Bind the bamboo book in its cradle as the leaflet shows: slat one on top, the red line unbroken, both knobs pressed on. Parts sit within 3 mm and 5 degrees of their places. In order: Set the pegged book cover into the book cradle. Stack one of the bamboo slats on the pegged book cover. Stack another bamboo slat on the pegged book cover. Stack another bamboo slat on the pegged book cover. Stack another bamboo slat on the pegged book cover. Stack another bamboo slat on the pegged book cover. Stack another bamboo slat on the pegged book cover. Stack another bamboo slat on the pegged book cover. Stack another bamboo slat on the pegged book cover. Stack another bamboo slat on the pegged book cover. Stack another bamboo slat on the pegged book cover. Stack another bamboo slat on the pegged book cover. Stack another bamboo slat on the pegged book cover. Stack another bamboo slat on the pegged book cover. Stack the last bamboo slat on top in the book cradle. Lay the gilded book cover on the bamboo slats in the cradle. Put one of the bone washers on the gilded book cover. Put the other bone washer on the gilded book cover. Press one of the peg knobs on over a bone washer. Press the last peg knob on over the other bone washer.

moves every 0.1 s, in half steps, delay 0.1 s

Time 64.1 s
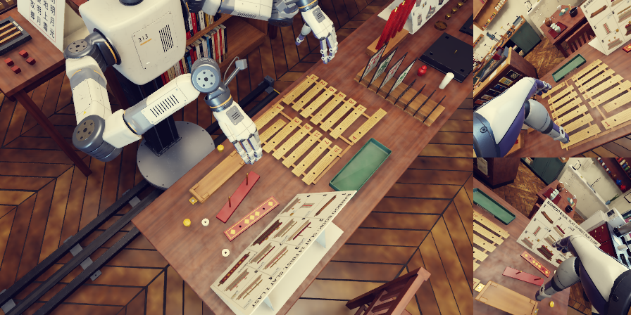C561 R502697374500600500572500431096t515488623i521606624m504606625r487607622l472604602e411681366 L559699464500600500428500569096t515512623i521394624m504394625r487393622l472396602e539714533

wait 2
Ri501500500r500489501l500498501
Ri502500500m501500500r500458494l502476507
Ri502500500m502500500r502437467l506446496
Rr503450448l507440468
Rl505463455
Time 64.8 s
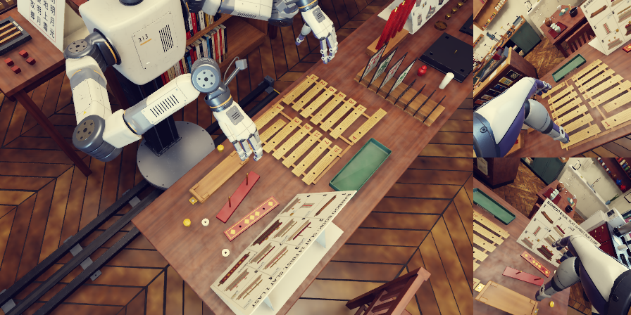C561 R502697374500600500572500431096t515488623i523605624m505606625r488561613l474576609e411681366 L559699464500600500428500569096t515512623i521394624m504394625r487393622l472396602e539714533

Rl501490465
Rl500500486
Rt500501500i500499500m500499500r500501495l500501494
R500506500t500512501i500485501m500488500
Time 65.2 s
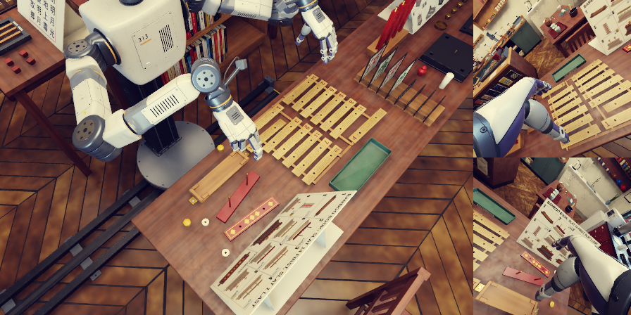C561 R502697374500600500572500431096t515488623i523606624m506606625r490539571l478539563e411681366 L559699464500600500428500569096t515512623i521394624m504394625r487393622l472396602e539714533

R500516498500498500500
R500530496t500514501i501487500m500488500
R498544494500496500500t500512500i501496500m500488500
R499562492500494500500t500506500i500495500m500495500
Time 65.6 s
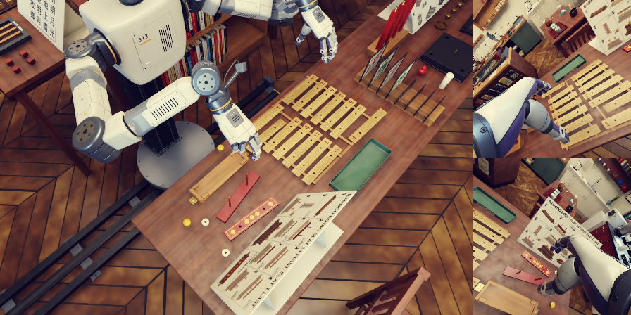C561 R502700374500600500573500432076t515500624i523590625m506594625r490540566l479539560e411683366 L559699464500600500428500569096t515512623i521394624m504394625r487393622l472396602e539714533

R499578490500492500500t500505500i500496500m501495500
R499586490500492500500t500505500i500497500
R497592490500490500500t501515499i500494500m500493499r500500497l500500498
R497592490500490500500t500505500i500496500m500497500r500500499l500500499
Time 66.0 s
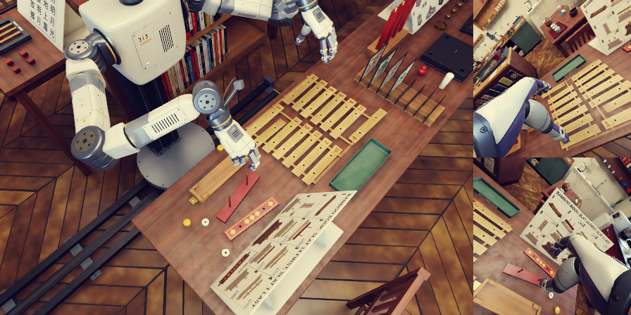C561 R502716372499600500576500435061t515509624i524585625m507586625r490540566l479539560e407691364 L559699464500600500428500569096t515512623i521394624m504394625r487393622l472396602e539714533

R497588490500492500500t500496500i500501500m499500500r500500501l500500501
R499576492500494498500i500503500m500502500
R498562494500494498500r500500501
R498544494500494500500
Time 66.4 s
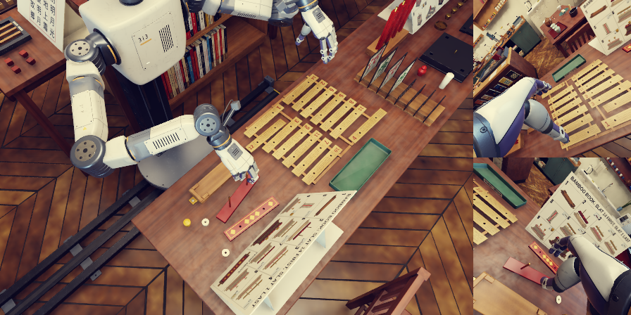C561 R502732370499600500580500440055t515513624i524583625m506583625r490540566l478539559e402700363 L559699464500600500428500569096t515512623i521394624m504394625r487393622l472396602e539714533

R500530496
R500516498
hold
R500500500
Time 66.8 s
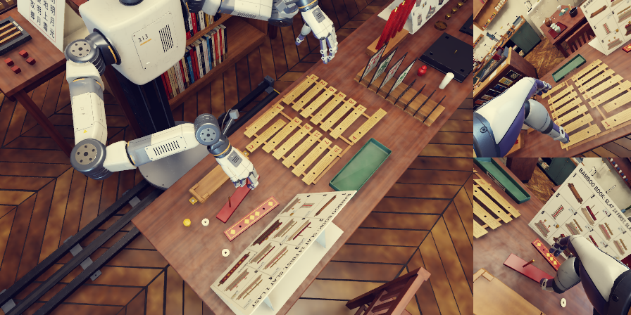C561 R501741369499600500582500443059t515510624i524584625m506584625r490540566l478539560e401703363 L559699464500600500428500569096t515512623i521394624m504394625r487393622l472396602e539714533

hold
Rt500502500i500499500m500499500
R500506500t500505500i500498500m500498500l501500499
R500512498t501517498i499492499m500493499r500500498l501500498
R500524498t500506500i500497500m500497500r500500499l500500499
R500536500t501515498i499491500m500491499r500501498l500500498
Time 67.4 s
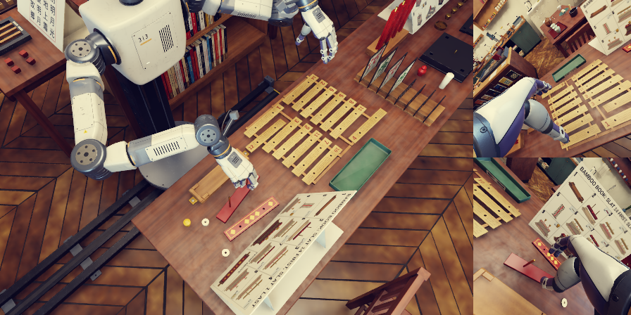C561 R501742369500600500582500442050t515516624i524581625m506581625r490540566l479539559e400703363 L559699464500600500428500569096t515512623i521394624m504394625r487393622l472396602e539714533

R500546500t499492501i500502501m500501501r500500501l500500501
R500550500
R500550498i501504500
R500552498
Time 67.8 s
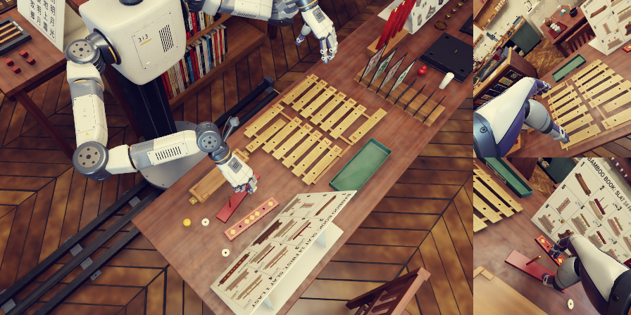C561 R501750369499600500582500442042t515520624i523578626m506577625r490540565l479539559e400707364 L559699464500600500428500569096t515512623i521394624m504394625r487393622l472396602e539714533

R500548498
R500546500
R500536500
R500528500
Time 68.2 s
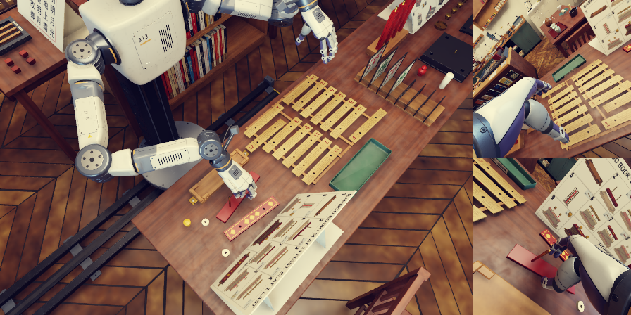C561 R501761369500600500582500442051t515513625i524580625m506580625r490540566l479539560e399712365 L559699464500600500428500569096t515512623i521394624m504394625r487393622l472396602e539714533

R500520500
R500518502
R500516502
R500514500
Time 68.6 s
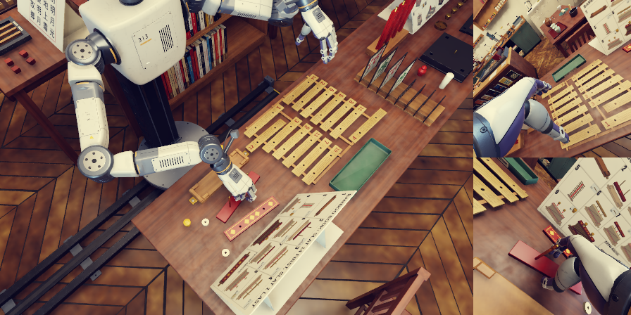C561 R501766369500600500582500442052t515513625i524580625m506580625r490540566l479539560e399714365 L559699464500600500428500569096t515512623i521394624m504394625r487393622l472396602e539714533

R500510500
R500504500
hold
hold
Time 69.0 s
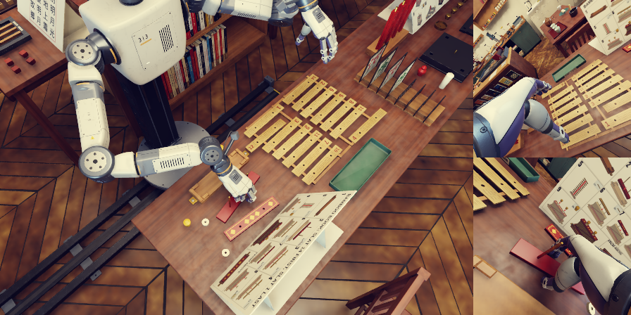C561 R501769369500600500582500442052t515513625i524580625m506580625r490540566l479539560e399715366 L559699464500600500428500569096t515512623i521394624m504394625r487393622l472396602e539714533

Rt500506500i500495500m500495500
hold
Ri500495500m500495500
Rt500504500i500495500m500495500
Rt500504500i500495500m500495500
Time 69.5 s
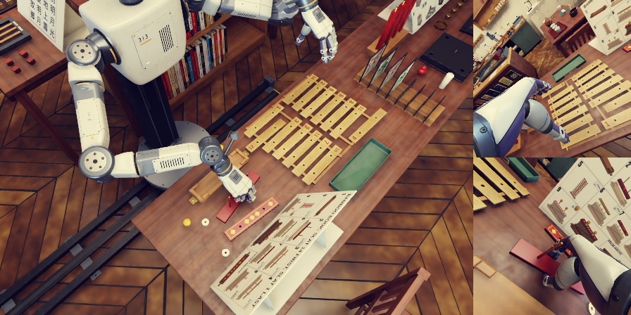C561 R501769369500600500582500442041t515519625i524575626m506575625r490540566l479539560e399715366 L559699464500600500428500569096t515512623i521394624m504394625r487393622l472396602e539714533

Rt500504500i500495500m500495500
Rt500501500i500494500m500499500
Rt501507499i499496499m500497499r500500499
Rt502519496i499492498m500492497r500500497l500500498
Rt503529491i498488496m499487495
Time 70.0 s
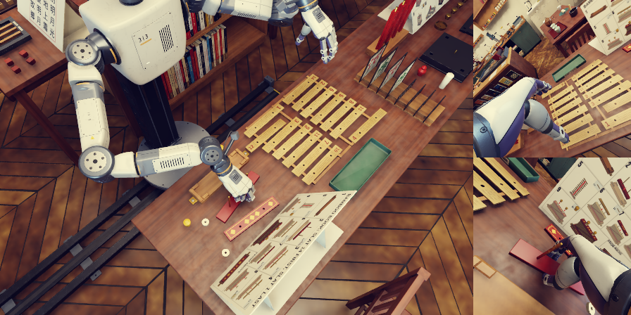C561 R501768369500600500582500442034t515521625i524570626m506571625r490540566l479539559e399715366 L559699464500600500428500569096t515512623i521394624m504394625r487393622l472396602e539714533

Rt503529491i498487496r500500497l501500497
Rt503529491i498485496m499486495r500500497
Rt502528491m500485495r500500497l501501498
Rr500500497l500500498
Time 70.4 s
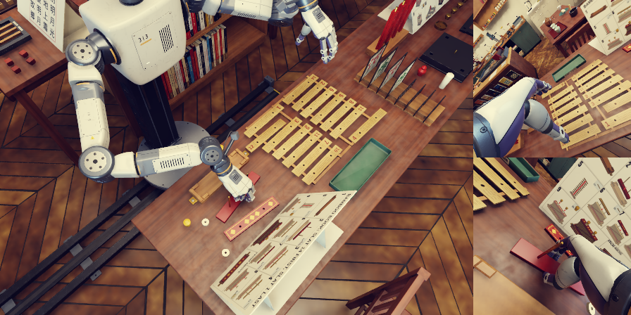C561 R501769369500600500582500442032t515523624i523570625m506570625r490540562l479539556e399715366 L559699464500600500428500569096t515512623i521394624m504394625r487393622l472396602e539714533

Rr500500497l500500498
R500498500
R500490500r500501498l500501498
R500480500
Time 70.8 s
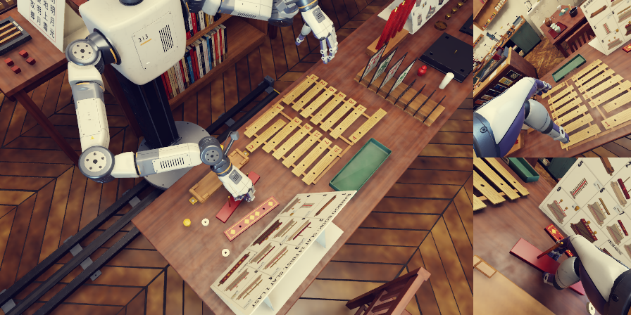C561 R501768369499600500582500442032t515523624i523570625m506570625r491540559l479540554e399715366 L559699464500600500428500569096t515512623i521394624m504394625r487393622l472396602e539714533

R500470500e498494498
R500464502r499501499l500501498
R496460504
R491460509
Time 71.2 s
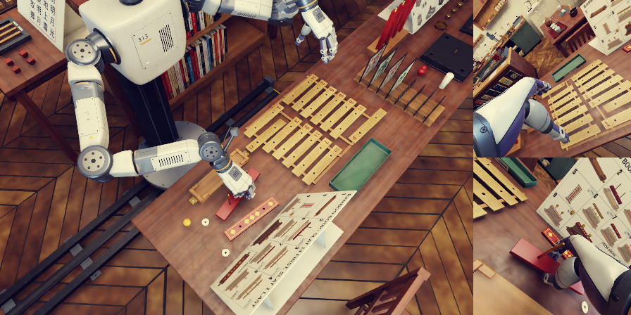C561 R501762369500600500582500442032t515523624i523570625m506570625r490541557l478541552e399714365 L559699464500600500428500569096t515512623i521394624m504394625r487393622l472396602e539714533

R481468519500504500500r500501499
R472476532500508500500
R465486543500512500500
R460492547500512500500
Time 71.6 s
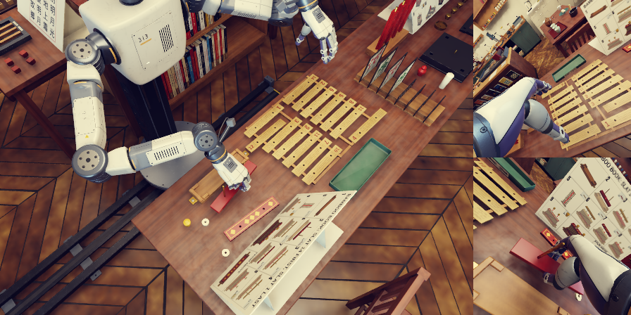C561 R497756374500600500579500439032t515523624i523570625m506570625r490542556l478541551e397711364 L559699464500600500428500569096t515512623i521394624m504394625r487393622l472396602e539714533

R460498549500512500500
R464500547500510502500
R467504541500508502500
R474508532500508500500
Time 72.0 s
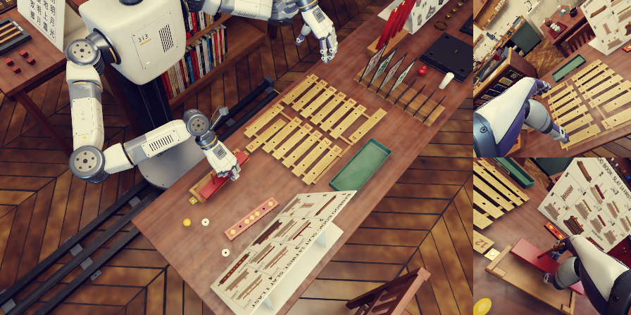C561 R490755383500600500575500433032t515523624i523570625m506570625r490542556l478541551e395712364 L559699464500600500428500569096t515512623i521394624m504394625r487393622l472396602e539714533

R484516521
R491520511502502502500
R496518504
R500516500
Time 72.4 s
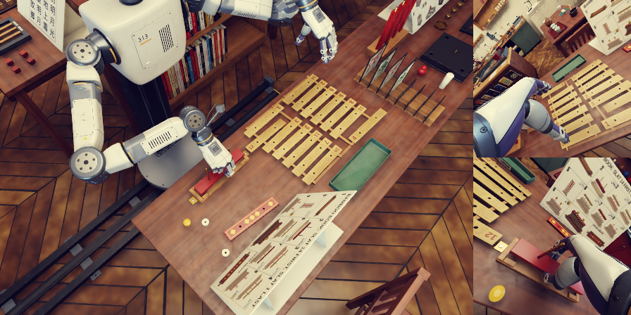C561 R485759388500600500572500431032t515523624i523570625m506570625r490542556l478541551e394714364 L559699464500600500428500569096t515512623i521394624m504394625r487393622l472396602e539714533

hold
R500502500
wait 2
R500500500498500500500
R498502502
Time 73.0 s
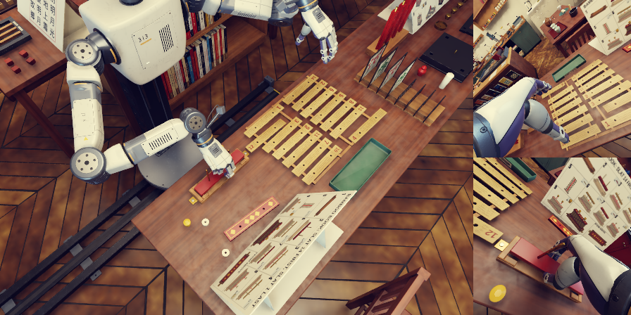C561 R485761388500600501572501431032t515523624i523570625m506570625r490542556l478541551e394715364 L559699464500600500428500569096t515512623i521394624m504394625r487393622l472396602e539714533

R498502502496500502500
R498502502
R500502502498500502500
R500506502
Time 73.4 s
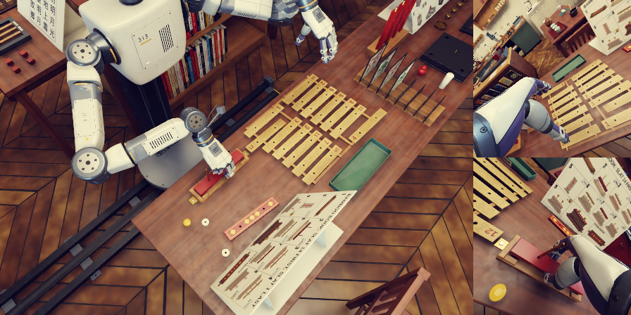C561 R485761388499600498572500431032t515523624i523570625m506570625r490542556l478541551e395715365 L559699464500600500428500569096t515512623i521394624m504394625r487393622l472396602e539714533

R500508500
R500508500
R500508500
R500508500
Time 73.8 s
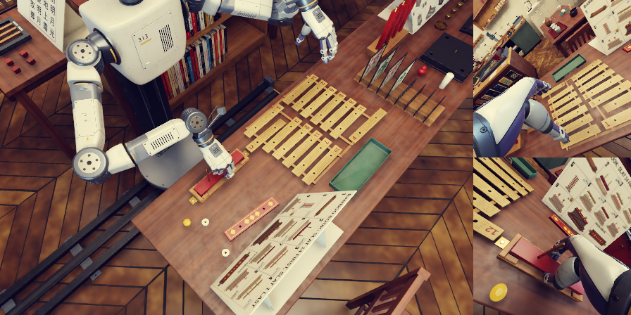C561 R485763388498600498572500431032t515523624i523570625m506570625r490542556l478541551e395716365 L559699464500600500428500569096t515512623i521394624m504394625r487393622l472396602e539714533

hold
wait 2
Rt501515497i500492499m500493498
Rt500499500i500499500m500499500
Rt500498500i500502500m500502500
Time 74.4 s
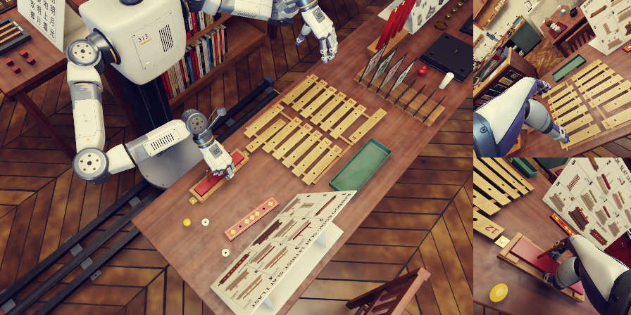C561 R485764388498600498572500431033t515523625i524571626m506571626r490542556l478541551e395716365 L559699464500600500428500569096t515512623i521394624m504394625r487393622l472396602e539714533

Rt500496500i499504500m500504500
Rt500491500i500510500m500510500r500499502l500499501
Rr500497503l501497503
Rt500495500i500505500m500505500r500499506l500498505
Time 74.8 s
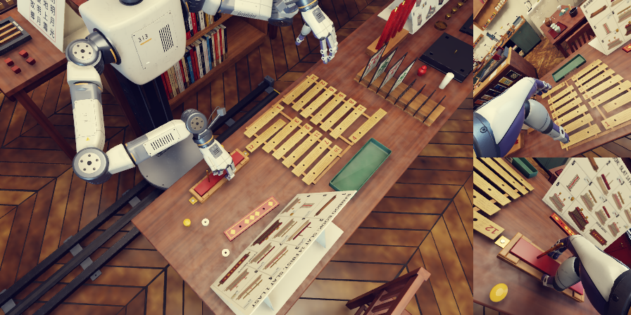C561 R485764388498600498572500431047t515515625i524578626m507578626r490541557l478541551e395716365 L559699464500600500428500569096t515512623i521394624m504394625r487393622l472396602e539714533

Rt500499500r500500504
Rr500499503l500500502
Rt500501500r500500502l501500502
Rr500500502
Rr500500502
Rr500500502l500500502
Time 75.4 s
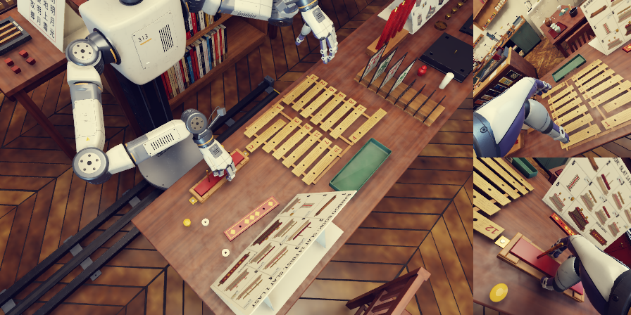C561 R485764388498600498572500431052t515513625i523581626m507581626r490540564l479539557e395716365 L559699464500600500428500569096t515512623i521394624m504394625r487393622l472396602e539714533

Rr500500502
hold
R500496500l500500501
R500488500
R500474500
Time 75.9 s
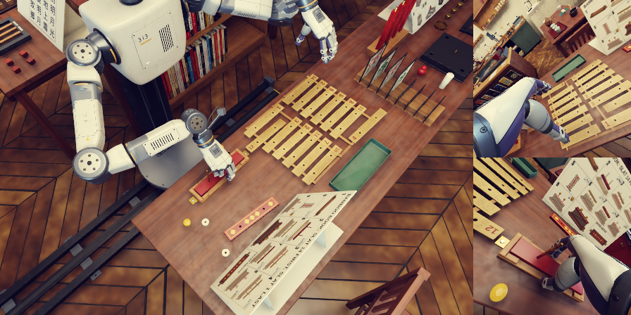C561 R485763388498600498572500431052t515513625i523581626m507581626r490540566l479539559e395716365 L559699464500600500428500569096t515512623i521394624m504394625r487393622l472396602e539714533

R500462500
R500448500
R500434500
R500426500
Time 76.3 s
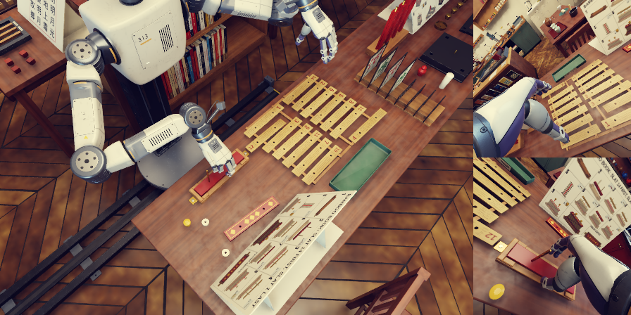C561 R485754388498600498572500431052t515513625i523581626m507581626r490540566l479539559e395712364 L559699464500600500428500569096t515512623i521394624m504394625r487393622l472396602e539714533

R500424502
R500420500
R498420498
R495424492
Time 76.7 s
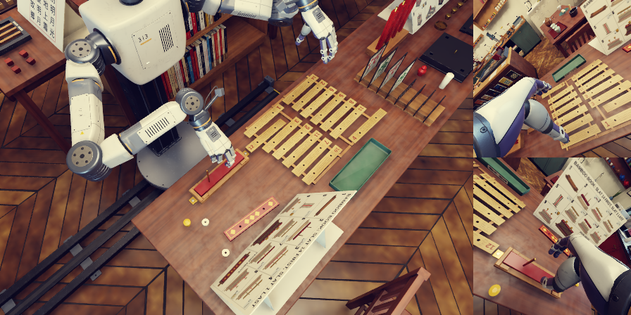C561 R485737388498600498572500431052t515513625i523581626m507581626r490540566l479539559e397705363 L559699464500600500428500569096t515512623i521394624m504394625r487393622l472396602e539714533

R493426483e498470496
R486430469
R477436456
R469446442
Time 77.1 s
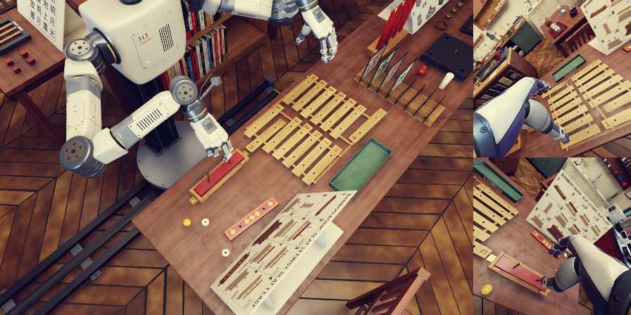C561 R483722384498600498572500431052t515513625i523581626m507581626r490540566l479539559e397697362 L559699464500600500428500569096t515512623i521394624m504394625r487393622l472396602e539714534

R463456431
R460462425
R458466425502500498500
R458468425
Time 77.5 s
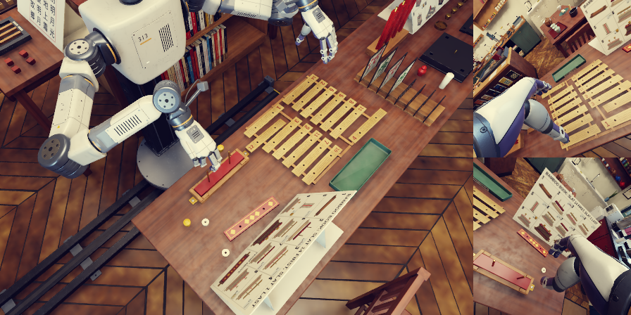C561 R475713369498600498572500431052t515513625i523581626m507581626r490540566l479539559e385693360 L559699464500600500428500569096t515512623i521394624m504394625r487393622l472396602e539714534

R458468423
R458466423
R458466423
R458466423500500500500
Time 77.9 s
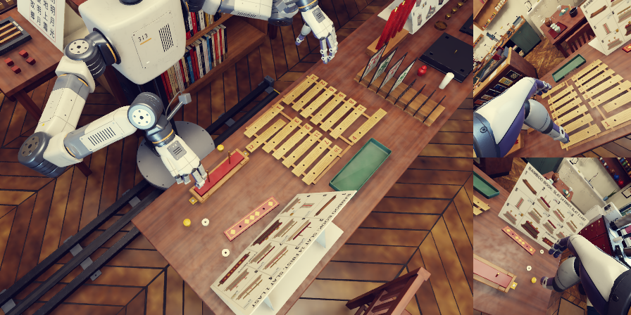C561 R466706353499600499572500431052t515513625i523581626m507581626r490540566l479539559e374691360 L559699464500600500428500569096t515512623i521394624m504394625r487393622l472396602e539714534

R456466425
R458468429
R463472433500500498500
R469476442
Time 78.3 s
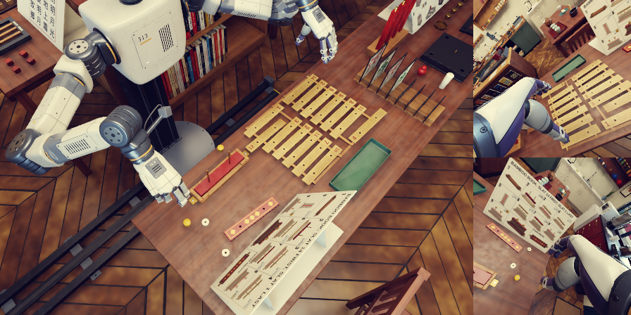C561 R457699337499600500572500431052t515513625i523581626m507581626r490540566l479539559e367689361 L559699464500600500428500569096t515512623i521394624m504394625r487393622l472396602e539714534

R474480452
R481484463500500500500
R488490477
R493494487
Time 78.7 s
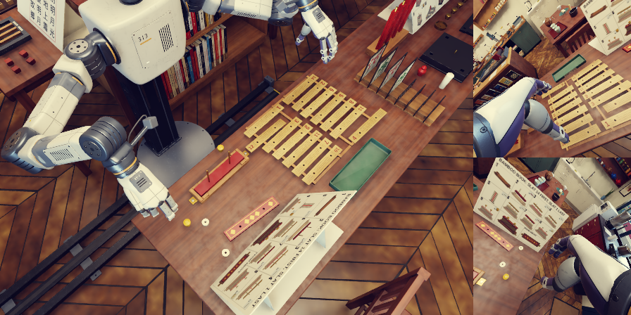C561 R452695328500600500572500431052t515513625i523581626m507581626r490540566l479539559e364688361 L559699464500600500428500569096t515512623i521394624m504394625r487393622l472396602e539714534

hold
hold
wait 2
Li501500500r500508501l500501501
Li502500500m501500500r500538496l502520507
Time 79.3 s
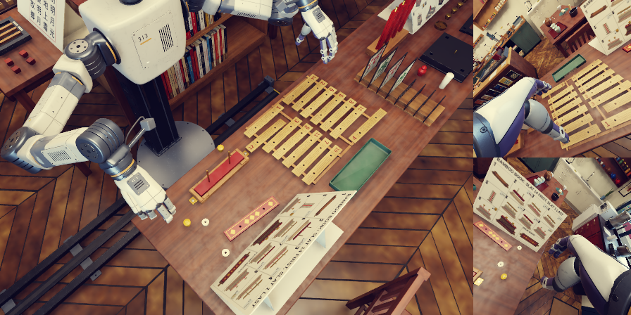C561 R452694327500600500572500431052t515513625i523581626m507581626r490540566l479539559e364687361 L559699464500600500428500569096t515512623i521394624m504394625r487393622l472396602e539714534

Lm502500500r502563471l505552498
Li502500500r502552451l507562471
Lr502525452l505540452
Lr501504474l502512464
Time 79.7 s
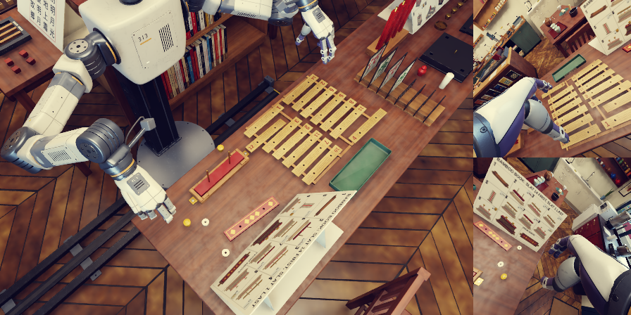C561 R452694327500600500572500431052t515513625i523581626m507581626r490540566l479539559e364687361 L559699464500600500428500569096t515512623i523395624m506394625r489456593l477449599e539714534

Ll500499483
hold
L500504502t500489501i500515501m500512500r500500498l500500497
L500512506t500488501r500500499e499504518
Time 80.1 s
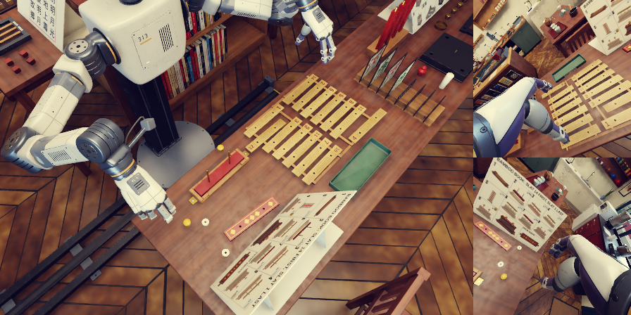C561 R452694327500600500572500431052t515513625i523581626m507581626r490540566l479539559e364687361 L559699464500600500428500569096t515512623i524395624m506394625r490460567l478461561e539714534

L501526510t500486501i500512500m500512500e497502538
L501538516t500488500i500511500m500512500e490502557
L500552522t500488500i500512500m500512500e484500575
L500568530t500488500i500512500m500512500
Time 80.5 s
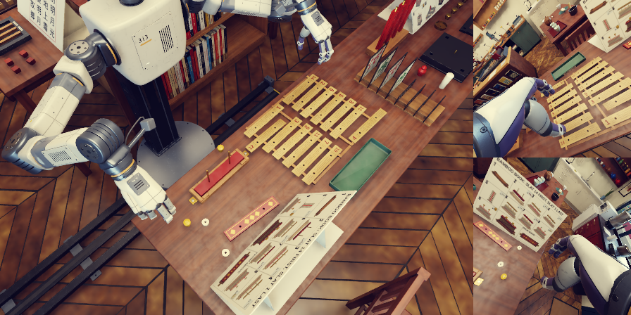C561 R452694327500600500572500431052t515513625i523581626m507581626r490540566l479539559e364688361 L559704466500600500428500569070t515496625i524412626m506410625r490460566l478461560e538714541

L499580534t500489500i500510500m500512500
L501584536t500490500i500505500m500507500
L501588536t500498500i500504500m500505500
L501588536t500497500m500503500e458514575
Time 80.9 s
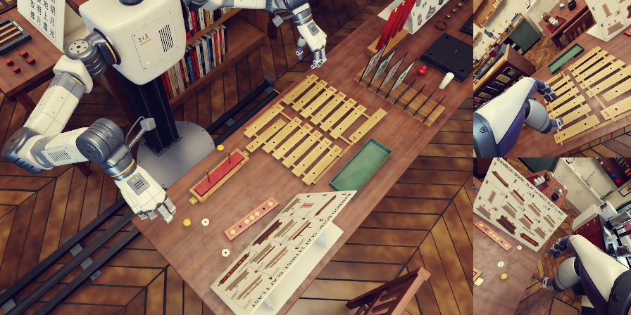C561 R452694327500600500572500431052t515513625i523581626m507581626r490540566l479539559e364688361 L559720473500600500428500569042t515482625i524426626m506424625r490460566l478461560e532718558

L501586534i500503499
L502580530t501489498i499506499m500506498r500499498l501499498
L502570524t500499500i500499500m500501500r500499500l501500500
R500500500 L501558516
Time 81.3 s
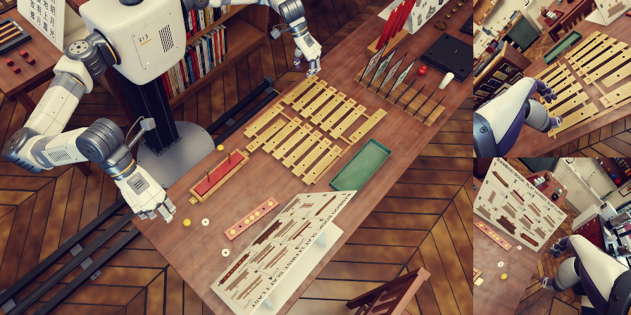C561 R452694327500600500572500431052t515513625i523581626m507581626r490540566l479539559e365688361 L559736479500600500428500569036t515479624i524429625m506427625r490460566l478461559e523719572

L499552510r500500501l500500501
L500546506
L500546504
L500546502
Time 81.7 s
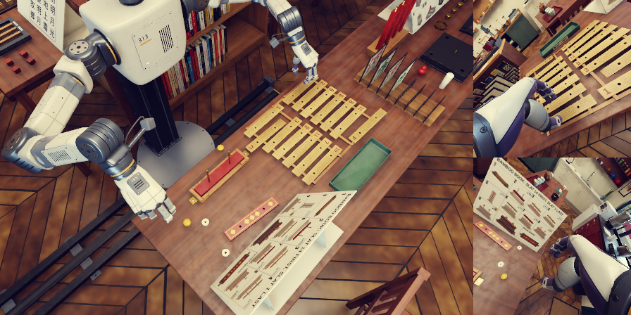C561 R451694327500600500572500431052t515513625i523581626m507581626r490540566l479539559e364688361 L559749483500600500428500569036t515479625i524428625m506428625r490459566l479461560e519720577

L500538500
L500528500
L500516500
L500508500
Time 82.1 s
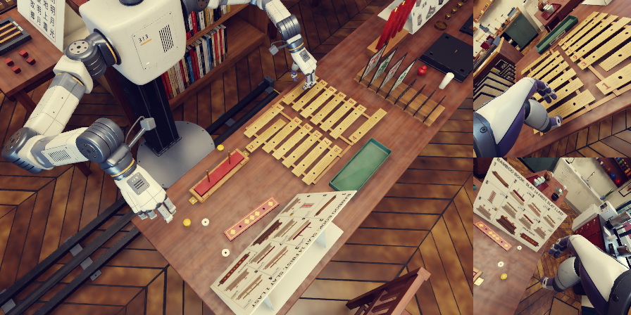C561 R452694327500600500572500431052t515513625i523581626m507581626r490540566l479539559e365688361 L559757483500600500428500569036t515479625i524428625m506428625r490459566l479461560e517723578

hold
hold
hold
L500506502
L502514502
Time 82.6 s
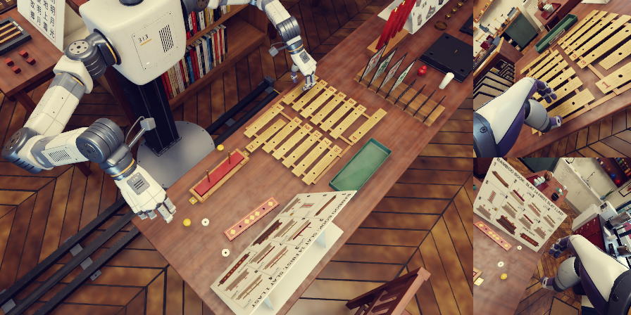C561 R452694327500600500572500431052t515513625i523581626m507581626r490540566l479539559e365688361 L559758483500600500428500569036t515479625i524428625m506428625r490459566l479461560e517724578

L504522504
L504524504500502500500
L504522504
L504518502
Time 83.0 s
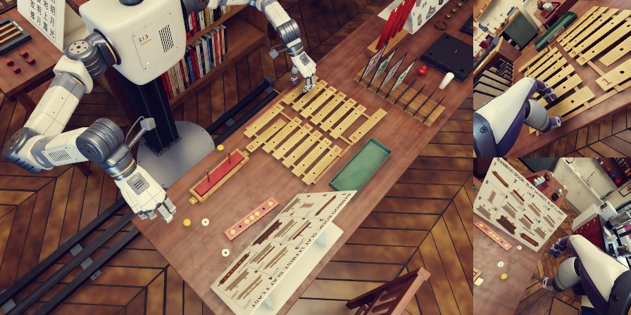C561 R452694327500600500572500431052t515513625i523581626m507581626r490540566l479539559e365688361 L560762483500600500428500569036t515479625i524428625m506428625r490459566l479461560e516725578

L502512500
L500510500
L500510500
L500508500
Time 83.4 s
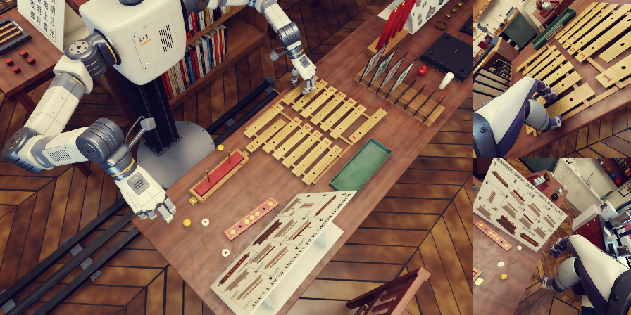C561 R452694327500600500572500431052t515513625i523581626m507581626r490540566l479539559e365688361 L561765484500600500428500570036t515479625i524428625m506428625r490459566l479461560e515726578

L498508502
hold
L496502504
L496502504m501499500
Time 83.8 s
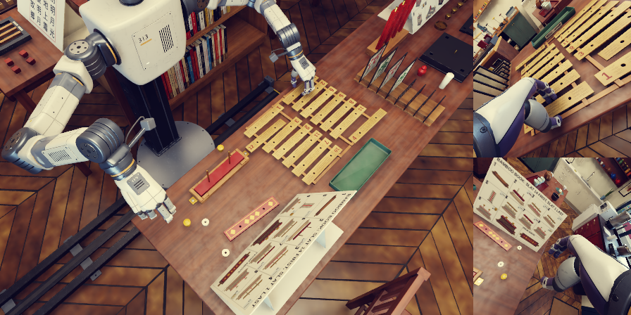C561 R452694327500600500572500431052t515513625i523581626m507581626r490540566l479539559e365688361 L560767484500600500428500570036t515479625i524428625m506428625r490459566l479461560e515726579

L496502504
L496500504
L498502502
hold
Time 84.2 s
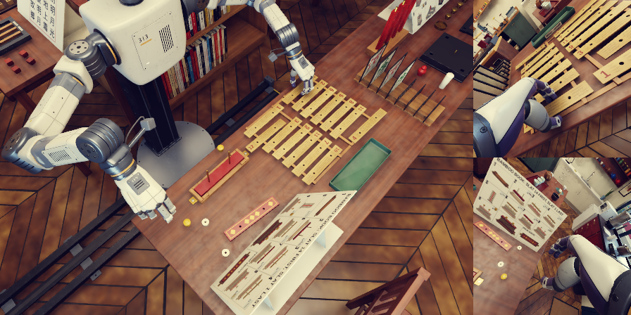C561 R452694327500600500572500431052t515513625i523581626m507581626r490540566l479539559e365688361 L560767485500600500428500570037t515479625i524428625m507427625r490459566l479461560e514726580

L500504500
L500504500
L500504500
Lm499500500
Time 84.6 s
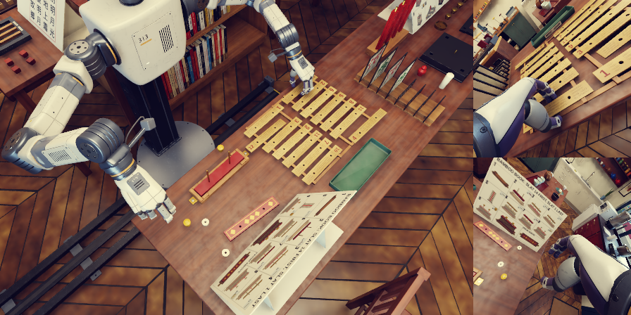C561 R452694327500600500572500431052t515513625i523581626m507581626r490540566l479539559e365688361 L559768485500600500428500570036t515479625i524428625m507428625r490459566l479461560e514726580

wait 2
Lt500494500i500505500m500504500
hold
Lt500495500i500505500m500504500
Lt500498500i500501500m501500500
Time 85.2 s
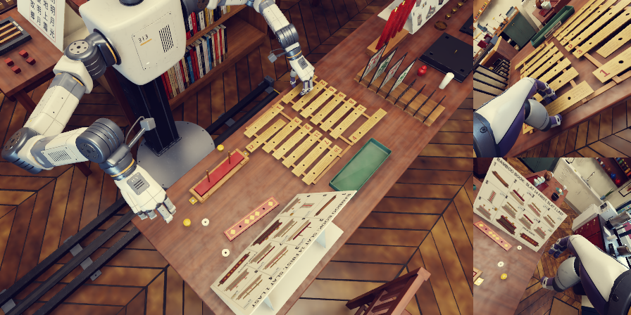C561 R452694327500600500572500431052t515513625i523581626m507581626r490540566l479539559e365688361 L559768485500600500428500570030t515476625i524431625m506431625r490459566l479461560e514726580

Lt500493498i499503499m500502499r500500499l500500499
Lt501487497i499505499m500505499r500500497l500500497
Lt501485496i499507498m499507498l501500497
Lr500500497
Lt501486496i499508498m500507497r500500497l501499498
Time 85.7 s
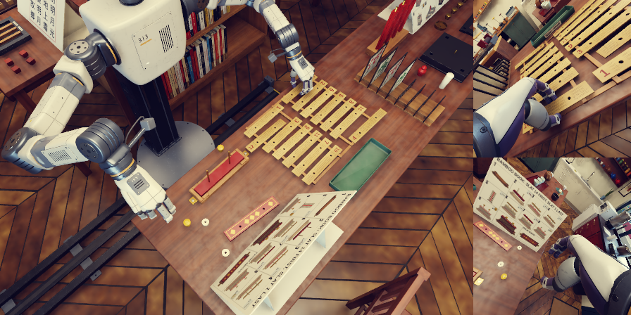C561 R452694327500600500572500431052t515513625i523581626m507581626r490540566l479539559e365688361 L559768485500600500428500570028t515474624i524431625m506431625r490459564l479461557e514726580

Ll501500498
Lm500507498r500500497l500500498
Ll500500498
Lr500500497l500500498
L500496500
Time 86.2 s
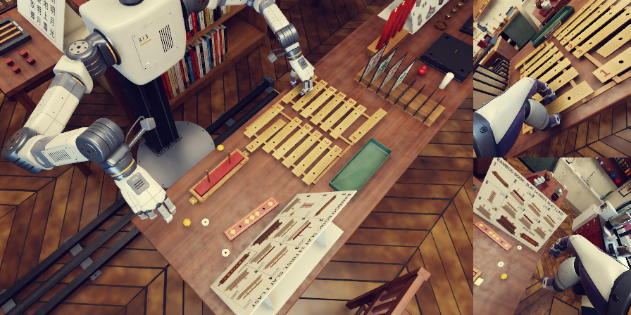C561 R452694327500600500572500431052t515513625i523581626m507581626r490540566l479539559e365688361 L559768485500600500428500570027t515474624i524432625m506432625r490460560l479460554e514726580

L500488500r500499498l500499498
L500478500
L500474500
L498472498r499499499l500499499
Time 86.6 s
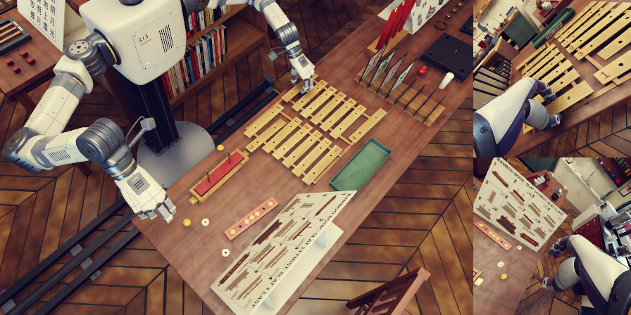C561 R452694327500600500572500431052t515513625i523581626m507581626r490540566l479539559e365688361 L559765485500600500428500570027t515474624i524432625m506432625r490459557l479459552e514725580

L498472496
L495468492
L491460487r500499499
L486450479
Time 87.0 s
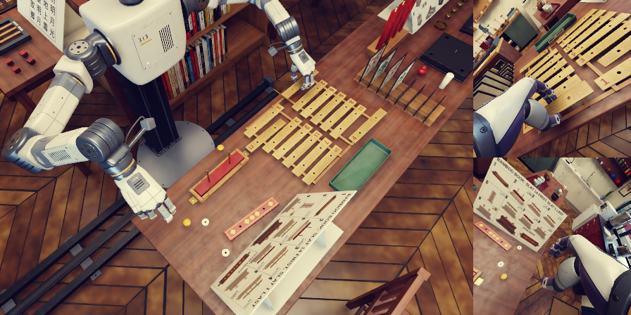C561 R452694327500600500572500431052t515513625i523581626m507581626r490540566l479539559e365688361 L559759484500600500428500570027t515474624i524432625m506432625r490458556l478459551e516723579

L482436471
L473430462
L466430454
L462438445
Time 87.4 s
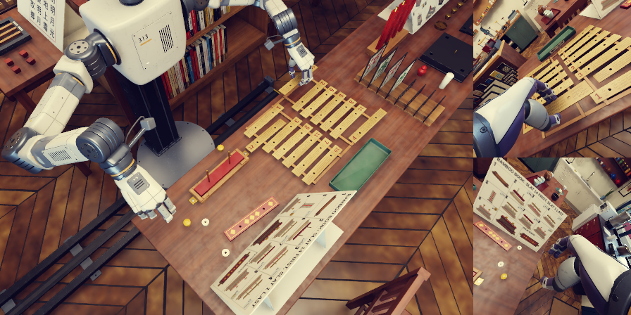C561 R452694327500600500572500431052t515513625i523581626m507581626r490540566l479539559e365688361 L554745477500600500428500570027t515474624i524432625m506432625r490457556l478459551e521723573

L455450437
L448464430
L444478428
L442490426
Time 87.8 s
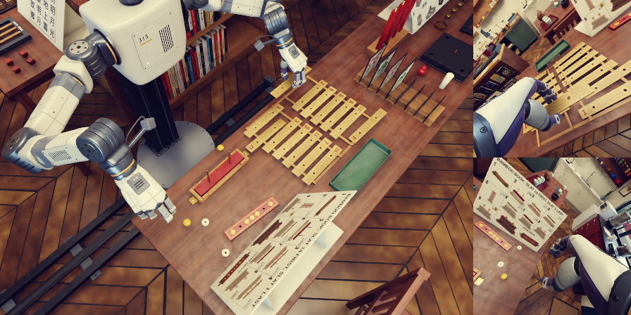C561 R452694327500600500572500431052t515513625i523581626m507581626r490540566l479539559e365688361 L544735463500600500428500570027t515474624i524432625m506432625r490457556l478459551e529728555

L440496424
L440498422e511510403
L440500424e513492413
L440500424e518472422
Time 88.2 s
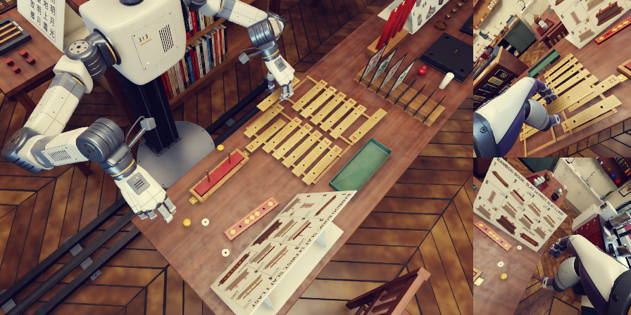C561 R452694327500600500572500431052t515513625i523581626m507581626r490540566l479539559e365688361 L532735447500600500428500570027t515474624i524432625m506432625r490457556l478459551e532732534

L440500426e518462422
L442500426e512460423
L440500426e506466419
L440500424e500462416
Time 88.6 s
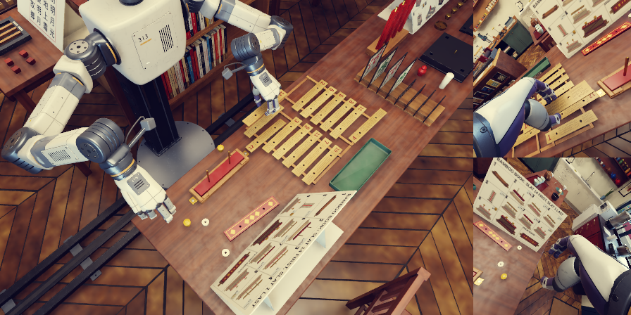C561 R452694327500600500572500431052t515513625i523581626m507581626r490540566l479539559e364688361 L519735432500600501428500570027t515474624i524432625m506432625r490457556l478459551e535725517

L440500426e492468416
L440500426e488464417
L440500426
L442500424e469484414
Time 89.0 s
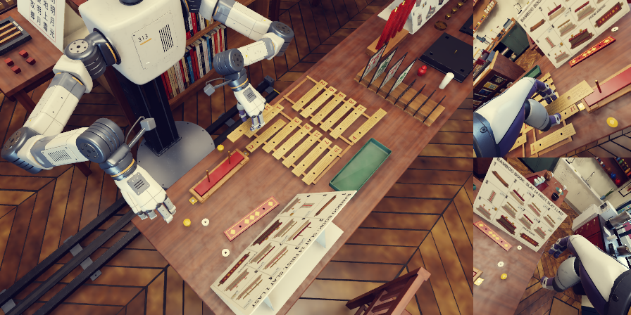C561 R452694327500600500572500431052t515513625i523581626m507581626r490540566l479539559e364687361 L506735416500600501428500570027t515474624i524432625m506432625r490457556l478459551e534717499

L440500424
L440500426e462478423
L442500430e467460432
L449500438e471450442
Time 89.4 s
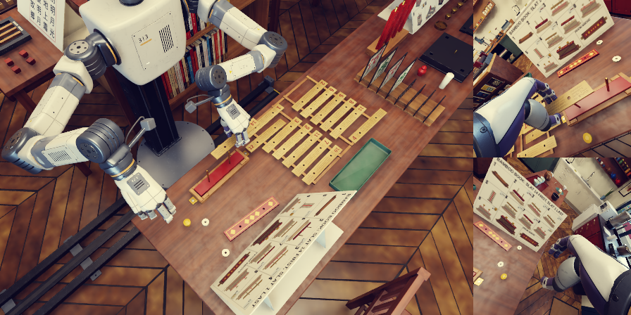C561 R452694327500600500572500431052t515513625i523581626m507581626r490540566l479539559e365688361 L494735400500600501428500570027t515474624i524432625m506432625r490457556l478459551e526713481

L458502449e476454454
L469506460e481462467
L476510470e484476475
L478514476
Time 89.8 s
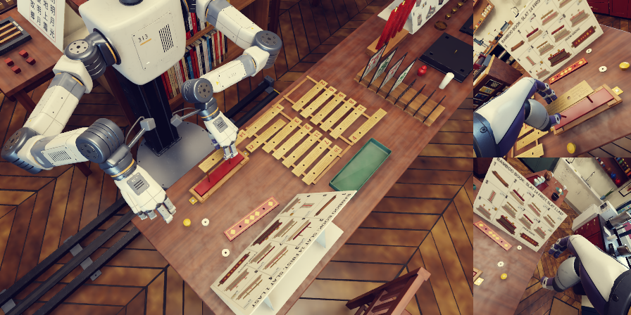C561 R452694327500600500572500431052t515513625i523581626m507581626r490540566l479539559e364688361 L485736389500600501428500570027t515474624i524432625m506432625r490457556l478459551e521704470

L480518479
L483516483t502486497m499508497r500499500
L489514487
L491508491
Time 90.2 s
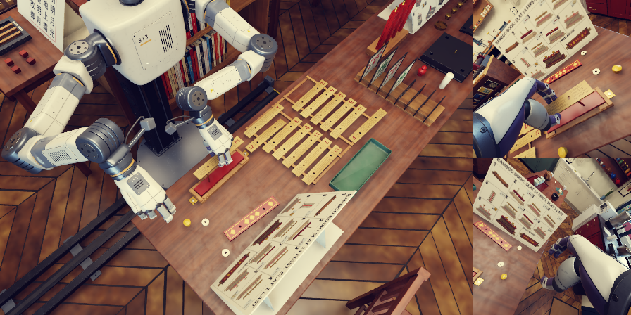C561 R452694327500600500572500431052t515513625i523581626m507581626r490540566l479539559e365688361 L481739385500600500428500570027t515474624i524432625m506432625r490457556l478459551e517704466

L498504496
hold
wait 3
L500502500500502500500
L500504498t500486497i500507499m500507498
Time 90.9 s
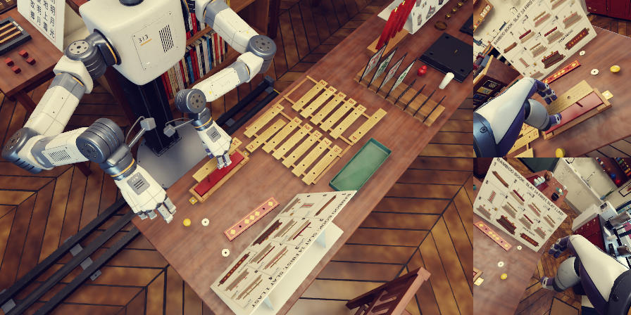C561 R452694327500600500572500431052t515513625i523581626m507581626r490540566l479539559e365688361 L481740385500600500428500570027t516474624i523432625m506432625r490457556l478459551e516704466

L500504498500502500500
hold
L500502500498502500500
L500502500
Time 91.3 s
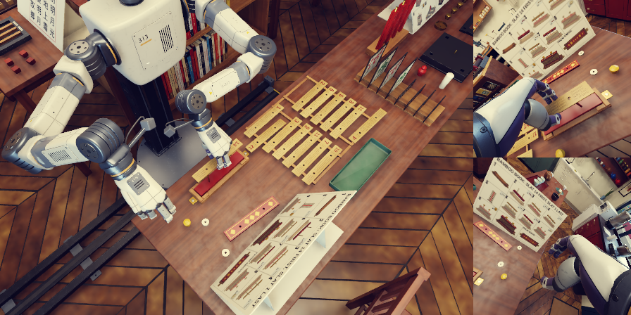C561 R452694327500600500572500431052t515513625i523581626m507581626r490540566l479539559e365688361 L481741384500600500429500571027t515474625i524432626m506432625r490457556l478459551e516705466

L500504500500502500500
L500506500
L500506500
L500506500
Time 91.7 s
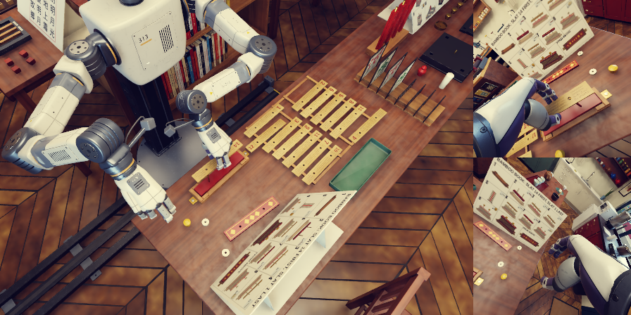C561 R452694327500600500572500431052t515513625i523581626m507581626r490540566l479539559e365688361 L481742384500600500430500572027t515474625i524432626m506432625r490457556l478459551e516705466

L500506500
hold
hold
hold
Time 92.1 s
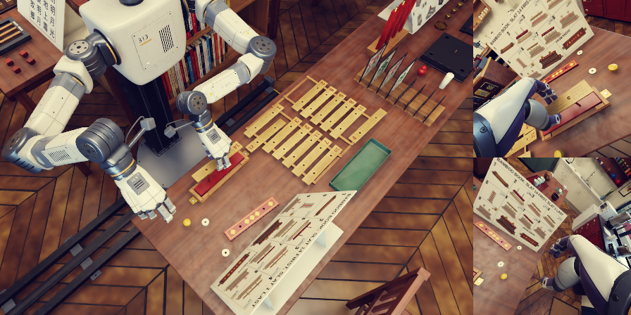C561 R452694327500600500572500431052t515513625i523581626m507581626r490540566l479539559e365688361 L481743384500600500430500572027t515474625i524432626m506432625r490457556l478459551e516706466

L502498500
L502494500
L500492500
L500492500
L500492500
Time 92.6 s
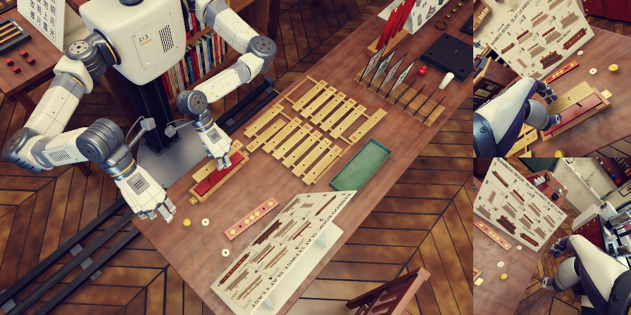C561 R452694327500600500572500431052t515513625i523581626m507581626r490540566l479539559e365688361 L481742384500600500430500571027t515474625i524432626m506432625r490457556l478459551e516705466

L500494500
L500498498
L500502498
L502504500
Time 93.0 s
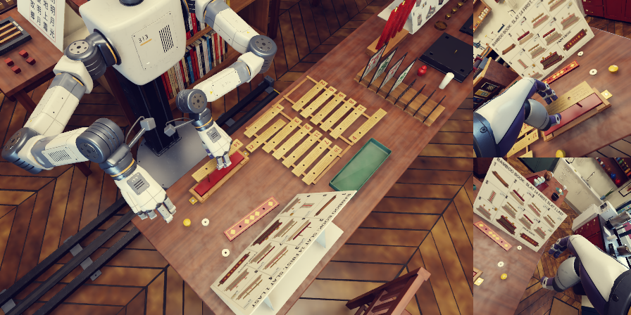C561 R452694327500600500572500431052t515513625i523581626m507581626r490540566l479539559e365688361 L481741384500600500430500572027t515474625i524432626m506432625r490457556l478459551e516705466

L502506500
hold
hold
hold
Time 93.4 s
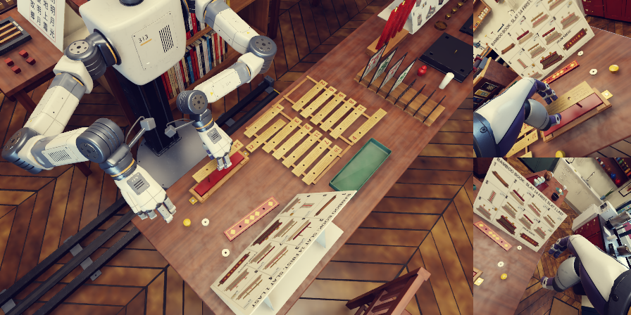C561 R452694327500600500572500431052t515513625i523581626m507581626r490540566l479539559e365688361 L481741384500600500430500572027t515474625i524432626m506432625r490457556l478459551e516705466

L498500500500498500500
hold
L500502500500498502500
L500500500500498502500
L500500502500496500500
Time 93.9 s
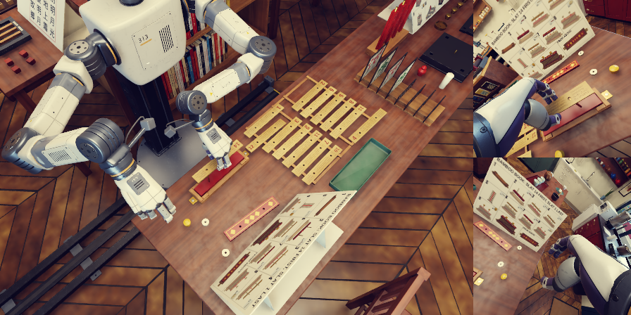C561 R451694327500600500572500431052t515513625i523581626m507581626r490540566l479539559e365688361 L481742384500600500429500571027t515474625i524432626m506432625r490457556l478459551e516706466

hold
L498500500
L498500500498498500500
hold
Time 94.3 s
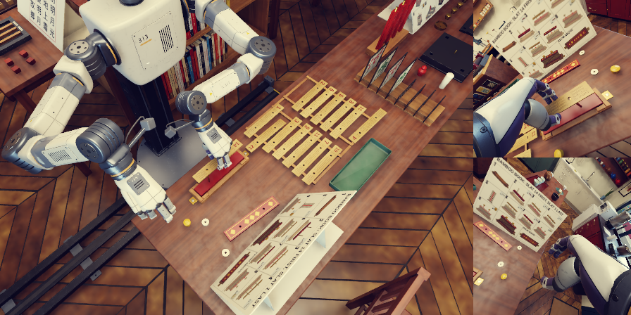C561 R452694327500600500572500431052t515513625i523581626m507581626r490540566l479539559e365688361 L481742384500600500428500569027t515474625i524432626m506432625r490457556l478459551e516706466

hold
hold
L500502500
L502504500
L502504500
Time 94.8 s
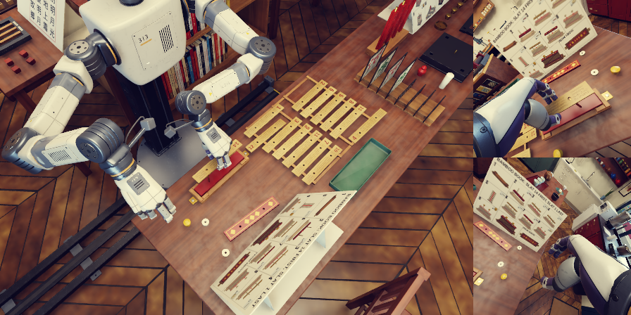C561 R452694327500600500572500431052t515513625i523581626m507581626r490540566l479539559e365688361 L481742384500600499427500569027t515474625i524432626m506432625r490457556l478459551e516706466

L500504500
L500506500
L500506500
L500506500e500496500
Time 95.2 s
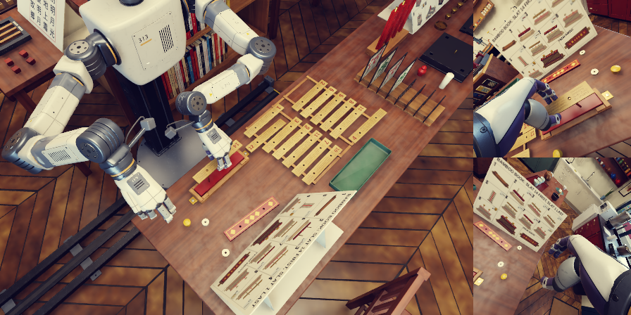C561 R452694327500600500572500431052t515513625i523581626m507581626r490540566l479539559e365688361 L481743384500600499427500569027t515474625i524432626m506432625r490457556l478459551e516707466

L500506500
L500508500t502486497i499507498
L500508500
L500506498
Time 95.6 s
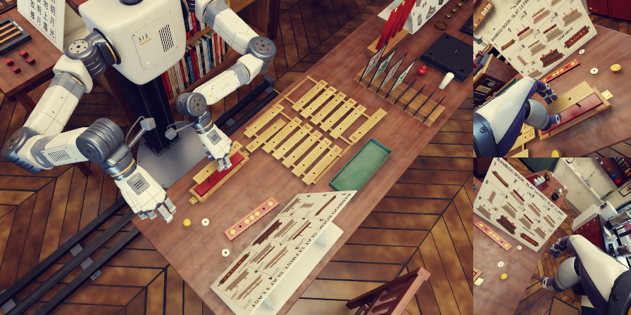C561 R452694327500600500572500431052t515513625i523581626m507581626r490540566l479539559e364688361 L481744384500600499427500569027t515474625i524432626m506432625r490457556l478459551e516706466

L500506500
L500506500
L500506500
hold
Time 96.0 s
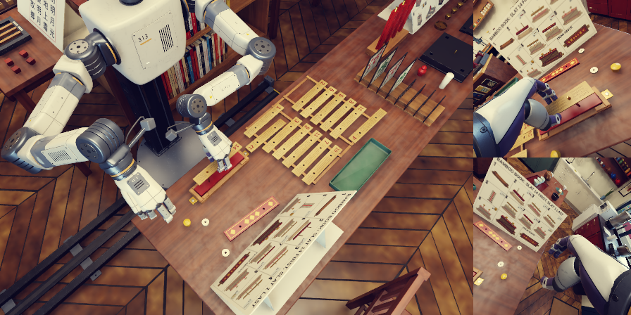C561 R452694327500600500572500431052t515513625i523581626m507581626r490540566l479539559e364688361 L481746384500600499427500569027t515475625i524433625m506432625r490457556l478459551e516707466

L500502500
hold
hold
L500508500
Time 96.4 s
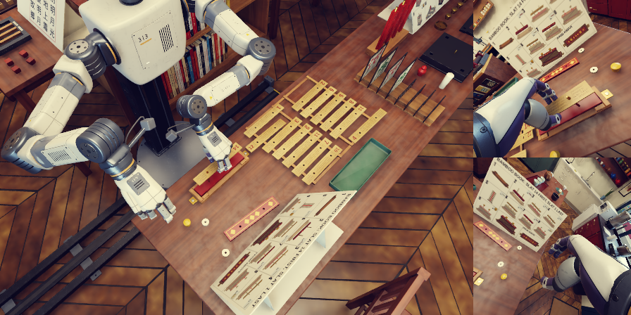C561 R452694327500600500572500431052t515513625i523581626m507581626r490540566l479539559e364688361 L481746384500600499427500569027t515475625i524433625m506432625r490457556l478459551e516708466

L500516500
L500522500
L500524500
L500528500
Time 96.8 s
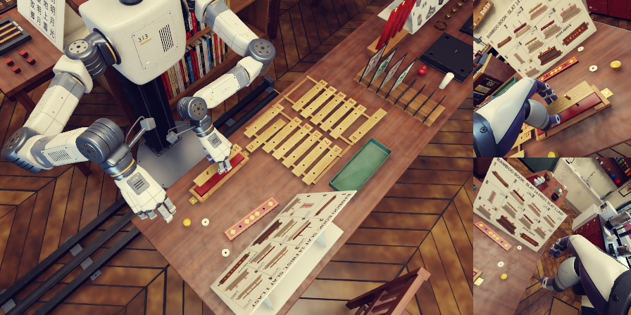C561 R452694327500600500572500431052t515513625i523581626m507581626r490540566l479539559e364688361 L481749384500600499427500569027t515475625i524432625m506432625r490457556l478459551e516709467

L500528500
L500526500
L500524500
L500526502
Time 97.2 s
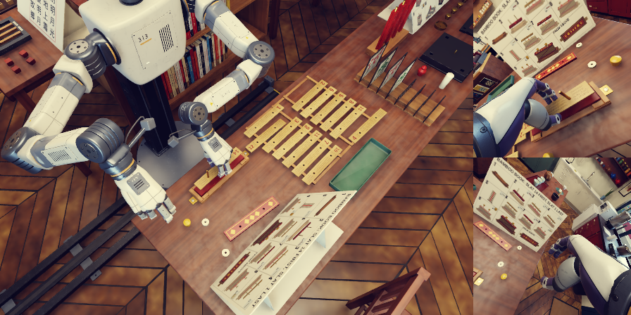C561 R452694327500600500572500431052t515513625i523581626m507581626r490540566l479539559e364688361 L481755384500600499427500569027t515475625i524433625m506432625r490457556l478459551e515712467

L500526502
L500522500e500504500
L500516500
L500510500
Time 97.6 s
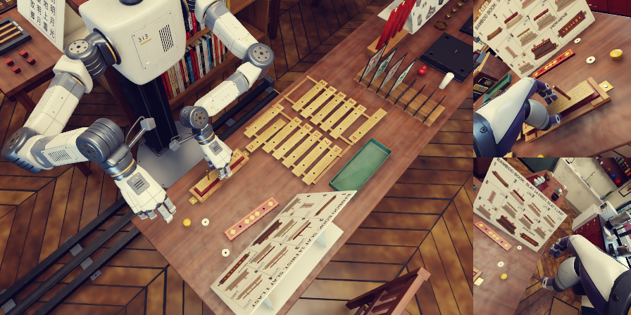C561 R452694327500600500572500431052t515513625i523581626m507581626r490540566l479539559e364688361 L481760384500600499427500569027t515475625i524433625m506432625r490457556l478459551e515715468

hold
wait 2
Lt500492498i499503499m500503499
Lt500499500i500500501m500501500
Lt500502500i500498500m500498500
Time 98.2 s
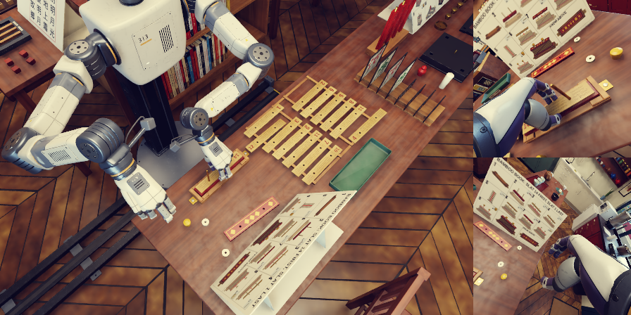C561 R452694327500600500572500431052t515513625i523581626m507581626r490540566l479539559e365688361 L481761384500600499427501569028t515475625i524432625m506432625r490457556l478459551e515715468

Lt500504500i500496500m500496500
Lm500496500
Lt500503500m500498500r500501501l500500501
Lt500501500r500502503l500501503
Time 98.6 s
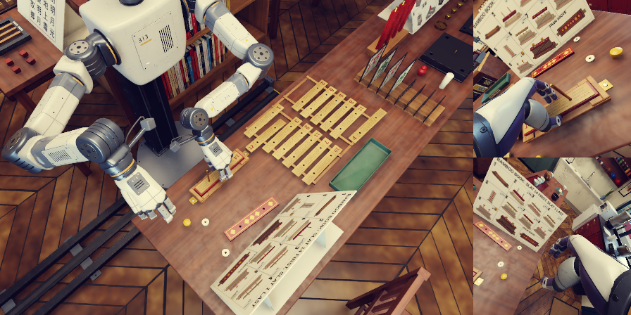C561 R452694327500600500572500431052t515513625i523581626m507581626r490540566l479539559e365688361 L481761384500600499427500569036t515479625i524428626m506428625r490457556l478459551e515715468

Lr500501503l501503504
L500494500t500499500r500502506l501502505
L500486500r500501505l500501503
L500472500r500500504l500500502
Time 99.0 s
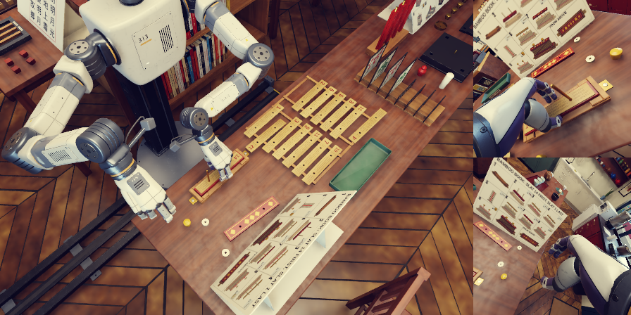C561 R452694327500600500572500431052t515513625i523581626m507581626r490540566l479539559e365688361 L481760384500600499427500569036t515479625i524428626m506428625r490459562l479461556e515715468

L500458500r500500502l500500502
L498444500r500500502
L498432498l501500502
L500424498r500500502e503456490
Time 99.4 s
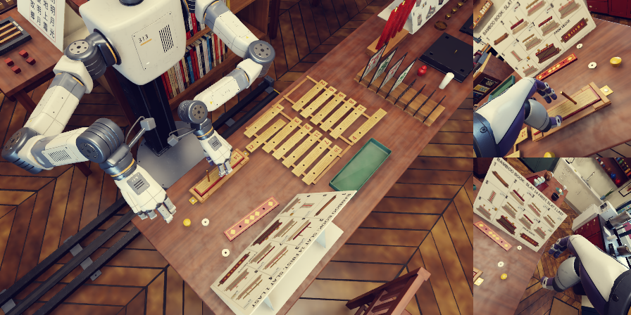C561 R452694327500600500572500431052t515513625i523581626m507581626r490540566l479539559e365688361 L481751384500600499427500569036t515479625i524428626m506428625r490459565l478461558e516711467

L500422500
L508422505l500500501
L521430510
L544446519
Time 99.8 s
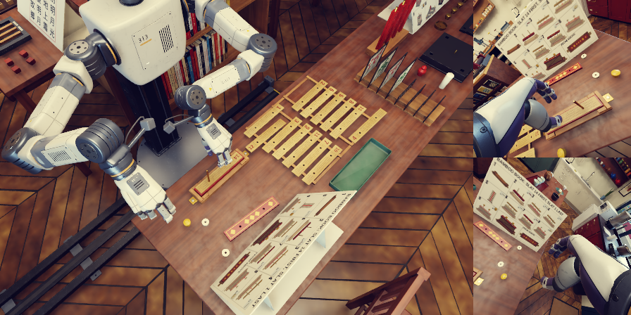C561 R451694327500600500572500431052t515513625i523581626m507581626r490540566l479539559e365688361 L482734385500600499427501569036t515479625i524428626m506428625r490459566l479461559e516703466

L566474529
L581494536e551496558
L587504537
L585506538502502500500
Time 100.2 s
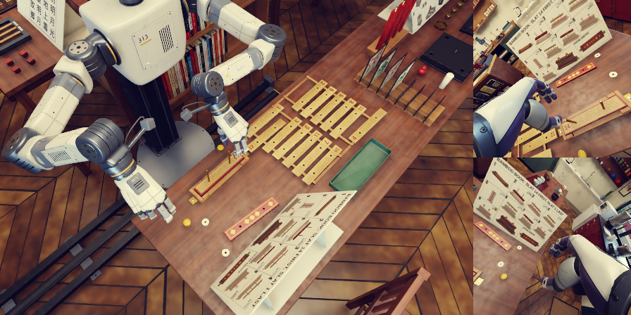C561 R452694327500600500572500431052t515513625i523581626m507581626r490540566l479539559e365688361 L496729391500600499427501569036t515479625i524428626m506428625r490459566l479461560e524700474

L585508540
L585506540
L589508539e535502569
L589508539
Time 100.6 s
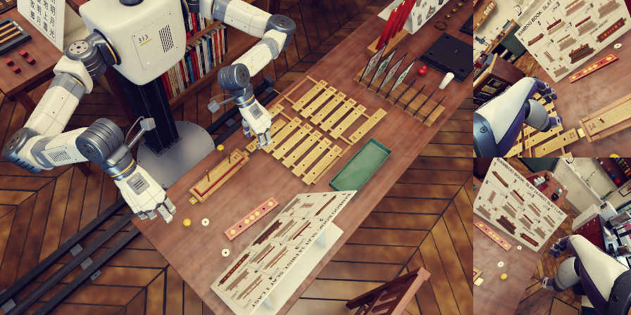C561 R451694327500600500572500431052t515513625i523581626m507581626r490540566l479539559e365688361 L514731399500600500428500569036t515479625i524428626m506428625r490459566l479461560e533701488

L587506539
L587506539
L587506539
L585504540e515496561
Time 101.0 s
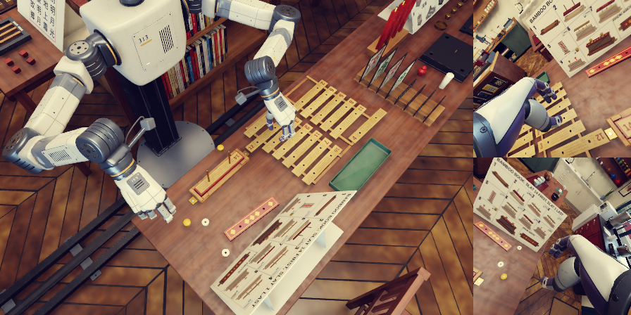C561 R452694327500600500572500431052t515513625i523581626m507581626r490540566l479539559e365688361 L533732408500600500428500569036t515479625i524428626m506428625r490459566l479461560e539702502

L585506540
L587506539
L587508539
L589506539
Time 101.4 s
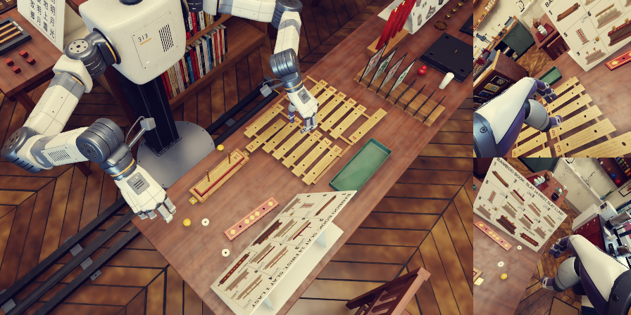C561 R451694327500600500572500431052t515513625i523581626m507581626r490540566l479539559e364687361 L551733416500600500428500569036t515479625i524428626m506428625r490459566l479461560e541702514

L589506539500502498500
L587506537
L587506539e502492530
L585508538
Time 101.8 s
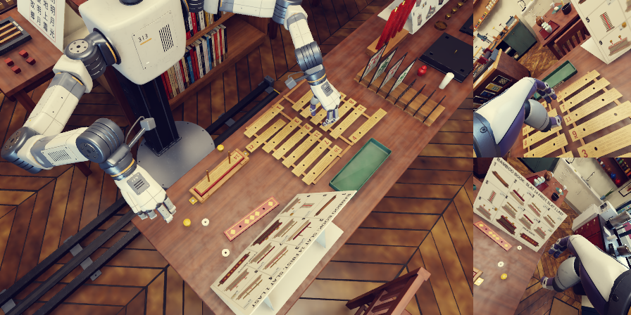C561 R452694327500600500572500431052t515513625i523581626m507581626r490540566l479539559e364687361 L570735424500600500429500570036t515479625i524428626m506428625r490459566l479461560e542702522

L589506539
L583514538
L579520538
L569526535
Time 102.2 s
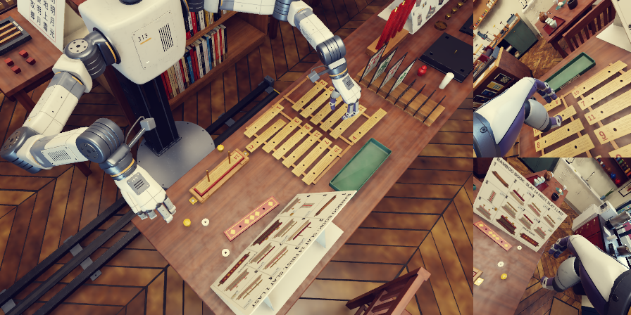C561 R452694327500600500572500431052t515513625i523581626m507581626r490540566l479539559e364687361 L588737432500600500429500570036t515479625i524428626m506428625r490459566l479461560e542701526

L554532528
L540540523
L527546518
L521550516
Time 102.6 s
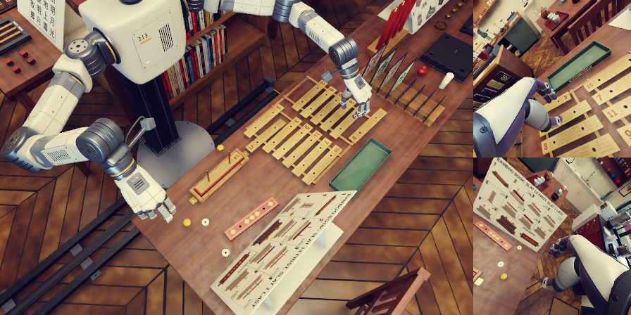C561 R452694327500600500572500431052t515513625i523581626m507581626r490540566l479539559e364687361 L598743438500600500429500570036t515479625i524428626m506428625r490459566l479461560e542704527

L517552513
L513552511
L511548511e498512502
L509540509
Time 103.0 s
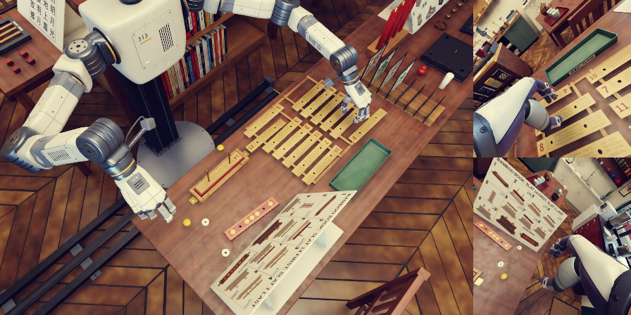C561 R452694327500600500572500431052t515513625i523581626m507581626r490540566l479539559e364687361 L602755441500600500429500570036t515479625i524428626m506428625r490459566l479461560e541708528

L507528508
L502516502
L500506500
hold
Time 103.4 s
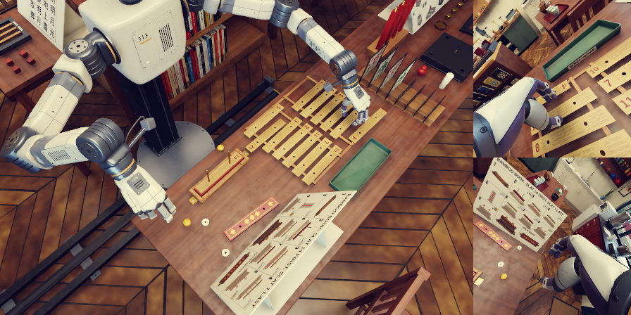C561 R452694327500600500572500431052t515513625i523581626m507581626r490540566l479539559e364687361 L603761442500600500429500570036t515479625i524428626m506428625r490459566l479461560e541710528

hold
hold
L502508502
L502516502
L502520502
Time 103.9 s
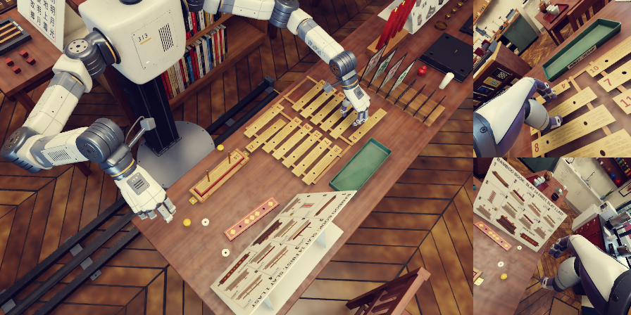C561 R452694327500600500572500431052t515513625i523581626m507581626r490540566l479539559e364687361 L604762442500600500429500570036t515479625i524428626m506428625r490459566l479461560e540710528

L502520502
L502516502
L500510500
L500508500
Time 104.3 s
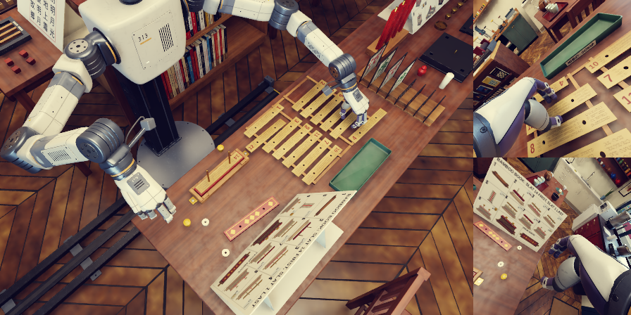C561 R452694327500600500572500431052t515513625i523581626m507581626r490540566l479539559e364687361 L604766443500600500429500570036t515479625i524428626m506428625r490459566l479461560e540712528

L500508500
L502506498
L502504498
L504504498
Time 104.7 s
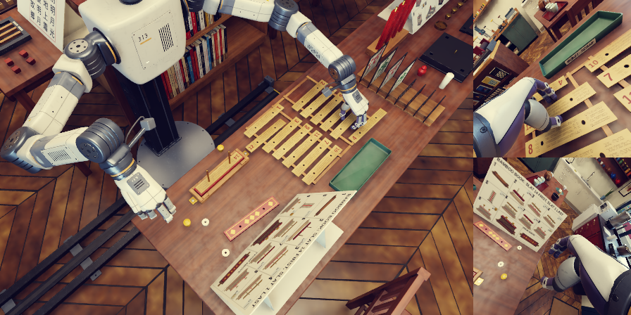C561 R452694327500600500572500431052t515513625i523581626m507581626r490540566l479539559e364687361 L604767442500600500429500570036t515479625i524428626m506428625r490459566l479461560e540712527

L504504498
L500504498
L498506500
hold
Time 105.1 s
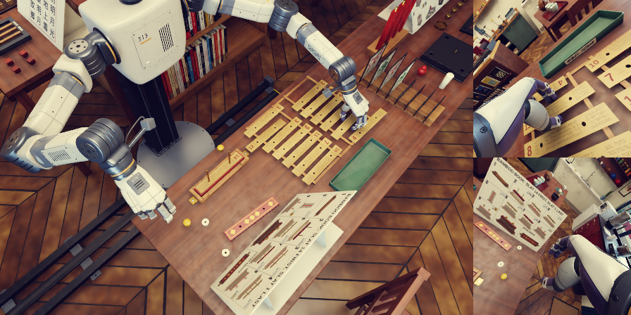C561 R452694327500600500572500431052t515513625i523581626m507581626r490540566l479539559e364687361 L604768442500600500429500570036t515479625i524428626m506428625r490459566l479461560e540713527

hold
hold
Lt500494500i500506500m500504501
hold
Lt500494500i500506500m500505500
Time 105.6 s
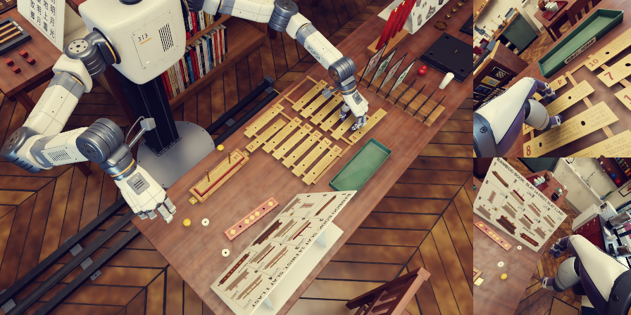C561 R452694327500600500572500431052t515513625i523581626m507581626r490540566l479539559e364687361 L604768442500600500429500570031t515476625i524431626m506430626r490459566l479461560e540713527

Lt500499499i500501499m500506499
Lt500494498i499503499m500503499r500500499
Lt501487497i499506498m500504498r500500497l500499498
Lt501482496i499508499m500505498l501500497
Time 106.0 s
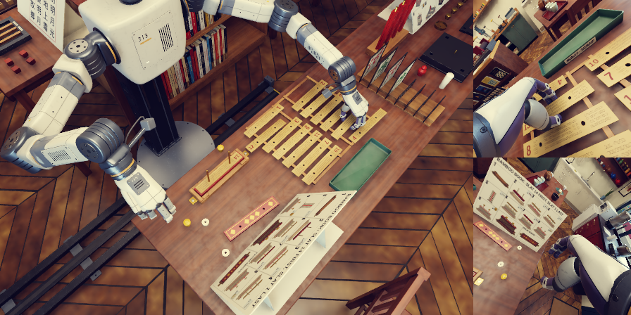C561 R452694327500600500572500431052t515513625i523581626m507581626r490540566l479539559e364687361 L604768442500600500429500570029t515477625i524432625m506433626r490459566l479461560e540713527

Li499508498m500506497r500500497l501500497
Lm500507497r500500497l501500497
L500494500t502484496i499509498r500500497
L500486500i499508498m500507498r500500497l500500498
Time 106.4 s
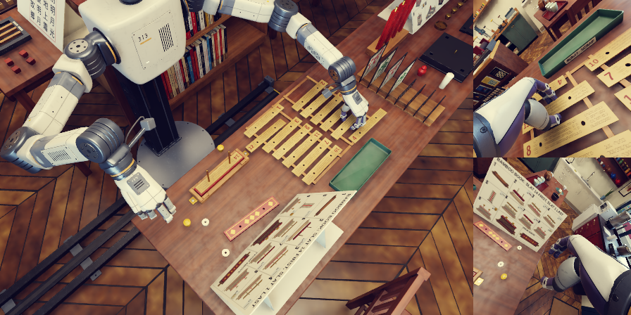C561 R452694327500600500572500431052t515513625i523581626m507581626r490540566l479539559e364687361 L604768442500600500429500570027t515474625i524432625m506432625r490459562l479461556e540713527

L500478498r500500497l500500498
L500476498
L498474498r500499497l500499498
L496472498
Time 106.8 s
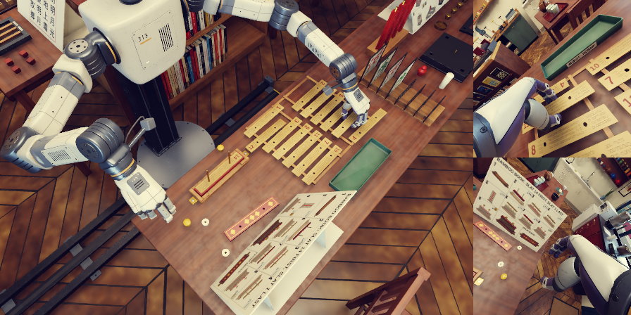C561 R452694327500600500572500431052t515513625i523581626m507581626r490540566l479539559e364687361 L604764442500600500429501570027t515474625i524432626m506432625r490460559l479461554e540712527

L490466495
L481458491r499499499l500499499
L469448486
L459438483e507472508
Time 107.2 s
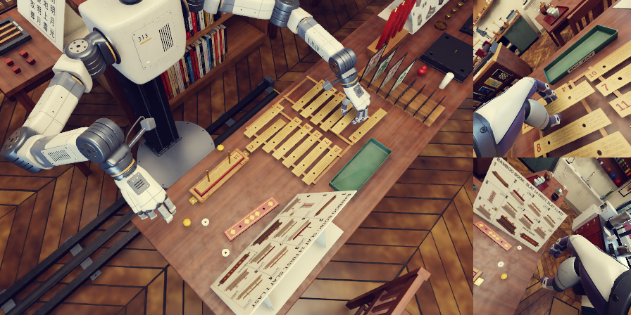C561 R452694327500600500572500431052t515513625i523581626m507581626r490540566l479539559e364687361 L601756441500600500429501570027t515474625i524432626m506432625r490458557l479459552e541709528

L450430478r500499499l500499499
L444430474
L438438471
L431448465
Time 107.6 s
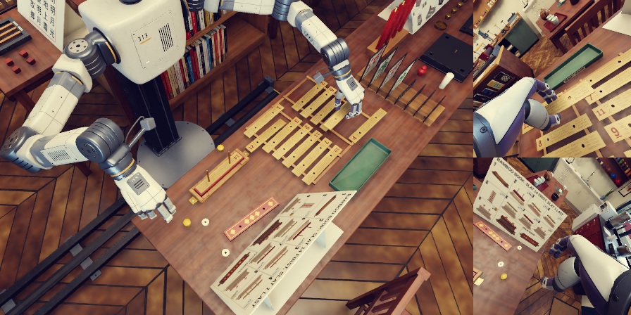C561 R451694327500600500572500431052t515513625i523581626m507581626r490540566l479539559e364687361 L590742436501600499429501570027t515474625i524432626m506432625r490457556l478458551e542704530

L421460462
L415472460e502488478
L413482459
L413492459
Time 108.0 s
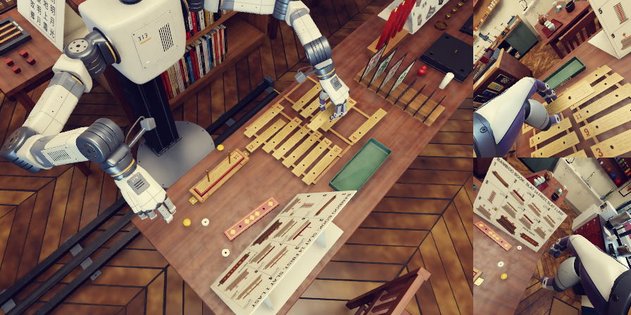C561 R452694327500600500572500431052t515513625i523581626m507581626r490540566l479539559e364687361 L576734429501600500429501570027t515474625i524432625m506432625r490457556l478458551e542701527

L411498459
L411502459
L411502461e499498456
L411500459
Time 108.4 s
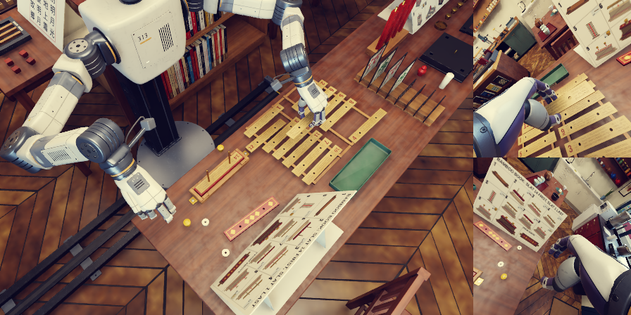C561 R452694327500600500572500431052t515513625i523581626m507581626r490540566l479539559e364687361 L555733419500600500429501570027t515474625i524432625m506432625r490457556l478458551e542702520

L413498459
L412498457
L411500459
L411502461
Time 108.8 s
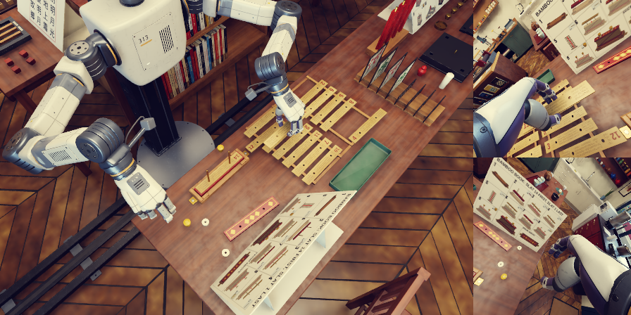C561 R452694327500600500572500431052t515513625i523581626m507581626r490540566l479539559e365688361 L536733410501600500429501570027t515474625i524432625m506432625r490457556l478458551e540702509

L411502461e479496435
L411502459
L411498459
L411500459
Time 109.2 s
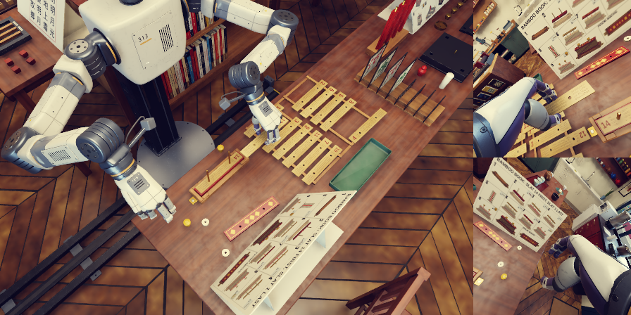C561 R452694327500600500572500431052t515513625i523581626m507581626r490540566l479539559e364687361 L517733402500600500429501570027t515474625i524432625m506432625r490457556l478458551e536702495

L413498459
L413500459e461492431
L415500460
L419498462
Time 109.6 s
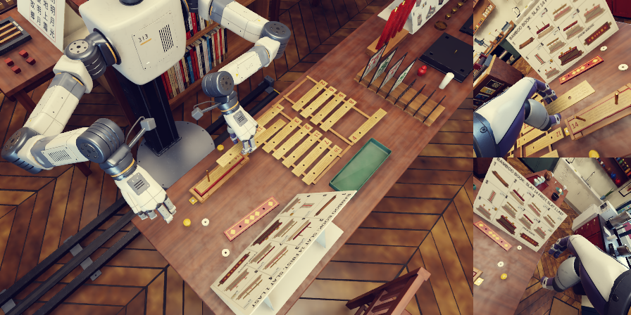C561 R452694327500600500572500431052t515513625i523581626m507581626r490540566l479539559e364688361 L498733393500600500429500570027t515474625i524432625m506432625r490457556l478458551e528702480

L429500467
L442502472
L458506479
L473510486
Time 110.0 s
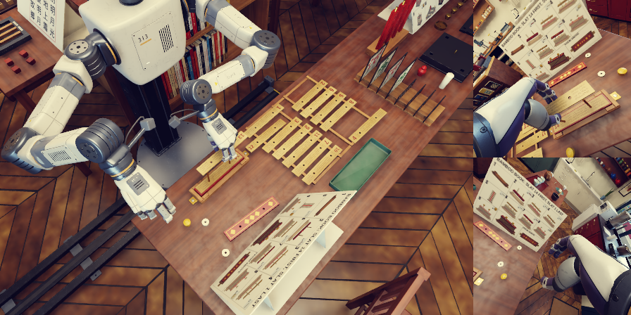C561 R451694327500600500572500431052t515513625i523581626m507581626r490540566l479539559e364688361 L485733387500600500429500570027t515474625i524432625m506432625r490457556l478458551e519702468

L483516493
L492518497
L498520498
L500520498t503484496
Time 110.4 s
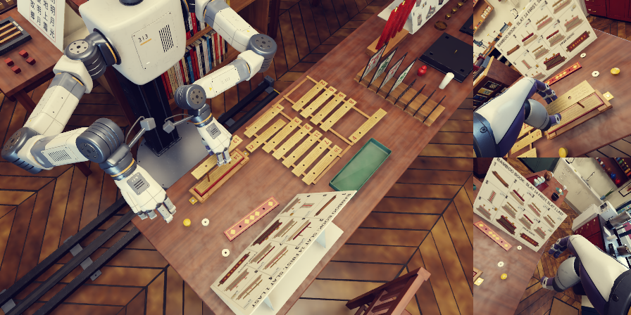C561 R452694327500600500572500431052t515513625i523581626m507581626r490540566l479539559e364688361 L481737385500600500429500570027t515474625i524432625m506432625r490457556l478458551e516703466

L500520498
L500518500
L500514500e502500502
hold
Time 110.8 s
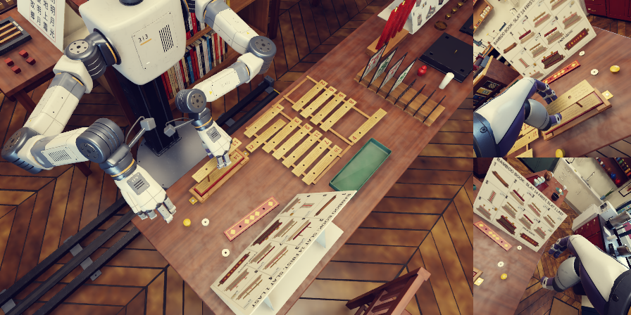C561 R452694327500600500572500431052t515513625i523581626m507581626r490540566l479539559e364688361 L481741385500600500429500570027t516475625i524432625m506433625r490457556l478458551e516706466

hold
hold
L502500500500502500500
hold
L502502500500502502500
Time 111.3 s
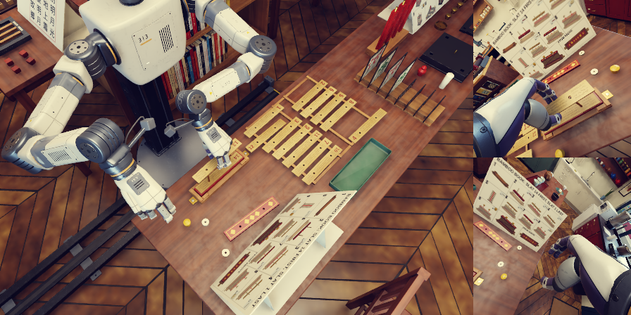C561 R451694327500600500572500431052t515513625i523581626m507581626r490540566l479539559e364688361 L481741385500600500429500570027t516475625i524432625m506433625r490457556l478458551e516705466

hold
L502502500498502502500
hold
hold
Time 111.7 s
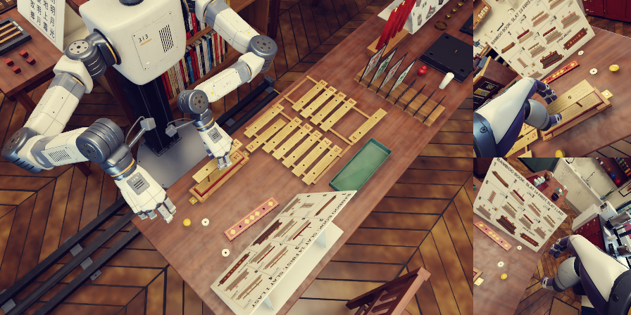C561 R452694327500600500572500431052t515513625i523581626m507581626r490540566l479539559e364688361 L481742384499600499430500571027t516475625i524432625m506433625r490457556l478458551e517705467

hold
L498500500
L498502500
L500504500
L500506500t501484496m499506498
L500506500
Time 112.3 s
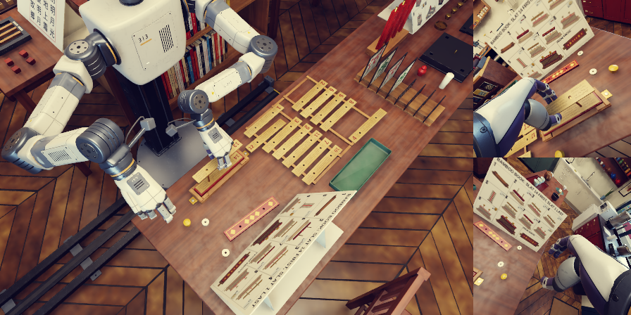C561 R452694327500600500572500431052t515513625i523581626m507581626r490540566l479539559e364688361 L481742384499600499430500572027t516475625i524432625m506433625r490457556l478458551e517706467

L500506500
L500506500
L500506500
L500506500
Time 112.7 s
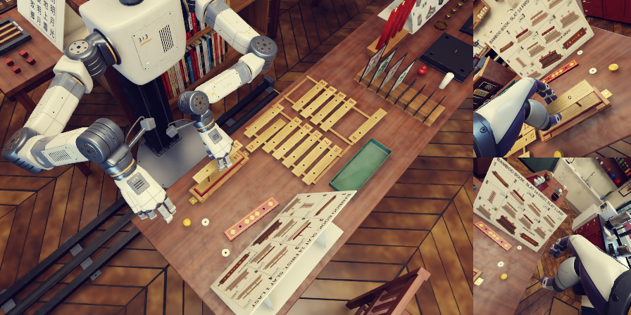C561 R452694327500600500572500431052t515513625i523581626m507581626r490540566l479539559e364688361 L481743384499600499430500572027t515474625i524432625m506433625r490457556l478458551e517707467

L500506500
hold
hold
hold
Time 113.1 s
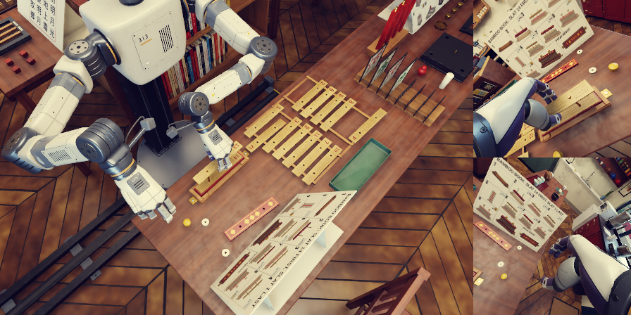C561 R452694327500600500572500431052t515513625i523581626m507581626r490540566l479539559e364688361 L481744384499600499430500572027t515474625i524432625m506433625r490457556l478458551e517707467

L500508500
L500516500t500484496i500508498
L500522500
L502522500
L502522500
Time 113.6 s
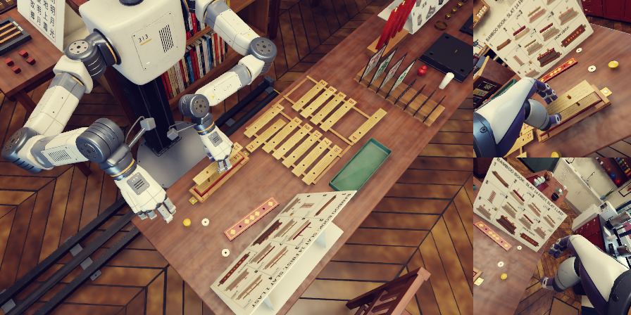C561 R452694327500600500572500431052t515513625i523581626m507581626r490540566l479539559e364688361 L481747384499600499430500572027t515474625i525433625m506433625r490457556l478458551e517709468

L500524500
L500526500
L500524500
L500524500
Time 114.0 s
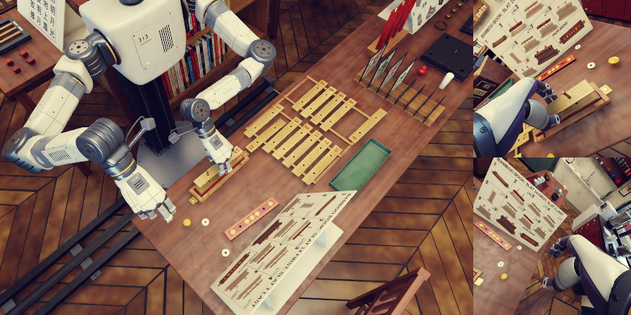C561 R452694327500600500572500431052t515513625i523581626m507581626r490540566l479539559e364688361 L481752384499600499430500572027t515474625i525433625m506432625r490457556l478458551e517712468

L500524500
L500524500
L500522500
L500520500e500502502
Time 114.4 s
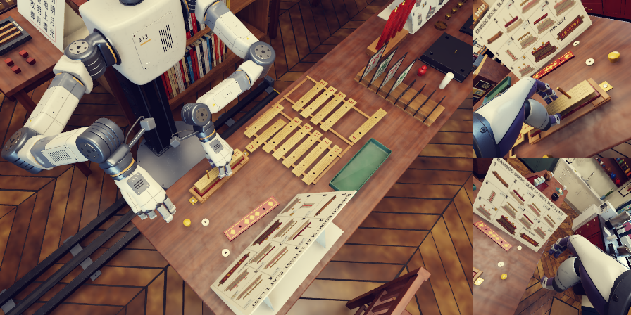C561 R452694327500600500572500431052t515513625i523581626m507581626r490540566l479539559e364688361 L481757384499600499430500571027t515474625i525433625m506432625r490457556l478458551e516714469

L500516500
L500508500
hold
hold
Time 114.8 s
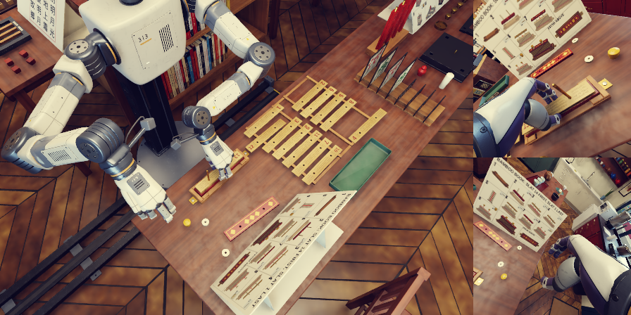C561 R452694327500600500572500431052t515513625i523581626m507581626r490540566l479539559e364688361 L481761384499600499430500571027t515474625i525433625m506432625r490457556l478458551e516715469

Lt501488497i499506499m500504499
Lt500496500i500502500m500501500
Lt500501500i500499500m500499500
Lt500503500i500497500m500497500
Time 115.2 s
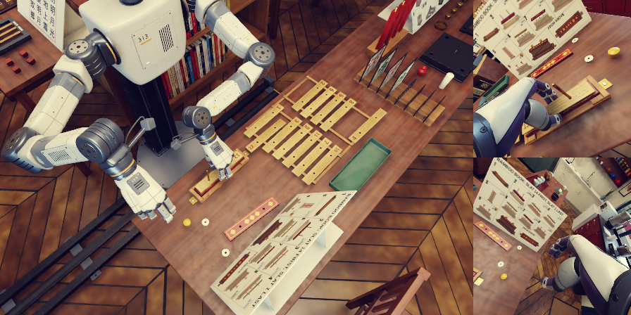C561 R452694327500600500572500431052t515513625i523581626m507581626r490540566l479539559e364688361 L481761384499600499430500571029t515475625i525432626m506432626r490457556l478458551e516715469

Lt500505500i500495500m500495500
Lt500507500i499493500m500493500r500500503l500502504
Lt500505500i499495500m500496500r500501504l500501503
Lt500502500r500502507l501502506
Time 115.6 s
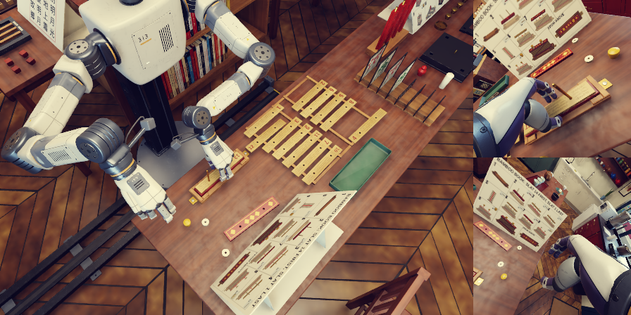C561 R452694327500600500572500431052t515513625i523581626m507581626r490540566l479539559e364688361 L481761384499600499430500572041t515481625i524425626m506425626r490458558l478459553e516715469

Lm501500500r500501504l500500503
Li500501500r500499503l500500503
Lr500500502l500500502
L500492500r500500502
L500480500
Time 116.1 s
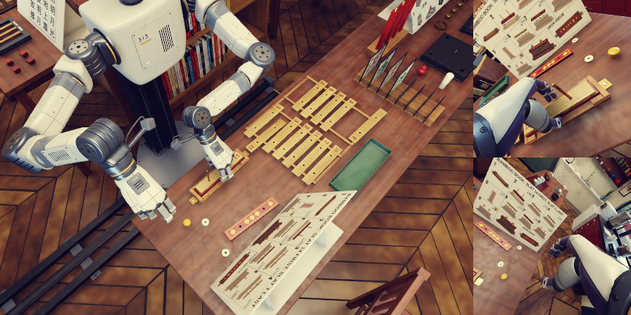C561 R452694327500600500572500431052t515513625i523581626m507581626r490540566l479539559e364688361 L481761384499600499430500572043t515482625i524425626m507425626r490458563l478460557e516715469

L500462500r500501501l501500501
L498448500r500501501
L498434500r500501501l500501501
L498424500l500501501
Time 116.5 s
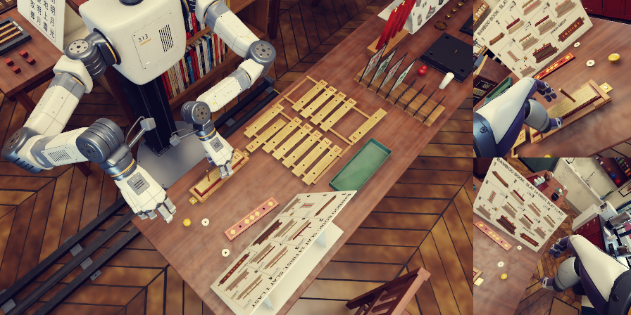C561 R452694327500600500572500431052t515513625i523581626m507581626r490540566l479539559e364688361 L481755384499600499430500572042t515482625i524425626m507425626r490459565l479460559e517712469

L500418500e503452490
L500420500500502500500
L504438504500510500500
L507460510502520500500
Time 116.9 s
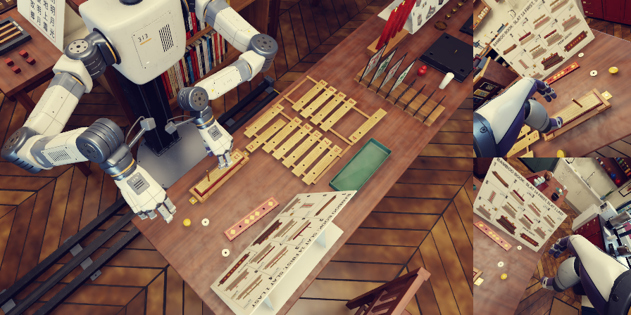C561 R452694327500600500572500431052t515513625i523581626m507581626r490540566l479539559e364687361 L481737384499600499430500572042t515482625i524425626m507425626r490460566l479461560e517703467

L513478511500530498500
L513490511500534500500
L513496513500536500500
L513496513500536500500
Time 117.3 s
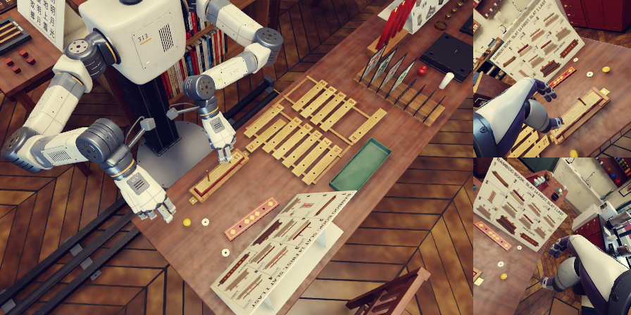C561 R452694327500600500572500431052t515513625i523581626m507581626r490540566l479539559e364687361 L483731387499600499446500584042t515482625i524425626m507425626r490460566l479461560e522701471

L513498513500536500500
L513498513500536500500
L513498515500536500500
L515498515500536500500e523498534
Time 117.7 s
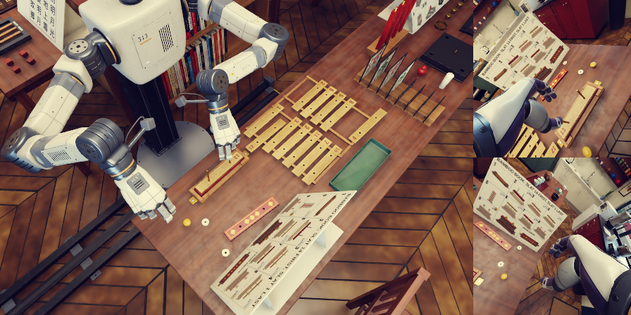C561 R451694327500600500572500431052t515513625i523581626m507581626r490540566l479539559e364687361 L486730389500600499470500595042t515482625i524425626m507425626r490460566l479461560e527702479

L515500515500536500500
L513498515500536500500
L513498515500536500500
L515500515500536500500
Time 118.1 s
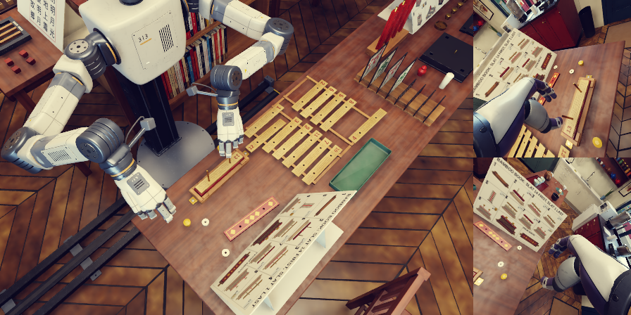C561 R452694327500600500572500431052t515513625i523581626m507581626r490540566l479539559e364687361 L489730393500600500496500600042t515482625i524425626m507425626r490460566l479461560e532702485

L515502513500536500500
L515502513500536500500
L515500515500536500500
L515502515500538500500
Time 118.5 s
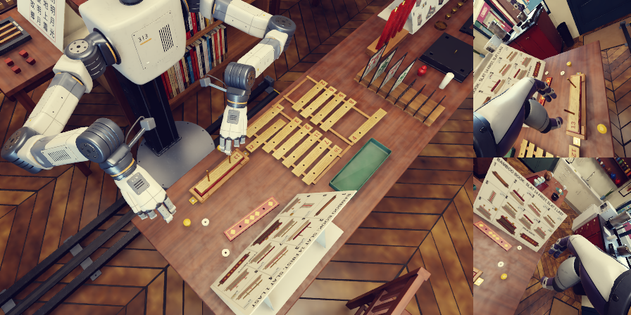C561 R452694327500600500572500431052t515513625i523581626m507581626r490540566l479539559e364687361 L492730396500600499523500597042t515482625i524425626m507425626r490460566l479461560e534704490

L515502515500538500500
L515502515500536500500
L517504515502536500500
L515504515502536500500
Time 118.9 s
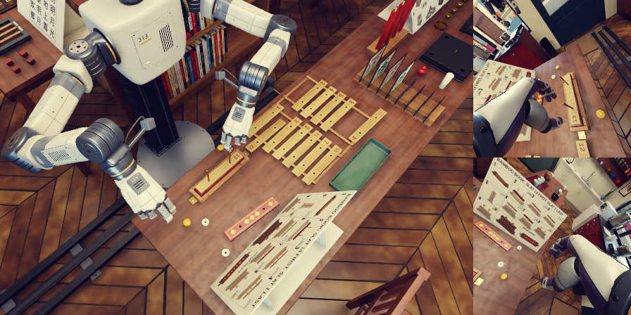C561 R452694327500600500572500431052t515513625i523581626m507581626r490540566l479539559e364687361 L495730399500600499548501588042t515482625i524425626m507425626r490460566l479461560e535705493

L515504517500536500500
L515504517500536500500
L517506515500536500500
L515506515500536500500
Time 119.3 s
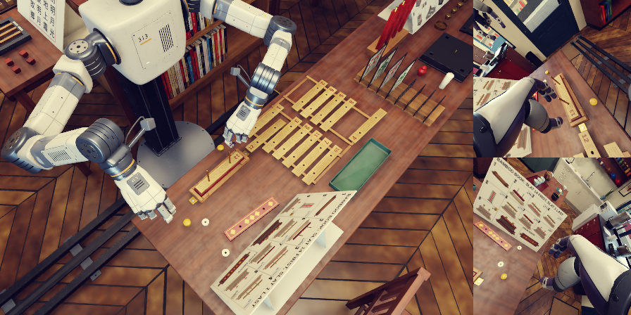C561 R452694327500600500572500431052t515513625i523581626m507581626r490540566l479539559e364687361 L499731402500600500569500572042t515482625i524425626m507425626r490460566l479461560e535707494

L513506515500536500500
L513506515502536500500e497494490
L513508513502536500500
L513508513500538500500
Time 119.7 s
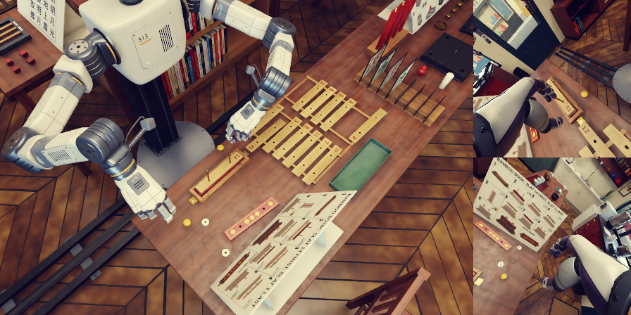C561 R452694327500600500572500431052t515513625i523581626m507581626r490540566l479539559e364688361 L502733405500600499586500551042t515482625i524425626m507425626r490460566l479461560e534707492

L513508513500538500500
L513508511500536500500
L513510511498536500500
L511510511498536500500
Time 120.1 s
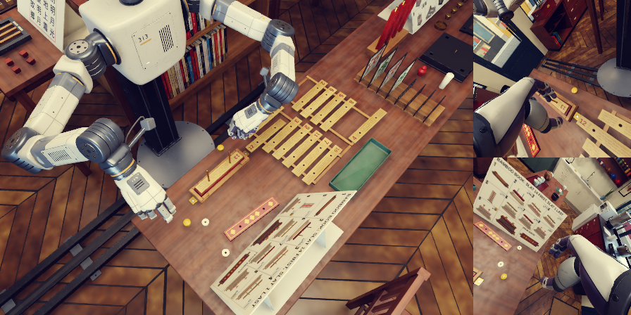C561 R452694327500600500572500431052t515513625i523581626m507581626r490540566l479539559e364688361 L505734408500600499597500526042t515482625i524425626m507425626r490460566l479461560e532707489

L511512511498536500500
L511512509498536500500
L509512509498536500500
L509512509498536500500
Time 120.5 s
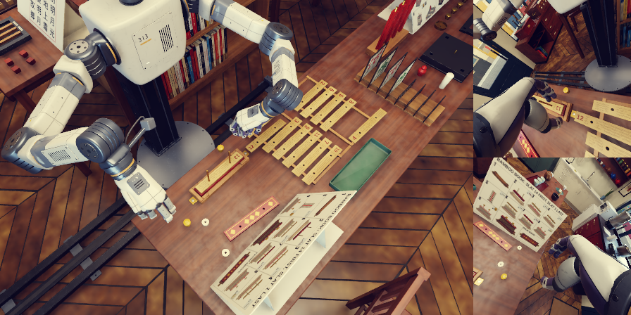C561 R452694327500600500572500431052t515513625i523581626m507581626r490540566l479539559e364688361 L507737410499600497600501499042t515482625i524425626m507425626r490460566l479461560e531707485

L509514507498536500500e493490483
L509516507498536500500e495482484
L509514507498536500500e497478486
L507514508498536500500e497476486
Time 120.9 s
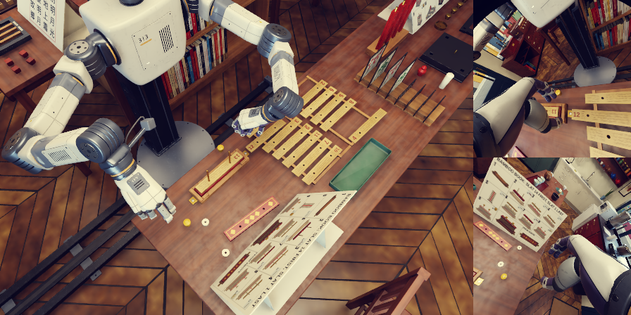C561 R452694327500600500572500431052t515513625i523581626m507581626r490540566l479539559e365688361 L509740412498600496596501473042t515482625i524425626m507425626r490460566l479461560e529706482

Re498496500 L509516507498536500500e495476488
L509516507496536500500e495476488
L507518508498534500500e495480488
Re500502500 L505520508498532500500e493480487
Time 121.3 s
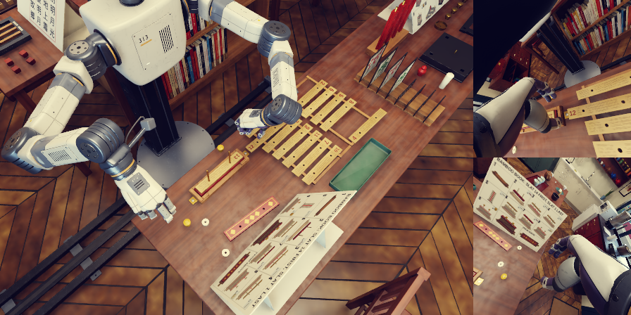C561 R452694327500600500572500431052t515513625i523581626m507581626r490540566l479539559e364687361 L510743413496600495586501448042t515482625i524425626m507425626r490460566l479461560e528701479

L504518504498530500500e493480488
L504518502498524500500e493478490
L504530504500512500500e498492494
Re500498500 L504538504500504500500
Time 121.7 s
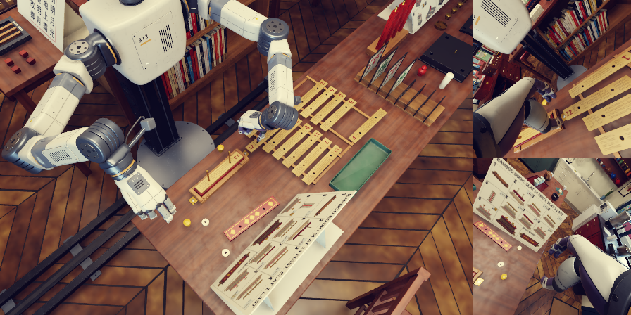C561 R452694327500600500572500431052t515513625i523581626m507581626r490540566l479539559e365688361 L511747415494600494573500431042t515482625i524425626m507425626r490460566l479461560e527697477

L502546504
L502544502
L500538502
L500522498
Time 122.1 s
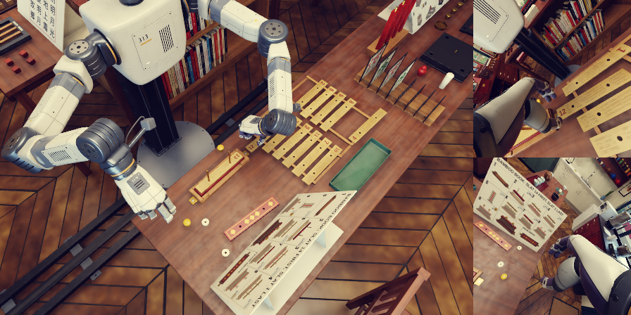C561 R452694327500600500572500431052t515513625i523581626m507581626r490540566l479539559e364688361 L512756415494600494571500430042t515482625i524425626m507425626r490460566l479461560e527699477

L500510498
hold
hold
hold
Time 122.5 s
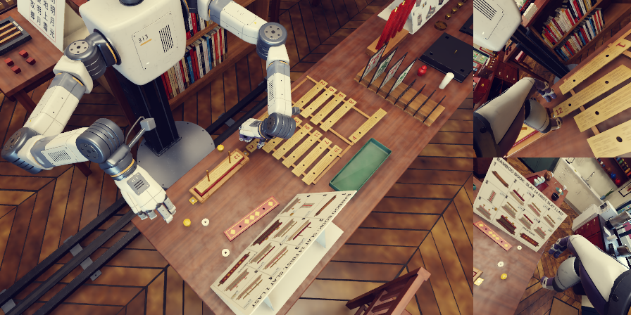C561 R452694327500600500572500431052t515513625i523581626m507581626r490540566l479539559e364688361 L512759415494600494571500430042t515482625i524425626m507425626r490460566l479461560e526701476

L500508498
L498516498
L498520498
L498520498
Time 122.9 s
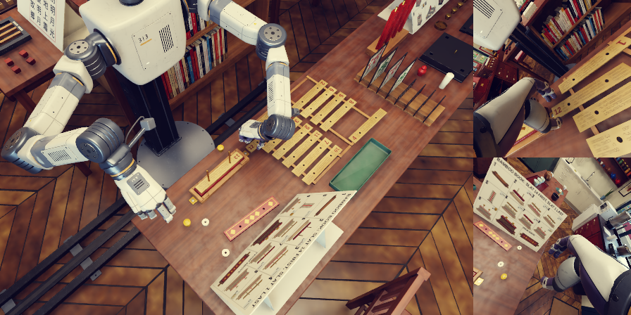C561 R452694327500600500572500431052t515513625i523581626m507581626r490540566l479539559e364688361 L512761415494600494571500430042t515482625i524425626m507425626r490460566l479461560e526701476

L498518498
L498516500
L500514500
L500512500
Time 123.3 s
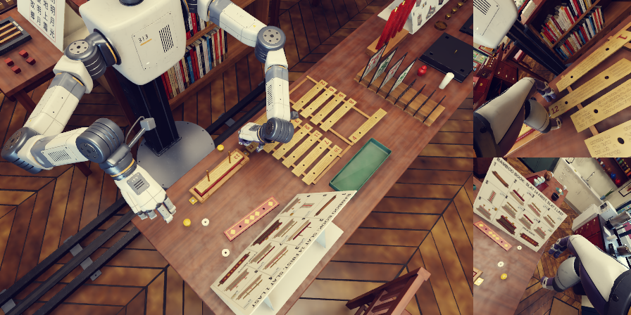C561 R452694327500600500572500431052t515513625i523581626m507581626r490540566l479539559e364688361 L511764415494600494571500430042t515482625i524425626m507425626r490460566l479461560e525704476

L500510500
L500510500
hold
hold
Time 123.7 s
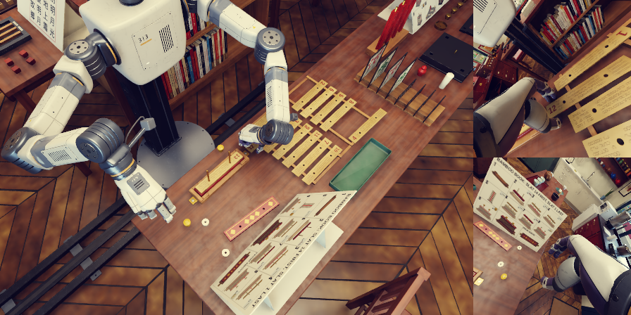C561 R452694327500600500572500431052t515513625i523581626m507581626r490540566l479539559e364688361 L511767415494600494571500430042t515482625i524425626m507425626r490460566l479461560e525705475

hold
Lt500493500i500507500m500506500
hold
Lt500494500i500507500m500506500
Lt500494500i500507500m500506500
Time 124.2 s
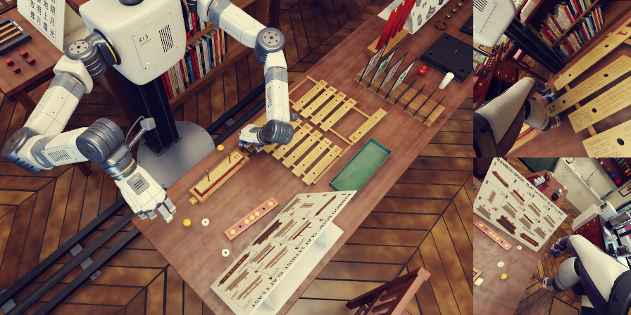C561 R452694327500600500572500431052t515513625i523581626m507581626r490540566l479539559e364688361 L511767415494600494571500430031t515477625i524431626m507430626r490460566l479461560e525705475

Lt500499499i500502499m500506499
Lt501492498i499505498m500503498
Lt502478494i498511497m499508497r500499498l500499498
Lt504465488i498516495m499513494r500500497l501500497
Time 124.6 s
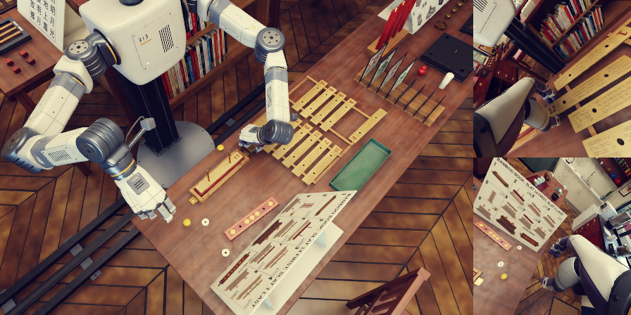C561 R452694327500600500572500431052t515513625i523581626m507581626r490540566l479539559e364688361 L511767415494600494571500430028t515476625i524433625m507433625r490460566l479461560e525705475

Lt504463485i497519494m499516493r500500497l501500497
Li497520493r500500497l501500497
Lt504465486m499517493r500500497
Lr500500497l500500498
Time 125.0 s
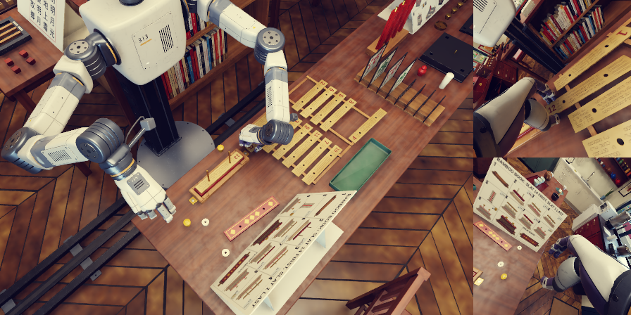C561 R452694327500600500572500431052t515513625i523581626m507581626r490540566l479539559e364688361 L511767415494600494571500430026t515474624i523433626m506433625r490460562l479461556e525705475

Lr500500497l500500498
L500496500
L500486500r500499498l500499498
L500476500
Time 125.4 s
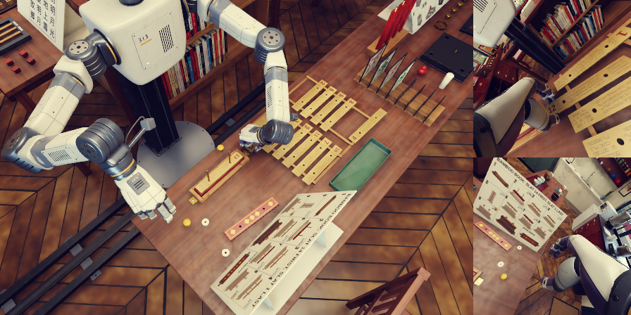C561 R452694327500600500572500431052t515513625i523581626m507581626r490540566l479539559e364688361 L511767415494600494571500430026t515474624i523433626m506433625r490460559l479461553e525705475

L502470500
L502468500r499499499l500499499
L500468500
L498468500e504478502
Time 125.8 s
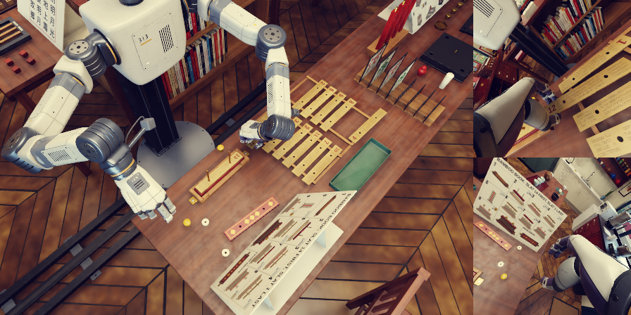C561 R452694327500600500572500431052t515513625i523581626m507581626r490540566l479539559e364688361 L512760415494600494571500430026t515474624i523433626m506433625r490459557l479459552e526702476

L500466500r500499499l500499499
L500470500
L500476500
L500484500
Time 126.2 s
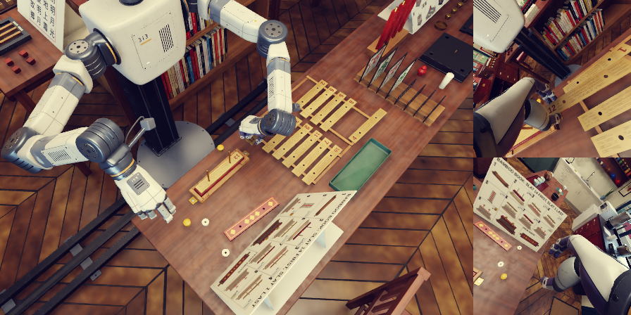C561 R451694327500600500572500431052t515513625i523581626m507581626r490540566l479539559e364687361 L511754415494600494571500430026t515474624i523433626m506433625r490458556l478458551e526698476

hold
hold
hold
L498490498502500498500
L498478498504498496500
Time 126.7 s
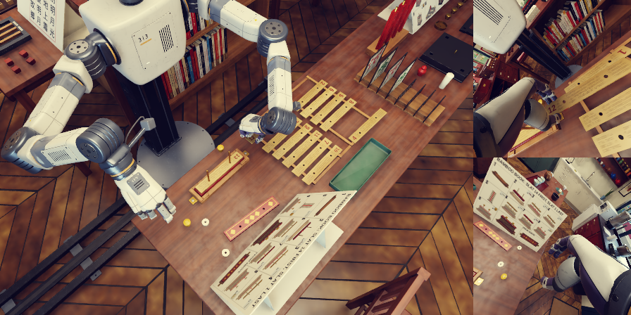C561 R452694327500600500572500431052t515513625i523581626m507581626r490540566l479539559e364687361 L512752415494600494571500430026t515474624i523433626m506433625r490458556l478458551e527698476

L498464498508498493500
L498454498509496491500e491460487
Re500500500 L498450498511494489500t503465485r500499499e489448485
L498454498511492489500
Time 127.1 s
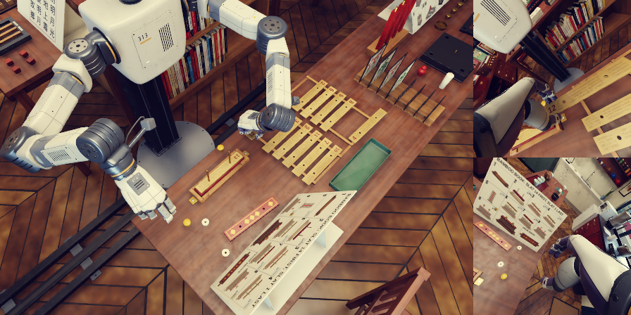C561 R452694327500600500572500431052t515513625i523581626m507581626r490540566l479539559e364687361 L511744414500600500573500432026t515474624i523433626m506433625r490458556l478458551e525693474

L498470498508484493500
L500480498502476498500
L500486500500470500500
L498486500500468502500e514492519
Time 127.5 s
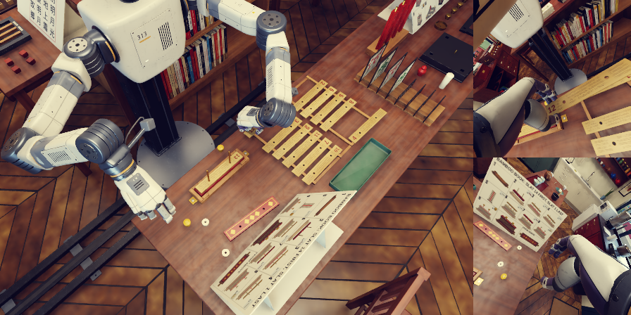C561 R451694327500600500572500431052t515513625i523581626m507581626r490540566l479539559e364688361 L511738414503600504582500442026t514474624i523433626m506433625r490457555l478458551e525687474

Re500500500 L496486498500468502500
L496488496500466500500
L496490496500466500500e516496525
Re502498500 L500488496500468500500
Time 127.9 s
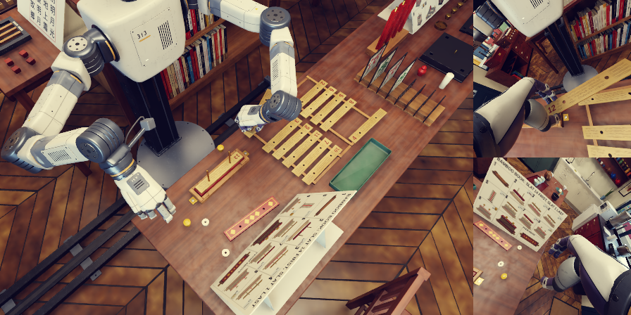C561 R451694327500600500572500431052t515513625i523581626m507581626r490540566l479539559e364688361 L510735414502600505593500464026t514474624i523433626m506433625r490457555l478458551e528687478

L498490500500468500500
L496492500500466500500
L496490496498466500500
L498492496500466500500
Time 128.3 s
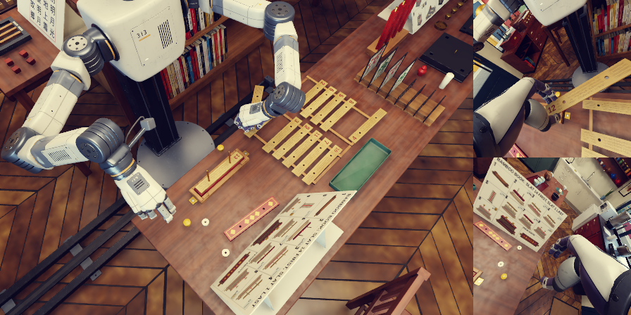C561 R452694327500600500572500431052t515513625i523581626m507581626r490540566l479539559e364688361 L509733413501600506599500487026t514474624i523433626m506433625r490457555l478458551e531686483

L498492496500468500500
L496492496500468500500
L496492496498466500500
L496492496498466500500e512492531
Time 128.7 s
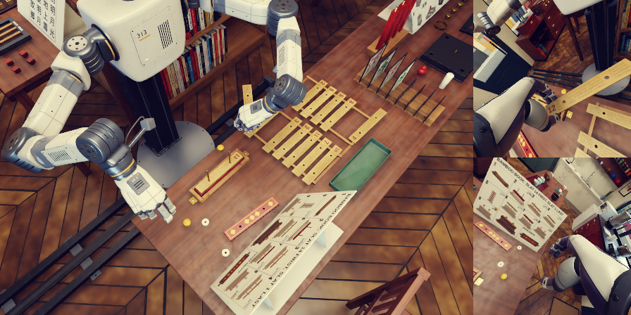C561 R452694327500600500572500431052t515513625i523581626m507581626r490540566l479539559e364688361 L509731412500600506599500512026t514474624i523433626m506433625r490457555l478458551e534686488

Re500500500 L496494496500468502500
L496494496500466502500
L494494494500466500500
L494500496500468500500
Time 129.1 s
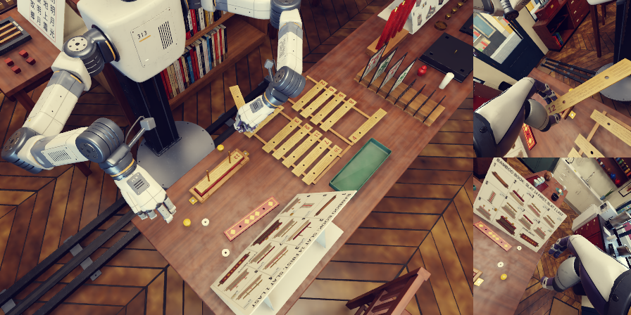C561 R452694327500600500572500431052t515513625i523581626m507581626r490540566l479539559e364687361 L508730412498600505593500536026t514474624i523433626m506433625r490457555l478458551e537683494

L496496494500468500500
L496496494500466500500
L494496494498466500500
L494496494498468500500
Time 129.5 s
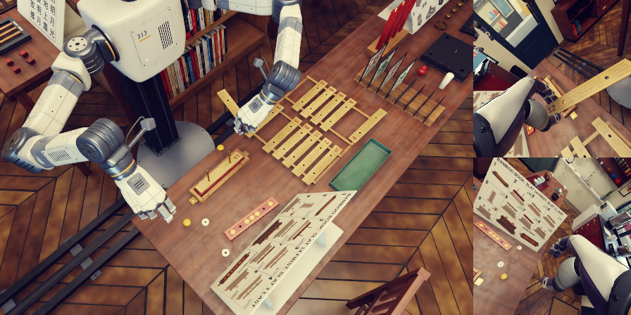C561 R452694327500600500572500431052t515513625i523581626m507581626r490540566l479539559e364688361 L506729410497600505582500558026t514474624i523433626m506433625r490457555l478458551e539682499

L494496494500468500500e501482518
Re500500500 L494498494500466500500
L493498492500466500500t505465486
L493496492500468500500
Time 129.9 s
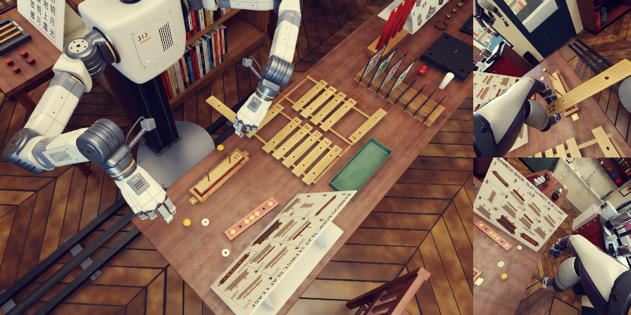C561 R452695327500600500572500431052t515513625i523581626m507581626r490540566l479539559e365688361 L505729409496600504568500574026t514474624i523433626m506433625r490457555l478458551e539679503

L494500494500468500500
L493500492498466500500
L493500492500466500500
L493500492500466500500
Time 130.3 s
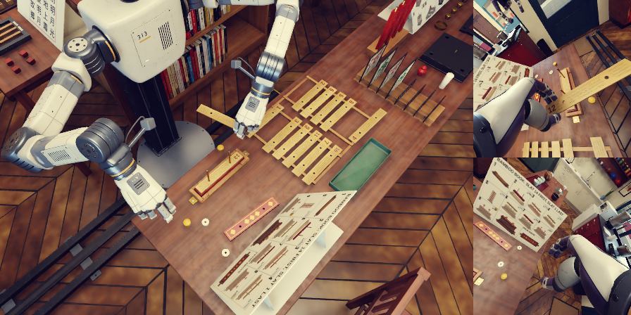C561 R452694327500600500572500431052t515513625i523581626m507581626r490540566l479539559e364688361 L504729408495600502545500589026t514474624i523433626m506433625r490457555l478458551e539674506

L493500492500466500500e486464501
Re500500500 L493502492500466500500
L493500492500466500500
L493498492500468500500
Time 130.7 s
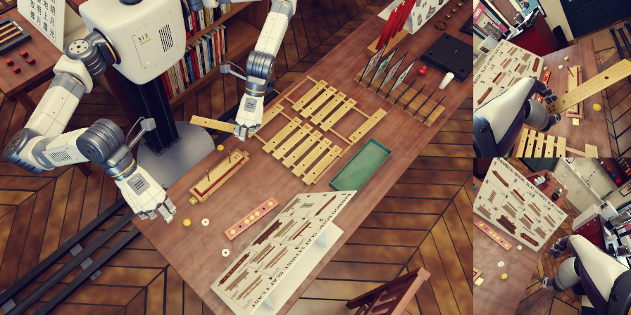C561 R452694327500600500572500431052t515513625i523581626m507581626r490540566l479539559e365689361 L502729406495600501522500598026t514474624i523433626m506433625r490457555l478458551e537667506

L492502495500468500500
L493502492500466500500
L493504492500466500500
L493502492500466500500e479472482
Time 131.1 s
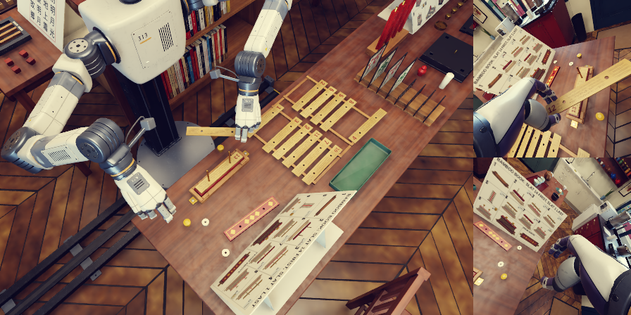C561 R452694327500600500572500431052t515513625i523581626m507581626r490540566l479539559e364687361 L501729404495600500498500600026t514474624i523433626m506433625r490457555l478458551e534660503

L493500492500466500500
L493502492500466500500
L491502493500466500500
L493504492500466500500
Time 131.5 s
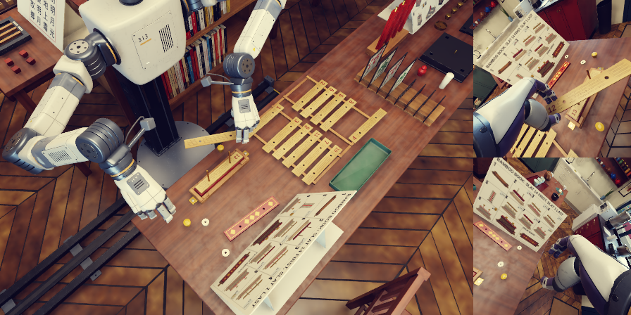C561 R451694327500600500572500431052t515513625i523581626m507581626r490540566l479539559e365688361 L499730403495600498473500596026t514474624i523433626m506433625r490457555l478458551e530655499

L493504492500466500500
L491504493500466500500e478486470
L491504493500468500500
L493504492500468498500
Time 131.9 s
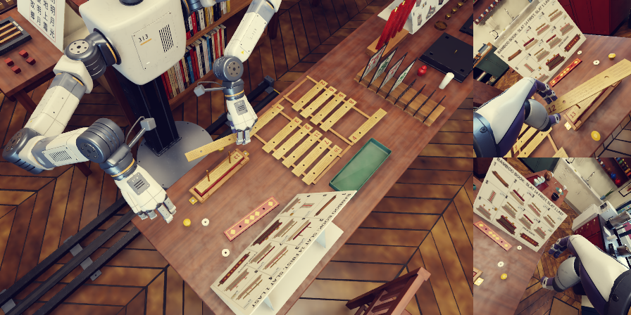C561 R452694327500600500572500431052t515513625i523581626m507581626r490540566l479539559e365688361 L498730401495600497450500587026t514474624i523433626m506433625r490457555l478458551e527653493

L493504492502470500500
L496506494502474500500
L498506496500478500500
L498508498500484500500
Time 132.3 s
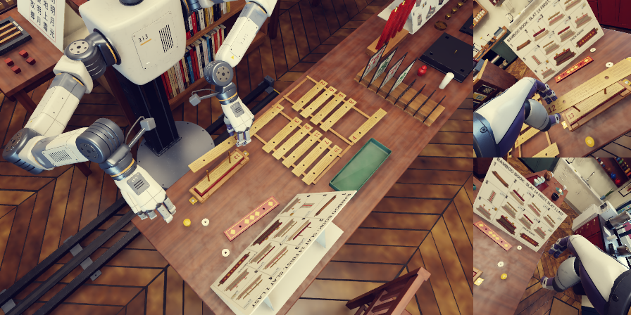C561 R452694327500600500572500431052t515513625i523581626m507581626r490540566l479539559e365688361 L497731400496600497433500575026t514474624i523433626m506433625r490457555l478458551e523651487

L498510498500490500500
L498516498
L500518498e505518492
L500520500
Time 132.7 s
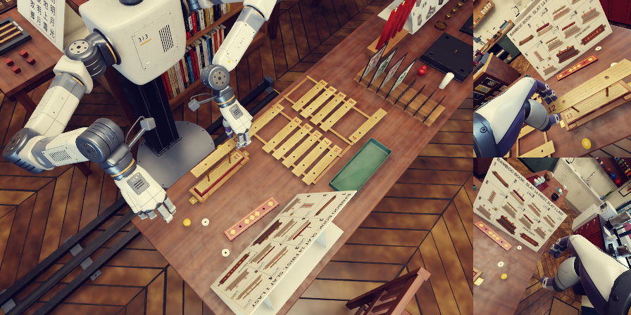C561 R451694327500600500572500431052t515513625i523581626m507581626r490540566l479539559e365688361 L496734399496600496429500570026t514474624i523433626m506433625r490457555l478458551e521652484

L500522500
L498522500e510524495
L500520500e512530497
Re498494500 L500516500e512528499
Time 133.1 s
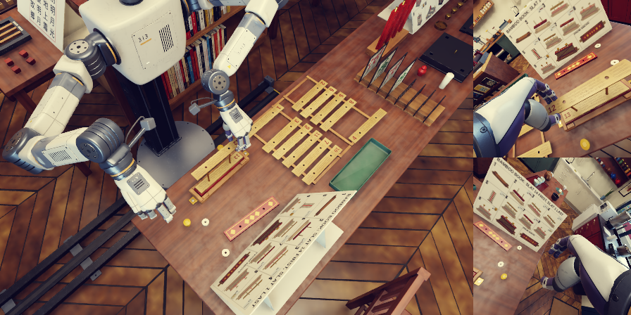C561 R451694327500600500572500431052t515513625i523581626m507581626r490540566l479539559e365688361 L496739399496600496429500570026t514474624i523433626m506433625r490457555l478458551e523657483

L500508500
L500502500
hold
hold
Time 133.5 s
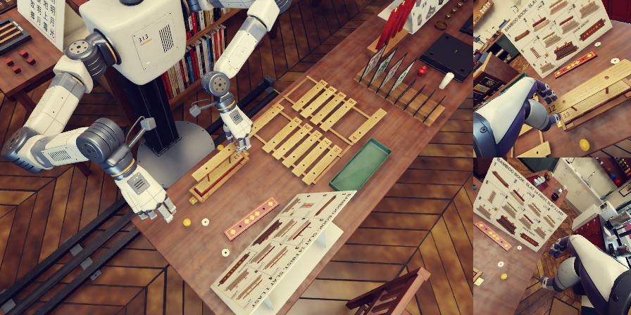C561 R452694327500600500572500431052t515513625i523581626m507581626r490540566l479539559e364687361 L496740399496600496429500570026t514474624i523433626m506433625r490457555l478458551e524660482

L500502500500498500500
hold
L500502500500498500500
hold
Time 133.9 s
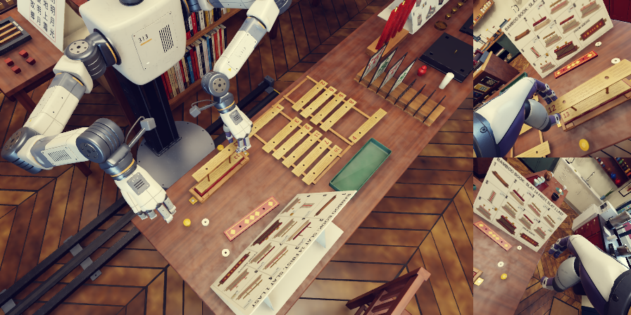C561 R452694327500600500572500431052t515513625i523581626m507581626r490540566l479539559e364688361 L496740399496600496428500570026t514474624i523433626m506433625r490457555l478458551e524660482

L498500500500498500500
hold
L500502500500498500500
L500506500
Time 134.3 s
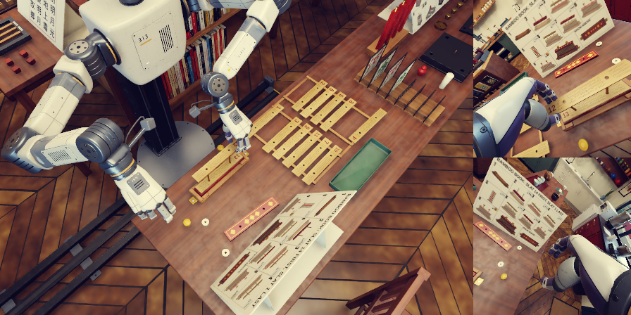C561 R452694327500600500572500431052t515513625i523581626m507581626r490540566l479539559e364688361 L496740399497600496427500569026t514474624i523433626m506433625r490457555l478458551e524660482

L500508500
L500506500
hold
hold
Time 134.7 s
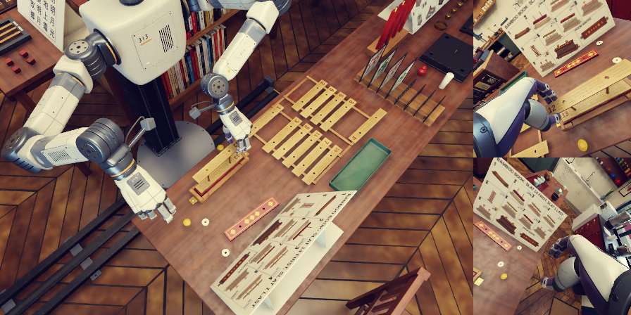C561 R452694327500600500572500431052t515513625i523581626m507581626r490540566l479539559e364688361 L496742399497600496427500568026t514474624i523433626m506433625r490457555l478458551e524661481

hold
L500502502
L500504502
L500506500
L500506500
L500506500t506465486
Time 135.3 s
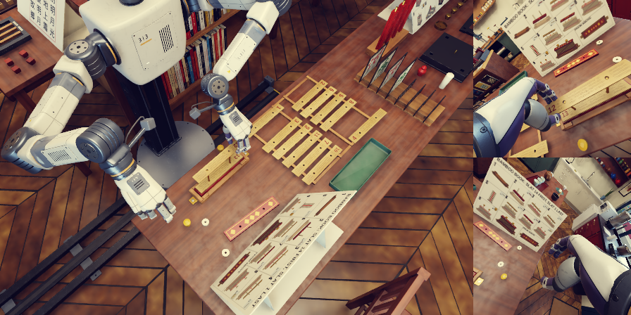C561 R452694327500600500572500431052t515513625i523581626m507581626r490540566l479539559e364688361 L496743400497600496427500568026t514474624i523433626m506433625r490457555l478458551e524662481

L500506500
L500506500
L502506500
L502508500
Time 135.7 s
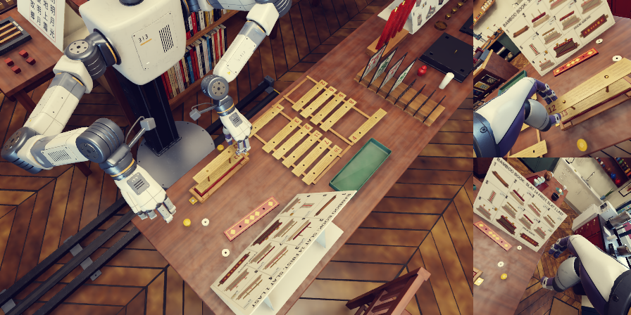C561 R452694327500600500572500431052t515513625i523581626m507581626r490540566l479539559e364688361 L496744400497600496427500568026t515474624i523433626m506433625r490457555l478458551e524663481

L500506500
L500504500
hold
hold
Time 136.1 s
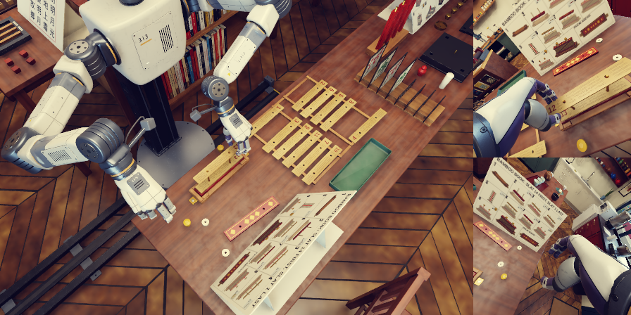C561 R452694327500600500572500431052t515513625i523581626m507581626r490540566l479539559e364688361 L496745400497600496427500569026t515474624i523433626m506433625r490457555l478458551e525663481

hold
L500508500
L500514500
L500520500
L500520500
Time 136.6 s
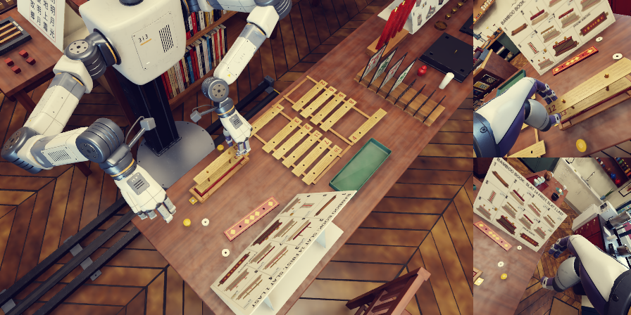C561 R451694327500600500572500431052t515513625i523581626m507581626r490540566l479539559e364688361 L496747400496600496427500568026t515474624i523433626m506433625r490457555l478458551e525664480

L500522500
L500522500e506524498
L500520500
L502520500e510530499
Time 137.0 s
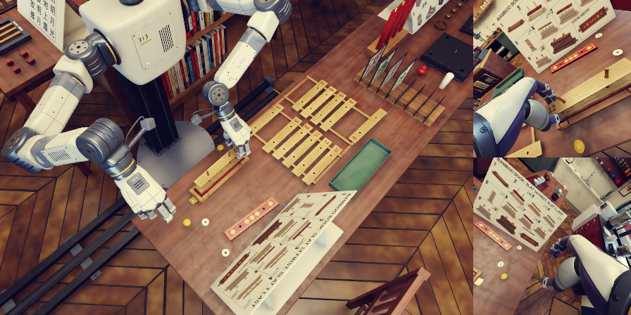C561 R451694327500600500572500431052t515513625i523581626m507581626r490540566l479539559e364688361 L496751400497600496427500569026t515474624i523433626m506433625r490457555l478458551e525668479

L500522500
L500522500
L500522500
L500520500t504465486
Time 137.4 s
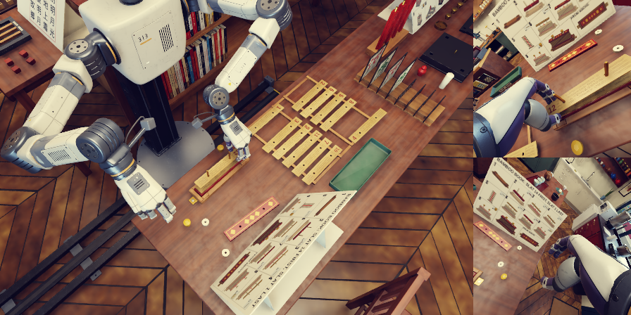C561 R452694327500600500572500431052t515513625i523581626m507581626r490540566l479539559e364687361 L496756400497600496427500568026t515474624i523433626m506433625r490457555l478458551e527673479

L500518500
L500514500
L500510500
hold
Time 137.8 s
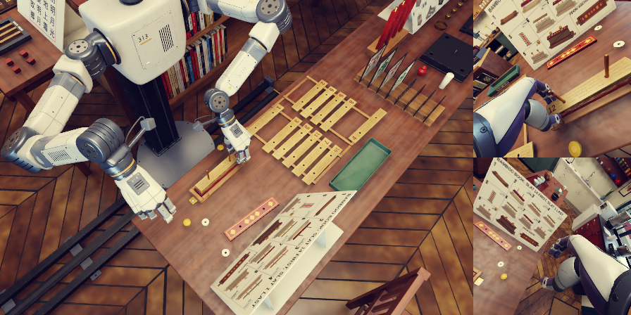C561 R452694327500600500572500431052t515513625i523581626m507581626r490540566l479539559e364687361 L496759400497600496427500568026t514474624i523433626m506433625r490457555l478458551e527676478

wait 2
Lt502482495i499510497m499509497
Lt500501500i500501500m500501500
Lt500502500i500498500m500498500
Lt500503500i500495500m500496500
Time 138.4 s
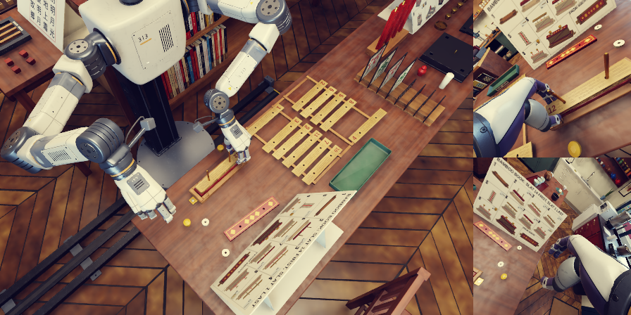C561 R452694327500600500572500431052t515513625i523581626m507581626r490540566l479539559e364687361 L496760400497600496427500568027t514476624i524433626m506433625r490457555l478458551e527676478

Lt500505500i500494500m500493500r500501502l500501501
Lt501503500r500502506l501503503
Lt501501500i500499500m500499500r500501504l500501504
Lr500503504l500501503
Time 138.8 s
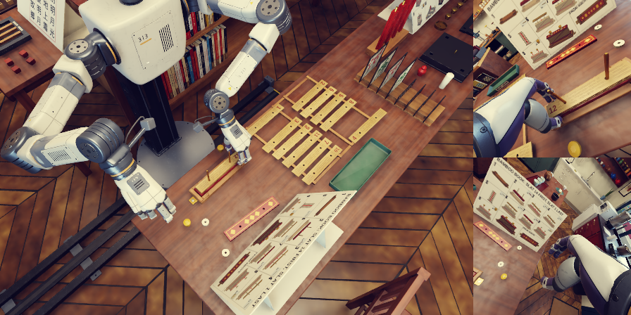C561 R452694327500600500572500431052t515513625i523581626m507581626r490540566l479539559e364687361 L496760400497600496427500568039t515480624i524427626m506426625r490459559l478460553e527676478

L500494500t500499500r500501505l500501505
L500486500t500499500
L500474500r500499503l501500504
L498460500r500500502
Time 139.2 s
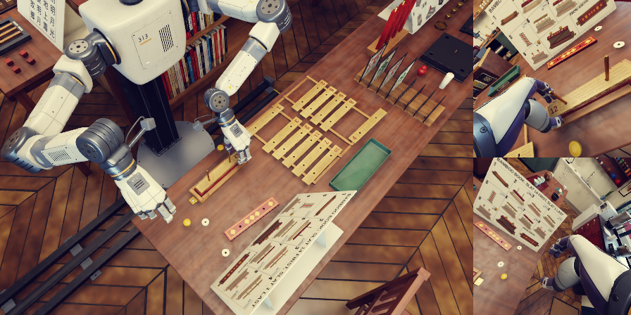C561 R452694327500600500572500431052t515513625i523581626m507581626r490540566l479539559e364687361 L496758400497600496427500568037t515479624i524427626m506428625r490460565l478461558e527675478

L500446500e499462512
L500434502
L500426500
L498424500e495458518
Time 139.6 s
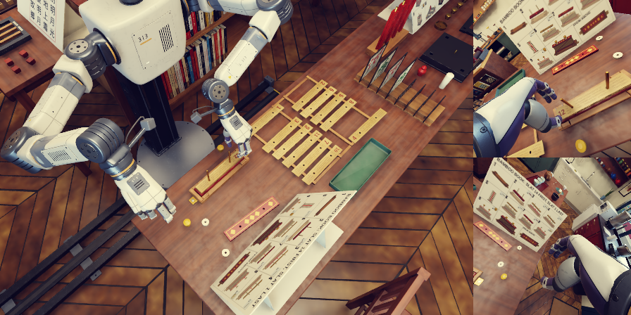C561 R452694327500600500572500431052t515513625i523581626m507581626r490540566l479539559e364687361 L496746400497600496427500568037t515479624i524427626m506428625r490460566l479461560e527669481

L508428501
L526434504
L551454506
L573484510502502500500e521494542
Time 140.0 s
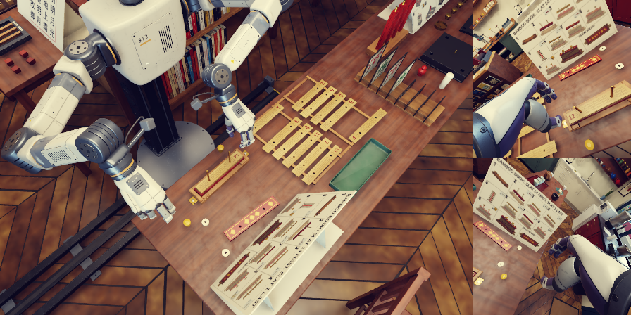C561 R451694327500600500572500431052t515513625i523581626m507581626r490540566l479539559e364688361 L499731400497600496427500568037t515479624i524427626m506428625r490460566l479461560e527661486

L589504511502502498500
L593512511
L591514511502500498500
L591516511
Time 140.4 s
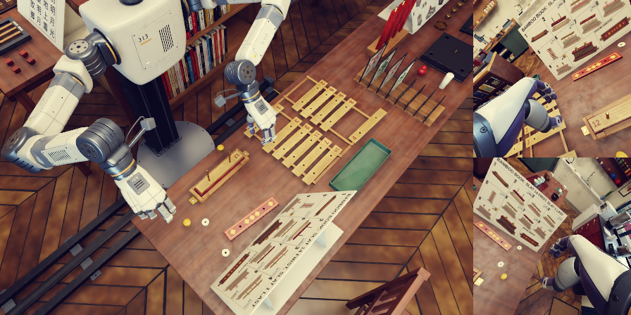C561 R452694327500600500572500431052t515513625i523581626m507581626r490540566l479539559e364687361 L518732403498600497428500569037t515479624i524427626m506428625r490460566l479461560e532662495

L589516511502502498500e516514531
L591516513502502498500
L587520513502500498500
L579528514502500498500
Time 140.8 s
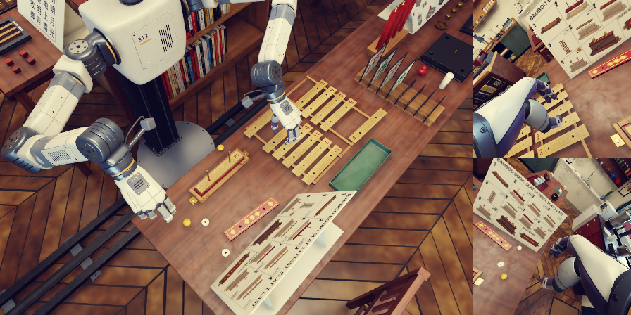C561 R451694327500600500572500431052t515513625i523581626m507581626r490540566l479539559e364687361 L537735405499600499428500570037t515479624i524427626m506428625r490460566l479461560e536666502

L567532513
L553536512500500498500
L539540513e505518508
L529546512
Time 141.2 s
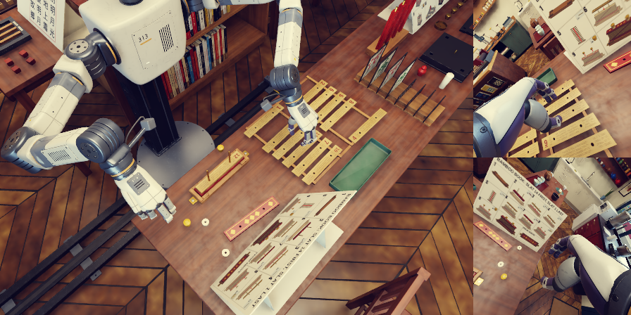C561 R452694327500600500572500431052t515513625i523581626m507581626r490540566l479539559e364687361 L550742408500600500429500570037t515479624i524427626m506428625r490460566l479461560e538671506

L521546510
L515552511
L511552511
L511548511
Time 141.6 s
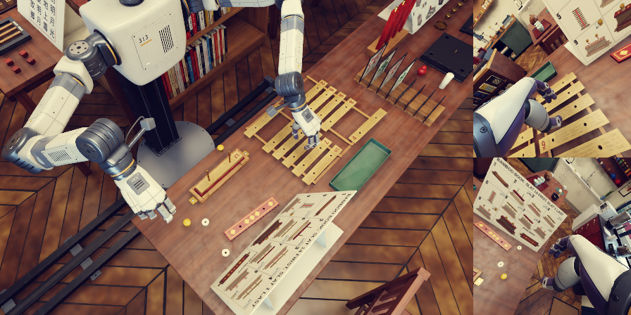C561 R452694327500600500572500431052t515513625i523581626m507581626r490540566l479539559e365688361 L555753410500600500428500570037t515479624i524427626m506428625r490460566l479461560e539676507

L509538509e502514500
L506528506
L504514502
L500506502
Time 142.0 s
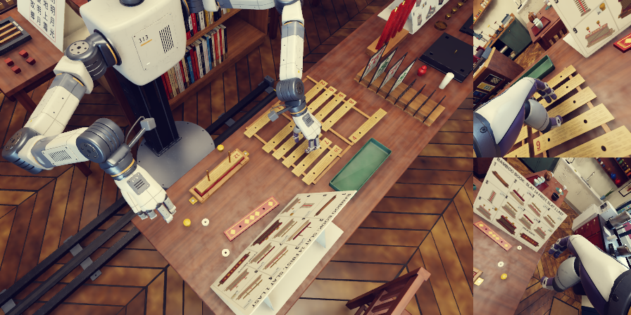C561 R452694327500600500572500431052t515513625i523581626m507581626r490540566l479539559e365688361 L556760412500600500428500570037t515479624i524427626m506428625r490460566l479461560e540680507

hold
L500500500
hold
L500504500t500497500i500503500m500501500
L500512500t501490498i500506499m500504499r500499498l500500498
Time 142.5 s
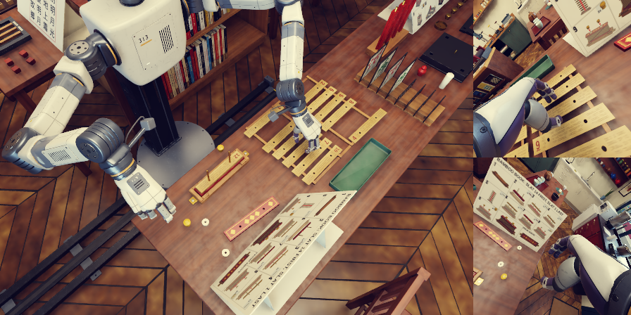C561 R452694327500600500572500431052t515513625i523581626m507581626r490540566l479539559e365688361 L556761412500600500428500570036t515479624i524428626m506428625r490460566l479461560e540681507

L502518498t500496499i500503499m500502499r500499500l500500499
L502522498500502500500t500501500i500499500m500501500l500501500
L500518498r500500501l500500501
L500512500l500500501
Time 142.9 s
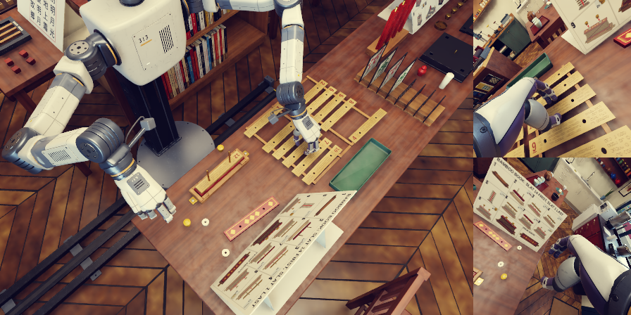C561 R452694327500600500572500431052t515513625i523581626m507581626r490540566l479539559e365688361 L557764412500600500429500570030t515475624i524430625m506430625r490459566l479461559e540683506

L500510500
L500510500
L502508498
L502506498
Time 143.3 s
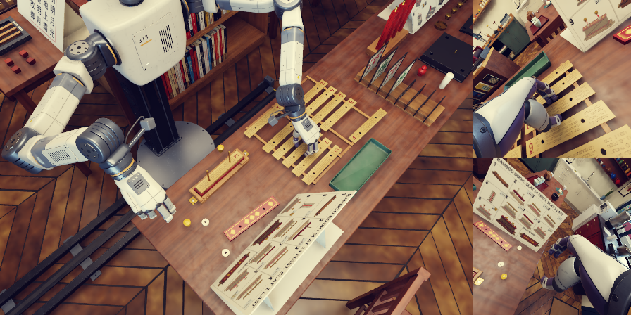C561 R452694327500600500572500431052t515513625i523581626m507581626r490540566l479539559e365688361 L557766412500600500429500570031t515476624i524430625m506430625r490459566l479461560e540684506

L502504498
L502504498m500499501
hold
L498504502m501498501
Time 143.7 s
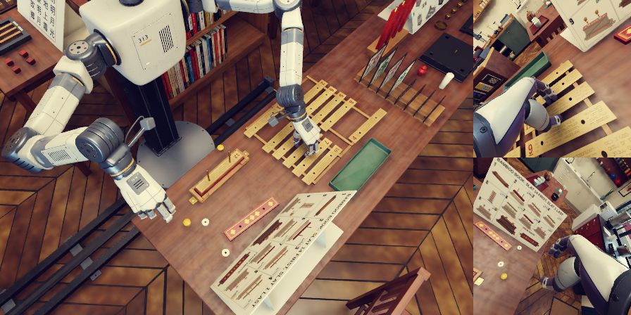C561 R451694327500600500572500431052t515513625i523581626m507581626r490540566l479539559e365688361 L557767411500600500429500570031t515476624i524430625m506431625r490459566l479461560e540685505

L496504504m501497501
L496504504
L498504502
L500506500
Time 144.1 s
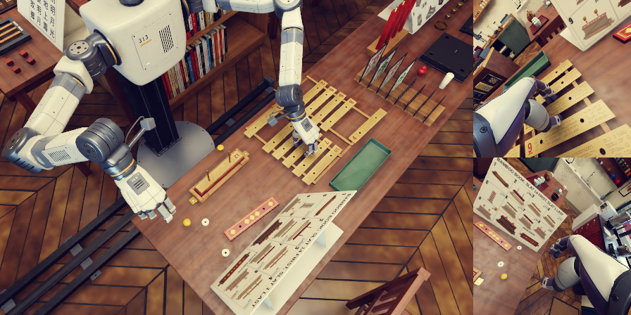C561 R451694327500600500572500431052t515513625i523581626m507581626r490540566l479539559e365688361 L556767412500600500429500570032t515476624i524430625m507430625r490459566l479461560e540685506

hold
L502506498
Lm499498501
hold
Lm499497501
Lt500496500i500505500m500504500
hold
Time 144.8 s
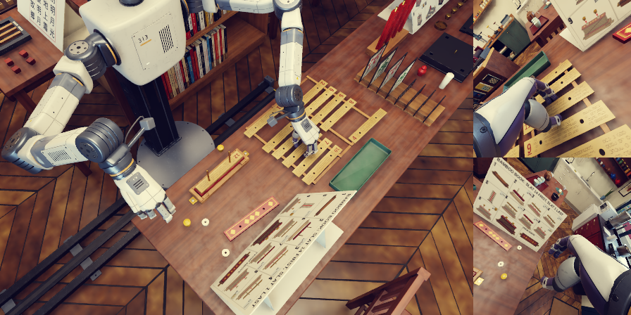C561 R451694327500600500572500431052t515513625i523581626m507581626r490540566l479539559e365688361 L556767412501600500429501571032t515477624i524430626m506431625r490459566l479461560e540685506

Lt500501500i500506500m500499500
L500506500t500497499i500501499m500500499r500500499l500500499
Lr500500498l500500498
hold
Lm500500501r500500498l501500498
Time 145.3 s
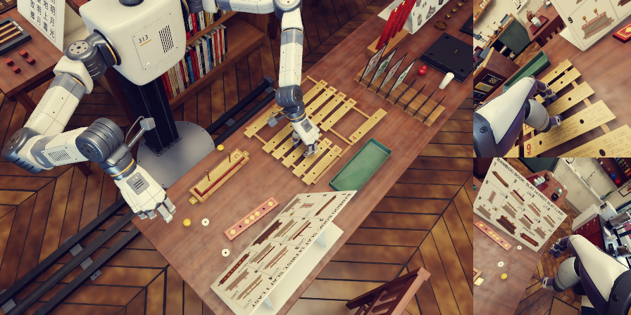C561 R451694327500600500572500431052t515513625i523581626m507581626r490540566l479539559e365688361 L556768412500600500429501570029t515477624i524432625m506433624r490459565l478461558e540685505

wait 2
Lt501492499i499503500m500502500r500500499
Lt501487498i499505499m500504499r500500497l500499498
Lt501485497i499507499m500505499
Lm500505498r500500497l500500498
Lt501485496m500506498r500500497l500499498
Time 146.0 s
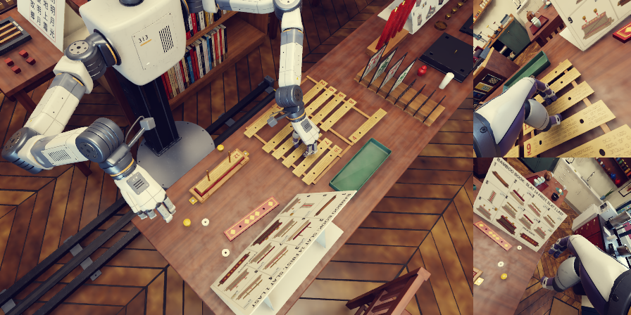C561 R451694327500600500572500431052t515513625i523581626m507581626r490540566l479539559e365688361 L556768412500600500429501571027t515475624i523433625m506433625r490459560l479460555e540685505

Ll500499498
L500502500r500499498l500499498
L500496500
L500486500
L500476500t501486497i499507498r499499498l500499499e500482500
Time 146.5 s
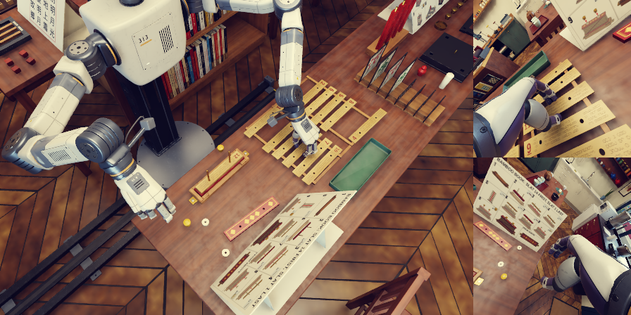C561 R451694327500600500572500431052t515513625i523581626m507581626r490540566l479539559e365688361 L556768412500600500429500570027t515475624i524432626m506433625r490459558l479459552e540685506

L500472500
L498472500
L494472498t500494498i500504499m500504499r500499499
L490462495t499506503i501500502m500501502r500502510l501503508
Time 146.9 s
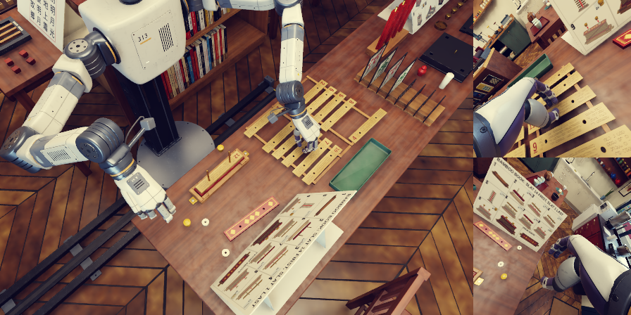C561 R451694327500600500572500431052t515513625i523581626m507581626r490540566l479539559e364687361 L556762412500600500429500571008t516462621i523439624m506438623r490458556l478458551e540682506

L485450493t499506504
L477436492t499504503i501501501m500501502e494462498
L467426489t500497501i500505500m500504501l500500502
L455422483t500494500i500506500m500505500
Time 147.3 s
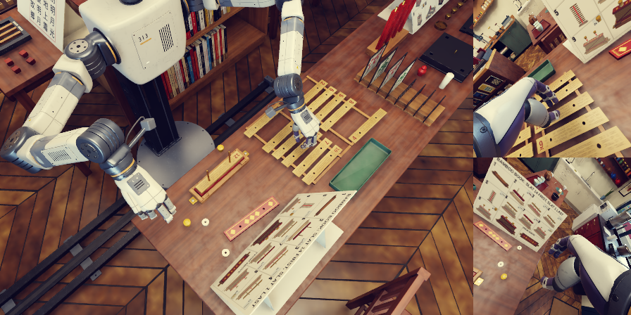C561 R452694327500600500572500431052t515513625i523581626m507581626r490540566l479539559e364687361 L554754411500600500429500570012t515467624i524439626m506439625r490460565l479461558e540676507

L444426480t500494500i500505500m500505500
L434442475t500494500i500506500m500506500e482460473
L421456470t500495500i500505500m500505500
L413472467t500494498i499504499m500503499r500500499
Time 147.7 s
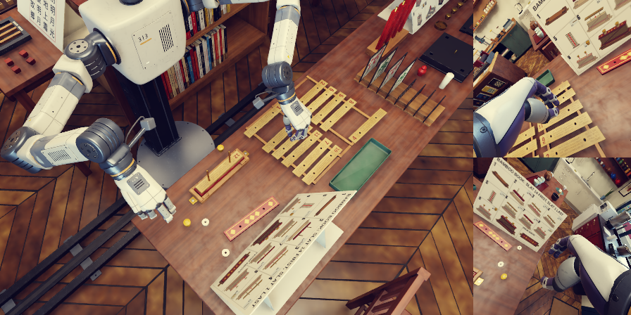C561 R452694327500600500572500431052t515513625i523581626m507581626r490540566l479539559e364687361 L542737407500600500429500570000t515460625i524446626m506446626r490460566l479461559e537668504

L411484467t501488496i498507497m500505497r500500497l500500498
L409494467t501486495i498507497m499506497l501500497e474486448
L411498467500502502500t501485494i498508497m499507496r500500497
L411500465m499507497r500500497l501499497
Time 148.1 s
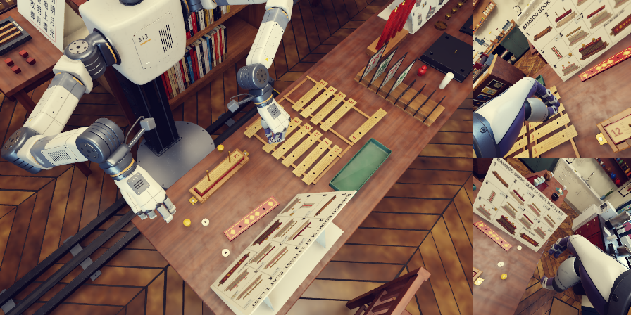C561 R452694327500600500572500431052t515513625i523581626m507581626r490540566l479539559e364687361 L523733400500600500429500570000t515456624i523449625m506449625r490460564l479461558e532664494

L409500465t502487495m500506497r500500497e465492442
L409500467498500500500r500500497l500500498
L409498467i498507497r500499497l500500498
L413498469t501488495l500500498e458494445
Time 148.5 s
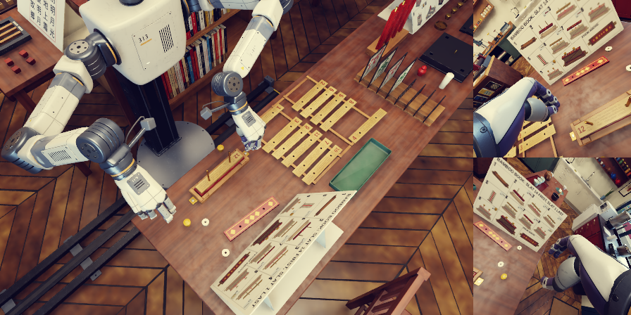C561 R452694327500600500572500431052t515513625i523581626m507581626r490540566l479539559e364688361 L504733392500600499430500571000t515456624i524449625m506449625r490460560l479460555e525662482

L419500470500502502500r500499498l500499498
L432500475r500499498
L446504480t502487495l500499499
L465508487r500499499l500499499
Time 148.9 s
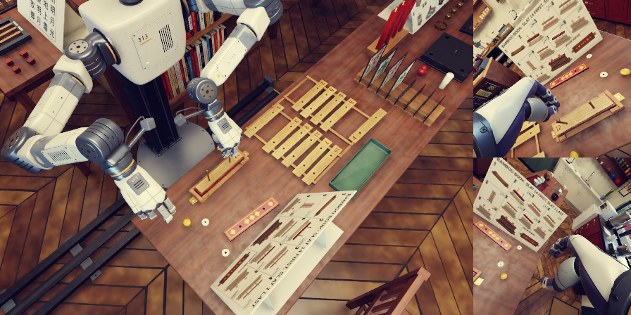C561 R451694327500600500572500431052t515513625i523581626m507581626r490540566l479539559e364687361 L489733387499600499430500572000t515456624i523449625m506449625r490459558l479460552e517662471

L477512492r500499499e485502485
L490516497r500499499
L496520498
L500522500
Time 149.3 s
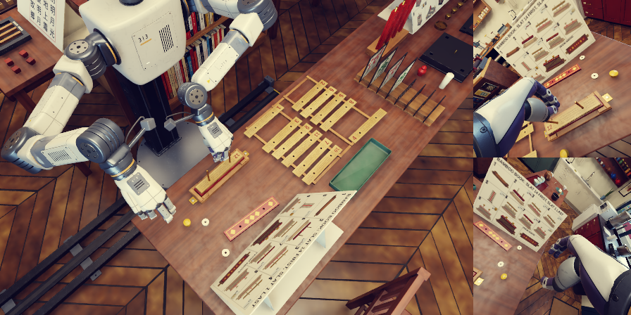C561 R452694327500600500572500431052t515513625i523581626m507581626r490540566l479539559e364687361 L482734384499600499430500572000t515456624i523449625m506449625r490458556l478459551e513663467

L500520500
L500518500
L500516500
L500510500
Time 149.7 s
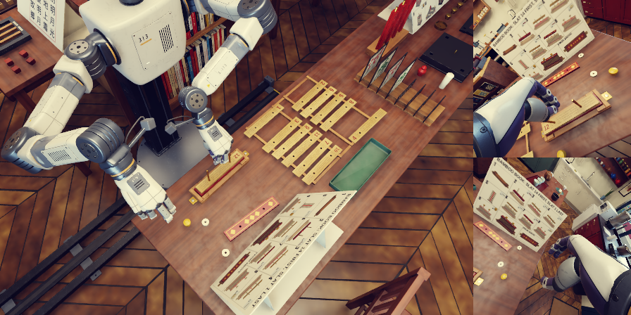C561 R452694327500600500572500431052t515513625i523581626m507581626r490540566l479539559e364687361 L481739384499600499430500572000t515456624i523449625m506449625r490457556l478459551e513665466

hold
hold
L502500500
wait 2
L500492500t501490496i499505498m499504498
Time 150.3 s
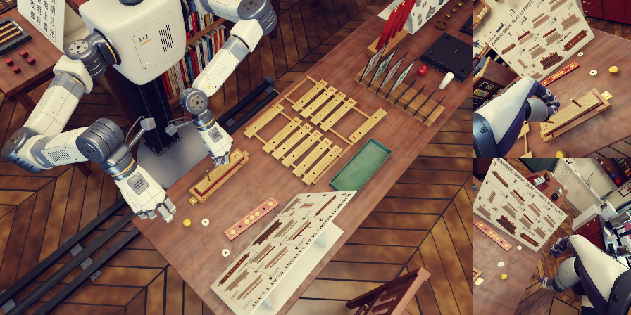C561 R452694327500600500572500431052t515513625i523581626m507581626r490540566l479539559e364687361 L481741384499600499430500572000t515456624i523449625m506449625r490457556l478459551e513666466

L500480500t501502499i500495500m500494500r500501502l500500502
L504466502t500516500i501488500m500484500r500502507l501502507e501478510
L512460505t500521501i500485500m500481501r500502509l500501505
L535472513i500485500l500501503
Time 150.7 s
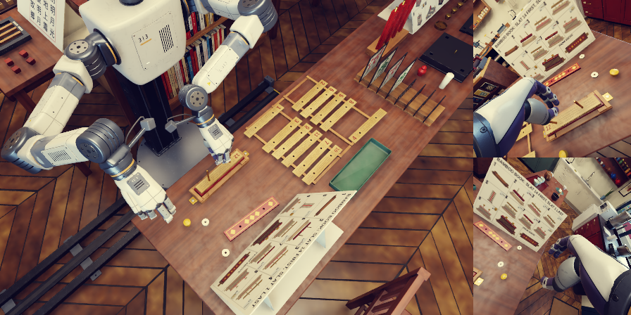C561 R452694327500600500572500431052t515513625i523581626m507581626r490540566l479539559e364687361 L482735384499600499430500572009t515464624i524442625m506439625r490459561l479460556e513664467

L562490521m500494500r500501503l500500502
L580502528i500495500r500500501e542498549
L587508531r500500501
L585508534l500500501
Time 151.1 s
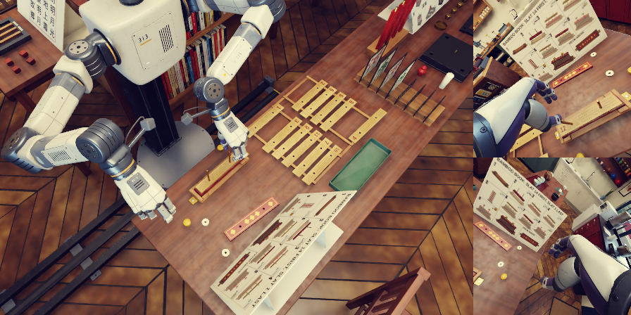C561 R452694327500600500572500431052t515513625i523581626m507581626r490540566l479539559e364688361 L496733389499600499430500572032t515477625i524430625m506429625r490460566l479460558e520662475

L587510533502500498500
L587510531l500501501e534506552
L587510529
L587508531
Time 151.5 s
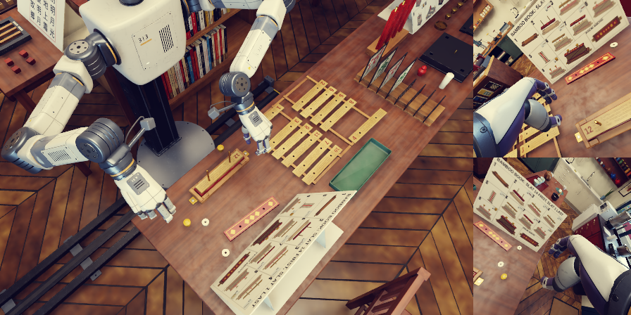C561 R452694327500600500572500431052t515513625i523581626m507581626r490540566l479539559e364688361 L514735396500600500430500572033t515477625i524429625m506429625r490460566l478461559e528664486

L587510533500498500500e528510552
L587510531
L587510529
L582514528
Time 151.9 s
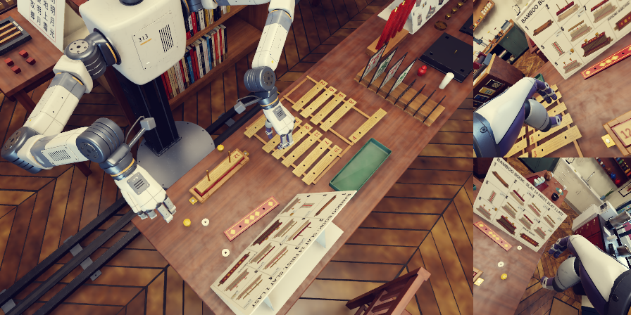C561 R452694327500600500572500431052t515513625i523581626m507581626r490540566l479539559e364687361 L532737403499600500430500571033t515477625i524429625m506429625r490460566l478461560e534666497

L576520526e515514533
L562524521502500498500
L548526518
L535530513
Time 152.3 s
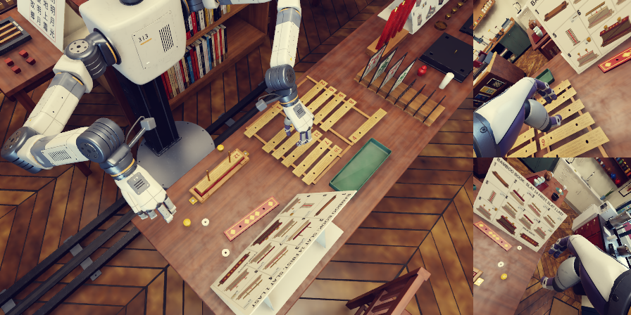C561 R452694327500600500572500431052t515513625i523581626m507581626r490540566l479539559e364687361 L546741407500600500430500571033t515477625i524429625m506429625r490460566l478461560e538670505

L527534512
L523538510
L517540509
L515542507
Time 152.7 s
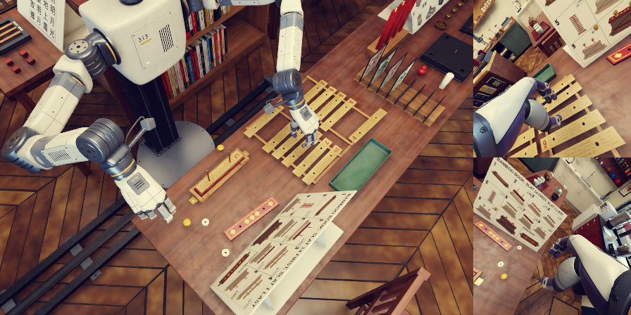C561 R452694327500600500572500431052t515513625i523581626m507581626r490540566l479539559e364687361 L553749410500600501430500571033t515477625i524429625m506429625r490460566l478461560e539674507

L513540507e502516500
L513540507
L511536507
L508530505
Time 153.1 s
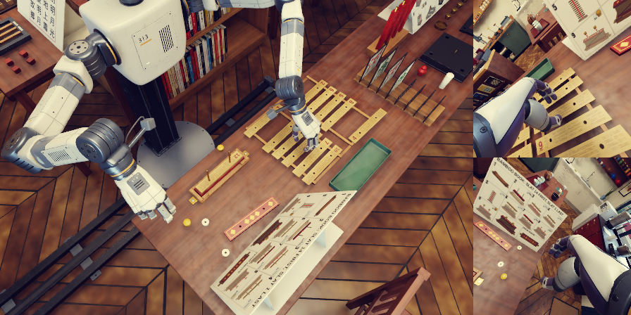C561 R451694327500600500572500431052t515513625i523581626m507581626r490540566l479539559e364688361 L555758412500600501430500571033t515477625i524429625m506429625r490460566l478461560e540678507

L506522504
L504510500
hold
L500500500
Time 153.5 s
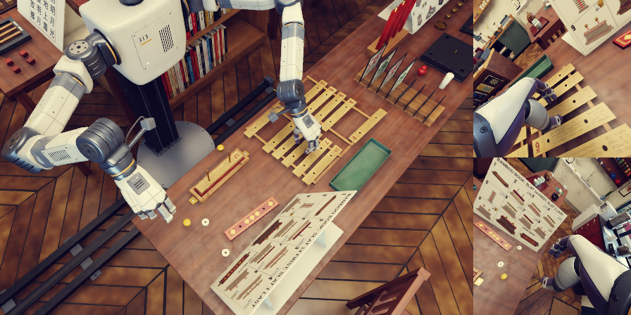C561 R452694327500600500572500431052t515513625i523581626m507581626r490540566l479539559e364688361 L557762412500600500430500571033t515477625i524429625m506429625r490460566l478461560e540681507

hold
L500502500
L498508500
L498514500
L500516500
L500516498
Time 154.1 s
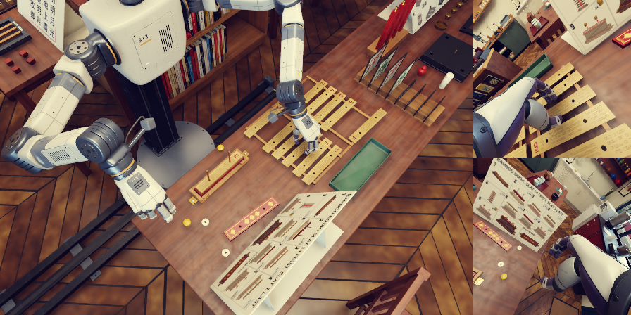C561 R452694327500600500572500431052t515513625i523581626m507581626r490540566l479539559e364688361 L556763412500600501430500571033t515477625i524429625m506429625r490460566l478461560e540682506

L500512498
L500510500
L500508500
L500508500
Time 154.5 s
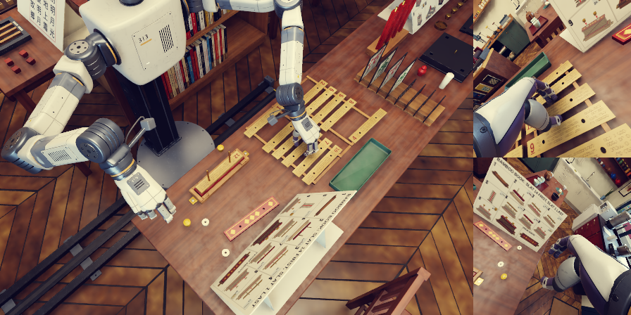C561 R452694327500600500572500431052t515513625i523581626m507581626r490540566l479539559e364688361 L556766412500600501430500571033t515477625i524429625m506429625r490460566l478461560e540684506

hold
hold
hold
Lt500505500i500495500m500495500
L502500500
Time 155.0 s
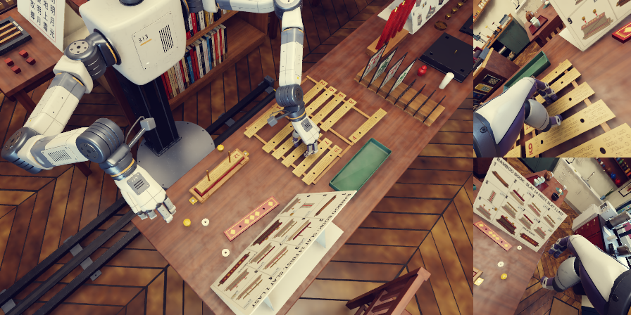C561 R452694327500600500572500431052t515513625i523581626m507581626r490540566l479539559e364688361 L556767412500600501430500571033t515477625i524429625m506429625r490460566l478461560e540684506

Lt500504500
Li500499500
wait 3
Lt500497500i500502500m500502500
Lt500496500i500501500m500501500
Lt500491499i499504500m500503500r500500498l501500499
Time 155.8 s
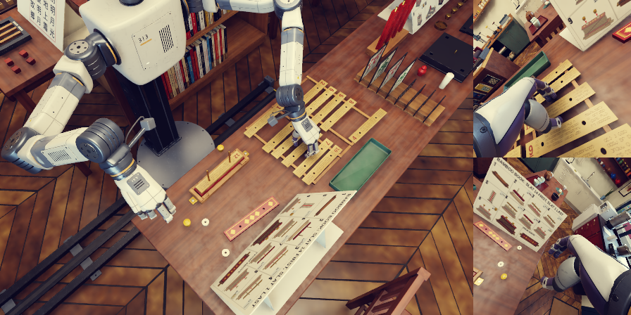C561 R452694327500600500572500431052t515513625i523581626m507581626r490540566l479539559e364688361 L557767412500600500430500571041t515481625i524425625m506425625r490460566l478461560e540684506

Lt501487497i499506499m500506498r500500497l501500497
Lt500500499i500501500m501500500r500500501l501500500
L498500500t500505501i501500500m500500501r500500502l500500501
L498502500t499507501
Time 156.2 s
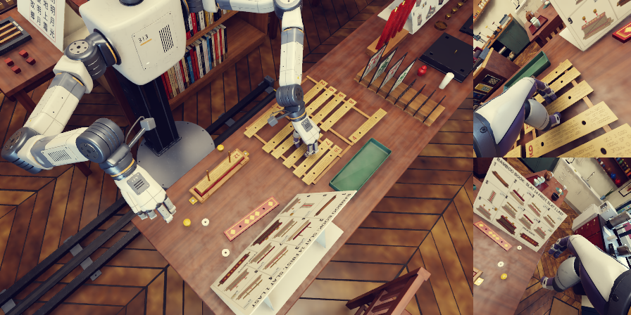C561 R452694327500600500572500431052t515513625i523581626m507581626r490540566l479539559e364688361 L557767412500600500430500571028t515472623i523429625m506429624r490460564l479461558e540684506

L498504500t500503501
L500504500
L500504500e500496498
Re500500500 L500504500
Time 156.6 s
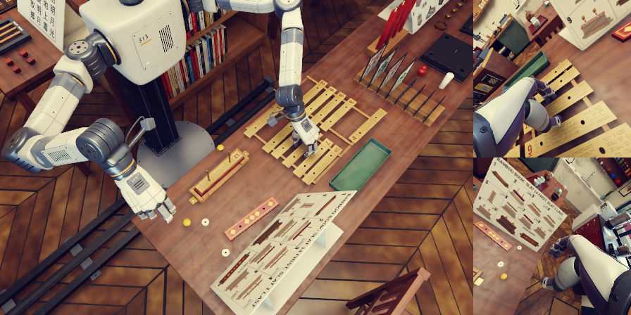C561 R452694327500600500572500431052t515513625i523581626m507581626r490540566l479539559e364688361 L556767412500600500430500571035t515478624i524428625m506428626r490460566l479461559e540685506

hold
hold
hold
L500502500
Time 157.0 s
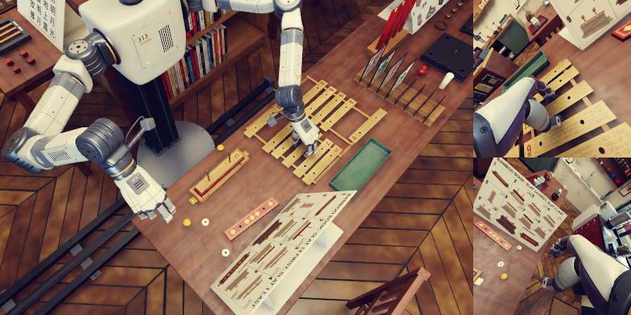C561 R451694327500600500572500431052t515513625i523581626m507581626r490540566l479539559e364688361 L556768412501600500430500571034t515478624i524428625m506429625r490460566l479461559e540685505

hold
hold
L500504500
hold
Lm500499500
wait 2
Lt500495500i500504500m500504500
hold
Lt500495500i499504500m500505500
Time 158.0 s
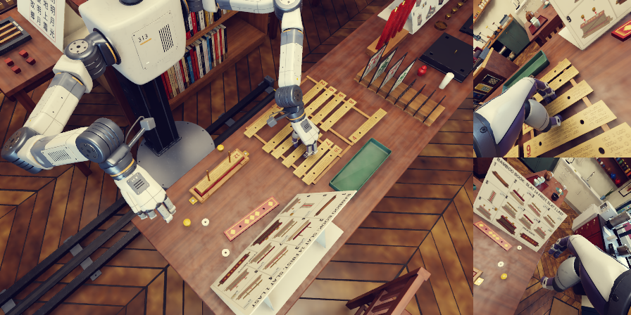C561 R451694327500600500572500431052t515513625i523581626m507581626r490540566l479539559e364688361 L556768412501600500430500571033t515477624i524429625m506430625r490460566l479461559e540685505

Lt500498500i499500500m500501500
Lt500493498i499502499m500502499r500500499l500500499
Lt501487497i499505499m500505498r500500497l500500497
Lt501485496i500507499m500506498l501500497
Lm500507498r500500497
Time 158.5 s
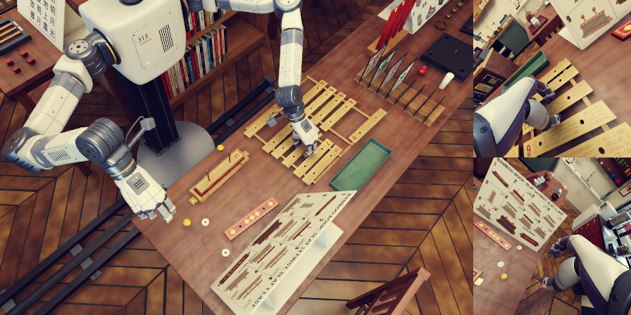C561 R451694327500600500572500431052t515513625i523581626m507581626r490540566l479539559e364688361 L556768412501600500430500571028t515474624i523431625m506431625r490460564l479461557e540685505

Li499508498r500500497l501499498
Lr500500497l500500498
Lr500500497l500500498
Lr500500497l500500498
L500496500
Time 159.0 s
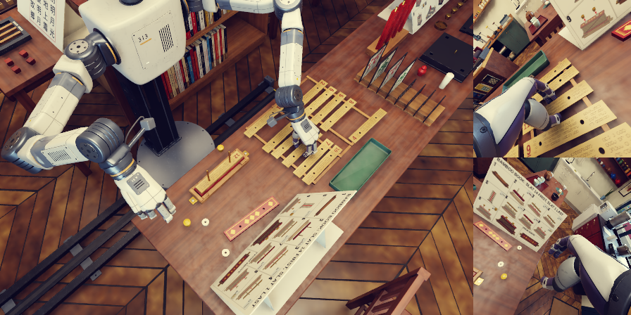C561 R451694327500600500572500431052t515513625i523581626m507581626r490540566l479539559e364688361 L556768412501600500430500571027t515474624i523432625m506432625r490460561l479461554e540685505

L500488500i500507499r500499498l500499498e500488500
L502482500
L502482500
L500486500i499507498r499499499l500499499
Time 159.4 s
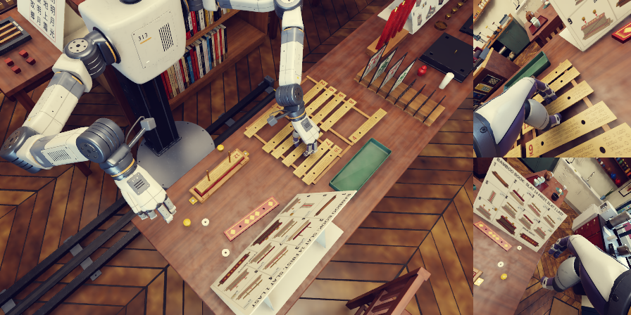C561 R452694327500600500572500431052t515513625i523581626m507581626r490540566l479539559e364687361 L556766412500600500430500571027t515474624i524432626m507432625r491460558l479460552e540683506

L500486498
hold
L500496500r500499499l500499499
hold
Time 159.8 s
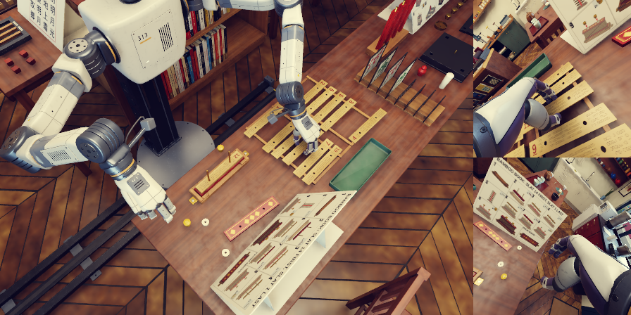C561 R452694327500600500572500431052t515513625i523581626m507581626r490540566l479539559e364687361 L556764412500600500430500571027t515474624i524432625m507432625r490459557l478459551e540682506

hold
L498492500
L494480498
L490466497
L484456495
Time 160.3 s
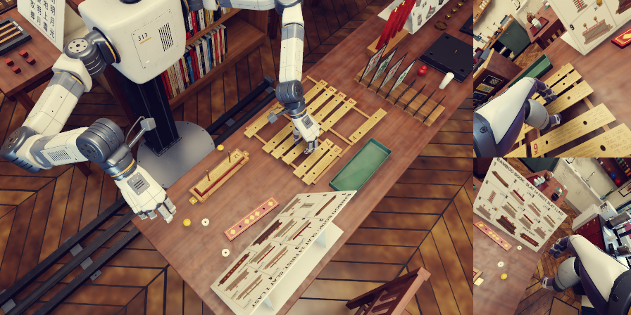C561 R452694327500600500572500431052t515513625i523581626m507581626r490540566l479539559e364687361 L556762412500600500430500571027t515474624i524432625m507432625r490458556l478458550e540681507

L473442490
L461432485e494460494
L446430480
L436432477
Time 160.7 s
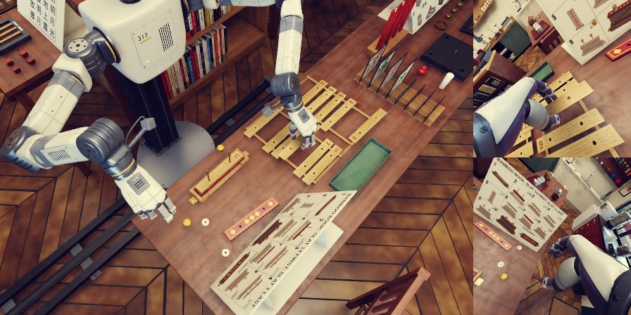C561 R452694327500600500572500431052t515513625i523581626m507581626r490540566l479539559e364687361 L550750410500600500430500571027t515474624i524432625m507432625r490458556l478458550e540675507

L430440475e484462473
L426444472
L419458468
L415470466e474476454
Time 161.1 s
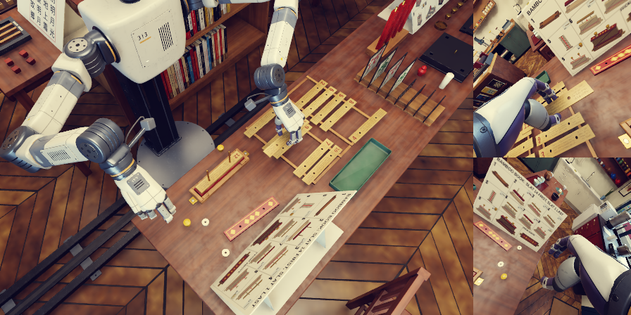C561 R452694327500600500572500431052t515513625i523581626m507581626r490540566l479539559e364687361 L536737405501600500430500571027t515474624i524432625m507432625r490458556l478458550e537667501

L413484467
L411492467500498500500
L409498467e467490440
L409502467
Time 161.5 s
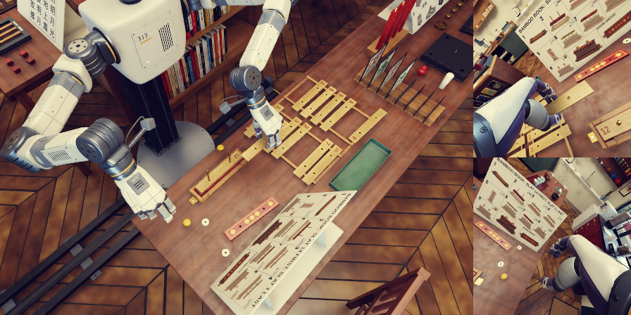C561 R451694327500600500572500431052t515513625i523581626m507581626r490540566l479539559e364687361 L518733398501600500429500571027t515474624i524432625m507432625r490458556l478458550e531664491

L409500465
L409500467e455494439
L415500468
L423500470
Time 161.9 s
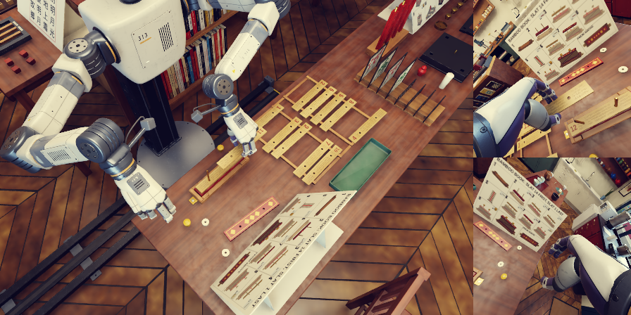C561 R452694327500600500572500431052t515513625i523581626m507581626r490540566l479539559e364687361 L501733392501600500429500570027t515474624i524432625m507432625r490458556l478458550e522662477

L434502475
L448504480
L467508487
L479514494e485502483
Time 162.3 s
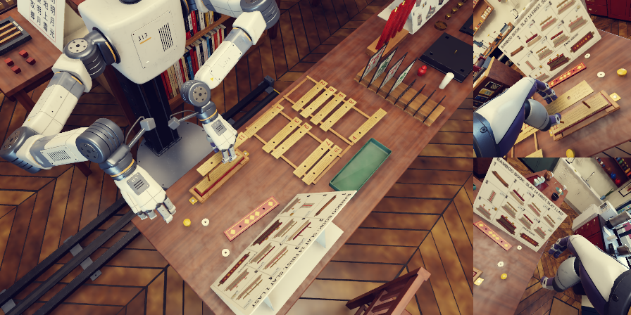C561 R451694327500600500572500431052t515513625i523581626m507581626r490540566l479539559e364687361 L484733385501600500429500570027t515474624i524432625m507432625r490458556l478458550e514663468

L490518497
L494520498
L498522500
L500520500
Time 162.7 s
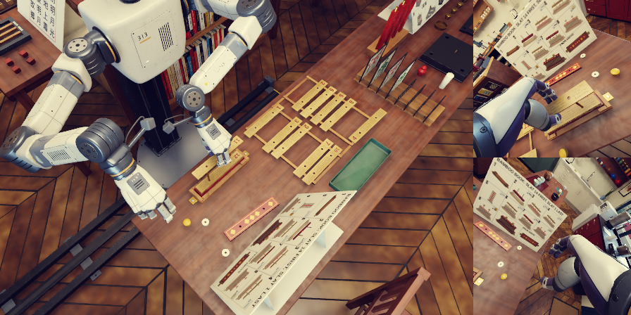C561 R452694327500600500572500431052t515513625i523581626m507581626r490540566l479539559e364687361 L481736384501600500429500570027t515474624i524432625m507432625r490458556l478458550e512664465

L500518500
L500516500e504520498
hold
L500502500500498500500
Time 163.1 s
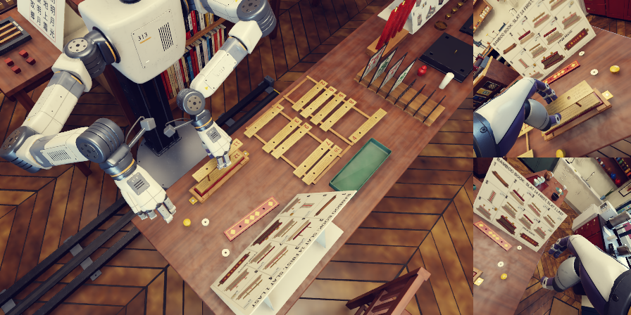C561 R451694327500600500572500431052t515513625i523581626m507581626r490540566l479539559e364687361 L481741384501600500429500570027t515474624i524432625m507432625r490458556l478458550e513667465

hold
hold
L500502500
L500504500
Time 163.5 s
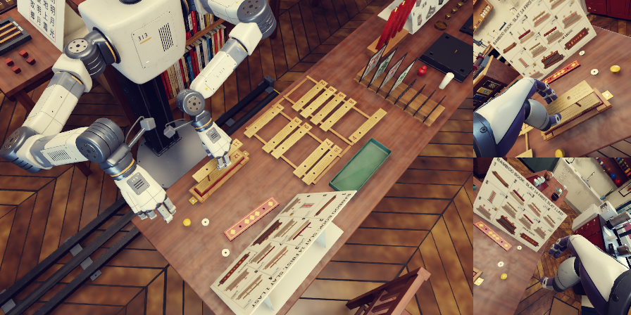C561 R451694327500600500572500431052t515513625i523581626m507581626r490540566l479539559e364687361 L481741384500600500428500570027t515474624i524432625m507432625r490458556l478458550e513668464

L500504500
L500504500m499508497r500499499
hold
hold
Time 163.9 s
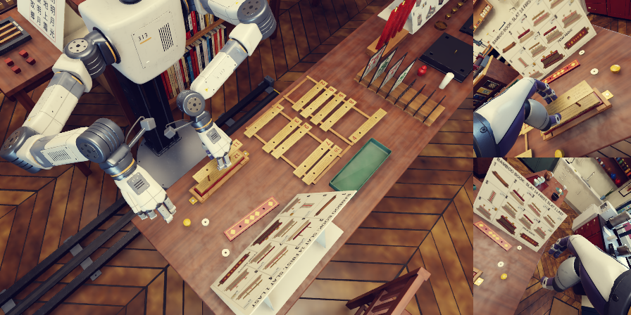C561 R452694327500600500572500431052t515513625i523581626m507581626r490540566l479539559e364687361 L481742384501600500428500570027t515474624i524432625m506432625r490457556l478458550e513668464

hold
L500502500
L500504500
L498504500e502510498
L498504500e506518498
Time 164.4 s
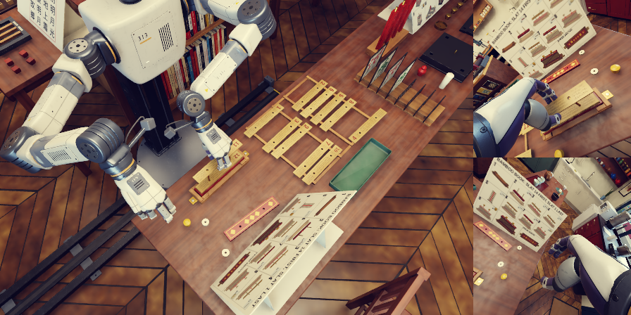C561 R452694327500600500572500431052t515513625i523581626m507581626r490540566l479539559e364687361 L481742384500600500428500570027t515474624i524432625m506432625r490457556l478458550e513669464

L500506500
L502506500e506520500
L500506500
L500506500
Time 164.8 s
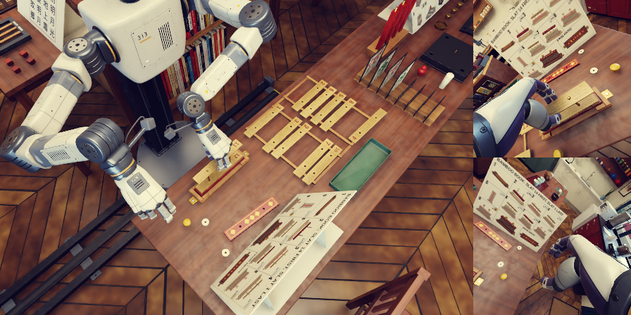C561 R452694327500600500572500431052t515513625i523581626m507581626r490540566l479539559e364686361 L481743384501600500428500570027t515474624i524432625m506432625r490457556l478458550e514672464

L500506500
L500506500
hold
hold
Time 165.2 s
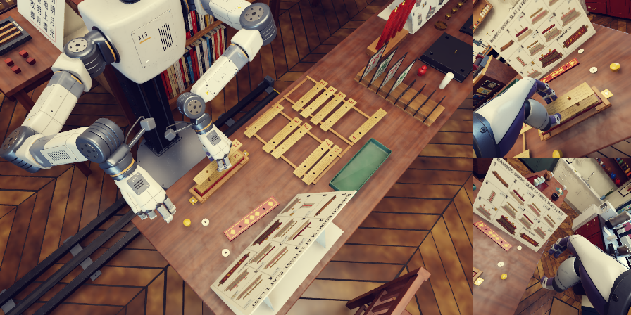C561 R452694327500600500572500431052t515513625i523581626m507581626r490540566l479539559e364687361 L481744384501600500428500570027t515474624i524432625m506432625r490457556l478458550e514674464

hold
Lt502479494i499510498m500510497r500500501l500500501
L500498500t503473491i499513496m500513495
L502498500t503472491
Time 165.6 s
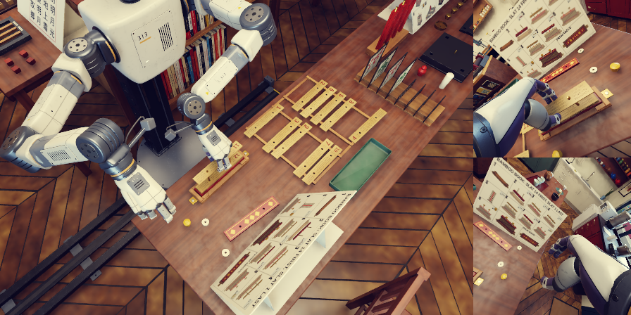C561 R452694327500600500572500431052t515513625i523581626m507581626r490540566l479539559e364687361 L481745384500600500428500570027t515474624i524432625m506432625r490457556l478458550e514674464

Li498514496m499514495r500500499
L502502500t503472490
hold
L500504500
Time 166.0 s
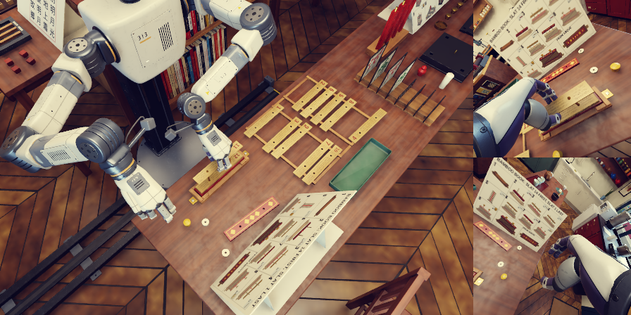C561 R452694327500600500572500431052t515513625i523581626m507581626r490540566l479539559e364687361 L481744384500600500428500570026t515474624i524432625m506433625r490457556l478458551e514674464

L500504500
hold
hold
hold
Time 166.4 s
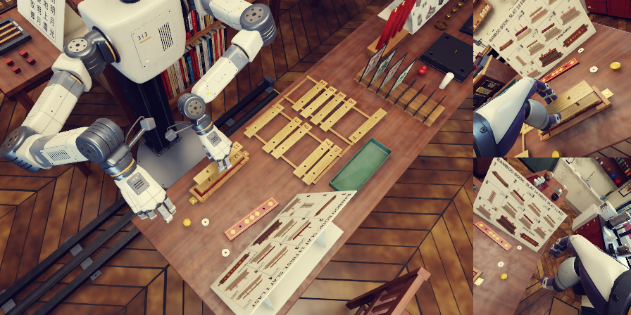C561 R452694327500600500572500431052t515513625i523581626m507581626r490540566l479539559e364687361 L481745384500600500428500570026t515473624i524432625m506432625r490457556l478458551e514674464

L500508500
L500516502
L500522500
L500522500
L500524500
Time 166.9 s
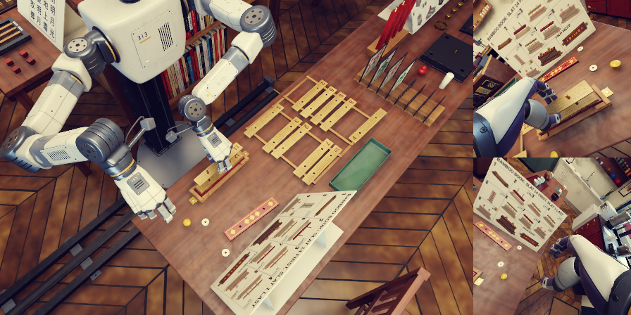C561 R451694327500600500572500431052t515513625i523581626m507581626r490540566l479539559e364687361 L481748384501600500428500570026t515473624i524432625m506432625r490457556l478458551e514676464

L500524500
L500526500
L500524500e500526498
Re502502500 L500524500
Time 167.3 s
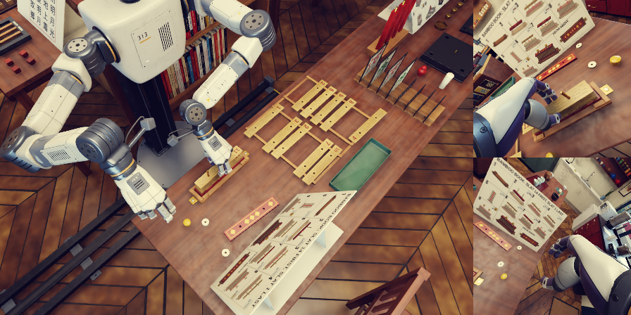C561 R452694327500600500572500431052t515513625i523581626m507581626r490540566l479539559e364687361 L481753384500600500428500570026t515473624i524432625m506432625r490457556l478458551e514679463

L500522500e504532500
Re498496500 L500518500
L500518500
L500510500
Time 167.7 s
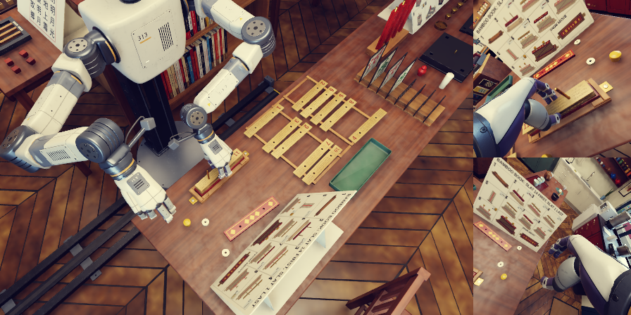C561 R452694327500600500572500431052t515513625i523581626m507581626r490540566l479539559e364686361 L481757384500600501428500570026t515473624i524432625m506432625r490457556l478458551e515685463

hold
hold
hold
Lt501486496i499507498m500507497
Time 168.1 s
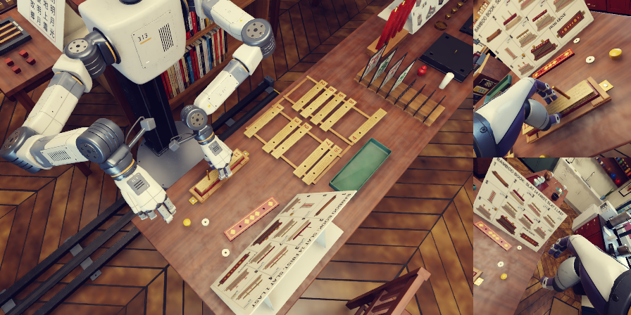C561 R452694327500600500572500431052t515513625i523581626m507581626r490540566l479539559e364687361 L481759384501600500428500570026t515473624i524432625m506432625r490457556l478458551e515686463

Lt500501500i500501500m500501500
Lt500502500i500498500m500498500
Lt500503500i500496500m500496500
Lt500503500i500495500m500496500
Li500497500
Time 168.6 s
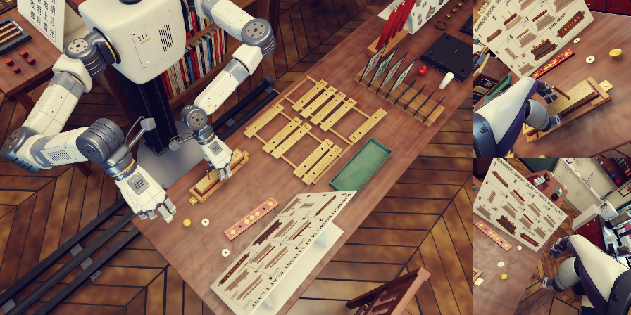C561 R452694327500600500572500431052t515513625i523581626m507581626r490540566l479539559e364687361 L481759384500600500428500570032t515476624i524430625m506430625r490457556l478458551e515686463

Lt500502500i500499500m500499500r500502503l500500502
Li500501500r500502506l501502505
L500496500r500501505l500501503
L500486500r500500503l501502505
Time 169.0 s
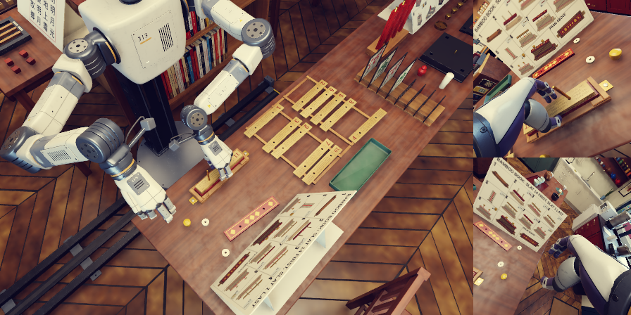C561 R452694327500600500572500431052t515513625i523581626m507581626r490540566l479539559e364687361 L481759384500600500428500570037t515479624i524427625m506427625r490459559l478459553e515686463

L500472500r500500502
L500460500r500500502
L500446500r500500502l500500502e502466504
Re500500500 L500434502r500500502
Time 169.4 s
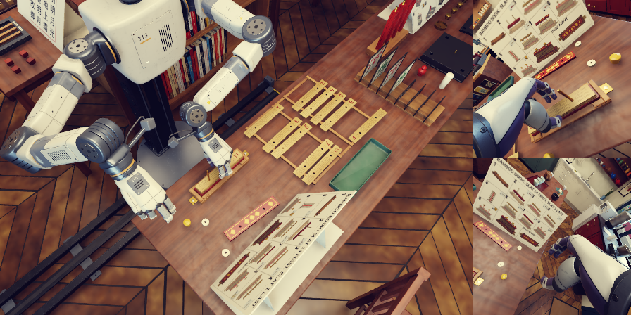C561 R452694327500600500572500431052t515513625i523581626m507581626r490540566l479539559e364687361 L481754384501600500428500570036t515479624i524428625m506427625r490459563l479461558e515684463

L502426502r500500502
L500426502r500500502
L512426499e503456512
L530436500
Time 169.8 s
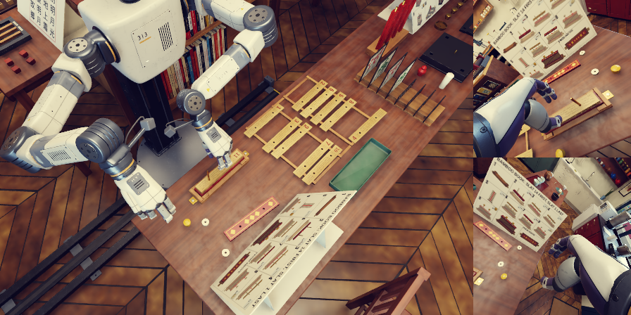C561 R451694327500600500572500431052t515513625i523581626m507581626r490540566l479539559e364687361 L481739385501600500428500570036t515479624i524428625m506427625r490459565l478461559e516675465

L556456502
L579482504
L593502505
L595512505
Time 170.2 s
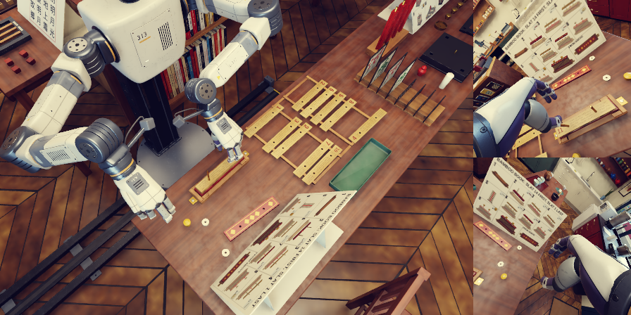C561 R451694327500600500572500431052t515513625i523581626m507581626r490540566l479539559e364687361 L492729385501600500428500570036t515479624i524428625m506427625r490459566l478461559e521671471

L593512505e529508538
L593512505
L595510505
L595510505
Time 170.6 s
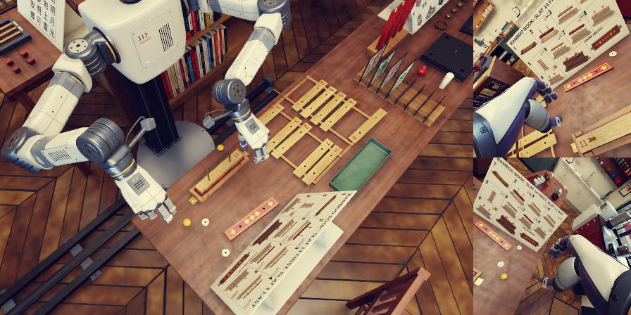C561 R451694327500600500572500431052t515513625i523581626m507581626r490540566l479539559e364687361 L512731386500600501428500570036t515479624i524428625m506427625r490459566l478461559e527673479

L595510505
L595508505e516510525
L591508505
L591508505
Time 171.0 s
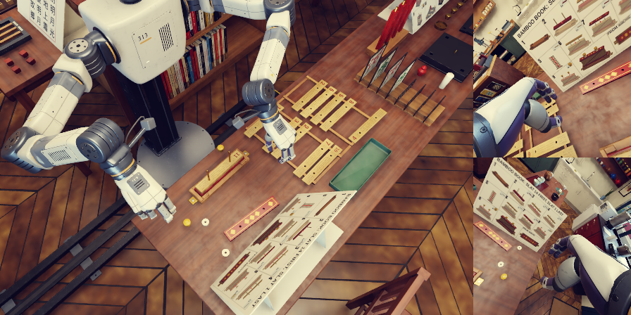C561 R452694327500600500572500431052t515513625i523581626m507581626r490540566l479539559e364687361 L532734387500600501428500570036t515479624i524428625m506427625r490459566l478461559e532676485

L591510505
L593512505
L591516505
L585522507500498500500e502516502
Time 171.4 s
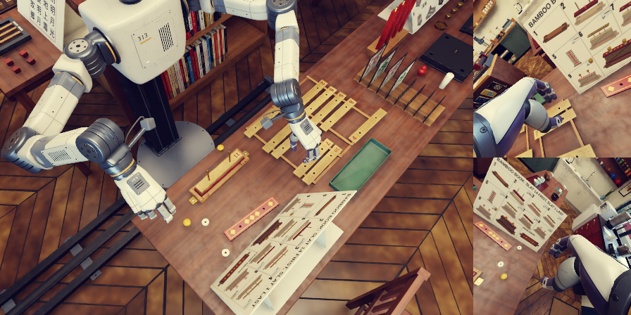C561 R452694327500600500572500431052t515513625i523581626m507581626r490540566l479539559e364687361 L551736388500600501428500570036t515479624i524428625m506427625r490459566l478461559e534680488

L571528509
L555534510
L539542509
L531544510
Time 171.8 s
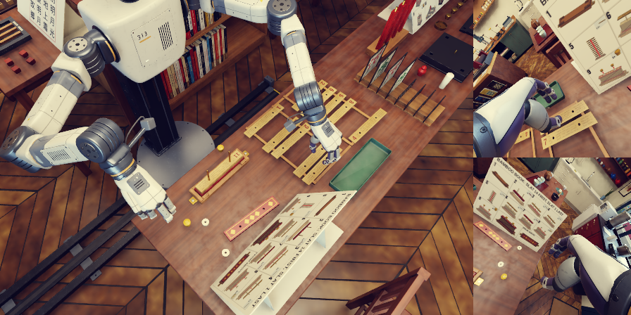C561 R452694327500600500572500431052t515513625i523581626m507581626r490540566l479539559e364687361 L567742390500600501428499569036t515479624i524428625m506427625r490459566l478461559e534685488

L523550512
L517550513
L511550511
L511548511
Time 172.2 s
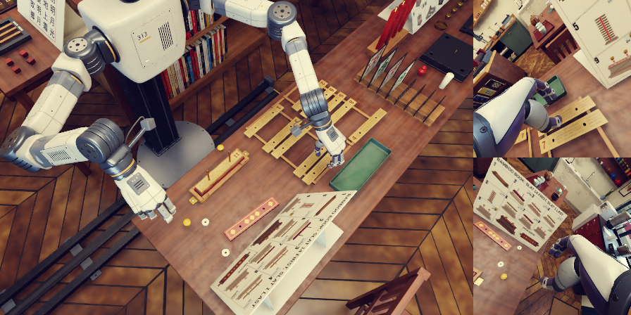C561 R452694327500600500572500431052t515513625i523581626m507581626r490540566l479539559e364687361 L572751392500600501428499569036t515479624i524428625m506427625r490459566l478461559e534691489

L509540509
L507530508e502508504
Re502502500 L502514504
hold
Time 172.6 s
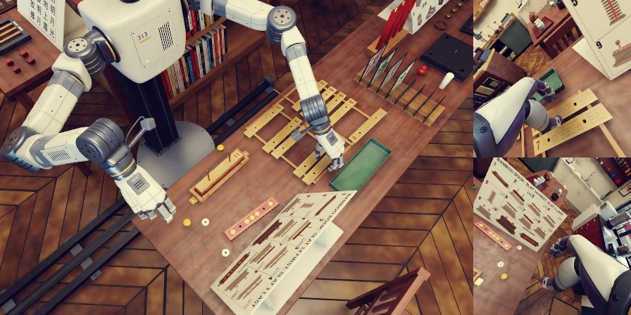C561 R452694327500600500572500431052t515513625i523581626m507581626r490540566l479539559e364687361 L574760394500600501428500569036t515479624i524428625m506427625r490459566l478461559e534695489

L500498500
hold
hold
L502508498
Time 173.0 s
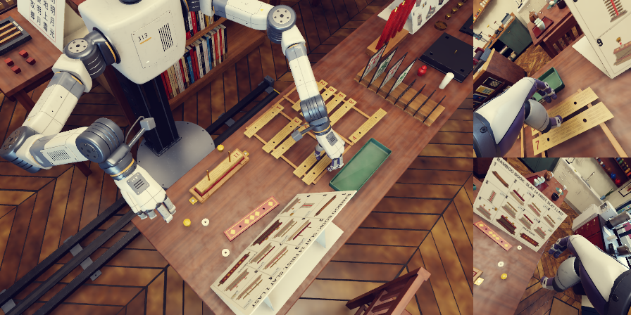C561 R451694327500600500572500431052t515513625i523581626m507581626r490540566l479539559e364687361 L574761394500600501428500569036t515479624i524428625m506427625r490459566l478461559e535694489

L502516496
L500522496
L502522498
L502516500
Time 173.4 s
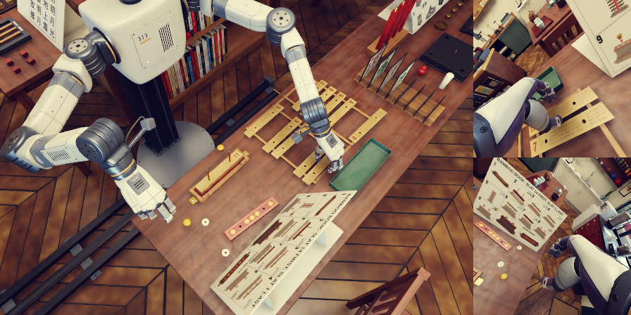C561 R451694327500600500572500431052t515513625i523581626m507581626r490540566l479539559e364687361 L574764394500600501428500569036t515479624i524428625m506427625r490459566l478461559e534696488

L500510500
L498506502
L496504504
L496504504
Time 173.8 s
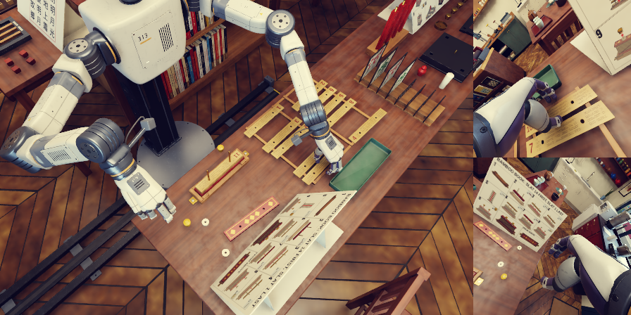C561 R452694327500600500572500431052t515513625i523581626m507581626r490540566l479539559e364687361 L574766394500600501428500569036t515479624i524428625m506427625r490459566l478461559e534697488

L494502504
L494502504
L496502504
L496502504
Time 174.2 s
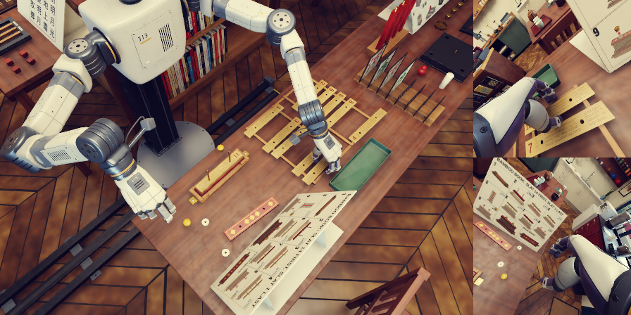C561 R452694327500600500572500431052t515513625i523581626m507581626r490540566l479539559e364687361 L573767395500600501428500569036t515479624i524428625m506427625r490459566l478461559e534697489

L496502504
L496502504
L496500504
L494500504
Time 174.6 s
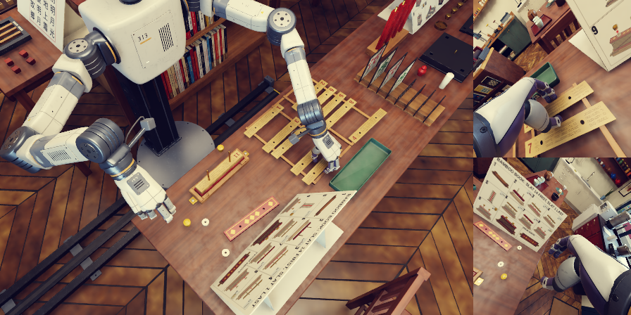C561 R452694327500600500572500431052t515513625i523581626m507581626r490540566l479539559e364687361 L572767396500600501428500569036t515479624i524428625m506427625r490459566l478461559e535697490

L494500504
L494500506
L496500506
L496500504
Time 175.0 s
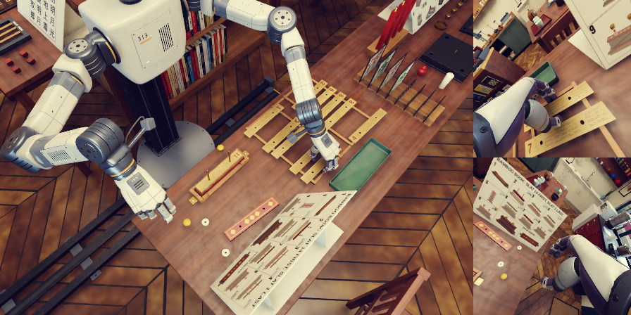C561 R452694327500600500572500431052t515513625i523581626m507581626r490540566l479539559e364687361 L571767397500600501428500569036t515479624i524428625m506427625r490459566l478461559e535697492

L496500504
L496502502
L498506500
L500508498
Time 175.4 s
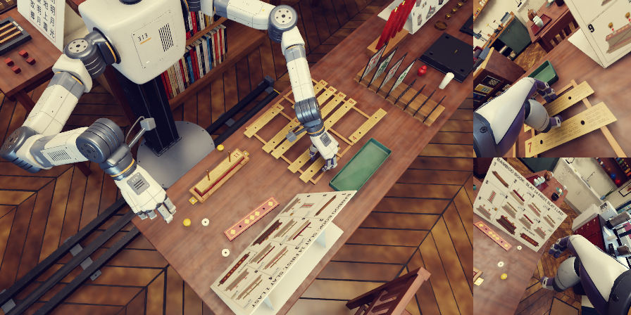C561 R452694327500600500572500431052t515513625i523581626m507581626r490540566l479539559e364687361 L571767398500600501428500569036t515479624i524428625m506427625r490459566l478461559e536696493

L502506498
hold
hold
hold
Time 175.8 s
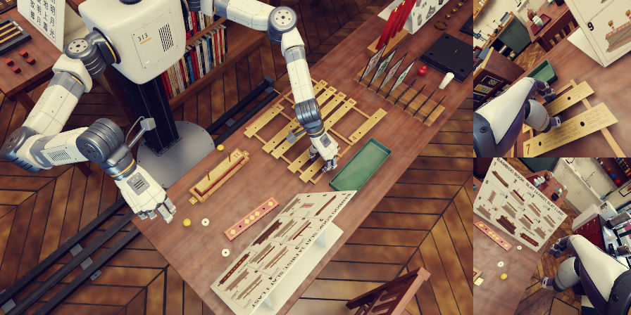C561 R452694327500600500572500431052t515513625i523581626m507581626r490540566l479539559e364687361 L571768397500600501428500569036t515479624i524428625m506427625r490459566l478461559e536697492

Lt500495500i500505500m501505500
hold
Lt500495500i499505500m500505500
Lt500499500i499501500m500501500
Lt501494499i499503499m500503499r500500499l500500499
L500502500t501488497i499505498m500505498r500500497l500500497
Lt501485496i499507498m499507497l501500497
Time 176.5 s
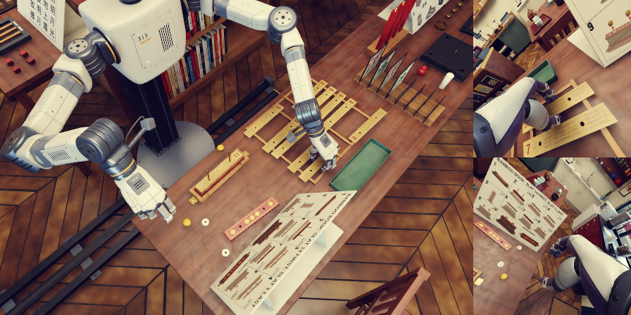C561 R452694327500600500572500431052t515513625i523581626m507581626r490540566l479539559e364687361 L571768397500600501428500569029t515476625i523432625m507432625r490459565l478460559e536697492

Lr500500497
Li500507499r500500497l501499498
Lm500507498l500500498
Lr500500497l500500498
Ll500500498
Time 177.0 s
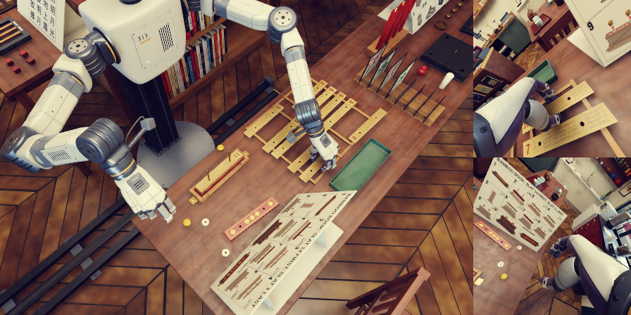C561 R452694327500600500572500431052t515513625i523581626m507581626r490540566l479539559e364687361 L571768397500600501428500569027t515475624i524432625m506432625r490459561l479460555e536697492

Lr500499497l500499498
L500496500
L500490500
L500486498r499499498l500499498
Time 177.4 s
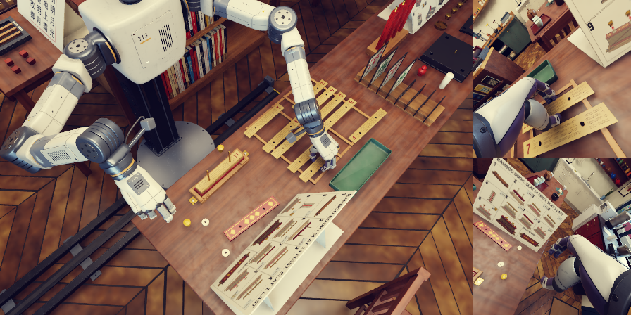C561 R452694327500600500572500431052t515513625i523581626m507581626r490540566l479539559e364687361 L571768397500600501428500569027t515475624i524432625m506432625r491459558l479459553e536697492

L498484498
L498482500
L500482500
L502488500
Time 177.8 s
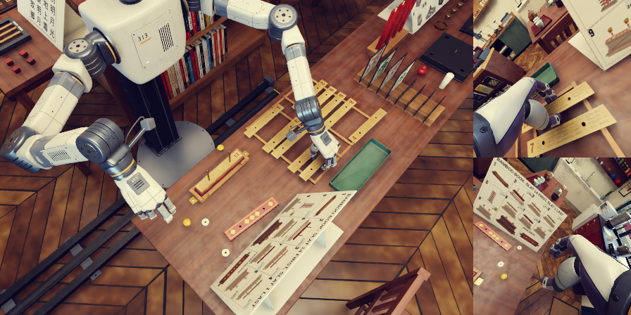C561 R452694327500600500572500431052t515513625i523581626m507581626r490540566l479539559e364687361 L570765397500600501428500569027t515475624i524432626m506432625r490458556l478458551e536696493

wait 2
L500500500
hold
L498494500
L496486500
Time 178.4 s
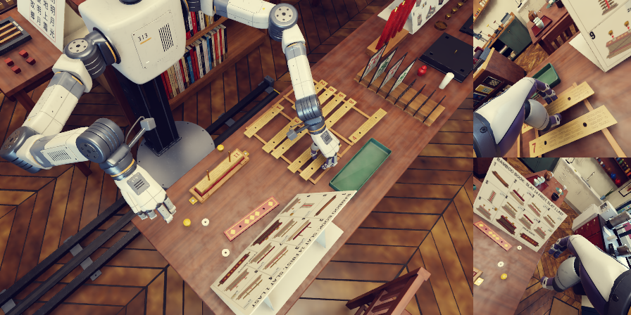C561 R452694327500600500572500431052t515513625i523581626m507581626r490540566l479539559e364687361 L571763397500600501428500569027t515475624i524432626m506432625r490458556l478458551e536695493

L490474499
L484462499
L474450498
L461440495e503462508
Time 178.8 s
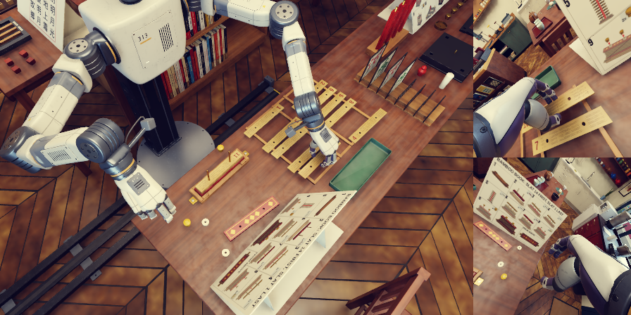C561 R452694327500600500572500431052t515513625i523581626m507581626r490540566l479539559e364687361 L569758397500600501428500569027t515475624i524432626m506432625r490458556l478458551e537692494

L447436492
L437436491
L429442489
L425444486e493462490
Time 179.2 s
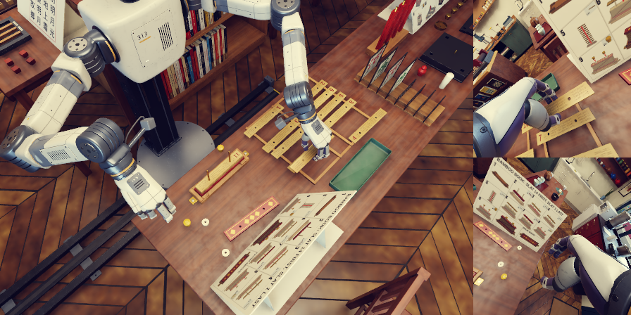C561 R451694327500600500572500431052t515513625i523581626m507581626r490540566l479539559e363686361 L558745396500600500428500569027t515475624i524432626m506432625r490458556l478458551e537685495

Re504506500 L421452486
L415462487e489470483
Re504504500 L411474487
L409482485e484478471
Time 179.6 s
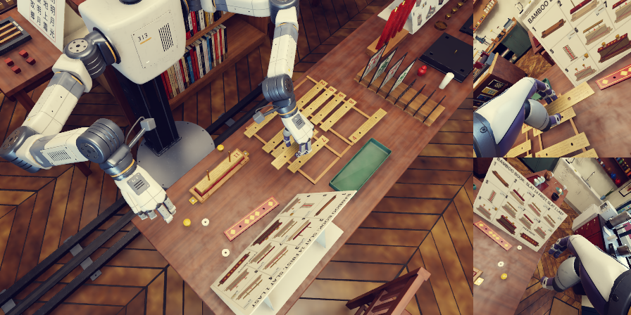C561 R451695327500600500572500431052t515513625i523581626m507581626r490540566l479539559e364687361 L541735393500600500428500569027t515474624i524432626m506432625r490458556l478458551e535678493

Re502506500 L405494487500500502500
L407494485e479484465
L405504487
L407498487498498500500
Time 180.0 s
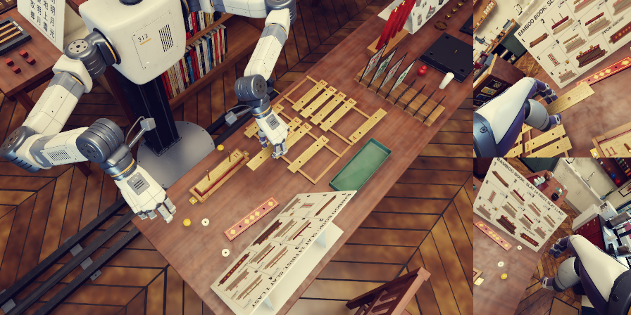C561 R451695327500600500572500431052t515513625i523581626m507581626r490540566l479539559e364687361 L521733390500600500428500569027t515474624i524432626m506432625r490458556l478458551e532676486

L405502487
L405500485500500502500e466492452
L409500485t500487497i499508498r500499500
L415500487
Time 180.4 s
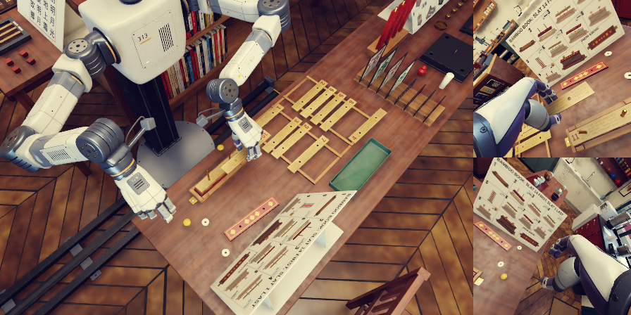C561 R452694327500600500572500431052t515513625i523581626m507581626r490540566l479539559e364686361 L502733387500600499427500569027t515474624i524432626m506432625r490458556l478458551e526674477

L425502490
L439502491
L457504493500498500500
L472510496
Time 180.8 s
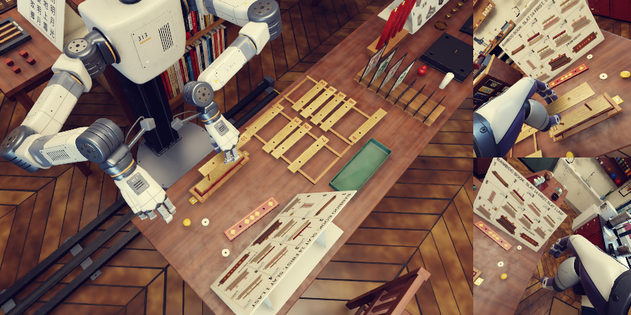C561 R451694327500600500572500431052t515513625i523581626m507581626r490540566l479539559e364686361 L486733385499600499427500569027t514475624i524433625m506432625r490457556l478458551e519674468

L484516497e491502491
Re504506500 L492520499
L498520500e500508498
Re502504500 L500520500
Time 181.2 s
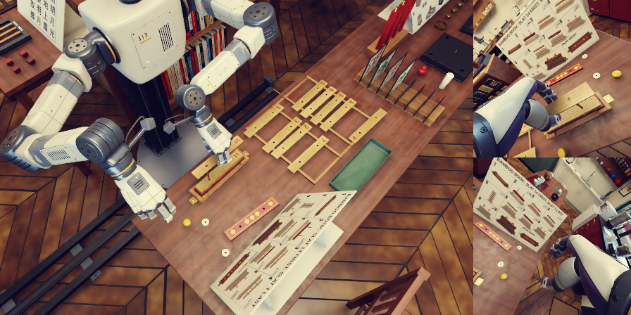C561 R451694327500600500572500431052t515513625i523581626m507581626r490540566l479539559e364686361 L481736384499600499427500568027t514475624i524433625m506432625r490457556l478458551e516675466

L500518498e502504498
Re504506500 L498522500
L500510500e500500500
hold
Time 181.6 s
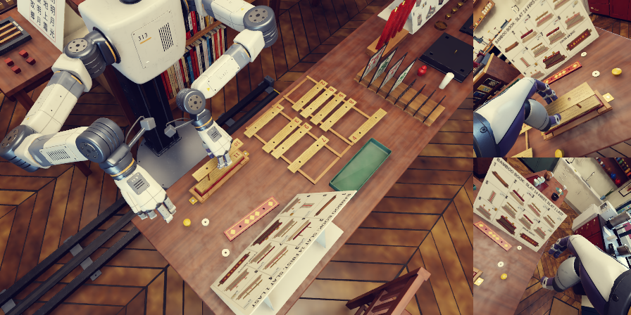C561 R452694327500600500572500431052t515513625i523581626m507581626r490540566l479539559e363686361 L481740384499600499427500568027t514475624i524433625m506432625r490457556l478458551e516677465

hold
hold
hold
L500502498
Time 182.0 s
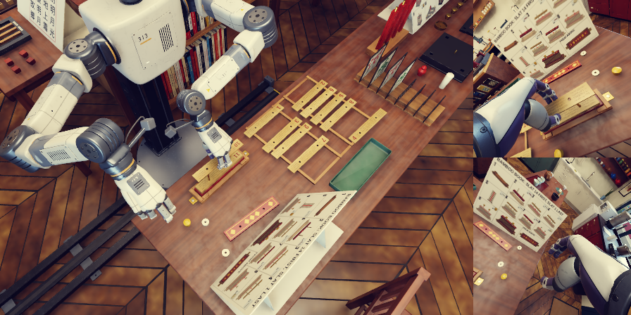C561 R451694327500600500572500431052t515513625i523581626m507581626r490540566l479539559e364686361 L481741384499600499427500568027t514475624i524433625m506432625r490457556l478458551e516677465

L500504498500498500500
hold
L500502500500498500500
L500502500500498500500
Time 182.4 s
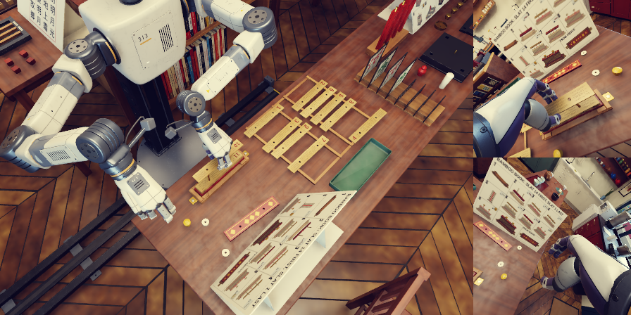C561 R452694327500600500572500431052t515513625i523581626m507581626r490540566l479539559e364686361 L481741384499600499426500567027t514475624i524433625m506432625r490457556l478458551e516677465

hold
L500502500
Lt502486497
hold
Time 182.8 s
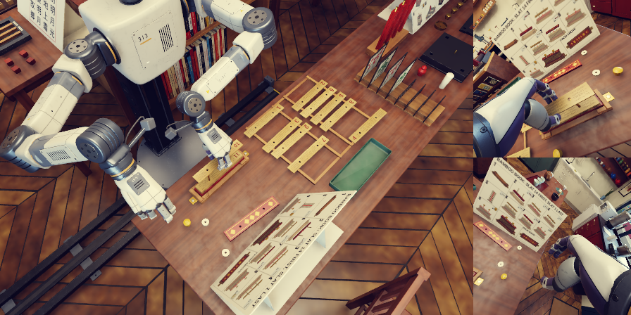C561 R452694327500600500572500431052t515513625i523581626m507581626r490540566l479539559e364686361 L481742384499600499426500567027t514475624i524433625m506432625r490457556l478458551e515678465

hold
L500500500500498500500t502479494i498511497m500510497
L500502500t503475492i498513496m500511496
L498504500t503474492i498514496m499512496
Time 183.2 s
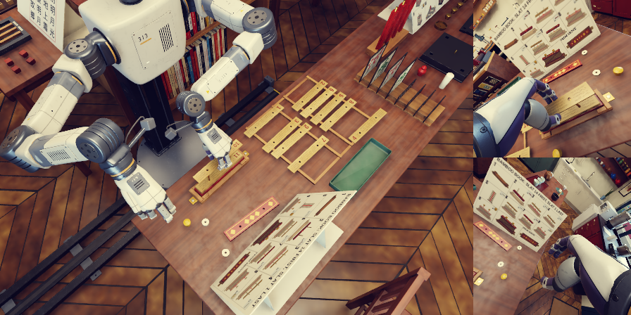C561 R452694327500600500572500431052t515513625i523581626m507581626r490540566l479539559e364686361 L481742384499600499425500566027t514475624i524433625m506432625r490457556l478458551e515678464

L500504500
L500504500
L500506500
L500506500
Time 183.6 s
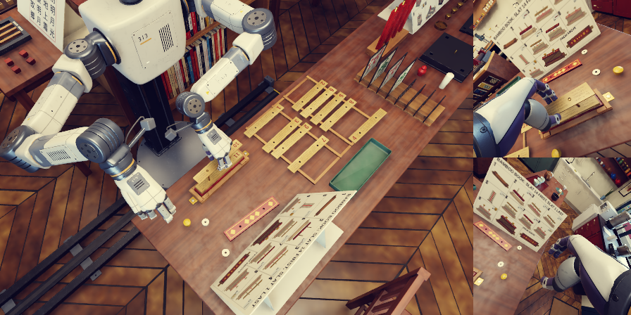C561 R452694327500600500572500431052t515513625i523581626m507581626r490540566l479539559e364686361 L481743384499600499425500566026t514474624i524433625m506433625r490457556l478458551e515678464

L500506500
L500506500
hold
L500502500
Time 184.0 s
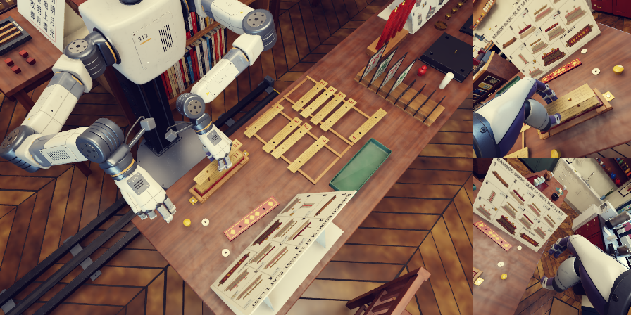C561 R452694327500600500572500431052t515513625i523581626m507581626r490540566l479539559e364686361 L481744384499600499425500566026t514474624i524433625m506433625r490457556l478458551e515679464

hold
hold
L500508500
L500516500
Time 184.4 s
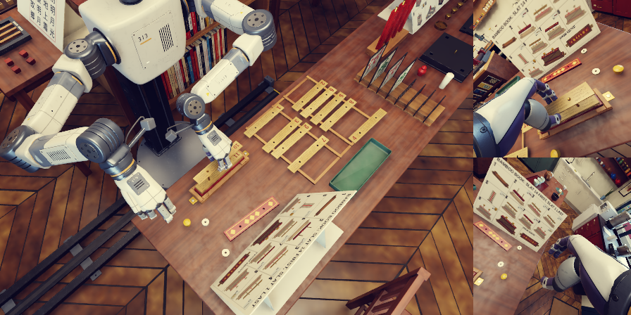C561 R452694327500600500572500431052t515513625i523581626m507581626r490540566l479539559e364686361 L481744384499600499425500566026t514474624i524433625m506433625r490457556l478458551e515679464

L500522500
L500522500
L500522500
L500524500
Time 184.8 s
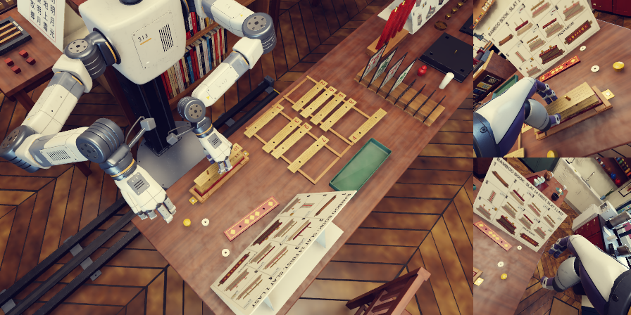C561 R452694327500600500572500431052t515513625i523581626m507581626r490540566l479539559e364686361 L481749384499600499425500566026t514474624i524433625m506433625r490457556l478458551e515682464

L500524500
L500524500e498508496
Re504506500 L500524500
L500524500e498510498
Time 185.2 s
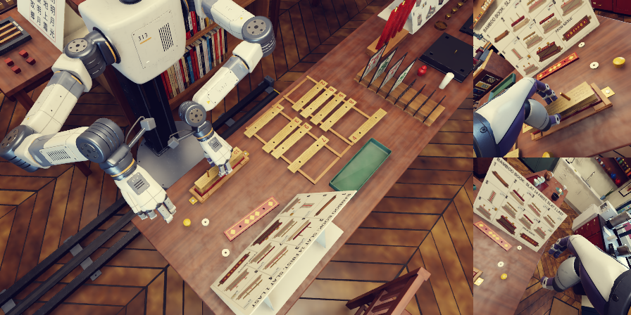C561 R452694327500600500572500431052t515513625i523581626m507581626r490540566l479539559e363686361 L481754384499600499425500566026t514474624i524433625m506433625r490457556l478458551e515684463

L500520500
L500510500
L498510502
hold
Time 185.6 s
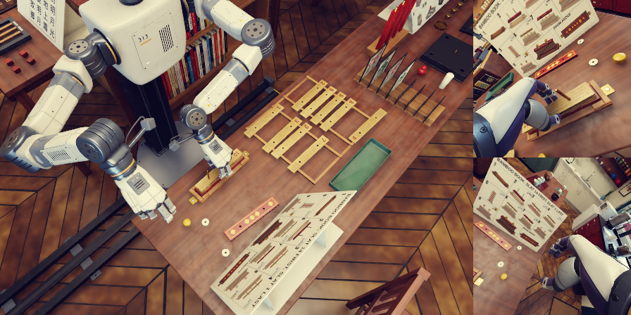C561 R452694327500600500572500431052t515513625i523581626m507581626r490540566l479539559e364686361 L481757384499600499425500566026t514474624i524433625m506433625r490457556l478458551e514686463

hold
hold
Lt501487497i499507498m500506498
Lt499500500i500501500m500501500
Lt500502500i500498500m500498500
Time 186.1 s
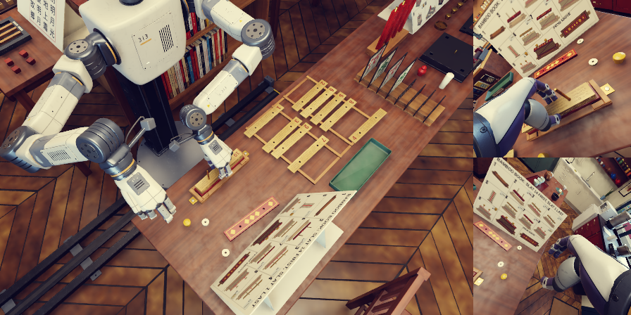C561 R452694327500600500572500431052t515513625i523581626m507581626r490540566l479539559e364687361 L481758384499600499425500566027t514475624i524433625m506433625r490457556l478458551e514687463

Lt500504500i500496500m500496500
Li500496500m500496500
Li500497500
Lt501501500r500502504l500501501
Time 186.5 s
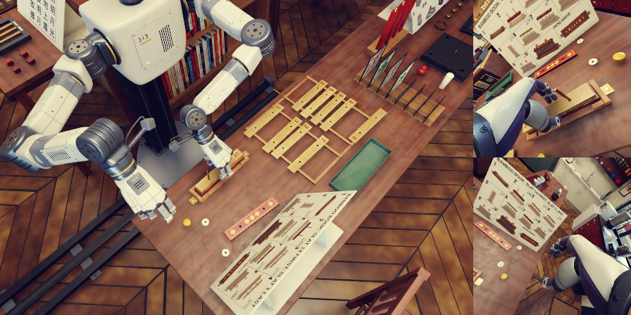C561 R452694327500600500572500431052t515513625i523581626m507581626r490540566l479539559e364687361 L481758384499600499425500566035t514479624i524429626m506428626r490457556l478458551e514687463

Lt501500500i500499500r500501504l501502505
L500496500r500502507l500502504
L500486500
L500472500r500501505l501502503
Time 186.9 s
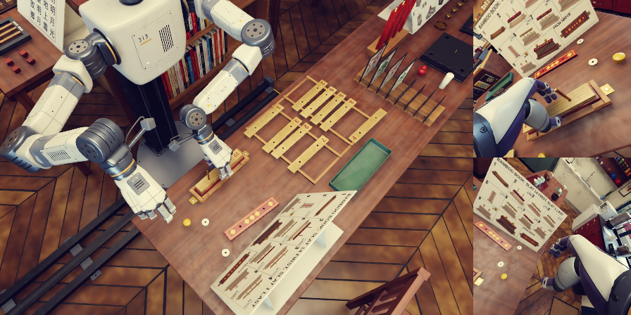C561 R452694327500600500572500431052t515513625i523581626m507581626r490540566l479539559e364687361 L481757384499600499425500566036t514479624i524428626m506428626r490459562l478461555e514686463

L500460500r500500502l501501503
L500446500r500500502
L502432500e503460508
L502424502l500500501
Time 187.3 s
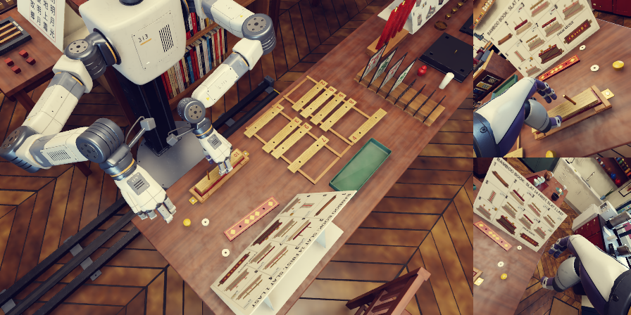C561 R452694327500600500572500431052t515513625i523581626m507581626r490540566l479539559e364687361 L481748384499600499425500566036t515479624i524428626m506428626r490460566l479462558e515682463

L504422502
L517428507l500499501
L537444517500502500500l500499501e525466534
L560468527
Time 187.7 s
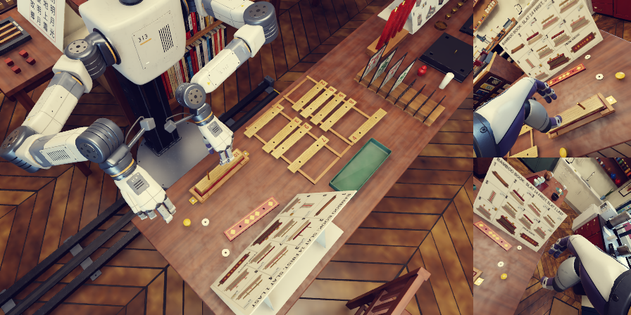C561 R451694327500600500572500431052t515513625i523581626m507581626r490540566l479539559e364686361 L483732385499600499425500566036t515479624i524428626m506428626r490460566l479461559e516674466

L575492536500502500500
L581508540502502500500
L583514542502504500500e547506565
L583514540
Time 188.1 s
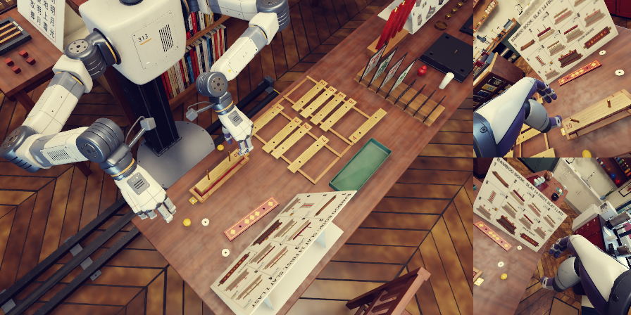C561 R452694327500600500572500431052t515513625i523581626m507581626r490540566l479539559e364686361 L499731393500600500426500567036t515479624i524428626m506428626r490460566l479461559e526672478

L583512542500502500500
L584512544500502500500
L586510544500502500500e531506570
L585512542500502500500
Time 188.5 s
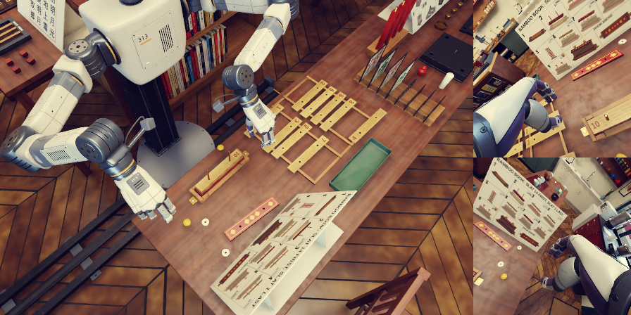C561 R452694327500600500572500431052t515513625i523581626m507581626r490540566l479539559e364686361 L517733402499600500428500569036t515479624i524428626m506428626r490460566l479461559e535675492

L583512540500502498500
L579518540500504498500
L573526538e516514555
L563534533
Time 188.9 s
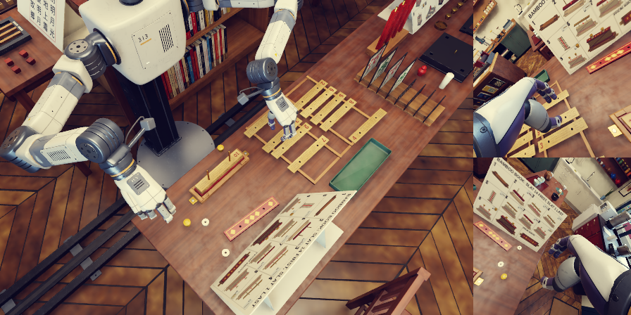C561 R451694327500600500572500431052t515513625i523581626m507581626r490540566l479539559e364686361 L534737410500600500429500571036t515479624i524428626m506428626r490460566l479461559e540677506

L548536524
L536542521502502500500
L527544518
L521548516500500500500
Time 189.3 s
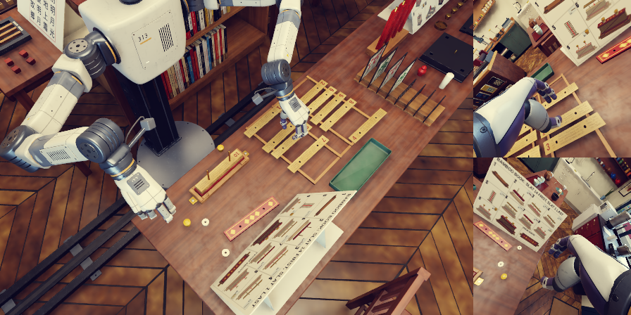C561 R451694327500600500572500431052t515513625i523581626m507581626r490540566l479539559e363686361 L544745416500600501430500571036t515479624i524428626m506428626r490460566l479461559e542681514

L517550515
L511552513
L509548511e500518506
Re502504500 L509540509
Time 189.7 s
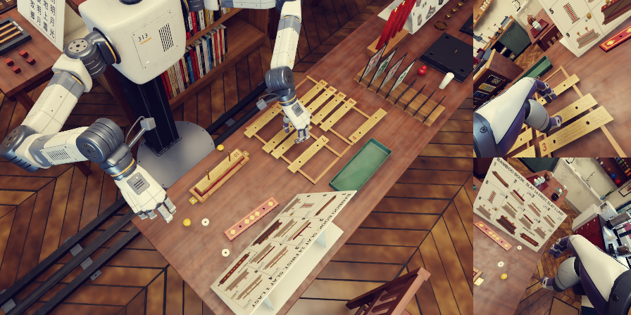C561 R452694327500600500572500431052t515513625i523581626m507581626r490540566l479539559e363686361 L547755419500600500430500571036t515479624i524428626m506428626r490460566l479461559e542687517

L506526506
L504514504
hold
hold
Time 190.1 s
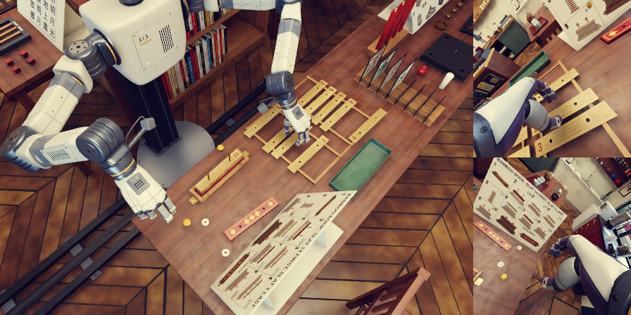C561 R452694327500600500572500431052t515513625i523581626m507581626r490540566l479539559e364686361 L548761420500600500430500571036t515479624i524428626m506428626r490460566l479461559e543688517

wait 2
L500508500
L500516500
L498522500
L498522500
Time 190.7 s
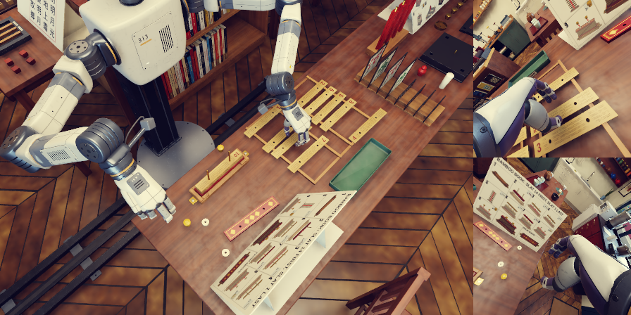C561 R451694327500600500572500431052t515513625i523581626m507581626r490540566l479539559e364687361 L549762420500600500430500571036t515479624i524428626m506428626r490460566l479461559e543689517

L498518500
L500510500
L498508500
L498506502
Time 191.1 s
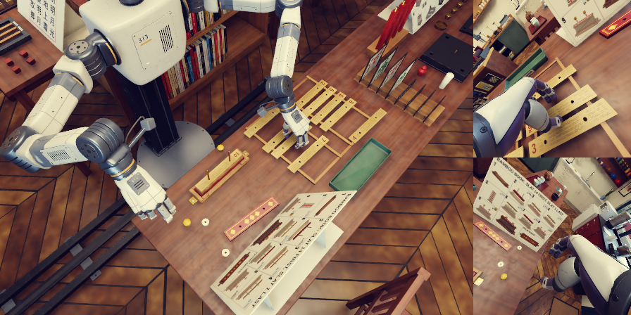C561 R452694327500600500572500431052t515513625i523581626m507581626r490540566l479539559e364687361 L548766420500600500430500571036t515479624i524428626m506428626r490460566l479461559e542691516

L496504504
L496502504
L494502504
L496502504
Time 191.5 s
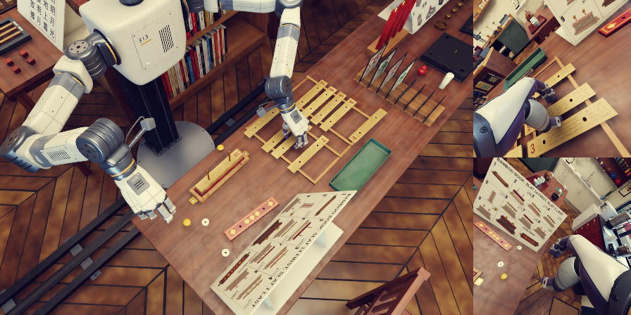C561 R452694327500600500572500431052t515513625i523581626m507581626r490540566l479539559e364687361 L548767421500600500430500571036t515479624i524428626m506428626r490460566l479461559e542692517

L498502504
L498504502
L498504500
L500506500
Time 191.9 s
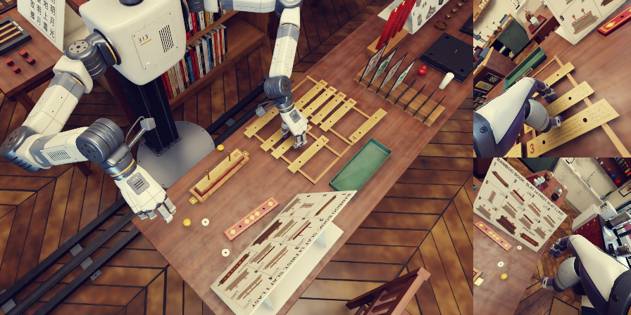C561 R452694327500600500572500431052t515513625i523581626m507581626r490540566l479539559e364687361 L547767421500600500430500571036t515479624i524428626m506428626r490460566l479461559e543692517

L502506498
L502506498
hold
hold
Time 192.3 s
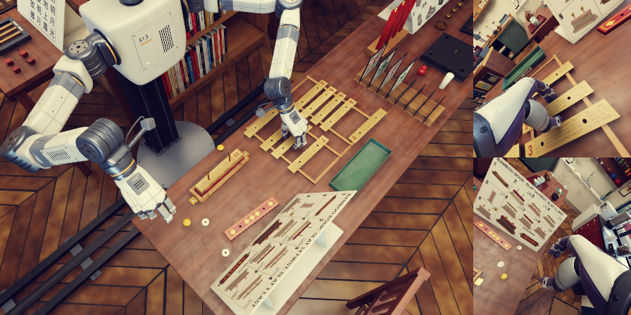C561 R452694327500600500572500431052t515513625i523581626m507581626r490540566l479539559e364687361 L547768421500600500430500571036t515479624i524428626m506428626r490460566l479461559e542693517

hold
Lt500495500i500505500m501506500
hold
Lt500495500i500506500m500506500
Lt500499500i500501500m500502500
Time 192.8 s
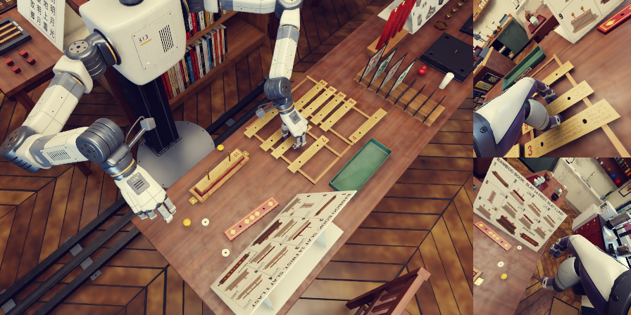C561 R452694327500600500572500431052t515513625i523581626m507581626r490540566l479539559e364687361 L547768421500600500430500571030t515476625i524431626m507432626r490460566l479461559e542693517

Lt501493498i500503499m500503498r500500499l500500499
Lt501487497i499505498m500506497r500500497l500500497
Lt502484496i499507498m499507497l501500497
Lr500500497
Lr500500497l501499498
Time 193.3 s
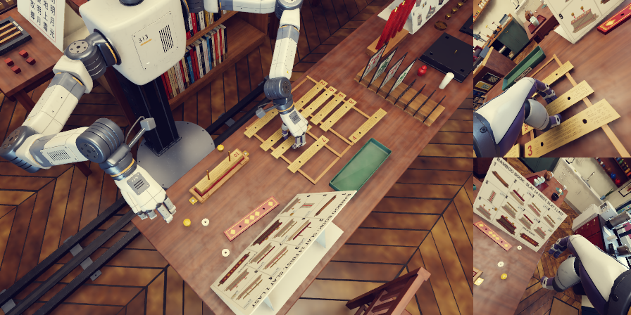C561 R452694327500600500572500431052t515513625i523581626m507581626r490540566l479539559e364687361 L547768421500600500430500571028t515475624i524433625m507433625r490460564l479461557e542693517

Lt501486497m500507498l500500498
Lr500500497l500500498
Ll500500498
Lr500499497l500499498
L500496500
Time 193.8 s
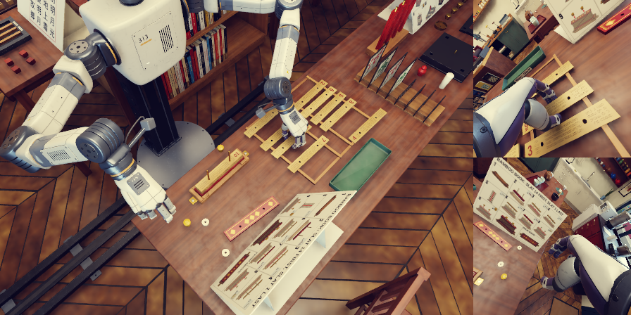C561 R452694327500600500572500431052t515513625i523581626m507581626r490540566l479539559e364687361 L547768421500600500430500571027t515475624i524433625m506433625r490460560l479460554e542693517

L500490500
L502484500r500499498l500499498
L502482500
L500484500
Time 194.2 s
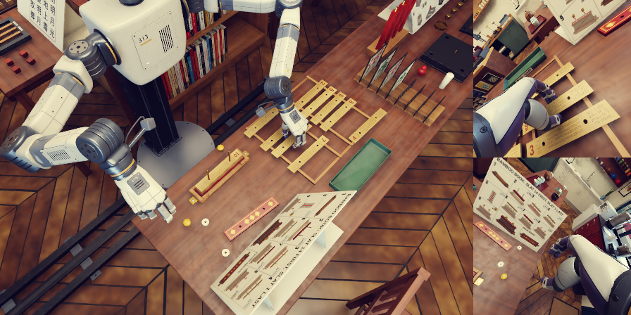C561 R452694327500600500572500431052t515513625i523581626m507581626r490540566l479539559e364687361 L547767421500600500430500571027t515475624i524433625m506433625r490459557l479459552e543692517

L500486500r499498499
L500490500
L500494500
hold
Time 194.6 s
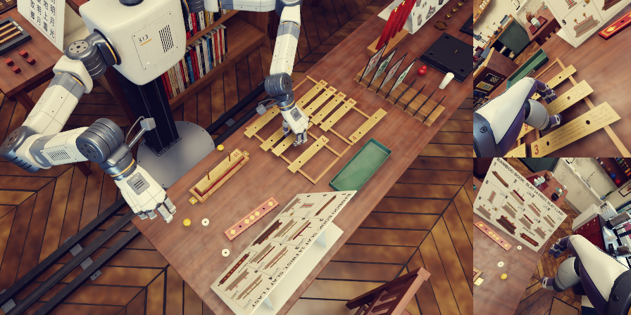C561 R452694327500600500572500431052t515513625i523581626m507581626r490540566l479539559e364687361 L547764421500600500430500571027t515475624i524433625m506433625r490457556l478459551e543691518

hold
hold
L498492498
L494482496
L490468495t500486497
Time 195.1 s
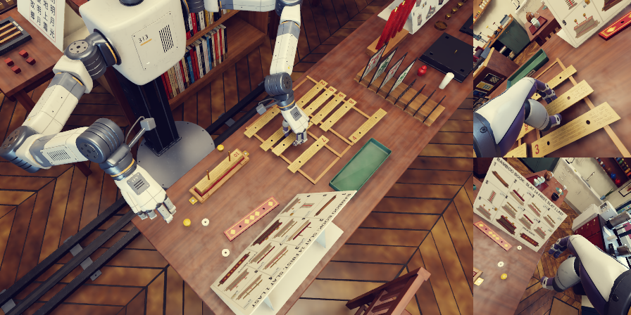C561 R452694327500600500572500431052t515513625i523581626m507581626r490540566l479539559e364687361 L547763421500600500430500571027t515475624i524433625m506433625r490457556l478459551e543691518

L485456493
L475444488e497468490
L464436481
L456432475
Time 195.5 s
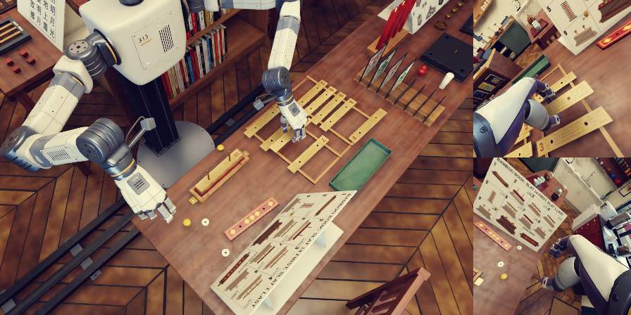C561 R452694327500600500572500431052t515513625i523581626m507581626r490540566l479539559e364687361 L544754419500600500430500571027t514475624i524433625m506433625r490457556l478459551e542686517

L448432470
L439438467e489464457
L435446463
L429458459
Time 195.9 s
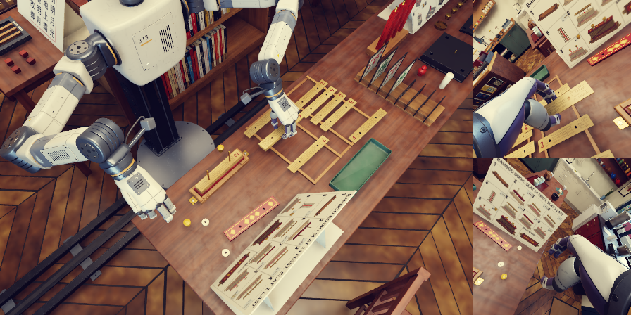C561 R452694327500600500572500431052t515513625i523581626m507581626r490540566l479539559e364687361 L533740413500600500430500571027t514475624i524433625m506433625r490457556l478459551e541679510

L425472458
L422484456e475482432
L420492454
L418498454
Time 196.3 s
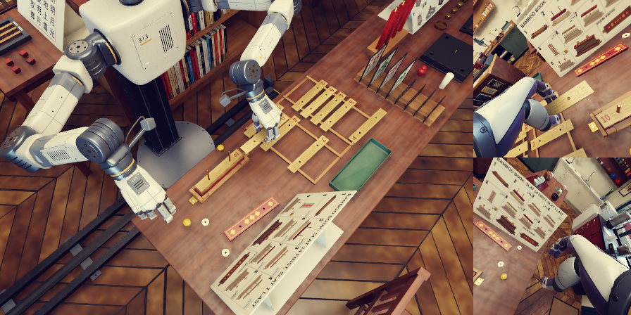C561 R452694327500600500572500431052t515513625i523581626m507581626r490540566l479539559e364686361 L517733404500600500430500571027t514475624i524433625m506433625r490457556l478459551e536675497

L416500454500498500500
L418500454e456494427
L418502456
L425502460
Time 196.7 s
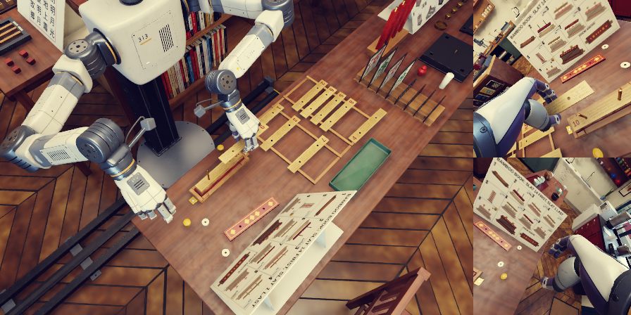C561 R452694327500600500572500431052t515513625i523581626m507581626r490540566l479539559e364686361 L500733395500600500429500570027t514475624i524433625m506433625r490457556l478459551e529674481

L433500463
L445502468
L456506475e467498464
L473510484
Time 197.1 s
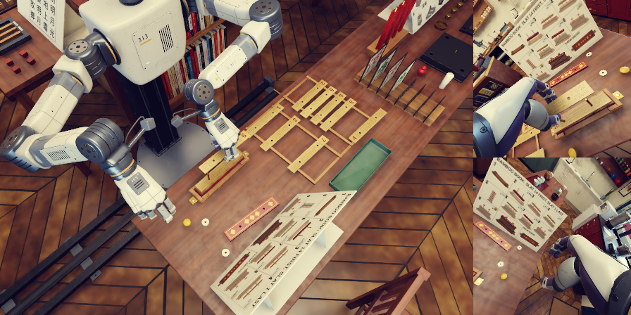C561 R451694327500600500572500431052t515513625i523581626m507581626r490540566l479539559e364686361 L486733387500600501429500570027t514475624i524433625m506433625r490457556l478459551e519674470

L483514491
L492518497
L496518498
L500518498
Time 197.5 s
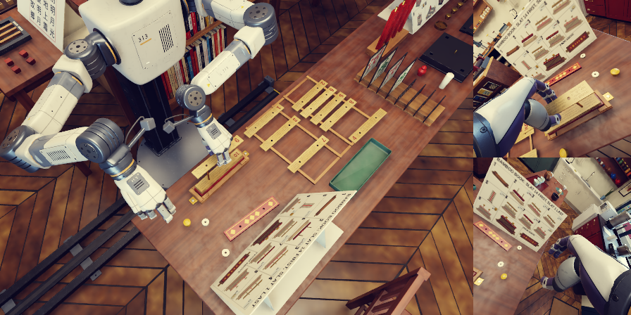C561 R451694327500600500572500431052t515513625i523581626m507581626r490540566l479539559e364686361 L481736384500600500429500571027t514475624i524433625m506433625r490457556l478459551e516675466

L500518498t502485496
L500518500
L500514500
L500508500
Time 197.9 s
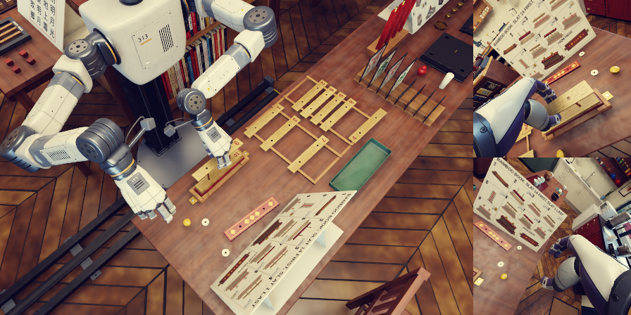C561 R452694327500600500572500431052t515513625i523581626m507581626r490540566l479539559e364686361 L481740384500600500429500570027t515474624i524433625m506433625r490457556l478459551e516677465

hold
Lt500495499i500504499m500504499
Lt499507504i501500502m500501502r501503510l501502509
Lt499507504m500501502
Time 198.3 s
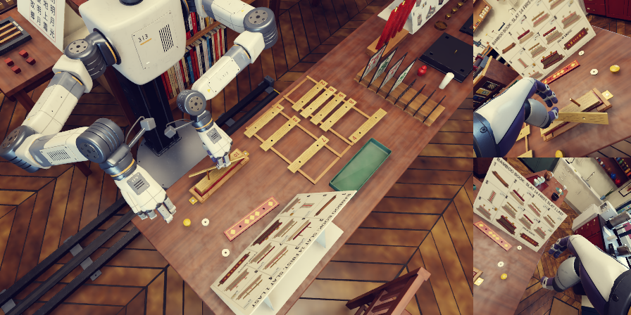C561 R452694327500600500572500431052t515513625i523581626m507581626r490540566l479539559e364686361 L481741384500600500429500570005t516460621i523439624m506440623r490457556l478459551e516678465

Lt499503502i500501501m500502501r500502508
Lt500496500i500505500m500504500
Lt500495500i500506500m500505500
Lt500496500i500505500m500504500
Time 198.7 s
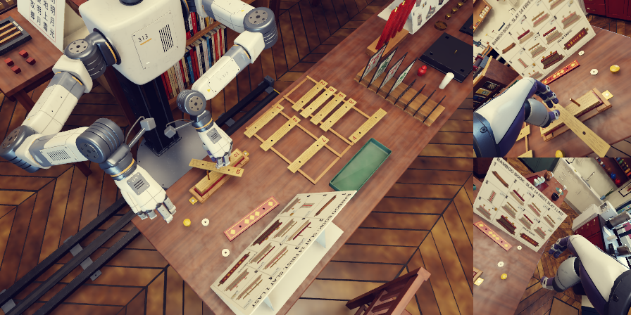C561 R452694327500600500572500431052t515513625i523581626m507581626r490540566l479539559e364686361 L481741384500600500429500571008t515465624i524441625m506442625r490460566l479461560e516678465

Lt500496500i500506500m500505500
Lt500496500i500505500m500504500
Lt500496500
Lt500497499i499503499m500502499
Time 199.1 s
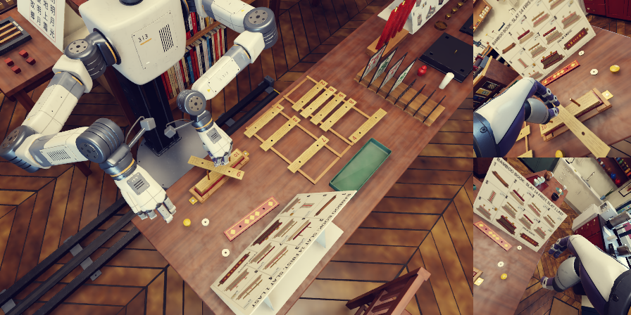C561 R452694327500600500572500431052t515513625i523581626m507581626r490540566l479539559e364686361 L481741384500600500429500571000t515460624i524448626m506448625r490460566l479461560e516678465

Lt501491497i499506498m500505498r500499498l500500498
Lt501486495i498508497m499507497r500500497l500500497
L500502500502498498500t501486495m499507497r500500497
L498502498r500500497l501500497
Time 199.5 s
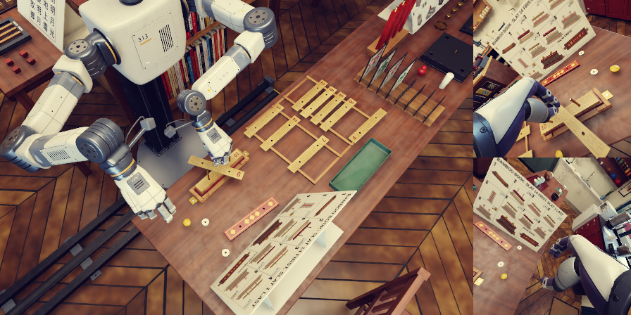C561 R452694327500600500572500431052t515513625i523581626m507581626r490540566l479539559e364686361 L481741384500600500429500571000t515457624i524450625m506450625r490460564l479461558e516678465

Lt501488495r500500497
L498500498i498506497r500500497l501499498
L498500498502500498500r500500497l500500498
L498502498t502488495l500500498
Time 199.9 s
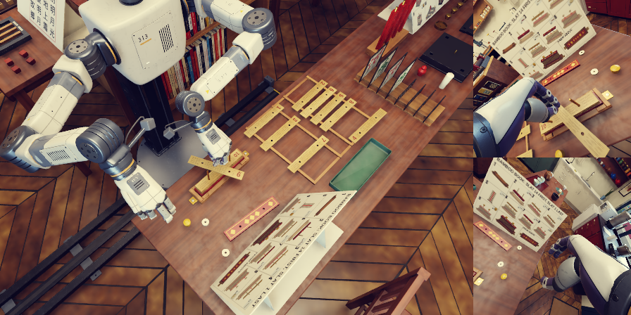C561 R451694327500600500572500431052t515513625i523581626m507581626r490540566l479539559e364686361 L481741384501600501428500570000t515457624i524450625m506451625r490460561l479460555e515678464

Lr500499497l500500498
L500502498502498500500l500499498
hold
L498500500500500500500r500499499l500499499
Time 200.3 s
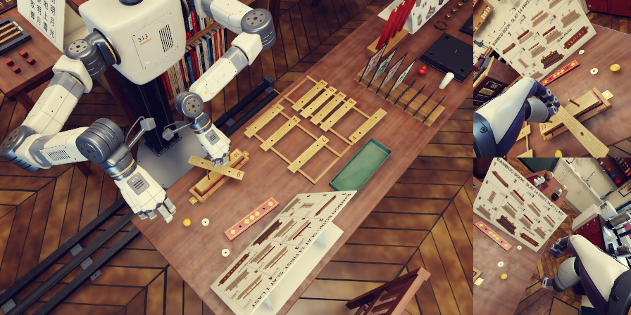C561 R452694327500600500572500431052t515513625i523581626m507581626r490540566l479539559e364686361 L481742383502600502428500570000t515456623i524450625m506451625r490459557l479460552e514678463

Lr500499499l500499499
Lr500499499
Lr499498499
L500500498
L498500498502500498500e498514496
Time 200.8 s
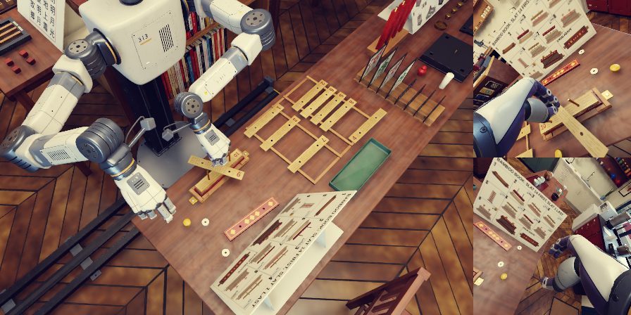C561 R452694327500600500572500431052t515513625i523581626m507581626r490540566l479539559e364686361 L480742383502600502428500570000t515456623i524450625m506451625r490458556l478458551e514678463

L496500496
Le498520494
L498500496502500498500e500520496
hold
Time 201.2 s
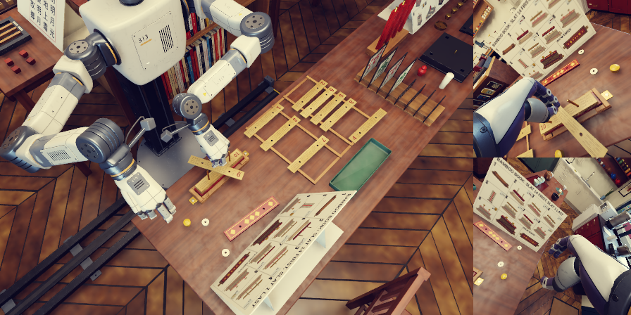C561 R452694327500600500572500431052t515513625i523581626m507581626r490540566l479539559e364686361 L480741383503600503428500570000t515456623i524450625m506451625r490457556l478458551e514681462

hold
hold
hold
Le500512498
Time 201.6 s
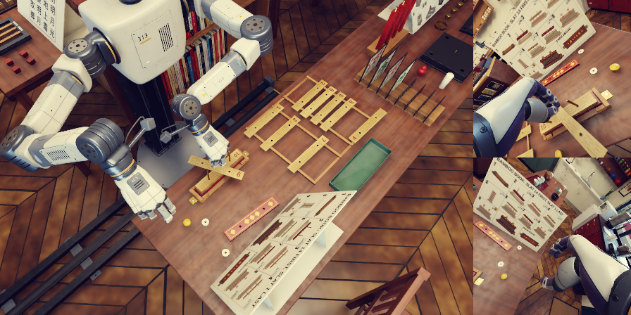C561 R451694327500600500572500431052t515513625i523581626m507581626r490540566l479539559e363686361 L480742383504600504428500570000t515456623i524450625m506451625r490457556l478458551e513683462

Re504506500 L498500498
L498502498502498498500
Le496518494
Re500498500 L498498496502500498500
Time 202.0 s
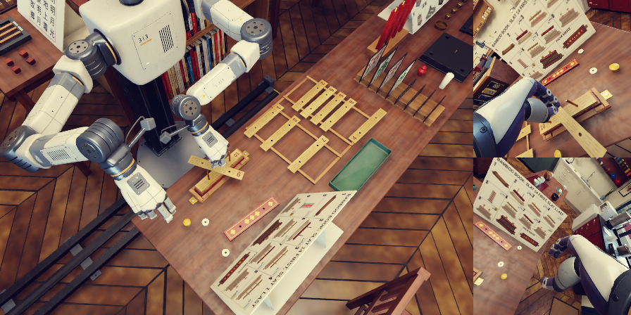C561 R452695327500600500572500431052t515513625i523581626m507581626r490540566l479539559e364687361 L479742383504600505428500569000t515456623i524450625m506451625r490457556l478458551e513685461

hold
Le498520496
L500498498
L498502500502500500500
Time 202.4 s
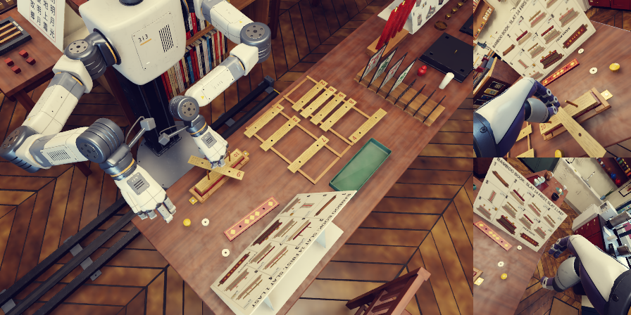C561 R452694327500600500572500431052t515513625i523581626m507581626r490540566l479539559e364686361 L479742382506600505428500569000t515456623i524450625m506451625r490457556l478458551e512689461

hold
hold
hold
L500492500
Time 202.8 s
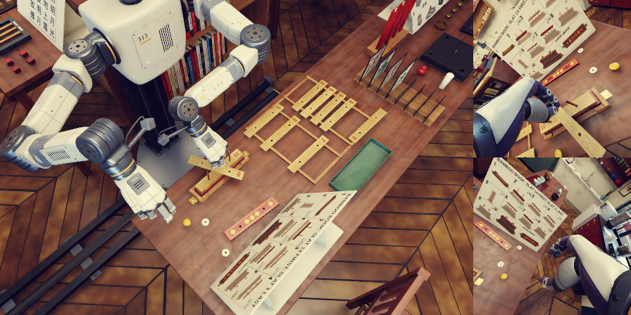C561 R451694327500600500572500431052t515513625i523581626m507581626r490540566l479539559e364686361 L479742382506600506428500569000t515456623i524450625m506451625r490457556l478458551e512690461

L502482502t501497498i499499500m501498499r500501502l500501501
L504468504t500513501i501486501m501484501r500501503l501502505
L506460504t500524501i501478501m500479501r500502508
L508466503500508500500t500524501i500480500m500479501r500501505l501501507
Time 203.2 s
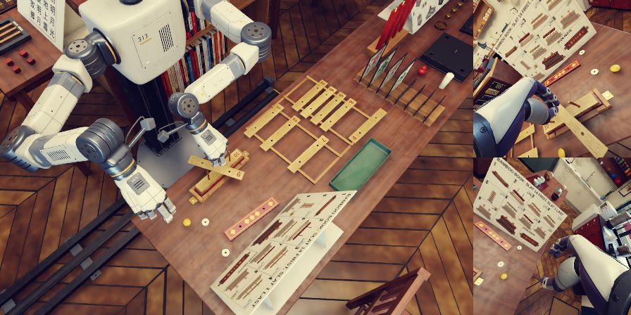C561 R452694327500600500572500431052t515513625i523581626m507581626r490540566l479539559e364686361 L479737382506600506428500569005t515462624i524442626m507441625r490458558l478460554e513688461

L510482501500518500500i499487499
L514494499500526502500r500500502
L516500499498530502500l500500501
L518502499498532502500r500500502
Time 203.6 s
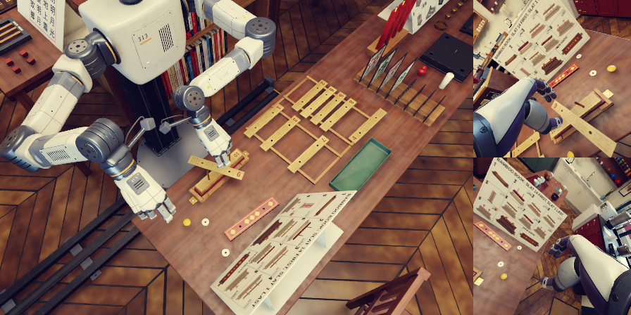C561 R451694327500600500572500431052t515513625i523581626m507581626r490540566l479539559e364686361 L482733382506600505438499579042t515482624i523425625m506425626r490459564l479461559e516686464

L518502499498532504500
L518502499500530504500r500501501
L518504499500530502500r500501501
L518504499498532502500
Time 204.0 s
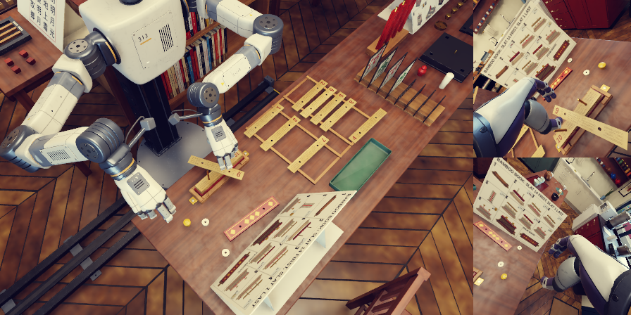C561 R452694327500600500572500431052t515513625i523581626m507581626r490540566l479539559e364686361 L485734382505600504456499590042t515482624i523425625m506425626r490459565l479461559e522688470

L518502501498532502500
L518502501498532504500
L518502499500532504500
L520504498500532502500
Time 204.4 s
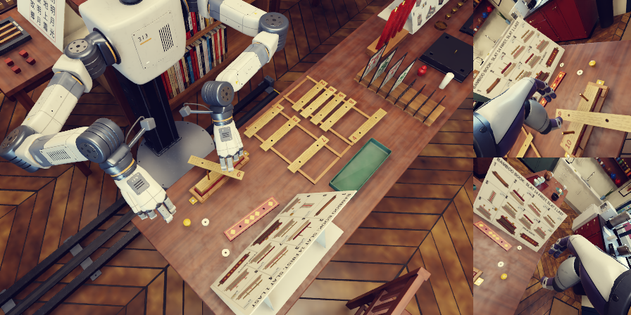C561 R452694327500600500572500431052t515513625i523581626m507581626r490540566l479539559e364686361 L489734382504600502481499598042t515482624i523425625m506425626r490460566l479461559e526690476

L518502499498532502500
L518502499498532502500
L518502499500532502500
L518504499500530504500
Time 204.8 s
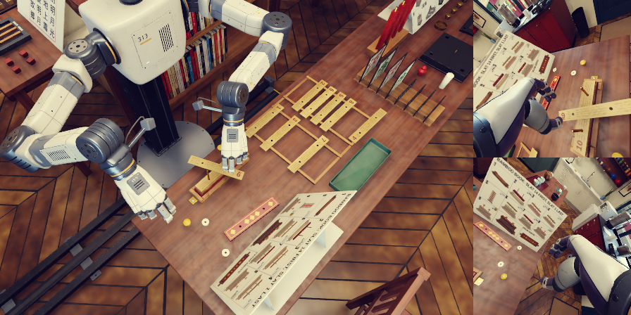C561 R452694327500600500572500431052t515513625i523581626m507581626r490540566l479539559e364686361 L493735382503600501504499600042t515482624i523425625m506425626r490460566l479461559e529693480

L516506499498530504500e507508510
L512508499498528502500
L510508501500524502500
L508508499500518502500
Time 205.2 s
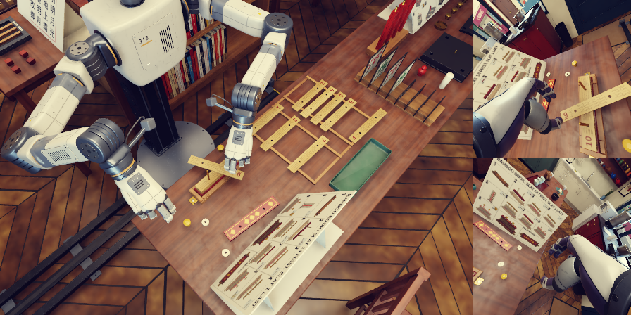C561 R452694327500600500572500431052t515513625i523581626m507581626r490540566l479539559e364687361 L496736381501600500525500597042t515482624i523425625m506425626r490460566l479461559e530695482

L508516501500512500500
L506522500500506500500
L506528500
L502534500
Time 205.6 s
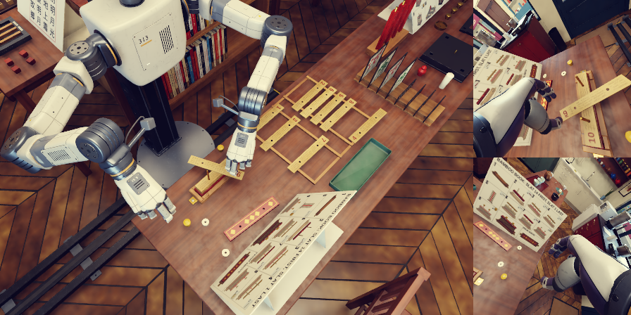C561 R452694327500600500572500431052t515513625i523581626m507581626r490540566l479539559e364687361 L497740381500600500533500594042t515482624i523425625m506425626r490460566l479461559e530698482

L502534500
L500532500
L500532500
L500528500
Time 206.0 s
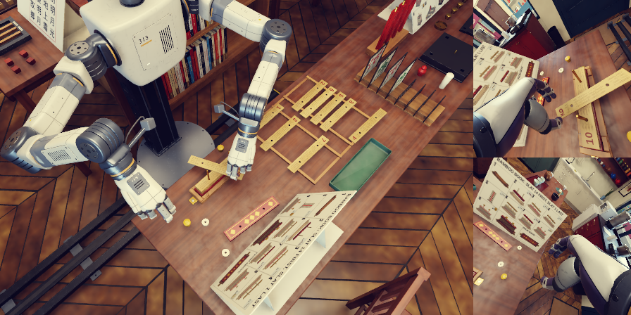C561 R452694327500600500572500431052t515513625i523581626m507581626r490540566l479539559e364687361 L498747381500600500533500595042t515482624i523425625m506425626r490460566l479461559e530702482

L500520498
hold
L500504500
hold
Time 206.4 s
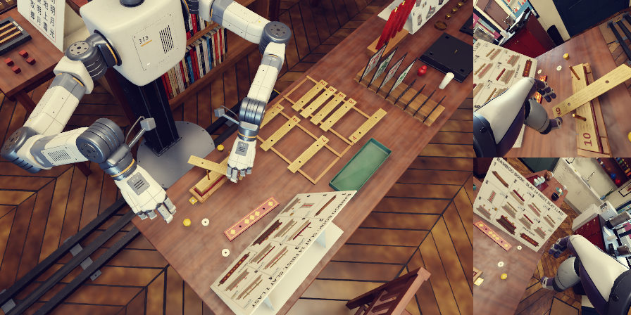C561 R452694327500600500572500431052t515513625i523581626m507581626r490540566l479539559e364687361 L498750381500600500533500595042t515482624i523425625m506425626r490460566l479461559e530704482

hold
L500504500500502500500
L500510500
L498516500
L498516500
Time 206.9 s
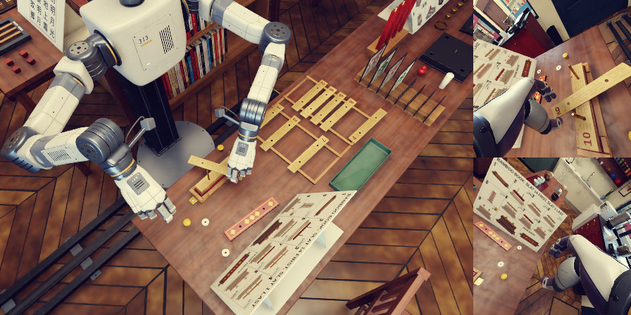C561 R452694327500600500572500431052t515513625i523581626m507581626r490540566l479539559e364687361 L498752381500600500533500594042t515482624i523425625m506425626r490460566l479461559e530705482

L500514500500502500500
L500512498
L500512498
L500510500
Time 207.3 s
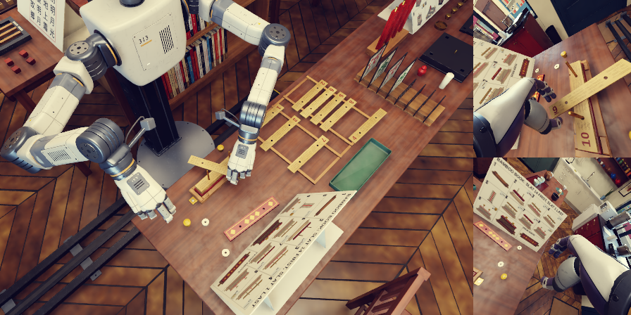C561 R452694327500600500572500431052t515513625i523581626m507581626r490540566l479539559e364687361 L498755381500600500534500594042t515482624i523425625m506425626r490460566l479461559e529707482

L500508500
L500506500
L500508500
L500508500
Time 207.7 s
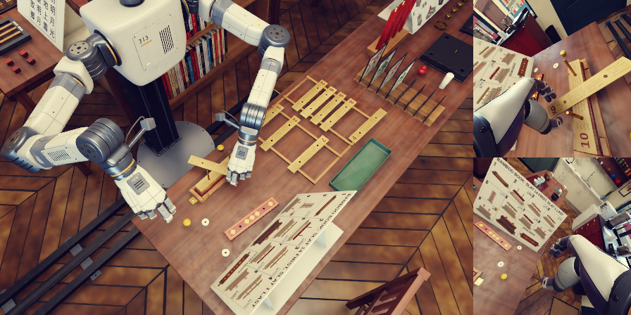C561 R452694327500600500572500431052t515513625i523581626m507581626r490540566l479539559e364687361 L498756381500600500534500594042t515482624i523425625m506425626r490460566l479461559e529708482

hold
L500502500
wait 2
Lm500501499
L500502500t500495500i500501500m500503499
Lt500497500i500503500m500502500
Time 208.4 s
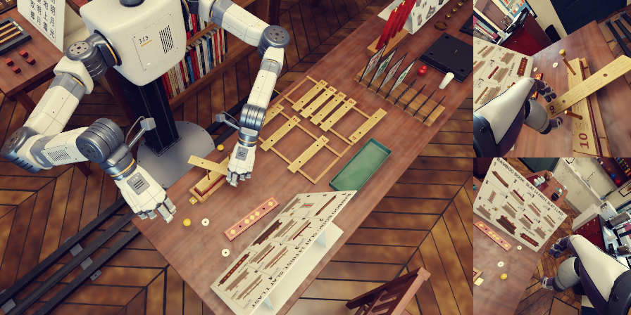C561 R452694327500600500572500431052t515513625i523581626m507581626r490540566l479539559e364687361 L498758381500600500534500594042t515482624i523425625m506425625r490460566l479461559e529708482

Lt500496500i500502500m500502500
Lt500500501m500500501
Lt500496500i500501500m500502500
Li500504500m500505500
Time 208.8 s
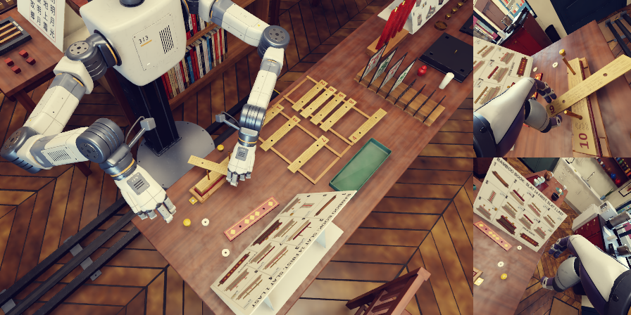C561 R452694327500600500572500431052t515513625i523581626m507581626r490540566l479539559e364687361 L498758381500600500534500594037t515479625i523427625m506427625r490460566l479461559e529708482

Lt500495500m500505500
Lt500496500i500504500m500505500
Lt500501500i500504500m500500499
Li500504500m500500499
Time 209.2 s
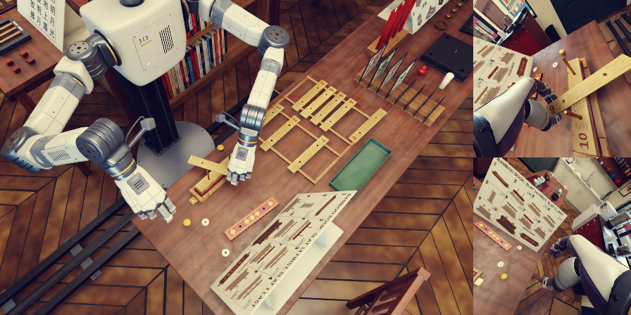C561 R452694327500600500572500431052t515513625i523581626m507581626r490540566l479539559e364687361 L498758381500600500534500594030t516476625i523431625m506431626r490460566l479461559e529708482

Lt500488497i500503499m500506498r500500499l500500499
Lt502474493i499508498m499512497r500500497l500500497
Lt503466488i498512496m499515494
Lt503469489i498514496m499516494r500500497l501499497
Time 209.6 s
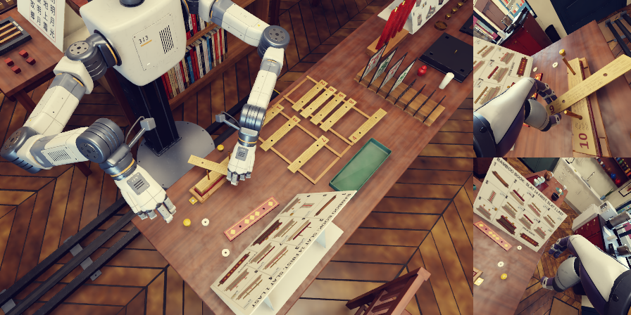C561 R452694327500600500572500431052t515513625i523581626m507581626r490540566l479539559e364687361 L498758381500600500534500594027t515474624i524432625m506432625r490460564l479461558e529708482

Lr500500497l501499498
L500498500l501499498
L500494500500500502500r500499497l500500498
L500492500500500504500
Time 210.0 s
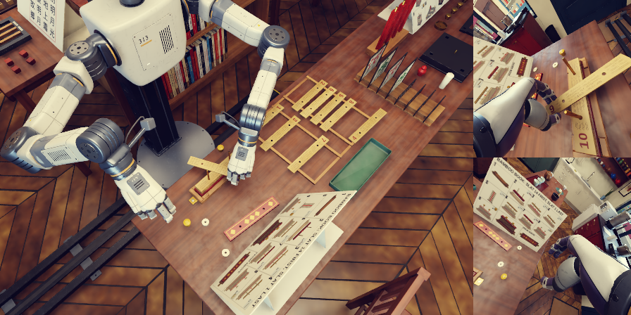C561 R452694327500600500572500431052t515513625i523581626m507581626r490540566l479539559e364687361 L498758381500600500534500594026t516473624i523432625m506432625r490460561l479460555e529708482

L500492500r500499497l500500498
L500494500502500504500
L500492500
L502492500500500502500r500499498l500499498
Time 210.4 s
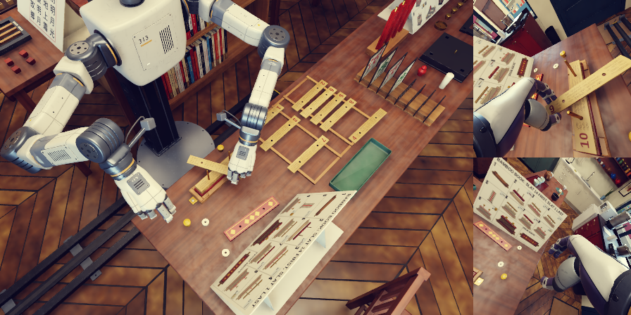C561 R452694327500600500572500431052t515513625i523581626m507581626r490540566l479539559e364687361 L498756381497600501534500594026t516473624i523432625m506432625r490459558l479460553e529708482

L500492500500500502500
hold
hold
hold
L500492500
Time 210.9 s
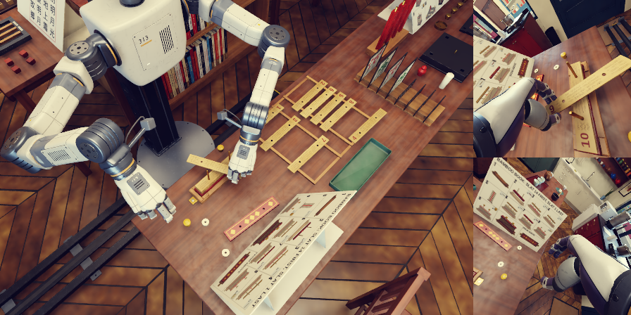C561 R452694327500600500572500431052t515513625i523581626m507581626r490540566l479539559e364687361 L498755381496600501534500594026t516473624i523432625m506432625r490458556l478459551e529708482

L500480500
L500468500
L500460500
L500456500
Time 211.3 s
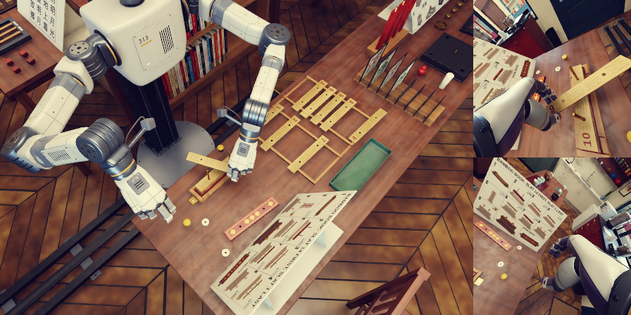C561 R452694327500600500572500431052t515513625i523581626m507581626r490540566l479539559e364687361 L498750381497600501534500594026t516473624i523432625m506432625r490458556l478459551e529706482

L500456500e502472498
L500454498
L500454500t502470489m500517493r500499500
L500460502502498502500
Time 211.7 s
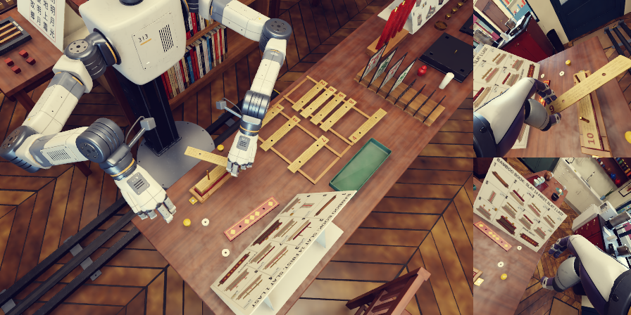C561 R452694327500600500572500431052t515513625i523581626m507581626r490540566l479539559e364686361 L498741381497600501534500594026t516473624i523432625m506432625r490458556l478459551e530701481

L500466504500494502500
L501478508500488500500
L499488512500480500500
L499496514500474500500
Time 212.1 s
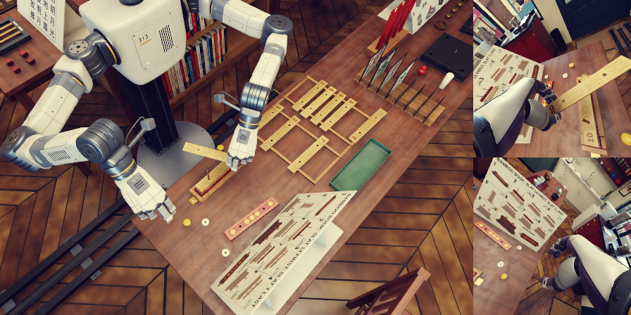C561 R452694327500600500572500431052t515513625i523581626m507581626r490540566l479539559e364686361 L498734382496600501528500596026t515473624i523432625m506432625r490457556l478459551e530697482

L497500516500470500500e511482517
L497498518500470498500
L499498518500468498500
L497500518502468500500
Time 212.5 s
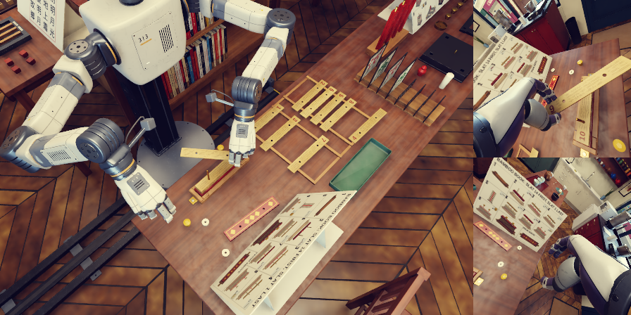C561 R452694327500600500572500431052t515513625i523581626m507581626r490540566l479539559e364686361 L497734386497600500507500600026t515473624i523432625m506432625r490457556l478459551e533694486

L497498518502468500500
L499498518500468500500
L499498518500468500500
L498500520500468500500
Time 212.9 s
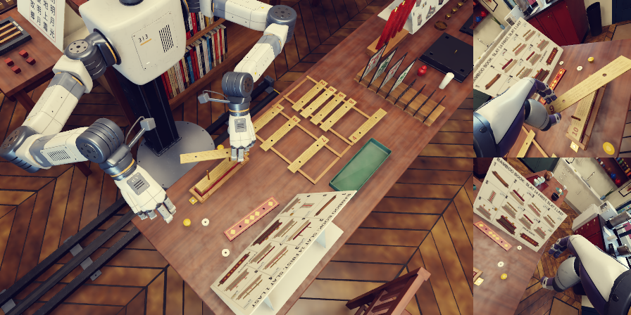C561 R452694327500600500572500431052t515513625i523581626m507581626r490540566l479539559e364686361 L497734390496600499483500599026t515473624i523432625m506432625r490457556l478459551e534692487

L498498520500468498500e500486498
L499500518502468498500
L497498518502468500500
L497498518500468500500
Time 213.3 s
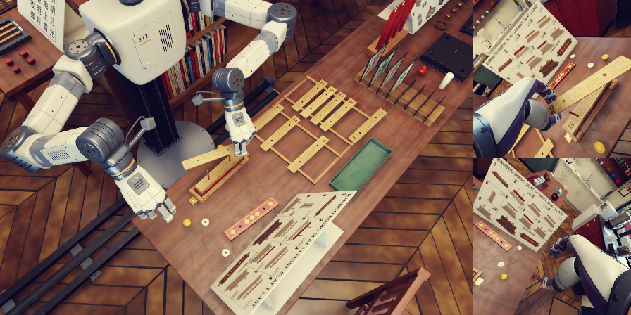C561 R452694327500600500572500431052t515513625i523581626m507581626r490540566l479539559e364686361 L497733394497600499460500592026t515473624i523432625m506432625r490457556l478459551e534690488

L499498518500468500500
L497500518502470500500
L497500516502472500500
L499500512500476498500e493490488
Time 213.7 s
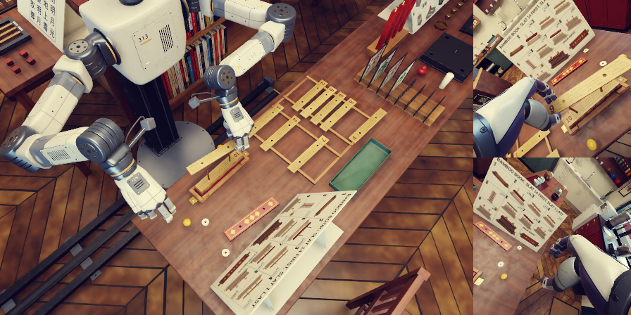C561 R452694327500600500572500431052t515513625i523581626m507581626r490540566l479539559e364686361 L496733398498600498440500580026t515473624i523432625m506432625r490457556l478459551e533689486

L499502508500480498500
L498506506502488500500
L500510504502492500500
L500516504
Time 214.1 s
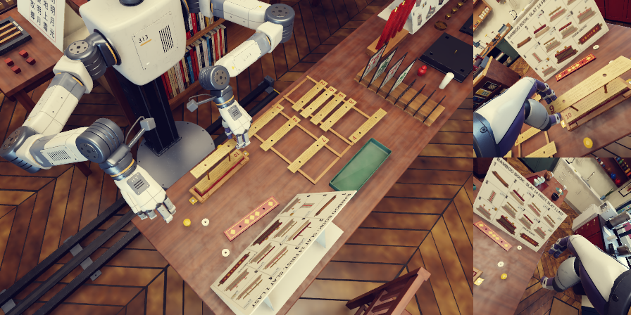C561 R451694327500600500572500431052t515513625i523581626m507581626r490540566l479539559e364687361 L496734399498600499431500572026t515473624i523432625m506432625r490457556l478459551e532688484

L500518502
L500520500
L500520500
L498518500
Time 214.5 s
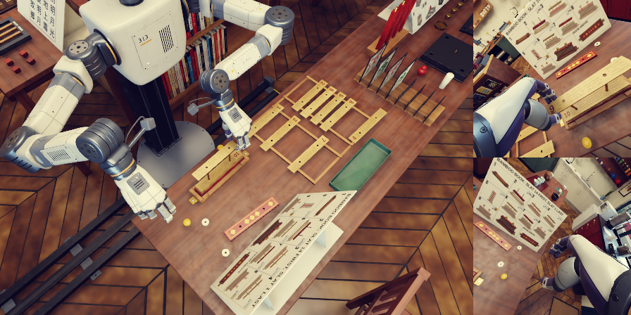C561 R452694327500600500572500431052t515513625i523581626m507581626r490540566l479539559e364687361 L496738400499600499430500571026t515473624i523432625m506432625r490457556l478459551e532690484

L500514500
L500508500
L500504500
hold
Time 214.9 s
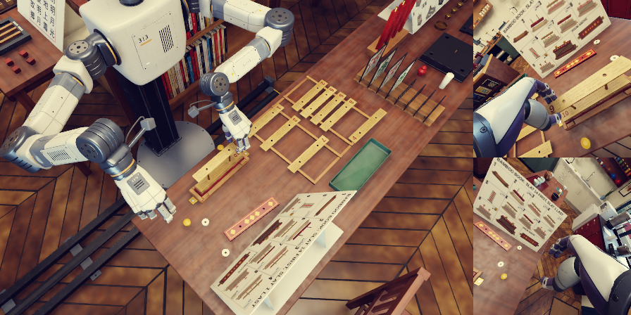C561 R452694327500600500572500431052t515513625i523581626m507581626r490540566l479539559e364687361 L496740400499600499430500571026t515473624i523432625m506432625r490457556l478459551e532692484

hold
L500502500498500500500t501471490
L500502502498498502500
L500504502
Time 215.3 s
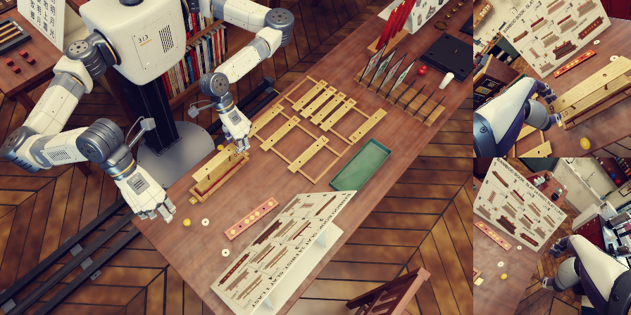C561 R452694327500600500572500431052t515513625i523581626m507581626r490540566l479539559e364687361 L496741400498600498430500571026t515473624i523432625m506432625r490457556l478459551e532692484

hold
L500504500
L500506500
hold
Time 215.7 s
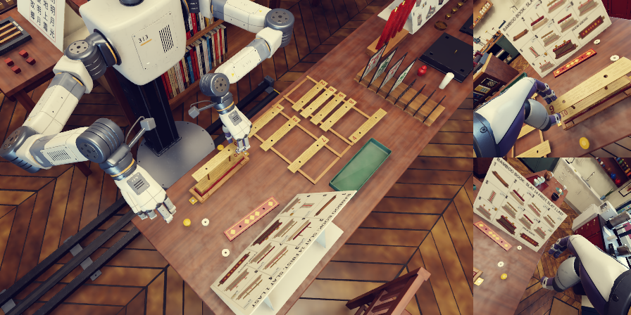C561 R452694327500600500572500431052t515513625i523581626m507581626r490540566l479539559e364687361 L496742400498600498429500571026t514474624i523432625m506433625r490457556l478459551e532693484

hold
hold
L500500500498498500500
hold
L500500500500498500500t503470489m499517492
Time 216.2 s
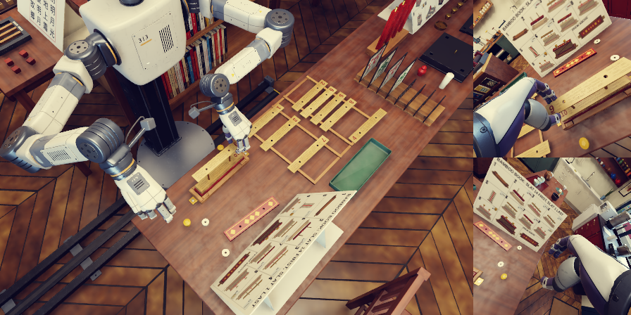C561 R452694327500600500572500431052t515513625i523581626m507581626r490540566l479539559e364687361 L496742400498600497429500570026t514474624i523432625m506433625r490457556l478459551e532694484

hold
L500498498500498500500
hold
L500500500500498500500
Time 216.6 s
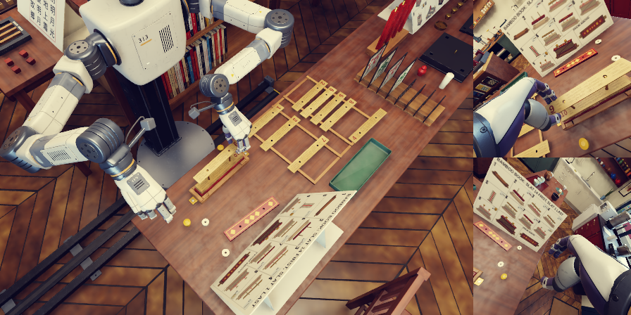C561 R452694327500600500572500431052t515513625i523581626m507581626r490540566l479539559e364687361 L496742400498600497428500569026t515474624i523432625m506433625r490457556l478459551e532694484

L500500500
hold
hold
L500500500500502500500
L500500498500504500500
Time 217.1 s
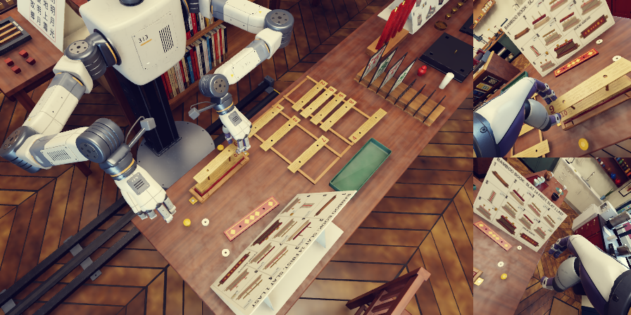C561 R452694327500600500572500431052t515513625i523581626m507581626r490540566l479539559e364687361 L496742400498600497427500569026t515474624i523433625m506433625r490457556l478459551e532694484

hold
L500502500
L500504500
L502504500
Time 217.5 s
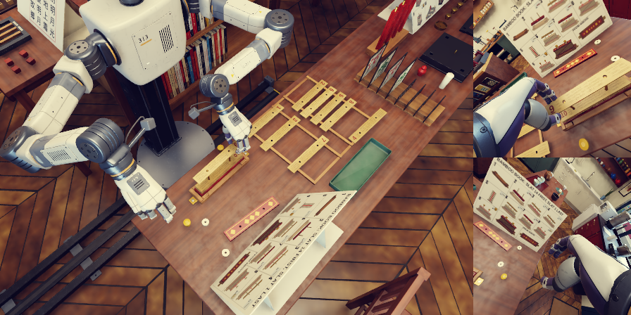C561 R452694327500600500572500431052t515513625i523581626m507581626r490540566l479539559e364687361 L496742399498600497429500570026t515474624i523432625m506433625r490457556l478459551e532694484

L502504500
L500506502
L500506500
L500504500
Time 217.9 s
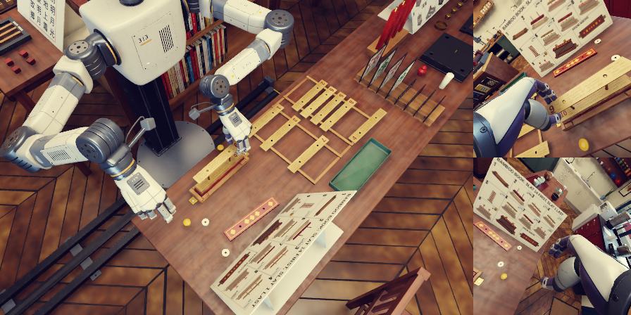C561 R452694327500600500572500431052t515513625i523581626m507581626r490540566l479539559e364687361 L496743399498600497429500570026t515474624i523433625m506433625r490457556l478459551e532694484

L500504500
L500504500e500496500
L500504500
hold
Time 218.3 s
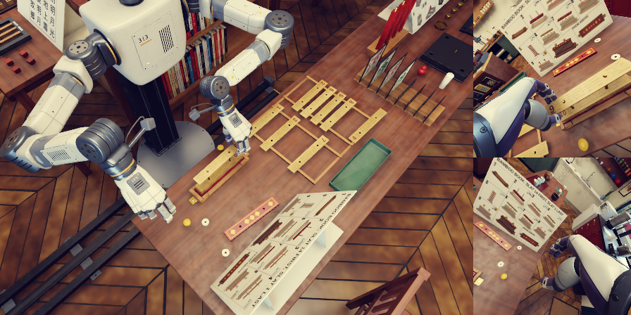C561 R452694327500600500572500431052t515513625i523581626m507581626r490540566l479539559e364687361 L496744400498600498429500570026t515474624i523433625m506433625r490457556l478459551e532694484

hold
hold
L500506500
L500514500
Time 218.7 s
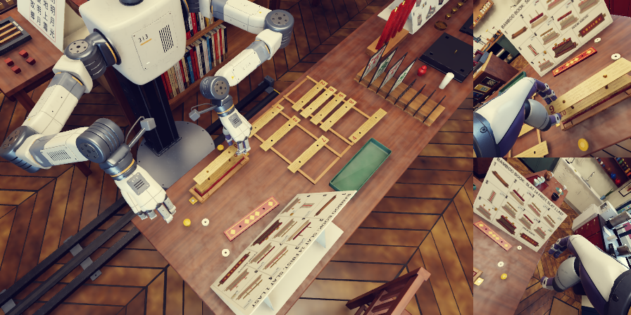C561 R452694327500600500572500431052t515513625i523581626m507581626r490540566l479539559e364686361 L496744400498600498429500570026t515474624i523433625m506433625r490457556l478459551e532694484

L500520500
L500520500
L500522500
L500522500
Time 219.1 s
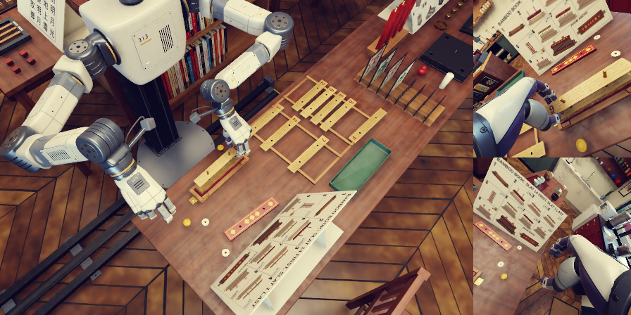C561 R452694327500600500572500431052t515513625i523581626m507581626r490540566l479539559e364686361 L496748399498600497429500570026t515474624i523432625m506433625r490457556l478459551e532696484

L500522500
L500520500
L500520500
L500520500
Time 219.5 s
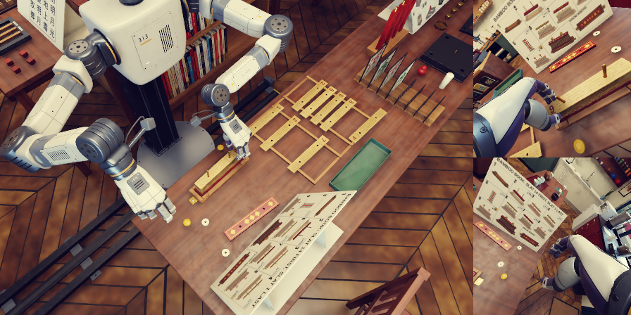C561 R452694327500600500572500431052t515513625i523581626m507581626r490540566l479539559e364686361 L496753400498600498429500570026t515474624i523433625m506433625r490457556l478459551e531699484

L500520500
L500516500
L500508500
hold
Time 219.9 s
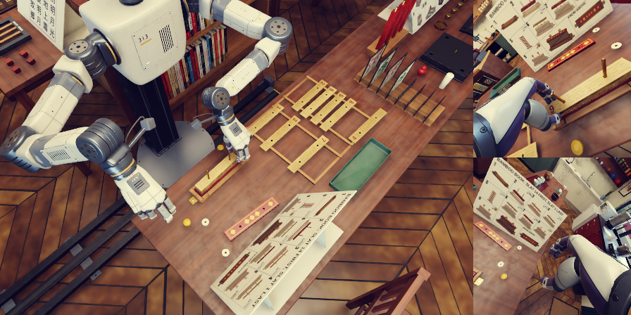C561 R452694327500600500572500431052t515513625i523581626m507581626r490540566l479539559e364686361 L496756399498600498429500570026t515474624i523433625m506433625r490457556l478459551e531701484

hold
L500500500t501484496i500507498m500509497
Lt499500500i500501500m500501500
Lt500502500i500498500m500498500
Lt500503500i500495500m500496500
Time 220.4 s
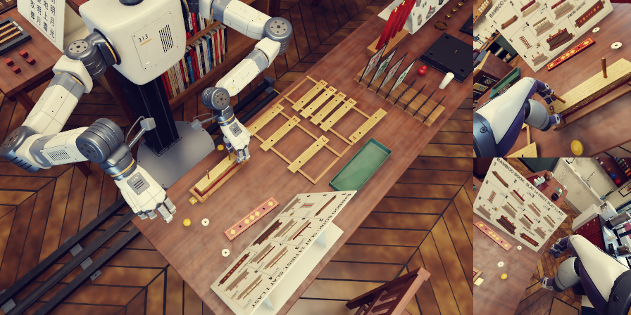C561 R452694327500600500572500431052t515513625i523581626m507581626r490540566l479539559e364686361 L496757399498600497429500570028t515475625i523432625m506433625r490457556l478459551e531702484

Lt500503500m500496500
hold
Li500501500m500499500r500502503l501502502
Li500501500r500502506l500502505
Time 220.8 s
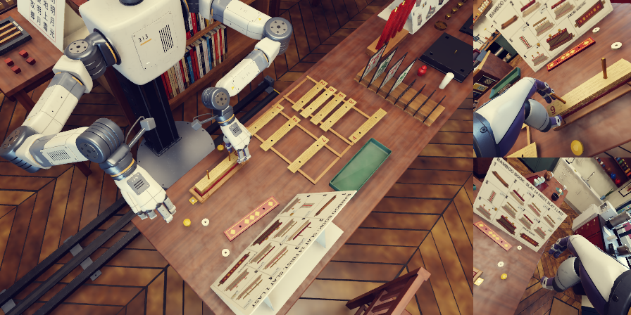C561 R452694327500600500572500431052t515513625i523581626m507581626r490540566l479539559e364686361 L496757399498600497429500570036t515479625i523428625m506428625r490457556l478459551e531702484

L500496500r500502506l500501504
L500486500i500499500r500500503l500500503
L500470500r500500502e502478500
L500456500r500500502l500500502
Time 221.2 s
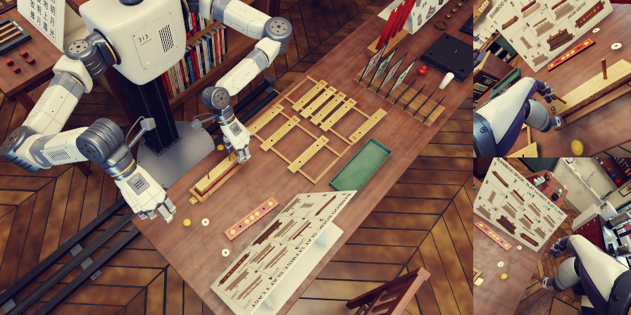C561 R452694327500600500572500431052t515513625i523581626m507581626r490540566l479539559e364686361 L496756399498600497429500570036t515479625i523429625m506428625r490460562l478460555e531701484

L500444500
L500432502r500500502l500500502
L502424502r500500502l501500503e504456502
L506422502
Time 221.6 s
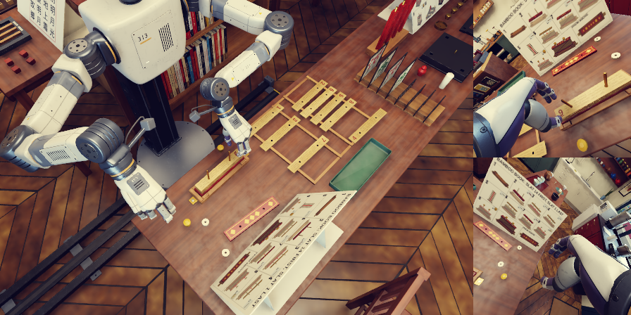C561 R451694327500600500572500431052t515513625i523581626m507581626r490540566l479539559e363686361 L496744400498600497429500570036t515479625i523428625m506428625r490460564l478460557e532695484

L521432510
L548454524
L571478535
L583496540e529498570
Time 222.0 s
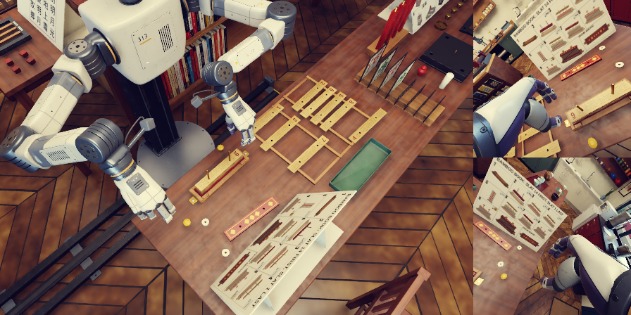C561 R451694327500600500572500431052t515513625i523581626m507581626r490540566l479539559e364686361 L501730402498600497429500570036t515479625i523428625m506428625r490460566l479461560e534687488

L585506540502500500500
L585508540
L585510540
L585510542e516504573
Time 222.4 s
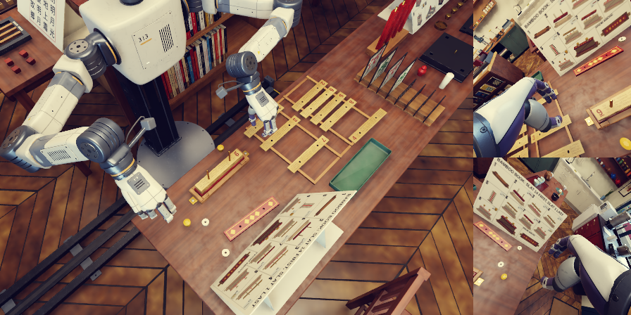C561 R452694327500600500572500431052t515513625i523581626m507581626r490540566l479539559e364686361 L516730409498600498429500570036t515479625i523428625m506428625r490460566l479461560e540688503

L586510544500500498500
L586508544
L585506542
L586508544502500500500
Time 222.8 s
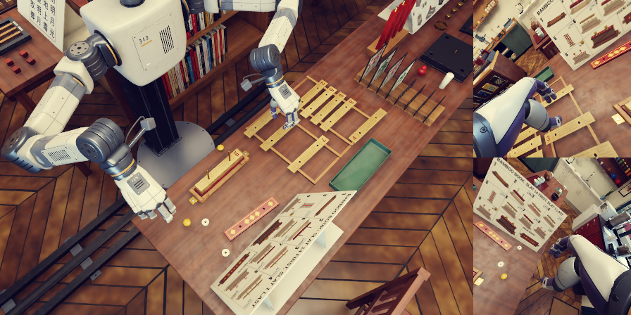C561 R452694327500600500572500431052t515513625i523581626m507581626r490540566l479539559e364687361 L537732419499600498429500570036t515479625i523428625m506428625r490460566l479461560e543690518

L586506544e500500554
Re496494500 L586508544
L587508541500500498500
L585508542
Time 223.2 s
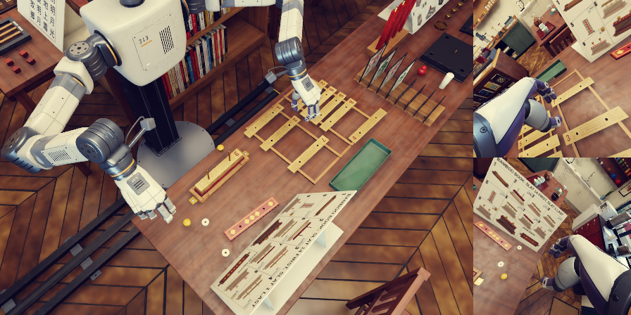C561 R452694327500600500572500431052t515513625i523581626m507581626r490540566l479539559e364687361 L555734429499600499429499570036t515479625i523428625m506428625r490460566l479461560e543690530

L583510542
L585508542
L583514542502500498500
L579518540
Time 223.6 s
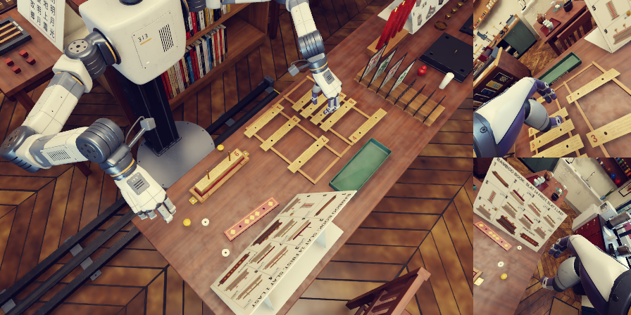C561 R452694327500600500572500431052t515513625i523581626m507581626r490540566l479539559e364687361 L573736437499600499429500570036t515479625i523428625m506428625r490460566l479460560e542691537

L569524535
L554534530
L540540523
L530544520
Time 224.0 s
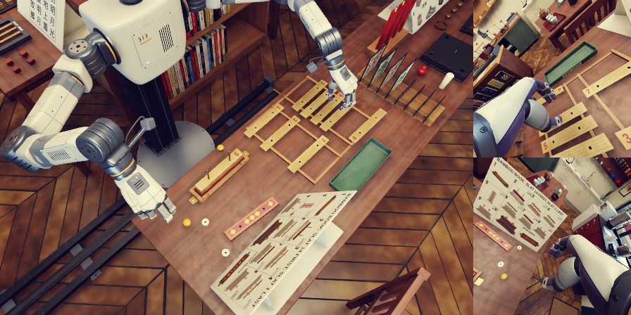C561 R452694327500600500572500431052t515513625i523581626m507581626r490540566l479539559e364686361 L588741445500600500429500571036t515479625i523428625m506428625r490460566l479461560e542693540

L523550516
L517554515
L513552513
L511550513
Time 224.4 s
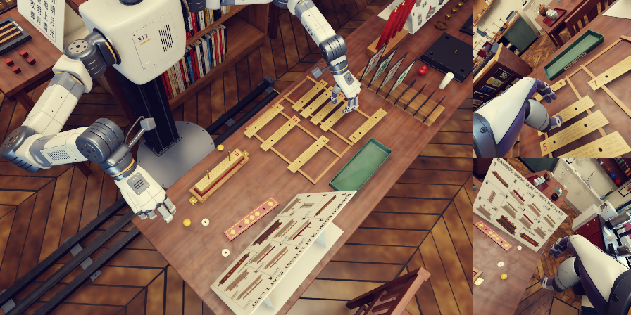C561 R452694327500600500572500431052t515513625i523581626m507581626r490540566l479539559e364686361 L593751449500600500429500571036t515479625i523428625m506428625r490460566l479460560e541697541

L509540509
L507530508
L504516504
hold
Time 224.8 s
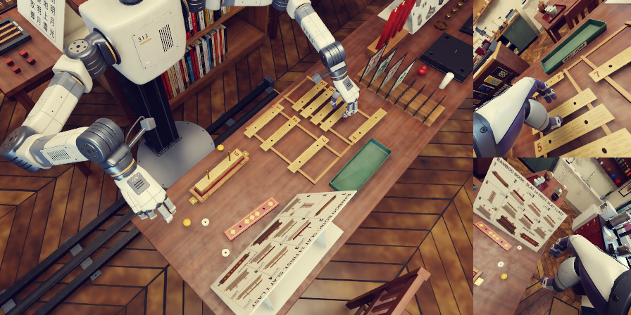C561 R452694327500600500572500431052t515513625i523581626m507581626r490540566l479539559e364686361 L595760451500600500429500571036t515479625i523428625m506428625r490460566l479461560e541701541

hold
hold
L500508498
L500516498500502500500e502498496
L500522500
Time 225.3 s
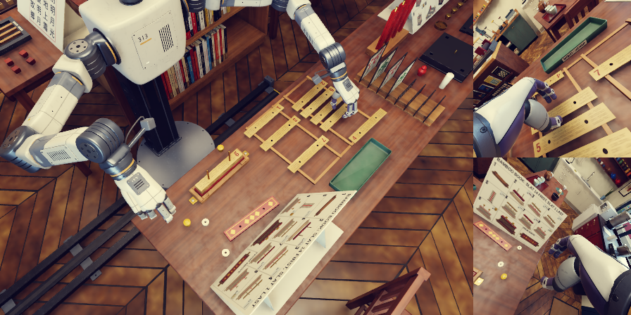C561 R452694327500600500572500431052t515513625i523581626m507581626r490540566l479539559e364686361 L595761451500600500429500571036t515479625i523428625m506428625r490460566l479461560e541701541

L502518500
L500516500
L500512500
L500510500
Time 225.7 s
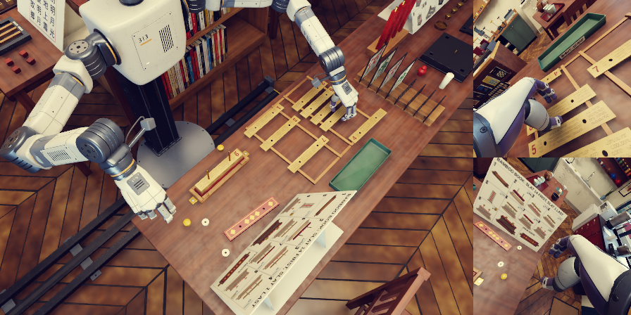C561 R452694327500600500572500431052t515513625i523581626m507581626r490540566l479539559e364687361 L595765451500600500430500571036t515479625i523428625m506428625r490460566l479461560e541702541

L500510498
L502506496
L504504496
L504504498
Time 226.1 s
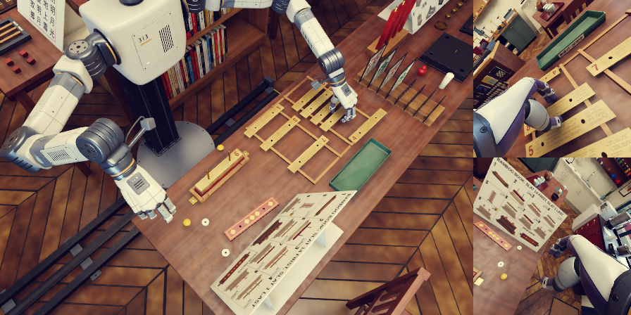C561 R452694327500600500572500431052t515513625i523581626m507581626r490540566l479539559e364687361 L595767450500600500430500571036t515479625i523428625m506428625r490460566l479461560e541702540

L502504500
L500504500
L500504500
L500504500
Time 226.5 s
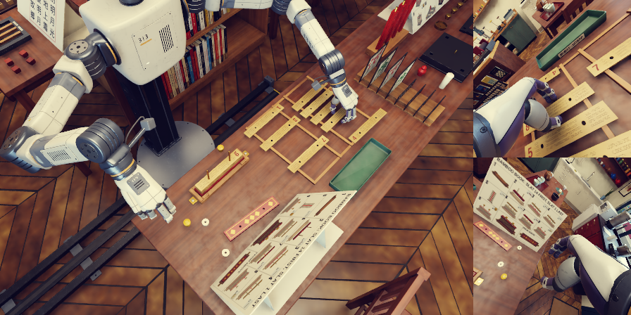C561 R452694327500600500572500431052t515513625i523581626m507581626r490540566l479539559e364687361 L596768450500600500430500571036t515479625i523428625m506428625r490460566l479461560e541703539

hold
hold
hold
Lt500493499i500504500m500504500
hold
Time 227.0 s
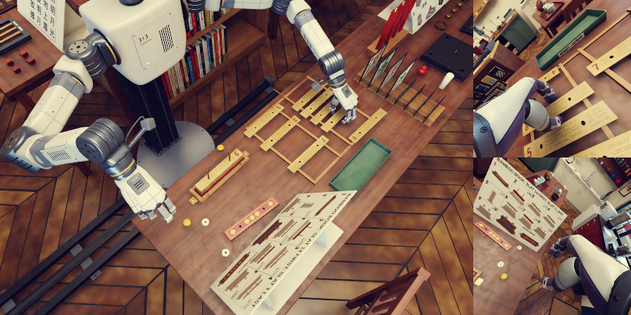C561 R452694327500600500572500431052t515513625i523581626m507581626r490540566l479539559e364687361 L596768450500600500430500571036t515479625i523428625m506428625r490460566l479461560e541703539

Li500504500m500504500
Lt501500500i500499500m500499500
Lt501495499i500502499m500502499r500500499l500500499
Lt501489498i500505499m500505499r500500497l500500497
Lt501486497i499507499m500507498
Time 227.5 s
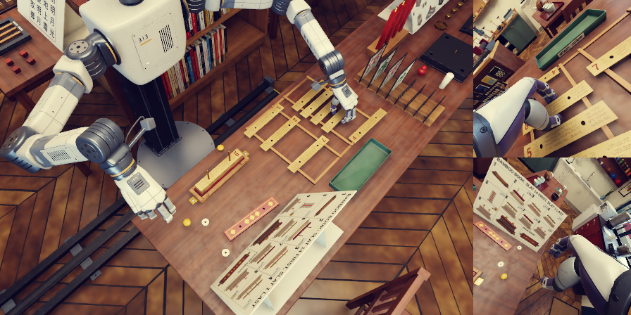C561 R452694327500600500572500431052t515513625i523581626m507581626r490540566l479539559e364687361 L596768450500600500430500571030t515475624i524430625m506430625r490460566l479460560e541703539

Lr500500497l501500497
Lt501486497i499507499m500507498r500500497l501500498
Ll500500498
Lr500500497l500500498
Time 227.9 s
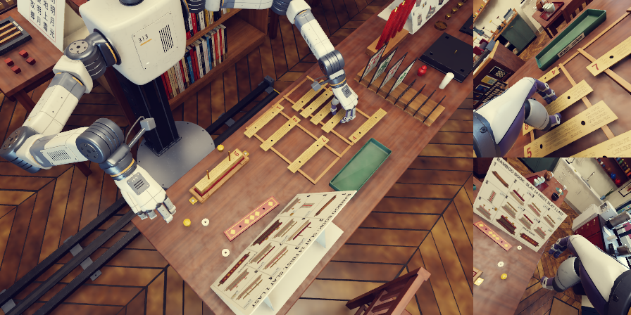C561 R452694327500600500572500431052t515513625i523581626m507581626r490540566l479539559e364687361 L596768450500600500430500571027t515474624i523431625m506431625r490460562l479460556e541703539

Ll500500498
Lr500499497l500499498
L500498500
L500492500
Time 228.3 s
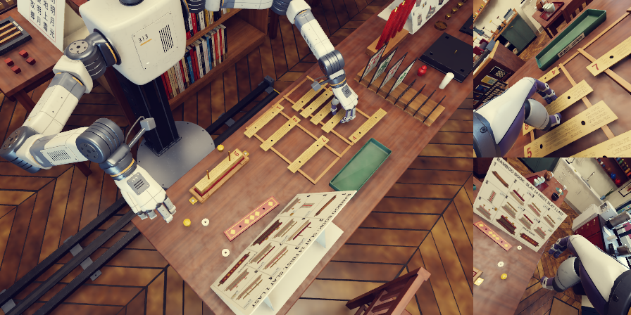C561 R452694327500600500572500431052t515513625i523581626m507581626r490540566l479539559e364687361 L596768450500600500430500571027t515474624i523431626m507432625r491459558l479460553e541703539

L500484500r499499499l500499498
L500482500
L500482500
L500484500t500487496r500499499
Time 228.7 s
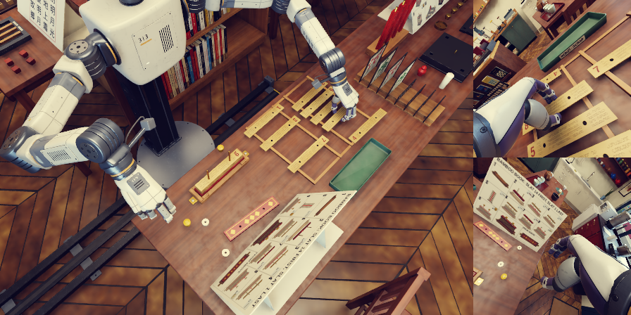C561 R452694327500600500572500431052t515513625i523581626m507581626r490540566l479539559e364687361 L596765450500600500430500571027t515474624i523431626m507432625r490458557l478459551e541702540

L500488500
hold
hold
hold
L498492496
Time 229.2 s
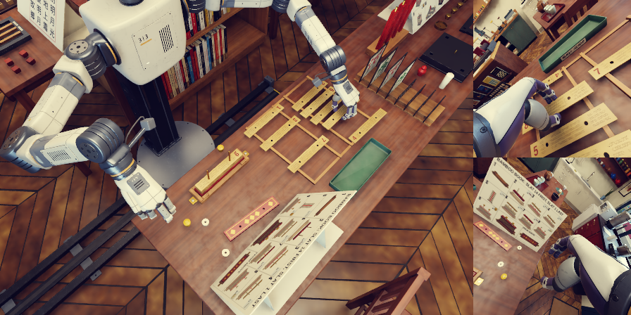C561 R452694327500600500572500431052t515513625i523581626m507581626r490540566l479539559e364687361 L596763450500600500430500571027t514474624i523431626m507431625r490458556l478459551e541701540

L492482495
L485470491
L477460488
L464450481
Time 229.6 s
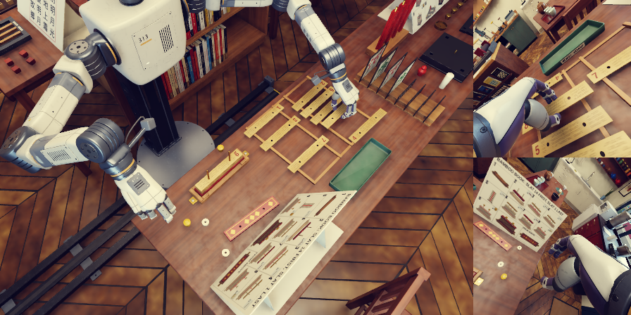C561 R452694327500600500572500431052t515513625i523581626m507581626r490540566l479539559e364687361 L594759449500600500430500571027t514474624i523431626m507431625r490458556l478459551e541700540

L454444475
L443444468e504476494
Re498498500 L435448463
L427450460
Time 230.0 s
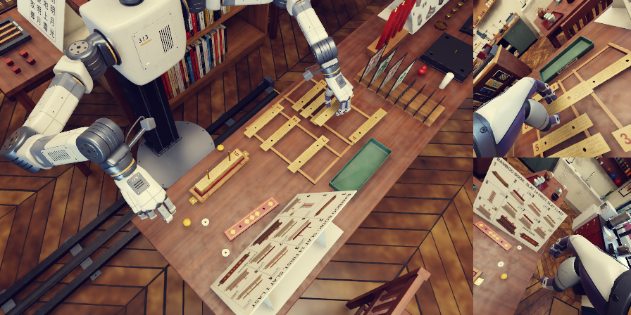C561 R452694327500600500572500431052t515513625i523581626m507581626r490540566l479539559e364687361 L583747443500600500430500571027t514474624i523431626m507431625r490458556l478459551e542696540

L427452458
L427458458
L426460456t502487497r500499499
L422468454
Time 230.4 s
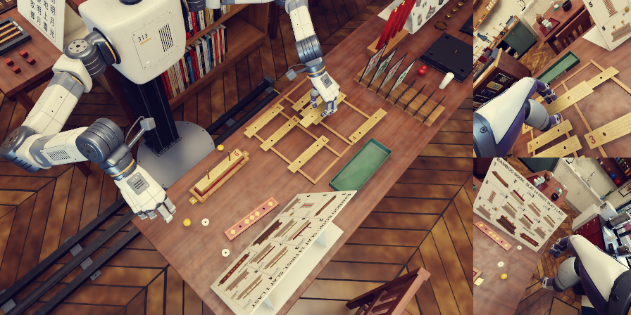C561 R451694327500600500572500431052t515513625i523581626m507581626r490540566l479539559e364687361 L568738434500600500430500571027t514474624i523431626m507431625r490458556l478459551e542692536

L422474454
L420484454
L420492452
L418498452e498494442
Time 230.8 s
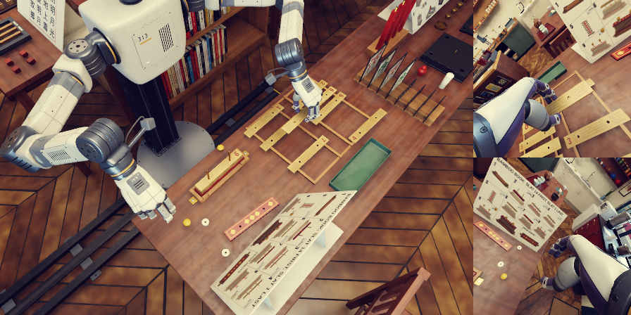C561 R451694327500600500572500431052t515513625i523581626m507581626r490540566l479539559e364687361 L551733424500600500430500571027t515474624i523431626m507432625r490457556l478459551e543690527

L416500452
L416500454500498502500
L418502454e489496433
Re502504500 L418500452
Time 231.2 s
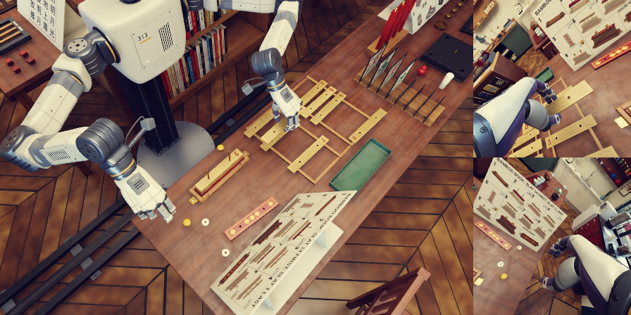C561 R451694327500600500572500431052t515513625i523581626m507581626r490540566l479539559e363686361 L533733414500600500429500570027t515474624i523431626m507432625r490457556l478459551e542690513

L416500452e482494427
L416500452
L418496452
L418502454
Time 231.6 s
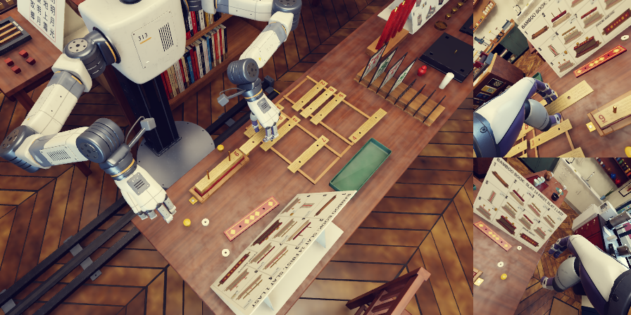C561 R452694327500600500572500431052t515513625i523581626m507581626r490540566l479539559e364686361 L518732405500600500429500570027t515474624i523431626m507432625r490457556l478459551e538689498

L420498452e464494427
Re502504500 L416500452498500500500
L418500454e456494429
L423502458
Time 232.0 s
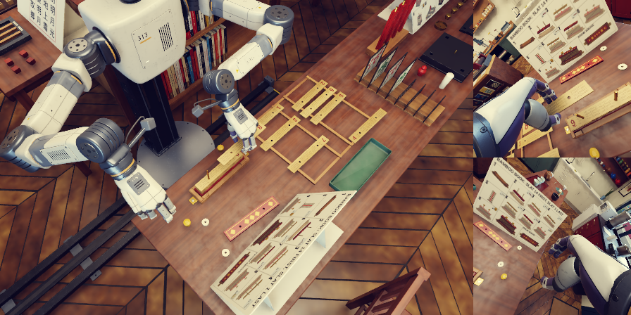C561 R452694327500600500572500431052t515513625i523581626m507581626r490540566l479539559e363686361 L501732395500600500429500570027t515474624i523431626m507432625r490457556l478459551e531688482

L429498459
L441502468
L456502475
L471508482
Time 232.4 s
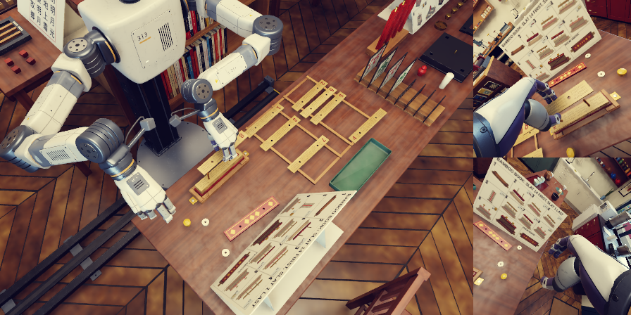C561 R451694327500600500572500431052t515513625i523581626m507581626r490540566l479539559e363686361 L484733386500600499429500570027t515474624i523431626m507432625r490457556l478459551e522688470

L483514489
L492518495
L496520498e498504498
L498520500
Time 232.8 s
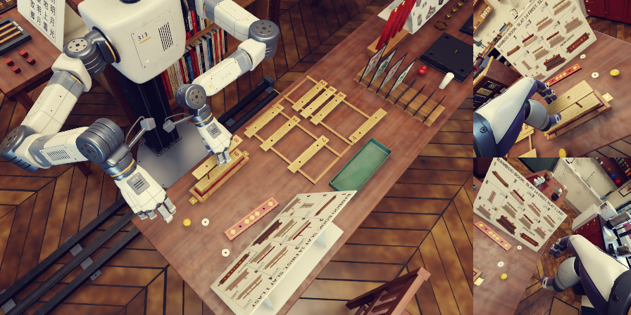C561 R452694327500600500572500431052t515513625i523581626m507581626r490540566l479539559e363686361 L481736384500600499429500570027t515474624i523431626m507432625r490457556l478459551e518690466

L500520500
L500518500
L500516498
hold
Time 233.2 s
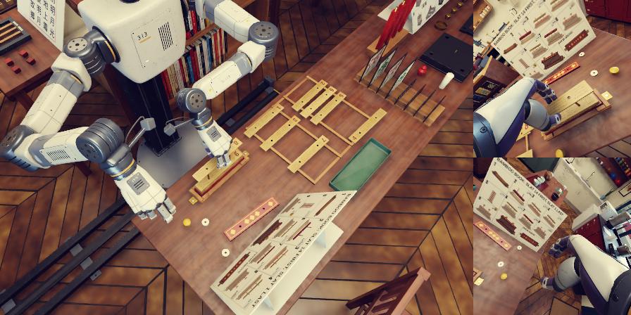C561 R452694327500600500572500431052t515513625i523581626m507581626r490540566l479539559e363686361 L481740384500600499429500570027t515474624i523431626m507432625r490457556l478459551e518691466

L500504500
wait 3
L500502502
L500504502
hold
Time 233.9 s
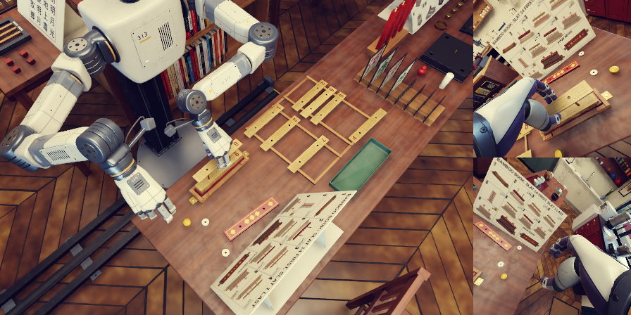C561 R452694327500600500572500431052t515513625i523581626m507581626r490540566l479539559e363686361 L481741384500600499429500570027t515474624i523431626m507432625r490457556l478459551e518692466

L500502500
hold
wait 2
L500500500500502500500
hold
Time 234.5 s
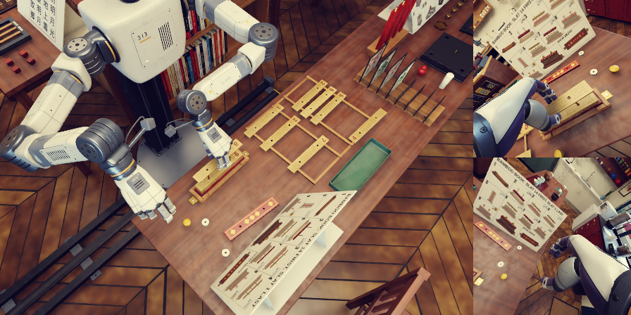C561 R452694327500600500572500431052t515513625i523581626m507581626r490540566l479539559e363686361 L481741384500600499429500570027t515474624i523431626m507432625r490457556l478459551e518693466

hold
L502502500t501485497i500509498m499509497
L502504500500502500500t501477493i499512496m499512495
L500506500t502476493i499512496m499512495
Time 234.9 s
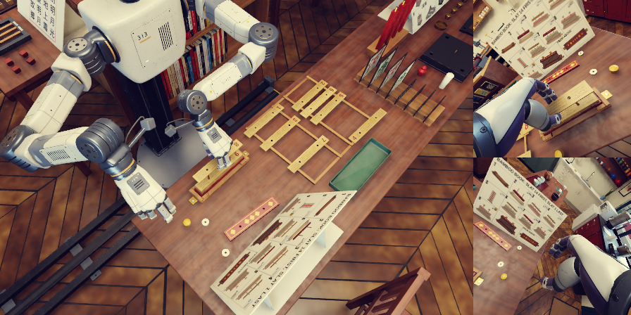C561 R452694327500600500572500431052t515513625i523581626m507581626r490540566l479539559e363686361 L481742384500600499430500571027t515474624i524432625m506432625r490457556l478459551e518693466

L500506500t502474492i498513496m499513495
hold
L500506500
L500508500
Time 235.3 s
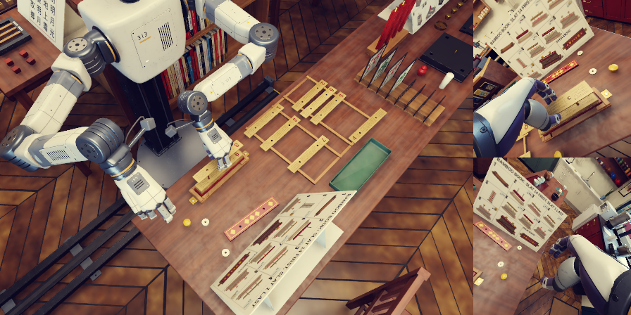C561 R451694327500600500572500431052t515513625i523581626m507581626r490540566l479539559e363686361 L481743384500600499430500572026t514474624i524433625m505433625r490457556l478459551e518693467

L500508500
L500504500
L500504500
hold
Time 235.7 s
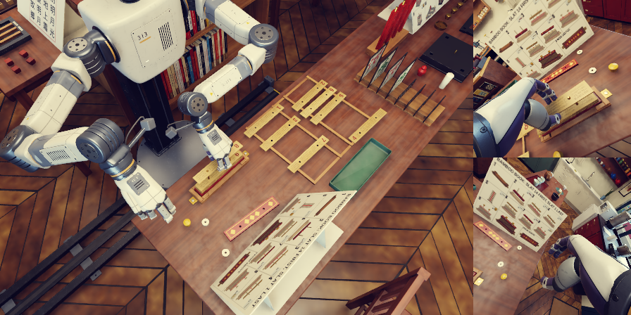C561 R452694327500600500572500431052t515513625i523581626m507581626r490540566l479539559e363686361 L481744384500600499430500572026t515474624i524433625m505433625r490457556l478459551e518694466

hold
hold
L500506500
L500514502
L500522500
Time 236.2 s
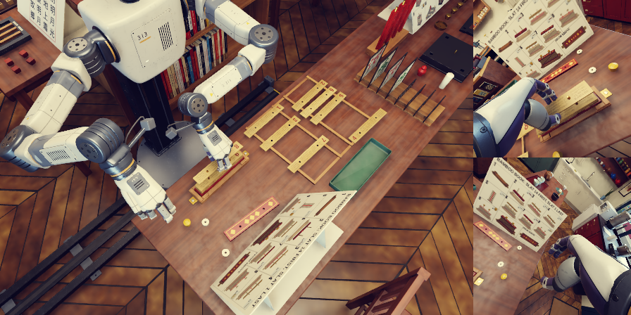C561 R452694327500600500572500431052t515513625i523581626m507581626r490540566l479539559e363686361 L481745384500600499430500572026t515474624i524433625m505433625r490457556l478459551e518694466

L500526500
L500526500
L500524500
L500524500
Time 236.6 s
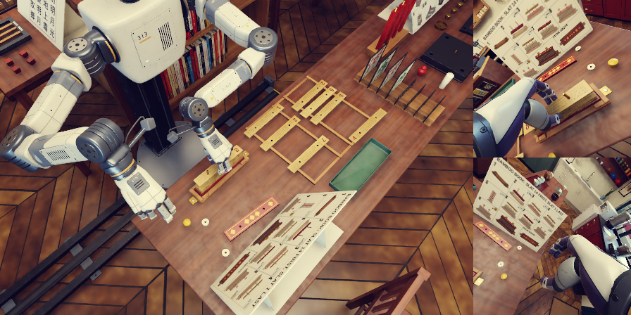C561 R452694327500600500572500431052t515513625i523581626m507581626r490540566l479539559e363686361 L481750384500600499430500572026t515474624i524433625m505433625r490457556l478459551e518697467

L500522502
L500520500
L500516500
L500510500
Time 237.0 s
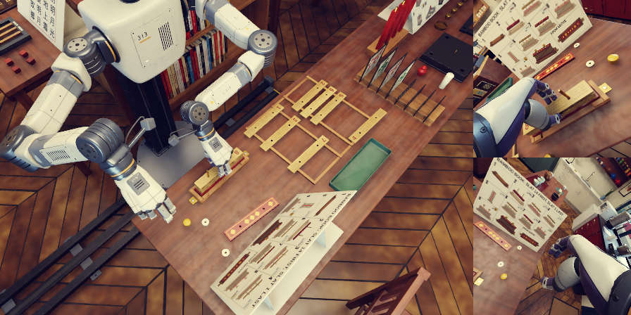C561 R452694327500600500572500431052t515513625i523581626m507581626r490540566l479539559e363686361 L481755384499600499430500572026t515474624i524433625m505433625r490457556l478459551e518700467

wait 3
Lt501487497i499506499m500506498
Lt499500500i500501500m500501500
Lt500502500i500498500m500498500
Lt500504500i500496500m500496500
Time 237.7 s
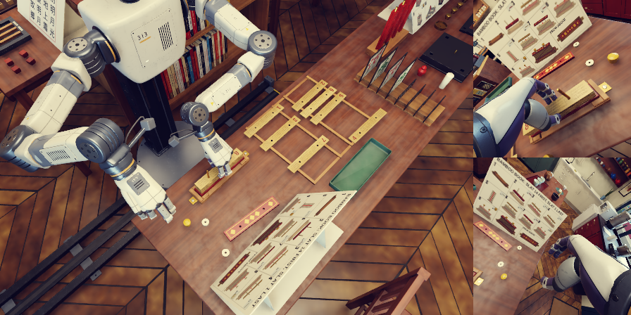C561 R452694327500600500572500431052t515513625i523581626m507581626r490540566l479539559e363686361 L481756384500600499430500572028t514475625i523432625m505432625r490457556l478459551e518701467

Lt500507500i500493500m500493500r500501502l500501501
Lr500504503l501503503
Lt501503500i500498500m501497500r500502506l500502505
Lt501500500r500501504
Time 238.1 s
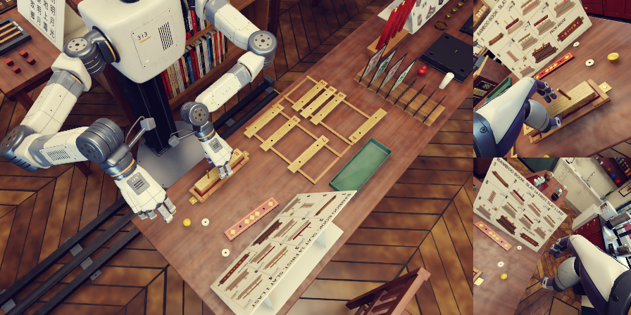C561 R452694327500600500572500431052t515513625i523581626m507581626r490540566l479539559e363686361 L481756384500600499430500572041t514482625i524425625m505426625r490459557l478460552e518701467

L500494500r500500503l500500502e500490498
L500486500r500500502l501500502
L500472500r500500502
L500456500r500500502l500500502
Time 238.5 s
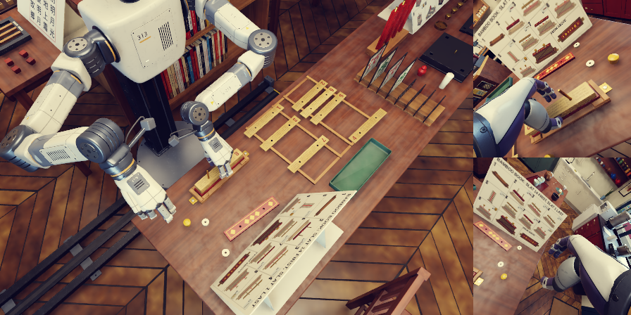C561 R452694327500600500572500431052t515513625i523581626m507581626r490540566l479539559e363685361 L481754384500600499430500572041t515482625i524426625m506425625r490460562l479461556e518699467

L500442498r500500502l500500502
L500430498r500500502
L504424500r500500502l500500502e502454498
L512422501l500500501
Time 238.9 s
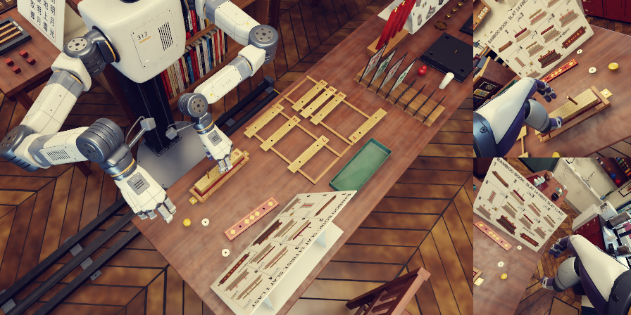C561 R452694327500600500572500431052t515513625i523581626m507581626r490540566l479539559e363686361 L481743384500600499430500572041t515482625i523426625m506425625r490460565l479461559e518694466

L533436508
L561464515
L584486520502500500500
L592504521
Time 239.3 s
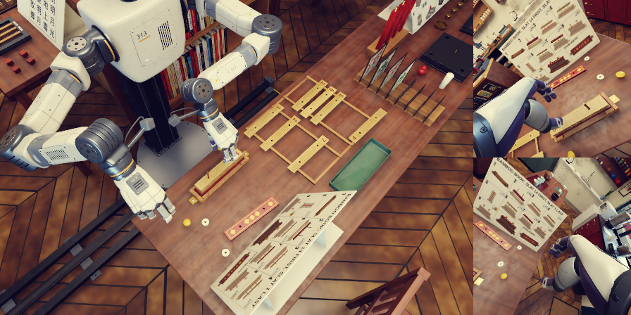C561 R451694327500600500572500431052t515513625i523581626m507581626r490540566l479539559e363685361 L488730386500600499430500571041t515482625i523426625m506425625r490460566l479461560e522687470

L594510521e540502555
L594512521
L594510521
L594512521
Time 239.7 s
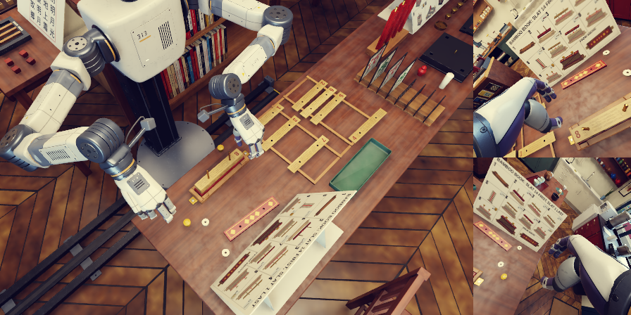C561 R452694327500600500572500431052t515513625i523581626m507581626r490540566l479539559e363685361 L508731390500600500430500572041t515482625i523426625m506425625r490460566l479461560e530688482

L596510521
L596512521
L594512521e519502543
L594512521
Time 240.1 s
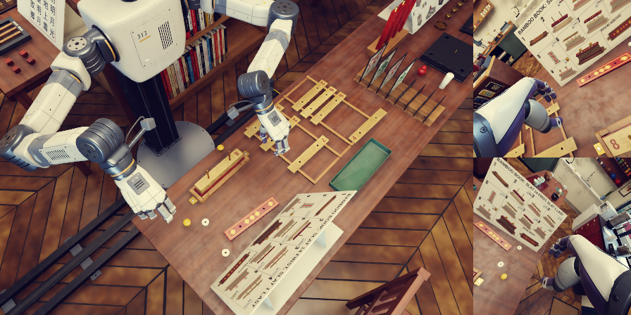C561 R452694327500600500572500431052t515513625i523581626m507581626r490540566l479539559e363685361 L528733394500600500430500572041t515482625i523426625m506425625r490460566l479461560e536690492

L594514521
L588520521
L576530522
L560534519500500498500
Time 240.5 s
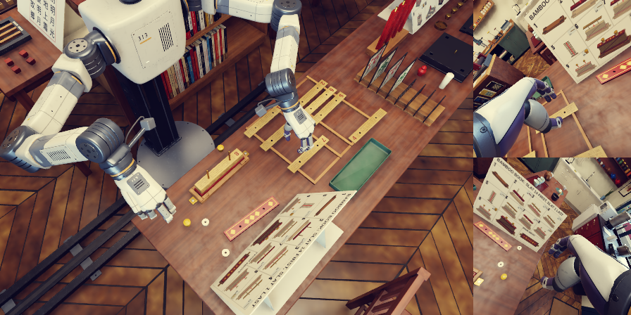C561 R452694327500600500572500431052t515513625i523581626m507581626r490540566l479539559e364686361 L547737399499600500430500572041t515482625i523426625m506425625r490460566l479461560e539692500

L541540517e503514518
L531546516
L523550514
L515556513
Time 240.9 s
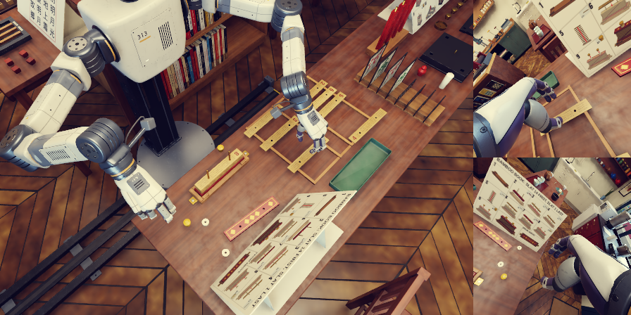C561 R452694327500600500572500431052t515513625i523581626m507581626r490540566l479539559e363685361 L557744402500600500430500572041t515482625i523426625m506425625r490460566l479461560e540695504

L513552511
L511550511
L511542509
L507530508
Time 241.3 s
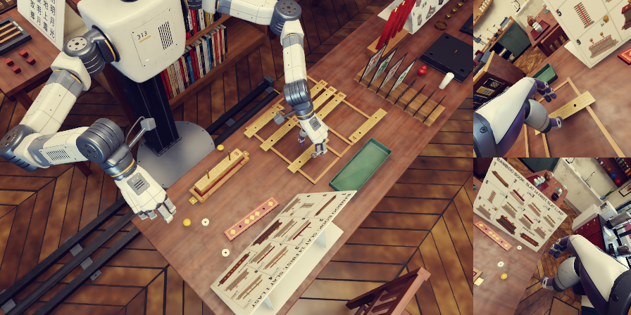C561 R452694327500600500572500431052t515513625i523581626m507581626r490540566l479539559e363685361 L561756405500600500430500572041t515482625i523426625m506425625r490460566l479461560e540701506

L504516504e502500502
L500508502
hold
L500498500
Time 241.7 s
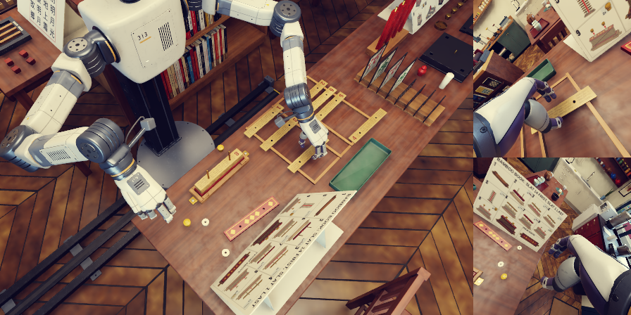C561 R452694327500600500572500431052t515513625i523581626m507581626r490540566l479539559e363686361 L562761406500600500430500572041t515482625i523426625m506425625r490460566l479461560e540702507

hold
L500504500
L500512500
L500518500
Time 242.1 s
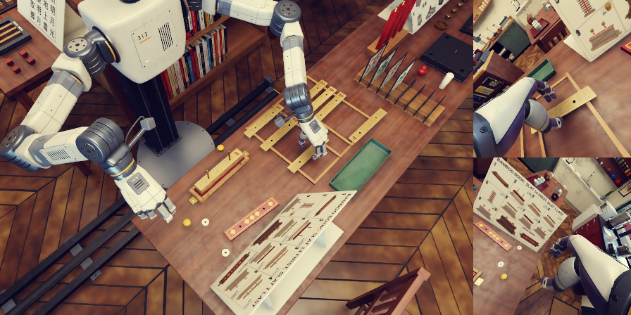C561 R452694327500600500572500431052t515513625i523581626m507581626r490540566l479539559e363686361 L561761406500600500430500572041t515482625i523426625m506425625r490460566l479461560e540702507

L500520502
L500518502
L500514502
L500512500
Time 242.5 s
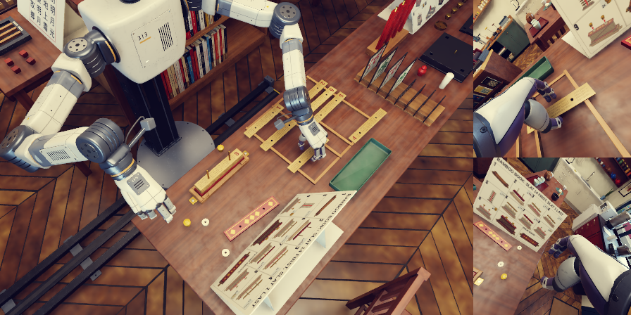C561 R452694327500600500572500431052t515513625i523581626m507581626r490540566l479539559e363686361 L562765407500600500430500572041t515482625i523426625m506425625r490460566l479461560e539704507

L500510500
L500510500
L500510498
L500508498
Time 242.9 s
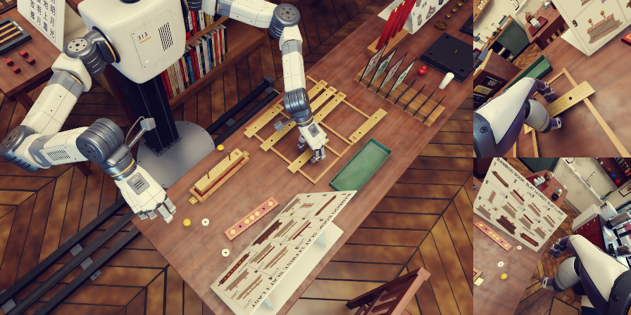C561 R452694327500600500572500431052t515513625i523581626m507581626r490540566l479539559e363686361 L562767407500600500430500572041t515482625i523426625m506425625r490460566l479461560e539705507

hold
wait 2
Lt500494500i500505500m500505500
hold
Lt500494500i500505500
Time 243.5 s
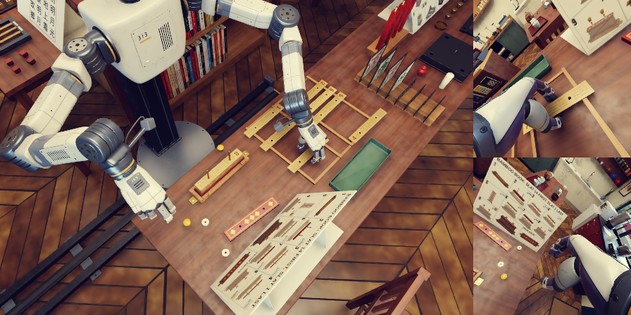C561 R452694327500600500572500431052t515513625i523581626m507581626r490540566l479539559e363686361 L562768407500600500430500572039t515480625i524427625m506426625r490460566l479461560e539706506

Lt500495500i500505500m500505500
Lt500498500i500505500
Li500501500m501500500
Lt500492498i500502499m500501499r500500499l500500499
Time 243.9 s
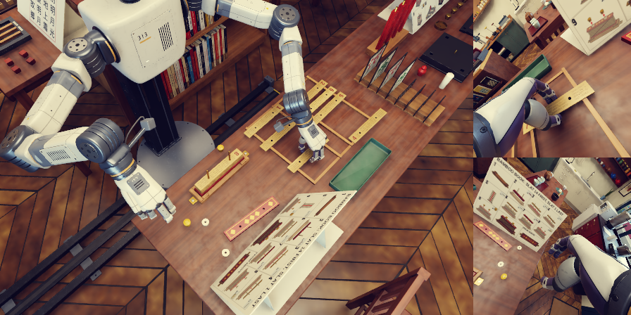C561 R452694327500600500572500431052t515513625i523581626m507581626r490540566l479539559e363686361 L562768407500600500430500572029t515476625i524432626m506432625r490460566l479461560e539706506

Lt501486497i499504499m500503499r500500497l501500497
Lt501483496i499507498m499506498
Lt502485496m499507498r500500497l501499497
Li499509498m499508497r500500497l501500497
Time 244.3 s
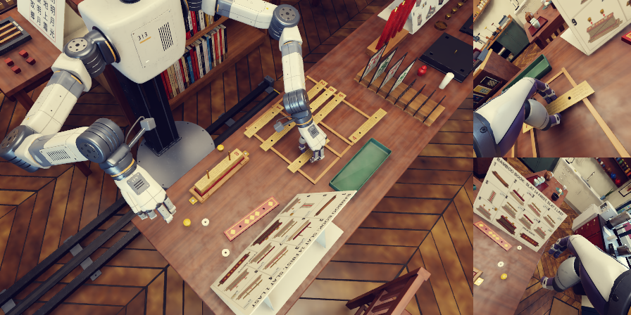C561 R452694327500600500572500431052t515513625i523581626m507581626r490540566l479539559e363686361 L562768407500600500430500572028t515474624i524431626m506431625r490460564l479461557e539706506

Lr500500497l500500498
Lr500500497l500500498
hold
Lt501485496m500507498r500499497l500499498
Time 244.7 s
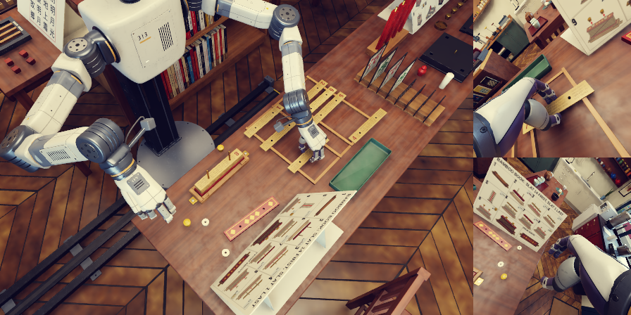C561 R452694327500600500572500431052t515513625i523581626m507581626r490540566l479539559e363686361 L562768407500600500430500572027t515474624i524432625m506432625r490460560l479461554e539706506

L500496500
L500490500
L500486500r499499499l500499499
L500484500
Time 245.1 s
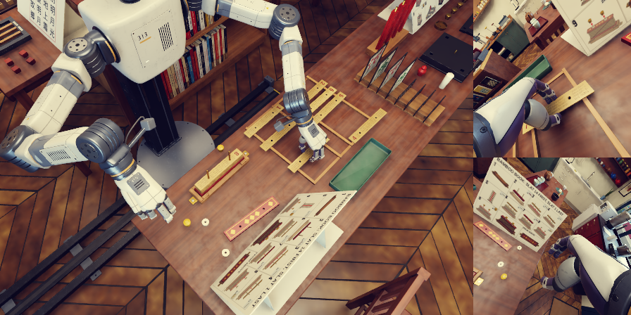C561 R452694327500600500572500431052t515513625i523581626m507581626r490540566l479539559e363686361 L562767407500600500430500572027t515474624i524432625m506432625r490459557l479460552e539705506

L500482502
L500482502r500499499l500499499
L500488500
hold
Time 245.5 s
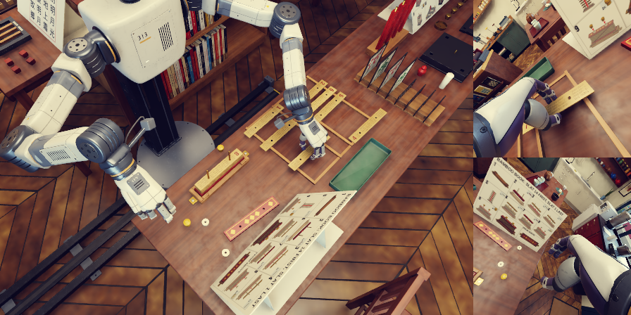C561 R452694327500600500572500431052t515513625i523581626m507581626r490540566l479539559e363686361 L562764407500600500430500572027t515474624i524432625m506432625r490458557l478459551e539704507

hold
hold
L498492500
L494480498
L488464497
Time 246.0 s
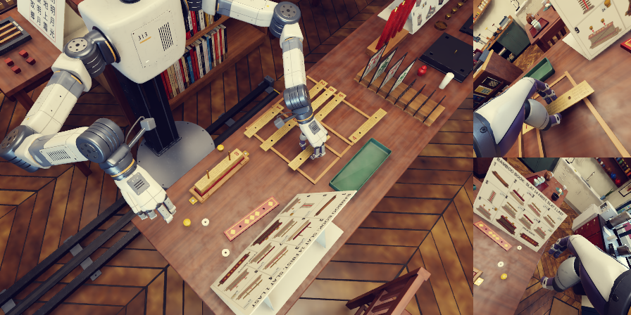C561 R452694327500600500572500431052t515513625i523581626m507581626r490540566l479539559e363686361 L561762407500600500430500572027t515474624i524432625m506432625r490458556l478458551e539703507

L482454495e504474498
L469440490
L455434487
L440432483
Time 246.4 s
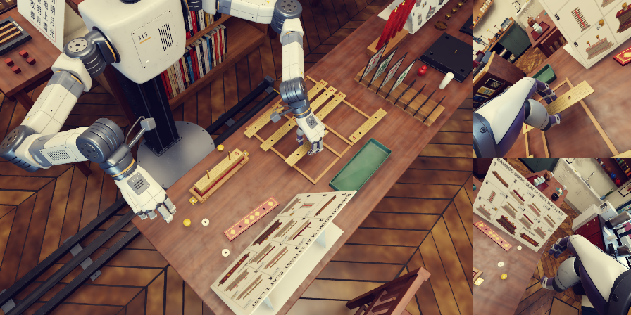C561 R452694327500600500572500431052t515513625i523581626m507581626r490540566l479539559e363686361 L557753406500600500430500572027t515474624i524432625m506432625r490458556l478458551e540699507

L432432479
L426440478
L422446478e491468467
L416460478
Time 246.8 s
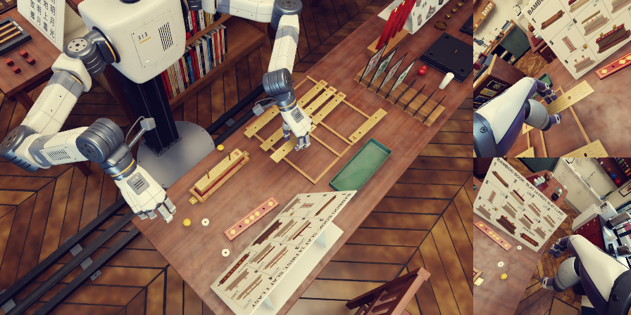C561 R452694327500600500572500431052t515513625i523581626m507581626r490540566l479539559e363686361 L542738401501600500430500572027t515474624i524432625m506432625r490458556l478458551e539693502

L412472477500498502500
L408486475
L406492473
L404500473e474492444
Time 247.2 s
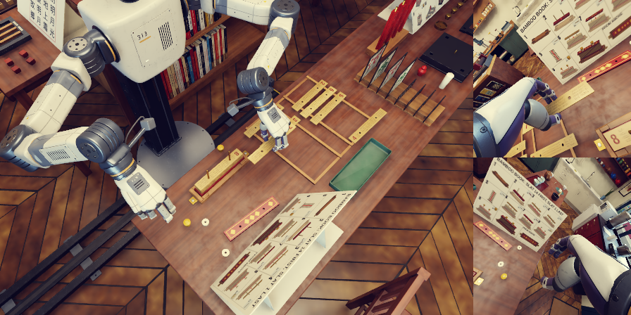C561 R451694327500600500572500431052t515513625i523581626m507581626r490540566l479539559e363686361 L523733396500600500430500571027t515474624i524432625m506432625r490458556l478458551e536690493

L404500473500498500500
L406500475
L408500475
L412502477
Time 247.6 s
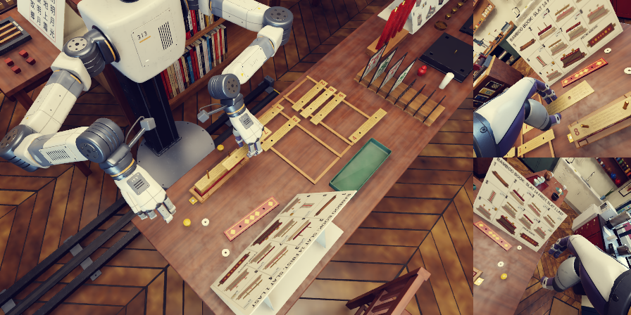C561 R451694327500600500572500431052t515513625i523581626m507581626r490540566l479539559e363685361 L502733390500600500429500570027t515474624i524432625m506432625r490458556l478458551e530689481

L416502478500500502500e460496447
L428502481t500486496m500507498r500499500
L443502484
L461508489
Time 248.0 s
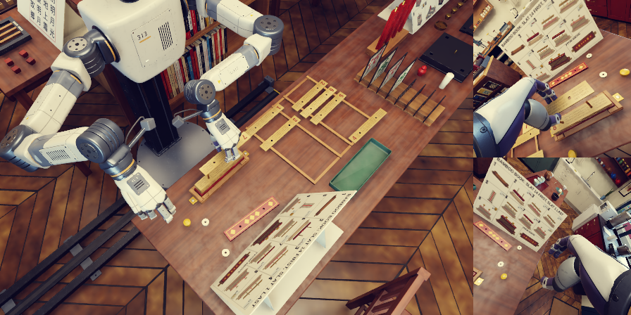C561 R451694327500600500572500431052t515513625i523581626m507581626r490540566l479539559e363685361 L486733386499600500429500570027t515474624i523432625m506432625r490457556l478458551e522689470

L477514494
L488518497498498500500
L494518498
L498520498500500500500
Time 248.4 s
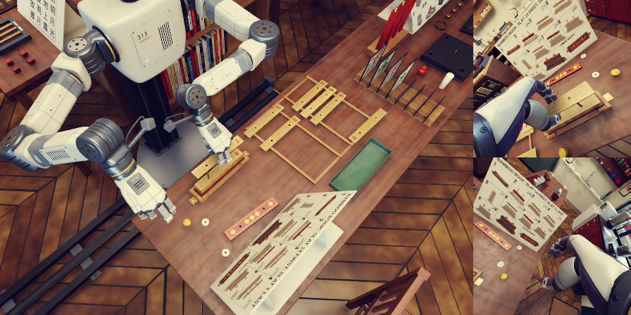C561 R452694327500600500572500431052t515513625i523581626m507581626r490540566l479539559e363685361 L481736385499600499428500570027t514474624i523432625m506432625r490457556l478458551e518690466

L500520498
L500518500
L500516500
L502510500
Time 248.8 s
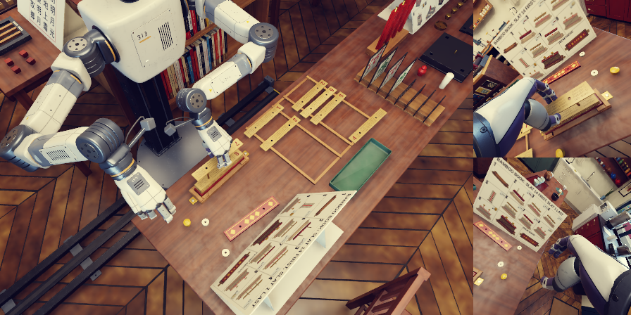C561 R452694327500600500572500431052t515513625i523581626m507581626r490540566l479539559e363685361 L481740385499600499428500570027t514474624i523432625m506432625r490457556l478458551e518693466

hold
Lt502485497
hold
hold
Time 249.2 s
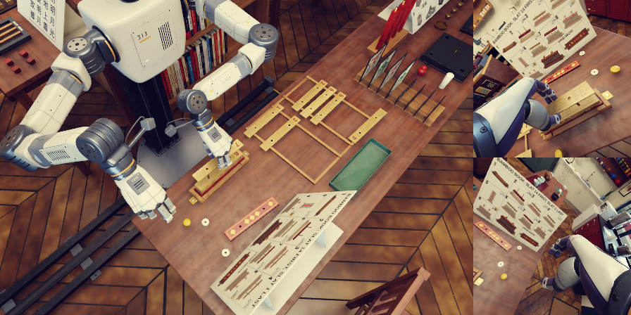C561 R452694327500600500572500431052t515513625i523581626m507581626r490540566l479539559e363685361 L481741384499600499428500570027t514474624i523432625m506432625r490457556l478458551e518693466

hold
L500500500500498500500
hold
L498502500500498498500
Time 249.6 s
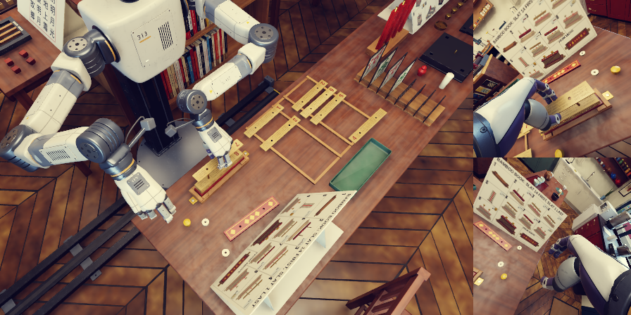C561 R452694327500600500572500431052t515513625i523581626m507581626r490540566l479539559e363685361 L481741384499600499428500569027t515474625i523432625m506432625r490457556l478458551e518693466

L498502500502498498500
hold
L500500498500498500500
L500502500500498500500
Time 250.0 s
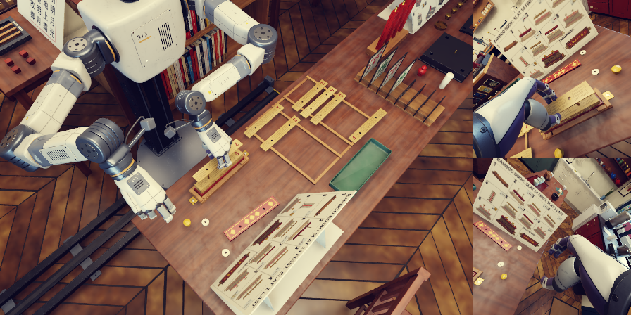C561 R451694327500600500572500431052t515513625i523581626m507581626r490540566l479539559e363685361 L481741384500600500427500568027t515474625i523432625m506432625r490457556l478458551e517693465

hold
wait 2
Lt503478494i499511497m500510497
L500502500t504474492i499513496m500512496
L500504500t504473491i498514496m499513495
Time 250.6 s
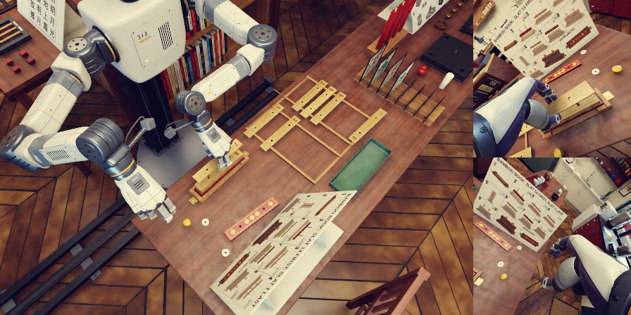C561 R452694327500600500572500431052t515513625i523581626m507581626r490540566l479539559e363685361 L481741384500600500427500568027t515474625i524432625m506432625r490457556l478458551e517694465

L500506500
L500506500i498514496
L500506500
L500508500
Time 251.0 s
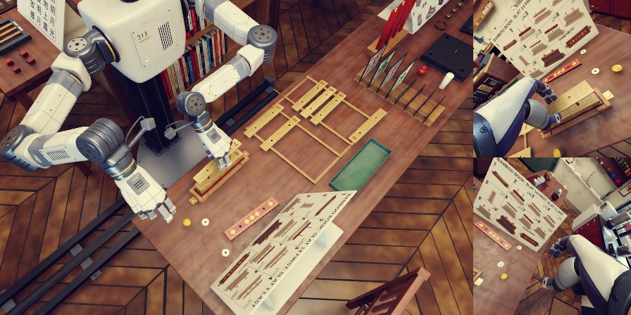C561 R452694327500600500572500431052t515513625i523581626m507581626r490540566l479539559e363685361 L481742384500600500427500568026t516474625i523432625m506433625r490457556l478458551e517694465

L500508498
L500506500
L502506500
Le502494500
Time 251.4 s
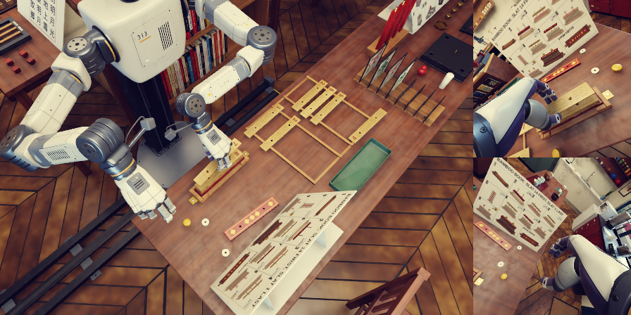C561 R452694327500600500572500431052t515513625i523581626m507581626r490540566l479539559e363685361 L481744384500600500427500568026t516474625i523432625m506433625r490457556l478458551e517695465

hold
hold
Lt502473491m500511496
L500500500
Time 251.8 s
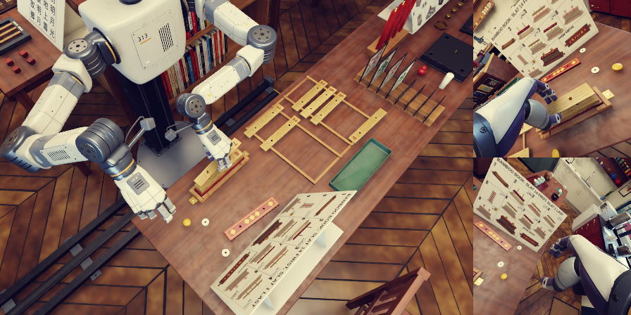C561 R452694327500600500572500431052t515513625i523581626m507581626r490540566l479539559e364686361 L481744384500600500427500568026t516474625i523433625m506433624r490457556l478458551e517694465

L500498500
L500494500
L500492500
L500494500
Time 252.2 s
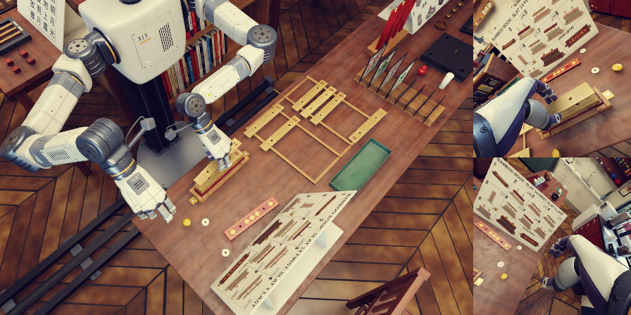C561 R452694327500600500572500431052t515513625i523581626m507581626r490540566l479539559e364686361 L481743384500600500427500568026t516474625i523433625m506433624r490457556l478458551e517694465

L500496500500502500500
hold
L500498500500502500500
L500500498500502500500
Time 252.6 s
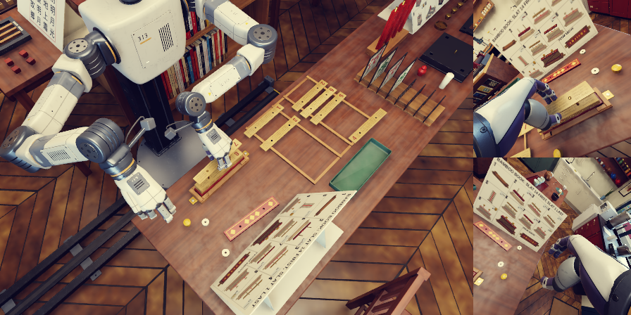C561 R452694327500600500572500431052t515513625i523581626m507581626r490540566l479539559e364686361 L481743384500600500427500569026t516474625i523433625m506433625r490457556l478458551e517693465

L500500498500502500500
L500500500500504500500t501473491
L500498500
hold
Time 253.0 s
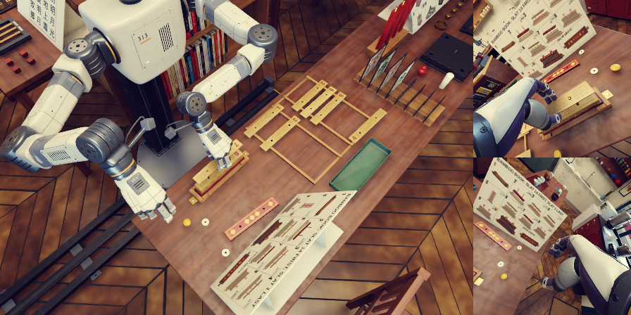C561 R452694327500600500572500431052t515513625i523581626m507581626r490540566l479539559e364686361 L481743384500600500429500570026t515474625i523433625m506432625r490457556l478458551e518693466

hold
L500500500
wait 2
L500500500500498500500
L500500500500496500500
hold
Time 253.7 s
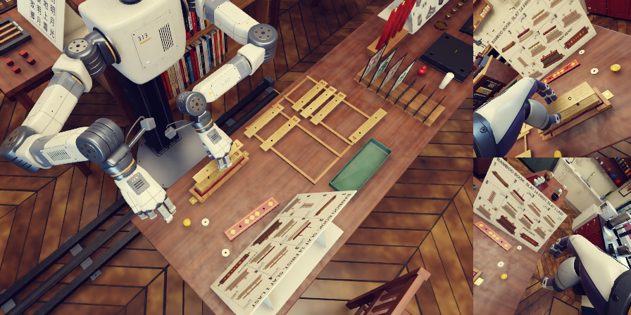C561 R452694327500600500572500431052t515513625i523581626m507581626r490540566l479539559e364686361 L481742384500600500428500570026t514474625i523433625m506432625r490457556l478458551e518693466

L500502500
hold
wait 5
L500498502500498500500
hold
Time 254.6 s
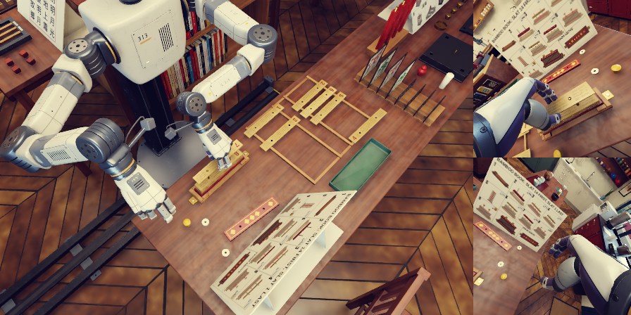C561 R452694327500600500572500431052t515513625i523581626m507581626r490540566l479539559e364686361 L481743384500600500428500569026t514474625i523433625m506432625r490457556l478458551e517694465

L500500500
L500502500
L500504500
L500506500
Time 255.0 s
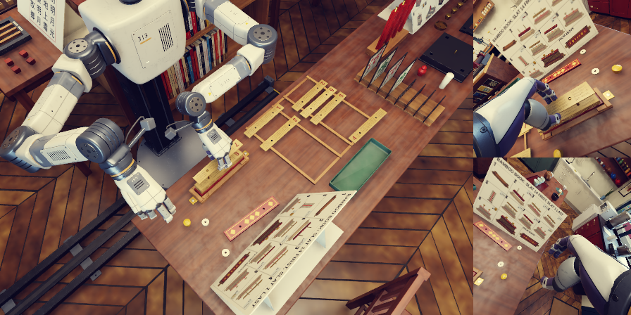C561 R452694327500600500572500431052t515513625i523581626m507581626r490540566l479539559e364686361 L481743384500600500427500568026t514474625i523433625m506432625r490457556l478458551e517694465

L500506500
L500506500
L500506502
L500506502
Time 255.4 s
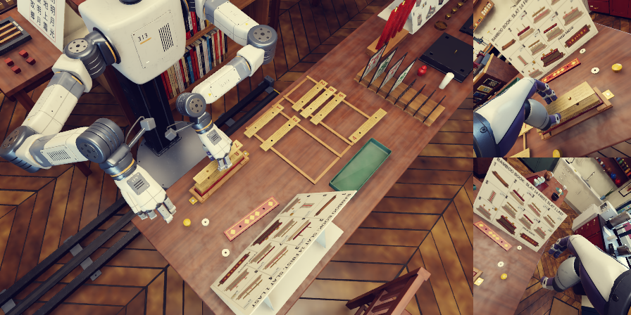C561 R452694327500600500572500431052t515513625i523581626m507581626r490540566l479539559e364686361 L481744384500600500427500568026t514474625i523433625m506432625r490457556l478458551e517694465

L500504500
L500502500t504473491m500512496
hold
hold
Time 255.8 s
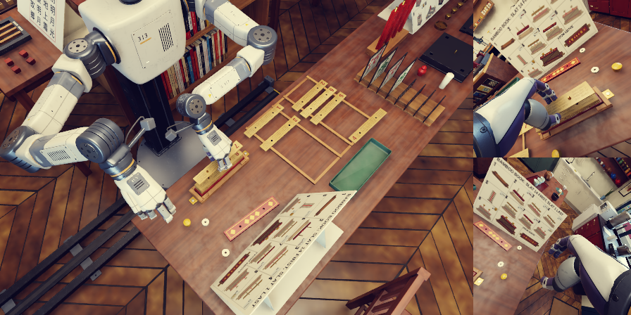C561 R452694327500600500572500431052t515513625i523581626m507581626r490540566l479539559e364686361 L481745384500600500427500568026t515474625i523433625m506432625r490457556l478458551e517695465

L500508500
L500516500
L500524500
L500526500
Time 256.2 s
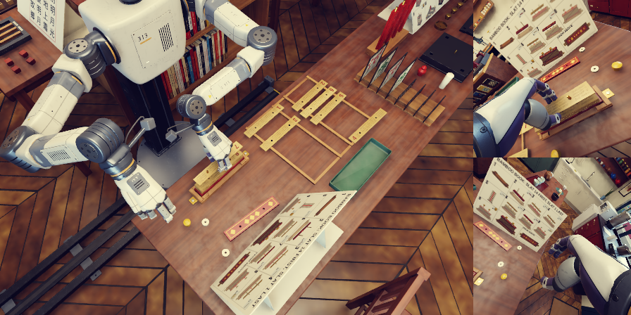C561 R452694327500600500572500431052t515513625i523581626m507581626r490540566l479539559e364686361 L481746384500600500427500568026t515474625i524433625m507432625r490457556l478458551e517696465

L500528500
L500526498
L500524498
L500520500e500504500
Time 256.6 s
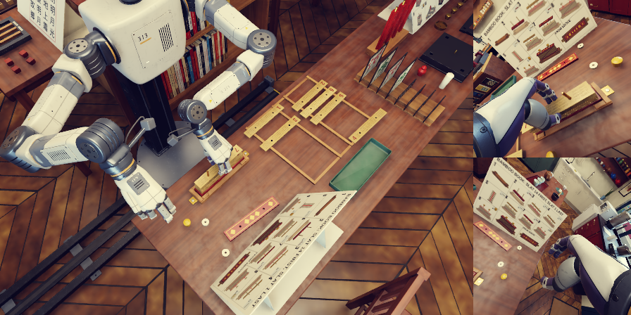C561 R452694327500600500572500431052t515513625i523581626m507581626r490540566l479539559e364686361 L481752384500600500427500568026t515474625i524433625m507432625r490457556l478458551e517699465

hold
L500502500
hold
hold
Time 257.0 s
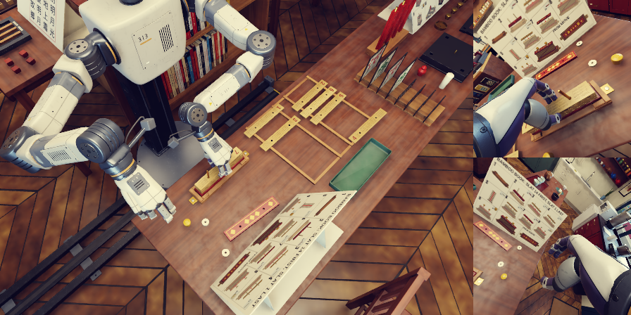C561 R452694327500600500572500431052t515513625i523581626m507581626r490540566l479539559e364687361 L481755384500600500427500568026t515474625i524433625m507432625r490457556l478458551e517700465

Lt502480494i499511497m499509497
Lt501493498i500504499m500503499
Lt500501500i500499500m500499500
Lt500503500i500497500m500497500
Lt500503500i500496500m500496500
hold
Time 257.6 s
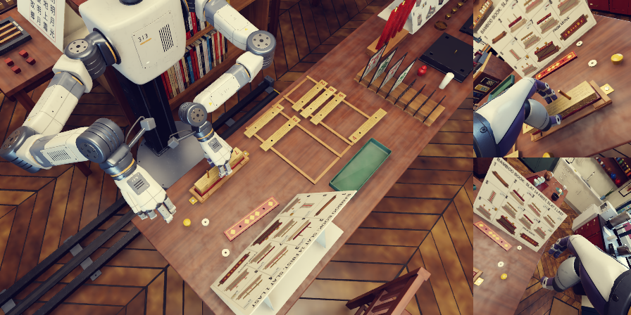C561 R452694327500600500572500431052t515513625i523581626m507581626r490540566l479539559e364687361 L481755384500600500427500568032t515477625i524430625m506430625r490457556l478458551e517700465

Lt500502500i500499500m500499500r500501502l500501501
Lt500501500m500501500r500500504l501503503
Lr500501504l500501504
L500492500t500499500r500503504l500501503
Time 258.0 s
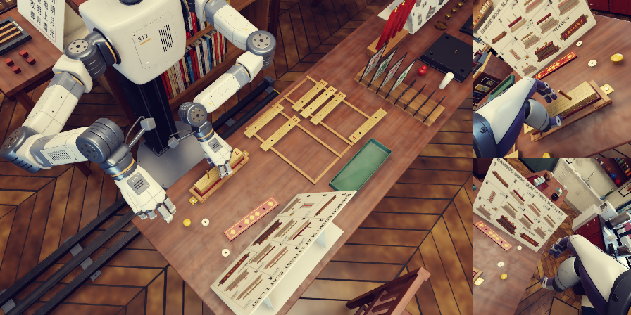C561 R452694327500600500572500431052t515513625i523581626m507581626r490540566l479539559e364687361 L481755384500600500427500568035t515479625i524428625m506428625r490458559l479460553e517700465

L502480500r500503504l500499504
L502464500l501501504
L500450500r500500502l501501504
L500436500r500500502
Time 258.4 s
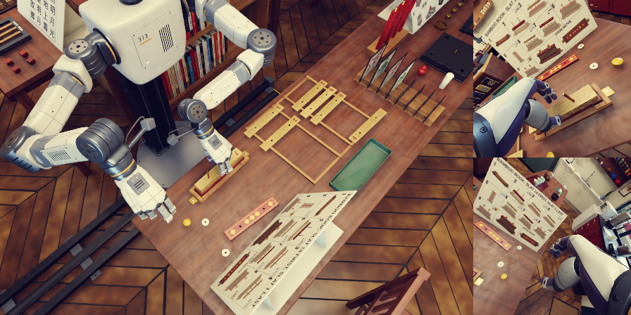C561 R452694327500600500572500431052t515513625i523581626m507581626r490540566l479539559e364687361 L481749384500600500427500568034t515478625i524428625m506429625r490461564l479460558e517698465

L502426502e504458502
L507422508r500499501
L517428517r500499501
L539454533
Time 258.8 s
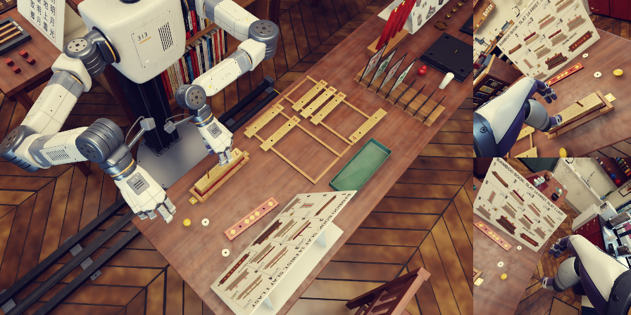C561 R451694327500600500572500431052t515513625i523581626m507581626r490540566l479539559e363686361 L482734385500600500427500568034t515478625i524428625m506429625r490460565l479461560e518690466

L560476548e548486556
L573494559
L575502562
L575506560500502500500
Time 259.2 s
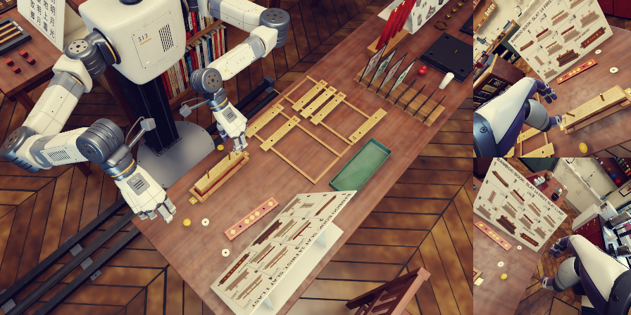C561 R452694327500600500572500431052t515513625i523581626m507581626r490540566l479539559e364687361 L495729396500600500427500568034t515478625i524428625m506429625r490460566l479461560e527687477

L575510560e547504585
L571510563
L571510565
L571508563
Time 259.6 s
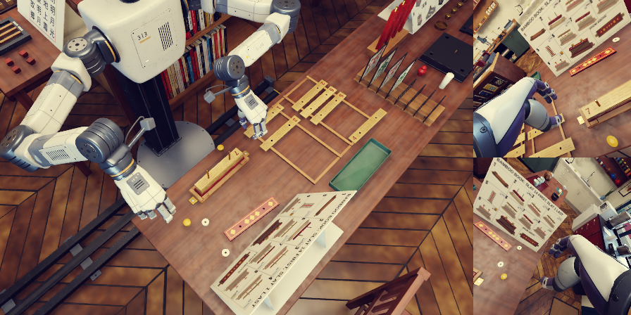C561 R451694327500600500572500431052t515513625i523581626m507581626r490540566l479539559e363686361 L509731407500600500428501569034t515478625i524428625m506429625r490460566l479461560e537688495

L573506563
L573508563e519502591
L573508563
L573506563500502500500
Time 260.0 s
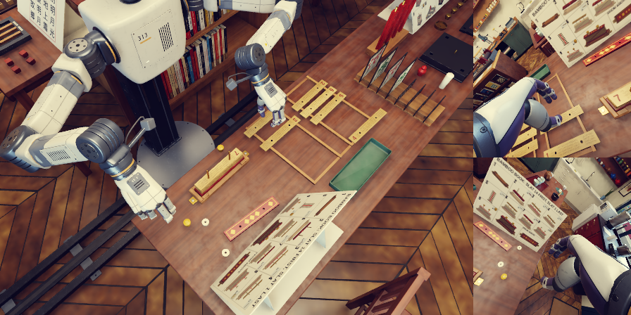C561 R452695327500600500572500431052t515513625i523581626m507581626r490540566l479539559e363686361 L526733422500600500428500569034t515478625i524428625m506429625r490460566l479461560e542690514

L575506562
L575508564
L575508564e492498583
Re500498500 L575506562
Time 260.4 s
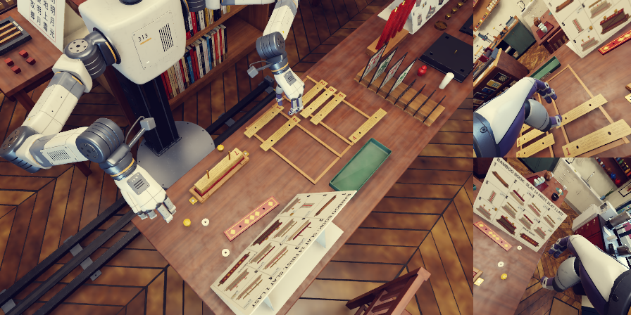C561 R452694327500600500572500431052t515513625i523581626m507581626r490540566l479539559e364687361 L542734436500600500428500570034t515478625i524428625m506429625r490460566l479461560e543692533

L573508561e487498571
L571510561
L575506560500502500500
L571516563
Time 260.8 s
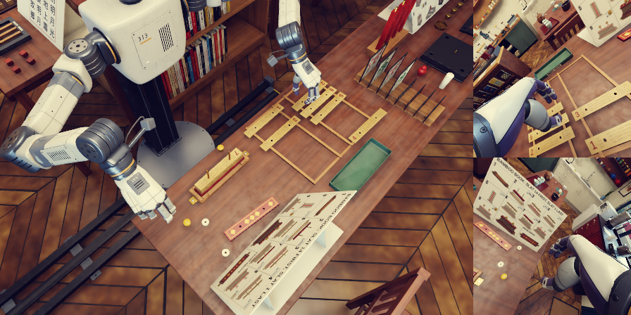C561 R452694327500600500572500431052t515513625i523581626m507581626r490540566l479539559e364687361 L557736449500600500428500570034t515478625i524428625m506429625r490460566l479461560e540691548

L565522559
L554528548
L545534537
L532540528
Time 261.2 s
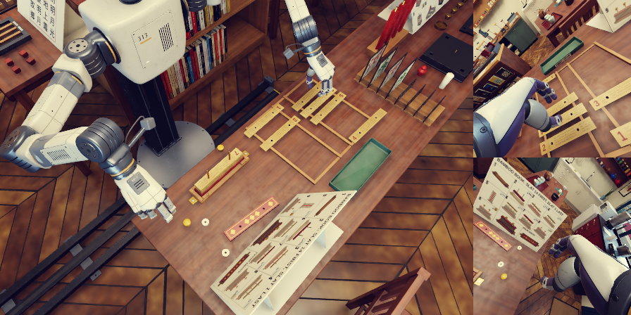C561 R452694327500600500572500431052t515513625i523581626m507581626r490540566l479539559e364687361 L570741460500600500429500570034t515478625i524428625m506429625r490460566l479461560e537692559

L524546522
L517550517
L515554513e498506504
L511552511
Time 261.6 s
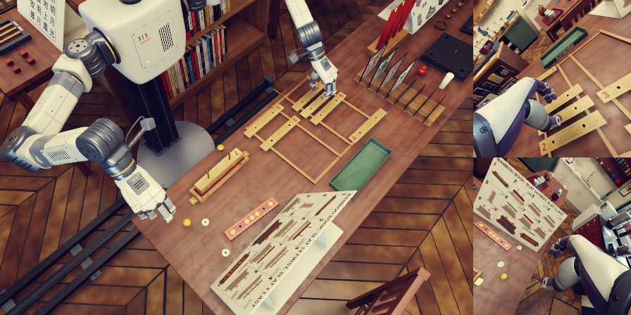C561 R452694327500600500572500431052t515513625i523581626m507581626r490540566l479539559e364687361 L575749464500600500429500570034t515478625i524428625m506429625r490460566l479461560e535695562

L511546511
L507534510
L504524506
L502510502
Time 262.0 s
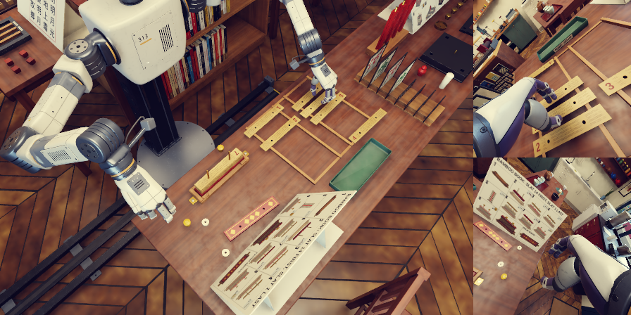C561 R452694327500600500572500431052t515513625i523581626m507581626r490540566l479539559e364687361 L577759467500600500429500570034t515478625i524428625m506429625r490460566l479461560e535696562

hold
hold
L500508500
L500518500
L500522500
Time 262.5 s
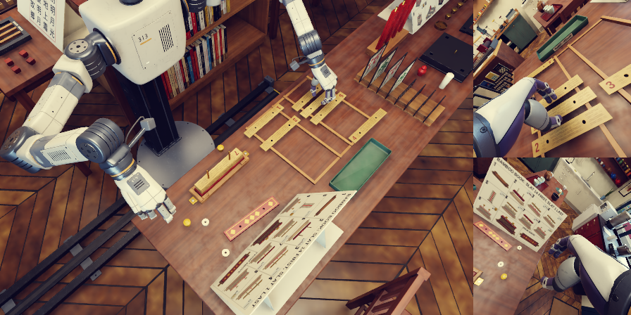C561 R452694327500600500572500431052t515513625i523581626m507581626r490540566l479539559e364687361 L577761467500600500429500570034t515478625i524428625m506429625r490460566l479461560e535697562

L500520500
L500516500
L500512498
L500510498
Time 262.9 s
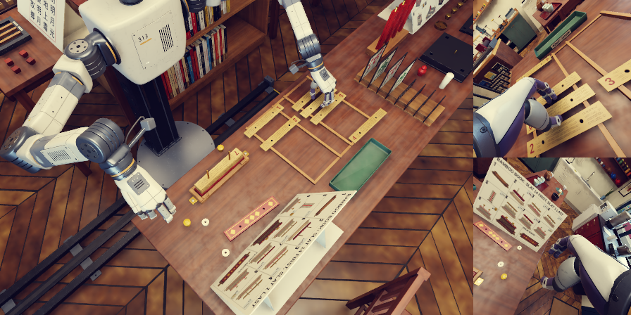C561 R452694327500600500572500431052t515513625i523581626m507581626r490540566l479539559e364687361 L577765467500600500429500570034t515478625i524428625m506429625r490460566l479461560e535698561

L500508500
hold
L500502500
hold
Lm500499500
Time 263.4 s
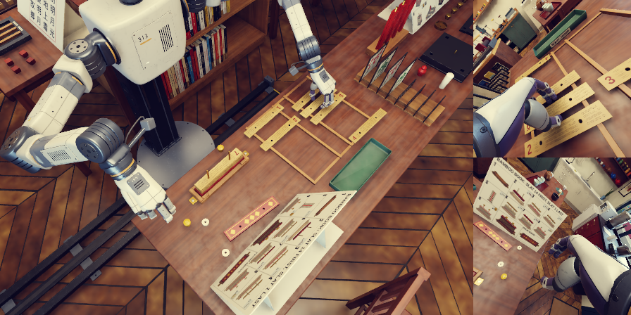C561 R451694327500600500572500431052t515513625i523581626m507581626r490540566l479539559e364687361 L577767467500600500429500570034t515477625i524428625m506429625r490460566l479461560e535699561

Lt500505500i500495500m500494500
Lm500493500
L502500498m500493501
hold
L502500498
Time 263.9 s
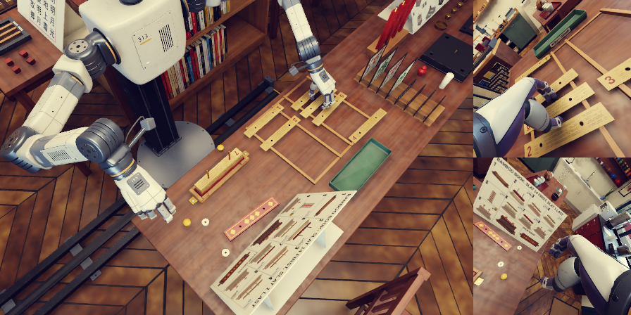C561 R451694327500600500572500431052t515513625i523581626m507581626r490540566l479539559e364687361 L577767467500600500429500570043t515482625i524424625m506423625r490460566l479461560e535699561

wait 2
Lm500499500
hold
Lt500495500i500505500m500505500
Lt500495500
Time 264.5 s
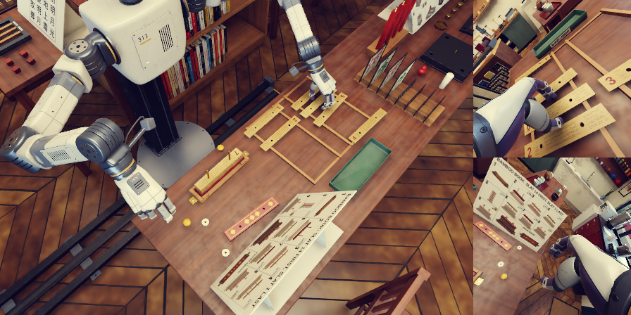C561 R451694327500600500572500431052t515513625i523581626m507581626r490540566l479539559e364687361 L578767466500600500429500570045t515482625i524424625m506422626r490460566l479461560e535699561

Lm500506500
L498502502t500496499m500502499
Lt500499500m500502500
L500504502m500501500
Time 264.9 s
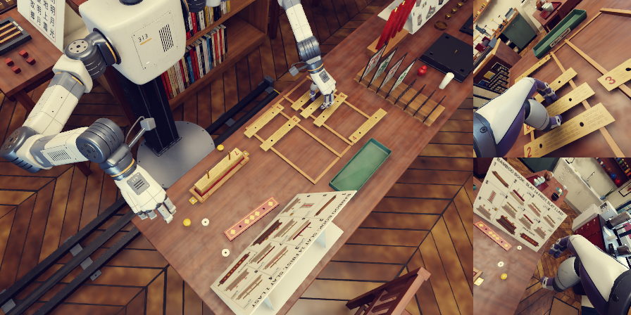C561 R452694327500600500572500431052t515513625i523581626m507581626r490540566l479539559e364687361 L577767467500600500429500570033t515476624i524428625m506428625r490460566l479461560e535699561

L500506502t500501500
L500506500t500501500
L500504500
hold
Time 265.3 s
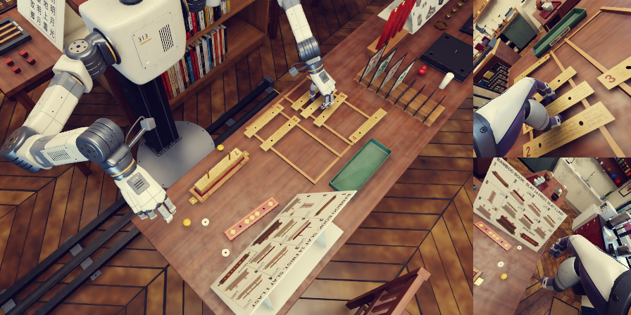C561 R452694327500600500572500431052t515513625i523581626m507581626r490540566l479539559e364687361 L577768467500600500429500570034t515477624i524428625m506429625r490460566l479461560e535699561

L500502500
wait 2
Lt500495500i500505500m500505500
hold
Lt500495500i500505500m500505500
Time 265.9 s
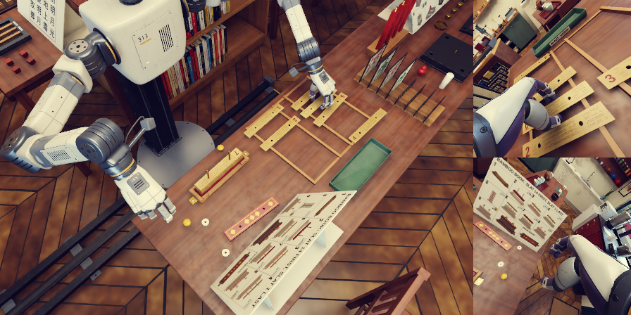C561 R452694327500600500572500431052t515513625i523581626m507581626r490540566l479539559e364687361 L577768467500600500429500570030t515476625i524431625m506431626r490460566l479461560e535699561

Lt500496499i499501499m500501499
Lt501490498i499503499m500503498r500500498l500500498
Lt501485496i499506498m500506497r500500497
Ll501500497
Lt501486496i499508498m499508498r500500497
Lr500500497l501499497
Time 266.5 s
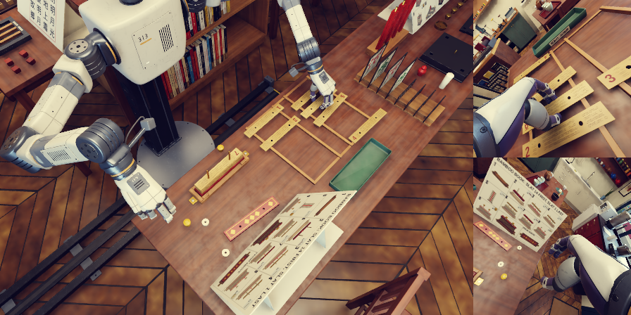C561 R452694327500600500572500431052t515513625i523581626m507581626r490540566l479539559e364687361 L577768467500600500429500570027t515474624i524431625m507432625r490460563l479461557e535699561

Lr500500497
Lr500500497l500500498
L500498500r500500497l500500498
L500494500
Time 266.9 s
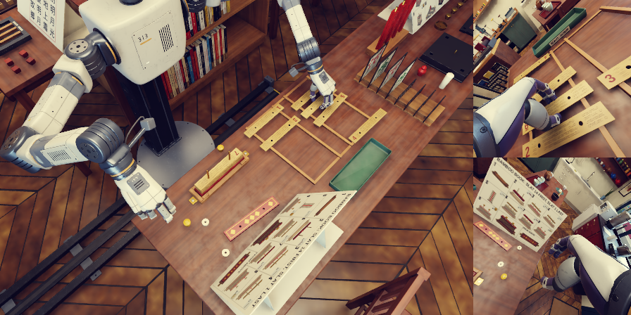C561 R452694327500600500572500431052t515513625i523581626m507581626r490540566l479539559e364687361 L577768467500600500429500570027t515474624i523432625m506432625r490460560l479460554e535699561

L500486500
L500482500r499499498l500499499
L500482500
L500484500
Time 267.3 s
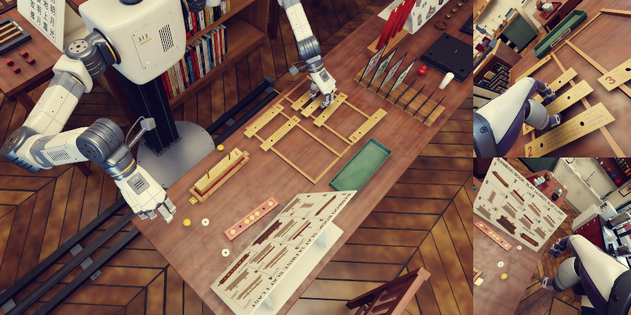C561 R452694327500600500572500431052t515513625i523581626m507581626r490540566l479539559e364687361 L577766467500600500429500570027t515474624i523432625m506432625r490460558l479460553e535698561

L500486500t500486497r500498499l500499499
hold
hold
hold
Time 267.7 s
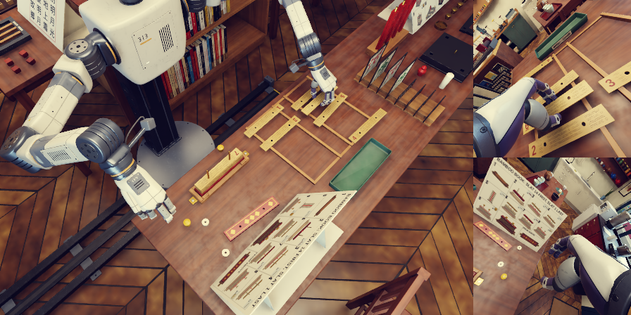C561 R452694327500600500572500431052t515513625i523581626m507581626r490540566l479539559e364687361 L577763467500600500429500570027t515474624i523432625m506432625r490458556l478458551e535698562

L498490498
L492480495
L485468489
L479458482
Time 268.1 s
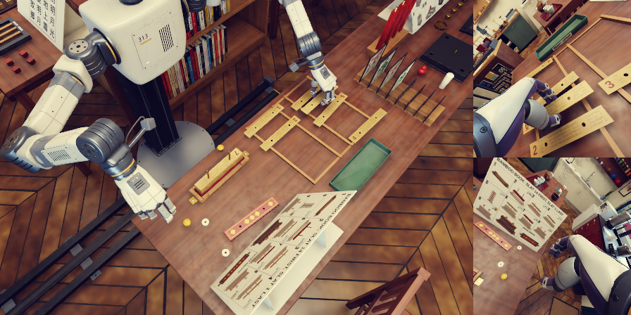C561 R452694327500600500572500431052t515513625i523581626m507581626r490540566l479539559e364687361 L577761466500600500429500570027t514474624i523432625m506432625r490457556l478458551e535697562

L470446472
L459440463e509482481
L448444456
L440448448
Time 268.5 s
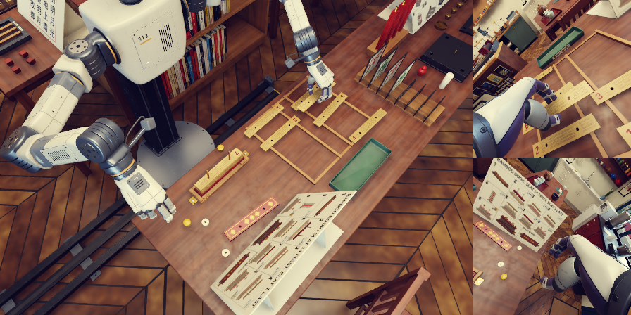C561 R452694327500600500572500431052t515513625i523581626m507581626r490540566l479539559e364686361 L570751461500600500429500570027t514474624i523432625m506432625r490457556l478458551e536695560

L438452445
L437450443
L435456443e518484442
L431462443
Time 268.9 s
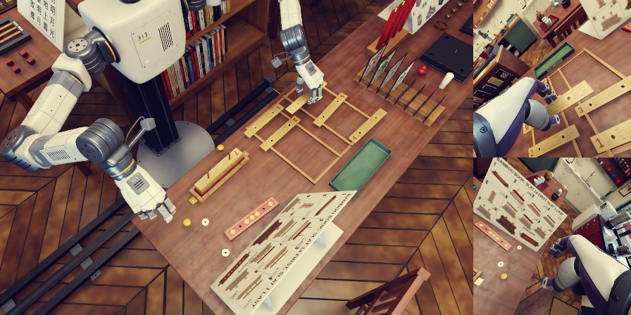C561 R452694327500600500572500431052t515513625i523581626m507581626r490540566l479539559e363686361 L558740450500600500429500570027t514474624i523432625m506432625r490457556l478458551e539693551

L431472441
L427480439
L427488437502500500500
L427494435e505492413
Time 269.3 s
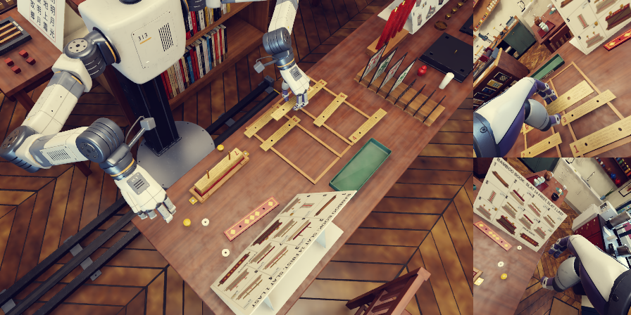C561 R452694327500600500572500431052t515513625i523581626m507581626r490540566l479539559e364686361 L543734437500600500429500570027t514474624i523432625m506432625r490457556l478458551e542691537

L425498434
L425500436
L427502437
L427502435e485494409
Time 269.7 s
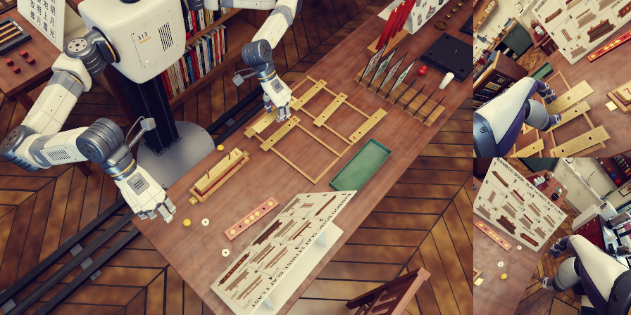C561 R451694327500600500572500431052t515513625i523581626m507581626r490540566l479539559e363686361 L527733424500600501429500570027t514474624i523432625m506432625r490457556l478458551e543690518

L427500437
L425498438
L423498436
L423500436
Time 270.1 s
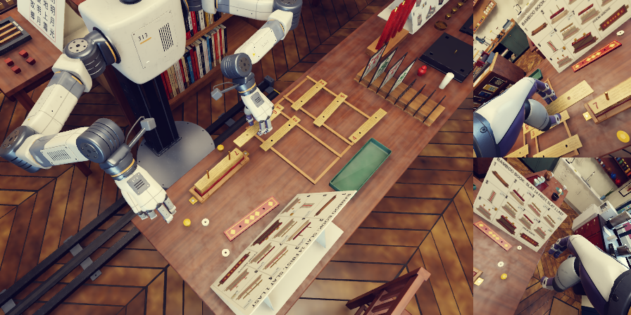C561 R452694327500600500572500431052t515513625i523581626m507581626r490540566l479539559e364686361 L511733410500600501429500570027t514474624i523432625m506432625r490457556l478458551e538690498

L425500438e455494413
Re500500500 L429502437500500498500
L431502441t501485496i500506499e450494424
L434502445
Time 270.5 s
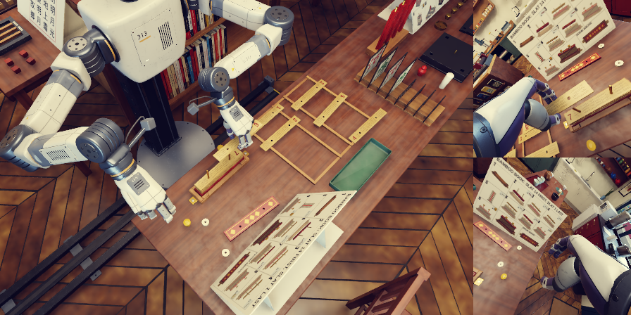C561 R452694327500600500572500431052t515513625i523581626m507581626r490540566l479539559e363685361 L496733397501600501429500570027t514474624i523432625m506432625r490457556l478458551e529689480

L444498452
L455502463
L470506476
L483512485
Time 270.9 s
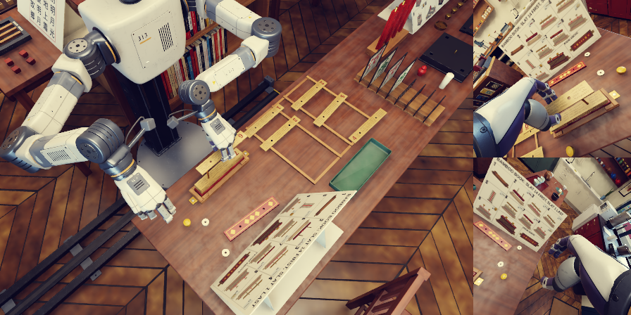C561 R451694327500600500572500431052t515513625i523581626m507581626r490540566l479539559e364686361 L484733387501600501429500570027t515474624i524432625m506432625r490457556l478458551e519689467

L493518492
L498520496
L498520498
L498520500
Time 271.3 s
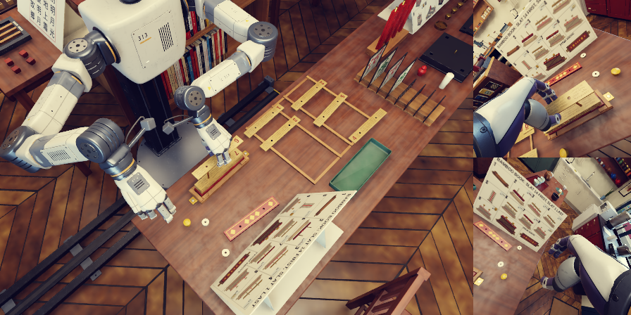C561 R452694327500600500572500431052t515513625i523581626m507581626r490540566l479539559e364686361 L481737384501600501429500570027t515474624i524432625m506432625r490457556l478458551e517691465

L500520500e500504500
L500516500
L500508500
hold
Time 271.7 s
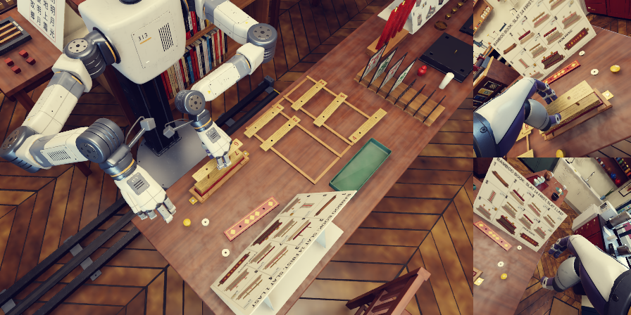C561 R451694327500600500572500431052t515513625i523581626m507581626r490540566l479539559e364687361 L481741384501600501429500570027t515474624i524432625m506432625r490457556l478458551e517693465

hold
hold
L502502502
L502502502500498500500
L502504502
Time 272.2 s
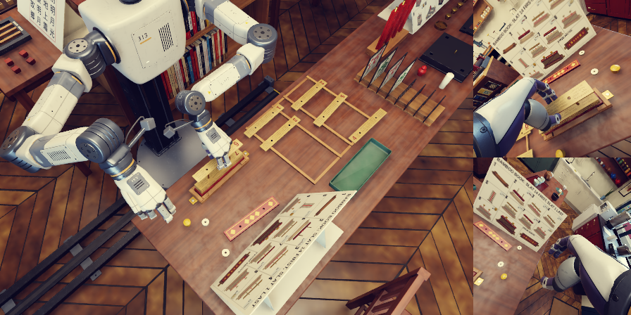C561 R452694327500600500572500431052t515513625i523581626m507581626r490540566l479539559e364687361 L481741384501600501429500570027t515474624i524432625m506432625r490457556l478458551e517693465

L500504500500498500500
hold
hold
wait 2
Lt502486496i499507498
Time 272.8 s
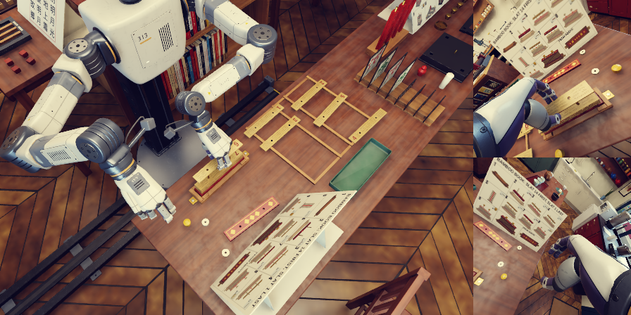C561 R452694327500600500572500431052t515513625i523581626m507581626r490540566l479539559e364687361 L481742384501600501428500569027t515474624i524432625m506432625r490457556l478458551e517693465

L498500498
hold
L500500500
hold
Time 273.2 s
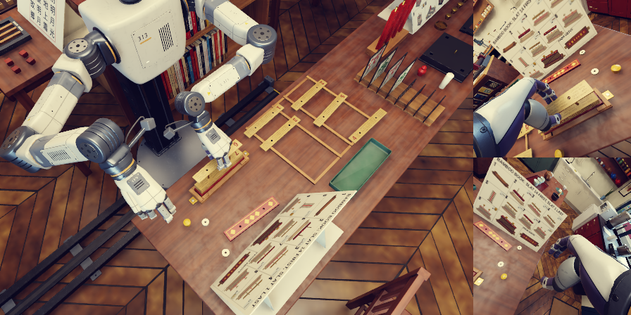C561 R451694327500600500572500431052t515513625i523581626m507581626r490540566l479539559e364687361 L481742384501600501428500569027t515474624i524432625m506432625r490457556l478458551e517693465

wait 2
L500502500500502502500
L500504500
L500506500
L500506500
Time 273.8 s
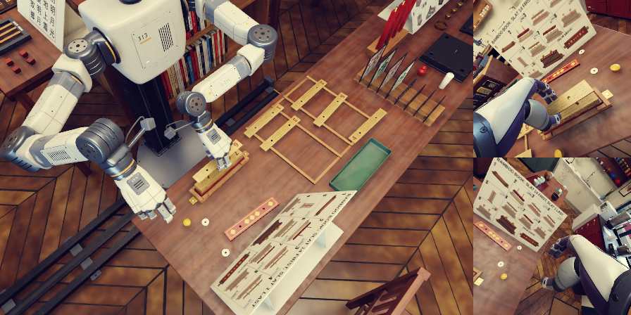C561 R452694327500600500572500431052t515513625i523581626m507581626r490540566l479539559e364687361 L481742384500600501428500570027t515474624i524432625m506432625r490457556l478458551e517694465

L500506500
L500506500
L500506500
L502504500
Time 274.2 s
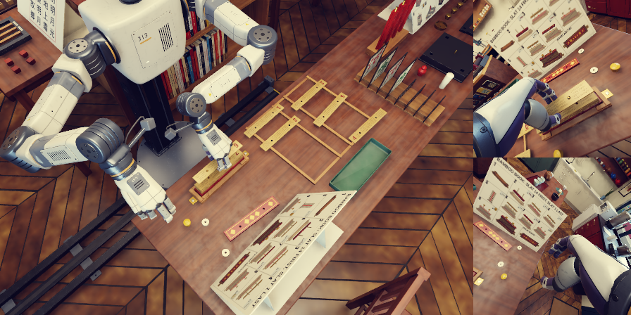C561 R452694327500600500572500431052t515513625i523581626m507581626r490540566l479539559e364687361 L481744384500600501428500570027t515474624i524432625m506432625r490457556l478458551e517694465

L500504500
hold
L500502500
hold
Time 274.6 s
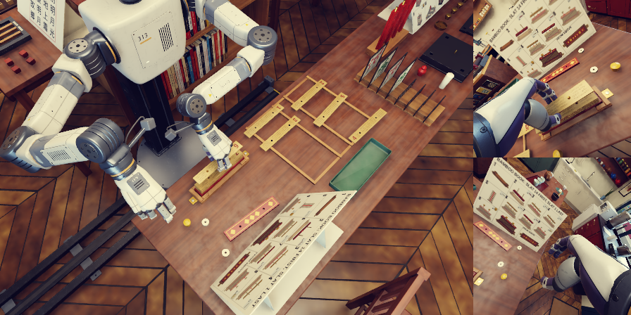C561 R452694327500600500572500431052t515513625i523581626m507581626r490540566l479539559e364687361 L481744384500600501428500570027t515474624i524432625m506432625r490457556l478458551e517695465

hold
L500508502
L500516502
L500522500
L500524500
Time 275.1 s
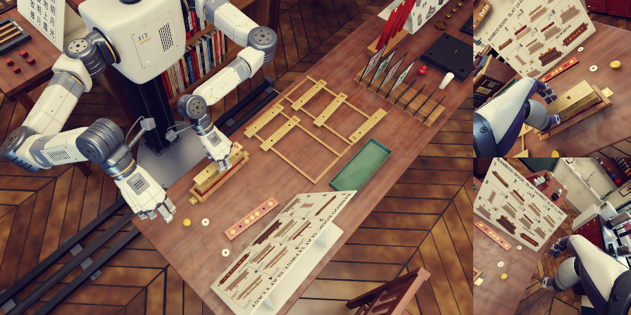C561 R451694327500600500572500431052t515513625i523581626m507581626r490540566l479539559e364687361 L481747384500600501428500570027t515474624i524432625m506432625r490457556l478458551e517696466

L500526500
L500526500
L500522500
L500518500
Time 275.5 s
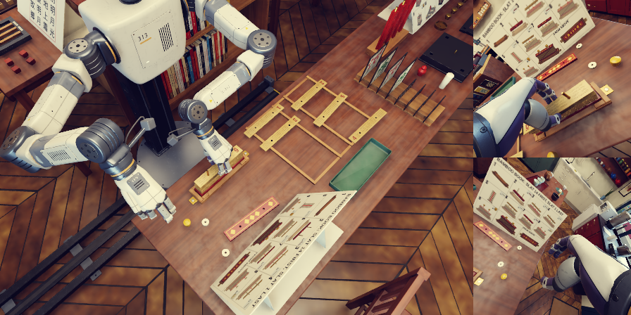C561 R452694327500600500572500431052t515513625i523581626m507581626r490540566l479539559e364687361 L481752384500600501428500570027t515474624i524432625m506432625r490457556l478458551e517699466

L500510500
L500504500
hold
hold
Lt500489498i499505499m500506498
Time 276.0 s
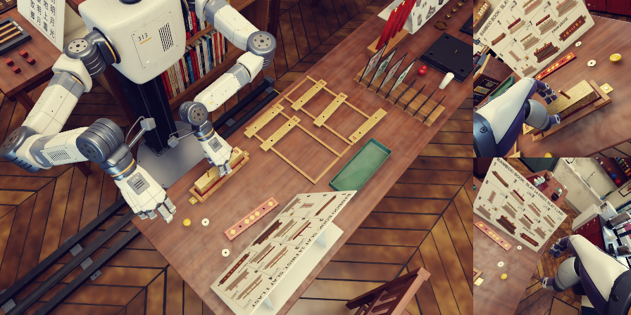C561 R452694327500600500572500431052t515513625i523581626m507581626r490540566l479539559e364687361 L481754384500600501428500570027t515474624i524432625m506432625r490457556l478458551e517701466

Lt500496499i500502499m500502499
Lt500501500i500499500m500499500
Lt500503500i500497500m500497500
Lt500505500i500495500m500495500
Lt500506500i500494500m500494500r500500503l500501501
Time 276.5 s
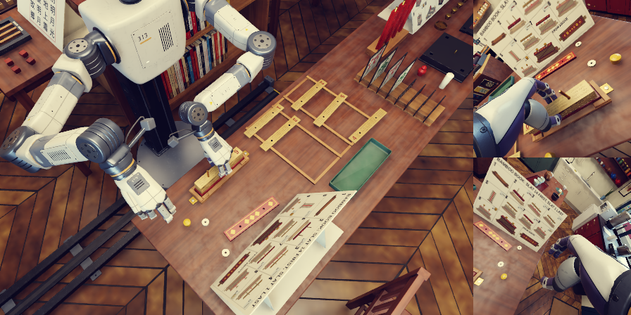C561 R452694327500600500572500431052t515513625i523581626m507581626r490540566l479539559e364687361 L481754384500600501428500570031t515476624i524430625m506430626r490457556l478458551e517701466

Lt500504500i500496500m500496500r500501504l501502505
Lr500502507l500501504
L500498500r500501504l500501503
L500490500r500499503l500500502e502488498
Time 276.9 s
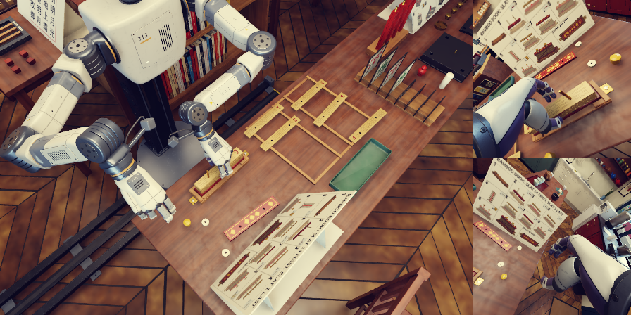C561 R452694327500600500572500431052t515513625i523581626m507581626r490540566l479539559e364687361 L481754384500600501428500570041t515481624i524425625m506425626r490459561l479460555e517701466

Re500498500 L500480500r500500502
L500464500r500501503l500500502
L500446500
L500436500l500500502
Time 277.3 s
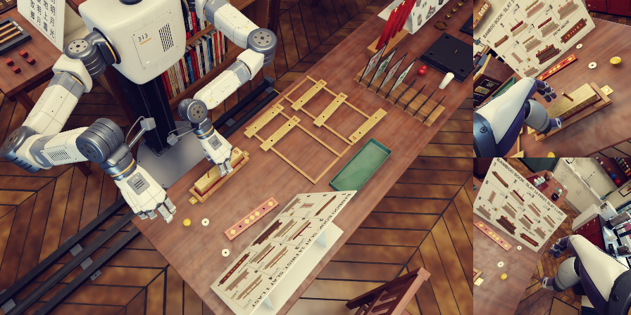C561 R452694327500600500572500431052t515513625i523581626m507581626r490540566l479539559e364686361 L481751384500600501428500570042t515482624i524425625m506425625r490459564l478460557e517697466

L504426500l501501502
L512426505
L525432518
L549456534
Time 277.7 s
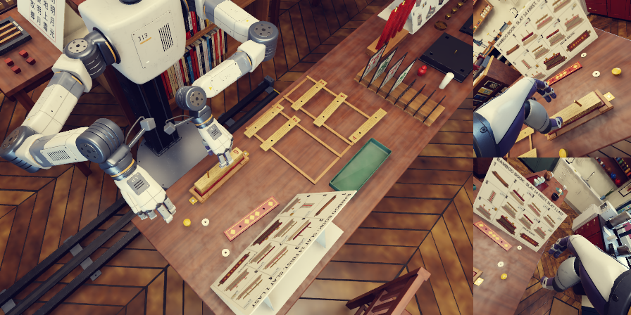C561 R451694327500600500572500431052t515513625i523581626m507581626r490540566l479539559e364686361 L482735385500600501428500570042t515482624i524425625m506425625r490460566l479461560e518690466

L570484547500498500500e551490558
Re500500500 L580502554
L583508556500498500500
L580510554e546506577
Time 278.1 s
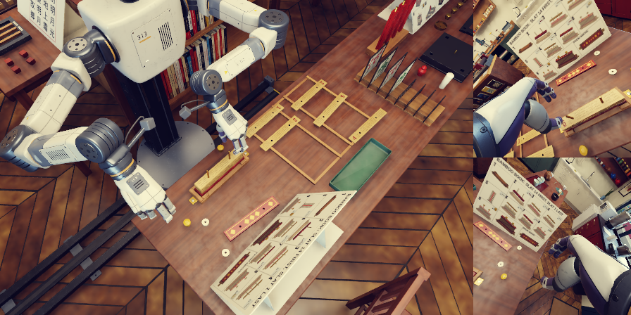C561 R452694327500600500572500431052t515513625i523581626m507581626r490540566l479539559e363686361 L495729394500600500428500569042t515482624i524425625m506425625r490460566l479461560e528687477

L580506552
L580506554500498500500
L583506556
L585506556e529502584
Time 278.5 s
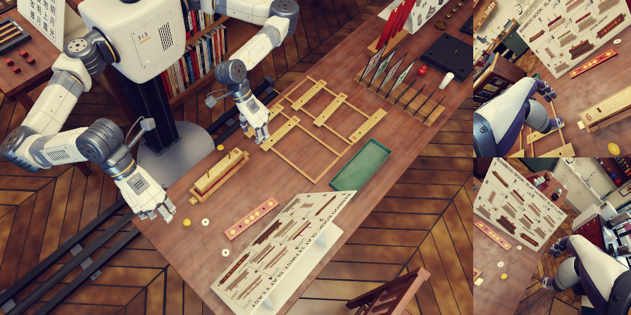C561 R452694327500600500572500431052t515513625i523581626m507581626r490540566l479539559e364686361 L510731403500600500427500569042t515482624i524425625m506425625r490460566l479461560e537689494

L582508554
L582506554500498500500
L582506554
L582506554500498500500
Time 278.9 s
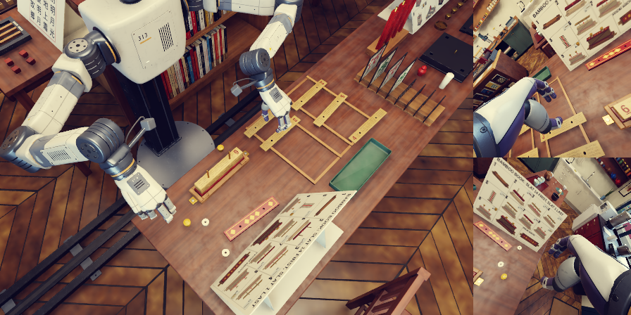C561 R452694327500600500572500431052t515513625i523581626m507581626r490540566l479539559e364686361 L530732417500600500427500568042t515482624i524425625m506425625r490460566l479461560e542690512

L582506554e506498572
L580508552500498500500
L580506552
L580508552500498500500
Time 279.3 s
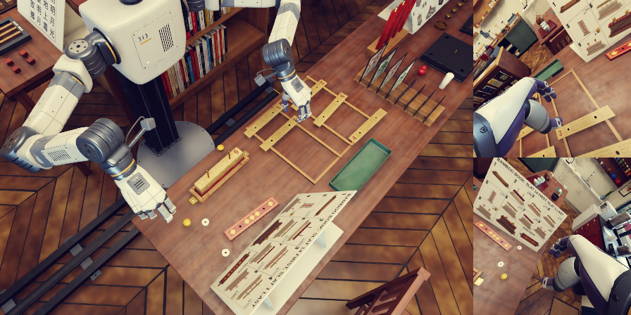C561 R452694327500600500572500431052t515513625i523581626m507581626r490540566l479539559e364687361 L547734428500600500426500567042t515482624i524425625m506425625r490460566l479461560e543691527

L580508552
L582506554e494498553
Re498494500 L583508556500498500500
L578514554
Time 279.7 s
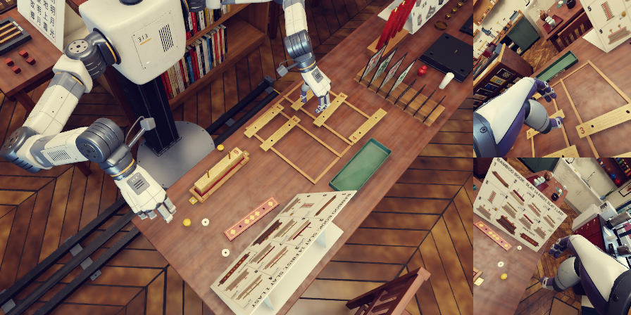C561 R452694327500600500572500431052t515513625i523581626m507581626r490540566l479539559e364687361 L564735439500600500425500566042t515482624i524425625m506425625r490460566l479461560e542692539

L574522552
L560530544
L549534532500498498500
L536542525
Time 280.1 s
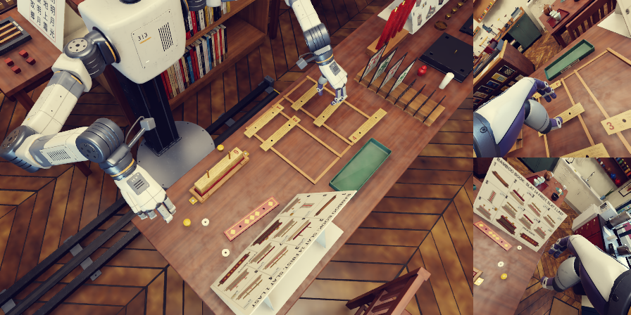C561 R451694327500600500572500431052t515513625i523581626m507581626r490540566l479539559e364686361 L580739450500600500425500566042t515482624i524425625m506425625r490460566l479461560e540692547

L526548520
L517552517500500500500
L513554515
L511552513
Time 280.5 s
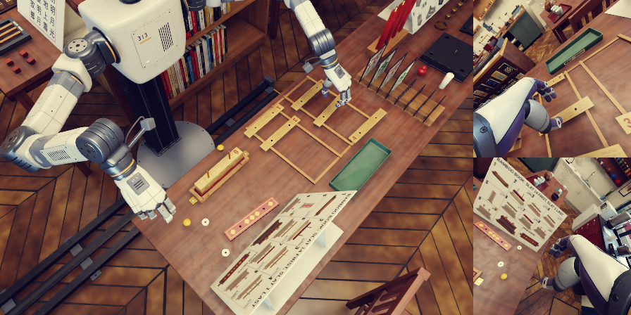C561 R451694327500600500572500431052t515513625i523581626m507581626r490540566l479539559e364686361 L586749455500600500424500565042t515482624i524425625m506425625r490460566l479461560e540696549

L509550511
L509536507
L506524506
hold
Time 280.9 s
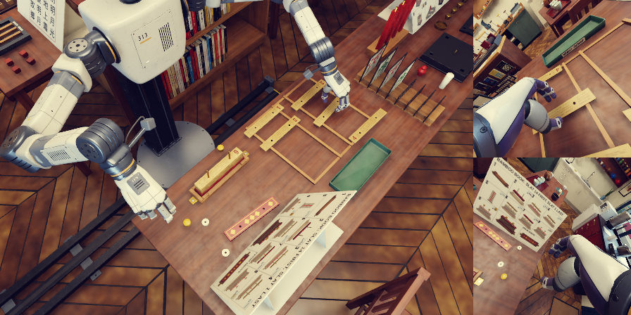C561 R452694327500600500572500431052t515513625i523581626m507581626r490540566l479539559e364686361 L588759457500600500424500565042t515482624i524425625m506425625r490460566l479461560e539699549

hold
L500500500
hold
L500502500
L500508500
L498514502
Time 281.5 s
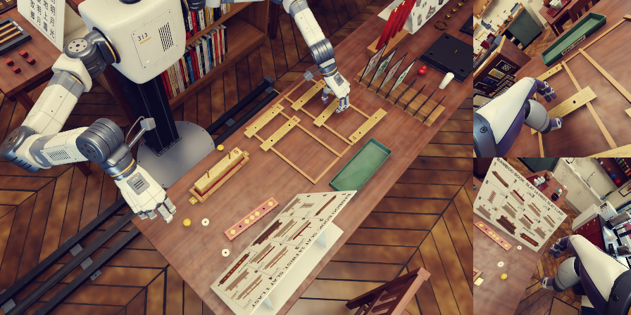C561 R452694327500600500572500431052t515513625i523581626m507581626r490540566l479539559e364686361 L588761457500600500424500565042t515482624i524425625m506425625r490460566l479461560e539699550

L498520502
L500520502
L500516500
L500512500
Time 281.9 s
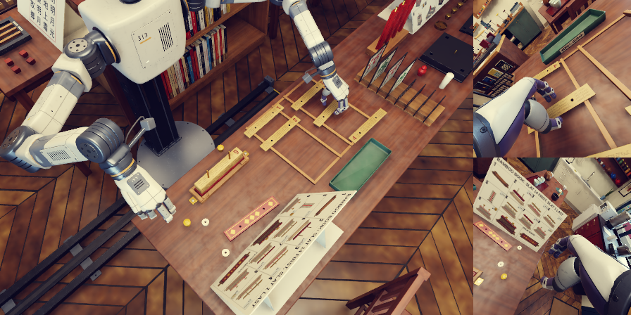C561 R452694327500600500572500431052t515513625i523581626m507581626r490540566l479539559e364686361 L588764458500600500424500565042t515482624i524425625m506425625r490460566l479461560e539701549

L500510500
L500510500
L500510500
L500510500
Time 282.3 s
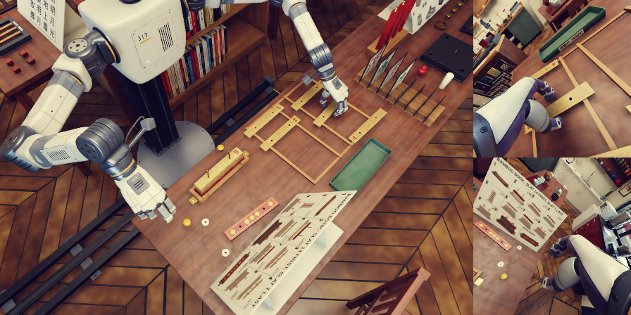C561 R452694327500600500572500431052t515513625i523581626m507581626r490540566l479539559e364686361 L588767458500600500424500565042t515482624i524425625m506425625r490460566l479461560e539701549

hold
hold
hold
L500502498
hold
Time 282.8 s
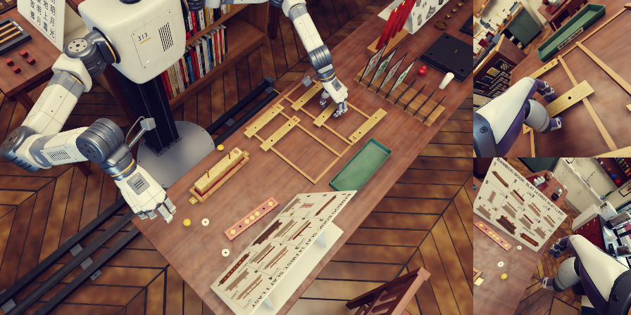C561 R452694327500600500572500431052t515513625i523581626m507581626r490540566l479539559e364686361 L588768458500600500424500565042t515482624i524425625m506425625r490460566l479461560e539702549

hold
hold
Lt500495500i500504500m500505500
hold
Lt500495500i500504500m500505500
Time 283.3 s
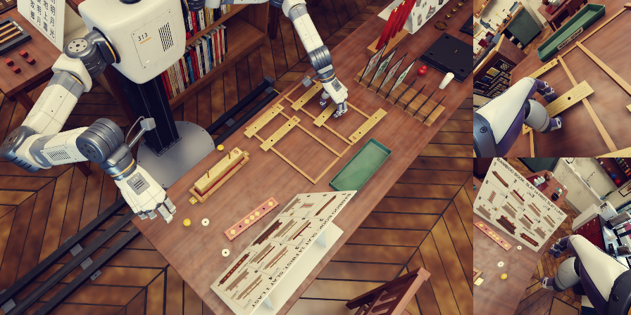C561 R452694327500600500572500431052t515513625i523581626m507581626r490540566l479539559e364686361 L588768457500600500424500565041t515482624i524425625m506425625r490460566l479461560e539702549

Lt500496500i500504500m500505500
Lt500496500i500504500m500505500
Lt500501500i500504500m500501499
Lt500499500i500499500m500501499
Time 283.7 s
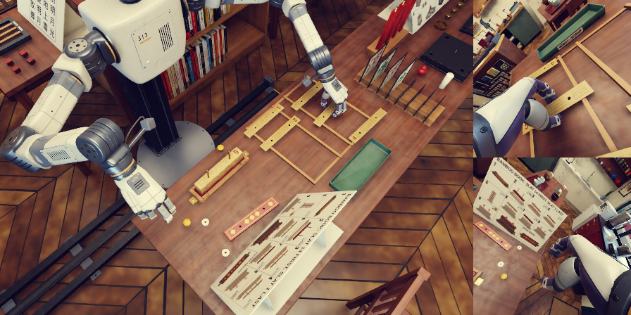C561 R452694327500600500572500431052t515513625i523581626m507581626r490540566l479539559e364686361 L588768457500600500424500565030t515476624i524431625m506432626r490460566l479461560e539702549

Lt500493499i500501500m500504499l500500499
Lt501487497i499503499m500506498r500500497l500500498
Lt501484496i499506499m500508498l501500497
Lt501486496r500500497
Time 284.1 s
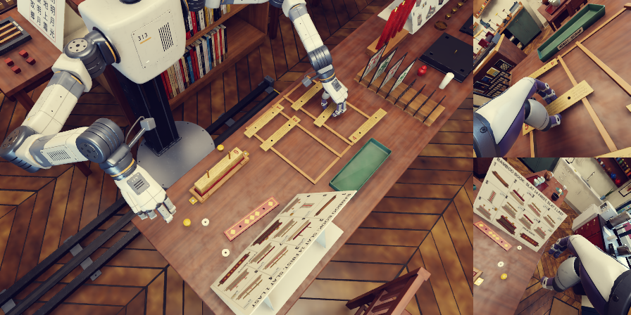C561 R452694327500600500572500431052t515513625i523581626m507581626r490540566l479539559e364686361 L588768457500600500424500565028t515475624i524432625m506432625r490460564l479461558e539702549

L500498500i499507499r500500497l501499497
L500492500i499507498m500509497r500500497
L500486500r500500497l500500498
L500482500r500500497l500500498
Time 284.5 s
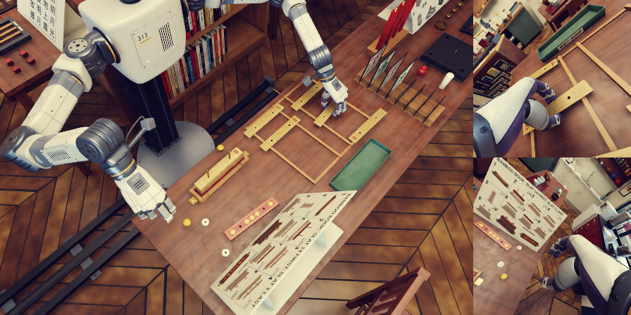C561 R452694327500600500572500431052t515513625i523581626m507581626r490540566l479539559e364686361 L588767457500600500424500565027t515475624i523432625m506433626r490460561l479460555e539702549

L500482500
L500482500
L502488500t501486497m499508497r500499498l500499498
hold
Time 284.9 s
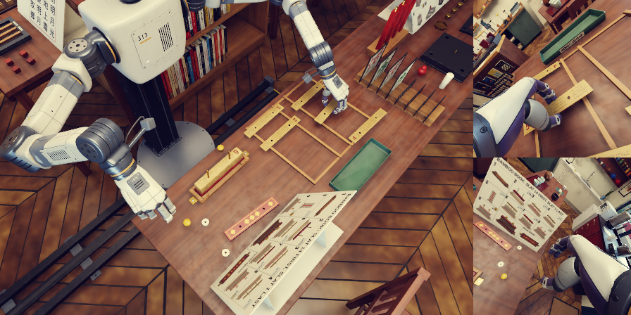C561 R452694327500600500572500431052t515513625i523581626m507581626r490540566l479539559e364686361 L588764457500600500424500565027t515475624i523432625m506433625r490460558l479460553e539701549

L500500500
Li500505499m500507498r499499499l500499499
hold
L498496500
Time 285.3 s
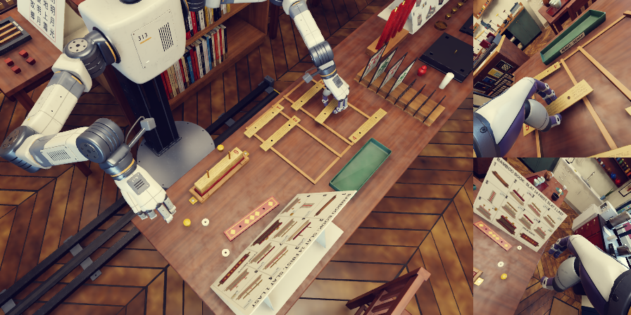C561 R452694327500600500572500431052t515513625i523581626m507581626r490540566l479539559e364686361 L588763457500600500424500565027t515475624i523432625m506433625r490459556l479459551e539701549

L494488498t500486497r500498499l500499500
L489476493
L483464487
L475454482e504480496
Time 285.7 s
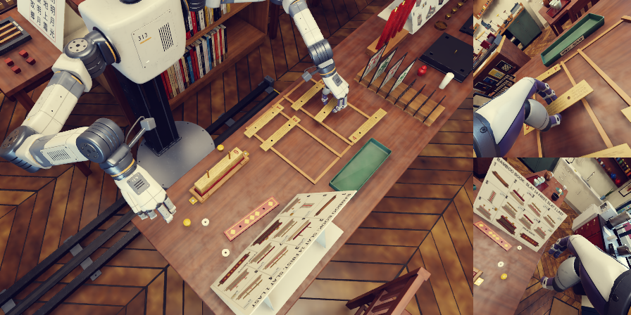C561 R452694327500600500572500431052t515513625i523581626m507581626r490540566l479539559e364686361 L587760456500600500424500565027t515475624i524432625m506433626r490457556l478458551e539700550

L464446475
L451444468
L441446460
L436450457
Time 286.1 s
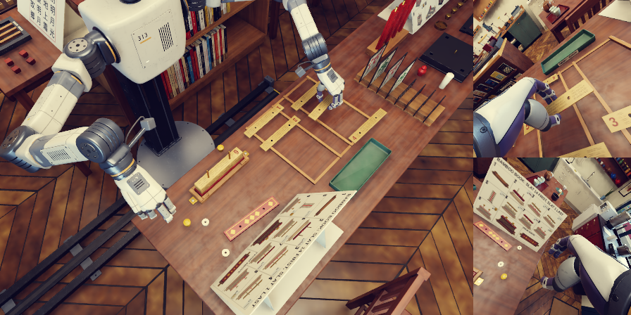C561 R452694327500600500572500431052t515513625i523581626m507581626r490540566l479539559e364686361 L578749451501600500424500565027t515475624i524432625m506433626r490457556l478458551e540696548

L434454453
L432454451e509482461
L430458451
L430464449
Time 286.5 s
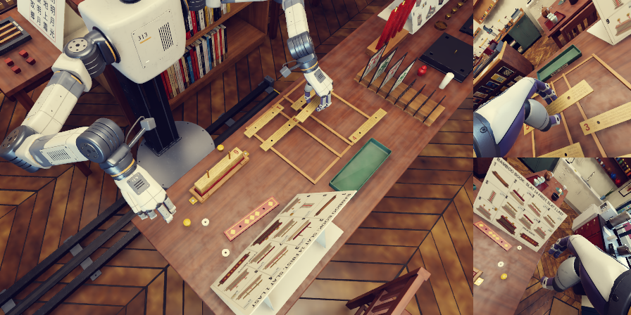C561 R452694327500600500572500431052t515513625i523581626m507581626r490540566l479539559e364686361 L564739441501600500424500565027t515475624i524432625m506433626r490457556l478458551e541694542

L428472449
L426480448
L424488448500502500500e503490438
L424494448500504500500
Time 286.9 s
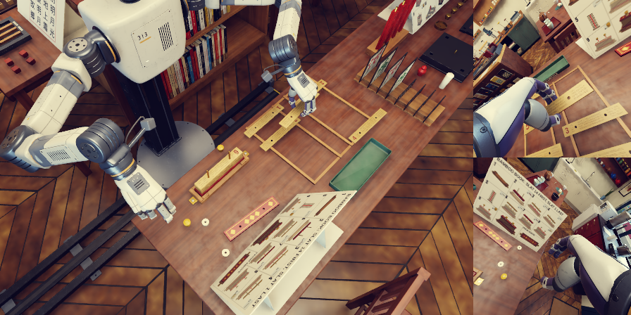C561 R452694327500600500572500431052t515513625i523581626m507581626r490540566l479539559e363686361 L550734431501600500424500565027t515475624i524432625m506433626r490457556l478458551e543692530

L426496448502504500500
L424498446
L422500446500504500500e490496425
L422502446
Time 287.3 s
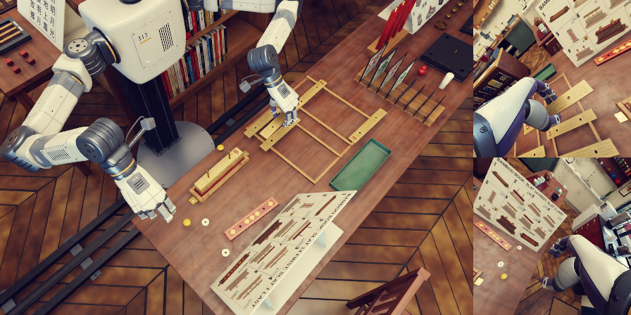C561 R452694327500600500572500431052t515513625i523581626m507581626r490540566l479539559e364686361 L534733420501600501426500567027t515475624i524432625m506433626r490457556l478458551e542691516

L422500446
L422500448500502500500
L422500448502504500500e474494422
L424500448
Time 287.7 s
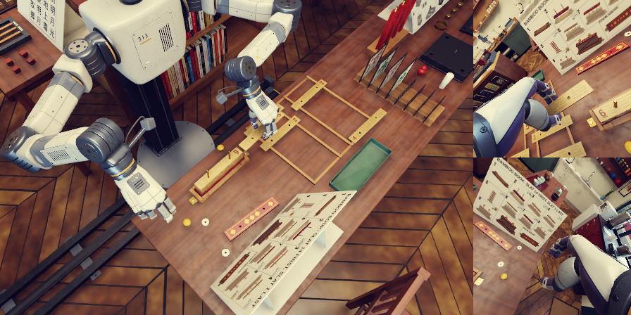C561 R452694327500600500572500431052t515513625i523581626m507581626r490540566l479539559e364687361 L515733407501600501427500569027t515475624i524432625m506433626r490457556l478458551e539691499

L422500446500504500500
L424498448
L422500448e456494427
L424500450500502500500
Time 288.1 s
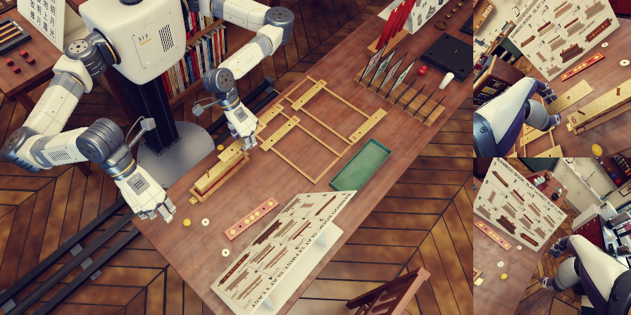C561 R452694327500600500572500431052t515513625i523581626m507581626r490540566l479539559e364687361 L499733396501600501429500570027t515475624i524432625m506433626r490457556l478458551e531690483

L430500453500504500500
L441500460
L453502468
L468506478500502498500
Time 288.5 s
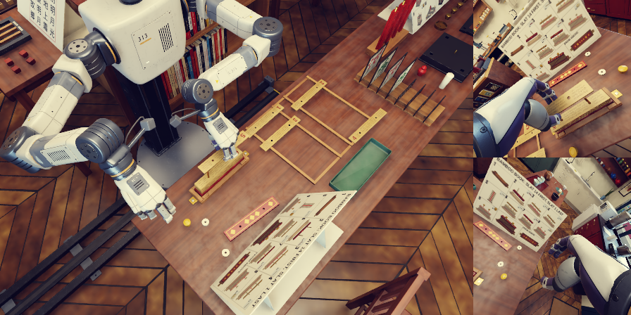C561 R451694327500600500572500431052t515513625i523581626m507581626r490540566l479539559e364687361 L485733387501600502430500571027t515475624i524432625m506433626r490457556l478458551e522690470

L479512488
L489516493
L496520496
L500520498
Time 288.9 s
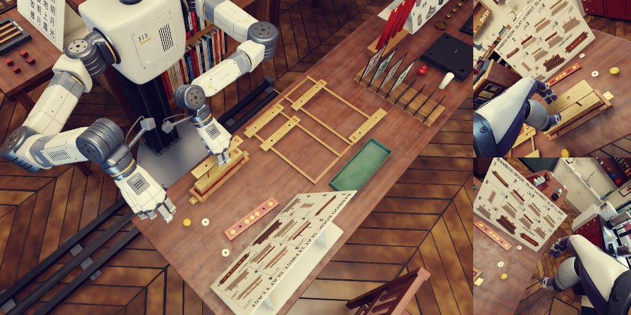C561 R451694327500600500572500431052t515513625i523581626m507581626r490540566l479539559e364687361 L481735384502600502431500572027t515475624i524432625m506433626r490457556l478458551e517691465

L500520500e500504502
Re498498500 L500518500
L500518502
L500516502t502486497i499506499m500508497
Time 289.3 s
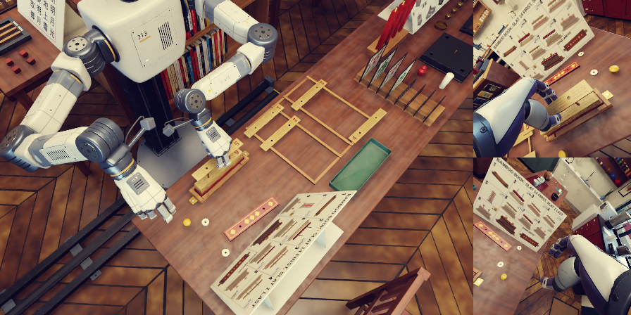C561 R451694327500600500572500431052t515513625i523581626m507581626r490540566l479539559e363686361 L481740384502600502431500572027t515475624i524432625m506433626r490457556l478458551e517692465

hold
hold
hold
L498500500
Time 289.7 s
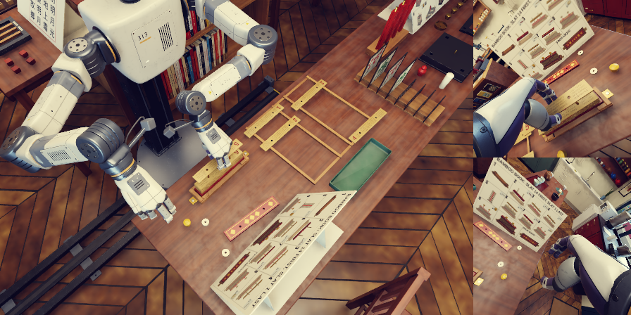C561 R452694327500600500572500431052t515513625i523581626m507581626r490540566l479539559e364686361 L481741384502600502431500572027t516475624i524432625m506433626r490457556l478458551e517694465

L500504500
hold
L502504500500498500500
L500504500
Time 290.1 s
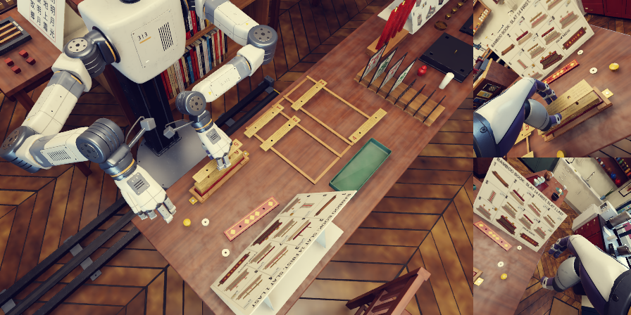C561 R452694327500600500572500431052t515513625i523581626m507581626r490540566l479539559e364686361 L481741384502600502431500572027t516475624i524432625m506433626r490457556l478458551e517694465

L500504502
L500504502
L500506500
L500506500t500486496
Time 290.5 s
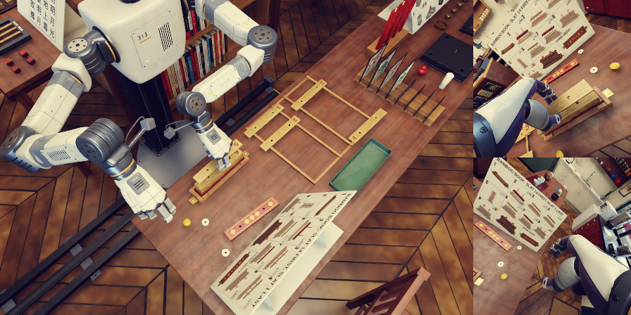C561 R452694327500600500572500431052t515513625i523581626m507581626r490540566l479539559e364686361 L481742384502600502430500571027t516475624i524432625m506433626r490457556l478458551e517695465

L500506500
L500504500
L500504500
L500504500
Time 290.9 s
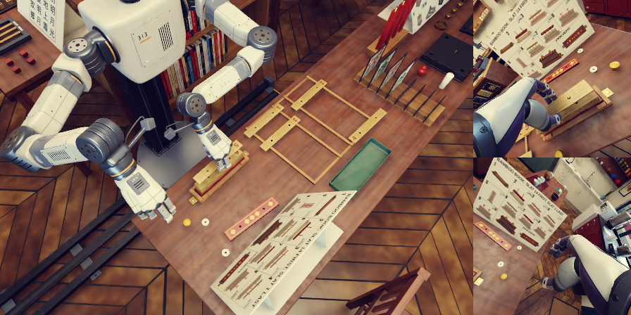C561 R452694327500600500572500431052t515513625i523581626m507581626r490540566l479539559e364686361 L481744384502600502430500571027t515475624i524432625m506433626r490457556l478458551e517695465

L500506500
Le502496500
Re500500500
hold
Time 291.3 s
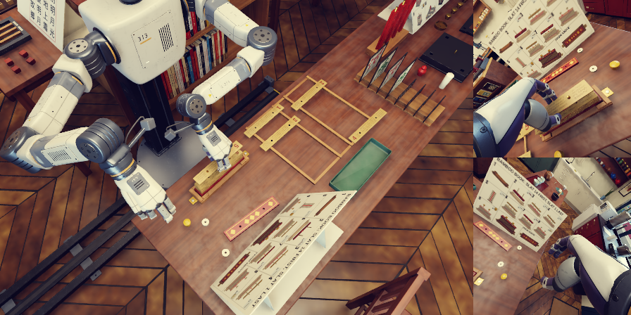C561 R451695327500600500572500431052t515513625i523581626m507581626r490540566l479539559e364687361 L481745384502600501430500571027t515475624i524432625m506433626r490457556l478458551e517696465

hold
hold
hold
L500506500
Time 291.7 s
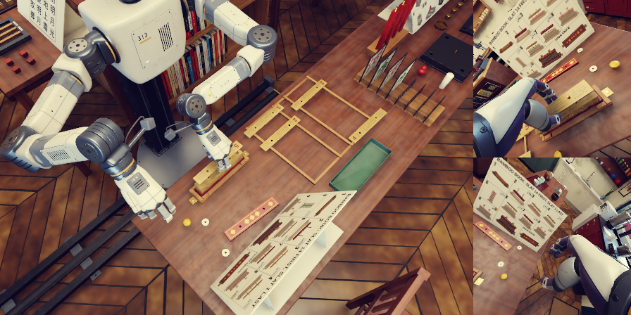C561 R451694327500600500572500431052t515513625i523581626m507581626r490540566l479539559e364686361 L481744384502600502430500571027t515475624i524432625m506433626r490457556l478458551e517695465

L500514500
L500520502
L500522500
L500524500
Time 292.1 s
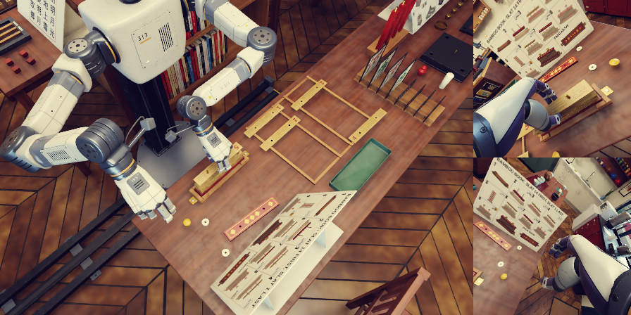C561 R451694327500600500572500431052t515513625i523581626m507581626r490540566l479539559e364686361 L481747384502600502430500571027t515475624i524432625m506433626r490457556l478458551e517696465

L500524500
L500520500
L500516500
hold
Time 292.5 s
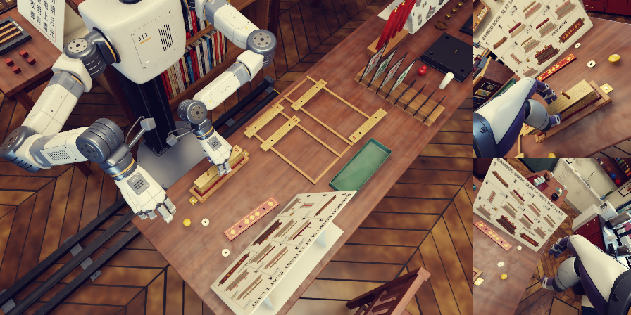C561 R452694327500600500572500431052t515513625i523581626m507581626r490540566l479539559e364686361 L481752384502600502430500571027t515475624i524432625m506433626r490457556l478458551e517699466

L500504500t499487497i500506498
hold
hold
Lt500490498i500504499m499506498
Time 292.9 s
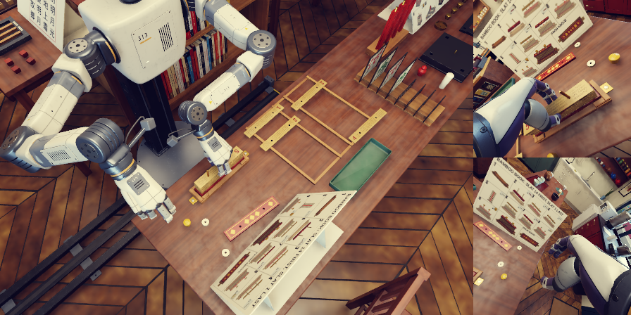C561 R452694327500600500572500431052t515513625i523581626m507581626r490540566l479539559e364686361 L481753384502600502430500571027t515475624i524432625m506433626r490457556l478458551e517699466

Lt500496500i500501500m500502500
Lt500501500i500499500m500499500
Lt500503500i500497500m500497500
Lt500505499i500495500m500495499
Lt500505499i499494500m500493499r500502504l501502503
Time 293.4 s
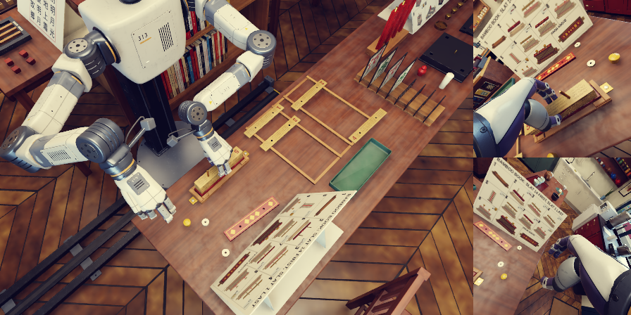C561 R452694327500600500572500431052t515513625i523581626m507581626r490540566l479539559e364686361 L481753384502600502430500571031t515477624i524430625m506431626r490457556l478458551e517699466

Lt500503500i499497500m500496500l500501503
Lr500502507l501502505
L500498500l500501503
L500490500r500500504
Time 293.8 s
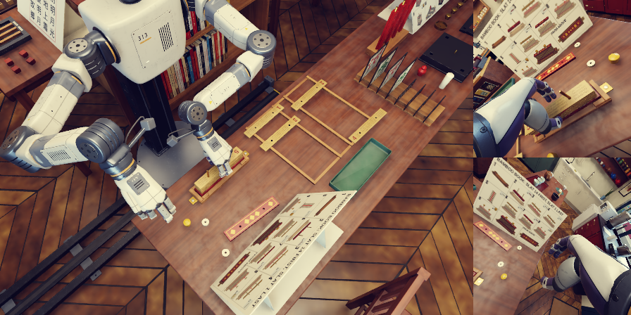C561 R452694327500600500572500431052t515513625i523581626m507581626r490540566l479539559e364686361 L481753384502600502430500571041t515481624i523426625m506425625r490459560l478460554e517699466

L500480500r500500502l500500502
L500464500r500500502
L500450500r500500502
L500436500l500500502
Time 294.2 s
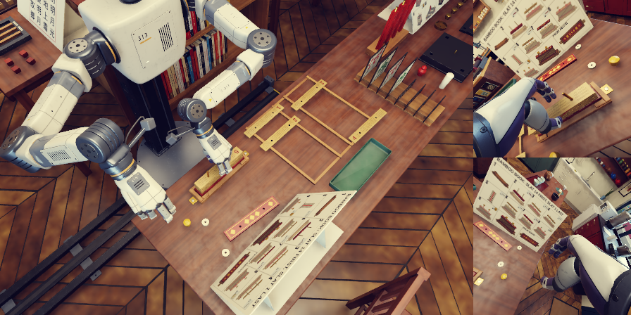C561 R452694327500600500572500431052t515513625i523581626m507581626r490540566l479539559e364686361 L481749384502600501430500571041t515481624i523426625m506426626r490460565l478460557e517698466

L502428502
L514426505l500501501e511458507
L531438512
L558462522
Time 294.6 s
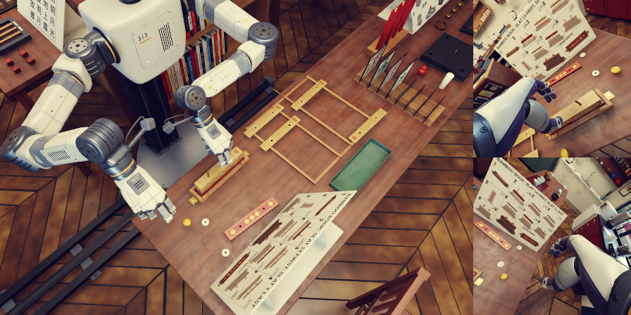C561 R451694327500600500572500431052t515513625i523581626m507581626r490540566l479539559e364687361 L482736385502600501430500571041t515481624i523426625m506426626r490459566l478460559e518690466

L581486530
L591502535e549500562
Re498498500 L591506535
L589506533
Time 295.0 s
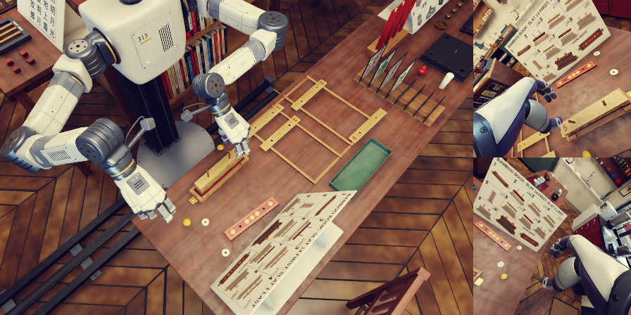C561 R452694327500600500572500431052t515513625i523581626m507581626r490540566l479539559e364687361 L497730390502600501430500571041t515481624i523426625m506426626r490459566l478461559e527688476

L587504533
L589510535502502500500
L591506533
L591508535
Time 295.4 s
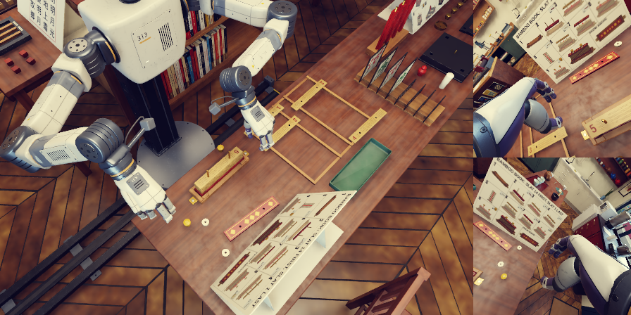C561 R451694327500600500572500431052t515513625i523581626m507581626r490540566l479539559e364687361 L516731398502600502430500572041t515481624i523426625m506426626r490459566l478461559e535689490

L589506535
L589506535
L589506535
L591508535e514502553
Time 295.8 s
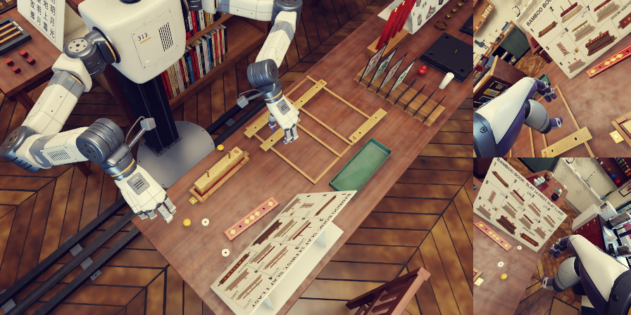C561 R452694327500600500572500431052t515513625i523581626m507581626r490540566l479539559e364686361 L535732405502600502431500572041t515481624i523426625m506426626r490459566l478461559e540691502

Re500500500 L591508533
L591508535500500498500
L589506537
L589512537
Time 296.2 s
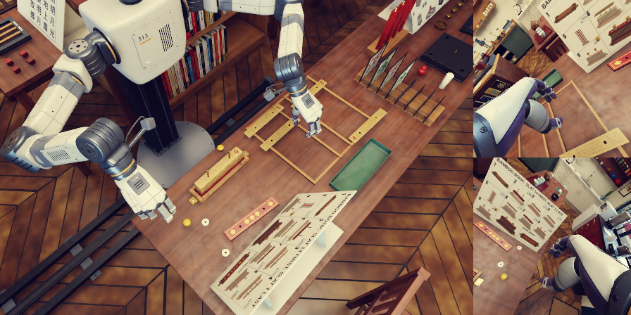C561 R452694327500600500572500431052t515513625i523581626m507581626r490540566l479539559e364686361 L554734412502600502431500572041t515481624i523426625m506426626r490459566l478461559e542690513

L591508533
L591508533500502500500
L591506535
L591506535
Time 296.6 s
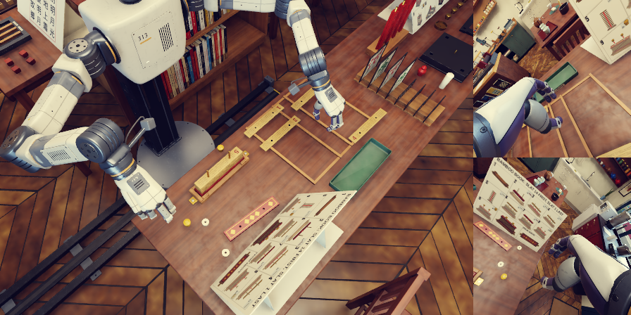C561 R452694327500600500572500431052t515513625i523581626m507581626r490540566l479539559e364686361 L573736420502600503431500573041t515481624i523426625m506426626r490459566l478461559e543693519

L591508535
L591512535
L585520532e500502494
L574524528500500498500
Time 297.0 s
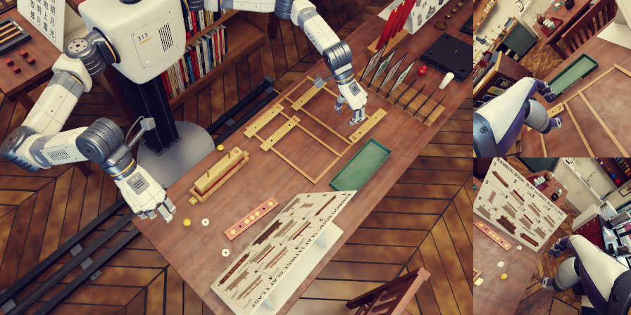C561 R451694327500600500572500431052t515513625i523581626m507581626r490540566l479539559e364686361 L593738428502600503432500573041t515481624i523426625m506426626r490459566l478461559e543694520

L562524525
L552528520
L545534517
L539538515
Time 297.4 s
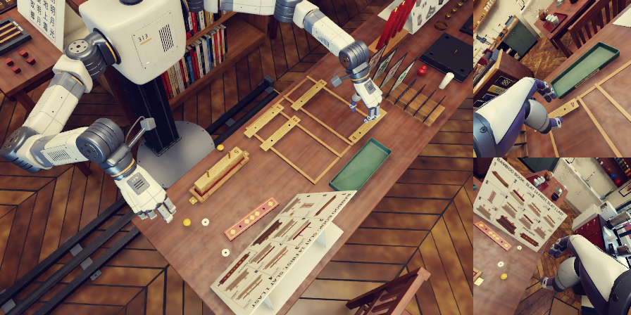C561 R452694327500600500572500431052t515513625i523581626m507581626r490540566l479539559e364687361 L607743433503600503432500573041t515481624i523426625m506426626r490459566l478461559e542696517

L535542513
L533544511
L533546513
L531544510
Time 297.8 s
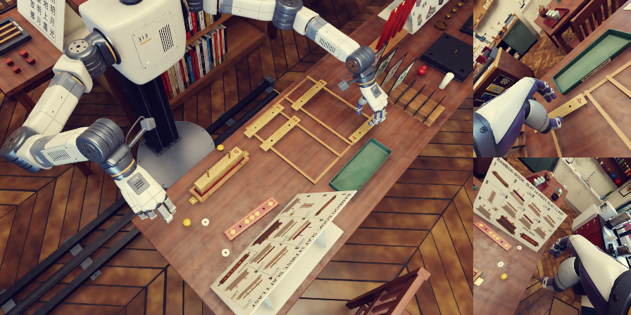C561 R452694327500600500572500431052t515513625i523581626m507581626r490540566l479539559e364687361 L615752436503600503432500573041t515481624i523426625m506426626r490459566l478461559e541700512

L529540508
L521530506
L512518505
L506508504
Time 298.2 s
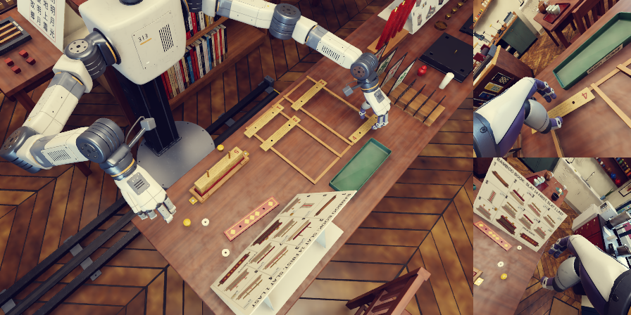C561 R452694327500600500572500431052t515513625i523581626m507581626r490540566l479539559e364687361 L620760438502600502432500573041t515481624i523426625m506426626r490459566l478461559e539704505

hold
hold
hold
L500508500
L500516500
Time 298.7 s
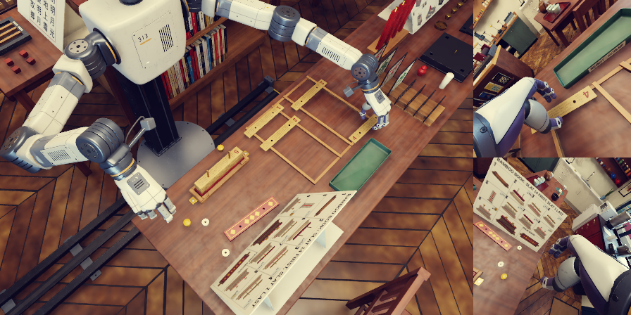C561 R452694327500600500572500431052t515513625i523581626m507581626r490540566l479539559e364687361 L621761438503600502432500573041t515481624i523426625m506426626r490459566l478461559e539704503

L500520498
L500520500
L500516500
L500512500
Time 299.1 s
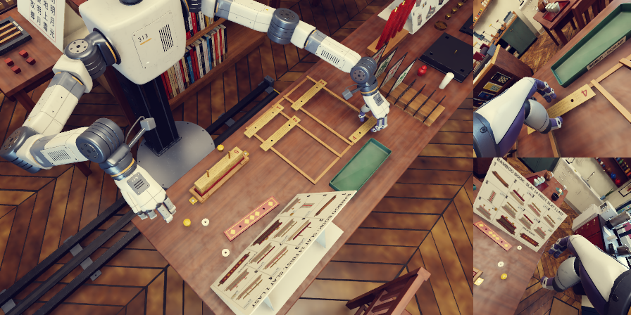C561 R452694327500600500572500431052t515513625i523581626m507581626r490540566l479539559e364687361 L621765438503600503432500573041t515481624i523426625m506426626r490459566l478461559e538706501

L500510498
L500512500
L500512500
L500510500
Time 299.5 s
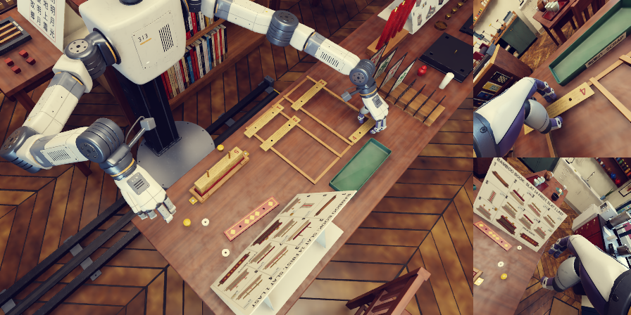C561 R452694327500600500572500431052t515513625i523581626m507581626r490540566l479539559e364687361 L621767438503600502432500573041t515481624i523426625m506426626r490459566l478461559e537707500

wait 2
L500500500
hold
Lt500495500i500504500m500505500
hold
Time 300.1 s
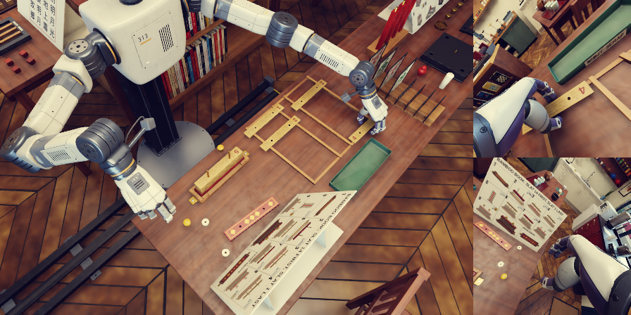C561 R452694327500600500572500431052t515513625i523581626m507581626r490540566l479539559e364687361 L621769438503600502432500573041t515481624i523426625m506426626r490459566l478461559e537707499

Lt500495500i500504500m500506500
Lt500496500i500504500m500506500
Lt500496500i500504500m500506500
Lt500501500i500504500m500500499
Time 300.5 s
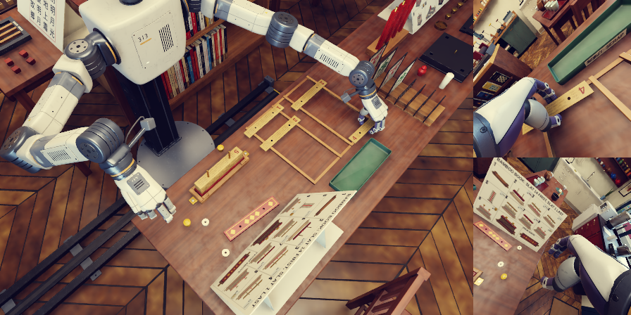C561 R452694327500600500572500431052t515513625i523581626m507581626r490540566l479539559e364687361 L621769438503600502432500573030t515476624i523431625m506432626r490459566l478461559e537707499

Lt500497500i501500500m500503499
Lt501491498i500502499m500505498r500500499l501500499
Lt501485497i499504499m500507498r500500497l501499497
Lt501484496i499506499m500508497
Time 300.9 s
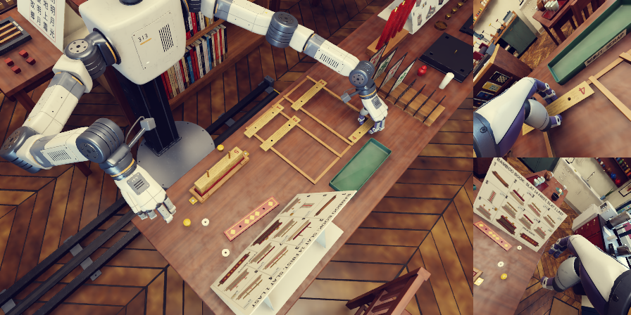C561 R452694327500600500572500431052t515513625i523581626m507581626r490540566l479539559e364687361 L621769438503600502432500573029t515477625i524432625m506433626r490459566l479461559e537707499

Lm500509497r500500497l501500497
Li499507498r500500497l500500498
L500494500l500500498
L500488502m499509497r500500497l500500498
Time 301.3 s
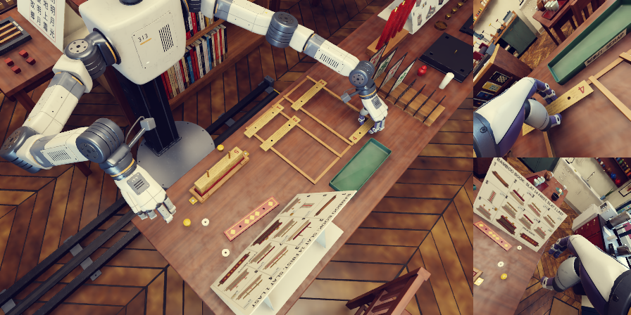C561 R452694327500600500572500431052t515513625i523581626m507581626r490540566l479539559e364687361 L621769438503600502432500573027t515475624i524432625m507433626r490460562l479461555e537707499

L500482502
L498482502r500499497l500499498
L498484502
L498486502
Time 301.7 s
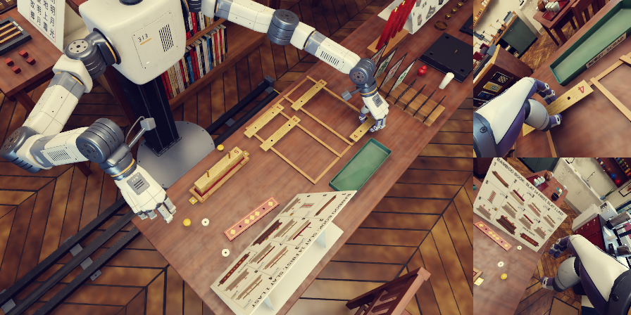C561 R452694327500600500572500431052t515513625i523581626m507581626r490540566l479539559e364687361 L621766438503600502432500573027t515475624i523433625m506433626r490459559l479460553e538706502

L500490500r500499498l500499499
hold
hold
Li500506499r499499499
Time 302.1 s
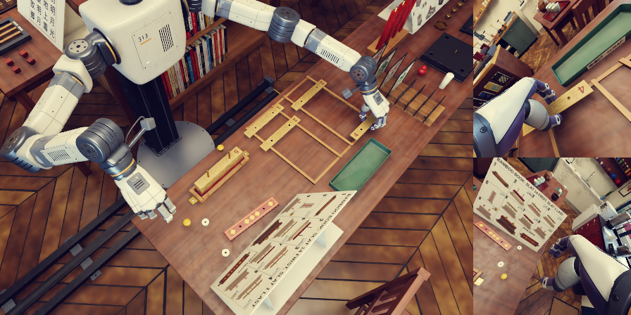C561 R452694327500600500572500431052t515513625i523581626m507581626r490540566l479539559e364687361 L621764439503600503432500573027t515475624i523433625m506433626r490458557l478459551e538705504

L498500500
L494498504500504500500
L489496511500508500500e509494533
L477492520500512502500
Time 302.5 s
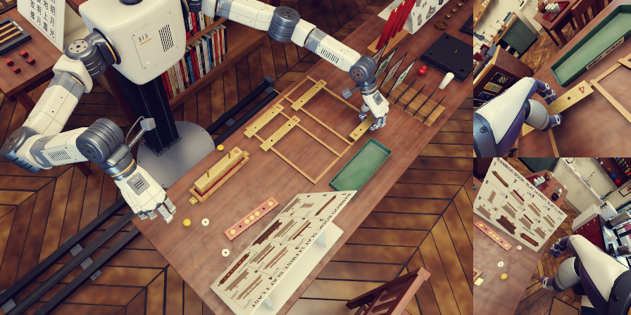C561 R452694327500600500572500431052t515513625i523581626m507581626r490540566l479539559e364687361 L620763439503600503432500574027t515475624i524433625m506433626r490457556l478459551e539706505

L468488527500516502500
L457486537498522502500
L447482542498528502500
L441480547498532504500
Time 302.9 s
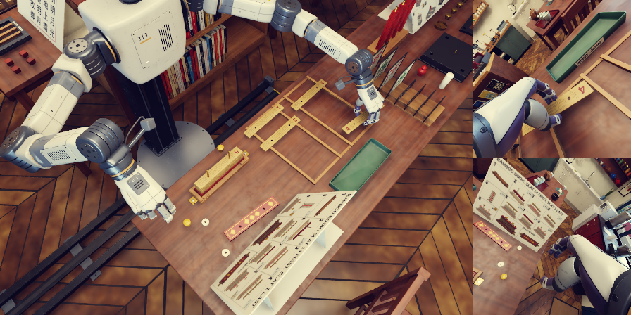C561 R452694327500600500572500431052t515513625i523581626m507581626r490540566l479539559e364686361 L614761444503600502441500581027t515475624i524433625m506433626r490457556l478459551e541705520

L437480547498534504500
L445484544498534504500
L455490536498534504500
L466494527498534502500
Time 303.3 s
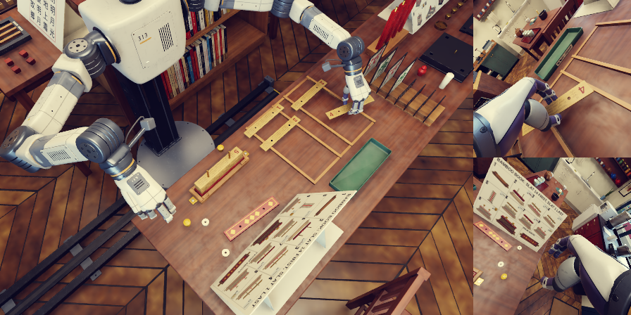C561 R452694327500600500572500431052t515513625i523581626m507581626r490540566l479539559e364686361 L603758453502600501459500591027t515475624i524433625m506433626r490457556l478459551e541705538

L474496522500534502500
L477496518500532502500
L477498518500532502500
L477500520500534502500e499496508
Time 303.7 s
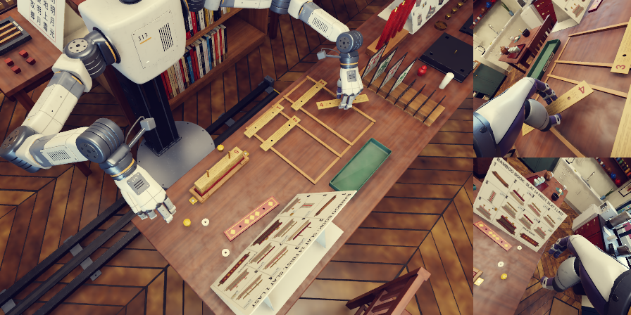C561 R452694327500600500572500431052t515513625i523581626m507581626r490540566l479539559e364686361 L595756459501600500486500599027t515475624i524433625m506433626r490457556l478459551e540705543

L477500520500534500500
L477498518500532500500
L475498518500534502500
L477500520500534502500
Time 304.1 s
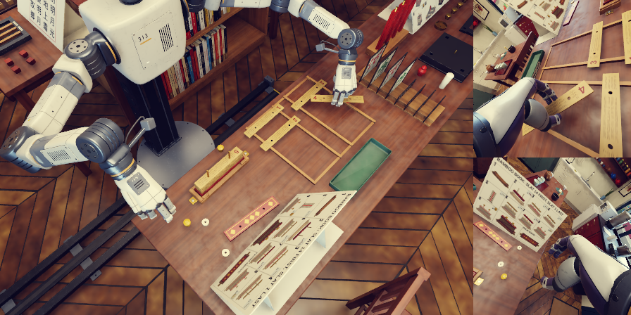C561 R452694327500600500572500431052t515513625i523581626m507581626r490540566l479539559e364687361 L590756463501600500510500599027t515475624i524433625m506433626r490457556l478459551e540705545

L477500518500532500500
L475500518500532500500
L477500518500534500500
L477500520500534500500t500485496m500508498
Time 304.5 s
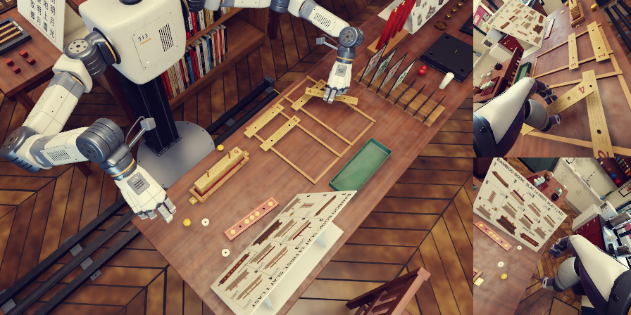C561 R452694327500600500572500431052t515513625i523581626m507581626r490540566l479539559e364687361 L585756467501600499534500594027t515475624i524433625m506433626r490457556l478459551e539706545

L477498518500534502500
L479500518502532502500
L479500516502534500500
L479500516500534500500
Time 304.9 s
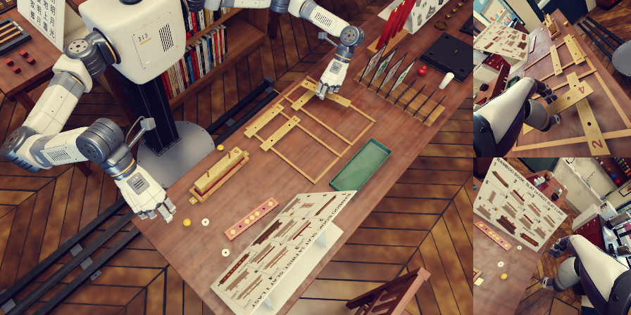C561 R452694327500600500572500431052t515513625i523581626m507581626r490540566l479539559e364687361 L581756470500600499554501584027t515475624i524433625m507433626r490457556l478459551e539706544

L479500516500532500500e502494494
L481502517500532500500
L483502517500532500500
L483502515502534502500
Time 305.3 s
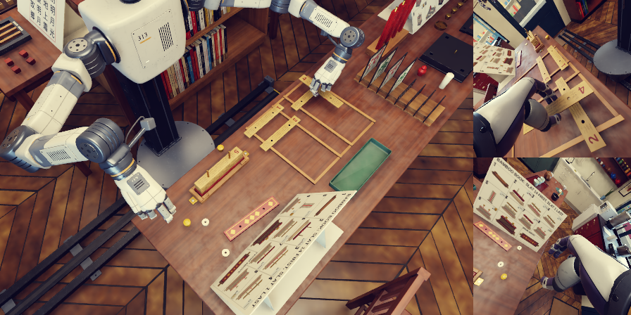C561 R452694327500600500572500431052t515513625i523581626m507581626r490540566l479539559e364686361 L576756474501600499574500567027t515475624i524433625m507433626r490457556l478459551e539705544

L485502513502534502500
L485502513500534500500
L485502513500532500500
L485502513500532500500t502486497i499507498
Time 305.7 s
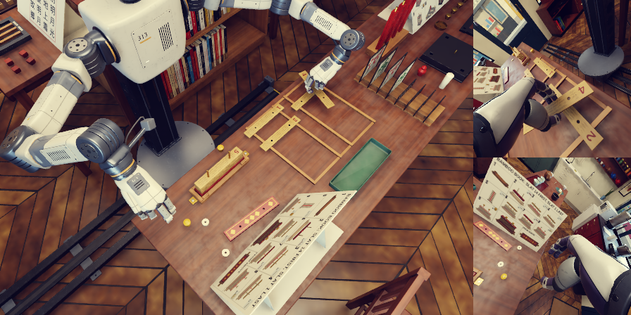C561 R452694327500600500572500431052t515513625i523581626m507581626r490540566l479539559e363686361 L573757477500600499589500546027t515475624i524433625m507433626r490457556l478459551e540706541

L485502513500534500500
L487502513500534500500
L487502513502532500500
L487502513502532500500e504494496
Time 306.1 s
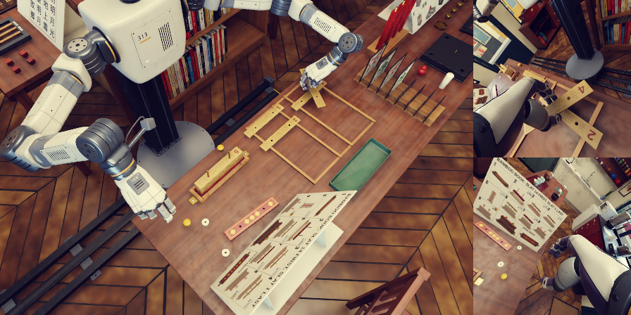C561 R452694327500600500572500431052t515513625i523581626m507581626r490540566l479539559e364686361 L570757480500600499596500526027t515475624i524433625m507433626r490457556l478459551e540706540

L485502513500534500500
L485502513500534502500
L487502513500532502500
L487504513502532500500e502490498
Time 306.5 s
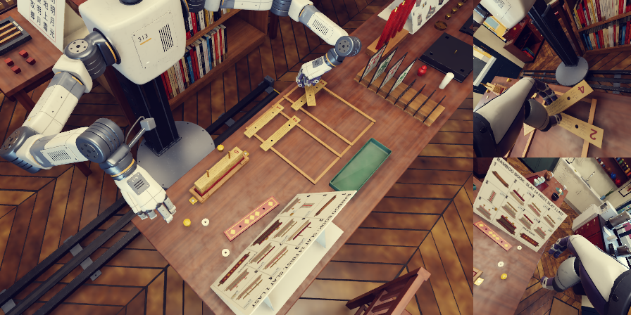C561 R452694327500600500572500431052t515513625i523581626m507581626r490540566l479539559e364687361 L567757483500600499600500499027t515475624i524433625m507433626r490457556l478459551e540705540

L487504513502532500500e502482500
L489504511500530500500e504480500
L491504509500526500500e504482500
L492504507500520500500
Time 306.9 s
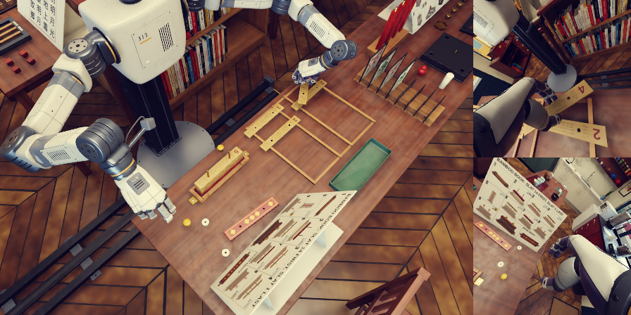C561 R452694327500600500572500431052t515513625i523581626m507581626r490540566l479539559e364687361 L564758485500600500597500476027t515475624i524433625m507433626r490457556l478459551e541703539

L496502504500518500500e502488498
L496504504500516500500
L496504502500516500500e502488496
L496506504500516502500
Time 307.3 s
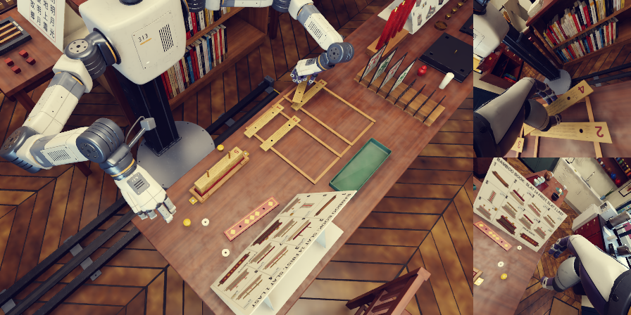C561 R452694327500600500572500431052t515513625i523581626m507581626r490540566l479539559e364687361 L563759486500600500593500462027t515475624i524433625m507433626r490457556l478459551e541700539

L496506502500516500500
L496506502500514500500
L498506502500516500500
L498506504500516500500
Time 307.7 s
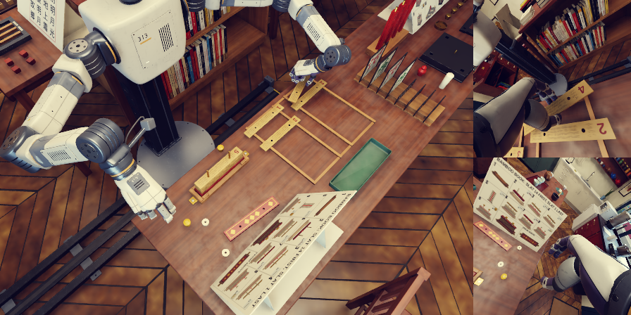C561 R452694327500600500572500431052t515513625i523581626m507581626r490540566l479539559e364687361 L562760487500600500588500453027t515475624i524433625m507433626r490457556l478459551e541700539

L498506504500516500500e502490496
L498506502500516500500
L496504502500516500500
L496506502502516500500e502494498
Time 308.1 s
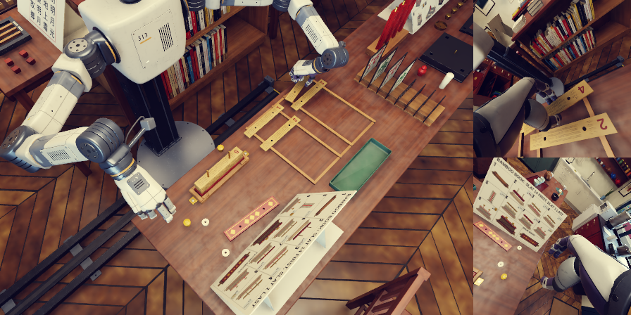C561 R452694327500600500572500431052t515513625i523581626m507581626r490540566l479539559e364686361 L562761488500600499581500442027t515475624i524433625m507433626r490457556l478459551e542698538

Re502500500 L498506504500516500500
L498506502500514500500
L498504502500514500500
L496506502500512500500
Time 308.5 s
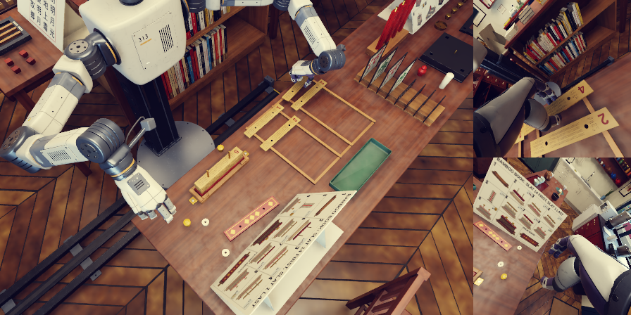C561 R452694327500600500572500431052t515513625i523581626m507581626r490540566l479539559e364686361 L562762488500600500575500434027t515475624i524433625m507433626r490457556l478459551e542697538

L498504502500508500500
hold
hold
hold
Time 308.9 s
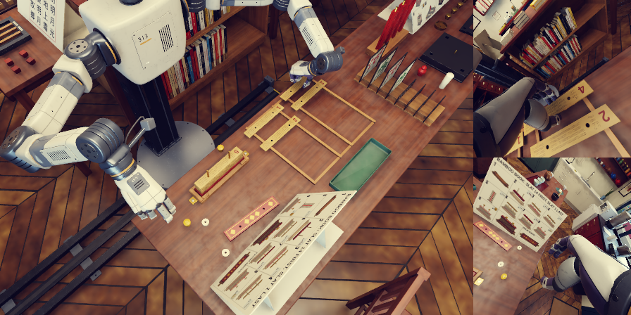C561 R452694327500600500572500431052t515513625i523581626m507581626r490540566l479539559e364686361 L561764489500600500570500429027t515475624i524433625m507433626r490457556l478459551e542697538

L500502500498500500500
L500508498498500502500
L498510498496498504500
L498510500
L500510502
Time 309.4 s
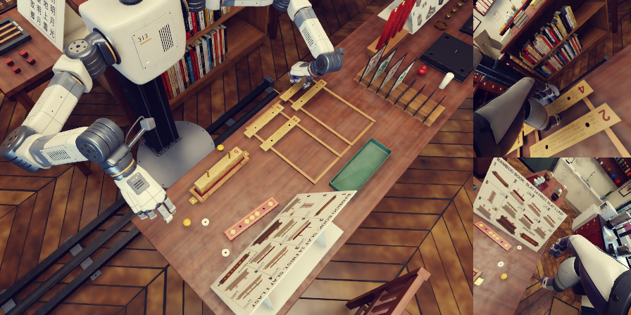C561 R452694327500600500572500431052t515513625i523581626m507581626r490540566l479539559e364686361 L561765488498600498570500429027t515475624i524433625m507433626r490457556l478459551e542698538

L500508500498500500500
L500506500
L500506500
L500508500
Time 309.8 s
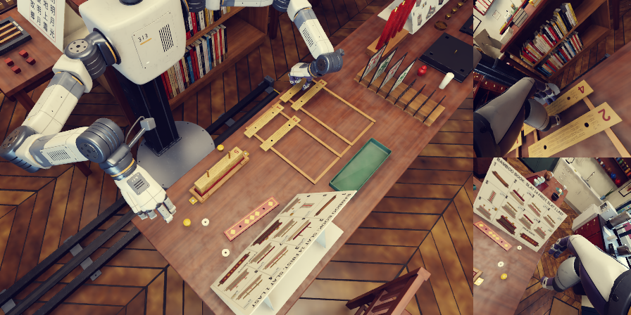C561 R452694327500600500572500431052t515513625i523581626m507581626r490540566l479539559e364686361 L561767489498600497571500429027t515475624i524433625m507433626r490457556l478459551e542699538

L500506500
L500504500
hold
hold
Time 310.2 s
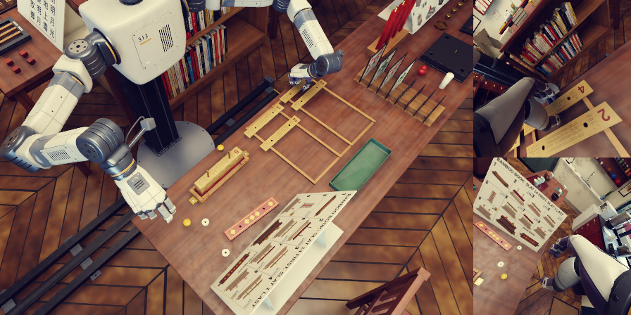C561 R452694327500600500572500431052t515513625i523581626m507581626r490540566l479539559e364686361 L561768489498600497571500429027t515475624i524433625m507433626r490457556l478459551e542699538

hold
Lt501492498i499503499m500504498
Lt499500500i500501500m500501500
Lt500502500i500498500m500498500
Lt500504500i500496500m500496500
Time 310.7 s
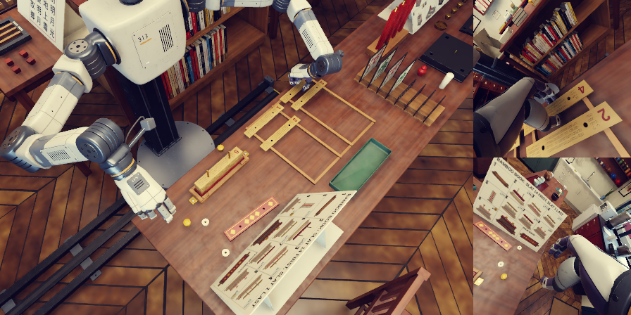C561 R452694327500600500572500431052t515513625i523581626m507581626r490540566l479539559e364686361 L561768489498600497571500429029t515477625i524432625m507433626r490457556l478459551e542699538

Li500496500m500496500
Li500498500m500496500r500500501
Lt500499500i500499500r500503503l500501504
Lt500499500m500499499r500502506l500501503
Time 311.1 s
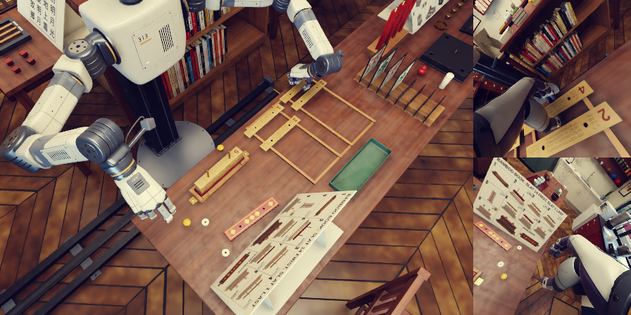C561 R452694327500600500572500431052t515513625i523581626m507581626r490540566l479539559e364686361 L561768489498600497571500429037t515480624i524429625m507428626r490458557l478459551e542699538

L500496500r500501504l501502506
L500486500r500500503l501501504
L500478498r500500502l501501504
L500476498r500500502l500500502
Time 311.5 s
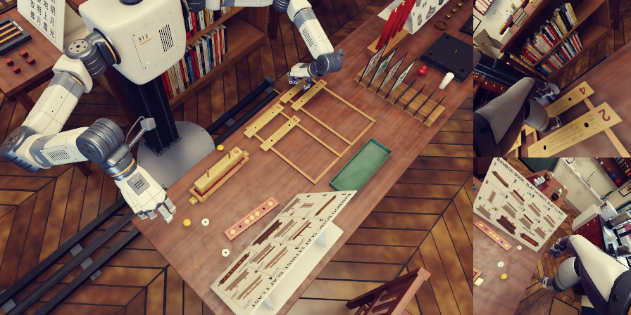C561 R452694327500600500572500431052t515513625i523581626m507581626r490540566l479539559e364686361 L561766488498600497571500429036t515479624i524428625m507428625r490460562l479461558e542699538

L500478500500496502500r500500502
L500486500500488502500r500500502l500500501
L500494500502480500500r500500502
L500498500502474500500
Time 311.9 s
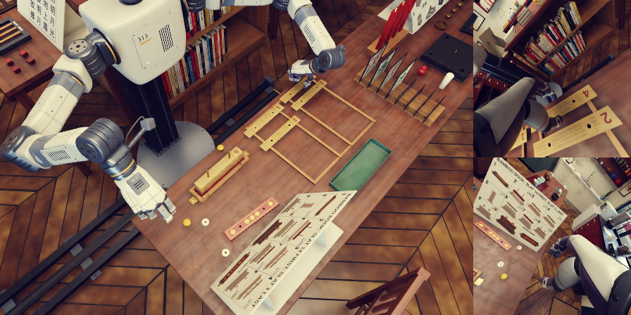C561 R451694327500600500572500431052t515513625i523581626m507581626r490540566l479539559e364686361 L561762488497600497575500433036t515479624i524428625m507428625r490460565l479461559e542698539

L500498500500468500500
L500498500500464500500
L500496498500462500500
L500496498500460500500
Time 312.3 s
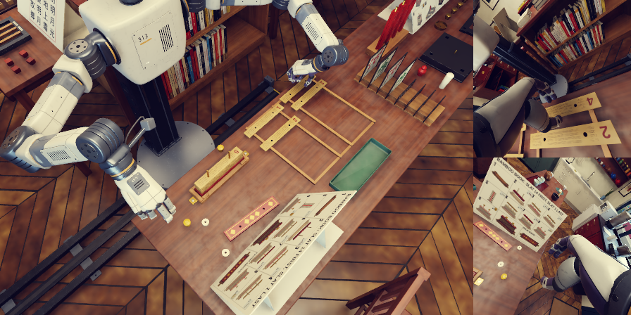C561 R452694327500600500572500431052t515513625i523581626m507581626r490540566l479539559e364686361 L561762488498600497588500453036t515479624i524428625m507428625r490460566l479461560e541698541

L498496498502460500500
L498498500502462500500
L498498498500462500500e496494520
L500496498500460500500
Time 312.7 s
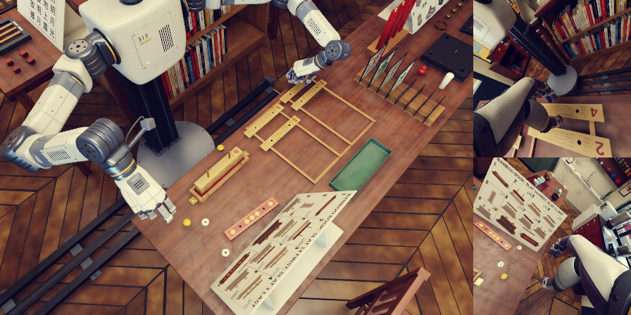C561 R452694327500600500572500431052t515513625i523581626m507581626r490540566l479539559e364686361 L560761488499600498598501480036t515479624i524428625m507428625r490460566l479461560e541699544

L500496498500462500500
L500498500500462500500
L498498500500460500500
L498496498500460500500
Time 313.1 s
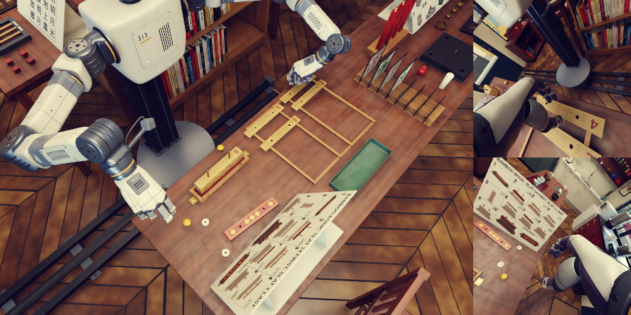C561 R451694327500600500572500431052t515513625i523581626m507581626r490540566l479539559e363686361 L560760488500600498600501509036t515479624i524428625m507428625r490460566l479461560e539698549

L500496498500462500500
L500496498500462500500
L500496498500462500500
L500496500500462500500
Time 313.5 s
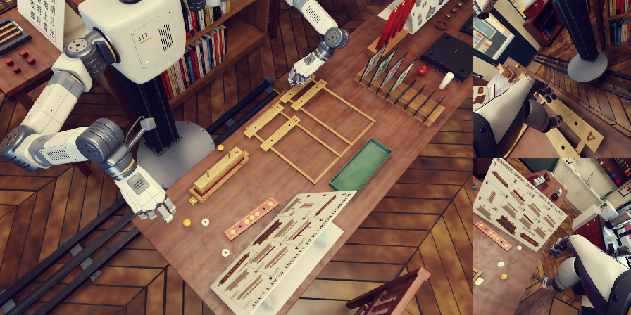C561 R452694327500600500572500431052t515513625i523581626m507581626r490540566l479539559e363686361 L560760487500600499593500537036t515479624i524428625m507428625r490460566l479461560e537698555

L498498500500460500500
L498498498500460500500
L500496498500462500500e488488529
L500498498500462500500
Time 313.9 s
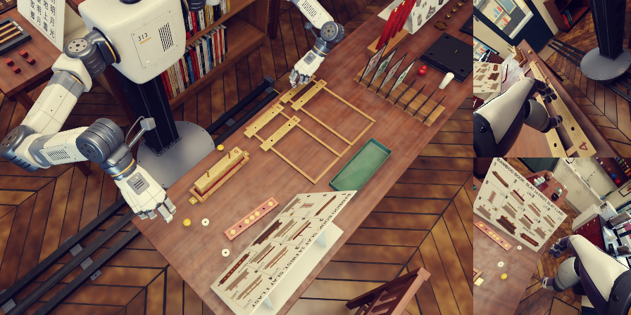C561 R452694327500600500572500431052t515513625i523581626m507581626r490540566l479539559e363686361 L560759487500600499578500562036t515479624i524428625m507428625r490460566l479461560e535697562

L498498498500462500500
L498500500500462500500
L500500500500460500500
L498502500500460500500
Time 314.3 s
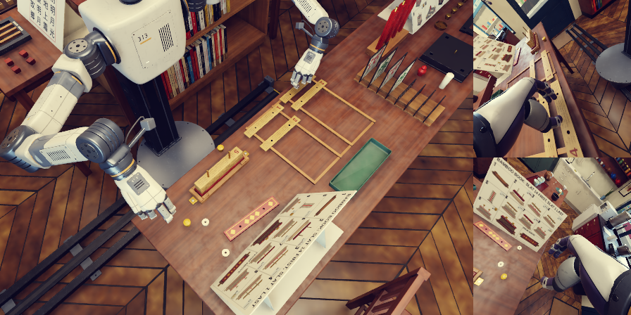C561 R452694327500600500572500431052t515513625i523581626m507581626r490540566l479539559e363686361 L560759487500600500558500582036t515479624i524428625m507428625r490460566l479461560e532695568

L498502498500462500500
L498502498498462500500
L498502498498462500500
L498502500500462500500
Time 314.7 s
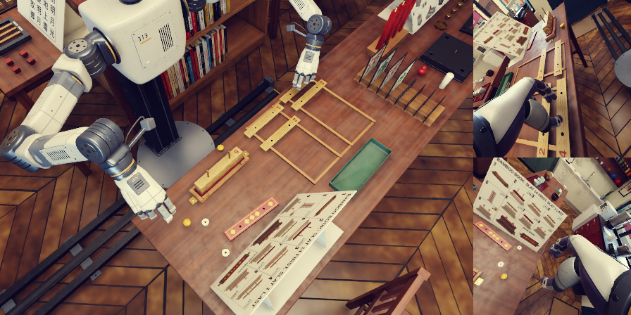C561 R452694327500600500572500431052t515513625i523581626m507581626r490540566l479539559e363686361 L559759486500600500532500595036t515479624i524428625m507428625r490460566l479461560e528694574

L500502500500462500500
L500502500500460500500
L498502498500460500500
L498500498500460500500
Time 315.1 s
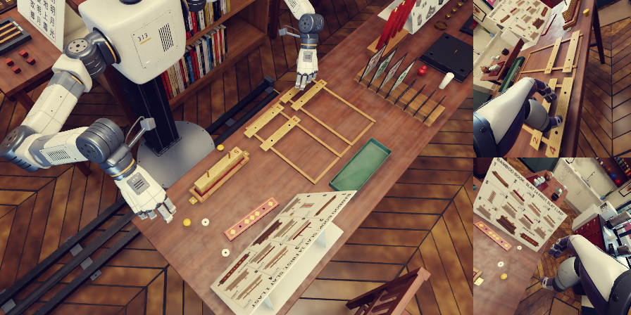C561 R452694327500600500572500431052t515513625i523581626m507581626r490540566l479539559e363686361 L559760486500600500504500600036t515479624i524428625m507428625r490460566l479461560e525692579

L498500498500462498500
L498502498500462498500
L498502498500462500500
L498502500500460500500
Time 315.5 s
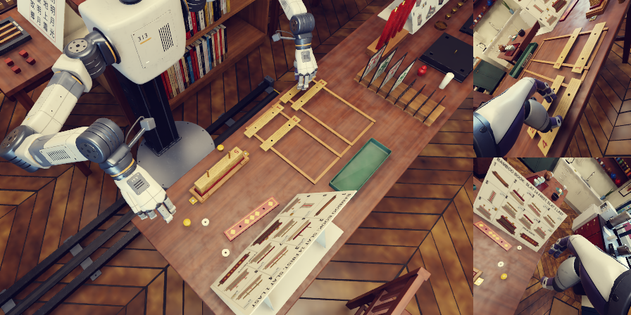C561 R451694327500600500572500431052t515513625i523581626m507581626r490540566l479539559e363686361 L559760486501600500479500598036t515479624i524428625m507428625r490460566l479461560e522692582

L498502500500460500500
L498502498500460500500
L498502498500462500500
L498500498500464500500
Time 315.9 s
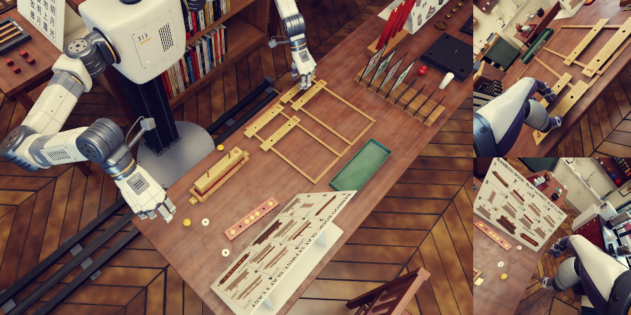C561 R451694327500600500572500431052t515513625i523581626m507581626r490540566l479539559e363686361 L558760486500600500449500586036t515479624i524428625m507428625r490460566l479461560e521691583

L500500498500468500500
L500502498500474500500
L500502500500480500500
L500500500500486500500
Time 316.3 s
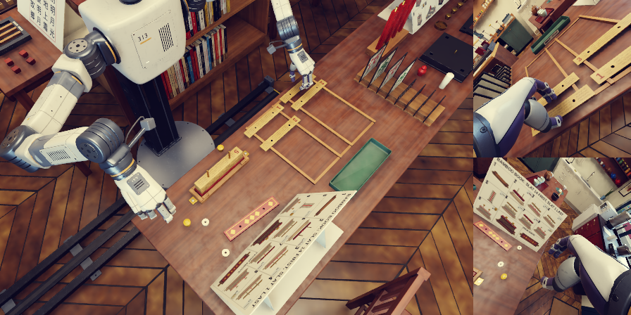C561 R451694327500600500572500431052t515513625i523581626m507581626r490540566l479539559e363686361 L558760486500600500433500574036t515479624i524428625m507428625r490460566l479461560e522692582

L500500500500492500500
hold
hold
L500508500
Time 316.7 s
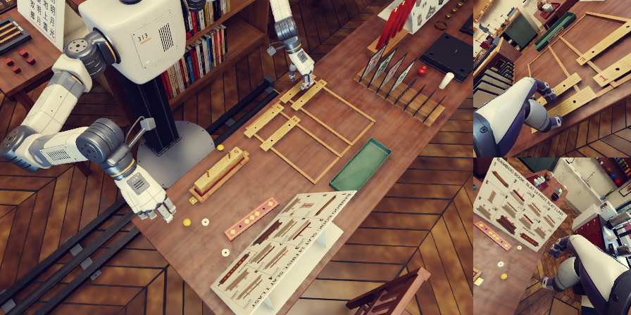C561 R452694327500600500572500431052t515513625i523581626m507581626r490540566l479539559e363686361 L558761486500600500428500569036t515479624i524428625m507428625r490460566l479461560e523692582

L500516500
L500520500
L498520500500502500500
L498518500
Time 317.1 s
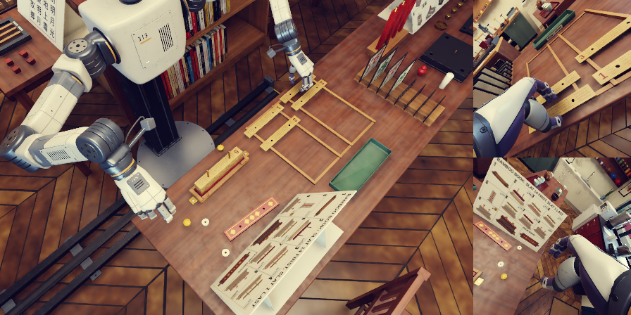C561 R452694327500600500572500431052t515513625i523581626m507581626r490540566l479539559e363686361 L558764486500600500428500570036t515479624i524428625m507428625r490460566l479461560e523692581

L500514500
L500510500
L500510500
L500510500
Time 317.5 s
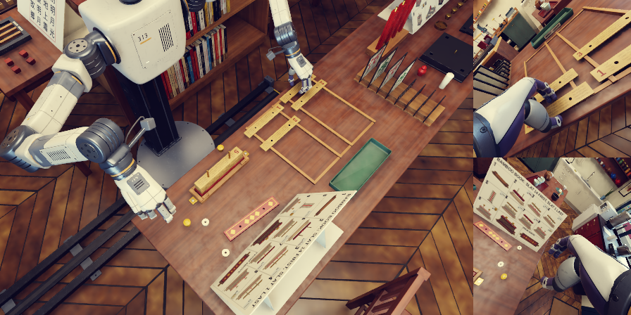C561 R452694327500600500572500431052t515513625i523581626m507581626r490540566l479539559e363686361 L558767486500600500429500570036t515479624i524428625m507428625r490460566l479461560e523693580

L500510500
hold
hold
hold
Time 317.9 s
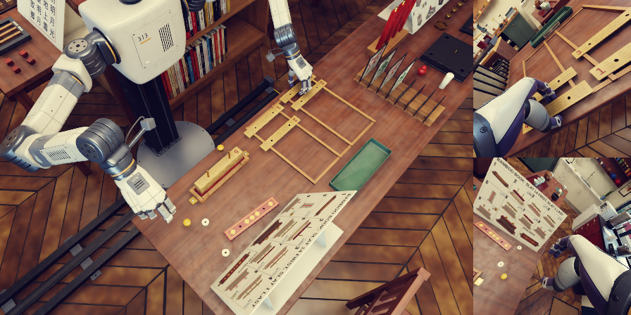C561 R452694327500600500572500431052t515513625i523581626m507581626r490540566l479539559e363686361 L558768486500600500429500570036t515479624i524428625m507428625r490460566l479461560e524694580

Lt500495500i500504500m500505500
hold
Lt500495500i500504500m500505500
Lt500499500i500499500m500501500
Lt500494499i500502500m499503499l500500499
L500502500t500488497i499505499m499505498r500500497l501500497
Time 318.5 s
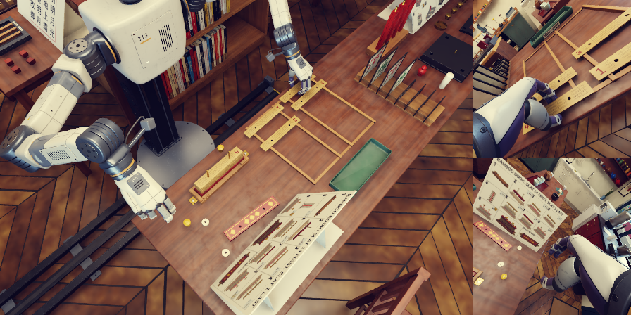C561 R452694327500600500572500431052t515513625i523581626m507581626r490540566l479539559e363686361 L558768486500600500429500570030t516476625i524431625m507431626r490460566l479461560e524694580

Lt501485496i499507498m499507497
Lr500500497l501499497
Lt501485497i499507499m500508498r500500497l501500497
Ll500500498
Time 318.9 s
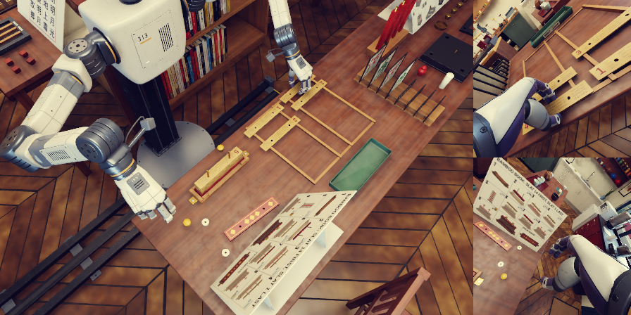C561 R452694327500600500572500431052t515513625i523581626m507581626r490540566l479539559e363686361 L558768486500600500429500570027t515474624i523432625m506432625r490460562l479460556e524694580

Lr500500497l500500498
hold
Lr500499497l500499498
L500498500
L500490500
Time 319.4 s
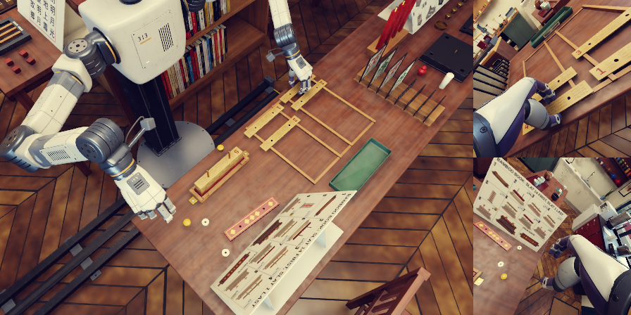C561 R451694327500600500572500431052t515513625i523581626m507581626r490540566l479539559e363686361 L558768486500600500429500570027t515474625i523432626m506432625r490460559l479460554e524694580

L500484500r500499498l500499499
L500482500
L500484500
L500484500t500486496r500498499l500499499
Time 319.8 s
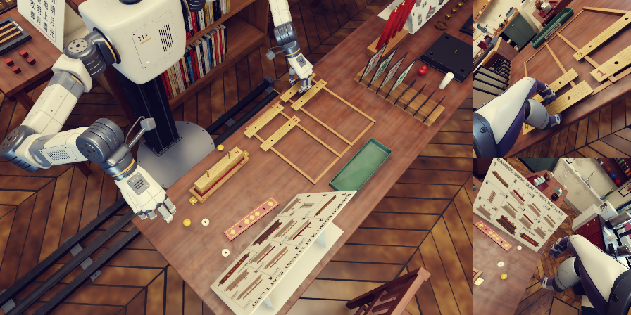C561 R452694327500600500572500431052t515513625i523581626m507581626r490540566l479539559e363686361 L558766486500600500429500570027t515474625i523432626m506432626r490458557l478459552e523693581

L500488500
hold
hold
hold
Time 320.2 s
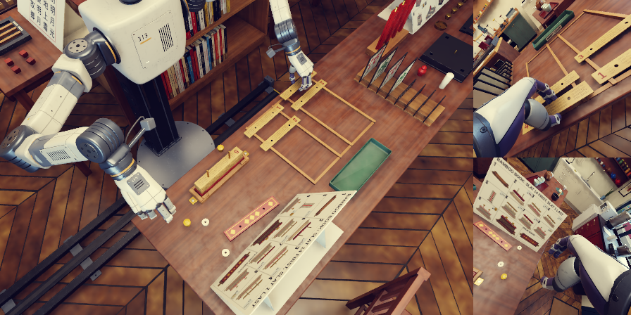C561 R452694327500600500572500431052t515513625i523581626m507581626r490540566l479539559e363686361 L558763486500600500429500570027t515474624i523432626m506432626r490457556l478458551e523692581

L498492496
L493482490
L489468485
L484456479
L475446468
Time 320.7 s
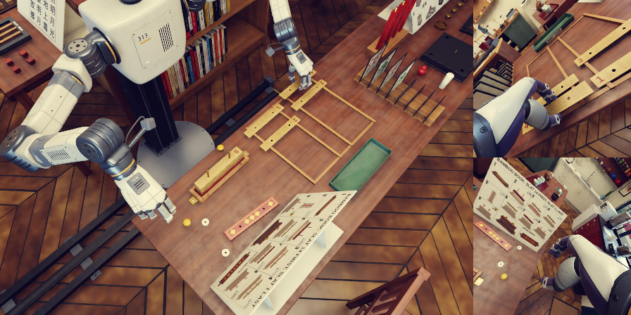C561 R452694327500600500572500431052t515513625i523581626m507581626r490540566l479539559e363686361 L557760484500600500429500570027t515474624i523432626m506432626r490457556l478458551e523692581

L464442455e522494474
Re502504500 L458444445
L453448437e536498447
Re504504500 L451450434
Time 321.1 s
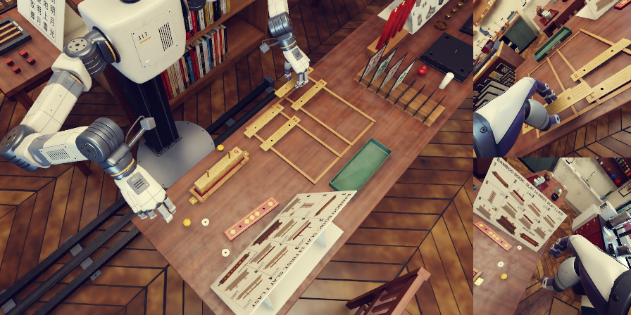C561 R452694327500600500572500431052t515513625i523581626m507581626r490540566l479539559e363686361 L551749477501600500429500570027t515474624i523432626m506432626r490457556l478458551e527692576

L450450430e541490429
Re504508500 L446458430
L446458428e539484411
L442474428
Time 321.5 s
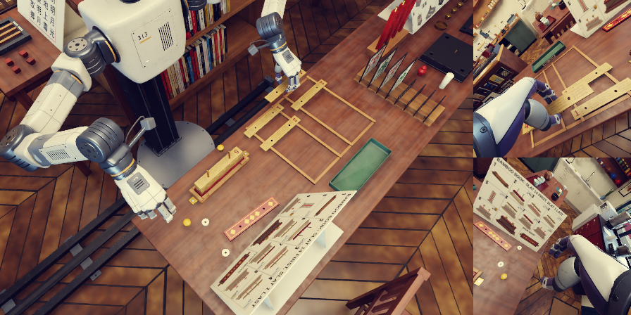C561 R452694327500600500572500431052t515513625i523581626m507581626r490540566l479539559e363685361 L539737461501600500429501570027t515474624i523432626m506432626r490457556l478458551e536692561

L442476422
L440490424
L442494422
L442498422e508496391
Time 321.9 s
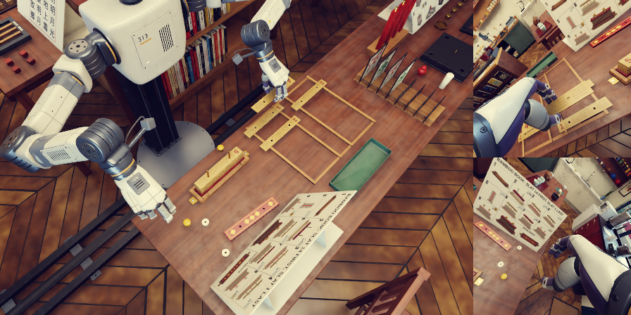C561 R452694327500600500572500431052t515513625i523581626m507581626r490540566l479539559e364686361 L527733445500600500429500570027t515474624i523432626m506432626r490457556l478458551e542691539

Re500500500 L442498422
L440500422e494496392
L442502422
L444496420498500500500
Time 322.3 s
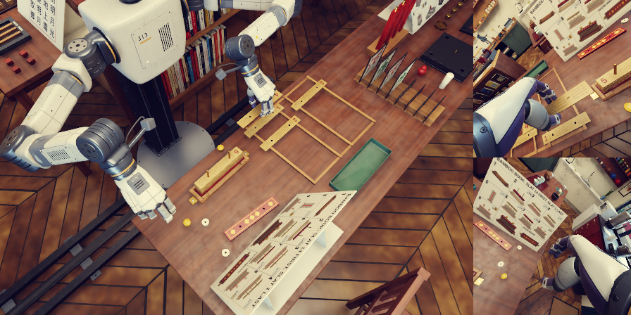C561 R451695327500600500572500431052t515513625i523581626m507581626r490540566l479539559e364686361 L514733429500600501429500570027t515474624i523432626m506432626r490457556l478458551e542691516

L440502422e472498402
Re502502500 L440502424
L440502424e463496409
L442502424
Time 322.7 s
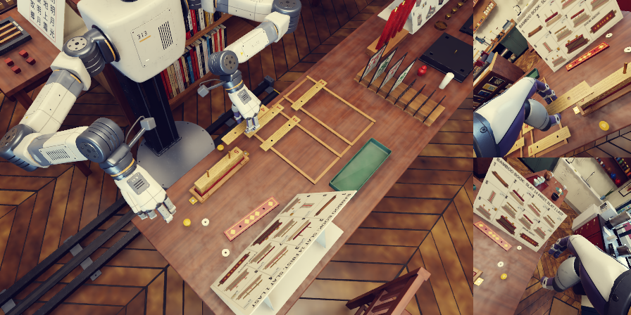C561 R452694327500600500572500431052t515513625i523581626m507581626r490540566l479539559e363685361 L502732412500600500429500570027t515474624i523432626m506432626r490457556l478458551e537690494

L444496422
L442500428
L447500434e451496432
L455500443
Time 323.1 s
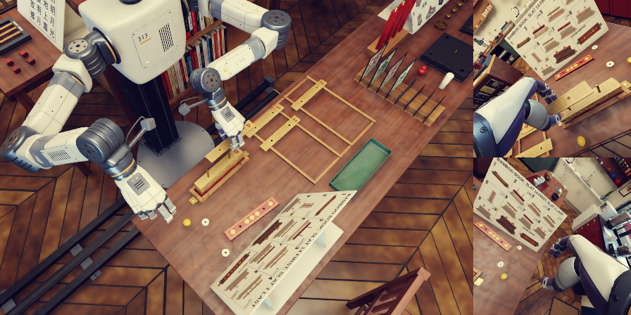C561 R452694327500600500572500431052t515513625i523581626m507581626r490540566l479539559e364686361 L490733396500600500429500570027t515474624i523432626m506432626r490457556l478458551e527690476

L464502453
L477508468
L486514481
L493518490
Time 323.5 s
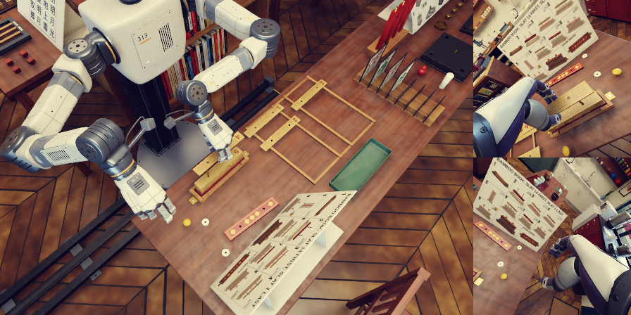C561 R451694327500600500572500431052t515513625i523581626m507581626r490540566l479539559e364686361 L482733386500600500429500570027t515474624i523432626m506432626r490457556l478458551e519690467

L496520496
L500522498t502486497i500507498m500508497
L500520498
L500518500
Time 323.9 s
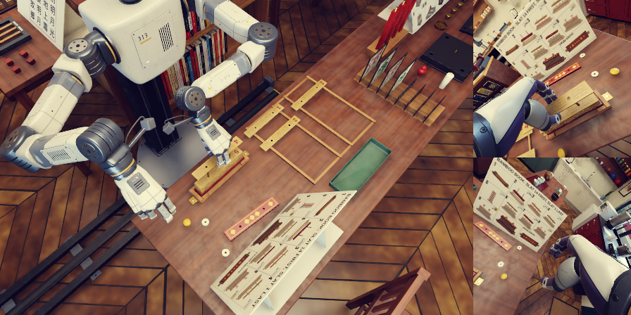C561 R452694327500600500572500431052t515513625i523581626m507581626r490540566l479539559e364686361 L481738384500600500429500570027t515474624i523432626m506432626r490457556l478458551e518692465

L500514500
L500510502
hold
L500500500
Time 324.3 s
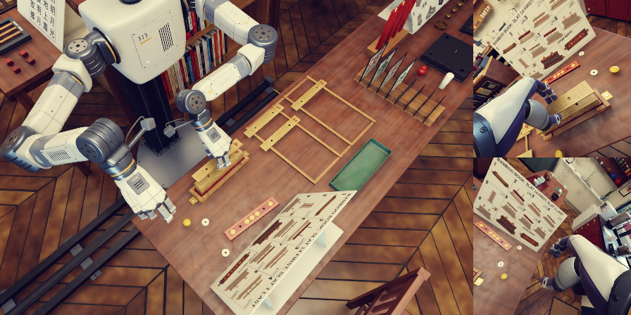C561 R452694327500600500572500431052t515513625i523581626m507581626r490540566l479539559e364686361 L481741384500600500429500570027t515475625i524433625m507433625r490457556l478458551e518694466

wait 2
L500500500
L500500500500498500500
L500502500
L500504500
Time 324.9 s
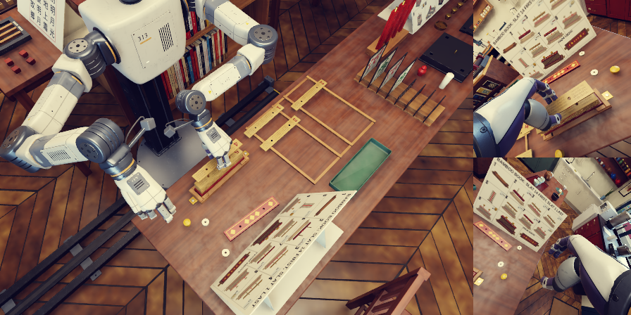C561 R452694327500600500572500431052t515513625i523581626m507581626r490540566l479539559e364686361 L481741384500600500428500570027t515475625i524433625m507433625r490457556l478458551e517694466

L502504500e500494500
hold
L500500500
hold
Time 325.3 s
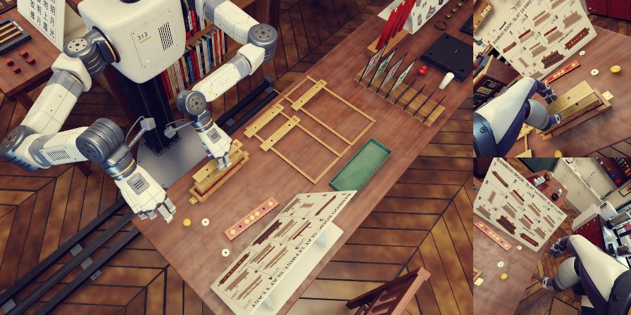C561 R452694327500600500572500431052t515513625i523581626m507581626r490540566l479539559e363686361 L481741384500600500428500569027t515475625i524433625m507433625r490457556l478458551e517693466

hold
L500500500
L500502500
hold
L502504500
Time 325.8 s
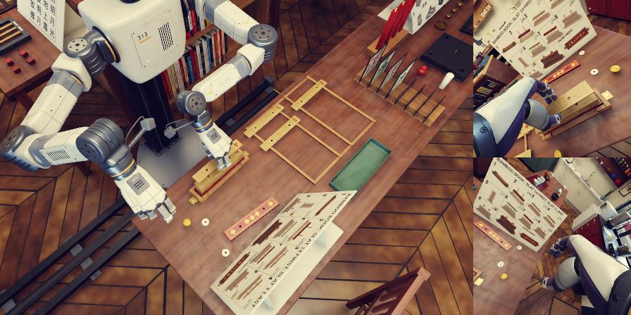C561 R451694327500600500572500431052t515513625i523581626m507581626r490540566l479539559e363686361 L481742384500600500428500570027t515475625i524433625m507433625r490457556l478458551e517693465

L502506500
L500506500
L500506500
L500506500
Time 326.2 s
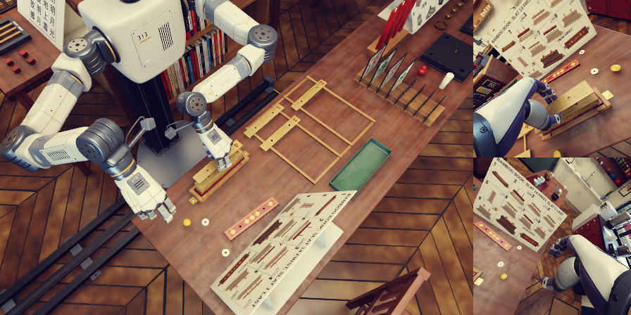C561 R452694327500600500572500431052t515513625i523581626m507581626r490540566l479539559e363686361 L481743384500600500428500569027t515475625i524433625m507433625r490457556l478458551e517694466

L500506500
L500506500
L500506500
hold
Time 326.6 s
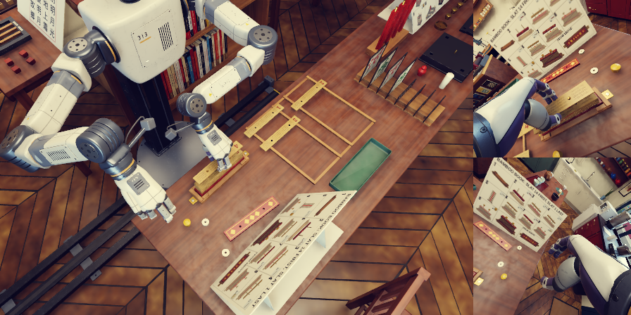C561 R452694327500600500572500431052t515513625i523581626m507581626r490540566l479539559e363686361 L481744384500600500428500570027t515475625i524433625m507433625r490457556l478458551e517695466

hold
hold
L500506500
L500512500
L500518500
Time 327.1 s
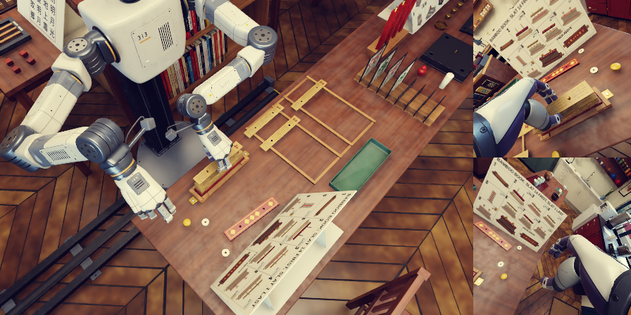C561 R452694327500600500572500431052t515513625i523581626m507581626r490540566l479539559e363686361 L481745384500600500428500570027t515475625i524433625m507433625r490457556l478458551e517695466

L500520500
L500522502
L500520500
L500516500
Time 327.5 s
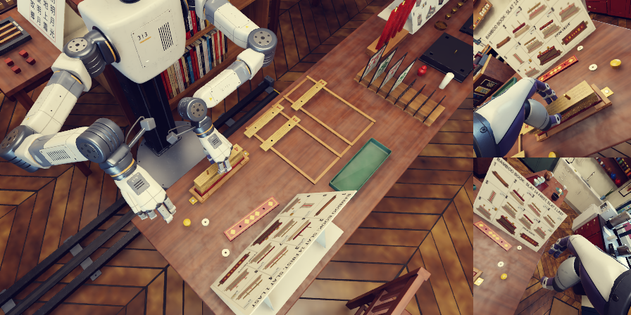C561 R452694327500600500572500431052t515513625i523581626m507581626r490540566l479539559e363686361 L481749384500600500428500570027t515475625i524433625m507433625r490457556l478458551e517698466

L500514500
hold
L500502500
hold
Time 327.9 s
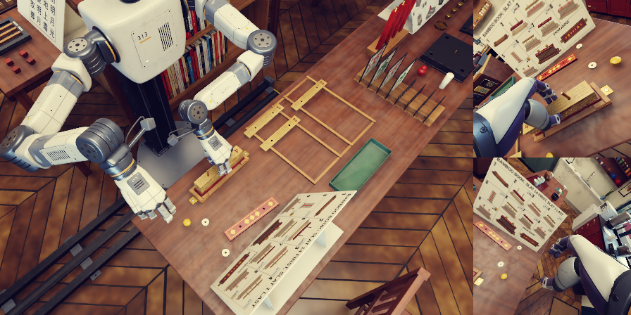C561 R452694327500600500572500431052t515513625i523581626m507581626r490540566l479539559e363686361 L481752384500600500428500570027t515475625i524433625m507433625r490457556l478458551e517699466

hold
Lt501492498i499503499m500503499
Lt500499500i500501500m500501500
Lt500502500i500498500m500498500
Lt500504500i500496500m500496500
Lt500506500i500493500m500493500r500501502l500501501
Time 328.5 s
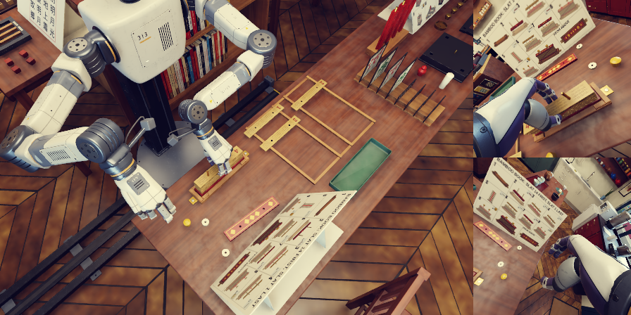C561 R452694327500600500572500431052t515513625i523581626m507581626r490540566l479539559e363686361 L481752384500600500428500570031t515477625i524431625m507431626r490457556l478458551e517699466

Lr500504504l501503503
Lt500503500i500497500m500497500r500501505l500501504
Lr500501503l500501503
L500496500r500499504l501501505
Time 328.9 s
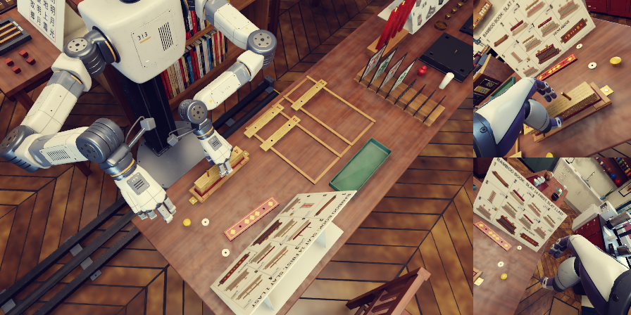C561 R452694327500600500572500431052t515513625i523581626m507581626r490540566l479539559e363686361 L481752384500600500428500570042t515482625i524425625m507425626r490459560l478460554e517699466

L500486500t500499500r500500504
L500474500l501500504
L500460500r500500502l500500502e502474498
L500446500
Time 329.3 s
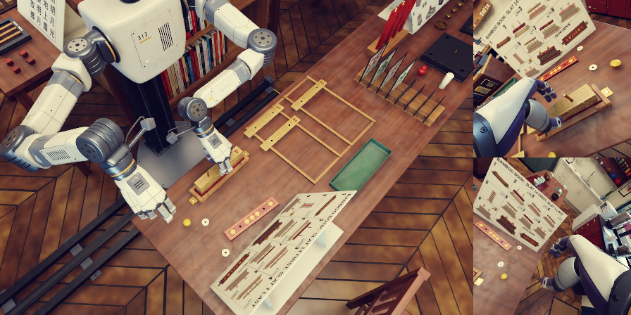C561 R452694327500600500572500431052t515513625i523581626m507581626r490540566l479539559e363686361 L481748384500600500428500569041t515481625i524425625m507425626r490459564l479461559e517698466

L500434502r500501501
L507430508
L519432515r500501501
L538452529e531470532
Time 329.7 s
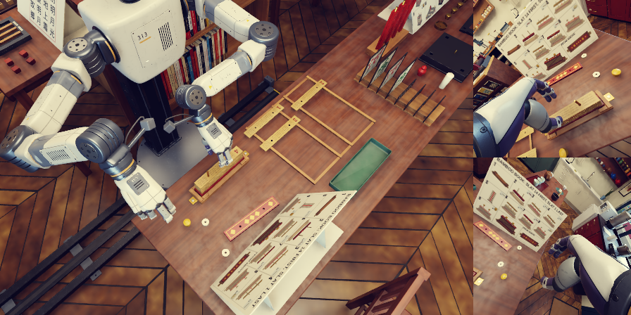C561 R451694327500600500572500431052t515513625i523581626m507581626r490540566l479539559e363686361 L482736385500600500428500570041t515481625i524425625m507425626r490460566l479461560e518691466

L558482546
L570502555
L572512555
L574512554
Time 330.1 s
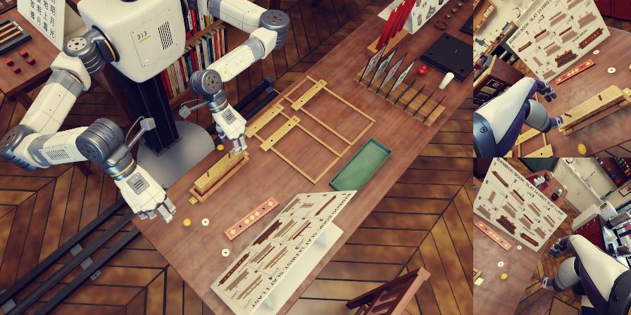C561 R452694327500600500572500431052t515513625i523581626m507581626r490540566l479539559e363685361 L494730395500600499428501570041t515481625i524425625m507425626r490460566l479461560e527688476

L572514555e544504579
L573512557
L575512558502502500500
L575514558
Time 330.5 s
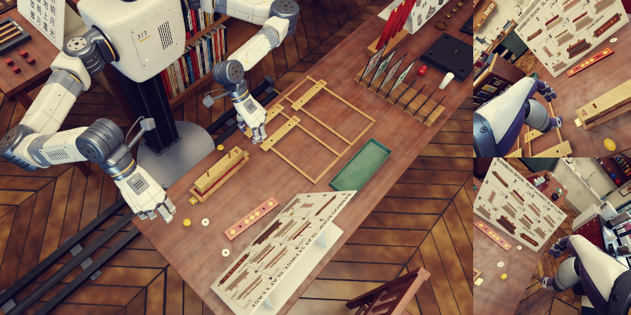C561 R451694327500600500572500431052t515513625i523581626m507581626r490540566l479539559e363685361 L510733406500600500428500570041t515481625i524425625m507425626r490460566l479461560e536690492

L572516555
L568520553
L562526549e514506573
L554532544
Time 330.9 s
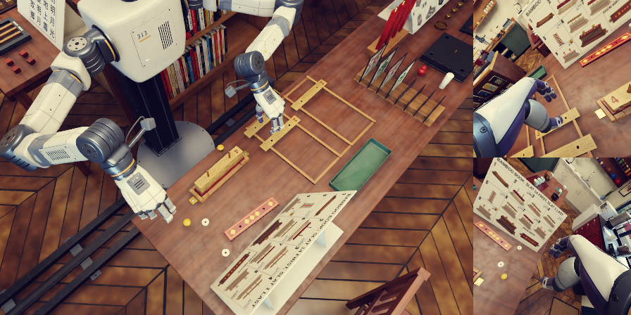C561 R452694327500600500572500431052t515513625i523581626m507581626r490540566l479539559e363685361 L525737418500600500429500570041t515481625i524425625m507425626r490460566l479461560e541692510

L541534535
L530540526
L524544520500502500500
L519550517
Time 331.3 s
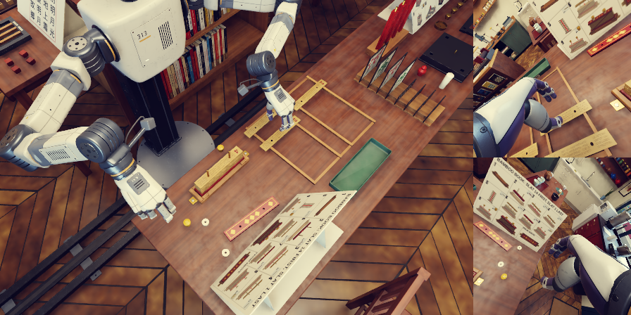C561 R452694327500600500572500431052t515513625i523581626m507581626r490540566l479539559e363685361 L533745425500600500429500570041t515481625i524425625m507425626r490460566l479461560e543695521

L515552515
L511550513
L509546511
L509540509e499510508
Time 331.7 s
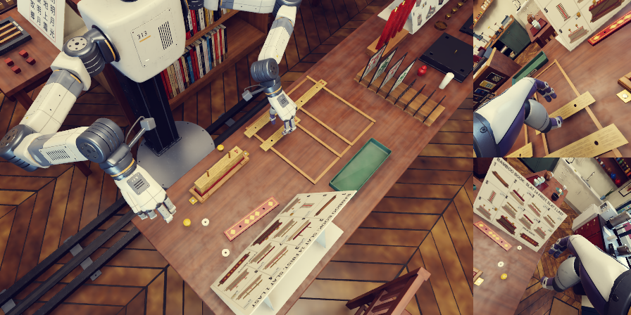C561 R452694327500600500572500431052t515513625i523581626m507581626r490540566l479539559e363685361 L536755428500600500429500571041t515481625i524425625m507425626r490460566l479461560e542700526

L506528506
L504514504
L502506502
L500502500
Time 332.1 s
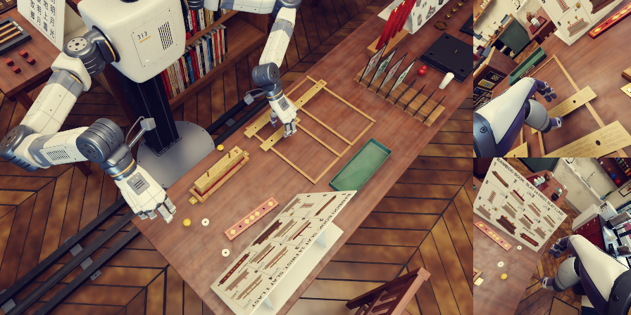C561 R452694327500600500572500431052t515513625i523581626m507581626r490540566l479539559e363685361 L537761429500600500429500571041t515481625i524425625m507425626r490460566l479461560e542702527

hold
hold
L500508500
L498516500
L498520500500498500500
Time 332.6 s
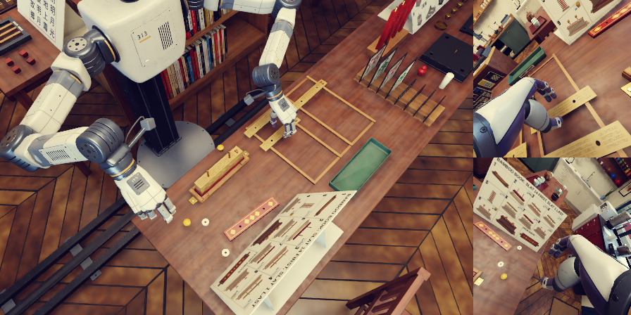C561 R452694327500600500572500431052t515513625i523581626m507581626r490540566l479539559e363685361 L537762429500600500429500571041t515481625i524425625m507425626r490460566l479461560e542702527

L500520498
L500516498
L500512500
L500510502
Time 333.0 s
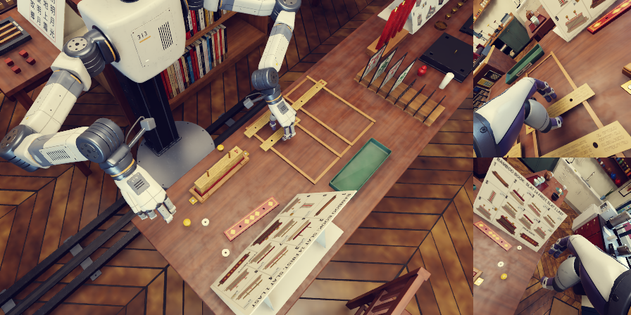C561 R452694327500600500572500431052t515513625i523581626m507581626r490540566l479539559e363685361 L537765429500600500429500570041t515481625i524425625m507425626r490460566l479461560e541704526

L500512502
L500512500
L500510500
hold
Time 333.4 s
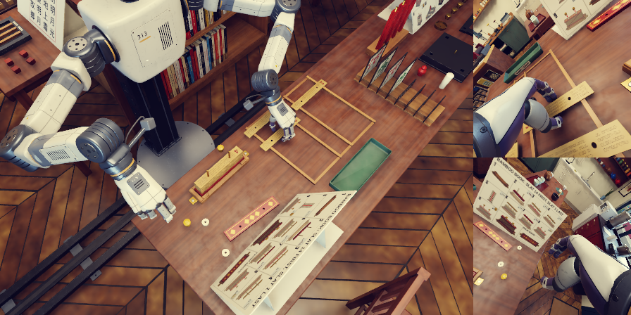C561 R452694327500600500572500431052t515513625i523581626m507581626r490540566l479539559e363685361 L537768429500600500429500570041t515481625i524425625m507425626r490460566l479461560e541706526

L500502500
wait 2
Lt500494500i500505500m500506500
hold
Lt500494500i500505500m500506500
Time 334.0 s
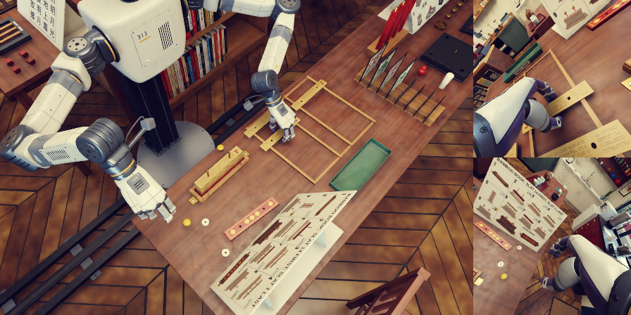C561 R452694327500600500572500431052t515513625i523581626m507581626r490540566l479539559e363685361 L537768429500600500429500570038t515480625i524426625m507426626r490460566l479461560e541706526

Lt500495500i500505500m500506500
Lt499500500i500505500m500501500
Lt500497499i500501500m500502499
Lt500491498i499502499m499504498r500500499l500500499
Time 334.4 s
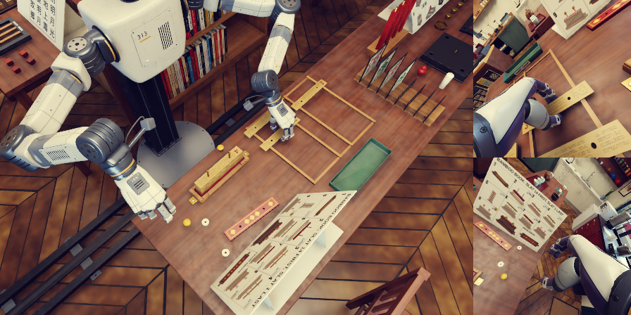C561 R452694327500600500572500431052t515513625i523581626m507581626r490540566l479539559e363685361 L537768429500600500429500570029t515476625i524432626m507432626r490460566l479461560e541706526

Lt501485497i499504499m499506498r500500497l500500497
Lt501483495i499507498m499507497l501500497
L500498500t501484496m500508497r500500497
L500494500i499508498r500500497l501499497
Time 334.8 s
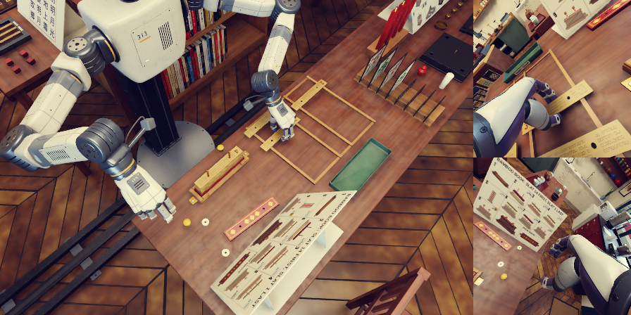C561 R452694327500600500572500431052t515513625i523581626m507581626r490540566l479539559e363685361 L537768429500600500429500570027t515474625i524431626m506432625r490460564l479461557e541706526

L500486500r500500497
L500482500r500500497l500500498
L500482500r500500497l500500498
L500484500
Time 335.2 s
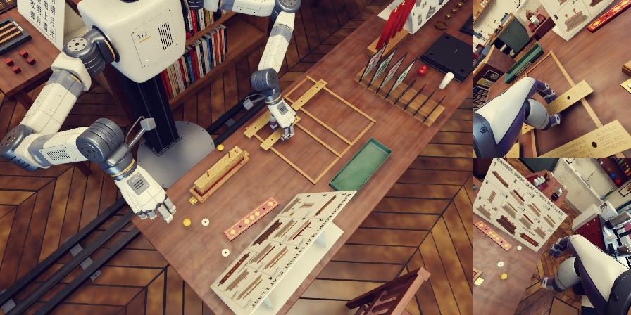C561 R452694327500600500572500431052t515513625i523581626m507581626r490540566l479539559e363685361 L537766429500600500429500570027t515474624i524432625m506432625r491460560l479460554e541705527

L500486500
Lr499499498l500499499
hold
L500500500
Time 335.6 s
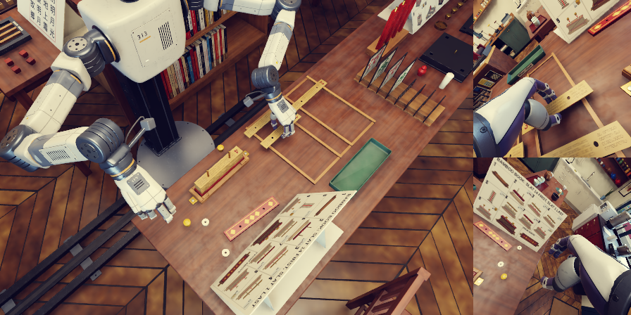C561 R452694327500600500572500431052t515513625i523581626m507581626r490540566l479539559e363685361 L537763429500600500429500570027t515474624i524432625m506432625r490460558l479460552e541704527

Lr500498499l500499499
L500498500
L498490498
L496480494
L491466491e505480490
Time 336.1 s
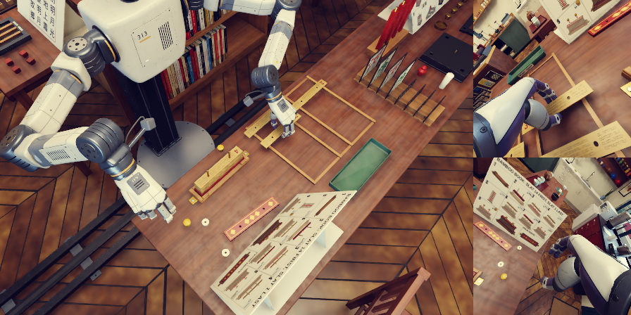C561 R452694327500600500572500431052t515513625i523581626m507581626r490540566l479539559e363685361 L537762429500600500429500570027t515474624i524432625m506432625r490458556l478459551e541704527

L487452489
L477440482
L466430473
L455430465
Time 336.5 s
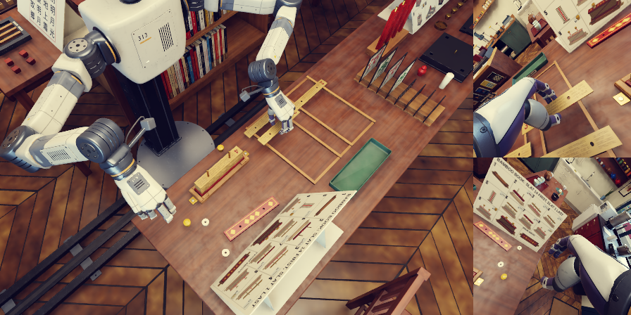C561 R452694327500600500572500431052t515513625i523581626m507581626r490540566l479539559e364686361 L533751426500600500429500570027t515474624i524432625m506432625r490458556l478459551e542699524

L449430460
L440436452e493468430
L436448449
L431462443
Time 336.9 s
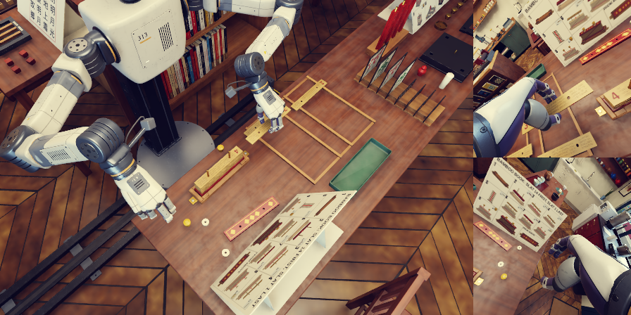C561 R452694327500600500572500431052t515513625i523581626m507581626r490540566l479539559e364686361 L521737417500600500429500570027t515474624i524432625m506432625r490458556l478459551e542694512

L427478441
L425490440e469490414
L425498440
L425500442
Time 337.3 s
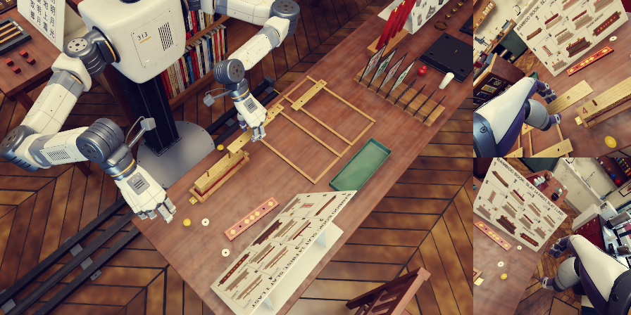C561 R452694327500600500572500431052t515513625i523581626m507581626r490540566l479539559e363686361 L506733404500600500429500570027t515474624i524432625m506432625r490458556l478459551e536691493

L423502442
L427500443498500500500e452494427
Re502502500 L432500445
L444500454e458496447
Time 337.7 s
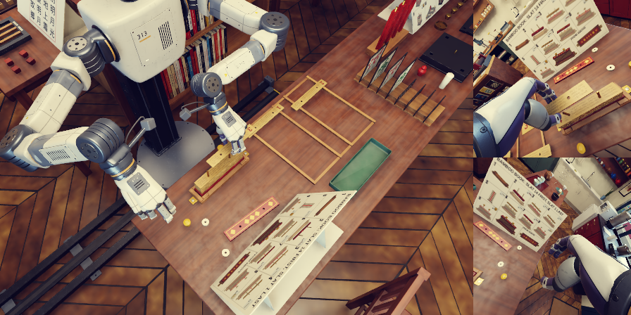C561 R452694327500600500572500431052t515513625i523581626m507581626r490540566l479539559e363685361 L492733393500600500429500570027t515474624i524432625m506432625r490458556l478459551e527690476

L455504465
L472504474
L481514485
L489518493
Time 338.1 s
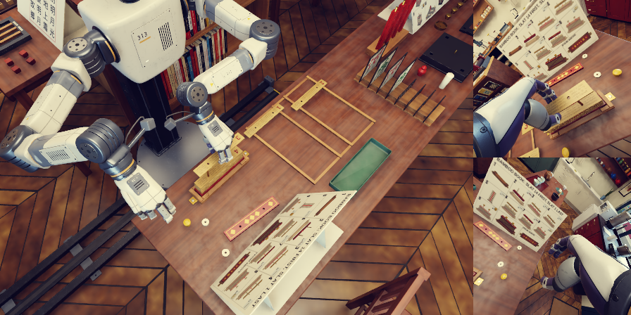C561 R451694327500600500572500431052t515513625i523581626m507581626r490540566l479539559e363686361 L482734385500600500429500570027t515474624i524432625m506432625r490458556l478459551e519690467

L496520496
L498520498
L498520498
L500520500
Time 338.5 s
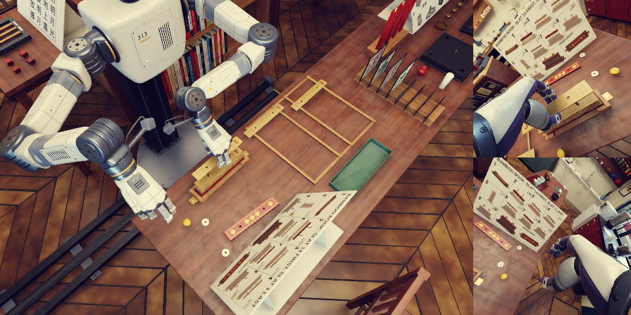C561 R452694327500600500572500431052t515513625i523581626m507581626r490540566l479539559e363686361 L481738384500600500429500570027t515474624i524432625m506432625r490458556l478459551e518692466

L500516500
L500510500
hold
hold
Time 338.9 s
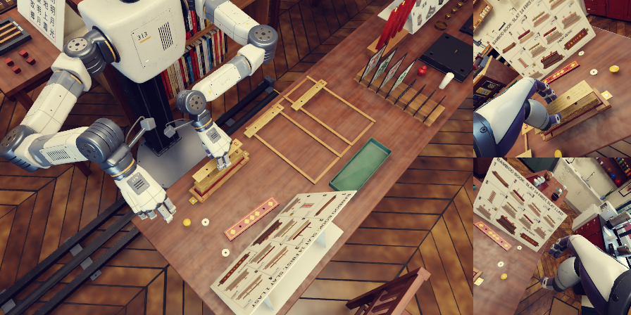C561 R452694327500600500572500431052t515513625i523581626m507581626r490540566l479539559e363686361 L481741384500600500429500570027t515474624i524432625m506432625r490458556l478459551e517694466

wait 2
L500502500
L500504502
L500506502
L502504500
L502504500
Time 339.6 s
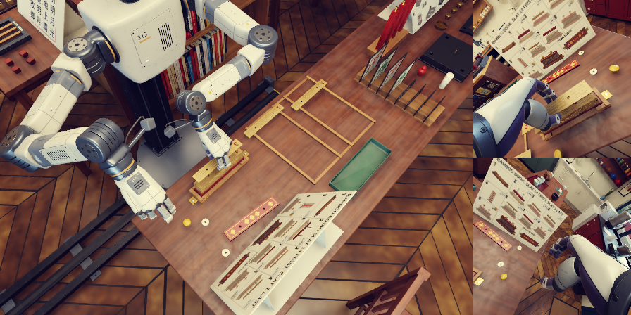C561 R452694327500600500572500431052t515513625i523581626m507581626r490540566l479539559e363686361 L481742384500600500429500570027t515474624i524432625m506432625r490458556l478459551e518695466

L500504500
L500506500
L500506500
L500506500
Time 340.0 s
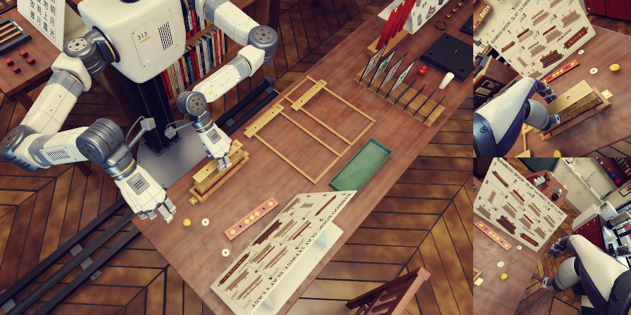C561 R452694327500600500572500431052t515513625i523581626m507581626r490540566l479539559e363686361 L481743384500600500429500570027t515474624i524432625m506432625r490458556l478459551e518695466

L500504500
L500504500
L500506500
L500506500
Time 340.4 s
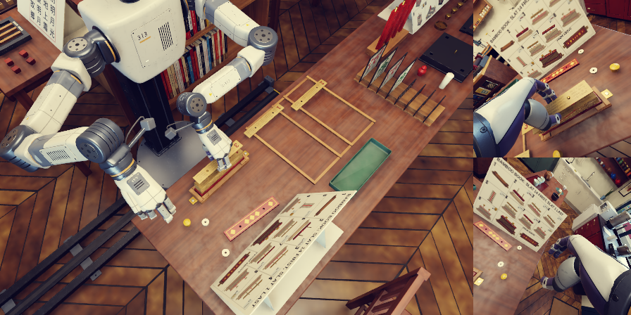C561 R452694327500600500572500431052t515513625i523581626m507581626r490540566l479539559e363686361 L481744384500600500429500570027t515474624i524432625m506432625r490458556l478459551e518696466

hold
Lt500485496m500508498r500499499
hold
hold
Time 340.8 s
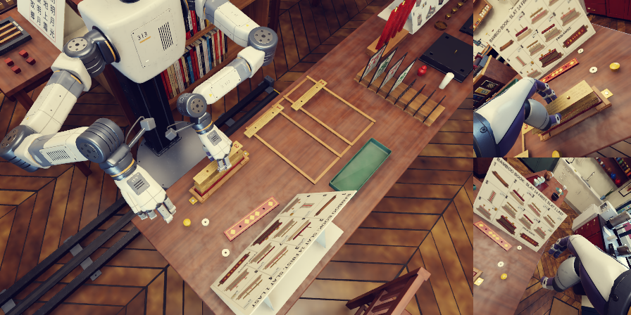C561 R452694327500600500572500431052t515513625i523581626m507581626r490540566l479539559e363686361 L481745384500600500429500570027t515474624i524432625m507432625r490458556l478459551e518696466

L500508500
L500516500
L500522500e500504500
L500522500
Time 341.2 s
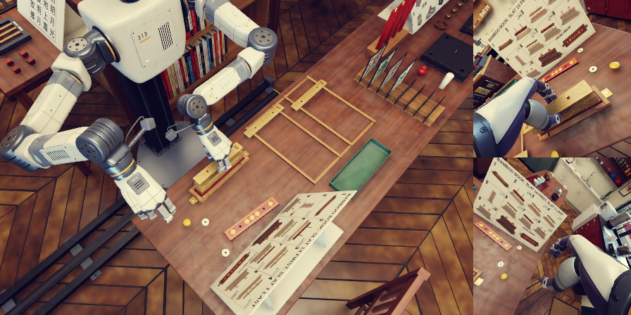C561 R451694327500600500572500431052t515513625i523581626m507581626r490540566l479539559e363686361 L481746384500600500429500570027t515474624i524432625m507432626r490457556l478458551e517697466

L500520500
L500516500
L500510500
hold
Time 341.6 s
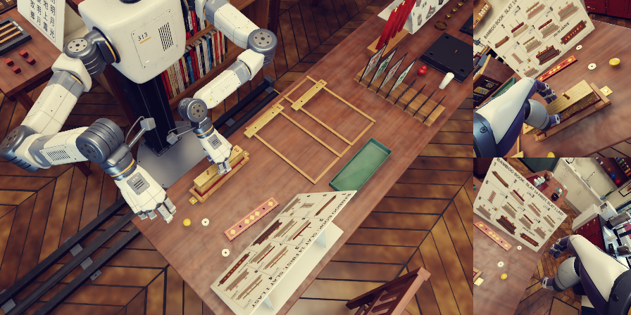C561 R452694327500600500572500431052t515513625i523581626m507581626r490540566l479539559e363686361 L481750384500600500429500570027t515474624i524432625m507432626r490457556l478458551e517699466

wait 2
Lt500493498i500504499m499504499
Lt501500500i500501500m500501500
Lt500502500i500498500m500498500
Lt500504500i500495500m501496500
Lt500506500i500493500m500493500r500501502l500501501
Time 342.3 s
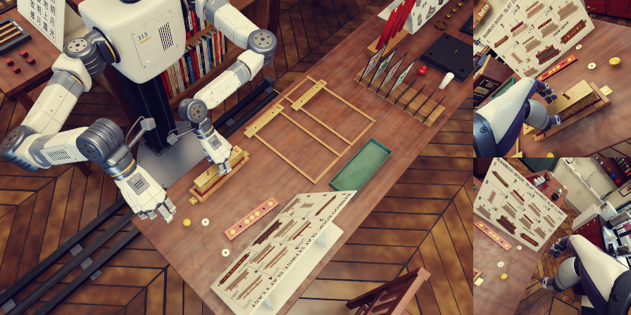C561 R452694327500600500572500431052t515513625i523581626m507581626r490540566l479539559e363686361 L481751384500600500429500570031t515476625i524430625m507430626r490457556l478458551e517699466

Li500495500r500503503l501503503
Lt500503500i500498500m499497499r500502506l500502505
Lm500500499r500501504
L500496500l500500502
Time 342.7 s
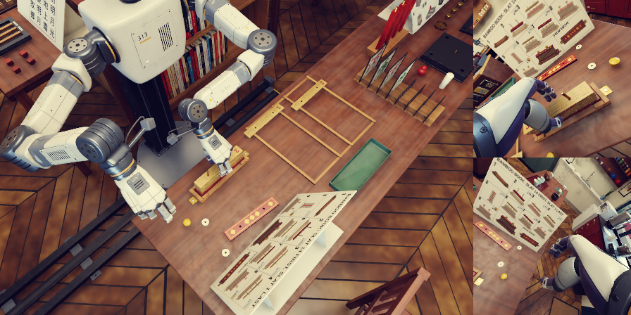C561 R452694327500600500572500431052t515513625i523581626m507581626r490540566l479539559e363686361 L481751384500600500429500570042t515481625i524425625m507424626r490460559l479461554e517699466

L500486500r500500502l501500502
L500472500
L500458500r500500502
L500444500r500500502l500500502
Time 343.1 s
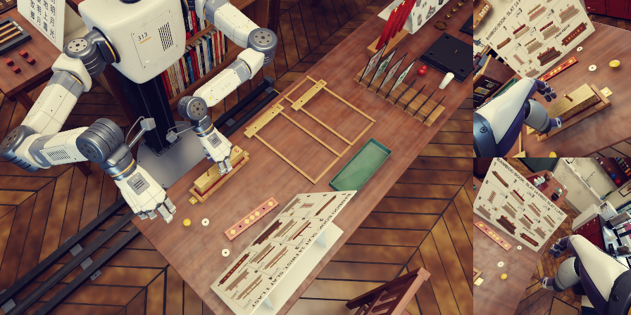C561 R452694327500600500572500431052t515513625i523581626m507581626r490540566l479539559e363686361 L481747384500600500429500570042t515482624i524425625m507425625r490460563l479461557e517698466

L500432500r500500502
L509430509r500500502e511458507
L522438524l500500501
L541456541
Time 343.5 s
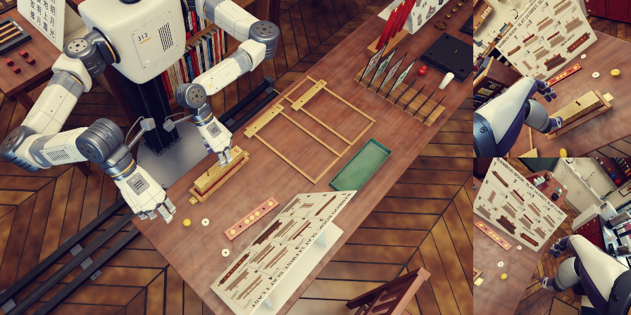C561 R451694327500600500572500431052t515513625i523581626m507581626r490540566l479539559e364686361 L482733385500600499429500570042t515482624i524425625m507425625r490460565l479461559e518691466

L557480558
L563500565
L566508569e552504578
Re498496500 L565508567
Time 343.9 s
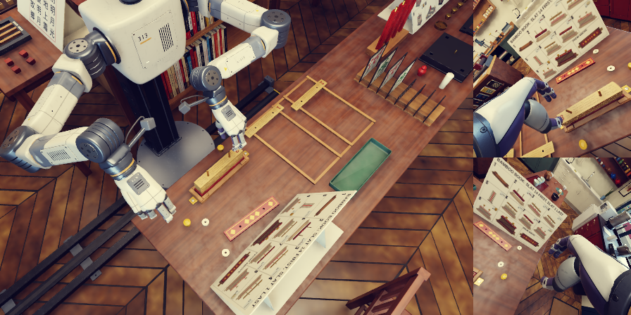C561 R452694327500600500572500431052t515513625i523581626m507581626r490540566l479539559e364686361 L494730398500600499429500570042t515482624i524425625m507425625r490460566l479461560e528689478

L565506567
L566508569
L566508571
L568506569
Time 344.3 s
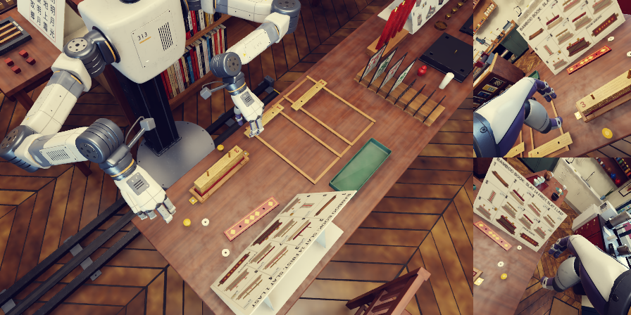C561 R451694327500600500572500431052t515513625i523581626m507581626r490540566l479539559e363686361 L507731412500600499429501570042t515482624i524425625m507425625r490460566l479461560e537689496

L567506567
L567506567
L568506569e512498597
Re500500500 L566508569
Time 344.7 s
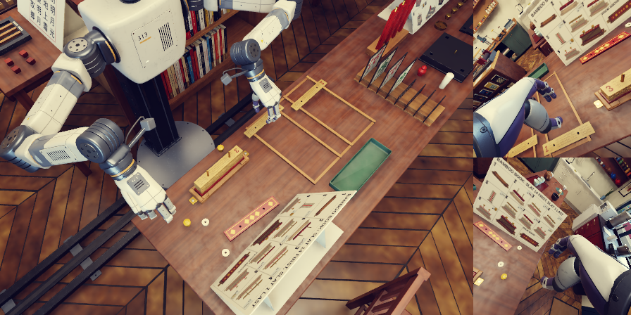C561 R452694327500600500572500431052t515513625i523581626m507581626r490540566l479539559e363686361 L522732427500600499429500570042t515482624i524425625m507425625r490460566l479461560e542691516

L565508567
L566508569
L566510571
L568506569
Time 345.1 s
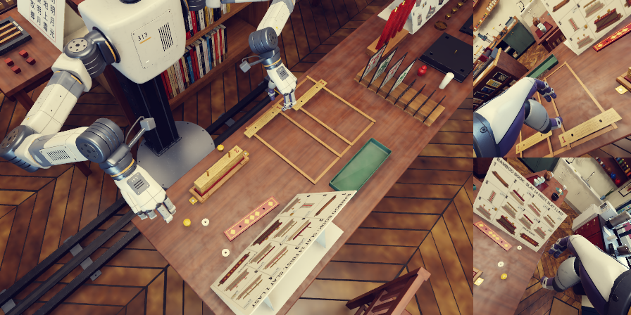C561 R451694327500600500572500431052t515513625i523581626m507581626r490540566l479539559e363686361 L536734441500600500429500570042t515482624i524425625m507425625r490460566l479461560e542691537

L567506567
L563506567
L563508567502498500500
L563514565
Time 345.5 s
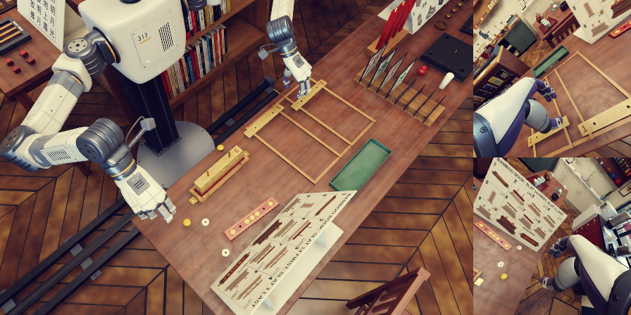C561 R452694327500600500572500431052t515513625i523581626m507581626r490540566l479539559e363686361 L548735454500600500429500570042t515482624i524425625m507425625r490460566l479461560e538691555

L561518561
L554526554
L544534545
L531540534
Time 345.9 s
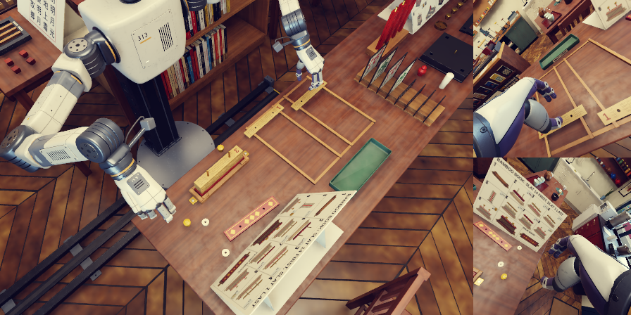C561 R452694327500600500572500431052t515513625i523581626m507581626r490540566l479539559e363686361 L562740468500600500428500570042t515482624i524425625m507425625r490460566l479461560e533692567

L524544526
L520550521e493500513
L515552515
L511550511
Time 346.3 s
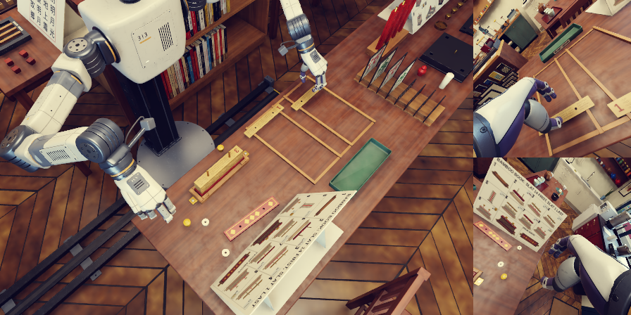C561 R452694327500600500572500431052t515513625i523581626m507581626r490540566l479539559e363686361 L567750474500600501428499570042t515482624i524425625m507425625r490460566l479461560e530692571

L509550511
L509540509
L507528508
L502516504
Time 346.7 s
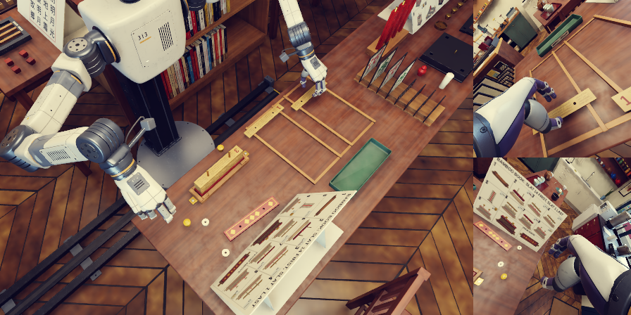C561 R452694327500600500572500431052t515513625i523581626m507581626r490540566l479539559e363686361 L569759476500600501428500570042t515482624i524425625m507425625r490460566l479461560e530694571

L500506502
hold
hold
L500508500
L500516500
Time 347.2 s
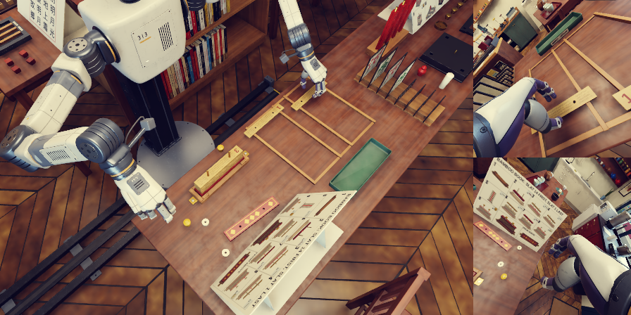C561 R451694327500600500572500431052t515513625i523581626m507581626r490540566l479539559e363686361 L569761476500600500428500570042t515482624i524425625m507425625r490460566l479461560e530694571

L498520500
L498520502
L500516502
L502512500
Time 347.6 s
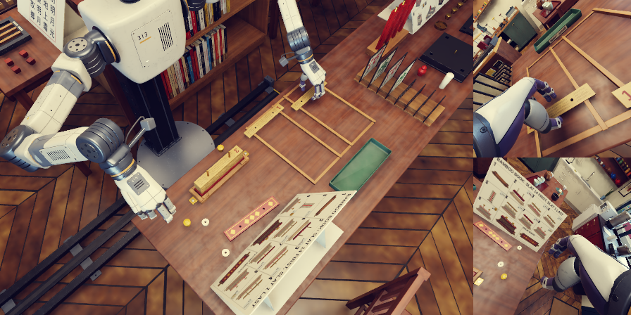C561 R452694327500600500572500431052t515513625i523581626m507581626r490540566l479539559e363686361 L569765477500600501428500570042t515482624i524425625m507425625r490460566l479461560e530695571

L502510498
L500510500
L500510500
L500510500
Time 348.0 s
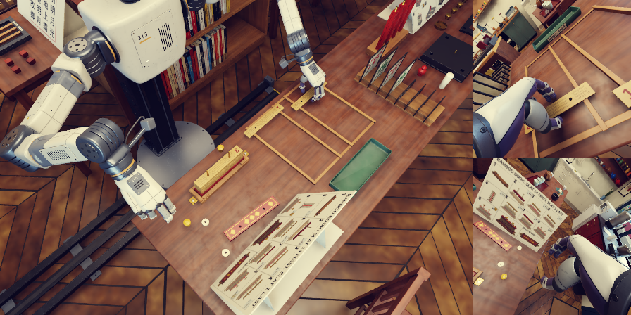C561 R452694327500600500572500431052t515513625i523581626m507581626r490540566l479539559e363686361 L569767476500600501428500570042t515482624i524425625m507425625r490460566l479461560e530696570

hold
hold
hold
Lt500495500i500505500m499505500
L500500500
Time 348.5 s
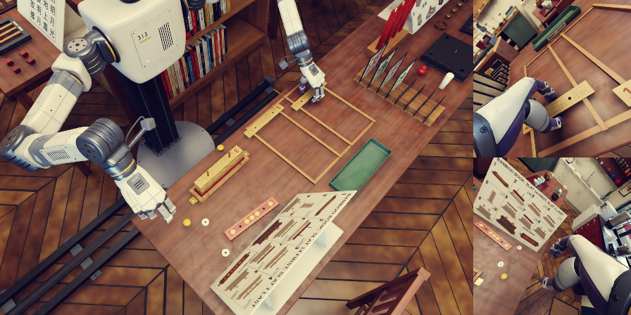C561 R452694327500600500572500431052t515513625i523581626m507581626r490540566l479539559e363686361 L569768476500600501428500570041t515481624i524425625m507425625r490460566l479461560e530696570

Lt500495500i500505500m500505500
Lt500496500i500505500m500505500
Lt500496500i500505500m500505500
Lt500501500i500506500m500501500
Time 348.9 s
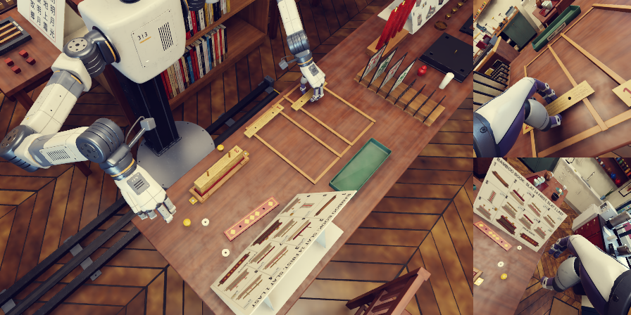C561 R452694327500600500572500431052t515513625i523581626m507581626r490540566l479539559e363686361 L569768476500600500428500570030t515476625i524431626m506431625r490460566l479461560e530696570

Lt500495499i500502499m500501499
Lt501488497i499503498m500503498r500500498l500500498
Lt502482496i499505498m500506498r500500497l501500497
Lt501485496
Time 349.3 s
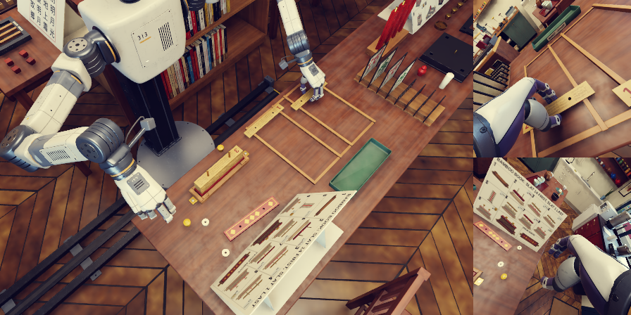C561 R452694327500600500572500431052t515513625i523581626m507581626r490540566l479539559e363686361 L569768476500600501428500570028t515475624i524432625m506432625r490460565l479461558e530696570

Li499507499m500507498r500500497l501499497
L500496500t501487497r500500497
L498490500i499508498l500500498
L500484500r500500497l500500498
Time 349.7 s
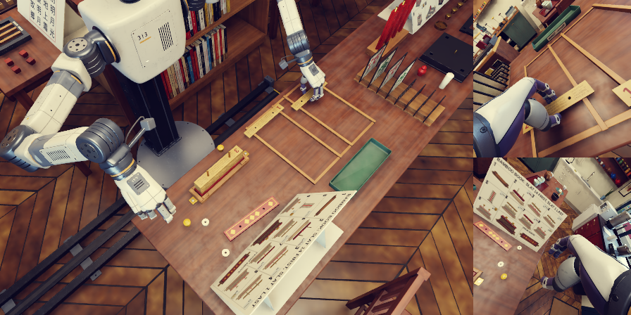C561 R452694327500600500572500431052t515513625i523581626m507581626r490540566l479539559e363686361 L569768476500600501428500570027t515474624i524432626m507432625r490460561l479460555e530696570

L500484500
L500484500r500499497l500499498
L500486500
L500488500
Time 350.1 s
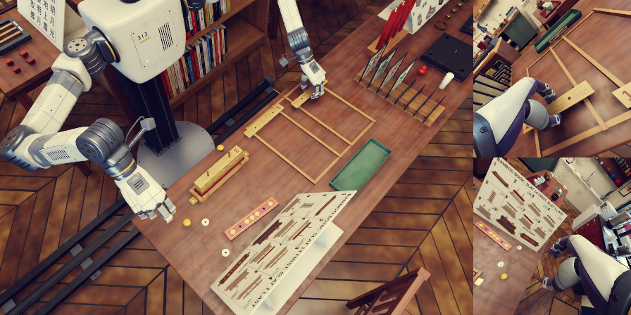C561 R452694327500600500572500431052t515513625i523581626m507581626r490540566l479539559e363686361 L569764476500600500428500570027t515475624i524433625m507432625r491459558l479460553e530695571

Lr499499499l500499499
hold
hold
L498492496i499506499r500499499
L493482492
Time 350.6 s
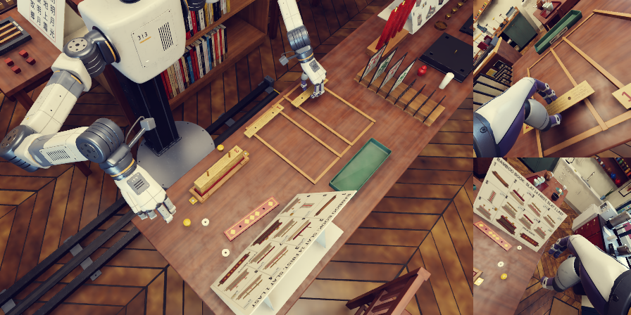C561 R452694327500600500572500431052t515513625i523581626m507581626r490540566l479539559e363686361 L569763476500600501428500570027t515475624i524433625m507432625r490458557l478459551e530695571

L487468487
L481458481
L472448470
L463442459
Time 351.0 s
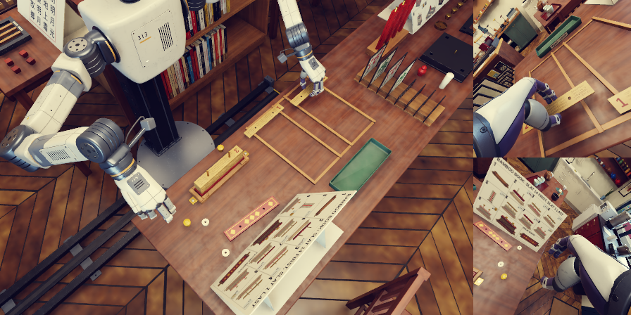C561 R452694327500600500572500431052t515513625i523581626m507581626r490540566l479539559e363686361 L566757474500600500428500570027t515475624i523432626m507432625r490458556l478459551e530694571

L452444448e519490466
Re502502500 L445448442
L443450442e524492450
Re502504500 L441452442
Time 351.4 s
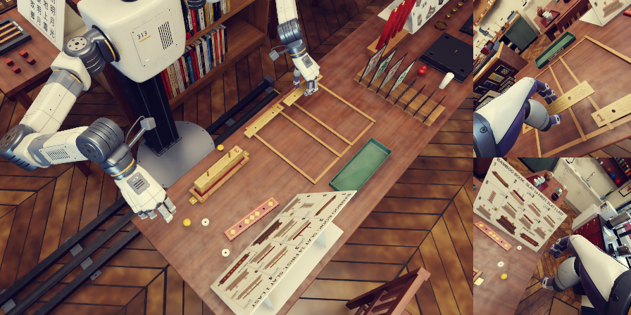C561 R451694327500600500572500431052t515513625i523581626m507581626r490540566l479539559e363685361 L557745464500600500428500570027t515475624i523432626m507432625r490458556l478459551e534693564

L441452438e527486436
L437464437
L437468433
L435480433500500500500
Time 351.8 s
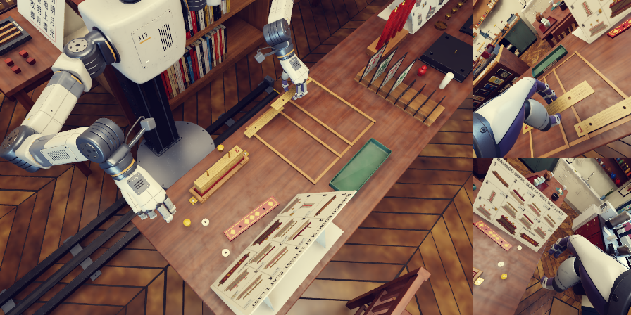C561 R452694327500600500572500431052t515513625i523581626m507581626r490540566l479539559e364686361 L544736451500600500428500570027t515475624i523432626m507432625r490458556l478459551e539691551

L434488431
L432494429e510496401
L432498429
L434498429
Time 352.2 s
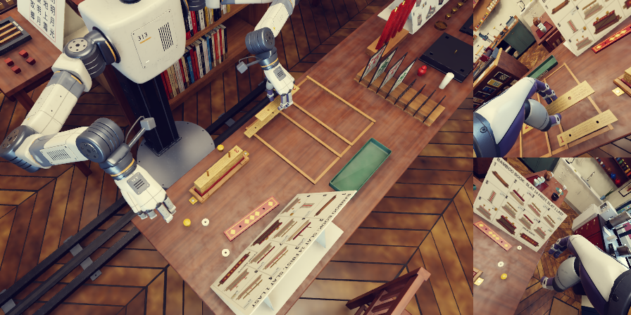C561 R452694327500600500572500431052t515513625i523581626m507581626r490540566l479539559e364686361 L530733436500600500428500569027t515475624i523432626m507432625r490458556l478459551e543691531

L434500429
L432502431e486496399
Re498498500 L430502429
L432498429e472496400
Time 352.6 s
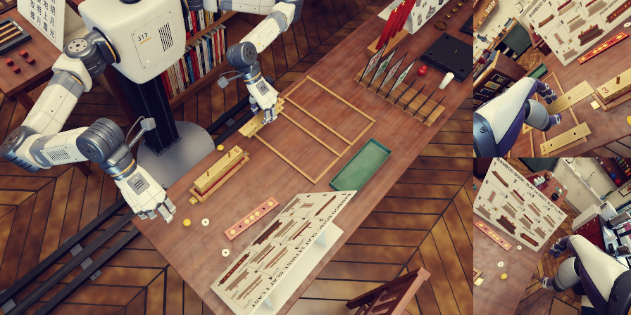C561 R452694327500600500572500431052t515513625i523581626m507581626r490540566l479539559e364687361 L516733421500600500428500569027t515475624i523432626m507432625r490458556l478459551e541691510

Re496492500 L434498427500498498500
L434502429
L432498427
L430504431
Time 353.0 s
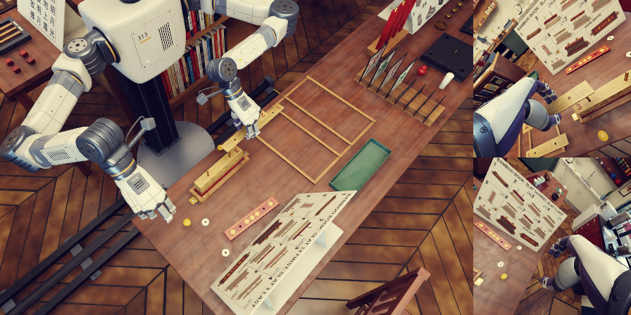C561 R452694327500600500572500431052t515513625i523581626m507581626r490540566l479539559e364686361 L502732406501600501427500569027t515474624i523432626m507432625r490458556l478459551e534689489

L437500437
L441500440
L450500450
L461502459
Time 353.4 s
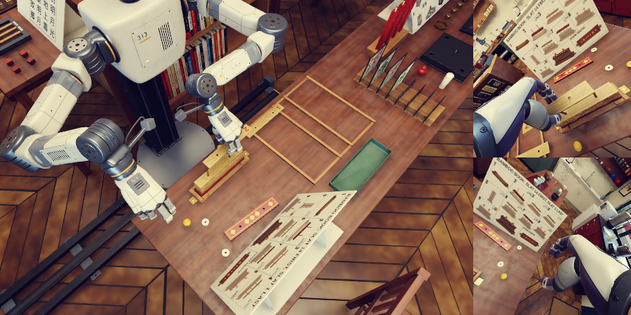C561 R452694327500600500572500431052t515513625i523581626m507581626r490540566l479539559e363686361 L488733392501600501427500569027t515474624i523432626m507432625r490458556l478459551e524690472

L474508472
L485514483
L493518490
L496520494
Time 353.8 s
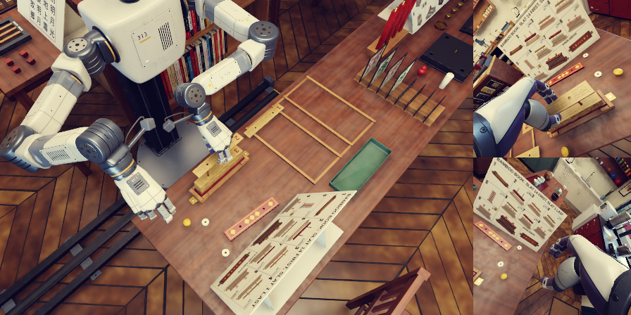C561 R451694327500600500572500431052t515513625i523581626m507581626r490540566l479539559e363686361 L482734385501600501427500569027t515474624i523432626m507432625r490458556l478459551e518691466

L498520498
L500520500
L500520500
L500516500
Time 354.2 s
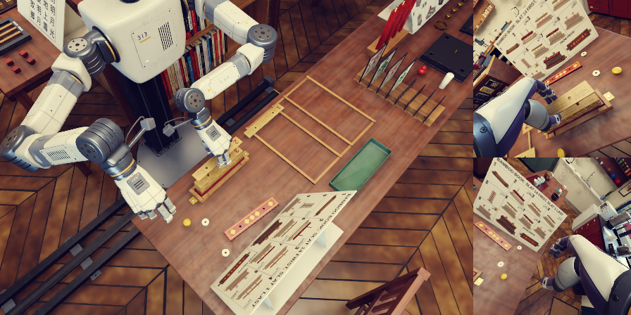C561 R452694327500600500572500431052t515513625i523581626m507581626r490540566l479539559e363686361 L481739384501600501427500569027t515474624i523432626m507432625r490458556l478459551e517693465

hold
L502502500
hold
hold
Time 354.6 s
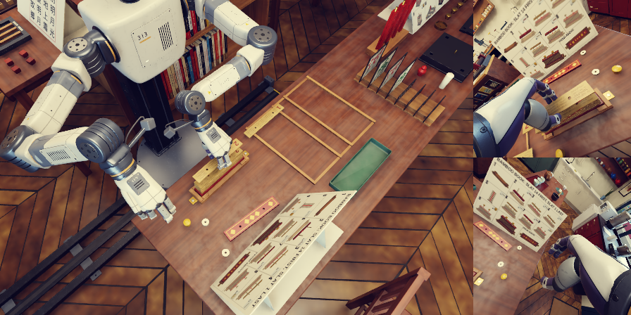C561 R452694327500600500572500431052t515513625i523581626m507581626r490540566l479539559e363686361 L481741384501600501427500569027t515474624i523432626m507432625r490458556l478459551e517695465

L500502500
L500504500e500494498
Re500500500 L500504500
L500502500
L498502500
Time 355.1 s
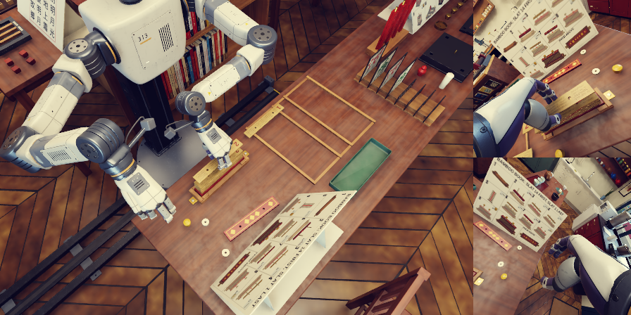C561 R452694327500600500572500431052t515513625i523581626m507581626r490540566l479539559e364687361 L481742384501600501427500569027t515474624i523432626m507432625r490458556l478459551e517694465

L498506502
L500506500
L500506500
L500506500
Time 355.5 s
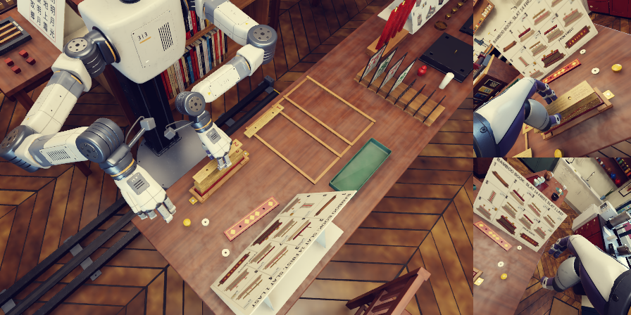C561 R452694327500600500572500431052t515513625i523581626m507581626r490540566l479539559e363686361 L481742384501600501427500569027t515474624i523432626m507432625r490458556l478459551e517694465

L500504500
L500504500
L500504500
L500506500
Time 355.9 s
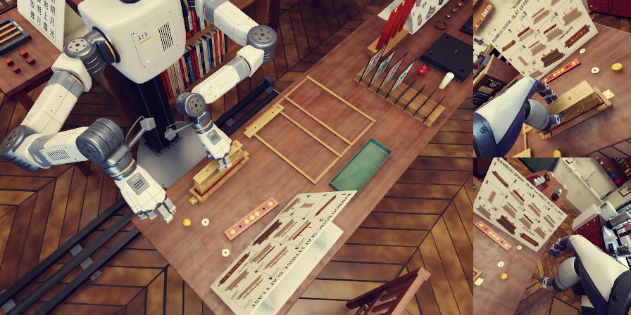C561 R451694327500600500572500431052t515513625i523581626m507581626r490540566l479539559e363686361 L481743384501600501427500569027t515474624i523432626m507432625r490458556l478459551e517695465

L500506500
hold
hold
hold
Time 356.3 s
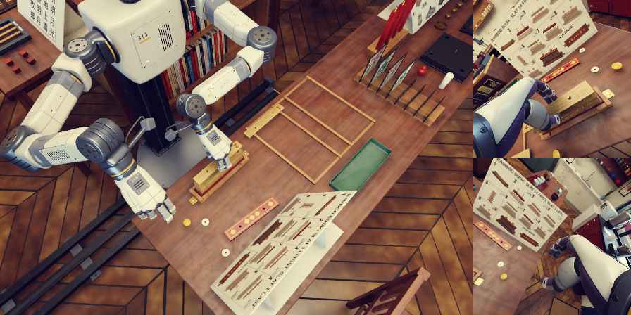C561 R452694327500600500572500431052t515513625i523581626m507581626r490540566l479539559e363686361 L481744384501600501427500569027t515474624i523432626m507432625r490458556l478459551e517695465

L500506500
L500512500
L500518500
L500520500
L500518500
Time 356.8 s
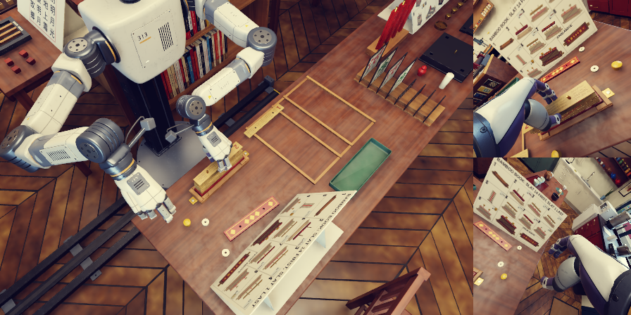C561 R452694327500600500572500431052t515513625i523581626m507581626r490540566l479539559e363686361 L481747384501600501427500569027t515474624i523432626m507432625r490458556l478459551e517697465

L500512500
L500506500
hold
hold
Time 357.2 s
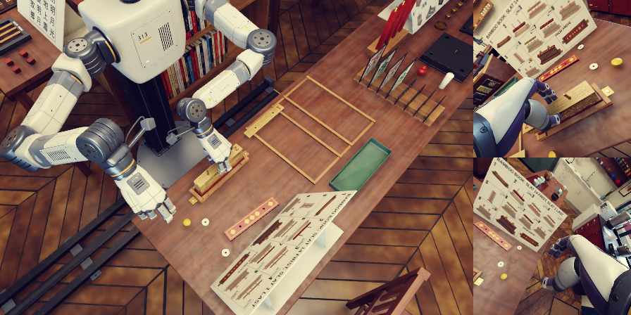C561 R452694327500600500572500431052t515513625i523581626m507581626r490540566l479539559e363686361 L481749384501600501428500569027t515474624i523432626m507432625r490458556l478459551e517698465

Lt501490498i500505499m499505499
Lt500497500i500502500m500502500
Lt500501500i500499500m500499500
Lt500503500i500497500m500497500
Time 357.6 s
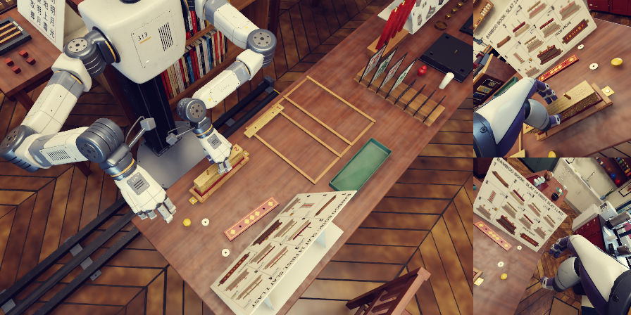C561 R452694327500600500572500431052t515513625i523581626m507581626r490540566l479539559e363686361 L481749384501600501427500569029t515475625i524432626m506432626r490458556l478459551e517698465

Lt500503500i500496500m500496500
hold
Lr500502502l500501502
Lr500502506l500501503
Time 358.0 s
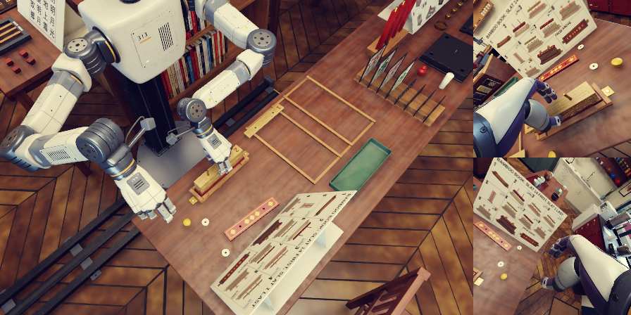C561 R452694327500600500572500431052t515513625i523581626m507581626r490540566l479539559e363686361 L481749384501600501427500569035t515478625i524428626m506428626r490458556l478459551e517698465

hold
L500492500l501501505
L500480500r500500502
L500462500r500500502l500501504
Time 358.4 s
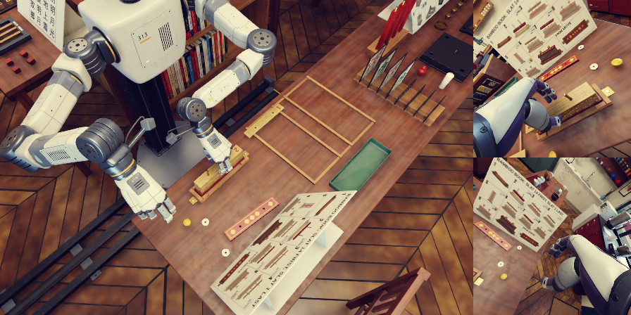C561 R452694327500600500572500431052t515513625i523581626m507581626r490540566l479539559e363686361 L481748384501600501427500569036t515479625i524428626m506428626r490460562l479460556e517698465

L500448500r500500502
L502434502r500500502
L505428510r500500502
L520440531e524464524
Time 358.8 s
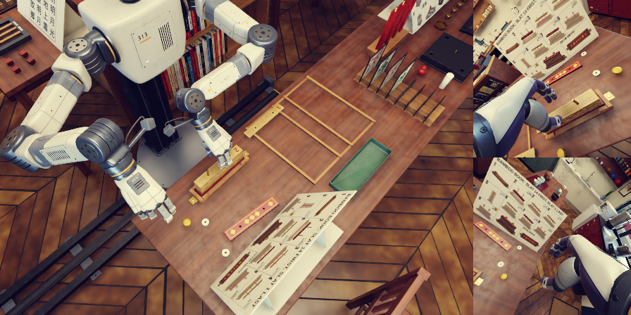C561 R452694327500600500572500431052t515513625i523581626m507581626r490540566l479539559e363686361 L481739384501600500427500569036t515479625i524428626m506428626r490460564l478461559e517693465

Re500500500 L536460553r500500501
L548488571e553494562
L552508578
L556512580
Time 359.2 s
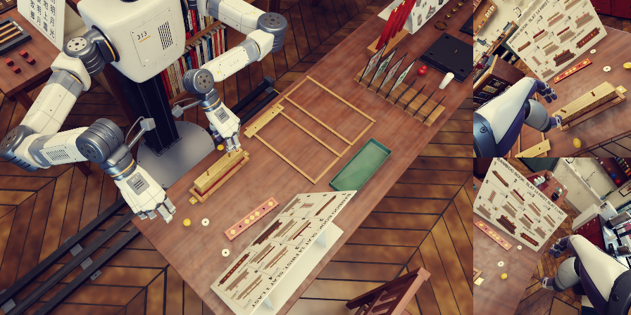C561 R451694327500600500572500431052t515513625i523581626m507581626r490540566l479539559e363686361 L489730397501600500427501569036t515479625i524428626m506428626r490460566l478461559e525689474

L552516582502502502500
L552514582e547506591
Re502502500 L552514582
L552512580500500500500
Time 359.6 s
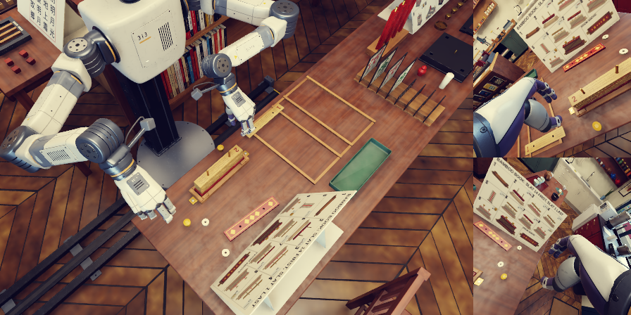C561 R451695327500600500572500431052t515513625i523581626m507581626r490540566l479539559e364686361 L500733414501600500428500570036t515479625i524428626m506428626r490460566l478461559e536691492

L552510582
L550520580
L548526571
L543534559500502502500
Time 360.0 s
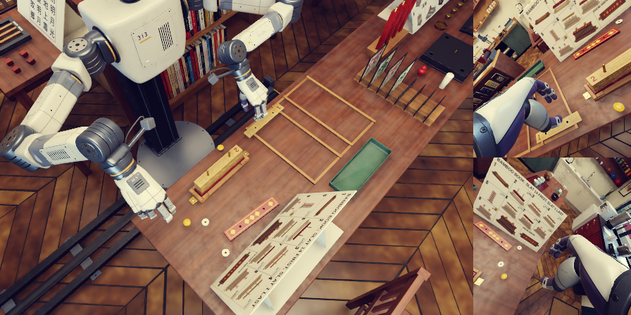C561 R451694327500600500572500431052t515513625i523581626m507581626r490540566l479539559e363686361 L511736431501600500428501570036t515479625i524428626m506428626r490460566l478461559e542693513

L534538546
L525542534
L520548527
L517552519e496516528
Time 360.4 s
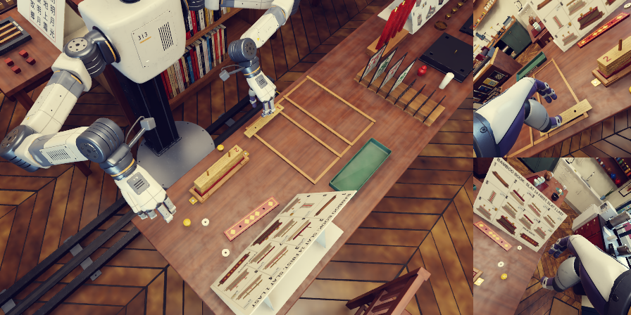C561 R452694327500600500572500431052t515513625i523581626m507581626r490540566l479539559e363686361 L518745440500600500429500570036t515479625i524428626m506428626r490460566l478461559e543697529

L515556515
L513552511
L511546511
L507536510
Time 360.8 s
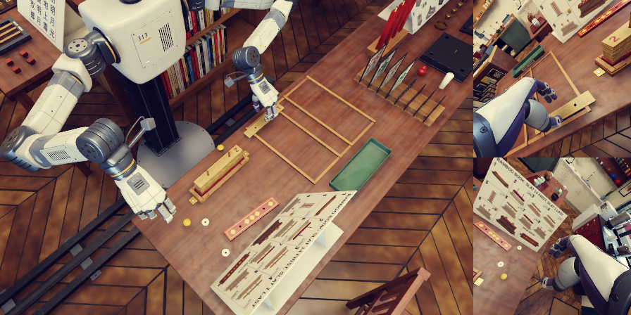C561 R452694327500600500572500431052t515513625i523581626m507581626r490540566l479539559e364686361 L521756443500600500429500570036t515479625i524428626m506428626r490460566l478461559e542701535

L505524508
L502512502
L500504500
hold
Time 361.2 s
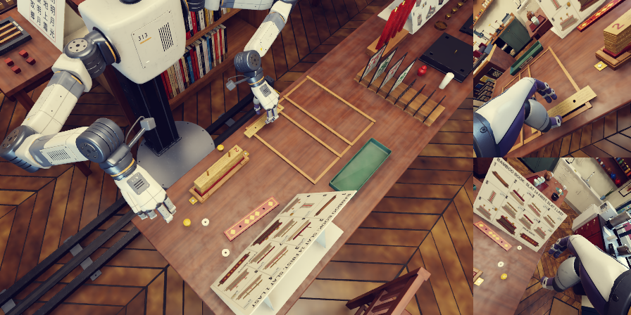C561 R452694327500600500572500431052t515513625i523581626m507581626r490540566l479539559e364686361 L522760444500600500429500570036t515479625i524428626m506428626r490460566l478461559e541703537

hold
L500508500
L500516500
L502522500
L502520498
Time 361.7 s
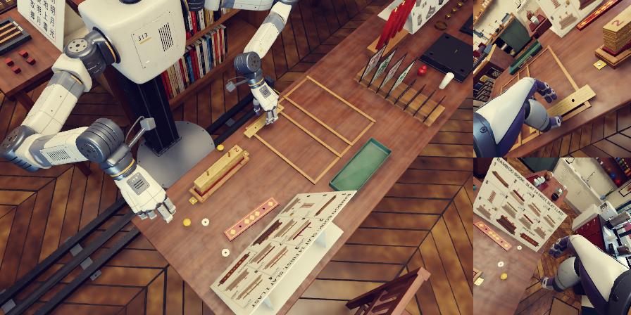C561 R452694327500600500572500431052t515513625i523581626m507581626r490540566l479539559e364686361 L522762444500600500429500570036t515479625i524428626m506428626r490460566l478461559e541704537

L500516498
L500510500
L500508500
L500508500
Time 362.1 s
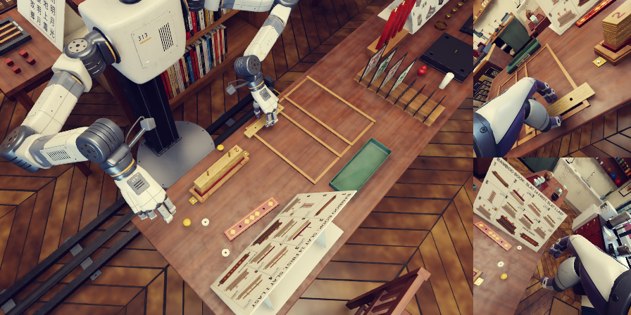C561 R452694327500600500572500431052t515513625i523581626m507581626r490540566l479539559e364686361 L522766444500600500429500570036t515479625i524428626m506428626r490460566l478461559e541706537

L498508502e500496496
L498506502
L496502502
L496502504
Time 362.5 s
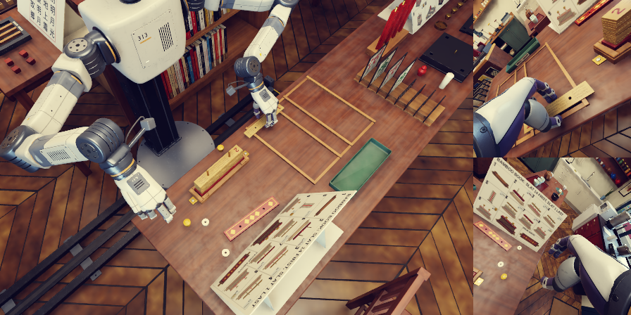C561 R452694327500600500572500431052t515513625i523581626m507581626r490540566l479539559e364686361 L522767444500600500429500570036t515479625i524428626m506428626r490460566l478461559e541706536

L496500504
L496500504
L496500504
L496500504
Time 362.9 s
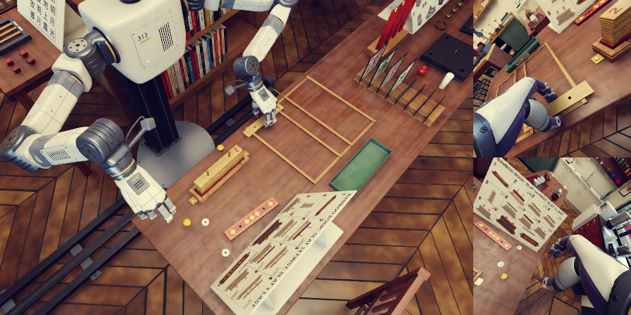C561 R452694327500600500572500431052t515513625i523581626m507581626r490540566l479539559e363686361 L521767445500600500429500570036t515479625i524428626m506428626r490460566l478461559e541706537

L494500504
L494500504
hold
L498502502
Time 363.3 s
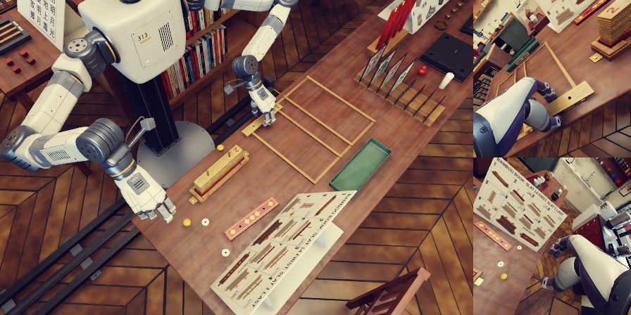C561 R452694327500600500572500431052t515513625i523581626m507581626r490540566l479539559e363686361 L520767446500600500429500570036t515479625i524428626m506427626r490460566l478461559e540706537

L500504500
L500506500
hold
hold
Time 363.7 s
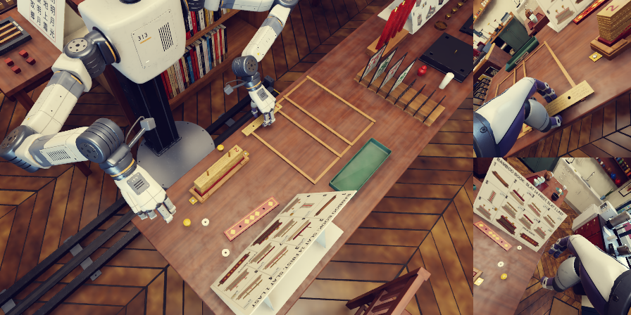C561 R452694327500600500572500431052t515513625i523581626m507581626r490540566l479539559e363686361 L520768446500600500429500570036t515479625i524428626m506427626r490460566l478461559e540706537

hold
Lt500494500i500507500m500506500
hold
Lt500494500i500507500m500506500
Lt500496499i500503499m500502499
Lt501490497i499505498m500503498r500500499l501500499
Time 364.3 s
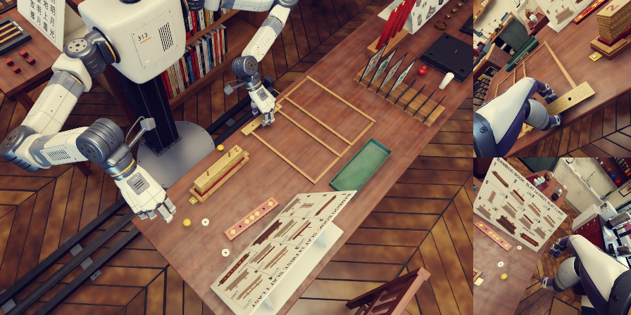C561 R452694327500600500572500431052t515513625i523581626m507581626r490540566l479539559e363686361 L520768446500600500429500570029t515476625i524432626m507432626r490460566l478461559e540707537

Lt501485496i499507498m499506498r500500497l501500497
Lt502484496i499508498m499507498
Lr500500497l501500497
Lr500500497l501499498
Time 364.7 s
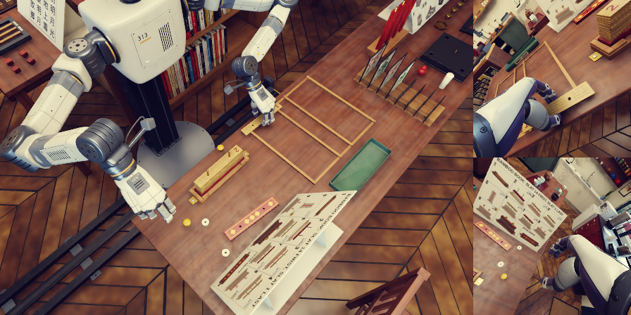C561 R452694327500600500572500431052t515513625i523581626m507581626r490540566l479539559e363686361 L520768446500600500429500570027t515475624i524433626m506432626r490460563l479461557e540707537

Ll500499498
Lr500500497l500500498
L502496500l500500498
L502490500r500499497l500499498
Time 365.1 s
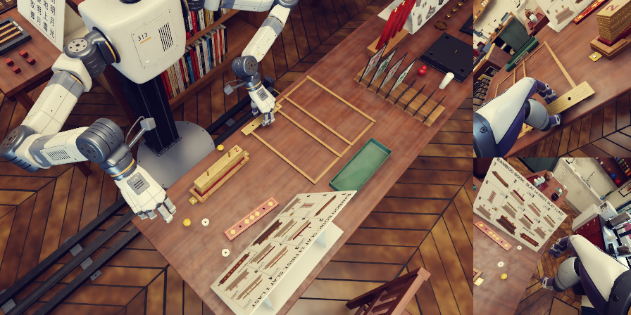C561 R452694327500600500572500431052t515513625i523581626m507581626r490540566l479539559e363686361 L520768446500600500429500570027t515475624i524433626m506432626r490460560l479460554e540707537

L500486500
L500484500
L500484500r500499498l500499499
L500484500
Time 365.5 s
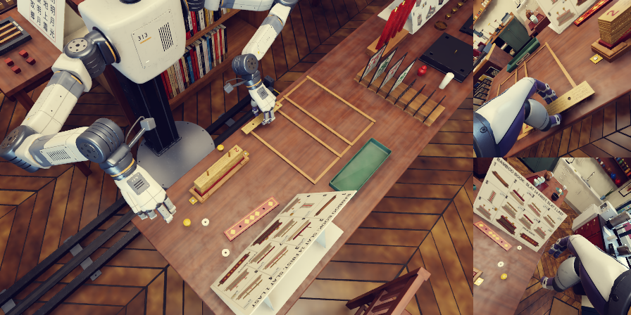C561 R452694327500600500572500431052t515513625i523581626m507581626r490540566l479539559e363686361 L520766446500600500429500570027t515475624i524433626m506432626r490459558l479459552e541705538

L500488500
Lr499498499
hold
hold
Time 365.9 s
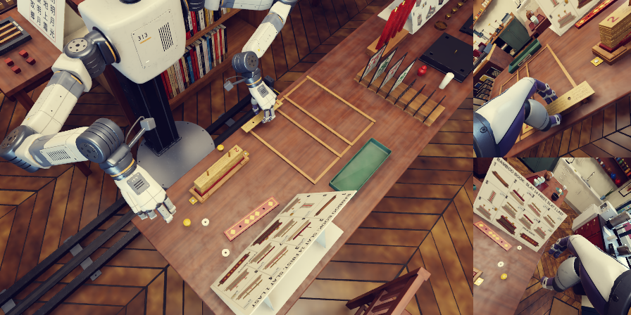C561 R452694327500600500572500431052t515513625i523581626m507581626r490540566l479539559e363686361 L520763446500600500429500570027t515475624i524433626m506432626r490457556l478458551e541704538

L498490498
L498480494
L493464488
L489452483
L484440473e507474461
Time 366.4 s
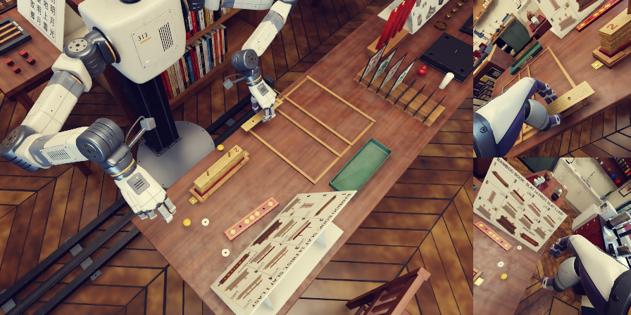C561 R452694327500600500572500431052t515513625i523581626m507581626r490540566l479539559e363686361 L519759445500600500429500570027t515475624i524433626m506432626r490457556l478458551e541703536

L477432464
L470428452
L463430443
L459436435
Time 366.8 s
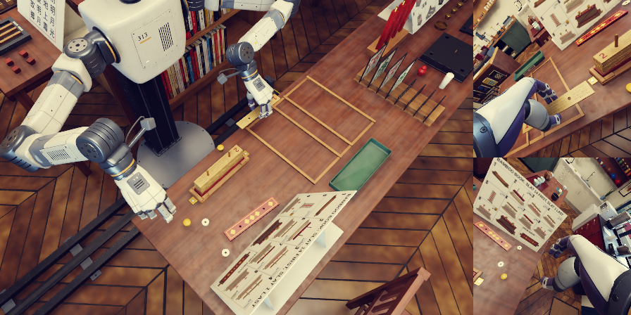C561 R452694327500600500572500431052t515513625i523581626m507581626r490540566l479539559e364686361 L515745438500600500429500570027t515475624i524433626m506432626r490457556l478458551e543698526

L454448429e488470401
L452464423
L450478420500498498500
L448490418
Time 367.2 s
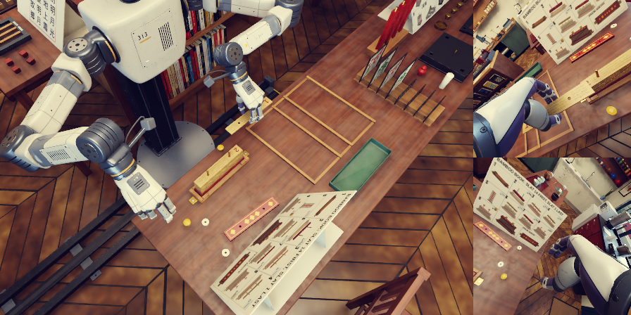C561 R452694327500600500572500431052t515513625i523581626m507581626r490540566l479539559e363686361 L506734423500600500429500570027t515475624i524433626m506432626r490457556l478458551e540692506

L448496418500498500500e460494403
Re500502500 L448500418
L448500418t500485496m500507497
L450500420
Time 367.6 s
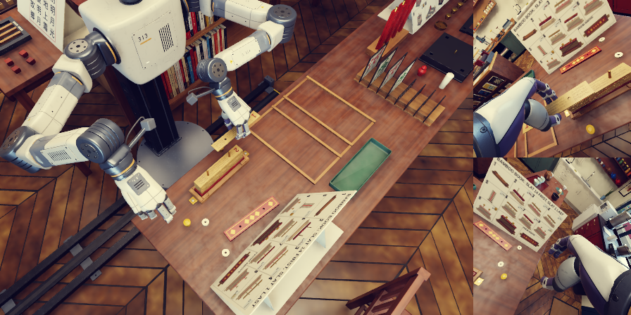C561 R452695327500600500572500431052t515513625i523581626m507581626r490540566l479539559e364687361 L496733408500600501428500569027t515475624i524433626m506432626r490457556l478458551e532691485

L454504427500498500500
L461502437
L468502448
L477506466
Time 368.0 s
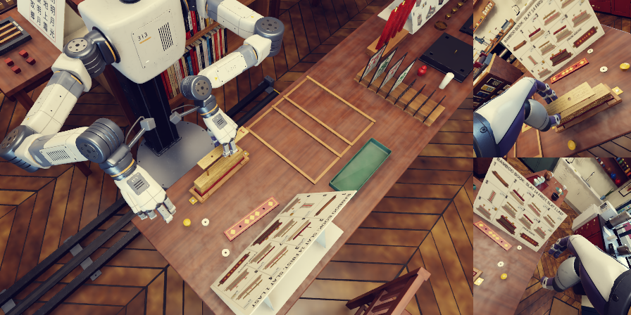C561 R451694327500600500572500431052t515513625i523581626m507581626r490540566l479539559e363686361 L485733390500600501427499568027t514474624i524433626m506432625r490457556l478458551e521691470

L486512479
L493518490
L498520496
L500522498t502485497i498509498
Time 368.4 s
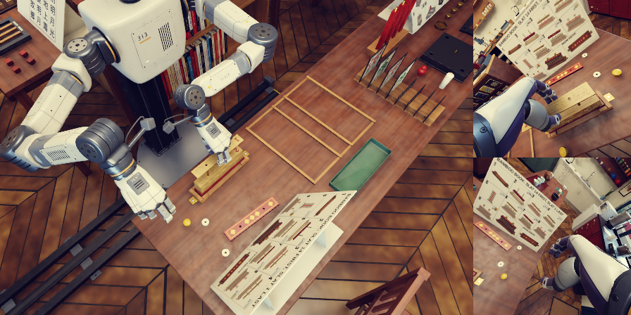C561 R451694327500600500572500431052t515513625i523581626m507581626r490540566l479539559e363686361 L481735385500600501427500568027t514474624i524433626m506432625r490457556l478458551e517692465

L500520498
L500518500
L500516500e500500500
L500510500
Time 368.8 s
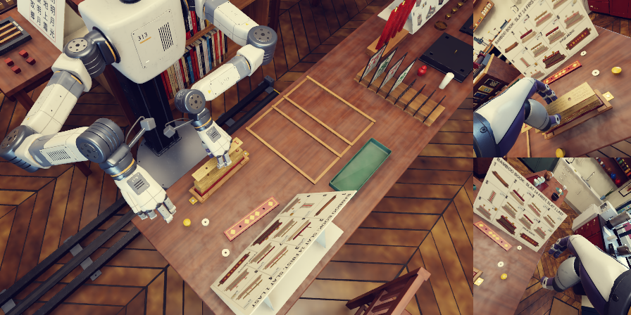C561 R452694327500600500572500431052t515513625i523581626m507581626r490540566l479539559e363686361 L481740384500600501427500568027t514475625i523433626m506432625r490457556l478458551e517695465

hold
hold
L500500500498498500500
L500502500
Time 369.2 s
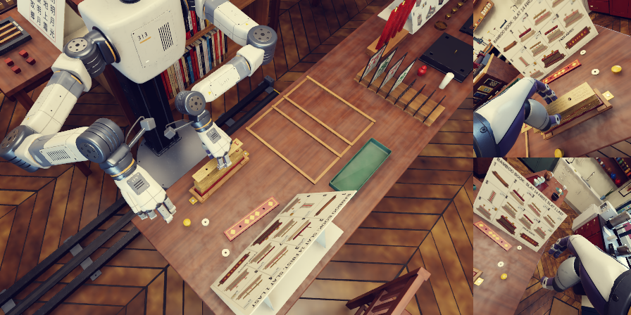C561 R452694327500600500572500431052t515513625i523581626m507581626r490540566l479539559e363686361 L481741384500600501427500568027t514475625i523433626m506432625r490457556l478458551e517694465

hold
L502502500
L502502500498498502500
hold
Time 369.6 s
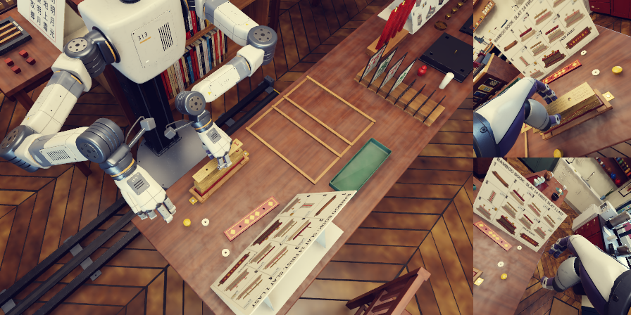C561 R452694327500600500572500431052t515513625i523581626m507581626r490540566l479539559e363686361 L481741384500600500426500568027t514475625i523433626m506432625r490457556l478458551e517695465

L500502500
hold
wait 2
L500502502
L500504502t503485496m500506498
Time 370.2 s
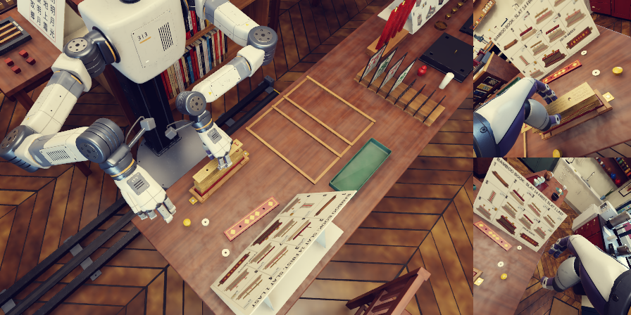C561 R452694327500600500572500431052t515513625i523581626m507581626r490540566l479539559e363686361 L481742384499600499426500567027t514475625i523433626m506432625r490457556l478458551e517695466

L500506500498498500500
L500506498
L498506500
L500506500
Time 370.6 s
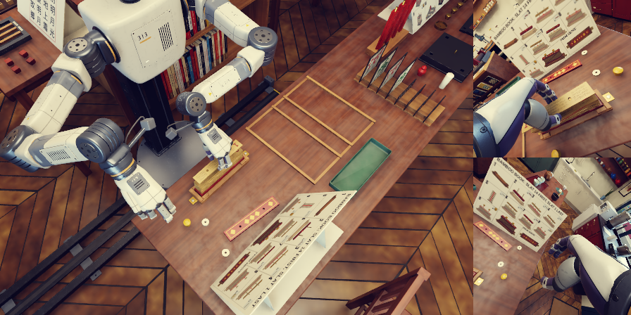C561 R452694327500600500572500431052t515513625i523581626m507581626r490540566l479539559e363686361 L481743384499600498425501566027t515475624i523433626m506432625r490457556l478458551e517696466

L500506500
L500506500
L500504500
L500504500
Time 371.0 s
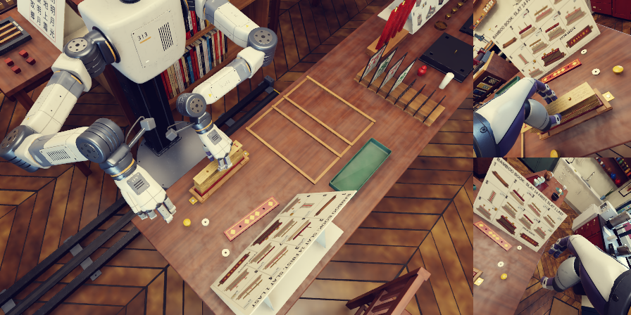C561 R452694327500600500572500431052t515513625i523581626m507581626r490540566l479539559e363686361 L481744384499600498425501566027t515475624i523433626m506432625r490457556l478458551e517697466

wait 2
L500500500
Lt501485496
L500502500
L500508500
L500516500
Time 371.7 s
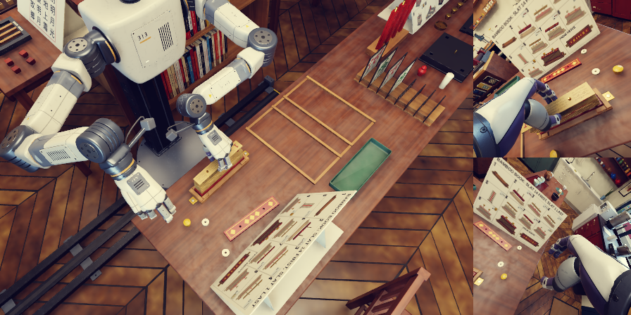C561 R452694327500600500572500431052t515513625i523581626m507581626r490540566l479539559e363686361 L481745384499600498425501566027t515475624i523433626m506432625r490457556l478458551e517697466

L500520500
L500518500
L500512500
hold
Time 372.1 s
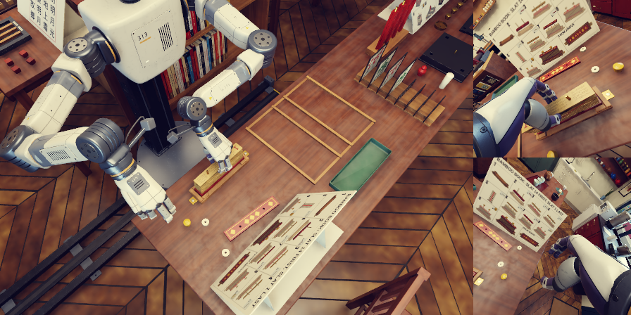C561 R452694327500600500572500431052t515513625i523581626m507581626r490540566l479539559e363686361 L481748384499600498425501566027t515475624i523433626m506432625r490457556l478458551e517699466

hold
hold
Rt500503499i500498499m500498499 Lt501492499i500504499m500503500
Rt501512498i500494499m500493498r500501498l500500498 Lt500501500i500501500m500501500
Rt500505500i500497500m500497500r500501500l501500500 Lt500502500i500498500m500498500
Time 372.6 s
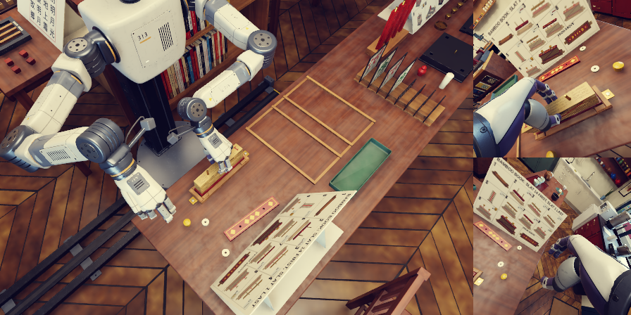C561 R452694327500600500572500431052t515513625i523580626m507581626r490540566l479539559e363686361 L481749384499600498425501566027t515475624i523433626m506432625r490457556l478458551e517700466

Rt501513498i500493499m500493499r500500498l500501498 Lt500504500i500496500m500496500
Rt500495501i500501501m500501501r500500501l500500501 Lt500505500i500491500m500493500r500501502l500501502
Li500494500m500495500r501504503l500502504
Rt499492501 Lt501502500m500498500r500501505l500501503
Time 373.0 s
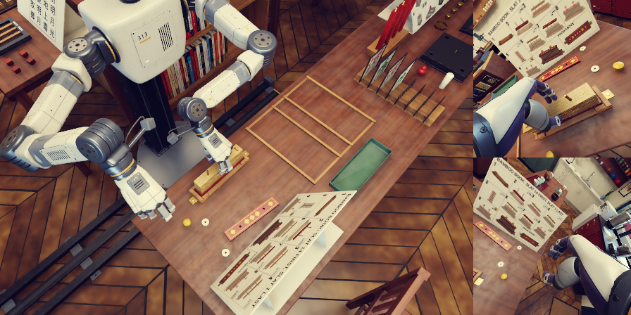C561 R452694327500600500572500431034t516524623i523574625m507574625r490540565l479539558e363686361 L481749384499600498425501566036t514479625i524428626m506428626r490457556l478459552e517700466

Ri500501500 Lr500501503l501501505
L500494500r500499505
L500484500t500499500i500501500l501501504
L500472500l500500502
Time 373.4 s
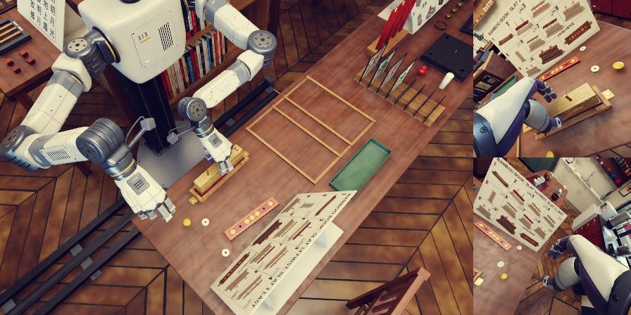C561 R452694327500600500572500431045t515517624i523577626m507577625r490541566l479539559e363686361 L481749384499600498425501566041t515481625i524425626m507426626r490459561l478460556e517700466

L500458500r500500502
L502442504e504466500
L505430508r500501501
R504502502 L518436523r500501501
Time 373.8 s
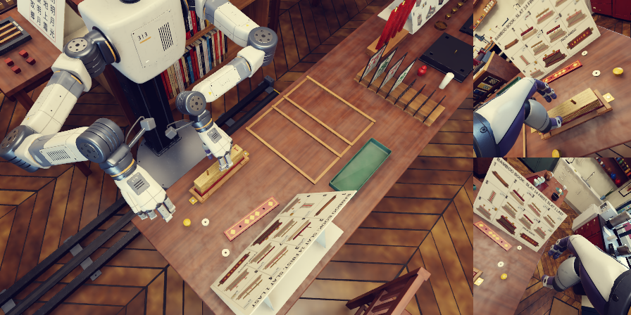C561 R452694327500600500572500431045t515517624i523577626m507577625r490541566l479539559e363686361 L481740384499600498425501566040t515481625i523426626m507426626r490459565l478461559e517695466

R510508503 L535454543502502500500
R523518506500502500500 L553474560
R533526511 L560490570e556492570
R545536517500504500500 L560500576
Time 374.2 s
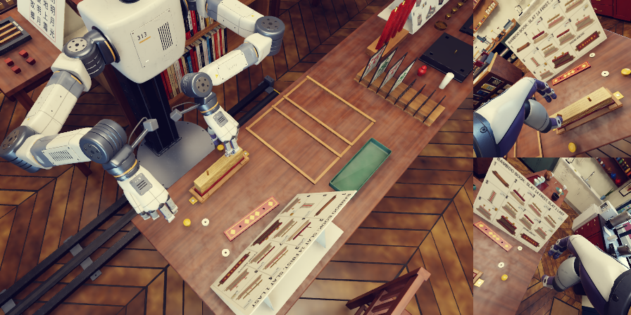C561 R454696327500600500572500430045t515517624i523577626m507577625r490541566l479539559e365686361 L488730392499600498426501567040t515481625i523426626m507426626r490460566l478461559e524690473

R556544518500506500500 L560500576
R564550519500506500500 L560498576502502500500
R568556523500506500500 L560502576e541500591
R572560525500506500500 L560502578
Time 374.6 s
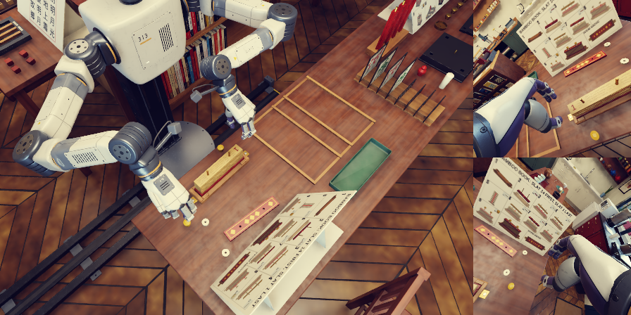C561 R465705331500600500569500428045t515517624i523577626m507577625r490541566l479539559e372690360 L501729408499600499426501567040t515481625i523426626m507426626r490460566l478461559e535691491

R572560527500506500500 L560500578
R572558525500506500500 L560500576
R572560525500506500500 L560500576502502500500e516496603
R570560525500506500500 L562500575
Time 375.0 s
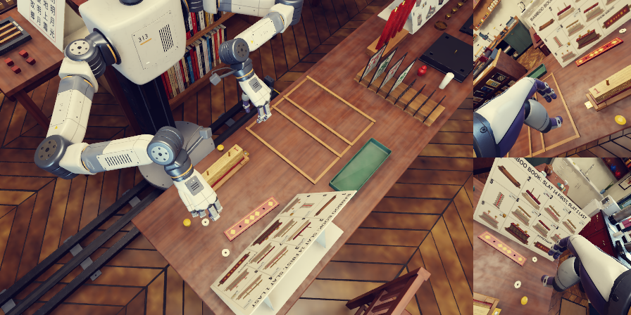C561 R480718336499600500566501425045t515517624i523577626m507577625r490541566l479539559e384694360 L513729425499600499426500568040t515481625i523426626m507426626r490460566l478461559e542692511

R568562525500506498500 L562500575
R566568525500506498500 L560502574
R566568521498506500500 L557498566
R560572519 L549500558502502500500
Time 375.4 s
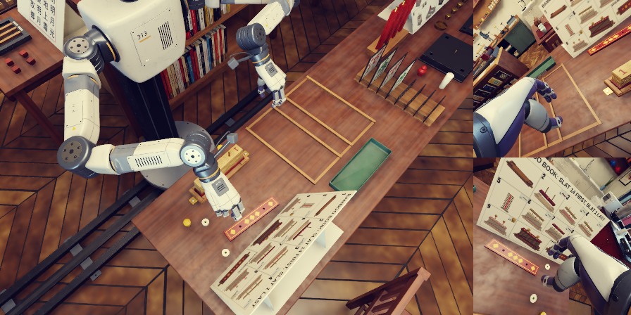C561 R495731342500600501563501422045t515517624i523577626m507577625r490541566l479539559e397698362 L526729441500600500427500568040t515481625i523426626m507426626r490460566l478461559e543691534

R552576518 L538500549
R541574515 L529500536500500498500
R533568511500500498500 L518500523
R525558508e521532514 L511500513
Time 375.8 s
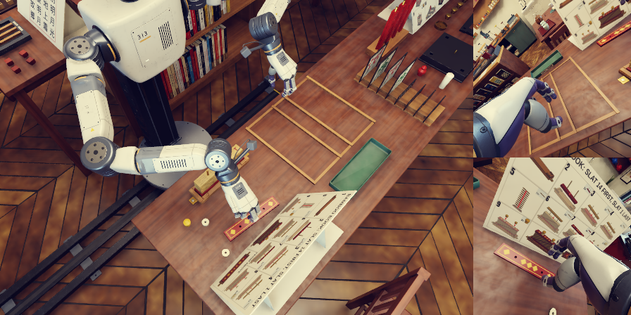C561 R506747345499600500562501421045t515517624i523577626m507577625r490541566l479539559e407704366 L535729451500600500428500569040t515481625i523426626m507426626r490460566l478461559e540691549

R516548505 Le499494508
R512538503
R506536500
R504534500
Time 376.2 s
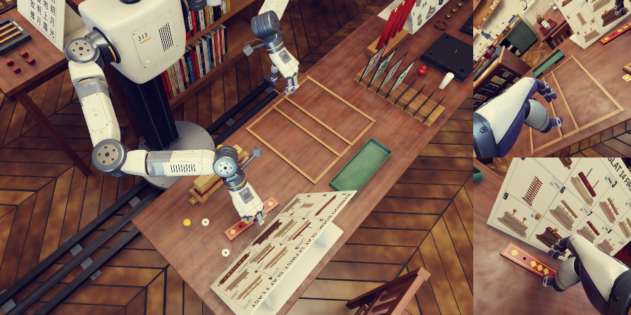C561 R510757347500600500562500421045t515517624i523577626m507577625r490541566l479539559e411710368 L536730453501600500428500569040t515481625i523426626m507426626r490460566l478461559e539690551

R500536500
R500530500
R500522498
R500518498
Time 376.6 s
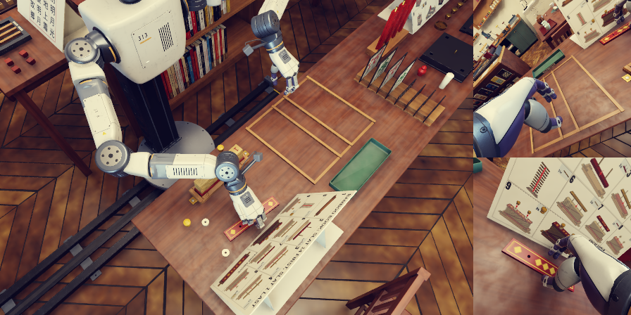C561 R511764347500600500562500421045t515517624i523577626m507577625r490541566l479539559e411713369 L536729453501600500427500569040t515481625i523426626m507426626r490460566l478461559e539690551

R500516500
R500514502
R500512500
R500510500
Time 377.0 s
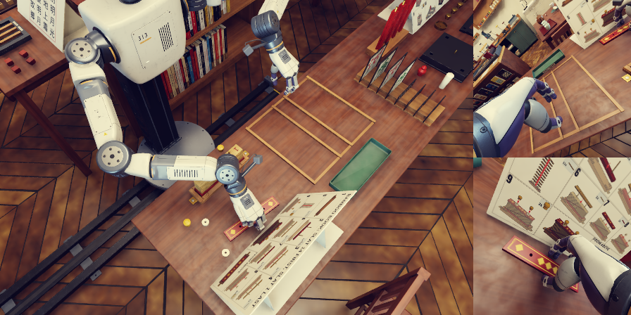C561 R511768347500600500562500421045t515517624i523577626m507577625r490541566l479539559e412715370 L536729453500600500427500569040t515481625i523426626m507426626r490460566l478461559e539690551

hold
hold
hold
Rt500505500i500494500m500495500
R502500498
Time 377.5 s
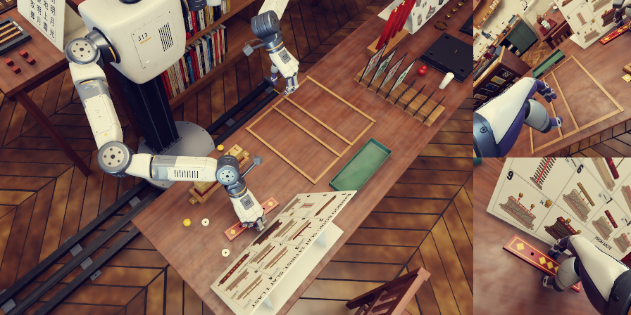C561 R511769347500600500562500421045t515517624i523577626m507577625r490541566l479539559e412715370 L536729453500600500427500569040t515481625i523426626m507426626r490460566l478461559e539690551

Rt500505500i500494500m500495500
Rt500504500i500494500m500495500
Rt500499500i500496500m500495500
Rt500506499i500496499m500497499
Rt501518496i499492497m499494497r500500498l500501498
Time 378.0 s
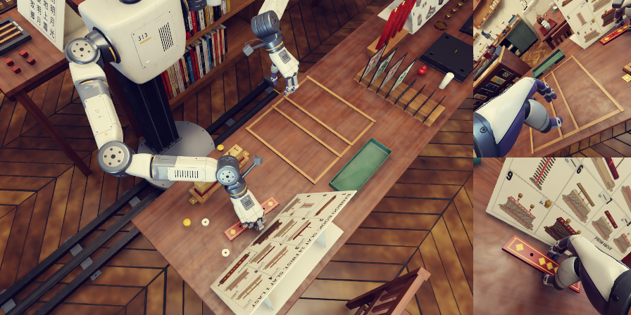C561 R511769346500600500562500421035t515520625i524570626m507570626r490541566l479539559e412715370 L536729453500600500427500569040t515481625i523426626m507426626r490460566l478461559e539690551

Rt503529492i499488497m499490496r500500497l501500497
Rt503530491i498487496m499488495l501500497
R500500500i498485496m500487495r500500497l501501498
Rr500500497l500500498
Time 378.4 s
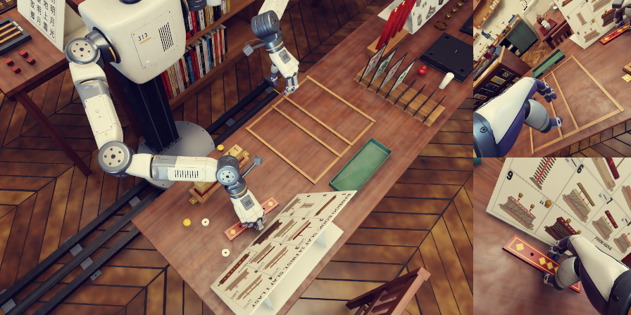C561 R511769346500600500562500421032t515523624i523570625m506570625r490540563l479539556e412715370 L536729453500600500427500569040t515481625i523426626m507426626r490460566l478461559e539690551

Rl500500498
Rr500500497l500500498
R498496500
R498490500r500501497l500501498
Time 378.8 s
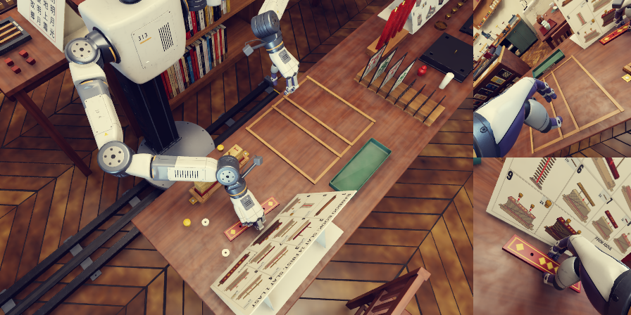C561 R511769346500600500562500421032t515523624i523570625m507570625r490540560l479540554e412715370 L536729453500600500427500569040t515481625i523426626m507426626r490460566l478461559e539690551

R500486500
R500486502
R500486502r499501498l500501499
R498484500
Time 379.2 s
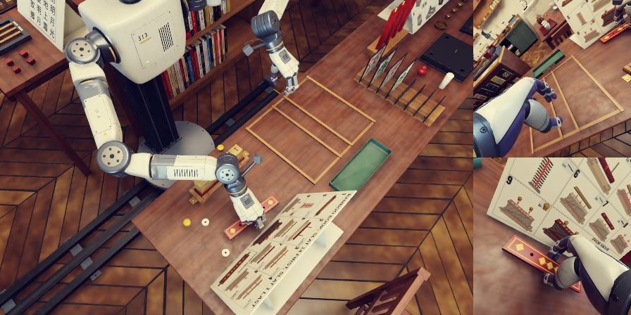C561 R511767347500600500562500421032t515522624i523570625m507570625r490541557l479541552e412714370 L536729453500600500427500569040t515481625i523426626m507426626r490460566l478461559e539690551

R498486500
R498488500
hold
hold
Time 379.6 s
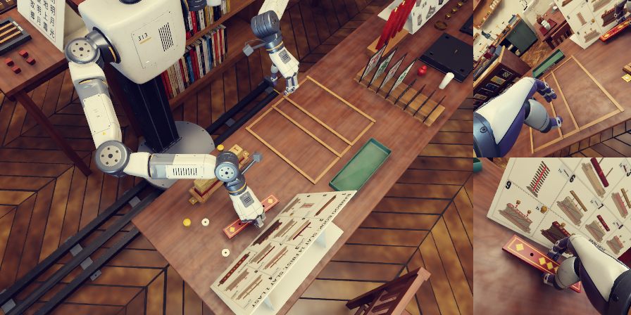C561 R510764347500600500562500421032t515523624i523570625m507570625r490542556l478542551e411713369 L536729453500600500427500569040t515481625i523426626m507426626r490460566l478461559e539690551

hold
R500490502
R498480504
R496464506
R493454509
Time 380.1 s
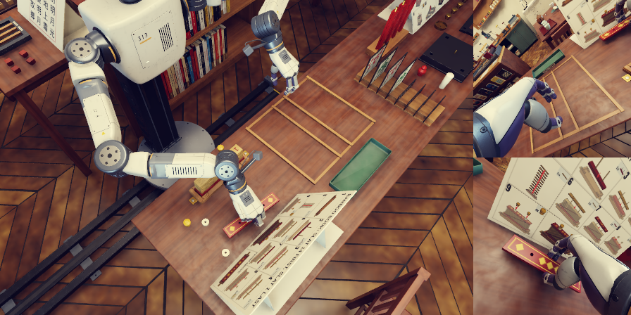C561 R510762347500600500562500421032t515523624i523570625m507570625r490542556l478542551e411712369 L536729453500600500427500569040t515481625i523426626m507426626r490460566l478461559e539690551

R489438513
R483430519
R478426532
R473428544
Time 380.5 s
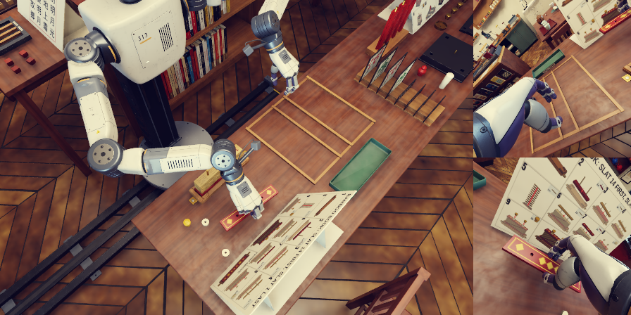C561 R508752349500600500562500421032t515523624i523570625m507570625r490542556l478542551e409707366 L536729453500600500427500569040t515481625i523426626m507426626r490460566l478461559e539690551

R466434557
R461444565
R455458570502496502500
R451470572502492502500e473498494
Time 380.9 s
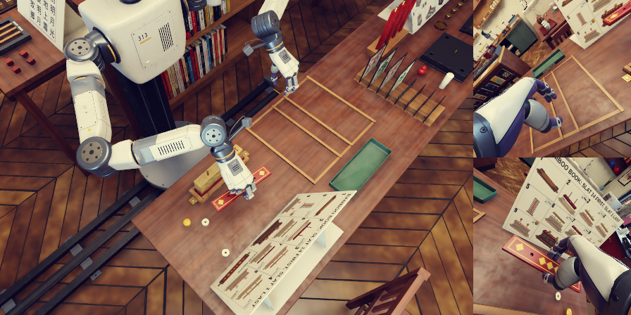C561 R501736361500600500562499421032t515523624i523570625m507570625r490542556l478542551e404702364 L536729453500600500427500569040t515481625i523426626m507426626r490460566l478461559e539690551

R449486570502488500500
R449498570502488500500
R451504562502488502500
R460504551502490502500
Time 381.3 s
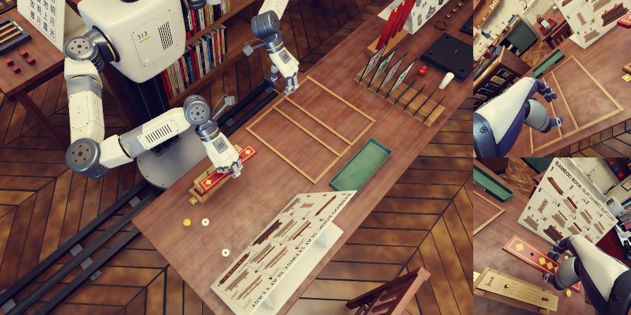C561 R491732376501600500567500426032t515523624i523570625m507570625r490542556l478542551e398702363 L536730453500600500427500569040t515481625i523426626m507426626r490460566l478461559e539690551

R471508538502492500500
R480512526500494500500
R487516515
R495518508
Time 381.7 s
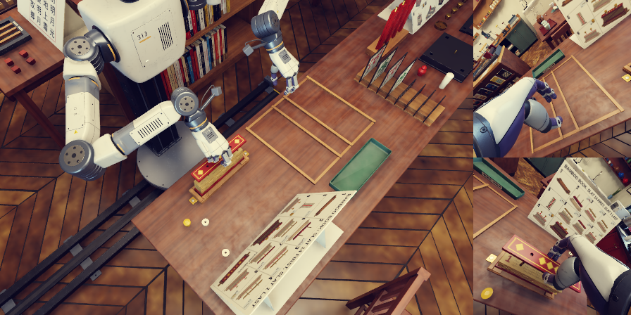C561 R484733384501600500571500430032t515523624i523570625m507570625r490542556l478542551e393703362 L536729453500600500427500569040t515481625i523426626m507426626r490460566l478461559e539690551

R498520504
R500520502
R500518500
R500514500
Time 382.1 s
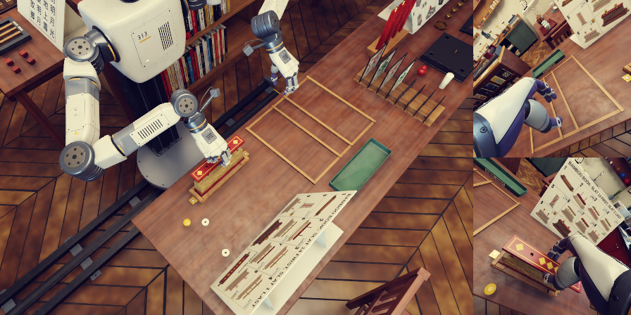C561 R483737386500600500572500430032t515523624i523570625m507570625r490542556l478542551e393705362 L536729453500600500427500569040t515481625i523426626m507426626r490460566l478461559e539690551

R500508500
hold
hold
hold
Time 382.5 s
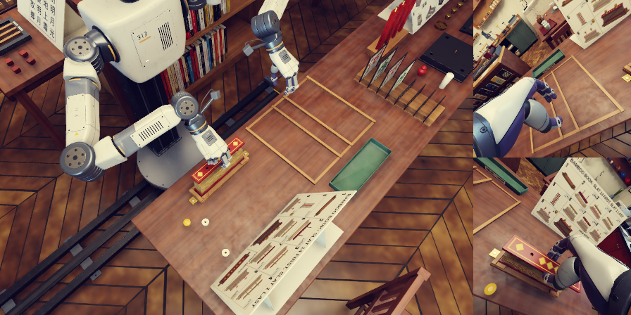C561 R483739386500600501572500430032t515523624i523570625m507570625r490542556l478542551e392705362 L536729453500600500427500569040t515481625i523426626m507426626r490460566l478461559e539690551

R500502498
hold
R500504498
R500504500
R500504500
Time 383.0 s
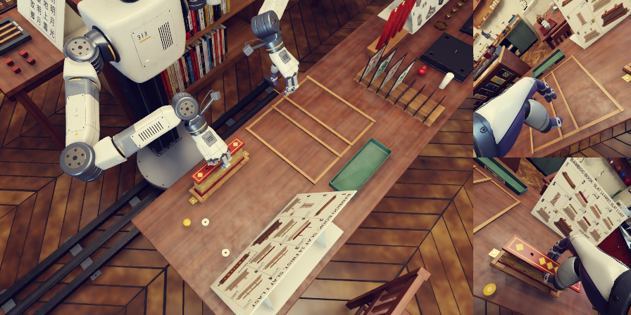C561 R483740385500600501572500430032t515523624i523570625m507570625r490542556l478542551e392706362 L536729453500600500427500569040t515481625i523426626m507426626r490460566l478461559e539690551

R500504500
R500504500
R500504500
R500504500
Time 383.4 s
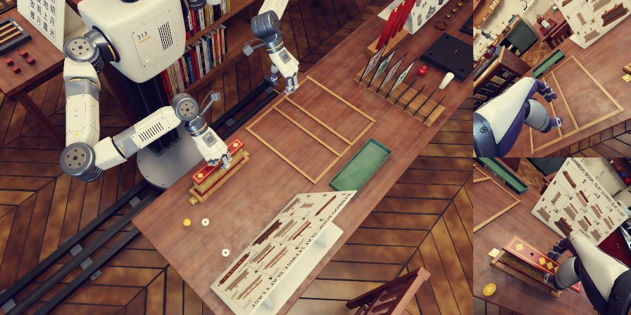C561 R483741385500600500572500430032t515523624i523570625m507570625r490542556l478542551e392706362 L536729453500600500427500569040t515481625i523426626m507426626r490460566l478461559e539690551

R500506500
R500506500
R500506498
R500506498
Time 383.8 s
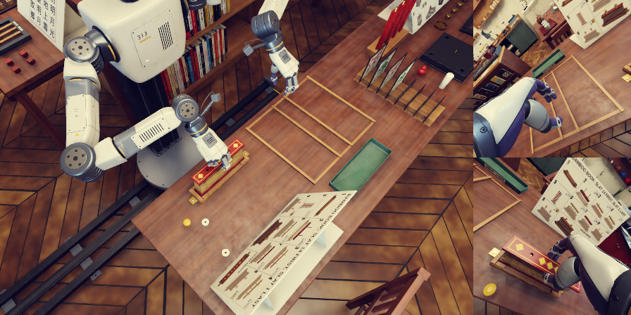C561 R483742385500600501572500430032t515522624i523570625m507570625r490542556l478542551e392707363 L536729453500600500427500569040t515481625i523426626m507426626r490460566l478461559e539690551

hold
R500502500
hold
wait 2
R500506500
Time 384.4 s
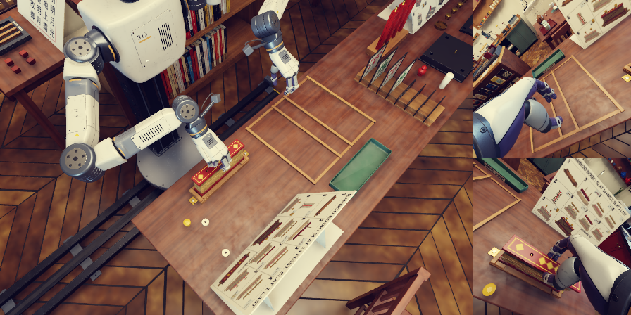C561 R483743385500600501572500430032t515522624i523569625m507570625r490542556l478542551e392707363 L536729453500600500427500569040t515481625i523426626m507426626r490460566l478461559e539690551

R500510502
R498514502
R500512500
R500512500
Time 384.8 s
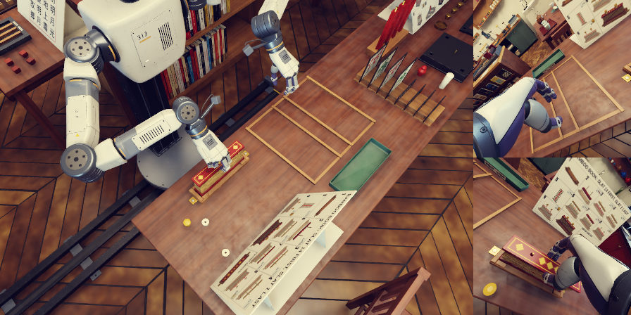C561 R483745385500600501572500430032t515522624i523570625m507570625r490542556l478542551e391708363 L536729453500600500427500569040t515481625i523426626m507426626r490460566l478461559e539690551

R500510500
hold
R500502500
hold
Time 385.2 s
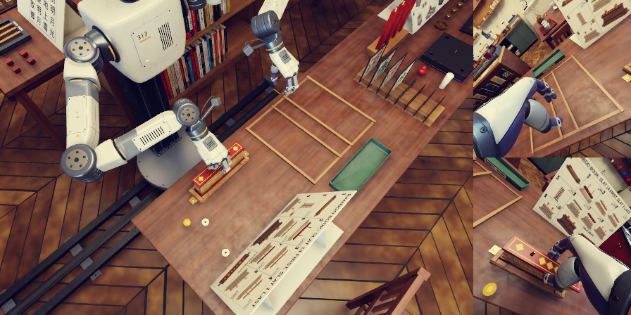C561 R483747385500600501572500430032t515522624i523570625m507570625r490542556l478542551e391709363 L536729453500600500427500569040t515481625i523426626m507426626r490460566l478461559e539690551

hold
Rt502522494i499489497m499490497r500501500
Rt501508498i500496499m500497499
Rt500499500i500501500m500501500r500499500
Rt500497500i500503500m500503500r500499500
R500500500t500495500i500505500m500505500
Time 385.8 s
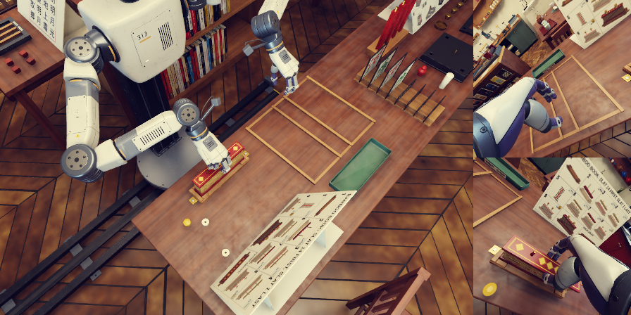C561 R483747385500600501572500430034t515521624i524571625m507571625r490542556l478542551e391709363 L536729453500600500427500569040t515481625i523426626m507426626r490460566l478461559e539690551

Rt500492500i500509500m500509500r500499504l500499501
Rt500494500i500507500m500506500l501498506
Rt500497500i500503500r500499507
Rl500499502
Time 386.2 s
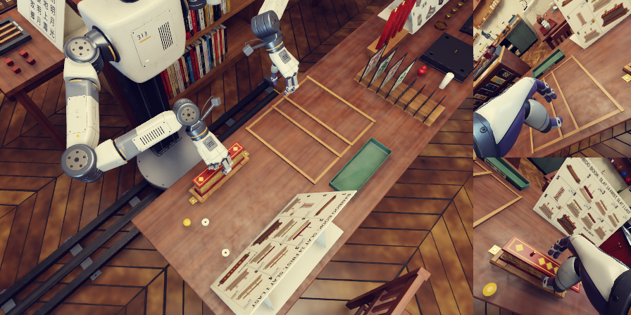C561 R483747385500600501572500430050t515514624i524579625m507579625r490540559l478540553e391709363 L536729453500600500427500569040t515481625i523426626m507426626r490460566l478461559e539690551

R500492500t500501500r500500504l500500502
R500480500
R500466500r500500502
R498454498l500500502
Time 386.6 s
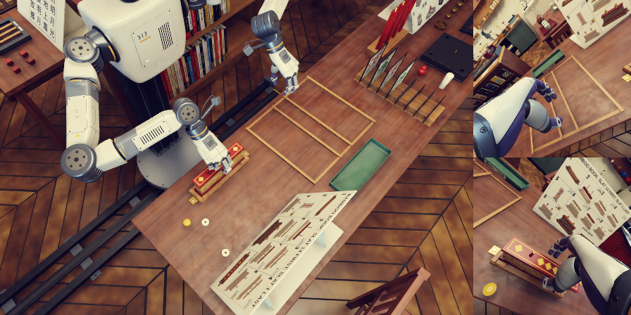C561 R483745385500600500572500430050t515514624i524579625m507579625r490540565l479539558e391708363 L536729453500600500427500569040t515481625i523426626m507426626r490460566l478461559e539690551

R497448486
R494450468
R489468441
R486488419
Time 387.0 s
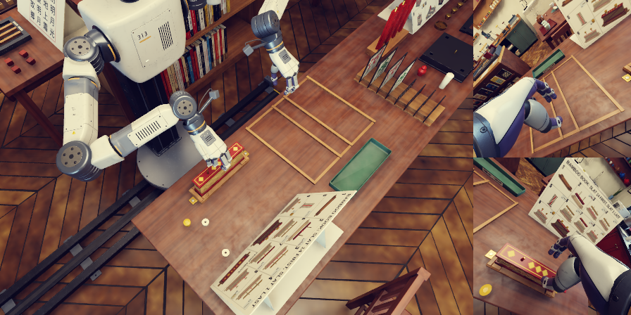C561 R482735382500600500572500430050t515514624i524579625m507579625r490540566l478539559e391703362 L536729453500600500427500569040t515481625i523426626m507426626r490460566l478461559e539690551

R483502407
R483508407500498500500
R483516409
R479526415
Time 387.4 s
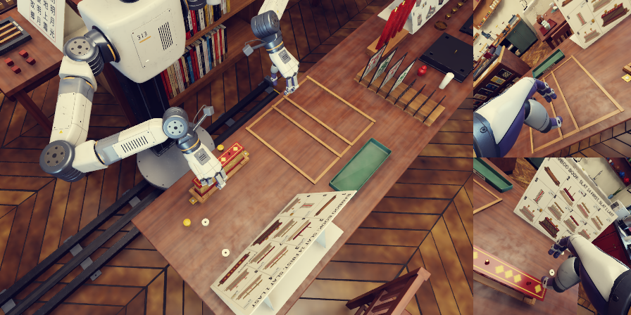C561 R479734364500600501572500431050t515514624i524579625m507579625r490540566l478539559e381701361 L536729453500600500427500569040t515481625i523426626m507426626r490460566l478461559e539690551

R478538427498500500500
R479548441
R480548455
R483538467
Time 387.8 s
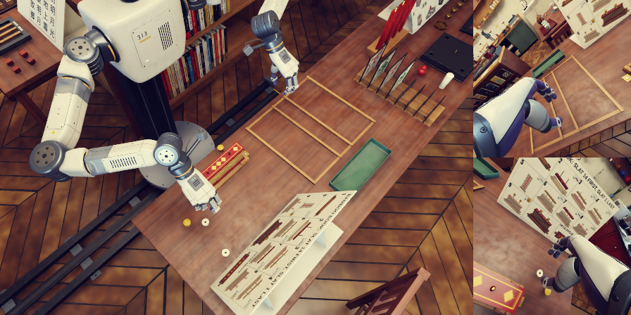C561 R475742348500600500573500431050t515514624i524579625m507579625r490540566l478539559e374703361 L536729453500600500427500569040t515481625i523426626m507426626r490460566l478461559e539690551

R488526479
R493516487
R497508492
hold
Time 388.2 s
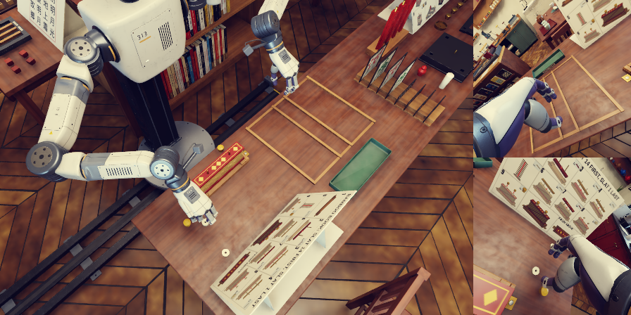C561 R472748343500600500573500431050t515514624i524579625m507579625r490540566l478539559e370704362 L536729453500600500427500569040t515481625i523426626m507426626r490460566l478461559e539690551

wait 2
Rt500499500i500502500m500499500
Rt500494501i498508501m499490497
Rt500484501i495517501m498472479
Rt500478500i494522499m499467460
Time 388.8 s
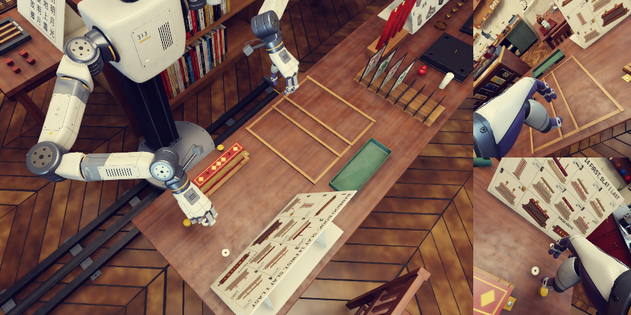C561 R472748343500600500572500431051t515513625i523582626m506576624r490540566l478539559e370704362 L536729453500600500427500569040t515481625i523426626m507426626r490460566l478461559e539690551

Rt501481498i494517497m501480461
Rm501492475
Rt500496499m501499489
Rm501499494
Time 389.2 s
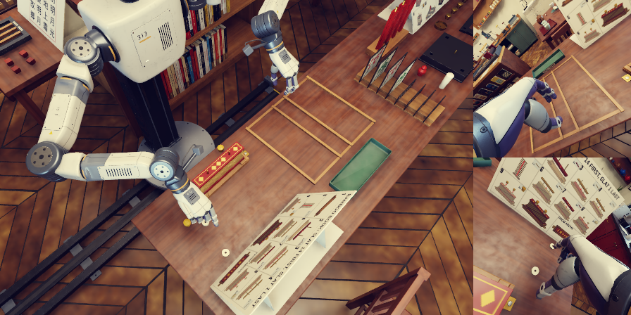C561 R472748343500600500572500431070t515490624i516605624m506544581r490540566l478539559e370704362 L536729453500600500427500569040t515481625i523426626m507426626r490460566l478461559e539690551

Rm500500496
hold
Rt500501500i499497501
R500506500t500511501i499484500
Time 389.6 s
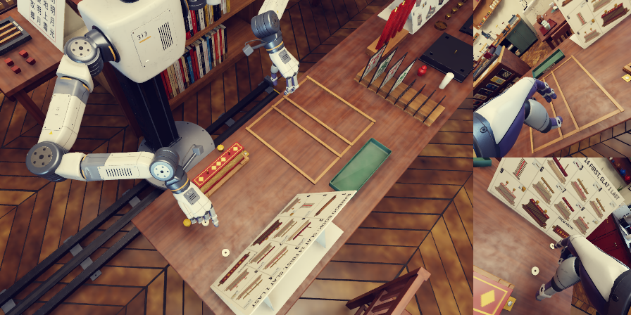C561 R472748343500600500572500431071t515488623i516605624m506544574r490540566l478539559e370704362 L536729453500600500427500569040t515481625i523426626m507426626r490460566l478461559e539690551

R500514500t500514501i500486501
R498526500t500513498i500489496
R498536500t500511492i501487483
R498544498t501513484i501488483
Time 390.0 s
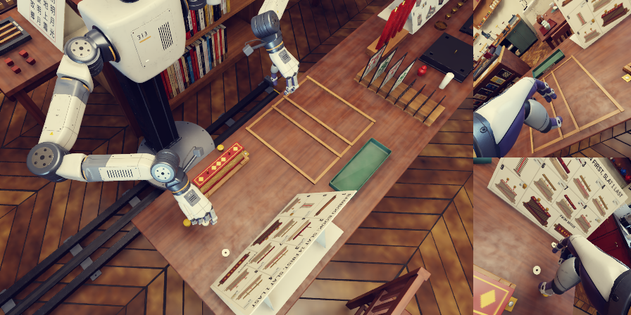C561 R472752343500600500572500431047t515504623i515588623m506544574r490540566l478539559e370705362 L536729453500600500427500569040t515481625i523426626m507426626r490460566l478461559e539690551

R500544498t500510485i501491488
R500544498t501511490
R500544500t500504496i501495500
R500538500t500504499
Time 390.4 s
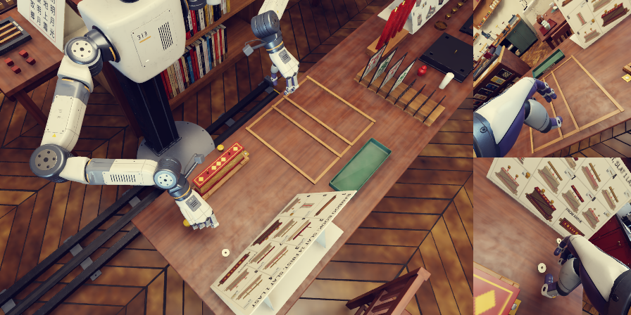C561 R472761342500600500572500431026t516518607i516575607m506544574r490540566l478539559e370709363 L536729453500600500427500569040t515481625i523426626m507426626r490460566l478461559e539690551

R500528500i500498499
R500516500t501507499i501494498m500500498r500501498l501500498
Rt500501499i500497499m501500500r500500499l501500500
Rt500505498i501493498m500500498r500500498l500500498
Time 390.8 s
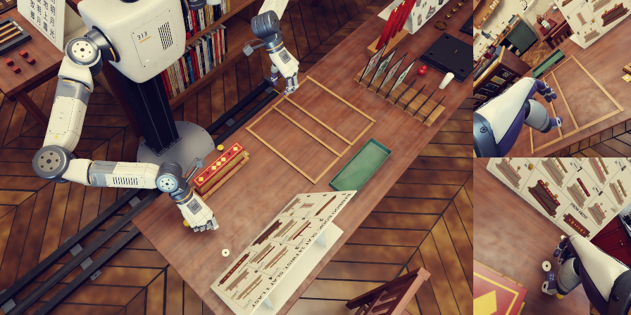C561 R472766342500600500572500431020t516522606i517571607m506544574r490540566l479539559e370711363 L536729453500600500427500569040t515481625i523426626m507426626r490460566l478461559e539690551

Rt500499500i499503501m500500501r500500501l500500501
hold
R500504500
R500510498t500499501
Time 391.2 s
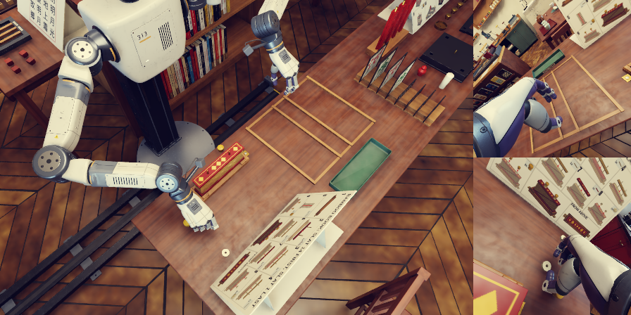C561 R472766342500600500572500431019t517523606i517571607m506544574r490540566l479539559e370711363 L536729453500600500427500569040t515481625i523426626m507426626r490460566l478461559e539690551

R500518498
R502520498
R502520498
R500516498
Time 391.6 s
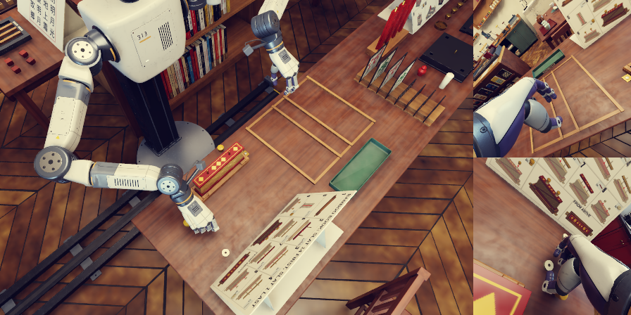C561 R472770342500600500573500431020t516523606i517572607m506544574r490540566l479539559e371712364 L536729453500600500427500569040t515481625i523426626m507426626r490460566l478461559e539690551

R500512500
R500510500
R500510500
R500510500
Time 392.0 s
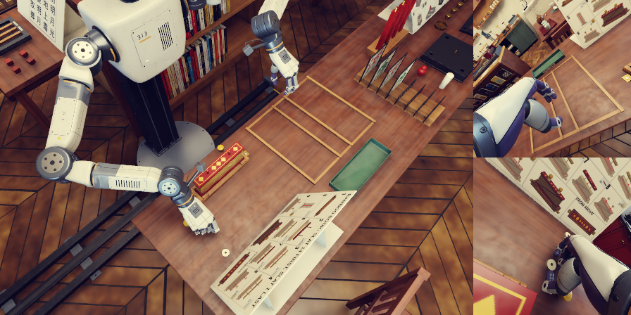C561 R472773342500600500572500431020t516523606i517572607m506544574r490540566l479539559e371713364 L536729453500600500427500569040t515481625i523426626m507426626r490460566l478461559e539690551

R500508500
hold
hold
Rt501505500i501496501
hold
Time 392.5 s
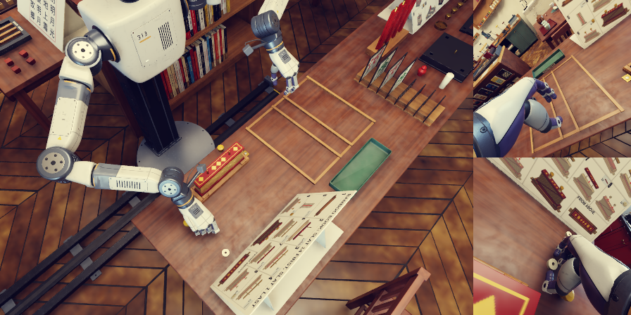C561 R472774342500600500572500431020t516523606i517572607m506544574r490540566l479539559e371714364 L536729453500600500427500569040t515481625i523426626m507426626r490460566l478461559e539690551

Ri501495501
Ri500495500
Rt500501500i500495500
Rt500502500i500495500
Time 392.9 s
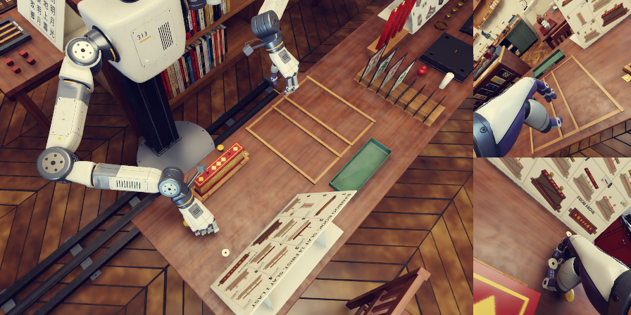C561 R472774342500600500572500431012t517528606i518566608m506544574r490540566l479539559e371714364 L536729453500600500427500569040t515481625i523426626m507426626r490460566l478461559e539690551

Rt500503500i500495500
R500500500t500500499i500499499
R500496500t500502498i500497498m500500497r500500497l500500498
R500490500
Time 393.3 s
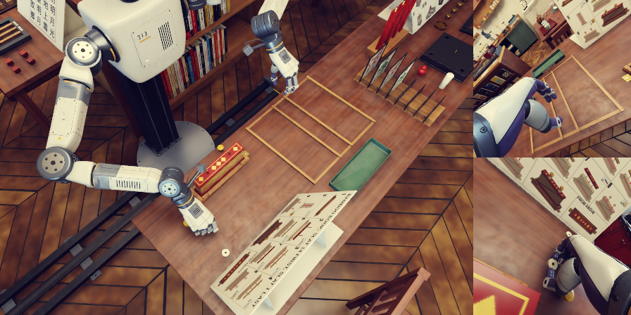C561 R472774342500600500572500431010t517528607i518563608m506544574r490540566l479539559e371714364 L536729453500600500427500569040t515481625i523426626m507426626r490460566l478461559e539690551

R500484498t501504499i501496499m500500497r500500497l501500497
R500484498m500500497r500500497
R500484500m500500497l500500498
R500484500m500500497r500500497l500500498
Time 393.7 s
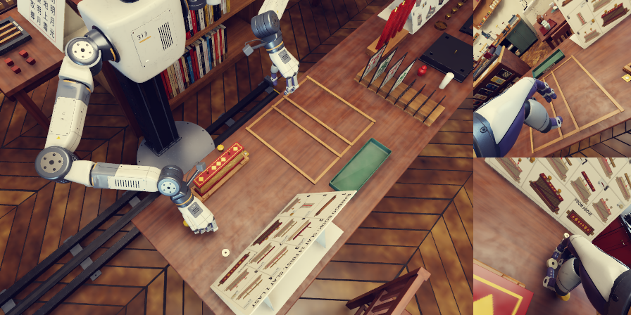C561 R472771342500600500572500431009t518529606i518563608m506544569r490540562l479539556e371713364 L536729453500600500427500569040t515481625i523426626m507426626r490460566l478461559e539690551

R500486500
R500488500m500500497r500501498l500501498
hold
hold
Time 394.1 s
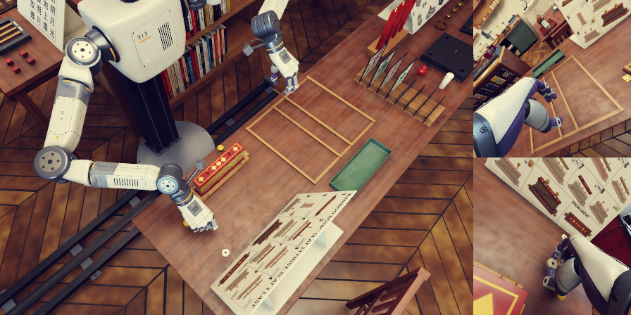C561 R472768342500600500572500431009t518530607i518563608m506544567r490540559l479540554e371712364 L536729453500600500427500569040t515481625i523426626m507426626r490460566l478461559e539690551

Rm500501499r500501498l500501499
hold
R500498500
R500490502
R502480502
R504464504
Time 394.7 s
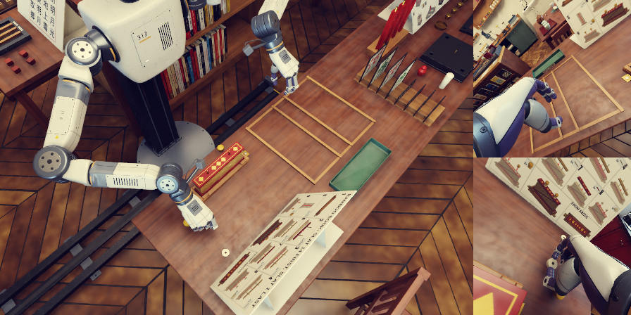C561 R472767342500600500572500431009t518530607i518563608m506545565r490542557l478541552e370711364 L536729453500600500427500569040t515481625i523426626m507426626r490460566l478461559e539690551

R504450506
R505434508
R507422512
R512418523
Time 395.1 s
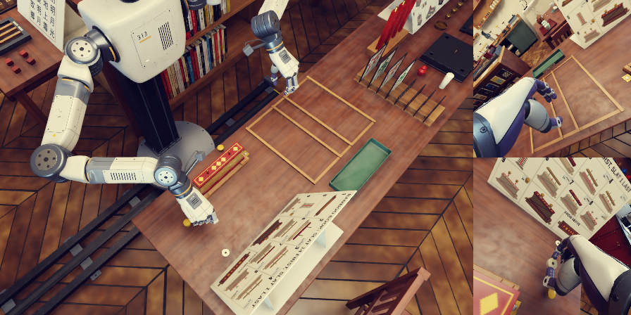C561 R473755343500600500572500431009t518530607i518563608m506545565r490542557l478541552e371708363 L536729453500600500427500569040t515481625i523426626m507426626r490460566l478461559e539690551

R519422539
R525438558
R530456574
R532472582
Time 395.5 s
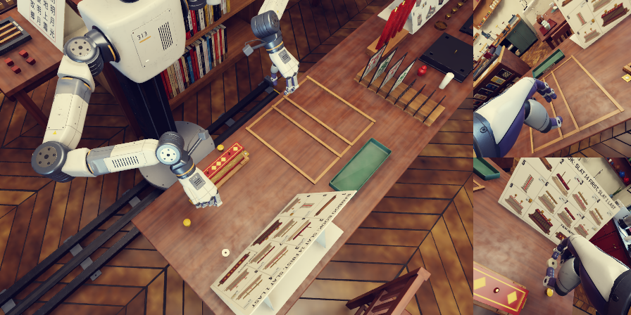C561 R477740353500600500572500431009t518530607i518563608m506545565r490542557l478541552e375703361 L536729453500600500427500569040t515481625i523426626m507426626r490460566l478461559e539690551

R533482586
R531488588
R531492588
R531494586
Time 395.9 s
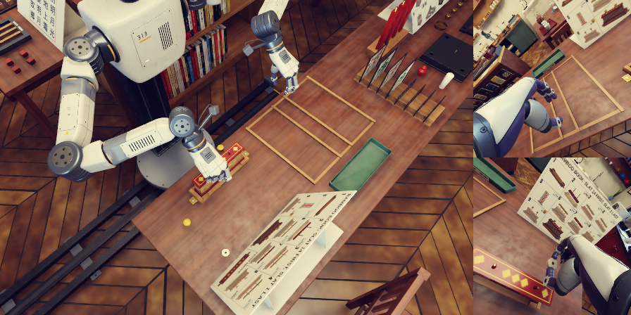C561 R484736371500600500572500431009t518530607i518563608m506545565r490542557l478541552e386703361 L536729453500600500427500569040t515481625i523426626m507426626r490460566l478461559e539690551

R528498582
R524504574
R519508561
R514510545
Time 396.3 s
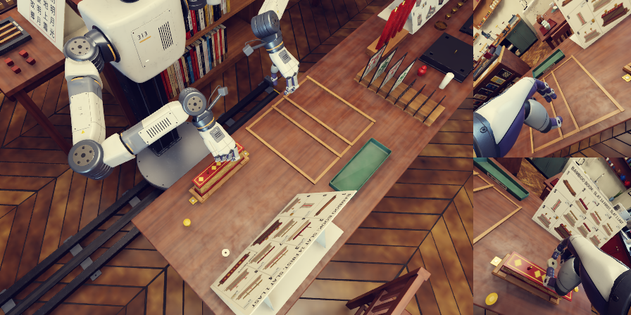C561 R489736388500600500572500431009t518530607i518563608m506545565r490542557l478541552e399704363 L536729453500600500427500569040t515481625i523426626m507426626r490460566l478461559e539690551

R508512529
R505516518
R503518508
R500520504
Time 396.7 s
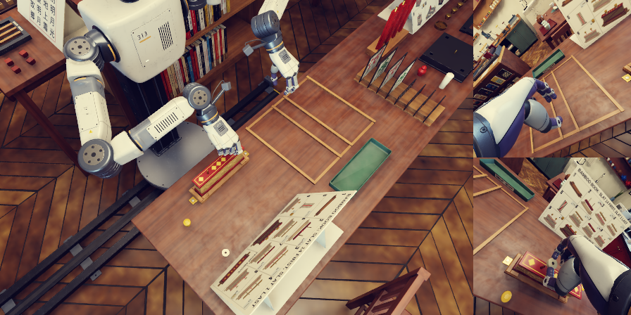C561 R491739394500600500572500431009t518530607i518563608m506545565r490542557l478541552e404706365 L536729453500600500427500569040t515481625i523426626m507426626r490460566l478461559e539690551

R500520500
R500518500
R500516500
R500510500
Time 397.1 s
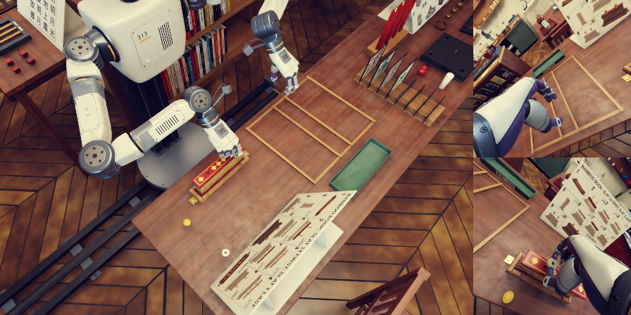C561 R491743394500600500572500431009t518530607i518563608m506545565r490542557l478541552e404707365 L536729453500600500427500569040t515481625i523426626m507426626r490460566l478461559e539690551

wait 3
R500500500
R500502500
R500504500
R500506500
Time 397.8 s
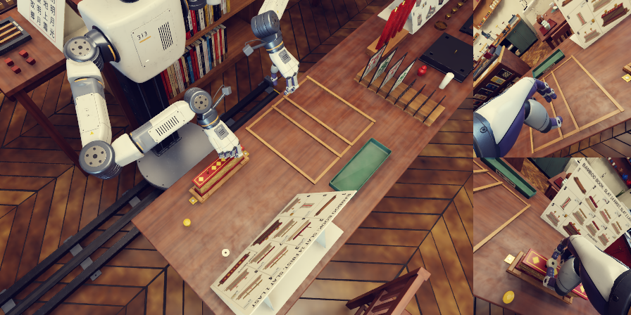C561 R491744394500600500572500431009t518530607i518563608m506545565r490542557l478541552e403708365 L536729453500600500427500569040t515481625i523426626m507426626r490460566l478461559e539690551

hold
R500504502
R500504502
R500504502
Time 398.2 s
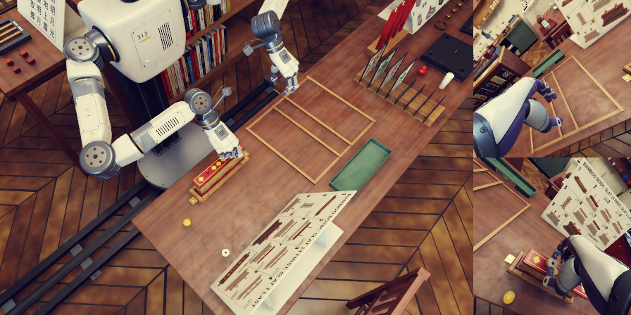C561 R491745394500600500572500431009t518530607i518563608m506545565r490542557l478541552e403709365 L536729453500600500427500569040t515481625i523426626m507426626r490460566l478461559e539690551

R500504500
R500504500
hold
hold
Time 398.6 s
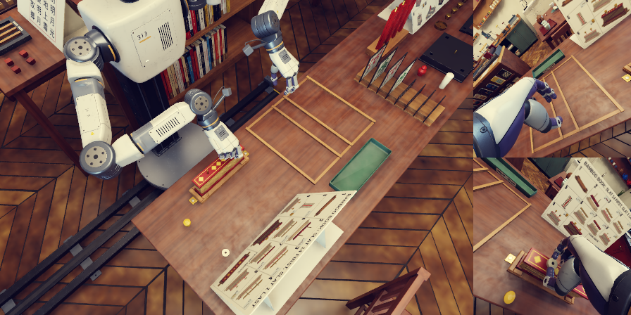C561 R491746394500600500572500431009t518530607i518563608m506545565r490542557l478541552e403709366 L536729453500600500427500569040t515481625i523426626m507426626r490460566l478461559e539690551

hold
R500504500
R500506500
R500506500
R500506500
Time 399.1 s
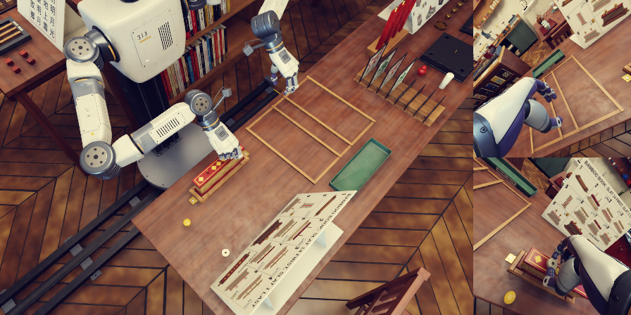C561 R491747394500600500572500431009t518530607i518563608m506545565r490542557l478541552e403709366 L536729453500600500427500569040t515481625i523426626m507426626r490460566l478461559e539690551

R500506500
R500506500
R500506500
R500506500
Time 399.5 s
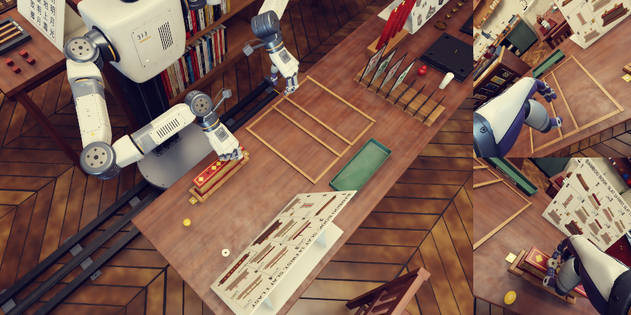C561 R491748394500600500572500431009t518530607i518563608m506545565r490542557l478541552e403710366 L536729453500600500427500569040t515481625i523426626m507426626r490460566l478461559e539690551

R500506500
R500504500
R500502500
hold
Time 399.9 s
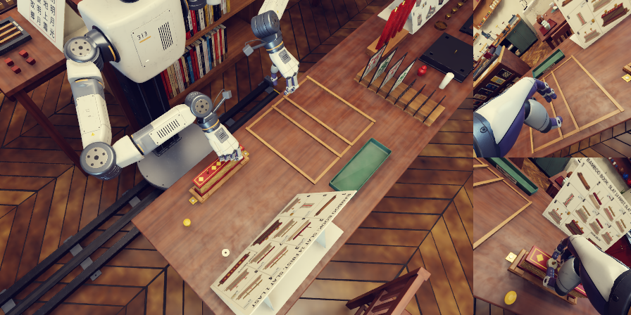C561 R491749394500600500572500431009t518530607i518563608m506545565r490542557l478541552e403710366 L536729453500600500427500569040t515481625i523426626m507426626r490460566l478461559e539690551

hold
Rt500501499i500498499
Rt499500500i500499500
Rt500498500i500502500
Rt500495502i500504500
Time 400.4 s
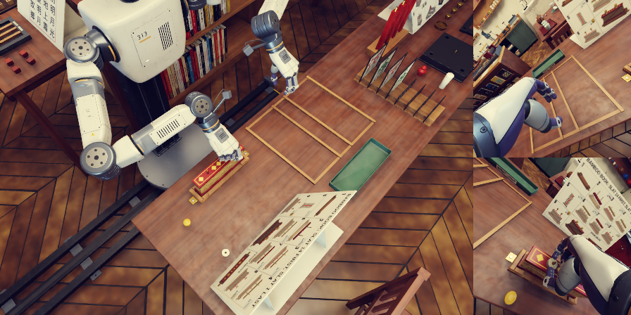C561 R491749394500600500572500431010t518529607i518564608m506545565r490542557l478541552e403710366 L536729453500600500427500569040t515481625i523426626m507426626r490460566l478461559e539690551

Rt499492499i499508499m500499502r500500502l500500502
Rt499494499m500499505r500498503
Rt499497499m500500506r500499506l501497503
Rm500500506l501498503
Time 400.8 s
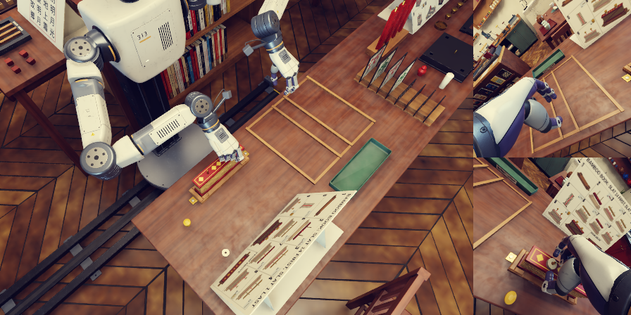C561 R491749394500600500572500431021t517522606i517571607m506544568r490541560l478541554e403710366 L536729453500600500427500569040t515481625i523426626m507426626r490460566l478461559e539690551

Rt500501500m500500505r500500504l500500503
Rl500500503
R500496500r500500502
R500488500
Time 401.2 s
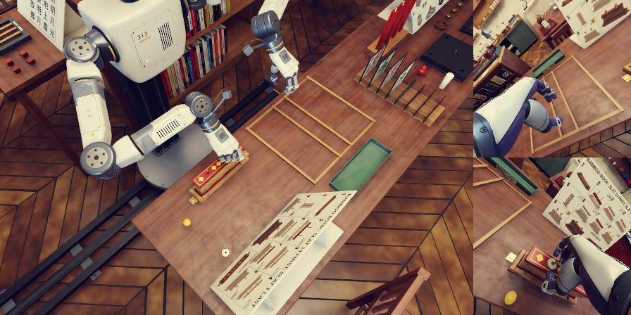C561 R491749394500600500572500431020t517522606i517572607m506544574r490540565l479539558e403710366 L536729453500600500427500569040t515481625i523426626m507426626r490460566l478461559e539690551

R500474500l500500501
R500462500e508490497
R500458494500502500500
R501458484500506500500
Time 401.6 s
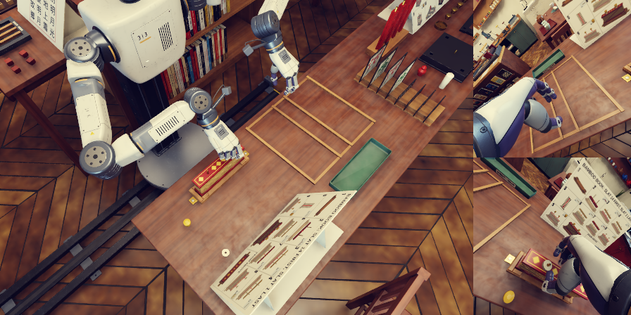C561 R491743394500600500572500431020t517523606i517572607m506544574r490540566l479539559e404709365 L536730453501600500427500569040t515481625i523426626m507426626r490460566l478461559e539690551

R499470464500512502500
R498486444500520500500
R496500426500528500500
R497504414500532500500
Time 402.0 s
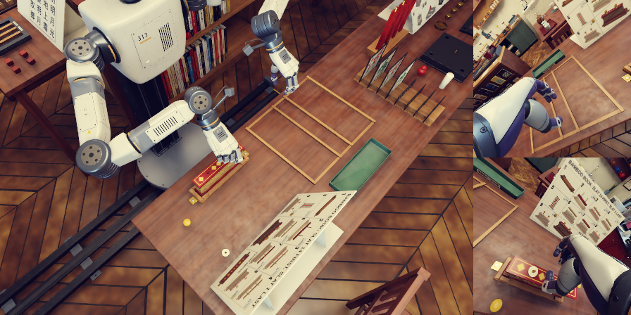C561 R491738385500600500564500423020t517523606i517572607m506544574r490540566l479539559e403705364 L536729453501600500427500569040t515481625i523426626m507426626r490460566l478461559e539690551

R497506410500532500500
R497506410500532500500
R497506412500532500500
R497506412498530500500
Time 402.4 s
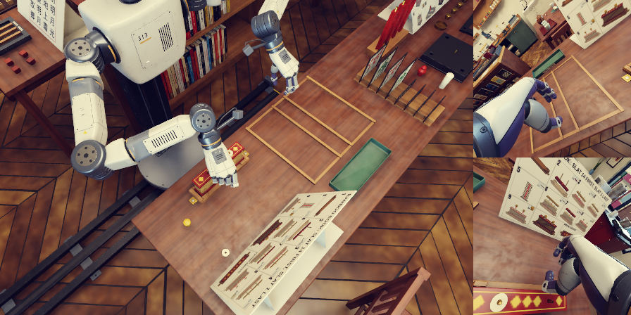C561 R490739366500600501545501410020t517523606i517572607m506544574r490540566l479539559e400705363 L536729453501600500427500569040t515481625i523426626m507426626r490460566l478461559e539690551

R495510412498530500500
R495516414500532500500
R496520418500532500500
R496524424498532500500
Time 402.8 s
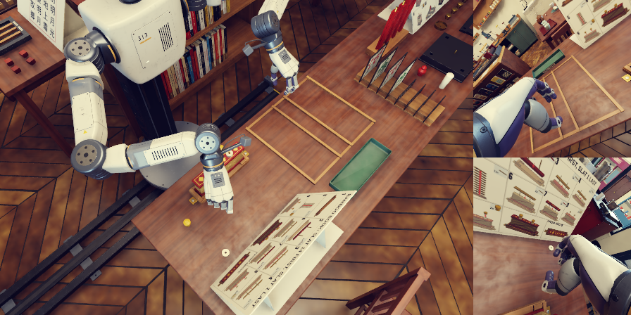C561 R489742348500600501523501403020t517523606i517572607m506544574r490540566l479539559e400704363 L536729453501600500427500569040t515481625i523426626m507426626r490460566l478461559e539690551

R497528430498532498500
R499532434498532500500
R497536434498530500500
R497538436498530500500
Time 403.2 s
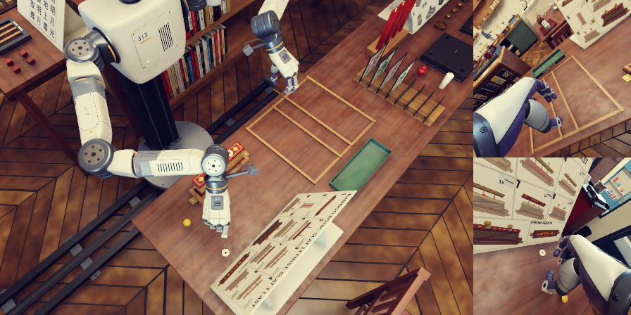C561 R489748333500600501500501400020t517523606i517572607m506544574r490540566l479539559e405705365 L536729453501600500427500569040t515481625i523426626m507426626r490460566l478461559e539690551

R496538442500530500500
R498534452500526500500
R501534464498518500500
R502534474498510500500
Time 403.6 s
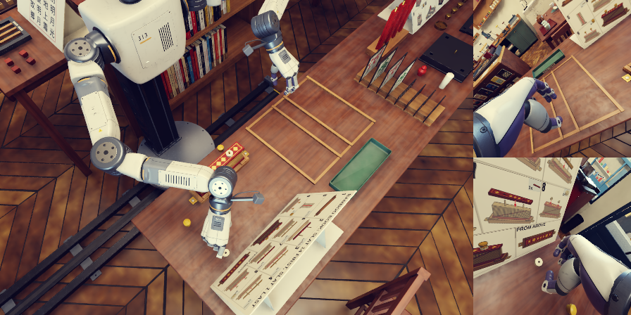C561 R488756321500600501480501402020t517523606i517572607m506544574r490540566l479539559e411707368 L536729453501600500427500569040t515481625i523426626m507426626r490460566l478461559e539690551

R501536484498506498500
R501540490
R504536494500500500500
R502526496
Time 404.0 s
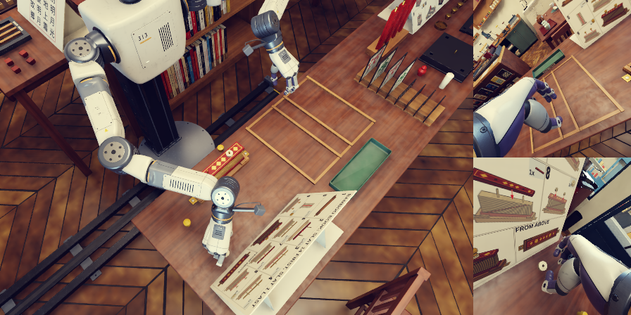C561 R489764318500600500476500403020t517523606i517572607m506544574r490540566l479539559e415709370 L536729453501600500427500569040t515481625i523426626m507426626r490460566l478461559e539690551

R502514498
hold
R500500500
hold
hold
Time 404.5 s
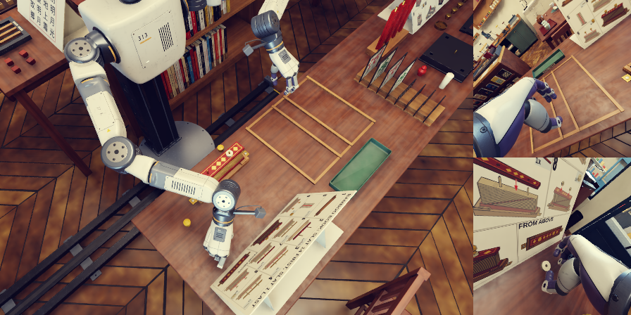C561 R489766317500600500476500403020t517523606i517572607m506544574r490540566l479539559e416710371 L536729453500600500427500569040t515481625i523426626m507426626r490460566l478461559e539690551

R500508500
R500516500
R500520498
R500518498
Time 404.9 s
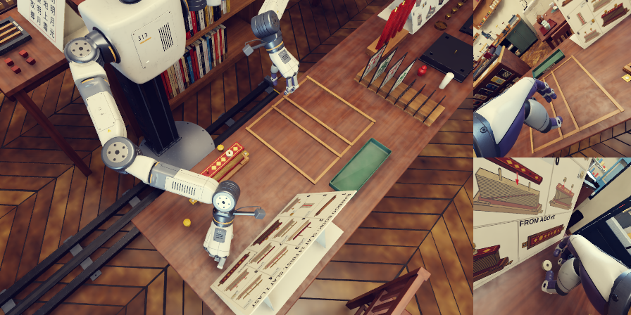C561 R489769317500600500476500403020t517523606i517572607m506544574r490540566l479539559e416711371 L536729453500600500427500569040t515481625i523426626m507426626r490460566l478461559e539690551

R500516498
R500514500
R500512500
R500512500
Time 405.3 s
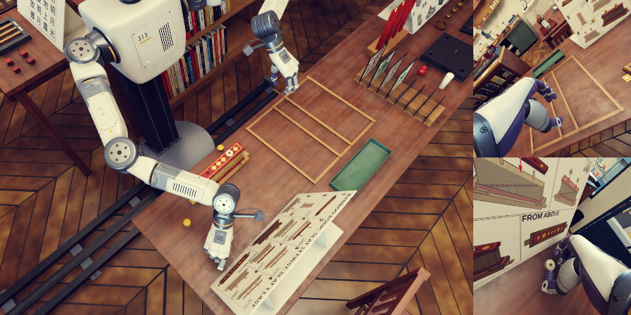C561 R489772317500600500476500403020t517523606i517572607m506544574r490540566l479539559e417712372 L536729453500600500427500569040t515481625i523426626m507426626r490460566l478461559e539690551

R500510500
R500510500
hold
hold
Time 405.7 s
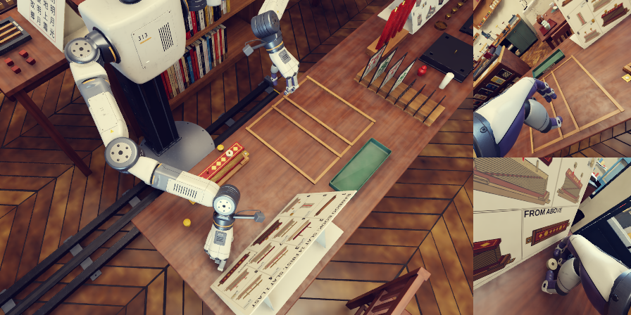C561 R489774317500600500476500403020t517523606i517572607m506544574r490540566l479539559e417713372 L536729453500600500427500569040t515481625i523426626m507426626r490460566l478461559e539690551

Ri500500501
hold
Rt500505500i500495501
Ri500495500
Ri500495500
Ri501495500
Ri501495500
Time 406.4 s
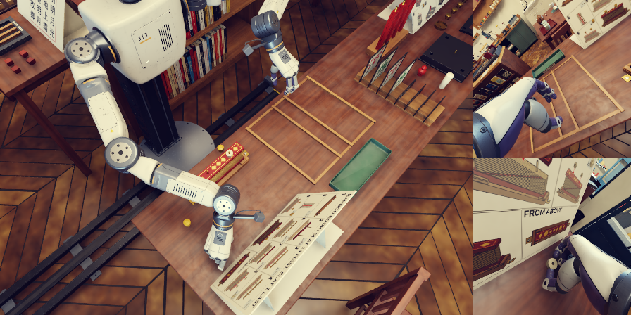C561 R489774317500600500476500403013t517527606i517567608m506544574r490540566l479539559e417713372 L536729453500600500427500569040t515481625i523426626m507426626r490460566l478461559e539690551

Rt501502500i501495500
Rt500499500i499500500
Rt500501499i500499499m500500499r500500499l500500499
Rt500503499i500498499m500500497r500500497l501500497
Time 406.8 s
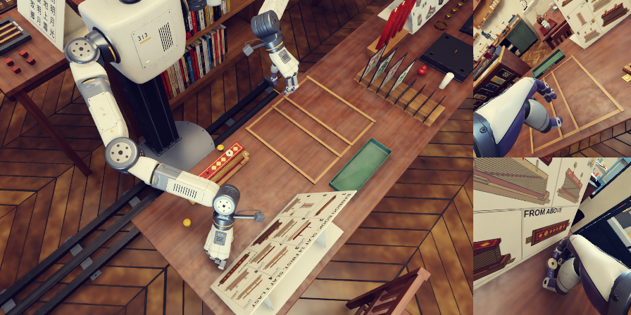C561 R489774317500600500476500403011t517527607i518563608m506544574r490540566l479539559e417713372 L536729453500600500427500569040t515481625i523426626m507426626r490460566l478461559e539690551

Rt500504499i500496499
Rm500500497r500500497l501500497
Rt500503499i501495499m500500497r500500497l500500498
R500496500m500500497l500500498e500504504
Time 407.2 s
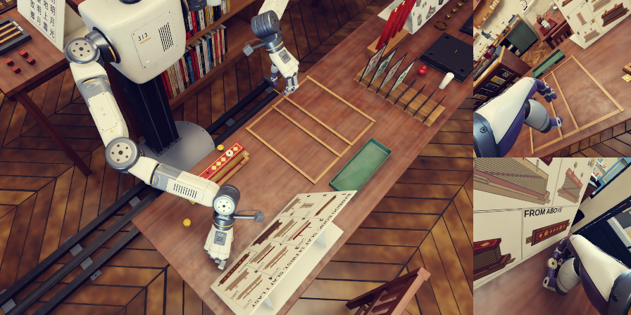C561 R489774317500600500476500403009t517529606i518563608m506544571r490540563l479539556e417713372 L536729453500600500427500569040t515481625i523426626m507426626r490460566l478461559e539690551

R500490500m500500497r500500497l500500498
R500486500m500500497l500501498
R500484500
R500484500m500501498r499501499l500501499
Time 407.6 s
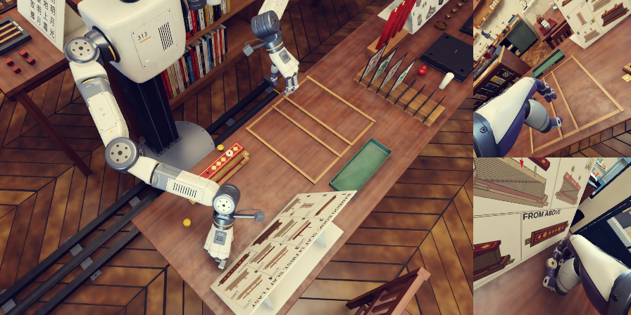C561 R489772317500600500476500403009t518530606i518563608m506544567r491540559l479540554e417713372 L536730453500600500427500569040t515481625i523426626m507426626r490460566l478461559e539690551

R500484500
R500486500
R500488498m500500499r500501499l500501499
hold
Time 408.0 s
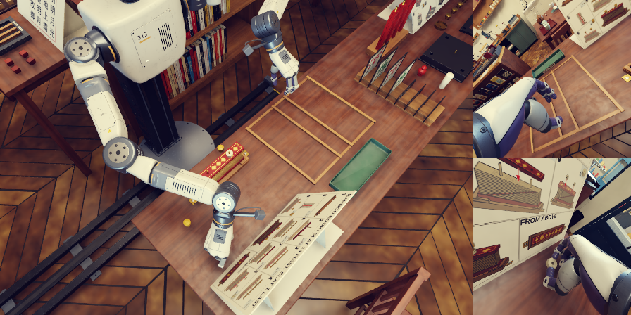C561 R489769317500600500476500403009t518530606i518563608m506545565r490541558l479541553e417712372 L536729453500600500427500569040t515481625i523426626m507426626r490460566l478461559e539690551

R500498500
hold
hold
R498492502500498500500
R496480506500496500500
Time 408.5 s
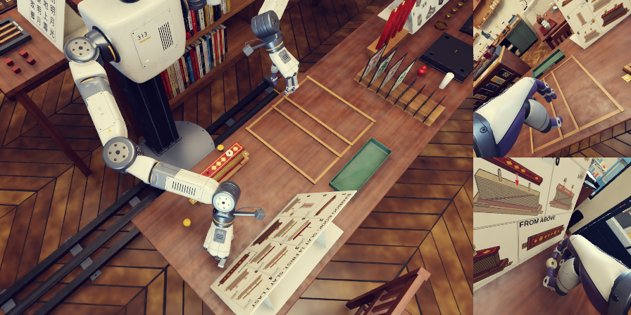C561 R489768317500600500476500403009t518530606i518563608m506545564r490542557l478542552e417712372 L536729453500600500427500569040t515481625i523426626m507426626r490460566l478461559e539690551

R497466512500492500500
R497456518500490500500
R494442525500486500500
R494430531500484500500
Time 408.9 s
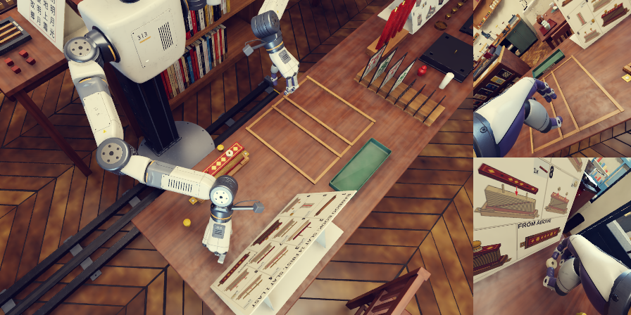C561 R488762319500600500481500402009t518530606i518563608m506545564r490542557l478542552e413710369 L536729453500600500427500569040t515481625i523426626m507426626r490460566l478461559e539690551

R493430541500480500500
R492438549502476500500
R490452551502472500500
R488464549500468500500
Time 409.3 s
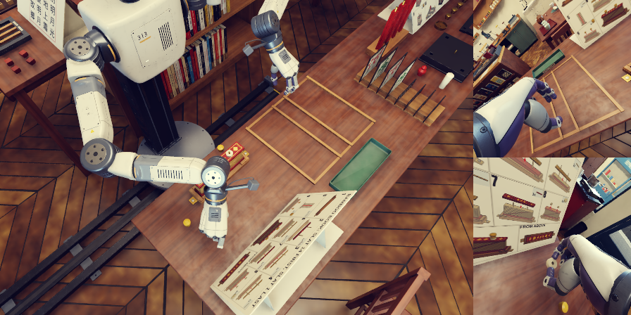C561 R487748328500600500496500400009t518530606i518563608m506545564r490542557l478542552e405705365 L536729453500600500427500569040t515481625i523426626m507426626r490460566l478461559e539690551

R486474551500466502500e459500489
R486476555502466502500
R486480557502468500500
R488480557502468500500
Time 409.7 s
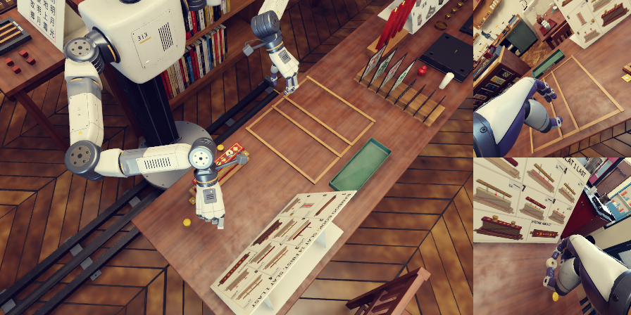C561 R484741339500600500520500402009t518530606i518563608m506545564r490542557l478542552e396704362 L536730453500600500427500569040t515481625i523426626m507426626r490460566l478461559e539690551

R487482559502468500500
R487484559500468500500
R485488561500468500500
R483490566500468500500
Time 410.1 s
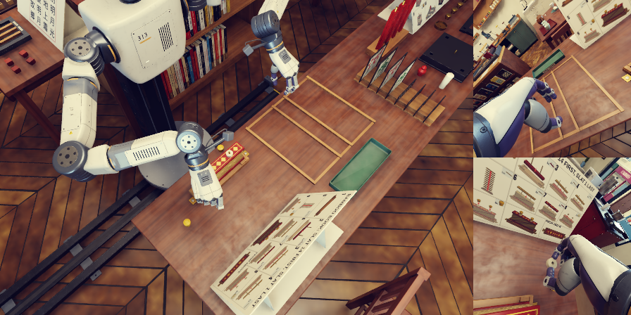C561 R481737351500600500542500409009t518530606i518563608m506545564r490542557l478542552e389703361 L536729453500600500427500569040t515481625i523426626m507426626r490460566l478461559e539690551

R481494568500468500500
R479500570498470500500
R479506566498472502500
R482508558498476502500
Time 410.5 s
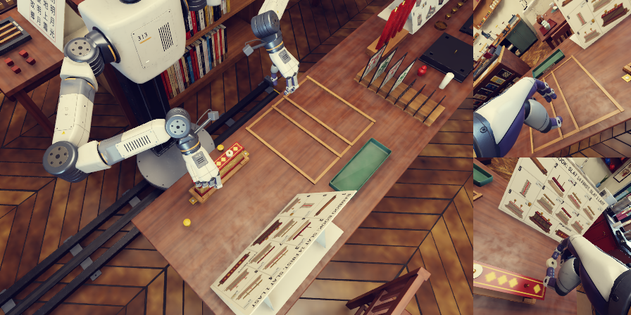C561 R477736366500600498562498421009t518530606i518563608m506545564r490542557l478542552e383702361 L536729453500600500427500569040t515481625i523426626m507426626r490460566l478461559e539690551

R487510539498484500500t499502499i501494497r500501500
R490512525500490500500
R495516512500494500500
R497520508
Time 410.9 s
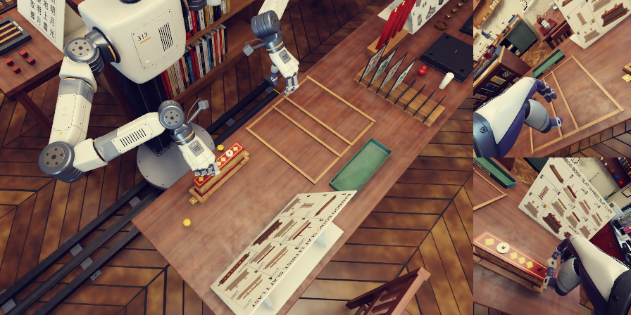C561 R474738375500600497571498430009t517530606i518563608m506545564r490542557l478542552e380703361 L536729453500600500427500569040t515481625i523426626m507426626r490460566l478461559e539690551

R498520504
R500518500
R500518500
R500516500
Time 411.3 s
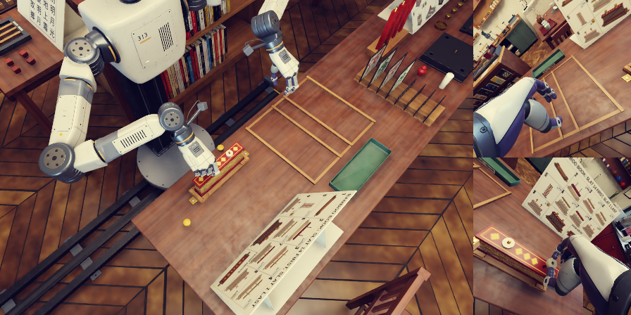C561 R474742376500600497572498431009t517530606i518563608m506545564r490543557l478542552e379705361 L536729453500600500427500569040t515481625i523426626m507426626r490460566l478461559e539690551

R500510500
hold
hold
hold
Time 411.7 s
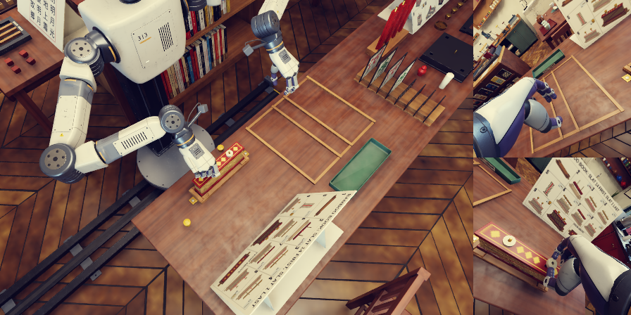C561 R474744376500600497572498431009t517530606i518563608m506545564r490543557l478542552e379706361 L536729453500600500427500569040t515481625i523426626m507426626r490460566l478461559e539690551

R500502500
hold
R500504500
R502504500
R500504500
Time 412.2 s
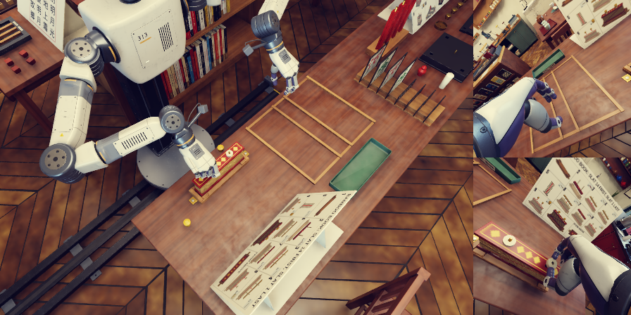C561 R474745376500600497572498431009t517530606i518563608m506545564r490543557l478542552e379706361 L536729453500600500427500569040t515481625i523426626m507426626r490460566l478461559e539690551

R500504500
R500504500
R500504500
R500504500
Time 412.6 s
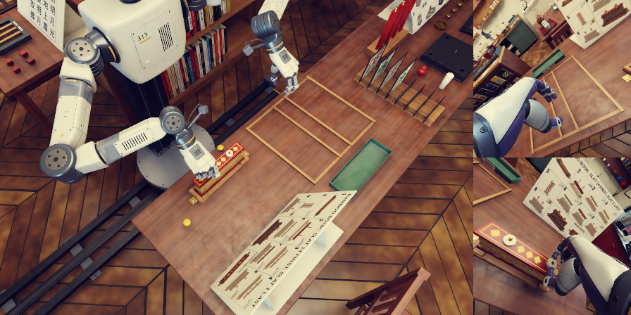C561 R474745376500600497572498431009t517530606i518563608m506545564r490543557l478542552e379707362 L536729453500600500427500569040t515481625i523426626m507426626r490460566l478461559e539690551

R500504500
hold
hold
hold
R500504500
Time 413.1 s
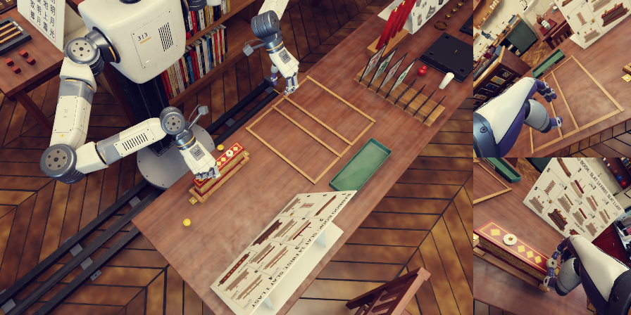C561 R474746376500600497572498431009t517530607i518563608m506545564r490543557l478542552e379707362 L536729453500600500427500569040t515481625i523426626m507426626r490460566l478461559e539690551

R500506500
R500508500
R500506500
R500506500
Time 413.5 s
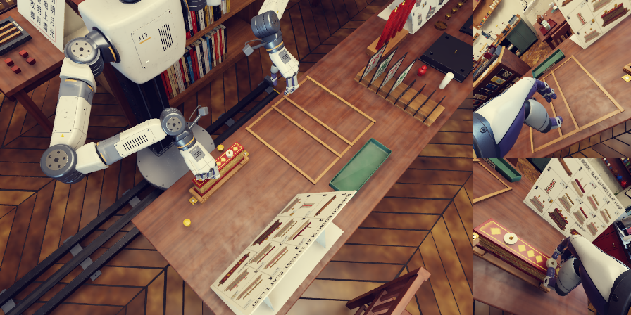C561 R474747376500600497572498431009t517530607i518563608m506545564r490543557l478542552e379707362 L536729453500600500427500569040t515481625i523426626m507426626r490460566l478461559e539690551

R500506500
R500506500
R500506500
hold
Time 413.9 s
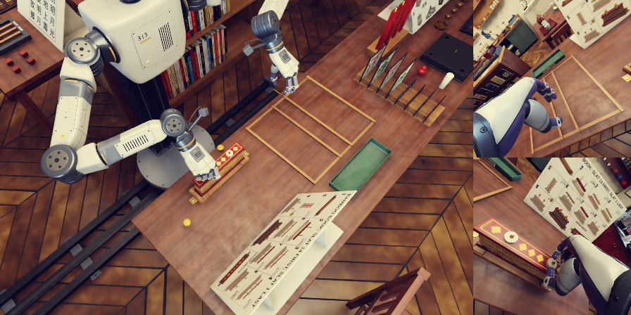C561 R474749376500600497572498431009t517530607i518563608m506545564r490543557l478542552e378708362 L536729453500600500427500569040t515481625i523426626m507426626r490460566l478461559e539690551

hold
hold
Rt500501500i501497499
Rt500500499i500499500
Rt500498500i500502500
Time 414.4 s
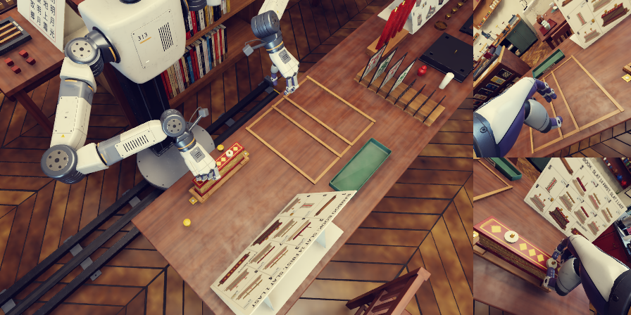C561 R474749376500600497572498431009t517529607i518563608m506545564r490543557l478542552e378708362 L536729453500600500427500569040t515481625i523426626m507426626r490460566l478461559e539690551

Rt499496500i499504499
Rt499492502i499508499m500499502r500500502l500499501
Rt500494500m500499505r500498504l500498503
Rt500497499m500499507r500500504l500499502
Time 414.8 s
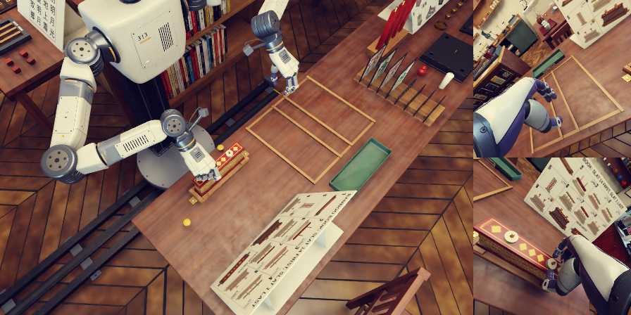C561 R474749376500600497572498431018t516523608i517570608m506544565r490542559l478541552e378708362 L536729453500600500427500569040t515481625i523426626m507426626r490460566l478461559e539690551

Ri500501500m500500506r500498506l501498503
Rm500500505l501499505
hold
R500496500r500500501
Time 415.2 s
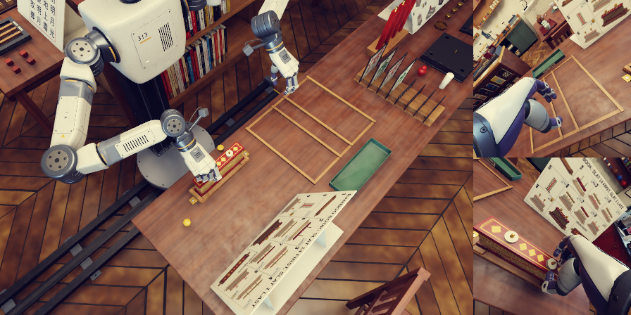C561 R474749376500600497572498431021t517522606i517572608m506543572r490540565l479539556e378708362 L536729453500600500427500569040t515481625i523426626m507426626r490460566l478461559e539690551

R500486500r500500501
R500472500
R500458500
R495456490
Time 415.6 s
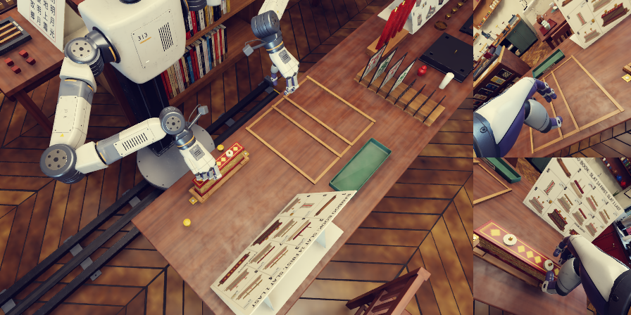C561 R474746376500600497572497431021t517522606i517572608m506543574r490540566l479539559e379707362 L536729453500600500427500569040t515481625i523426626m507426626r490460566l478461559e539690551

R488460471
R476476448502500500500
R469490430504500500500
R463502417504500502500
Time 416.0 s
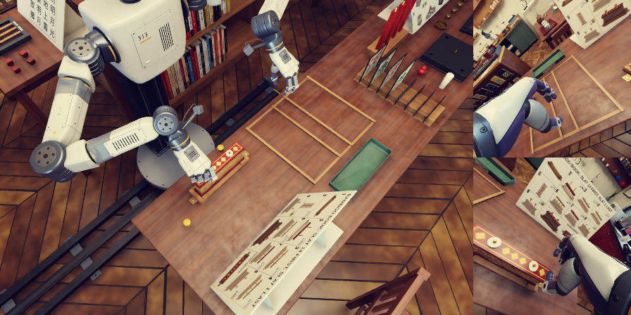C561 R470738368500600497572498431021t517522606i517572608m506543574r490540566l479539559e375703361 L536729453500600500427500569040t515481625i523426626m507426626r490460566l478461559e539690551

R461508411504500502500
R461518417
R464532427
R469540442
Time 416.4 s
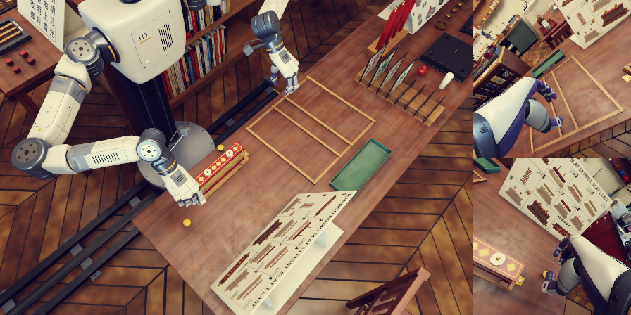C561 R462741351499600500572500431021t517522606i517572608m506543574r490540566l479539559e363701362 L536729453500600500427500569040t515481625i523426626m507426626r490460566l478461559e539690551

R477540456
R484532469
R488522481
R493514490
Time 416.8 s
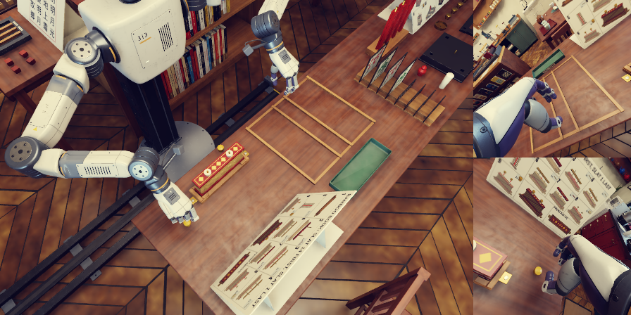C561 R458748342499600500572500431021t517522606i517572608m506543574r490540566l479539559e357702364 L536729453500600500427500569040t515481625i523426626m507426626r490460566l478461559e539690551

hold
hold
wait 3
Rt501499504i499503506m500500505
Rt501490514i500514515m499505523
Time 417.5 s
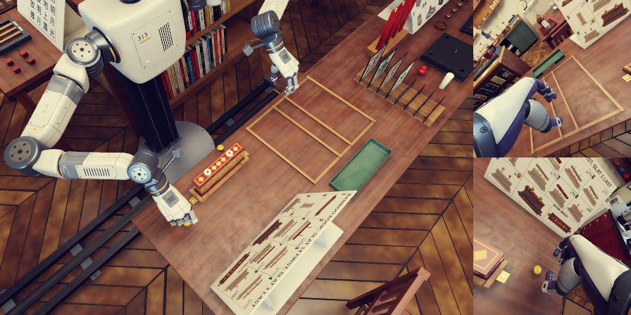C561 R457749341499600500572500431021t517522606i517572608m506543574r490540566l479539559e356702364 L536729453500600500427500569040t515481625i523426626m507426626r490460566l478461559e539690551

R500500500t501478517i501526516m498529544
Rt500470512i507526509m498552543
Rt499477503i506517501m499554525
Rt498488499i505507499m503533505
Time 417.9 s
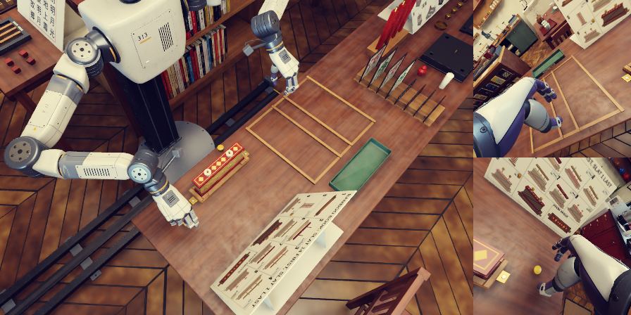C561 R457749341499600500572500431081t518496624i520602625m504581624r490540566l479539559e356702364 L536729453500600500427500569040t515481625i523426626m507426626r490460566l478461559e539690551

Rt498495499m502516500
hold
hold
R500508500t500511501i500495501m500493500
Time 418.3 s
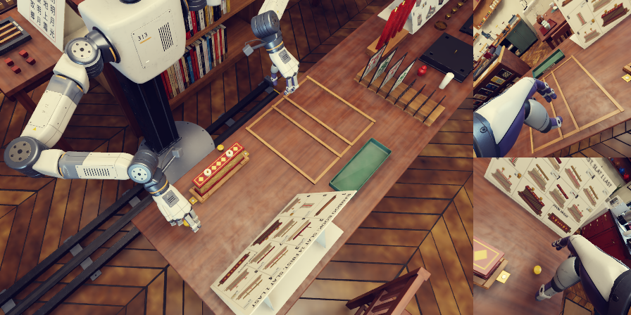C561 R457749341499600500572500431096t515487623i523606624m506606626r490540566l479539559e356702364 L536729453500600500427500569040t515481625i523426626m507426626r490460566l478461559e539690551

R500516500t500512501i500488501m500488499
R500524500t500515501i500487501m500489500
R500530498t500513500i500489500m500488500
R500530498t500513500i500489500m500488500
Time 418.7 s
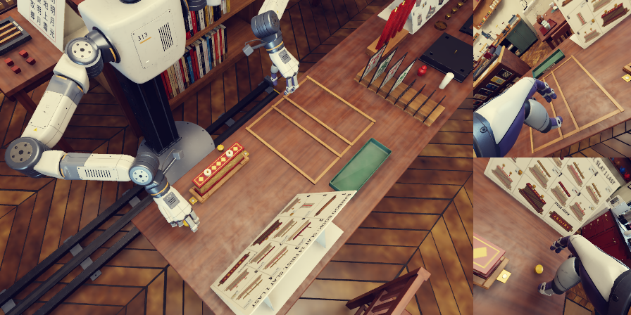C561 R457753341499600500572500431076t515502624i523593626m506594625r490540566l479539559e356703364 L536729453500600500427500569040t515481625i523426626m507426626r490460566l478461559e539690551

R500530500t500512500i500489500m500488500
R500528502t500512500i500489500m500488500
R500524500i500489500m500489500
R500520500t500502500i500499500m500499500r500500499
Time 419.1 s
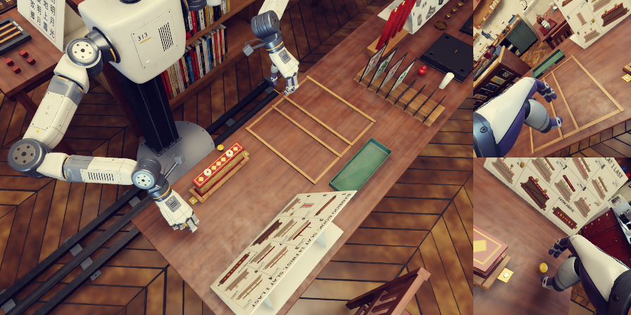C561 R457759341499600500572500431046t515517624i523579626m506579625r490540566l479539559e356705365 L536729453500600500427500569040t515481625i523426626m507426626r490460566l478461559e539690551

R500518500t500501500i500496500m500496500r500501500
R500518500t500501500m500498500
R500518500t500506499i500494499m500495499r500500498l500501498
R500518500t500502500i500498500m500499500r500499500l500500501
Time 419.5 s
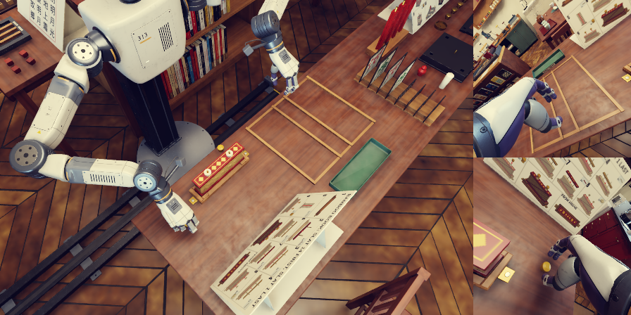C561 R457763341499600500572500431039t515520624i523574626m506574625r490541566l479539559e356707365 L536729453500600500427500569040t515481625i523426626m507426626r490460566l478461559e539690551

R500516500t500505499i500497499m500497499r500500499l500500499
R500514498t500498500i500501500m500500501r500500501l500500501
R500512498
R500508500
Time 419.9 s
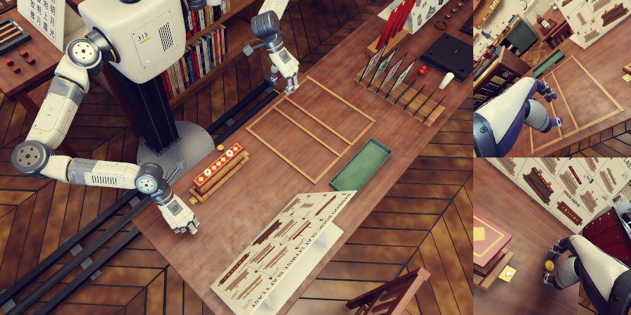C561 R457766341499600500572500431034t515523624i523572625m506572625r490540565l479539559e357708365 L536729453500600500427500569040t515481625i523426626m507426626r490460566l478461559e539690551

hold
hold
R498500500t500504500i500496500m500494499
R498500502
Ri500496500m500494499
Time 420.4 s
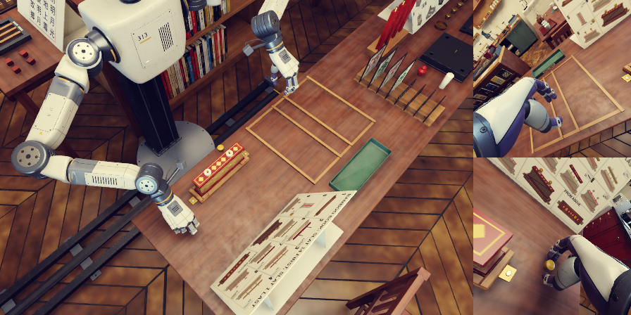C561 R457767341499600500572500431032t515523624i523570625m506570625r490540566l479539559e357708365 L536729453500600500427500569040t515481625i523426626m507426626r490460566l478461559e539690551

Rt500503500i500496500m500496500
Ri500496500m500496500
Rt500503500i500496500m501496500
Rt499503500i500496500m501496500
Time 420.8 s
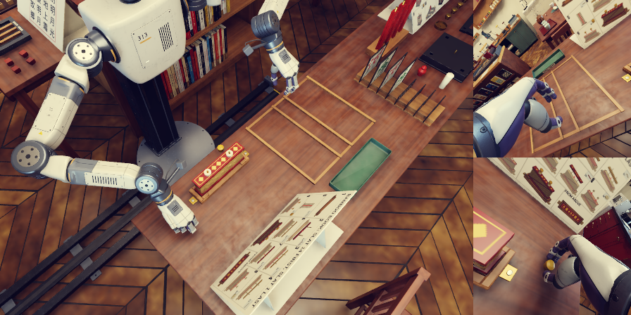C561 R457767341499600500572500431023t516526624i523565625m506564625r490540566l479539559e356708365 L536729453500600500427500569040t515481625i523426626m507426626r490460566l478461559e539690551

Rt499503500i500496500m500496500
Rt500501500i500496500m499500500
Rt500499500i500495500m500501500
Rt500501500i501500500m500499500
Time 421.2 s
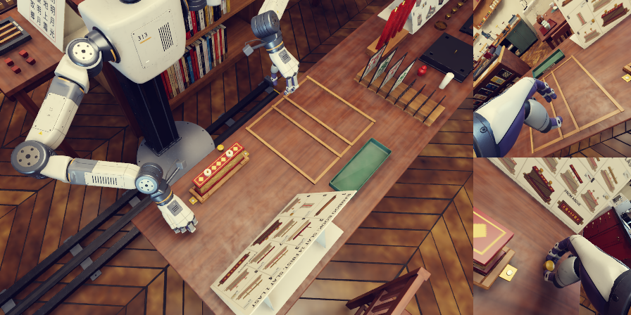C561 R457767341499600500572500431019t515527624i523561626m506562625r490540566l479539559e356708365 L536729453500600500427500569040t515481625i523426626m507426626r490460566l478461559e539690551

Rt501514497i499495498m500493498r500500499l500500499
Rt502522494i499493497m499490496r500500497l501500497
Rt502518494
R500498500t502521493i498490497m500489495r500500497l501501497
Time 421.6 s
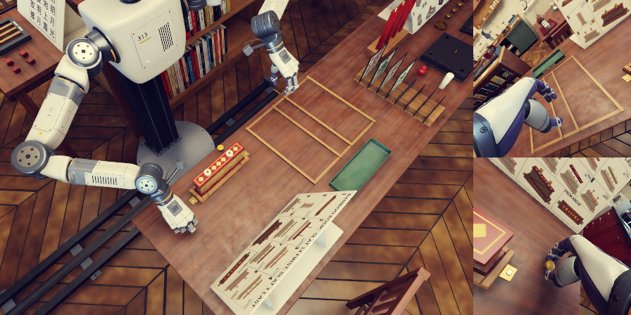C561 R457767341499600500572500431015t515530624i524560625m506561625r490540564l479539557e356708365 L536729453500600500427500569040t515481625i523426626m507426626r490460566l478461559e539690551

R500494500t502523492i498489496m500488494r500500497l500500498
R500490500t502524491i498487495m500486494l500500498
R500486500t502525491r500500497l500500498
R500482500t502526490l500501498
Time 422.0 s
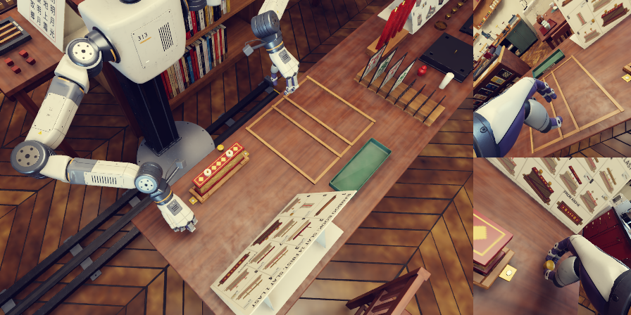C561 R457766341499600500572500431015t516530624i524560625m507560625r490540561l479540554e356708365 L536729453500600500427500569040t515481625i523426626m507426626r490460566l478461559e539690551

R500482500r500501497l500501498
R500484500t502527489i497487495m498485493l500501498
R500486500t502528489
R500488500i497486495r499501499l500501499
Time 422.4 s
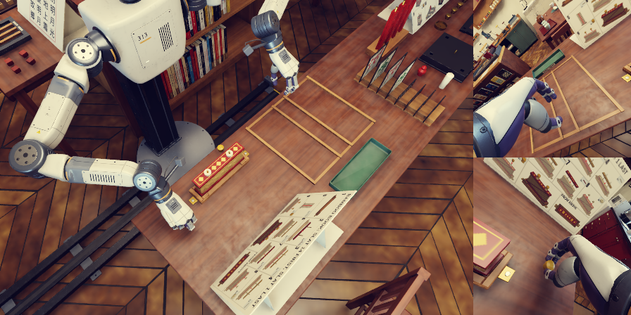C561 R457762341499600500572500431014t515531624i524560625m506560625r490541557l479541552e356707365 L536729453500600500427500569040t515481625i523426626m507426626r490460566l478461559e539690551

R500492500t503529489
Rt503529488i497485494m501484492
Rt503530488r500501499
hold
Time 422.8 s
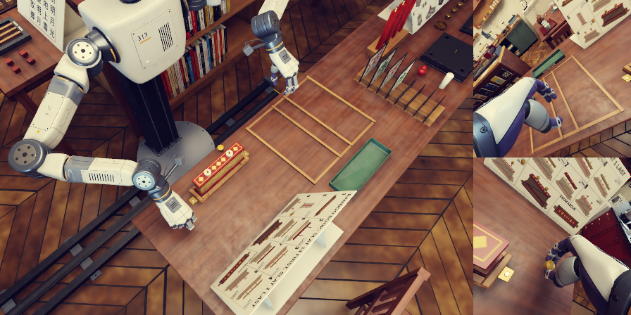C561 R457761341499600500572500431014t515531624i524560625m507560625r490542557l478542551e356706365 L536729453500600500427500569040t515481625i523426626m507426626r490460566l478461559e539690551

R500498500t503532487i497484494r500502499
R500492502t503532486m497483492
R502480504t503533485m497483491
R503466508
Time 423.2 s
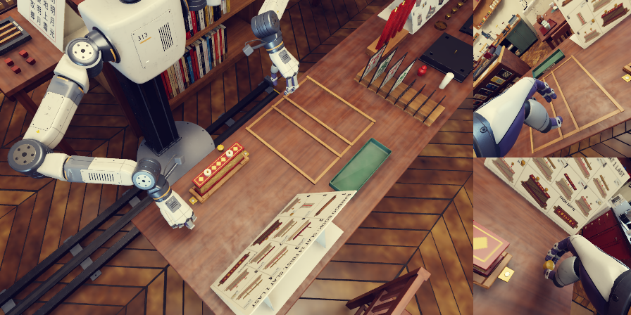C561 R457760342499600500572500431014t515531624i525559625m505560625r490543556l478542551e356706365 L536729453500600500427500569040t515481625i523426626m507426626r490460566l478461559e539690551

R505452510
R507434513t503531486m502481490
R509424517
R516420531
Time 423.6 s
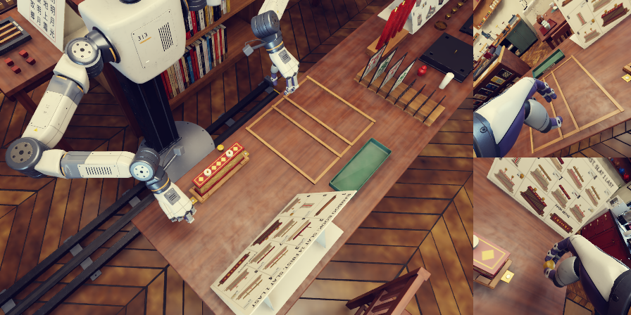C561 R458748344500600500572500431013t516532623i526557625m509562626r490543556l478542551e356703364 L536729453500600500427500569040t515481625i523426626m507426626r490460566l478461559e539690551

R523424544
R529438560500500500500
R536452571500500498500
R538468579t506532486
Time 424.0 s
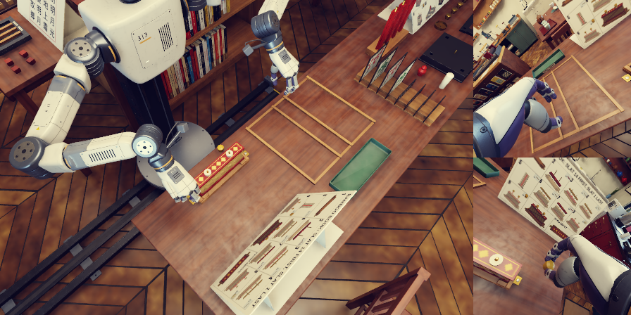C561 R463734354500600499572499431013t514531623i525557625m511562626r490543556l478542551e362700362 L536729453500600500427500569040t515481625i523426626m507426626r490460566l478461559e539690551

R540480581
R536494573
R531502560t507532486m494479489
R523508544
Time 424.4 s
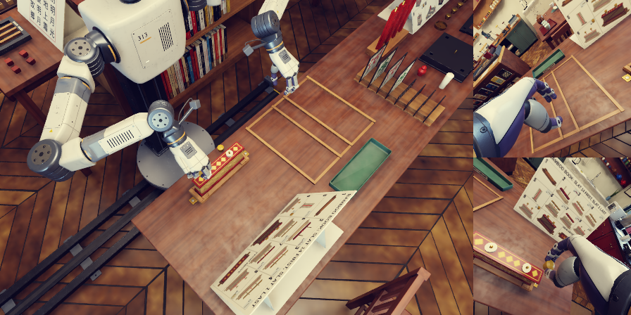C561 R471730370501600499572499431013t514531623i525557625m511562626r490543556l478542551e374700361 L536729453500600500427500569040t515481625i523426626m507426626r490460566l478461559e539690551

R516512531
R510516519
R505520510
R502520504t507532486
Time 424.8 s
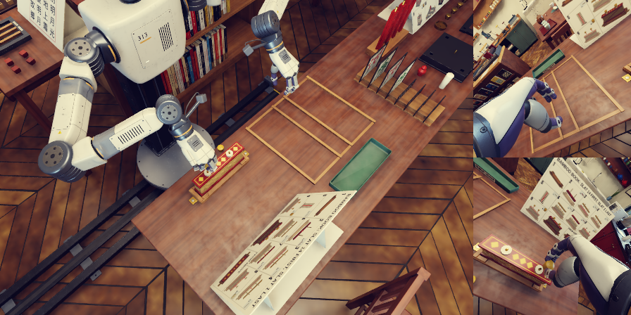C561 R474733376501600499572499431013t515531624i525557625m510561626r490543556l478542551e380702361 L536729453501600500427500569040t515481625i523426626m507426626r490460566l478461559e539690551

R500520500
R500518500
R498516500
R500510500
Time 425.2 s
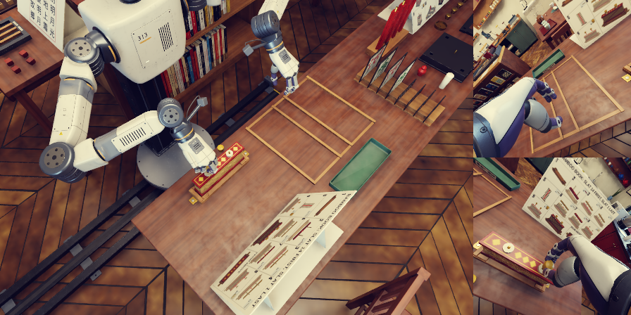C561 R474737377501600499572499431013t518530624i525558625m510560625r490543556l478542551e380704361 L536729453500600500427500569040t515481625i523426626m507426626r490460566l478461559e539690551

hold
R500500500
hold
hold
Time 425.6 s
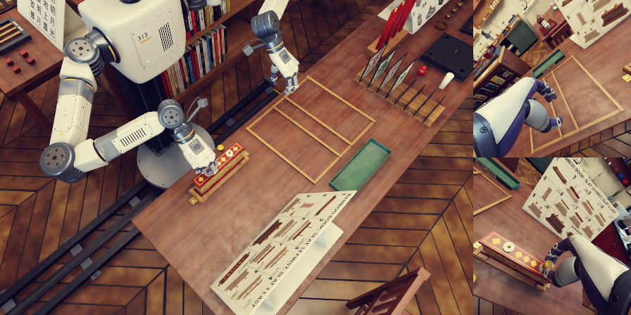C561 R474738377501600499572499431013t519530624i525558625m510559625r490543556l478542551e380704361 L536729453500600500427500569040t515481625i523426626m507426626r490460566l478461559e539690551

R500500498
R500502496
hold
R498502498
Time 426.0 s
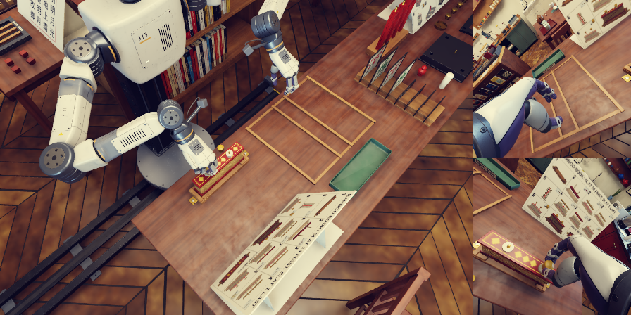C561 R474738376501600499572499431013t519530624i525558625m510559625r490543556l478542551e380704361 L536729453500600500427500569040t515481625i523426626m507426626r490460566l478461559e539690551

hold
Rt501533485i496487494
hold
hold
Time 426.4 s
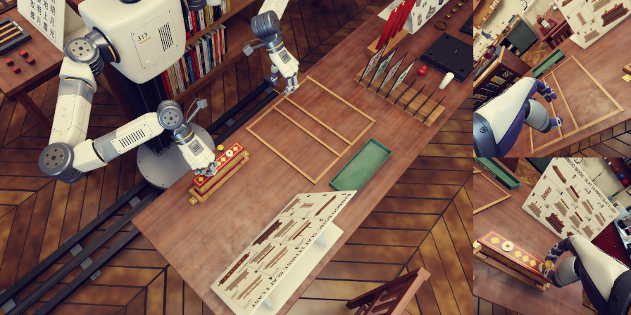C561 R474738376501600499572499431013t519530624i525558625m510559625r490543556l478542551e379704361 L536729453500600500427500569040t515481625i523426626m507426626r490460566l478461559e539690551

R500502500
R500504498
R500504498
R500504500
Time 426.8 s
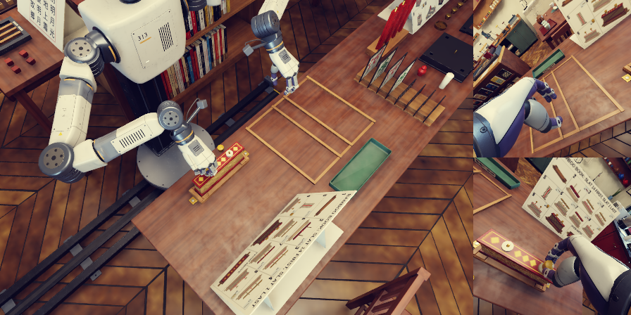C561 R474739376501600499572499431013t519530624i524558625m510559625r490543556l478542551e379705361 L536729453500600500427500569040t515481625i523426626m507426626r490460566l478461559e539690551

R500504500
R500504500
R500504500
R500504500t500533486i497487495
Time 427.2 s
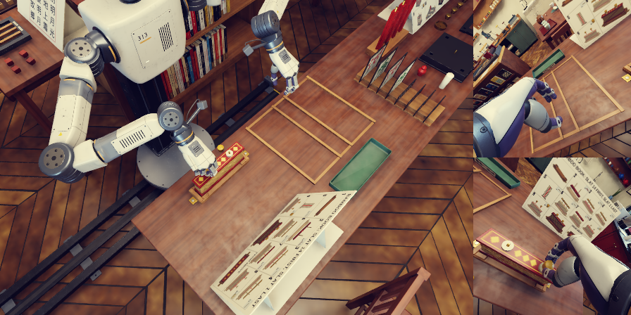C561 R474739376501600499572499431013t519530624i524558625m510559625r490543556l478542551e379705361 L536729453500600500427500569040t515481625i523426626m507426626r490460566l478461559e539690551

hold
hold
hold
R500502500
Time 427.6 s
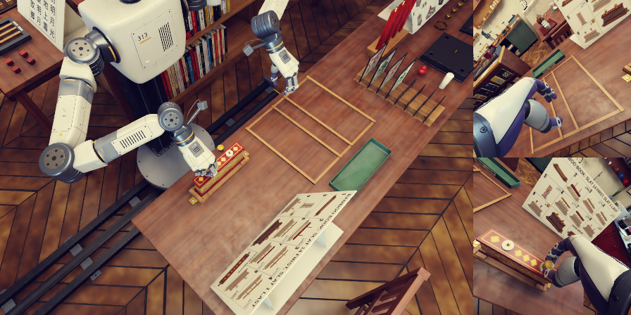C561 R474740376501600499572499431014t519530624i524558625m510559625r490543556l478542551e379705361 L536729453500600500427500569040t515481625i523426626m507426626r490460566l478461559e539690551

R500504500
R500504500
R500504500
R500504500
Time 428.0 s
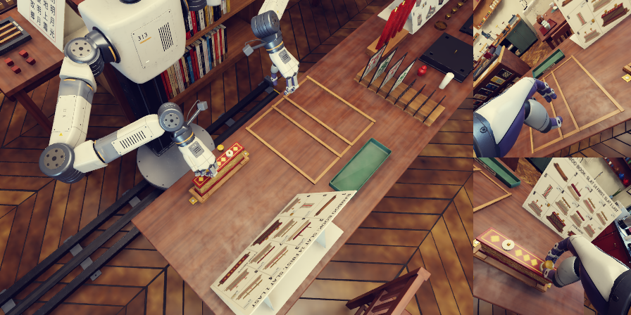C561 R474740376501600499572499431014t518530624i524558625m510559625r490543556l478542551e379705361 L536729453500600500427500569040t515481625i523426626m507426626r490460566l478461559e539690551

R500504500
Rt500533485i497488495
R500504500
R500506500
R500508500
hold
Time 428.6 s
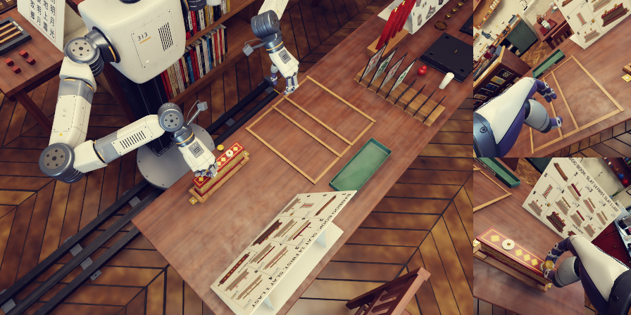C561 R474741376501600499572499431013t518530624i524558625m510559625r490543556l478542551e379706361 L536729453501600500427500569040t515481625i523426626m507426626r490460566l478461559e539690551

hold
R500510500
hold
R500512500t499533485i498489496
R500514498
R500516500
R500518500
hold
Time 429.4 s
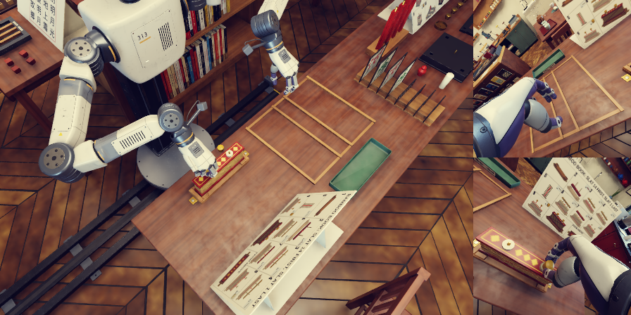C561 R474741376501600499572498431013t518530624i524558624m509559625r490543556l478542551e379706361 L536729453501600500427501569040t515481625i523426626m507426626r490460566l478461559e539690551

hold
R500516498
R500512498
R500510498i498490497
R500508500
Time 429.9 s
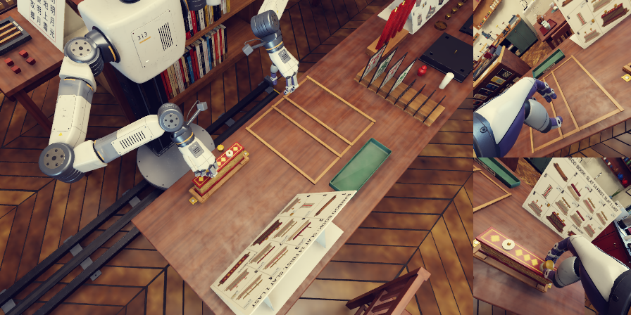C561 R474741376501600499572498431013t517530624i524558624m509559624r490543556l478542551e379706361 L536729453501600500427501569040t515481625i523426626m507426626r490460566l478461559e539690551

R500506500
R500504500
R500502500
R500500500
R500498500
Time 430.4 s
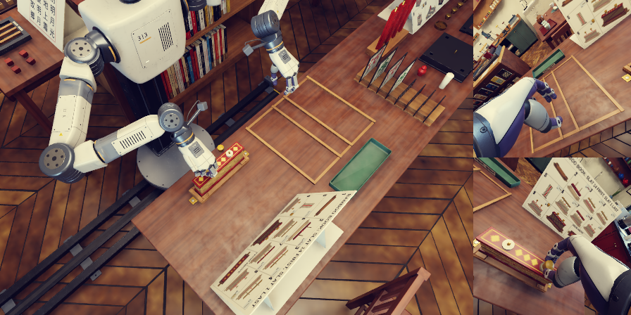C561 R474741376501600499572499431013t517530624i525558625m510559625r490543556l478542551e379706361 L536729453500600500427500569040t515481625i523426626m507426626r490460566l478461559e539690551

R500496500t499530488i497493497
Rt498524491i498496498m495485492
Rt498526491i498495498m495484492
Rt500529488i498492497
Rt501531487i498489496
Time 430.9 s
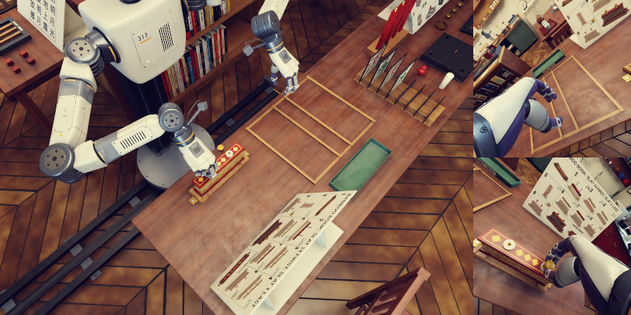C561 R474741376500600499572499431013t516531624i524559625m504559625r490543556l478542551e379705361 L536729453500600500427500569040t515481625i523426626m507426626r490460566l478461559e539690551

R500496498t501531486i498487495
hold
R498494500
hold
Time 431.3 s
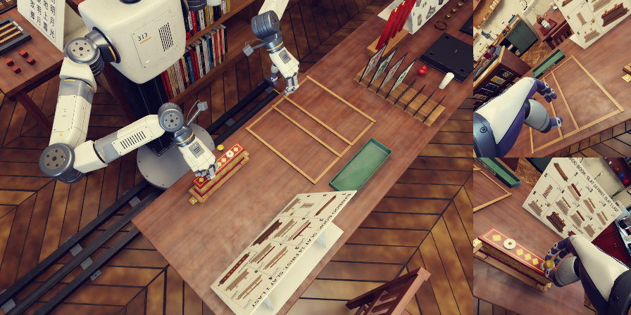C561 R474741376501600499572499431011t516533623i526559625m502559625r490543556l478542551e379705361 L536729453500600500427500569040t515481625i523426626m507426626r490460566l478461559e539690551

R498494500
R500494500
Rt500528487m503484492
hold
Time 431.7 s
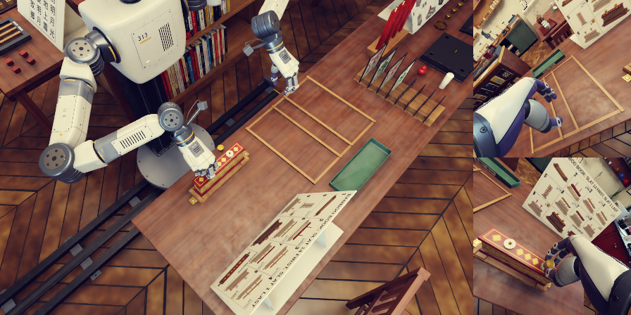C561 R474740376501600499572499431010t516534623i526559625m502559625r490543556l478542551e379705361 L536729453500600500427500569040t515481625i523426626m507426626r490460566l478461559e539690551

hold
hold
R498498502t498528487i495485494m500482491
R496500502
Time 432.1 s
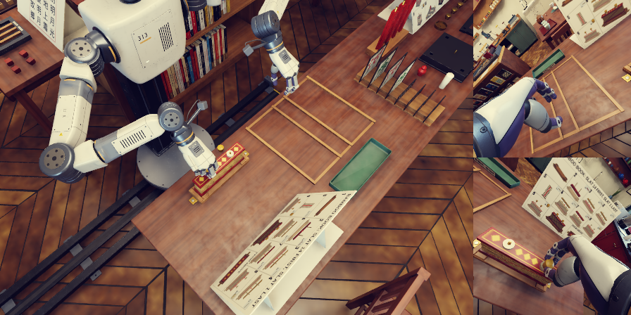C561 R474740376501600499572499431011t517533623i527560625m505560625r490543556l478542551e379705361 L536729453500600500427500569040t515481625i523426626m507426626r490460566l478461559e539690551

hold
R496502500
R498502500
R498504500
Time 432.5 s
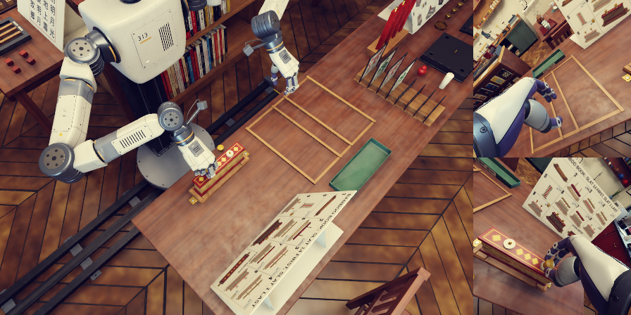C561 R474740376501600499572499431011t516534623i527560625m504559625r490543556l478542551e379705361 L536729453500600500427500569040t515481625i523426626m507426626r490460566l478461559e539690551

hold
R498502502t498525490i495487495m502484492
Rt497518493i495490496m502487493
Rt497520492i495489496m501486493
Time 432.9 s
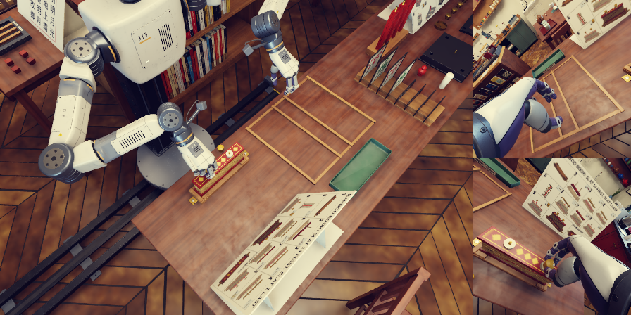C561 R473741376501600499572499431011t516533623i527560625m504560625r490543556l478542551e378705361 L536729453500600500427500569040t515481625i523426626m507426626r490460566l478461559e539690551

R502502502t497525490i496486495m500486493
Rt498529488i496483494m500485493
Rt499523491i497487495m500488494
Rt499508498i498496499m499496499
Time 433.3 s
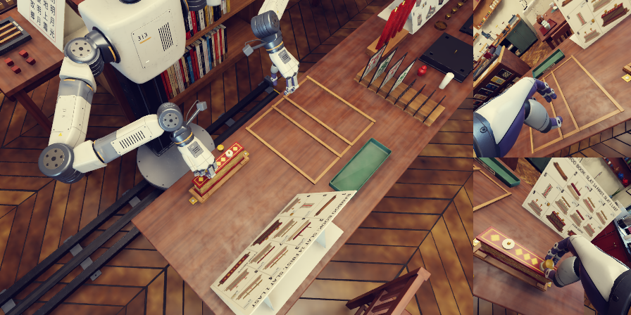C561 R473741376501600499572499431013t516532624i525560625m506559624r490543556l478542551e378706361 L536729453501600500427500569040t515481625i523426626m507426626r490460566l478461559e539690551

Rt500499500i500502500m499501500
Rt500497500i500504500m500503500
Rt500495500i500505500m500505500
Rt500485500i500516500m501517500r500498503l501498502
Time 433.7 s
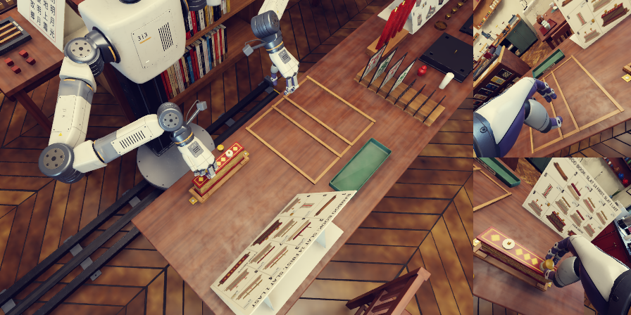C561 R473741376501600499572499431017t516530624i525563626m505561625r490543556l478542551e379706361 L536729453501600500427500569040t515481625i523426626m507426626r490460566l478461559e539690551

Rt500488500i499514500m501518500r500499503l500499503
Ri499508499m501511500r500498506l500498506
Rm500502500r500499503
Ri499500500m500498500l500500503
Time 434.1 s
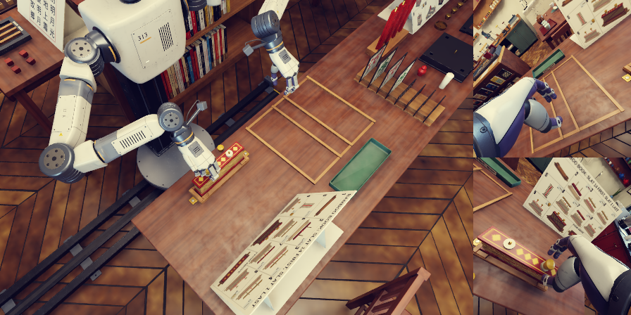C561 R473741377501600499572499431046t515517624i524577625m506579625r490542560l478540555e379706361 L536729453500600500427500569040t515481625i523426626m507426626r490460566l478461559e539690551

Rr500500502l501500502
hold
R500498500r500500502
R498490500r500500502l500500501
R498480500r500500502
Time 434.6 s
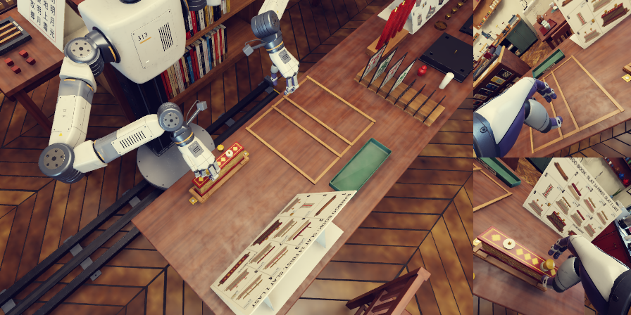C561 R473741376501600499572499431046t515516624i524577625m506577625r490541564l479539559e379706361 L536729453500600500427500569040t515481625i523426626m507426626r490460566l478461559e539690551

R500464498
R500454496r500499501
R495450484
R486452469
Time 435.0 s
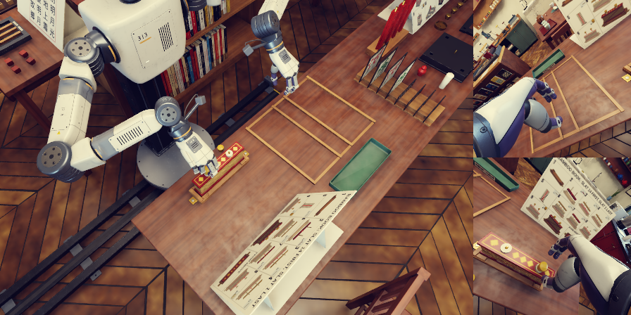C561 R473733376501600499572499431046t515516624i524577625m506577625r490540565l479539559e379703361 L536729453500600500427500569040t515481625i523426626m507426626r490460566l478461559e539690551

R476452448
R469456432
R464458423
R464458421 L498500498
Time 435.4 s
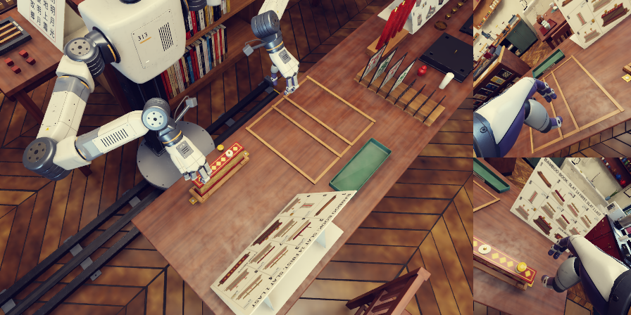C561 R468723364500600499572499431046t515516624i524577625m506577625r490540566l479539559e373698360 L536729453500600500427500569040t515481625i523426626m507426626r490460566l478461559e539690551

R464456419 L494500496500498500500
R464456419 L485502491500494500500
R462456419 L473504484500488500500
R462456421500500502500 L462504479500482500500
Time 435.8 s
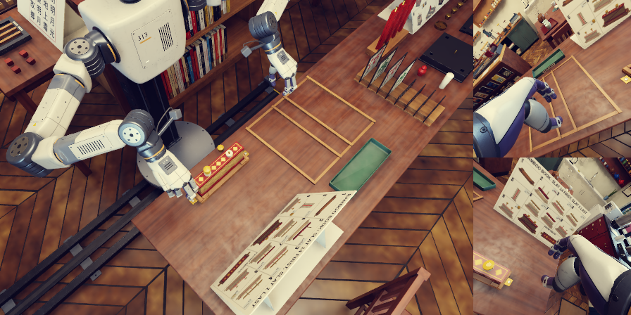C561 R460714347500600500572499431046t515516624i524577625m506577625r490540566l479539559e364694361 L534730452500600500425500567040t515481625i523426626m507426626r490460566l478461559e540690549

R464460423 L450506470500476500500
R469462430e488482503 L441508462500472500500
R473468440 L433508459502468500500
R478476454 L429508459502466500500e500494376
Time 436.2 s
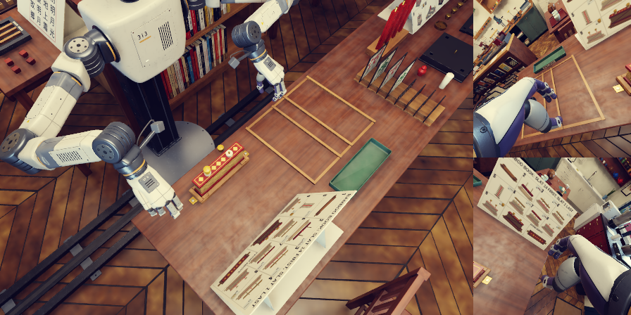C561 R453705332500600500573500431046t515516624i524577625m506577625r490540566l479539559e360691362 L523731445500600500415500552040t515481625i523426626m507426626r490460566l478461559e543691534

R483484467 L427510458500466500500e492480372
R490488481e500496500 L428506455500466500500e480458375
R497494492500500500500 L428508455500468500500e469446378
Re498494500 L426510456500468500500e457438381
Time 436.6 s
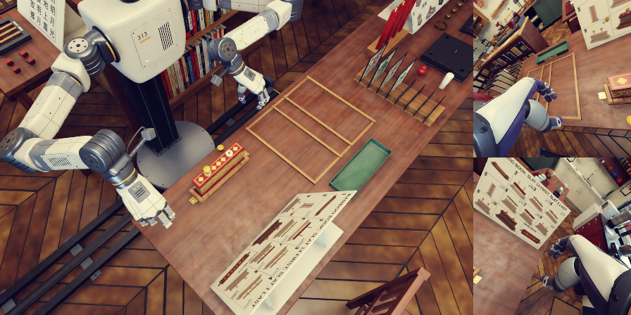C561 R450702325500600500572500431046t515516624i524577625m506577625r490540566l479539559e360689362 L508733436500600500404500529040t515481625i523426626m507426626r490460566l478461559e541686508

R500500500 L430516457500466500500e449446388
L436522457500466502500e444456396
Re500504500 L445530458500466502500e441466410
L453532460500466500500e438472421
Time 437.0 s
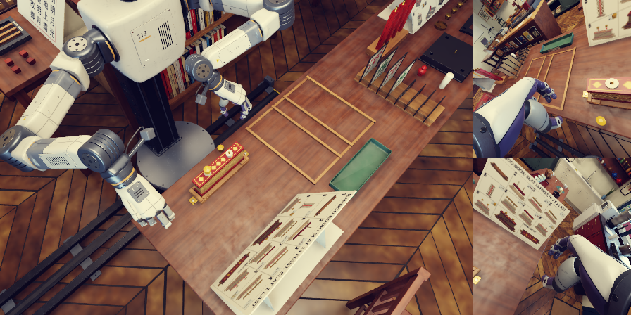C561 R450702325500600500572500431046t515516624i524577625m506577625r490540566l479539559e359687362 L493737427500600500400500505040t515481625i523426626m507426626r490460566l478461559e531675484

L459536459500466500500e436476429
L463538461500468502500e443494436
L469538468500472502500
L476538474500478500500e473546462
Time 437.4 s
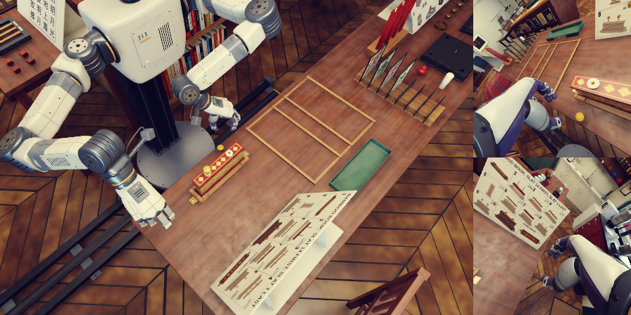C561 R450702325500600500572500431046t515516624i524577625m506577625r490540566l479539559e360689362 L485745419500600500402500481040t515481625i523426626m507426626r490460566l478461559e518671468

L484540479500486500500e486562475
L489542485e493566487
L495544490498498500500e498564494
Re500500500 L497542492e500562498
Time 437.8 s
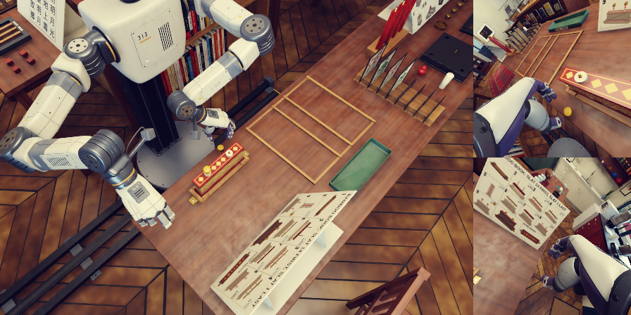C561 R450702325500600500572500431046t515516624i524577625m506577625r490540566l479539559e360689362 L482753415500600501404500472040t515481625i523426626m507426626r490460566l478461559e514682462

L500532494e500548500
Re496496500 L500524498500500500500
L500514500
hold
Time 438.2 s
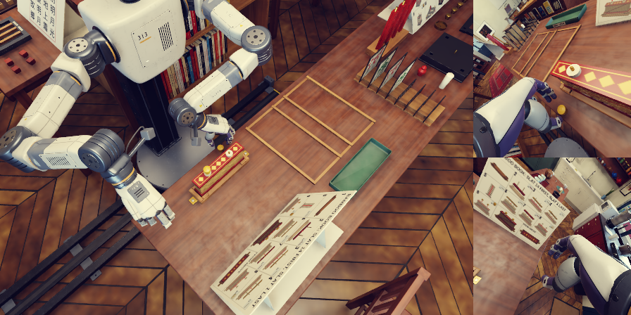C561 R450702325500600500572500431046t515516624i524577625m506577625r490540566l479539559e360688362 L482760414500600500404500472040t515481625i523426626m507426626r490460566l478461559e514692462

hold
hold
L500508500e500514502
L500516500e500526504
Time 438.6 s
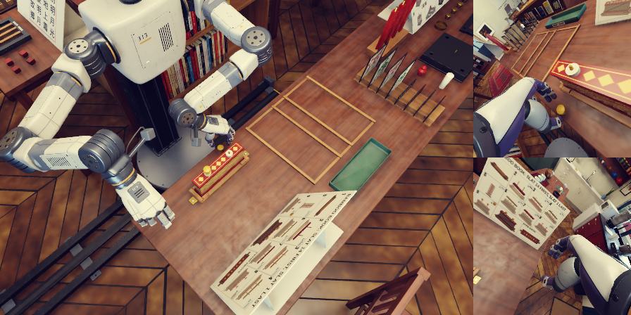C561 R450702325500600500572500431046t515516624i524577625m506577625r490540566l479539559e360689362 L482760413500600500404500472040t515481625i523426626m507426626r490460566l478461559e514693462

L500520500e500530504
L502522500
L500520498
L500516498e498516502
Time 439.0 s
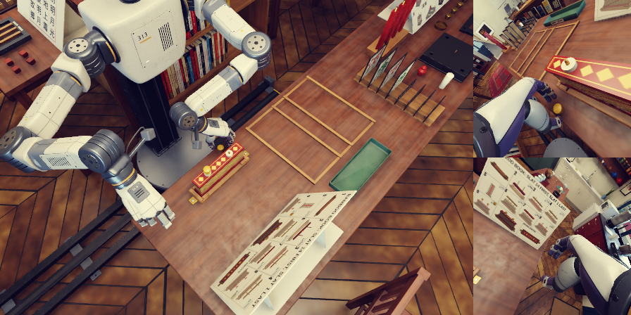C561 R450702325500600500572500431046t515516624i524577625m506577625r490540566l479539559e360688362 L482764413500600500404500472040t515481625i523426626m507426626r490460566l478461559e514698463

L498514500
L500512502e500522504
L500508500
R500500500 L502504500
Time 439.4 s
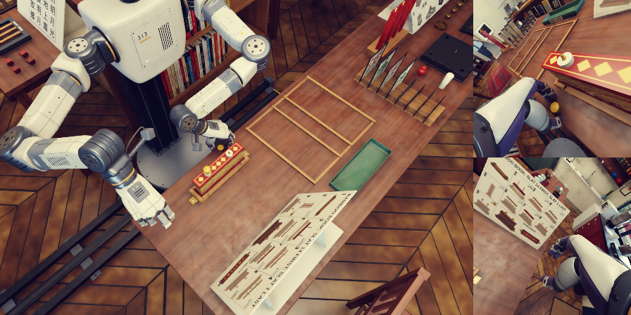C561 R450702325500600500572500431046t515516624i524577625m506577625r490540566l479539559e360688362 L482767413500600500404500472040t515481625i523426626m507426626r490460566l478461559e513702463

hold
hold
Lt500494500i500507500m500506500
hold
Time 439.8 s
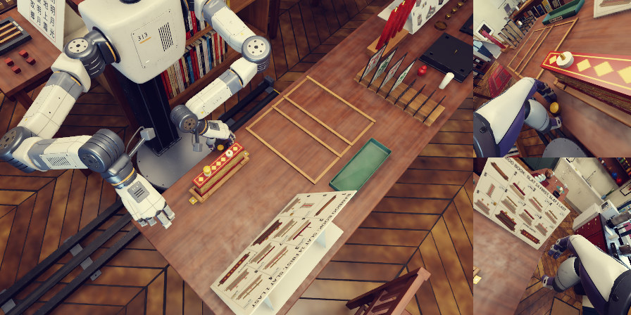C561 R450702325500600500572500431046t515516624i524577625m506577625r490540566l479539559e360688362 L482767413500600500404500472039t515480625i524426626m506426626r490460566l478461559e513703463

Lt500495500i500508500m500506500
Lt500495500i500507500m500506500
Lt500495500i500507500m500506500
Lt500495500i500508500m500506500
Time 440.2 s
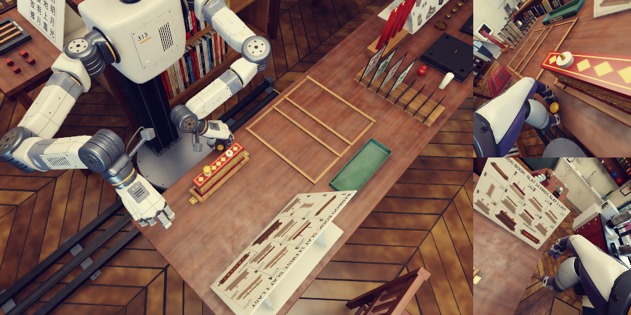C561 R450702325500600500572500431046t515516624i524577625m506577625r490540566l479539559e360688362 L482767413500600500404500472023t515473625i524436626m506434626r490460566l478461559e513703463

Lt500500499i500503499m500506500
Lm500506500
Lt501491498i499507498m500503498
Lt502477494i498512497m499506496r500500498l500500498
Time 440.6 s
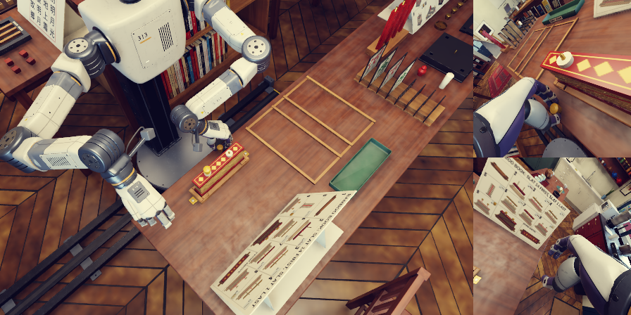C561 R450702325500600500572500431046t515516624i524577625m506577625r490540566l479539559e360688362 L482767413500600500404500472019t515474624i524440626m507441626r490460566l478461559e513703463

Lt503470490i498515495m499509494r500500497l501500497
Lt502473491m499511495r500500497
Li497515494r500500497l501499498
Lt503476491r500500497l500500498
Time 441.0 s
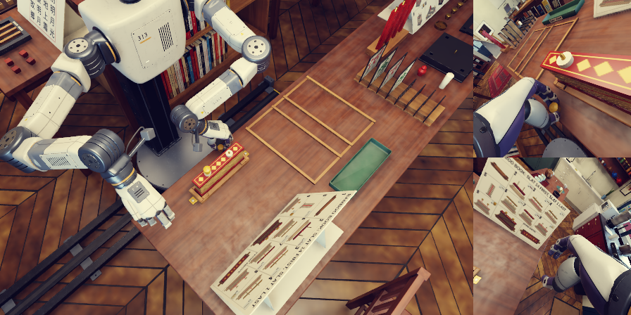C561 R450702325500600500572500431046t515516624i524577625m506577625r490540566l479539559e360688362 L482767413500600500404500472013t515469624i525442626m506439625r490460563l479460556e513703463

Li496512495m500513494r500500497l500500498
hold
Li497511496r500499497l500499498
L500498500
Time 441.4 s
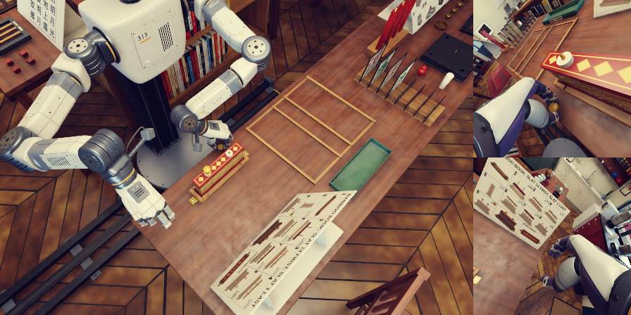C561 R450702325500600500572500431046t515516624i524577625m506577625r490540566l479539559e360688362 L482767413500600500404500472013t515469624i524443625m506439625r490460560l479460554e513703463

L500494500t503475490i497512495m500514493l500499498
L500490500i497513495r499499498l500499498
L500486500
L500484500t503474490m499515493e502480498
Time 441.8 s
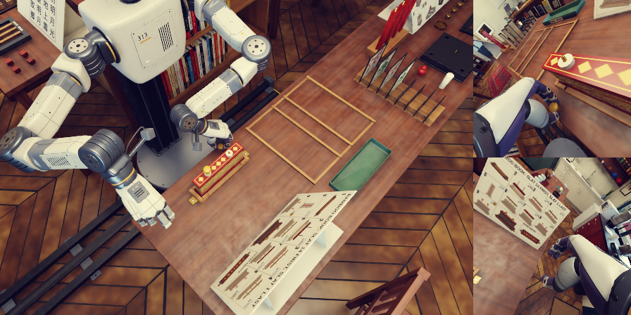C561 R450702325500600500572500431046t515516624i524577625m506577625r490540566l479539559e360688362 L482766413500600500404500472012t515468624i525443625m507439625r490459557l478459551e513702463

L500484500r500498499
L500482500
L498484500e500482498
L500488500
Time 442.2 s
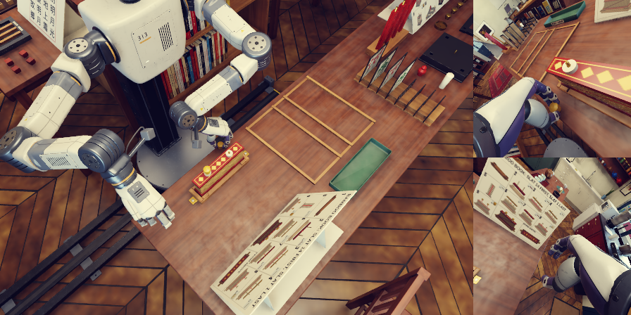C561 R450702325500600500572500431046t515516624i524577625m506577625r490540566l479539559e360688362 L482762413500600500404500472012t515468624i525444625m507439625r490457556l478458551e514699463

L500494500
hold
hold
hold
L500490500500504500500e502478498
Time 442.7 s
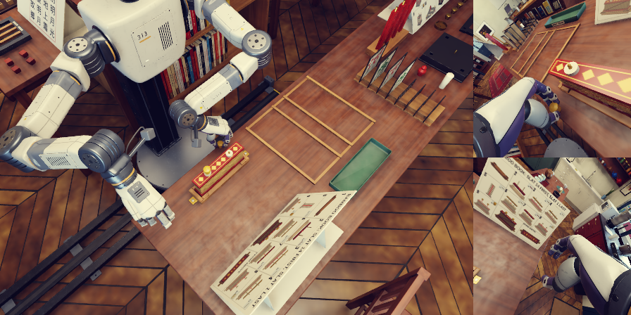C561 R450702325500600500572500431046t515516624i524577625m506577625r490540566l479539559e359688362 L482761413500600500404500472012t515468624i525444625m507439625r490457556l478458551e514697463

L500480500500508500500e502462498
Re502504500 L498464500500512500500e504446500
L498450502500516500500e504430502
Re502506500 L500440502500522500500e502414506
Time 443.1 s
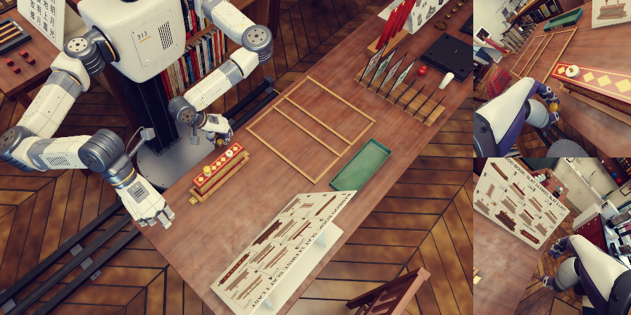C561 R450702325500600500572500431046t515516624i524577625m506577625r490540566l479539559e360688362 L482757413500600500403500477012t515468624i525444625m507439625r490457556l478458551e514690462

L500434498500528500500t504473490i496513495m499516492e499404512
Re504508500 L502442496502532500500
L503444490502532500500
L505452488500532502500
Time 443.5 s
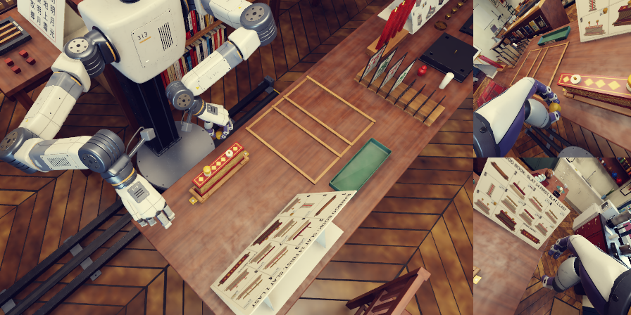C561 R450702325500600500572500431046t515516624i524577625m506577625r490540566l479539559e360689362 L482744413501600500400501496012t516468624i525443626m507439625r490457556l478458551e515672465

L505456488500534500500
L511460481500534500500
L510468477500534500500
L512478475498532500500t503472488i496514494m498517492
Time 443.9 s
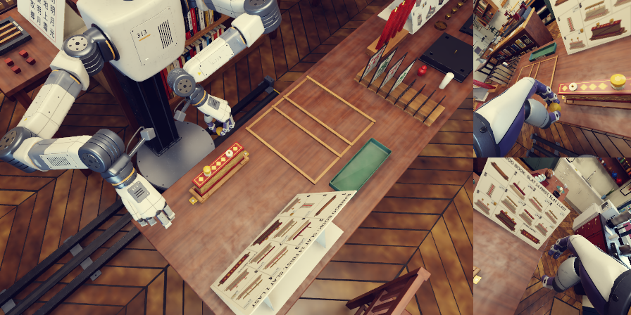C561 R450702325500600500572500431046t515516624i524577625m506577625r490540566l479539559e360689362 L483734410500600501402500521012t516468624i525443626m507439625r490457556l478458551e517665469

L512484473498532498500t503471488i496515494
L516492471500534498500m499517491e514508519
Re500500500 L517496467500534500500
L517498465498532500500e515512517
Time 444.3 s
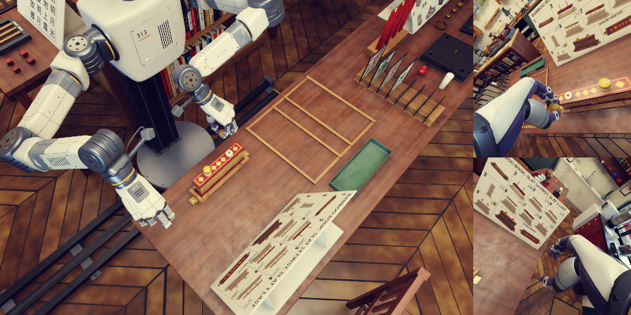C561 R450702325500600500572500431046t515516624i524577625m506577625r490540566l479539559e360689362 L486731404501600500410501544011t516468624i525445625m505439625r490457556l478458551e520664473

Re496492500 L517498467498530498500t503470487m500518491
L512504473498526498500t504468485i495515493m500519490
L510500477498522500500
L507506485500516500500m497518491
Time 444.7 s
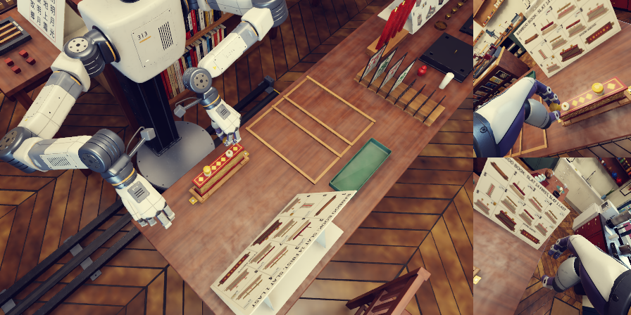C561 R450702325500600500572500431046t515516624i524577625m506577625r490540566l479539559e360688362 L489731397502600499422502562011t516468624i526445625m508439625r490457556l478458551e523666475

L505508492500510500500t504466485i495514494m494518491
L504514494498506500500i495513494m495520490
L502518496
L502522498t505469486m502521489
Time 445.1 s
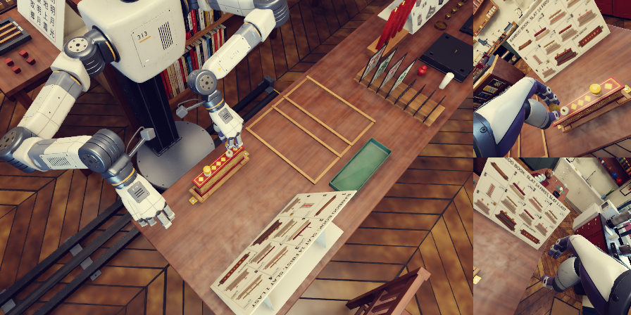C561 R450702325500600500572500431046t515516624i524577625m506577625r490540566l479539559e360688362 L490732395502600499428502569010t515467624i524445625m503438625r490457556l478458551e524667476

L500520498t503473487i497513494m506522487
L500518498
L500516500t502474487m502522488
L500510500
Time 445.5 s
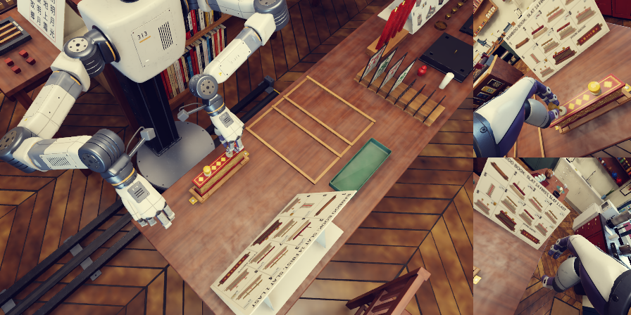C561 R450702325500600500572500431046t515516624i524577625m506577625r490540566l479539559e360689362 L491737395502600498428502569008t515464623i524446625m504435626r490457556l478458551e524670476

hold
L500500500
Lt506474489i497511495
hold
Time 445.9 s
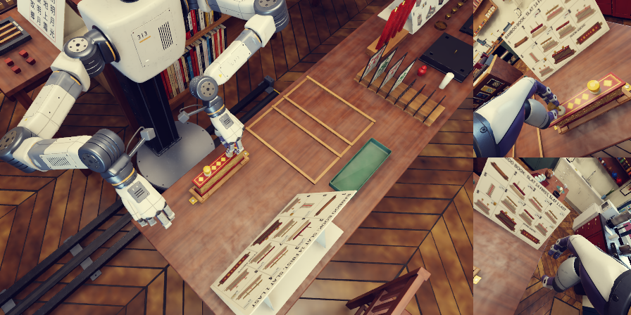C561 R450702325500600500572500431046t515516624i524577625m506577625r490540566l479539559e360689362 L491738395502600498428502569008t512464622i523447624m505434627r490457556l478458551e524671475

L500500500500500498500
L498500500498500496500
L494500502494500494500
L492500503491500493500
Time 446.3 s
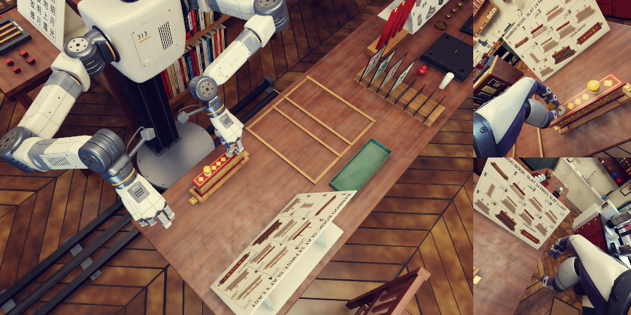C561 R450702325500600500572500431046t515516624i524577625m506577625r490540566l479539559e360689362 L491738395503600498428504569008t512464623i523447624m505434626r490457556l478458551e524671475

L492502503491500489500
L492502503491500489500t507474488m500525487
L494502502491500493500
L496500500494500494500i498509496m497529484
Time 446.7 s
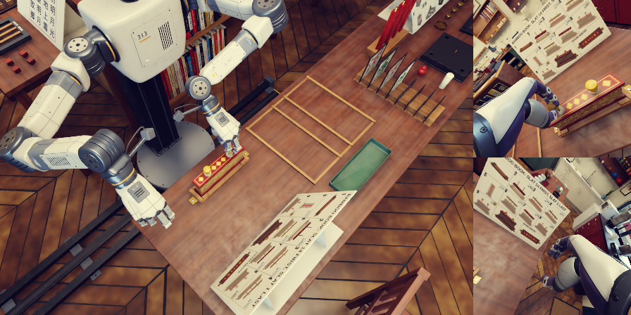C561 R450702325500600500572500431046t515516624i524577625m506577625r490540566l479539559e360689362 L489738395510599491428513569009t513464623i523448624m507433627r490457556l478458551e523670474

Lt508471487i499505498
L498500500498500498500t504480491i499510496m498506499
Lt504477489i498512495m499506499
Lt500504504i501499502m500496506r500503510l501503509
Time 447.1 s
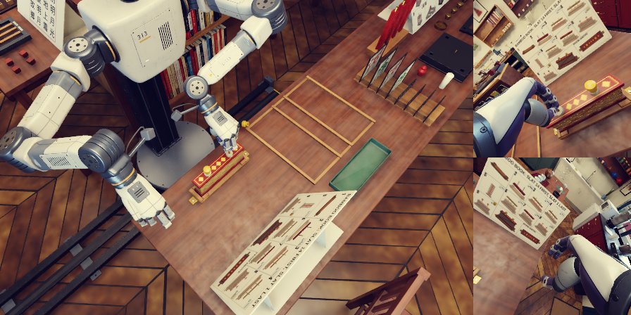C561 R450702325500600500572500431046t515516624i524577625m506577625r490540566l479539559e360689362 L489738395513598488429517568000t515457621i523450623m506450620r490457556l478458551e523671473

Lt500503503m500498504
Lt501501503m500500503
Lt501494498i499503499m500502499l500500501
Lt503480492i497510496m499509495r500499498l500499498
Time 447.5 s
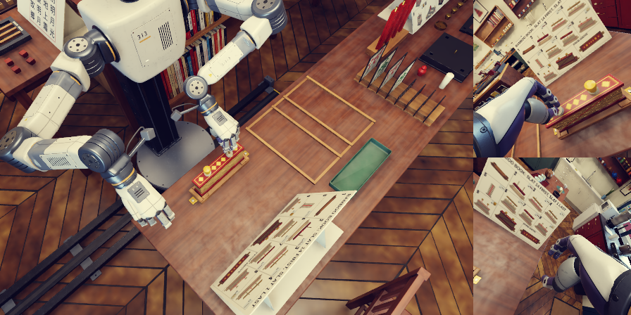C561 R450702325500600500572500431046t515516624i524577625m506577625r490540566l479539559e360689362 L489738395513598488429518568000t514459624i524449625m506447625r490460565l479461559e522671473

Lt505469483i495516492m498515491r500500497l501500497
Lt505469483i495516492m498515491r500500497l501500497
Lr500500497l501500497
Li494514493m498514492r500500497
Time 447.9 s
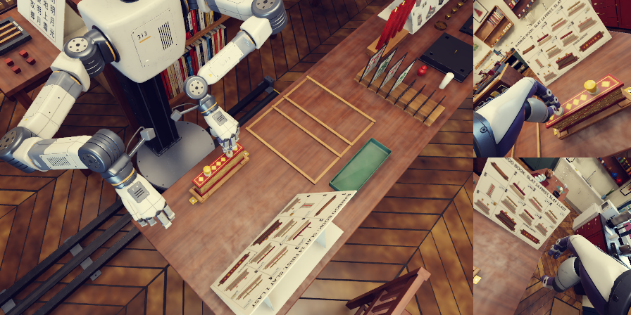C561 R450702325500600500572500431046t515516624i524577625m506577625r490540566l479539559e360689362 L489738395513598488429517568000t515454622i525452624m507450624r490460563l480461557e522671473

Lr500500497l500500498
Li494514493r500499497l500500498
Lt504476486i494511494l500500498
Li494512494r500499498l500499498
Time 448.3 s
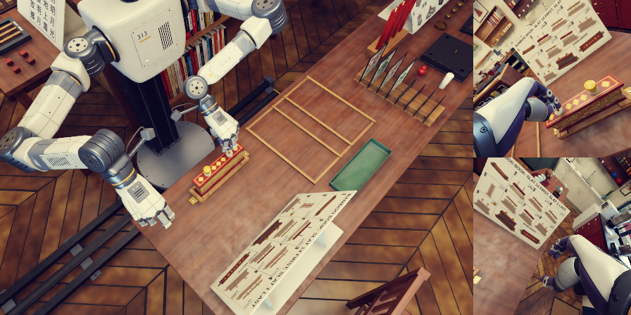C561 R450702325500600500572500431046t515516624i524577625m506577625r490540566l479539559e360689362 L489738395513598488429517568000t516449621i525453624m505452623r490459559l479461554e522671473

Lt504478487r500499498
Li496514493l500499499
Lt504478487l500499499
Lr499499499
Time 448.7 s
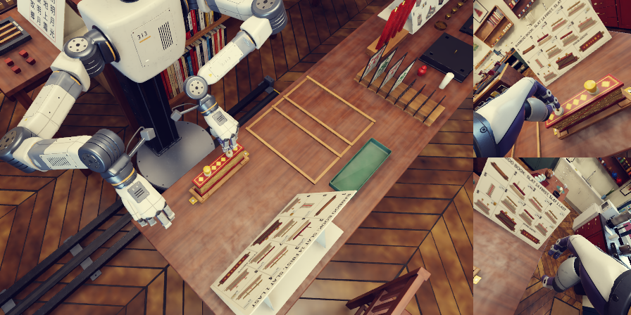C561 R450702325500600500572500431046t515516624i524577625m506577625r490540566l479539559e360689362 L489738395513598488429518568000t515448620i524452624m505452623r490458557l479460552e522671473

Ll500499499
hold
Ll500499500
hold
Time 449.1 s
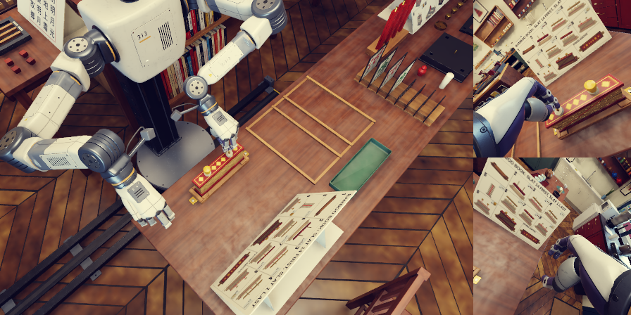C561 R450702325500600500572500431046t515516624i524577625m506577625r490540566l479539559e360689362 L489738395513598488429518568000t515448621i523452624m505452623r490457556l478459551e522671473

hold
hold
hold
hold
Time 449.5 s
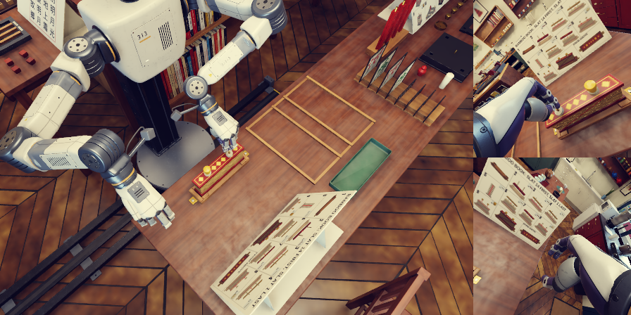C561 R450702325500600500572500431046t515516624i524577625m506577625r490540566l479539559e360689362 L489738395513598488429517568000t515448621i523452624m505452623r490457556l478458551e522671473

L500492502t503482490i497510495m500508495e498488502
L500482506t501502499i501494500m501494500r500500503l500500502
L501468510t500526504i501478502m501480502r501502508l501503505
L501458514t499536504i500475501m501475502r500501506l501503507
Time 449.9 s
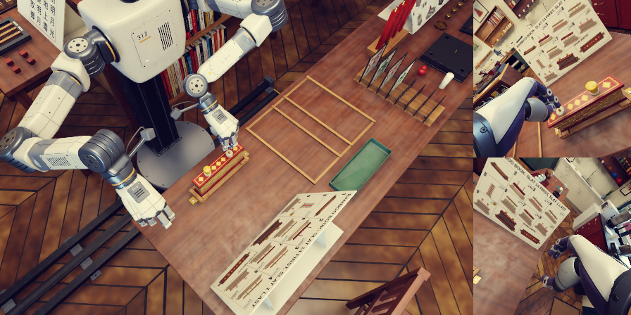C561 R450702325500600500572500431046t515516624i524577625m506577625r490540566l479539559e360689362 L489737395513598488429517568000t515448620i525452624m505450623r490457557l478458551e522669474

L506456522t499534505i500480501m501478503r500501503
L512460531502500502500i499489500m501488501r500500502l500500504
L524472548504500502500r500500502l500500502e524476548
L535486561504500504500i499497500m500498500r500500502
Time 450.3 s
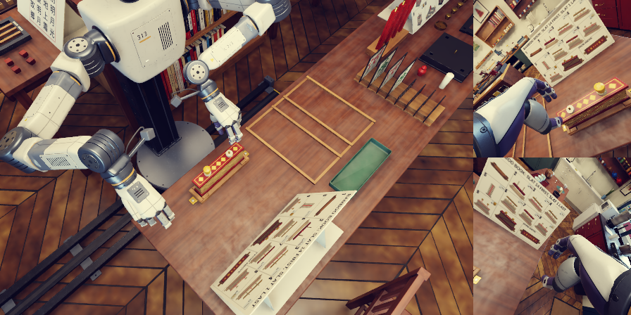C561 R450702325500600500572500431046t515516624i524577625m506577625r490540566l479539559e360689362 L490727401512599489429517568043t515482624i524425626m506424625r490459564l479461559e525664479

L542494573504500506500
L546496579504500506500r500501501e541496585
L548498581506500506500
L549498583506500506500
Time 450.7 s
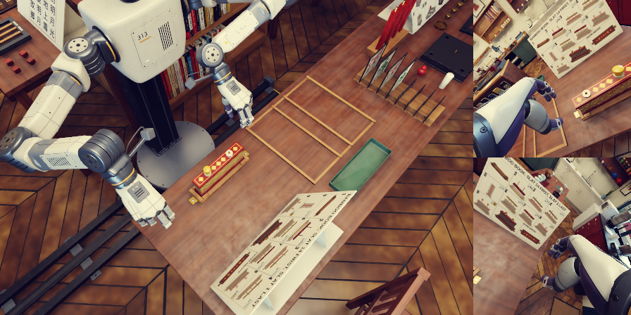C561 R450702325500600500572500431046t515516624i524577625m506577625r490540566l479539559e360689362 L499726417509599491428512569045t515483624i524423626m506423625r490460565l479461560e533662495

L547500583506500506500
L546498581506500504500e518504605
L546498579506500504500
L548498581504500506500
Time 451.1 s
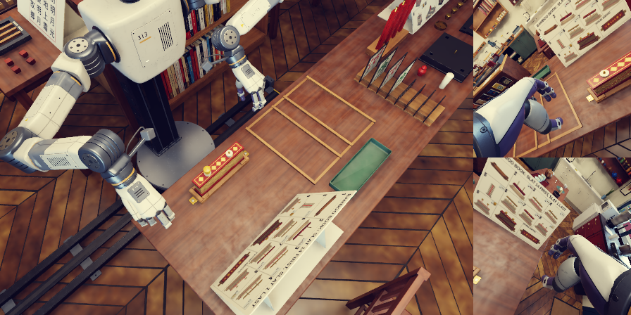C561 R450702325500600500572500431046t515516624i524577625m506577625r490540566l479539559e360689362 L508725432506600495428508569045t515483624i524423626m506423625r490460566l479461560e539663516

L546500581504500506500e503518614
L547502583506498506500
L545504583
L545508583504498504500
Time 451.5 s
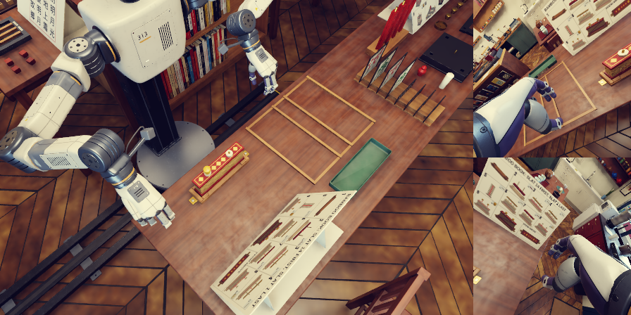C561 R450702325500600500572500431046t515516624i524577625m506577625r490540566l479539559e360689362 L519725452501600499427502569045t515483624i524423626m506423625r490460566l479461560e539667541

L543508583502496502500
L541510585502492500500
L539512585500492500500
L537514583500492500500
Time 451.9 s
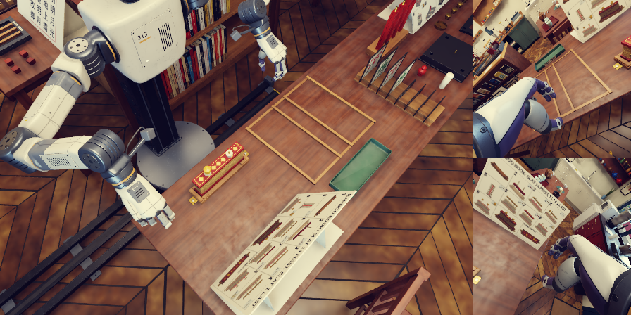C561 R450702325500600500572500431046t515516624i524577625m506577625r490540566l479539559e360689362 L528727470500600500425500566045t515483624i524423626m506423625r490460566l479461560e533677564

L537514583500492500500
L539516583502492500500
L537516583502492500500
L536514581500492500500e425554566
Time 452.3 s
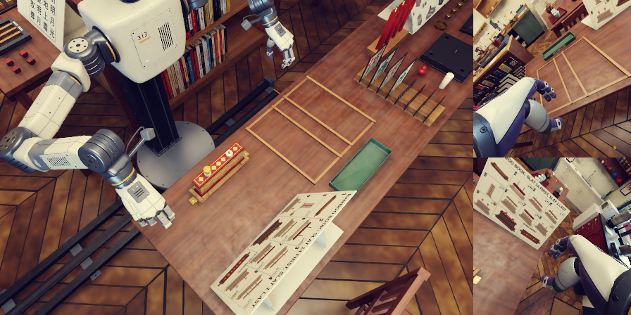C561 R450702325500600500572500431046t515516624i524577625m506577625r490540566l479539559e360689362 L535730485500600500422500562045t515483624i524423626m506423625r490460566l479461560e520687584

Re500498500 L534512578500492500500
L532512572500492500500e431546545
L527510560502494500500
L522510548502496500500
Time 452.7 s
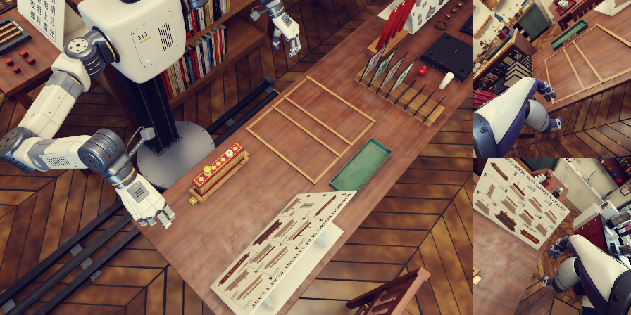C561 R450702325500600500572500431046t515516624i524577625m506577625r490540566l479539559e360689362 L542733504500600500418500557045t515483624i524423626m506423625r490460566l479461560e504697597

L517506533500496500500
L510504519
L503502508
hold
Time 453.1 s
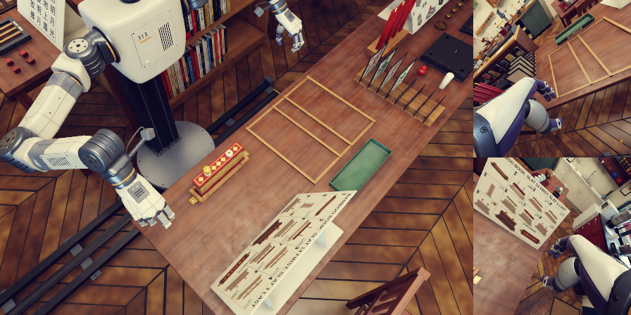C561 R450702325500600500572500431046t515516624i524577625m506577625r490540566l479539559e360689362 L545734510500600500417500555045t515483624i524423626m506423625r490460566l479461560e497701601

hold
hold
Le500486502
Le500472504
Le498464504
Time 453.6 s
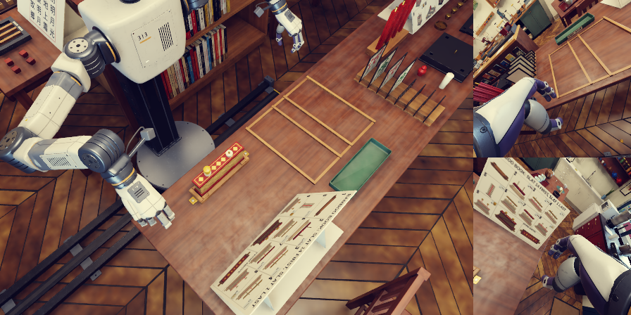C561 R450702325500600500572500431046t515516624i524577625m506577625r490540566l479539559e360689362 L545734510500600500417500555045t515483624i524423626m506423625r490460566l479461560e497700601

L500500500e498464504
Le498460504
Le500464502
Le500464500
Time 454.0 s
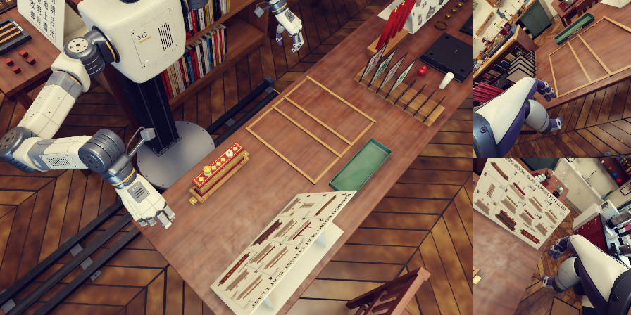C561 R450702325500600500572500431046t515516624i524577625m506577625r490540566l479539559e360689362 L545735510500600500417500555045t515483624i524423626m506423625r490460566l479461560e497692602

Le500464500
Re500504500 Le500462500
Le498462498
Re502506500 Le498464498
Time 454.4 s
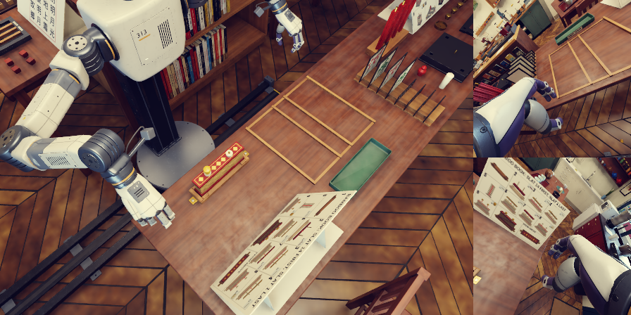C561 R450702325500600500572500431046t515516624i524577625m506577625r490540566l479539559e359688362 L545734510500600500417500555045t515483624i524423626m506423625r490460566l479461560e497685602

Le500464496
Le498460494
Le498458494
Le499460492
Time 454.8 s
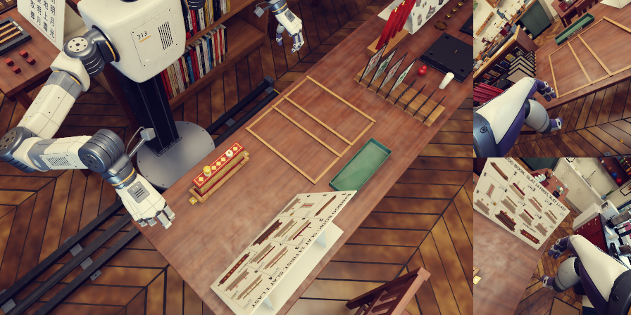C561 R450702325500600500572500431046t515516624i524577625m506577625r490540566l479539559e360689362 L545734510500600500417500555045t515483624i524423626m506423625r490460566l479461560e496676601

Le499454490
Le499454488
Le497452486
Le499450484
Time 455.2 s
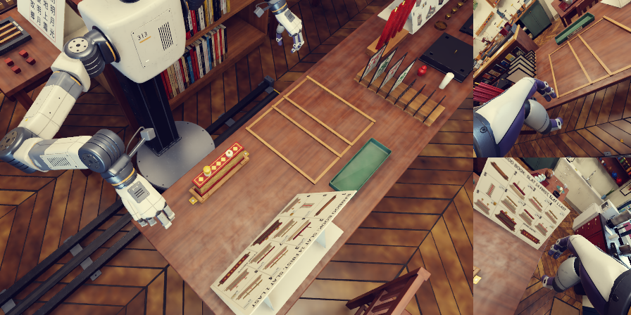C561 R450702325500600500572500431046t515516624i524577625m506577625r490540566l479539559e360689362 L545734510500600500417500555045t515483624i524423626m506423625r490460566l479461560e496667599

Le498448480
Le498444478
Le498444474
Le498442470
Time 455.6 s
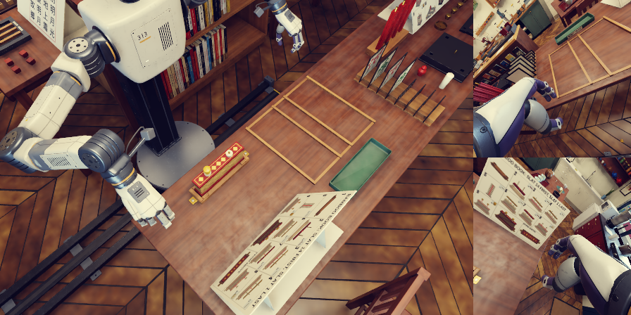C561 R450702325500600500572500431046t515516624i524577625m506577625r490540566l479539559e360689362 L545734510500600500417500555045t515483624i524423626m506423625r490460566l479461560e496656596

Le497442466
Le499442462
R498500500 L502500502e499446462
R492502501 L503504508500502500500
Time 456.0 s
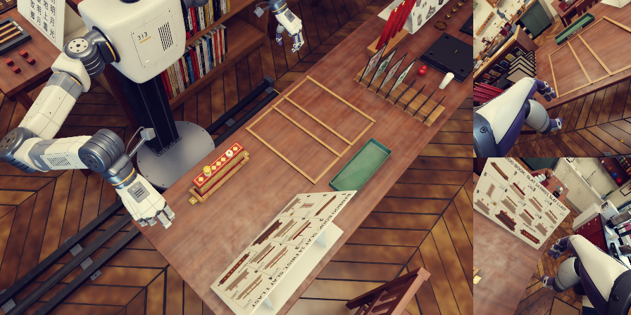C561 R450702325500600500572500431046t515516624i524577625m506577625r490540566l479539559e360689362 L545734510500600500417500555045t515483624i524423626m506423625r490460566l479461560e495644589

R482504503 L503508516500506500500e491480489
R468506506500502500500 L504514526500512500500
R452510508500504500500 L507520538500518500500
R439514511 L508528550500524500500
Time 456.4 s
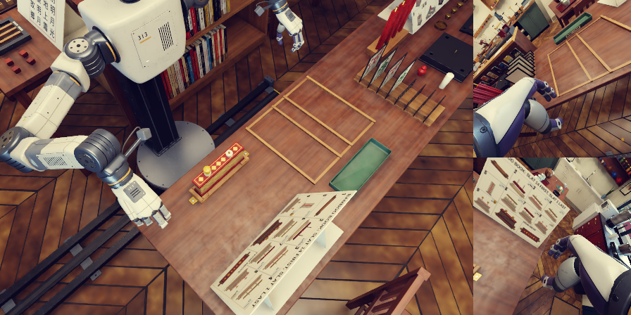C561 R446703326500600500572500431046t515516624i524577625m506577625r490540566l479539559e356689363 L546736513500600500419500559045t515483624i524423626m506423625r490460566l479461560e494638585

R427516512500504500500 L513532559500528498500
R417520514 L513534563500530500500
R411520515502504500500 L513538567500532500500e537472437
R411522515502504500500 L513540565500532500500
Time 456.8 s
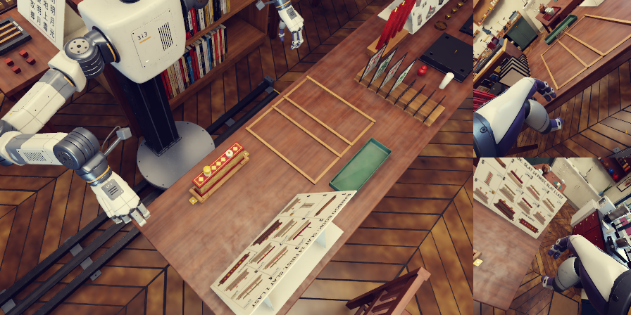C561 R431706328500600499570500429046t515516624i524577625m506577625r490540566l479539559e341689369 L548743525500600500432500574045t515483624i524423626m506423625r490460566l479461560e496629575

R409520517500504500500 L509544564500534500500
R413522519500504500500 L504546554500534500500
R413530519500504500500 L499548542500534502500
R417538518502504500500 L496546530500532502500
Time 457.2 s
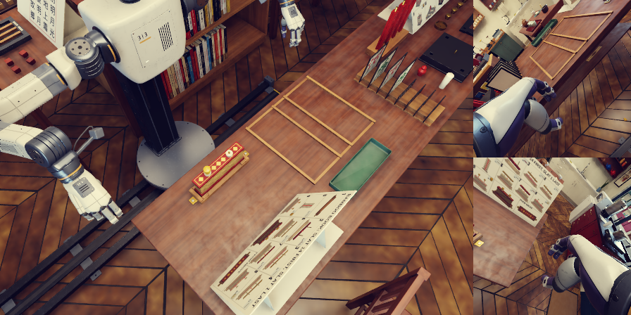C561 R412711332500600500568500427046t515516624i524577625m506577625r490540566l479539559e323686382 L550752538501600500453500588045t515483624i524423626m506423625r490460566l479461560e504632571

R419544520502506500500e438480575 L496546522500532500500
R426552524500506500500 L493546519500532500500
R434556527500506500500 L489548515500532500500
R440568529500506502500 L489552511500534500500
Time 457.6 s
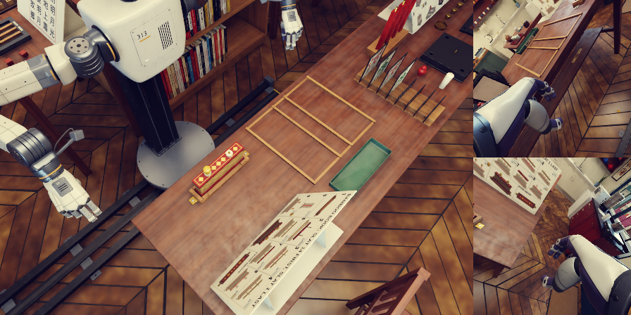C561 R396720336500600500565500424046t515516624i524577625m506577625r490540566l479539559e309681398 L549761543500600500475500597045t515483624i524423626m506423625r490460566l479461560e512640573

R446570528500506500500 L488552507502534500500
R452568526500506500500 L488550507502532500500
R458562523500506500500 L489550509500532500500
R465552521500504500500 L487550509500534500500
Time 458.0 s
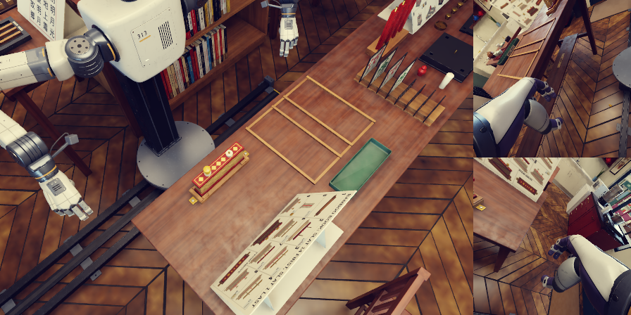C561 R384734342500600500562500421046t515516624i524577625m506577625r490540566l479539559e303677411 L547772545500600500499500600045t515483624i524423626m506423625r490460566l479461560e518650574

R473540516500504500500 L487550507500534500500
R481528512 L484548505500532500500
R488518507 L484546503500532500500
L480546502500534500500
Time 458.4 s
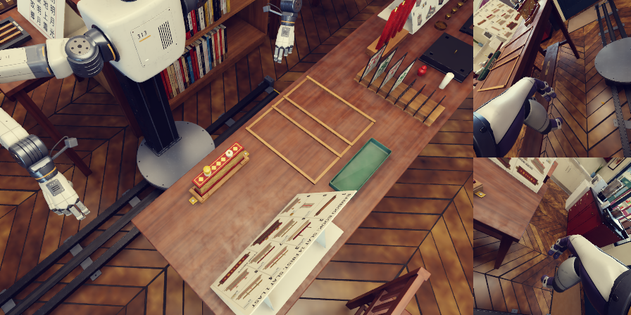C561 R378743346500600500559500420046t515516624i524577625m506577625r490540566l479539559e301675416 L544783547500600500524500597045t515483624i524423626m506423625r490460566l479461560e522661575

R498502500 L480544500500532500500
L478542496498532498500
L475542494494530494500e503540508
L471540490489530493500
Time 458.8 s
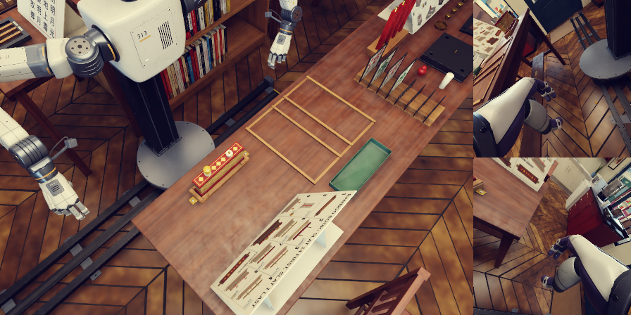C561 R377744346500600500560500420046t515516624i524577625m506577625r490540566l479539559e301675417 L540792547500600499547501589045t515483624i524423626m506423625r490460566l479461560e524670577

L469538488487530491500
L467536487485530491500
L465536487487528491500
L465536485487528491500
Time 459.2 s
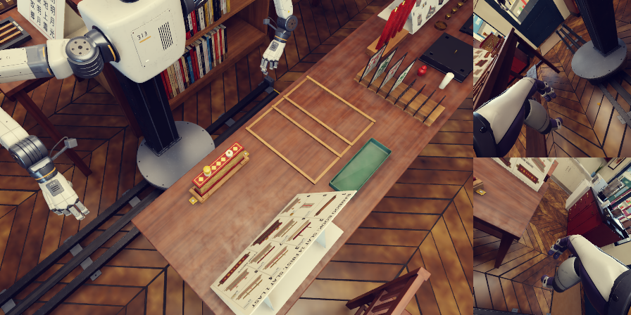C561 R377744346500600500560500420046t515516624i524577625m506577625r490540566l479539559e301676417 L533801544505599490565504576045t515483624i524423626m506423625r490460566l479461560e523679580

L463534483485528493500
L462532481485530493500
L462532481487530491500
L462534479487528491500
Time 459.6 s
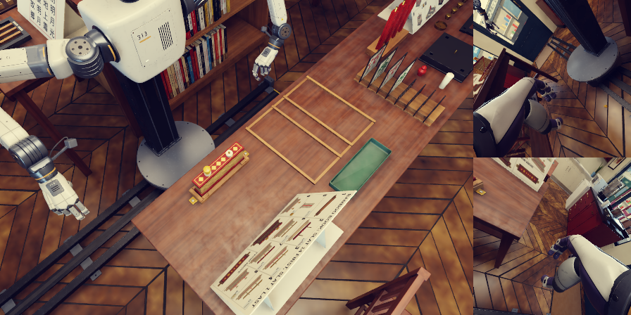C561 R377744346500600500560500420046t515516624i524577625m506577625r490540566l479539559e301676417 L526808540508597478580507560045t515483624i524423626m506423625r490460566l479461560e520689585

L464534479485528491500
L464534479485530491500
L464532481487530491500
L462532481487528493500
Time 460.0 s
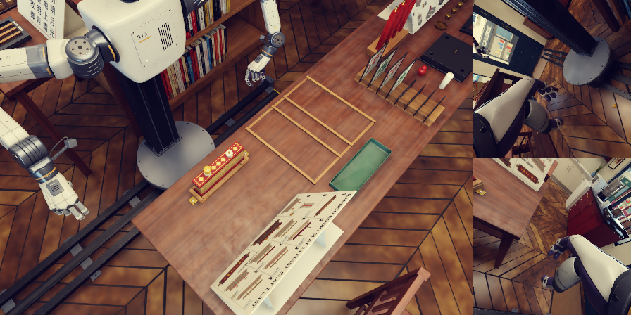C561 R377744346500600500560500420046t515516624i524577625m506577625r490540566l479539559e301676417 L518815535509594467591506541045t515483624i524423626m506423625r490460566l479461560e514699589

L462534481487528493500
L467532483487528493500
L471530484489526493500
L475524486491520493500
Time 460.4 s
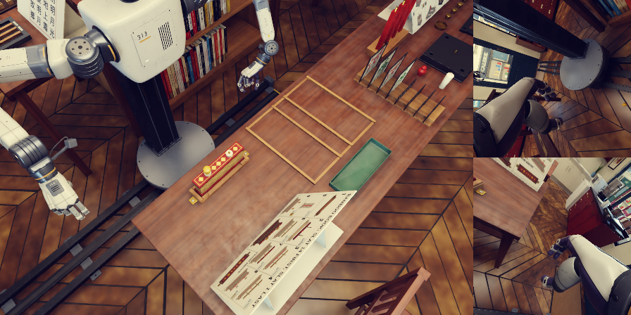C561 R377744346500600500560500420046t515516624i524577625m506577625r490540566l479539559e301676417 L510822531506590456598504520045t515483624i524423626m506423625r490460566l479461560e510710590

L479518488492516495500
L483512493494512496500
L490508497498508498500
L496504498
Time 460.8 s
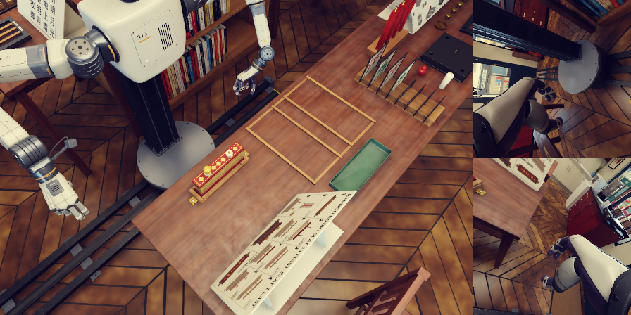C561 R377744346500600500560500420046t515516624i524577625m506577625r490540566l479539559e301676417 L506826528503587450600500507045t515483624i524423626m506423625r490460566l479461560e508715589

hold
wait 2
Lt500501500i500498500m500501500
Lt500507501i498491501m499509497
Lt500517501i495481501m499525480
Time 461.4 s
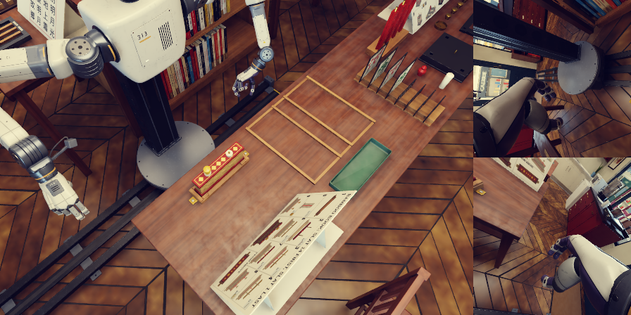C561 R377744346500600500560500420046t515516624i524577625m506577625r490540566l479539559e301676417 L505826528503587450600500506046t515484624i524422626m506424625r490460566l479461560e508716589

Lt500524500i494476499m500531460
Lt501521498i494482497m500520461
Lm501508475
Lt500505499m501501488
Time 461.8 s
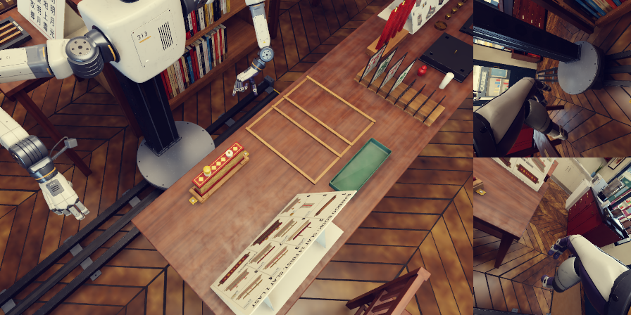C561 R377744346500600500560500420046t515516624i524577625m506577625r490540566l479539559e301676417 L505826528503587450600500506068t515509624i517396624m506456583r490460566l479461560e508716589

hold
Lm500500496
hold
R500502500e500504500 L500502500e500502502
R500506500 L500508500
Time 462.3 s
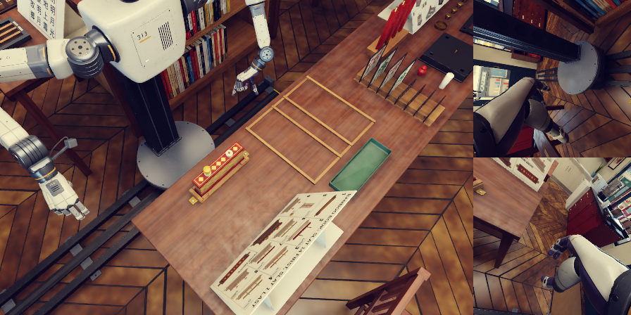C561 R377744346500600500560500420046t515516624i524577625m506577625r490540566l479539559e301676417 L505826528503587450600500506071t515512623i516395624m506457575r490460566l479461560e508716589

R500512500e500514500 L500514500e500514500
R500520500e500522500 L500520500e502520500
R500528500e500530500 L500526500e502526500
R500532500e500534500 L500532500e500532500
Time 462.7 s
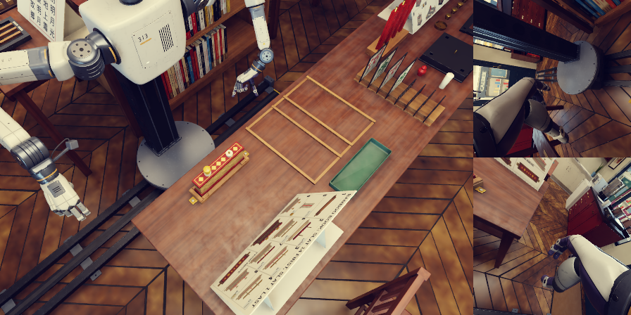C561 R377747346500600500560500420046t515516624i524577625m506577625r490540566l479539559e301679417 L505829528503587450600500506071t515512623i516395624m506457574r490460566l479461560e508719589

R500538500e500536498 L500540500e500540500
R500546500e502540498 L500546498e498546500
R500550500e502544498 L500550500e498550498
R500550500e502542498 L500548500e498548498
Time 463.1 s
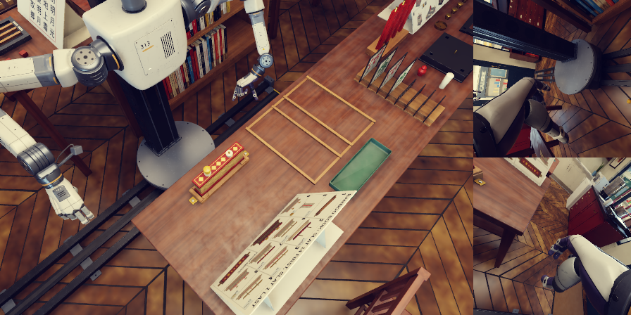C561 R377755346500600500560500420046t515516624i524577625m506577625r490540566l479539559e301686417 L505838528503587450600500506071t515512623i516395624m506457574r490460566l479461560e507727589

R500544500e500542498 L500542500e500542500
R500540500e500542500 L500540500e500540500
R500538500e500540500 L500538500e500538500
R500540500e500538498 L500540500e500540500
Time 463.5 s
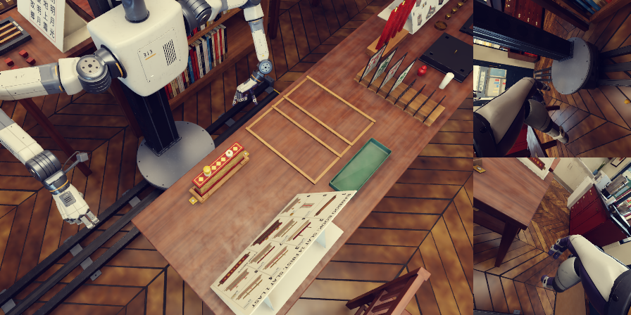C561 R377765346500600500559500420046t515516624i524577625m506577625r490540566l479539559e301695417 L505847528503587450600500506071t515512623i516395624m506457574r490460566l479461560e507737589

R500538500e500538500 L502538500e500540500
R500540500e500540500 L500542500e500542500
R500540500e500542500 L500540500e500540500
R500538500e500540500 L500538500e500538500
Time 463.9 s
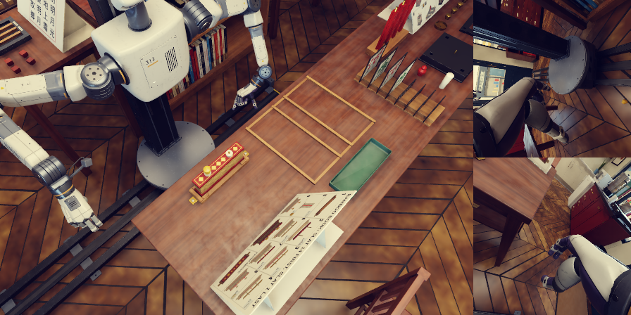C561 R377774346500600500559500420046t515516624i524577625m506577625r490540566l479539559e301704417 L505856528503587450600500506071t515512623i516395624m506457574r490460566l479461560e507745589

R500538500e500538500 L500536500e500536500
R500538500e500536500 L500540500e500538500
R500538500e500538500 L500540500e500540500
R500540500e500540500 L500540500e500540500
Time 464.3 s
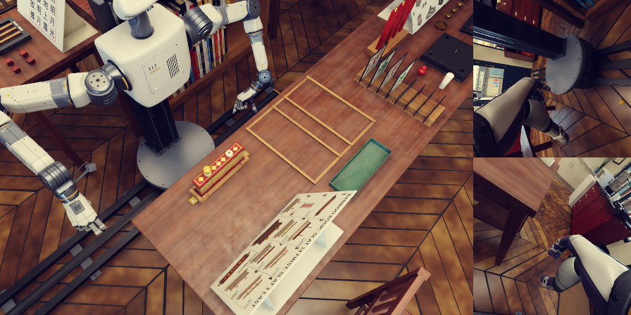C561 R377781346500600500559500420046t515516624i524577625m506577625r490540566l479539559e301712417 L505863528503587450600500506071t515512623i516395624m506457574r490460566l479461560e507754589

R500540500e500540500 L500540500e500540500
R500536500e500540500 L500536500e502536502
R500540500e500542500 L500540500e500540502
R500542500e500544500 L500542500e500542500
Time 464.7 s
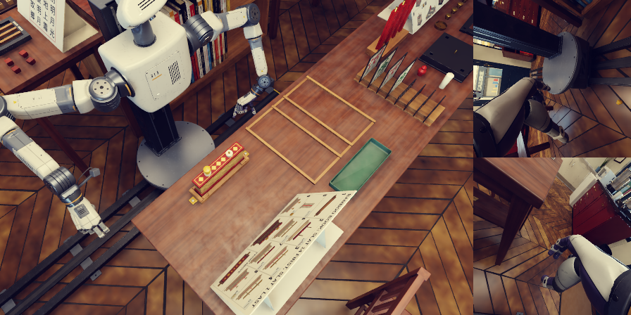C561 R377790346500600500560500420046t515516624i524577625m506577625r490540566l479539559e301720417 L505872528503587450600500506071t515512623i516395624m506457574r490460566l479461560e507762589

R500542500e500542500 L500542500e500542500
R500544500e500540500 L500542500e500542500
R500544500e500542500 L500544500e500542500
R500542500e500544500 L500542500e500542500
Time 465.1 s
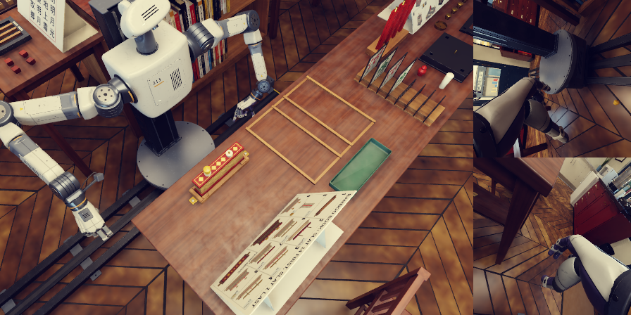C561 R377799346500600500559500420046t515516624i524577625m506577625r490540566l479539559e301729417 L505881528503587450600500506071t515512623i516395624m506457574r490460566l479461560e507771589

R500538500e500542500 L500538500e500538500
R500540500e500538500 L500540500e500540500
R500538500e500540500 L500540500e500540500
R500538500e500540500 L500538500e500538500
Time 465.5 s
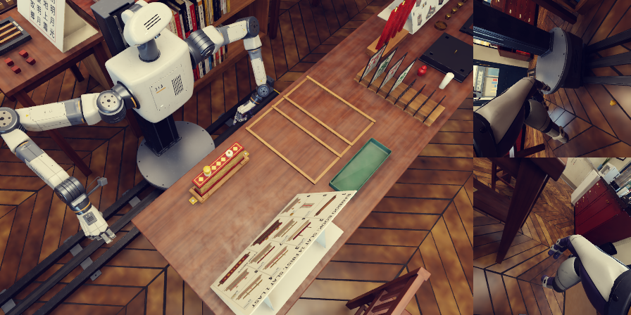C561 R377808346500600500559500420046t515516624i524577625m506577625r490540566l479539559e301738417 L505890528503587450600500506071t515512623i516395624m506457574r490460566l479461560e507780589

R500538500e500538500 L500536500e500536500
R500538500e500536500 L500538500e500536500
R500536500e500536500 L500538500e500536500
R500536500e500536500 L500536500e500536500
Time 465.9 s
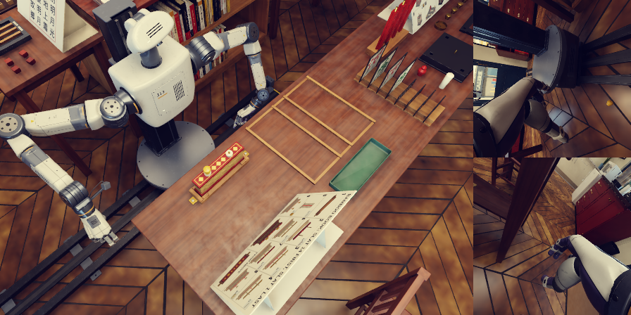C561 R377815346500600500559500420046t515516624i524577625m506577625r490540566l479539559e301746417 L505897528503587450600500506071t515512623i516395624m506457574r490460566l479461560e507788589

R500538500e500536500 L500536500e500538500
R500540500e500538500 L500538500e500538500
R500538500e500538500 L500540500e500540500
R500536500e500540500 L500538500e500538500
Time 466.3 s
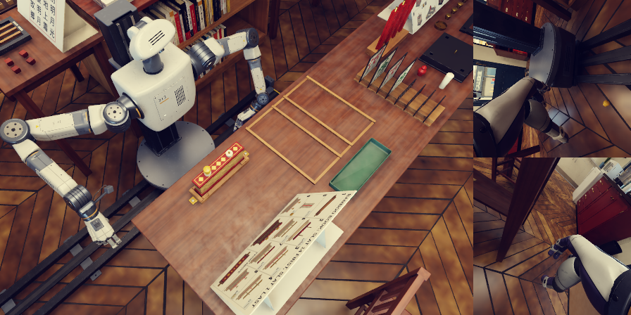C561 R377824346500600500559500420046t515516624i524577625m506577625r490540566l479539559e301754417 L505906528503587450600500506071t515512623i516395624m506457574r490460566l479461560e507796589

R500538500e500538500 L500538500e500538500
R500538500e500538500 L500538500e500538500
R500538500e500538500 L500538500e500536500
R500536500e500536500 L500536500e500536500
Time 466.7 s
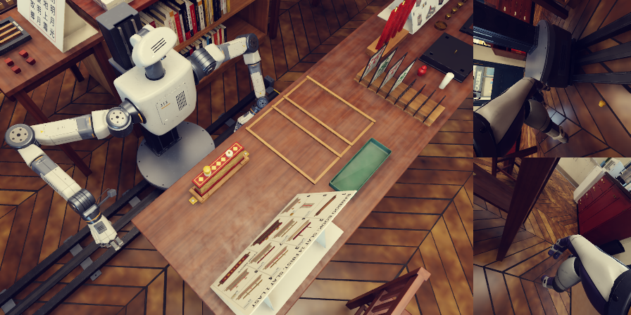C561 R377832346500600500560500420046t515516624i524577625m506577625r490540566l479539559e301762417 L505914528503587450600500506071t515512623i516395624m506457574r490460566l479461560e507804589

R500534500e500536500 L500534500e500534502
R500534500e500538502 L500534500e502534502
R500532500e498542504 L500532500e504532502
R500528500e498538502 L500526500e504526502
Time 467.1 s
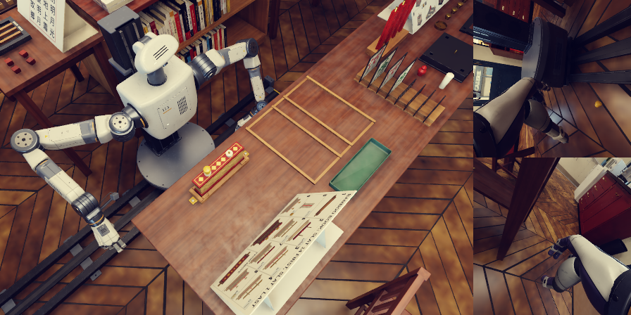C561 R377839346500600500560500420046t515516624i524577625m506577625r490540566l479539559e301770417 L505922528503587450600500506071t515512623i516395624m506457574r490460566l479461560e507811589

R500520500e500526502 L500520500e502518500
R500514500 L500514500
Re500504500 Le500508500
hold
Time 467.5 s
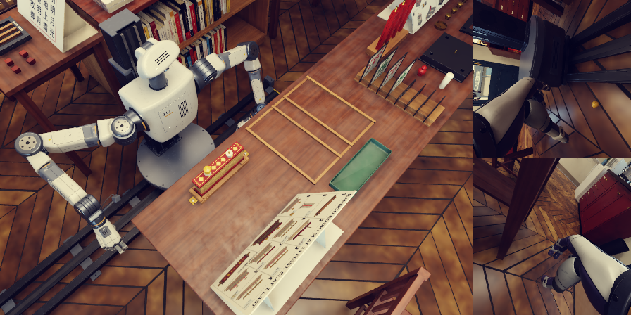C561 R377844346500600500559500420046t515516624i524577625m506577625r490540566l479539559e301776417 L505926528503587450600500506071t515512623i516395624m506457574r490460566l479461560e508816589

L500502500
hold
hold
hold
hold
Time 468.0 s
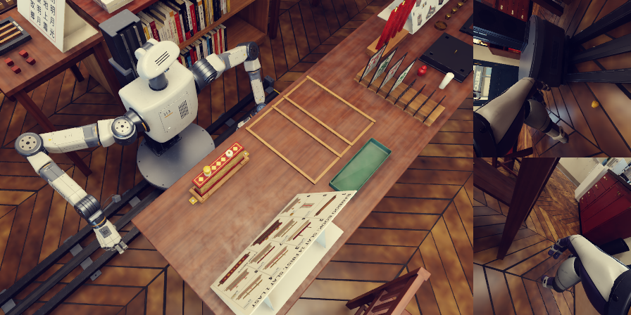C561 R377844346500600500559500420046t515516624i524577625m506577625r490540566l479539559e301776417 L505926528503587450600500506071t515512623i516395624m506457574r490460566l479461560e508816589

R500508500e500508500 L500508500e500508500
R500522500e500522500 L500522500e500522500
R500538500e500538500 L500538500e500538500
R500550500e500546498 L500550500e498550500
R500558500e502548496 L500558500e496558498
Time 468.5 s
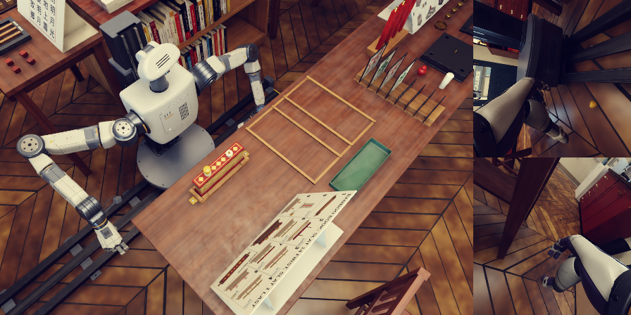C561 R377849346500600500560500420046t515516624i524577625m506577625r490540566l479539559e301780417 L505931528503587450600500506071t515512623i516395624m506457574r490460566l479461560e508820589

R500554500e502544498 L500554500e496554498
R500544500e500544500 L500544500e500544500
R500542500e500544500 L500542500e500542500
R500540500e500542500 L500540500e500540500
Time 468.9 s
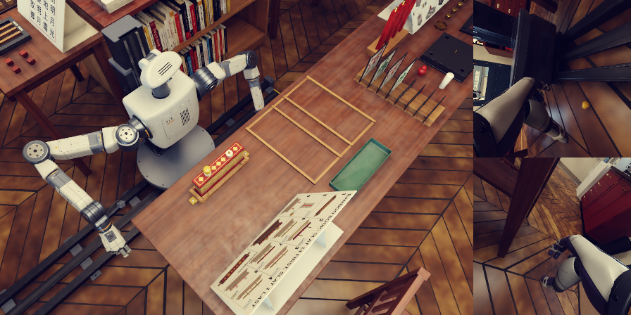C561 R377860346500600500559500420046t515516624i524577625m506577625r490540566l479539559e301790417 L505942528503587450600500506071t515512623i516395624m506457574r490460566l479461560e507832589

R500540500e500540500 L500540500e500540500
R500534500e500540502 L500534500e502534502
R500524500e498536504 L500524500e506522502
hold
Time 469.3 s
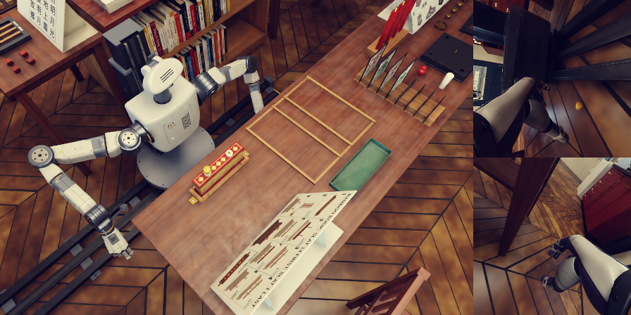C561 R377868346500600500560500420046t515516624i524577625m506577625r490540566l479539559e301799417 L505950528503587450600500506071t515512623i516395624m506457574r490460566l479461560e507840589

hold
hold
hold
hold
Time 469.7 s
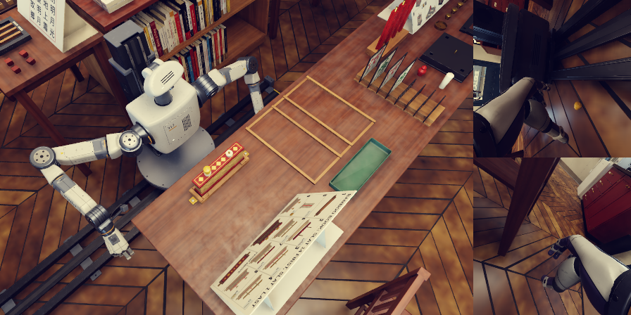C561 R377869346500600500560500420046t515516624i524577625m506577625r490540566l479539559e301801417 L505951528503587450600500506071t515512623i516395624m506457574r490460566l479461560e508841589

hold
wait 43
L498508494498500500500t500492501i499509501
L495518488498498500500t500486501i499516501
L491530483t500486501i500515501
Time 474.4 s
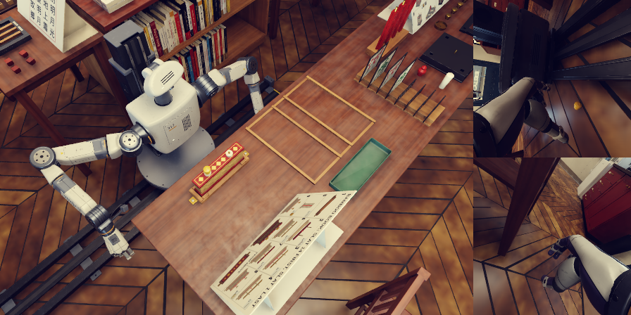C561 R377869346500600500560500420046t515516624i524577625m506577625r490540566l479539559e301801417 L505952527503586450600500506068t515511623i515398625m506457574r490460566l479461560e507842589

L490538477500496500500i500512500
L488546473498496500500i500513500
L488548473498496498500i500512500
L488546479500496500500t500498498i500505500
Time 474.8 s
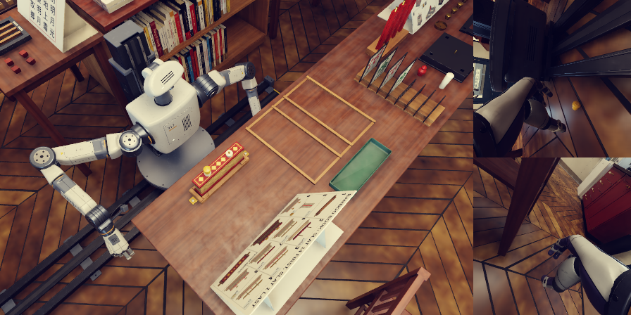C561 R377869346500600500560500420046t515516624i524577625m506577625r490540566l479539559e301801417 L503960523504586449600500508043t515495626i515417625m506457574r490460566l479461560e504851587

L491542485500496500500t500491499i500504500
L495538490t500489500
L498534496t500488500
L500528500t500493500i501509499m500500499l500500499
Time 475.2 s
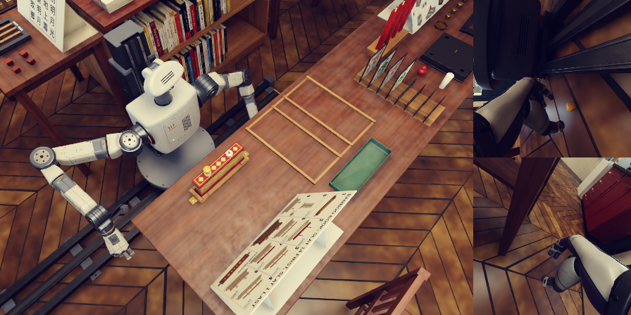C561 R377869346500600500560500420046t515516624i524577625m506577625r490540566l479539559e301801417 L501968519505586449599500511035t515490624i515424625m506457574r490460566l479461560e500860583

L500520502t500498500i500501500m500499500l501500500
L500512500t500494499i500506499
Lt500499500i500496500m500500501
Li500497500
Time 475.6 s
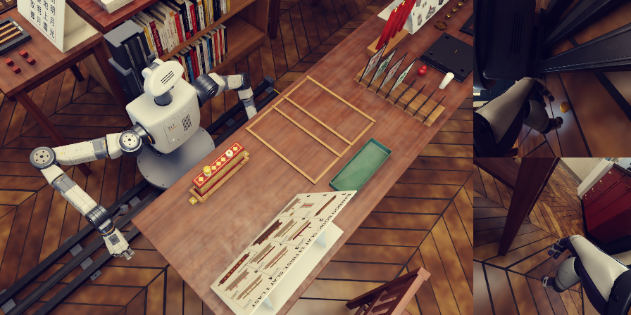C561 R377869346500600500560500420046t515516624i524577625m506577625r490540566l479539559e301801417 L501974519505586449599500511024t515481624i515429625m506456574r490460566l479461559e499864581

hold
hold
L500506502
L500512502
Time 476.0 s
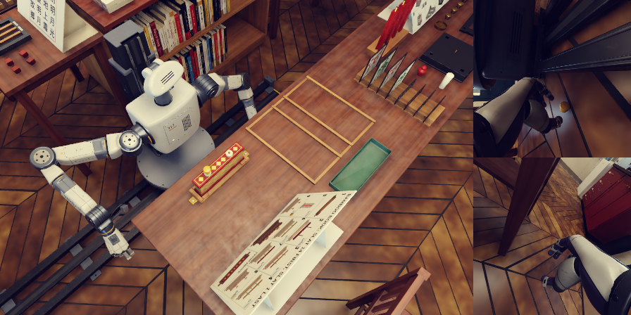C561 R377869346500600500560500420046t515516624i524577625m506577625r490540566l479539559e301801417 L501974519505586449599500511024t515480624i516426625m506457574r490460566l479461559e499864581

L500518500
L500518500
L498516500
L498514502
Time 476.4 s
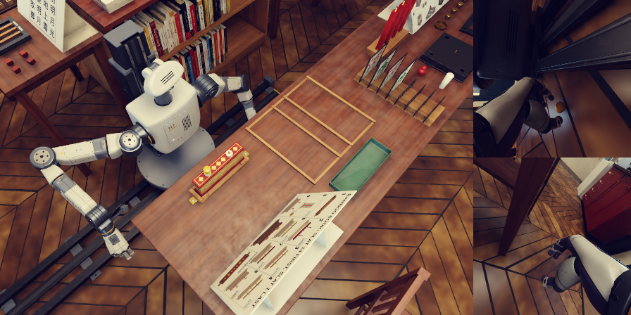C561 R377869346500600500560500420046t515516624i524577625m506577625r490540566l479539559e301801417 L501977519505586449599500511024t515481624i515426625m506457574r490460566l479461559e498866579

L498512500
L500510500
L502510498
L500510500
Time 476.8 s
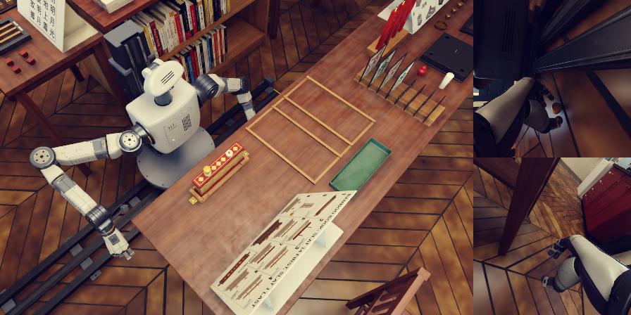C561 R377869346500600500560500420046t515516624i524577625m506577625r490540566l479539559e301801417 L501980519505586449599500511024t515481624i515426625m506457574r490460566l479461559e497869577

L500506500
hold
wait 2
Lt500495500i500504500
hold
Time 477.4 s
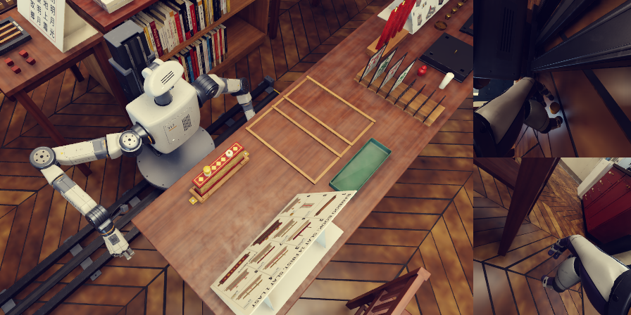C561 R377869346500600500560500420046t515516624i524577625m506577625r490540566l479539559e301801417 L501981519505586449599500511024t515480624i516426625m506457574r490460566l479461559e497870577

Lt500495500
Lt500496500i500504500
Lt500496500
Lt500496500i500504500
Lt500496500i500504500
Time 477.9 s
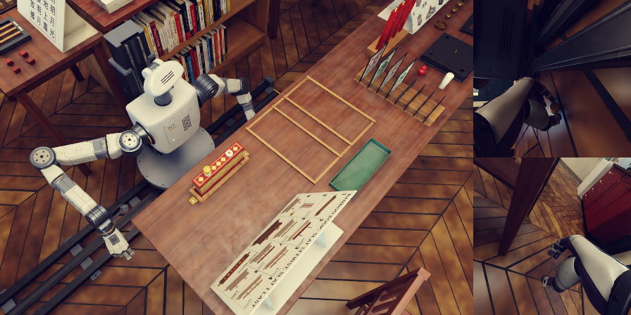C561 R377869346500600500560500420046t515516624i524577625m506577625r490540566l479539559e301801417 L501981519505586449599500511015t515474624i516431625m506457574r490460566l479461559e497870577

Lt499496500i499504500
Lt500496500i500504500
Lt500499500i500501500
Lt501495498i501505498m500500498r500500499l500500499
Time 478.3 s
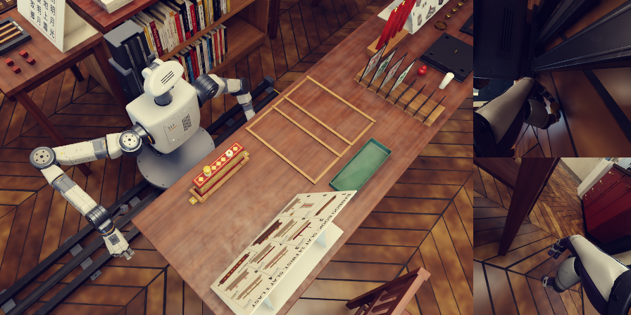C561 R377869346500600500560500420046t515516624i524577625m506577625r490540566l479539559e301801417 L501981519505586449599500511010t515470625i515434626m506457574r490460566l479461559e497870577

Lt501492498i501508498m500500497r500500497l500500497
Lm500500497
Lt501492498i501508498m500500497r500500497l501500497
Lm500500497r500500497l501499497
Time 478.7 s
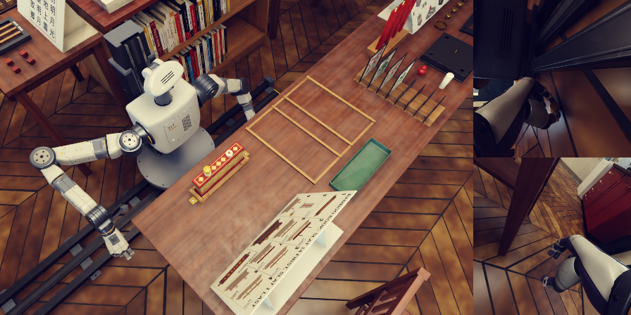C561 R377869346500600500560500420046t515516624i524577625m506577625r490540566l479539559e301801417 L501981519505586449599500511008t515469624i516435625m506457572r490460563l479461557e497870577

Lm500500497
Lm500500497r500500497l500500498
L500498500m500500497l500500498
L500492500m500500497r500499497l500500498
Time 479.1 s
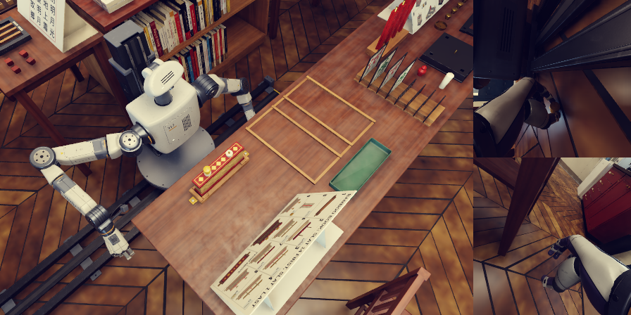C561 R377869346500600500560500420046t515516624i524577625m506577625r490540566l479539559e301801417 L501981519505586449599500511008t515469624i516436625m506456567r490460560l479460554e497870577

L500488500
L500484500m500500497l500499499
L500484500
L500484500m500499498r500499499l500499499
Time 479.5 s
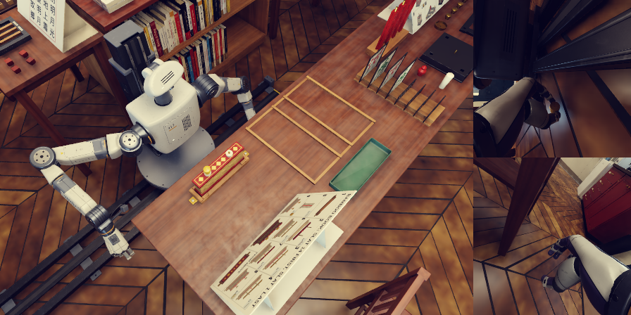C561 R377869346500600500560500420046t515516624i524577625m506577625r490540566l479539559e301801417 L501978519505586449599500511008t515469624i516436625m506456564r490459557l479460552e497868578

L498486500
L500484500
L500486500m500499500r499499499l500499500
L500488500
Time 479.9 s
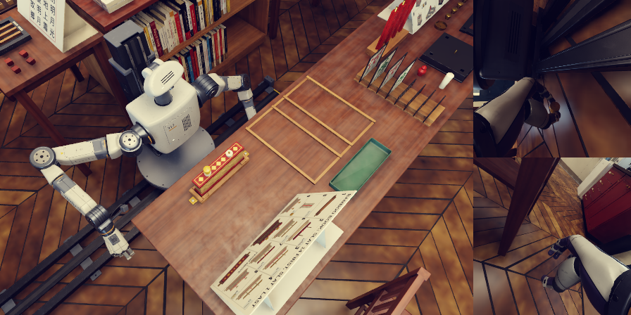C561 R377869346500600500560500420046t515516624i524577625m506577625r490540566l479539559e301801417 L501975519505586449599500511009t515469624i516436625m506455563r490458557l479459551e498865580

L500492500
hold
L500498500
hold
hold
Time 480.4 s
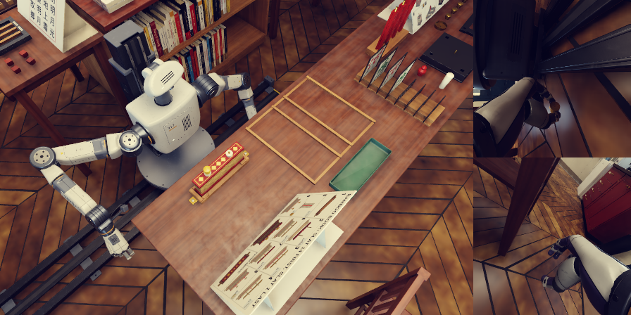C561 R377869346500600500560500420046t515516624i524577625m506577625r490540566l479539559e301801417 L501973519505586449599500511009t515469624i516435625m506455563r490458556l478458551e499863581

R500498500 L500498500
R500494500 L500494500
R500488500e500486500 L500488500e498490500
R500480502e500478500 L500480500e496482498
R500474500e500470500 L500474500e496474498
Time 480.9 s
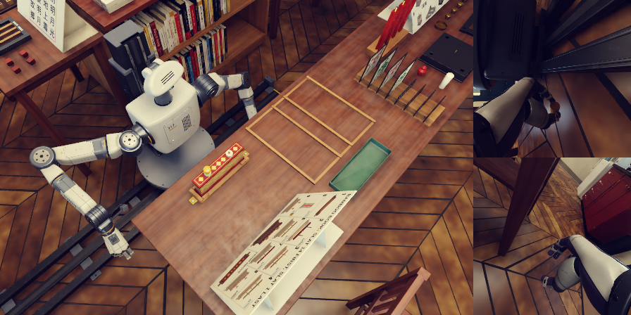C561 R377868346500600500559500420046t515516624i524577625m506577625r490540566l479539559e301800417 L501972519505586449599500511009t515469624i516435625m506455563r490458556l478458551e499862581

R500468500e500466500 L500470500e500468500
R500462500e500462500 L500462500e500462500
R500456500e500458500 L500454500e500454502
R498450500e500454500 L500450500e502450504
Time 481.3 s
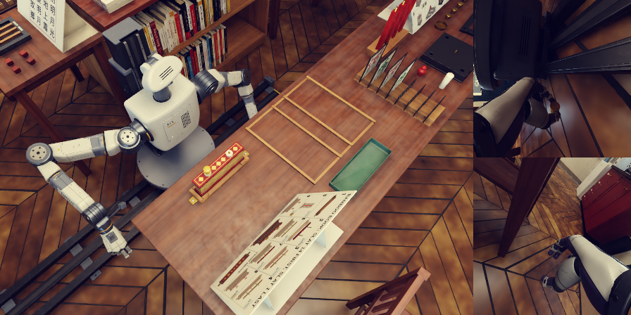C561 R377861346500600500560500420046t515516624i524577625m506577625r490540566l479539559e301793417 L501965519505586449599500511009t515469624i516435625m506455563r490458556l478458551e499856581

R500448500e500456502 L500448500e504450506
R500452500e500460500 L500454500e502454504
R500460500e500460500 L500460500e500460500
R500462500e500460498 L500462500e498462498
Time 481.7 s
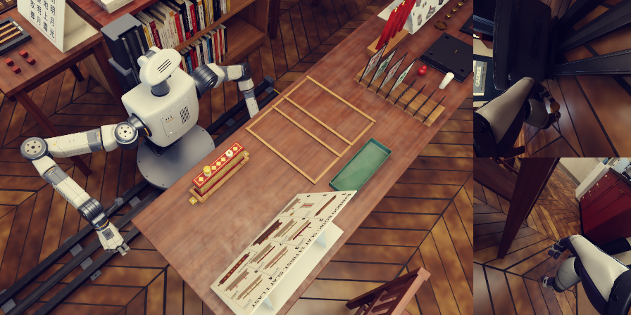C561 R377850346500600500559500420046t515516624i524577625m506577625r490540566l479539559e301784418 L501955519505586449599500511009t515469624i516435625m506455563r490458556l478458551e499845582

R500458500e500458500 L500456500e500456500
R500454500e500456500 L500454500e500454500
R500454500e500454500 L500456500e500456500
R500460500e500458498 L500460500e498460500
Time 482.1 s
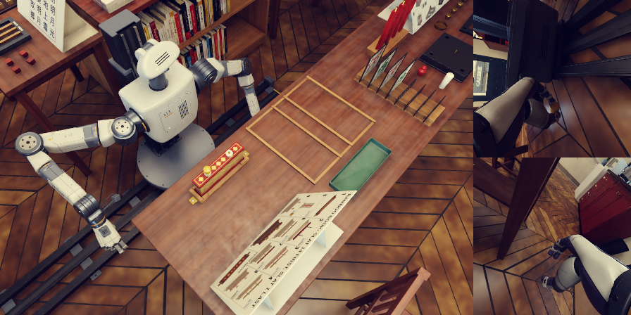C561 R377841346500600500559500420046t515516624i524577625m506577625r490540566l479539559e301775418 L501945519505586449599500511009t515469624i516435625m506455563r490458556l478458551e499836582

R500460500e500458500 L500458500e500458500
R500458500e500458498 L498458500e500458500
R500456500e500456500 L500456500e500456500
R500458500e500456498 L500458500e500458500
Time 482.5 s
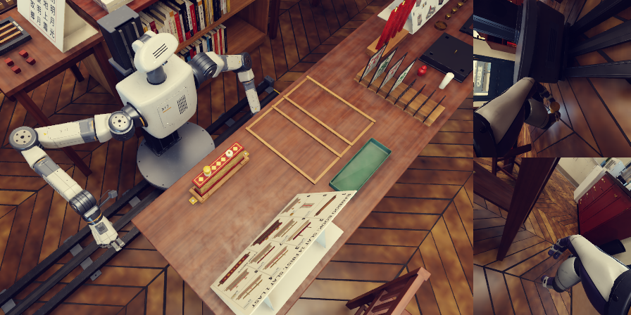C561 R377833346500600500559500420046t515516624i524577625m506577625r490540566l479539559e301766418 L501936519505586449599500511009t515469624i516435625m506455563r490458556l478458551e499827582

R500458500e500458498 L500460500e500458500
R500460500e500460498 L500460500e500460500
R500460500e500460500 L500460500e500460500
R500460500e500460500 L500458500e500458500
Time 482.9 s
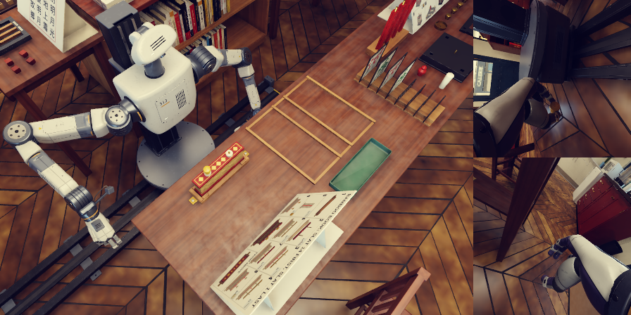C561 R377824346500600500559500420046t515516624i524577625m506577625r490540566l479539559e301757418 L501928519505586449599500511009t515469624i516435625m506455563r490458556l478458551e499818582

R500456500e500458500 L500456500e500456500
R500456500e500456500 L500456500e500456500
R500454500e500456500 L500456500e500456500
R500458500e500456500 L500458500e500458500
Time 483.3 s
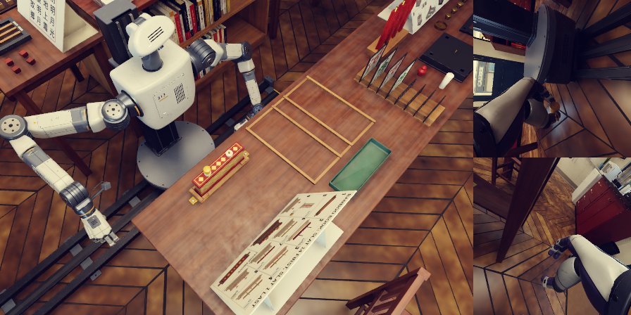C561 R377814346500600500560500420046t515516624i524577625m506577625r490540566l479539559e301748418 L501918519505586449599500511009t515469624i516435625m506455563r490458556l478458551e499809582

R500460500e500458498 L500460500e500458500
R500458500e500458500 L500458500e500458500
R500458500e500458500 L500458500e500458500
R500456500e500458500 L500456500e500456502
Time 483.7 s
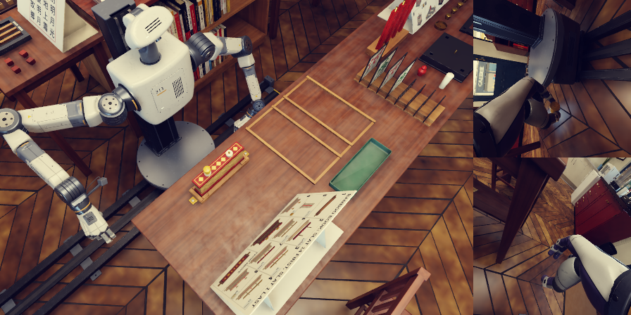C561 R377806346500600500560500420046t515516624i524577625m506577625r490540566l479539559e301739418 L501910519505586449599500511009t515469624i516435625m506455563r490458556l478458551e499800582

R500458500e500458500 L500458500e500458500
R500458500e500458500 L500458500e500458500
R500458500e500458500 L500458500e500458500
R500458500e500458500 L500458500e500458500
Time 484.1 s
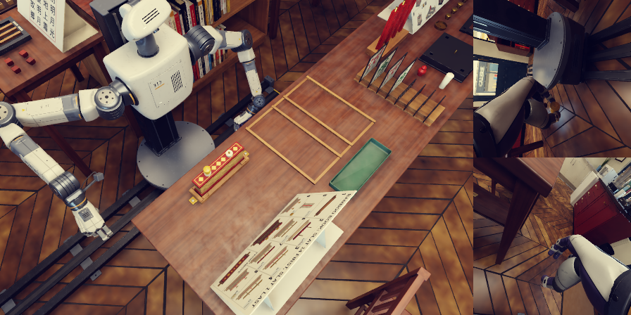C561 R377796346500600500559500420046t515516624i524577625m506577625r490540566l479539559e301730418 L501901519505586449599500511009t515469624i516435625m506455563r490458556l478458551e499791582

R500460500e500458498 L500460500e500460500
R500462500e500460498 L500462500e500460500
R500462500e500460498 L500462500e498462498
R500460500e500458500 L500458500e498458500
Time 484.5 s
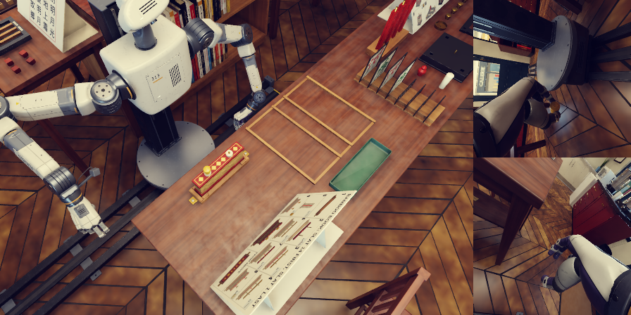C561 R377789346500600500559500420046t515516624i524577625m506577625r490540566l479539559e301721418 L501893519505586449599500511009t515469624i516435625m506455563r490458556l478458551e499783582

R500456500e500458500 L500456500e500456500
R500456500e500456500 L500456500e500456500
R500456500e500456500 L500458500e500458500
R500460500e500458498 L500460500e500460500
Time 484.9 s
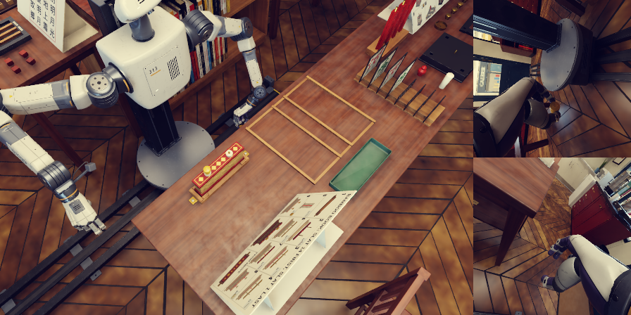C561 R377779346500600500560500420046t515516624i524577625m506577625r490540566l479539559e301712418 L501883519505586449599500511009t515469624i516435625m506455563r490458556l478458551e499774582

R500464500e500460498 L500464500e498462498
R500472500e502460496 L500470500e496468494
R500478500e500470498 L500478500e498476496
R500484500e500482500 L500486500e500484498
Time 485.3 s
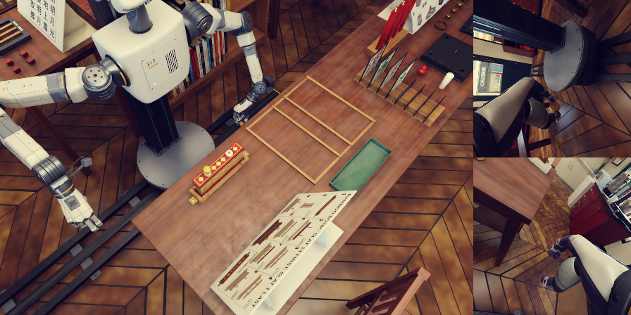C561 R377771346500600500560500420046t515516624i524577625m506577625r490540566l479539559e301703417 L501875519505586449599500511009t515469624i516435625m506455563r490458556l478458551e499766581

L500492500
hold
hold
hold
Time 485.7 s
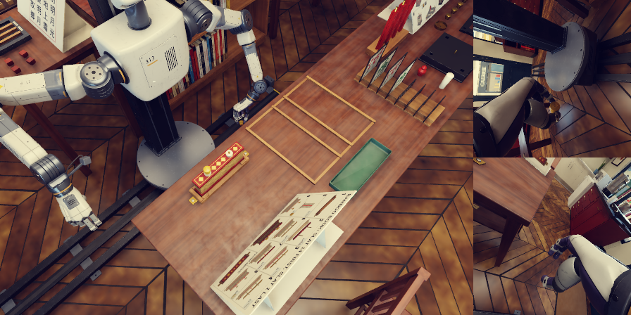C561 R377769346500600500560500420046t515516624i524577625m506577625r490540566l479539559e301701417 L501874519505586449599500511009t515469624i516435625m506455563r490458556l478458551e499764581

R500498500
R500494500e500494500 L500494500e498494500
R500486500e500486500 L500486500e498486500
R500476500e500476500 L500476500e500476500
R500468500e500468500 L500468500e500468500
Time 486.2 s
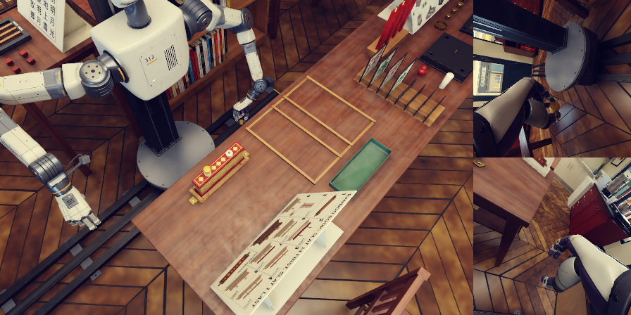C561 R377767346500600500559500420046t515516624i524577625m506577625r490540566l479539559e301700417 L501871519505586449599500511009t515469624i516435625m506455563r490458556l478458551e499762581

R500460500e500460500 L500460500e500460500
R500452500e500456500 L500452500e502454502
R500444500e500456502 L500444500e504446506
R498448500e500456502 L500448500e502450506
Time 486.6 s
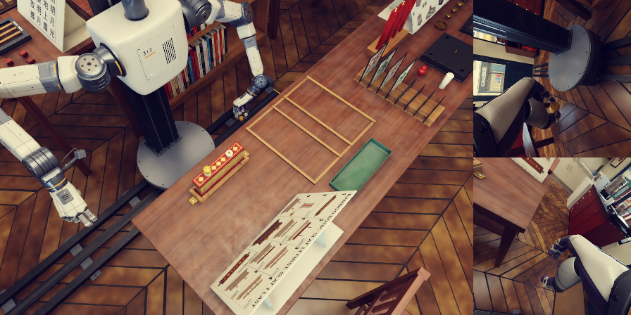C561 R377758346500600500559500420046t515516624i524577625m506577625r490540566l479539559e301692417 L501862519505586449599500511009t515469624i516435625m506455563r490458556l478458551e499754582

R500458500e500458500 L500458500e500458500
R500458500e500458498 L500458500e500458500
R500456500e500458500 L500456500e500456500
R500454500e500456500 L500454500e500454502
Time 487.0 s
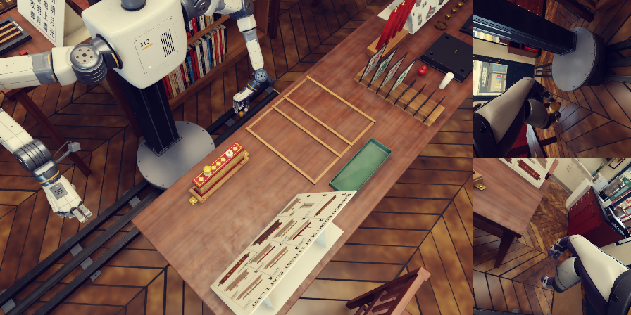C561 R377748346500600500559500420046t515516624i524577625m506577625r490540566l479539559e301683418 L501852519505586449599500511009t515469624i516435625m506455563r490458556l478458551e499744582

R500460500e500458498 L500458500e500458500
R500462500e500458498 L500462500e500460498
R500458500e500458498 L500460500e500458500
R500458500e500458500 L500458500e500458500
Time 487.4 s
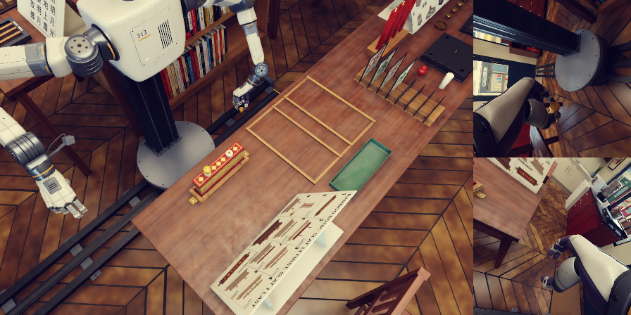C561 R377739346500600500560500420046t515516624i524577625m506577625r490540566l479539559e301674418 L501844519505586449599500511009t515469624i516435625m506455563r490458556l478458551e499735582

R500456500e500456500 L500456500e500456502
R500458500e500458500 L500458500e500458500
R500458500e500458500 L500458500e500458500
R500460500e500458498 L500460500e498458500
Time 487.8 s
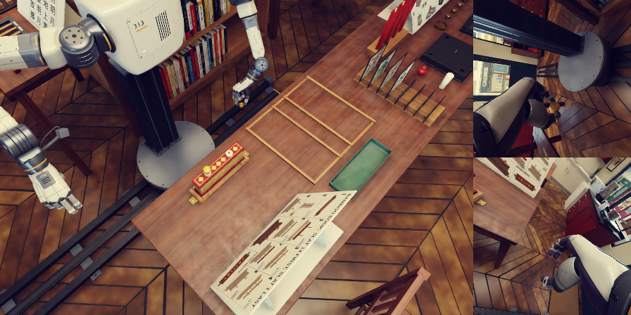C561 R377730346500600500559500420046t515516624i524577625m506577625r490540566l479539559e301665418 L501834519505586449599500511009t515469624i516435625m506455563r490458556l478458551e499726582

R500458500e500458498 L500458500e500458500
R500458500e500458500 L500458500e500458500
R500458500e500458500 L500458500e500458500
R500458500e500458500 L500458500e500458500
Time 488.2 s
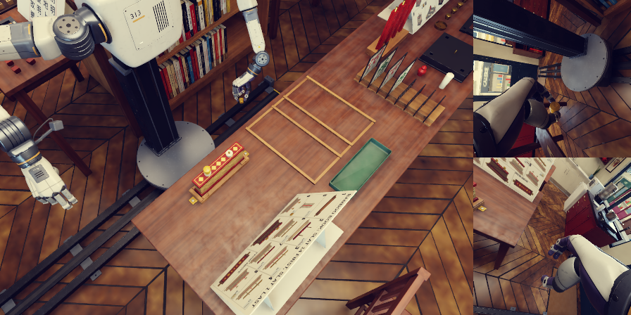C561 R377721346500600500560500420046t515516624i524577625m506577625r490540566l479539559e301656418 L501826519505586449599500511009t515469624i516435625m506455563r490458556l478458551e499717582

R500458500e500458500 L500458500e500458500
R500458500e500458500 L500458500e500458500
R500458500e500458500 L500458500e500458500
R500460500e500458500 L500458500e500458500
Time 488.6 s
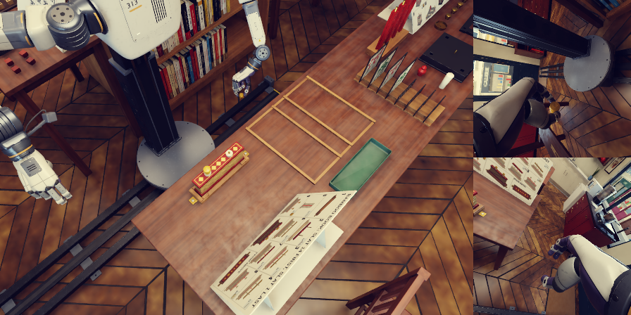C561 R377714346500600500560500420046t515516624i524577625m506577625r490540566l479539559e301647418 L501818519505586449599500511009t515469624i516435625m506455563r490458556l478458551e499708582

R500462500e500460498 L500462500e498462498
R500468500e502460496 L500470500e496468494
R500478500e502468496 L500478500t502492498i500507498r500499500e496476494
R500488500
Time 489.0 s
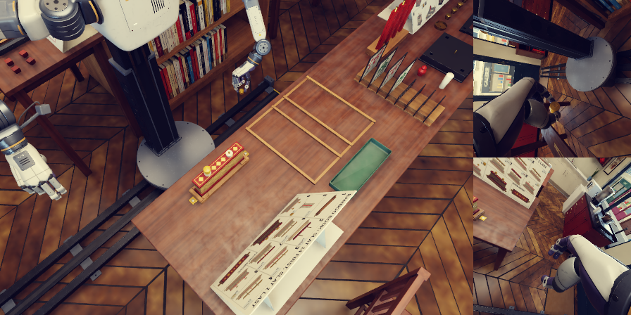C561 R377705346500600500560500420046t515516624i524577625m506577625r490540566l479539559e301638417 L501809519505586449599500511009t515469624i516435625m506455563r490458556l478458551e499700582

L500496500
hold
hold
hold
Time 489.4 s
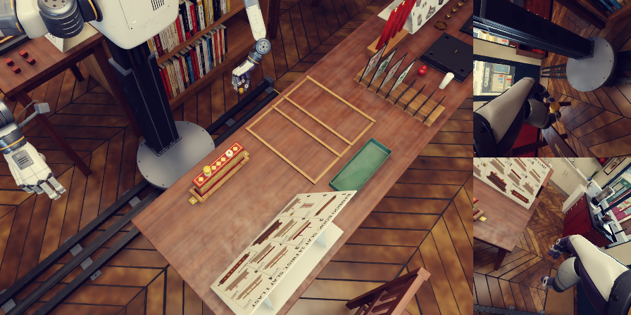C561 R377704346500600500560500420046t515516624i524577625m506577625r490540566l479539559e301636417 L501809519505586449599500511009t516469624i515435625m506455563r490457556l478458551e499699581

L504494502500498500500
L508488501502494502500
L512482503504488504500
L514478505506484506500
L523470506509480507500
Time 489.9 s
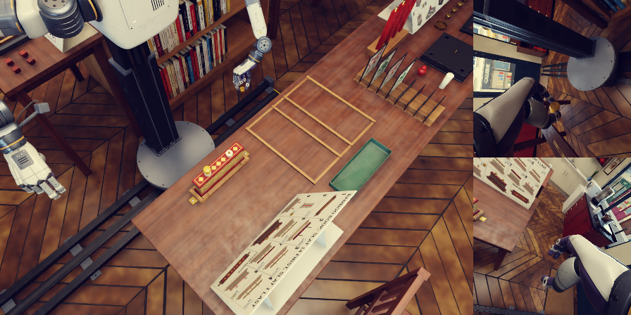C561 R377704346500600500560500420046t515516624i524577625m506577625r490540566l479539559e301636417 L502807520506586450599501514009t516469624i515435625m506455563r490457556l478458551e499697582

L529462506511478507500t499492498
L531458508513474509500
L531458510513472509500
L533458509513470509500
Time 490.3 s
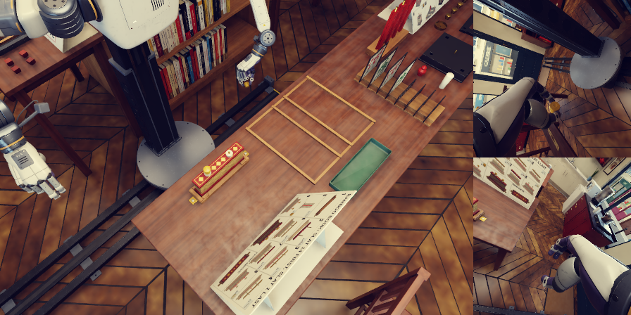C561 R377704346500600500560500420046t515516624i524577625m506577625r490540566l479539559e301636417 L508799522509591459595505531009t515469624i515435625m506455563r490457556l478458551e503690585

L533456508513470509500
L533456508511472509500
L533456508511472509500
L533456509513470511500
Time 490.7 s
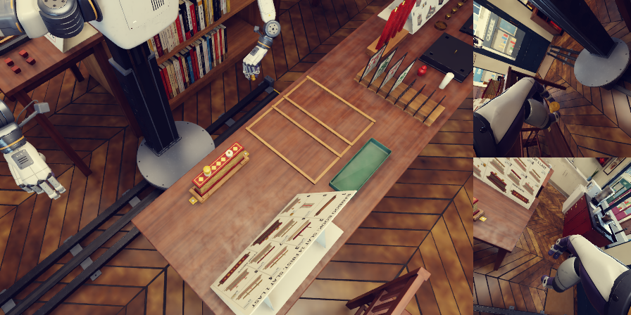C561 R377704346500600500559500420046t515516624i524577625m506577625r490540566l479539559e301636417 L514791523511594468587507549009t515469624i515435625m506455563r490457556l478458551e507680588

L535454509513470509500
L533456509513472509500
L533456509513472509500
L535456509513472509500
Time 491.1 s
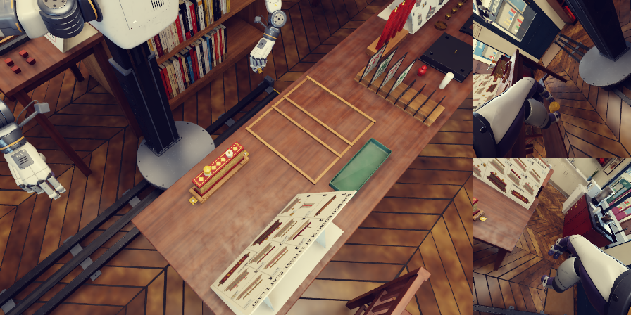C561 R377704346500600500560500420046t515516624i524577625m506577625r490540566l479539559e301636417 L522781526509598481572507569009t515469624i515435625m506455563r490457556l478458551e512669589

L535456509513472511500
L533456506513470509500
L528458502513470509500
L528456498513472509500
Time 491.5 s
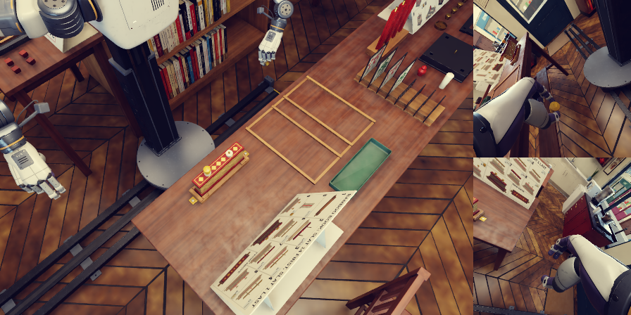C561 R377704346500600500560500420046t515516624i524577625m506577625r490540566l479539559e301636417 L529772528505600492555504583009t515469624i515435625m506455563r490457556l478458551e517657587

L528456494511472509500
L523460490504470506500
L519464488502468502500
L515466487500466500500
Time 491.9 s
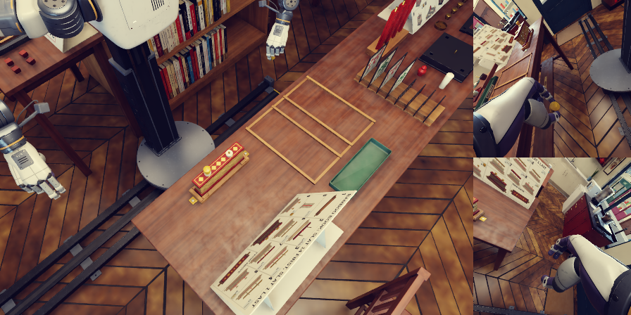C561 R377704346500600500559500420046t515516624i524577625m506577625r490540566l479539559e301636417 L534763528500600499536501593009t515469624i515435625m506455563r490457556l478458551e521646584

L515466485500466498500
L513466485500468498500
L513466483500468500500
L514464479500466500500
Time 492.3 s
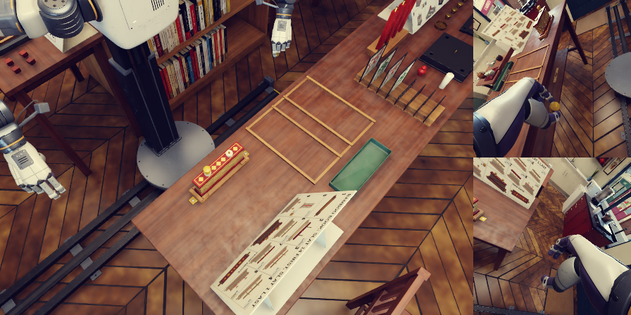C561 R377704346500600500560500420046t515516624i524577625m506577625r490540566l479539559e301636417 L537755525501600500512500599009t515469624i515435625m506455563r490457556l478458551e521637582

L514464477500466500500
L510464475500468500500
L510464477500468500500
L510466475500468500500
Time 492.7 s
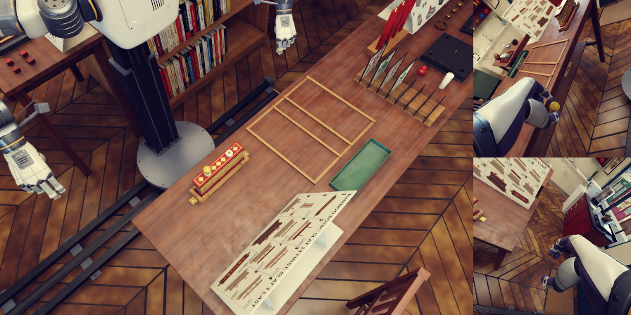C561 R377704346500600500560500420046t515516624i524577625m506577625r490540566l479539559e301636417 L540748520500600500488500599009t515469624i515435625m506455563r490457556l478458551e519631583

L508468475500468500500
L504472474500468500500
L504472472498468500500
L503472466498468502500
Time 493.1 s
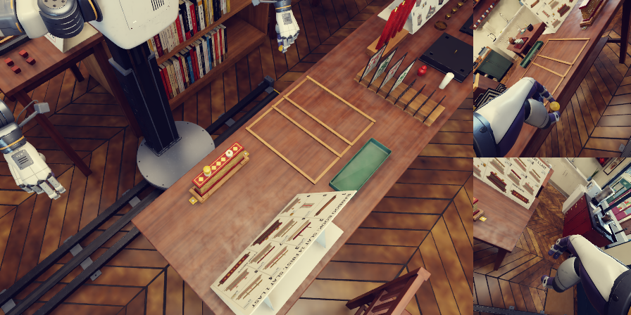C561 R377704346500600500560500420046t515516624i524577625m506577625r490540566l479539559e301636417 L541741515500600500464500593009t515469624i515435625m506455563r490457556l478458551e516628585

L501472458496470504500
L496472444491476513500
L490472429483482519500
L486478419482486523500
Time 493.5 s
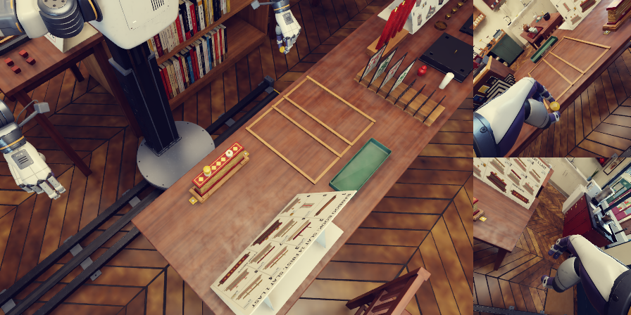C561 R377704346500600500559500420046t515516624i524577625m506577625r490540566l479539559e301636417 L541735506496600496445501584009t515469624i515435625m506455563r490457556l478458551e516630586

L481482413482486523500
L479486411480486524500
L477486413480486522500
L475488416482486521500
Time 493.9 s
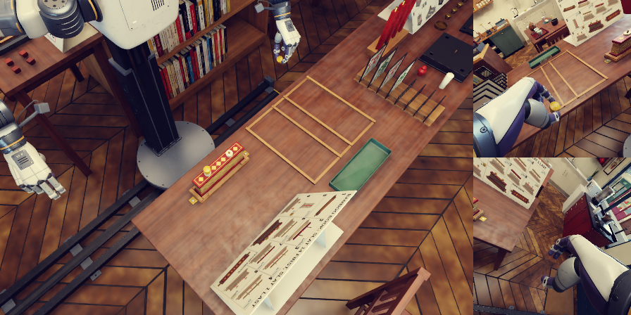C561 R377704346500600500559500420046t515516624i524577625m506577625r490540566l479539559e301636417 L537731489482597484438501578009t515469624i515435625m506455563r490457556l478458551e520642584

L473490414482486521500e493628490
L471492414481488519500
L467494412485492515500
L461498413489496511500
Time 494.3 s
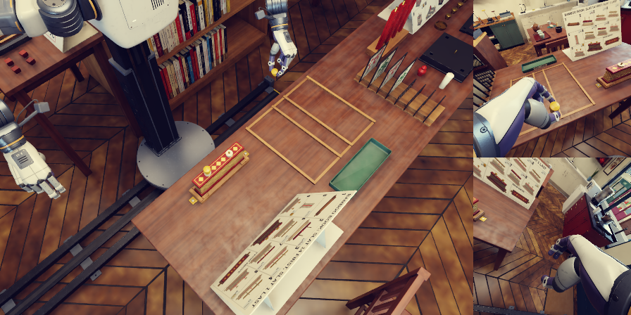C561 R377704346500600500560500420046t515516624i524577625m506577625r490540566l479539559e301635417 L531728469468589467429501571009t515469624i515435625m506455563r490457556l478458551e519667582

L459498413490498507500
L455500413490498505500
L455500415490500503500
L453502417492500503500
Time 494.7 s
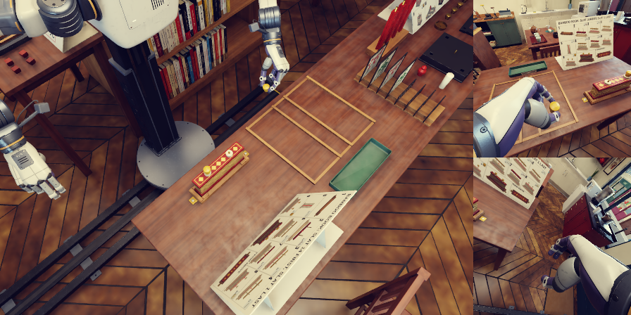C561 R377704346500600500559500420046t515516624i524577625m506577625r490540566l479539559e301635417 L522728450463584459428501569009t515469624i515435625m506455563r490457556l478458551e517691570

L455502417492500505500
L454504419492500505500
L454504419490500505500
L454502419490500505500
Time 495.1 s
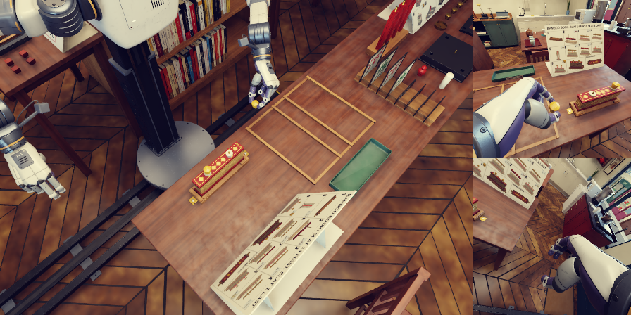C561 R377704346500600500559500420046t515516624i524577625m506577625r490540566l479539559e301635417 L512728432460580455428503569009t515469624i515435625m506455563r490457556l478458551e513706553

L453502417492500505500
L453502417492500503500e478540419
L456504419492500503500
L458502427492500505500
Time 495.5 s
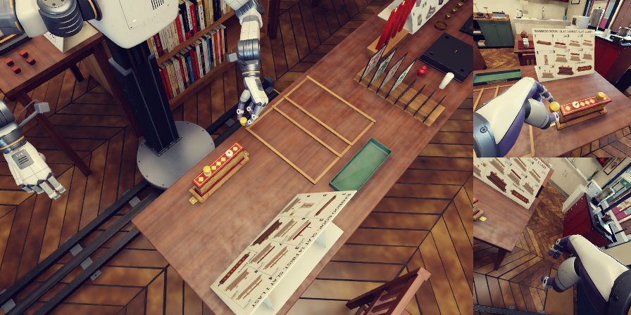C561 R377704346500600500560500420046t515516624i524577625m506577625r490540566l479539559e301636417 L502729414458576450428505569009t515469624i515435625m506455563r490457556l478458551e508716536

L465502437492500505500
L472506452494500502500
L479510464496500502500
L486512477
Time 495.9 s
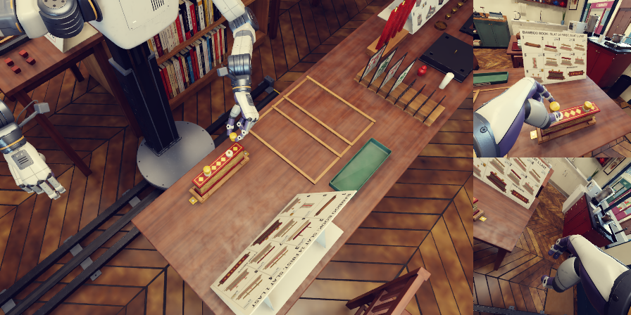C561 R377704346500600500559500420046t515516624i524577625m506577625r490540566l479539559e301636417 L494729400455572447428506569009t515469624i515435625m506455563r490457556l478458551e502721523

L493514487498498500500
L495518492
L496520496
L496520498
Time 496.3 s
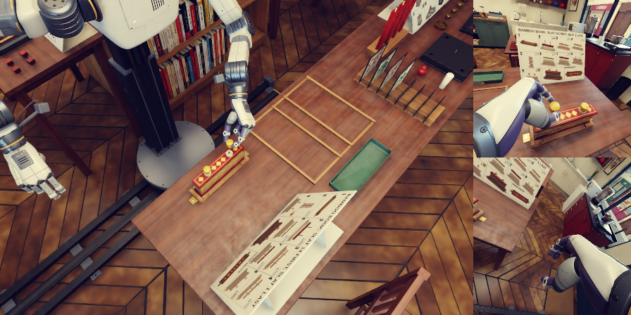C561 R377704346500600500560500420046t515516624i524577625m506577625r490540566l479539559e301636417 L492732397455571446428507569009t515469624i515435625m506455563r490457556l478458551e499722520

L498520498
L498520498
L498516498
hold
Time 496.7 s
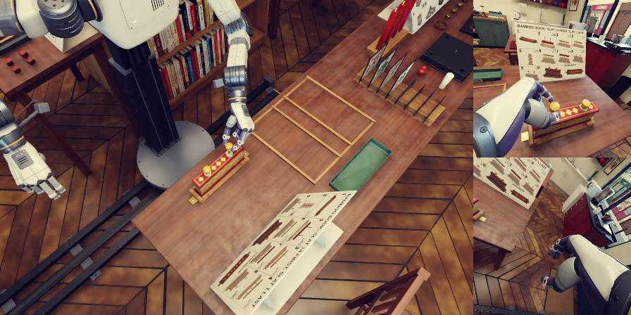C561 R377704346500600500560500420046t515516624i524577625m506577625r490540566l479539559e301636417 L492736396455571446428507569009t515469624i515435625m506455563r490457556l478458551e498723521

L500502500
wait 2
L500502500
L500502498502500502500
L500504498
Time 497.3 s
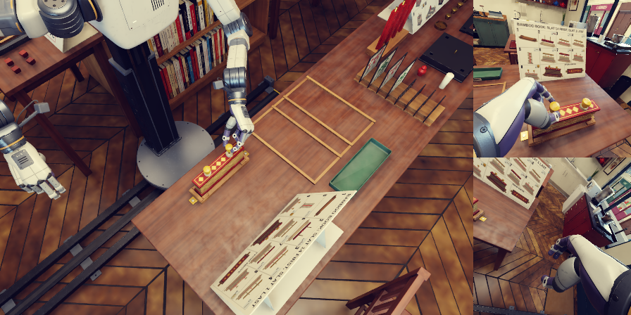C561 R377704346500600500560500420046t515516624i524577625m506577625r490540566l479539559e301636417 L492738396455571446428507569009t515469624i515435625m506455563r490457556l478458551e497724521

hold
L500502500
L500502498502500502500
hold
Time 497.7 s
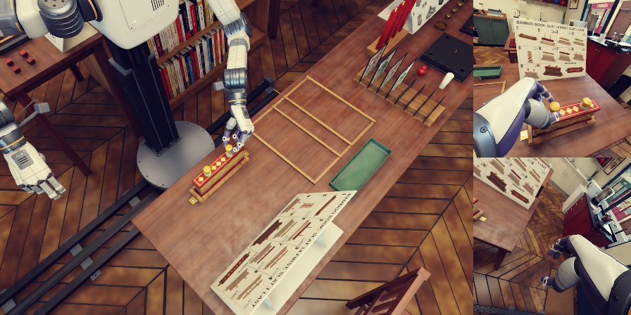C561 R377704346500600500560500420046t515516624i524577625m506577625r490540566l479539559e301636417 L492738396455571446427506569009t515469624i515435625m506455563r490457556l478458551e497723520

L500502498
hold
hold
hold
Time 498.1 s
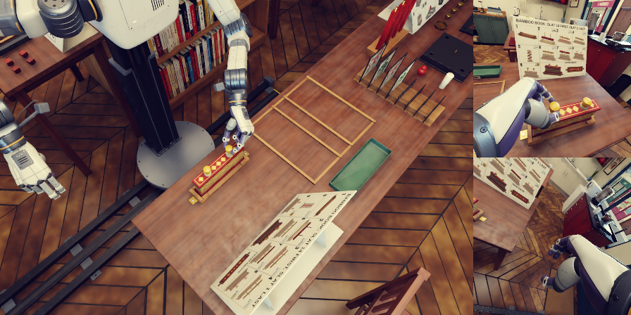C561 R377704346500600500560500420046t515516624i524577625m506577625r490540566l479539559e301636417 L491739396454571447427504569009t515469624i515435625m506455563r490457556l478458551e497723520

hold
L500502500
L500504500
L500504500
L500504500
L500504500
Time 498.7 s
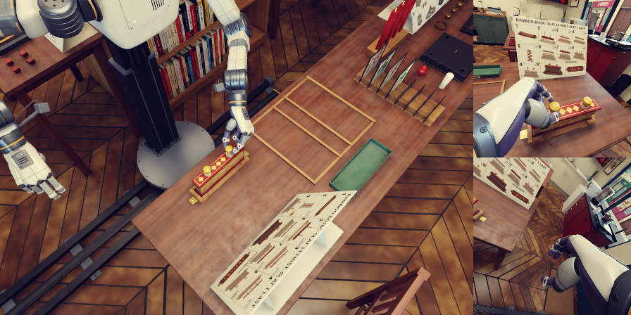C561 R377704346500600500560500420046t515516624i524577625m506577625r490540566l479539559e301636417 L491739396454571447427504569009t515469624i515435625m506455563r490457556l478458551e497723520

L500504500
L500504500
L500504500
L500504500
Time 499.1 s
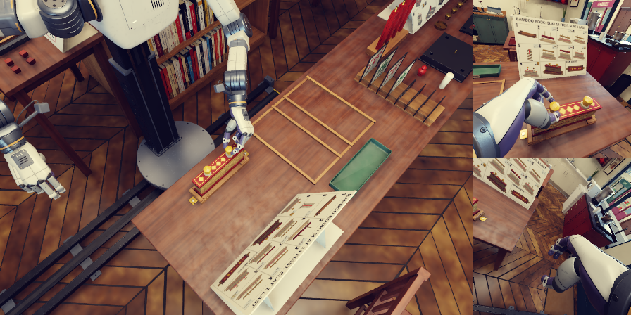C561 R377704346500600500560500420046t515516624i524577625m506577625r490540566l479539559e301636417 L491740396454571447427504569009t515469624i515435625m506455563r490457556l478458551e497724520

hold
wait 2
Lt501486496i502514496m500501501
Lt503477491i504523491r500500501
Lt503474490i505526490
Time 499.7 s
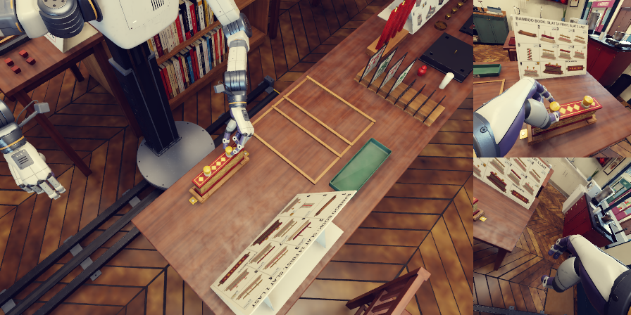C561 R377704346500600500560500420046t515516624i524577625m506577625r490540566l479539559e301636417 L491741396454571447427504569008t515469624i515436625m506455563r490457556l478458551e497724520

Lt503474489i505526489r500500499
L500502500t503474490m500499499r500500499
L500502500t507475490i497525489
L500506500t509475490
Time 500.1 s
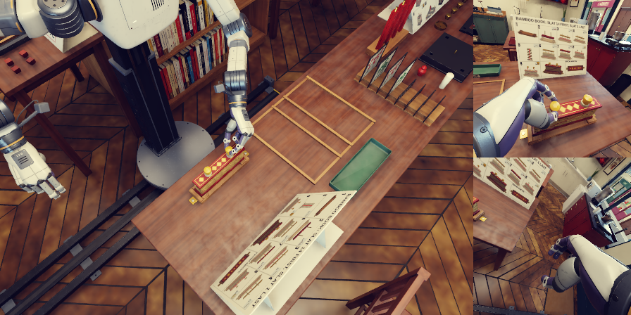C561 R377704346500600500560500420046t515516624i524577625m506577625r490540566l479539559e301636417 L491741396454571447427504569006t511467623i520437625m506455563r490457556l478458551e497724520

L502506500
L502506500
L500504500
L498504500
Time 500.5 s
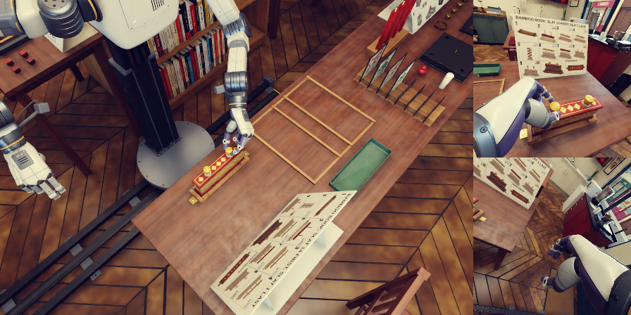C561 R377704346500600500560500420046t515516624i524577625m506577625r490540566l479539559e301636417 L492742396454571447427504569008t516468624i515437625m506455562r490457556l478458551e497724520

L498506500
L498508500
hold
hold
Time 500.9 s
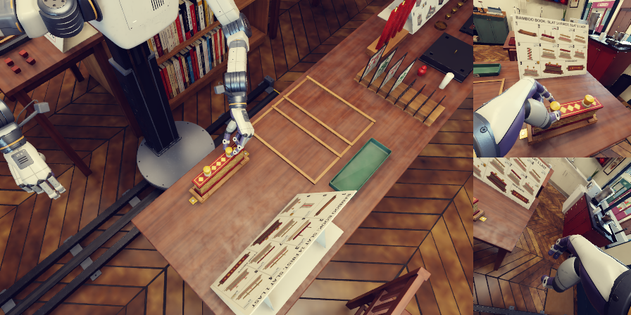C561 R377704346500600500560500420046t515516624i524577625m506577625r490540566l479539559e301636417 L492742396454571447427505569007t517468624i516437625m506455562r490457556l478458551e496724520

L498510500t501473489
L498512502
L500514502
hold
L500516502
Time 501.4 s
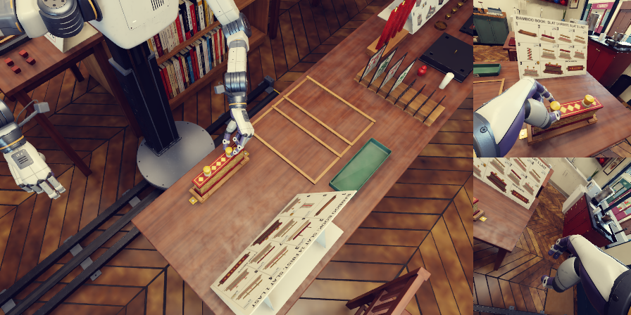C561 R377704346500600500559500420046t515516624i524577625m506577625r490540566l479539559e301636417 L492742396454571446427505569007t517468624i516437625m506455562r490457556l478458551e496724521

L500518502
hold
L500520502
hold
L500520502504500502500
Lt499474489
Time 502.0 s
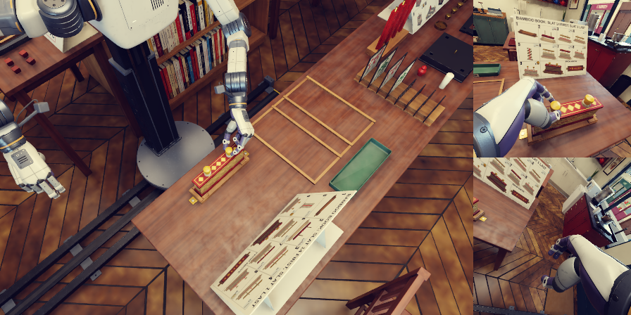C561 R377704346500600500560500420046t515516624i524577625m506577625r490540566l479539559e301636417 L492742396454570446428506569007t518468624i516437625m506455562r490457556l478458551e496724521

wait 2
L500516500
L500514500
L500512500
L500510500
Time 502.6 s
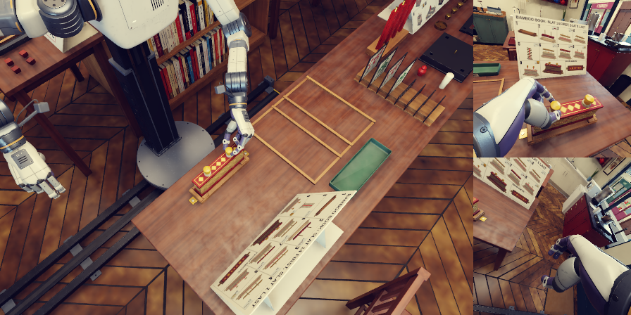C561 R377704346500600500560500420046t515516624i524577625m506577625r490540566l479539559e301636417 L492742396454570446428505569007t518468624i516437625m506455562r490457556l478458551e496724521

L500506500t498474489
L500504500
L500502500
L500500500
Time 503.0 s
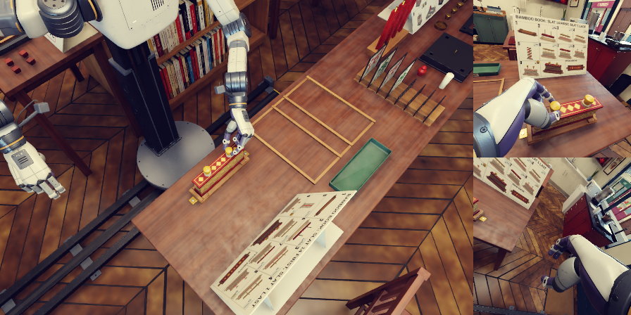C561 R377704346500600500560500420046t515516624i524577625m506577625r490540566l479539559e301636417 L492742396454571447428504569007t517468624i516437625m506455562r490457556l478458551e497724520

L500498500
L500498500
L500496500
L500494502
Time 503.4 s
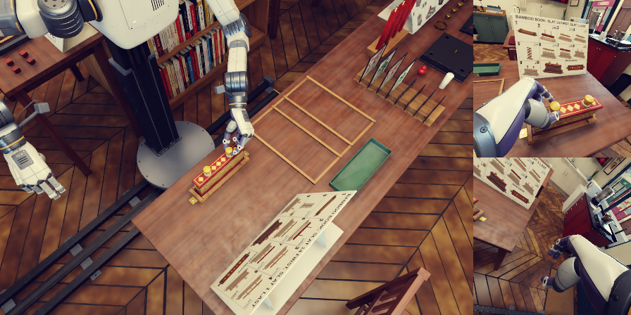C561 R377704346500600500560500420046t515516624i524577625m506577625r490540566l479539559e301636417 L492742395454571447427504569007t516468624i515436625m506455562r490457556l478458551e497724520

hold
hold
hold
L502494500
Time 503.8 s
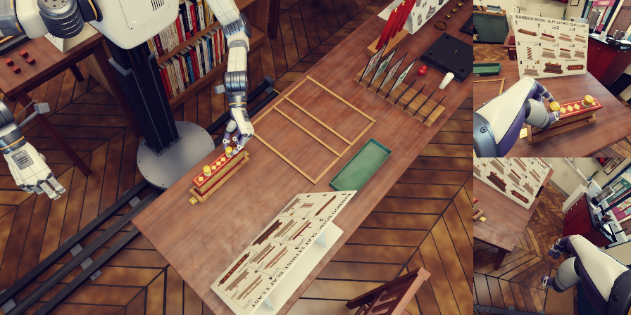C561 R377704346500600500559500420046t515516624i524577625m506577625r490540566l479539559e301636417 L491741396454571447427504569007t515468624i515436625m506455562r490457556l478458551e497724520

hold
L500494500e510494499
L500494500
hold
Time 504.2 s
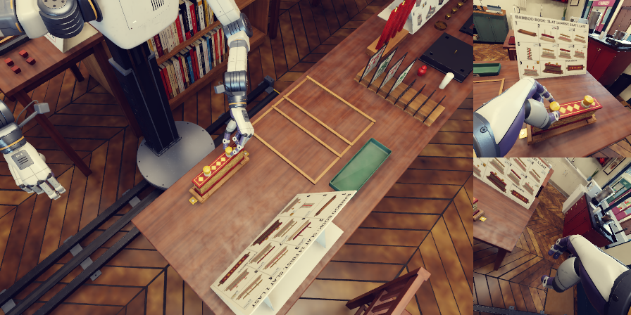C561 R377704346500600500559500420046t515516624i524577625m506577625r490540566l479539559e301636417 L491741395454571447427504569007t514468624i515436625m506455562r490457556l478458551e497723520

hold
L502498502
L502500502
L502502504
L502504504
L502504502
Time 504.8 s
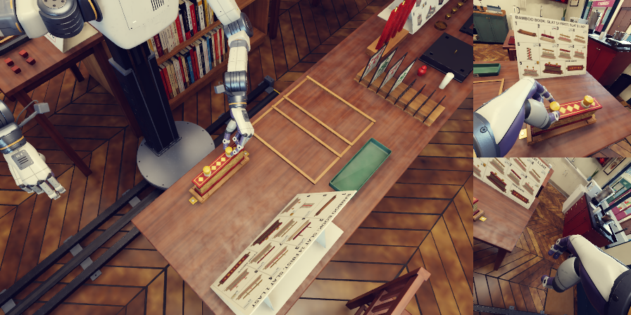C561 R377704346500600500559500420046t515516624i524577625m506577625r490540566l479539559e301636417 L491741395454571447427504569007t515468624i515436625m506455562r490457556l478458551e498723520

L500502502
L500502502
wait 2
Lt500487496i502514496
Lt499500500i500501500
Lt500502500i500498500
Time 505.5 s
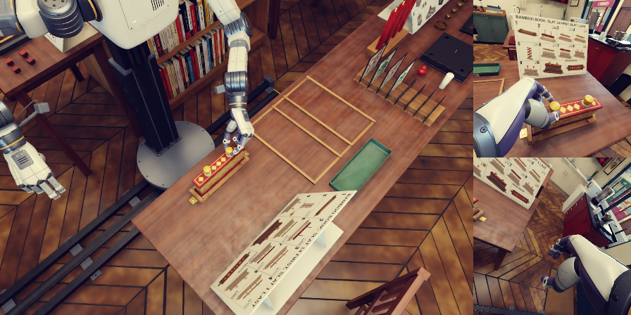C561 R377704346500600500560500420046t515516624i524577625m506577625r490540566l479539559e301636417 L492742396454571447427504569008t515468624i515436625m506455562r490457556l478458551e498723520

Lt500504500i500496500
Lt500512500i500490500m500500502r500501502l500501501
Lt500517500i500484499m500501506r500502504l500500503
Lt500512500i500490500r500501503l500501504
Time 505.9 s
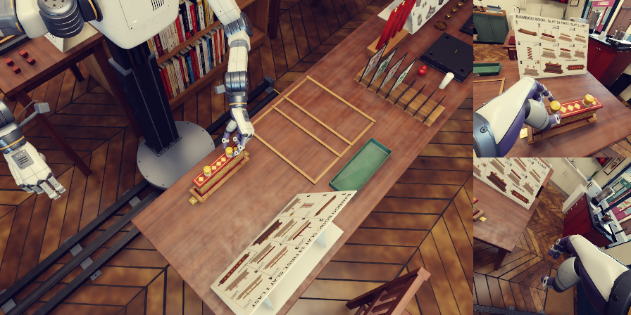C561 R377704346500600500560500420046t515516624i524577625m506577625r490540566l479539559e301636417 L492742396454571447427504569020t515477624i515427626m506455564r490458557l478459552e498723520

Li500496500m500500506r500501507
Lm500500506r500501505l501503504
Li500501500m500501505r500501505l501502503
Lr500500502l501501503
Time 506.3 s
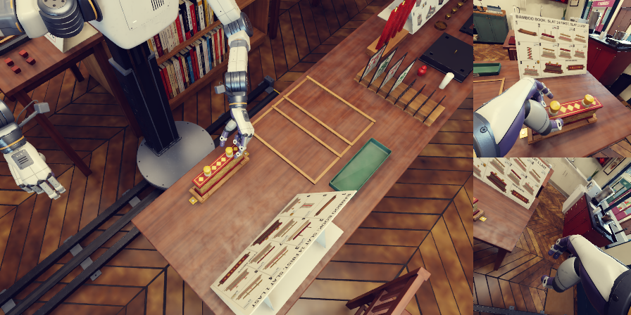C561 R377704346500600500560500420046t515516624i524577625m506577625r490540566l479539559e301636417 L492742396454571447427504569032t515486624i515420625m506456572r490460564l478461557e498723520

hold
L502496502
L506490506l500500501
L511480511
L515472517
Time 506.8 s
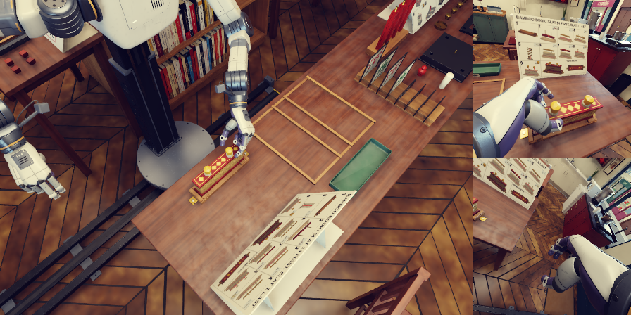C561 R377704346500600500560500420046t515516624i524577625m506577625r490540566l479539559e301636417 L492741396454571447427504569032t515486624i515421625m506457574r490460566l479461559e498723521

L518468521
L520466523
L522470530
L525472538
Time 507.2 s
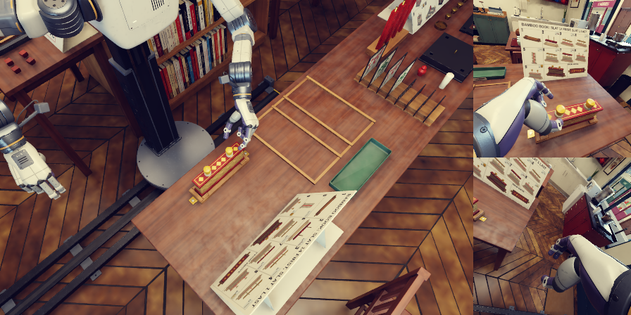C561 R377704346500600500560500420046t515516624i524577625m506577625r490540566l479539559e301636417 L496734400454571447427504569032t515486624i515421625m506457574r490460566l479461560e502721524

L530476550
L537476563
L540476573
L542474579
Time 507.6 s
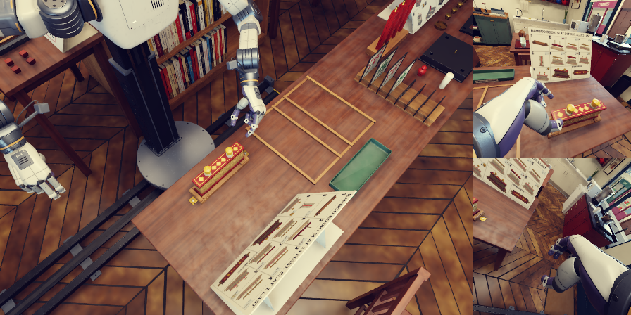C561 R377704346500600500560500420046t515516624i524577625m506577625r490540566l479539559e301636417 L502729411454571447427504569032t515486624i515421625m506457574r490460566l479461560e507717534

L544474581
L544472579e533440586
L544474579
L546474579
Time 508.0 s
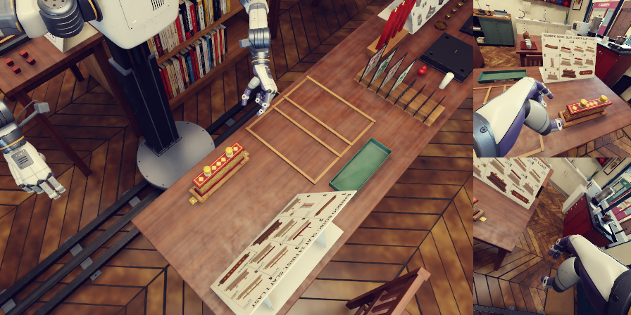C561 R377704346500600500560500420046t515516624i524577625m506577625r490540566l479539559e301636417 L510724425454571447427504569032t515486624i515421625m506457574r490460566l479461560e513707552

L544476577
L542476571
L537480561
L530484550
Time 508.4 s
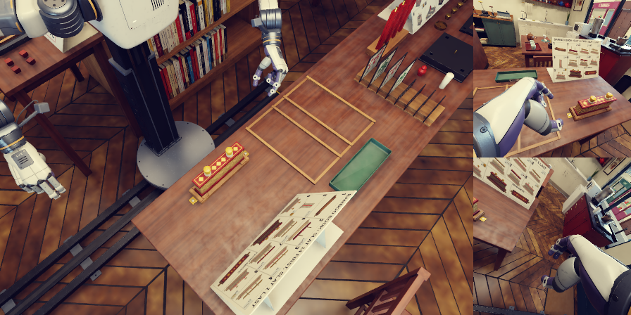C561 R377704346500600500560500420046t515516624i524577625m506577625r490540566l479539559e301636417 L519718442454571447427504569032t515486624i515421625m506457574r490460566l479461560e518691569

L523488538
L516492525
L509496513
L504498506
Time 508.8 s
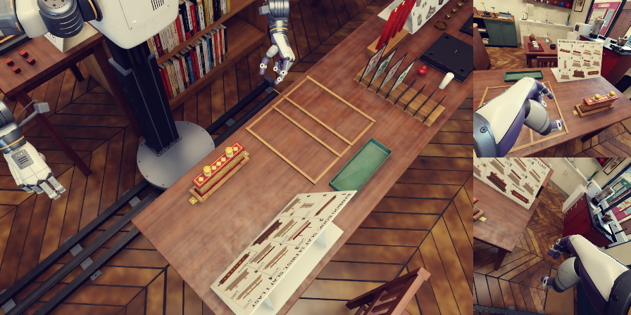C561 R377704346500600500559500420046t515516624i524577625m506577625r490540566l479539559e301636417 L526715452454571447427504569032t515486624i515421625m506457574r490460566l479461560e519679577

hold
hold
hold
hold
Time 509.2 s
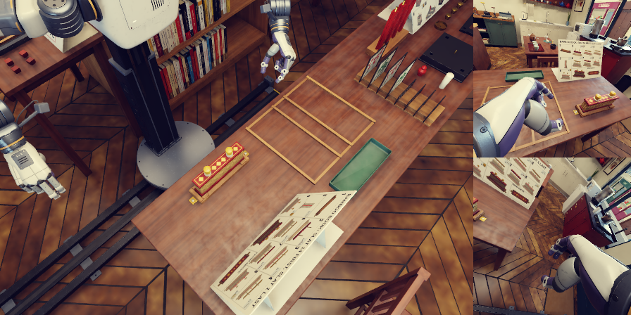C561 R377704346500600500559500420046t515516624i524577625m506577625r490540566l479539559e301636417 L526715453454571447428504569032t515486624i515421625m506457574r490460566l479461560e519678578

hold
hold
hold
hold
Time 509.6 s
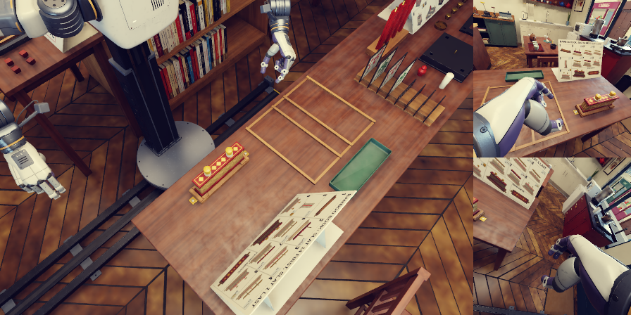C561 R377704346500600500560500420046t515516624i524577625m506577625r490540566l479539559e301636417 L526715453454571447427504569032t515486624i515421625m506457574r490460566l479461560e519678577

hold
hold
hold
hold
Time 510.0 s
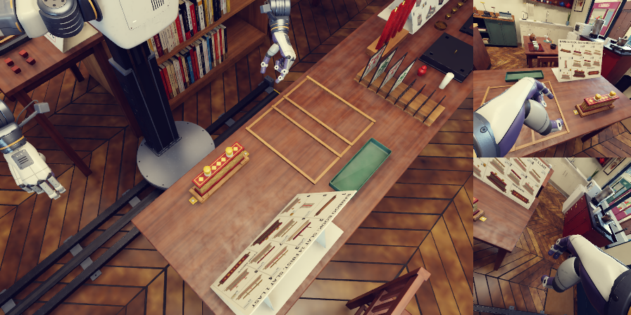C561 R377704346500600500560500420046t515516624i524577625m506577625r490540566l479539559e301636417 L526715453454571447427504569032t515486624i515421625m506457574r490460566l479461560e519678577

done
